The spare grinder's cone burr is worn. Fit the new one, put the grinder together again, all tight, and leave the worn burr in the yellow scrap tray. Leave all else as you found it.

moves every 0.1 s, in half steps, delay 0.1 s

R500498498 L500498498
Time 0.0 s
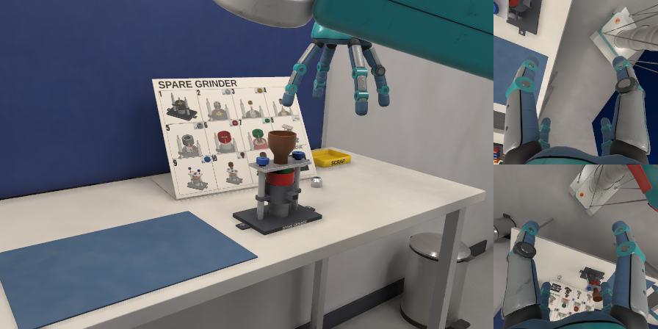C516 R623498447500600500403500478126t500427623i572500623m500572623r428500623e694456452 L533520409500600501598500522126t500573623i573500623m500427623r427500623e505484344

B502500503
B508500511
B516500525
B523501538
B530502548
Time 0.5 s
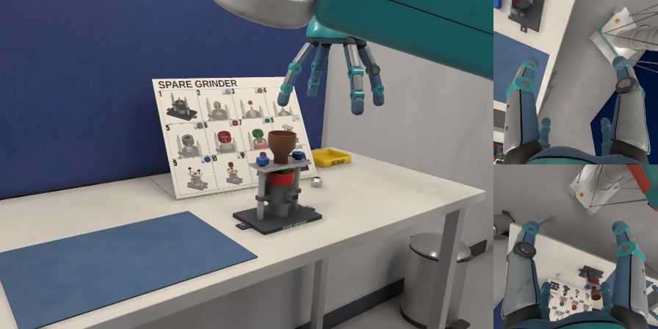C516 R617498451500600500404500472126t500427623i572500623m500572623r428500623e687456461 L529520407500600501596500528126t500573623i573500623m500427623r427500623e505484341

L500498498 B537503555
B543505560
B548506565
B551507566
R500498498 L500498498 B552509564
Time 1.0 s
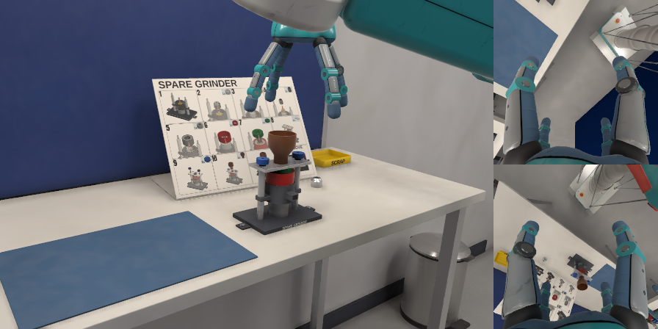C516 R588499462500600500415500447126t500427623i572500623m500572623r428500623e654456490 L515520397500600501585500552126t500573623i573500623m500427623r427500623e509485327

B552510560
B552512557
B550513554
B546514548
B541516540
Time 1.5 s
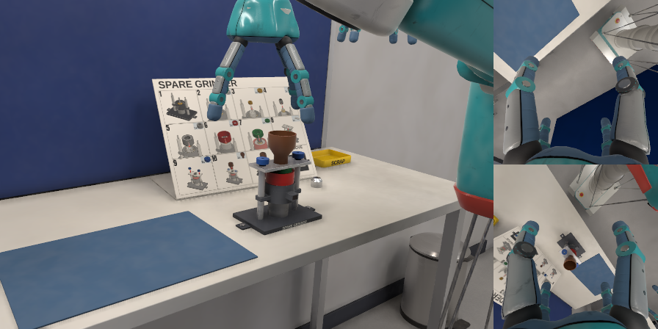C516 R555499468500600500433500426126t500427623i572500623m500572623r428500623e610456513 L503520384500600500567500574126t500573623i573500623m500427623r427500623e517485315

R501496498 B536517531
B530519522
L500498500 B524520512
L502496500 B517521500
R508496498 B510522488
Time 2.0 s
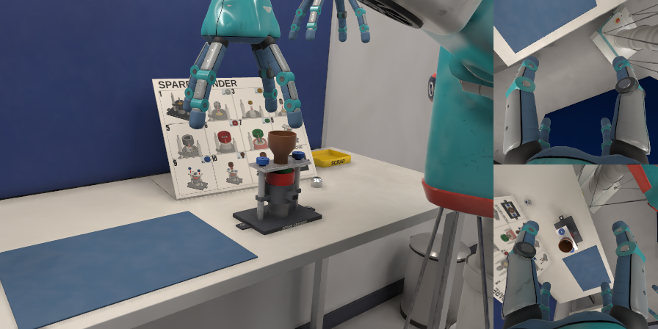C516 R537499468500600500444500417126t500427623i572500623m500572623r428500623e586456520 L498520378500600500556500583126t500573623i573500623m500427623r427500623e522484311

L506496499
hold
hold
hold
hold
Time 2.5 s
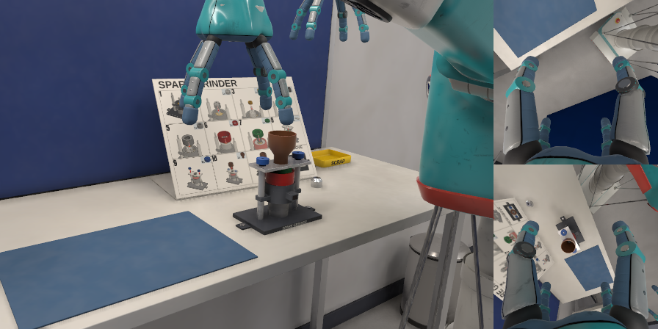C516 R539498469500600500442500419126t500427623i572500623m500572623r428500623e588456521 L496520381499600500558500581126t500573623i573500623m500427623r427500623e518484314

hold
B500500500
Le492516502
Le484534504
R502498501500502500500t500503500i497500500m500497500r503500500 L500498502t500497500i496500500m500504500r503500500e484528508
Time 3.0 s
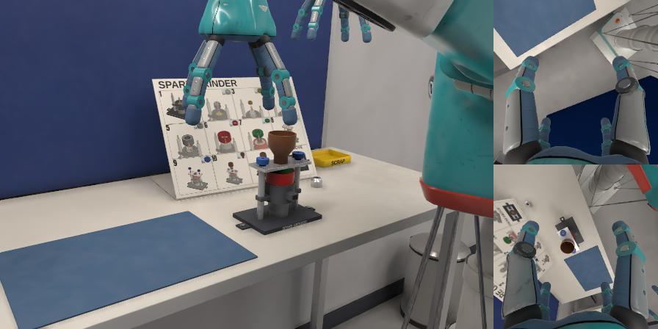C516 R540498468500600500442500418126t500427623i572500623m500572623r428500623e589456520 L498520380499600501558500581126t500573623i573500623m500427623r427500623e518487314

R506512517500512500500t500512500i489500500m500489500r511500500 L501502518t500488500i488500500m500512500r512500500e496484507
R521522528500522500500i489500500m500488500r511500500 L508504531500496500500t500488500i488500500m500512500r512500500e495462514
R536528536500528500500t500510499i490500499m500490499r510500499 L516504539500492500500t500490500i489500500m500511500r511500500
R539534540500530500500t500506499i490500499m500490499r510500499 L516506547500494500500t500494500i489500500m500511500r511500500e453524541
R538544546500532500500t500505500i489500500m500489500r511500500 L515510560500494500500t500495500i489500500m500511500r511500500e442532556
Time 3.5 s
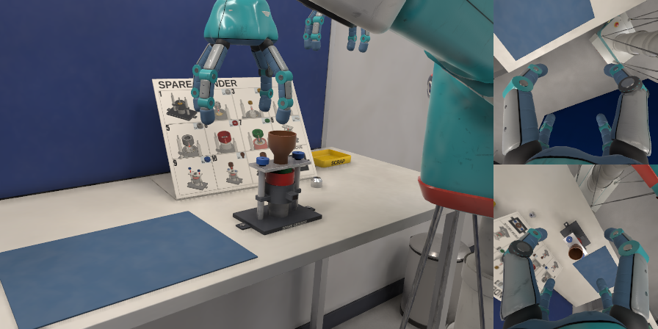C516 R545505477500600500427500432102t500442623i557500623m500557623r443500623e593458529 L499522389500600500555500583101t500558624i557500624m500443624r443500624e511487320

R546552559500534500500t500505500i488500500m500488500r512500500 L520512578500490500500t500495500i489500500m500511500r511500500e436528572
R556558568500538500500t500506500i488500500m500488500r512500500 L527514592500488500500t500494500i489500500m500511500r511500500e434516591
R561562569500540500500t500507500i488500500m500488500r512500500 L531514597500488502500t500493500i496500500m500504500r504500500e442504595
R561562569500540500500t500508500i488500500m500488500r512500500 L528516596500488502500t500492500i496500500m500504500r504500500e450504603
R558562568500538500500t500509500i488500500m500488500r512500500 L526516596500486500500t500495500i499500500m500501500r501500500e458500603
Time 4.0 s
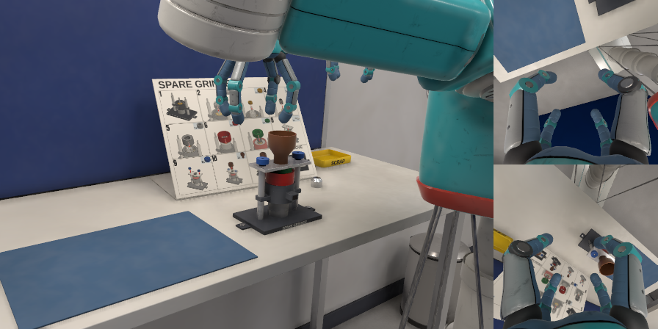C516 R560522494500600500408500461074t500452623i540500623m500540623r460500623e609463547 L505526414499600500546501589080t500548624i545500624m500455624r455500624e494491345

R556560568500538500500t500509500i488500500m500488500r512500500 L527516598502484500500t500495500i486500498m500514498r514500498e467502607
R556560568500540500500t500512500i495500500m500495500r505500500 L527516598502484501500t500500499i498500500m500502500r502500500e476506607
R553554561500540500500t500512500i495500500m500495500r505500500 L529516598500484500500t500493499i492500499m500508499r508500499e483502603
R544544551500538498500t500511500 L528516596500484500500t500498499i505500500m500495500r495500500e493490601
R535534539500536500500t500506498i486500496m500486496r514500496 L526516596502486501500t500498500r496500500e501494601
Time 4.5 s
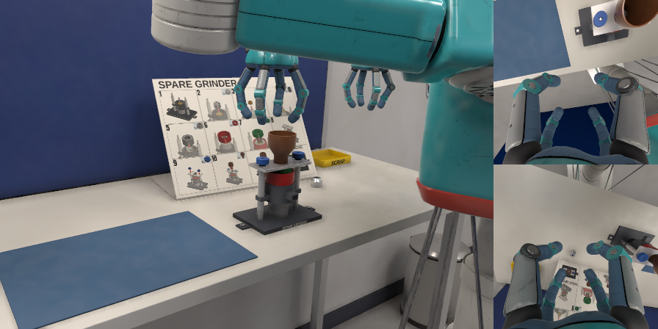C516 R573536510500600500400500493049t500467623i530500623m500529623r470500623e624469556 L512531438500600499534501594066t500542623i537500623m500463623r463500623e489491368

R525524527500534500500t500501500i499500500m500499500r501500500 L527518598502486501500
R517514516500526500500t500507498i491500497m500491497r509500497 L526518595502486500500
R506504507500514500500t500518494i480500490m500480490r520500490 L525518593502488500500
Rt500500501i504500501m500505501r496500501 L523518581500490500500
Ri511500504r489500504 L519520567500490502500
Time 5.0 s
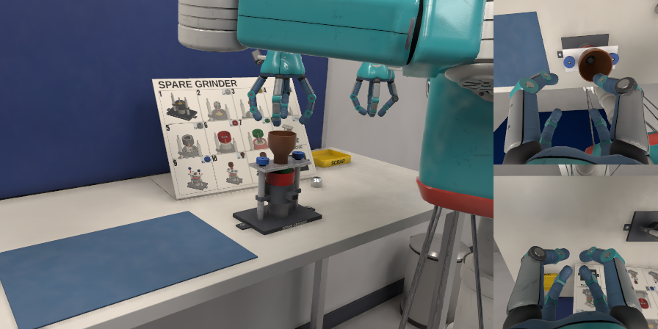C516 R577541515500600500401500516017t500482619i513500617m500513617r487500617e632472560 L518536464500600500522500598071t500542623i542500623m500458623r458500623e491492395

L514520548502492501500
L509518529502494500500
L506512515
L503506505500498500500
hold
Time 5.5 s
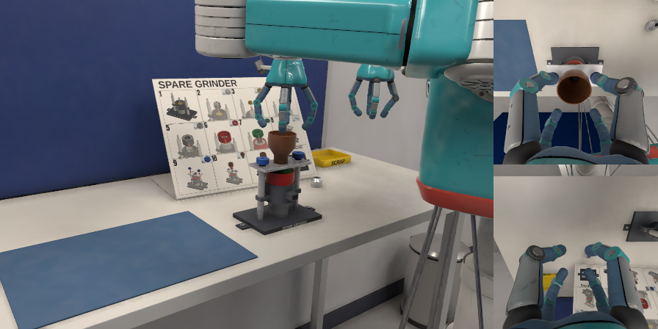C516 R577541515500600500401500516042t500472623i527500623m500528623r473500623e632472560 L521542474500600500516500599071t500542623i542500623m500458623r458500623e495495407

hold
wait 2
R502496500 L501496498
L501494498
hold
hold
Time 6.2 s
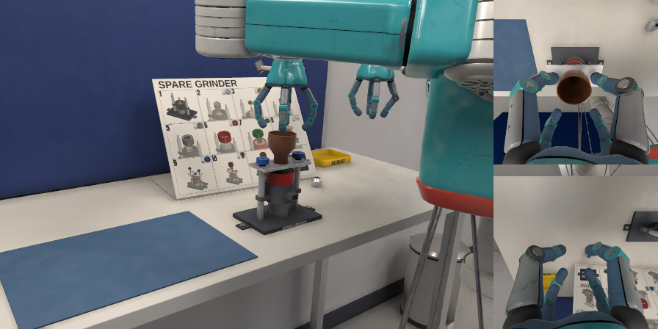C516 R577541515500600500401500516042t500472623i527500623m500528623r473500623e632472560 L521541474500600500516500599071t500542623i542500623m500458623r458500623e495495407

R502496500
hold
L501500498
L500508498
R501498498 L498520499
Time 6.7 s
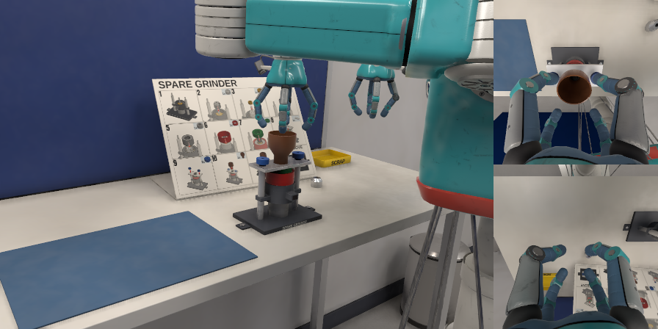C516 R577541515500600500401500516042t500472623i527500623m500528623r473500623e632472560 L521542474500600500516500599071t500542623i542500623m500458623r458500623e495495406

L498530499
L500532500
L502526500
L501516498
L501506498
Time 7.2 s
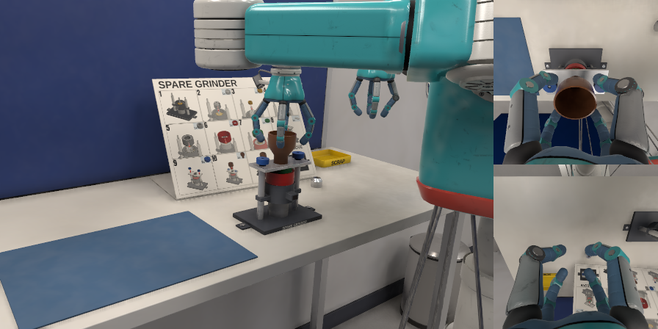C516 R577541515500600500401500516042t500472623i527500623m500528623r473500623e632472560 L520549474500600499516501599071t500542623i542500623m500458623r458500623e495499406

hold
hold
L502496500502502500500t500498500i498500500m500502500r502500500
Lt500489500i489500500m500511500r511500500
Lt500488500i488500500m500512500r512500500
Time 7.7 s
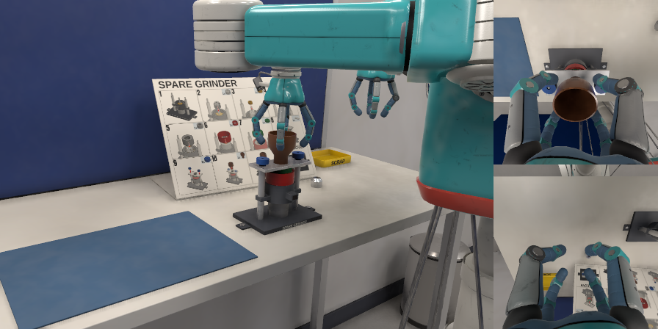C516 R577541515500600500401500516042t500472623i527500623m500528623r473500623e632472560 L520550474500600500517500599064t500538623i539500623m500461623r461500623e495500406

Lt500498500i496500500m500504500r504500500
Lt500493498i488500497m500512497r512500497
Lt500486495i480500493m500521493r520500493
Lt500482494i475500491m500525491r525500491
L502496500t500484494r524500491
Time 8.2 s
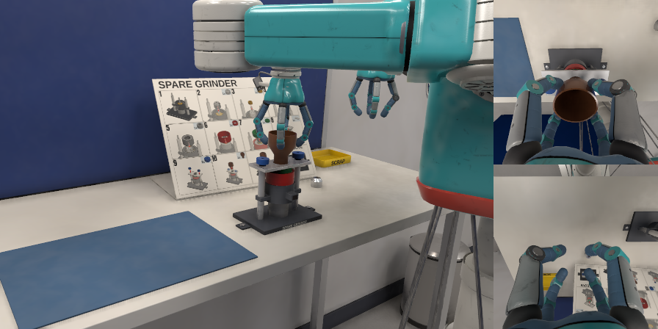C516 R577541515500600500401500516042t500472623i527500623m500528623r473500623e632472560 L520550474501600500517500599051t500532622i532500622m500468622r468500623e495500406

L502484500500498502500
L500470498r523500491
L489458490
L476456477
L454468456
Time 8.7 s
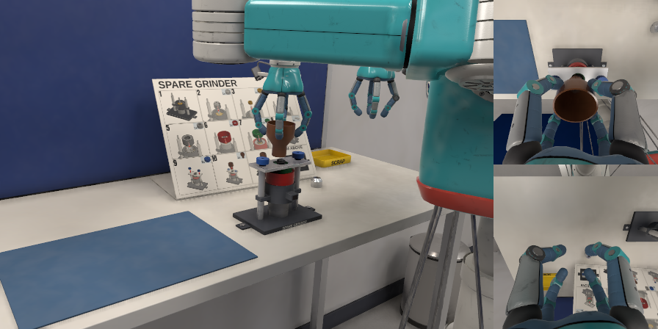C516 R577541515500600500401500516042t500472623i527500623m500528623r473500623e632472560 L519544472500600500516500599050t500532622i532500622m500468622r468500623e494497405

L435484438
L424502428
L419512426
L419518426
L420522427
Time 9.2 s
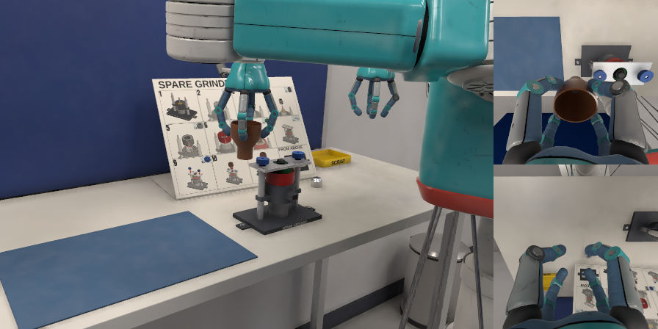C516 R577541515500600500401500516042t500472623i527500623m500528623r473500623e632472560 L497544453500600501516499599050t500532622i532500622m500468622r468500623e489496381

L420524427500500498500
L420524427
L419526426
L420528427
L417528426
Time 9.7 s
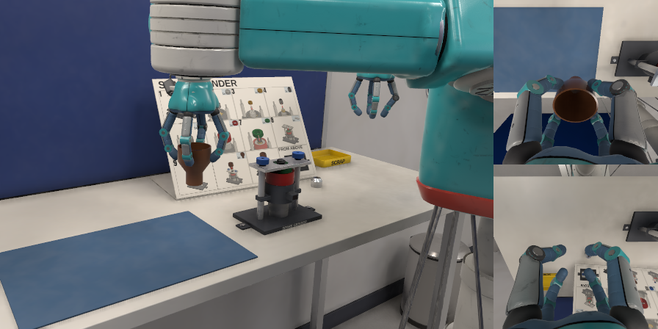C516 R577541515500600500401500516042t500472623i527500623m500528623r473500623e632472560 L475551433501600500516500599050t500532622i532500622m500468622r468500623e489498362

L420530429
L423536431
L428546434
L441560445
L456574457
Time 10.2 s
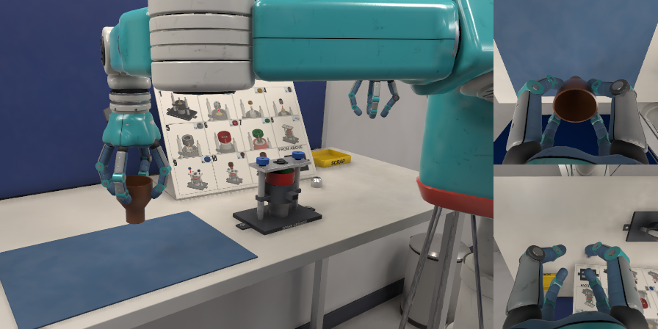C516 R577541515500600500401500516042t500472623i527500623m500528623r473500623e632472560 L454564416501600500516500599050t500532622i532500622m500468622r468500623e491503354

L476574477
L494564493
L502544500500500502500
L502526500
L502512500
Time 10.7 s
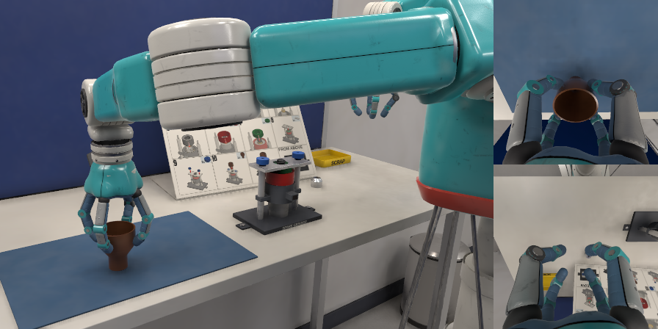C516 R577541515500600500401500516042t500472623i527500623m500528623r473500623e632472560 L451579413500600500516500599050t500532622i532500622m500468622r468500623e491510354

L502502500
hold
hold
L500498500
hold
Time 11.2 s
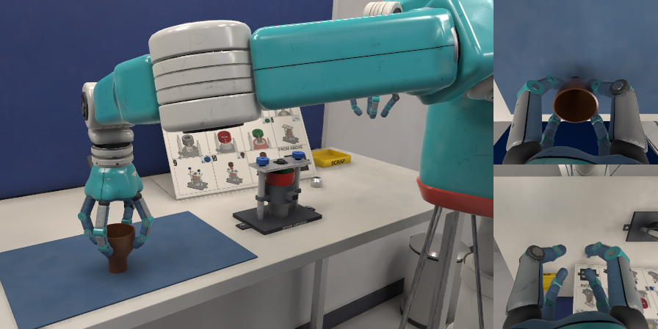C516 R577541515500600500401500516042t500472623i527500623m500528623r473500623e632472560 L451579413500600500516500599050t500532622i532500622m500468622r469500622e491510355

hold
hold
hold
hold
hold
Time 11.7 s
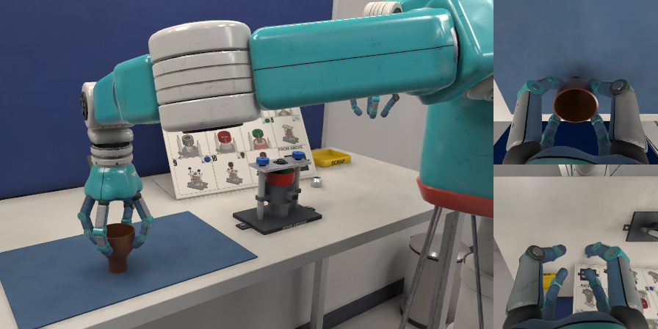C516 R577541515500600500401500516042t500472623i527500623m500528623r473500623e632472560 L451579413500600500516500599050t500532622i532500622m500468622r468500622e491510355

hold
L502500500t500489497i483500495m500517495r517500495
L501502498500502500500t500497499i495500499m500505499r505500499
L501502498t500501500i501500500m500499500r499500500
L501500498500500500500t500502500i502500500m500498500r498500500
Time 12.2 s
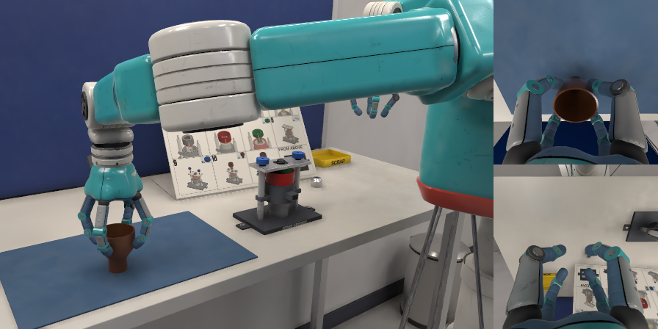C516 R577541515500600500401500516042t500472623i527500623m500528623r473500623e632472560 L451579413500600500517500599053t500533622i533500623m500467623r467500623e491510355

L501490498t500503500i503500500m500497500r497500500
L501476498t500504500i504500500m500496500r495500500
L502452500t500506500i505500500m500494500r494500500
L505436503
L518426516i503500500
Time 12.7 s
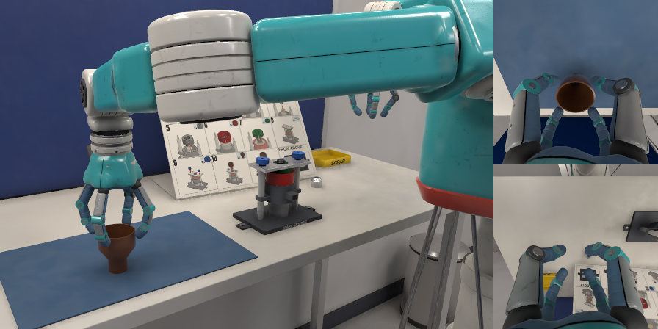C516 R577541515500600500401500516042t500472623i527500623m500528623r473500623e632472560 L451571413500600500517500599065t500539622i539500623m500461623r461500623e491506353

L536426530
L556436550
L571452562
L577468567t500500501
L577476569500502500500
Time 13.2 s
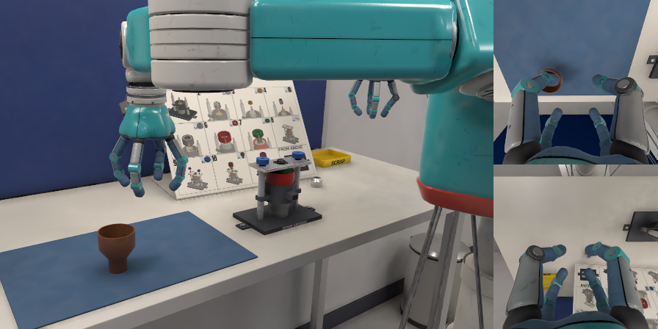C516 R577541515500600500401500516042t500472623i527500623m500528623r473500623e632472560 L466557427500600500516500599068t500540623i540500623m500460623r460500623e490501358

L580478571
L580478571
L580480571
L580480571500502500500
L580482571
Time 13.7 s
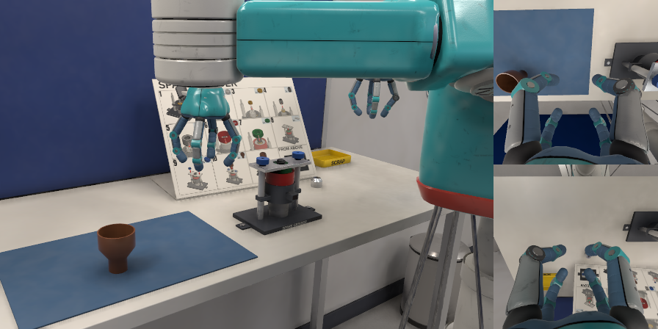C516 R577541515500600500401500516042t500472623i527500623m500528623r473500623e632472560 L486552444500600500518500598067t500540623i540500623m500460623r460500623e488501370

L580482571502502500500
L577484567
L571490562500502500500
L561502553
L545514540
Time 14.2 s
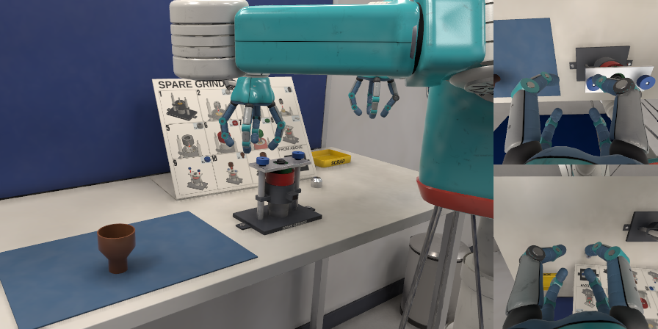C516 R577541515500600500401500516042t500472623i527500623m500528623r473500623e632472560 L507549464500600500519500598067t500540623i540500623m500460623r460500623e491501393

L526520520
L510520508
L504514501
hold
L501498498500502500500
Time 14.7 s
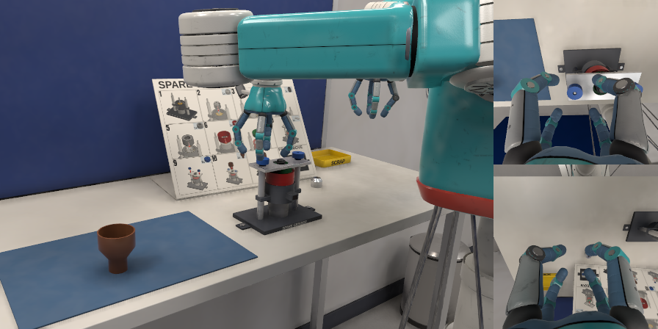C516 R577541515500600500401500516042t500472623i527500623m500528623r473500623e632472560 L511554467500600500519500598067t500540623i540500623m500460623r460500623e492504397

hold
hold
L500500498t500495500i496500501m500504501r504500501
L500504498t500488500i489500501m500512501r512500501
L501508498t500487499i488500500m500512500r512500500
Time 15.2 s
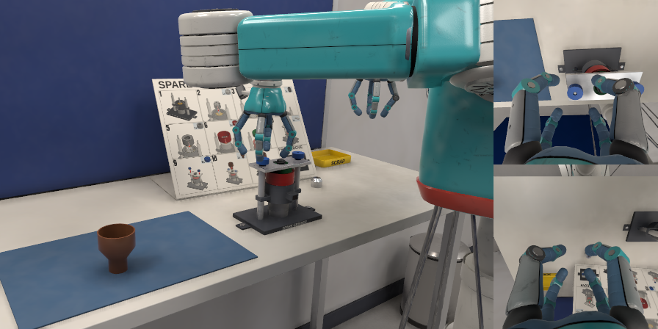C516 R577541515500600500401500516042t500472623i527500623m500528623r473500623e632472560 L510555467500600500520500598058t500535624i537500623m500463623r464500624e492504397

L502510500t500497500i494500500m500506500r506500500
L502510500t500494498i491500497m500508497r509500497
L500508498t500497500i496500500m500504500r504500500
L501506498t500495499i493500498m500507498r507500498
L501504498t500490497i486500495m500515495r514500495
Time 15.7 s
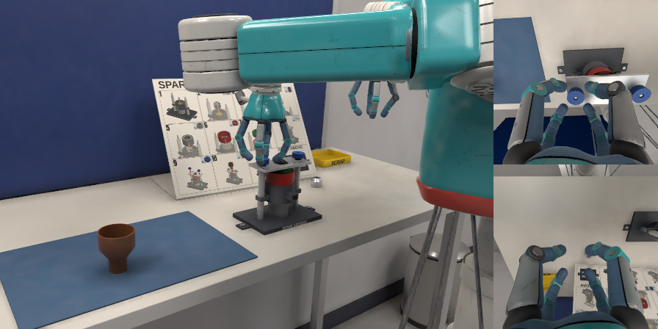C516 R577541515500600500401500516042t500472623i527500623m500528623r473500623e632472560 L510558466500600500520500598038t500525623i525500622m500474622r475500622e492506396

Lt500499500i498500500m500502500r502500500
Lt500503501i504500502m500496502r495500502
Lt500505502i508500503m500492503r492500503
Li505500502
Lt500497501i497500501m500503501r503500501
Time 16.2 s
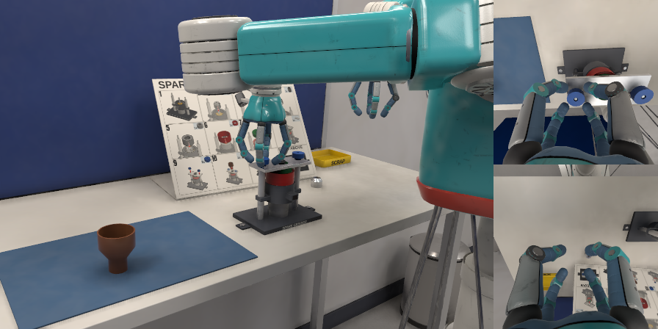C516 R577541515500600500401500516042t500472623i527500623m500528623r473500623e632472560 L510558466500600500520500598037t500525623i525500623m500475623r475500623e492506396

L502498500500498500500t500489500i489500500m500511500r512500500
Lt500491500i490500500m500509500r509500500
L502498500500498500500t500495498i492500497m500508497r508500497
L502498500500498500500t500490494i485500492m500515492r515500492
L502498500500496500500t500484491i477500486m500522487r522500486
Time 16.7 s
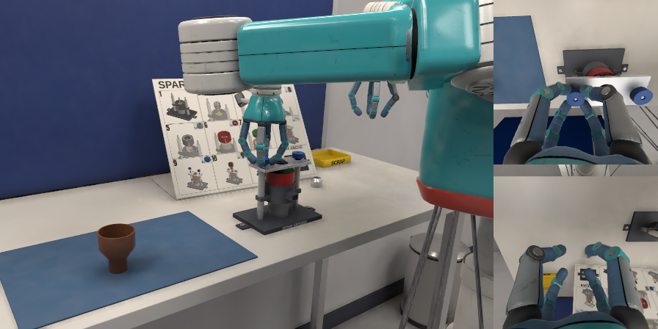C516 R577541515500600500401500516042t500472623i527500623m500528623r473500623e632472560 L510558466500600500519500598021t500517622i517500623m500483622r483500623e492506396

L502496500500492500500r522500487
L502496500500482500500
L502496500500466500500m500521488
L502496500500438500500
L502496500500414500500
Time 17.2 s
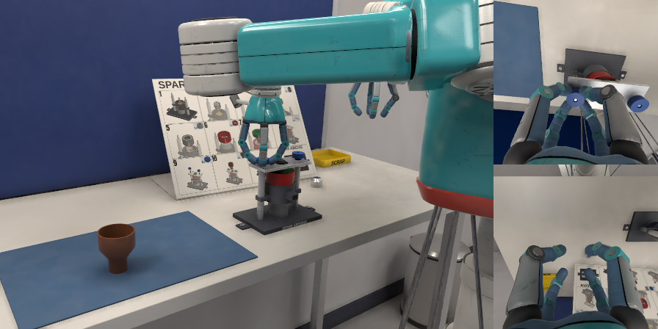C516 R577541515500600500401500516042t500472623i527500623m500528623r473500623e632472560 L510558466500600500498500600020t500516622i517500622m500483622r484500622e492507396

L502494500500404500500
L502494500500402502500
L502496500500402502500
L502496500500402500500
L502494500500402500500
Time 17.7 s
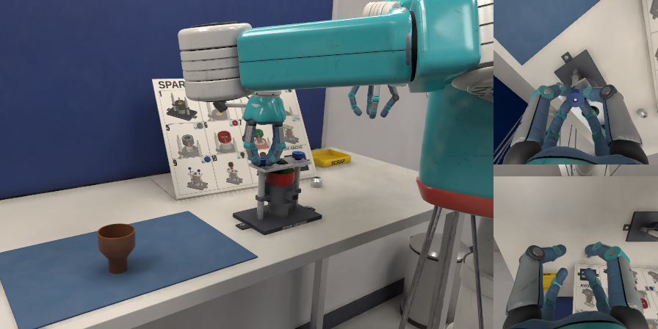C516 R577541515500600500401500516042t500472623i527500623m500528623r473500623e632472560 L510558466500600500416500554020t500516622i517500622m500483622r484500622e492508396

L502494500500402500500
L502496500500402500500
L502494500500402500500
L502494500500402500500
L502496500500402500500
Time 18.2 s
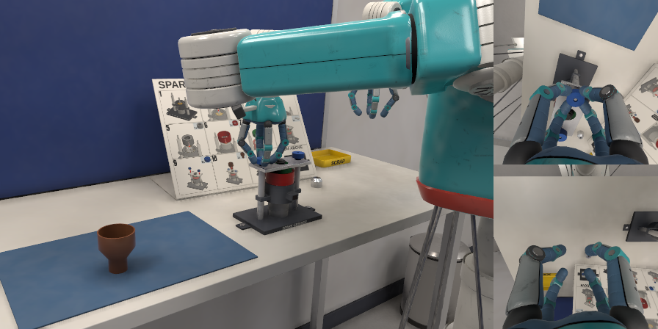C516 R577541515500600500401500516042t500472623i527500623m500528623r473500623e632472560 L510558466500600500406501467020t500516622i517500622m500483622r484500622e492510396

L502494500500400500500
L502494500500406500500
L502494500500442500500
hold
hold
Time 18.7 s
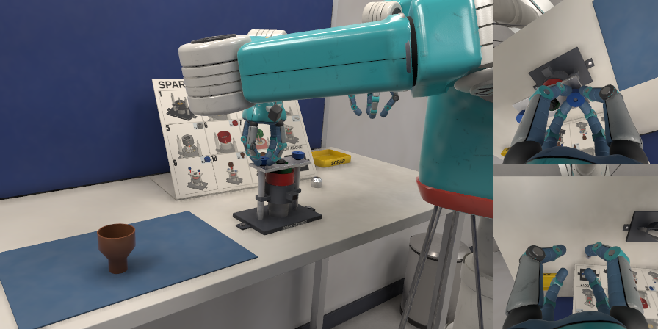C516 R577541515500600500401500516042t500472623i527500623m500528623r473500623e632472560 L510558466500600500443501418020t500516622i517500622m500483622r484500622e493512396

hold
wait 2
L502492501
hold
hold
Lt500492496i488500494m500511495r511500495
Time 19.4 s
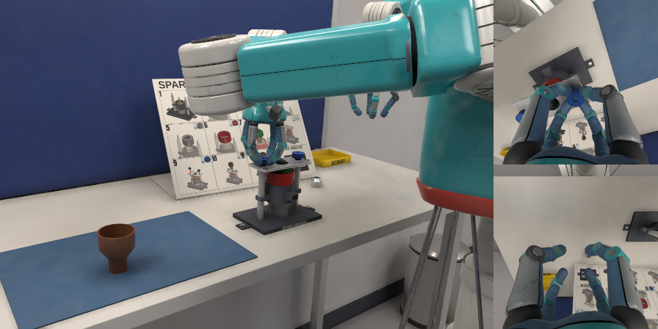C516 R577541515500600500401500516042t500472623i527500623m500528623r473500623e632472560 L510558466501600500443501418020t500517622i517500622m500484622r484500622e493512396

L502492501500506500500t500499500i499500500m500501500r501500500
L502492501500518500500t500501500i501500500m500499500r499500500
L504494501500536502500t500502500i502500500m500497500r498500500
L502496500500566502500t500503499i503500499m500496499r497500499
L502498500500592500500t500505499i506500499m500494500r494500499
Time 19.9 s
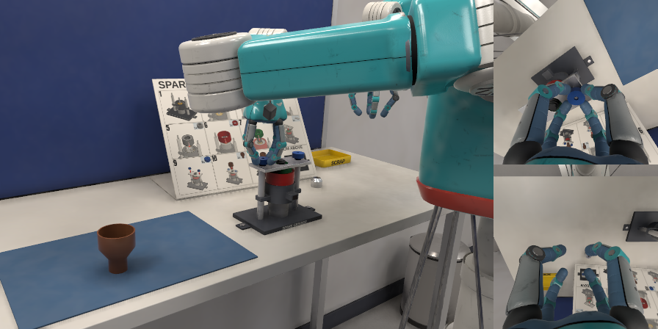C516 R577541515500600500401500516042t500472623i527500623m500528623r473500623e632472560 L510558467500600500422500437027t500521623i520500623m500481622r481500623e493511397

L501498498500604500500t500505499i505500500m500494500r494500500
L501498498500606500500t500504501i504500501m500496501r495500501
L501498498500606500500
L501498498500606500500m500498501
L502498500500606500500i501500500
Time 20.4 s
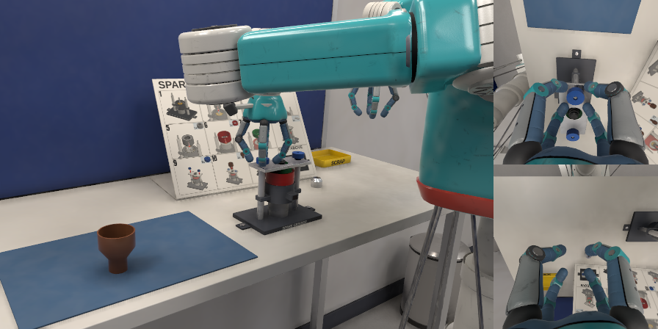C516 R577541515500600500401500516042t500472623i527500623m500528623r473500623e632472560 L511558467500600500404500529038t500526623i525500623m500475623r475500623e492508396

L502496500500606500500
L502496500500606500500
L500498498500606500500
L500498498500606500500
L502496500500608500500
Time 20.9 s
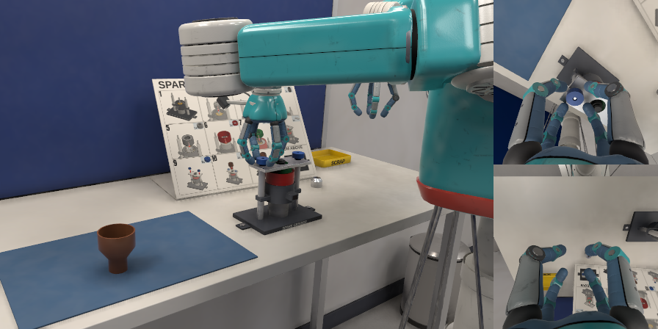C516 R577541515500600500401500516042t500472623i527500623m500528623r473500623e632472560 L510558467500600500472500596038t500526623i526500623m500474623r475500623e492506397

L502496500502606500500
L501498498502606500500
L501498498500606500500
L502498500500608500500
L502498500500608500500
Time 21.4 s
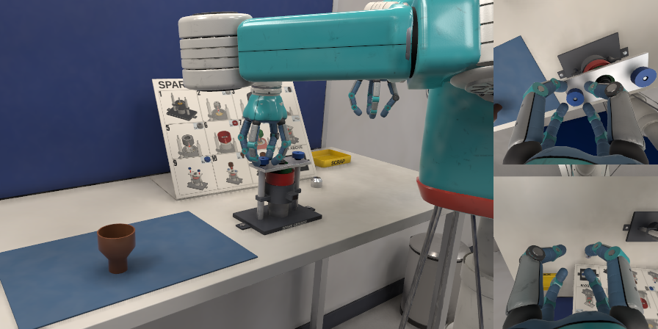C516 R577541515500600500401500516042t500472623i527500623m500528623r473500623e632472560 L511558467500600500565500576038t500526623i526500623m500474623r475500623e492505397

L500496498500606500500
L500496498500606500500
L502498500500606500500
L502498500500606500500
L502496500500608500500
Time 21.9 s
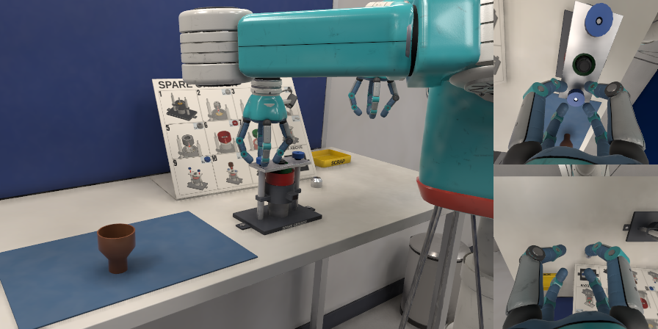C516 R577541515500600500401500516042t500472623i527500623m500528623r473500623e632472560 L511558467500600500599500487038t500526623i526500623m500474623r475500623e492503397

L501496498500606500500
L501498498500606500500
L502498500500606498500
L502498500500608498500
L502498500500606500500
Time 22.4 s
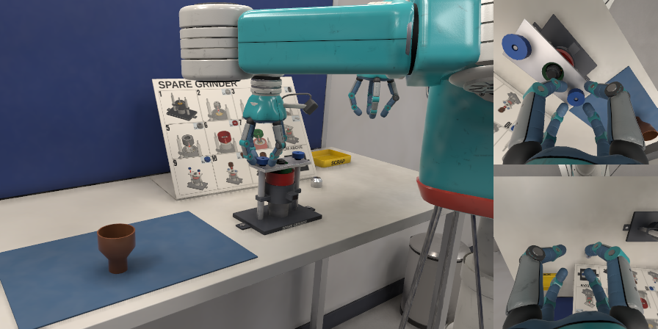C516 R577541515500600500401500516042t500472623i527500623m500528623r473500623e632472560 L511558467500600500553500415038t500526623i526500623m500474623r475500623e492503397

L502496500502600500500
L502496500500562500500
L500496500500524500500
hold
L501498498
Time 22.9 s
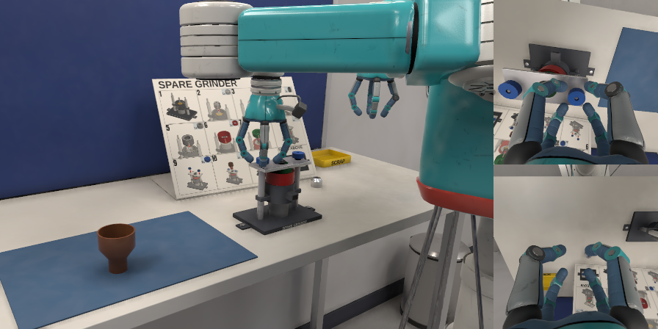C516 R577541515500600500401500516042t500472623i527500623m500528623r473500623e632472560 L510558467500600500497500400038t500526623i526500623m500474623r475500623e492502397

L501498498
hold
hold
L502498500
L502500500
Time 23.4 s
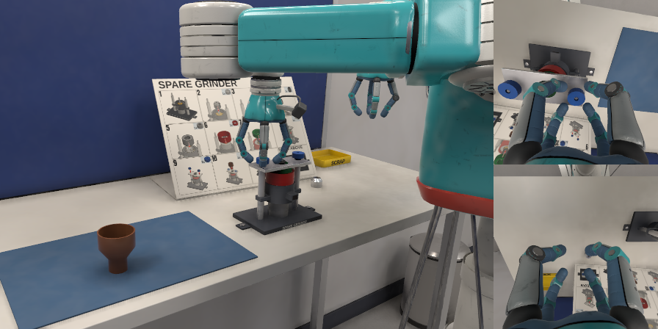C516 R577541515500600500401500516042t500472623i527500623m500528623r473500623e632472560 L510558467500600500497500400038t500526623i526500623m500474623r475500623e492502397

hold
hold
hold
L501498498t500491500i492500500m500509500r508500500
L501498496500498500500t500494499i495500499m500505499r504500499
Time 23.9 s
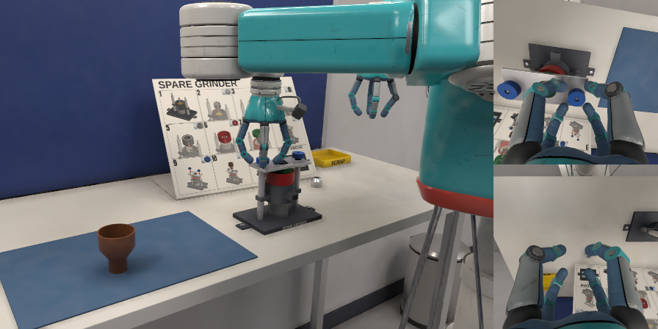C516 R577541515500600500401500516042t500472623i527500623m500528623r473500623e632472560 L510558467500600500497500400035t500524624i524500623m500476624r476500623e492502397

Lt500492497i489500496m500512496r511500496
L500496498500498500500t500495500i495500500m500506500r505500500
L500496500500496500500t500497501i498500501m500501501r502500501
L501496498500492502500t500499499i497500499m500504498r503500499
L501498498500482502500t500492495i487500493m500514492r512500493
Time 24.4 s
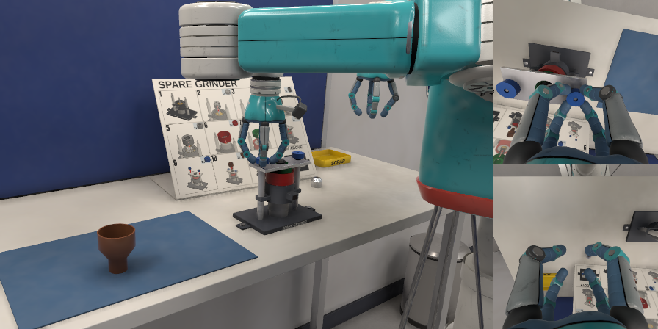C516 R577541515500600500401500516042t500472623i527500623m500528623r473500623e632472560 L510558466500600500501500400023t500518623i518500623m500481623r482500623e491502396

L502500500500466500500t500486491i479500487m500522486r520500487
L502498500500436500500m500522487r520500488
L501496498500408500500i481500489m500521488r519500489
L501496498500396500500
L500496500500394500500
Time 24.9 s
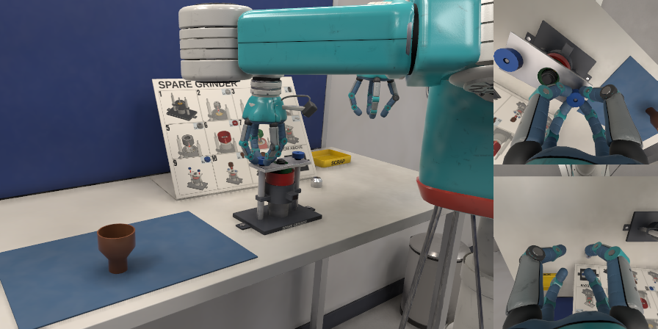C516 R577541515500600500401500516042t500472623i527500623m500528623r473500623e632472560 L510558466500600500561500421020t500516621i517500621m500483622r484500621e492503396

L502496500500394500500
L501496498500392500500
L501496498500392500500
L500496498500392500500
L501496498500394500500
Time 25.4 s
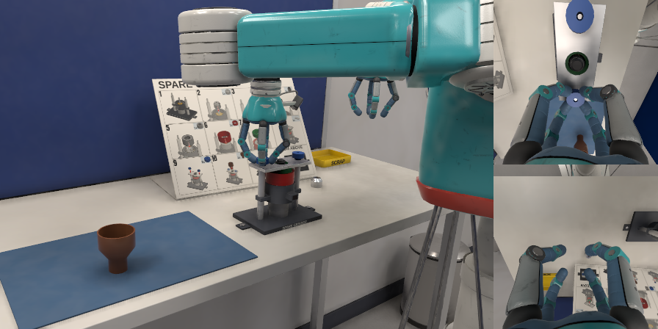C516 R577541515500600500401500516042t500472623i527500623m500528623r473500623e632472560 L510558466501600501600499508020t500516621i517500621m500483622r484500621e492504396

L501496498499394502500
L501496498498394500500
L501496498500394500500
L501496498500394500500
L501496498500394500500
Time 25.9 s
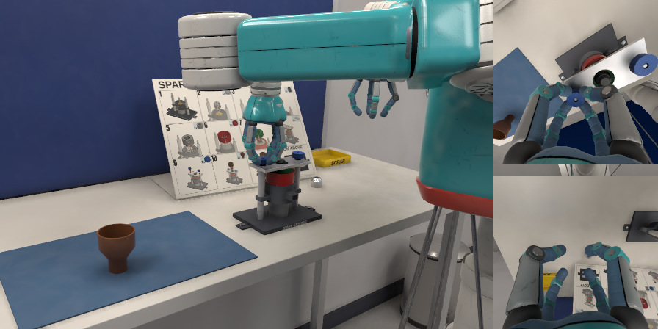C516 R577541515500600500401500516042t500472623i527500623m500528623r473500623e632472560 L510558466501600500548499588020t500516622i517500621m500483622r484500621e492505396

L501496498500392500500
L501494498498392500500
L501496498498392500500
L501496498500394502500
L501494498500394502500
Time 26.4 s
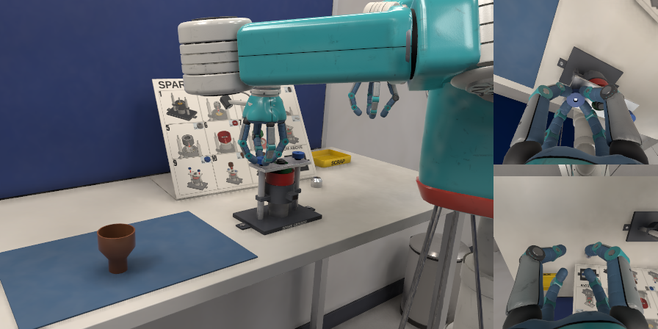C516 R577541515500600500401500516042t500472623i527500623m500528623r473500623e632472560 L510558466500600501453500588020t500516622i516500621m500483622r483500621e492507396

L501494498500394500500
L502496500500392500500
L502496500500392500500
L502494500500392500500
L502494500500394500500
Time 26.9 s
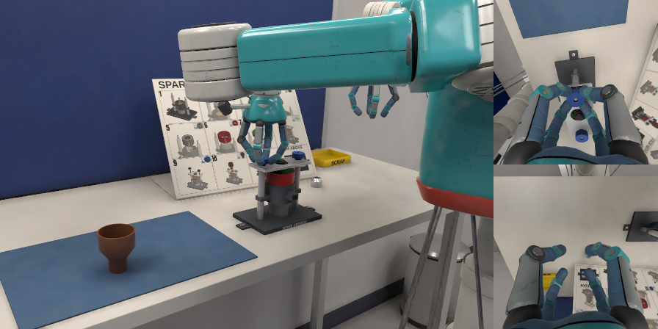C516 R577541515500600500401500516042t500472623i527500623m500528623r473500623e632472560 L510558466500600501402500519020t500516621i516500621m500483622r483500621e492508396

L502494500500394500500
L502494500500394500500
L502494500500394500500
L502494500500400500500
L502494500500436500500
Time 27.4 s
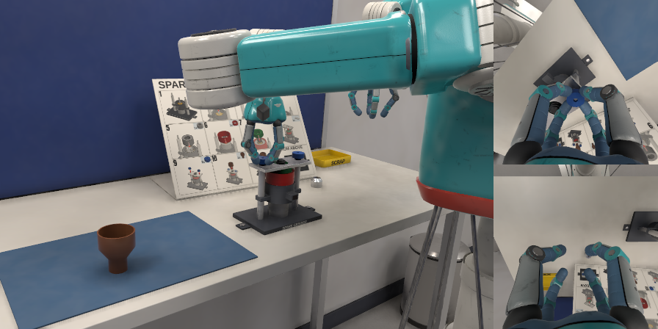C516 R577541515500600500401500516042t500472623i527500623m500528623r473500623e632472560 L510558466500600500436500423020t500516621i516500621m500483622r484500621e492511396

hold
hold
L502494500500500500500
Lt500490495i485500492m500515492r514500492
L502494500500502500500t500497499i495500498m500505498r505500498
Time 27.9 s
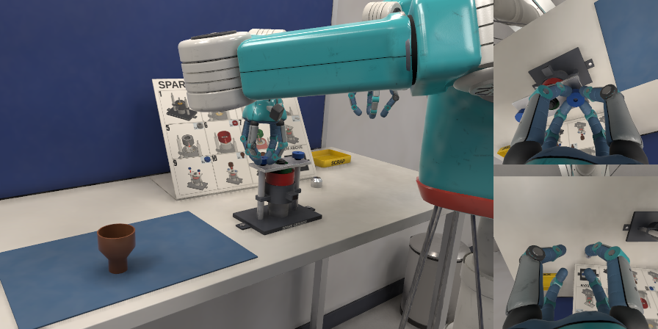C516 R577541515500600500401500516042t500472623i527500623m500528623r473500623e632472560 L510558466500600500445500417020t500516622i517500621m500483622r483500621e492511396

L502496500500506500500t500501500i501500500m500499500r499500500
L502496500500518500500t500502500i502500500m500498500r498500500
L502496500500536500500t500503500i503500500m500497500r497500500
L501496498500566500500t500503500i503500500m500497500r497500500
L501498498500592500500m500497500
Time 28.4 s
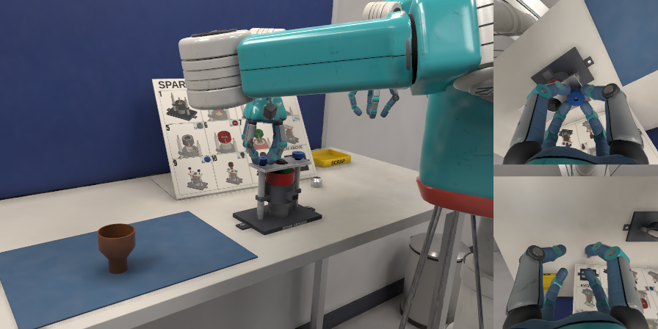C516 R577541515500600500401500516042t500472623i527500623m500528623r473500623e632472560 L510558466500600500423500436027t500520622i520500622m500480622r480500622e492510396

L501498498500604500500t500503500i503500500m500497500r497500500
L502498500500606500500t500503501i503500501m500496501r497500501
L502498500502606500500t500503501i503500501r497500501
L502498500502606500500i503500501r497500501
L501496498500606500500t500502500m500498500
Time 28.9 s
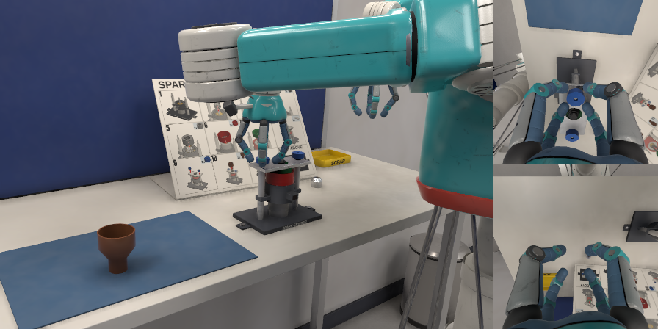C516 R577541515500600500401500516042t500472623i527500623m500528623r473500623e632472560 L510558466500600501404500528036t500524623i524500623m500476623r476500622e492508396

L501496498500608500500
L500498498500608500500m500499500
L500498500500606500500
L502496500502606500500
L502496500502608500500
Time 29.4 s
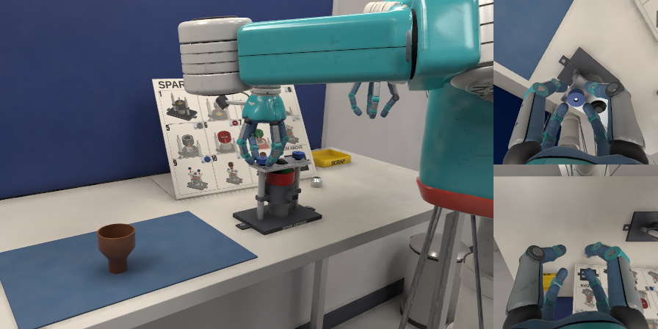C516 R577541515500600500401500516042t500472623i527500623m500528623r473500623e632472560 L510558467500600500471500596038t500526623i525500623m500474623r475500623e492506396

L501498498500608500500
L501498498500606500500
L502498500500606500500
L500498500500608500500
L502496500502606500500
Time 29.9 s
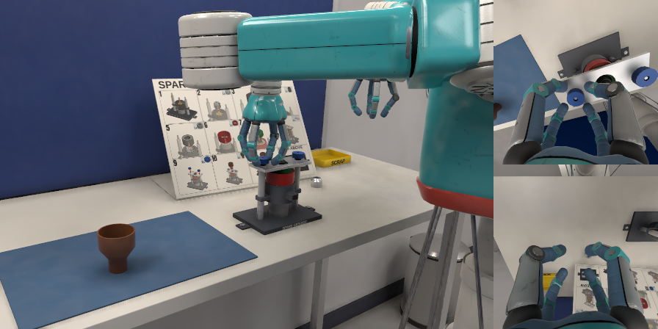C516 R577541515500600500401500516042t500472623i527500623m500528623r473500623e632472560 L510558466500600500557500582038t500526623i525500623m500474623r475500623e492505396

L501496498502606500500
L501498498500606500500
L502498500500608500500
L502498500500608500500
L500496498500608500500
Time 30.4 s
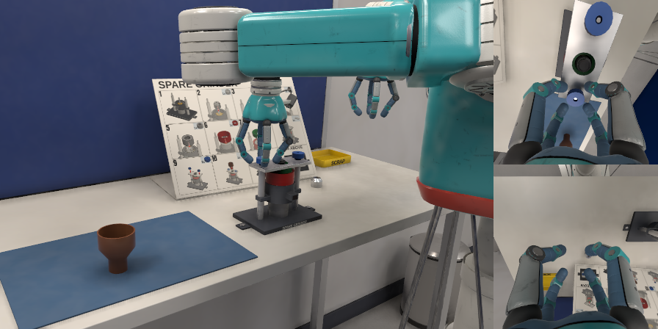C516 R577541515500600500401500516042t500472623i527500623m500528623r473500623e632472560 L510558466500600500599500488038t500526623i525500623m500474623r475500623e492503396

L501496498500608500500
L502498500500606500500
L502498500500606500500
L502498500500608500500
L502496500500608500500
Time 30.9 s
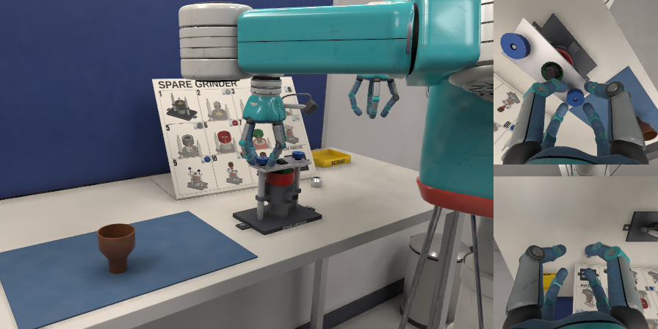C516 R577541515500600500401500516042t500472623i527500623m500528623r473500623e632472560 L510558466500600500553500415038t500526623i525500623m500474623r475500623e491502396

L502496500500600500500
L500498500500562500500
L500498498500522500500
L501496498500504500500
hold
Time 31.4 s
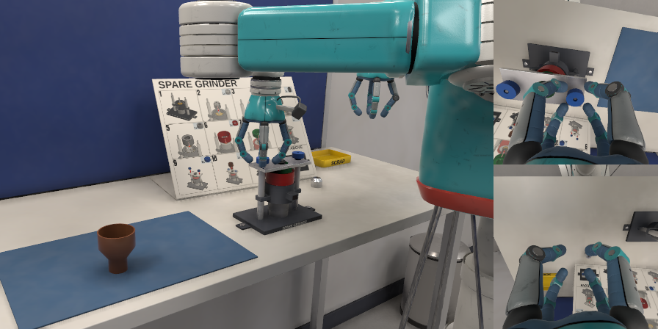C516 R577541515500600500401500516042t500472623i527500623m500528623r473500623e632472560 L510558466500600500497500400038t500526623i525500623m500474623r475500623e491502396

L502498500t500496500i496500500m500503500r503500500
Lt500489500i489500500m500511500r511500500
L502498500500498500500t500489500i489500500m500511500
Lt500496499i494500498m500506498r506500498
L502498500500496500500t500492495i486500493m500514493r513500493
L502498500500496500500t500486491i478500486m500522487r521500487
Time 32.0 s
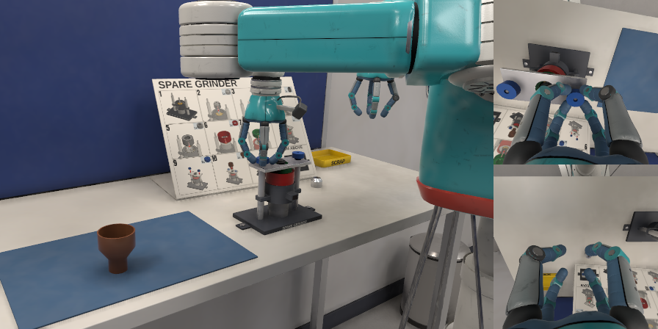C516 R577541515500600500401500516042t500472623i527500623m500528623r473500623e632472560 L510558466500600500498500400023t500518623i518500623m500482623r482500623e492502396

L502496500500494500500t500485491i477500486m500522487r522500487
L502496500500482500500t500486492i478500487r521500488
L502494500500464500500m500521488
L502494500500436500500
L502494500500408500500
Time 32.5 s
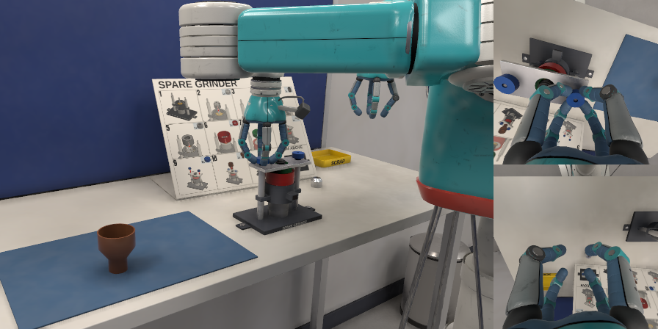C516 R577541515500600500401500516042t500472623i527500623m500528623r473500623e632472560 L510558466500600500513500401020t500516622i516500622m500483622r483500622e492502396

L502494500500396502500
L502494500500394502500
L502494500500394500500
L502494500500394500500
L502494500500394500500
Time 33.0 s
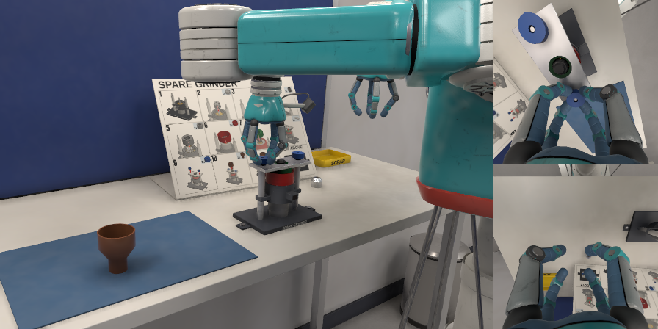C516 R577541515500600500401500516042t500472623i527500623m500528623r473500623e632472560 L510558466500600500591500459020t500516622i516500622m500483622r483500622e492503397

L502494500500394500500
L502494500500392500500
L501494498500392502500
L501494498500394502500
L502494500500394500500
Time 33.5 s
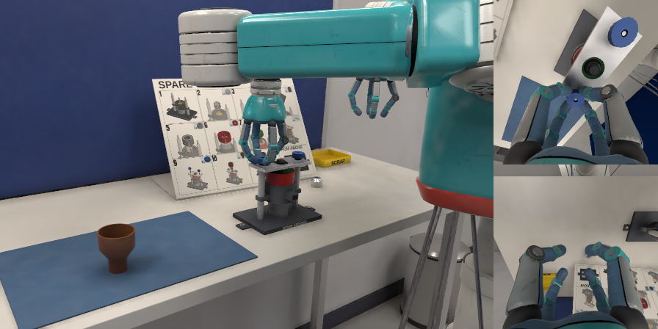C516 R577541515500600500401500516042t500472623i527500623m500528623r473500623e632472560 L510558467500600500589500545020t500516622i516500622m500483622r483500622e492504396

L502494500500394500500
L501494498500392500500
L502494500500392500500
L502494500500394500500
L504494499500394500500
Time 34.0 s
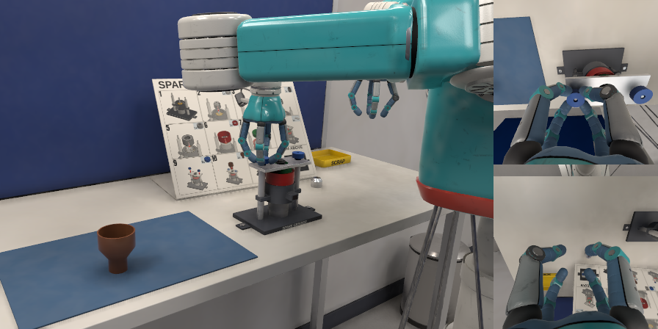C516 R577541515500600500401500516042t500472623i527500623m500528623r473500623e632472560 L510558467500600500501500600020t500516622i516500622m500483622r483500622e492506396

L504494499498394500500
L504494499498394500500
L504494499500392500500
L504494499500394502500
L504494499500394500500
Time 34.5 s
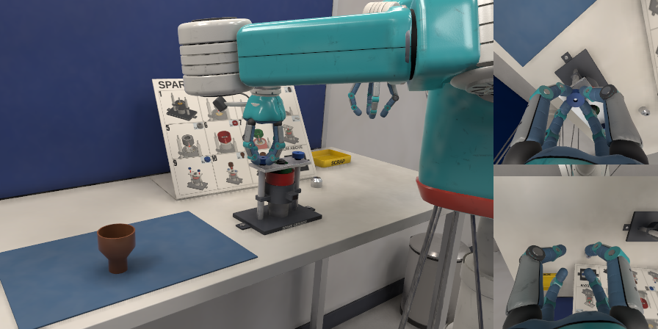C516 R577541515500600500401500516042t500472623i527500623m500528623r473500623e632472560 L510558466500600500417500556020t500516622i516500622m500483622r484500622e492507396

L504494499500394500500
L504494499500392500500
L504494499500394500500
L504494499500394500500
L504494499500394500500
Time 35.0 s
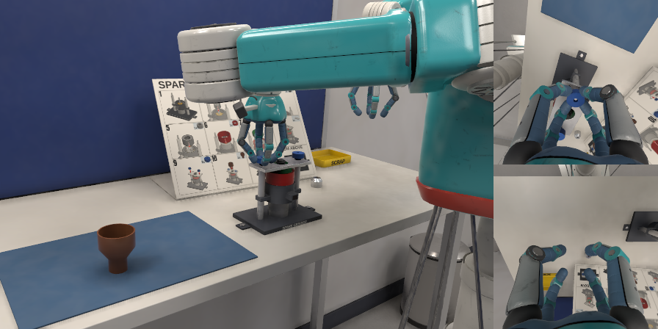C516 R577541515500600500401500516042t500472623i527500623m500528623r473500623e632472560 L510558466500600500408500462020t500516622i516500622m500483622r483500622e492509396

L504494499500400500500
L502494500500436500500
hold
hold
hold
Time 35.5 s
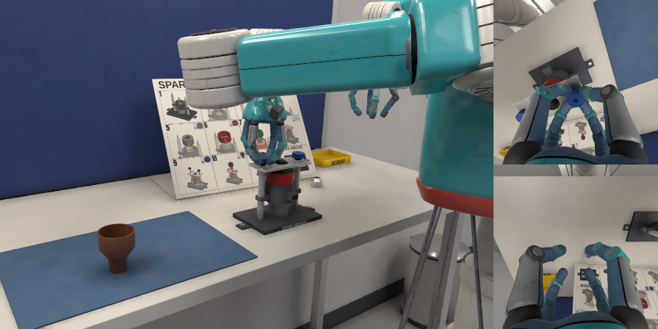C516 R577541515500600500401500516042t500472623i527500623m500528623r473500623e632472560 L510558466500600500444501417020t500516622i516500622m500483622r483500622e492510396

L502494500500502500500t500493497i488501495m500511495r511501495
L502494500500506500500t500501500i499500500m500501500r501500500
L504494499500518500500t500501500i501500500m500499500r499500500
L502496500500536500500t500502500i502500500m500497500r498500500
L502496500500564500500t500503499i503500499m500496499r497500499
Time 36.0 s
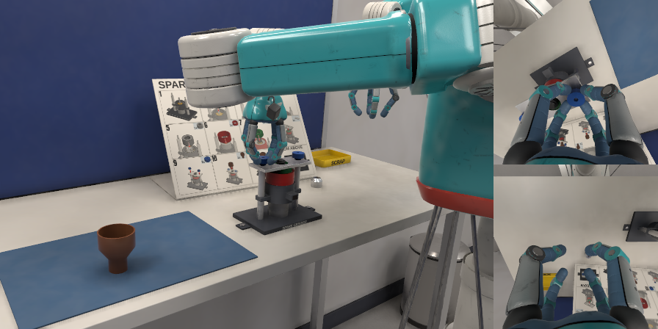C516 R577541515500600500401500516042t500472623i527500623m500528623r473500623e632472560 L510558466501600500436501423024t500519622i518500623m500482623r481500623e492510396

L502496500500590500500t500505500i506500500m500495500r495500500
L501498498500604500500t500506500i506500500m500495500r495500500
L501498498500606500500t500504501m500496501r496500501
L501498498500606500500m500497501r497500501
L502498500500606500500
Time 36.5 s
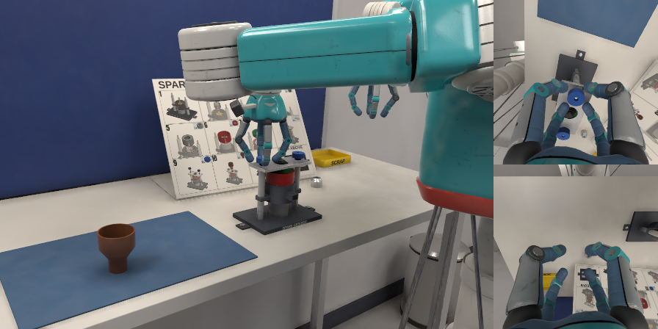C516 R577541515500600500401500516042t500472623i527500623m500528623r473500623e632472560 L511557466500600500400500509037t500525623i525500623m500475623r476500623e492507396

L502498500502606500500
L502498500502606500500
L500496498500608500500
L500496498500608500500
L502496500502606500500
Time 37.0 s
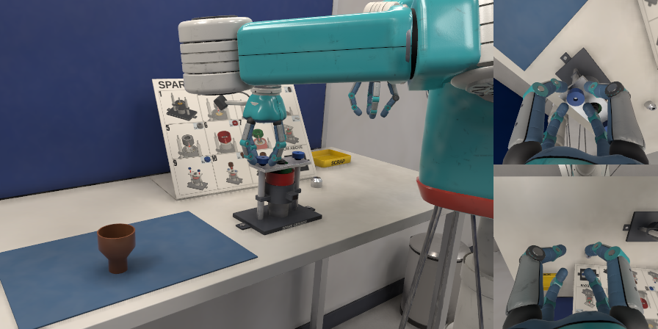C516 R577541515500600500401500516042t500472623i527500623m500528623r473500623e632472560 L510557467500600500453500588038t500526623i525500623m500475623r475500623e492506397

L501498498502606500500
L501498498500608500500
L502498500500608500500
L502496500500606500500
L500496500502606500500
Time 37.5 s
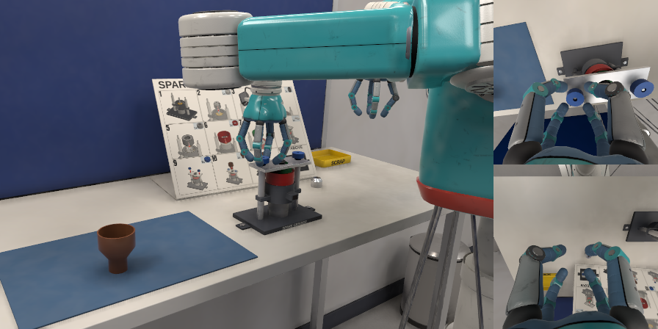C516 R577541515500600500401500516042t500472623i527500623m500528623r473500623e632472560 L511558466500600500548500588038t500526623i525500623m500475623r475500623e492504397

L500496500502606500500
L501498498500606500500
L501498498500606500500
L502498500500606500500
L502498500500608500500
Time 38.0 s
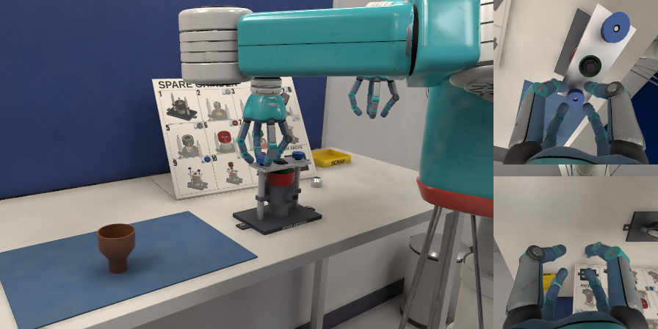C516 R577541515500600500401500516042t500472623i527500623m500528623r473500623e632472560 L510558466500600500600500508038t500526623i525500623m500475623r475500623e492503396

L502498500500606500500
L501496498500606500500
L501496498500606500500
L502498500502608500500
L502498500500608498500
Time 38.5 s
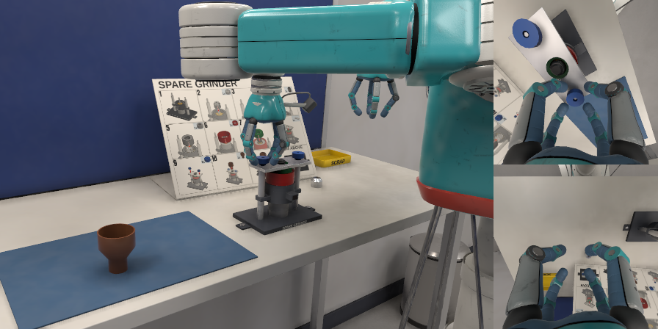C516 R577541515500600500401500516042t500472623i527500623m500528623r473500623e632472560 L510558466500600501561500421038t500526623i525500623m500475623r475500623e491502396

L502498500500606500500
L502496500500598500500
L500496498500562500500
L500496498500524500500
L502498500
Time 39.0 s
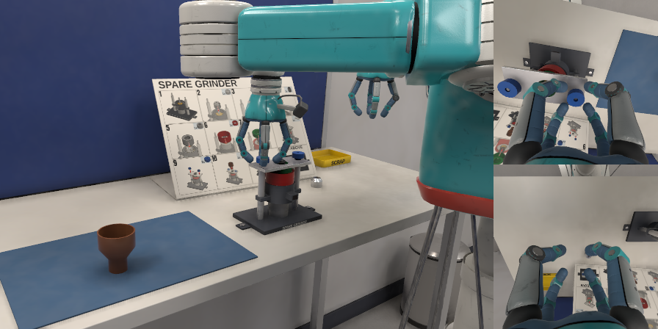C516 R577541515500600500401500516042t500472623i527500623m500528623r473500623e632472560 L510557466500600500498500400038t500526623i525500623m500475623r475500623e491502396

hold
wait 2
Lt500492500i493500500m500508500r508500500
L500498498500498500500t500488500i489500500m500512500r512500500
Lt500495500i495500500m500505499r505500499
L500498498500496500500t500495498i491500497m500509496r509500496
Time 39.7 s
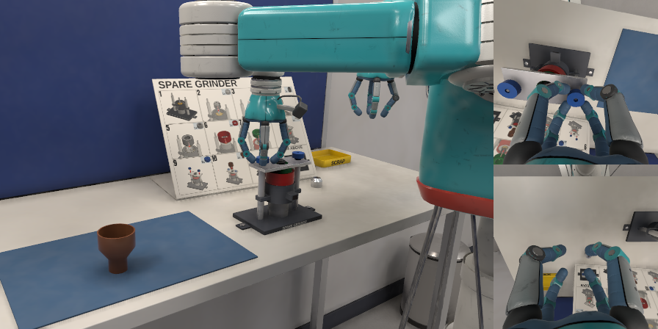C516 R577541515500600500401500516042t500472623i527500623m500528623r473500623e632472560 L510558466500600500499500400023t500518624i519500623m500481624r482500624e491502396

Lt500490494i485500492m500517491r517500491
L502498500500494500500t500489494i484500491m500518491
L502496500500482500500i485500492
L502496500500464502500m500516492
L502496500500432502500
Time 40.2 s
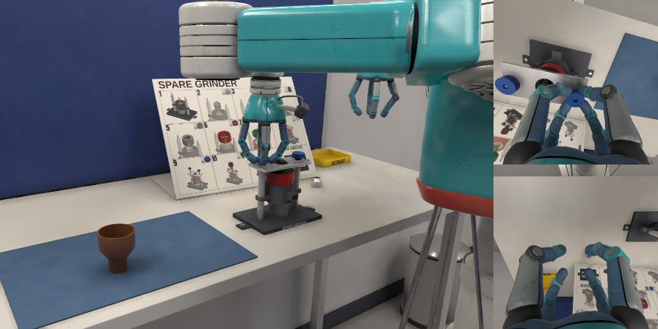C516 R577541515500600500401500516042t500472623i527500623m500528623r473500623e632472560 L510558466500600500510500400021t500517622i517500622m500483622r483500622e492502396

L501496498500406500500
L501496498500392500500
L502496500500390500500
L502496500500388500500t500489495i484500492m500517491r516500492
L501496498500388500500t500490495i486500493m500516492r515500492
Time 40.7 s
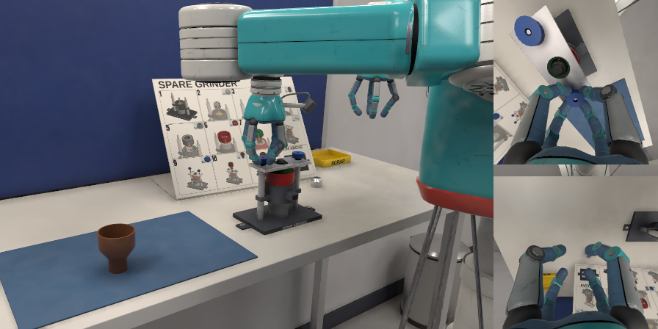C516 R577541515500600500401500516042t500472623i527500623m500528623r473500623e632472560 L510558466500600500589500455020t500516622i517500622m500483622r483500622e492503396

L501496498500388500500
L502496500500390500500
L501494498500388500500
L501494498500388502500
L501496498499390502500
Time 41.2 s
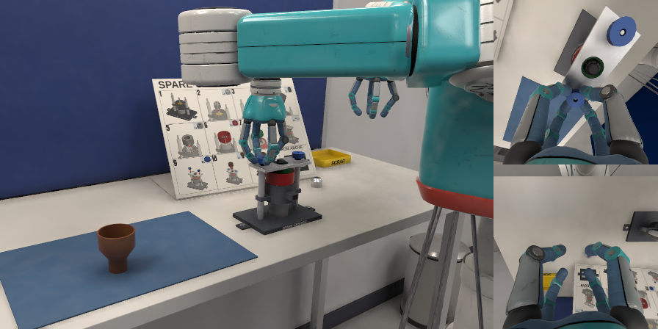C516 R577541515500600500401500516042t500472623i527500623m500528623r473500623e632472560 L510558466500600501584499554021t500517622i517500622m500483622r483500622e492504396

L501496498500390500500t500488494i483500491m500518490r517500491
L501494498500388500500t500489494i484500492m500517491r516500492
L501494498500388500500t500488494i482500491m500519490r518500491
L501496498500388500500t500486492i480500489m500521488r520500489
L501494498500388500500t500485492i479500488m500522488r522500488
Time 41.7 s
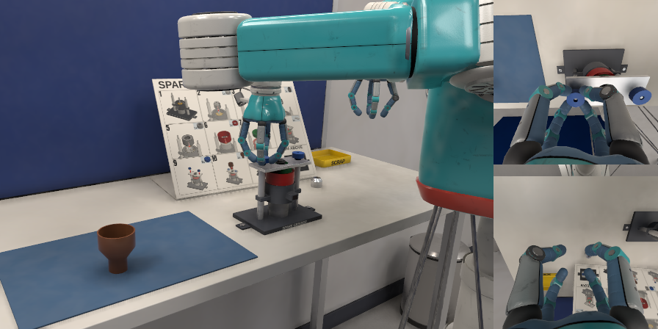C516 R577541515500600500401500516042t500472623i527500623m500528623r473500623e632472560 L510558466500600500507500600020t500517622i517500622m500483622r483500622e492505396

L501494498498390500500t500490495i486500493m500515493r515500493
L502496500498388500500t500488494i484500491m500517491r517500491
L501496498500388502500t500490495i486500493m500515492r515500492
L501494498500388502500
L502494500500390500500
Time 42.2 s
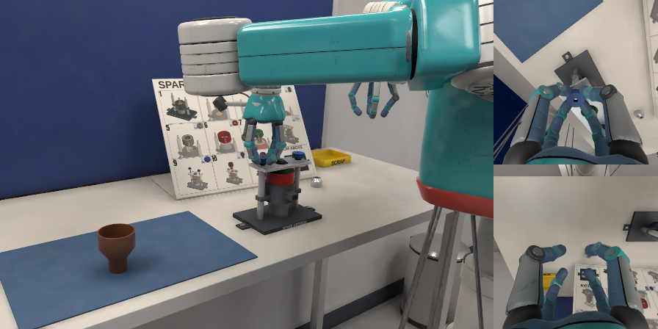C516 R577541515500600500401500516042t500472623i527500623m500528623r473500623e632472560 L510558466500600500413500549020t500517622i517500622m500483622r483500623e492507396

L502496500500390500500t500488494i484501492m500518491r518501491
L502494500500388500500t500490495i486501493m500516492r515501492
L502494500500388500500i486501493
L502496500500388500500i486501493
L501498498500394500500t500488494i483501491m500518490r517501491
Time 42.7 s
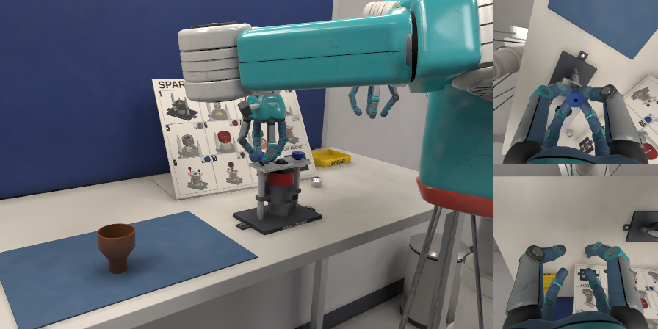C516 R577541515500600500401500516042t500472623i527500623m500528623r473500623e632472560 L510557467500600501409500459020t500517622i517500622m500483623r483500622e492508396

L501494498500420500500t500487493i481501490m500520489r519501490
L502492500500450500500t500485492i479501488m500522487r522501488
L502494500500476500500t500488493i482501490m500519489r518501490
L502496500500492500500t500490495i486501493m500515492r515501493
Li486501493r515501493
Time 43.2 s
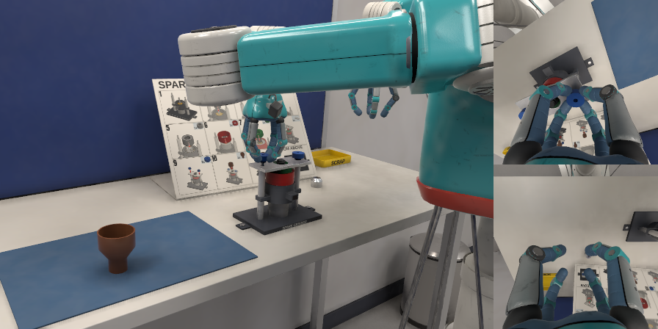C516 R577541515500600500401500516042t500472623i527500623m500528623r473500623e632472560 L510557466500600501442501419020t500516622i517500622m500483622r483500622e492509396

Li486501493r515501493
L502494500500504500500i486501493r515501492
L502484500500516500500
L500472498500530500500
L488462493500538500500
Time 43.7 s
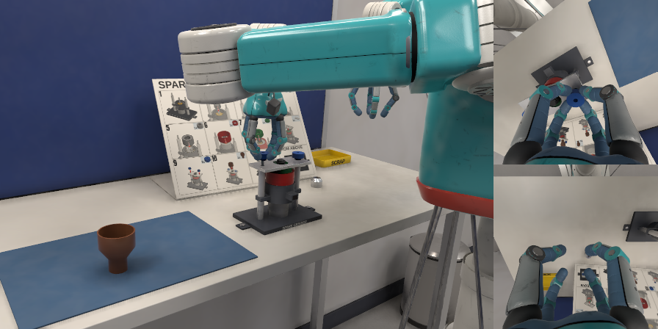C516 R577541515500600500401500516042t500472623i527500623m500528623r473500623e632472560 L510554466500600501433501426020t500516622i517500622m500483622r483500622e492507396

L470460487500540500500
L444480475500540500500
L422504468500540500500
L408524463500540500500
L404532462500540500500i484501492m500517492r516501492
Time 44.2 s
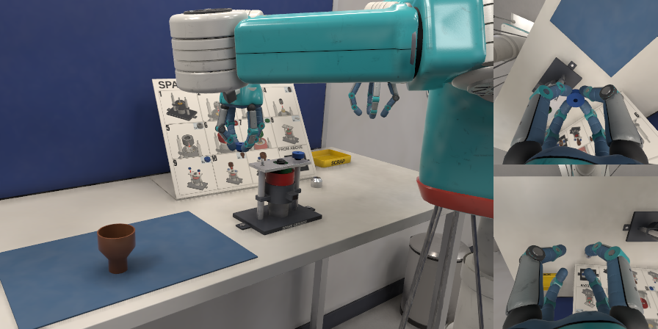C516 R577541515500600500401500516042t500472623i527500623m500528623r473500623e632472560 L496551461501600500412501452020t500516622i517500622m500483622r483500622e490504390

L403536461500540502500t500488493i482501490m500519490r518501490
L403538461500540502500t500486492i480501488m500521488r520501488
L405540460500540500500t500485492i479501488m500522487r521501488
L406542462500540500500i479501488r521501488
L411548465500540502500t500486492i479501488r521501488
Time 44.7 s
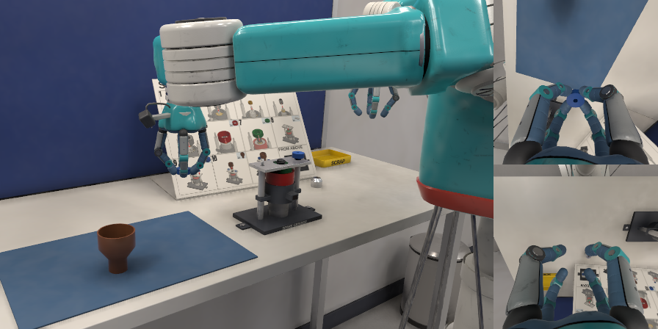C516 R577541515500600500401500516042t500472623i527500623m500528623r473500623e632472560 L467563450501600500400501490020t500516622i517500622m500483622r484500622e489508381

L416554468500540502500
L431568472500540502500
L452576481500540502500
L477574489500540502500
L493562496500538502500
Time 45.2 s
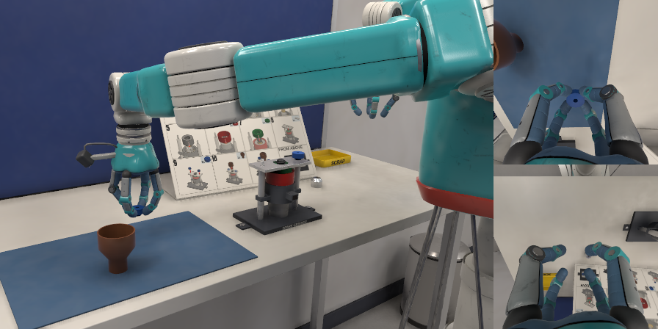C516 R577541515500600500401500516042t500472623i527500623m500528623r473500623e632472560 L451582443500600500404501527020t500516622i517500622m500483622r484500622e491516384

L502544500500524502500t500488494i482501491m500519490r518501491
L502526500t500491495i486501493m500515492r514501493
L502510500i486501493r514501493
Li486501492r515501492
Lt500489494i483501491m500518491r517501491
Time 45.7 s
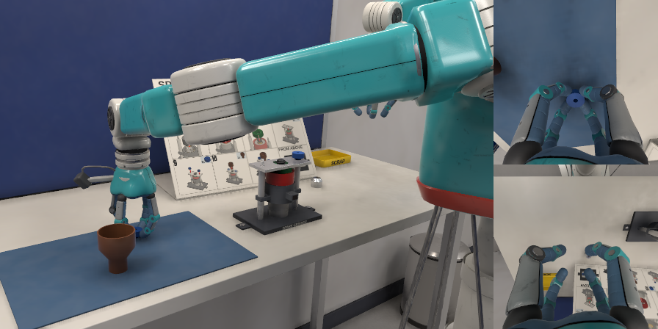C516 R577541515500600500401500516042t500472623i527500623m500528623r473500623e632472560 L451589443500600500407500537020t500516622i517500622m500483622r484500622e492519385

Lt500487493i481501489m500520489r519501489
Lt500489495i484501492m500516492r515501492
L502498500500502500500t500497499i495500498m500506498r505500498
Lt500501500i501500500m500499500r499500500
Lt500502500i502500500m500498500r498500500
L502496500t500503500i503500500m500497500r497500500
L502486500500506500500t500504500i504500500m500496500r496500500
L501472498500514500500t500505500i506500500m500494500r494500500
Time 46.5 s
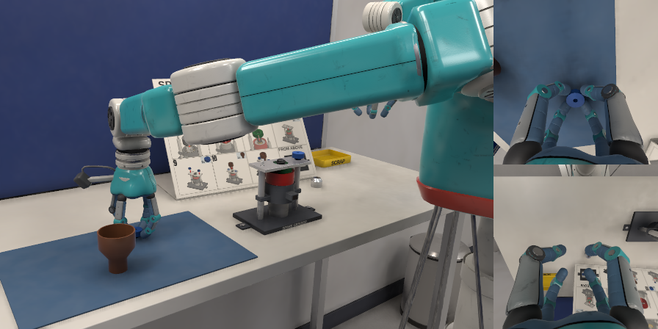C516 R577541515500600500401500516042t500472623i527500623m500528623r473500623e632472560 L451589443500600500408500538025t500519622i519500622m500481623r481500622e492519385

L502452500500522500500t500504501i505500501
L507436502500528500500t500503501r496500501
L523422511500534500500
L546416517500538498500t500501500
L567424526500538498500t500501500
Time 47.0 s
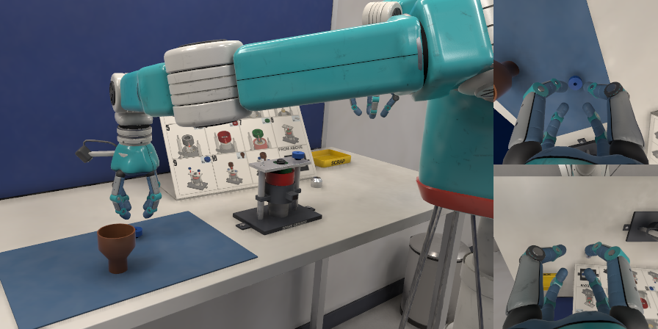C516 R577541515500600500401500516042t500472623i527500623m500528623r473500623e632472560 L454574445499600500420500560037t500525623i525500623m500475623r475500623e489510382

L581434535500538500500
L588444540500540500500
L591450543500540498500
L593456542500540498500
L595458542500540500500
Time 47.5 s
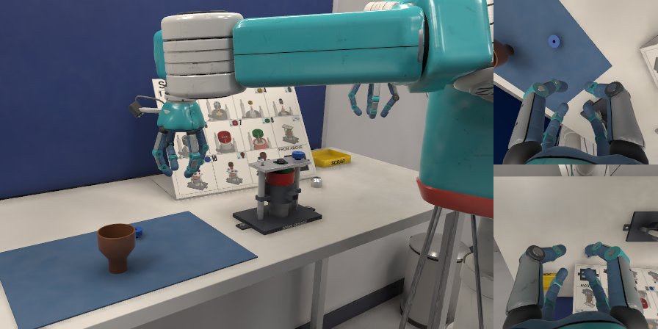C516 R577541515500600500401500516042t500472623i527500623m500528623r473500623e632472560 L474559454500600500444500583038t500525623i525500623m500475623r475500623e489505383

L596462544500538500500
L596466544500538498500
L598472545500540498500
L598478545500540500500
L598486545500538500500
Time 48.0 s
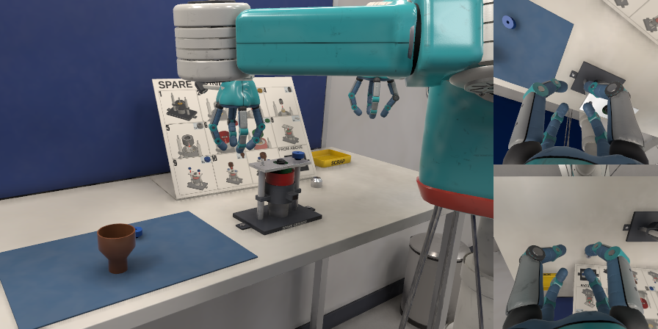C516 R577541515500600500401500516042t500472623i527500623m500528623r473500623e632472560 L502550468500600500482500598038t500525623i525500623m500475623r475500623e492501398

L600492545500538500500
L595502542500540500500
L586512538500540500500
L560526526502534500500
L535534516502530500500
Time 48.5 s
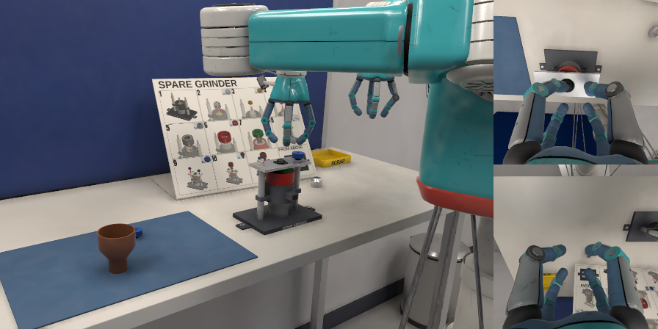C516 R577541515500600500401500516042t500472623i527500623m500528623r473500623e632472560 L527551479499600500519500598038t500525623i525500623m500475623r475500623e499503413

L518534506500526498500
L506526500500518498500
L502514500500510500500
hold
hold
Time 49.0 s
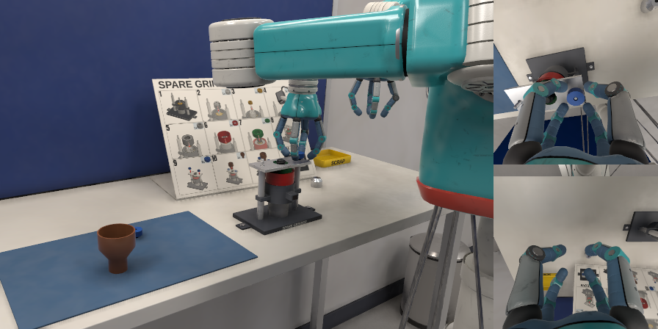C516 R577541515500600500401500516042t500472623i527500623m500528623r473500623e632472560 L530558480500600500535500594038t500526623i525500623m500475623r475500623e500506415

Lt500496500i496500500m500503501r505500500
L500498500500498500500t500488500i489500500m500511501r512500500
Li489500500m500511500
L502498500500498500500t500495498i492500497m500508497r508500497
L501496498500496500500t500491494i486500492m500513492r515500491
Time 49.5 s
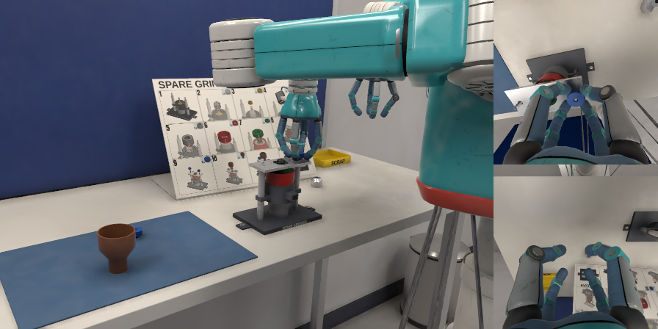C516 R577541515500600500401500516042t500472623i527500623m500528623r473500623e632472560 L530558481500600500534500594023t500518624i518500624m500482624r482500624e500506415

L501498498500492500500t500485491i478500487m500521487r523500486
L502496500500482500500t500484491i478500487m500521487r523500486
L502494500500466500500t500485492m500520489
L501494498502438501500r522500487
L501494498500416502500e499510496
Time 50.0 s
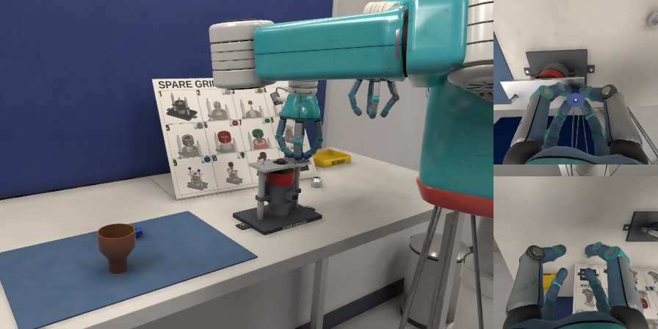C516 R577541515500600500401500516042t500472623i527500623m500528623r473500623e632472560 L530559481500600500506500600020t500517622i517500622m500483622r483500622e500506415

L502494500500406500500
L502494500500402500500
L502494500500400500500
L502494500500402500500
L502494500500402502500
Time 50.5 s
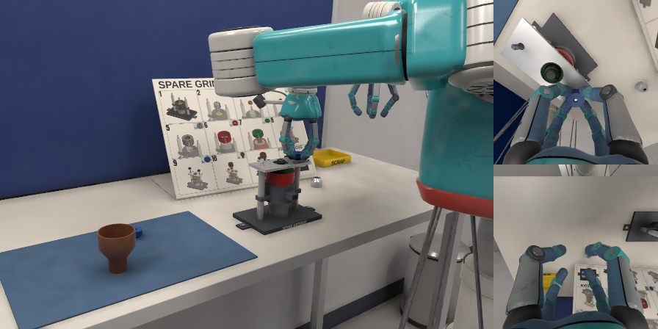C516 R577541515500600500401500516042t500472623i527500623m500528623r473500623e632472560 L530558481500600500432500573020t500517622i517500622m500483622r483500622e500509415

L502494500500402502500
L502494500500402500500
L502494500500402500500e504518501
L502494500500402500500
L502494500500402500500
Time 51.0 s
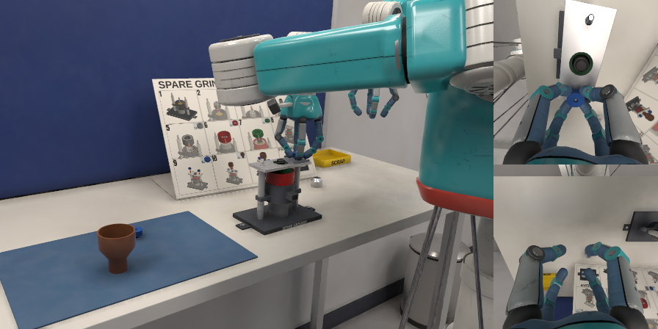C516 R577541515500600500401500516042t500472623i527500623m500528623r473500623e632472560 L530558481500600500401500483020t500517622i517500622m500483622r484500622e501513415

L502494500500402500500
L502494500500408500500
L502494500500442502500
hold
hold
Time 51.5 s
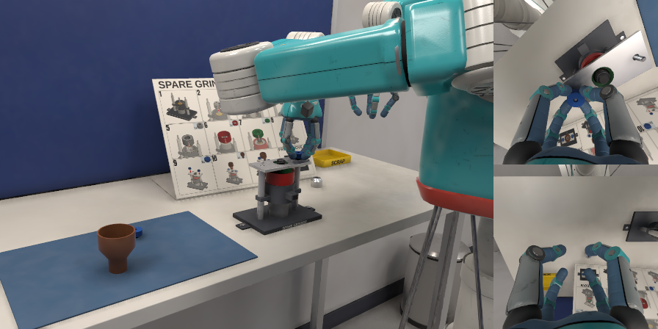C516 R577541515500600500401500516042t500472623i527500623m500528623r473500623e632472560 L530558481500600500430500429020t500517622i517500622m500483622r484500622e501514415

hold
L502494500500502500500t500492496i489501494m500510495r512501494
L502494500500506500500t500501500i499500500m500501500r501500500
L502494500500518500500t500501500i501500500m500499500r499500500
L501494498500536500500t500502500i502500500m500497500r498500500
L501496498500564500500t500503499i503500499m500497499r497500499
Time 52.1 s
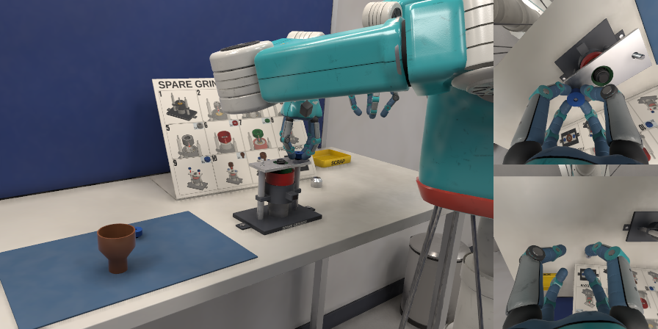C516 R577541515500600500401500516042t500472623i527500623m500528623r473500623e632472560 L530558481500600500426500433024t500519623i518500623m500482623r482500623e501514415

L501496498500590500500t500505500i506500500m500494500r494500500
L500498500500604500500t500505500r494500500
L500498500500608500500
L501498498500606500500
L501498498500606500500i501500500m500498500
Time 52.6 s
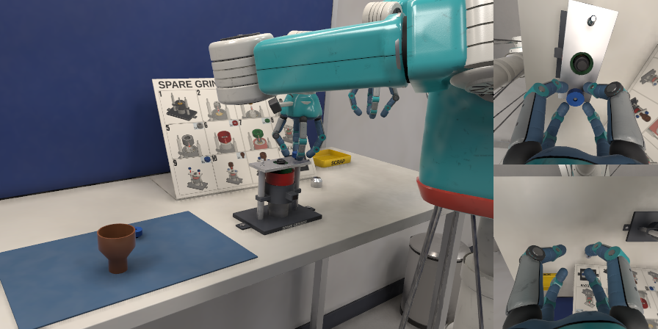C516 R577541515500600500401500516042t500472623i527500623m500528623r473500623e632472560 L530558481500600501402500518036t500525622i525500623m500476623r475500623e500510414

L501498498498606500500
L502498500500606500500
L502496500500608498500
L501496498500608500500
L500498498500606500500
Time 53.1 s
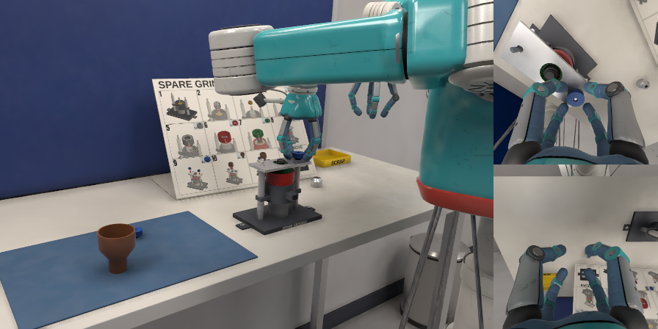C516 R577541515500600500401500516042t500472623i527500623m500528623r473500623e632472560 L530558481500600500461500592038t500525622i525500623m500474623r475500623e500507415

L502498500500606500500
L502498500500606500500
L501498498500606500500
L500496498500608500500
L502496500500608500500
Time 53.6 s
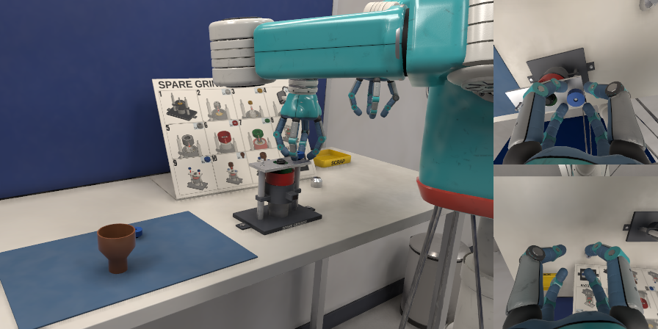C516 R577541515500600500401500516042t500472623i527500623m500528623r473500623e632472560 L530558480500600500555500583038t500525622i525500623m500474623r475500623e500505415

L502498500500606498500
L502498500500606498500
L500496500500606500500
L501496498500606500500
L501498498500606500500
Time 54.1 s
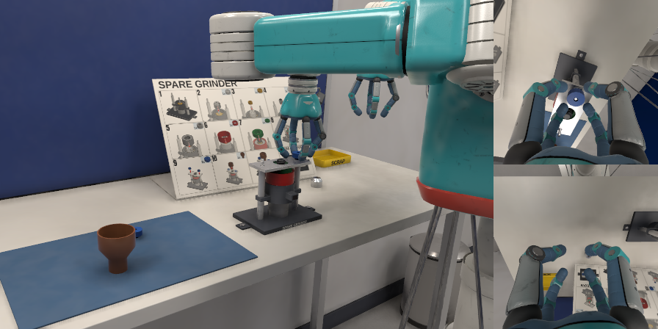C516 R577541515500600500401500516042t500472623i527500623m500528623r473500623e632472560 L530558481500600500600500500038t500525622i525500623m500474623r475500623e500503415

L502498500500608500500
L502496500500606500500
L502498500500606498500
L501498498500606498500
L500498498500608500500
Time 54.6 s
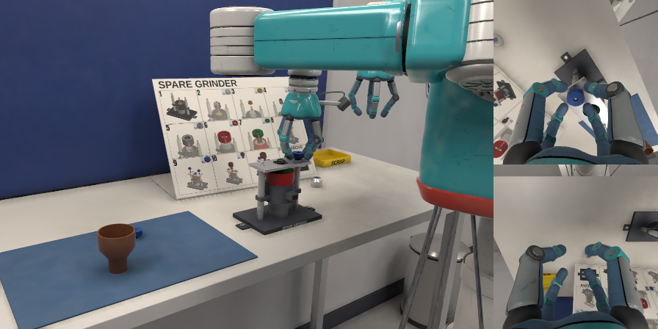C516 R577541515500600500401500516042t500472623i527500623m500528623r473500623e632472560 L530558481500600500554500416038t500525622i525500623m500474623r475500623e500502415

L500496500500606500500
L502496500500600500500
L502498500500564500500
hold
hold
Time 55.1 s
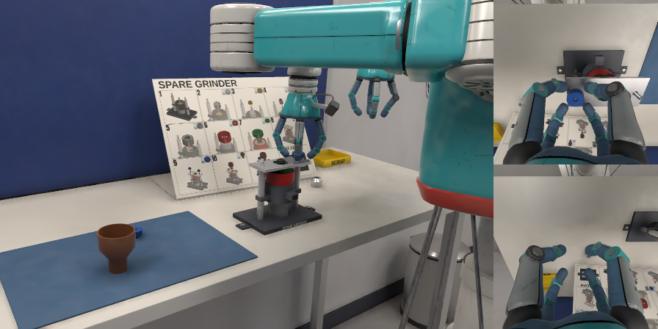C516 R577541515500600500401500516042t500472623i527500623m500528623r473500623e632472560 L530558481500600500480500402038t500525622i525500623m500474623r475500623e500501415

hold
Lt500493500i492500500m500507500r508500500
L504496499t500490500i489500500m500511500r511500500
L504496499500498500500t500490500i490500500m500511500r510500500
L502496500500496500500t500497499i494500498m500506498r506500498
L502498500500496500500t500492495i487500492m500512493r514500492
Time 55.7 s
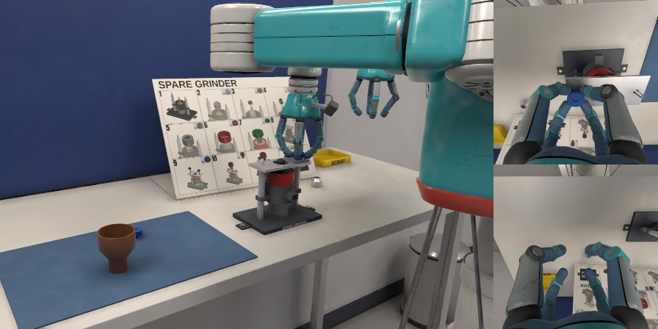C516 R577541515500600500401500516042t500472623i527500623m500528623r473500623e632472560 L530558481500600500481500402022t500517623i517500624m500482624r482500624e500501415

L502498500500494500500t500486491i479500486m500520487r522500486
L502496500500482500500t500485492i478500487m500521488r522500486
L502496500500464500500t500486492i479500488m500520489
L502496500500436502500m500519489r521500488e500508498
L502494500500408502500
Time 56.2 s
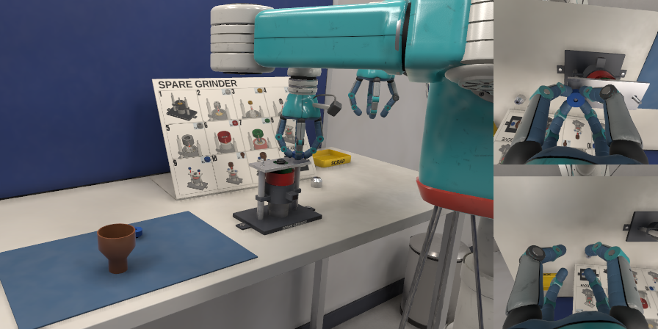C516 R577541515500600500401500516042t500472623i527500623m500528623r473500623e632472560 L530558481500600500502500400020t500516622i516500622m500483622r483500622e500502415

L502494500502396500500
L502496500502394500500
L502494500500394500500
L502494500500394500500
L502494500500394502500
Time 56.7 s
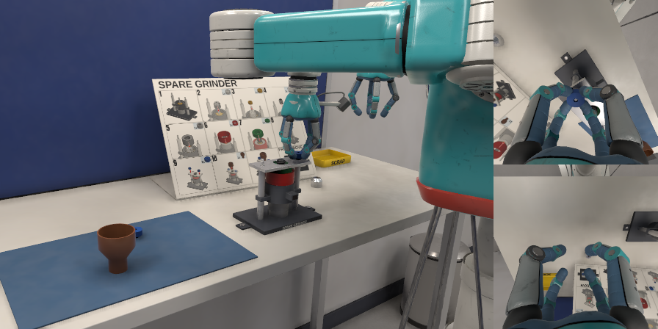C516 R577541515500600500401500516042t500472623i527500623m500528623r473500623e632472560 L530558481500600500583500444020t500516622i516500622m500483622r483500622e500503415

L501494498500392502500
L502494500500392500500
L502494500500392500500
L501494498500394500500e502514501
L501494498500394502500
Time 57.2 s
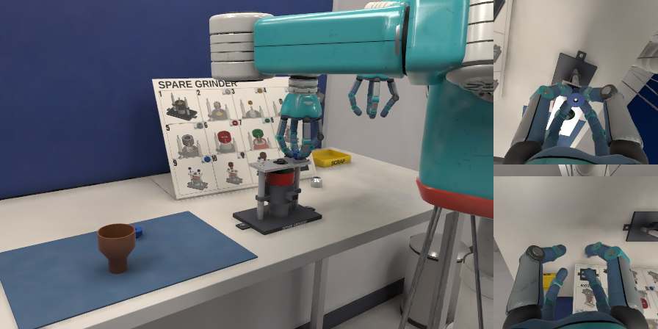C516 R577541515500600500401500516042t500472623i527500623m500528623r473500623e632471560 L530558481500600500592500539020t500516622i516500622m500483622r483500622e500505415

L502494500500392502500
L502494500500392500500
L501494498500392500500
L502494500500394502500
L504494499500394502500
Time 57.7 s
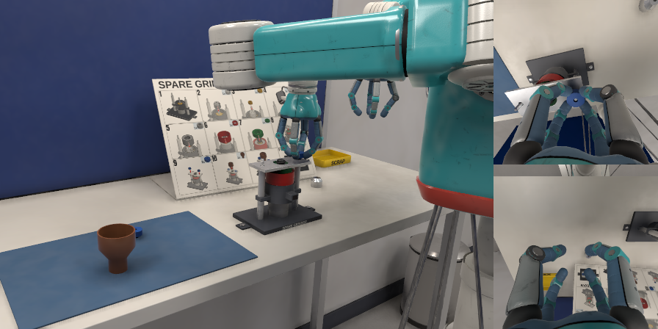C516 R577541515500600500401500516042t500472623i527500623m500528623r473500623e632471560 L530558481500600500517500599020t500516622i516500622m500483622r483500622e500507415

L504494499500394500500
L504494499500394500500
L504494499500394500500
L504494499500394500500
L504494499500394500500i479501488r521501487
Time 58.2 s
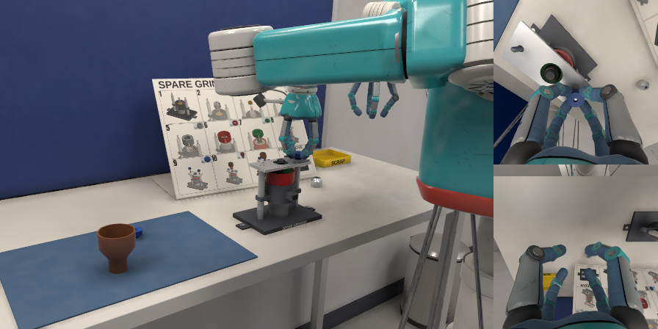C516 R577541515500600500401500516042t500472623i527500623m500528623r473500623e632471560 L530558481500600500427500569020t500516622i516500622m500483622r483500622e500509415

L504494499500392502500i479501488r521501487
L504494499500394502500i479501488r521501487
L504494499500394500500i479501488r521501487
L504494499500392500500i479501488r521501487
L502494500500392500500i479501488r521501487e505518503
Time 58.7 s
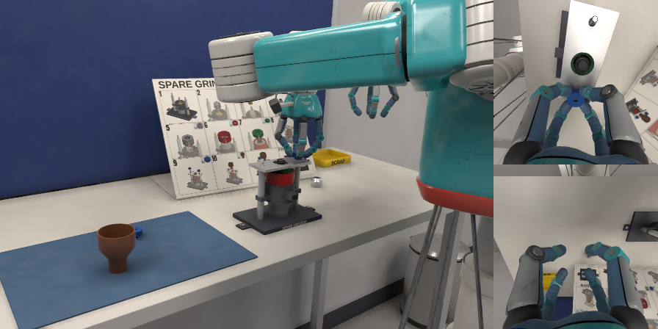C516 R577541515500600500401500516042t500472623i527500623m500528623r473500623e632471560 L530558481500600500403500477020t500516622i516500622m500483622r483500622e501511415

L502494501500400500500i479501488r521501487
L502494500500438500500i479502488r521502487
Li479502488r521502488
Li479502488r521502487
Li479502488r521502487
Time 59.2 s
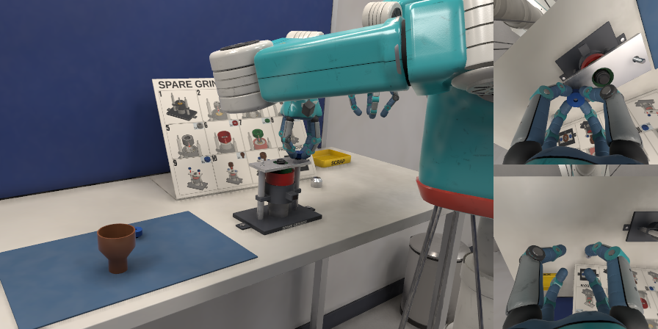C516 R577541515500600500401500516042t500472623i527500623m500528623r473500623e632472560 L530558480500600500431500428020t500516622i516500622m500483622r484500622e501514415

Lt500490495i484501492m500515493r516501492
Lt500496499i494500498m500505498r506500498
L502494500500504500500t500501500i501500500m500499500r499500500
L502494500500518500500t500502500i502500500m500498500r498500500
L502496500500536500500t500503499i503500499m500497499r497500499
L502496500500566500500t500503499i503500499m500496499r496500499
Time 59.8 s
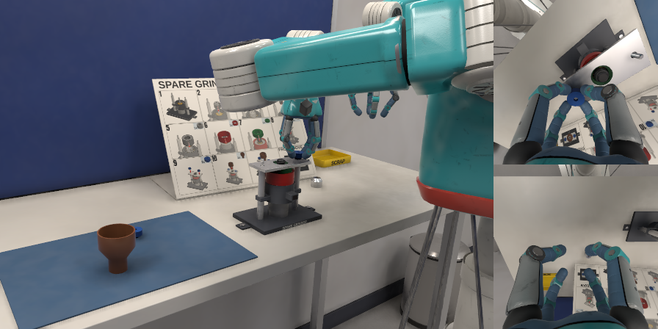C516 R577541515500600500401500516042t500472623i527500623m500528623r473500623e632471560 L530558481500600500424500434025t500519622i519500623m500481622r481500623e501513415

L502498500500590500500t500506500i506500500m500495500r495500500
L501498498500602500500i505500501m500495501r495500501
L501498498500606500500t500503501i504500501
L501498498500608500500m500498501
L502498500500608500500
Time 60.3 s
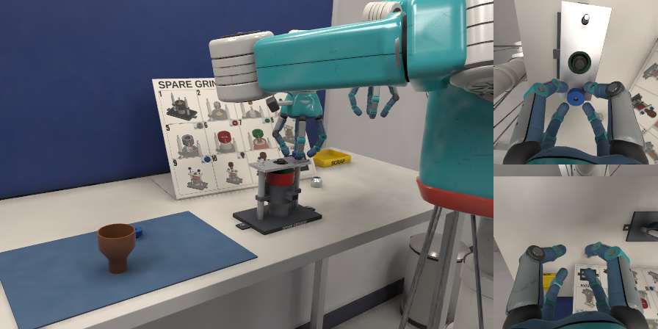C516 R577541515500600500401500516042t500472623i527500623m500528623r473500623e632472560 L530558481500600500403500525037t500525623i525500623m500475622r475500623e501510415

L502498500500606500500r499500500
L502498500500606500500
L501496498500606500500
L501496498500606498500m500499500
L500498498500606498500
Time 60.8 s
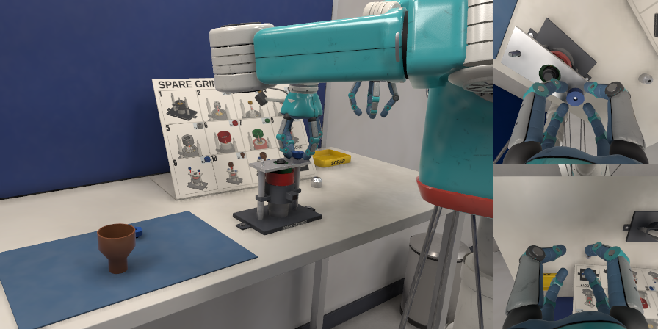C516 R577541515500600500401500516042t500472623i527500623m500528623r473500623e632472560 L530558481500600500459500591037t500525623i525500623m500475623r474500623e500507415

L500498500500608500500
L502496500500608500500
L502496500500606500500
L500498498500606500500
L501498498500606500500
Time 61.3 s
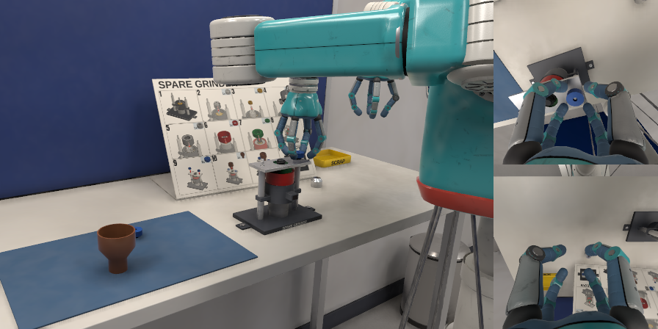C516 R577541515500600500401500516042t500472623i527500623m500528623r473500623e632472560 L530558481500600500562500579038t500525623i525500623m500474623r474500623e500505415

L502498500500606498500
L502498500500606498500
L502498500500608500500
L501496498502608500500
L501496498500606500500
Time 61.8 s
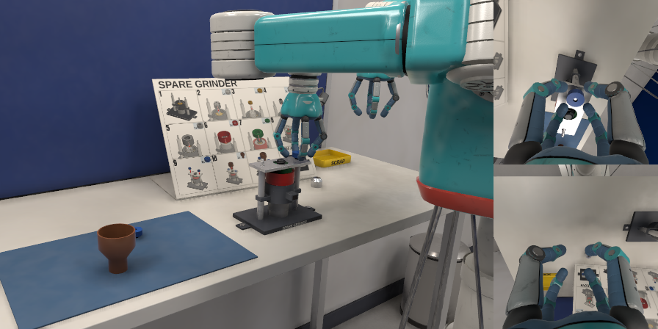C516 R577541515500600500401500516042t500472623i527500623m500528623r473500623e632472560 L530558481500600500600500491038t500525623i525500623m500474623r474500623e500503415

L502496500500606500500
L502498500500606498500
L500498500500608498500
L500498498500608500500
L501498498500608500500
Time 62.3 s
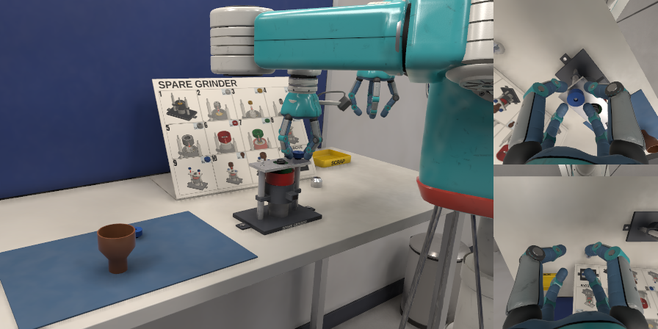C516 R577541515500600500401500516042t500472623i527500623m500528623r473500623e632472560 L530558481500600500547500412038t500525623i525500623m500474623r474500623e500502415

L502496500500606500500
L502496500500600500500
L502498500500562500500
L502498500500522500500
hold
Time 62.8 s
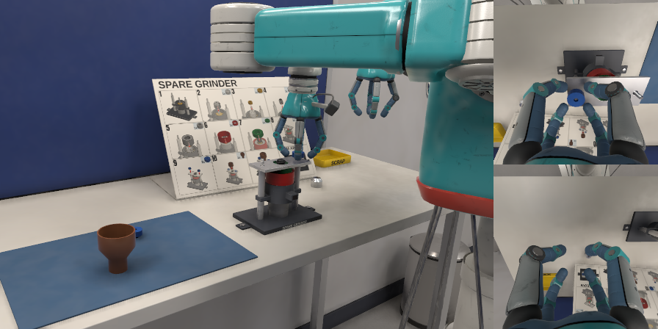C516 R577541515500600500401500516042t500472623i527500623m500528623r473500623e632472560 L530558481500600500481500402038t500525623i525500623m500474623r474500623e500501415

hold
L500496498t500493500i492500500m500508500r508500500
L500496498500498500500t500489500i489500500m500511500r511500500
Li490500500m500511500r511500500
L502498500500498500500t500496498i493500497m500507497r507500497
L502498500500496500500t500491495i485500492m500514492r514500492
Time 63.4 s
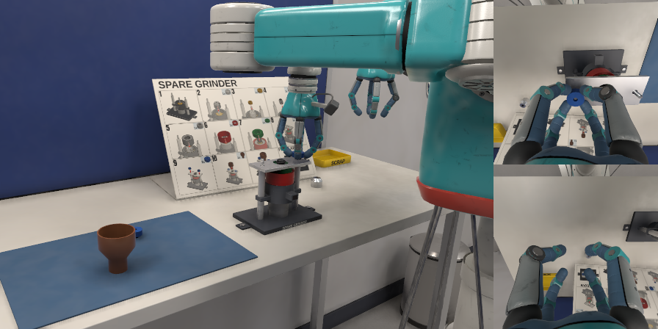C516 R577541515500600500401500516042t500472623i527500623m500528623r473500623e632472560 L530558481500600500482500402022t500517623i518500624m500482624r482500624e500501415

L502498500500492500500t500485491i478500486m500521487r522500486
L500498500500482502500i478500487m500521488
L502496500500466502500
L502496500500434500500
L500496500500408500500e500512498
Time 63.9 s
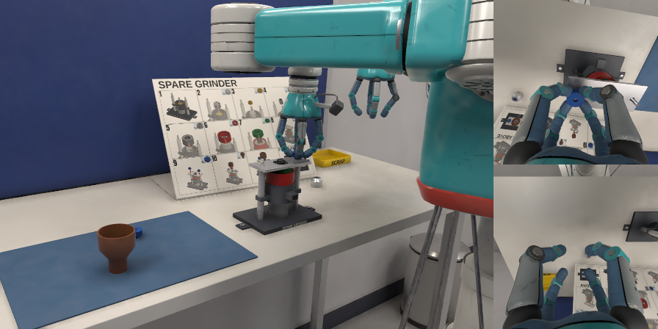C516 R577541515500600500401500516042t500472623i527500623m500528623r473500623e632472560 L530558481500600500503500400020t500516622i516500622m500483622r483500622e500501415

L500496500500396500500
L502496500500394502500
L501496498500394502500
L500496498500392502500
L500496500500392500500
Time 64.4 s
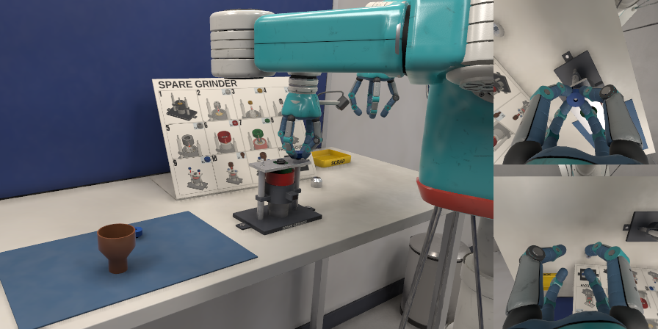C516 R577541515500600500401500516042t500472623i527500623m500528623r473500623e632472560 L530558481500600500589500454020t500516622i516500622m500483622r484500622e500503415

L502496500500394500500
L501496498500394502500
L501496498500392502500
L501496498500394500500
L500496498500394500500
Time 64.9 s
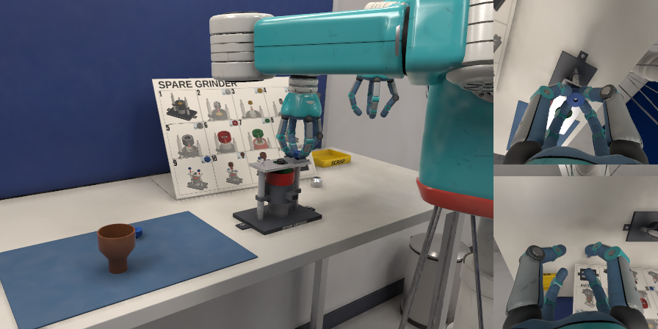C516 R577541515500600500401500516042t500472623i527500623m500528623r473500623e632472560 L530558481500600500587500549020t500516622i516500622m500483622r484500622e500504415

L501496498500394502500
L501496498500392502500e502514501
L502494500500392500500
L501494498500392500500
L501496498500394500500
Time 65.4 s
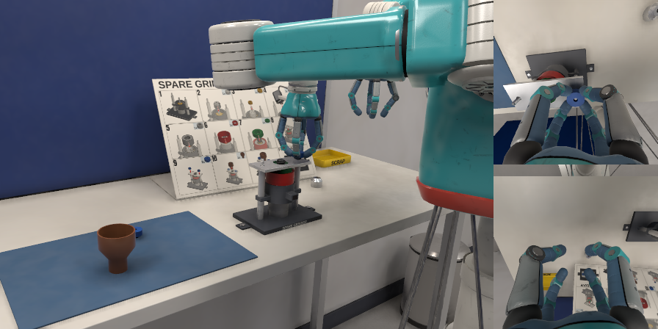C516 R577541515500600500401500516042t500472623i527500623m500528623r473500623e632471560 L530558481500600500507500600020t500516622i516500622m500483622r483500622e500507415

L502494500500394500500
L502494500500394502500
L502494500500392502500i478501487r521501488
L502494500500394500500i478501487r521501488
L502494500500394500500i478501487r521501488
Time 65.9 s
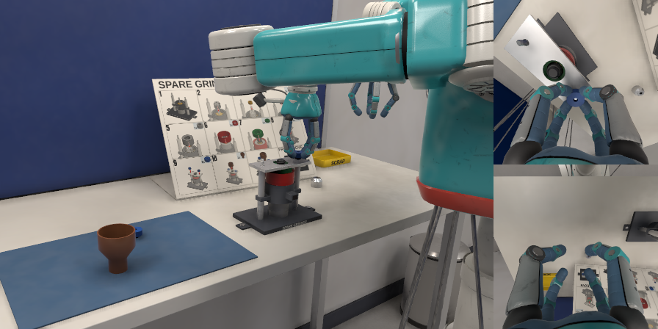C516 R577541515500600500401500516042t500472623i527500623m500528623r473500623e632472560 L530558481500600500420500561020t500516622i516500622m500483622r484500622e500509415

L502494500500394500500i478501487r521501488
L502494500500392500500i478501487r521501488
L502494500500392500500i478501487r520501488
L502494500500394502500i478501487r520501488
L502494500500394502500i478501487r520501488e505516503
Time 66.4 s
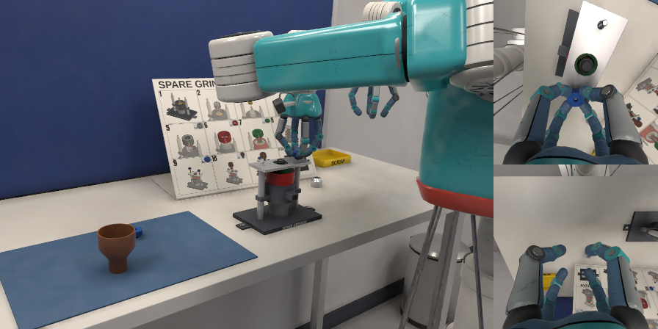C516 R577541515500600500401500516042t500472623i527500623m500528623r473500623e632472560 L530558481500600500406500467020t500516622i516500622m500483622r484500622e501511415

L502494500500400500500i478502487r520502488
L502494500500436500500i478502487r520502488
Li478502487r520502488
Li478502487r520502488
Li478502487r520502488
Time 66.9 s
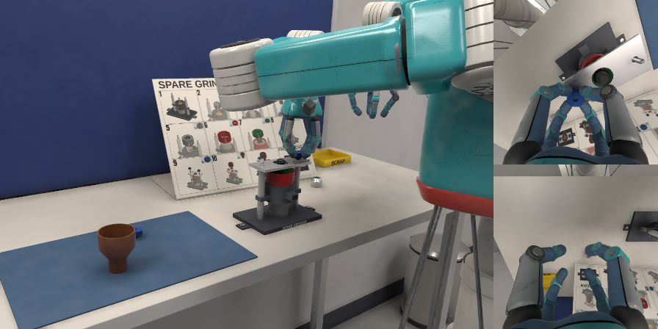C516 R577541515500600500401500516042t500472623i527500623m500528623r473500623e632471560 L530558481500600500432500427020t500516622i516500622m500483622r483500622e501513415

Lt500489494i483501491m500515492r516501492
L502494500502502500500t500496499i494501498m500505498r506501498
L502494500502506500500t500501500i501500500m500499500r499500500
L502496500500518500500t500502500i502500500m500498500r498500500
L502496500500536500500t500503499i503500499m500497499r497500499
L502498500500564500500t500504500i503500500m500496500r496500500
L501498498500592500500t500506500i506500500m500495500r495500500
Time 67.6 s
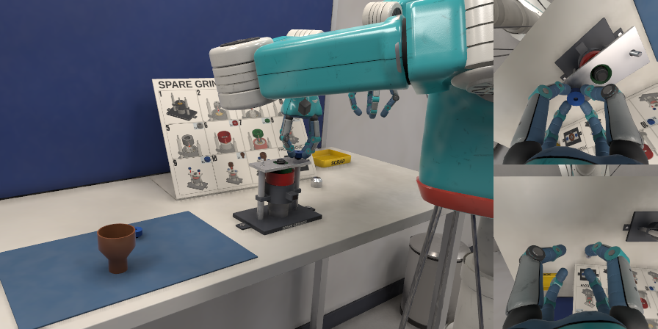C516 R577541515500600500401500516042t500472623i527500623m500528623r473500623e632471560 L530557481500600501418500442026t500520622i520500623m500481622r481500622e501512415

L501498498498604500500m500495501r495500501
L501498498500606500500
L502498500500606500500t500501501
L502498500500606500500
L500498500500606500500r499500500
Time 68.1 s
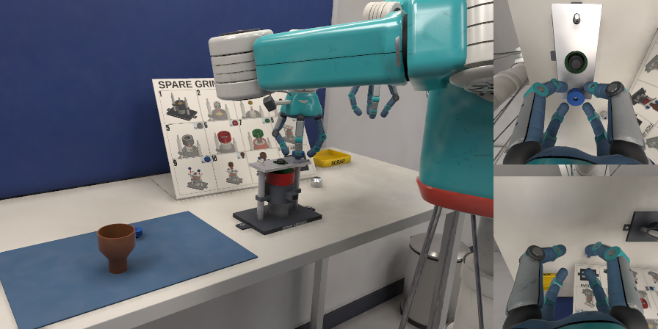C516 R577541515500600500401500516042t500472623i527500623m500528623r473500623e632472560 L530557481500600500406500534037t500525623i525500623m500475623r475500623e500509415

L500496498500606500500i501500500
L501496498500608500500
L501498498500608500500
L502498500500606500500
L502496500500606500500
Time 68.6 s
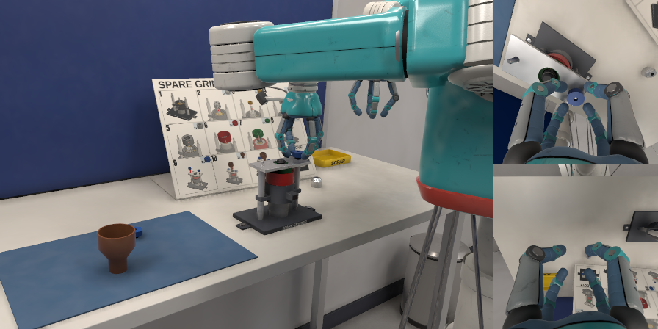C516 R577541515500600500401500516042t500472623i527500623m500528623r473500623e632472560 L530557481500600500477500597037t500525623i526500623m500475623r475500623e500506415

L500496498500606500500
L500498498500606500500
L502498500500606498500
L502498500500608498500
L502498500500608500500
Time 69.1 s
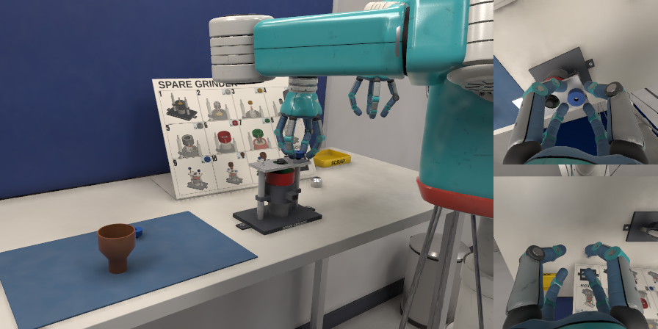C516 R577541515500600500401500516042t500472623i527500623m500528623r473500623e632472560 L530557481500600500569500573037t500525623i526500623m500475623r475500623e500504415

L501498498500608500500
L501496498500606500500
L502496500500606500500
L502496500500606500500
L502498500500608498500
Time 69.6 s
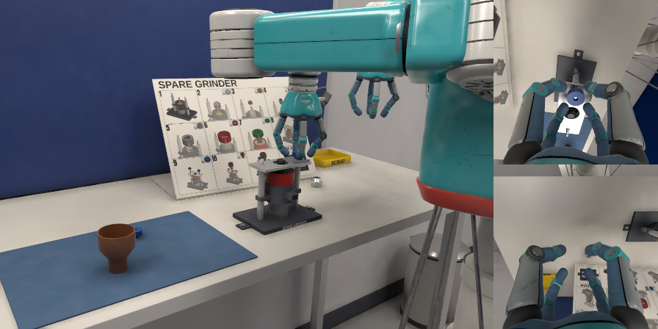C516 R577541515500600500401500516042t500472623i527500623m500528623r473500623e632472560 L530557481500600500598500482037t500525623i526500623m500475623r475500623e500502415

L501498498500606498500
L501498498500606500500
L500498500500608500500
L500498500500608500500
L502496500500608500500
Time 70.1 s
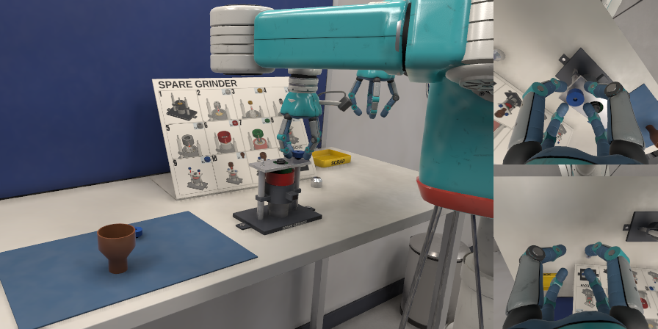C516 R577541515500600500401500516042t500472623i527500623m500528623r473500623e632471560 L530557481500600500548500412037t500525623i526500623m500475623r475500623e500501415

L501496498500600500500
L502496500500562500500
L502498500500522500500
L502498500500504500500
hold
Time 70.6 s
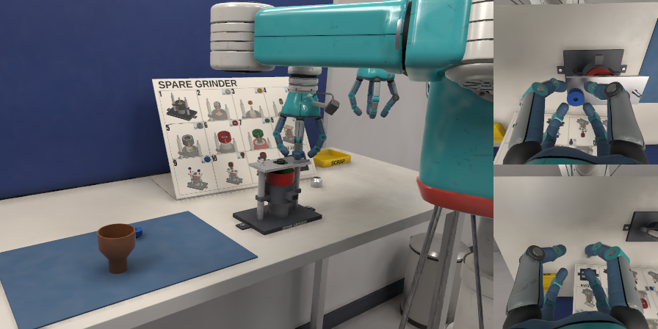C516 R577541515500600500401500516042t500472623i527500623m500528623r473500623e632472560 L530557481500600500482500402037t500525623i526500623m500475623r475500623e500501415

hold
L501498498500498500500t500495500i496500500m500503500r504500500
Lt500488500i489500500m500511500r512500500
L500498498500498500500t500491500i489500500
L500498500500496500500t500494500i495500500m500505500r506500500
L502496500500496500500t500498499r502500499
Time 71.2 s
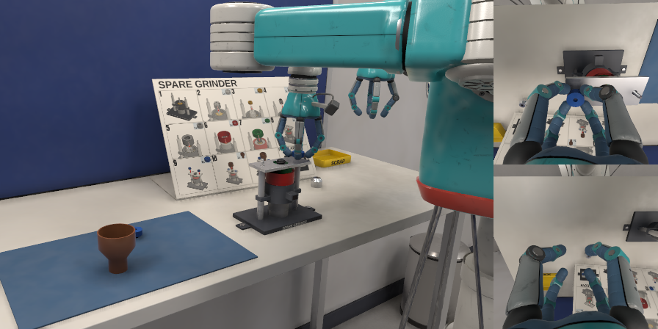C516 R577541515500600500401500516042t500472623i527500623m500528623r473500623e632471560 L530558481500600500483500401023t500517624i519500623m500481624r482500624e500501415

L502498500500494500500t500491496i490500495m500511495r511500495
L502498500500482500500t500485492i481500490m500520489r520500489
L502498500500464500500t500484491i479500488m500522487r522500487
L502496500500434500500t500484491e500510498
L502496500500406502500
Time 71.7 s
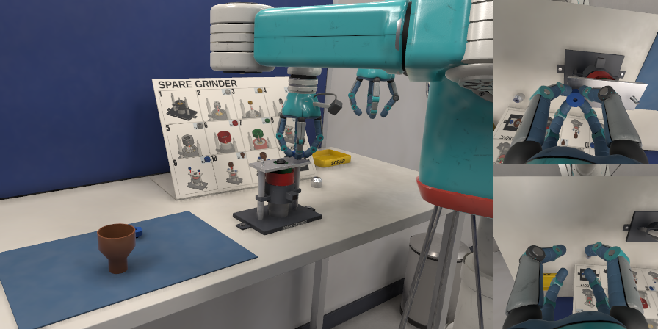C516 R577541515500600500401500516042t500472623i527500623m500528623r473500623e632472560 L530558481500600500504500400020t500516623i517500623m500483623r484500623e500502415

L502496500500392502500m500522488r522500487
L500496500500388500500t500484491i479500488
L500496500502388500500t500483491m500523487
L500496500500388502500i478500488r523500487
L500496500500388502500t500482490i477500487m500524486r524500486
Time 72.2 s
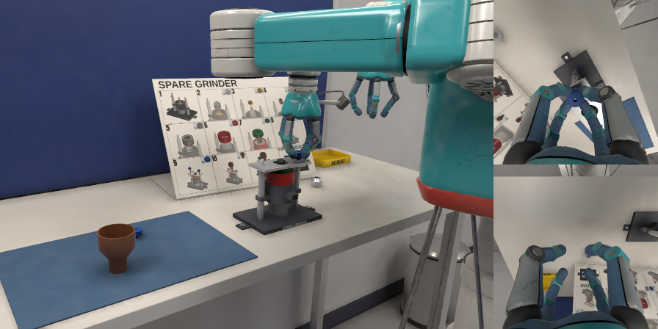C516 R577541515500600500401500516042t500472623i527500623m500528623r473500623e632472560 L530558481500600500581500441020t500516623i517500623m500483623r484500623e500503415

L500496500500388500500
L500496498500388500500
L500496498500388502500
L500496498500388502500
L500496498500390500500e500510498
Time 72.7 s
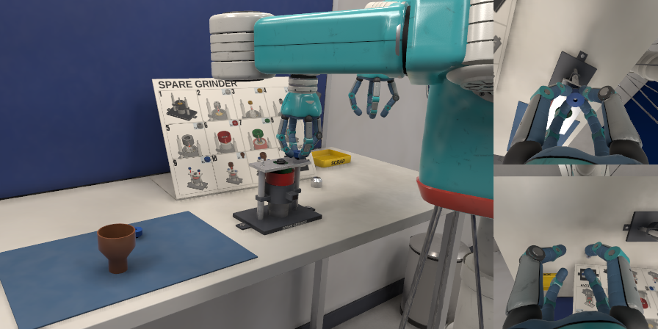C516 R577541515500600500401500516042t500472623i527500623m500528623r473500623e632472560 L530558481500600500587500549019t500516623i517500623m500483623r484500623e500504415

L500496498500390500500
L500496498499388502500
L500496498499388502500
L501494498500388500500
L501494498500390500500
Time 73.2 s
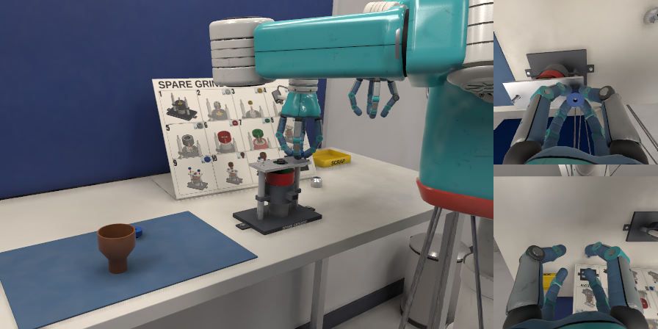C516 R577541515500600500401500516042t500472623i527500623m500528623r473500623e632472560 L530558481500600500503500600019t500516623i516500623m500483623r484500623e500506415

L501496498500388500500e502514500
L501496498500388502500
L501494498500388502500
L501494498500388500500
L501494498500388500500
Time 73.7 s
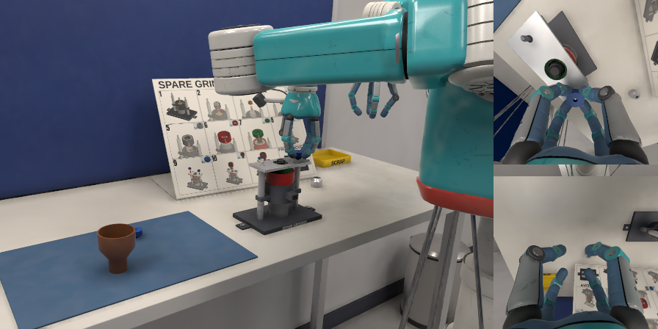C516 R577541515500600500401500516042t500472623i527500623m500528623r473500623e632472560 L530558481500600500416500554019t500516623i516500623m500483623r484500623e500509414

L502494500500388500500
L502494500500390500500
L504494499500390500500
L504496499500394500500
L502496500500418500500
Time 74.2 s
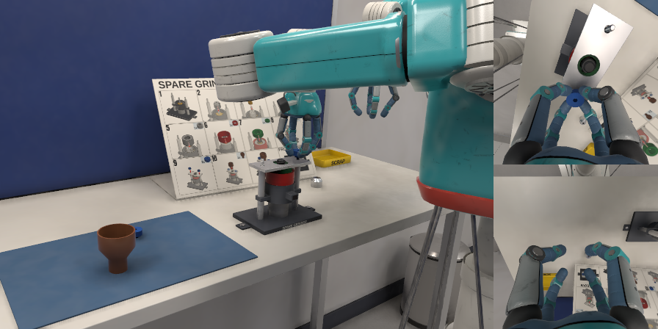C516 R577541515500600500401500516042t500472623i527500623m500528623r473500623e632472560 L530557481500600500410500456019t500516623i517500623m500483623r484500623e501511415

L502494500500448500500e502510500
L502494500500476500500
L502496500500492500500
hold
hold
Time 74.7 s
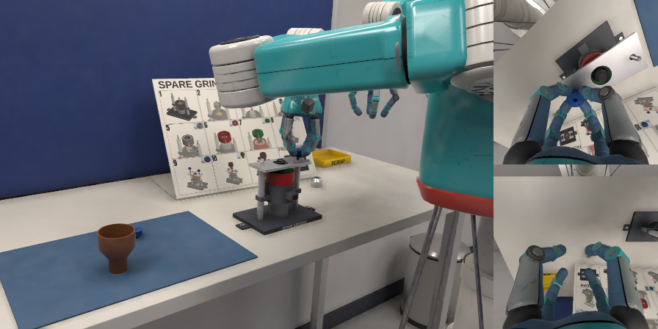C516 R577541515500600500401500516042t500472623i527500623m500528623r473500623e632472560 L530557481500600500430500428019t500516623i517500623m500483623r484500623e501512415

L502486500500518500500
L500474498500534500500
L486464493500540500500
L467464486500540500500
L444472475500538500500
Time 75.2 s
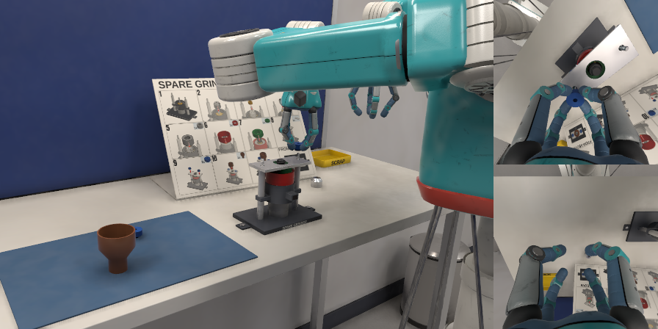C516 R577541515500600500401500516042t500472623i527500623m500528623r473500623e632472560 L529552480500600500417500444019t500516623i517500623m500483623r484500623e500509414

L423482466500538500500
L412492462500540500500
L408502461500540500500
L408514461500540500500
L410522461500540500500
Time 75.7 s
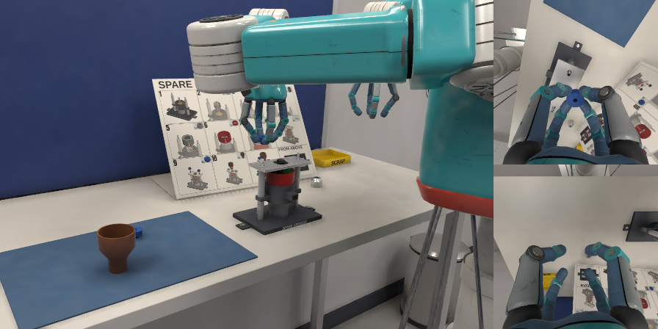C516 R577541515500600500401500516042t500472623i527500623m500528623r473500623e632472560 L505549471500600500402500481019t500516623i517500623m500483623r484500623e492506399

L412532462500540502500
L415540464500540502500
L419550467500540500500
L422556468500540500500
L429564471500540502500
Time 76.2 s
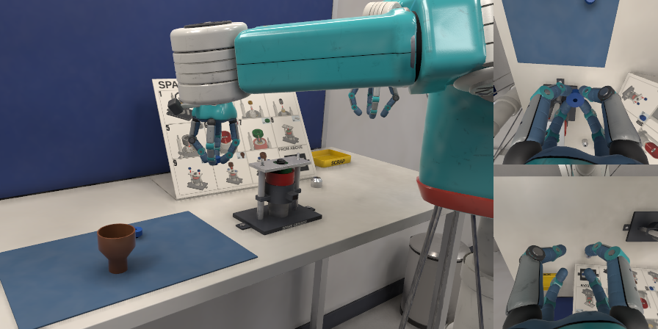C516 R577541515500600500401500516042t500472623i527500623m500528623r473500623e632472560 L482561461501600500402501518019t500516623i517500623m500483623r484500623e490510389

L440570474500540502500
L458576482500540500500
L474578488500540500500
L488568495500540502500
L498556499500536502500
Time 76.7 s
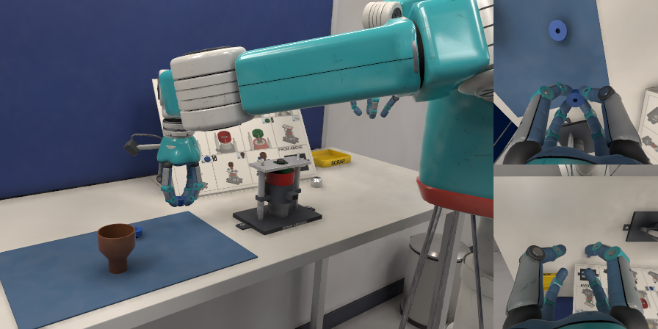C516 R577541515500600500401500516042t500472623i527500623m500528623r473500623e632472560 L469582456501600500415501552019t500515623i517500623m500483623r484500623e492518388

L501538498500522502500
L502522500
L502508500502502500500
hold
hold
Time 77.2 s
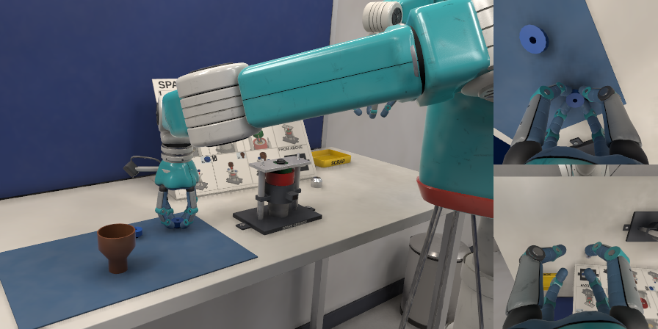C516 R577541515500600500401500516042t500472623i527500623m500528623r473500623e632471560 L469589456500600500423500564019t500515623i517500623m500483623r484500623e493521389

L500498500
hold
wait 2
L502500500t500485492i480500489m499521489r520500489
L502502500500502500500t500493497i491500496m500509496r509500496
L502500500500500500500t500501500i501500500m500499500r499500500
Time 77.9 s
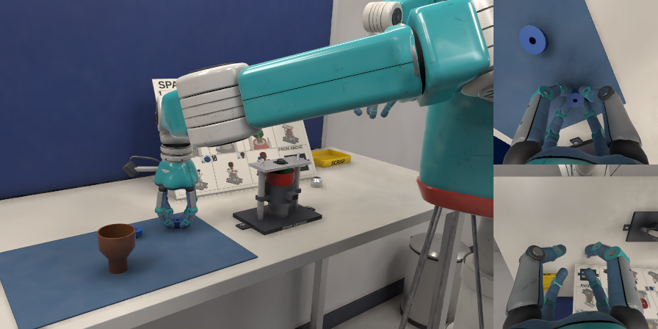C516 R577541515500600500401500516042t500472623i527500623m500528623r473500623e632472560 L469589456500600501423500564020t500515623i517500623m500483623r484500623e493521389

L502498500500500500500t500502500i502500500m500498500r498500500
L502488500500508500500t500503500i503500500m500498500r497500500
L502474500500518500500t500504500i503500500m500497500r497500500
L502452500500528500500t500510500i510500500m500490500r490500500
L506434500500534500500t500517500i517500500m500483500r483500500
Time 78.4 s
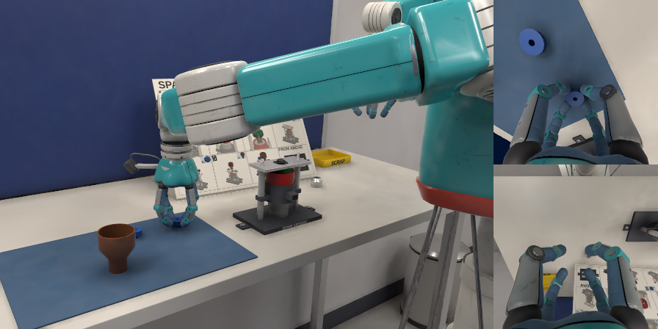C516 R577541515500600500401500516042t500472623i527500623m500528623r473500623e632472560 L469586456500600500429500571028t500520624i521500623m500479623r480500623e492518388

L519418503500538500500t500523500i524500500m500476500r477500500
L535410510500538500500t500524499i525500500m500476500r475500500
L554412517500540500500i517500500
L572418523498540500500
L581428525498538500500
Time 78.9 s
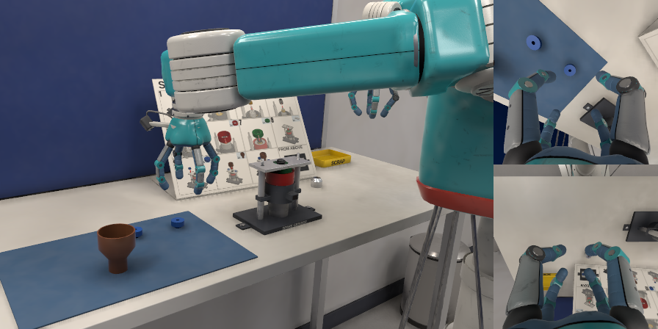C516 R577541515500600500401500516042t500472623i527500623m500528623r473500623e632471560 L478564459500600501459499591087t500550623i550500623m500450624r451500624e490507388

L585436528500538498500
L590446531500540498500
L597454531500540500500
L601470532500538500500
L599486533500536498500
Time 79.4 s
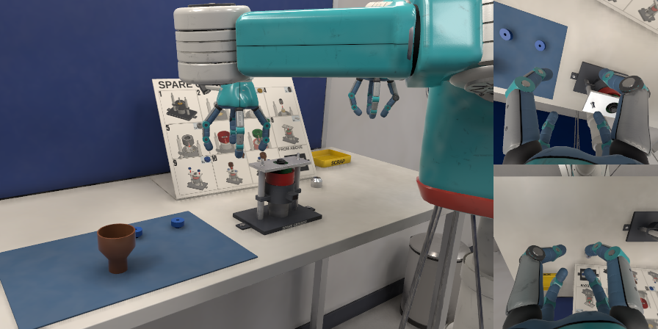C516 R577541515500600500401500516042t500472623i527500623m500528623r473500623e632472560 L499551467499600500491500600090t500552623i551500623m500448623r448500623e491502395

L587506527500530498500
L569520522500524500500
L542538512
L518550506500504500500
L504544501
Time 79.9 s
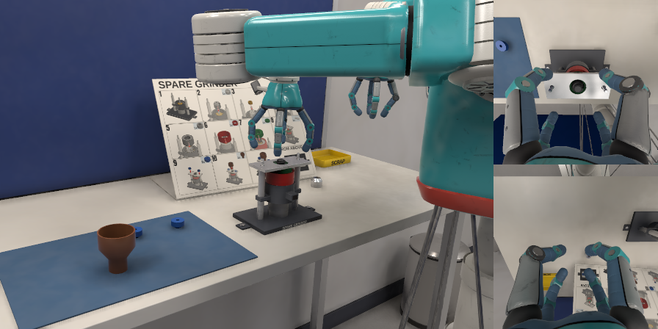C516 R577541515500600500401500516042t500472623i527500623m500528623r473500623e632471560 L520554473500600500516500599090t500552623i551500623m500448623r448500623e495504405

L500530498
L501514498
hold
hold
hold
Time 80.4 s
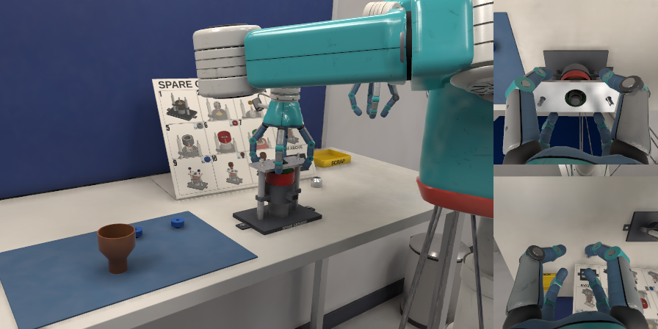C516 R577541515500600500401500516042t500472623i527500623m500528623r473500623e632471560 L520561474500600500516500599090t500552623i551500623m500448623r448500623e495508406

L500496500t500490501i492500500m500508500r508500500
L500496500500502500500t500486501i488500500m500512500r511500500
Lt500488500i488500500m500512500r511500500
L502498500500500500500t500500499i497500500m500503500r504500500
Lt500493498i488500498m500514498r514500498
Lt500485497i478500495m500524495r524500495
Lt500482497i474500494m500526494r527500494
L502496500r525500494
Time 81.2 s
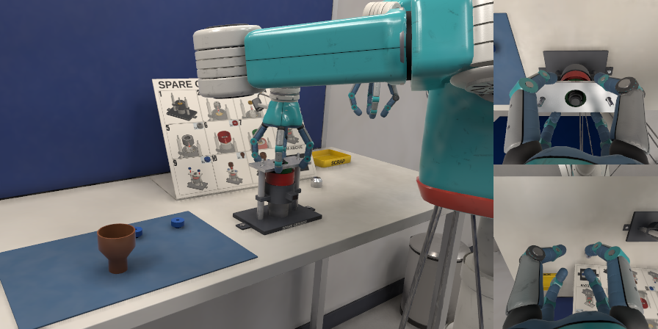C516 R577541515500600500401500516042t500472623i527500623m500528623r473500623e632472560 L520561474500600500517500599074t500543623i543500623m500456623r456500623e496508406

L502486500
L501472498
L497458497
L491448496
L470454487500498500500
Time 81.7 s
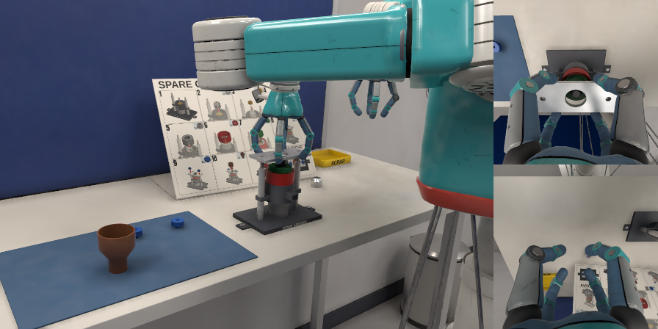C516 R577541515500600500401500516042t500472623i527500623m500528623r473500623e632472560 L520555473500600500517500599074t500543623i543500623m500456623r456500623e495506406

L447466476
L424482468
L410494463
L405506460
L408516461
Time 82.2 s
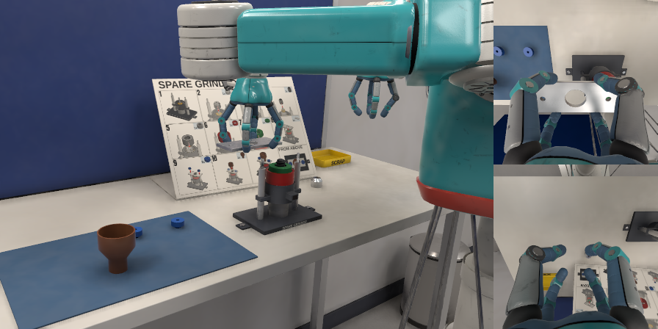C516 R577541515500600500401500516042t500472623i527500623m500528623r473500623e632472560 L498550465500600500516500599074t500543623i543500623m500456623r456500623e491502393

L408526461
L410534463
L413544464
L417548465
L421556466
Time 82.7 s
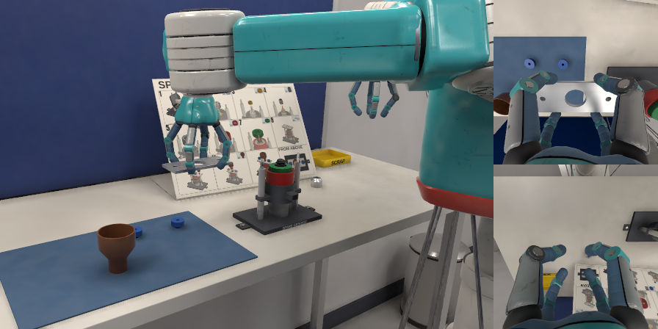C516 R577541515500600500401500516042t500472623i527500623m500528623r473500623e632472560 L476560456500600500516500599074t500543623i543500623m500456623r456500623e489505386

L429562471
L443570477502502501500
L458574482
L479568489
L493554496
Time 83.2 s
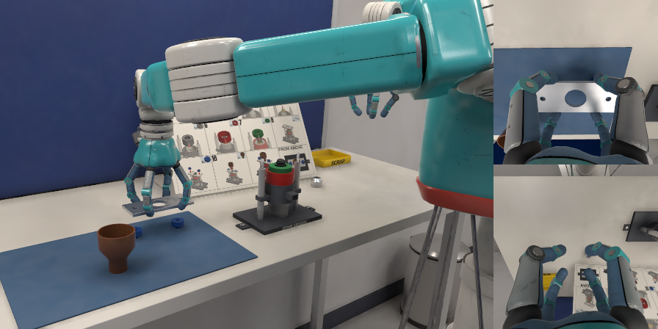C516 R577541515500600500401500516042t500472623i527500623m500528623r473500623e632472560 L460581450500600500517500599074t500543623i543500623m500456623r456500623e491515385

L500538500
L502522500
hold
L501500498
hold
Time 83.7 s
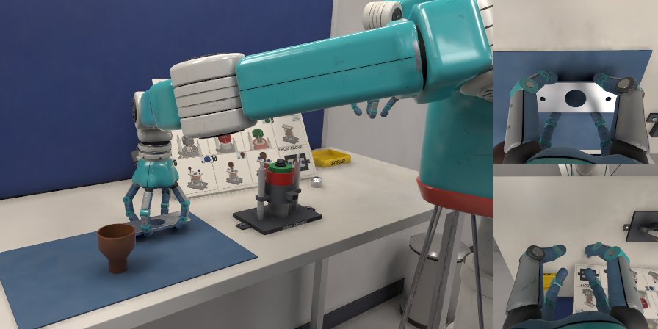C516 R577541515500600500401500516042t500472623i527500623m500528623r473500623e632471560 L460587450500600501517500599074t500543623i543500623m500456623r456500623e492518386

hold
L502496500
Li476501495m499525495r525501495
Li476501495m499525495r525501495
Li476501495m499525495r525501495
Li476501495m499525495r525501495
Li476501495m499525495r525501495
Li476501495m499525495r525501495
Li476501495m499525495r525501495
Lt500488498i483501497m499518497r518501497
L501500498t500497500i495500500m500505500r505500500
L501500498500502500500t500501500i501500500m500499500r499500500
Lt500502500i502500500m500498500r498500500
L500498498500498498500t500503500i503500500m500497500r497500500
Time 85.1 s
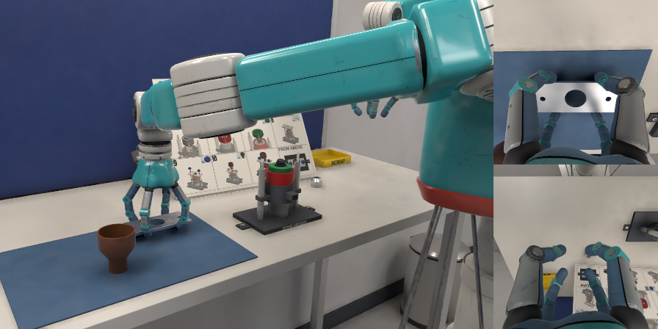C516 R577541515500600500401500516042t500472623i527500623m500528623r473500623e632471560 L460587450500600500517500598078t500545623i545500623m500454623r454500623e491518386

L500488500t500504500i504500500m500496500r496500500
L502472500500500500500t500505500i505500500m500495500r495500500
L504452499t500503500m500497500r497500500
L511438501i502500500m500499500r499500500
L530428511
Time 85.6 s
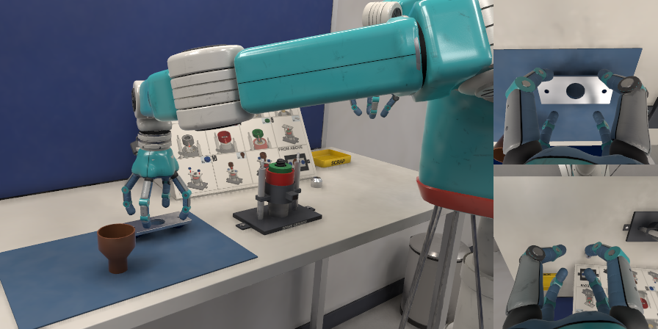C516 R577541515500600500401500516042t500472623i527500623m500528623r473500623e632472560 L461578450500600500517500599088t500550623i551500623m500449623r449500623e490513384

L548424519
L566428525
L579436527
L586444532
L589450535
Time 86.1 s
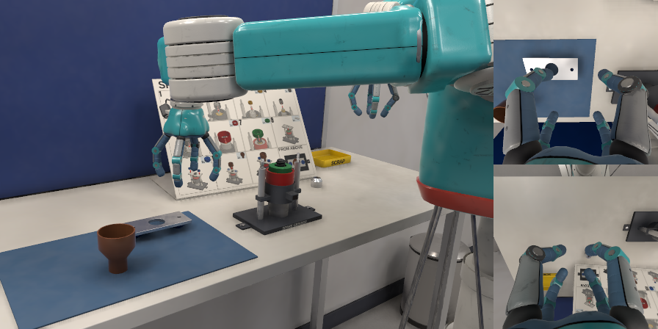C516 R577541515500600500401500516042t500472623i527500623m500528623r473500623e632472560 L478561457500600501517500599088t500550623i551500623m500449623r449500623e489506385

L592456537
L593460534
L596468536
L594474536500498500500
L594486536
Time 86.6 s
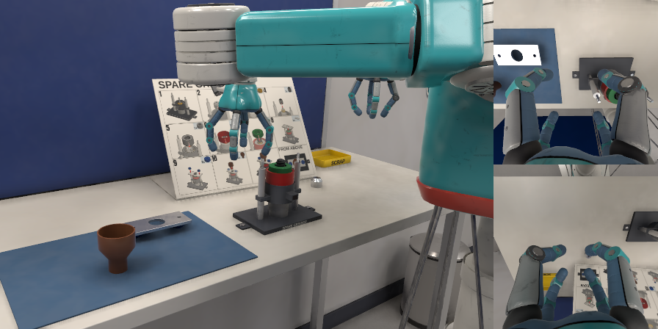C516 R577541515500600500401500516042t500472623i527500623m500528623r473500623e632472560 L503552467500600501516499599088t500550623i551500623m500449623r449500623e491502395

L587498534
L571512527
L552518518
L529522509
L511520503
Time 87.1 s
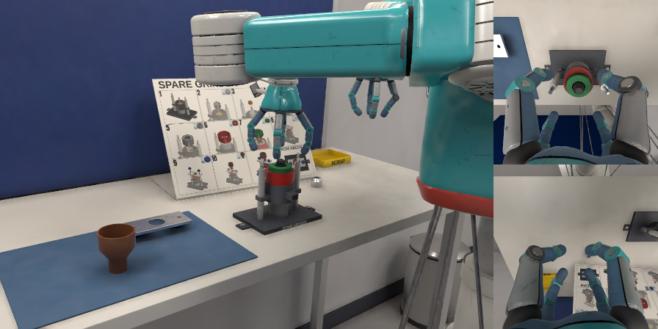C516 R577541515500600500401500516042t500472623i527500623m500528623r473500623e632472560 L520555473500600500516500599088t500550623i551500623m500449623r449500623e495505405

hold
L502502500
hold
hold
L501504498t500495500i495500500m500505500r505500500
L501512498t500488500i488500500m500512500r512500500
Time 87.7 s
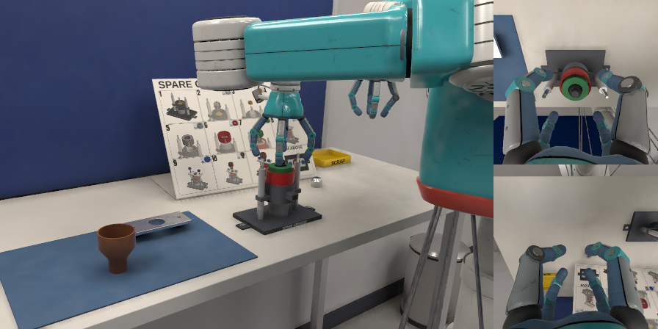C516 R577541515500600500401500516042t500472623i527500623m500528623r473500623e632471560 L520557474500600501516499599086t500549623i550500623m500450623r450500623e495506405

L500520498i488500500m500512500r512500500
L500522500t500499500i498500500m500502500r502500500
L502518500t500495499i491500499m500509499r509500499
L502512500t500496500i496500500m500503500r504500500
L501506498t500494499i492500499m500508499r508500499
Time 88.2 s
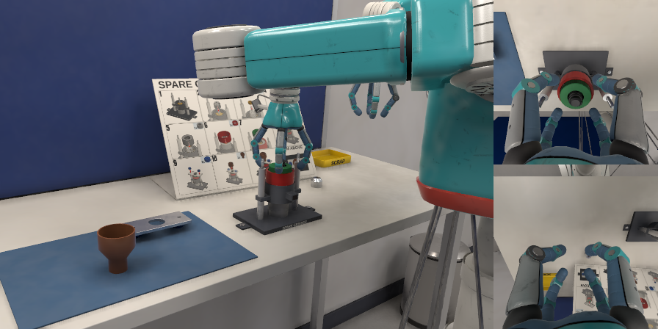C516 R577541515500600500401500516042t500472623i527500623m500528623r473500623e632472560 L520562474500600500516500599064t500539623i538500623m500462623r462500623e495509405

L501500498t500488497i483500496m500517496r517500496
Lt500501500i501500500m500499500r499500500
Lt500504501
Li509500502m500491502r491500502
Lt500499501i499500501m500501501r501500501
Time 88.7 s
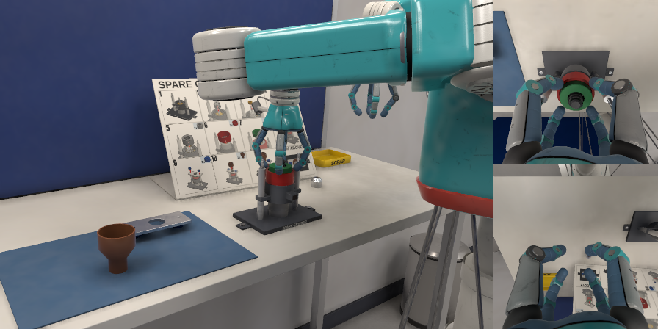C516 R577541515500600500401500516042t500472623i527500623m500528623r473500623e632472560 L520563474500600501516499599059t500536623i535500623m500464623r464500623e495509405

L502496500498502500500t500489500i489500500m500511500r511500500
Lt500496499i494500499m500506499r506500499
Lt500499500i498500500m500501500r502500500
Lt500497500i497500500m500503500r503500500
Lt500492498i489500497m500511497r511500497
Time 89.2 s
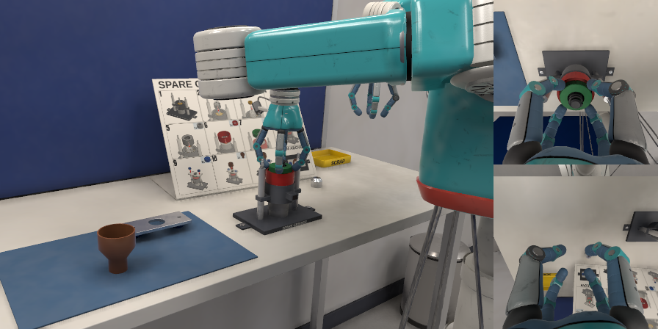C516 R577541515500600500401500516042t500472623i527500623m500528623r473500623e632472560 L520563474500600500517500599047t500530623i529500623m500470623r470500623e496509406

L502496500t500486495i480500492m500520492r520500492
L502488500t500483493i475500489m500524489r525500489
L502476500i476500489
L500460498
L497446497
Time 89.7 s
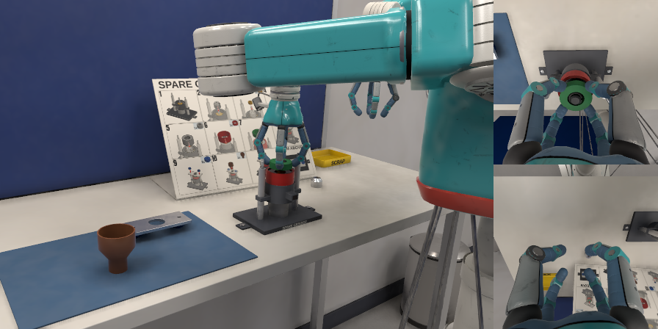C516 R577541515500600500401500516042t500472623i527500623m500528623r473500623e632472560 L520559474500600500517500599041t500527622i527500622m500473622r473500622e495507406

L482446486
L464458470
L440478451
L427496440
L420510438
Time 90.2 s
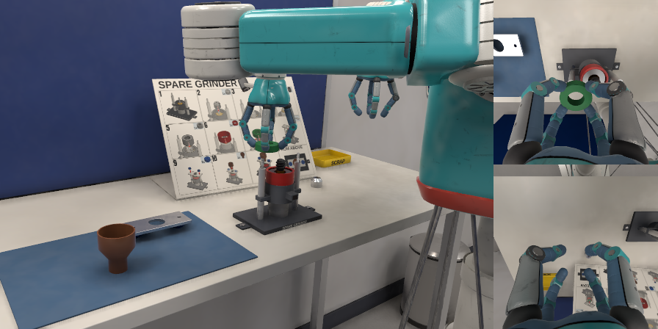C516 R577541515500600500401500516042t500472623i527500623m500528623r473500623e632472560 L508551464500600500517500599041t500527622i527500622m500473622r473500622e491502394

L420522438
L423530439
L423536439
L425540441
L428546442
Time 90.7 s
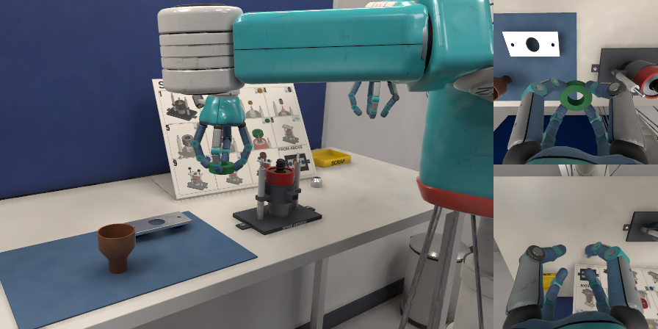C516 R577541515500600500401500516042t500472623i527500623m500528623r473500623e632472560 L486559448500600500517500599041t500527622i527500622m500473622r473500622e488505376

L430554443
L435560448
L448570459
L464576472
L482572484
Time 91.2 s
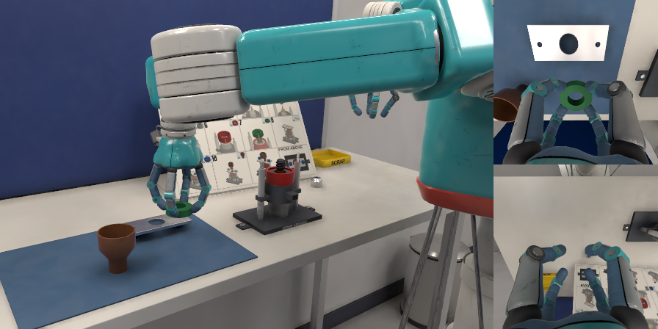C516 R577541515500600500401500516042t500472623i527500623m500528623r473500623e632472560 L471578436500600499517501599041t500527622i527500622m500473622r473500622e490512367

L495560495
L502544500
L502528500
L502512500
hold
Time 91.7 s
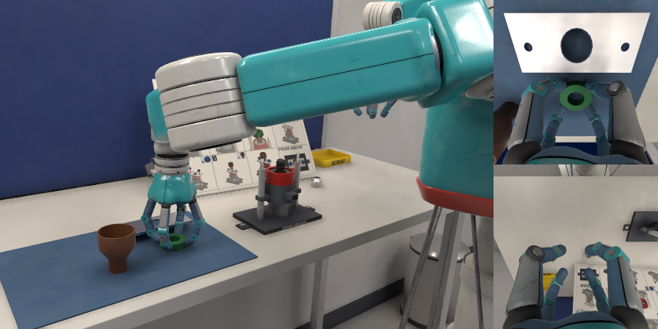C516 R577541515500600500401500516042t500472623i527500623m500528623r473500623e632472560 L470589435500600499517501599041t500527622i527500622m500473622r473500622e491517368

hold
L500498500
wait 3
Lt500485494i478500490m500521491r522500490
L502500500500502500500t500493498i489500497m500511497r511500497
Lt500501500i500500501m500500501r500500501
Lt500502500i501500500m500499500r499500500
L502498500t500503500i502500500m500498500r498500500
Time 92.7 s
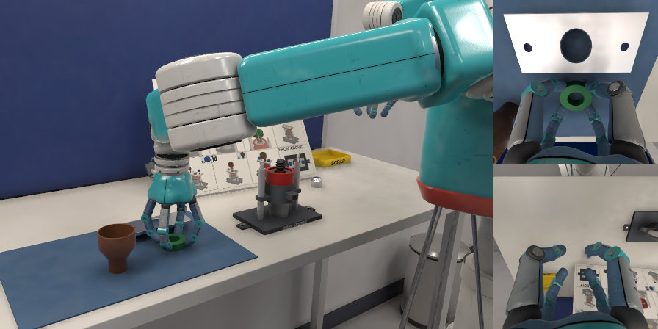C516 R577541515500600500401500516042t500472623i527500623m500528623r473500623e632472560 L470588435500600500518501598044t500529623i529500623m500471623r471500623e491517368

L502488500t500503500i503500499m500497499r497500499
L502474500502498500500t500508500i510500500m500491500r490500500
L502452500t500511500i513500500m500488500r488500500
L507434502500500500500i510500500
L520422514
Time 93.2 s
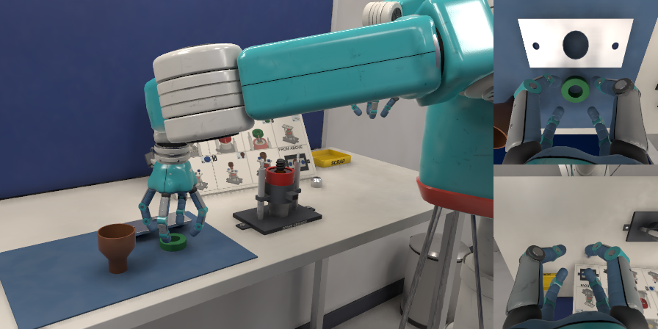C516 R577541515500600500401500516042t500472623i527500623m500528623r473500623e632472560 L470580436500600500517500599066t500540623i540500623m500461623r460500623e490513367

L538416528i502500500
L555420540
L568430549
L576440555
L579446558
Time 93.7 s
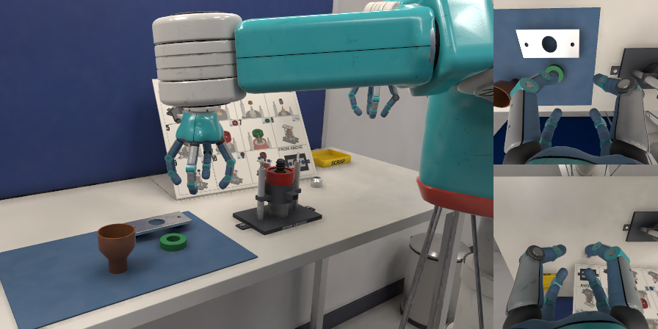C516 R577541515500600500401500516042t500472623i527500623m500528623r473500623e632471560 L485561447500600500517500599070t500542623i542500623m500459623r458500623e489506374

L581452560
L582458562
L584468563500498500500
L586478563
L584492561
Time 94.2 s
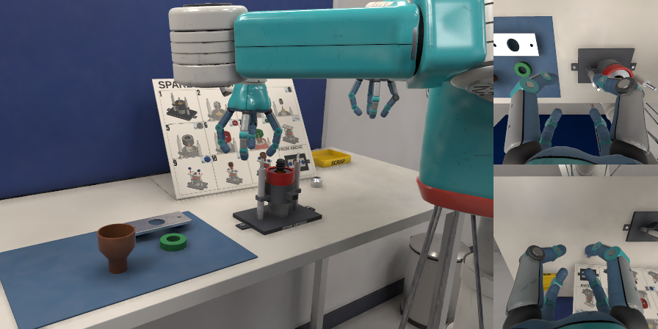C516 R577541515500600500401500516042t500472623i527500623m500528623r473500623e632471560 L507551464500600500516500599070t500542623i542500623m500459623r458500623e491503394

L576506557
L556526542
L535544524
L515556509
L504558501
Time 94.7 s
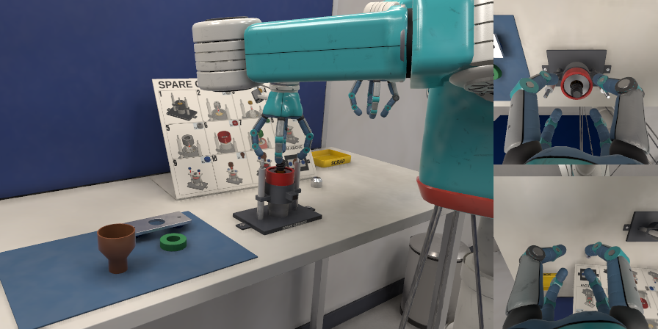C516 R577541515500600500401500516042t500472623i527500623m500528623r473500623e632471560 L520560474500600500516500599070t500542623i542500623m500459623r458500623e496508406

L501546498
L501530498
L502512500
hold
hold
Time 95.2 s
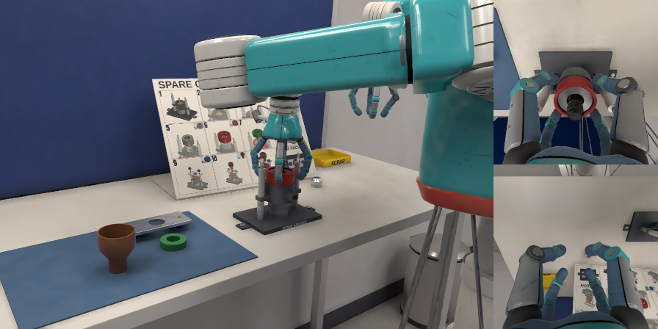C516 R577541515500600500401500516042t500472623i527500623m500528623r473500623e632472560 L520568474500600500516500599070t500542623i542500623m500459623r458500623e496512405

hold
L500498498500502500500t500492500i492500500m500508500r508500500
Lt500498500i497500500m500503500r503500500
Lt500493499i489500498m500511498r511500498
L501498498500498500500t500496500i495500500m500504500r505500500
Lt500496501i496500501m500504501r504500501
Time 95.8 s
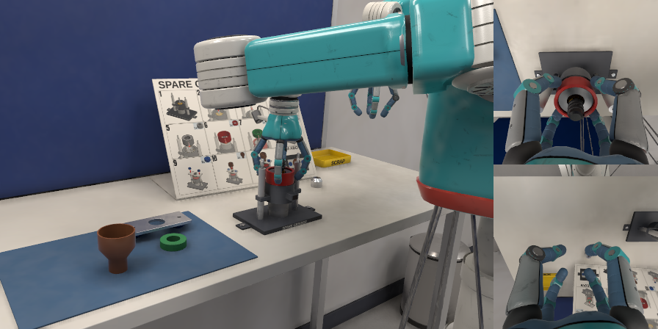C516 R577541515500600500401500516042t500472623i527500623m500528623r473500623e632472560 L520568473500600500517500599055t500535622i534500622m500466622r466500622e496512405

L502496500500500500500t500501501i501500501m500499501r499500501
Lt500494499i490500498m500510498r510500498
L500496500t500487496i480500493m500519494r520500493
L500486500t500483494i475500490m500524491r525500490
L502470500i476500491r524500491
L501450498
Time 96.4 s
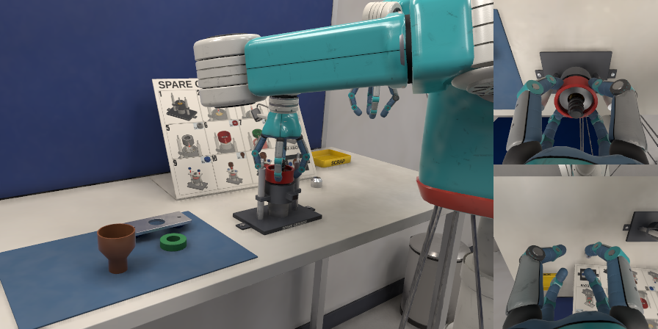C516 R577541515500600500401500516042t500472623i527500623m500528623r473500623e632472560 L520565474500600500517500599052t500533622i532500622m500468622r468500622e496511405

L499434496
L487430483
L474438461
L455464437
L441488420
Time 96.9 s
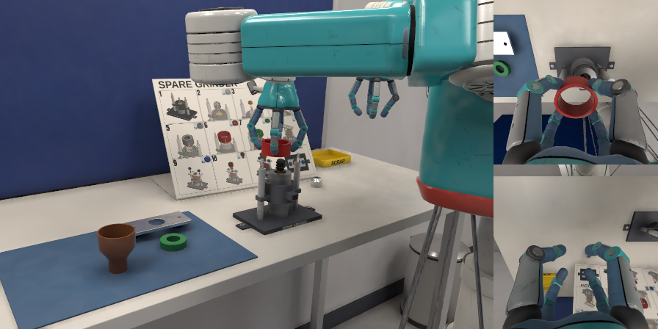C516 R577541515500600500401500516042t500472623i527500623m500528623r473500623e632471560 L514550466500600500517500599052t500533622i532500622m500468622r468500623e492502397

L435510413
L435522413
L437530413
L437534415
L438538417
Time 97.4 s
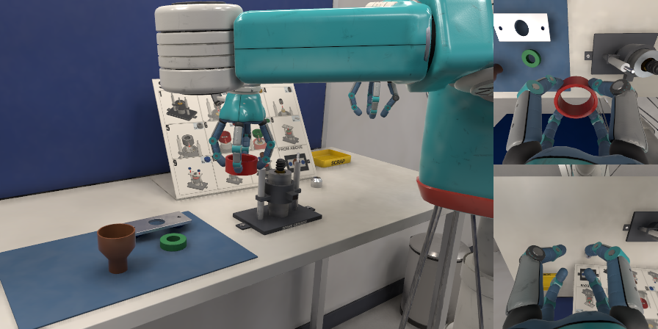C516 R577541515500600500401500516042t500472623i527500623m500528623r473500623e632472560 L496557443500600500517500599052t500533622i532500622m500468622r468500623e489504371

L440542416
L443550420
L446558425
L456570439
L466578457500498500500
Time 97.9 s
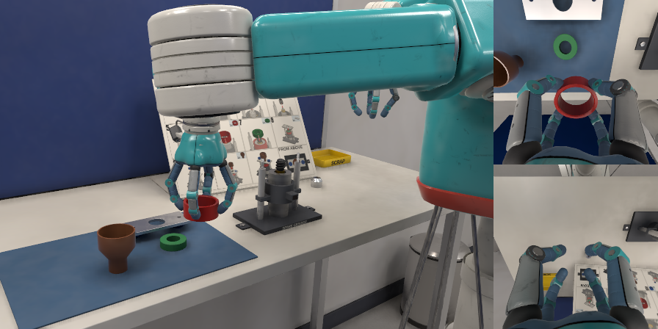C516 R577541515500600500401500516042t500472623i527500623m500528623r473500623e632472560 L481573422500600500517500599051t500533622i532500622m500468622r468500623e492508352

L484574477
L496564493
L502546500
L502528500
L502512500
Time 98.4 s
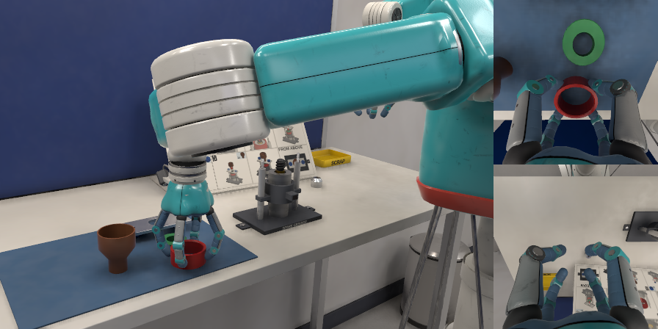C516 R577541515500600500401500516042t500472623i527500623m500528623r473500623e632472560 L478588420500600500516500599051t500533622i532500622m500468622r468500622e493515351

hold
hold
hold
L500498500
hold
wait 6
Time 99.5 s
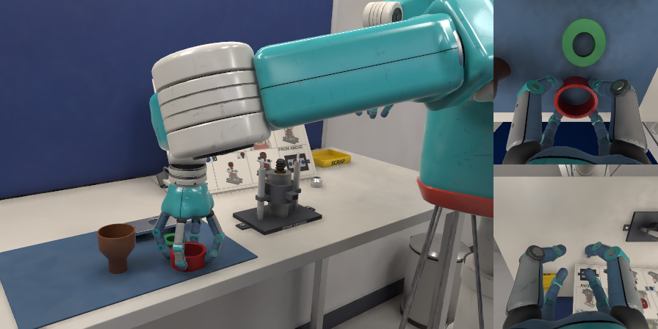C516 R577541515500600500401500516042t500472623i527500623m500528623r473500623e632472560 L478588420500600500516500599051t500533622i532500622m500468622r468500622e493515352

L502500500500502500500t500489497i484500495m500516495r517500495
L502502500t500497499i495500499m500505499r505500499
Lt500501500i501500500m500499500r499500500
L501500498t500502500i502500500m500498500r498500500
L501488498t500503500i503500500m500497500r497500500
L502472500t500504500i504500500m500496500r495500500
L502450501t500505500i506500500m500494500r494500500
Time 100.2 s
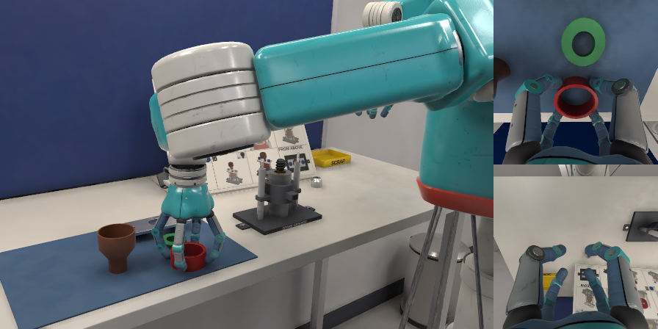C516 R577541515500600500401500516042t500472623i527500623m500528623r473500623e632472560 L478587419500600500517500599058t500536622i536500623m500465622r464500623e493514351

L506432507500498500500
L519420524
L534418543t500502501m500498501
L549424562
L557434572
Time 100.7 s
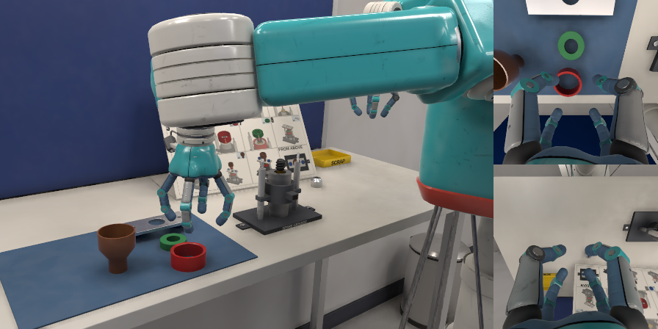C516 R577541515500600500401500516042t500472623i527500623m500528623r473500623e632471560 L483568426500600500516500599069t500541623i541500623m500459623r459500623e491507357

L561444577
L564450581
L566456582
L567460584
L567468584
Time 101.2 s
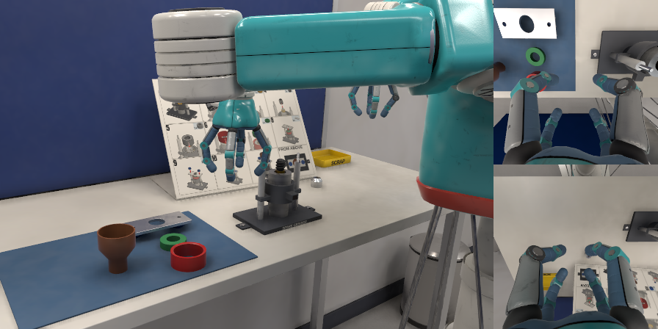C516 R577541515500600500401500516042t500472623i527500623m500528623r473500623e632471560 L500555448500600500516500599070t500542623i541500623m500459623r459500623e489505380

L567476586
L567488584
L561502577
L545524557
L529544534
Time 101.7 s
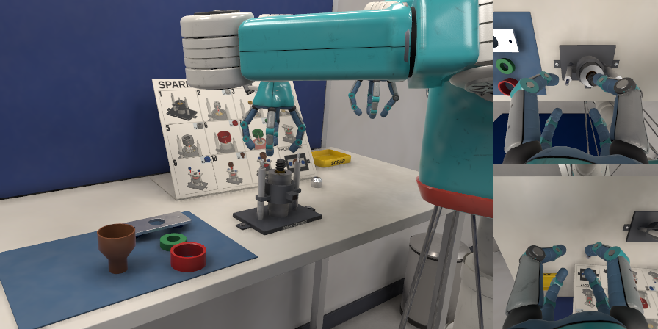C516 R577541515500600500401500516042t500472623i527500623m500528623r473500623e632471560 L517552470501600499516500599070t500542623i541500623m500459623r459500623e494505403

L514558515
L505560505
L502550500
L501532498
L501514498
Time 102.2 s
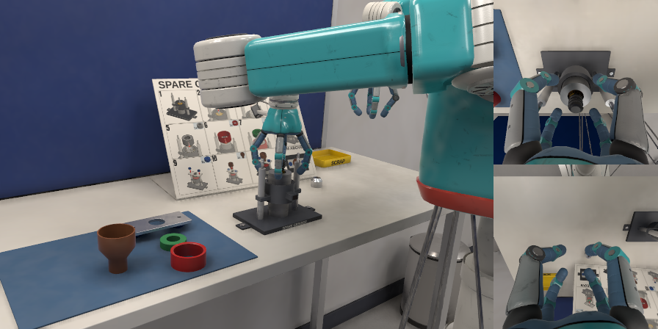C516 R577541515500600500401500516042t500472623i527500623m500528623r473500623e632472560 L520566474501600500516500599070t500542623i541500623m500459623r459500623e496512405

hold
hold
L501498498500502502500t500496500i496500501m500504500r504500501
Lt500488500i488500501m500512500r512500501
Lt500488499m500512499r512500500
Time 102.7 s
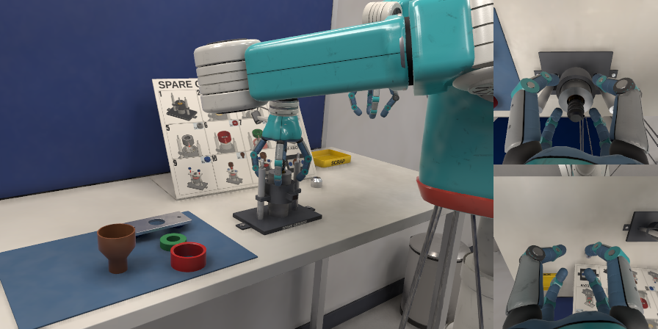C516 R577541515500600500401500516042t500472623i527500623m500528623r473500623e632472560 L520568473500600500517500599061t500537624i537500623m500463624r463500624e496513405

Lt500488500i488500500m500513500r512500500
Lt500495499i493500498m500507498r507500498
Lt500490497i486500495m500514495r514500495
Lt500484493i478500490m500521490r522500490
Lt500483492i477500489m500522490r523500489
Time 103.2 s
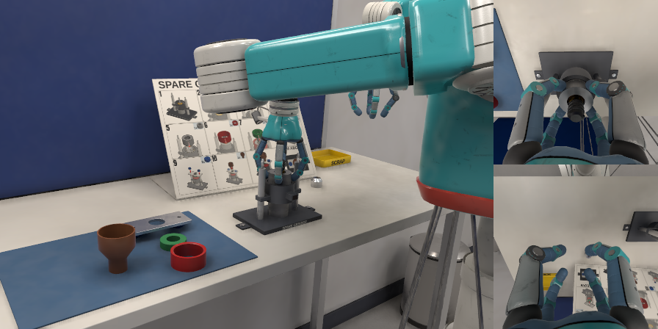C516 R577541515500600500401500516042t500472623i527500623m500528623r473500623e632472560 L520568473500600500517500599041t500528623i527500623m500473622r473500623e496513405

Lt500484493i478500490
hold
Lr522500490
L502494500
L502484500
L502472500
L502454500500498500500
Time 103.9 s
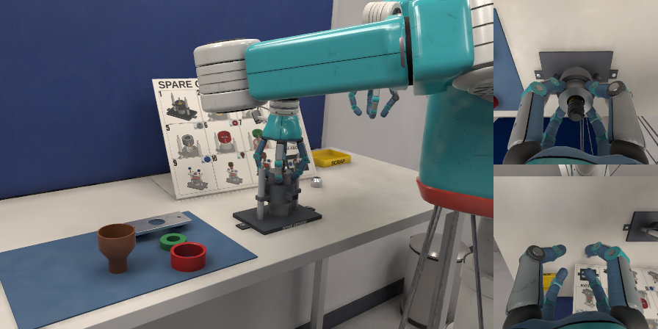C516 R577541515500600500401500516042t500472623i527500623m500528623r473500623e632472560 L520567473500600500517500599041t500527622i527500622m500473622r473500622e496513405

L502440500
L499430496
L495432489
L481446468
L469468444
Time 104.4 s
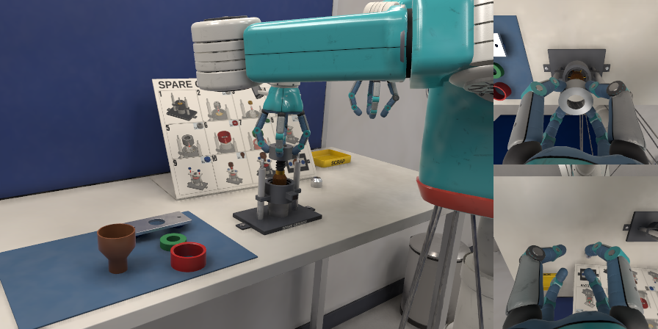C516 R577541515500600500401500516042t500472623i527500623m500528623r473500623e632471560 L519551472500600500516500599041t500527622i527500622m500473622r473500622e494504403

L456490424
L452508415
L451524413
L452534417
L455546421
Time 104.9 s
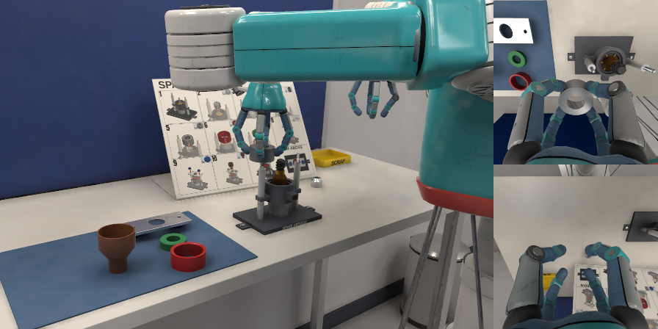C516 R577541515500600500401500516042t500472623i527500623m500528623r473500623e632472560 L506553451500600500516500599041t500527622i527500622m500473622r473500622e489505379

L458554424
L460564430
L466570440
L477576456
L485578473
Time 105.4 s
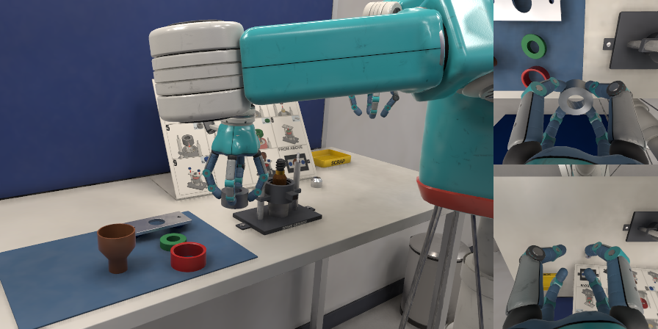C516 R577541515500600500401500516042t500472623i527500623m500528623r473500623e632472560 L496571433500600500516500599041t500527622i527500622m500473622r473500622e490512360

L495570487
L501556496
L502538500500500500500
L502522500
L502508500
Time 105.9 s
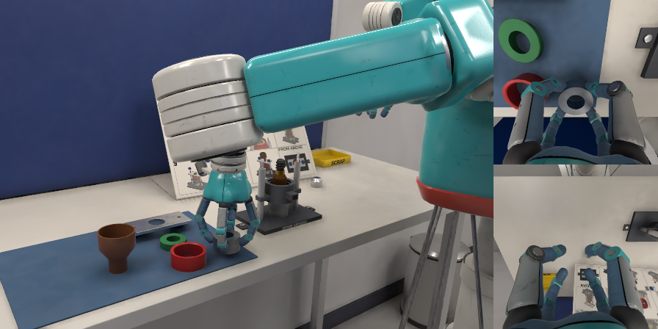C516 R577541515500600500401500516042t500472623i527500623m500528623r473500623e632472560 L494587430500600499516501599041t500527622i527500622m500473622r473500622e492519360

hold
hold
L500500500500502500500t500488496i483501494m500517494r517500494
Lt500496498i494500498m500506498r506500498
Lt500501500i501500500m500499500r499500500
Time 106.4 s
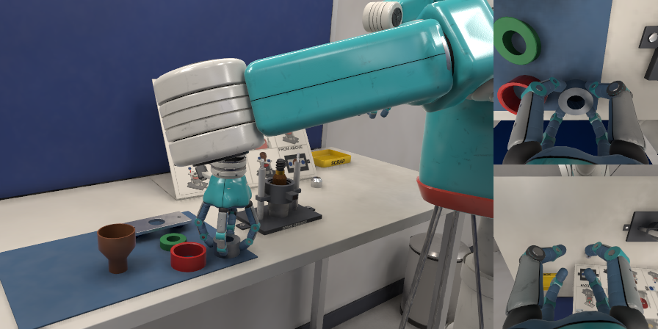C516 R577541515500600500401500516042t500472623i527500623m500528623r473500623e632471560 L494587430499600500517500599041t500527622i527500622m500473622r473500622e492519360

L500498500500498500500t500502500i502500500m500498500r498500500
L502488500t500503500i503500500m500497500r497500500
L502474500t500504500i504500500m500496500r497500500
L502456501t500505500i505500500m500495500r495500500
L503442503
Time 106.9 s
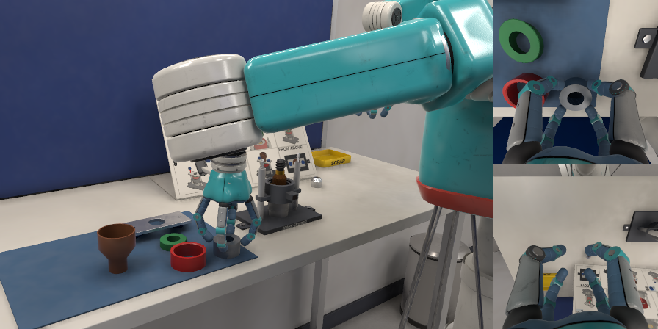C516 R577541515500600500401500516042t500472623i527500623m500528623r473500623e632472560 L494583431499600500516500599052t500533623i532500623m500468622r468500623e492516359

L510426514500502500500i503500500
L518416529500504500500t500501501m500498501
L528416545500506500500r499500501
L537424557500506500500t500501500
L542434568498506499500r499500500
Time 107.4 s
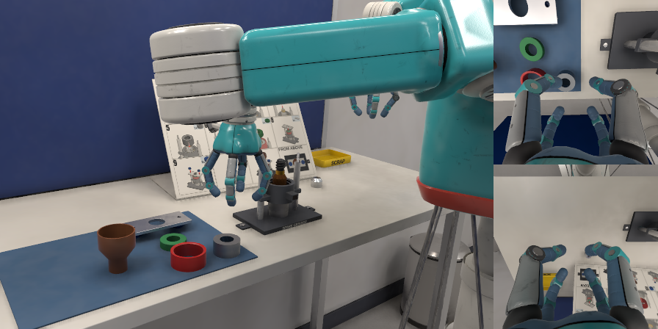C516 R577541515500600500401500516042t500472623i527500623m500528623r473500623e632471560 L500562440499600500520500598058t500535623i535500623m500464623r465500623e489508368

L545440573498508500500e497476585
L549450578500508500500e502474590
L552462582500510500500e509484595
L552478582500510500500
L549490578502508500500
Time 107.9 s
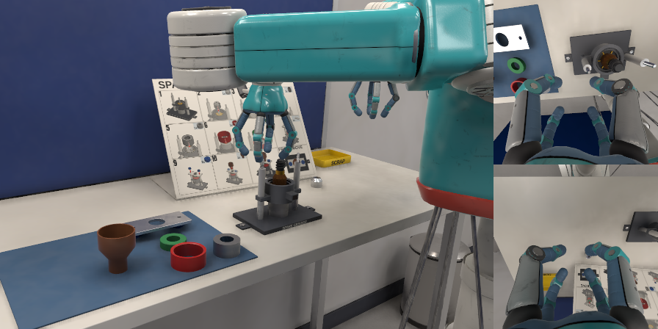C516 R577541515500600500401500516042t500472623i527500623m500528623r473500623e632472560 L511551459500600499527501596058t500536623i535500623m500464623r464500623e490504388

L541504566500506500500
L531512550500506502500
L520516530502506501500
L510516514502504500500
L505510503
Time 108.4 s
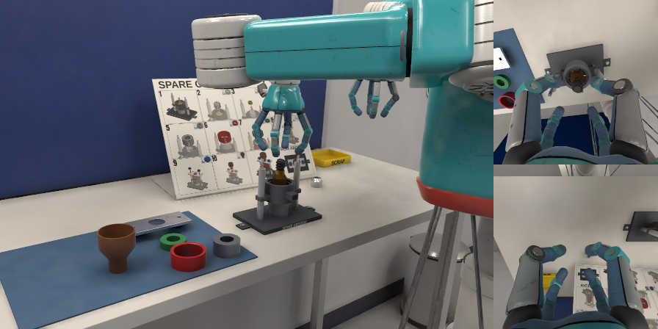C516 R577541515500600500401500516042t500472623i527500623m500528623r473500623e632472560 L520555473500600500533500594058t500536623i535500623m500464623r464500623e495506406

hold
L502498500
hold
Lt500496500i497500500m500505499r504500500
L501504498t500489500i489500500m500512499r512500500
L501512498t500489500m500512500
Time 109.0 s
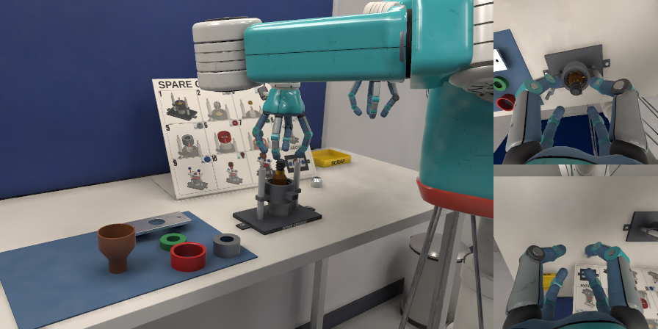C516 R577541515500600500401500516042t500472623i527500623m500528623r473500623e632472560 L520556474500600500533500594049t500531623i532500623m500469623r468500623e495506406

L500518500t500499500i498500500m500503500r503500500
L500520500t500493498i490500497m500511497r511500497
L502518500t500499500i499500500m500502500r502500500
L502512500t500492498i490500497m500510497r510500497
Lt500499501i500500501m500499501r499500501
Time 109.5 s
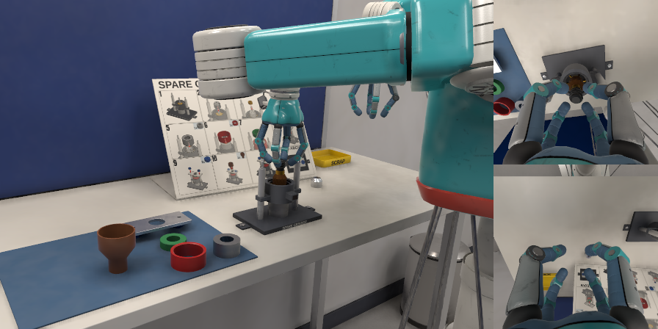C516 R577541515500600500401500516042t500472623i527500623m500528623r473500623e632472560 L520561474500600500533500594031t500523622i522500622m500479622r479500622e496509406

L501500498t500497499i496500499m500505499r505500499
Lt500492497i488500496m500513495r513500495
Lt500501501i502500501m500497501r497500501
Lt500501502i502500502m500495502r495500502
Lt500494503i506500503
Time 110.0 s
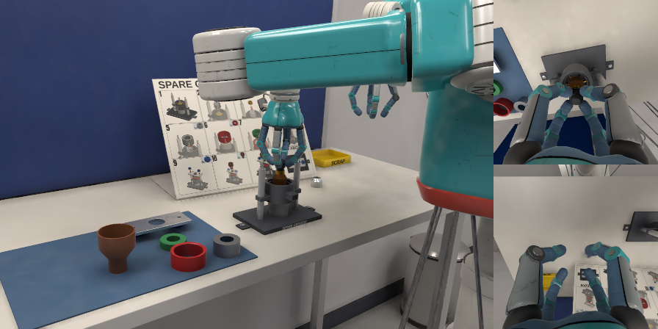C516 R577541515500600500401500516042t500472623i527500623m500528623r473500623e632472560 L520561473500600500533500594025t500520622i519500622m500482622r481500622e496509405

Lt500498499i497500499m500504499r504500499
L502496500500498500500t500492495i485500494m500516494r516500494
Lt500499500i494500501m500505501r505500501
L502498500500496500500t500501501i498500502m500497502r498500502
L502498500500494500500t500495498i496500498m500506497r506500497
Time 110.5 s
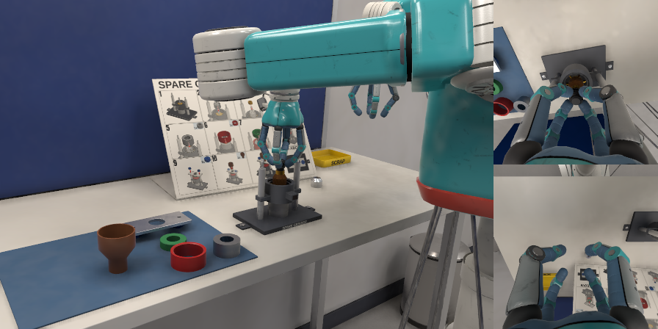C516 R577541515500600500401500516042t500472623i527500623m500528623r473500623e632472560 L520561474500600500531500595019t500516623i515500623m500484623r484500623e496509406

L502500500500482500500t500488493i486500490m500516490r516500490
L502498500500464500500t500491495i488500492m500514492r513500492
L502496500500438502500m500512494r512500494
L502496500500414502500i490500494r511500494
L502496500500402500500
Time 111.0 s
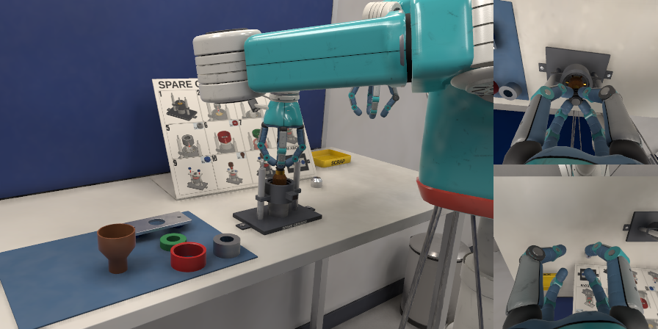C516 R577541515500600500401500516042t500472623i527500623m500528623r473500623e632472560 L520561474500600500487500599015t500514621i514500621m500486621r485500621e496510406

L502496500500400500500
L502496500500400502500
L502496500500400502500
L502496500500400500500
L502496500500400500500
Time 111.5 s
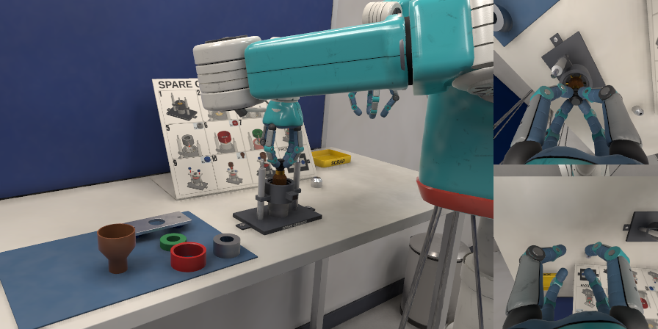C516 R577541515500600500401500516042t500472623i527500623m500528623r473500623e632472560 L520561473500600500413500548015t500514621i514500621m500486621r486500621e496513405

L502496500500400502500
L502496500500400502500t500492496i489500494m500513493r512500494e504518501
L502496500500400500500
L502496501500398500500
L502496501500398502500
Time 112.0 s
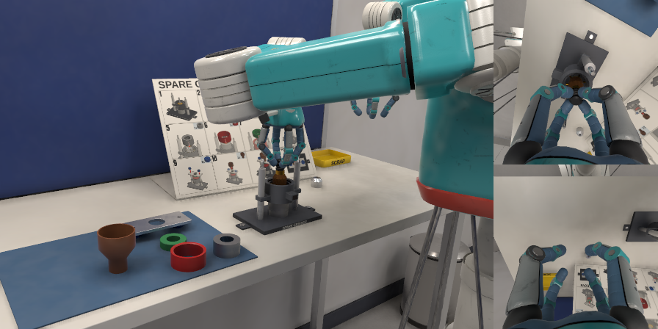C516 R577541515500600500401500516042t500472623i527500623m500528623r473500623e632472560 L520561473500600500409500459015t500514621i514500621m500486621r486500621e497517406

L502496500500406502500t500490495i487500493m501514493r513500493
L502496500500442500500t500489494i485500492m501516491r516500491
Lt500488493i484500491m501517490r517500490
L502496500500496500500t500487493m501517490
Lm501517490
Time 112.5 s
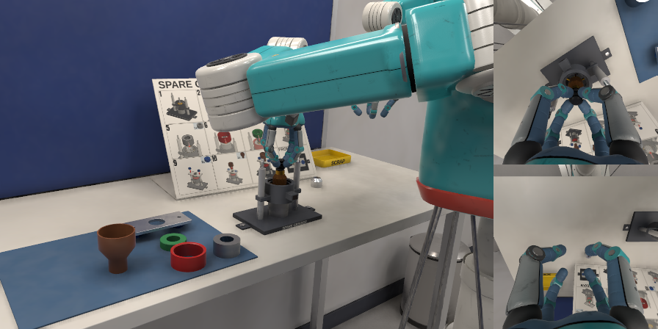C516 R577541515500600500401500516042t500472623i527500623m500528623r473500623e632472560 L520561473500600500436500423015t500514621i514500621m500486621r486500621e498519406

Lm501517490
Lt500490495i487500494m501513493r513500493
L502496500500502500500t500497498i496500498m500505498r505500498
L502496500500506500500t500501500i501500500m500499500r499500500
L502496500500520500500t500502500i502500500m500498500r498500500
L500496500500536500500t500503500i503500500m500497500r497500500
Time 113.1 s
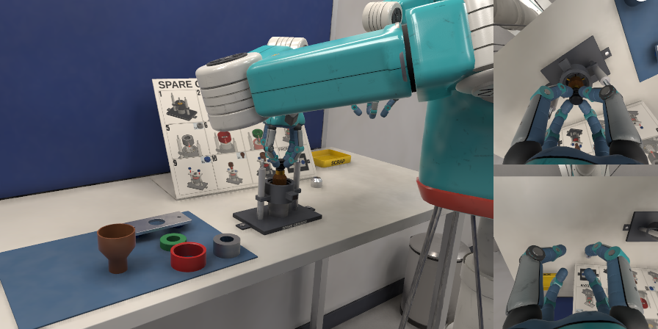C516 R577541515500600500401500516042t500472623i527500623m500528623r473500623e632472560 L520561473500600500431500428019t500516622i516500621m500484621r484500622e498518406

L500498500500564500500
L502498500500590500500
L501498498500602500500
L501498498500606500500t500502500i502500500m500498500r498500500
L502498500500606498500t500503501i503500501m500497501r497500501
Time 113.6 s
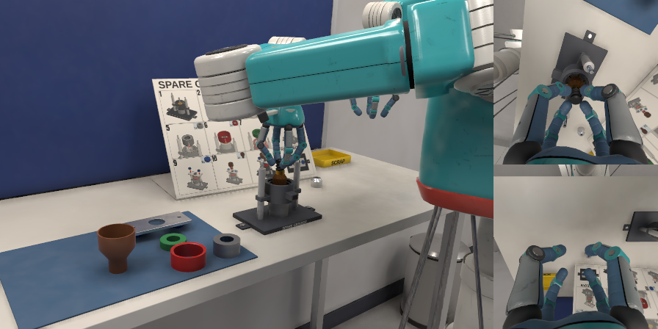C516 R577541515500600500401500516042t500472623i527500623m500528623r473500623e632472560 L520561474500600500400500499023t500519622i518500621m500482621r482500622e497515406

L502496500500608498500t500503501i504500501m500496501r497500501
L501498498500606500500t500503501i503500501m500497501r497500501
L500498498500606500500
L500496498500606500500m500498501
L502496500500606500500i501500501
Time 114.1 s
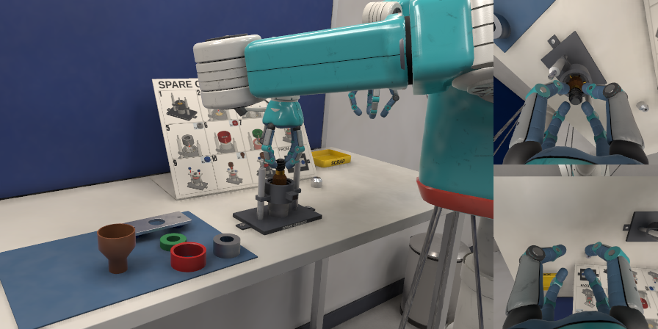C516 R577541515500600500401500516042t500472623i527500623m500528623r473500623e632472560 L520561474500600500436500577031t500522623i522500622m500479622r478500623e496512406

L502498500500606500500
L502498500500606500500
L501498498500606498500
L501496498500606498500
L500496500500606500500
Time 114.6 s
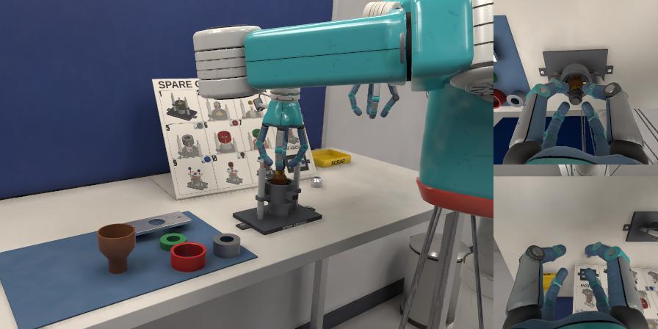C516 R577541515500600500401500516042t500472623i527500623m500528623r473500623e632472560 L520561474500600500538500592032t500522623i523500623m500477623r478500623e495508406

L502498500500606500500
L502498500500606498500
L501496498500608498500
L500496498500606500500
L501498498500606500500
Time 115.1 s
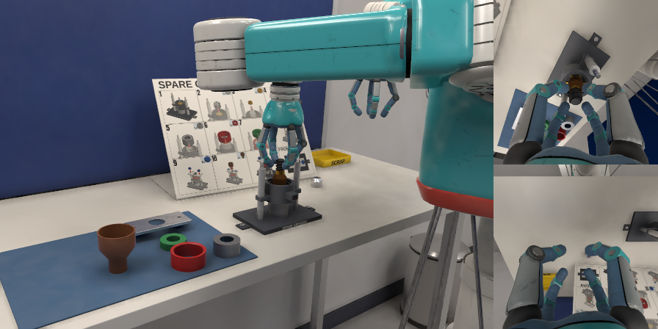C516 R577541515500600500401500516042t500472623i527500623m500528623r473500623e632472560 L520561474500600500598500519032t500522623i523500623m500477623r478500623e495506406

L502498500500606500500
L502496500500606498500
L502496500500606498500
L500498500500606500500
L501498498500608500500
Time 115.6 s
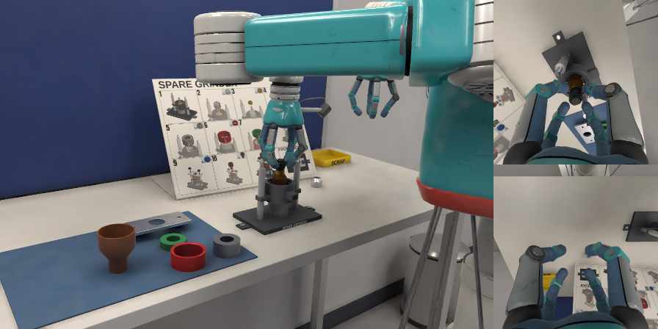C516 R577541515500600500401500516042t500472623i527500623m500528623r473500623e632472560 L520561474500600500577500436032t500522623i523500623m500477623r478500623e495504406

L501498498500606498500
L502498500500606498500
L500496500500600500500
L502496500500562500500
L502498500500524500500
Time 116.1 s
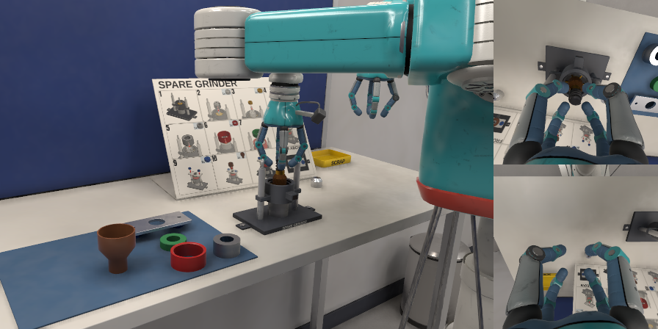C516 R577541515500600500401500516042t500472623i527500623m500528623r473500623e632472560 L520561474500600500492500400032t500522623i523500623m500477623r478500623e495503406

L502498500
hold
Lt500496500i495500500m500504500r503500500
L501496498500498500500t500489500i488500500m500512500r511500500
Lt500492500i492500499m500508500r507500500
L501498498500496500500t500495498i491500496m500508497r508500497
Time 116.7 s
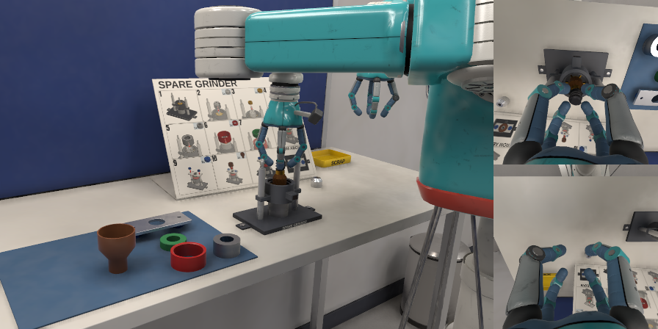C516 R577541515500600500401500516042t500472623i527500623m500528623r473500623e632472560 L520561474500600500490500400019t500516623i516500624m500483624r483500623e495503406

Lt500490494i484500491m500516491r515500492
L502498500500496500500t500485491i477500486m500524485r522500487
L502496500500494500500t500490495i483500491m500517491r515500492
L502496500500482500500
L502496500500466502500
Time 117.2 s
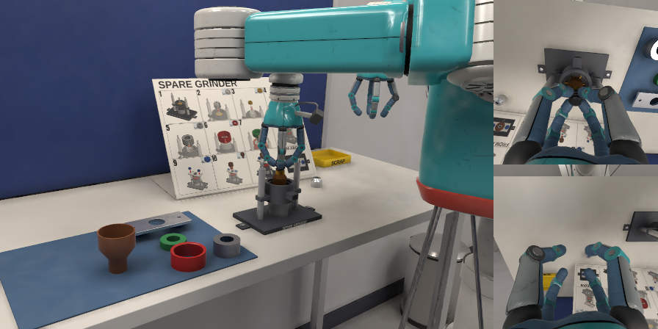C516 R577541515500600500401500516042t500472623i527500623m500528623r473500623e632472560 L520561474500600499496499400015t500514622i514500622m500486622r486500622e495503406

L501494498500436502500
L501494498502408500500
L502496500502396500500
L502496500500394502500
L502494500500394502500
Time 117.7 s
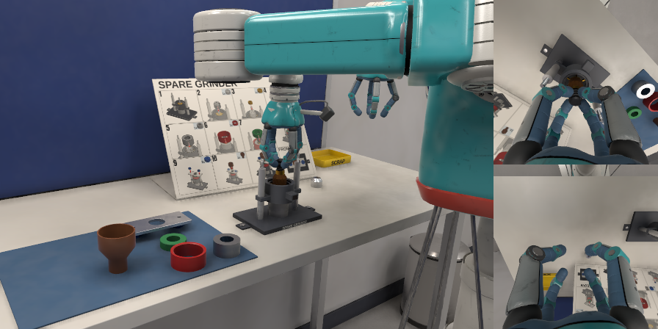C516 R577541515500600500401500516042t500472623i527500623m500528623r473500623e632472560 L520561474500600500555500417015t500514622i514500622m500486623r486500622e495504406

L502494500500394500500e502514500
L500496498500392500500
L501496498500394502500
L501496498500394502500
L501494498500394500500i484500492
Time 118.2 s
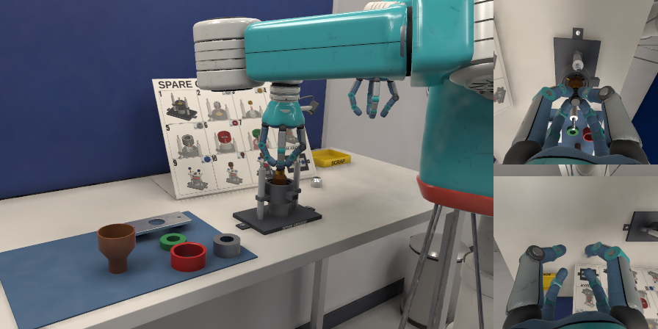C516 R577541515500600500401500516042t500472623i527500623m500528623r473500623e632471560 L520561474500600500600500500015t500514622i514500623m500486623r486500622e495506406

L501494498500394500500
L501496498500392502500t500490495i483500491m500517491r516500492
L501496498500392502500t500488493i481500489m500519489r518500490
L501494498500394500500t500486492i479500487m500521487r520500488
L501494498500394500500i478500486m500522486r521500487
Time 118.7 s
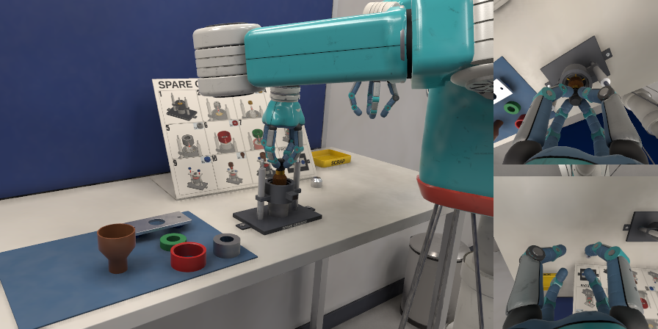C516 R577541515500600500401500516042t500472623i527500623m500528623r473500623e632471560 L520561474500600500546500589015t500514622i514500623m500486622r486500622e496509405

L501494498500394502500
L501494498500394502500
L501494498500394500500
L502494500500392500500
L502494500500394500500
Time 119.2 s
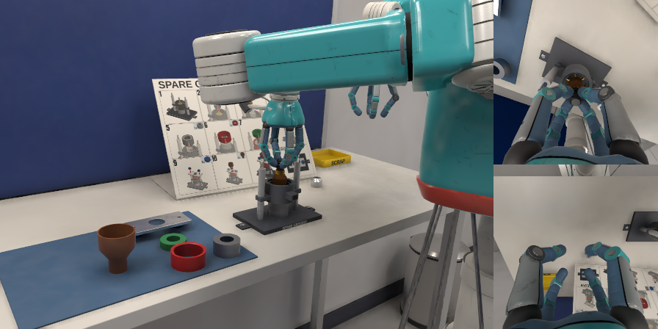C516 R577541515500600500401500516042t500472623i527500623m500528623r473500623e632471560 L520561474500600500451500587014t500514622i514500622m500486622r486500622e496511405

L502494500500394502500t500488493i482500489m500519489r518500489
L502494500500394502500t500491495i485501492m500515492r514501492
L502494500500394500500
L502494500500394500500
L502494500500394500500
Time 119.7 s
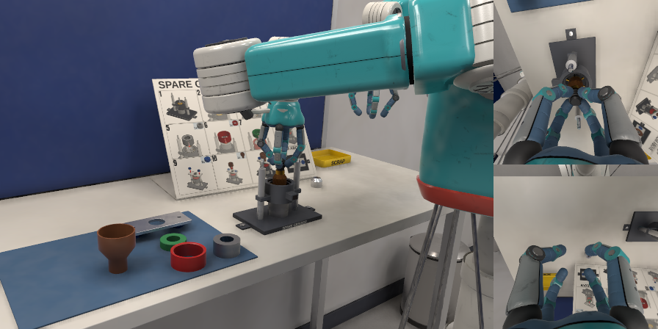C516 R577541515500600500401500516042t500472623i527500623m500528623r473500623e632471560 L520561473500600500400500508015t500514622i514500623m500486623r486500622e497514405

L504494499500392502500e504520501
L502494500500392502500
L502494500500402500500
L502494500500438500500t500490495i484501492r515501492
L502494500500478500500i484501492r515501492
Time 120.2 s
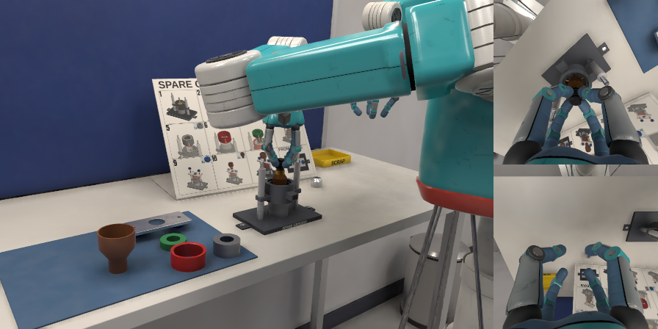C516 R577541515500600500401500516042t500472623i527500623m500528623r473500623e632471560 L520561473500600500434500425015t500514622i514500623m500486623r486500622e498518406

Li484501491r515501492
Li484501491r515501492
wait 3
L504492499
hold
Lt500489494i483501490m500517490r516501491
Lt500488493i481501489m500519489r518501489
Lt500486492i479501487m500521487r520501488
Lt500493496i489501494m500511494r511501494
L502492500500502500500t500501500i500500501m500500501r500500501
L502492500500512500500t500502500i502500500m500498500r498500500
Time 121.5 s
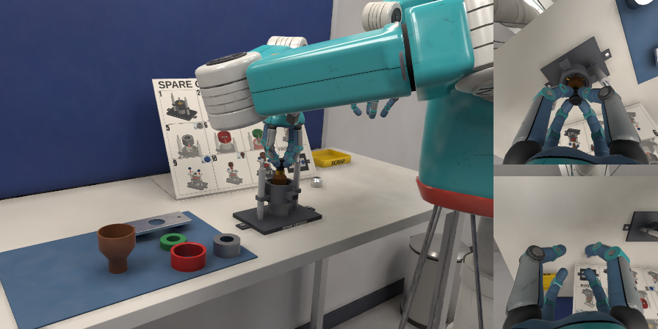C516 R577541515500600500401500516042t500472623i527500623m500528623r473500623e632471560 L520561473500600500437500422015t500514622i514500623m500486623r486500622e498518406

L502494500500524500500t500503500i503500500m500497500r497500500
L502496500500548500500t500503500i503500499m500497499r497500499
L501498498500580500500t500505500i506500500m500494500r495500500
L501500498500600500500r495500500
L501500498500604500500i504500500
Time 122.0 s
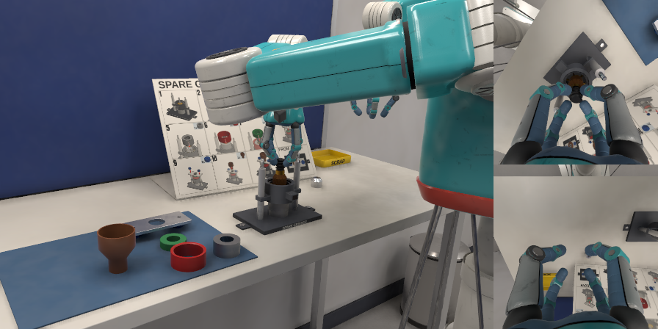C516 R577541515500600500401500516042t500472623i527500623m500528623r473500623e632471560 L520560474500600500413500450024t500519623i518500623m500481623r482500622e497516406

L502498500500606500500t500502501
L502496500500606500500m500499500
L501496498500606500500
L501498498500606498500r499500501
L500498498500606498500
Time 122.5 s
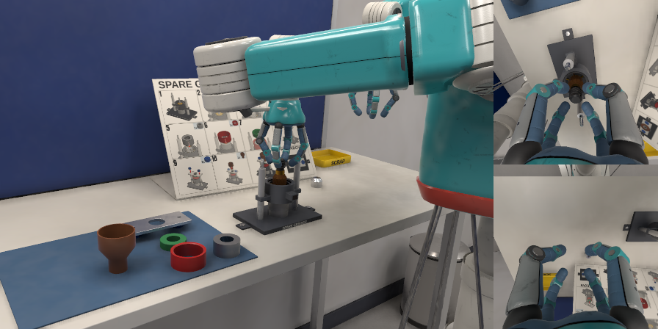C516 R577541515500600500401500516042t500472623i527500623m500528623r473500623e632471560 L520560473500600500415500553032t500523623i522500623m500478623r478500623e496512405

L500498500500606500500
L502498500500606500500
L501496498500606500500
L501496498500608500500
L502498500500606500500
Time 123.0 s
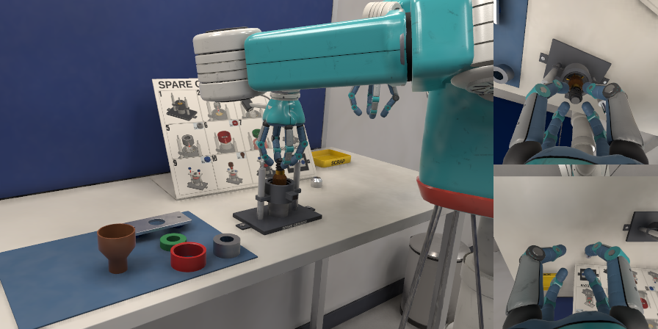C516 R577541515500600500401500516042t500472623i527500623m500528623r473500623e632471560 L520560473500600500498500600032t500523623i522500623m500478623r477500624e496508406

L502498500500606498500
L500496498500606498500
L500496498500606500500
L502498500500606500500
L502498500500606500500
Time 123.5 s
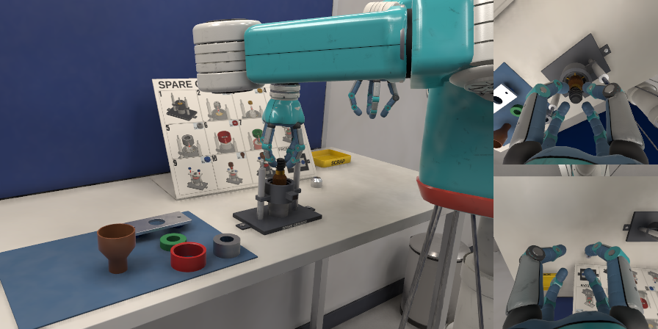C516 R577541515500600500401500516042t500472623i527500623m500528623r473500623e632471560 L520560473500600500582501557032t500523623i522500623m500478623r477500624e495506406

L502498500500606498500
L501496498500608498500
L501496498500606500500
L502496500500606500500
L502498500500606498500
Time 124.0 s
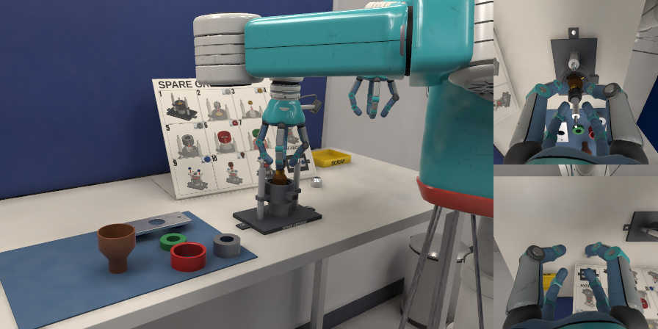C516 R577541515500600500401500516042t500472623i527500623m500528623r473500623e632471560 L520560473499600500593501462032t500523623i522500623m500478623r477500624e495504406

L500498500500606498500
L500498498500606500500
L501498498500606500500
L502498500500608500500
L502496500500582500500
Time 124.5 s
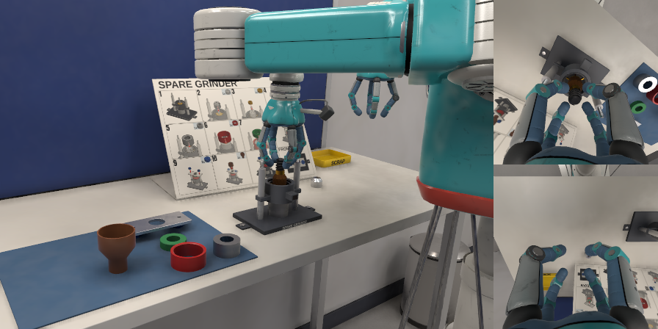C516 R577541515500600500401500516042t500472623i527500623m500528623r473500623e632471560 L520561473500600500520500402032t500523623i522500623m500478623r477500624e495503406

L502496500500540500500
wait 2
L502498500500500500500
hold
Lt500491500i492500500m500508500r509500500
L500500500t500495499i497500499m500503499r504500499
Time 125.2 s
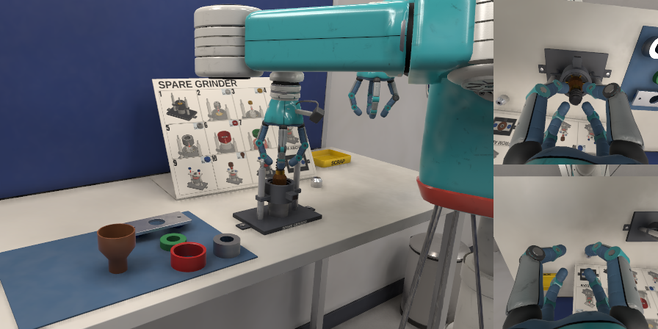C516 R577541515500600500401500516042t500472623i527500623m500528623r473500623e632471560 L520561473499600500492500400031t500522624i522500623m500478623r477500624e495502406

L500500500500498500500t500492497i488500496m500511496r512500495
L501500498500496500500t500494500i495500500m500505500r506500500
L501498498t500497501i497500501m500502501r503500501
L502498500500496500500t500498498i496500498m500504498r504500498
L502500500500488500500t500492494i486500492m500514492r514500491
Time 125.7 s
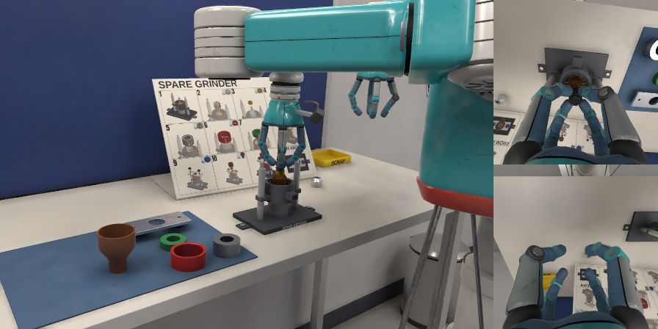C516 R577541515500600500401500516042t500472623i527500623m500528623r473500623e632471560 L520561473500600500494500400018t500515624i516500623m500484623r485500624e495503406

L502500500500476500500t500486490i479500485m500521486r522500485
L501496498500450500500t500486492i480500487m500520488r520500487
L501496498500420500500m500519489
L502494500500402502500t500488493
L502494500500394502500
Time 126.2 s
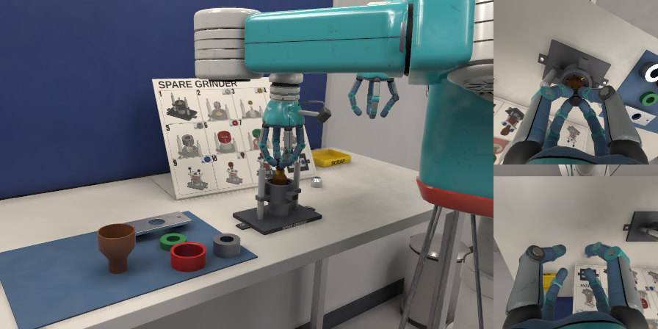C516 R577541515500600500401500516042t500472623i527500623m500528623r473500623e632471560 L520561474500600500540500408015t500514621i514500621m500486621r486500621e495504406

L501494498500394502500e499510496
L501494498500394500500
L502496500500394500500
L502494500500394502500
L501494498500392502500
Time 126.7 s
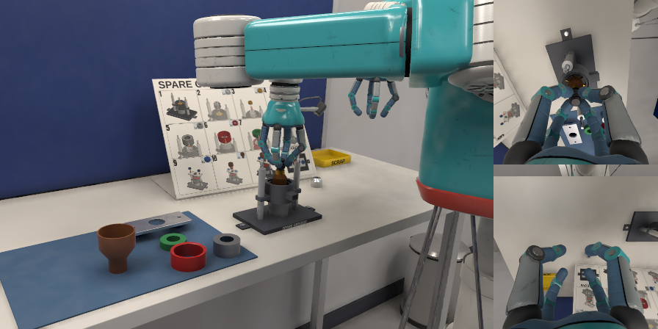C516 R577541515500600500401500516042t500472623i527500623m500528623r473500623e632472560 L520561474500600499598500482015t500514621i514500621m500486621r486500621e495506406

L502494500502394501500
L502496500500394502500
L501494498500394500500
L502494500500394500500
L502494500500394502500e502514500
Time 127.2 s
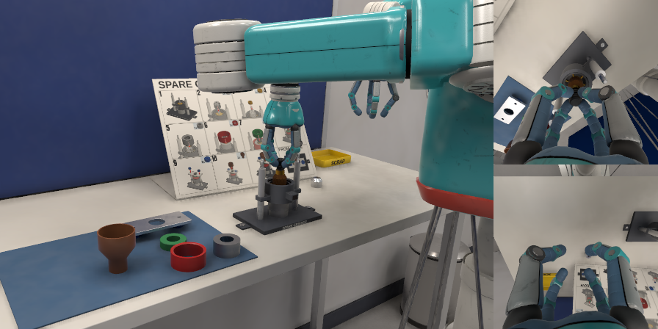C516 R577541515500600500401500516042t500472623i527500623m500528623r473500623e632472560 L520561474500600500569500572015t500514621i514500621m500486621r486500621e495507406

L501494498500394502500
L501494498500394502500
L502496500500394502500
L502496500500394500500
L502494500500394500500
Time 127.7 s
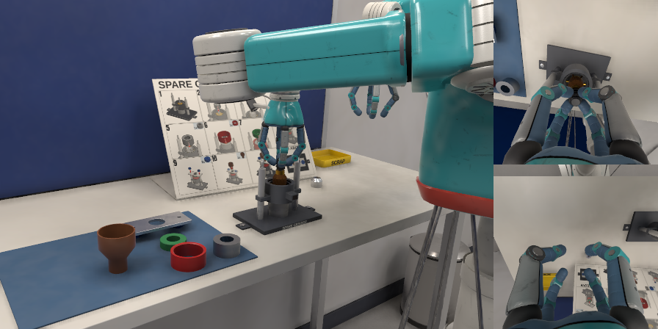C516 R577541515500600500401500516042t500472623i527500623m500528623r473500623e632471560 L520561474500600500478500597015t500514621i514500621m500486621r486500621e496511405

L502494500500394502500
L502494500500394502500
L502494500500394500500
L502494500500392500500
L502494500500392502500
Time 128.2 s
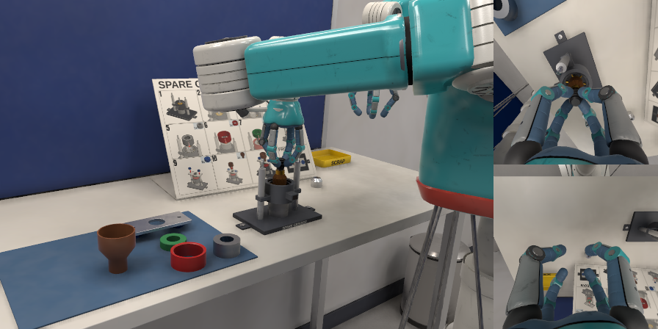C516 R577541515500600500401500516042t500472623i527500623m500528623r473500623e632472560 L520561474500600500406500535015t500514621i514500621m500486621r486500621e496513406

L502494500500394502500
L502494500500394500500
L502494500500394500500e507522502
L502494500500392502500
L502494500500416502500
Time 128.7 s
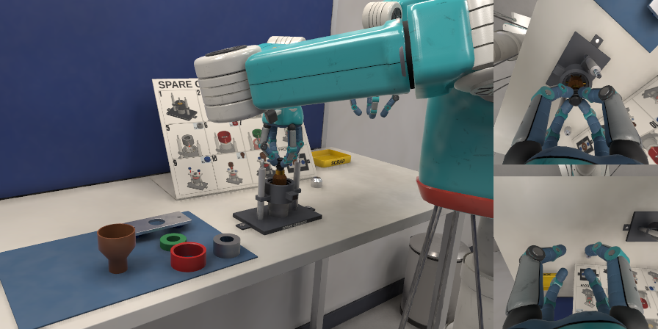C516 R577541515500600500401500516042t500472623i527500623m500528623r473500623e632471560 L520561473500600500414500450015t500514622i514500621m500486621r486500621e497517406

L502494500500460500500
L502494500500490500500
hold
hold
L502494500500502500500t500494497i490500495m500510495r511500495
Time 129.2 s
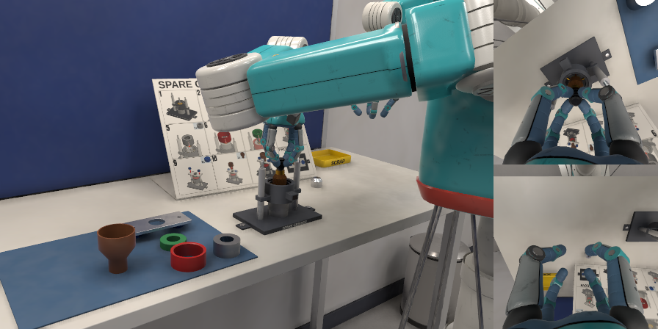C516 R577541515500600500401500516042t500472623i527500623m500528623r473500623e632471560 L520561473500600500439499421015t500514622i514500621m500486621r486500621e498518406

L502494500500506500500t500499500i499500500m500501500r501500500
L502494500500518500500t500501500i501500500m500499500r499500500
L502496500500536500500t500502500i502500500m500497500r497500500
L502498500500564500500t500503499i503500499m500497499r497500499
L501498498500590500500
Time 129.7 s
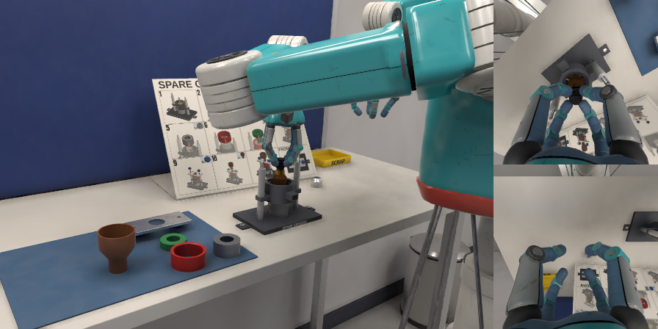C516 R577541515500600500401500516042t500472623i527500623m500528623r473500623e632471560 L520561474500600500419500442021t500517622i517500622m500483621r483500622e497517406

L501498498500604500500m500498500r498500500
L501498498500606498500t500502501i503500501m500497501r497500501
L502498500500606498500t500503501i503500501m500497501r496500501
L500498500500606500500t500503501i503500501m500497501
L501498498500606500500m500497501
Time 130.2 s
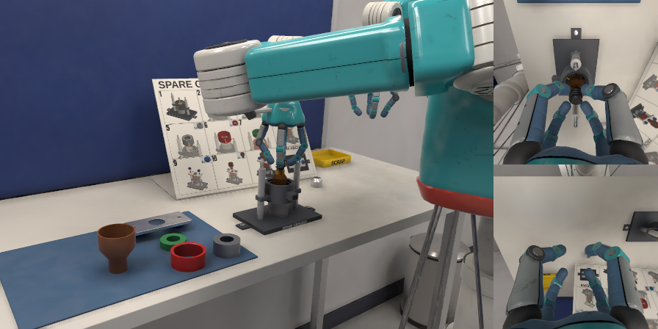C516 R577541515500600500401500516042t500472623i527500623m500528623r473500623e632471560 L520561474500600500406500535028t500521622i521500622m500480622r479500622e496513406

L501496498500606500500i502500501r498500501
L500496500500606500500t500501501
L502498500500606500500
L501498498500606500500
L501496498500606500500
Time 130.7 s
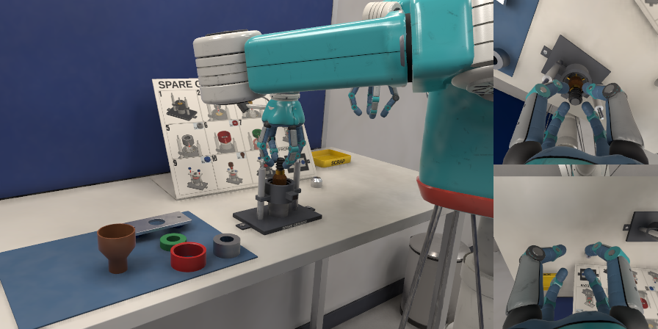C516 R577541515500600500401500516042t500472623i527500623m500528623r473500623e632471560 L520561474500600500477500597032t500522624i522500623m500478623r477500623e496510406

L502496500500606498500
L502498500500606498500
L500498498500606500500
L501498498500606500500
L502496500500606500500
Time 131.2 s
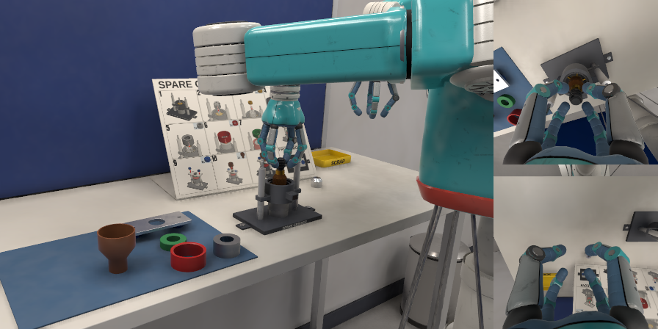C516 R577541515500600500401500516042t500472623i527500623m500528623r473500623e632471560 L520561473500600500569500573032t500523624i522500623m500478623r477500623e495507406

L502496500500606500500
L500498500500606498500
L500498498500606498500
L501498498500606500500
L502496500500606500500
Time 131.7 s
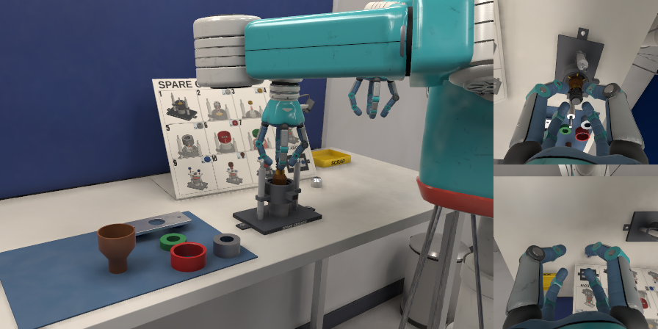C516 R577541515500600500401500516042t500472623i527500623m500528623r473500623e632471560 L520561473500600500600500493032t500523624i522500623m500478623r477500623e495505406

L502496500500606500500
L502498500500608498500
L501498498500608498500
L501498498500606500500
L502496500500606500500
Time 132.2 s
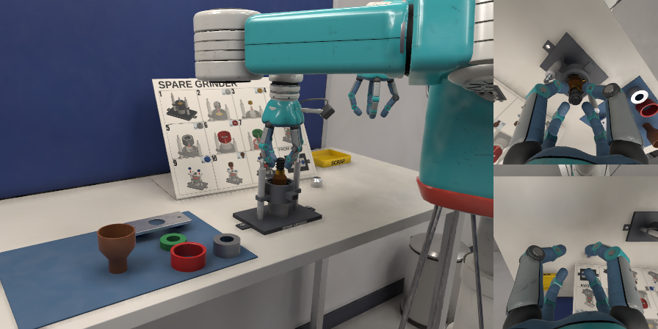C516 R577541515500600500401500516042t500472623i527500623m500528623r473500623e632471560 L520561473500600500540500408032t500523624i522500623m500478623r477500623e495503406

L502496500500600500500
L502498500500562500500
L500498500500522500500
hold
L502496500
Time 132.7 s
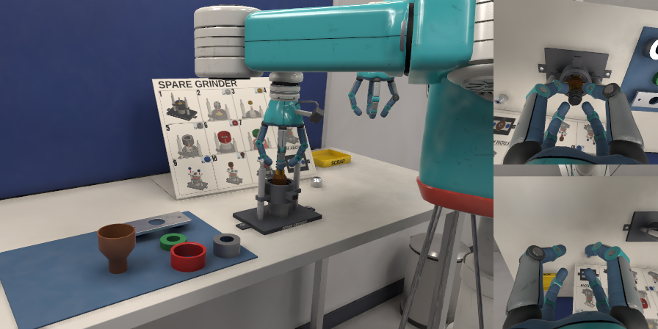C516 R577541515500600500401500516042t500472623i527500623m500528623r473500623e632471560 L520561474500600500494500400032t500523624i522500623m500478623r477500623e495503406

hold
hold
L501498498
L501500498
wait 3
L502496500t500491500i492500500m500507501r509500500
Lt500488500i488500500m500511501r512500500
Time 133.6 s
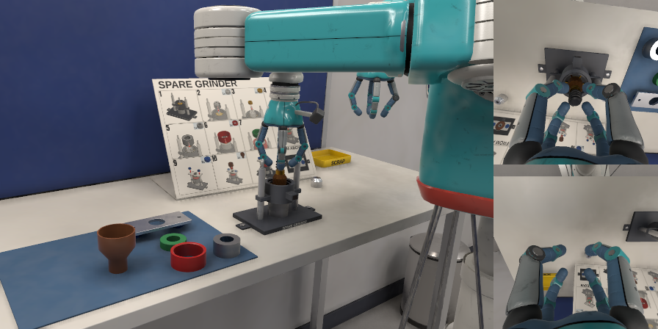C516 R577541515500600500401500516042t500472623i527500623m500528623r473500623e632471560 L520561473500600500494500400029t500520624i521500623m500479623r479500624e495503406

L502496500500498500500t500496499i495500499m500505499r505500499
L502496500500496500500t500493497i491500496m500509496r509500496
L502496500500496500500t500488493i484500491m500516490r517500490
L502496500500494500500t500482490i477500486m500523486r524500485
L502494500500482500500t500484490
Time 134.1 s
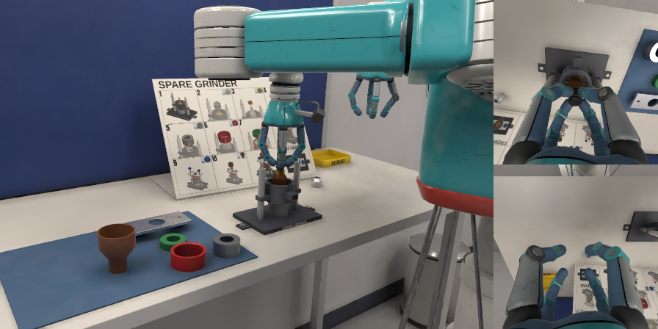C516 R577541515500600500401500516042t500472623i527500623m500528623r473500623e632471560 L520561473500600500497500400015t500513623i514500622m500485622r486500622e495503406

L502494500500464500500r522500486
L502494500500434502500
L502492500500406502500t500485491
L502492500502392501500
L500494500502390501500e499510496
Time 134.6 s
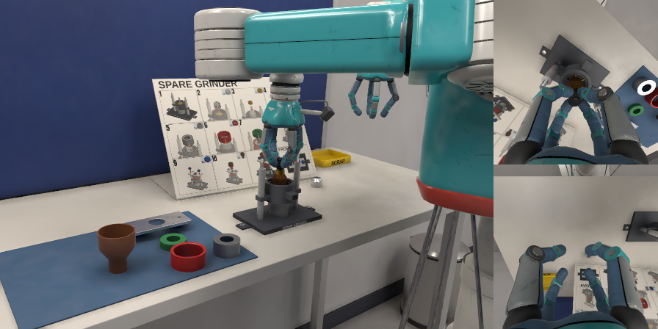C516 R577541515500600500401500516042t500472623i527500623m500528623r473500623e632471560 L520561473500600499551500414014t500513622i514500622m500485622r486500622e495503406

L500494500500390500500
L500492500500388500500
L500492500500388502500
L500492500500388502500
L500492498500390502500
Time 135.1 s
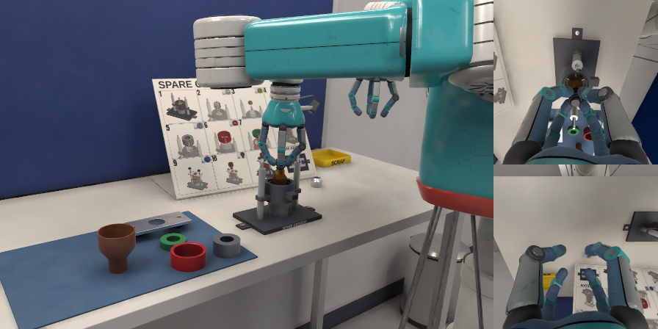C516 R577541515500600500401500516042t500472623i527500623m500528623r473500623e632472560 L520561474500600500599500510014t500513622i514500622m500485622r486500622e495506406

L500492498500390502500
L500492498500390502500
L500492498500388502500
L501492498500388502500e502514500
L501492498500390500500
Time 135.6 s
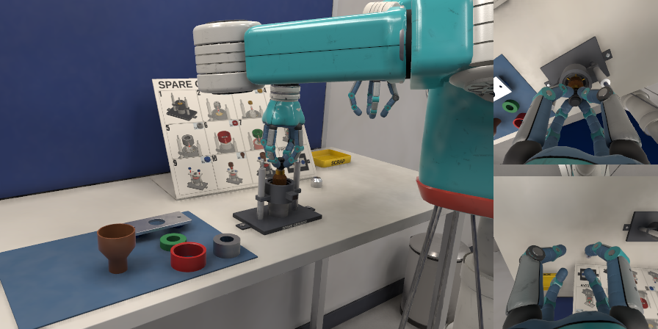C516 R577541515500600500401500516042t500472623i527500623m500528623r473500623e632472560 L520561474500600500552500586014t500513622i514500622m500485622r486500622e495507406

L501492498500390500500
L501492498500390502500
L501492498500388502500
L501492498500388502500
L503492497500390500500
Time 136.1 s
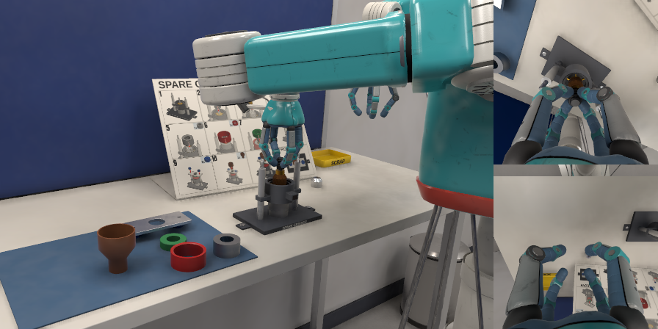C516 R577541515500600500401500516042t500472623i527500623m500528623r473500623e632471560 L520561474500600500444500583014t500513622i514500622m500485622r486500622e496511405

L504492499500390500500
L504492499500390500500
L504492499500390502500
L504492499500390502500
L504492499500390500500
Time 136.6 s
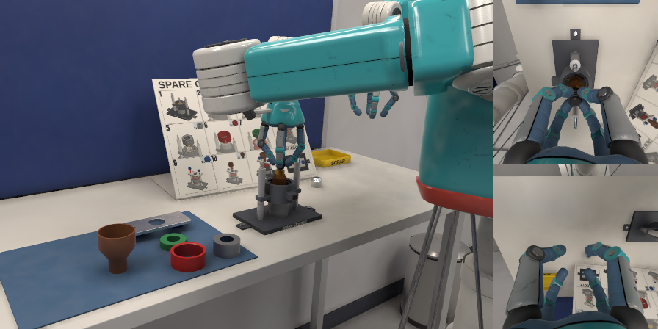C516 R577541515500600500401500516042t500472623i527500623m500528623r473500623e632471560 L520561473499600500400499496014t500513622i514500622m500485622r486500622e496514405

L504492499500390500500
L504492501500394500500
L502496500500418500500
L502494500500450500500
L504494499500476500500i478501486m500521488r522501487
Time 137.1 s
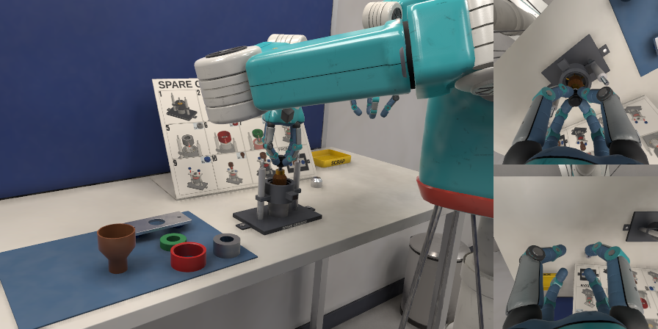C516 R577541515500600500401500516042t500472623i527500623m500528623r473500623e632471560 L520560473500600500432500427014t500513622i514500622m500485622r486500622e497516406

hold
hold
L502486500500518500500
L500472498500534500500
L489458490500540500500
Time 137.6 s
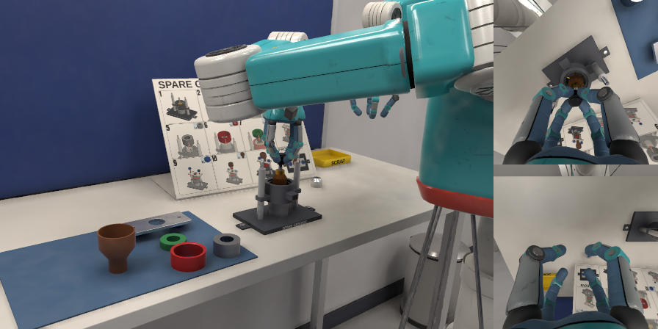C516 R577541515500600500401500516042t500472623i527500623m500528623r473500623e632471560 L520557473500600500428500431014t500513622i513500622m500485622r486500622e497514406

L476454479500540500500e482456478
L453464460500538500500e476462454
L434480444500538500500e475480432
L424506435500540498500e476494421
L422526435500540498500e482506420
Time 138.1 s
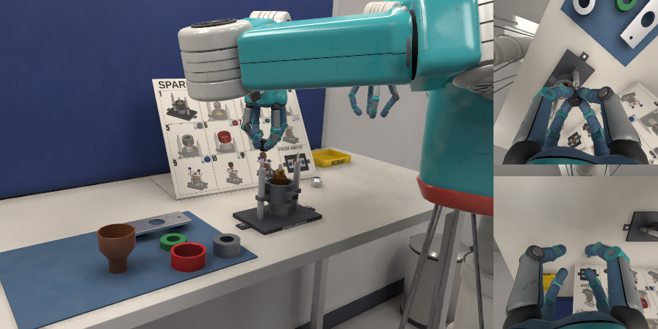C516 R577541515500600500401500516042t500472623i527500623m500528623r473500623e632471560 L506551462500600500408500461014t500513622i513500622m500485622r486500622e491507392

L427544440500540500500
L432556445500540502500
L442570451500540500500
L450578457500540500500
L463584468500540500500i478501486r522501486
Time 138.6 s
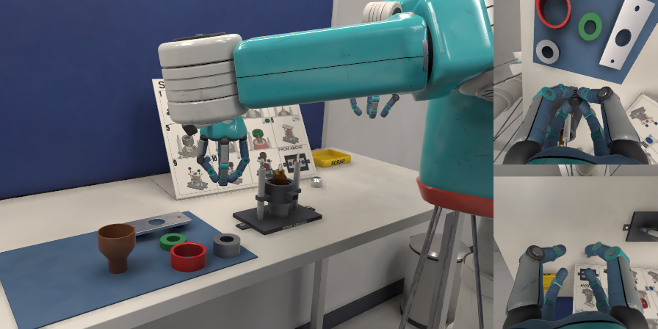C516 R577541515500600500401500516042t500472623i527500623m500528623r473500623e632472560 L488568448500600500400500497014t500513622i513500622m500485622r486500622e490513376

L477586481500540500500
L492576492500540502500
L499560496500536502500
L501540498500522500500
L502526500
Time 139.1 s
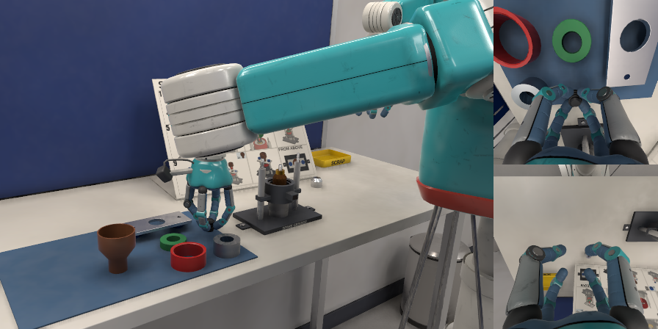C516 R577541515500600500401500516042t500472623i527500623m500528623r473500623e632472560 L485587446500600499404500529014t500513622i513500622m500485622r486500622e491521375

hold
Li478501486r522501486
L502500500i478501486r522501487
Li478501486r522501487
Lt500488494i483501490m500516492r517501491
L502498500502502500500t500496498i494500497m500506497r506500497
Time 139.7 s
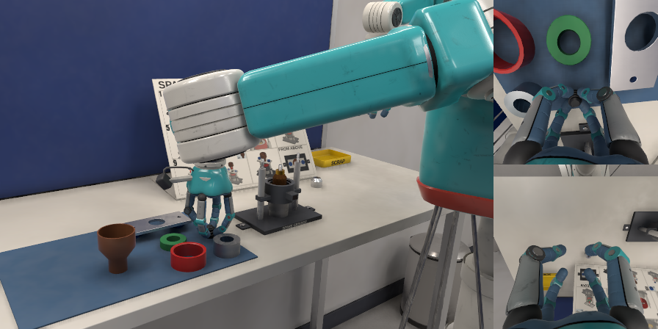C516 R577541515500600500401500516042t500472623i527500623m500528623r473500623e632472560 L485588446500600500404500529014t500513622i514500622m500485622r486500622e492522375

Lt500501500i501500500m500499500r499500500
L502498500500500500500t500502500i502500500m500498500r498500500
Lt500503500i503500500m500497500r497500500
L502488500500512500500t500504500i504500500m500496500r496500500
L500474500500526500500t500507500i506500500m500494500r494500500
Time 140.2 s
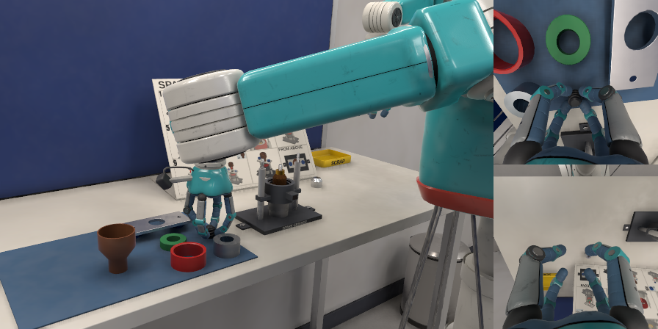C516 R577541515500600500401500516042t500472623i527500623m500528623r473500623e632472560 L485588446500600500405500531021t500516623i517500623m500482623r483500623e492522375

L500454498500536500500m500496500
L504440501500540500500
L512424507500540500500
L520414515500538500500
L533412525500538500500
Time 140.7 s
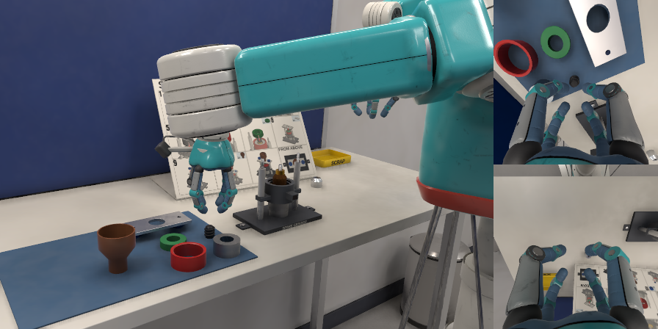C516 R577541515500600500401500516042t500472623i527500623m500528623r473500623e632472560 L487574447500600500421500561031t500522623i522500623m500478623r478500623e490515374

L546414534500540500500
L556422543500540500500
L564436550500538500500
L572452556500538500500
L577466559500540500500
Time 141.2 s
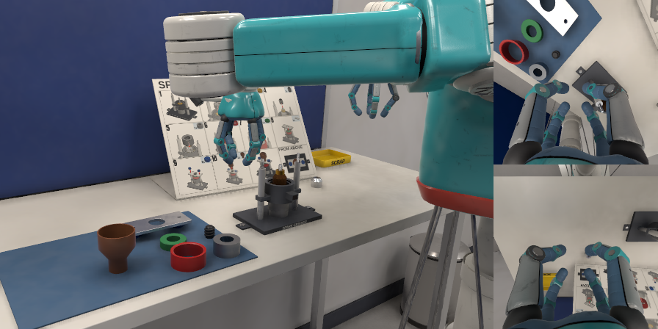C516 R577541515500600500401500516042t500472623i527500623m500528623r473500623e632472560 L503553460500600500451500587032t500523623i522500623m500478623r478500623e490505389

L577484561500540500500
L574500556500538500500
L556520543500538500500
L538536529500540500500
L520548514500540500500
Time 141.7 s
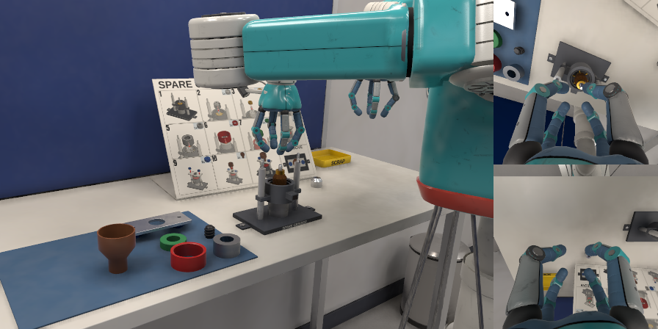C516 R577541515500600500401500516042t500472623i527500623m500528623r473500623e632472560 L519555473500600500486500599032t500523623i522500623m500478623r478500623e495506405

L507552502500538500500
L501542498502536500500
L501526498502532500500
L501512498500520500500
hold
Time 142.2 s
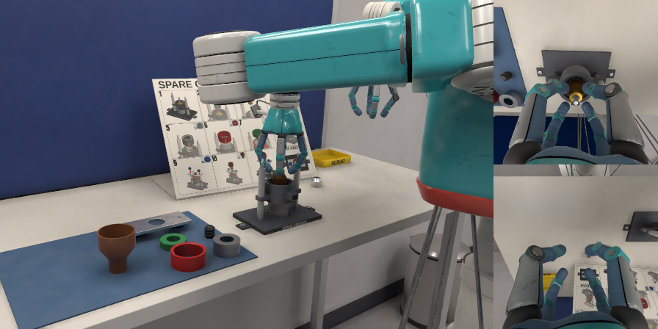C516 R577541515500600500401500516042t500472623i527500623m500528623r473500623e632472560 L520565473500600500516500599032t500523623i522500623m500478623r478500623e496511405

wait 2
L502496500t500492500i493500500m500507500r507500500
L500496500500502500500t500489500i489500500m500511500r511500500
L500496502500500500500t500489500i489500500m500511500r511500500
Lt500496499i494500498m500506498r506500498
Lt500492494i488500492m500514492r513500492
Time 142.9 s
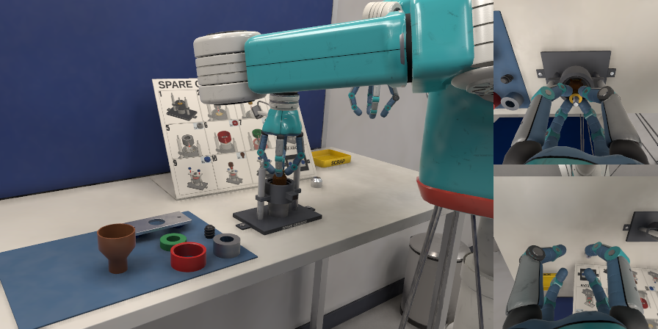C516 R577541515500600500401500516042t500472623i527500623m500528623r473500623e632472560 L520565474500600500517500599016t500514624i515500623m500485624r485500624e496511406

L502498500500502500500t500486490i480500486m500522485r521500486
L501498498500500500500t500485491i480500487r521500486
Lt500487492r520500487
L502496500i481500489
L502494500500502500500
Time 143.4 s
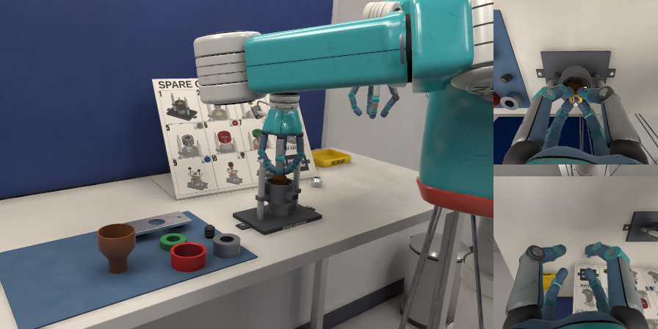C516 R577541515500600500401500516042t500472623i527500623m500528623r473500623e632472560 L520565474500600500516500599012t500513622i513500621m500487622r487500622e496511406

L502484500
L500472498
R494498491 L497458497
R482500484 L491448490
R467502475 L470448472
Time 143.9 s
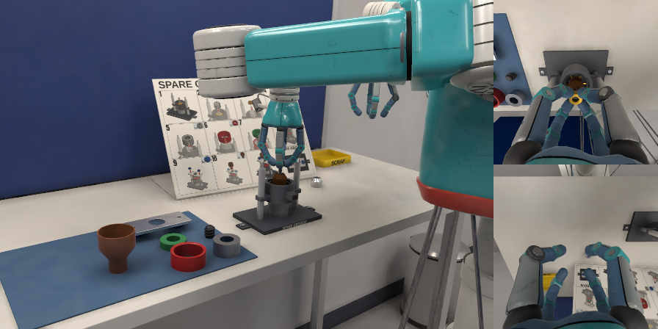C516 R576541514500600500401500516042t500472623i527500623m500528623r473500623e629472559 L520559473500600500517500598012t500513622i513500621m500487622r487500622e495506405

R456506464 L447458454
R441508453 L431472439
R428508444 L423484431
R421510440 L420492429
R418512438e410508446 L421494431
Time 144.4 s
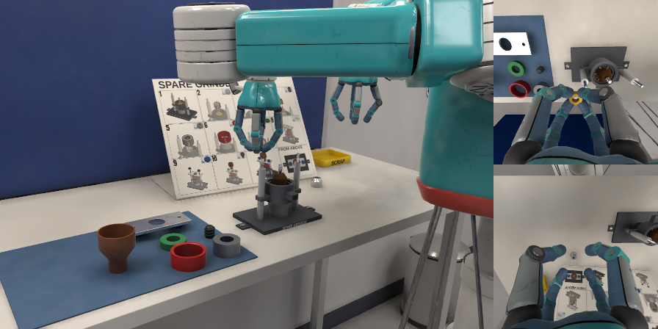C516 R560544503500600500401500516042t500472623i527500623m500528623r473500623e608474551 L503551459500600500517500599012t500513622i513500621m500487622r487500622e489502386

R418512438 L421496431
R418512436 L420496429
R418510436 L423496433
R418512438 L429494440
R423514441 L442496449
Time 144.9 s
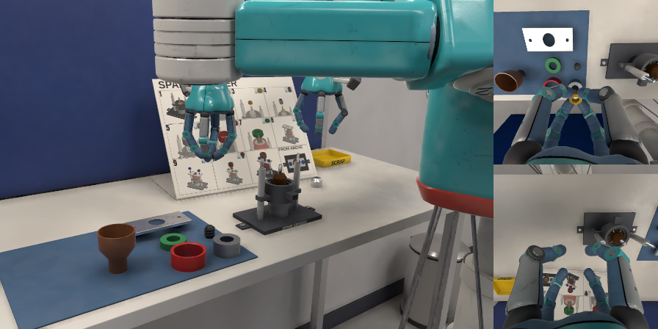C516 R537548486500600500401500516042t500472623i527500623m500528623r473500623e586479533 L481551441500600500517500598012t500513622i513500621m500487622r487500622e489500368

R428518444 L454496458
R441522453e459522436 L468496471
R456524466 L481496482
R475522482 L494496493
R490520492 L500496498
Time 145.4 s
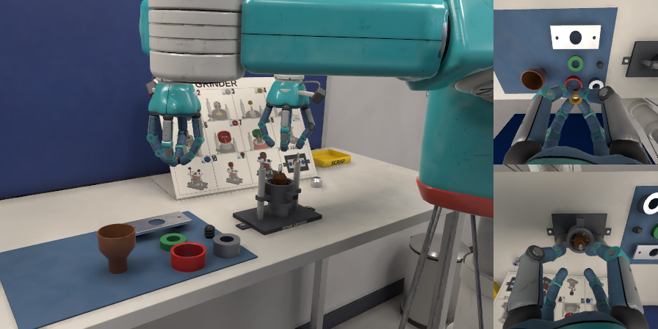C516 R521554474500600500401500516042t500472623i527500623m500528623r473500623e576486518 L471550432500600500517500598012t500513622i513500621m500487622r487500622e489499362

R497510497
R501502498
hold
hold
R504506501
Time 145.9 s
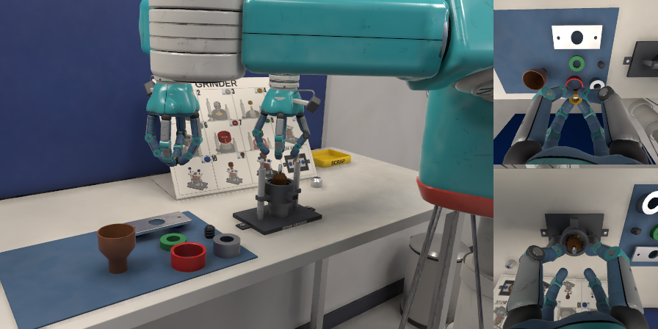C516 R520556474500600500401500516042t500472623i527500623m500528623r473500623e575487518 L471550432500600500517500598012t500513622i513500621m500487622r487500622e489499362

R504518501
R504530501
R504540499
R504542499 Li481501489r519501488
R504538499
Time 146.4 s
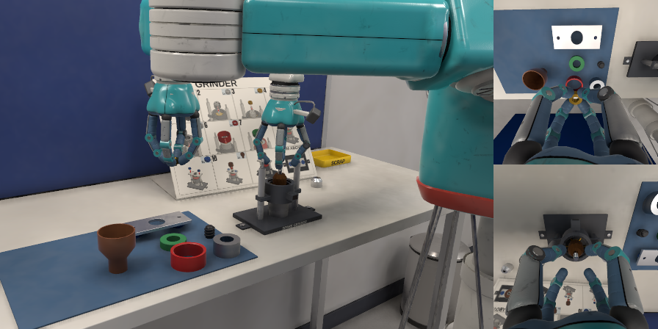C516 R521564474500600500401500516042t500472623i527500623m500528623r473500623e575492518 L471550433500600500517500598012t500513622i513500621m500487622r487500622e489499362

R502528500 Li481501489r519501488
R502518500 Li481501489r519501488
R501508498 Li482501489r519501488
Li482501489r519501488
Li482501489r519501488
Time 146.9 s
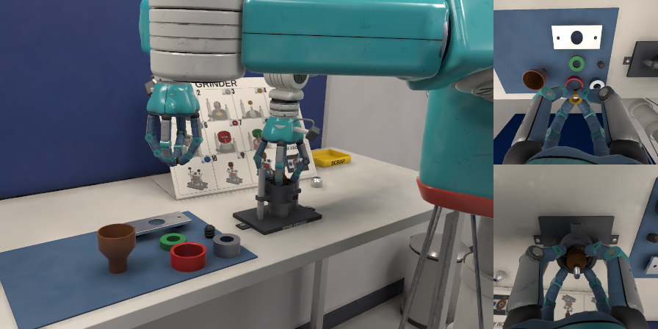C516 R521570474500600500401500516042t500472623i527500623m500528623r472500623e575495517 L471550433500600500517500598012t500513622i513500621m500487622r487500622e489499362

Li481501489r519501488
Rt500504500i496500500m500497500r504500500 Li482501489r519501488
Rt500512500i488500500m500489500r512500500 Li482501489r519501488
Li482502489r519502488
R500500498t500504498i494500498m500494498r506500498 Li482502489r519502488
Rt500508495i486500493m500487494r513500493 Li482502489r519502488
Rt500511494i483500491m500484492r516500491 Li482502489r519502488
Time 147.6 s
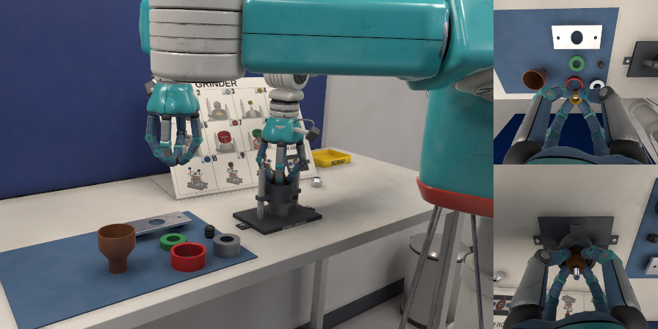C516 R521570474500600500401500516026t500481623i520500623m500520623r481500623e575496517 L471550433500600500517500598012t500513622i513500621m500487622r487500622e489499362

Rm500485493r515500493 Li482502489r519502488
Li482502489r519502488
Ri483500492m500485493r515500493 Li482502489r519502488
R502484500t500511495i483500491r516500492 Li482502489r519502488
R502470500i482500491m500484492e500480502 Li482502489r519502488
R502450500e502466501 Li482502489r519502488
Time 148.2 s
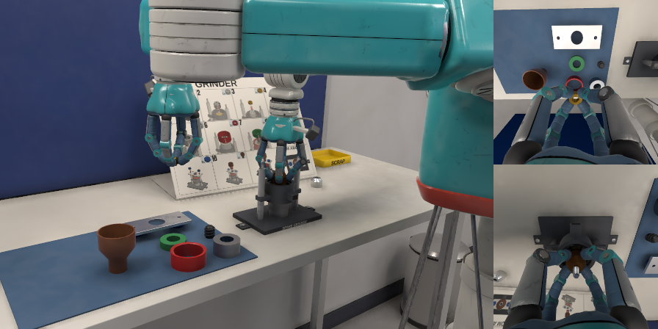C516 R521568474500600500401500516023t500482622i518500622m500519622r482500622e575494518 L471550433500600500517500598012t500513622i513500621m500487622r487500622e489499362

R504434501t500512494i481500490m500482491r518500491e503460503 Li482502489r519502488
R512426507t500514493i478500488m500480489r520500489e513458517 Li482502489r519502488
R525430518m500479489r521500489e520456530 L502496500i482502489r519502488
R551452539e535464555 Li482502489r519502488
R570472557e550468574 Li482502489r519502488
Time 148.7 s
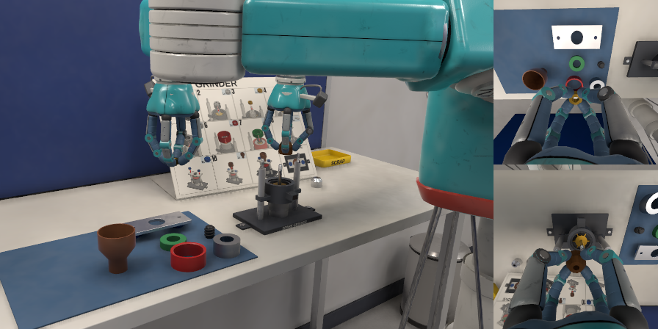C516 R526552478500600500401500516023t500482622i518500622m500519622r482500622e580483525 L471550432500600500517500598012t500513622i513500621m500487622r487500622e489499362

R580492571 Li482502489r519502488
R579502577 Li482502489r519502488
R576510580 Li482502489r519502488
R573512583 Li482502489r519502488
R567512586e578500563 Li482502489r519502488
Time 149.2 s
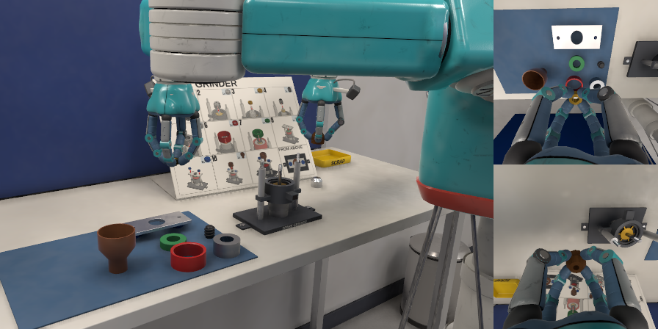C516 R547553499499600500401499516023t500482622i518500622m500519622r482500622e598480546 L471550432500600500517500598012t500513622i513500621m500487622r487500622e489499362

R562512590e580496554 Li482502489r519502488
R557514593i478499487r520499489 Li482502489r519502488
R553514594 Li482502489r519502488
R547516597 Li482502489r519502488
R540516601 Li482502489r519502488
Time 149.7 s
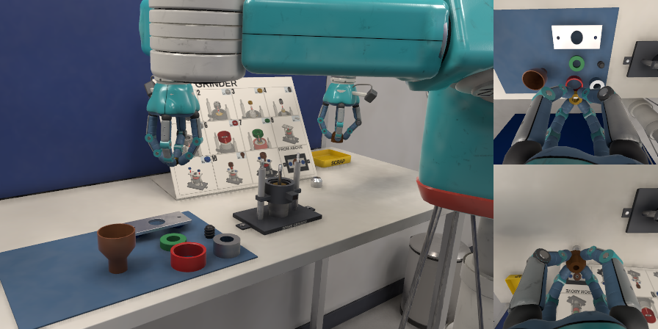C516 R562558525500600500401500516023t500482622i518500622m500519622r482500622e621481559 L471550433500600500517500598012t500513622i513500621m500487622r487500622e489499362

R532514603 Li482502489r519502488
R527514605e555506515 Li482502489r519502488
R521516606e546506511 Li482503489r519502488
R517516607e533512508 Li482503489r519503488
R511514607e524514506 Li482503489r519503488
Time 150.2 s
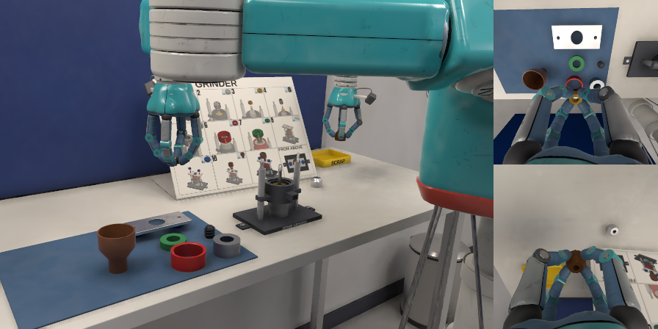C516 R569563553500600500401500516023t500482622i518500622m500519622r482500622e636484563 L471550432500600500517500598012t500513622i513500621m500487622r487500622e489499362

R505514608e509516504 Li482503489r519503488
R498516608i478499488r520499489 Li482503489r519503488
R494520605i478499488r520499489 Li482503489r519503488
R492528597i478499488r520499489 Li482503489r519503488
R489536587i478499488r520499489 Li482503489r520503488
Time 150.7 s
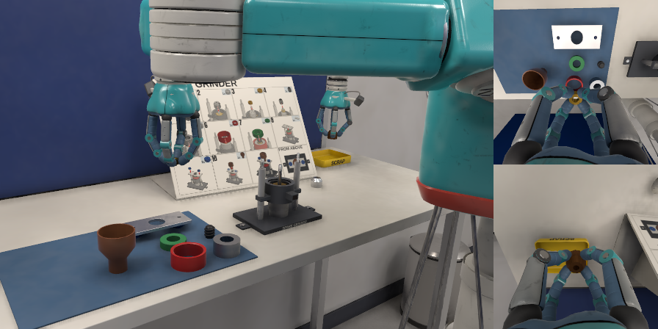C516 R568569582500600499401501516023t500482622i518500622m500519622r482500622e634491564 L471550433500600500517500598012t500513622i513500621m500487622r487500622e489499362

R490542565i478499488r520499489 Li482503489r520503488
R494542541i478499488r520499489 Li482503489r519503488
R499534519i478499488r520498489 Li482503489r519503488
R500522506i478498488r520498489 Li482503489m500520487r519503487
R500510500i478498488r520498489 Li482503489r520503487
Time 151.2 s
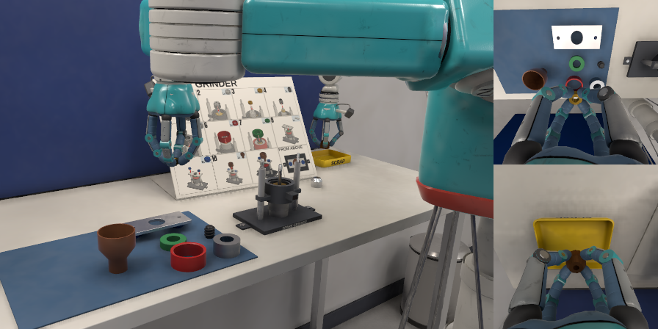C516 R567580592500600499401501516023t500482622i518500622m500519622r482500622e627500563 L471550433500600500517500598012t500513622i513500621m500487622r487500621e489499362

Ri478498488r520498489 Li482503489r519503488
Ri478498488r520498489 Li482503489r519503488
Ri478498488r520498489 Li482503489r519503488
Ri478498487m501479488r520498489 Li482503489r519503488
R501500498i478498487r520498489 Li482503489r519503488
R501504498i478498488r520498489 Li482503489r519503488
R501508498i478498488r520498489 Li482503489r519503488
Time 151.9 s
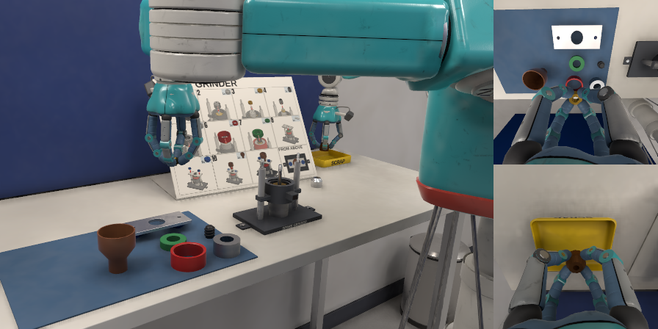C516 R567581592500600500401500516023t500482622i518500622m500518622r482500622e627501563 L471550432500600500517500598012t500513622i513500621m500487622r487500621e489499362

R501508498i478498488r520498489 Li482503489r519503488
R503508497i478498488r520498489 Li482503489r519503488
R503508497i478498488r520498489 Li482503489r519503488
R501508498i478498488r520498489 Li482503489r519503488
R501508498i478498488r520498489 Li482503489r519503488
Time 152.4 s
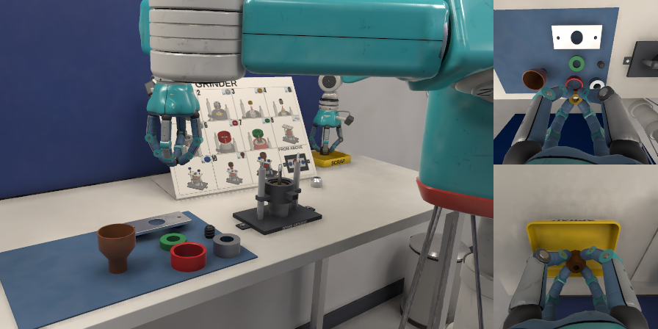C516 R567584592500600500401500516023t500482622i518500622m500518622r482500622e627503563 L471550433500600500517500598012t500513622i513500621m500487622r487500621e489499362

R501506498i478498488r520498489 Li482503489r519503488
R503506497i478498488r520498489 Li482503489r519503488
R503508497i478498488r520498489 Li482503489r519503488
R503508497i478498488r520498489 Lt500486492i482503489r519503488
R502506500i478498488r520498489e496500499 Li482504489r519503488
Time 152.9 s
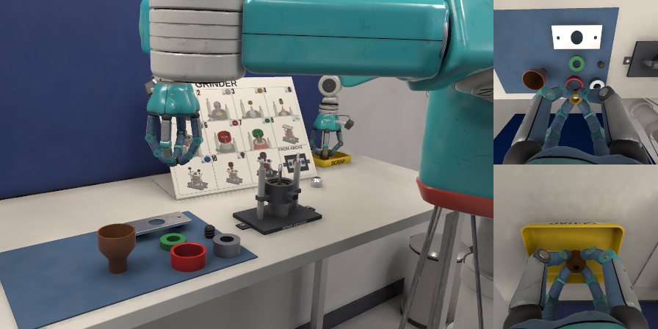C516 R567587591500600500401501516023t500482622i518500622m500518622r482500622e627504563 L471550433500600500517500598012t500513622i513500621m500487622r487500621e489499362

R500504500i478498488r520498489 Li482504489r519503488
R500502500i478498488r520497489 Li482504489r519503488
R502502500i478497488r520497489 Li482504489r519503488
R501504498i478497488r520497489 Li482504489r519504488
R501504498i478497488m501479489r520497489 Li482504489r519504488
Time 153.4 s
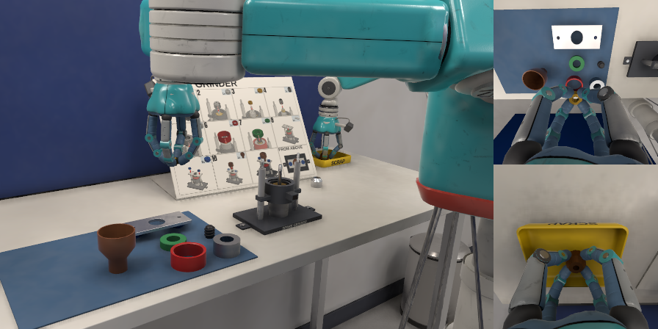C516 R567589592500600500401500516023t500482622i518500622m500518622r482500622e626505562 L471550432500600500517500598012t500513622i513500621m500487622r487500621e489499362

R502496500i478497488m501479489r520497489 Li482504489r519504488
Ri478497488m501479489r520497489 Li482504489r519504488
Ri478497487m501479488r520497489 Li482504489r519504488
Ri478497487m501479488r520497489 Li482504489r519504489
Ri478497488r520497489 Li482504489r519504488
Ri478497488m501479489r520497489 Li482504489r519504488
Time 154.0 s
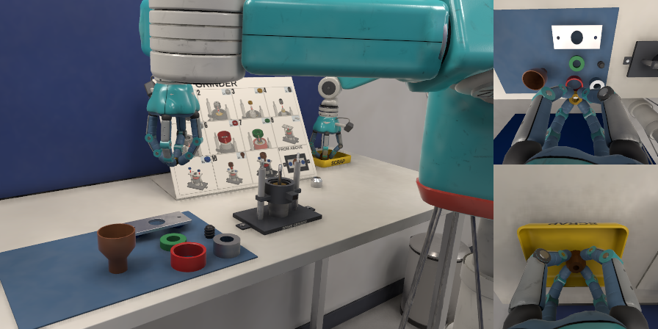C516 R567589592500600500401500516023t500482622i518500622m500518622r482500622e626505562 L471550432500600500517500598012t500513622i513500621m500487622r487500621e489499362

R501498498t500510495i484498492m501485493r515498493 Li482504489r519504488
R501498498500502502500t500503499i495499498m500495498r505499498 Li482504489r519504488
R501496498t500499500i501500500m500501500r499500500 Li482504489r519504488
R501496498500500500500t500498500i502500500m500502500r498500500 Li482504489r519504488
R502494500t500497500i503500500m500503500r497500500 Li482504489r519504488
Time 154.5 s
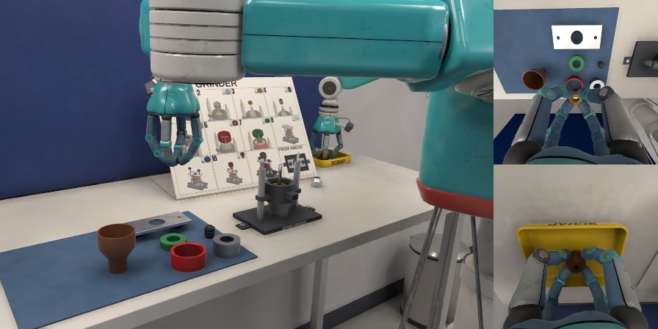C516 R567588591500600500401500516027t500480622i520500623m500521622r480500623e626504563 L471550432500600500517500598012t500513622i513500621m500487622r487500621e489499362

R502484500t500496500i505500500m500504500r496500500 Li482504489r519504488
R501470498t500494500i506500500m500506500r494500500 Li482504489r519504488
R505452495 Li482504489r519504488
R509442487t500496501i503500501m500503501 Li482504489r519504488
R519440462 Li482504489r519504488
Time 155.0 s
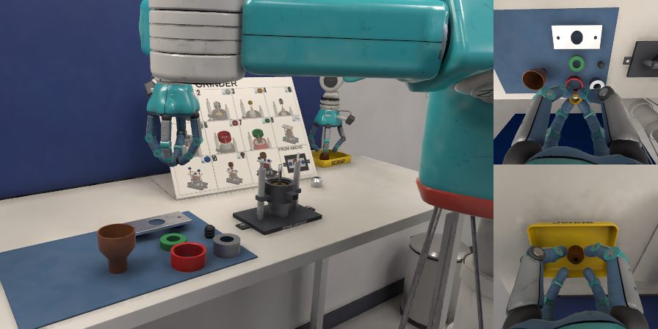C516 R567581591500600500401500516039t500474622i526500623m500526622r474500623e628501563 L471550433500600500517500598012t500513622i513500621m500487622r487500621e489499362

R530448432r499500501 Li482504489r519504488
R533462411i501500500e547452505 Li482504489r519504488
R526478400e535466501 Li482504489r519504488
R515488395e518480499 Li482504489r519504488
R502494394e498490499 Li482504489r519504488
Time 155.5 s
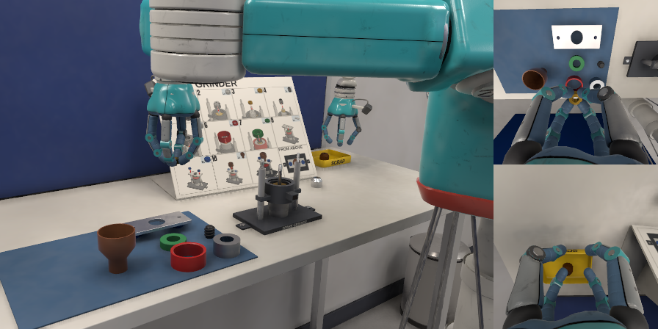C516 R574572567500600501401500516041t500472623i528500623m500527623r472500623e640489565 L471550432500600500517500598012t500513622i513500621m500487622r487500621e489499362

R485498392e472498497 Li482504489r519504488
R468500397498498500500e451504494 Li482504489r519504488
R451502405e435506490 Li482504489r519504488
R441504414e421508483 Lt500486491i482504489r519504488
R434510426500500498500 Li482504489r519504488
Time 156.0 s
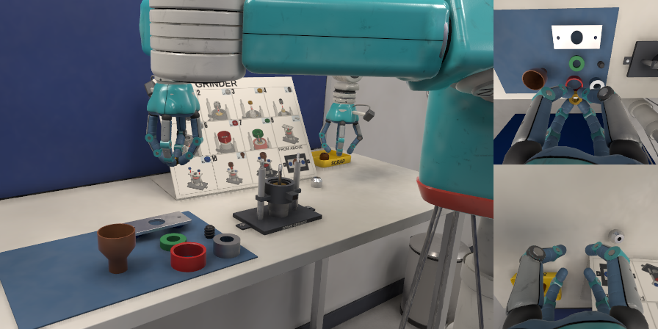C516 R564572541500600500401500516041t500472623i528500623m500527623r473500623e626489562 L471550432500600500517500598012t500513622i513500621m500487622r487500621e489499362

R432518437 Li482504489r519504488
R445526454 Li482504489r519504488
R461532469 Li482504489r519504488
R480528485 Li482504489r519504488
R494522493 Li482504489r519504488
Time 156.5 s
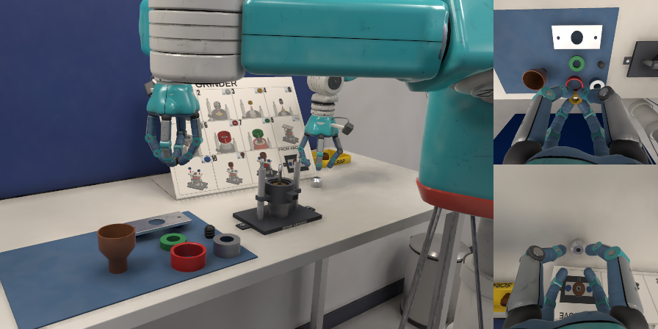C516 R550580530501600500401501516041t500472623i528500623m500527623r473500623e611496556 L471550432500600500517500598012t500512621i513500621m500487622r487500621e489499362

R500512500 Li482504489r519504488
Li482504489m501520487r519504488
Li482504489m501520487r519504488
Lt500486492i482504489m501520487r519504489
R501498498 Li482504490m501520487r519504489
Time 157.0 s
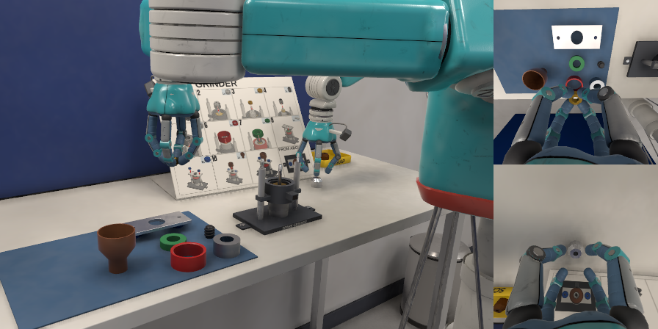C516 R550582530500600500401500516041t500472623i528500623m500527623r473500623e610497556 L471550432500600500517500598012t500512621i513500621m500487622r487500621e489499362

R503506497 Li482504489m501520487r519504488
R503516497 Li482504489m501520487r519504488
R503524497 Li482504489m501520487r519504488
R503528497 Li482504489m501520487r519504488
R503522497 Li482504489m501520487r519504488
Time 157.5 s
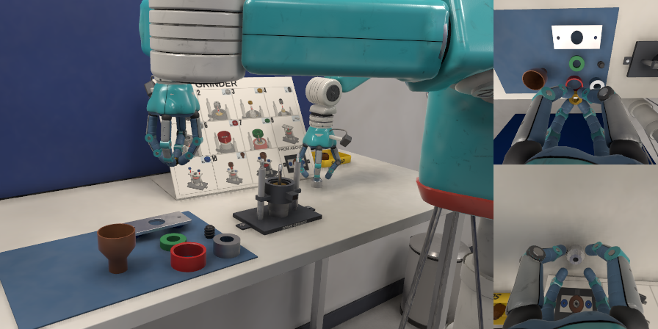C516 R551587530500600500401500516041t500472623i528500623m500527623r473500623e610501556 L471550432500600500517500598012t500513621i513500621m500487622r487500621e489499362

R501514498 Li482504489m501520487r519504488
R502506500 Li482504489m501520487r519504488
Li482504489m501520487r519504488
Li482504489m501520487r519504488
Li482504489m501520487r519504488
Rt500506500i494500500m500495500r506500500 Li482504489m501520487r519504488
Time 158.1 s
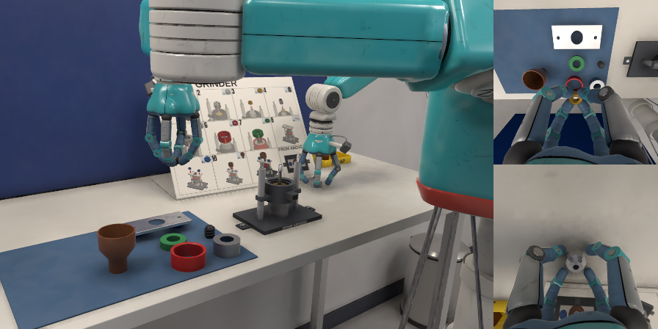C516 R551589530500600500401500516041t500472623i528500623m500527623r473500623e609502556 L471550432500600500517500598012t500513621i513500621m500487622r487500621e489499362

Rt500510500i490500500m500490500r510500500 Li482504489m501520487r519504488
Rt500506498i492500497m500492497r509500497 Li482504489m501520487r519504488
R500498500t500503500i496500500m500497500r504500500 Li482504489m501520487r519504488
Rt500503499i496500499m500496499r504500499 Li482504489m501520487r519504488
Rt500509497i487500495m500487495r513500495 Li482505489m501520487r519504488
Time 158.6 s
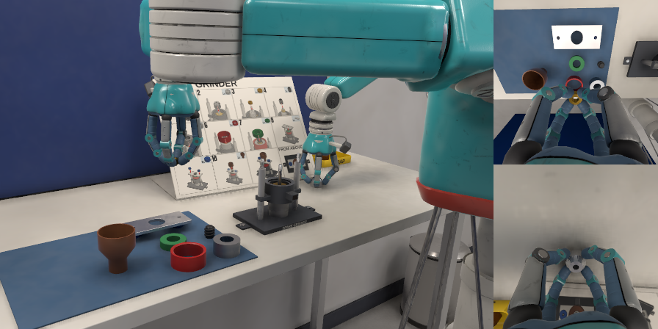C516 R551589530500600500401500516027t500480623i521500623m500521623r480500623e609502556 L471550432500600500517500598012t500513621i513500621m500487622r487500621e489499362

Rt500515493i479500489m500479489r522500489 Li482505489m501520487r519504488
Rt500516491i477500487m500477487r524500486 Li482505489m501520487r519504488
R502494500 Li482505489m501520487r519505488
R502484500 Li482505489m501520487r519505488
R501470498t500515492 Li482505489m501520487r519505488
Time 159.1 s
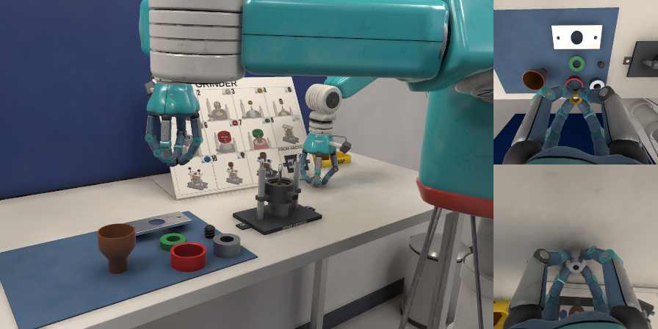C516 R551588530500600500401500516023t500482622i518500622m500518622r482500623e609502556 L471550433500600500517500598012t500513621i513500621m500487622r487500621e489499362

R501452498e507468504 Li482505489m501520487r519505488
R498436492e505458503 Li482505489m501520487r519505488
R490422476e497456497 Li482505489m501520487r519505488
R481418457e480460486 Li482505489m501520487r519505488
R470422438e465462476 Lt500485491i482505489m501520487r519505488
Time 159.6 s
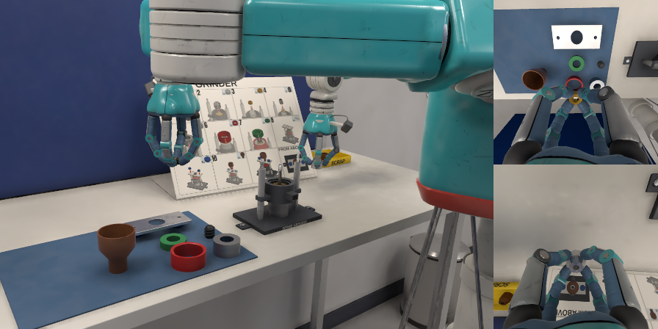C516 R548572525500600500401500516023t500482622i518500622m500518622r482500623e609492555 L471550433500600500517500598012t500513621i513500621m500487622r487500621e489499362

R462432425e452466465 Li482505489m501520487r519505488
R460442417 Li482505489m501520487r519505488
R458446414 Li482505489m501520487r519505488
R457454412 Li482505489m501520487r519505488
R455456410 Li482505489m501520487r519505488
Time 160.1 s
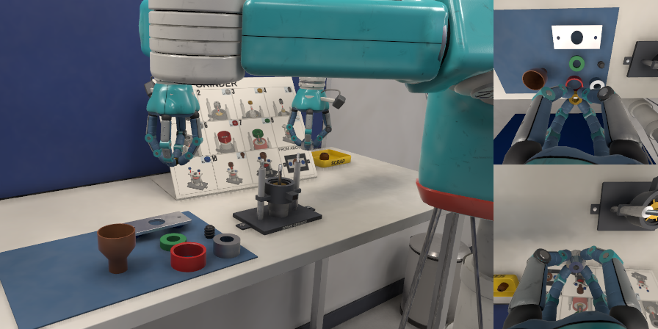C516 R537557503500600500401500516023t500482622i518500622m500518622r482500623e594485543 L471550433500600500517500598012t500512621i513500621m500487622r487500621e489499362

R454462408 Li482505489m501520487r519505488
R454470408e442488426 Li482505489m501520487r519505488
R457484410 Li482505489m501520487r519505488
R460498417 Li482505489m501520487r519505488
R469518436 Li482505489m501520487r519505488
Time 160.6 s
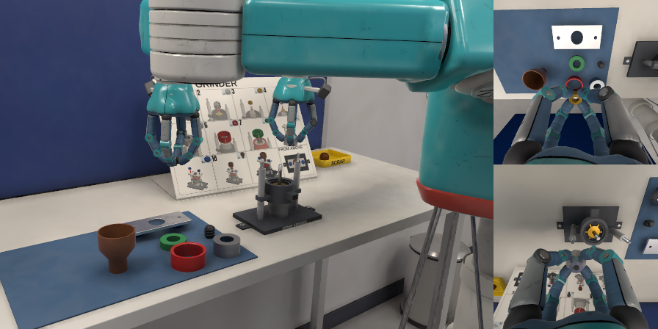C516 R524552480500600500401500516023t500482622i518500622m500518622r482500623e579484524 L471550432500600500517500598012t500512621i513500621m500487622r487500621e489499362

R479528458 Li482505489m501520487r519505488
R490528478 Li482505489m501520487r519505488
R498520490 Li482505489m501520487r519505488
R501510498 Li482505489m501520487r519505488
Li482505489m501520487r519505488
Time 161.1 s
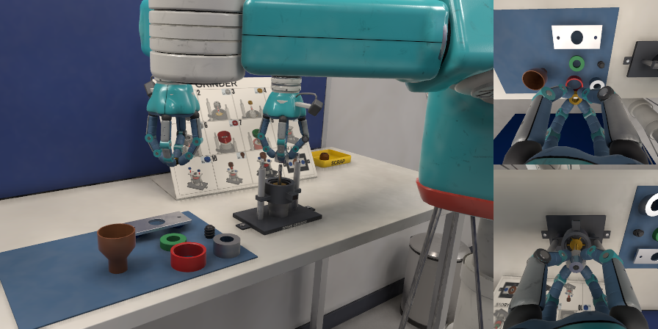C516 R521558474500600500401500516023t500482622i518500622m500518622r482500623e576489518 L471550432500600500517500598012t500512621i513500621m500487622r487500621e489499362

Li482505490m501520488r519505489
Li482505490m501520488r519505489
Li482505489m501520487r519505488
R500498500 Li482505489m501520487r519505488
R498500500 Li482505489m501520487r519505488
R500504498 Li482505489m501520487r519505488
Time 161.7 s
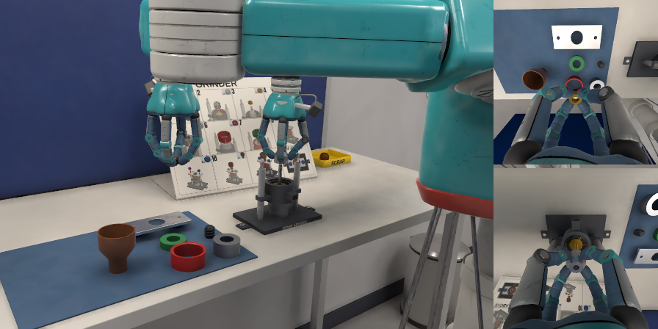C516 R521558474500600500401500516023t500482622i518500622m500518622r482500623e576489518 L471550432500600500517500598012t500512621i513500621m500487622r487500621e489499362

R501506498 Li482505489m501520487r519505488
R502508500 Li482505489m501520487r519505489
R502508500 Li482505489m501520487r519505489
R502510500 Li482505489m501520487r519505488
R501510498 Li482505489m501520487r519505488
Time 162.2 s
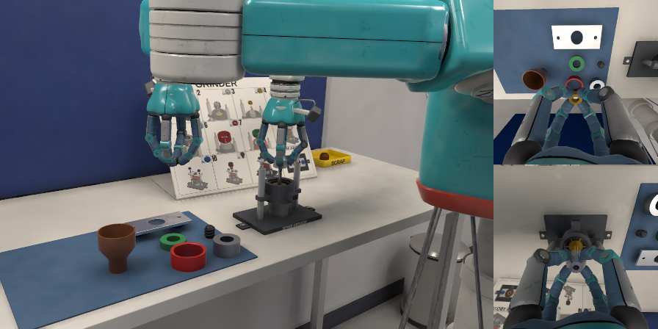C516 R521561474500600500401500516023t500482622i518500622m500518622r482500623e575491518 L471550432500600500517500598012t500512621i513500621m500487622r487500621e489499362

R501508498 Li482505489m501520487r519505488
R502508500 Li482505490r519505489
R502508500 Li482505490r519505489
R502508500 Li482505489m501520487r519505488
R502508500 Li482505489m501520487r519505488
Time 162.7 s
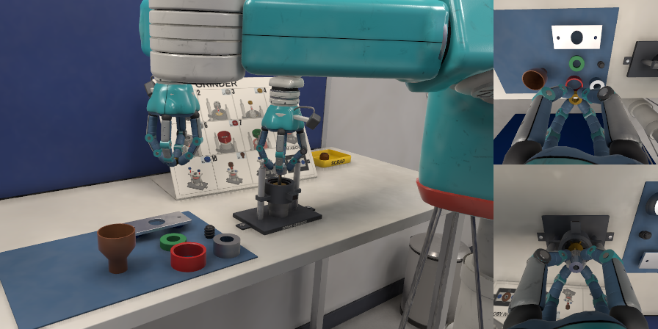C516 R521565474500600500401500516023t500482622i518500622m500518622r482500622e575493518 L471550432500600500517500598012t500512621i513500622m500487622r487500621e489499362

R502508500 Li482505489m501519487r519505488
R501508498 Li482505489m501519487r519505489
R501508498 Li482505489m501519488r519505489
R502508500e500498498 Li482505489m501519488r519505489
R502508500 Li482505489m501519488r519505488
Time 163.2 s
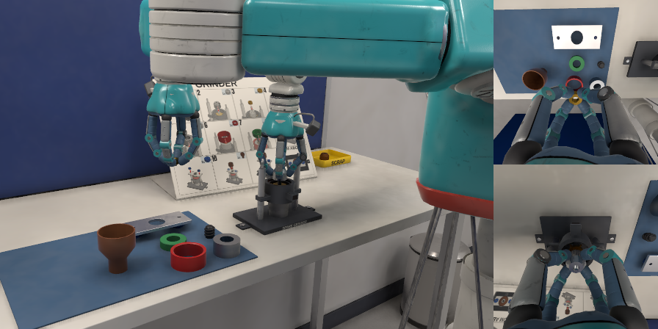C516 R521568474500600500401500516023t500482622i518500622m500518622r482500622e575494518 L471550432500600500517500598012t500512621i513500621m500487621r487500622e489499362

R502506500 Li482505489m501519488r519505488
R502508500 Li482505489m501519488r519505488
R502506500 Li482505489m501519488r519505488
R501504498 Li482505489m501519488r519505488
R501502498 Li482505489m501519488r519505489
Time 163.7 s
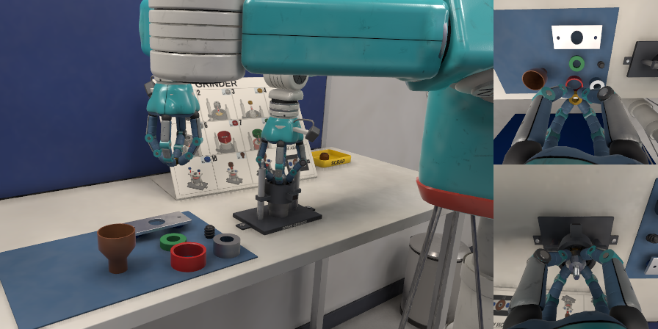C516 R521570474500600500401500516023t500482622i518500622m500518622r482500622e575495517 L471550433500600500517500598012t500512621i513500621m500487621r487500621e489499362

R502500500 Li482505489m501519488r519505489
R502500500 Li482505489m501519488r519505488
Li482505489m501519488r519505488
Li482505489m501519488r519505488
Li482505490r519505489
Rt500510495i483501492m500484492r516501492 Li482505490r519505489
Rt500503499i495500498m500495498r505500498 Li482505489m501519488r519505488
Rt500499500i501500500m500501500r499500500 Li482505489m501519488r519505488
Rt500498500i502500500m500502500r498500500 Li482505489m501519489r519505489
R502496500t500497500i503500500m500503500r497500500 Li482505489m501519489r519505489
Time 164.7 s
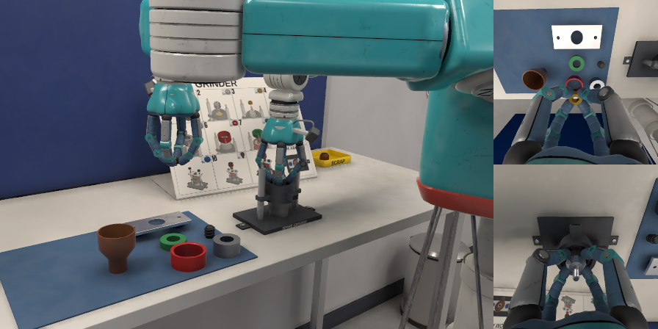C516 R521571474500600500401500516026t500480623i520500623m500520623r481500623e575496517 L471550432500600500517500598012t500512621i513500621m500487621r487500621e489499362

R502486500t500496500i504500500m500504500r495500500 Li482505489m501519488r519505488
R502470500t500487500i513500500m500513500r486500500 Li482505489m501519488r519505488
R502448500t500486500i514500500m500514500r485500500 Li482505489m501519488r519505488
R504434499 L504496501i482505489m501519488r519505488
R511432503t500495500i506500500 L512496507i482505489m501519488r519505488
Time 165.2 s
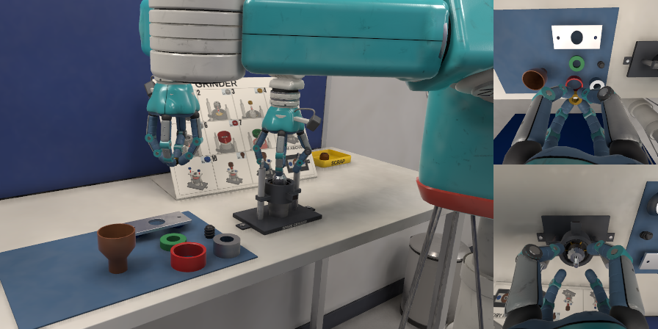C516 R521561474500600500401500516055t500465623i534500623m500534623r466500623e575490518 L471550433500600500517500598012t500512621i513500621m500487621r487500621e489499362

R522436513 L523498517i482505489m501519488r519505488
R543448532e530458546 L538498529i482505489m501519488r519505488
R566460549 L554498542i482505489m501519488r519505488
R581470560 L570498555i482505489m501519488r519505488
R588474562 L578500565i482505489m501519488r519505488
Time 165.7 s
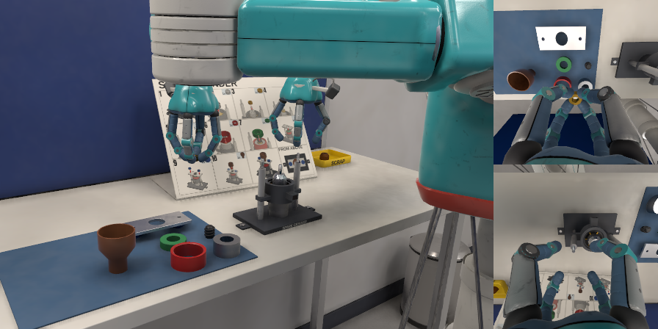C516 R534549484499600500401499516059t500464623i536500623m500536623r463500623e586480533 L483550442500600500517500598012t500512621i513500621m500487621r487500621e488501370

R590478564 L584500570i482505489m501519488r519505488
R591480566e582474570 L588500571i482505489m501519488r519505488
R591480566 L588500571i482505489m501519488r519505488
R588478564 L588502569i482505489m501519488r519505488
R586480563 L583506566500498500500i482505489m501519488r519505488
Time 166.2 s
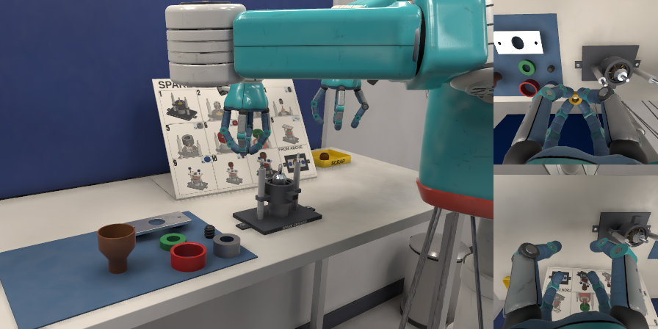C516 R558544501499600500401499516059t500464623i536500623m500536623r463500623e608474551 L506551461500600500517500598012t500512621i513500621m500487621r487500621e490503391

R583482559 L576514563i482505489m501519488r519505488
R570484550 L562522550i482505489m501519488r519505488
R555486540 L546528534i482505489m501519488r519505488
R540488527 L525526518i482505489m501519488r519505488
R525492516 L510522506i482505489m501519488r519505488
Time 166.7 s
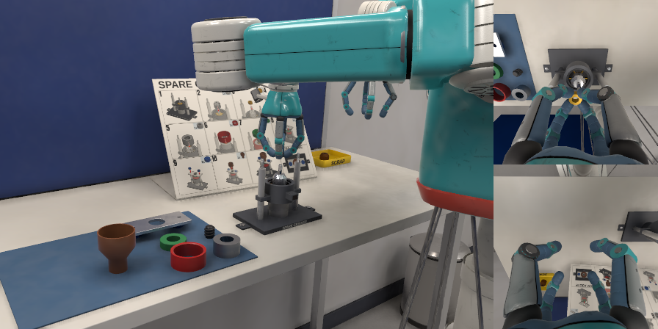C516 R575541513500600500401500516059t500464623i536500623m500536623r463500623e627473559 L520557473500600499516501599012t500512621i513500621m500487621r487500621e495506405

R512496507 L502512500i482505489m501519488r519505488
Li482505489m501519488r519505488
Li482505489m501519488r519505488
L502496500i482505489m501519488r519505488
Li482505489m501519488r519505488
L500498500i482505489m501519488r519505488
L500500500i482505489m501519488r519505488
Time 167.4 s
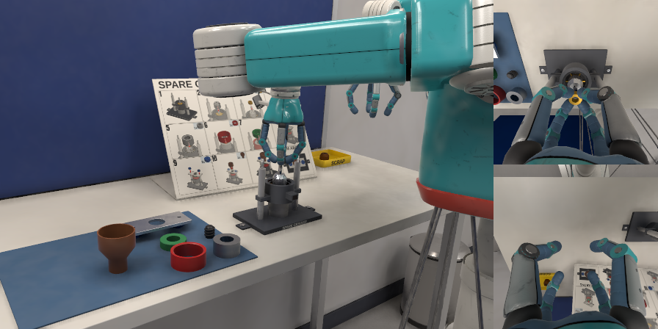C516 R577540515500600500401500516059t500464623i536500623m500536623r463500623e632473560 L520560474500600499516500599012t500512621i513500621m500487621r487500621e495508406

L500504500i482505489m501519488r519505488
L502506500i482505489m501519488r519505488
L502506500i482505489m501519488r519505488
L501506498i482505489m501519488r519505488
L501508498i482505489m501519488r519505488
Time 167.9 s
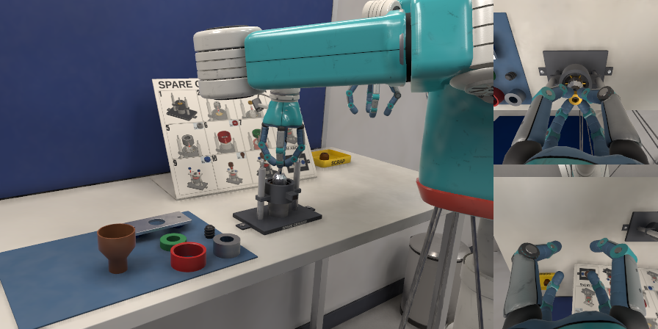C516 R577540515500600500401500516059t500464623i536500623m500536623r463500623e632473560 L520562474500600500516500599012t500512621i513500621m500487621r487500621e496509406

L501508498i482505489m501519488r519505488
L502508500i482505489m501519488r519505488
L502506500i482505489m501519488r519505488
L502506500i482505489m501519488r519505488
L502506500i482505489m501519488r519505488
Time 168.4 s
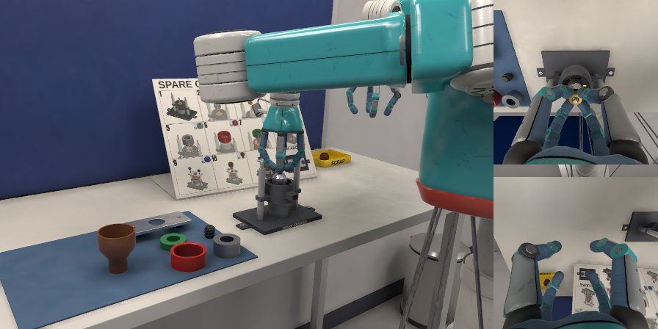C516 R577540515500600500401500516059t500464623i536500623m500536623r463500623e632473560 L520565474500600499516501599012t500512621i513500621m500487621r487500621e496510406

L502506500i482505489m501519488r519505488
L502504500i482505489m501519488r519505488
L501502498i482505489m501519488r519505488
L501502498i482505489m501519488r519505488
Li482505489m501519489r519505489
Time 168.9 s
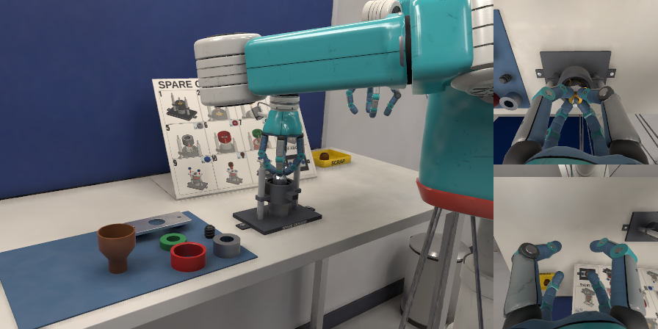C516 R577540515500600500401500516059t500464623i536500623m500536623r463500623e632473560 L520566474500600500516500599012t500512621i513500621m500487621r487500621e496511406

Li482505489m501519488r519505488
Li482505489m501519488r519505488
Li482505489m501519488r519505488
L502498500i482505489m501519488r519505488
Li482505489m501519488r519505488
Li482505489m501519488r519505488
Li482505489m501519488r519505488
Li482505489m501519488r519505488
Li482505489m501519488r519505488
Li482505489m501519488r519505488
Li482505489m501519488r519505488
Lt500487492i483502491m501517490r517502490
Lt500494497i492502496m500508496r508502496
L502500500500502500500t500501500i501500500m500499500r499500500
Lt500502500i502500500m500499500r498500500
L501500498500500500500t500503500i502500500m500498500r498500500
L501490498502498500500t500504500i503500500m500497500r497500500
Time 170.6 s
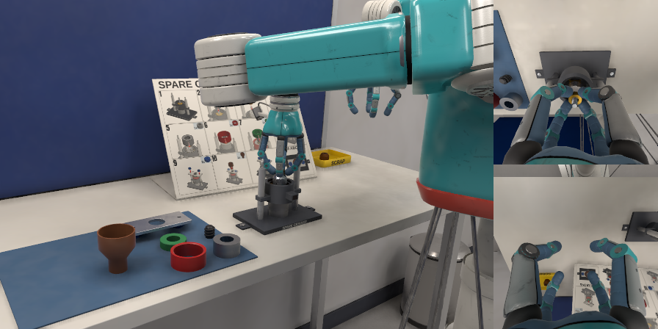C516 R577540515500600500401500516059t500464623i536500623m500536623r463500623e632473560 L520566474500600499517501599017t500515622i515500622m500484622r485500622e496511406

L502478500t500505500i505500500m500494500r495500500
L500458500500498502500t500505501i506500501m500495501r494500501
L500442498t500504501m500496501
L491440490t500503501r497500501
L476446477r498500501
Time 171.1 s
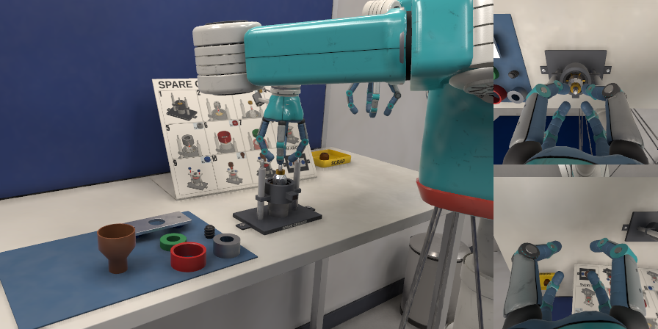C516 R577540515500600500401500516059t500464623i536500623m500536623r463500623e632473560 L519555473499600500516500599029t500521623i521500623m500479623r479500623e495505405

L453464460
L433482447i501500500m500499500
L422504437500498498500
L422522435
L427540438
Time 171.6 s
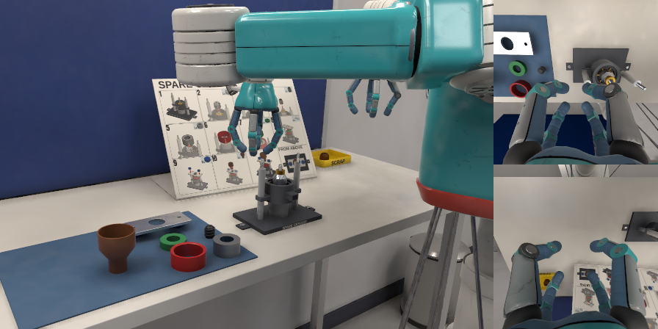C516 R577540515500600500401500516059t500464623i536500623m500536623r463500623e632473560 L502553459500600500515500599031t500522623i522500623m500478623r478500623e490504388

L432556443
L442570451
L452578458500498502500
L465574470
L479564483
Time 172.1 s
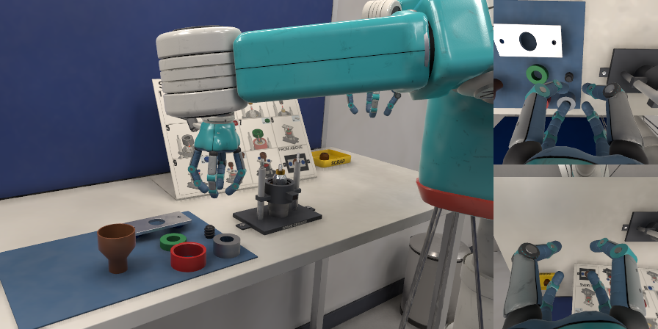C516 R577540515500600500401500516059t500464623i536500623m500536623r463500623e632473560 L487570447500600500514500599031t500522623i523500623m500478623r478500623e489510376

L490550492500500500500
L499534496
L501516498
hold
hold
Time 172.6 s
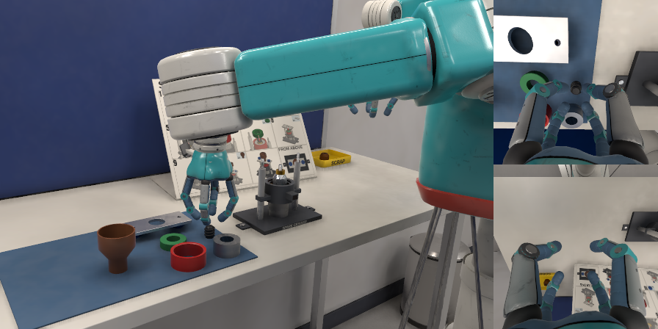C516 R577540515500600500401500516059t500464623i536500623m500536623r463500623e632473560 L485581446500600500514500599031t500522623i523500623m500478623r478500623e490516374

L502506500
L502514500
L502522500
L502526500
L502522500
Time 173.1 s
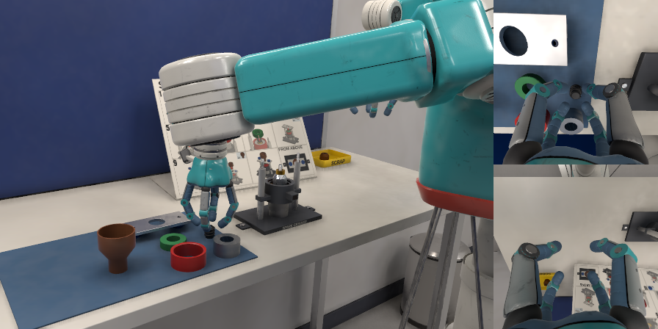C516 R577540515500600500401500516059t500464623i536500623m500536623r463500623e632473560 L485585446500600500514500599031t500522623i523500623m500478623r478500623e490517375

L500514500
L500506500
L502500500
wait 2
Lt500497500i497500500m500503500r504500500
Lt500489500i489500500m500511500r511500500
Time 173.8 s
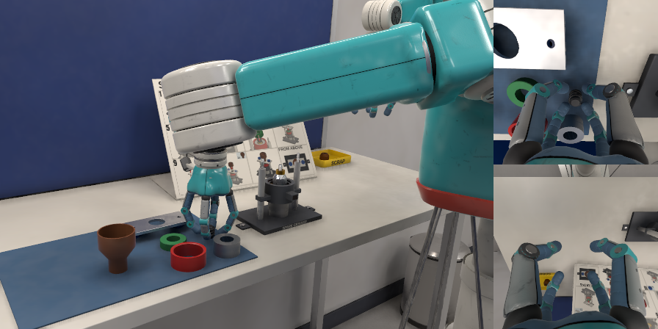C516 R577540515500600500401500516059t500464623i536500623m500536623r463500623e632473560 L485588446500600500514500599030t500521623i522500623m500478623r478500623e491520375

Li489500500r511500500
L501498498t500496499i494500498m500506498r507500497
Lt500492495i487500493m500514492r514500492
Lt500486491i480500487m500522486r522500486
Lt500485491i479500487m500522486r522500486
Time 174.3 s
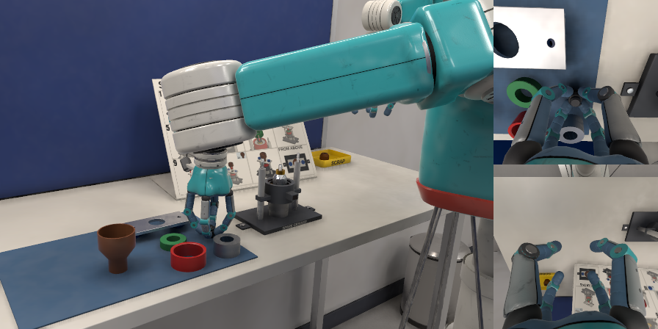C516 R577540515500600500401500516059t500464623i536500623m500536623r463500623e632473560 L485588446500600500514500599015t500514622i514500622m500485622r487500622e491520375

L502494500t500488494i482500490m500518490r518500490
L502486500t500491495i486500492m500515492r514500492
L502474500
L502456500
L502440500
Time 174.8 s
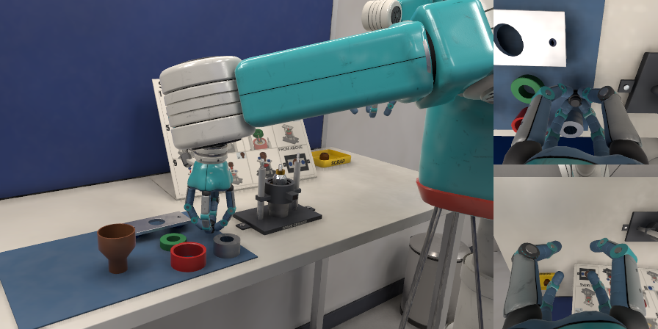C516 R577540515500600500401500516059t500464623i536500623m500536623r463500623e632473560 L486583446500600500514500599015t500514622i514500622m500485622r487500622e490517374

L510426506500498500500
L520414515
L535412526500496500500
L549418537500494500500
L559428545498494500500
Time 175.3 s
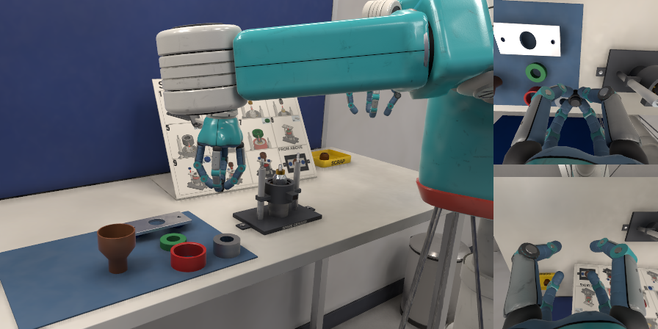C516 R577540515500600500401500516059t500464623i536500623m500536623r463500623e632473560 L493562451500600501511499599015t500514622i514500622m500485622r487500622e489508379

L564436550498494500500
L570448557500492500500
L575462559500492500500
L575482559500492500500
L570500555500494500500
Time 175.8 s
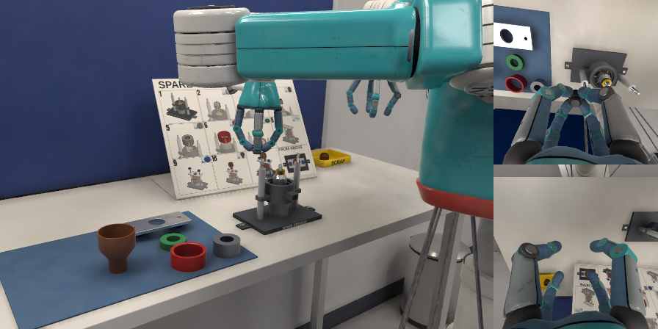C516 R577540515500600500401500516059t500464623i536500623m500536623r463500623e632473560 L511551467499600500504500600015t500514622i514500622m500485622r487500622e492503397

L553518540500494500500
L538528528502494500500
L520530514
L507522504502498500500
L502510500500498500500
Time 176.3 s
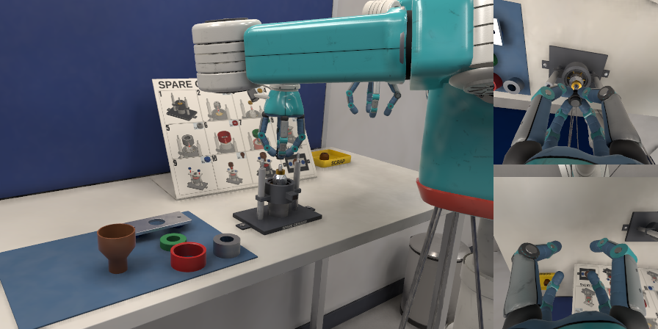C516 R577540515500600500401500516059t500464623i536500623m500536623r463500623e632473560 L520557474500600500500500600015t500514622i514500622m500485622r487500622e495506406

L502502500
hold
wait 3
L501500498
L501504498t500490495i486501493m501515493r514501493
L502508500
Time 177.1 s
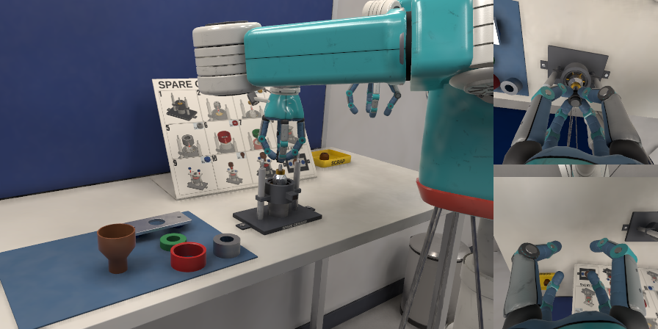C516 R577540515500600500401500516059t500464623i536500623m500536623r463500623e632473560 L520558474500600500500500600015t500514622i514500622m500485622r487500622e495507406

L502508500
L502508500i486501493m501515492r514501493
L502506500i486501492m501515491r514501492
L502506500
L502504500i486501492m501515492r514501492
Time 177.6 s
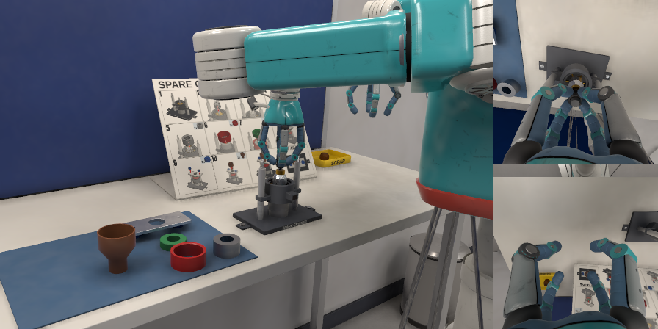C516 R577540515500600500401500516059t500464623i536500623m500536623r463500623e632473560 L520561474500600500500500600015t500514622i514500622m500485622r487500622e496509406

hold
Lt500488493i483501491m501517490r516501491
Lt500487492i481501489m501519489r518501489
Lt500485491i479501488m501522487r520501488
Li479501488m501522487r520501488
L501500498t500486492i479501488m501522487r520501488
L501500498500508500500i479501488m501522487r520501488
L502500500500518500500i479501487m501521487r520501488
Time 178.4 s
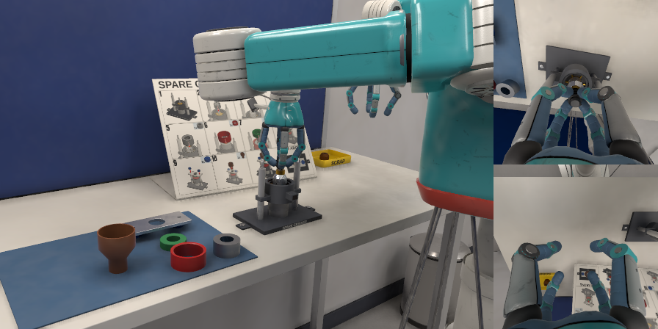C516 R577540515500600500401500516059t500464623i536500623m500536623r463500623e632473560 L520561474500600500502500600015t500513622i514500622m500485622r487500622e496509406

L502500500500538500500i479501487m501521487r520501488
L502500500500558500500i479501487m501521487r520501488
L500500500500580500500i479501487m501521487r520501488
L500500500500596498500i479501488m501521487r520501488
L500500500500602498500i480501488m501521487r520501488
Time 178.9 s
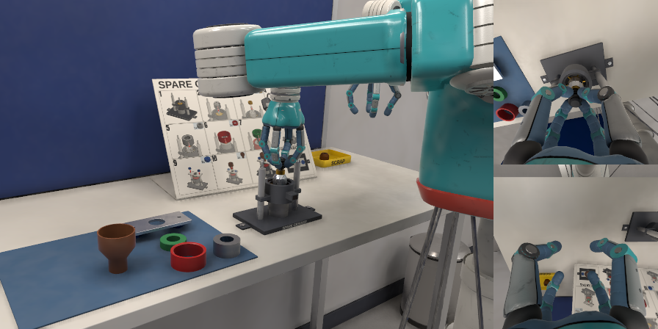C516 R577540515500600500401500516059t500464623i536500623m500536623r463500623e632473560 L520561474500600500557500582015t500513622i514500622m500485622r487500622e495508406

L500500500500602500500i480501488m501521487r520501488
L500500500500604500500i480501488m502521487r520501488
L500500500500604500500i480501488m502521487r520501488
L500500500500604500500i480501488m502521487r520501488
L500500500500604500500i480501488m502521487r520501488
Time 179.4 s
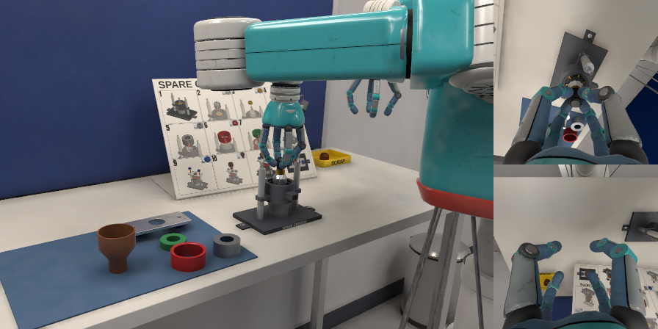C516 R577540515500600500401500516059t500464623i536500623m500536623r463500623e632473560 L520562474500600500600500501014t500513622i514500622m500486622r487500622e495506406

L500500500500602500500i480501488m502521487r520501488
L500500500500604500500i480501488m502521487r520501488
L500500500500604498500i480501488m502521487r520501488
L502500500500604498500i480501488m502521487r520501488
L502500500500604500500i480501488m502521487r520501488
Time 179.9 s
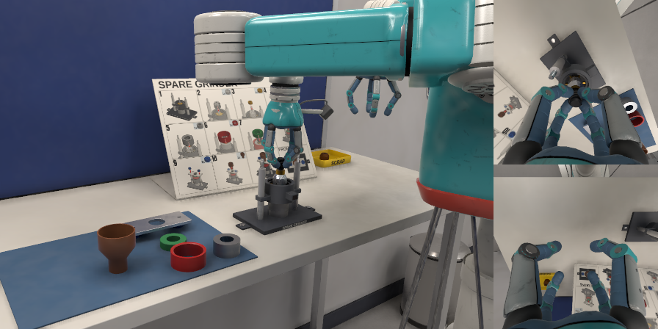C516 R577540515500600500401500516059t500464623i536500623m500536623r463500623e632473560 L520562473500600500559500419014t500513622i514500622m500486622r487500622e495504406

L502500500500602500500i480501488m502521487r520501488
L502500501500604500500i480501488m502521487r520501488
L502500501500596498500i480501488m502521487r520501488
L502500500500562498500t500485491i480501488m502521487r520501488
L502500500500524500500i480501488m502521487r520502488
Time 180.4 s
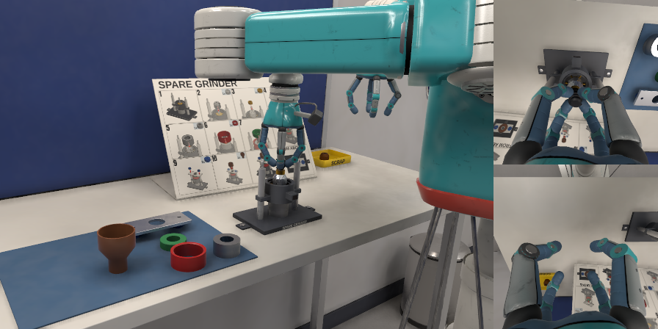C516 R577540515500600500401500516059t500464623i536500623m500536623r463500623e632473560 L520562474500600500482500402014t500513622i514500622m500486622r487500622e495503406

Li480502488m502521487r520502488
Li480502488m502521487r520502488
Lt500489494i485501492m501516492r515501492
L502496500500498500500t500496498i494500498m500506498r506500498
L502494500500494500500t500501500i501500500m500499500r499500500
L502492500500482500500t500502500i502500500m500498500r498500500
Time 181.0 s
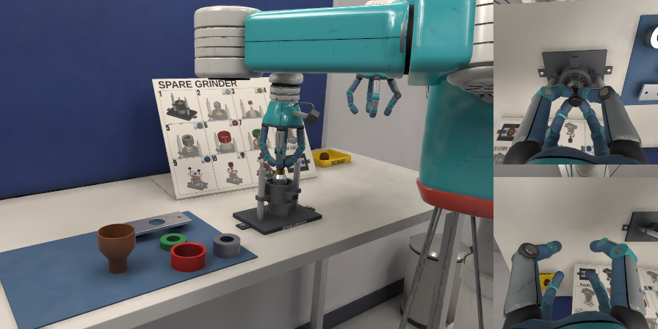C516 R577540515500600500401500516059t500464623i536500623m500536623r463500623e632473560 L520561474500600500482500402017t500515622i515500622m500484622r486500623e495503406

L502492500500466500500t500503499i503500499m500497499r497500499
L502494500500436500500t500503499i504500499m500497499r496500499
L502496500500408500500t500505500i505500500m500495500r494500500
L501498498500396502500t500505501i504500501m500496501
L501496498500392502500i503500501r496500501
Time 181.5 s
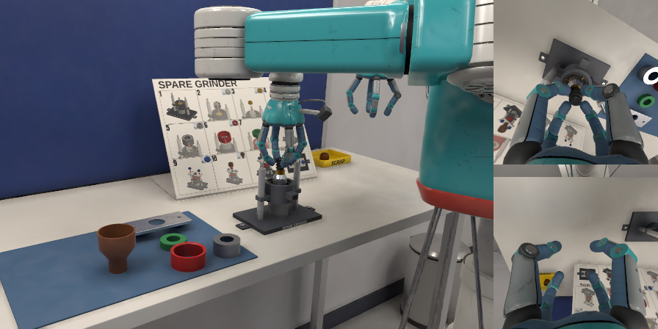C516 R577540515500600500401500516059t500464623i536500623m500536623r463500623e632473560 L520561474500600500545500411028t500521622i520500622m500479622r480500622e495503406

L502496500500392500500t500502501i502500501m500498501
L500498500500392500500
L502498500500392502500
L502498500500394502500
L501498498500392500500
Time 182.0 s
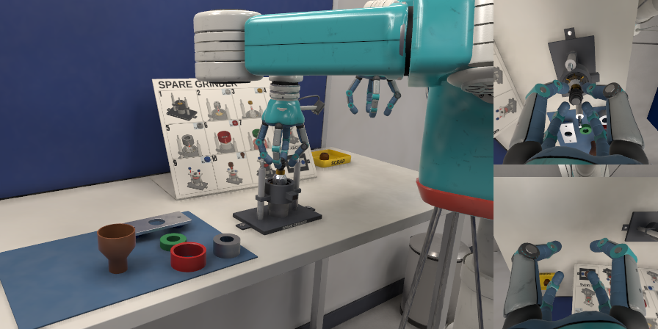C516 R577540515500600500401500516059t500464623i536500623m500536623r463500623e632473560 L520561474500600500598500480032t500523623i522500623m500478623r478500623e495504406

L501498498500392500500
L502496500500392502500
L502496500500394502500
L502496500500394502500e502516500
L500498500500392500500
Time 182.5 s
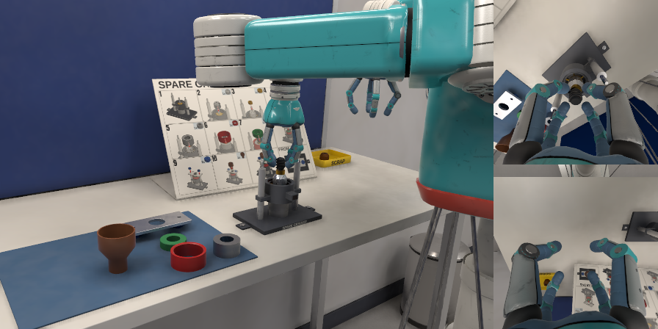C516 R577540515500600500401500516059t500464623i536500623m500536623r463500623e632473560 L520560474500600500563500578032t500523623i522500623m500478623r478500623e495506406

L500498500500392500500
L501498498500392502500
L501498498500392502500
L502496500500392502500
L502496500500394500500
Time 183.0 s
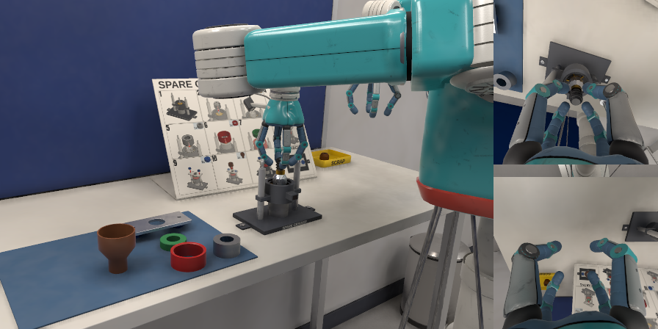C516 R577540515500600500401500516059t500464623i536500623m500536623r463500623e632473560 L520561474500600500468500595032t500523623i522500623m500478623r478500623e495509406

L502498500500394500500
L502498500500392500500
L502498500500392502500
L502498500500392502500
L502496500500392500500
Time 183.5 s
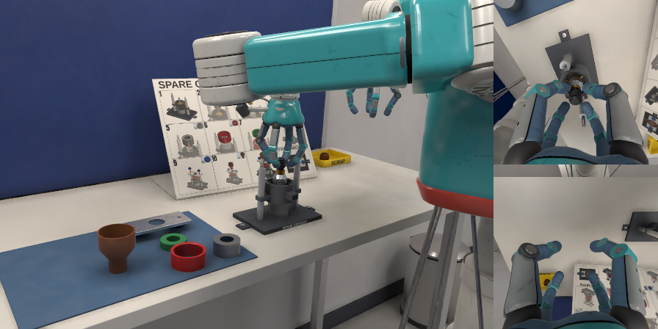C516 R577540515500600500401500516059t500464623i536500623m500536623r463500623e632473560 L520561474500600500403500525032t500523623i522500623m500478623r478500623e496511406

L501496498500392500500
L501498498500392500500
L502498500500392500500
L500498500500400502500
L500498500500436502500
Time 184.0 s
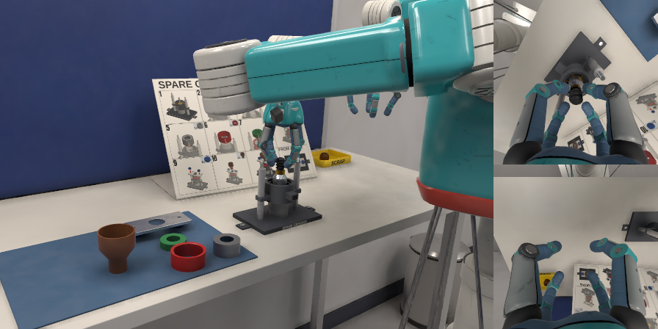C516 R577540515500600500401500516059t500464623i536500623m500536623r463500623e632473560 L520561474500600500426500433032t500523623i522500623m500478623r478500623e496514405

L502496500500476500500
hold
hold
L501498498500502500500t500496500i497500500m500504500r504500500
L501498498500504500500t500488500i489500500m500511500r511500500
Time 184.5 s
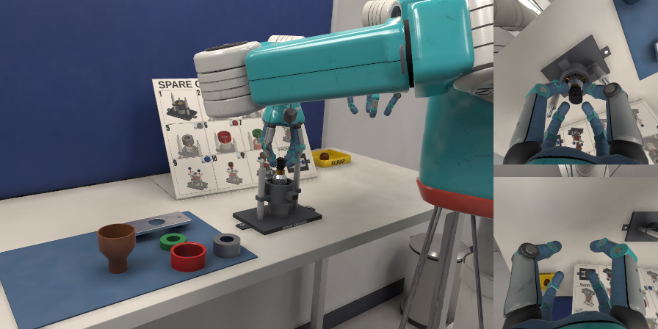C516 R577540515500600500401500516059t500464623i536500623m500536623r463500623e632473560 L520561474500600500433500426030t500522623i522500623m500478623r478500623e497514406

L501498498500504500500t500496499i498500499m500503499r503500499
L502498500500506500500t500493497i489500495m500511495r511500495
L502496500500518500500t500501500i495500500m500501500r505500500
L502496500500536500500i501500501m500499501r499500501
L502496500500566500500t500494497i493500496m500508496r508500496
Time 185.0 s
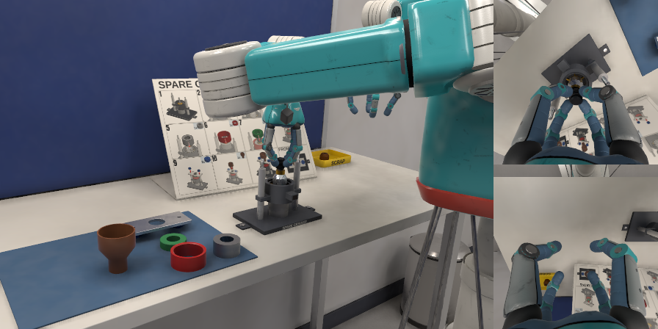C516 R577540515500600500401500516059t500464623i536500623m500536623r463500623e632473560 L520561474500600500422500437020t500517623i516500623m500484623r484500623e496514406

L502498500500592500500t500487493i483500490m500518490r517500489
L500498500500604500500t500485491i479500487m500521487r522500486
L500496498500606500500r520500487
L501496498500606500500r519500488
L502496500500608500500t500487493i481500488
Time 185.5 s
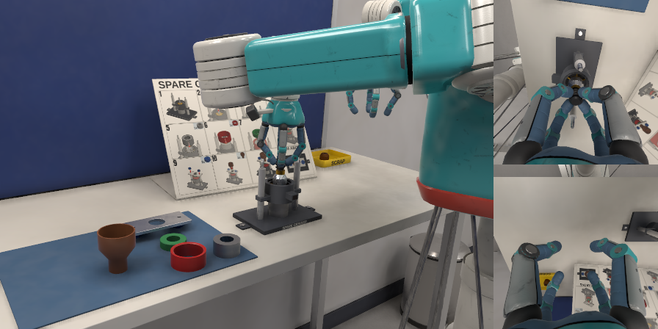C516 R577540515500600500401500516059t500464623i536500623m500536623r463500623e632473560 L520561474500600500403500524015t500514621i514500621m500486621r486500621e496511406

L500496500500608500500
L500496500500606500500
L500496500500606500500
L500496500500608498500
L500496500500608498500
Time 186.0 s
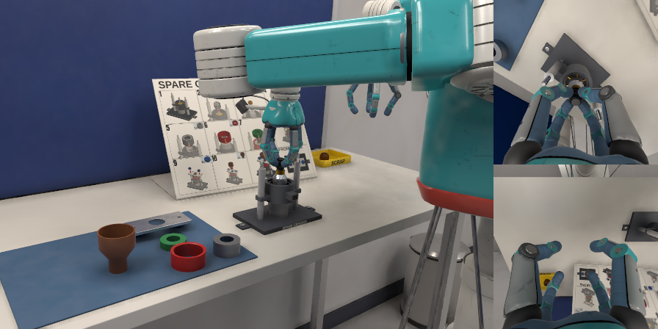C516 R577540515500600500401500516059t500464623i536500623m500536623r463500623e632473560 L520561474500600500468500595015t500514622i514500621m500486621r486500621e495508406

L502496500502608500500
L502496500502608500500
L502496500500608500500
L502496500500608500500
L502496500500608500500
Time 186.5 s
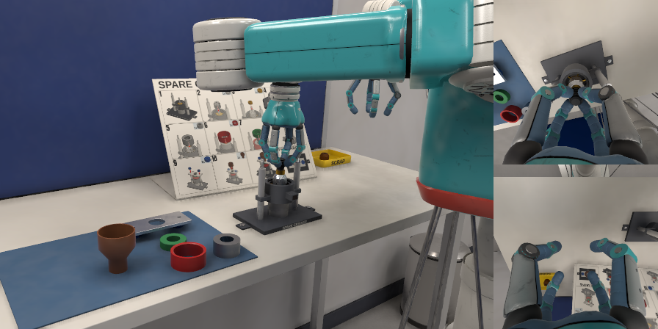C516 R577540515500600500401500516059t500464623i536500623m500536623r463500623e632473560 L520561474500600500562500578015t500514622i514500621m500486621r486500621e495506406

L502496500500608500500
L502496500500608498500
L502496500500608498500
L502496500500608500500
L501496498500608500500
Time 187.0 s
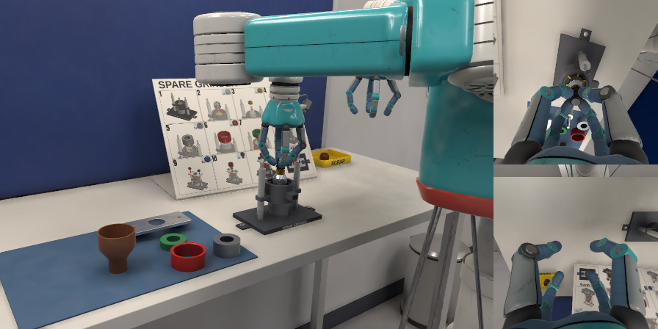C516 R577540515500600500401500516059t500464623i536500623m500536623r463500623e632473560 L520561474500600500599500489015t500514622i514500621m500486621r486500621e495504406

L501496498500608500500
L501496498500608500500
L501496498500608500500
L501496498500608498500
L501496498500608498500
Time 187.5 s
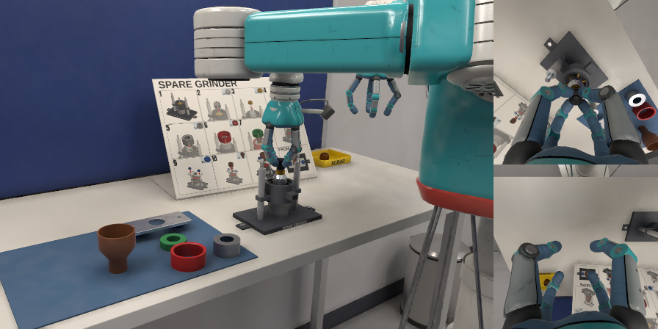C516 R577540515500600500401500516059t500464623i536500623m500536623r463500623e632473560 L520561474500600500545500411015t500514622i514500621m500486621r486500621e495503406

L501496498500606500500
L501496498500600500500
L501496498500564500500
L501496498500524500500
hold
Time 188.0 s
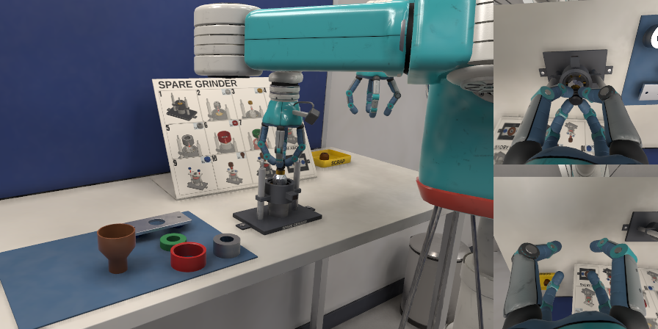C516 R577540515500600500401500516059t500464623i536500623m500536623r463500623e632473560 L520561474500600500478500402015t500514622i514500621m500486621r486500621e495502406

hold
L501496498500498500500t500490494i485500492m500515491r514500492
L501498498500494500500t500496499i495500498m500505498r505500498
L501498498500482500500t500501500i501500500m500499500r499500500
L501498498500464500500t500502500i502500500m500498500r498500500
L501498498500434500500t500503500i503500500m500497500r497500500
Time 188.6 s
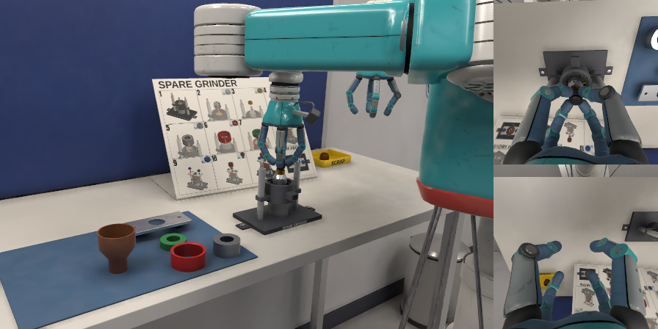C516 R577540515500600500401500516059t500464623i536500623m500536623r463500623e632473560 L520561474500600500488500401018t500516622i516500622m500484622r485500622e495502406

L502498500500408502500t500503500i503500500m500497500r497500500
L502496500500396502500
L502496500500392500500t500503500i503500500m500497500r497500500
L502498500500392500500i503500501m500497501r497500501
L502498500500392500500t500503501i503500501m500497501r497500501
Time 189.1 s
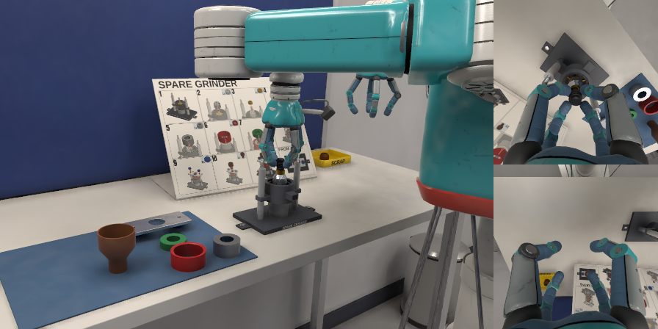C516 R577540515500600500401500516059t500464623i536500623m500536623r463500623e632473560 L520561473500600500569500427026t500520622i519500622m500481622r481500622e495503406

L502496500500392500500
L502496500500392502500i502500501r498500501
L502498500500392502500t500501500m500499500e500512498
L502498500500392500500
L501498498500392500500
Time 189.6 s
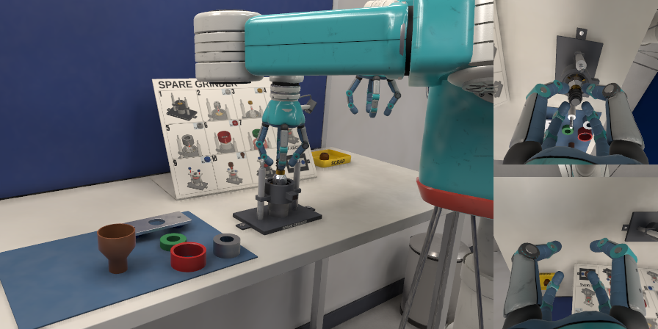C516 R577540515500600500401500516059t500464623i536500623m500536623r463500623e632473560 L520561474500600500598500519031t500522623i522500623m500478623r478500623e495505406

L500496500500392502500
L502496500500392502500
L502496500500392500500
L501498498500394500500
L501498498500392502500
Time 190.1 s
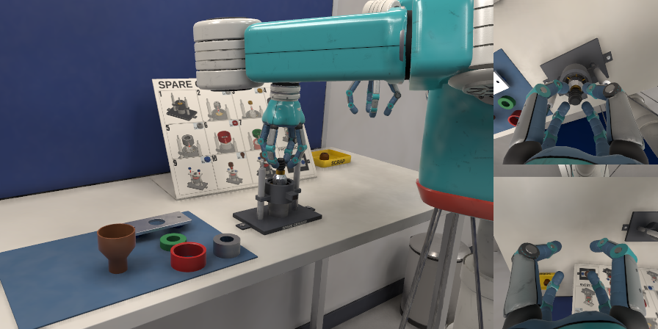C516 R577540515500600500401500516059t500464623i536500623m500536623r463500623e632473560 L520561474500600500537500593031t500523623i522500623m500478623r478500623e495507406

L502498500500392502500
L502498500500394500500
L500498500500394500500e501514498
L500496500500392502500
L502496500500392502500
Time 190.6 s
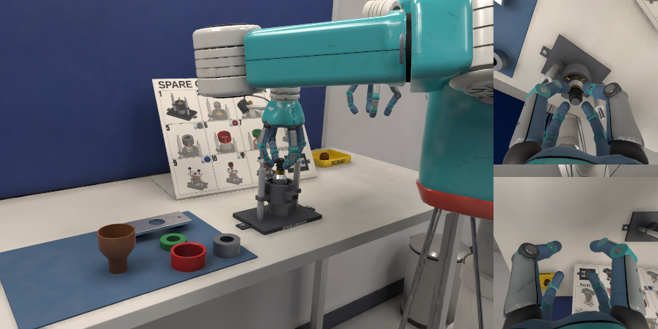C516 R577540515500600500401500516059t500464623i536500623m500536623r463500623e632473560 L520561474500600500442500582031t500523623i522500623m500478623r478500623e496509406

L504498499500392500500
L501498498500392500500
L500498498500392500500
L502496500500392500500
L502496500500392500500
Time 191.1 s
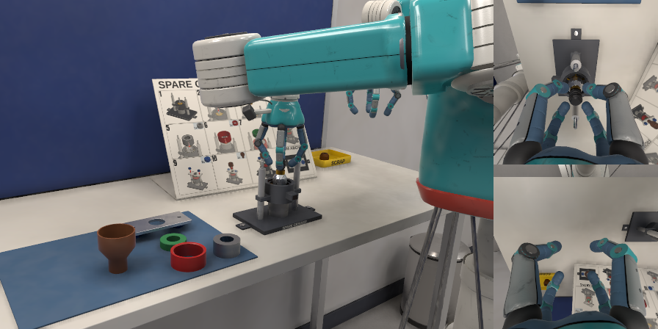C516 R577540515500600500401500516059t500464623i536500623m500536623r463500623e632473560 L520561474500600500400500495031t500523623i522500623m500478623r478500623e496512405

L502498500500392502500
L502498500500400502500
L502496500500438500500
L501496498500476500500
L501498498
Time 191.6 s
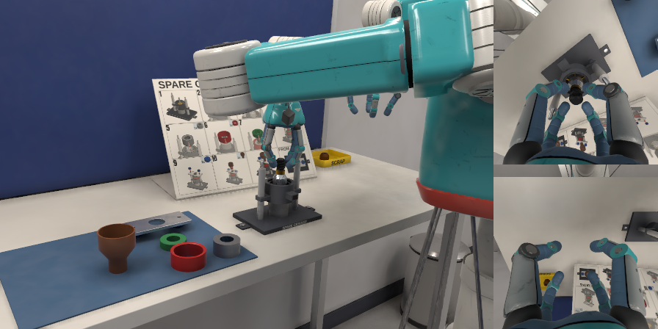C516 R577540515500600500401500516059t500464623i536500623m500536623r463500623e632473560 L520561474500600500432500426031t500523623i522500623m500478623r478500623e496514405

hold
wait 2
Lt500492500i491500500m500507500r509500500
L502498500500502500500t500488500i488500500m500511500r511500500
L502496500500504500500t500494500i495500499m500505500r505500499
L502496500500508500500t500495498i491500496m500508497r509500496
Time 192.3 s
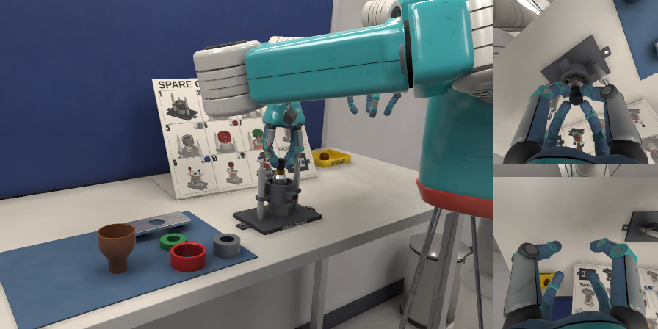C516 R577540515500600500401500516059t500464623i536500623m500536623r463500623e632473560 L520561473500600500432500427018t500515624i515500624m500484623r484500624e496514405

L502498500500518500500t500490493i484500490m500514491r517500490
L502496500500534500500t500484490i477500485m500522486r524500485
L502496500500564500500t500490494i484500492m500513493r516500491
L502494500500592500500
L502494500500606500500i485500492
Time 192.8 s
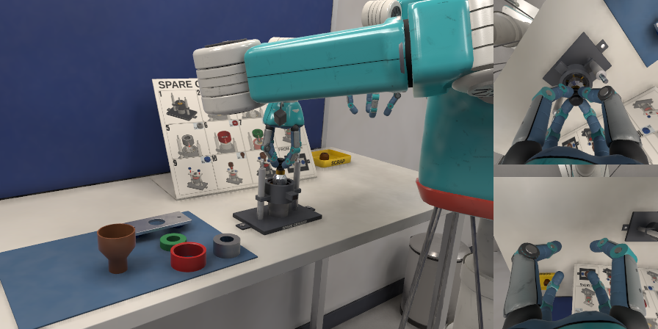C516 R577540515500600500401500516059t500464623i536500623m500536623r463500623e632473560 L520561474500600500410500457015t500514622i514500622m500487622r486500622e496512406

L502494500500608500500
L502494500500608500500
L502496500500608500500
L502496500500608500500
L502494500500606498500
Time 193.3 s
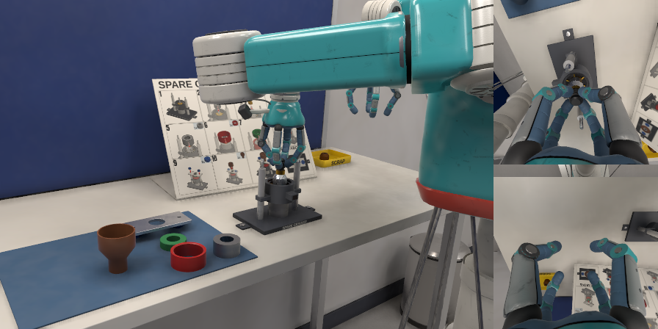C516 R577540515500600500401500516059t500464623i536500623m500536623r463500623e632473560 L520561474499600500415500553015t500514622i514500623m500486622r486500622e496509406

L502494500500606498500
L502496500500608500500
L502496500502608500500
L502496500500608500500
L502496500500608500500
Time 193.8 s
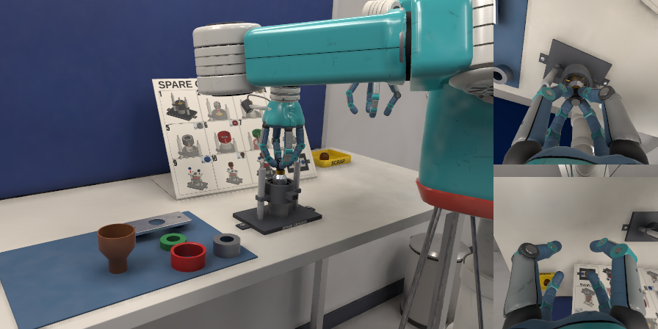C516 R577540515500600500401500516059t500464623i536500623m500536623r463500623e632473560 L520561474500600500498500600015t500514622i514500623m500486622r486500622e495507406

L502496500500608500500
L502496500500608498500t500490495i484501491m500514492r516501491
L502496500500608498500i485501492m500513493r515501492
L502496500500608500500i485501492r515501492
L501496498500608500500i485501492r515501492
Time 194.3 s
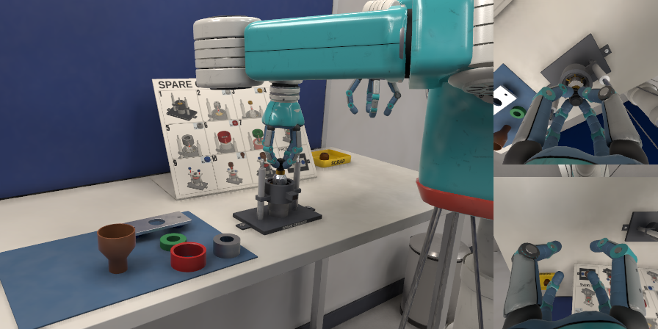C516 R577540515500600500401500516059t500464623i536500623m500536623r463500623e632473560 L520562474500600500583500556015t500514622i514500622m500486622r486500622e495505406

L501496498500608500500i485501492r515501492
L502496500500606500500i485501492r515501492
L501496498500608500500i485501492r515501492
L501496498500608498500i485501492r515501492
L501496498500608498500i485501492r515501492
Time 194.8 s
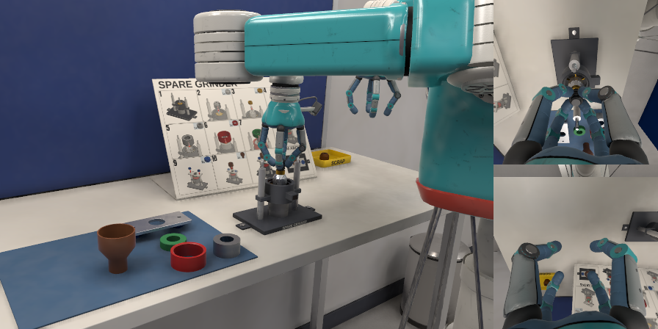C516 R577540515500600500401500516059t500464623i536500623m500536623r463500623e632473560 L520562474500600500592500460015t500514622i514500623m500486622r486500622e495504406

L501496498500606500500t500489493i483501490m500515491r518501490
L501496498500608500500t500490495i485502492m500513493r515502492
L501496498500608500500i485502492r515502492
L501496498500606500500i485502492r515502492
L501496498500600500500i485502492r515502492
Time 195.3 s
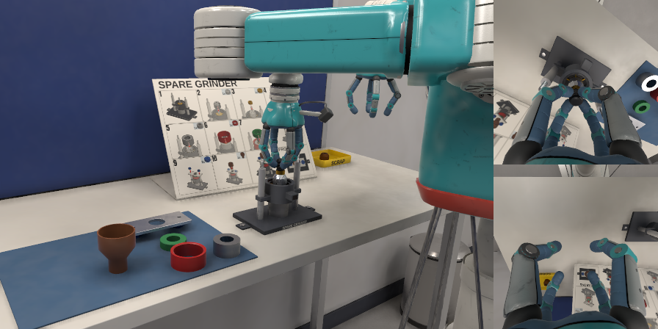C516 R577540515500600500401500516059t500464623i536500623m500536623r463500623e632473560 L520562474500600500517500401015t500514622i514500622m500486622r486500622e495503406

L501496498500564500500i485502492r515502492
Li485502492r515502492
Li485502492r515502492
Lt500489493i483502490m500515491r518502490
Lt500491495i486501492m500513493r514501492
L502496500500498500500t500497499i495501498m500504498r505501498
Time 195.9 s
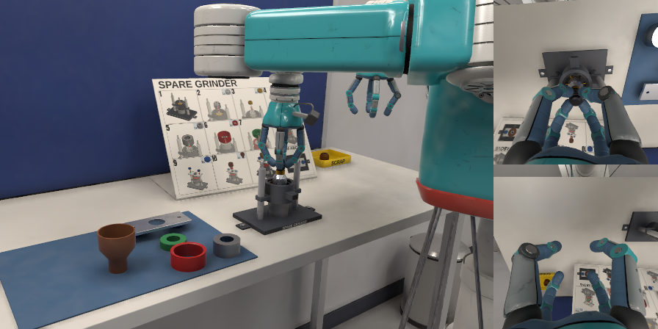C516 R577540515500600500401500516059t500464623i536500623m500536623r463500623e632473560 L520562474500600500479500402015t500514622i514500622m500486622r486500622e495502406

L500494500500494500500t500501500i501500500m500499500r499500500
L500494500500482500500t500502500i502500500m500498500r498500500
L502496500500466500500t500503500i503500500m500497500r497500500
L502496500500436500500t500504500i504500500m500496500r496500500
L501498498500408502500t500505500i506500500m500495500r495500500
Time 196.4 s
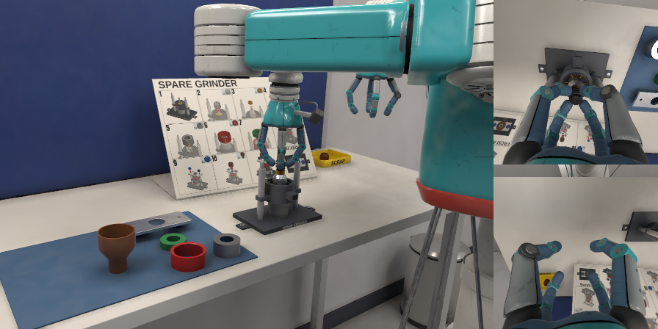C516 R577540515500600500401500516059t500464623i536500623m500536623r463500623e632473560 L520561474500600500499500400021t500517623i517500623m500483622r483500623e495502406

L501498498500396502500m500495501r495500500
L502498500500394500500
L502498500500392500500t500501500
L502498500500392500500
L502496500500392500500
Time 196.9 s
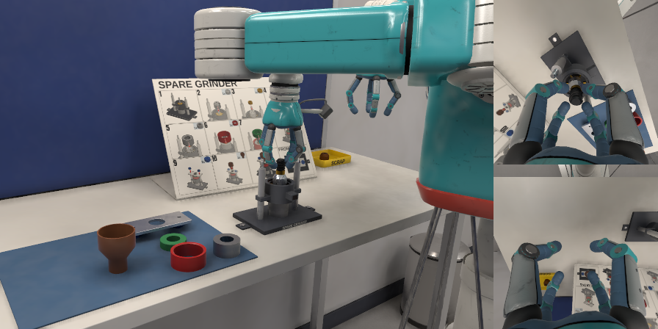C516 R577540515500600500401500516059t500464623i536500623m500536623r463500623e632473560 L520561474500600500582500443031t500522623i523500623m500478623r478500623e495503406

L502496500500392500500
L502498500500394502500e499512496
L501498498500394502500
L501498498500392500500
L502496500500394500500
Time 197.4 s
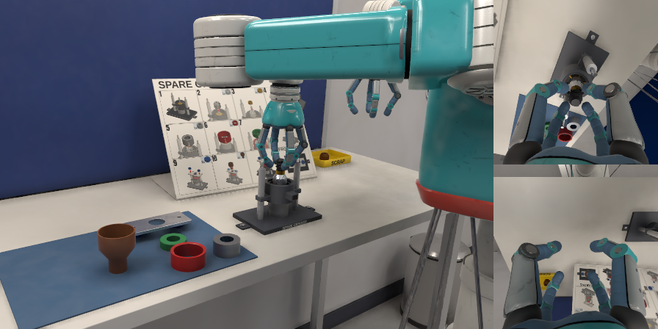C516 R577540515500600500401500516059t500464623i536500623m500536623r463500623e632473560 L520561474500600500589500546031t500522623i523500623m500478623r477500623e495506406

L502496500500392502500
L502496500500394502500
L502498500500392500500
L500498498500392500500
L500498498500392502500
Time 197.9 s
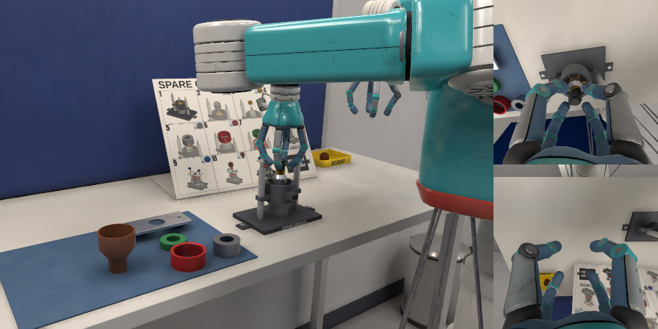C516 R577540515500600500401500516059t500464623i536500623m500536623r463500623e632473560 L520561474500600500509500600031t500522623i523500623m500478623r477500623e495507406

L502498500500394502500
L502496500500394500500
L502496500500392500500e501514498
L502498500500392500500
L502498500500392500500
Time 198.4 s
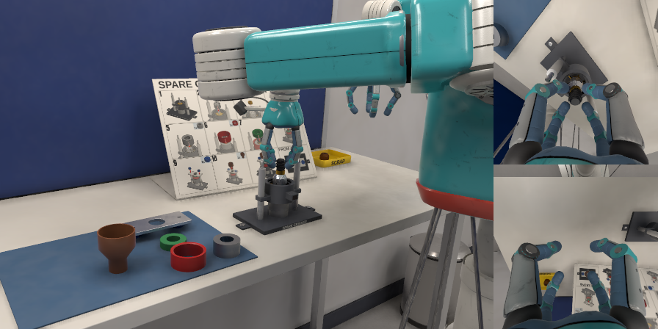C516 R577540515500600500401500516059t500464623i536500623m500536623r463500623e632473560 L520561474500600500421500562031t500522623i523500623m500478623r478500623e496510406

L502498500500394502500
L502496500500394502500
L502496500500392500500
L501498498500392500500
L501498498500394500500
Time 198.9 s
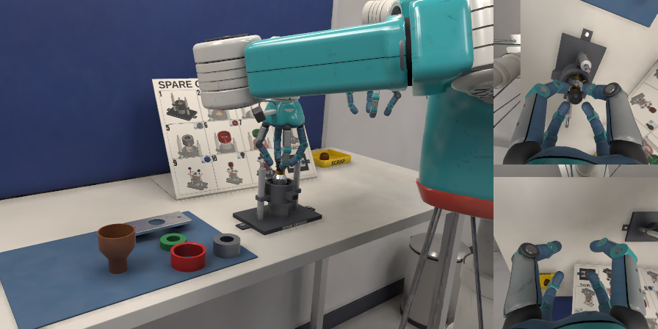C516 R577540515500600500401500516059t500464623i536500623m500536623r463500623e632473560 L520561474500600500403500477031t500522623i523500623m500478623r478500623e496512406

L502498500500402500500
L502496500500436500500
hold
hold
hold
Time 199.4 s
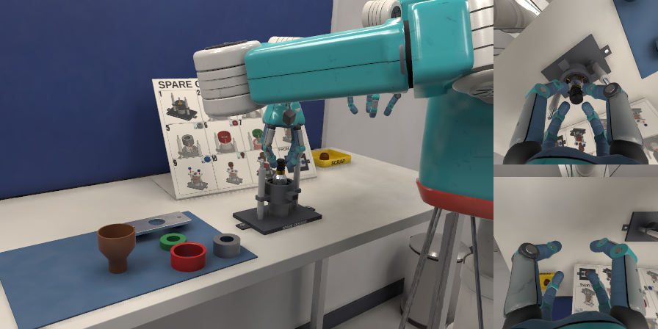C516 R577540515500600500401500516059t500464623i536500623m500536623r463500623e632473560 L520561474500600500431500428031t500522623i523500623m500478623r478500623e496514406

Lt500493500i492500500m500508500r507500500
L500498500500502500500t500489500i488500500m500511500r511500500
L500498500500504500500t500492500i491500500m500508500r509500500
L502498500500506500500t500497498i493500497m500507497r506500497
L502498500500518500500t500491494i486500491m500514491r512500492
L502498500500536500500t500485490i478500485m500521485r520500486
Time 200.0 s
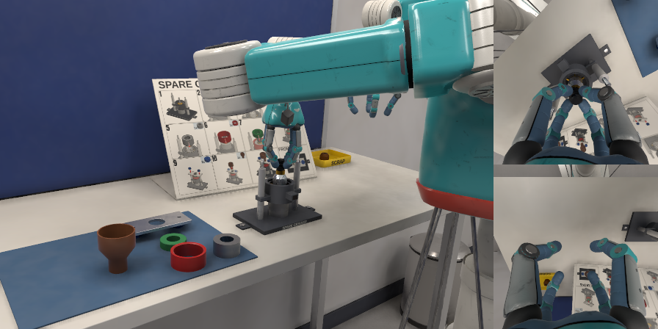C516 R577540515500600500401500516059t500464623i536500623m500536623r463500623e632473560 L520561474500600500426500433016t500515622i515500623m500486622r486500622e496514406

L502496500500566500500t500488493i482500489m500517489r516500490
L502494500500592500500t500491495i487500492m500513493r512500494
L502494500500602500500
L500494500502606500500
L500494500502606500500
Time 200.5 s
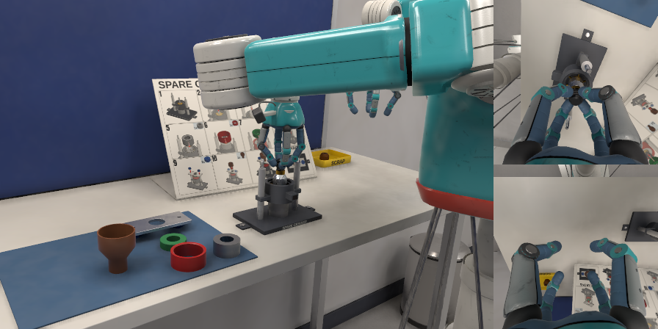C516 R577540515500600500401500516059t500464623i536500623m500536623r463500623e632473560 L520562474500600500400500507015t500514622i514500622m500486622r486500621e496511406

L500494500500606500500t500490495i485501492m500514492r513501493
L500496500500608500500t500489494i483501490m500517490r516501491
L500496500500608500500t500487493i481501489m500519489r518501490
L500494500500606500500t500487492i480501488m500520488r519501489
L500494500500606500500i480501488r518501489
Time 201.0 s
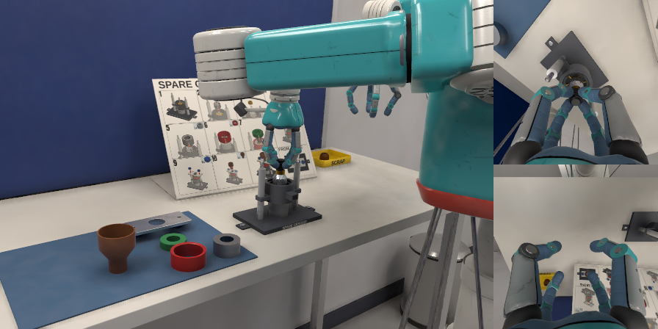C516 R577540515500600500401500516059t500464623i536500623m500536623r463500623e632473560 L520562474500600499451501587014t500514622i514500622m500486622r486500621e495509406

L500496500502606500500i480501488r518501489
L502494500502608500500
L502494500500608500500
L500496500500608500500t500489494i484501490m500517490r515501491
L502494500500606500500t500492496i487501493m500513493r512501494
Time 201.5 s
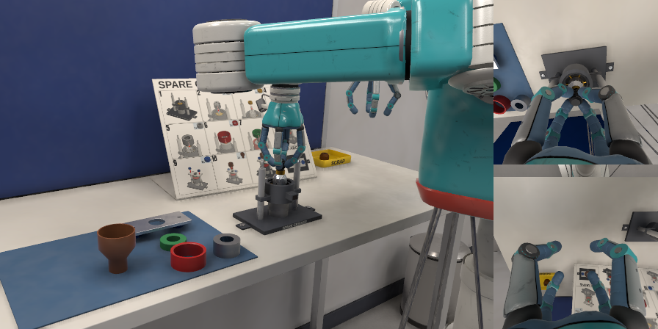C516 R577540515500600500401500516059t500464623i536500623m500536623r463500623e632473560 L520562474500600500547500588014t500514621i514500622m500486622r486500621e495506406

L502494500500606500500t500490495i485501492m500516491r514501492
L502496500500608498500t500491495i487501493m500513492r512501493
L502496500500606498500i487501493m500513493r512501494
L502496500500606500500i487501493r512501494
L502496500502606500500i487501493r512501494
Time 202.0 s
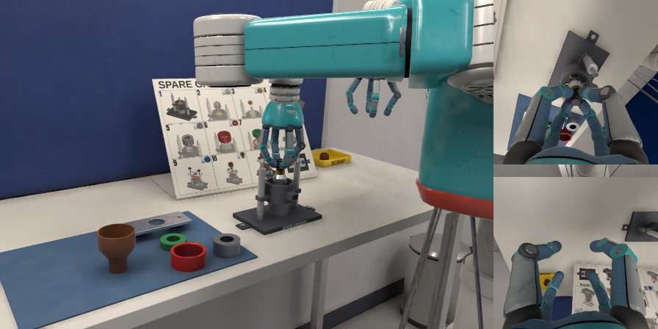C516 R577540515500600500401500516059t500464623i536500623m500536623r463500623e632473560 L520562474500600500598500519015t500514622i514500622m500486622r486500622e495505406

L502496500500608500500i487501493r512501493
L502496500500608500500i487501493r512501493
L502496500500606498500i487501493r512501494
L502496500500608498500i487501493r512501494
L502496500500606500500i487501493r512501494
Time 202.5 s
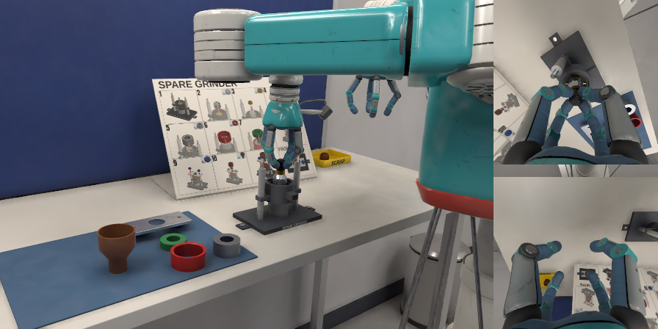C516 R577540515500600500401500516059t500464623i536500623m500536623r463500623e632473560 L520562474500600500562500422015t500514622i514500622m500486622r486500621e495503406

L502496500500606500500i487501493r512501494
L501496498500606500500i487502493r512502493
L501496498500600500500t500490495i486502493m500514493r514502493
L501496498500564500500t500488493i483502491m500516491r516502491
L501496498500524500500t500486492i481502489m500518489r518502490
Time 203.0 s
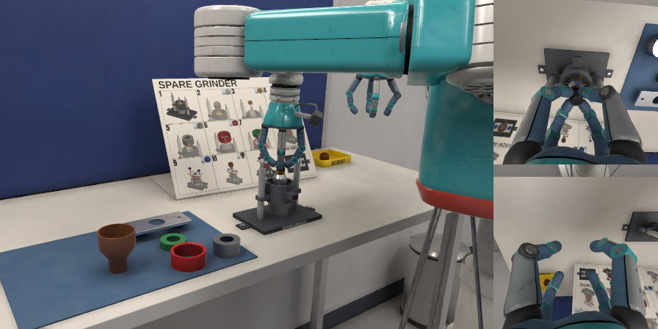C516 R577540515500600500401500516059t500464623i536500623m500536623r463500623e632473560 L520562474500600500482500402015t500515622i514500622m500487622r486500621e495502406

L501496498500488500500i480502488m500519488r519502489
Li480502488r519502489
Li480502488r518502489
L501496498t500486492i480502488r518502489
Li480502488r518502489
Lt500492496i489501495m500511495r511501495
Lt500499500i499500500m500501500r501500500
Lt500501500i501500500m500499500r499500500
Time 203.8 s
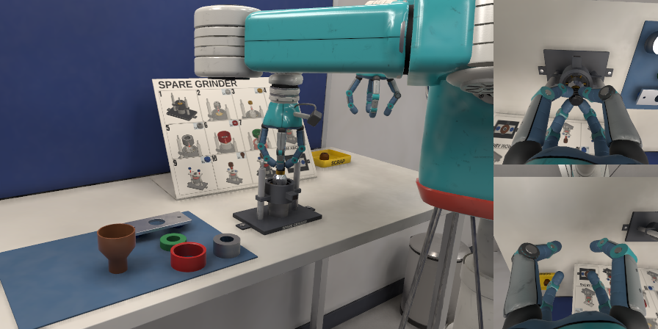C516 R577540515500600500401500516059t500464623i536500623m500536623r463500623e632473560 L520562474500600500487500401016t500515622i515500622m500486622r485500622e495503406

Lt500503500i502500500m500498500r498500500
L502494500500496500500t500504499i503500499m500497499r497500499
L502486500500484500500t500507500i508500500m500492500r493500500
L502474500500474500500t500516501i517500501m500482501r483500501
L501464498500466502500t500517501i518500501m500481501r482500501
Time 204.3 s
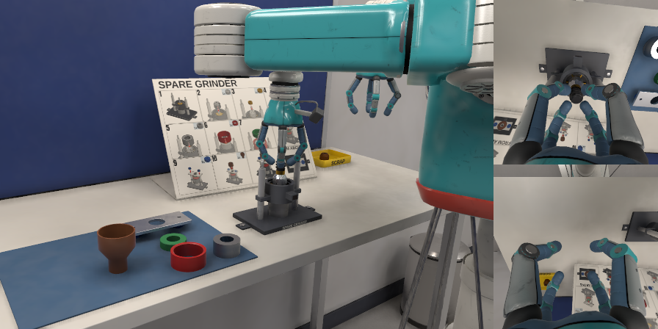C516 R577540515500600500401500516059t500464623i536500623m500536623r463500623e632473560 L520560474500600500495500400028t500522622i521500622m500480622r480500622e495502406

L496458491500462502500r486500501
L488460478500460500500
L480470460500460500500i503500500
L469480444500460500500
L462492433500462500500m500499500r499500500
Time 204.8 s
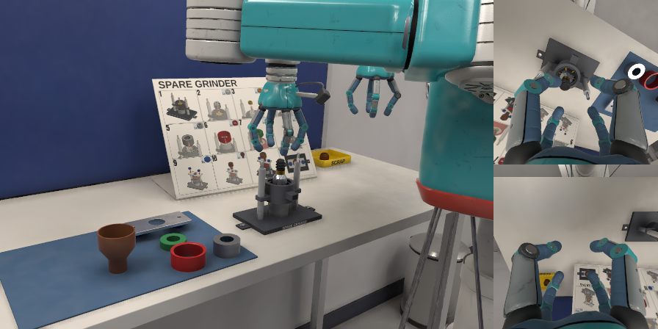C516 R577540515500600500401500516059t500464623i536500623m500536623r463500623e632473560 L517551468499600500531501405060t500537623i536500623m500464623r464500623e493497401

L459504428500462500500
L459514428500462500500
L459526428500460500500
L462534431500460500500
L465540435500460498500
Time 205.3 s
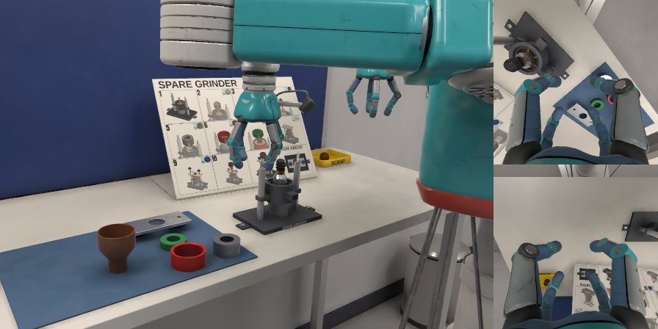C516 R577540515500600500401500516059t500464623i536500623m500536623r463500623e632473560 L504557447499600501566501425061t500537623i537500623m500463623r463500623e488498376

L466546438500462500500
L467552442500462500500
L471554452500462500500
L478554460500460500500
L484550471500460500500
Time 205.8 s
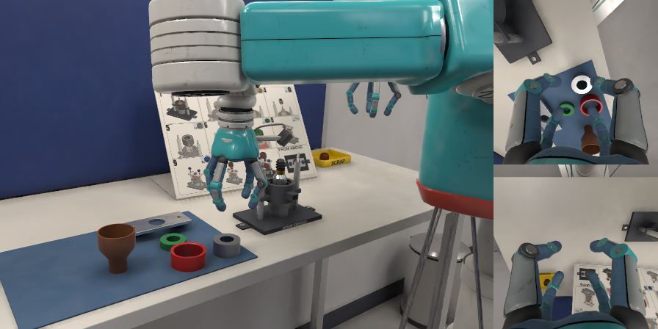C516 R577540515500600500401500516059t500464623i536500623m500536623r463500623e632473560 L496571433500600500588500453061t500537623i537500623m500463623r463500623e489504362

L491544482500460500500
L496534491500464500500
L499524496500468500500
L501514498498478500500
L502504500500490500500
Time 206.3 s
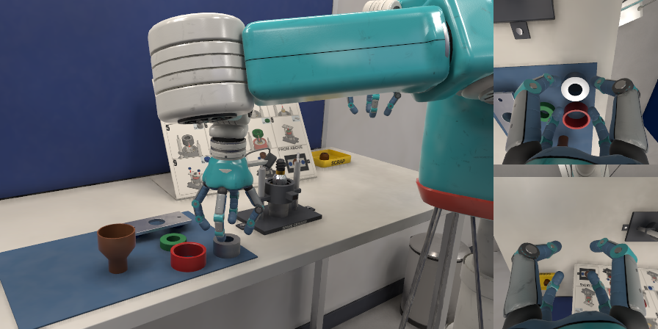C516 R577540515500600500401500516059t500464623i536500623m500536623r463500623e632473560 L494580430500600500598500482061t500537623i537500623m500463623r463500623e490509360

hold
hold
hold
L502506500
L502514500
L502522500
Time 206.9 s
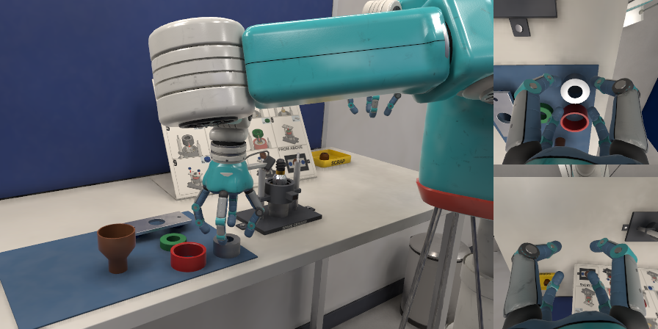C516 R577540515500600500401500516059t500464623i536500623m500536623r463500623e632473560 L494582430500600500599500484061t500537623i537500623m500463623r463500623e490510360

L500526500
L502522500
L502514501500500502500
L502506500
hold
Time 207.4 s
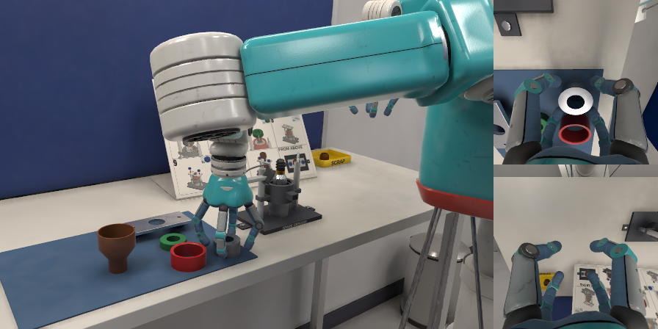C516 R577540515500600500401500516059t500464623i536500623m500536623r463500623e632473560 L494587431500600500599500483061t500537623i537500623m500463623r463500623e490513361

L500498500
L500498500
Lt500496500i496500500m500504500r504500500
Lt500489500i488500500m500512500r512500500
L502498500500502500500t500489500
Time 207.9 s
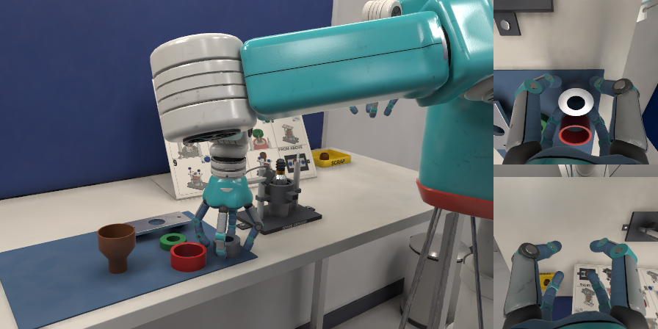C516 R577540515500600500401500516059t500464623i536500623m500536623r463500623e632473560 L494588431500600500599501484052t500532623i533500623m500467623r467500623e491513361

Lt500496500i494500499m500506499r506500499
L500498500500498500500t500491497i486500495m500514495r514500495
L500498500500498500500t500485493i478500490m500522490r523500490
Lt500484493i477500489m500523490r524500489
L502496500
Li478500490
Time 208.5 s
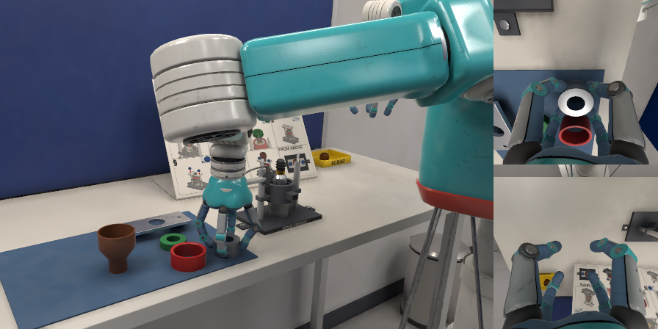C516 R577540515500600500401500516059t500464623i536500623m500536623r463500623e632473560 L494588431500600500599500484041t500527622i527500622m500473622r473500622e491513361

L502490500
L502482500
L502470500
L502462500500498500500
L500452500498486500500
L503446503498474500500
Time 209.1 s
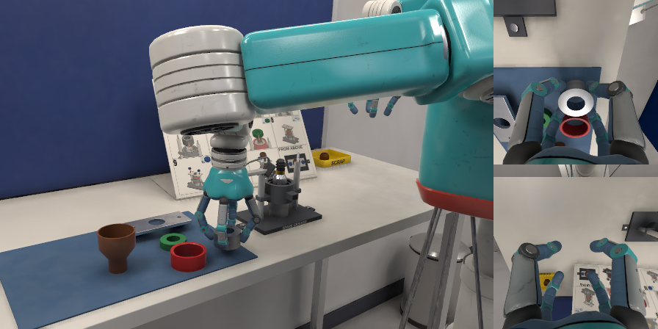C516 R577540515500600500401500516059t500464623i536500623m500536623r463500623e632473560 L494582431500600500599500485041t500527622i527500622m500473622r473500622e490510360

L509438512500466500500
L516434521500462500500e494468518
L520436532500462500500
L525440541500462500500
L528444546500460500500
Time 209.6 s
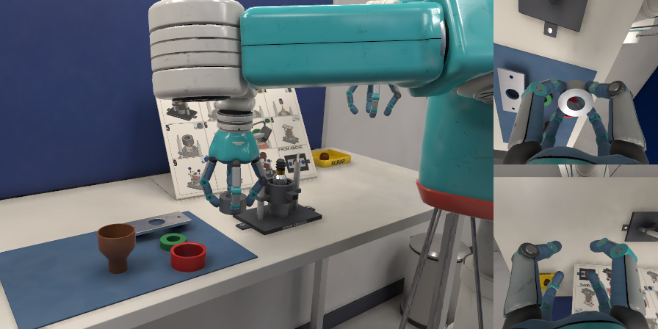C516 R577540515500600500401500516059t500464623i536500623m500536623r463500623e632473560 L498566437500600500598500518041t500527622i527500622m500473622r473500622e489503366

L534450551500460500500
L535454555500460500500
L535458555500460502500
L537462557500460502500
L538466561500462500500
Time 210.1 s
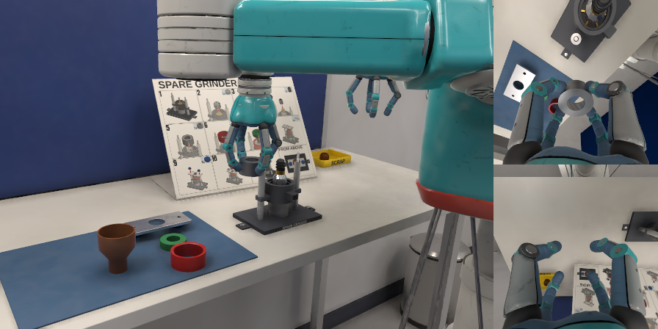C516 R577540515500600500401500516059t500464623i536500623m500536623r463500623e632473560 L506554451500600500585500553041t500527622i527500622m500473622r473500622e489499383

L539474562500462500500
L540482562500460500500
L538492561500460502500
L535500555500460502500
L530514544500460500500
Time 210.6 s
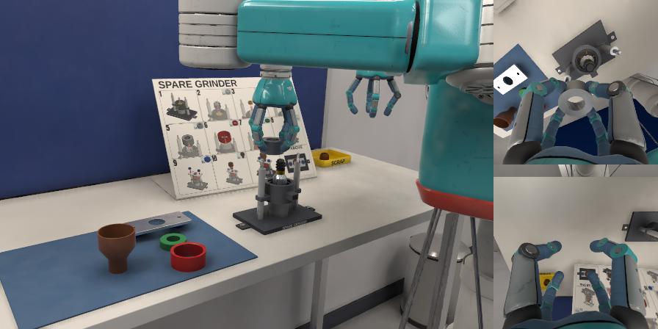C516 R577540515500600500401500516059t500464623i536500623m500536623r463500623e632473560 L516550466500600500563500578041t500527622i527500622m500473622r473500622e492498398

L522522531502462500500
L513526517502462501500
L505526505500462502500
L502520500500464500500
L501512498500468500500
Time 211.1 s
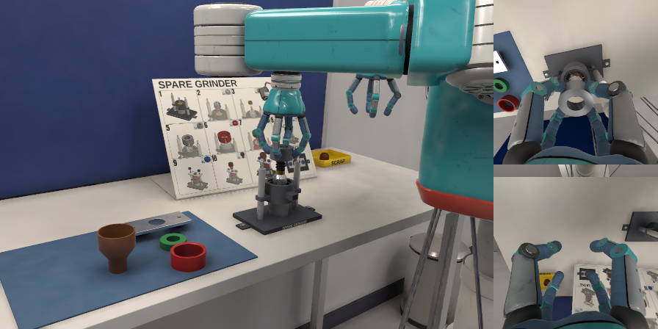C516 R577540515500600500401500516059t500464623i536500623m500536623r463500623e632473560 L520557474499600500528501596041t500527622i527500622m500473622r473500622e495503406

L501504498500482500500
hold
hold
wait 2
L500494500
L500498500i478501491r523501490
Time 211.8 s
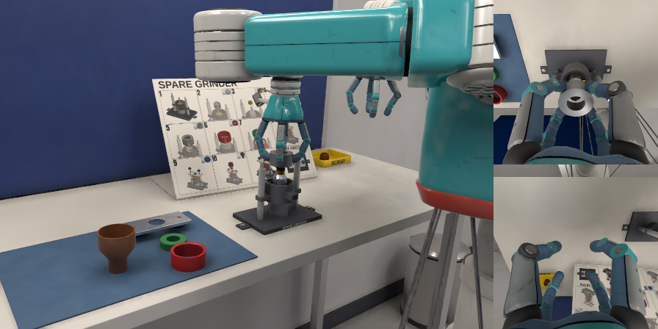C516 R577540515500600500401500516059t500464623i536500623m500536623r463500623e632473560 L520559474500600500517500599041t500527622i527500622m500473622r473500622e495503406

L502502500
L501508498i478501491r523501490
L501508498i478501491r523501490
L502508500i478501491r523501490
L502508500i478501491r523501490
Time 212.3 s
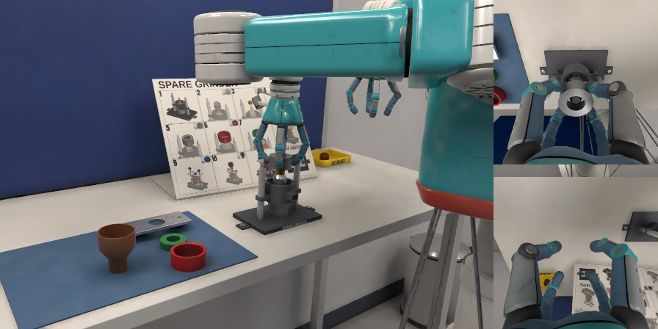C516 R577540515500600500401500516059t500464623i536500623m500536623r463500623e632473560 L520561474500600500517500599041t500527622i527500622m500473622r473500622e495505406

L502508500i478501491r523501490
L501508498i478501491r523501490
L501508498i478501490r523501490
L501506498i478501490r523501490
L502506500i478501490r523501490
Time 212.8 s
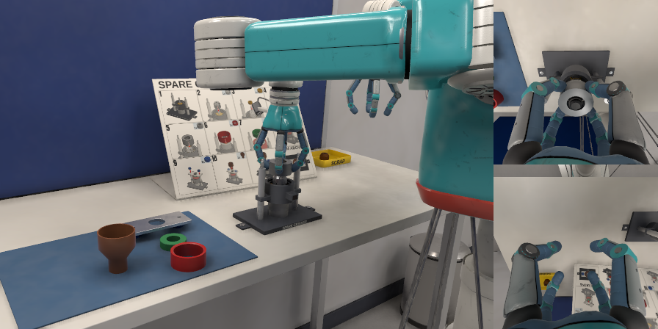C516 R577540515500600500401500516059t500464623i536500623m500536623r463500623e632473560 L520564474500600500517500599041t500527622i527500623m500473622r473500622e495506406

L502508500i478502490r523501490
L502508500i478502490r523502490
L502506500502498500500i478502490m499522491r523502490
L502506500i478502490m499522491r523502490
L500508498i478502490m499522491r523502490
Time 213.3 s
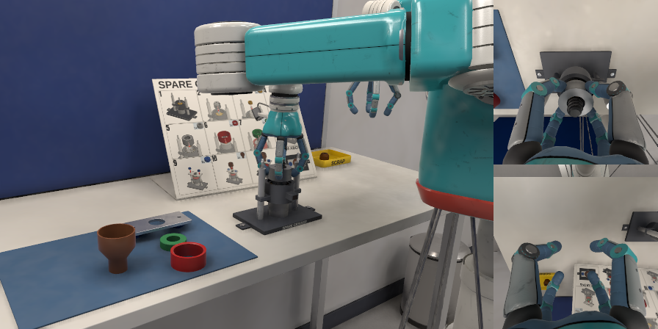C516 R577540515500600500401500516059t500464623i536500623m500536623r463500623e632473560 L520567474500600500516500599041t500527622i527500623m500473622r473500622e495508406

L500508498i478502490r523502489
L501504498i478502490r523502489
L502502500i478502490r523502489
L502502500i478502490r522502490
Li478502490r522502490
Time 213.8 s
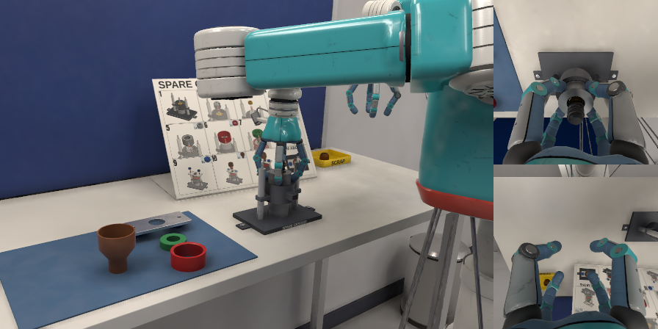C516 R577540515500600500401500516059t500464623i536500623m500536623r463500623e632473560 L520569474500600500516500599041t500527622i527500622m500473622r473500622e496509406

Li478502490m499522490r522502490
Li478502490m499522490r522502490
Li478502490r523502490
Li478502490r523502490
L502496500i478502490r522502490
Li478502490r522502490
Li478502490r522502490
Li478502490r523502490
L502498500t500490496i486501495m499514495r514501495
L501500498500502500500t500498499i497500499m500502499r503500499
Lt500501500i501500500m500499500r499500500
Lt500502500i502500500m500498500r498500500
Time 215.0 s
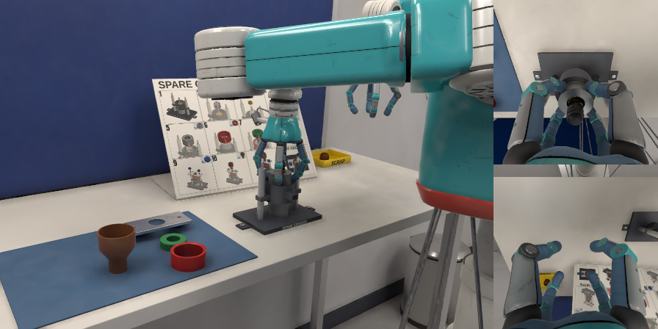C516 R577540515500600500401500516059t500464623i536500623m500536623r463500623e632473560 L520569474500600500517500599043t500528622i528500623m500472622r472500623e495509406

L501496498t500503500i503500500m500497500r497500500
L502484500t500506500i507500500m500494500r494500500
L502466500t500513500i512500500m500488500r488500500
L502448500t500510500
L499436496i507500500
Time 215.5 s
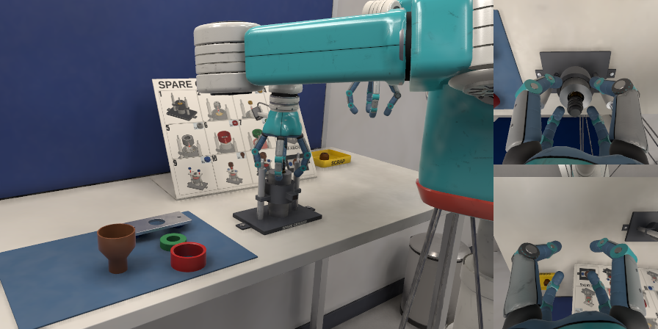C516 R577540515500600500401500516059t500464623i536500623m500536623r463500623e632473560 L520563474500600500517500599066t500540623i539500623m500461623r461500623e495506406

L494432491
L484442479t500501501m500498501
L468460454498498500500
L452480434
L441496420500500500500
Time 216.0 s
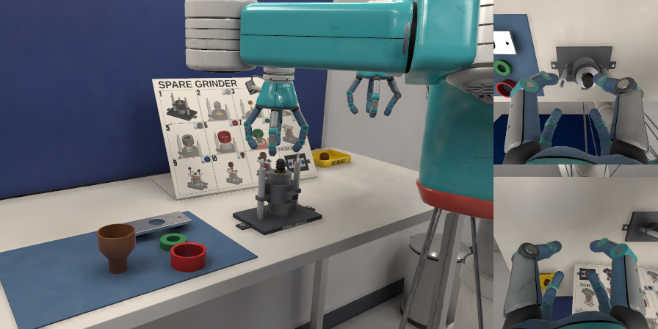C516 R577540515500600500401500516059t500464623i536500623m500536623r463500623e632473560 L515551467500600500516500599071t500542623i542500623m500458623r458500623e493499400

L439510414
L440520416
L440528418
L440534418
L440540418
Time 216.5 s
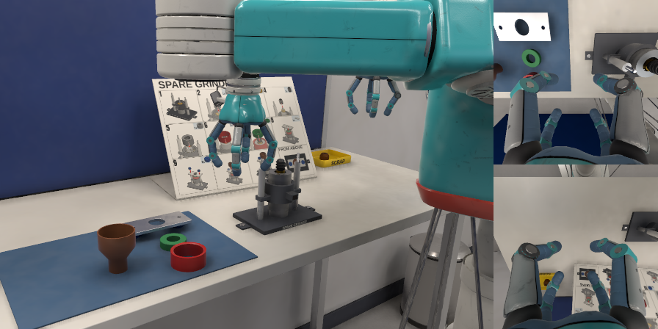C516 R577540515500600500401500516059t500464623i536500623m500536623r463500623e632473560 L496557443500600500516500599071t500542623i542500623m500458623r458500623e488501370

L441542420
L444546425
L447552431
L456554441
L468554456
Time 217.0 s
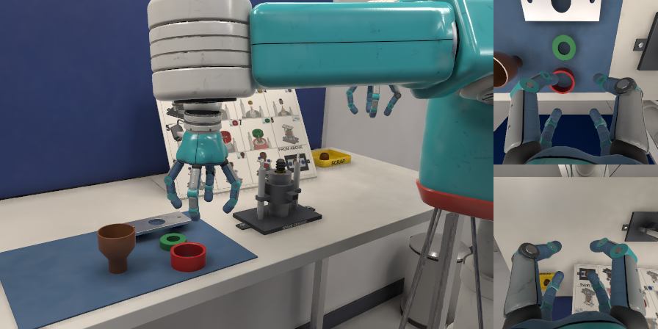C516 R577540515500600500401500516059t500464623i536500623m500536623r463500623e632473560 L481571423500600500516500599071t500542623i542500623m500458623r458500623e491504353

L483548473
L493536487
L499522496
L500508500
hold
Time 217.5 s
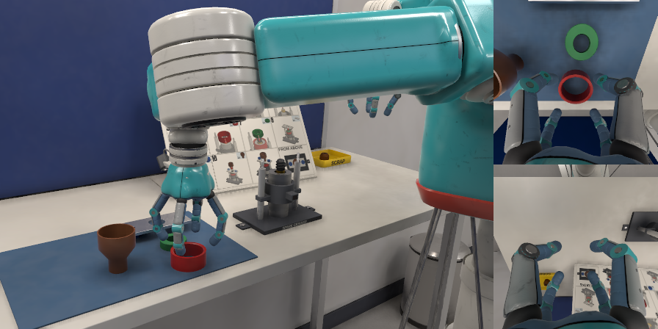C516 R577540515500600500401500516059t500464623i536500623m500536623r463500623e632473560 L478580420499600500517500599071t500542623i542500623m500458623r458500623e492508351

hold
L502506500
L502516500
L502526500
L502528500502500500500
L501524498
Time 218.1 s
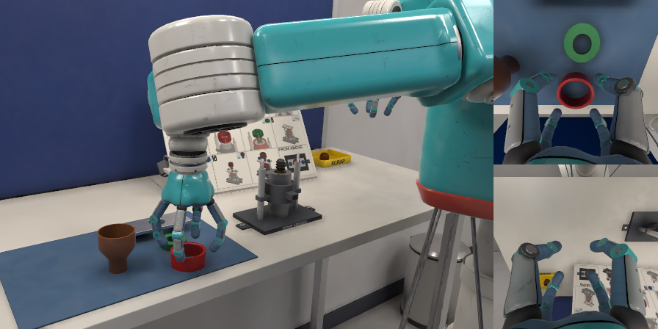C516 R577540515500600500401500516059t500464623i536500623m500536623r463500623e632473560 L479585420500600500517500599071t500542623i542500623m500458623r458500623e492511352

L501516498
hold
hold
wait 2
Lt500496500i496500501m500504500r504500501
L500498500t500488500i489500501m500512500r511500501
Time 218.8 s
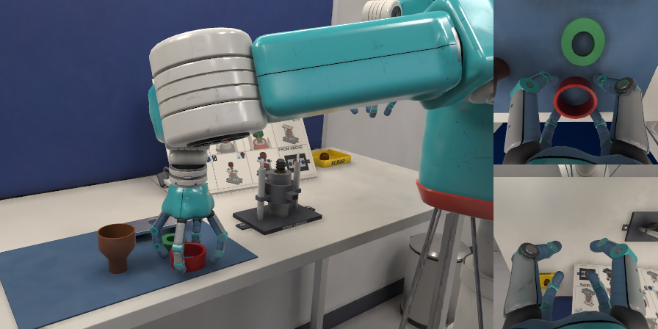C516 R577540515500600500401500516059t500464623i536500623m500536623r463500623e632473560 L479588420500600500516500599071t500542623i542500623m500458623r458500623e492512352

Lt500495499i493500499m500507499r507500499
Lt500497500i498500500m500502500r502500500
Lt500498499i497500499m500503499r502500499
Lt500490498i487500497m500513497r512500497
Lt500484495i478500493m500522493r522500493
L502496500t500482493i474500490m500526490r526500490
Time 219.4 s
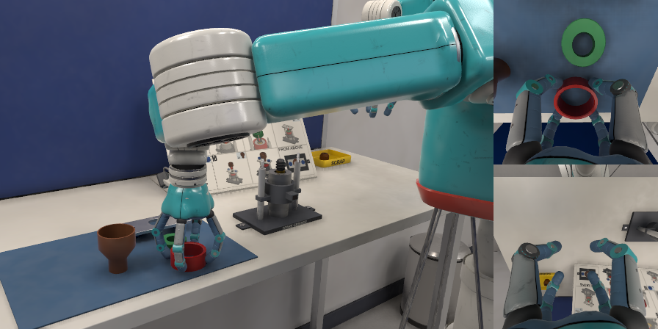C516 R577540515500600500401500516059t500464623i536500623m500536623r463500623e632473560 L478588420500600500516500599052t500532623i532500623m500467623r467500622e492512352

L502486500t500482494r525500491
L501472498t500483494
L501456498
L502442501
L513430517
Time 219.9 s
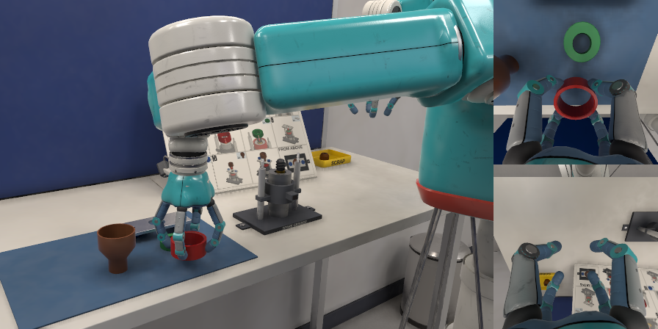C516 R577540515500600500401500516059t500464623i536500623m500536623r463500623e632473560 L479580420499600501517499599051t500532623i532500623m500467623r467500622e492508351

L527422532e491468523
L539426550e488468540
L548436560e487480553
L556448568498500499500
L558454574
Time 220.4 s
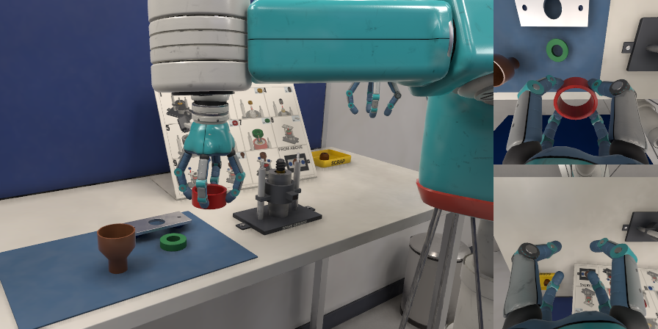C516 R577540515500600500401500516059t500464623i536500623m500536623r463500623e632473560 L489562434500600500516500599051t500532623i532500623m500467623r467500622e489502362

L558456576
L560458575
L561462577
L561468577
L561476579
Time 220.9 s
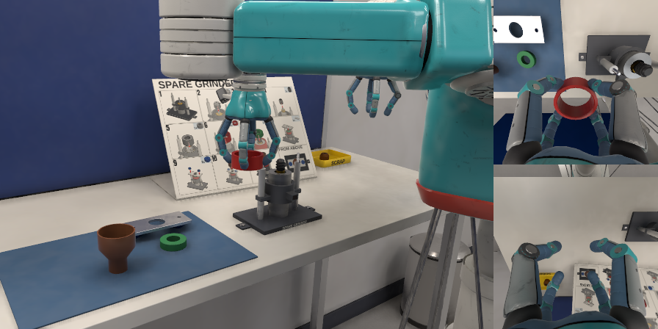C516 R577540515500600500401500516059t500464623i536500623m500536623r463500623e632473560 L504553453500600500516500599051t500532623i532500623m500467623r467500622e488500380

L561484579
L558500574
L552516565502500501500
L536534543
L517544518
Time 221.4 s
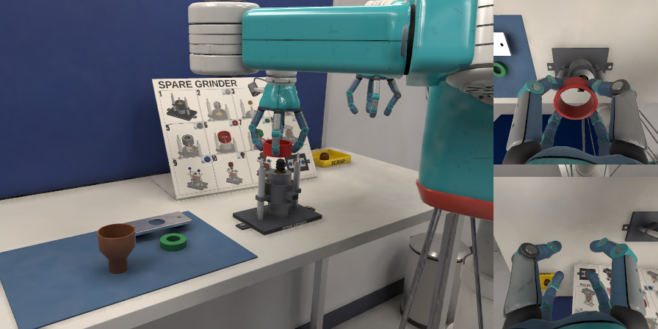C516 R577540515500600500401500516059t500464623i536500623m500536623r463500623e632473560 L519555473500600500516500599051t500532623i532500623m500467623r467500622e494502405

L507536504
L502522500
L502510500500500500500
L502502500
hold
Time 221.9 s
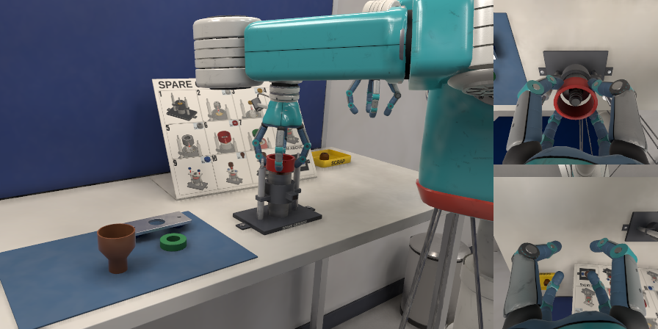C516 R577540515500600500401500516059t500464623i536500623m500536623r463500623e632473560 L520561474500600500516500599051t500532623i532500623m500467623r467500622e495506406

hold
L501498498
hold
L501502498
L502506500
L502508500
L502508500
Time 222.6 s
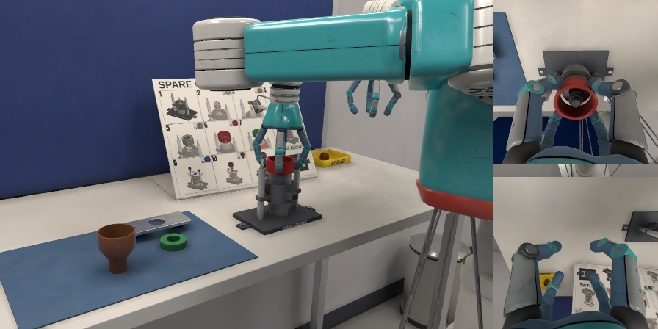C516 R577540515500600500401500516059t500464623i536500623m500536623r463500623e632473560 L520562474500600500516500599051t500532623i532500623m500467623r467500622e495506406

L501508498
L501508498
L500510498
L500510500
L502508500
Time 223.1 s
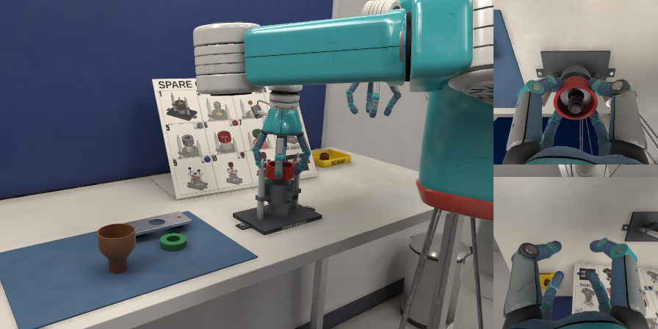C516 R577540515500600500401500516059t500464623i536500623m500536623r463500623e632473560 L520566474500600500516500599051t500532623i532500623m500467623r467500622e495508405

L502508500
L501508498
L501506498
L502502500
L500502500
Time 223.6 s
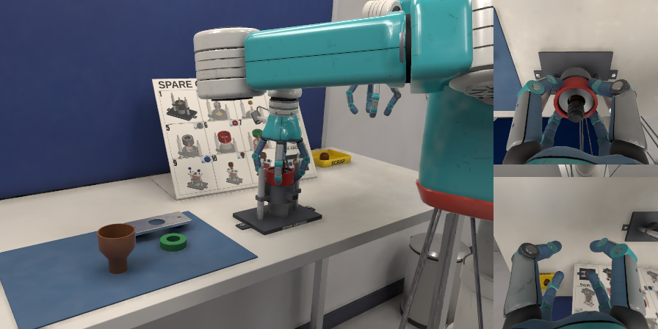C516 R577540515500600500401500516059t500464623i536500623m500536623r463500623e632473560 L520568474500600500516500599051t500532622i532500623m500467623r467500622e495510405

L500504500
hold
hold
L500498500
hold
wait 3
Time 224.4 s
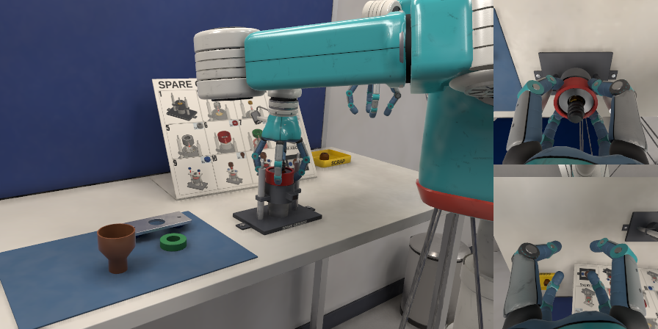C516 R577540515500600500401500516059t500464623i536500623m500536623r463500623e632473560 L520568474500600500516500599051t500532622i532500623m500467623r467500622e495510405

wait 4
L502500500t500491498i487500497m500513497r513500497
L501502498500502500500t500499500i499500500m500501500r501500500
L501502498500500500500t500502500i501500500m500499500r499500500
Lt500503500i502500500m500498500r498500500
L502492500t500503500i503500500m500497500r497500500
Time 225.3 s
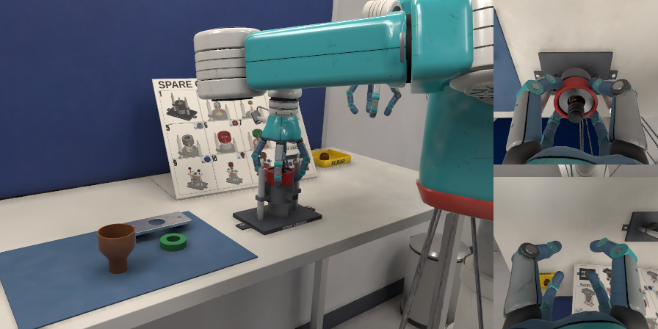C516 R577540515500600500401500516059t500464623i536500623m500536623r463500623e632473560 L520569474500600500516500599056t500535623i534500623m500465623r465500623e495510405

L502474500t500506500i507500500m500494500r494500500
L502452500
L500440498m500496500
L494436493t500502500
L486438487
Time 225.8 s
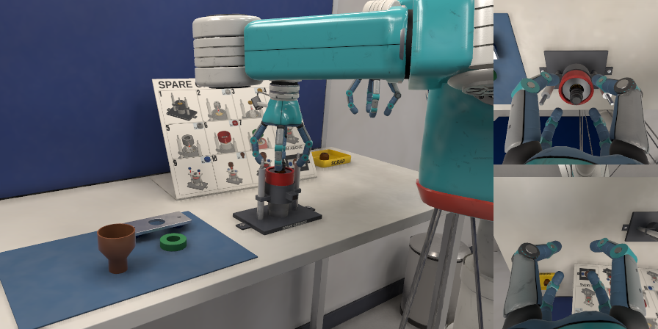C516 R577540515500600500401500516059t500464623i536500623m500536623r463500623e632473560 L519557473500600501516499599068t500540623i541500623m500460623r460500623e495503405

L466454471
L444474457
L428494442
L420506436
L420518436
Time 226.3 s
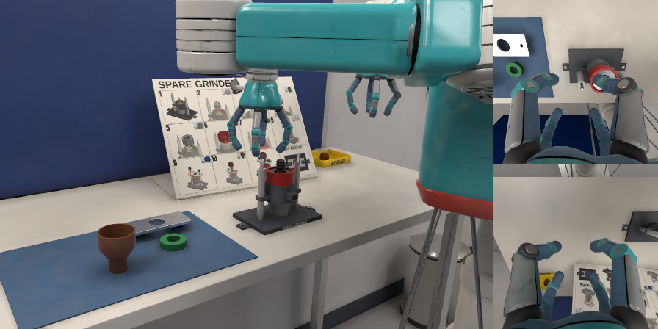C516 R577540515500600500401500516059t500464623i536500623m500536623r463500623e632473560 L504552461500600501516499599068t500541623i541500623m500460623r460500623e490500390

L422528437
L425536439
L425542441
L426546442
L430552445
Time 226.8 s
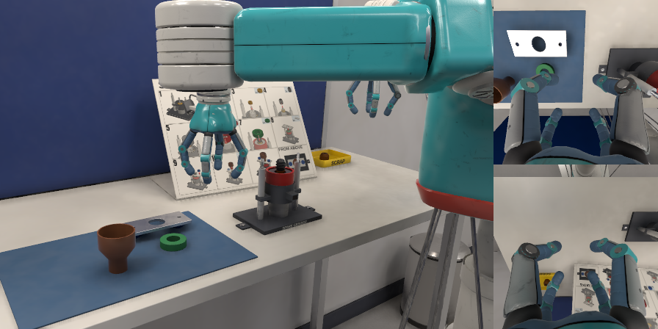C516 R577540515500600500401500516059t500464623i536500623m500536623r463500623e632473560 L483563445500600500516500599068t500541623i541500623m500459623r460500623e488504373

L438560452
L448564459
L466562471
L481554482
L492540492
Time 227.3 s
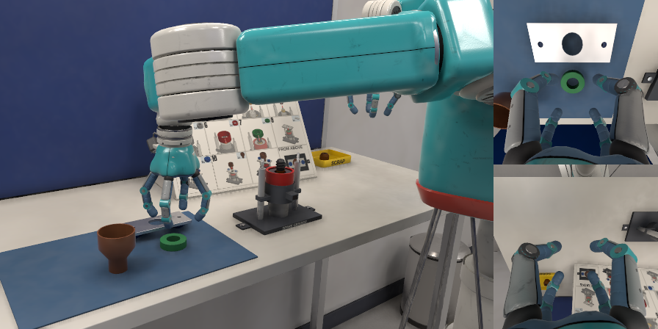C516 R577540515500600500401500516059t500464623i536500623m500536623r463500623e632473560 L470579435500600500516500599068t500541623i541500623m500459623r460500623e489511367

L500526498
L502512500
hold
hold
L500508500t500496500i496500500m500504500r504500500
L500520500t500497500i495500500m500505500
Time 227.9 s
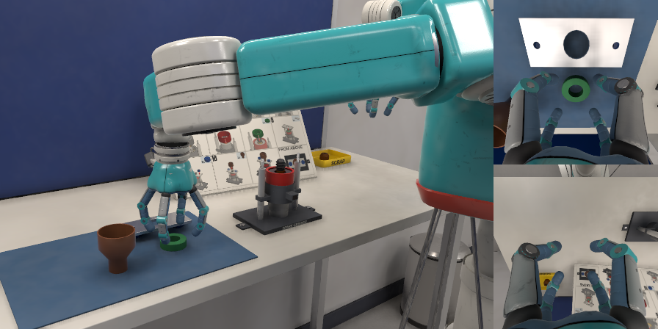C516 R577540515500600500401500516059t500464623i536500623m500536623r463500623e632473560 L470584435500600500516500599068t500541623i541500623m500460623r460500623e490514368

L502522500t500491499i487500498m500513498r513500498
L502518500t500497500i496500500m500504500r504500500
Lt500500501i501500501m500498501r498500501
L502500500m500495501r495500501
hold
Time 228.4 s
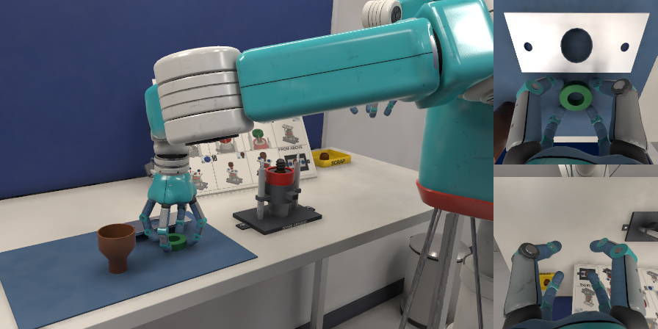C516 R577540515500600500401500516059t500464623i536500623m500536623r463500623e632473560 L470589435500600500516500599055t500535623i534500623m500467623r466500623e490516368

hold
L500498500t500495500i495500500m500505500r504500500
Lt500488500i489500500m500512500r512500500
Lt500494499i492500498m500507499r507500499
L502496500t500497500i497500500m500502500r502500500
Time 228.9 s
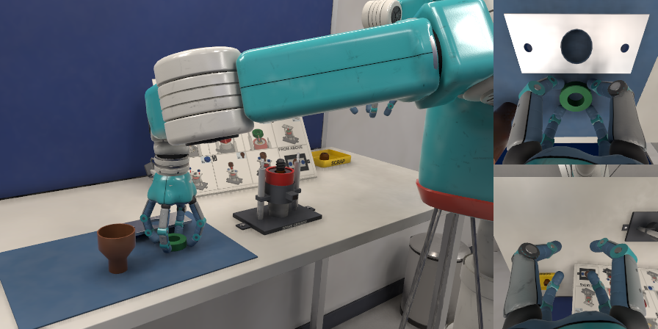C516 R577540515500600500401500516059t500464623i536500623m500536623r463500623e632473560 L470589436500600500516500599045t500529624i529500623m500471623r471500623e490516368

Lt500497499i497500499m500503499r503500499
L500496500500502500500t500489497i487500496m500513496r513500496
L500496500500500500500t500484494i478500491m500522491r522500492
L502494500t500482492i475500488m500526488r525500489
L502486500m500525489
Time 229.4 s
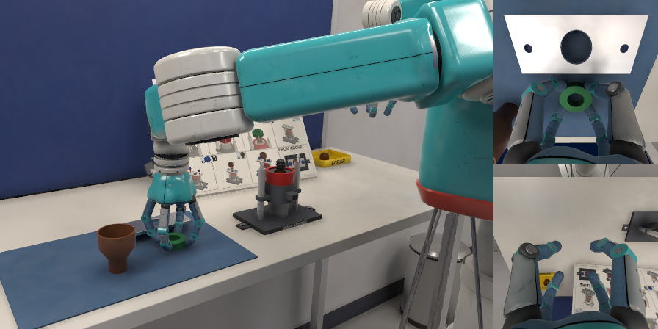C516 R577540515500600500401500516059t500464623i536500623m500536623r463500623e632473560 L470588436500600500516500599040t500526623i526500622m500473622r473500622e490516369

L501474498
L502456500i477500490m500523490r523500490
L505440503
L517426512
L535420522
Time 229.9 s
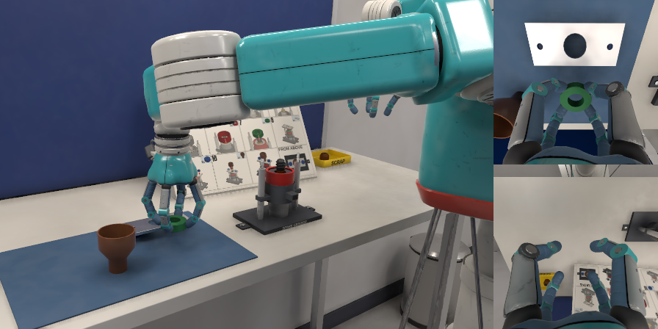C516 R577540515500600500401500516059t500464623i536500623m500536623r463500623e632473560 L471576437500600500516500599039t500525622i526500622m500474622r473500622e489510367

L552422536
L564432548
L571442554
L576448555
L578454557
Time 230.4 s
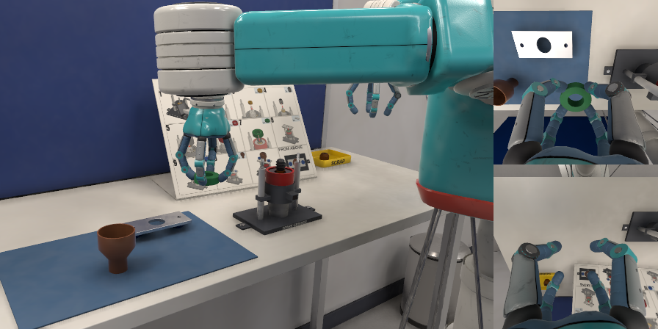C516 R577540515500600500401500516059t500464623i536500623m500536623r463500623e632473560 L488559450500600500516500599039t500525622i526500622m500474622r473500622e488503377

L579458558
L581464560
L582470562
L579480558
L575492553
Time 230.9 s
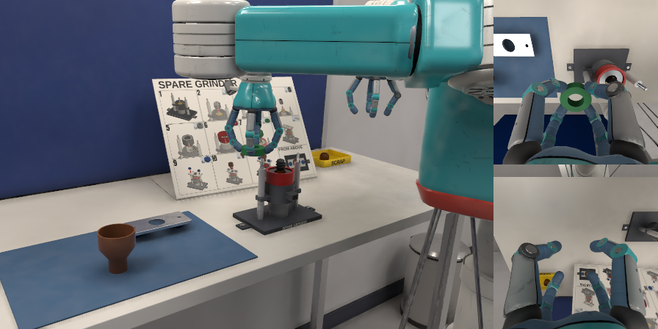C516 R577540515500600500401500516059t500464623i536500623m500536623r463500623e632473560 L509551466500600500516500599039t500525622i525500622m500474622r473500622e491501396

L563506544
L545516532
L527520518
L512518507
L502510501
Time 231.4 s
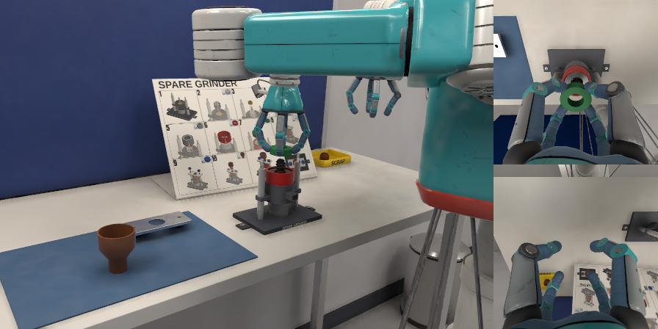C516 R577540515500600500401500516059t500464623i536500623m500536623r463500623e632473560 L520555474500600500516500599039t500525622i525500622m500474622r473500622e495503406

hold
L502498500
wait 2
L501498498
L501500498
L502504500
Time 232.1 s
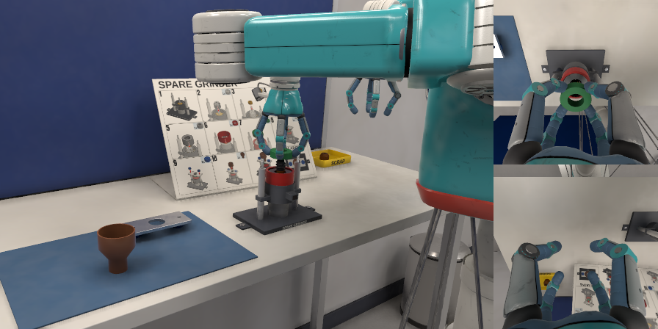C516 R577540515500600500401500516059t500464623i536500623m500536623r463500623e632473560 L520556474500600500516500599039t500525622i525500622m500474622r473500622e495504406

L502506500
L502508500
L502508500
L502508500
L501508498
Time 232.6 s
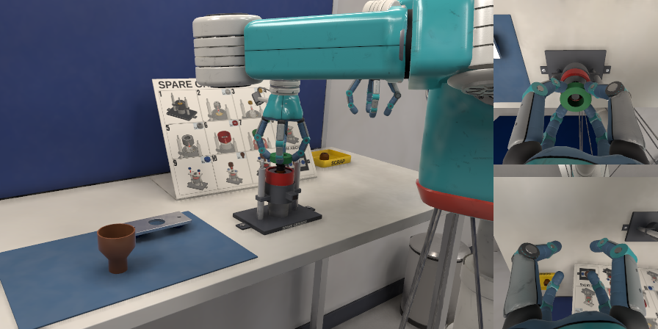C516 R577540515500600500401500516059t500464623i536500623m500536623r463500623e632473560 L520559474500600500516500599039t500525622i525500622m500474622r473500622e495505406

L500508498
L500508500
L502508500
L502506500
L501506498
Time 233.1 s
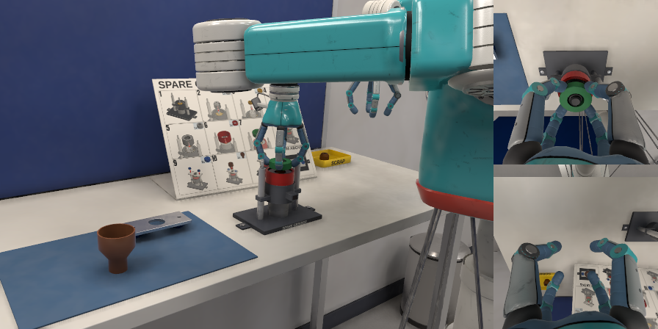C516 R577540515500600500401500516059t500464623i536500623m500536623r463500623e632473560 L520561474500600500516500599040t500526622i526500623m500473623r473500622e495507406

L501508498
L502508500
L502504500
L501502498
L500504498
hold
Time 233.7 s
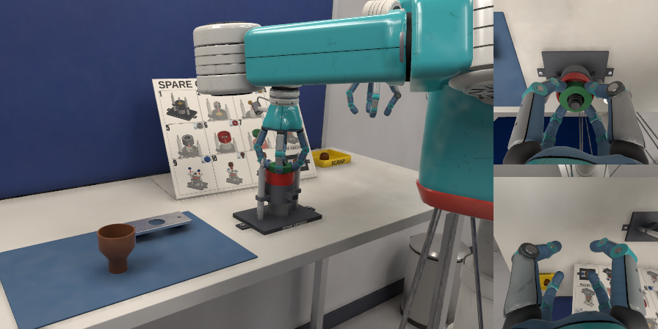C516 R577540515500600500401500516059t500464623i536500623m500536623r463500623e632473560 L520563474500600500516500599040t500526623i526500623m500473623r473500622e495508406

Lt500484493i477499489m500524489r524499489
hold
hold
L500498500
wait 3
L501500498t500485494i479499491m500522490r522499490
L501502498t500493498i490500497m500511497r510500497
L501504498t500501500i500500501m500500501r500500501
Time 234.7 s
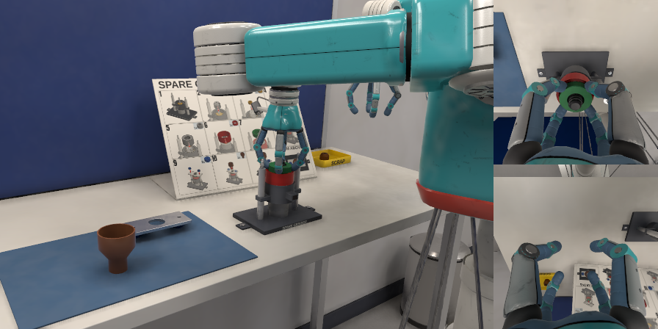C516 R577540515500600500401500516059t500464623i536500623m500536623r463500623e632473560 L520563474500600500516500599041t500527623i526500623m500473623r472500622e495508406

L501502498t500502500i502500500m500498500r499500500
L501492498t500502500i503500500m500497500r497500500
L500478498t500503500i504500500m500496500r497500500
L500454498t500509500i510500500m500490500r490500500
L495442495t500517500i518500500m500483500r483500500
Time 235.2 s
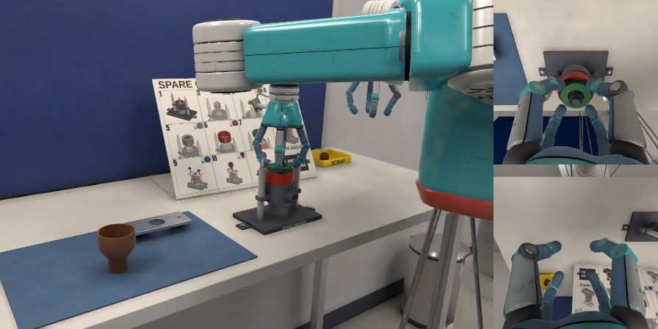C516 R577540515500600500401500516059t500464623i536500623m500536623r463500623e632473560 L520559474500600500516500599052t500533623i532500623m500467623r467500623e495505405

L472448487t500519500i519500500m500481500r481500500
L445464477i514500500
L419482467r493500500
L408498461
L401510459
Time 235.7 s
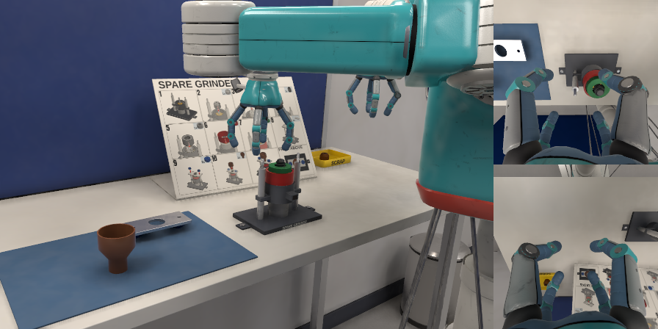C516 R577540515500600500401500516059t500464623i536500623m500536623r463500623e632473560 L503551467500600500516500599089t500551623i551500623m500449623r449500623e491501396

L401520459
L403528459
L405534458
L406538462
L408546463
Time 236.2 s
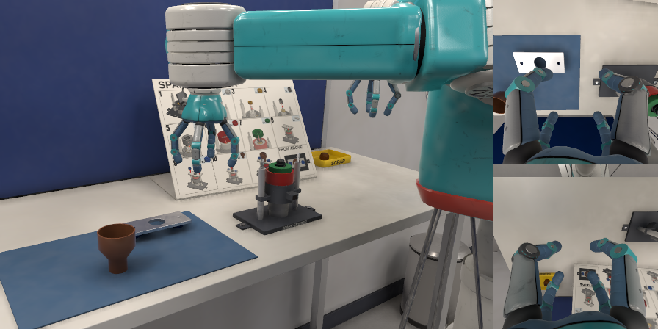C516 R577540515500600500401500516059t500464623i536500623m500536623r463500623e632473560 L477560456501600500516500599090t500551623i551500623m500448623r449500623e489504385

L419554467500502502500
L432562470
L453562479
L472558488
L488544495
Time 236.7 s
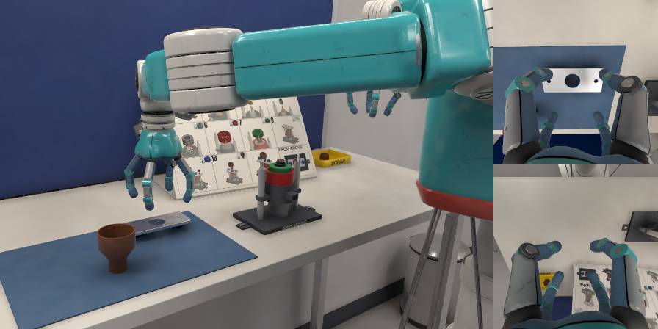C516 R577540515500600500401500516059t500464623i536500623m500536623r463500623e632473560 L461577450500600500517500598090t500551623i551500623m500448623r449500623e490512384

L498528499
L502512500
L502502500
hold
hold
L502510500
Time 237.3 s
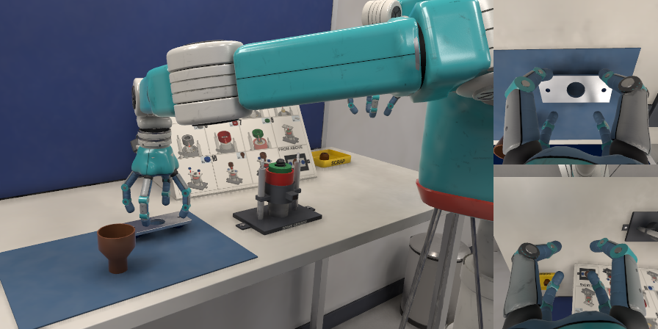C516 R577540515500600500401500516059t500464623i536500623m500536623r463500623e632473560 L460581450500600500517500599090t500551623i551500623m500448623r449500623e490514385

L502522500
L502526500
L501522498
hold
L502502500
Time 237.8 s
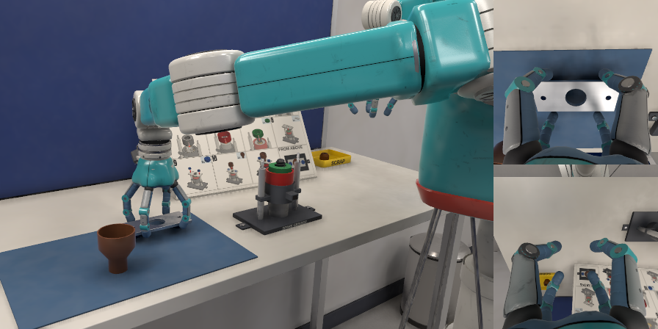C516 R577540515500600500401500516059t500464623i536500623m500536623r463500623e632473560 L460587449500600500517500599090t500551623i551500623m500448623r449500623e491517386

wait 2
L502496500t500495500i496500500m500504500r504500500
Lt500487500i488500500m500512500r512500500
Li488500500m500512500
Lt500502500i493500500m500507500r507500500
Lt500497499i491500499m500510499r510500499
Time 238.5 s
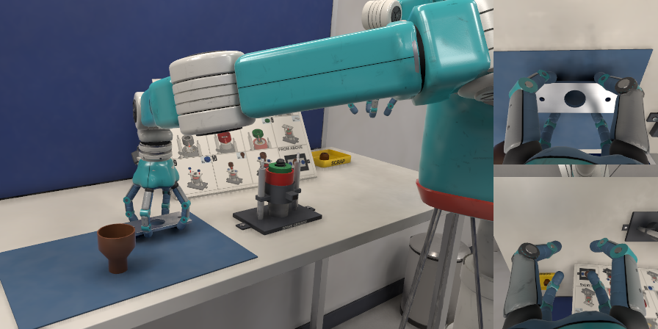C516 R577540515500600500401500516059t500464623i536500623m500536623r463500623e632473560 L460587450500600500517500599077t500545624i545500623m500454623r454500624e491517386

Lt500488498i481500497m500519497r520500497
Lt500481497i473500494m500526494r526500494
L502494500
L502484500
L500470498
L500452498
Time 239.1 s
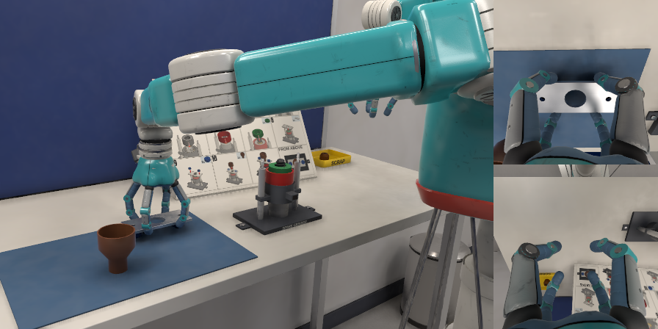C516 R577540515500600500401500516059t500464623i536500623m500536623r463500623e632473560 L460584450500600500517500599074t500544623i543500623m500456623r457500623e491516385

L504436499
L520422505
L538414513
L559418522
L575428528
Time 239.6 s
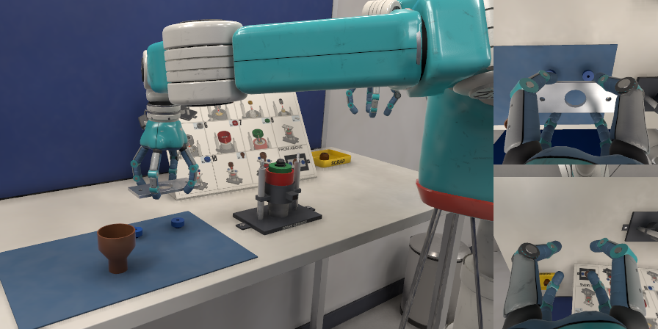C516 R577540515500600500401500516059t500464623i536500623m500536623r463500623e632473560 L467565453500600500517500599074t500544623i543500623m500456623r457500623e489506383

L584438532
L589446535500498498500
L594456536
L596462538i475501493r525501494
L599472539500500500500i475501493r525501494
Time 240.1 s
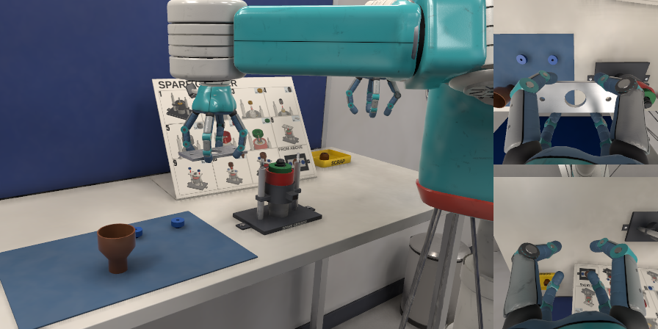C516 R577540515500600500401500516059t500464623i536500623m500536623r463500623e632473560 L491552462500600500516500599074t500544623i543500623m500456623r457500623e490501390

L601480539i475501494r525501494
L596490538i475502494r525502494
L589500535i475502494r525502494
L575510528i475502494r525502494
L557516521i475502494r525502494
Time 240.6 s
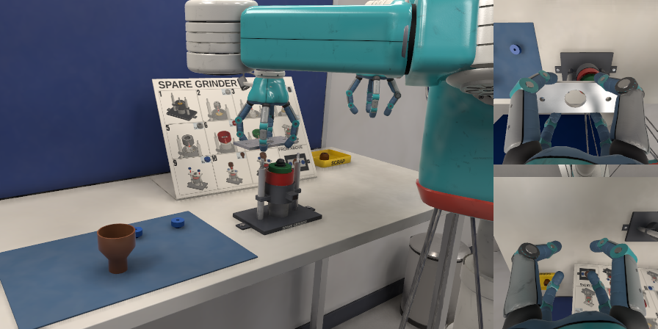C516 R577540515500600500401500516059t500464623i536500623m500536623r463500623e632473560 L516551472500600500516500599074t500544623i543500623m500456623r457500623e494501403

L534520510i475502494r525502494
L516518504i475502494r525502494
L504510501i475502494r525502494
Li475502494r525502494
Li475502494r525502494
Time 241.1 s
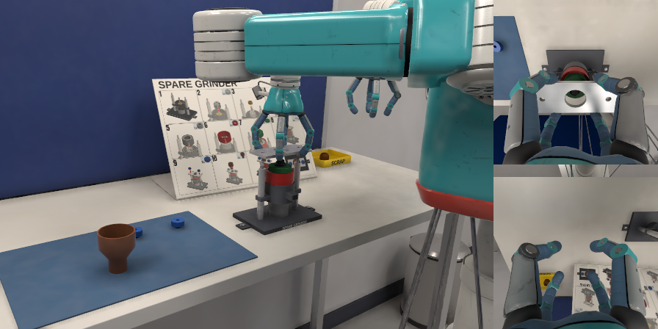C516 R577540515500600500401500516059t500464623i536500623m500536623r463500623e632473560 L520555474500600500516500599074t500544623i543500623m500456623r457500623e495503406

L501496498i475502494r525502494
Li475502494r525502494
L501498498i475502494r525502494
L501500498500498500500i475502494r525503494
L501504498i475503494r525503494
L501506498i475503494r525503494
L502508500i475503494r525503494
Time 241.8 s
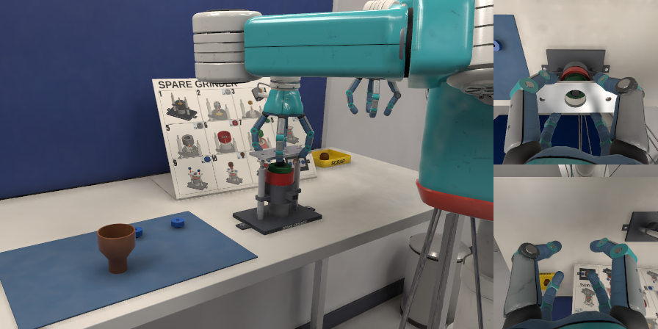C516 R577540515500600500401500516059t500464623i536500623m500536623r463500623e632473560 L520556474500600500515500599074t500544623i543500623m500456623r457500623e495504406

L502508500i475503494r525503494
L502508500i475503494r525503494
L502506500i475503494r525503494
L502506500i475503494r525503494
L502506500i475503494r525503494
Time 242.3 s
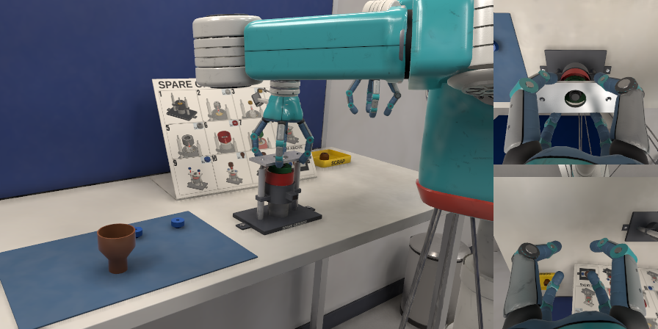C516 R577540515500600500401500516059t500464623i536500623m500536623r463500623e632473560 L520559474500600500515500599074t500544623i543500623m500456623r457500623e495505406

L502508500i475503494r525503494
L500508498i475503494r525503494
L500506498i475503494r525503494
L501502498i475503494r525503494
L502502500i475504494r525504494
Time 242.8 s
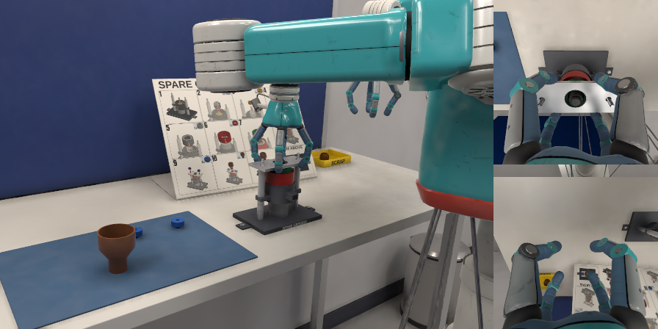C516 R577540515500600500401500516059t500464623i536500623m500536623r463500623e632473560 L520562474500600500515500599074t500544623i543500623m500456623r457500623e495507406

L502502500i475504494r525504494
Li475504494r525504494
Li475504494r525504494
Li475504494r524504494
Li475504494r524504494
L502496500i475504494m501525494r524504494
Li475504494m501525494r524504494
Li475504494m501525494r524504494
Li475504494m501525494r524504494
Lt500486498i478503496m501521496r521503496
L501500498t500494499i491502499m500509499r509502499
L501502498500502500500t500501500i501500500m500499500r499500500
Lt500502500i502500500m500498500r498500500
L502500500t500502500i502500500m500497500r497500500
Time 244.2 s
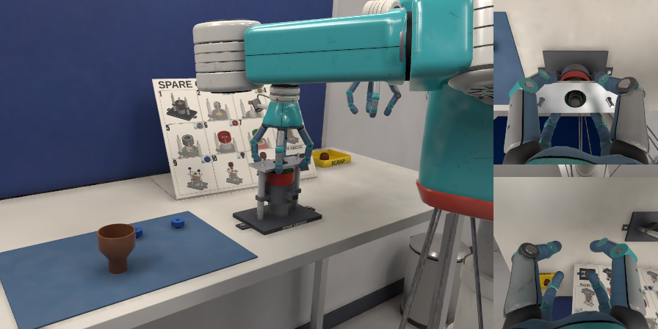C516 R577540515500600500401500516059t500464623i536500623m500536623r463500623e632473560 L520562474500600500516500599078t500546623i545500623m500455623r455500623e495507406

L502490500t500503500i503500500m500497500r497500500
L501478498t500504500i505500500m500496500r495500500
L500460498500498502500t500504500
L498446499t500502500i502500500r498500500
L482446494500500500500
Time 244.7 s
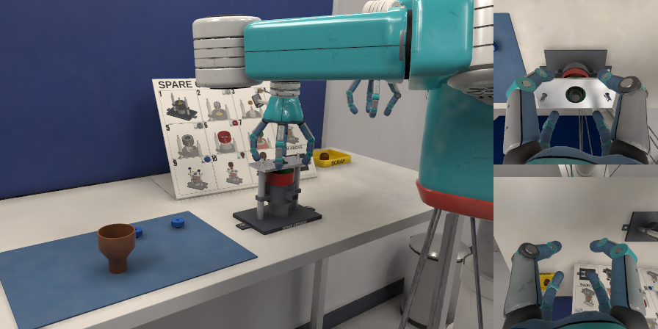C516 R577540515500600500401500516059t500464623i536500623m500536623r463500623e632473560 L520556474500600500515500599087t500551623i550500623m500450623r450500623e495503406

L461458485
L436474475
L416490468
L407508466
L409522465500498500500
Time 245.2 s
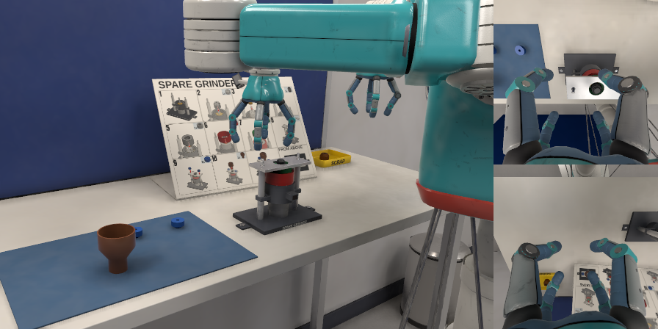C516 R577540515500600500401500516059t500464623i536500623m500536623r463500623e632473560 L504549468500600500516500599088t500551623i550500623m500450623r450500623e491500396

L409536467
L414546468
L420556471
L425562472
L434568475
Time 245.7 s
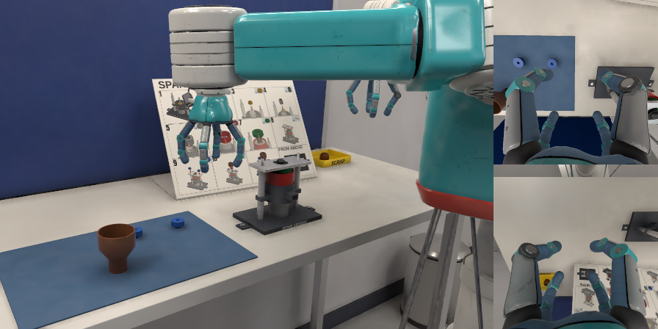C516 R577540515500600500401500516059t500464623i536500623m500536623r463500623e632473560 L483560460500600500515500599088t500551623i550500623m500450623r450500623e490504388

L446570481
L464566487500498502500
L479558491
L490544494
L498528499
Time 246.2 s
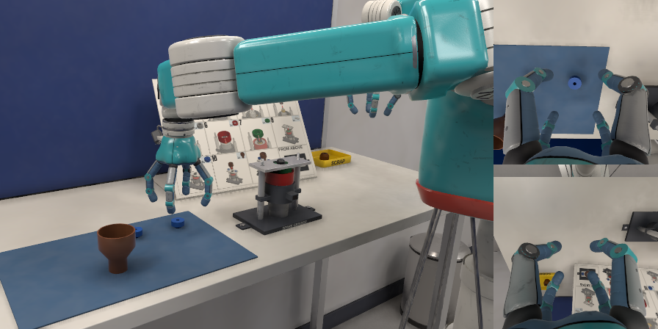C516 R577540515500600500401500516059t500464623i536500623m500536623r463500623e632473560 L469580456500600500514500599088t500551623i550500623m500450623r450500623e491514388

L502514500
L502504500
hold
hold
L502498500t500497500i498500500m500503500r502500500
L502500500t500488500i489500500m500511500r511500500
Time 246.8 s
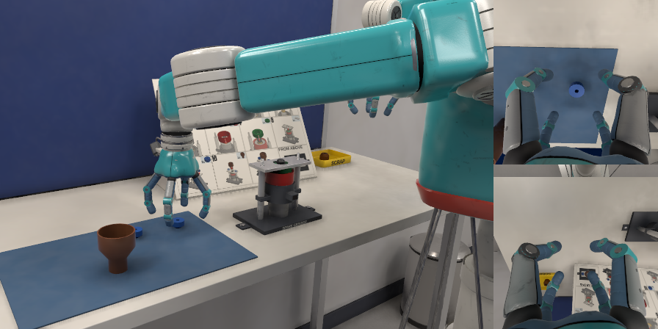C516 R577540515500600500401500516059t500464623i536500623m500536623r463500623e632473560 L469583456500600500514500599088t500551623i550500623m500450623r450500623e491516388

L502502500t500488500i488500500m500512500r512500500
L500504500t500489500i488500500m500512500r512500500
L500506500t500488500i488500500m500512500r512500500
L502506500t500488500i488500500m500512500r512500500
L502506500t500498499i497500499m500503499r503500499
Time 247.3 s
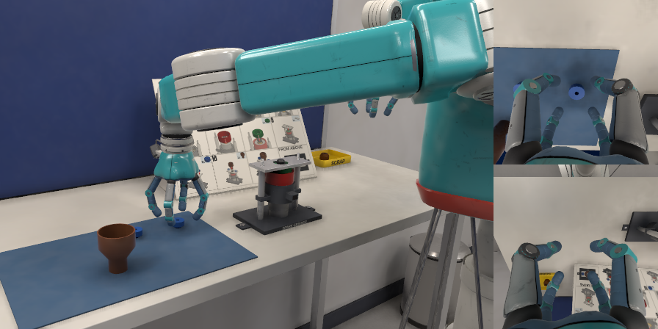C516 R577540515500600500401500516059t500464623i536500623m500536623r463500623e632473560 L469585456500600500514500599053t500533623i534500623m500466623r466500623e491517388

L502508500t500492498i488500497m500511497r512500497
L502506501t500498500i497500500m500503500r503500500
L502506501t500493498i491500498m500509498r509500498
L502504500t500500501i500500501m500500501r500500501
L501502498t500497499i495500499m500505499r505500499
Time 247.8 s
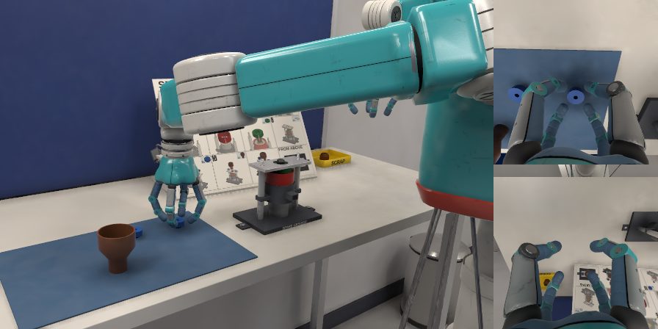C516 R577540515500600500401500516059t500464623i536500623m500536623r463500623e632473560 L469588456500600500514500599035t500525622i524500622m500476622r476500622e492518389

L500500498t500491497i487500495m500513495r513500495
L500500500t500501501i502500501m500498501r498500501
L502500500
Li509500503m500491503r491500503
Li504500501m500496501r496500501
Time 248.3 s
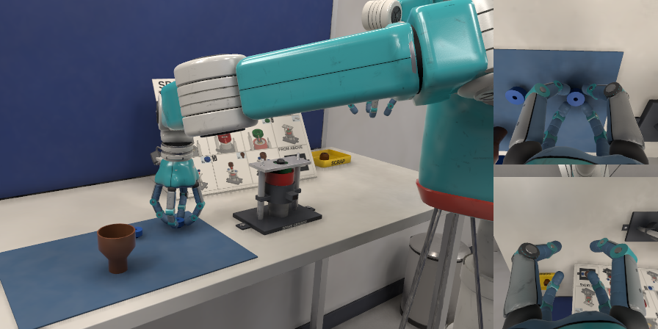C516 R577540515500600500401500516059t500464623i536500623m500536623r463500623e632473560 L469588456500600500514500599032t500523622i522500622m500478622r478500622e492518389

hold
Lt500496500i496500500m500503500r504500500
Lt500488500i488500500m500511500r512500500
L500496500500502500500t500489500
Lt500494500i495500500m500507500r506500500
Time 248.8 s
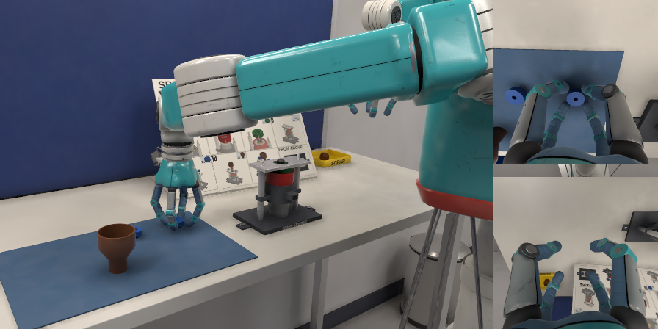C516 R577540515500600500401500516059t500464623i536500623m500536623r463500623e632473560 L469589456500600500514500599025t500518624i520500623m500479623r480500624e492518389

L502498500500500500500t500498499i498500499m500502499r502500499
L502498500t500492495i489500494m500511494r511500494
Lt500486492i480500489m500519489r520500489
Lt500483490i476500486m500524486r524500486
L502494500
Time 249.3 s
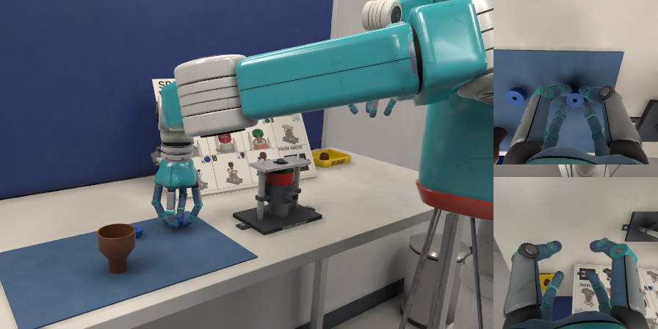C516 R577540515500600500401500516059t500464623i536500623m500536623r463500623e632473560 L469589456500600500514500599020t500515623i517500622m500482622r484500623e492518389

L502484500500498500500
L502472500
L502452500
L504436501500498500500
L520420507
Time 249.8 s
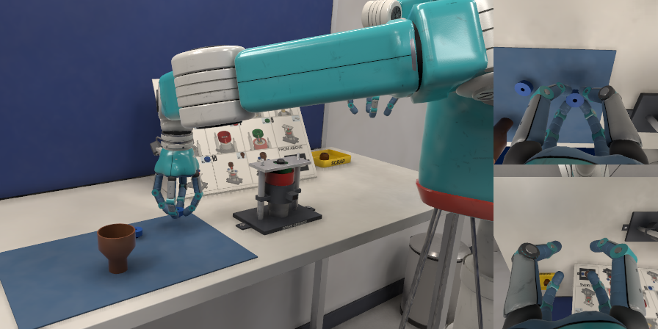C516 R577540515500600500401500516059t500464623i536500623m500536623r463500623e632473560 L469579457500600500513500599020t500515623i516500622m500482622r484500623e491514388

L538412513500498500500
L557414521500498500500
L571422527500496498500
L582432531500496498500
L587438534
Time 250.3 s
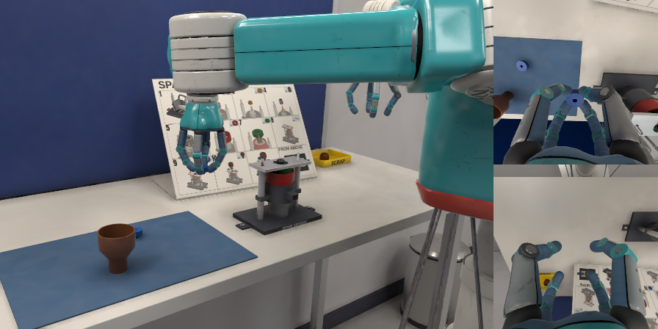C516 R577540515500600500401500516059t500464623i536500623m500536623r463500623e632473560 L485559463500600500510500599019t500515622i516500622m500483622r484500622e490504390

L594448536500498500500
L596458538500496500500
L598468537
L601478539500498500500
L599490539500498500500
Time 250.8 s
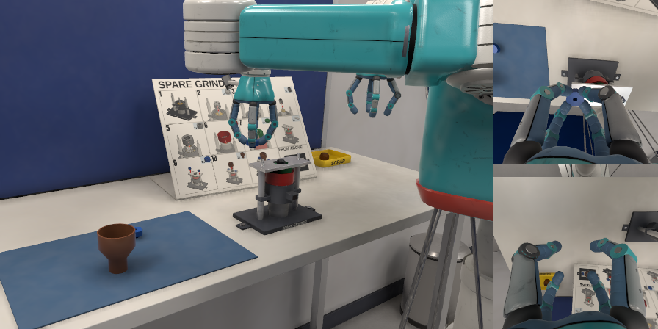C516 R577540515500600500401500516059t500464623i536500623m500536623r463500623e632473560 L511549473500600500508500600019t500515622i516500622m500482622r484500623e494499403

L594500536500496498500
L578510530
L559516522500498500500
L536518513
L518516506
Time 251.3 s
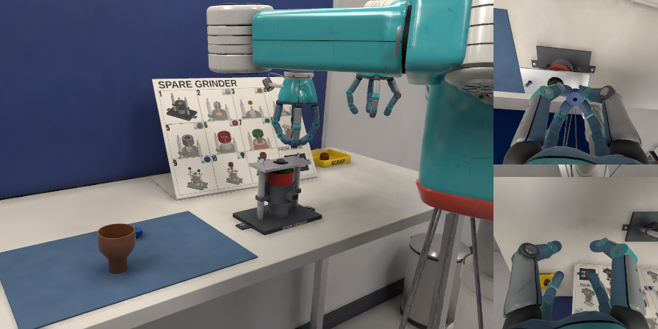C516 R577540515500600500401500516059t500464623i536500623m500536623r463500623e632473560 L529552481500600500506500600019t500515622i516500622m500482622r484500623e499501415

L506510500
hold
hold
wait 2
L504500499
L504502499
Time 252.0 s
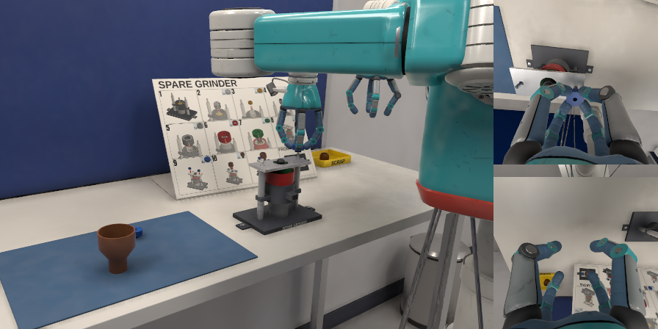C516 R577540515500600500401500516059t500464623i536500623m500536623r463500623e632473560 L530554481500600500506500600019t500515622i516500622m500482622r484500623e500502415

L502504500
L501506498
L501506498
L502506500
L502506500
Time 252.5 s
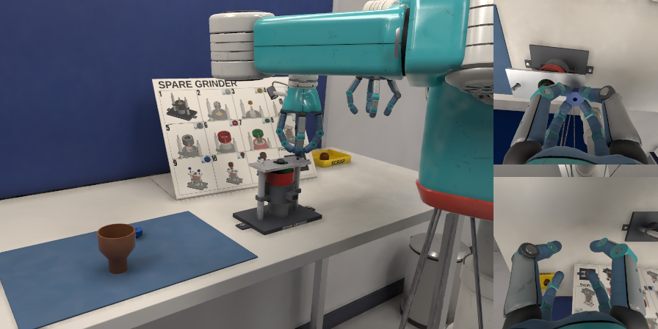C516 R577540515500600500401500516059t500464623i536500623m500536623r463500623e632473560 L530555481500600500506500600019t500515622i516500622m500482622r484500623e500503415

L502506500
L502504500
L501504498
L501504498
hold
hold
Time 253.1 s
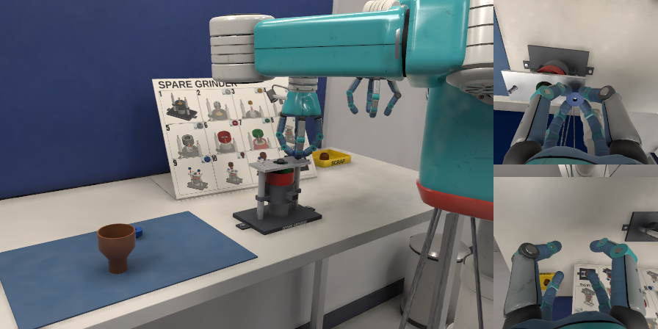C516 R577540515500600500401500516059t500464623i536500623m500536623r463500623e632473560 L530557481500600500506500600019t500515622i516500622m500482622r484500622e500504415

L501504498500508500500
L501504498500518500500
L501504498498538500500
L501504498498558500500
L501504498500580500500
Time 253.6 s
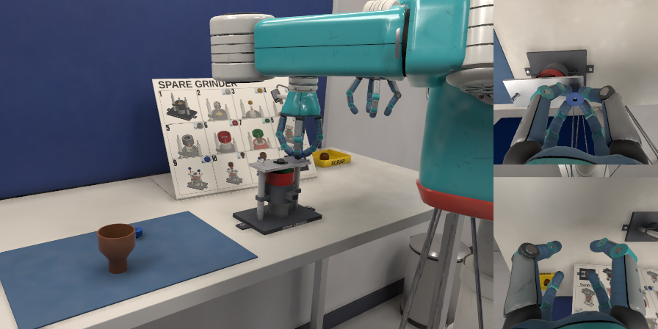C516 R577540515500600500401500516059t500464623i536500623m500536623r463500623e632473560 L530557481500600500532500595019t500515622i516500622m500482622r484500622e500504415

L501504498500596500500
L500504498500602500500
L500504498500602498500
L500504498500604498500
L500504500500604500500
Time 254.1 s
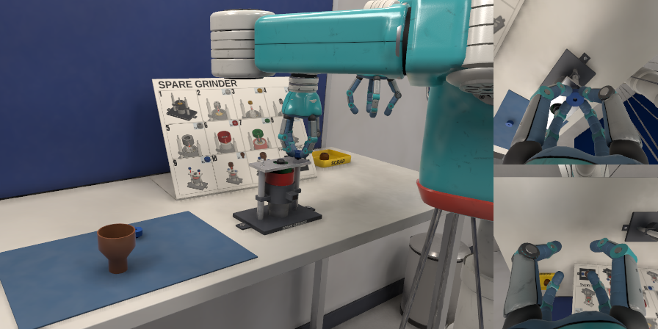C516 R577540515500600500401500516059t500464623i536500623m500536623r463500623e632473560 L530557481501600500595499533019t500515622i516500622m500482622r484500622e500503415

L500504500500604500500
L500504500500604500500
L500504500500604500500
L500504500500604500500
L500504502500604500500
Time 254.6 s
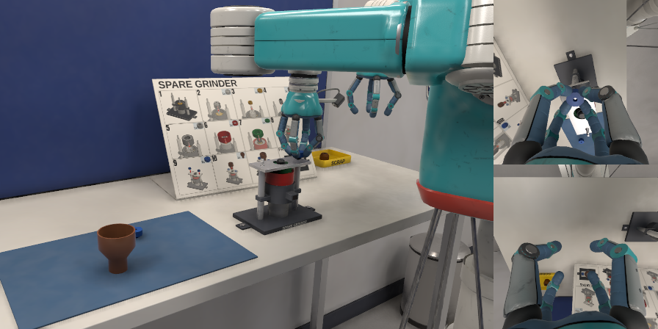C516 R577540515500600500401500516059t500464623i536500623m500536623r463500623e632473560 L530557481500600500581500442019t500515622i516500622m500483622r484500622e500502415

L500504502500604500500
L500504502500606500500
L500504502500604498500
L500504502500604498500
L500504502500596500500
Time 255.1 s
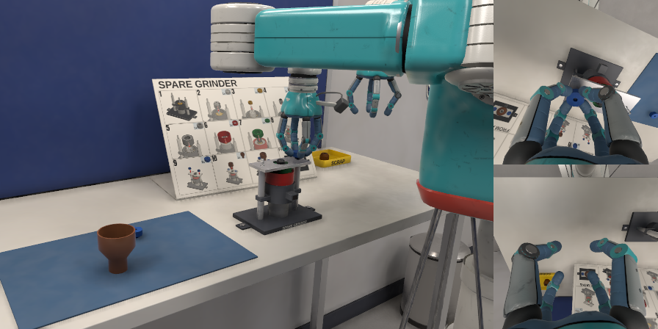C516 R577540515500600500401500516059t500464623i536500623m500536623r463500623e632473560 L530557480500600500499500400019t500515623i516500622m500483622r484500622e500501415

L502504501500560500500
L502504501500524500500
hold
hold
L502502501500498500500t500488494i483500491m500517491r517500491
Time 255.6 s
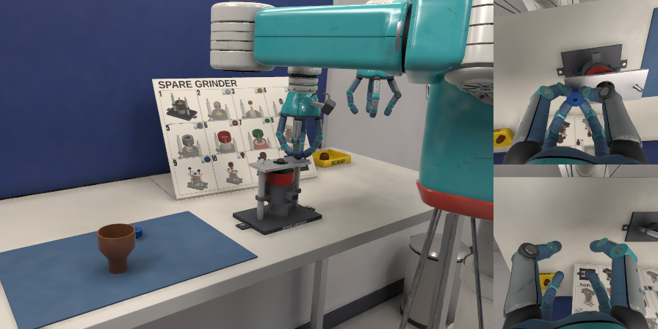C516 R577540515500600500401500516059t500464623i536500623m500536623r463500623e632473560 L530557480500600500472500404019t500515623i516500622m500483622r484500622e500501415

L502500501500494500500t500496498i494500497m500506497r506500497
L502500501500482500500t500501500i501500500m500499500r499500500
L502500500502464500500t500502500i502500500m500498500r498500500
L502500500502434500500t500503500i503500500m500497500r497500500
L500500500500408500500t500503500i504500500m500496500r497500500
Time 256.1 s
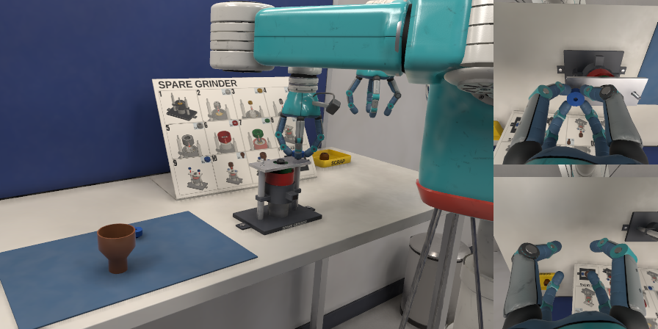C516 R577540515500600500401500516059t500464623i536500623m500536623r463500623e632473560 L530557481500600500500500400025t500519623i519500623m500480622r481500623e499501415

L500498500500396500500t500507500i507500500m500493501r493500500
L502498500500392500500i505500500m500495501r494500500
L502498500500392500500
L502496500500392502500
L501496498500392502500
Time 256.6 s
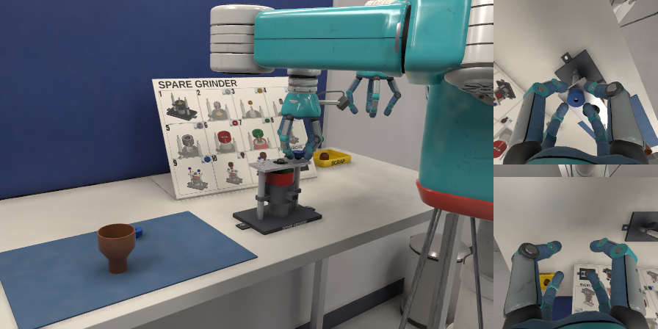C516 R577540515500600500401500516059t500464623i536500623m500536623r463500623e632473560 L530558481500600500584500445038t500525623i525500623m500475623r474500623e500501415

L501496498500392500500e500512498
L500498498500392500500
L500498500500392500500
L502498500500394502500
L502498500500392502500
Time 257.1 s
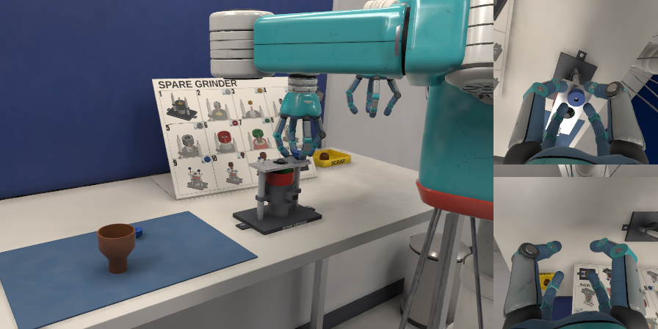C516 R577540515500600500401500516059t500464623i536500623m500536623r463500623e632473560 L530558481500600500591500541038t500526623i525500623m500475623r474500623e500503415

L502498500500392500500
L502498500500392500500
L501498498500394500500
L501496498500392500500
L502496500500392500500
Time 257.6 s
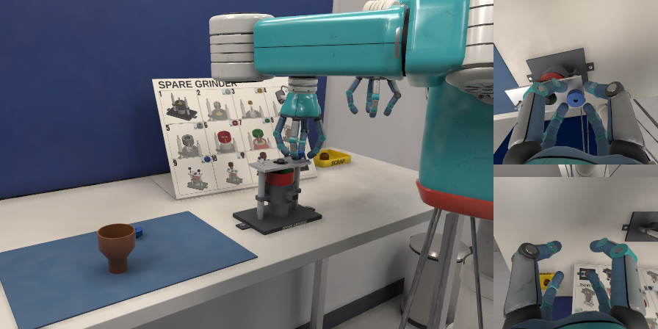C516 R577540515500600500401500516059t500464623i536500623m500536623r463500623e632473560 L530558481501600500515500599038t500526623i525500623m500475623r474500623e500504415

L502498500499392502500
L502498500499394502500
L502498500500392502500
L502498500500392500500
L501496498500394500500
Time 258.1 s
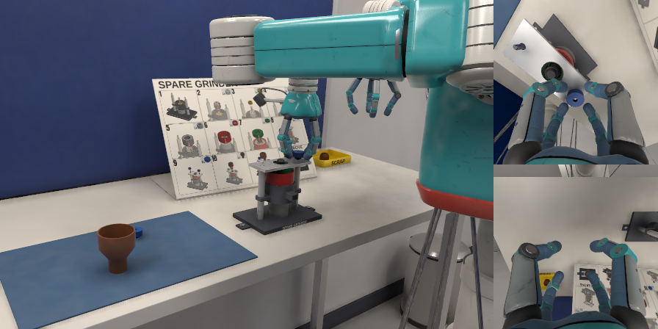C516 R577540515500600500401500516059t500464623i536500623m500536623r463500623e632473560 L530558481500600500425500566038t500526623i525500623m500475623r474500623e500505415

L501496498500394500500
L502498500500392502500
L502498500500392502500
L502498500500394500500e502514501
L500498500500394500500
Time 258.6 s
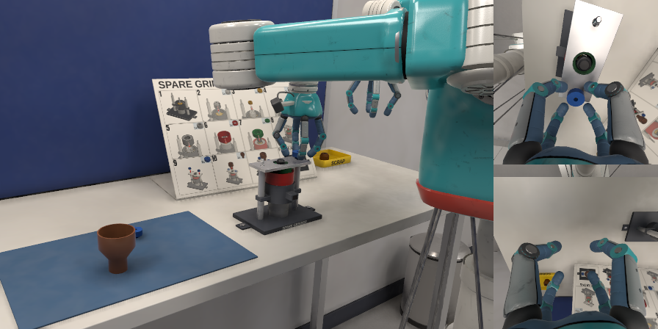C516 R577540515500600500401500516059t500464623i536500623m500536623r463500623e632473560 L530558481500600500404500473038t500526623i525500623m500475623r474500623e500507415

L500498500500400500500
L501496498500436500500
hold
L502496500500496500500
hold
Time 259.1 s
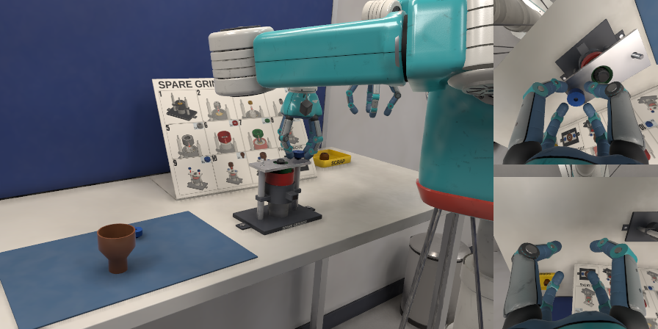C516 R577540515500600500401500516059t500464623i536500623m500536623r463500623e632473560 L530558481500600500427500431038t500526623i525500623m500475623r474500623e500509415

L502498500t500496500i497500500m500504500r503500500
L501498498500502500500t500488500i489500500m500512500r511500500
Lm500511500r511500500
L500498500500504500500t500497499i496500499m500505499r504500499
L502498500500508500500t500494496i491500495m500510494r509500495
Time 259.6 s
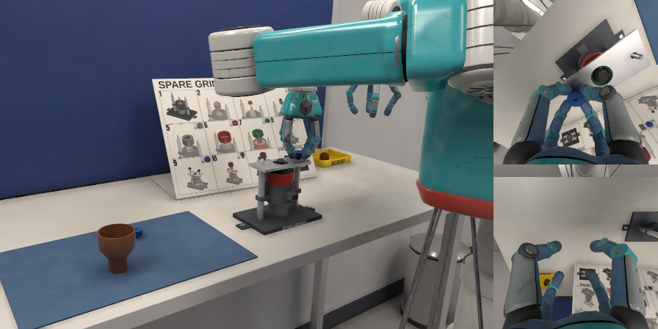C516 R577540515500600500401500516059t500464623i536500623m500536623r463500623e632473560 L530558481501600500426500432023t500518624i518500623m500482624r482500623e500509415

L502498500500518502500t500487492i482500489m500519488r517500490
L500496500500534500500t500484491i479500488m500522487r521500488
L500496500500566500500t500490495i487500494m500514493r513500494
L502496500500592500500r512500494
L502494500500604500500t500489495i486500493r513500494
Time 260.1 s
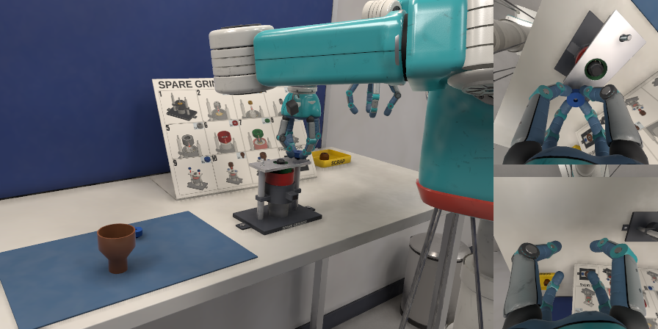C516 R577540515500600500401500516059t500464623i536500623m500536623r463500623e632473560 L530558481500600500404500473020t500517622i517500622m500484622r483500622e500507415

L500496500500608500500t500490495i487500493r512500494
L500496500502608500500
L502496500502606500500i485500493m500515492r513500494
L502496500500608500500t500488494i483500491m500518490r516500492
L502496500500608500500t500489495i485500493m500515492r513500493
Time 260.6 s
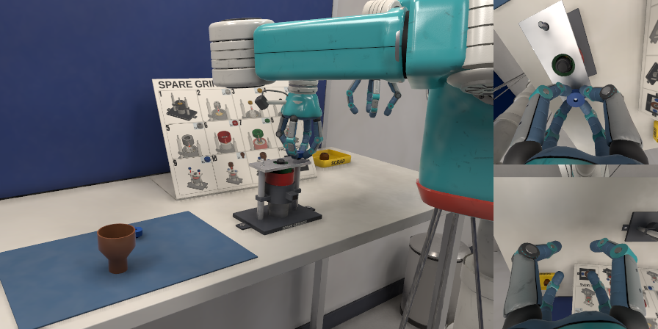C516 R577540515500600500401500516059t500464623i536500623m500536623r463500623e632473560 L530558481500600500419500558020t500517622i517500622m500483622r483500622e500506415

L502496500500608498500t500490495i487501494m500514493r512501494
L502496500500608498500i486501493m500515492r513501493
L502496500500608500500i487501493m500514493r512501494
L502496500500608500500i487501493r512501494
L502496500500606500500i487501493r512501494
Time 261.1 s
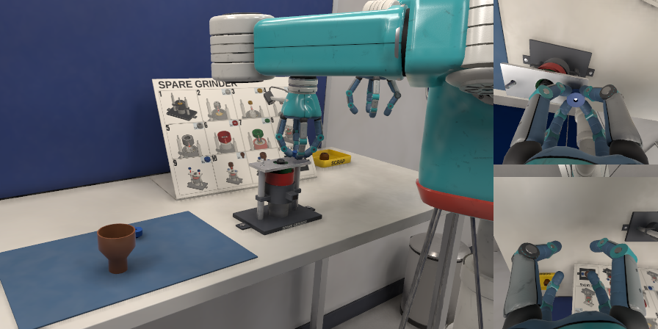C516 R577540515500600500401500516059t500464623i536500623m500536623r463500623e632473560 L530558481500600500506500600020t500517622i517500622m500483622r483500622e500504415

L502496500500606500500
L502496500501608498500
L502496500500608498500
L502496500500608500500
L502496500500608500500
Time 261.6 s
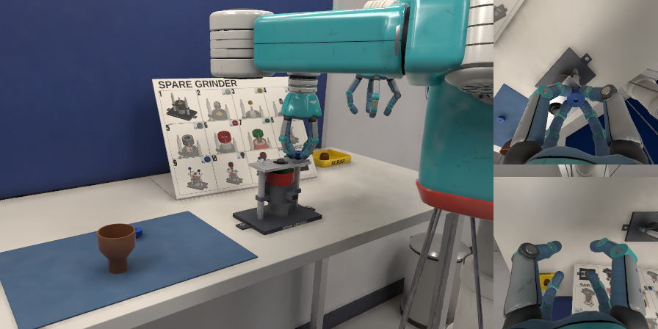C516 R577540515500600500401500516059t500464623i536500623m500536623r463500623e632473560 L530558481500600500591500541020t500517622i517500622m500483622r483500622e500503415

L502496500500608500500
L502496500500608500500
L502496500500608498500
L501496498500608498500
L501496498500606500500
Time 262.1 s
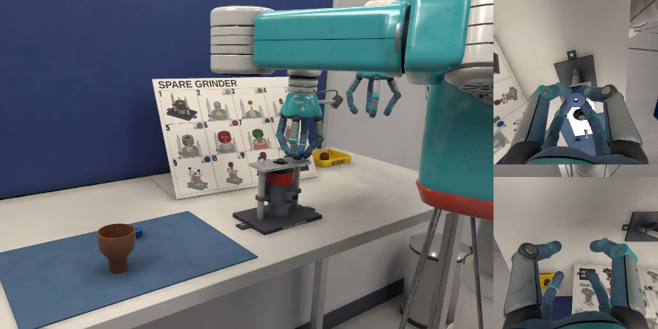C516 R577540515500600500401500516059t500464623i536500623m500536623r463500623e632473560 L530558481500600500584500445020t500517622i517500622m500483622r483500622e500502415

L502496500500608500500
L502496500500608500500
L501496498500608498500i487501494r513501494
L500496498500608498500
L500496500500600500500i487501494r513501494
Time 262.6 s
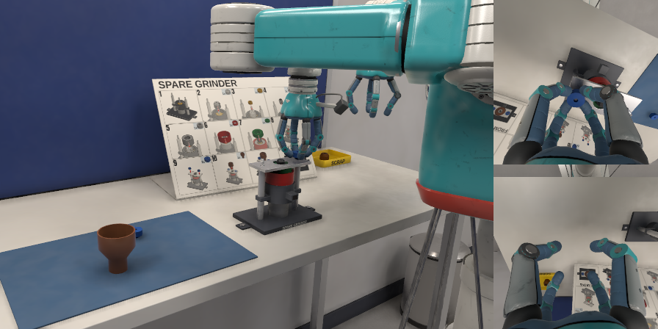C516 R577540515500600500401500516059t500464623i536500623m500536623r463500623e632473560 L530558481500600500499500400020t500517622i517500622m500483622r483500622e500501415

L502496500500562500500i487501494r512501494
L502496500500524500500i487501493r512501494
Li487501493m501514492r512501494
Li487501494m501514493r512501494
Lt500492497i490501496m501511495r509501496
L500496500500496500500t500497499i497500499m500504499r503500499
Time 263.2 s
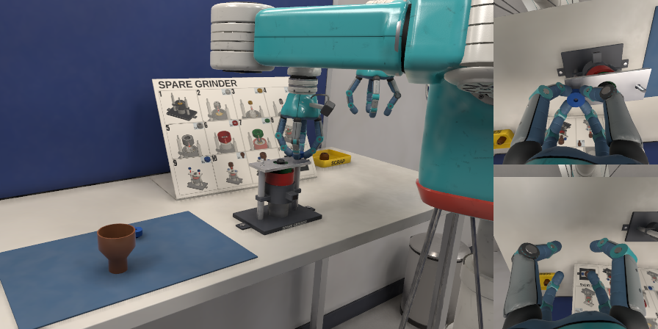C516 R577540515500600500401500516059t500464623i536500623m500536623r463500623e632473560 L530558481500600500471500404020t500517622i517500622m500484622r483500622e500501415

L500498500500492500500t500501500i501500500m500499500r499500500
L502498500500482500500t500502500i502500500m500498500r498500500
L501498498500466500500t500503500i503500500m500497500r497500500
L501498498500436502500t500504500i504500500m500496500r496500500
L501498498500408502500t500505500i505500500m500494500r495500500
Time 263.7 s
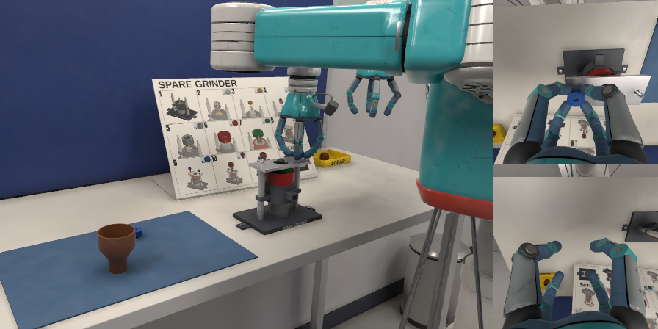C516 R577540515500600500401500516059t500464623i536500623m500536623r463500623e632473560 L530558481500600500491500400027t500520623i520500622m500481623r480500622e500501415

L502498500500394500500t500504500r495500501
L502498500500392500500i503500501
L502496500500394500500m500498501
L502496500500392502500t500501500e500510498
L501496498500392502500i501500500r499500500
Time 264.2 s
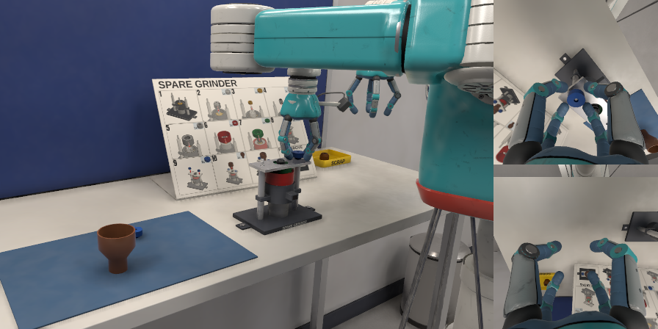C516 R577540515500600500401500516059t500464623i536500623m500536623r463500623e632473560 L530558481500600500577500436037t500525623i525500623m500475623r475500623e500502415

L501498498500392500500
L500498500500392500500
L500498500500392502500
L502498500500392502500
L504498499500392500500
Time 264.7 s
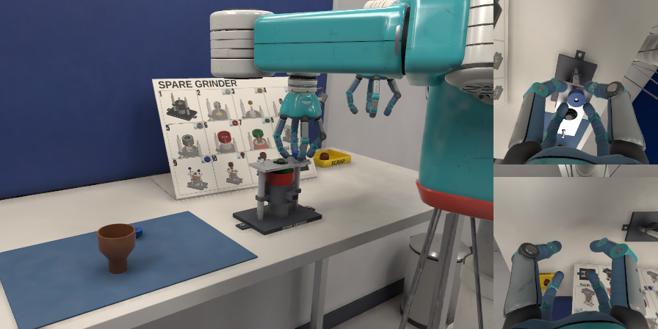C516 R577540515500600500401500516059t500464623i536500623m500536623r463500623e632473560 L530558481500600500598500521038t500526623i526500623m500475624r474500623e500503415

L501496498500394500500
L501496498500394500500
L502496500500392502500
L502498500500392502500
L502498500500392500500
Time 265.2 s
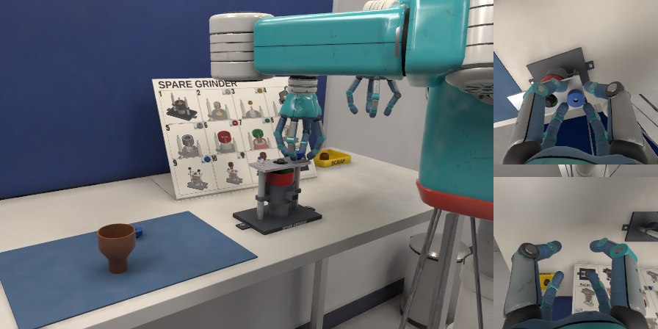C516 R577540515500600500401500516059t500464623i536500623m500536623r463500623e632473560 L530558481500600500525500597038t500526623i526500623m500475624r474500623e500504415

L501498498500392500500
L500496500498392500500
L502496500500394500500
L502498500500394502500
L501498498500392502500e502516501
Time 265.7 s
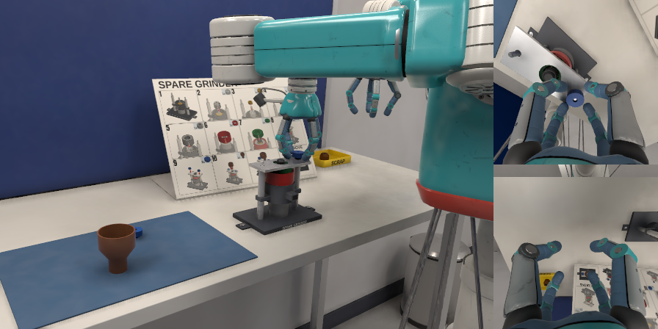C516 R577540515500600500401500516059t500464623i536500623m500536623r463500623e632473560 L530558481500600500433500574038t500526623i526500623m500475624r474500623e500505415

L502498500500392500500
L502498500500392500500
L500496500500392500500
L501496498500392500500
L501498498498392500500
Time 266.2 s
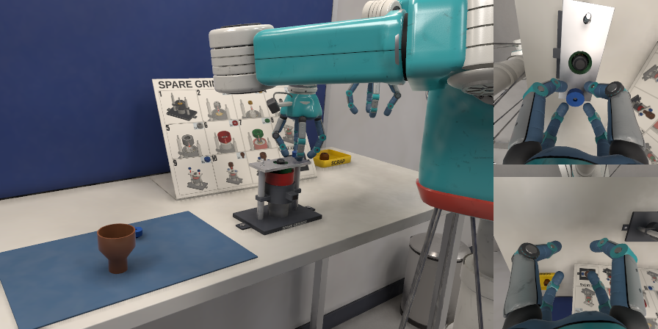C516 R577540515500600500401500516059t500464623i536500623m500536623r463500623e632473560 L530558481501600500401501483038t500526623i526500623m500475624r474500623e500508415

L502498500498400500500
L502498500500438502500
L502496500500476502500
L500496500500496500500
hold
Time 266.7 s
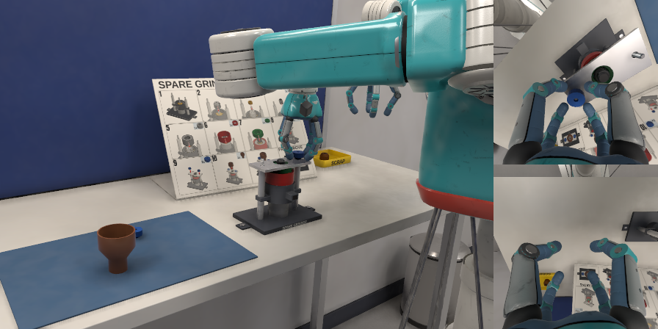C516 R577540515500600500401500516059t500464623i536500623m500536623r463500623e632473560 L530558481500600500427500431038t500526623i526500623m500475624r474500623e500509415

L502498500
Lt500496500i496500500m500505500r504500500
Lt500488500i488500500m500512500r512500500
L501498498500502500500t500497499i497500499m500504498r503500499
L501498498500504500500t500493497i488500496m500513495r512500496
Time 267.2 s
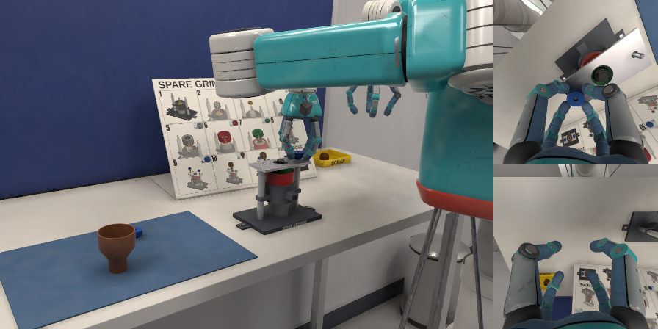C516 R577540515500600500401500516059t500464623i536500623m500536623r463500623e632473560 L530558481500600500427500432024t500519623i519500623m500482623r481500623e500509415

L502496500500506500500t500500499i499500500m500505500r505500500
L502496500500518500500t500495499i493500498m500507498r507500498
L501496498500536500500t500491497i487500494m500513494r512500494
L501498498500566500500t500487495i482500491m500517490r516500491
L500498500500592500500
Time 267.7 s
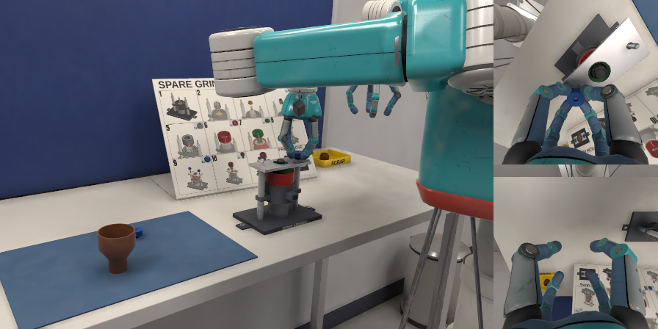C516 R577540515500600500401500516059t500464623i536500623m500536623r463500623e632473560 L530558481500600500410500456020t500518623i517500623m500484623r484500622e500508415

L500496498500604500500
L500496498500606500500t500489494i483500491m500517491
L500498500500608500500t500488494i482500491m500519490r517500491
L500498500502608500500t500487493i481500489m500520488r518500490
L500496500501606498500t500486493i479500488m500521487r519500489
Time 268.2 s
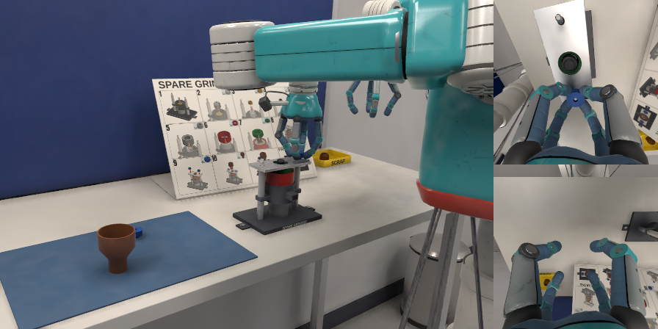C516 R577540515500600500401500516059t500464623i536500623m500536623r463500623e632473560 L530558481500600500414500550020t500517622i517500622m500484623r484500622e500506415

L500496500500608500500t500485492i477500487m500523486r521500488
L500498500500608500500i478500487r521500487
L500496500500606500500
L500496500500606500500
L500498500500608500500
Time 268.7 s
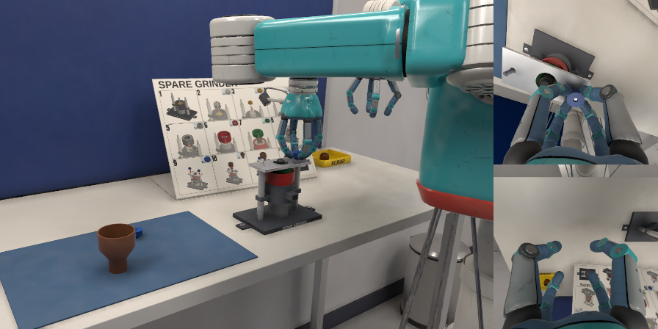C516 R577540515500600500401500516059t500464623i536500623m500536623r463500623e632473560 L530558481500600500485500599020t500517622i517500622m500484623r484500622e500505415

L500498500501608498500
L500496500501608498500
L500496500500608500500
L500498502500608500500
L502498501500608500500
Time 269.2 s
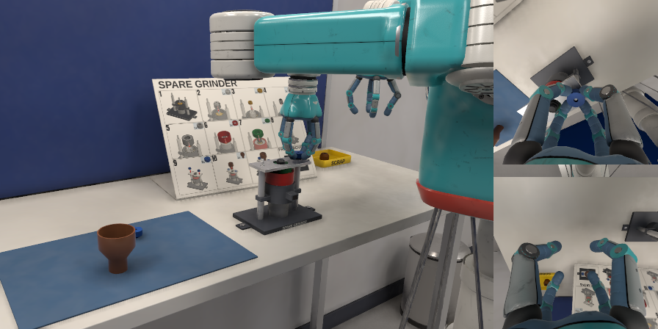C516 R577540515500600500401500516059t500464623i536500623m500536623r463500623e632473560 L530558481500600500581500558020t500517622i517500622m500484623r484500622e500503415

L502496500500608500500
L502498500500608500500
L502498500500608498500
L502496500500608498500
L502498500500608500500
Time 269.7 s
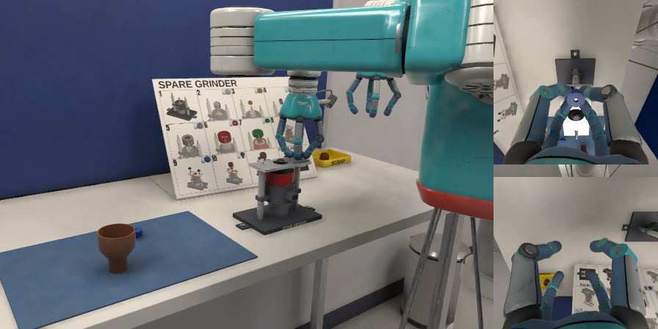C516 R577540515500600500401500516059t500464623i536500623m500536623r463500623e632473560 L530558481500600500593500463020t500517622i517500622m500484623r484500622e500502415

L502498500500606500500
L502496500500606498500
L502498500500608498500
L502498500500608500500
L502498500500608500500
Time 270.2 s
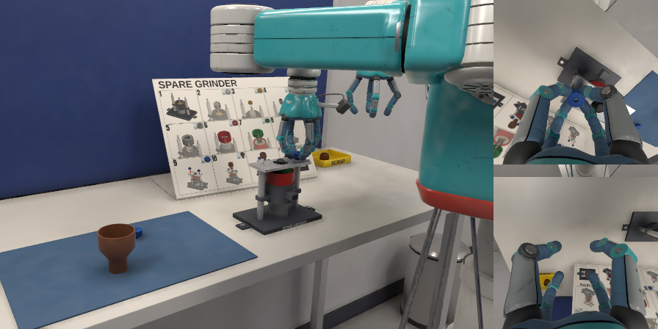C516 R577540515500600500401500516059t500464623i536500623m500536623r463500623e632473560 L530558481500600500530500404020t500517622i517500622m500484622r484500622e500501415

L502498500500600500500
L501498498500564500500
hold
L501498498500504500500
hold
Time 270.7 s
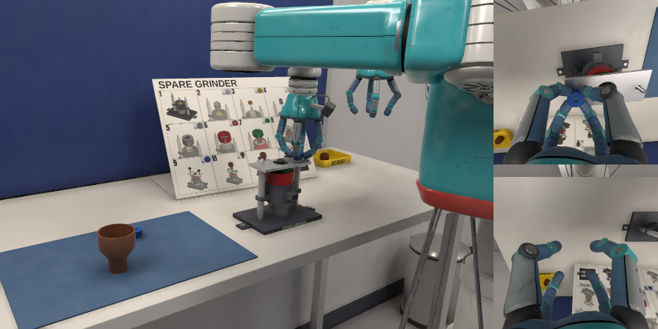C516 R577540515500600500401500516059t500464623i536500623m500536623r463500623e632473560 L530558481500600500472500404020t500517622i517500622m500484622r484500622e500501415

hold
L501496498500498500500t500488494i484500492m500518490r516500492
L501496498500494500500t500496498i494500498m500507497r506500498
L501496498500482500500t500501500i501500500m500499500r499500500
L501496498500464500500t500502500i502500500m500498500r498500500
L501498498500434500500t500503500i503500500m500497500r497500500
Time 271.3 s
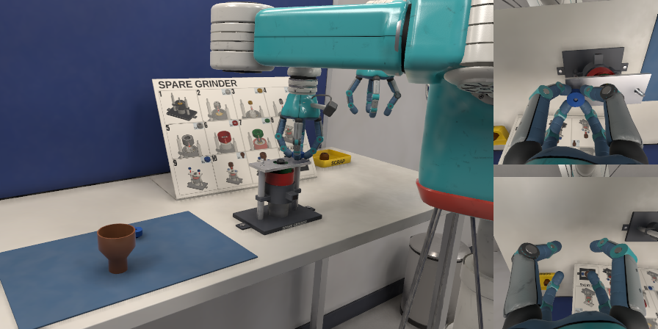C516 R577540515500600500401500516059t500464623i536500623m500536623r463500623e632473560 L530558481500600500486500401024t500519623i519500623m500482623r482500623e500501415

L501498498500408500500t500504500i504500500m500497500r496500500
L502498500500396502500t500505500i506500500m500493500r494500500
L502496500500394502500t500504500
L502496500500394500500t500503500m500496500
L502498500500392500500
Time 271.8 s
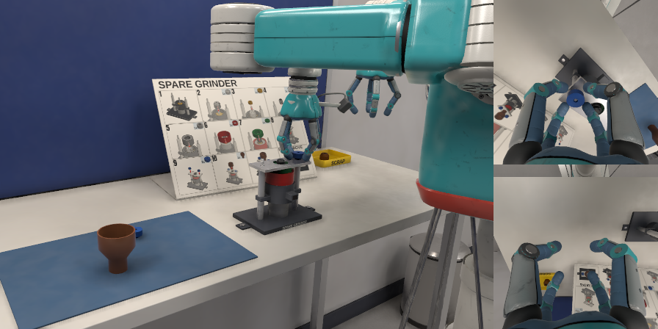C516 R577540515500600500401500516059t500464623i536500623m500536623r463500623e632473560 L530558481500600500571500429036t500525623i525500623m500475623r476500623e500501415

L502498500500392502500e500510498
L502496500500392502500r499500500
L502496500500394500500
L501498498500394500500
L501498498500394502500
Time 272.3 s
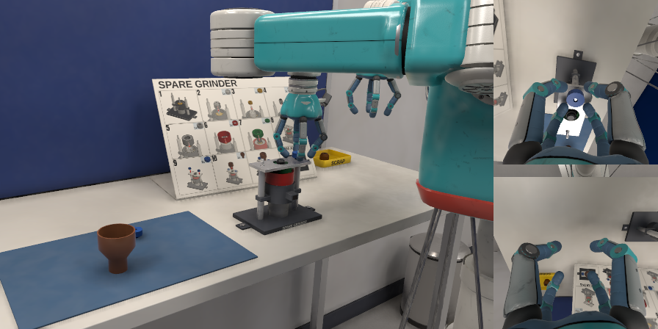C516 R577540515500600500401500516059t500464623i536500623m500536623r463500623e632473560 L530558481501600500598500521038t500525623i525500623m500475623r474500623e500503415

L500498500500392502500
L502498500500392500500
L502498500500392500500
L502496500500392502500
L502496500500392502500
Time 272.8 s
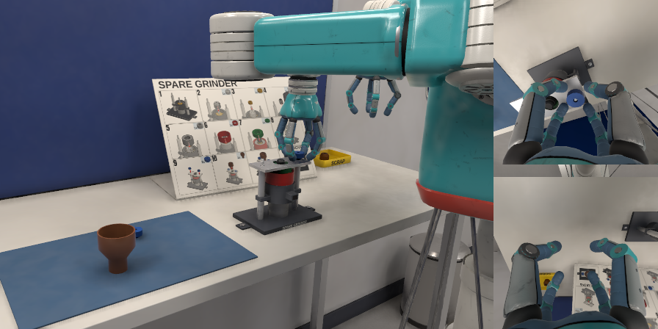C516 R577540515500600500401500516059t500464623i536500623m500536623r463500623e632473560 L530558481500600500535500594038t500525623i525500623m500475623r474500623e500504415

L501498498500394500500
L501498498500394500500
L502496500500394500500
L502496500500394500500
L502498500499394502500e502512501
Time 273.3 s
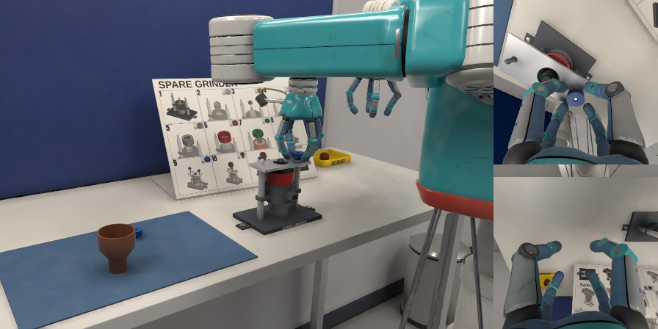C516 R577540515500600500401500516059t500464623i536500623m500536623r463500623e632473560 L530558481501600500441500581038t500525623i525500623m500475623r474500623e500505415

L502498500499392502500
L502498500500392500500
L500498498500394500500
L500498498500394502500
L502496500500394502500
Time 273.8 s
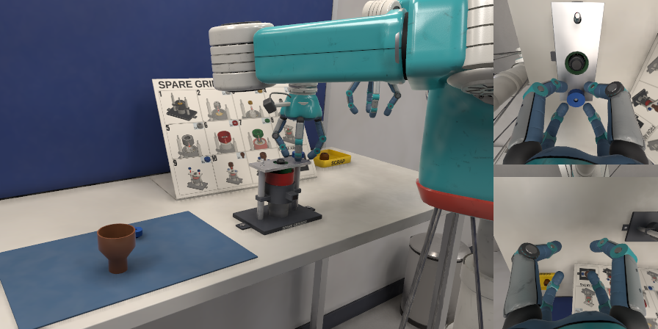C516 R577540515500600500401500516059t500464623i536500623m500536623r463500623e632473560 L530558481500600500400500495038t500525623i525500623m500475623r474500623e500507415

L502496500500392500500
L502498500500400500500
L501498498500438500500
L501498498500476500500
hold
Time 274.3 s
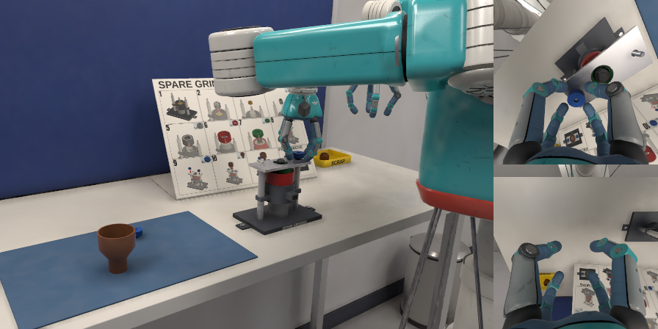C516 R577540515500600500401500516059t500464623i536500623m500536623r463500623e632473560 L530558481500600500426500433038t500525623i525500623m500475623r474500623e500509415

hold
L502496500500502500500t500497500i497500500m500504500r503500500
Lt500489500i489500500m500512500r511500500
L502496500500504500500r511500500
L502498500500508500500t500498500i496500499m500504499r504500499
L502498500500518500500t500494496i491500495m500510494r510500495
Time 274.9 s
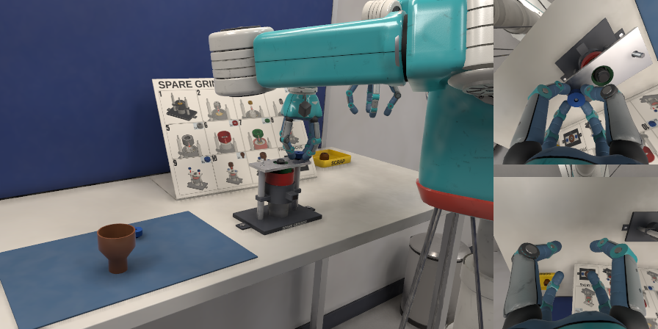C516 R577540515500600500401500516059t500464623i536500623m500536623r463500623e632473560 L530558481500600500424500435023t500518624i518500623m500482624r481500624e500509415

L502498500500536500500t500487492i482500489m500519488r519500489
L502496500500566500500t500484491i479500488m500522487r522500487
L502496500500592500500t500485492i480500489m500520488r521500488
L502496500502602500500
L502494500502606500500
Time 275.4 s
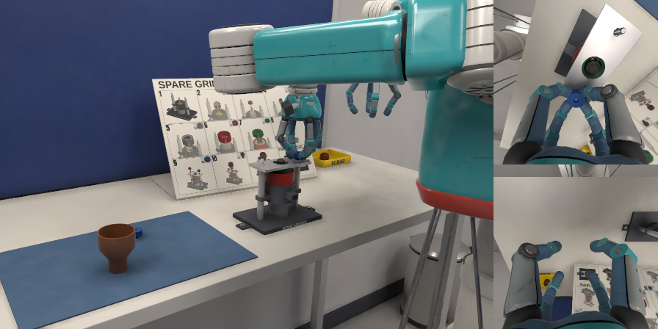C516 R577540515500600500401500516059t500464623i536500623m500536623r463500623e632473560 L530559481500600499401500485020t500517622i516500622m500484622r483500622e500507415

L502494500500608500500t500491496i487500494m500513494r513500494
L502496500500608500500
L502496500500606500500
L502496500500606500500t500489494i486501492m500515492r515501492
L502496500500606498500t500490495i487501493m500514493r514501493
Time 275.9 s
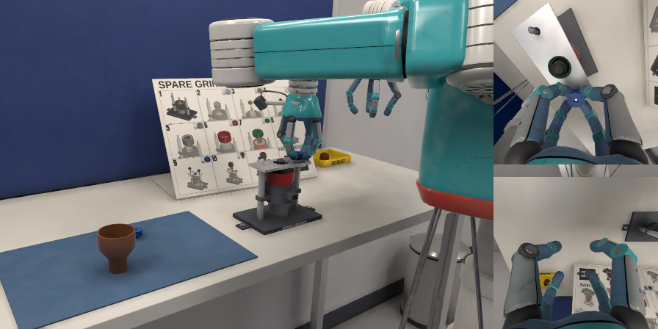C516 R577540515500600500401500516059t500464623i536500623m500536623r463500623e632473560 L530558481500600500426500567021t500517622i517500622m500483622r483500622e500505415

L502496500500608498500i487501493r514501493
L502496500502608500500i487501494r514501493
L502496500502606500500
L502494500500606500500
L502496500500608500500
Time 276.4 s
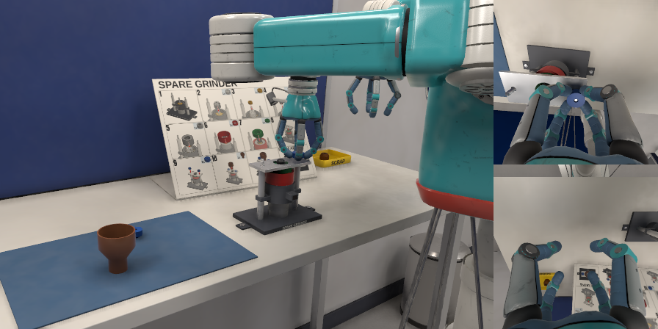C516 R577540515500600500401500516059t500464623i536500623m500536623r463500623e632473560 L530559481500600500525500597021t500517622i517500622m500483622r483500622e500504415

L504496499500608500500
L504494499500606498500
L502496500500606498500
L502496500500608500500t500490495i485501493m500515492r515501493
L503494497500606500500t500488494i484501491m500518490r517501491
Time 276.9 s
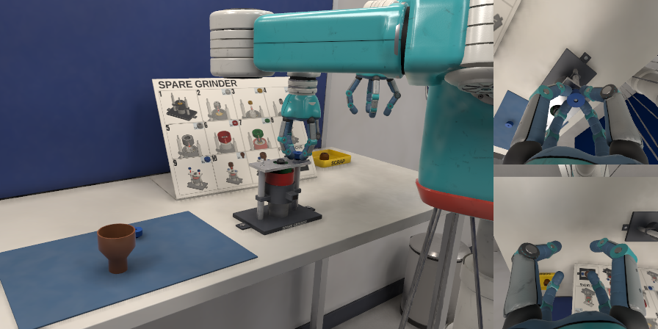C516 R577540515500600500401500516059t500464623i536500623m500536623r463500623e632473560 L530559481500600500591500541021t500517622i517500622m500483622r483500622e500503415

L503496497500606500500i484501492r517501491
L501496498500608498500i482501491m500519490r518501490
L501494498500606498500t500486492i480501489m500521488r520501488
L501494498500606500500t500487493i483501490m500518490r518501490
L501494498500606500500t500486492i480501489m500521488r520501488
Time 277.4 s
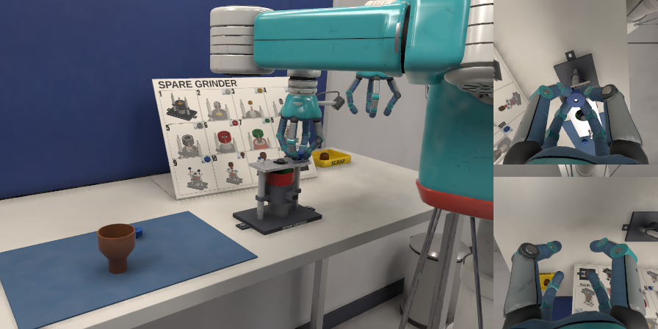C516 R577540515500600500401500516059t500464623i536500623m500536623r463500623e632473560 L530559481500600500579500438020t500517622i516500622m500484622r483500622e500502415

L501494498500608500500t500488494i484501491m500517491r517501491
L501494498500608500500t500490495i486501493m500515492r515501492
L501494498500608500500t500488494i484501492m500517491r517501491
L501496498500600500500t500486493i481501490m500520489r520501489
L501496498500562500500t500486492i480501489m500521488r520501488
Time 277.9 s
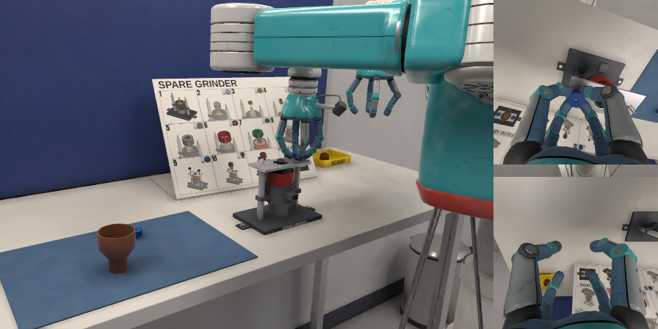C516 R577540515500600500401500516059t500464623i536500623m500536623r463500623e632473560 L530558481500600500492500400020t500517622i517500622m500484622r483500622e500501415

L501496498500524500500i480501488r520501488
L502498500500488500500i481501488r520501488
Li480501489r520501489
Li481501489r520501489
Li481501489r520501489
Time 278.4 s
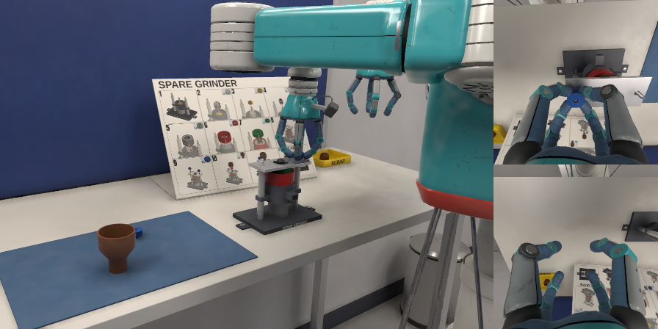C516 R577540515500600500401500516059t500464623i536500623m500536623r463500623e632473560 L530559481500600500481500402020t500517622i516500622m500484622r483500622e500501415

Li481501489r520501489
Lt500492496i489501494m500512494r511501494
L502496500500502500500t500499500i499500500m500501500r501500500
Lt500501500i501500500m500499500r499500500
Lt500502500i502500500m500498500r498500500
L501492498500496500500t500503500i503500500m500497500r497500500
L501482498500488500500t500505500i505500500m500494500r495500500
L497468497500478500500t500505500i505500500m500494500r495500500
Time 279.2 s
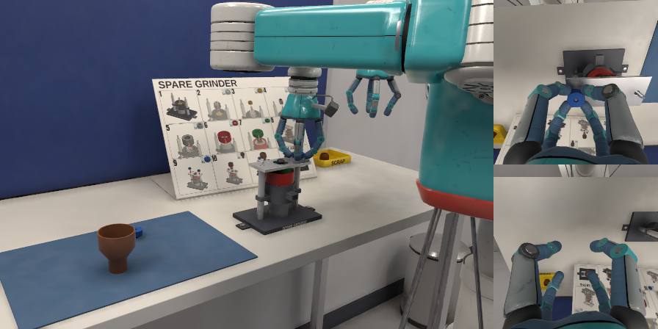C516 R577540515500600500401500516059t500464623i536500623m500536623r463500623e632473560 L530558481500600500483500402027t500520622i520500622m500480623r480500622e500500415

L488458493500470502500i505500501r496500501
L469458485500464502500t500502501
L446470474500462500500
L427482463500460500500r499500500
L413492456500460500500
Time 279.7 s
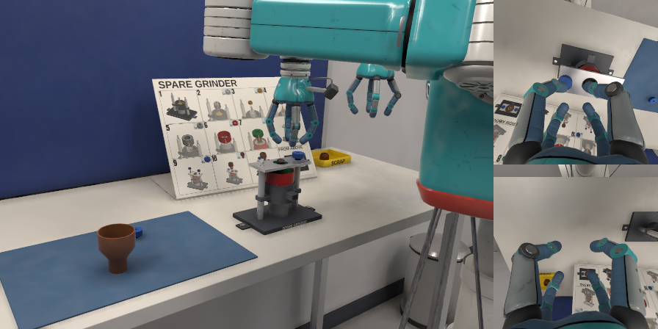C516 R577540515500600500401500516059t500464623i536500623m500536623r463500623e632473560 L521549477500600500513500401037t500525623i525500623m500475623r475500623e495495407

L408498455500460500500
L408506455500462500500
L408514455500462500500
L406520456500460500500
L408526455500460500500
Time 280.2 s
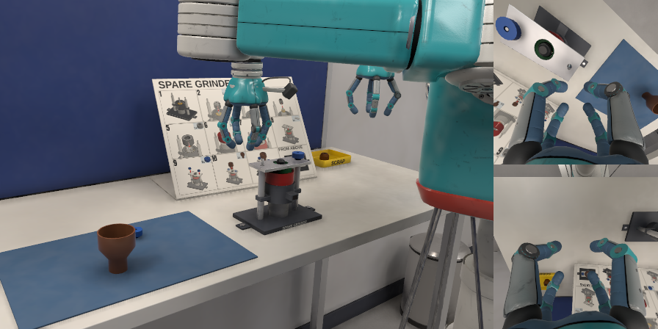C516 R577540515500600500401500516059t500464623i536500623m500536623r463500623e632473560 L496551465500600500548500412037t500525623i525500623m500475623r475500623e490497391

L411528457500462502500
L411532457500462502500
L413536458500460500500
L413540458500460500500
L415542460500460502500
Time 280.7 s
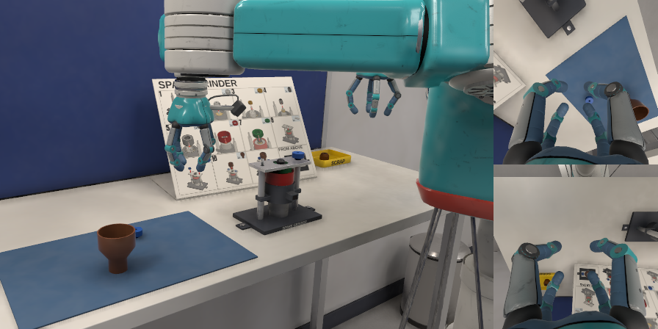C516 R577540515500600500401500516059t500464623i536500623m500536623r463500623e632473560 L471561453501600500577500436037t500525623i525500623m500475623r475500623e489502383

L422548462500460502500
L432556468500462502500
L446560473500462500500
L463556483500462500500
L481546490500466502500
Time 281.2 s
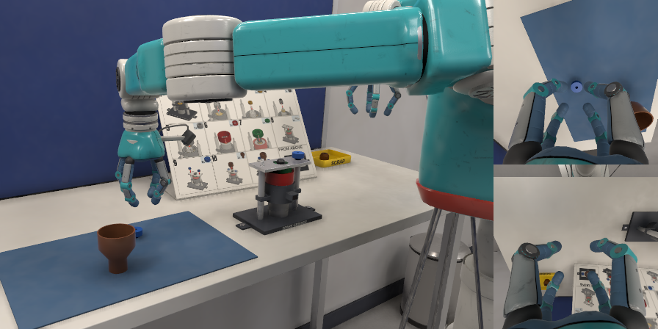C516 R577540515500600500401500516059t500464623i536500623m500536623r463500623e632473560 L453576444501600500595499468037t500525623i525500623m500475623r475500623e490510384

L495534497500474502500
L500520498500482502500
hold
L502498500500498500500
hold
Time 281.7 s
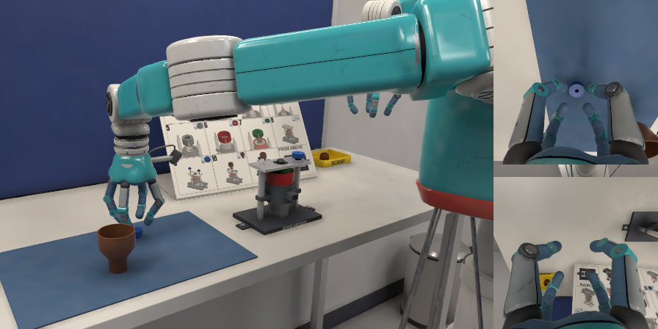C516 R577540515500600500401500516059t500464623i536500623m500536623r463500623e632473560 L451583444500600500599500486037t500525623i525500623m500475623r475500623e490513385

hold
L502510500
L503522497
L503524497
L501518498
L501510498
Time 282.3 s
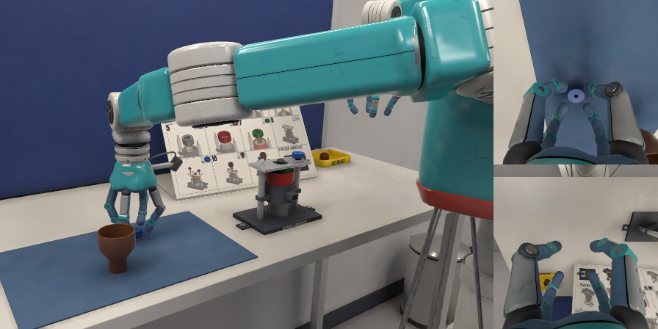C516 R577540515500600500401500516059t500464623i536500623m500536623r463500623e632473560 L451587444500600500599500486037t500525623i525500623m500475623r475500623e491515385

hold
L502498500
hold
Lt500495500i496500500m500503501r504500500
Lt500489500i489500500m500511501r512500500
L502496500500502500500t500493500i493500500m500507500r507500500
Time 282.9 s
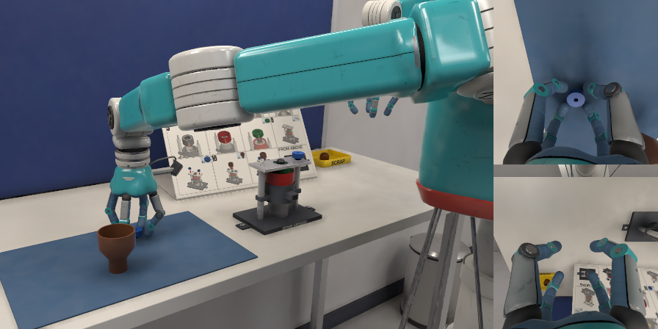C516 R577540515500600500401500516059t500464623i536500623m500536623r463500623e632473560 L451589443500600500599500486029t500520623i522500623m500478624r478500623e491516386

L502496500500500500500t500494498i491500497m500509497r508500497
Lt500489494i484500492m500516491r516500492
Lt500483490i477500486m500523486r523500486
hold
hold
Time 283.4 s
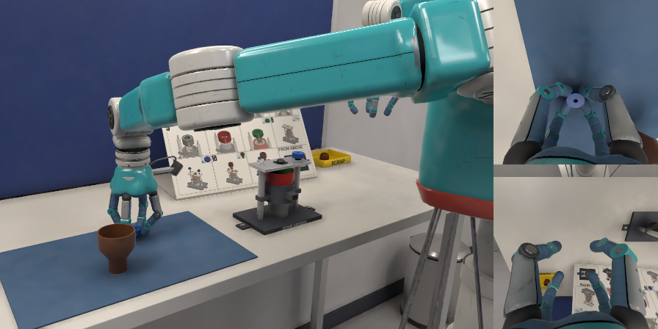C516 R577540515500600500401500516059t500464623i536500623m500536623r463500623e632473560 L451589443500600500599500486020t500516622i516500622m500483622r483500622e491516386

L501496498500498500500i479500488r522500488
L501490498500488500500
L502482500500476500500
L502470500500468500500
L502460500500464500500
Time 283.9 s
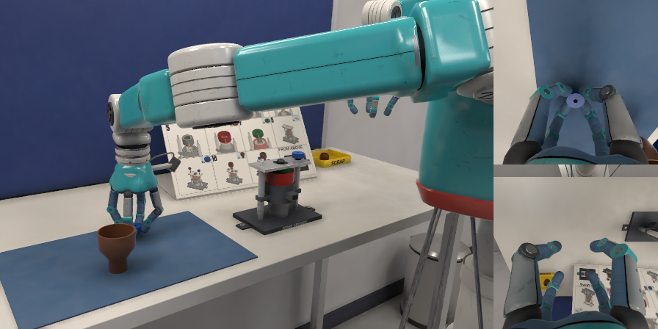C516 R577540515500600500401500516059t500464623i536500623m500536623r463500623e632473560 L451586443500600500600500501020t500516622i516500622m500483622r483500622e490514385

L504448501500460502500
L513440503500460500500
L527438508500460500500
L543438514500460500500
L556444519500462500500
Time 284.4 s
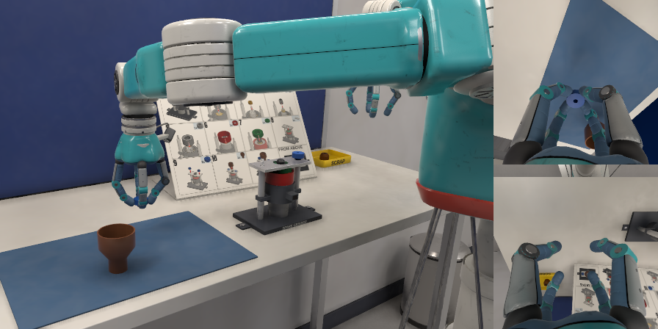C516 R577540515500600500401500516059t500464623i536500623m500536623r463500623e632473560 L457571445500600500593500537020t500516622i516500622m500483622r483500622e489506381

L564450523500462500500
L568458526500460498500
L571462527500460498500
L570466525498460500500
L571466527500460500500
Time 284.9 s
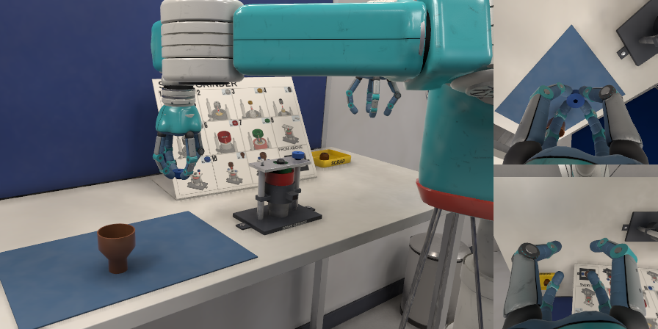C516 R577540515500600500401500516059t500464623i536500623m500536623r463500623e632473560 L474560452500600500573500568020t500516622i516500622m500483622r483500622e489501382

L573466529500460500500
L573468527500460500500
L573468527500460500500
L573470527500460498500
L571472527500460500500
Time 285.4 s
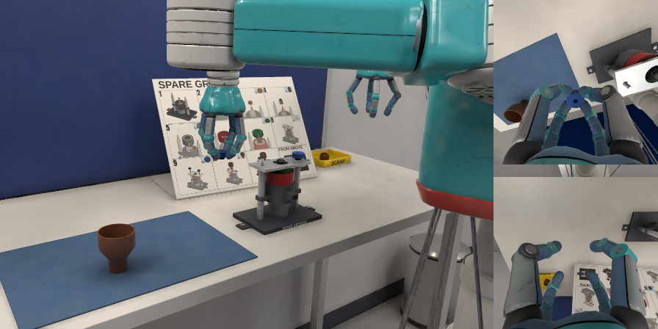C516 R577540515500600500401500516059t500464623i536500623m500536623r463500623e632473560 L494552460500600500544500590020t500516622i516500622m500483622r483500622e489498388

L568476526500460500500
L564484523500460500500
L554496519500460500500
L538510513500460500500
L525520508500462500500
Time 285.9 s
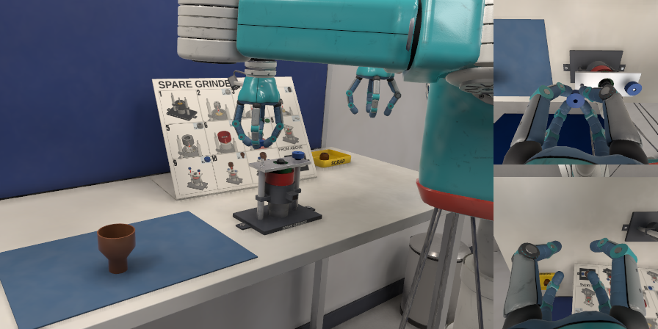C516 R577540515500600500401500516059t500464623i536500623m500536623r463500623e632473560 L509550466500600500508500600020t500516622i516500622m500483622r483500622e491497396

L514520505500466500500
L506512500500470500500
L501506498500482500500
Li479501488m500521488r522501487
hold
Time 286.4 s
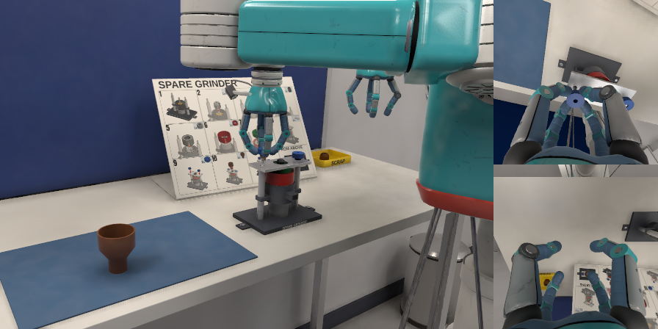C516 R577540515500600500401500516059t500464623i536500623m500536623r463500623e632473560 L511554467500600500487500599020t500516622i516500622m500483622r483500622e492499397

L502496500
hold
L501498498
L500500498
L500504498
L500506498
L502508500
L502508500
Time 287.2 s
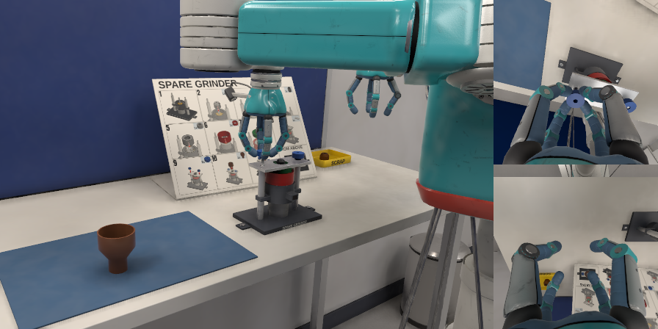C516 R577540515500600500401500516059t500464623i536500623m500536623r463500623e632473560 L510555467500600500487500599020t500516622i516500622m500483622r483500622e492500397

L502508500
L502506500
L501506498
L501504498
L502502500
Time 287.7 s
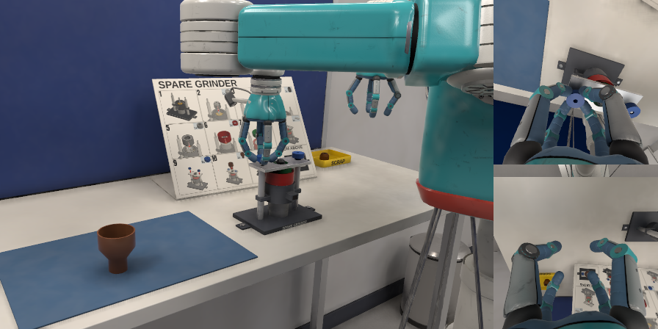C516 R577540515500600500401500516059t500464623i536500623m500536623r463500623e632473560 L510558467500600500487500599020t500516622i516500622m500483622r483500622e492501397

L502502500t500487493i482501490m499518491r519501489
Lt500489494i484501492m499515493r517501491
Lt500487493i482501490m499518491r519501490
Lt500485492i479501488m499520489r521501488
Li478501487m499521488r522501487
Li478501488r522501488
L502502500500508500500i478501488r522501488
L502502500500518500500
L502502500500538500500
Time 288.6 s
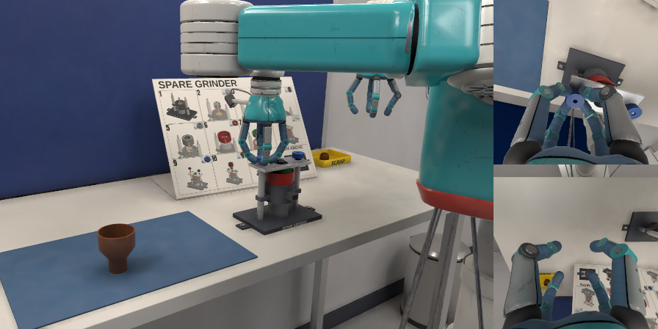C516 R577540515500600500401500516059t500464623i536500623m500536623r463500623e632473560 L510558467500600500491500600020t500515622i516500622m500483622r483500622e492501397

L502502500500558500500
L502502500500580500500
L502502500500596500500
L501502498500604498500
L501502498500606498500
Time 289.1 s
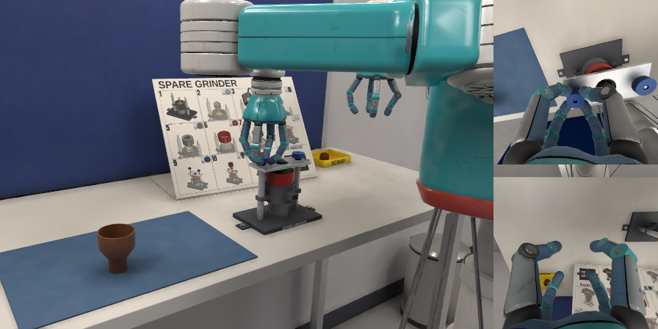C516 R577540515500600500401500516059t500464623i536500623m500536623r463500623e632473560 L510558467499600500554500584020t500515622i516500622m500483622r483500622e492501397

L500502500500606500500
L500502500500604500500
L500502500500604500500i479501488m499521489r522501487
L500502500500604498500
L500502500500606498500
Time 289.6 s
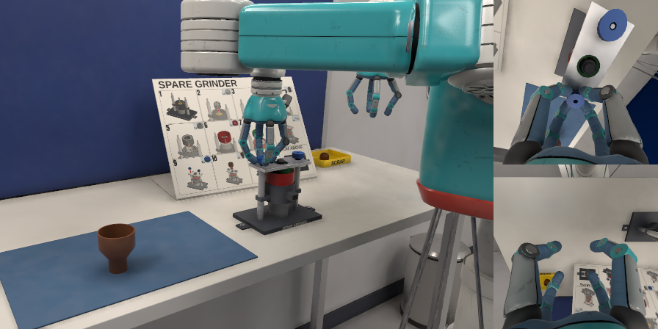C516 R577540515500600500401500516059t500464623i536500623m500536623r463500623e632473560 L511558467500600500600500503020t500516622i516500622m500483622r483500622e492501397

L500502500500604500500
L500502500500604500500
L500502500500604500500
L500502500500606500500
L500502500500606500500
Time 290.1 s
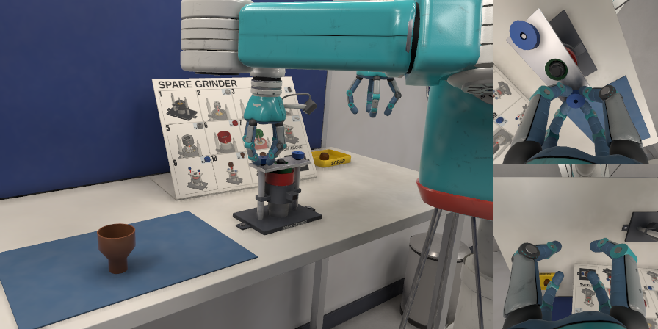C516 R577540515500600500401500516059t500464623i536500623m500536623r463500623e632473560 L511558466500600500560500420020t500516622i516500622m500483622r483500622e492500397

L500502500500604498500
L500502502500598498500e500494502
L500502502500562500500
L500502502500524500500i479501488m499520489r522501487
hold
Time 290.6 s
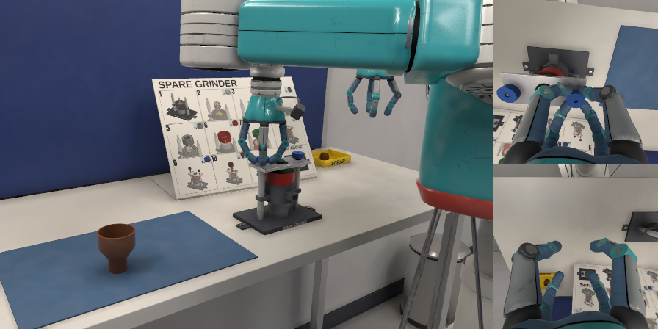C516 R577540515500600500401500516059t500464623i536500623m500536623r463500623e632473560 L510558466500600500489500401020t500516622i516500622m500483622r483500622e492499397

hold
L500498502t500488494i484501492m499515493r517501491
L500496500500494500500t500496498i494500498m500505498r506500498
L500494500500482502500t500501500i501500500m500499500r499500500
L500494500500464502500t500502500i502500500m500498500r498500500
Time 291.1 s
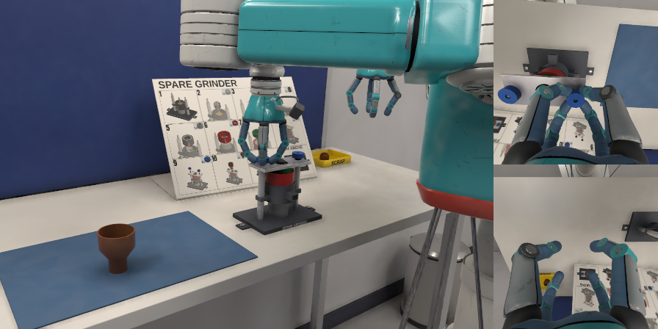C516 R577540515500600500401500516059t500464623i536500623m500536623r463500623e632473560 L510558466500600499494499400022t500517623i518500623m500482623r482500623e492499397

L500496500502434500500t500503500i503500500m500497500r497500500
L502496500502408500500t500504500i503500500m500496500r496500500
L502496500500396500500t500506500i506500500m500495500r495500500
L502496500499392502500t500505500m500495500r495500500
L502498500500392502500
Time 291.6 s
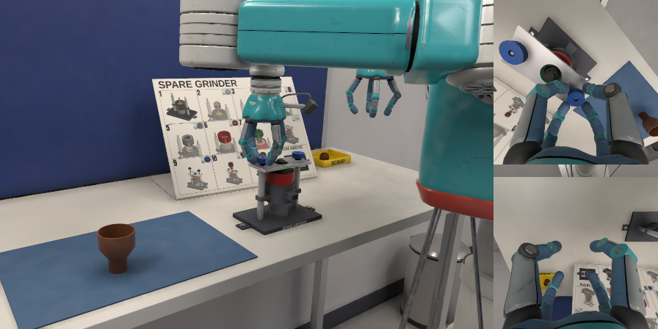C516 R577540515500600500401500516059t500464623i536500623m500536623r463500623e632473560 L510557467500600500561500421033t500523623i523500623m500477623r478500622e491499397

L501498498500392500500
L500498498500394500500
L500498500500394500500
L502498500500392502500
L502496500500392502500
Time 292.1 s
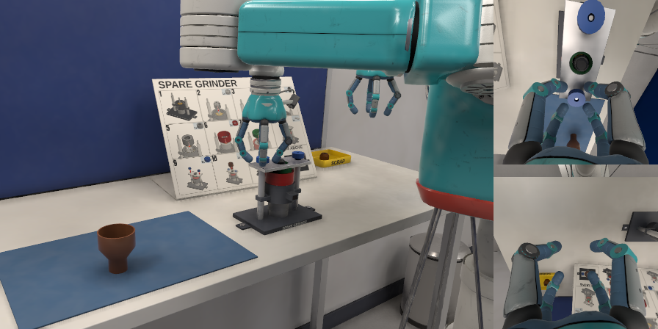C516 R577540515500600500401500516059t500464623i536500623m500536623r463500623e632473560 L510558467500600500600500508037t500525623i525500623m500475623r475500623e492499397

L502496500500394500500
L502498500500394500500
L501498498500392502500
L501496498500392502500
L502496500500394500500
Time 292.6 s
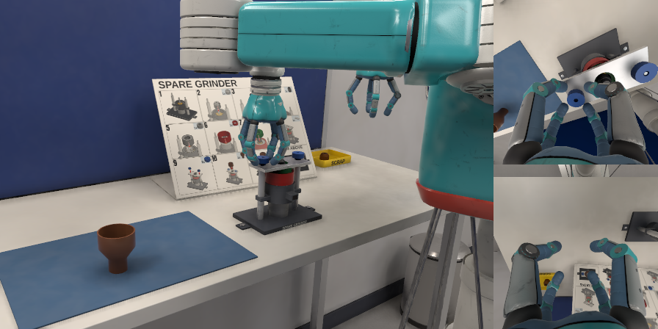C516 R577540515500600500401500516059t500464623i536500623m500536623r463500623e632473560 L510557467500600500538500593038t500525623i525500623m500475623r475500623e491500397

L502498500500394500500
L502498500500392502500
L502498500500392502500
L501498498500394500500e500494500
L501498498500392500500
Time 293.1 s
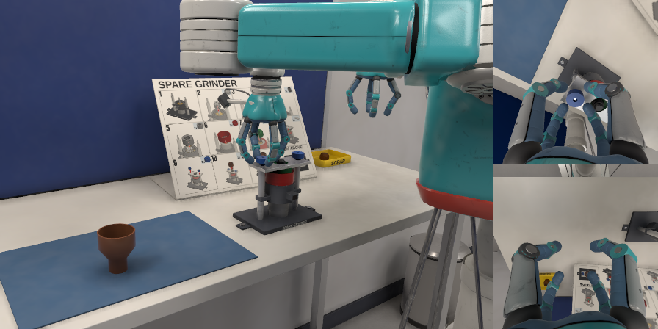C516 R577540515500600500401500516059t500464623i536500623m500536623r463500623e632473560 L510558467500600500443500582038t500525623i525500623m500475623r475500623e492500397

L502496500500392502500
L502496500500394500500
L502496500500394500500
L500498498500392500500
L502498500500392500500
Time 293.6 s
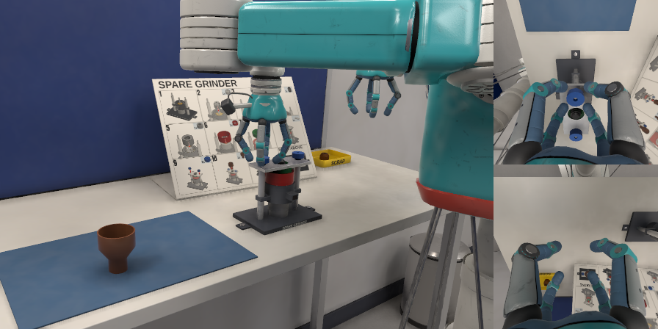C516 R577540515500600500401500516059t500464623i536500623m500536623r463500623e632473560 L510558467500600500400500496038t500525623i525500623m500475623r475500623e491500397

L502498500500394500500
L502498500498392500500
L501496498498400500500
L502496500500438502500
L502498500500476502500
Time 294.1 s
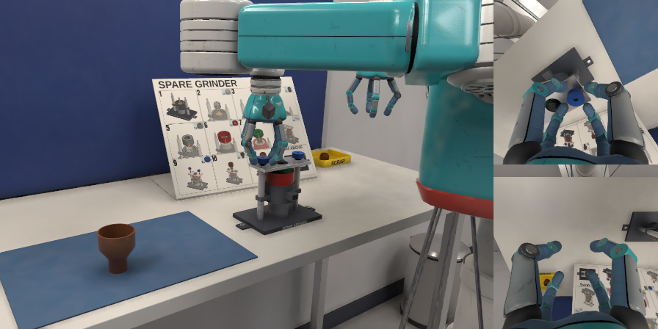C516 R577540515500600500401500516059t500464623i536500623m500536623r463500623e632473560 L510557467500600500438500422038t500525623i525500623m500475623r475500623e492501397

L502498500500496500500
hold
Lt500497500i497500500m500503500r503500500
L501498498500502500500t500489500i489500500m500511500r511500500
Lt500489500i489500500
L501496498500504500500t500497499i496500499m500504499r504500499
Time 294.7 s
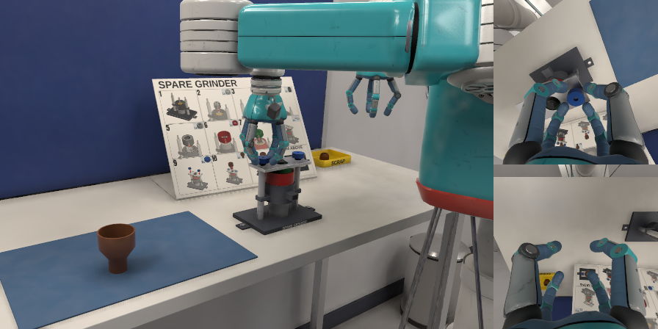C516 R577540515500600500401500516059t500464623i536500623m500536623r463500623e632473560 L510558467500600500439500421026t500519623i520500623m500480623r480500623e492501397

L502496500500506500500t500493496i489500495m500510495r510500495
L502498500500518500500t500487492i481500489m500519489r519500489
L502496500500536500500t500490495i485500492m500515492r515500492
L502496500500566500500m500513493
L502496500500592500500r513500493
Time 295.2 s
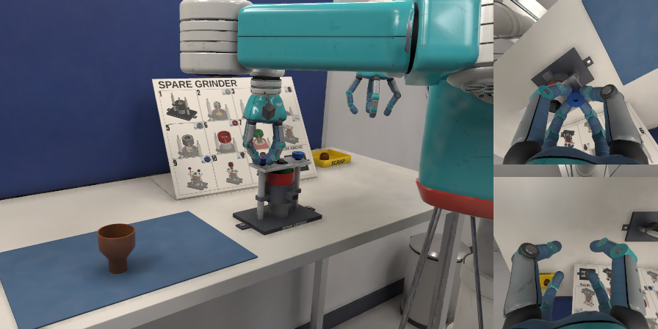C516 R577540515500600500401500516059t500464623i536500623m500536623r463500623e632473560 L510558467500600500424500435021t500517622i517500622m500483622r483500622e492501397

L502496500502604500500
L500496500502606500500
L500496500500608500500
L502496500500608500500
L502496500500608500500
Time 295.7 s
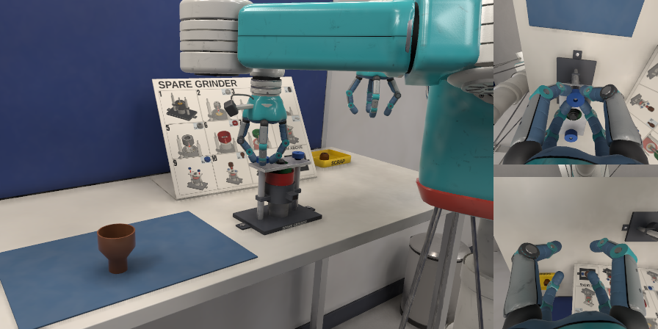C516 R577540515500600500401500516059t500464623i536500623m500536623r463500623e632473560 L510558467500600500404500526021t500517622i517500622m500483622r483500622e492500397

L500496500500608500500
L500496500500606500500
L502496500500606498500
L502496500500608498500r513501493
L502496500500608500500r513501493
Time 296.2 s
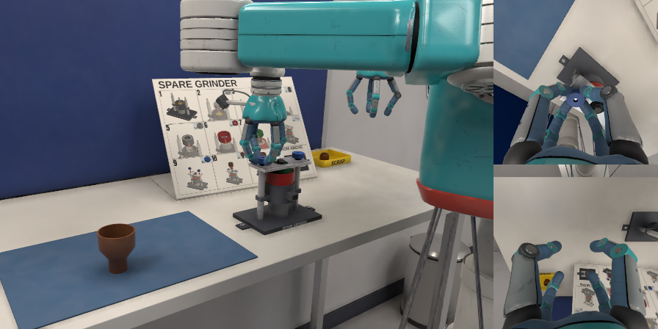C516 R577540515500600500401500516059t500464623i536500623m500536623r463500623e632473560 L510558467500600500469500595021t500517622i517500622m500483622r483500622e492500397

L502496500502608500500r513501493
L500496500502608500500r513501493
L500496500500608500500r513501493
L502496500500606500500
L502496500500606498500t500489495i484501492m500516492r516501492
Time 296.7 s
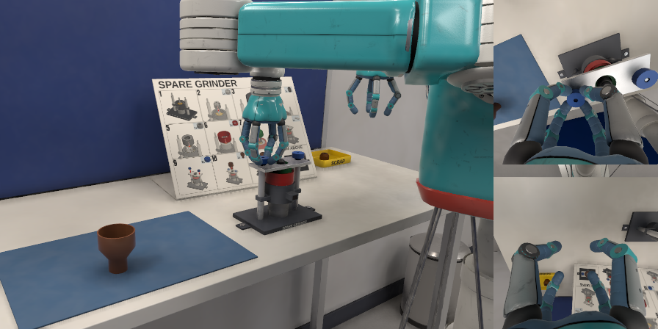C516 R577540515500600500401500516059t500464623i536500623m500536623r463500623e632473560 L510558467500600500564500577021t500517622i517500622m500483622r483500622e492500397

L502496500500608498500t500491496i486501493m500513494r514501494
L502496500500608500500i486501493r514501494
L502496500500608500500i486501493r514501493
L502496500500608500500i486501493r514501493
L502496500500606500500
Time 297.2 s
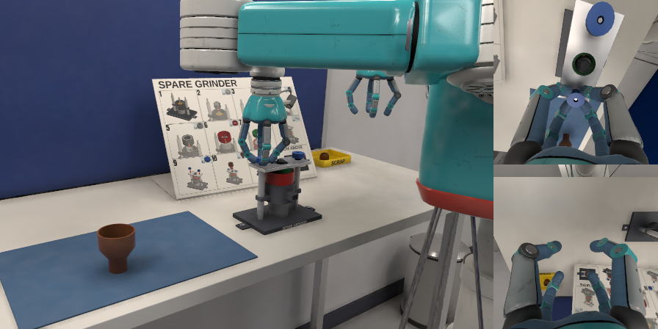C516 R577540515500600500401500516059t500464623i536500623m500536623r463500623e632473560 L510558467500600500599500488021t500517622i517500622m500483622r483500622e492500397

L502496500500608500500
L500496500500608500500
L500496500500608498500
L502496500500608498500
L502496500500608500500t500489494i484501491m500515492r516501491
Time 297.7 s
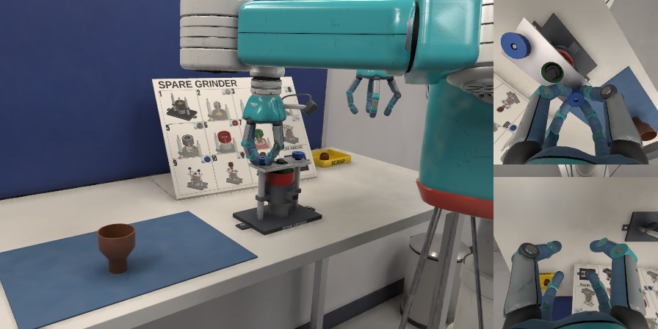C516 R577540515500600500401500516059t500464623i536500623m500536623r463500623e632473560 L510558467500600500544500410021t500517622i517500622m500483622r483500622e492500397

L502496500500600500500t500491495i486501493m500513494r514501493
L502496500500564500500i486501493r514501493
Li486501493r514501493
Li486501493r514501493
Li486502493r514502493
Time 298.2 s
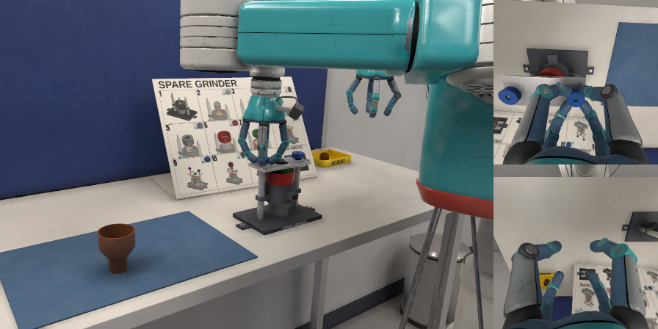C516 R577540515500600500401500516059t500464623i536500623m500536623r463500623e632473560 L510558467500600500488500401021t500517622i517500622m500483622r483500622e492500397

Lt500493497i489501495m500510496r510501495
L500496498500498500500t500498499i496500499m500503499r504500499
L500496498500494500500t500501500i501500500m500499500r499500500
L500496498500482500500t500502500i502500500m500498500r498500500
L500498498500464500500t500503500i503500500m500497500r497500500
L501498498500434500500t500504500i503500500m500496500r496500500e500494502
L502498500500408502500t500505500i505500500m500495500r495500500
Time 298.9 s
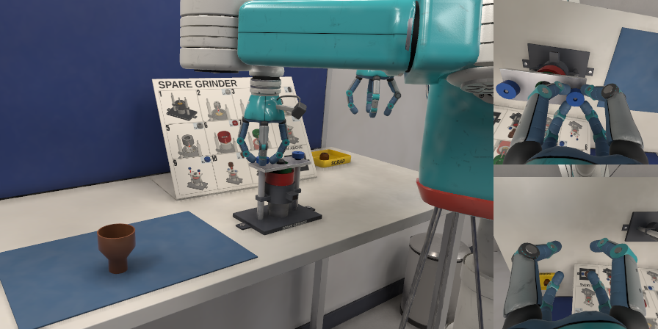C516 R577540515500600500401500516059t500464623i536500623m500536623r463500623e632473560 L510558466500600500508500400027t500520622i520500623m500480622r480500622e492499397

L502496500500396502500m500495500r495500500
L501498498500394500500t500503501r496500501
L501498498500392500500m500498501
L502498500500392500500
L502498500500394502500i501500500
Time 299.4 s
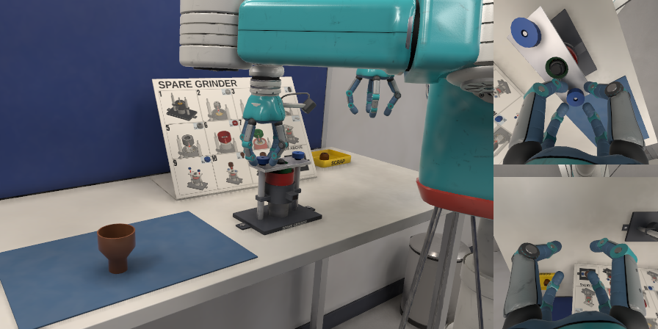C516 R577540515500600500401500516059t500464623i536500623m500536623r463500623e632473560 L510558466500600500581500442037t500525623i525500623m500475623r475500623e491499397

L502498500500394502500
L501496498500392500500
L501496498500392500500
L500496500500394502500
L502498500500394502500
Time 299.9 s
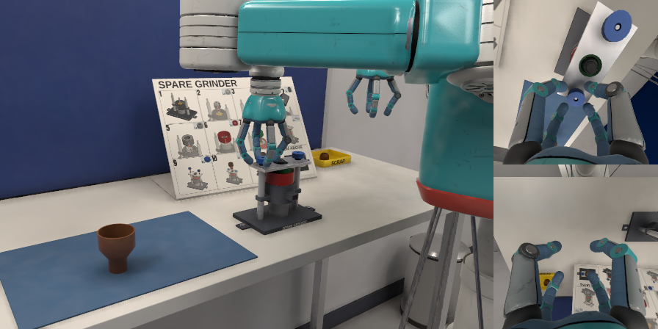C516 R577540515500600500401500516059t500464623i536500623m500536623r463500623e632473560 L510558466500600500589500546038t500526623i525500623m500474623r475500623e491500397

L502498500500392500500
L502496500500392500500
L502496500500392500500
L502498500500394502500
L501498498500392502500
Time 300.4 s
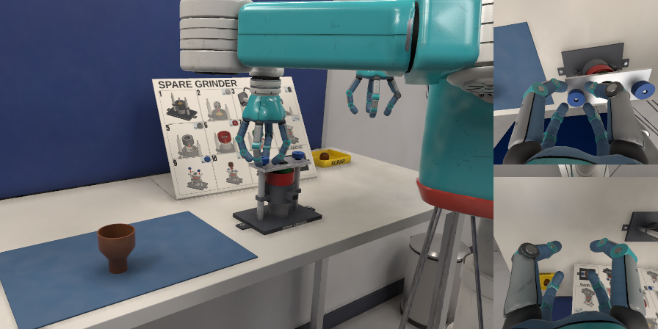C516 R577540515500600500401500516059t500464623i536500623m500536623r463500623e632473560 L510558467500600500510500600038t500526623i525500623m500474623r475500623e491500397

L501498498500392500500e500496502
L502498500500394500500
L502496500500394502500
L502496500500394502500
L500496498500392500500
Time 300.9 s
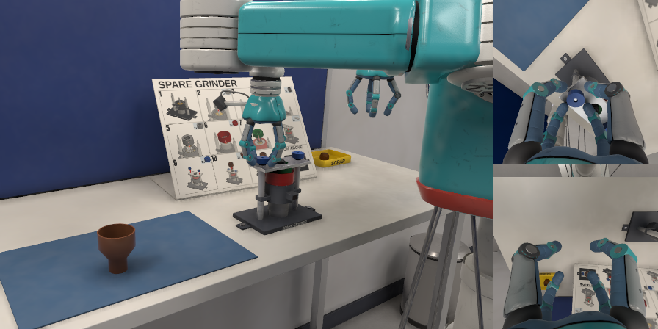C516 R577540515500600500401500516059t500464623i536500623m500536623r463500623e632473560 L510558467500600500429500570038t500526623i525500623m500474623r475500623e491500397

L500498500500392500500
L502498500500392500500
L502498500500392500500
L501498498500392500500
L501498498500394500500
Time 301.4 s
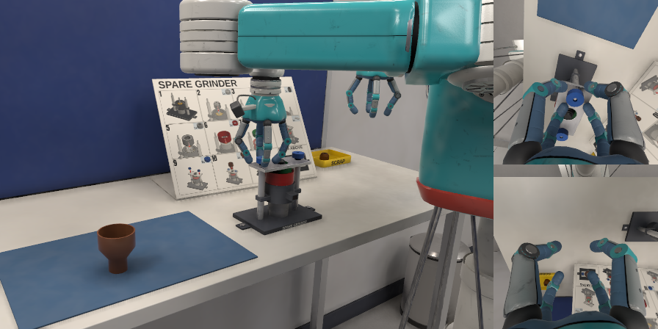C516 R577540515500600500401500516059t500464623i536500623m500536623r463500623e632473560 L510558467500600500405500468038t500526623i525500623m500474623r475500623e491501396

L502496500500400500500
L502496500498436500500
hold
L502498500500496502500
hold
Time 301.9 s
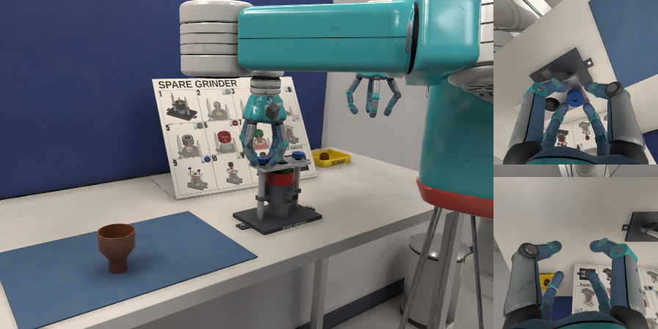C516 R577540515500600500401500516059t500464623i536500623m500536623r463500623e632473560 L510558467500600500438500421038t500526623i525500623m500474623r475500623e492501397

hold
L500496498500502500500t500495500i496500500m500505500r504500500
Lt500488500i489500500m500512500r512500500
L502498500500504500500t500494500i495500500m500505500r505500500
L502498500500508500500t500494497i491500497m500510496r510500496
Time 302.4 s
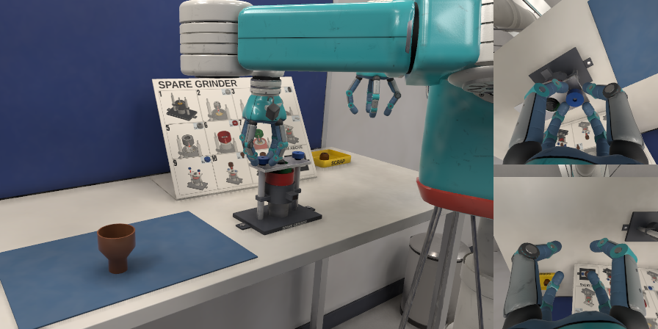C516 R577540515500600500401500516059t500464623i536500623m500536623r463500623e632473560 L510558466500600500438500422025t500518624i520500623m500480624r480500624e492501397

L502498500500518500500t500489494i484500492m500517491r516500492
L502496500500534500500t500483491i476500487m500524486r523500487
L501496498500566500500t500489495i484500492m500517492r515500493
L501496498500592500500
L501496498500604500500
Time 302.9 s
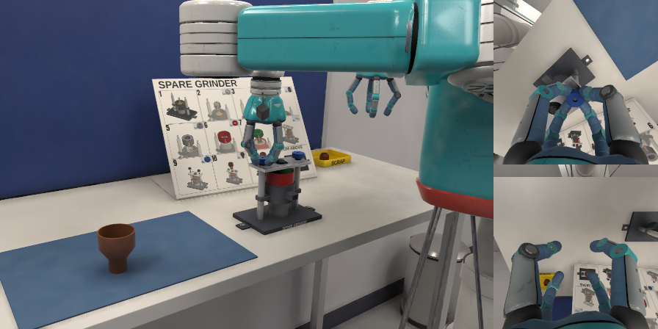C516 R577540515500600500401500516059t500464623i536500623m500536623r463500623e632473560 L510558467500600500418500443020t500516622i517500622m500483623r484500622e492501397

L501496498500608498500
L501496498500608498500
L501496498500606500500t500488494i483500491m500519490r518500491
L501496498500606500500t500486493i480500489m500521488r520500489
L500496498500606500500t500485491i478500487m500523486r522500487
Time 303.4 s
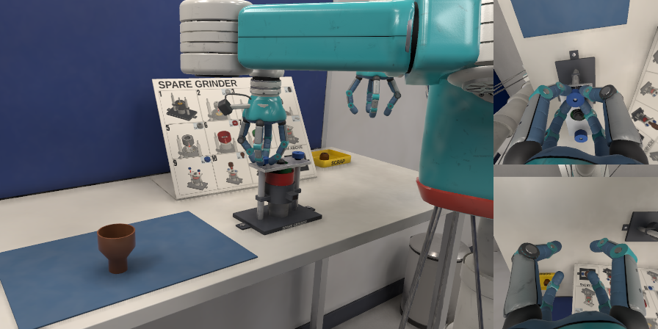C516 R577540515500600500401500516059t500464623i536500623m500536623r463500623e632473560 L510558467500600500411500545020t500516622i517500622m500483623r484500622e492501397

L500496498500608500500t500485492i478500488
L500496498500608500500
L500496498500608500500i479500488
L500496498500606500500
L500496498500606500500
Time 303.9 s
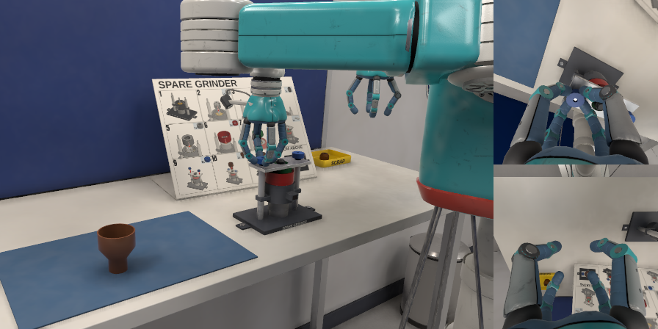C516 R577540515500600500401500516059t500464623i536500623m500536623r463500623e632473560 L510558467500600500490500599020t500516622i517500622m500483623r484500622e492501397

L500496498500608498500
L500496498500608498500
L500496498502608500500
L500496498502606500500
L500496498500608500500
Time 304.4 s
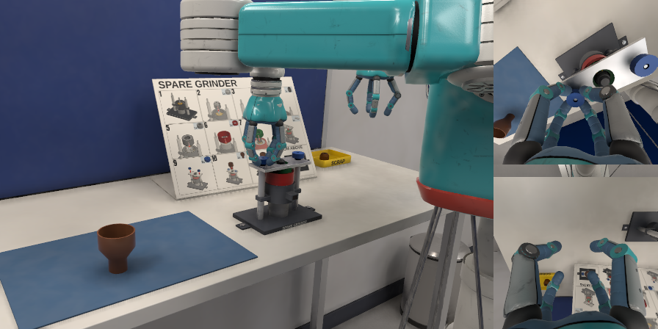C516 R577540515500600500401500516059t500464623i536500623m500536623r463500623e632473560 L510558466500600500578500563020t500516622i517500622m500483622r484500622e491500397

L500496500500606500500
L500496500500606500500
L500496500500608500500
L500496500500608500500
L500496500500606500500
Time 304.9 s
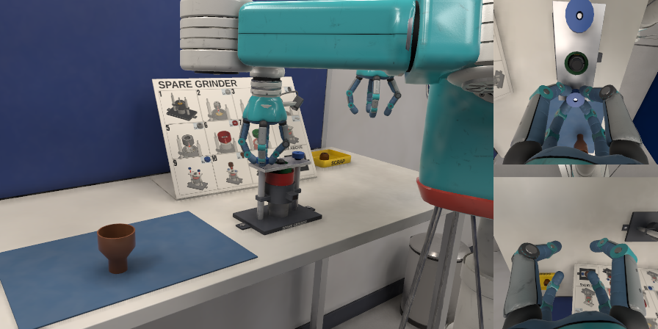C516 R577540515500600500401500516059t500464623i536500623m500536623r463500623e632473560 L510558466500600500595500469020t500516622i517500622m500483622r484500622e492500397

L500496500500608500500
L500496500500608500500
L500496500500608498500i479501488m499522488r522501487
L500496500500606498500
L500496500500600500500
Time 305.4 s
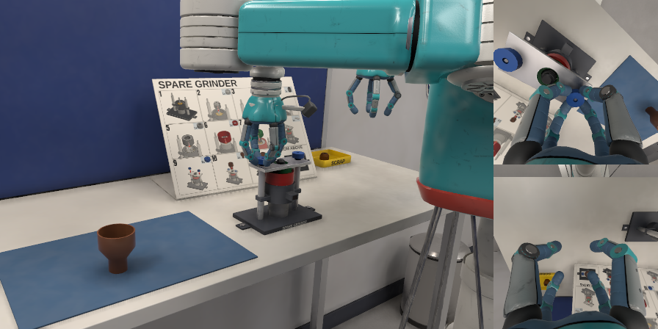C516 R577540515500600500401500516059t500464623i536500623m500536623r463500623e632473560 L510558466500600500535500406020t500516622i517500622m500483622r484500622e491500397

L500496500500562500500
L502496500500524500500i478501487m499522487r521501487
hold
Lt500487493i481501490m499519490r518501490
Lt500492497i488501495m499512495r511501495
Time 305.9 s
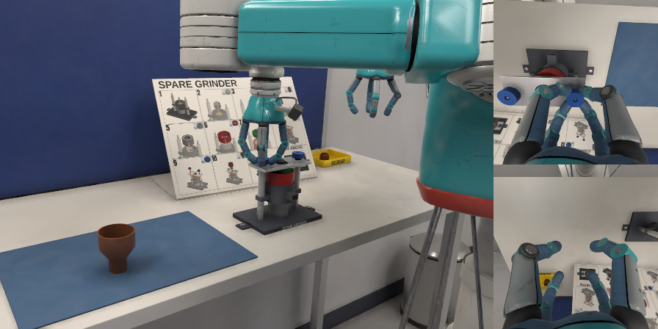C516 R577540515500600500401500516059t500464623i536500623m500536623r463500623e632473560 L510558466500600500488500401020t500516622i517500622m500483623r484500622e492500397

L500496500500498500500t500497499i496500499m500504499r504500499
L500496500500494500500t500501500i501500500m500499500r499500500
L501496498500482500500t500502499i501500499m500498499r498500499
L501496498500464502500t500503499i502500499m500497499r497500499
L502498500500434502500t500504500i503500500m500496500r496500500
L502498500500408500500t500505500i506500500m500494500r494500500e500496502
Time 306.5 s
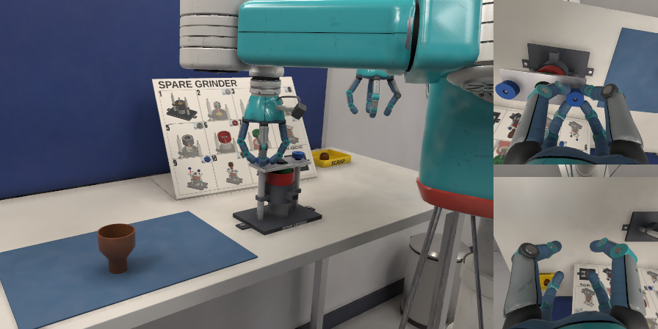C516 R577540515500600500401500516059t500464623i536500623m500536623r463500623e632473560 L510558466500600500502500400026t500519622i520500623m500481623r482500622e491500397

L502498500500396500500t500504501r494500501
L500496498500394500500t500503501
L501498498500394500500
L501498498500392502500t500501500i501500501
L502498500500392502500
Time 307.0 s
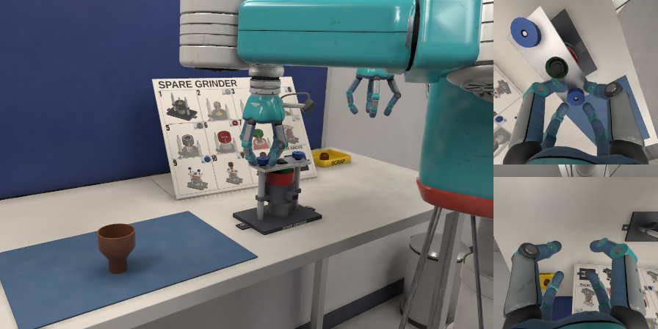C516 R577540515500600500401500516059t500464623i536500623m500536623r463500623e632473560 L510558466500600500587500450037t500525623i526500623m500475623r475500623e491499397

L502498500500394500500
L502498500500394500500
L501496498500392500500
L502496500500392502500
L502496500500394502500
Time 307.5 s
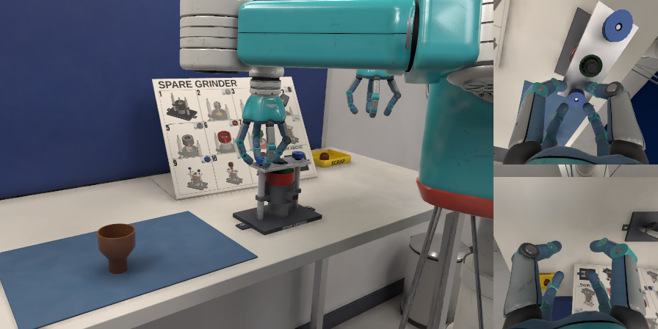C516 R577540515500600500401500516059t500464623i536500623m500536623r463500623e632473560 L510558466500600500593500537037t500525623i526500624m500475623r475500623e491500397

L502498500500394500500
L501498498500394500500
L501498498500392502500e500496502
L502498500500392502500
L502496500500392500500
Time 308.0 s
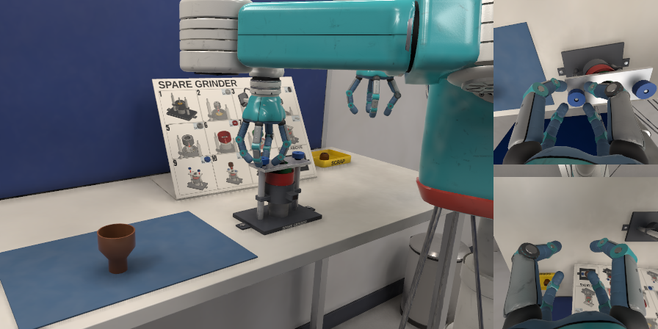C516 R577540515500600500401500516059t500464623i536500623m500536623r463500623e632473560 L510558466500600500510500599037t500525623i526500624m500475623r475500623e491500397

L500496500500394500500
L500496500500394500500
L502498500500392502500
L501498498500392502500
L501498498500394500500
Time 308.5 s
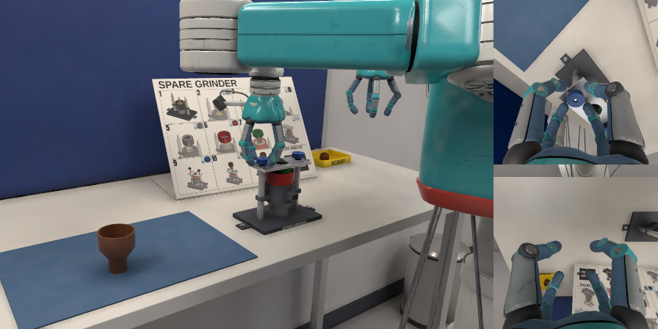C516 R577540515500600500401500516059t500464623i536500623m500536623r463500623e632473560 L510558467500600500422500563037t500525623i526500624m500475623r475500623e491501397

L502498500500392500500
L502498500500394500500
L502496500500392500500e501498504
L501496498500392500500
L501498498500392500500
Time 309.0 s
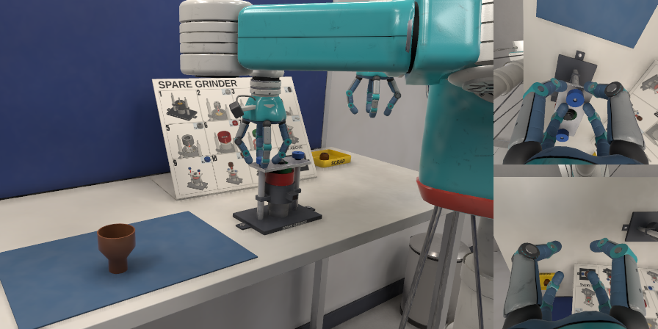C516 R577540515500600500401500516059t500464623i536500623m500536623r463500623e632473560 L510558467500600500405500469037t500525623i526500624m500475623r475500623e491501396

L502498500500400500500
L500498500498438500500
L500496500498476500500
L502496500500496500500
hold
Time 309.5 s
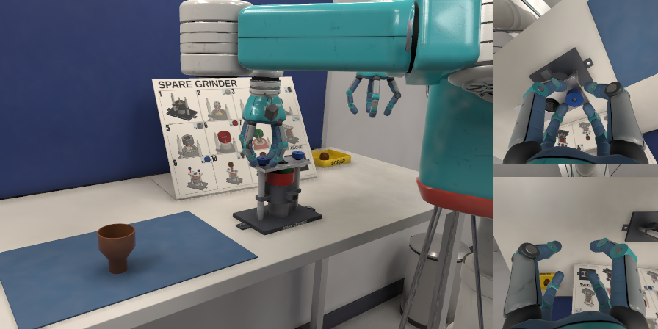C516 R577540515500600500401500516059t500464623i536500623m500536623r463500623e632473560 L510558467500600499438500422037t500525623i526500624m500475623r475500623e492501397

Lt500496500i495500499m500503500r504500500
Lt500488500i488500499m500511500r511500500
L501498498500502502500i488500500r511500500
L501498498500504502500t500497499i495500499m500504499r504500499
L502498500500508500500t500493496i489500494m500510495r510500495
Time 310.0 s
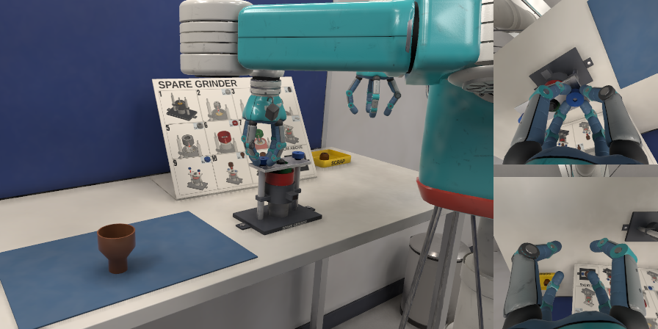C516 R577540515500600500401500516059t500464623i536500623m500536623r463500623e632473560 L510558466500600500437500423023t500517624i518500624m500481624r482500624e491501397

L500498500500518500500t500489493i483500490m500516491r516500491
L500498500500534500500
L502496500500564500500r514500493
L502496500500592500500
L502496500500604500500m500514493
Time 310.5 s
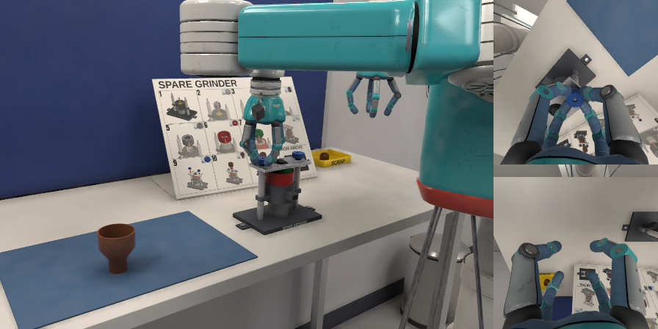C516 R577540515500600500401500516059t500464623i536500623m500536623r463500623e632473560 L510558467500600500409500459021t500516622i517500622m500482622r484500622e492501397

L501496498500606500500
L501496498500606498500
L501496498500608498500
L501496498500608500500t500489494i482500491m500517491r516500491
L501496498500608500500t500487493i480500489m500519490r519500489
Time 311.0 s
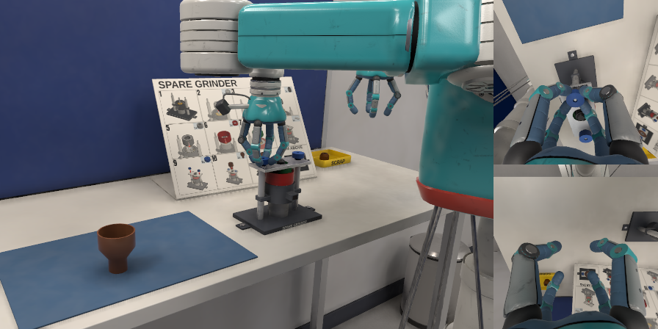C516 R577540515500600500401500516059t500464623i536500623m500536623r463500623e632473560 L510558467500600500416500554020t500516622i517500622m500482622r483500622e492501397

L500496498500606500500t500486492i478500487m500521488r521500487
L500494498500606500500
L500494498500606500500r521500488
L500494498500606498500
L500494498500606498500
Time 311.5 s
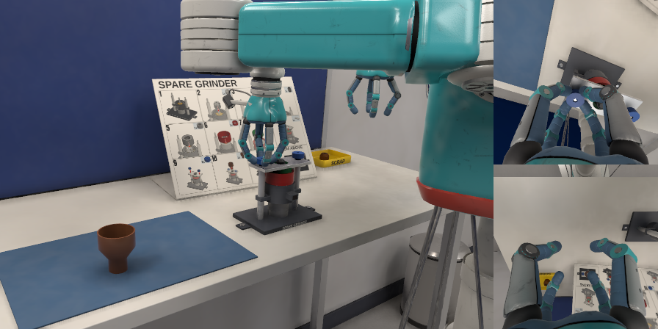C516 R577540515500600500401500516059t500464623i536500623m500536623r463500623e632473560 L510558467500600499499501600020t500516622i517500622m500483622r484500622e492500397

L500494498502606500500
L500494498502606500500
L500494498500606500500
L500494498500606500500
L498494499500606500500
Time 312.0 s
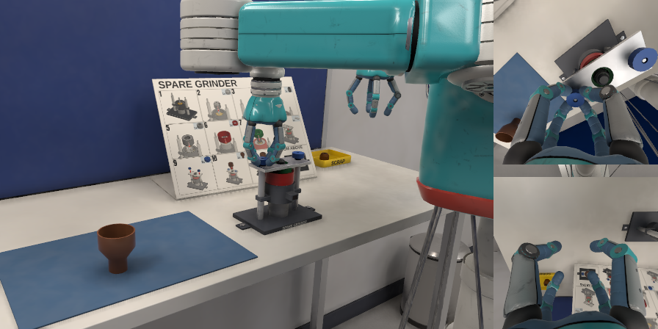C516 R577540515500600500401500516059t500464623i536500623m500536623r463500623e632473560 L510558467500600500583500556020t500516622i517500622m500483622r484500622e492500397

L498494499500606500500
L498494499500606500500
L498494499500608500500
L498494499500608500500
L498494499500606500500
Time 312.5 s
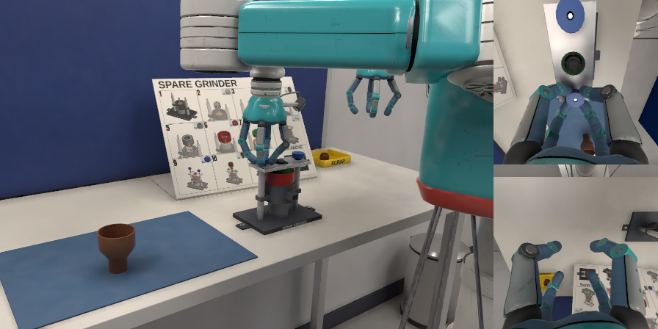C516 R577540515500600500401500516059t500464623i536500623m500536623r463500623e632473560 L510558466500600500592500461020t500516622i517500622m500483622r484500622e492500397

L498494500500606500500
L500494500500606500500
L500494500500606500500
L500494500500606500500
L502498500500474500500
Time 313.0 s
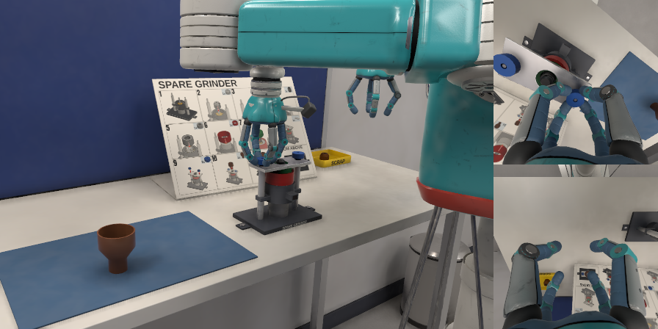C516 R577540515500600500401500516059t500464623i536500623m500536623r463500623e632473560 L510558466500600500519500402020t500516622i517500622m500483622r484500622e492500397

hold
Li478501487r520501488
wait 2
L502496500t500491495i485501492m500513493r514501493
Lt500498499i496500499m500503499r503500499
Lt500501500i501500500m500499500r499500500
L502494500500498500500t500502500i502500500m500498500r498500500
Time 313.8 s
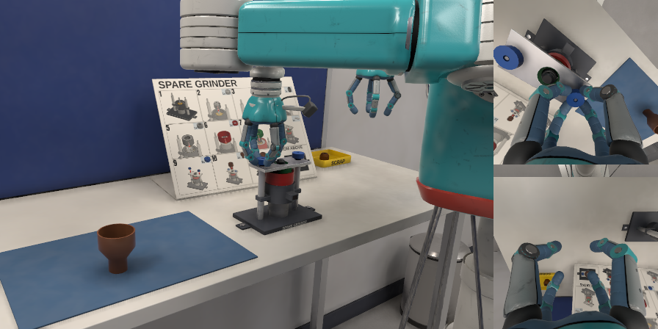C516 R577540515500600500401500516059t500464623i536500623m500536623r463500623e632473560 L510558466500600500547500412023t500518622i518500623m500482622r482500623e492500397

L501484498500494500500t500503500i503500500m500497500r497500500
L500470498500490500500t500505500i505500500m500495500r495500500
L494456491500486502500t500514500i514500500m500486500r486500500
L483452482500480500500t500521501i521500501m500479501r479500501
L461468460500476500500
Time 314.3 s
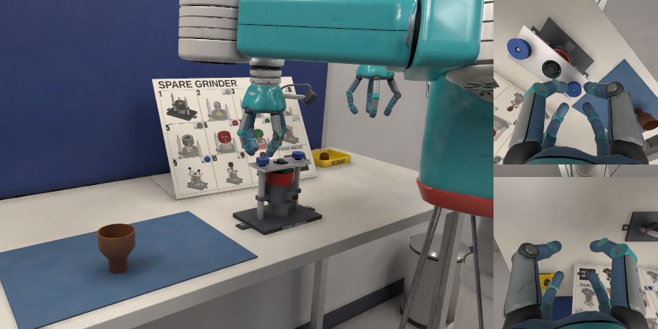C516 R577540515500600500401500516059t500464623i536500623m500536623r463500623e632473560 L509550465500600500557500418050t500532623i531500623m500469623r469500623e491495395

L440490443500476500500
L427508430500474500500i505500500r495500500
L422516427500470500500
L419520426500468500500t500501500
L419522424500466500500m500499500
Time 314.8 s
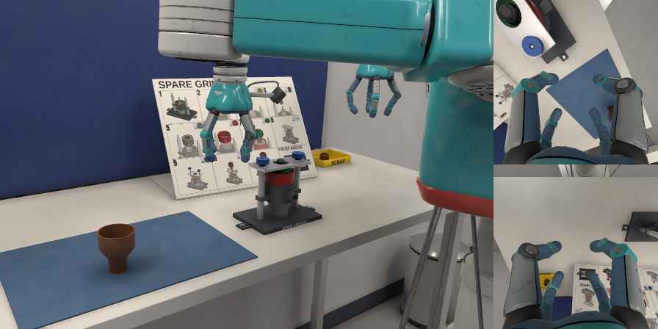C516 R577540515500600500401500516059t500464623i536500623m500536623r463500623e632473560 L489552447500600500576500435070t500542623i542500623m500459623r459500623e488496375

L421524423500466500500
L421524425500466500500
L419524426500468502500
L419524426500470502500r499500500
L422524429500472500500
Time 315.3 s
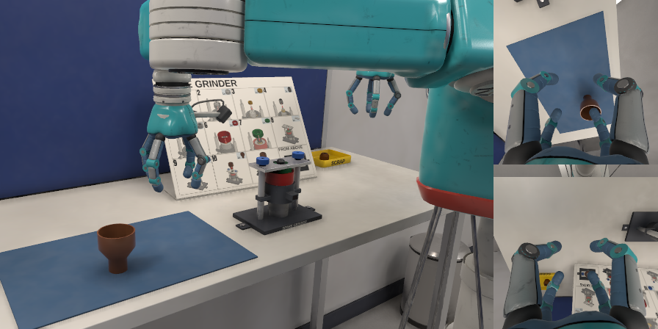C516 R577540515500600500401500516059t500464623i536500623m500536623r463500623e632473560 L469559429500600500591500459071t500542623i542500623m500458623r459500623e489497361

L428526434500474500500
L440528443500478500500
L454528456500480502500
L472526472500484502500
L488520486500488502500
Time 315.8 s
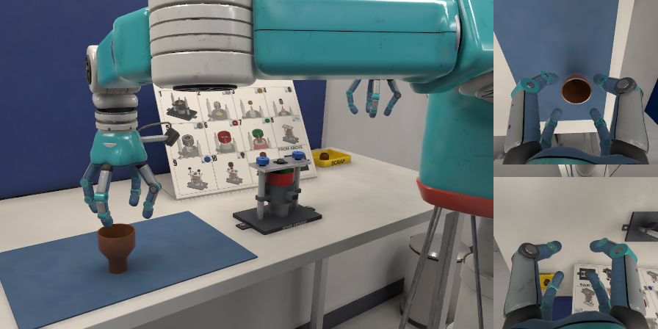C516 R577540515500600500401500516059t500464623i536500623m500536623r463500623e632473560 L452568413500600501598500481071t500542623i542500623m500458623r458500623e491501353

L497512495500492500500
hold
hold
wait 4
L500496502
hold
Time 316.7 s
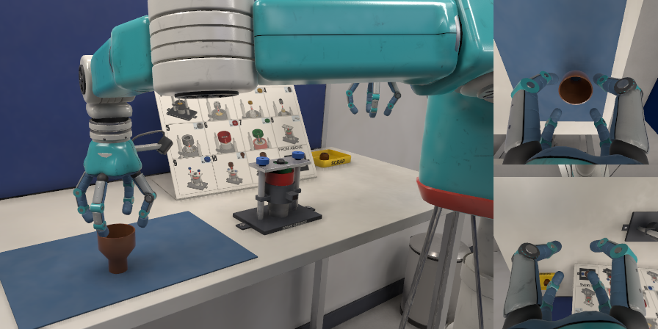C516 R577540515500600500401500516059t500464623i536500623m500536623r463500623e632473560 L451570413500600501599500485071t500542623i542500623m500458623r458500623e491502353

hold
hold
L501508498e499500502
L503520497e499502504
L503530497498500500500e499514504
L501534498e500518506
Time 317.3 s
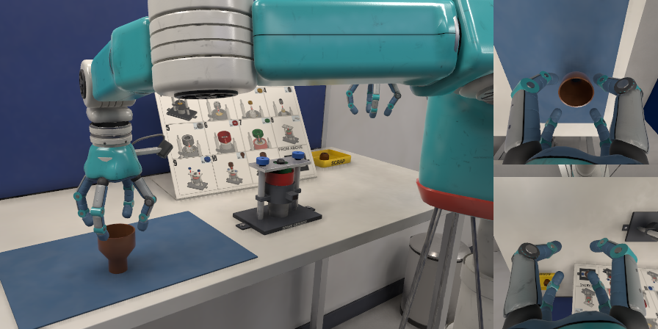C516 R577540515500600500401500516059t500464623i536500623m500536623r463500623e632473560 L451572413500600500599500485071t500542623i542500623m500458623r458500623e491502354

L503532497e499516504
L500516500
hold
L501500498
L501498498
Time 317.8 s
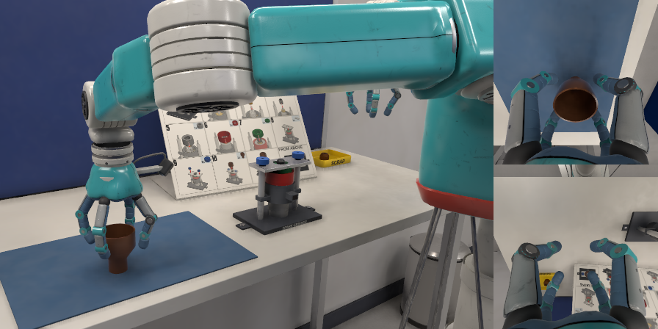C516 R577540515500600500401500516059t500464623i536500623m500536623r463500623e632473560 L451579412500600500599500485071t500542623i542500623m500458623r458500623e491505355

hold
Lt500496500i496500500m500504500r504500500
L502498500500502500500t500488500i488500500m500512500r512500500
Lt500491500i491500500m500509500r509500500
Lt500494498i492500498m500508498r508500498
Lt500489496i483500495m500517495r517500495
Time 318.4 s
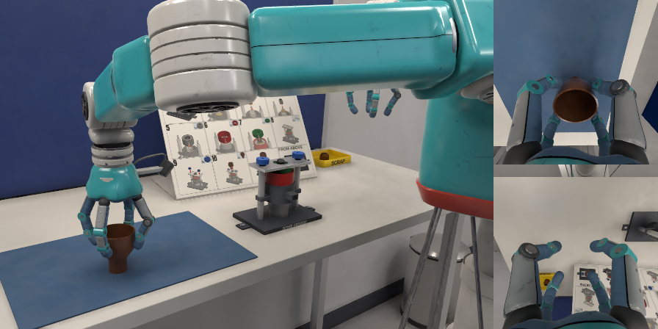C516 R577540515500600500401500516059t500464623i536500623m500536623r463500623e632473560 L451579412500600500599500484054t500533623i534500623m500466623r467500623e491505355

Lt500483494i475500491m500525491r525500491
Lt500483494i475500490m500525491r524500491
hold
L500496500500498500500
L500486500500490500500i476500491
L502472500500484500500
L502452501500476500500
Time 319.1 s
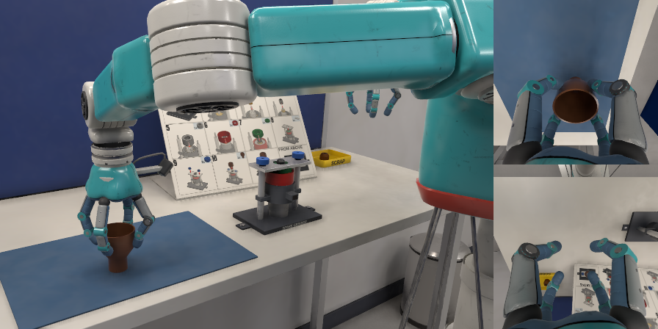C516 R577540515500600500401500516059t500464623i536500623m500536623r463500623e632473560 L451578413500600499599500488050t500532622i532500623m500468622r468500623e491504355

L507436504500470500500
L521426517500466502500
L539424533500462500500
L558434549500460500500
L571448558500462500500
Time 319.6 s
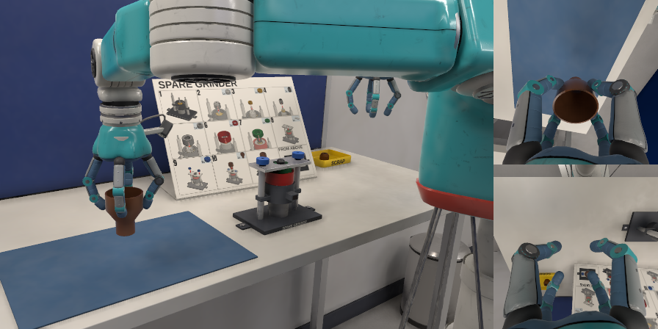C516 R577540515500600500401500516059t500464623i536500623m500536623r463500623e632473560 L457560418500600500598500519050t500532622i532500623m500468622r468500623e491496355

L576458565500462500500
L579464567500460500500
L579468569500460500500
L579468569500460500500
L579468569500460500500
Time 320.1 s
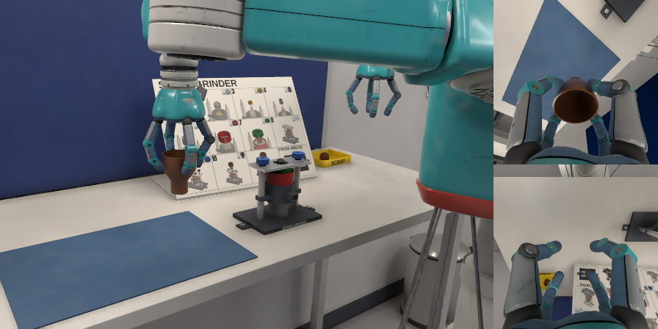C516 R577540515500600500401500516059t500464623i536500623m500536623r463500623e632473560 L478551436499600500585501552050t500532622i532500623m500468622r468500623e489493366

L579470569500460500500
L581472568500460500500
L579472569500460500500e504484573
L579474569500460500500e509480576
L579478569500460500500e513484577
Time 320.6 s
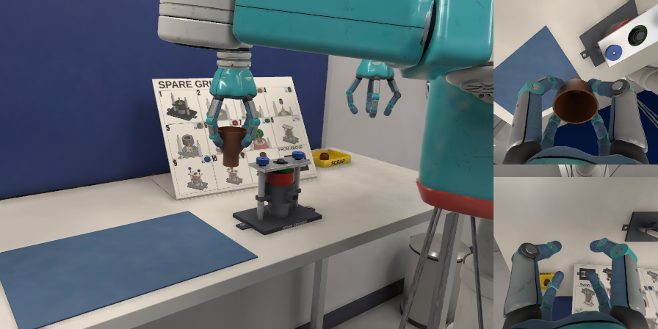C516 R577540515500600500401500516059t500464623i536500623m500536623r463500623e632473560 L499543455500600500560501580050t500532622i532500623m500468622r468500623e490490386

L579486567500460500500e516496579
L573492562500460500500e519500574
L560506551502462500500e520500563
L547518538500466500500e516510546
L526518522500474502500e512508530
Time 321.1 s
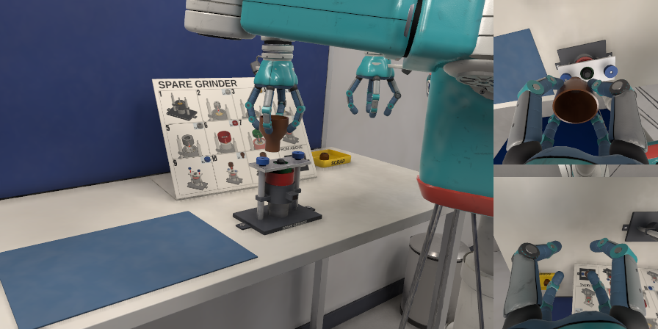C516 R577540515500600500401500516059t500464623i536500623m500536623r463500623e631473560 L518543471500600500528500596050t500532622i532500623m500468622r468500623e494490404

L513518509502480501500e506508515
L506510500e501508506
hold
L501498498500500500500
hold
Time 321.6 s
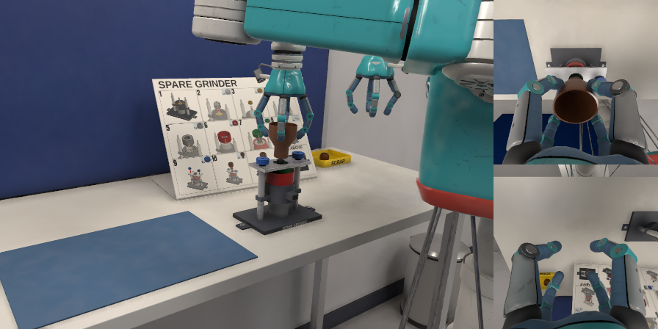C516 R577540515500600500401500516059t500464623i536500623m500536623r463500623e632473560 L520546473500600500517500599050t500532622i532500623m500468622r468500623e495491406

hold
hold
hold
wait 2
L500498500
L500500502
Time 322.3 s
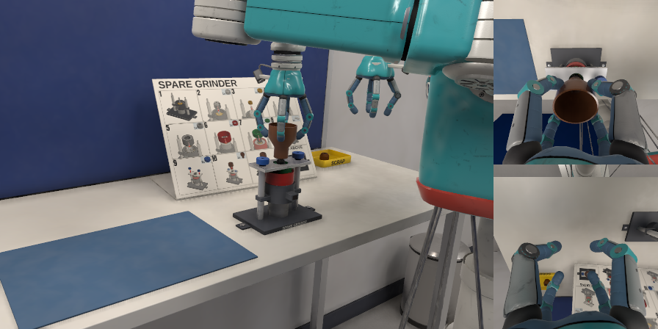C516 R577540515500600500401500516059t500464623i536500623m500536623r463500623e632473560 L520546473500600500517500599050t500532622i532500623m500468622r468500623e495491405

L502502501
L502506500
L501508498
L501508498
L504508499
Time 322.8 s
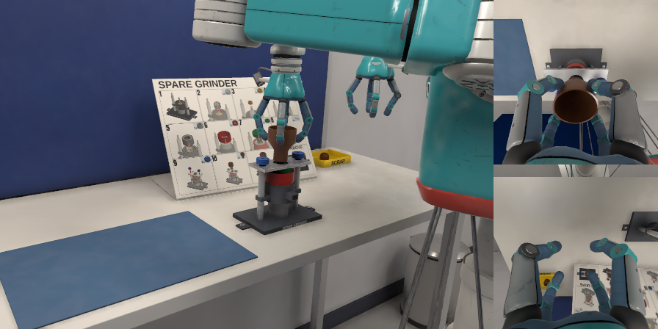C516 R577540515500600500401500516059t500464623i536500623m500536623r463500623e632473560 L520548474500600500517500599050t500532622i532500623m500468622r468500623e495492406

L504508499
L502506500
L501506498
L501504498
L501502498
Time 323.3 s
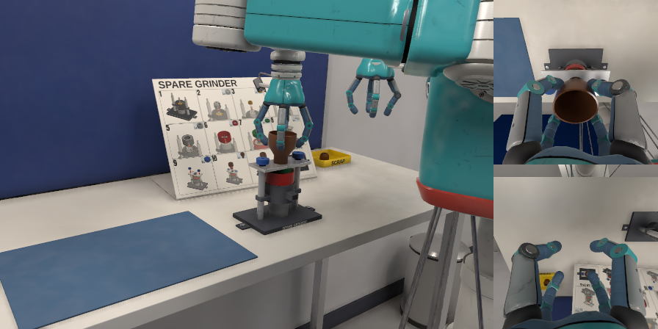C516 R577540515500600500401500516059t500464623i536500623m500536623r463500623e632473560 L520551474500600500517500599050t500531622i532500623m500468622r468500623e495493406

hold
L502502500
hold
L501502498
hold
L502498500
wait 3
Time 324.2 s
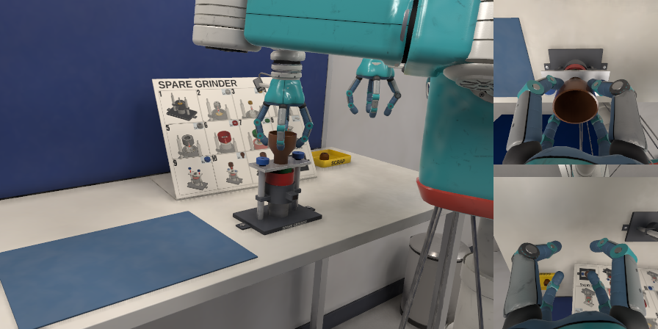C516 R577540515500600500401500516059t500464623i536500623m500536623r463500623e632473560 L520551474500600500517500599050t500531622i532500623m500468622r468500622e495493406

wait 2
Lt500484495i476501491m501524491r523501491
Li476501491m501524491r523501491
Lt500489497i482501495m501518495r517501495
L501500498t500497499i495500499m500505499r505500499
L501502498t500501500i501500500m500499500r499500500
Lt500502500i502500500m500498500r498500500
L501498498t500503500i503500500m500497500r497500500
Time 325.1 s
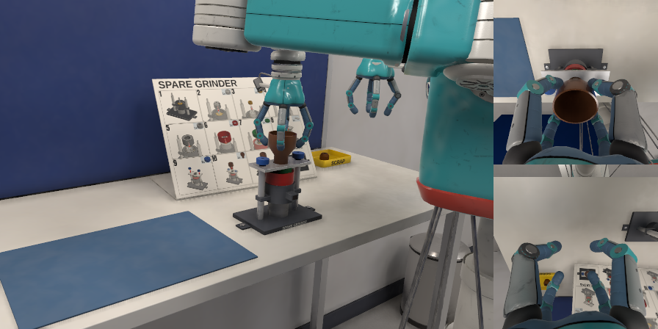C516 R577540515500600500401500516059t500464623i536500623m500536623r463500623e632473560 L520551474500600500517500599053t500533622i533500623m500467623r467500623e495493406

L501486498t500504500i504500500m500496500r495500500
L500470500t500513500i513500500m500488500r487500500
L500450500t500520500i520500500m500480500r480500500
L495438495t500517500i518500500m500482500r482500500
L476442477t500510500
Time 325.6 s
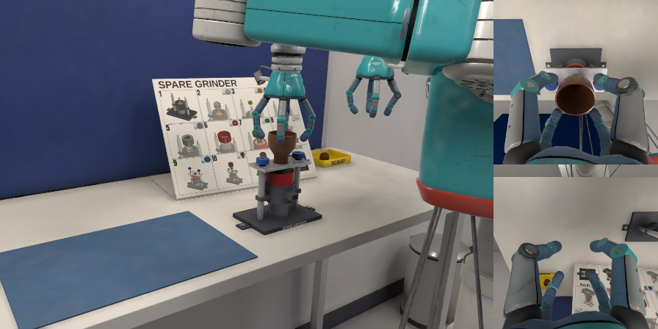C516 R577540515500600500401500516059t500464623i536500623m500536623r463500623e632473560 L520544474500600500517500599086t500550623i549500624m500451623r451500623e495489405

L455450460m500495500
L436458444
L426462434
L420466429
L418470430
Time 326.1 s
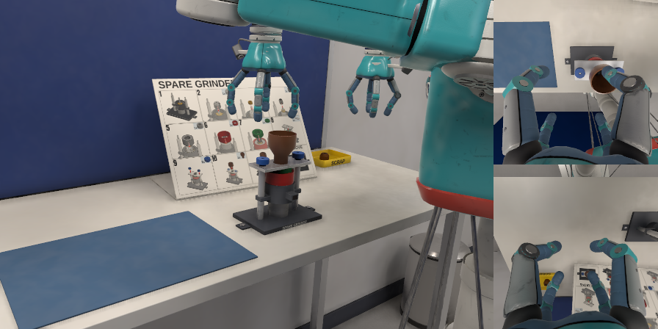C516 R577540515500600500401500516059t500464623i536500623m500536623r463500623e632473560 L505532460500600500517500599100t500556623i557500623m500443623r444500623e491484387

L418472430
L418472430
L421472431
L426472434
L436476444
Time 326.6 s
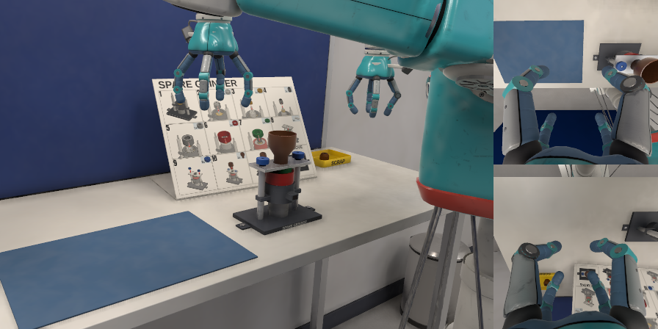C516 R577540515500600500401500516059t500464623i536500623m500536623r463500623e632473560 L482525442500600500517500599100t500556623i557500623m500443623r444500623e490482369

L447480456
L463486468
L478490479
L491494490
hold
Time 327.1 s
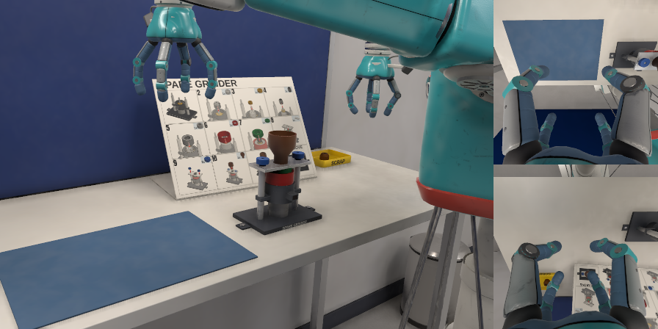C516 R577540515500600500401500516059t500464623i536500623m500536623r463500623e632473560 L471521432500600500517500599100t500556623i557500623m500443623r444500623e491481364

hold
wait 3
L502498501
hold
hold
hold
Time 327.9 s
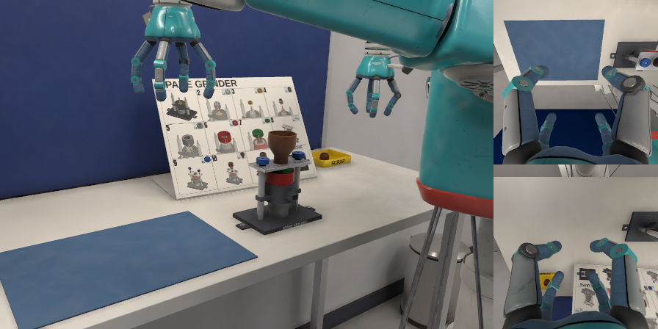C516 R577540515500600500401500516059t500464623i536500623m500536623r463500623e632473560 L471521433499600500517500599100t500556623i557500623m500443623r444500623e491481364

hold
hold
hold
hold
hold
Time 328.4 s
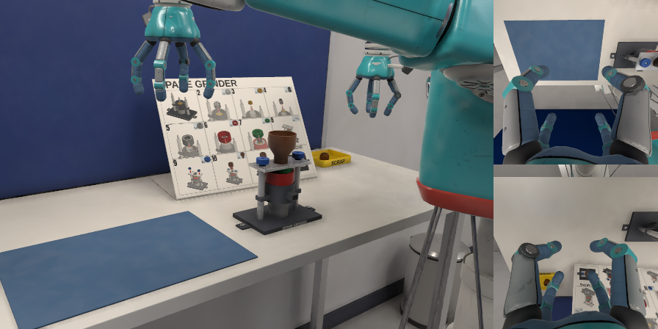C516 R577540515500600500401500516059t500464623i536500623m500536623r463500623e632473560 L471521433500600500517500599100t500556623i557500623m500443623r444500623e491481364

hold
hold
hold
hold
hold
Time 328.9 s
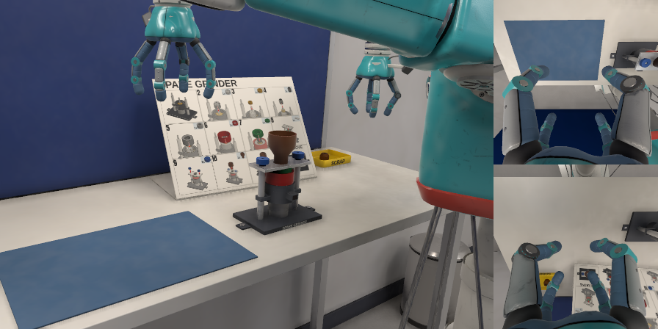C516 R577540515500600500401500516059t500464623i536500623m500536623r463500623e632473560 L471521433500600500517500599100t500556623i557500623m500443623r444500623e491481364

done
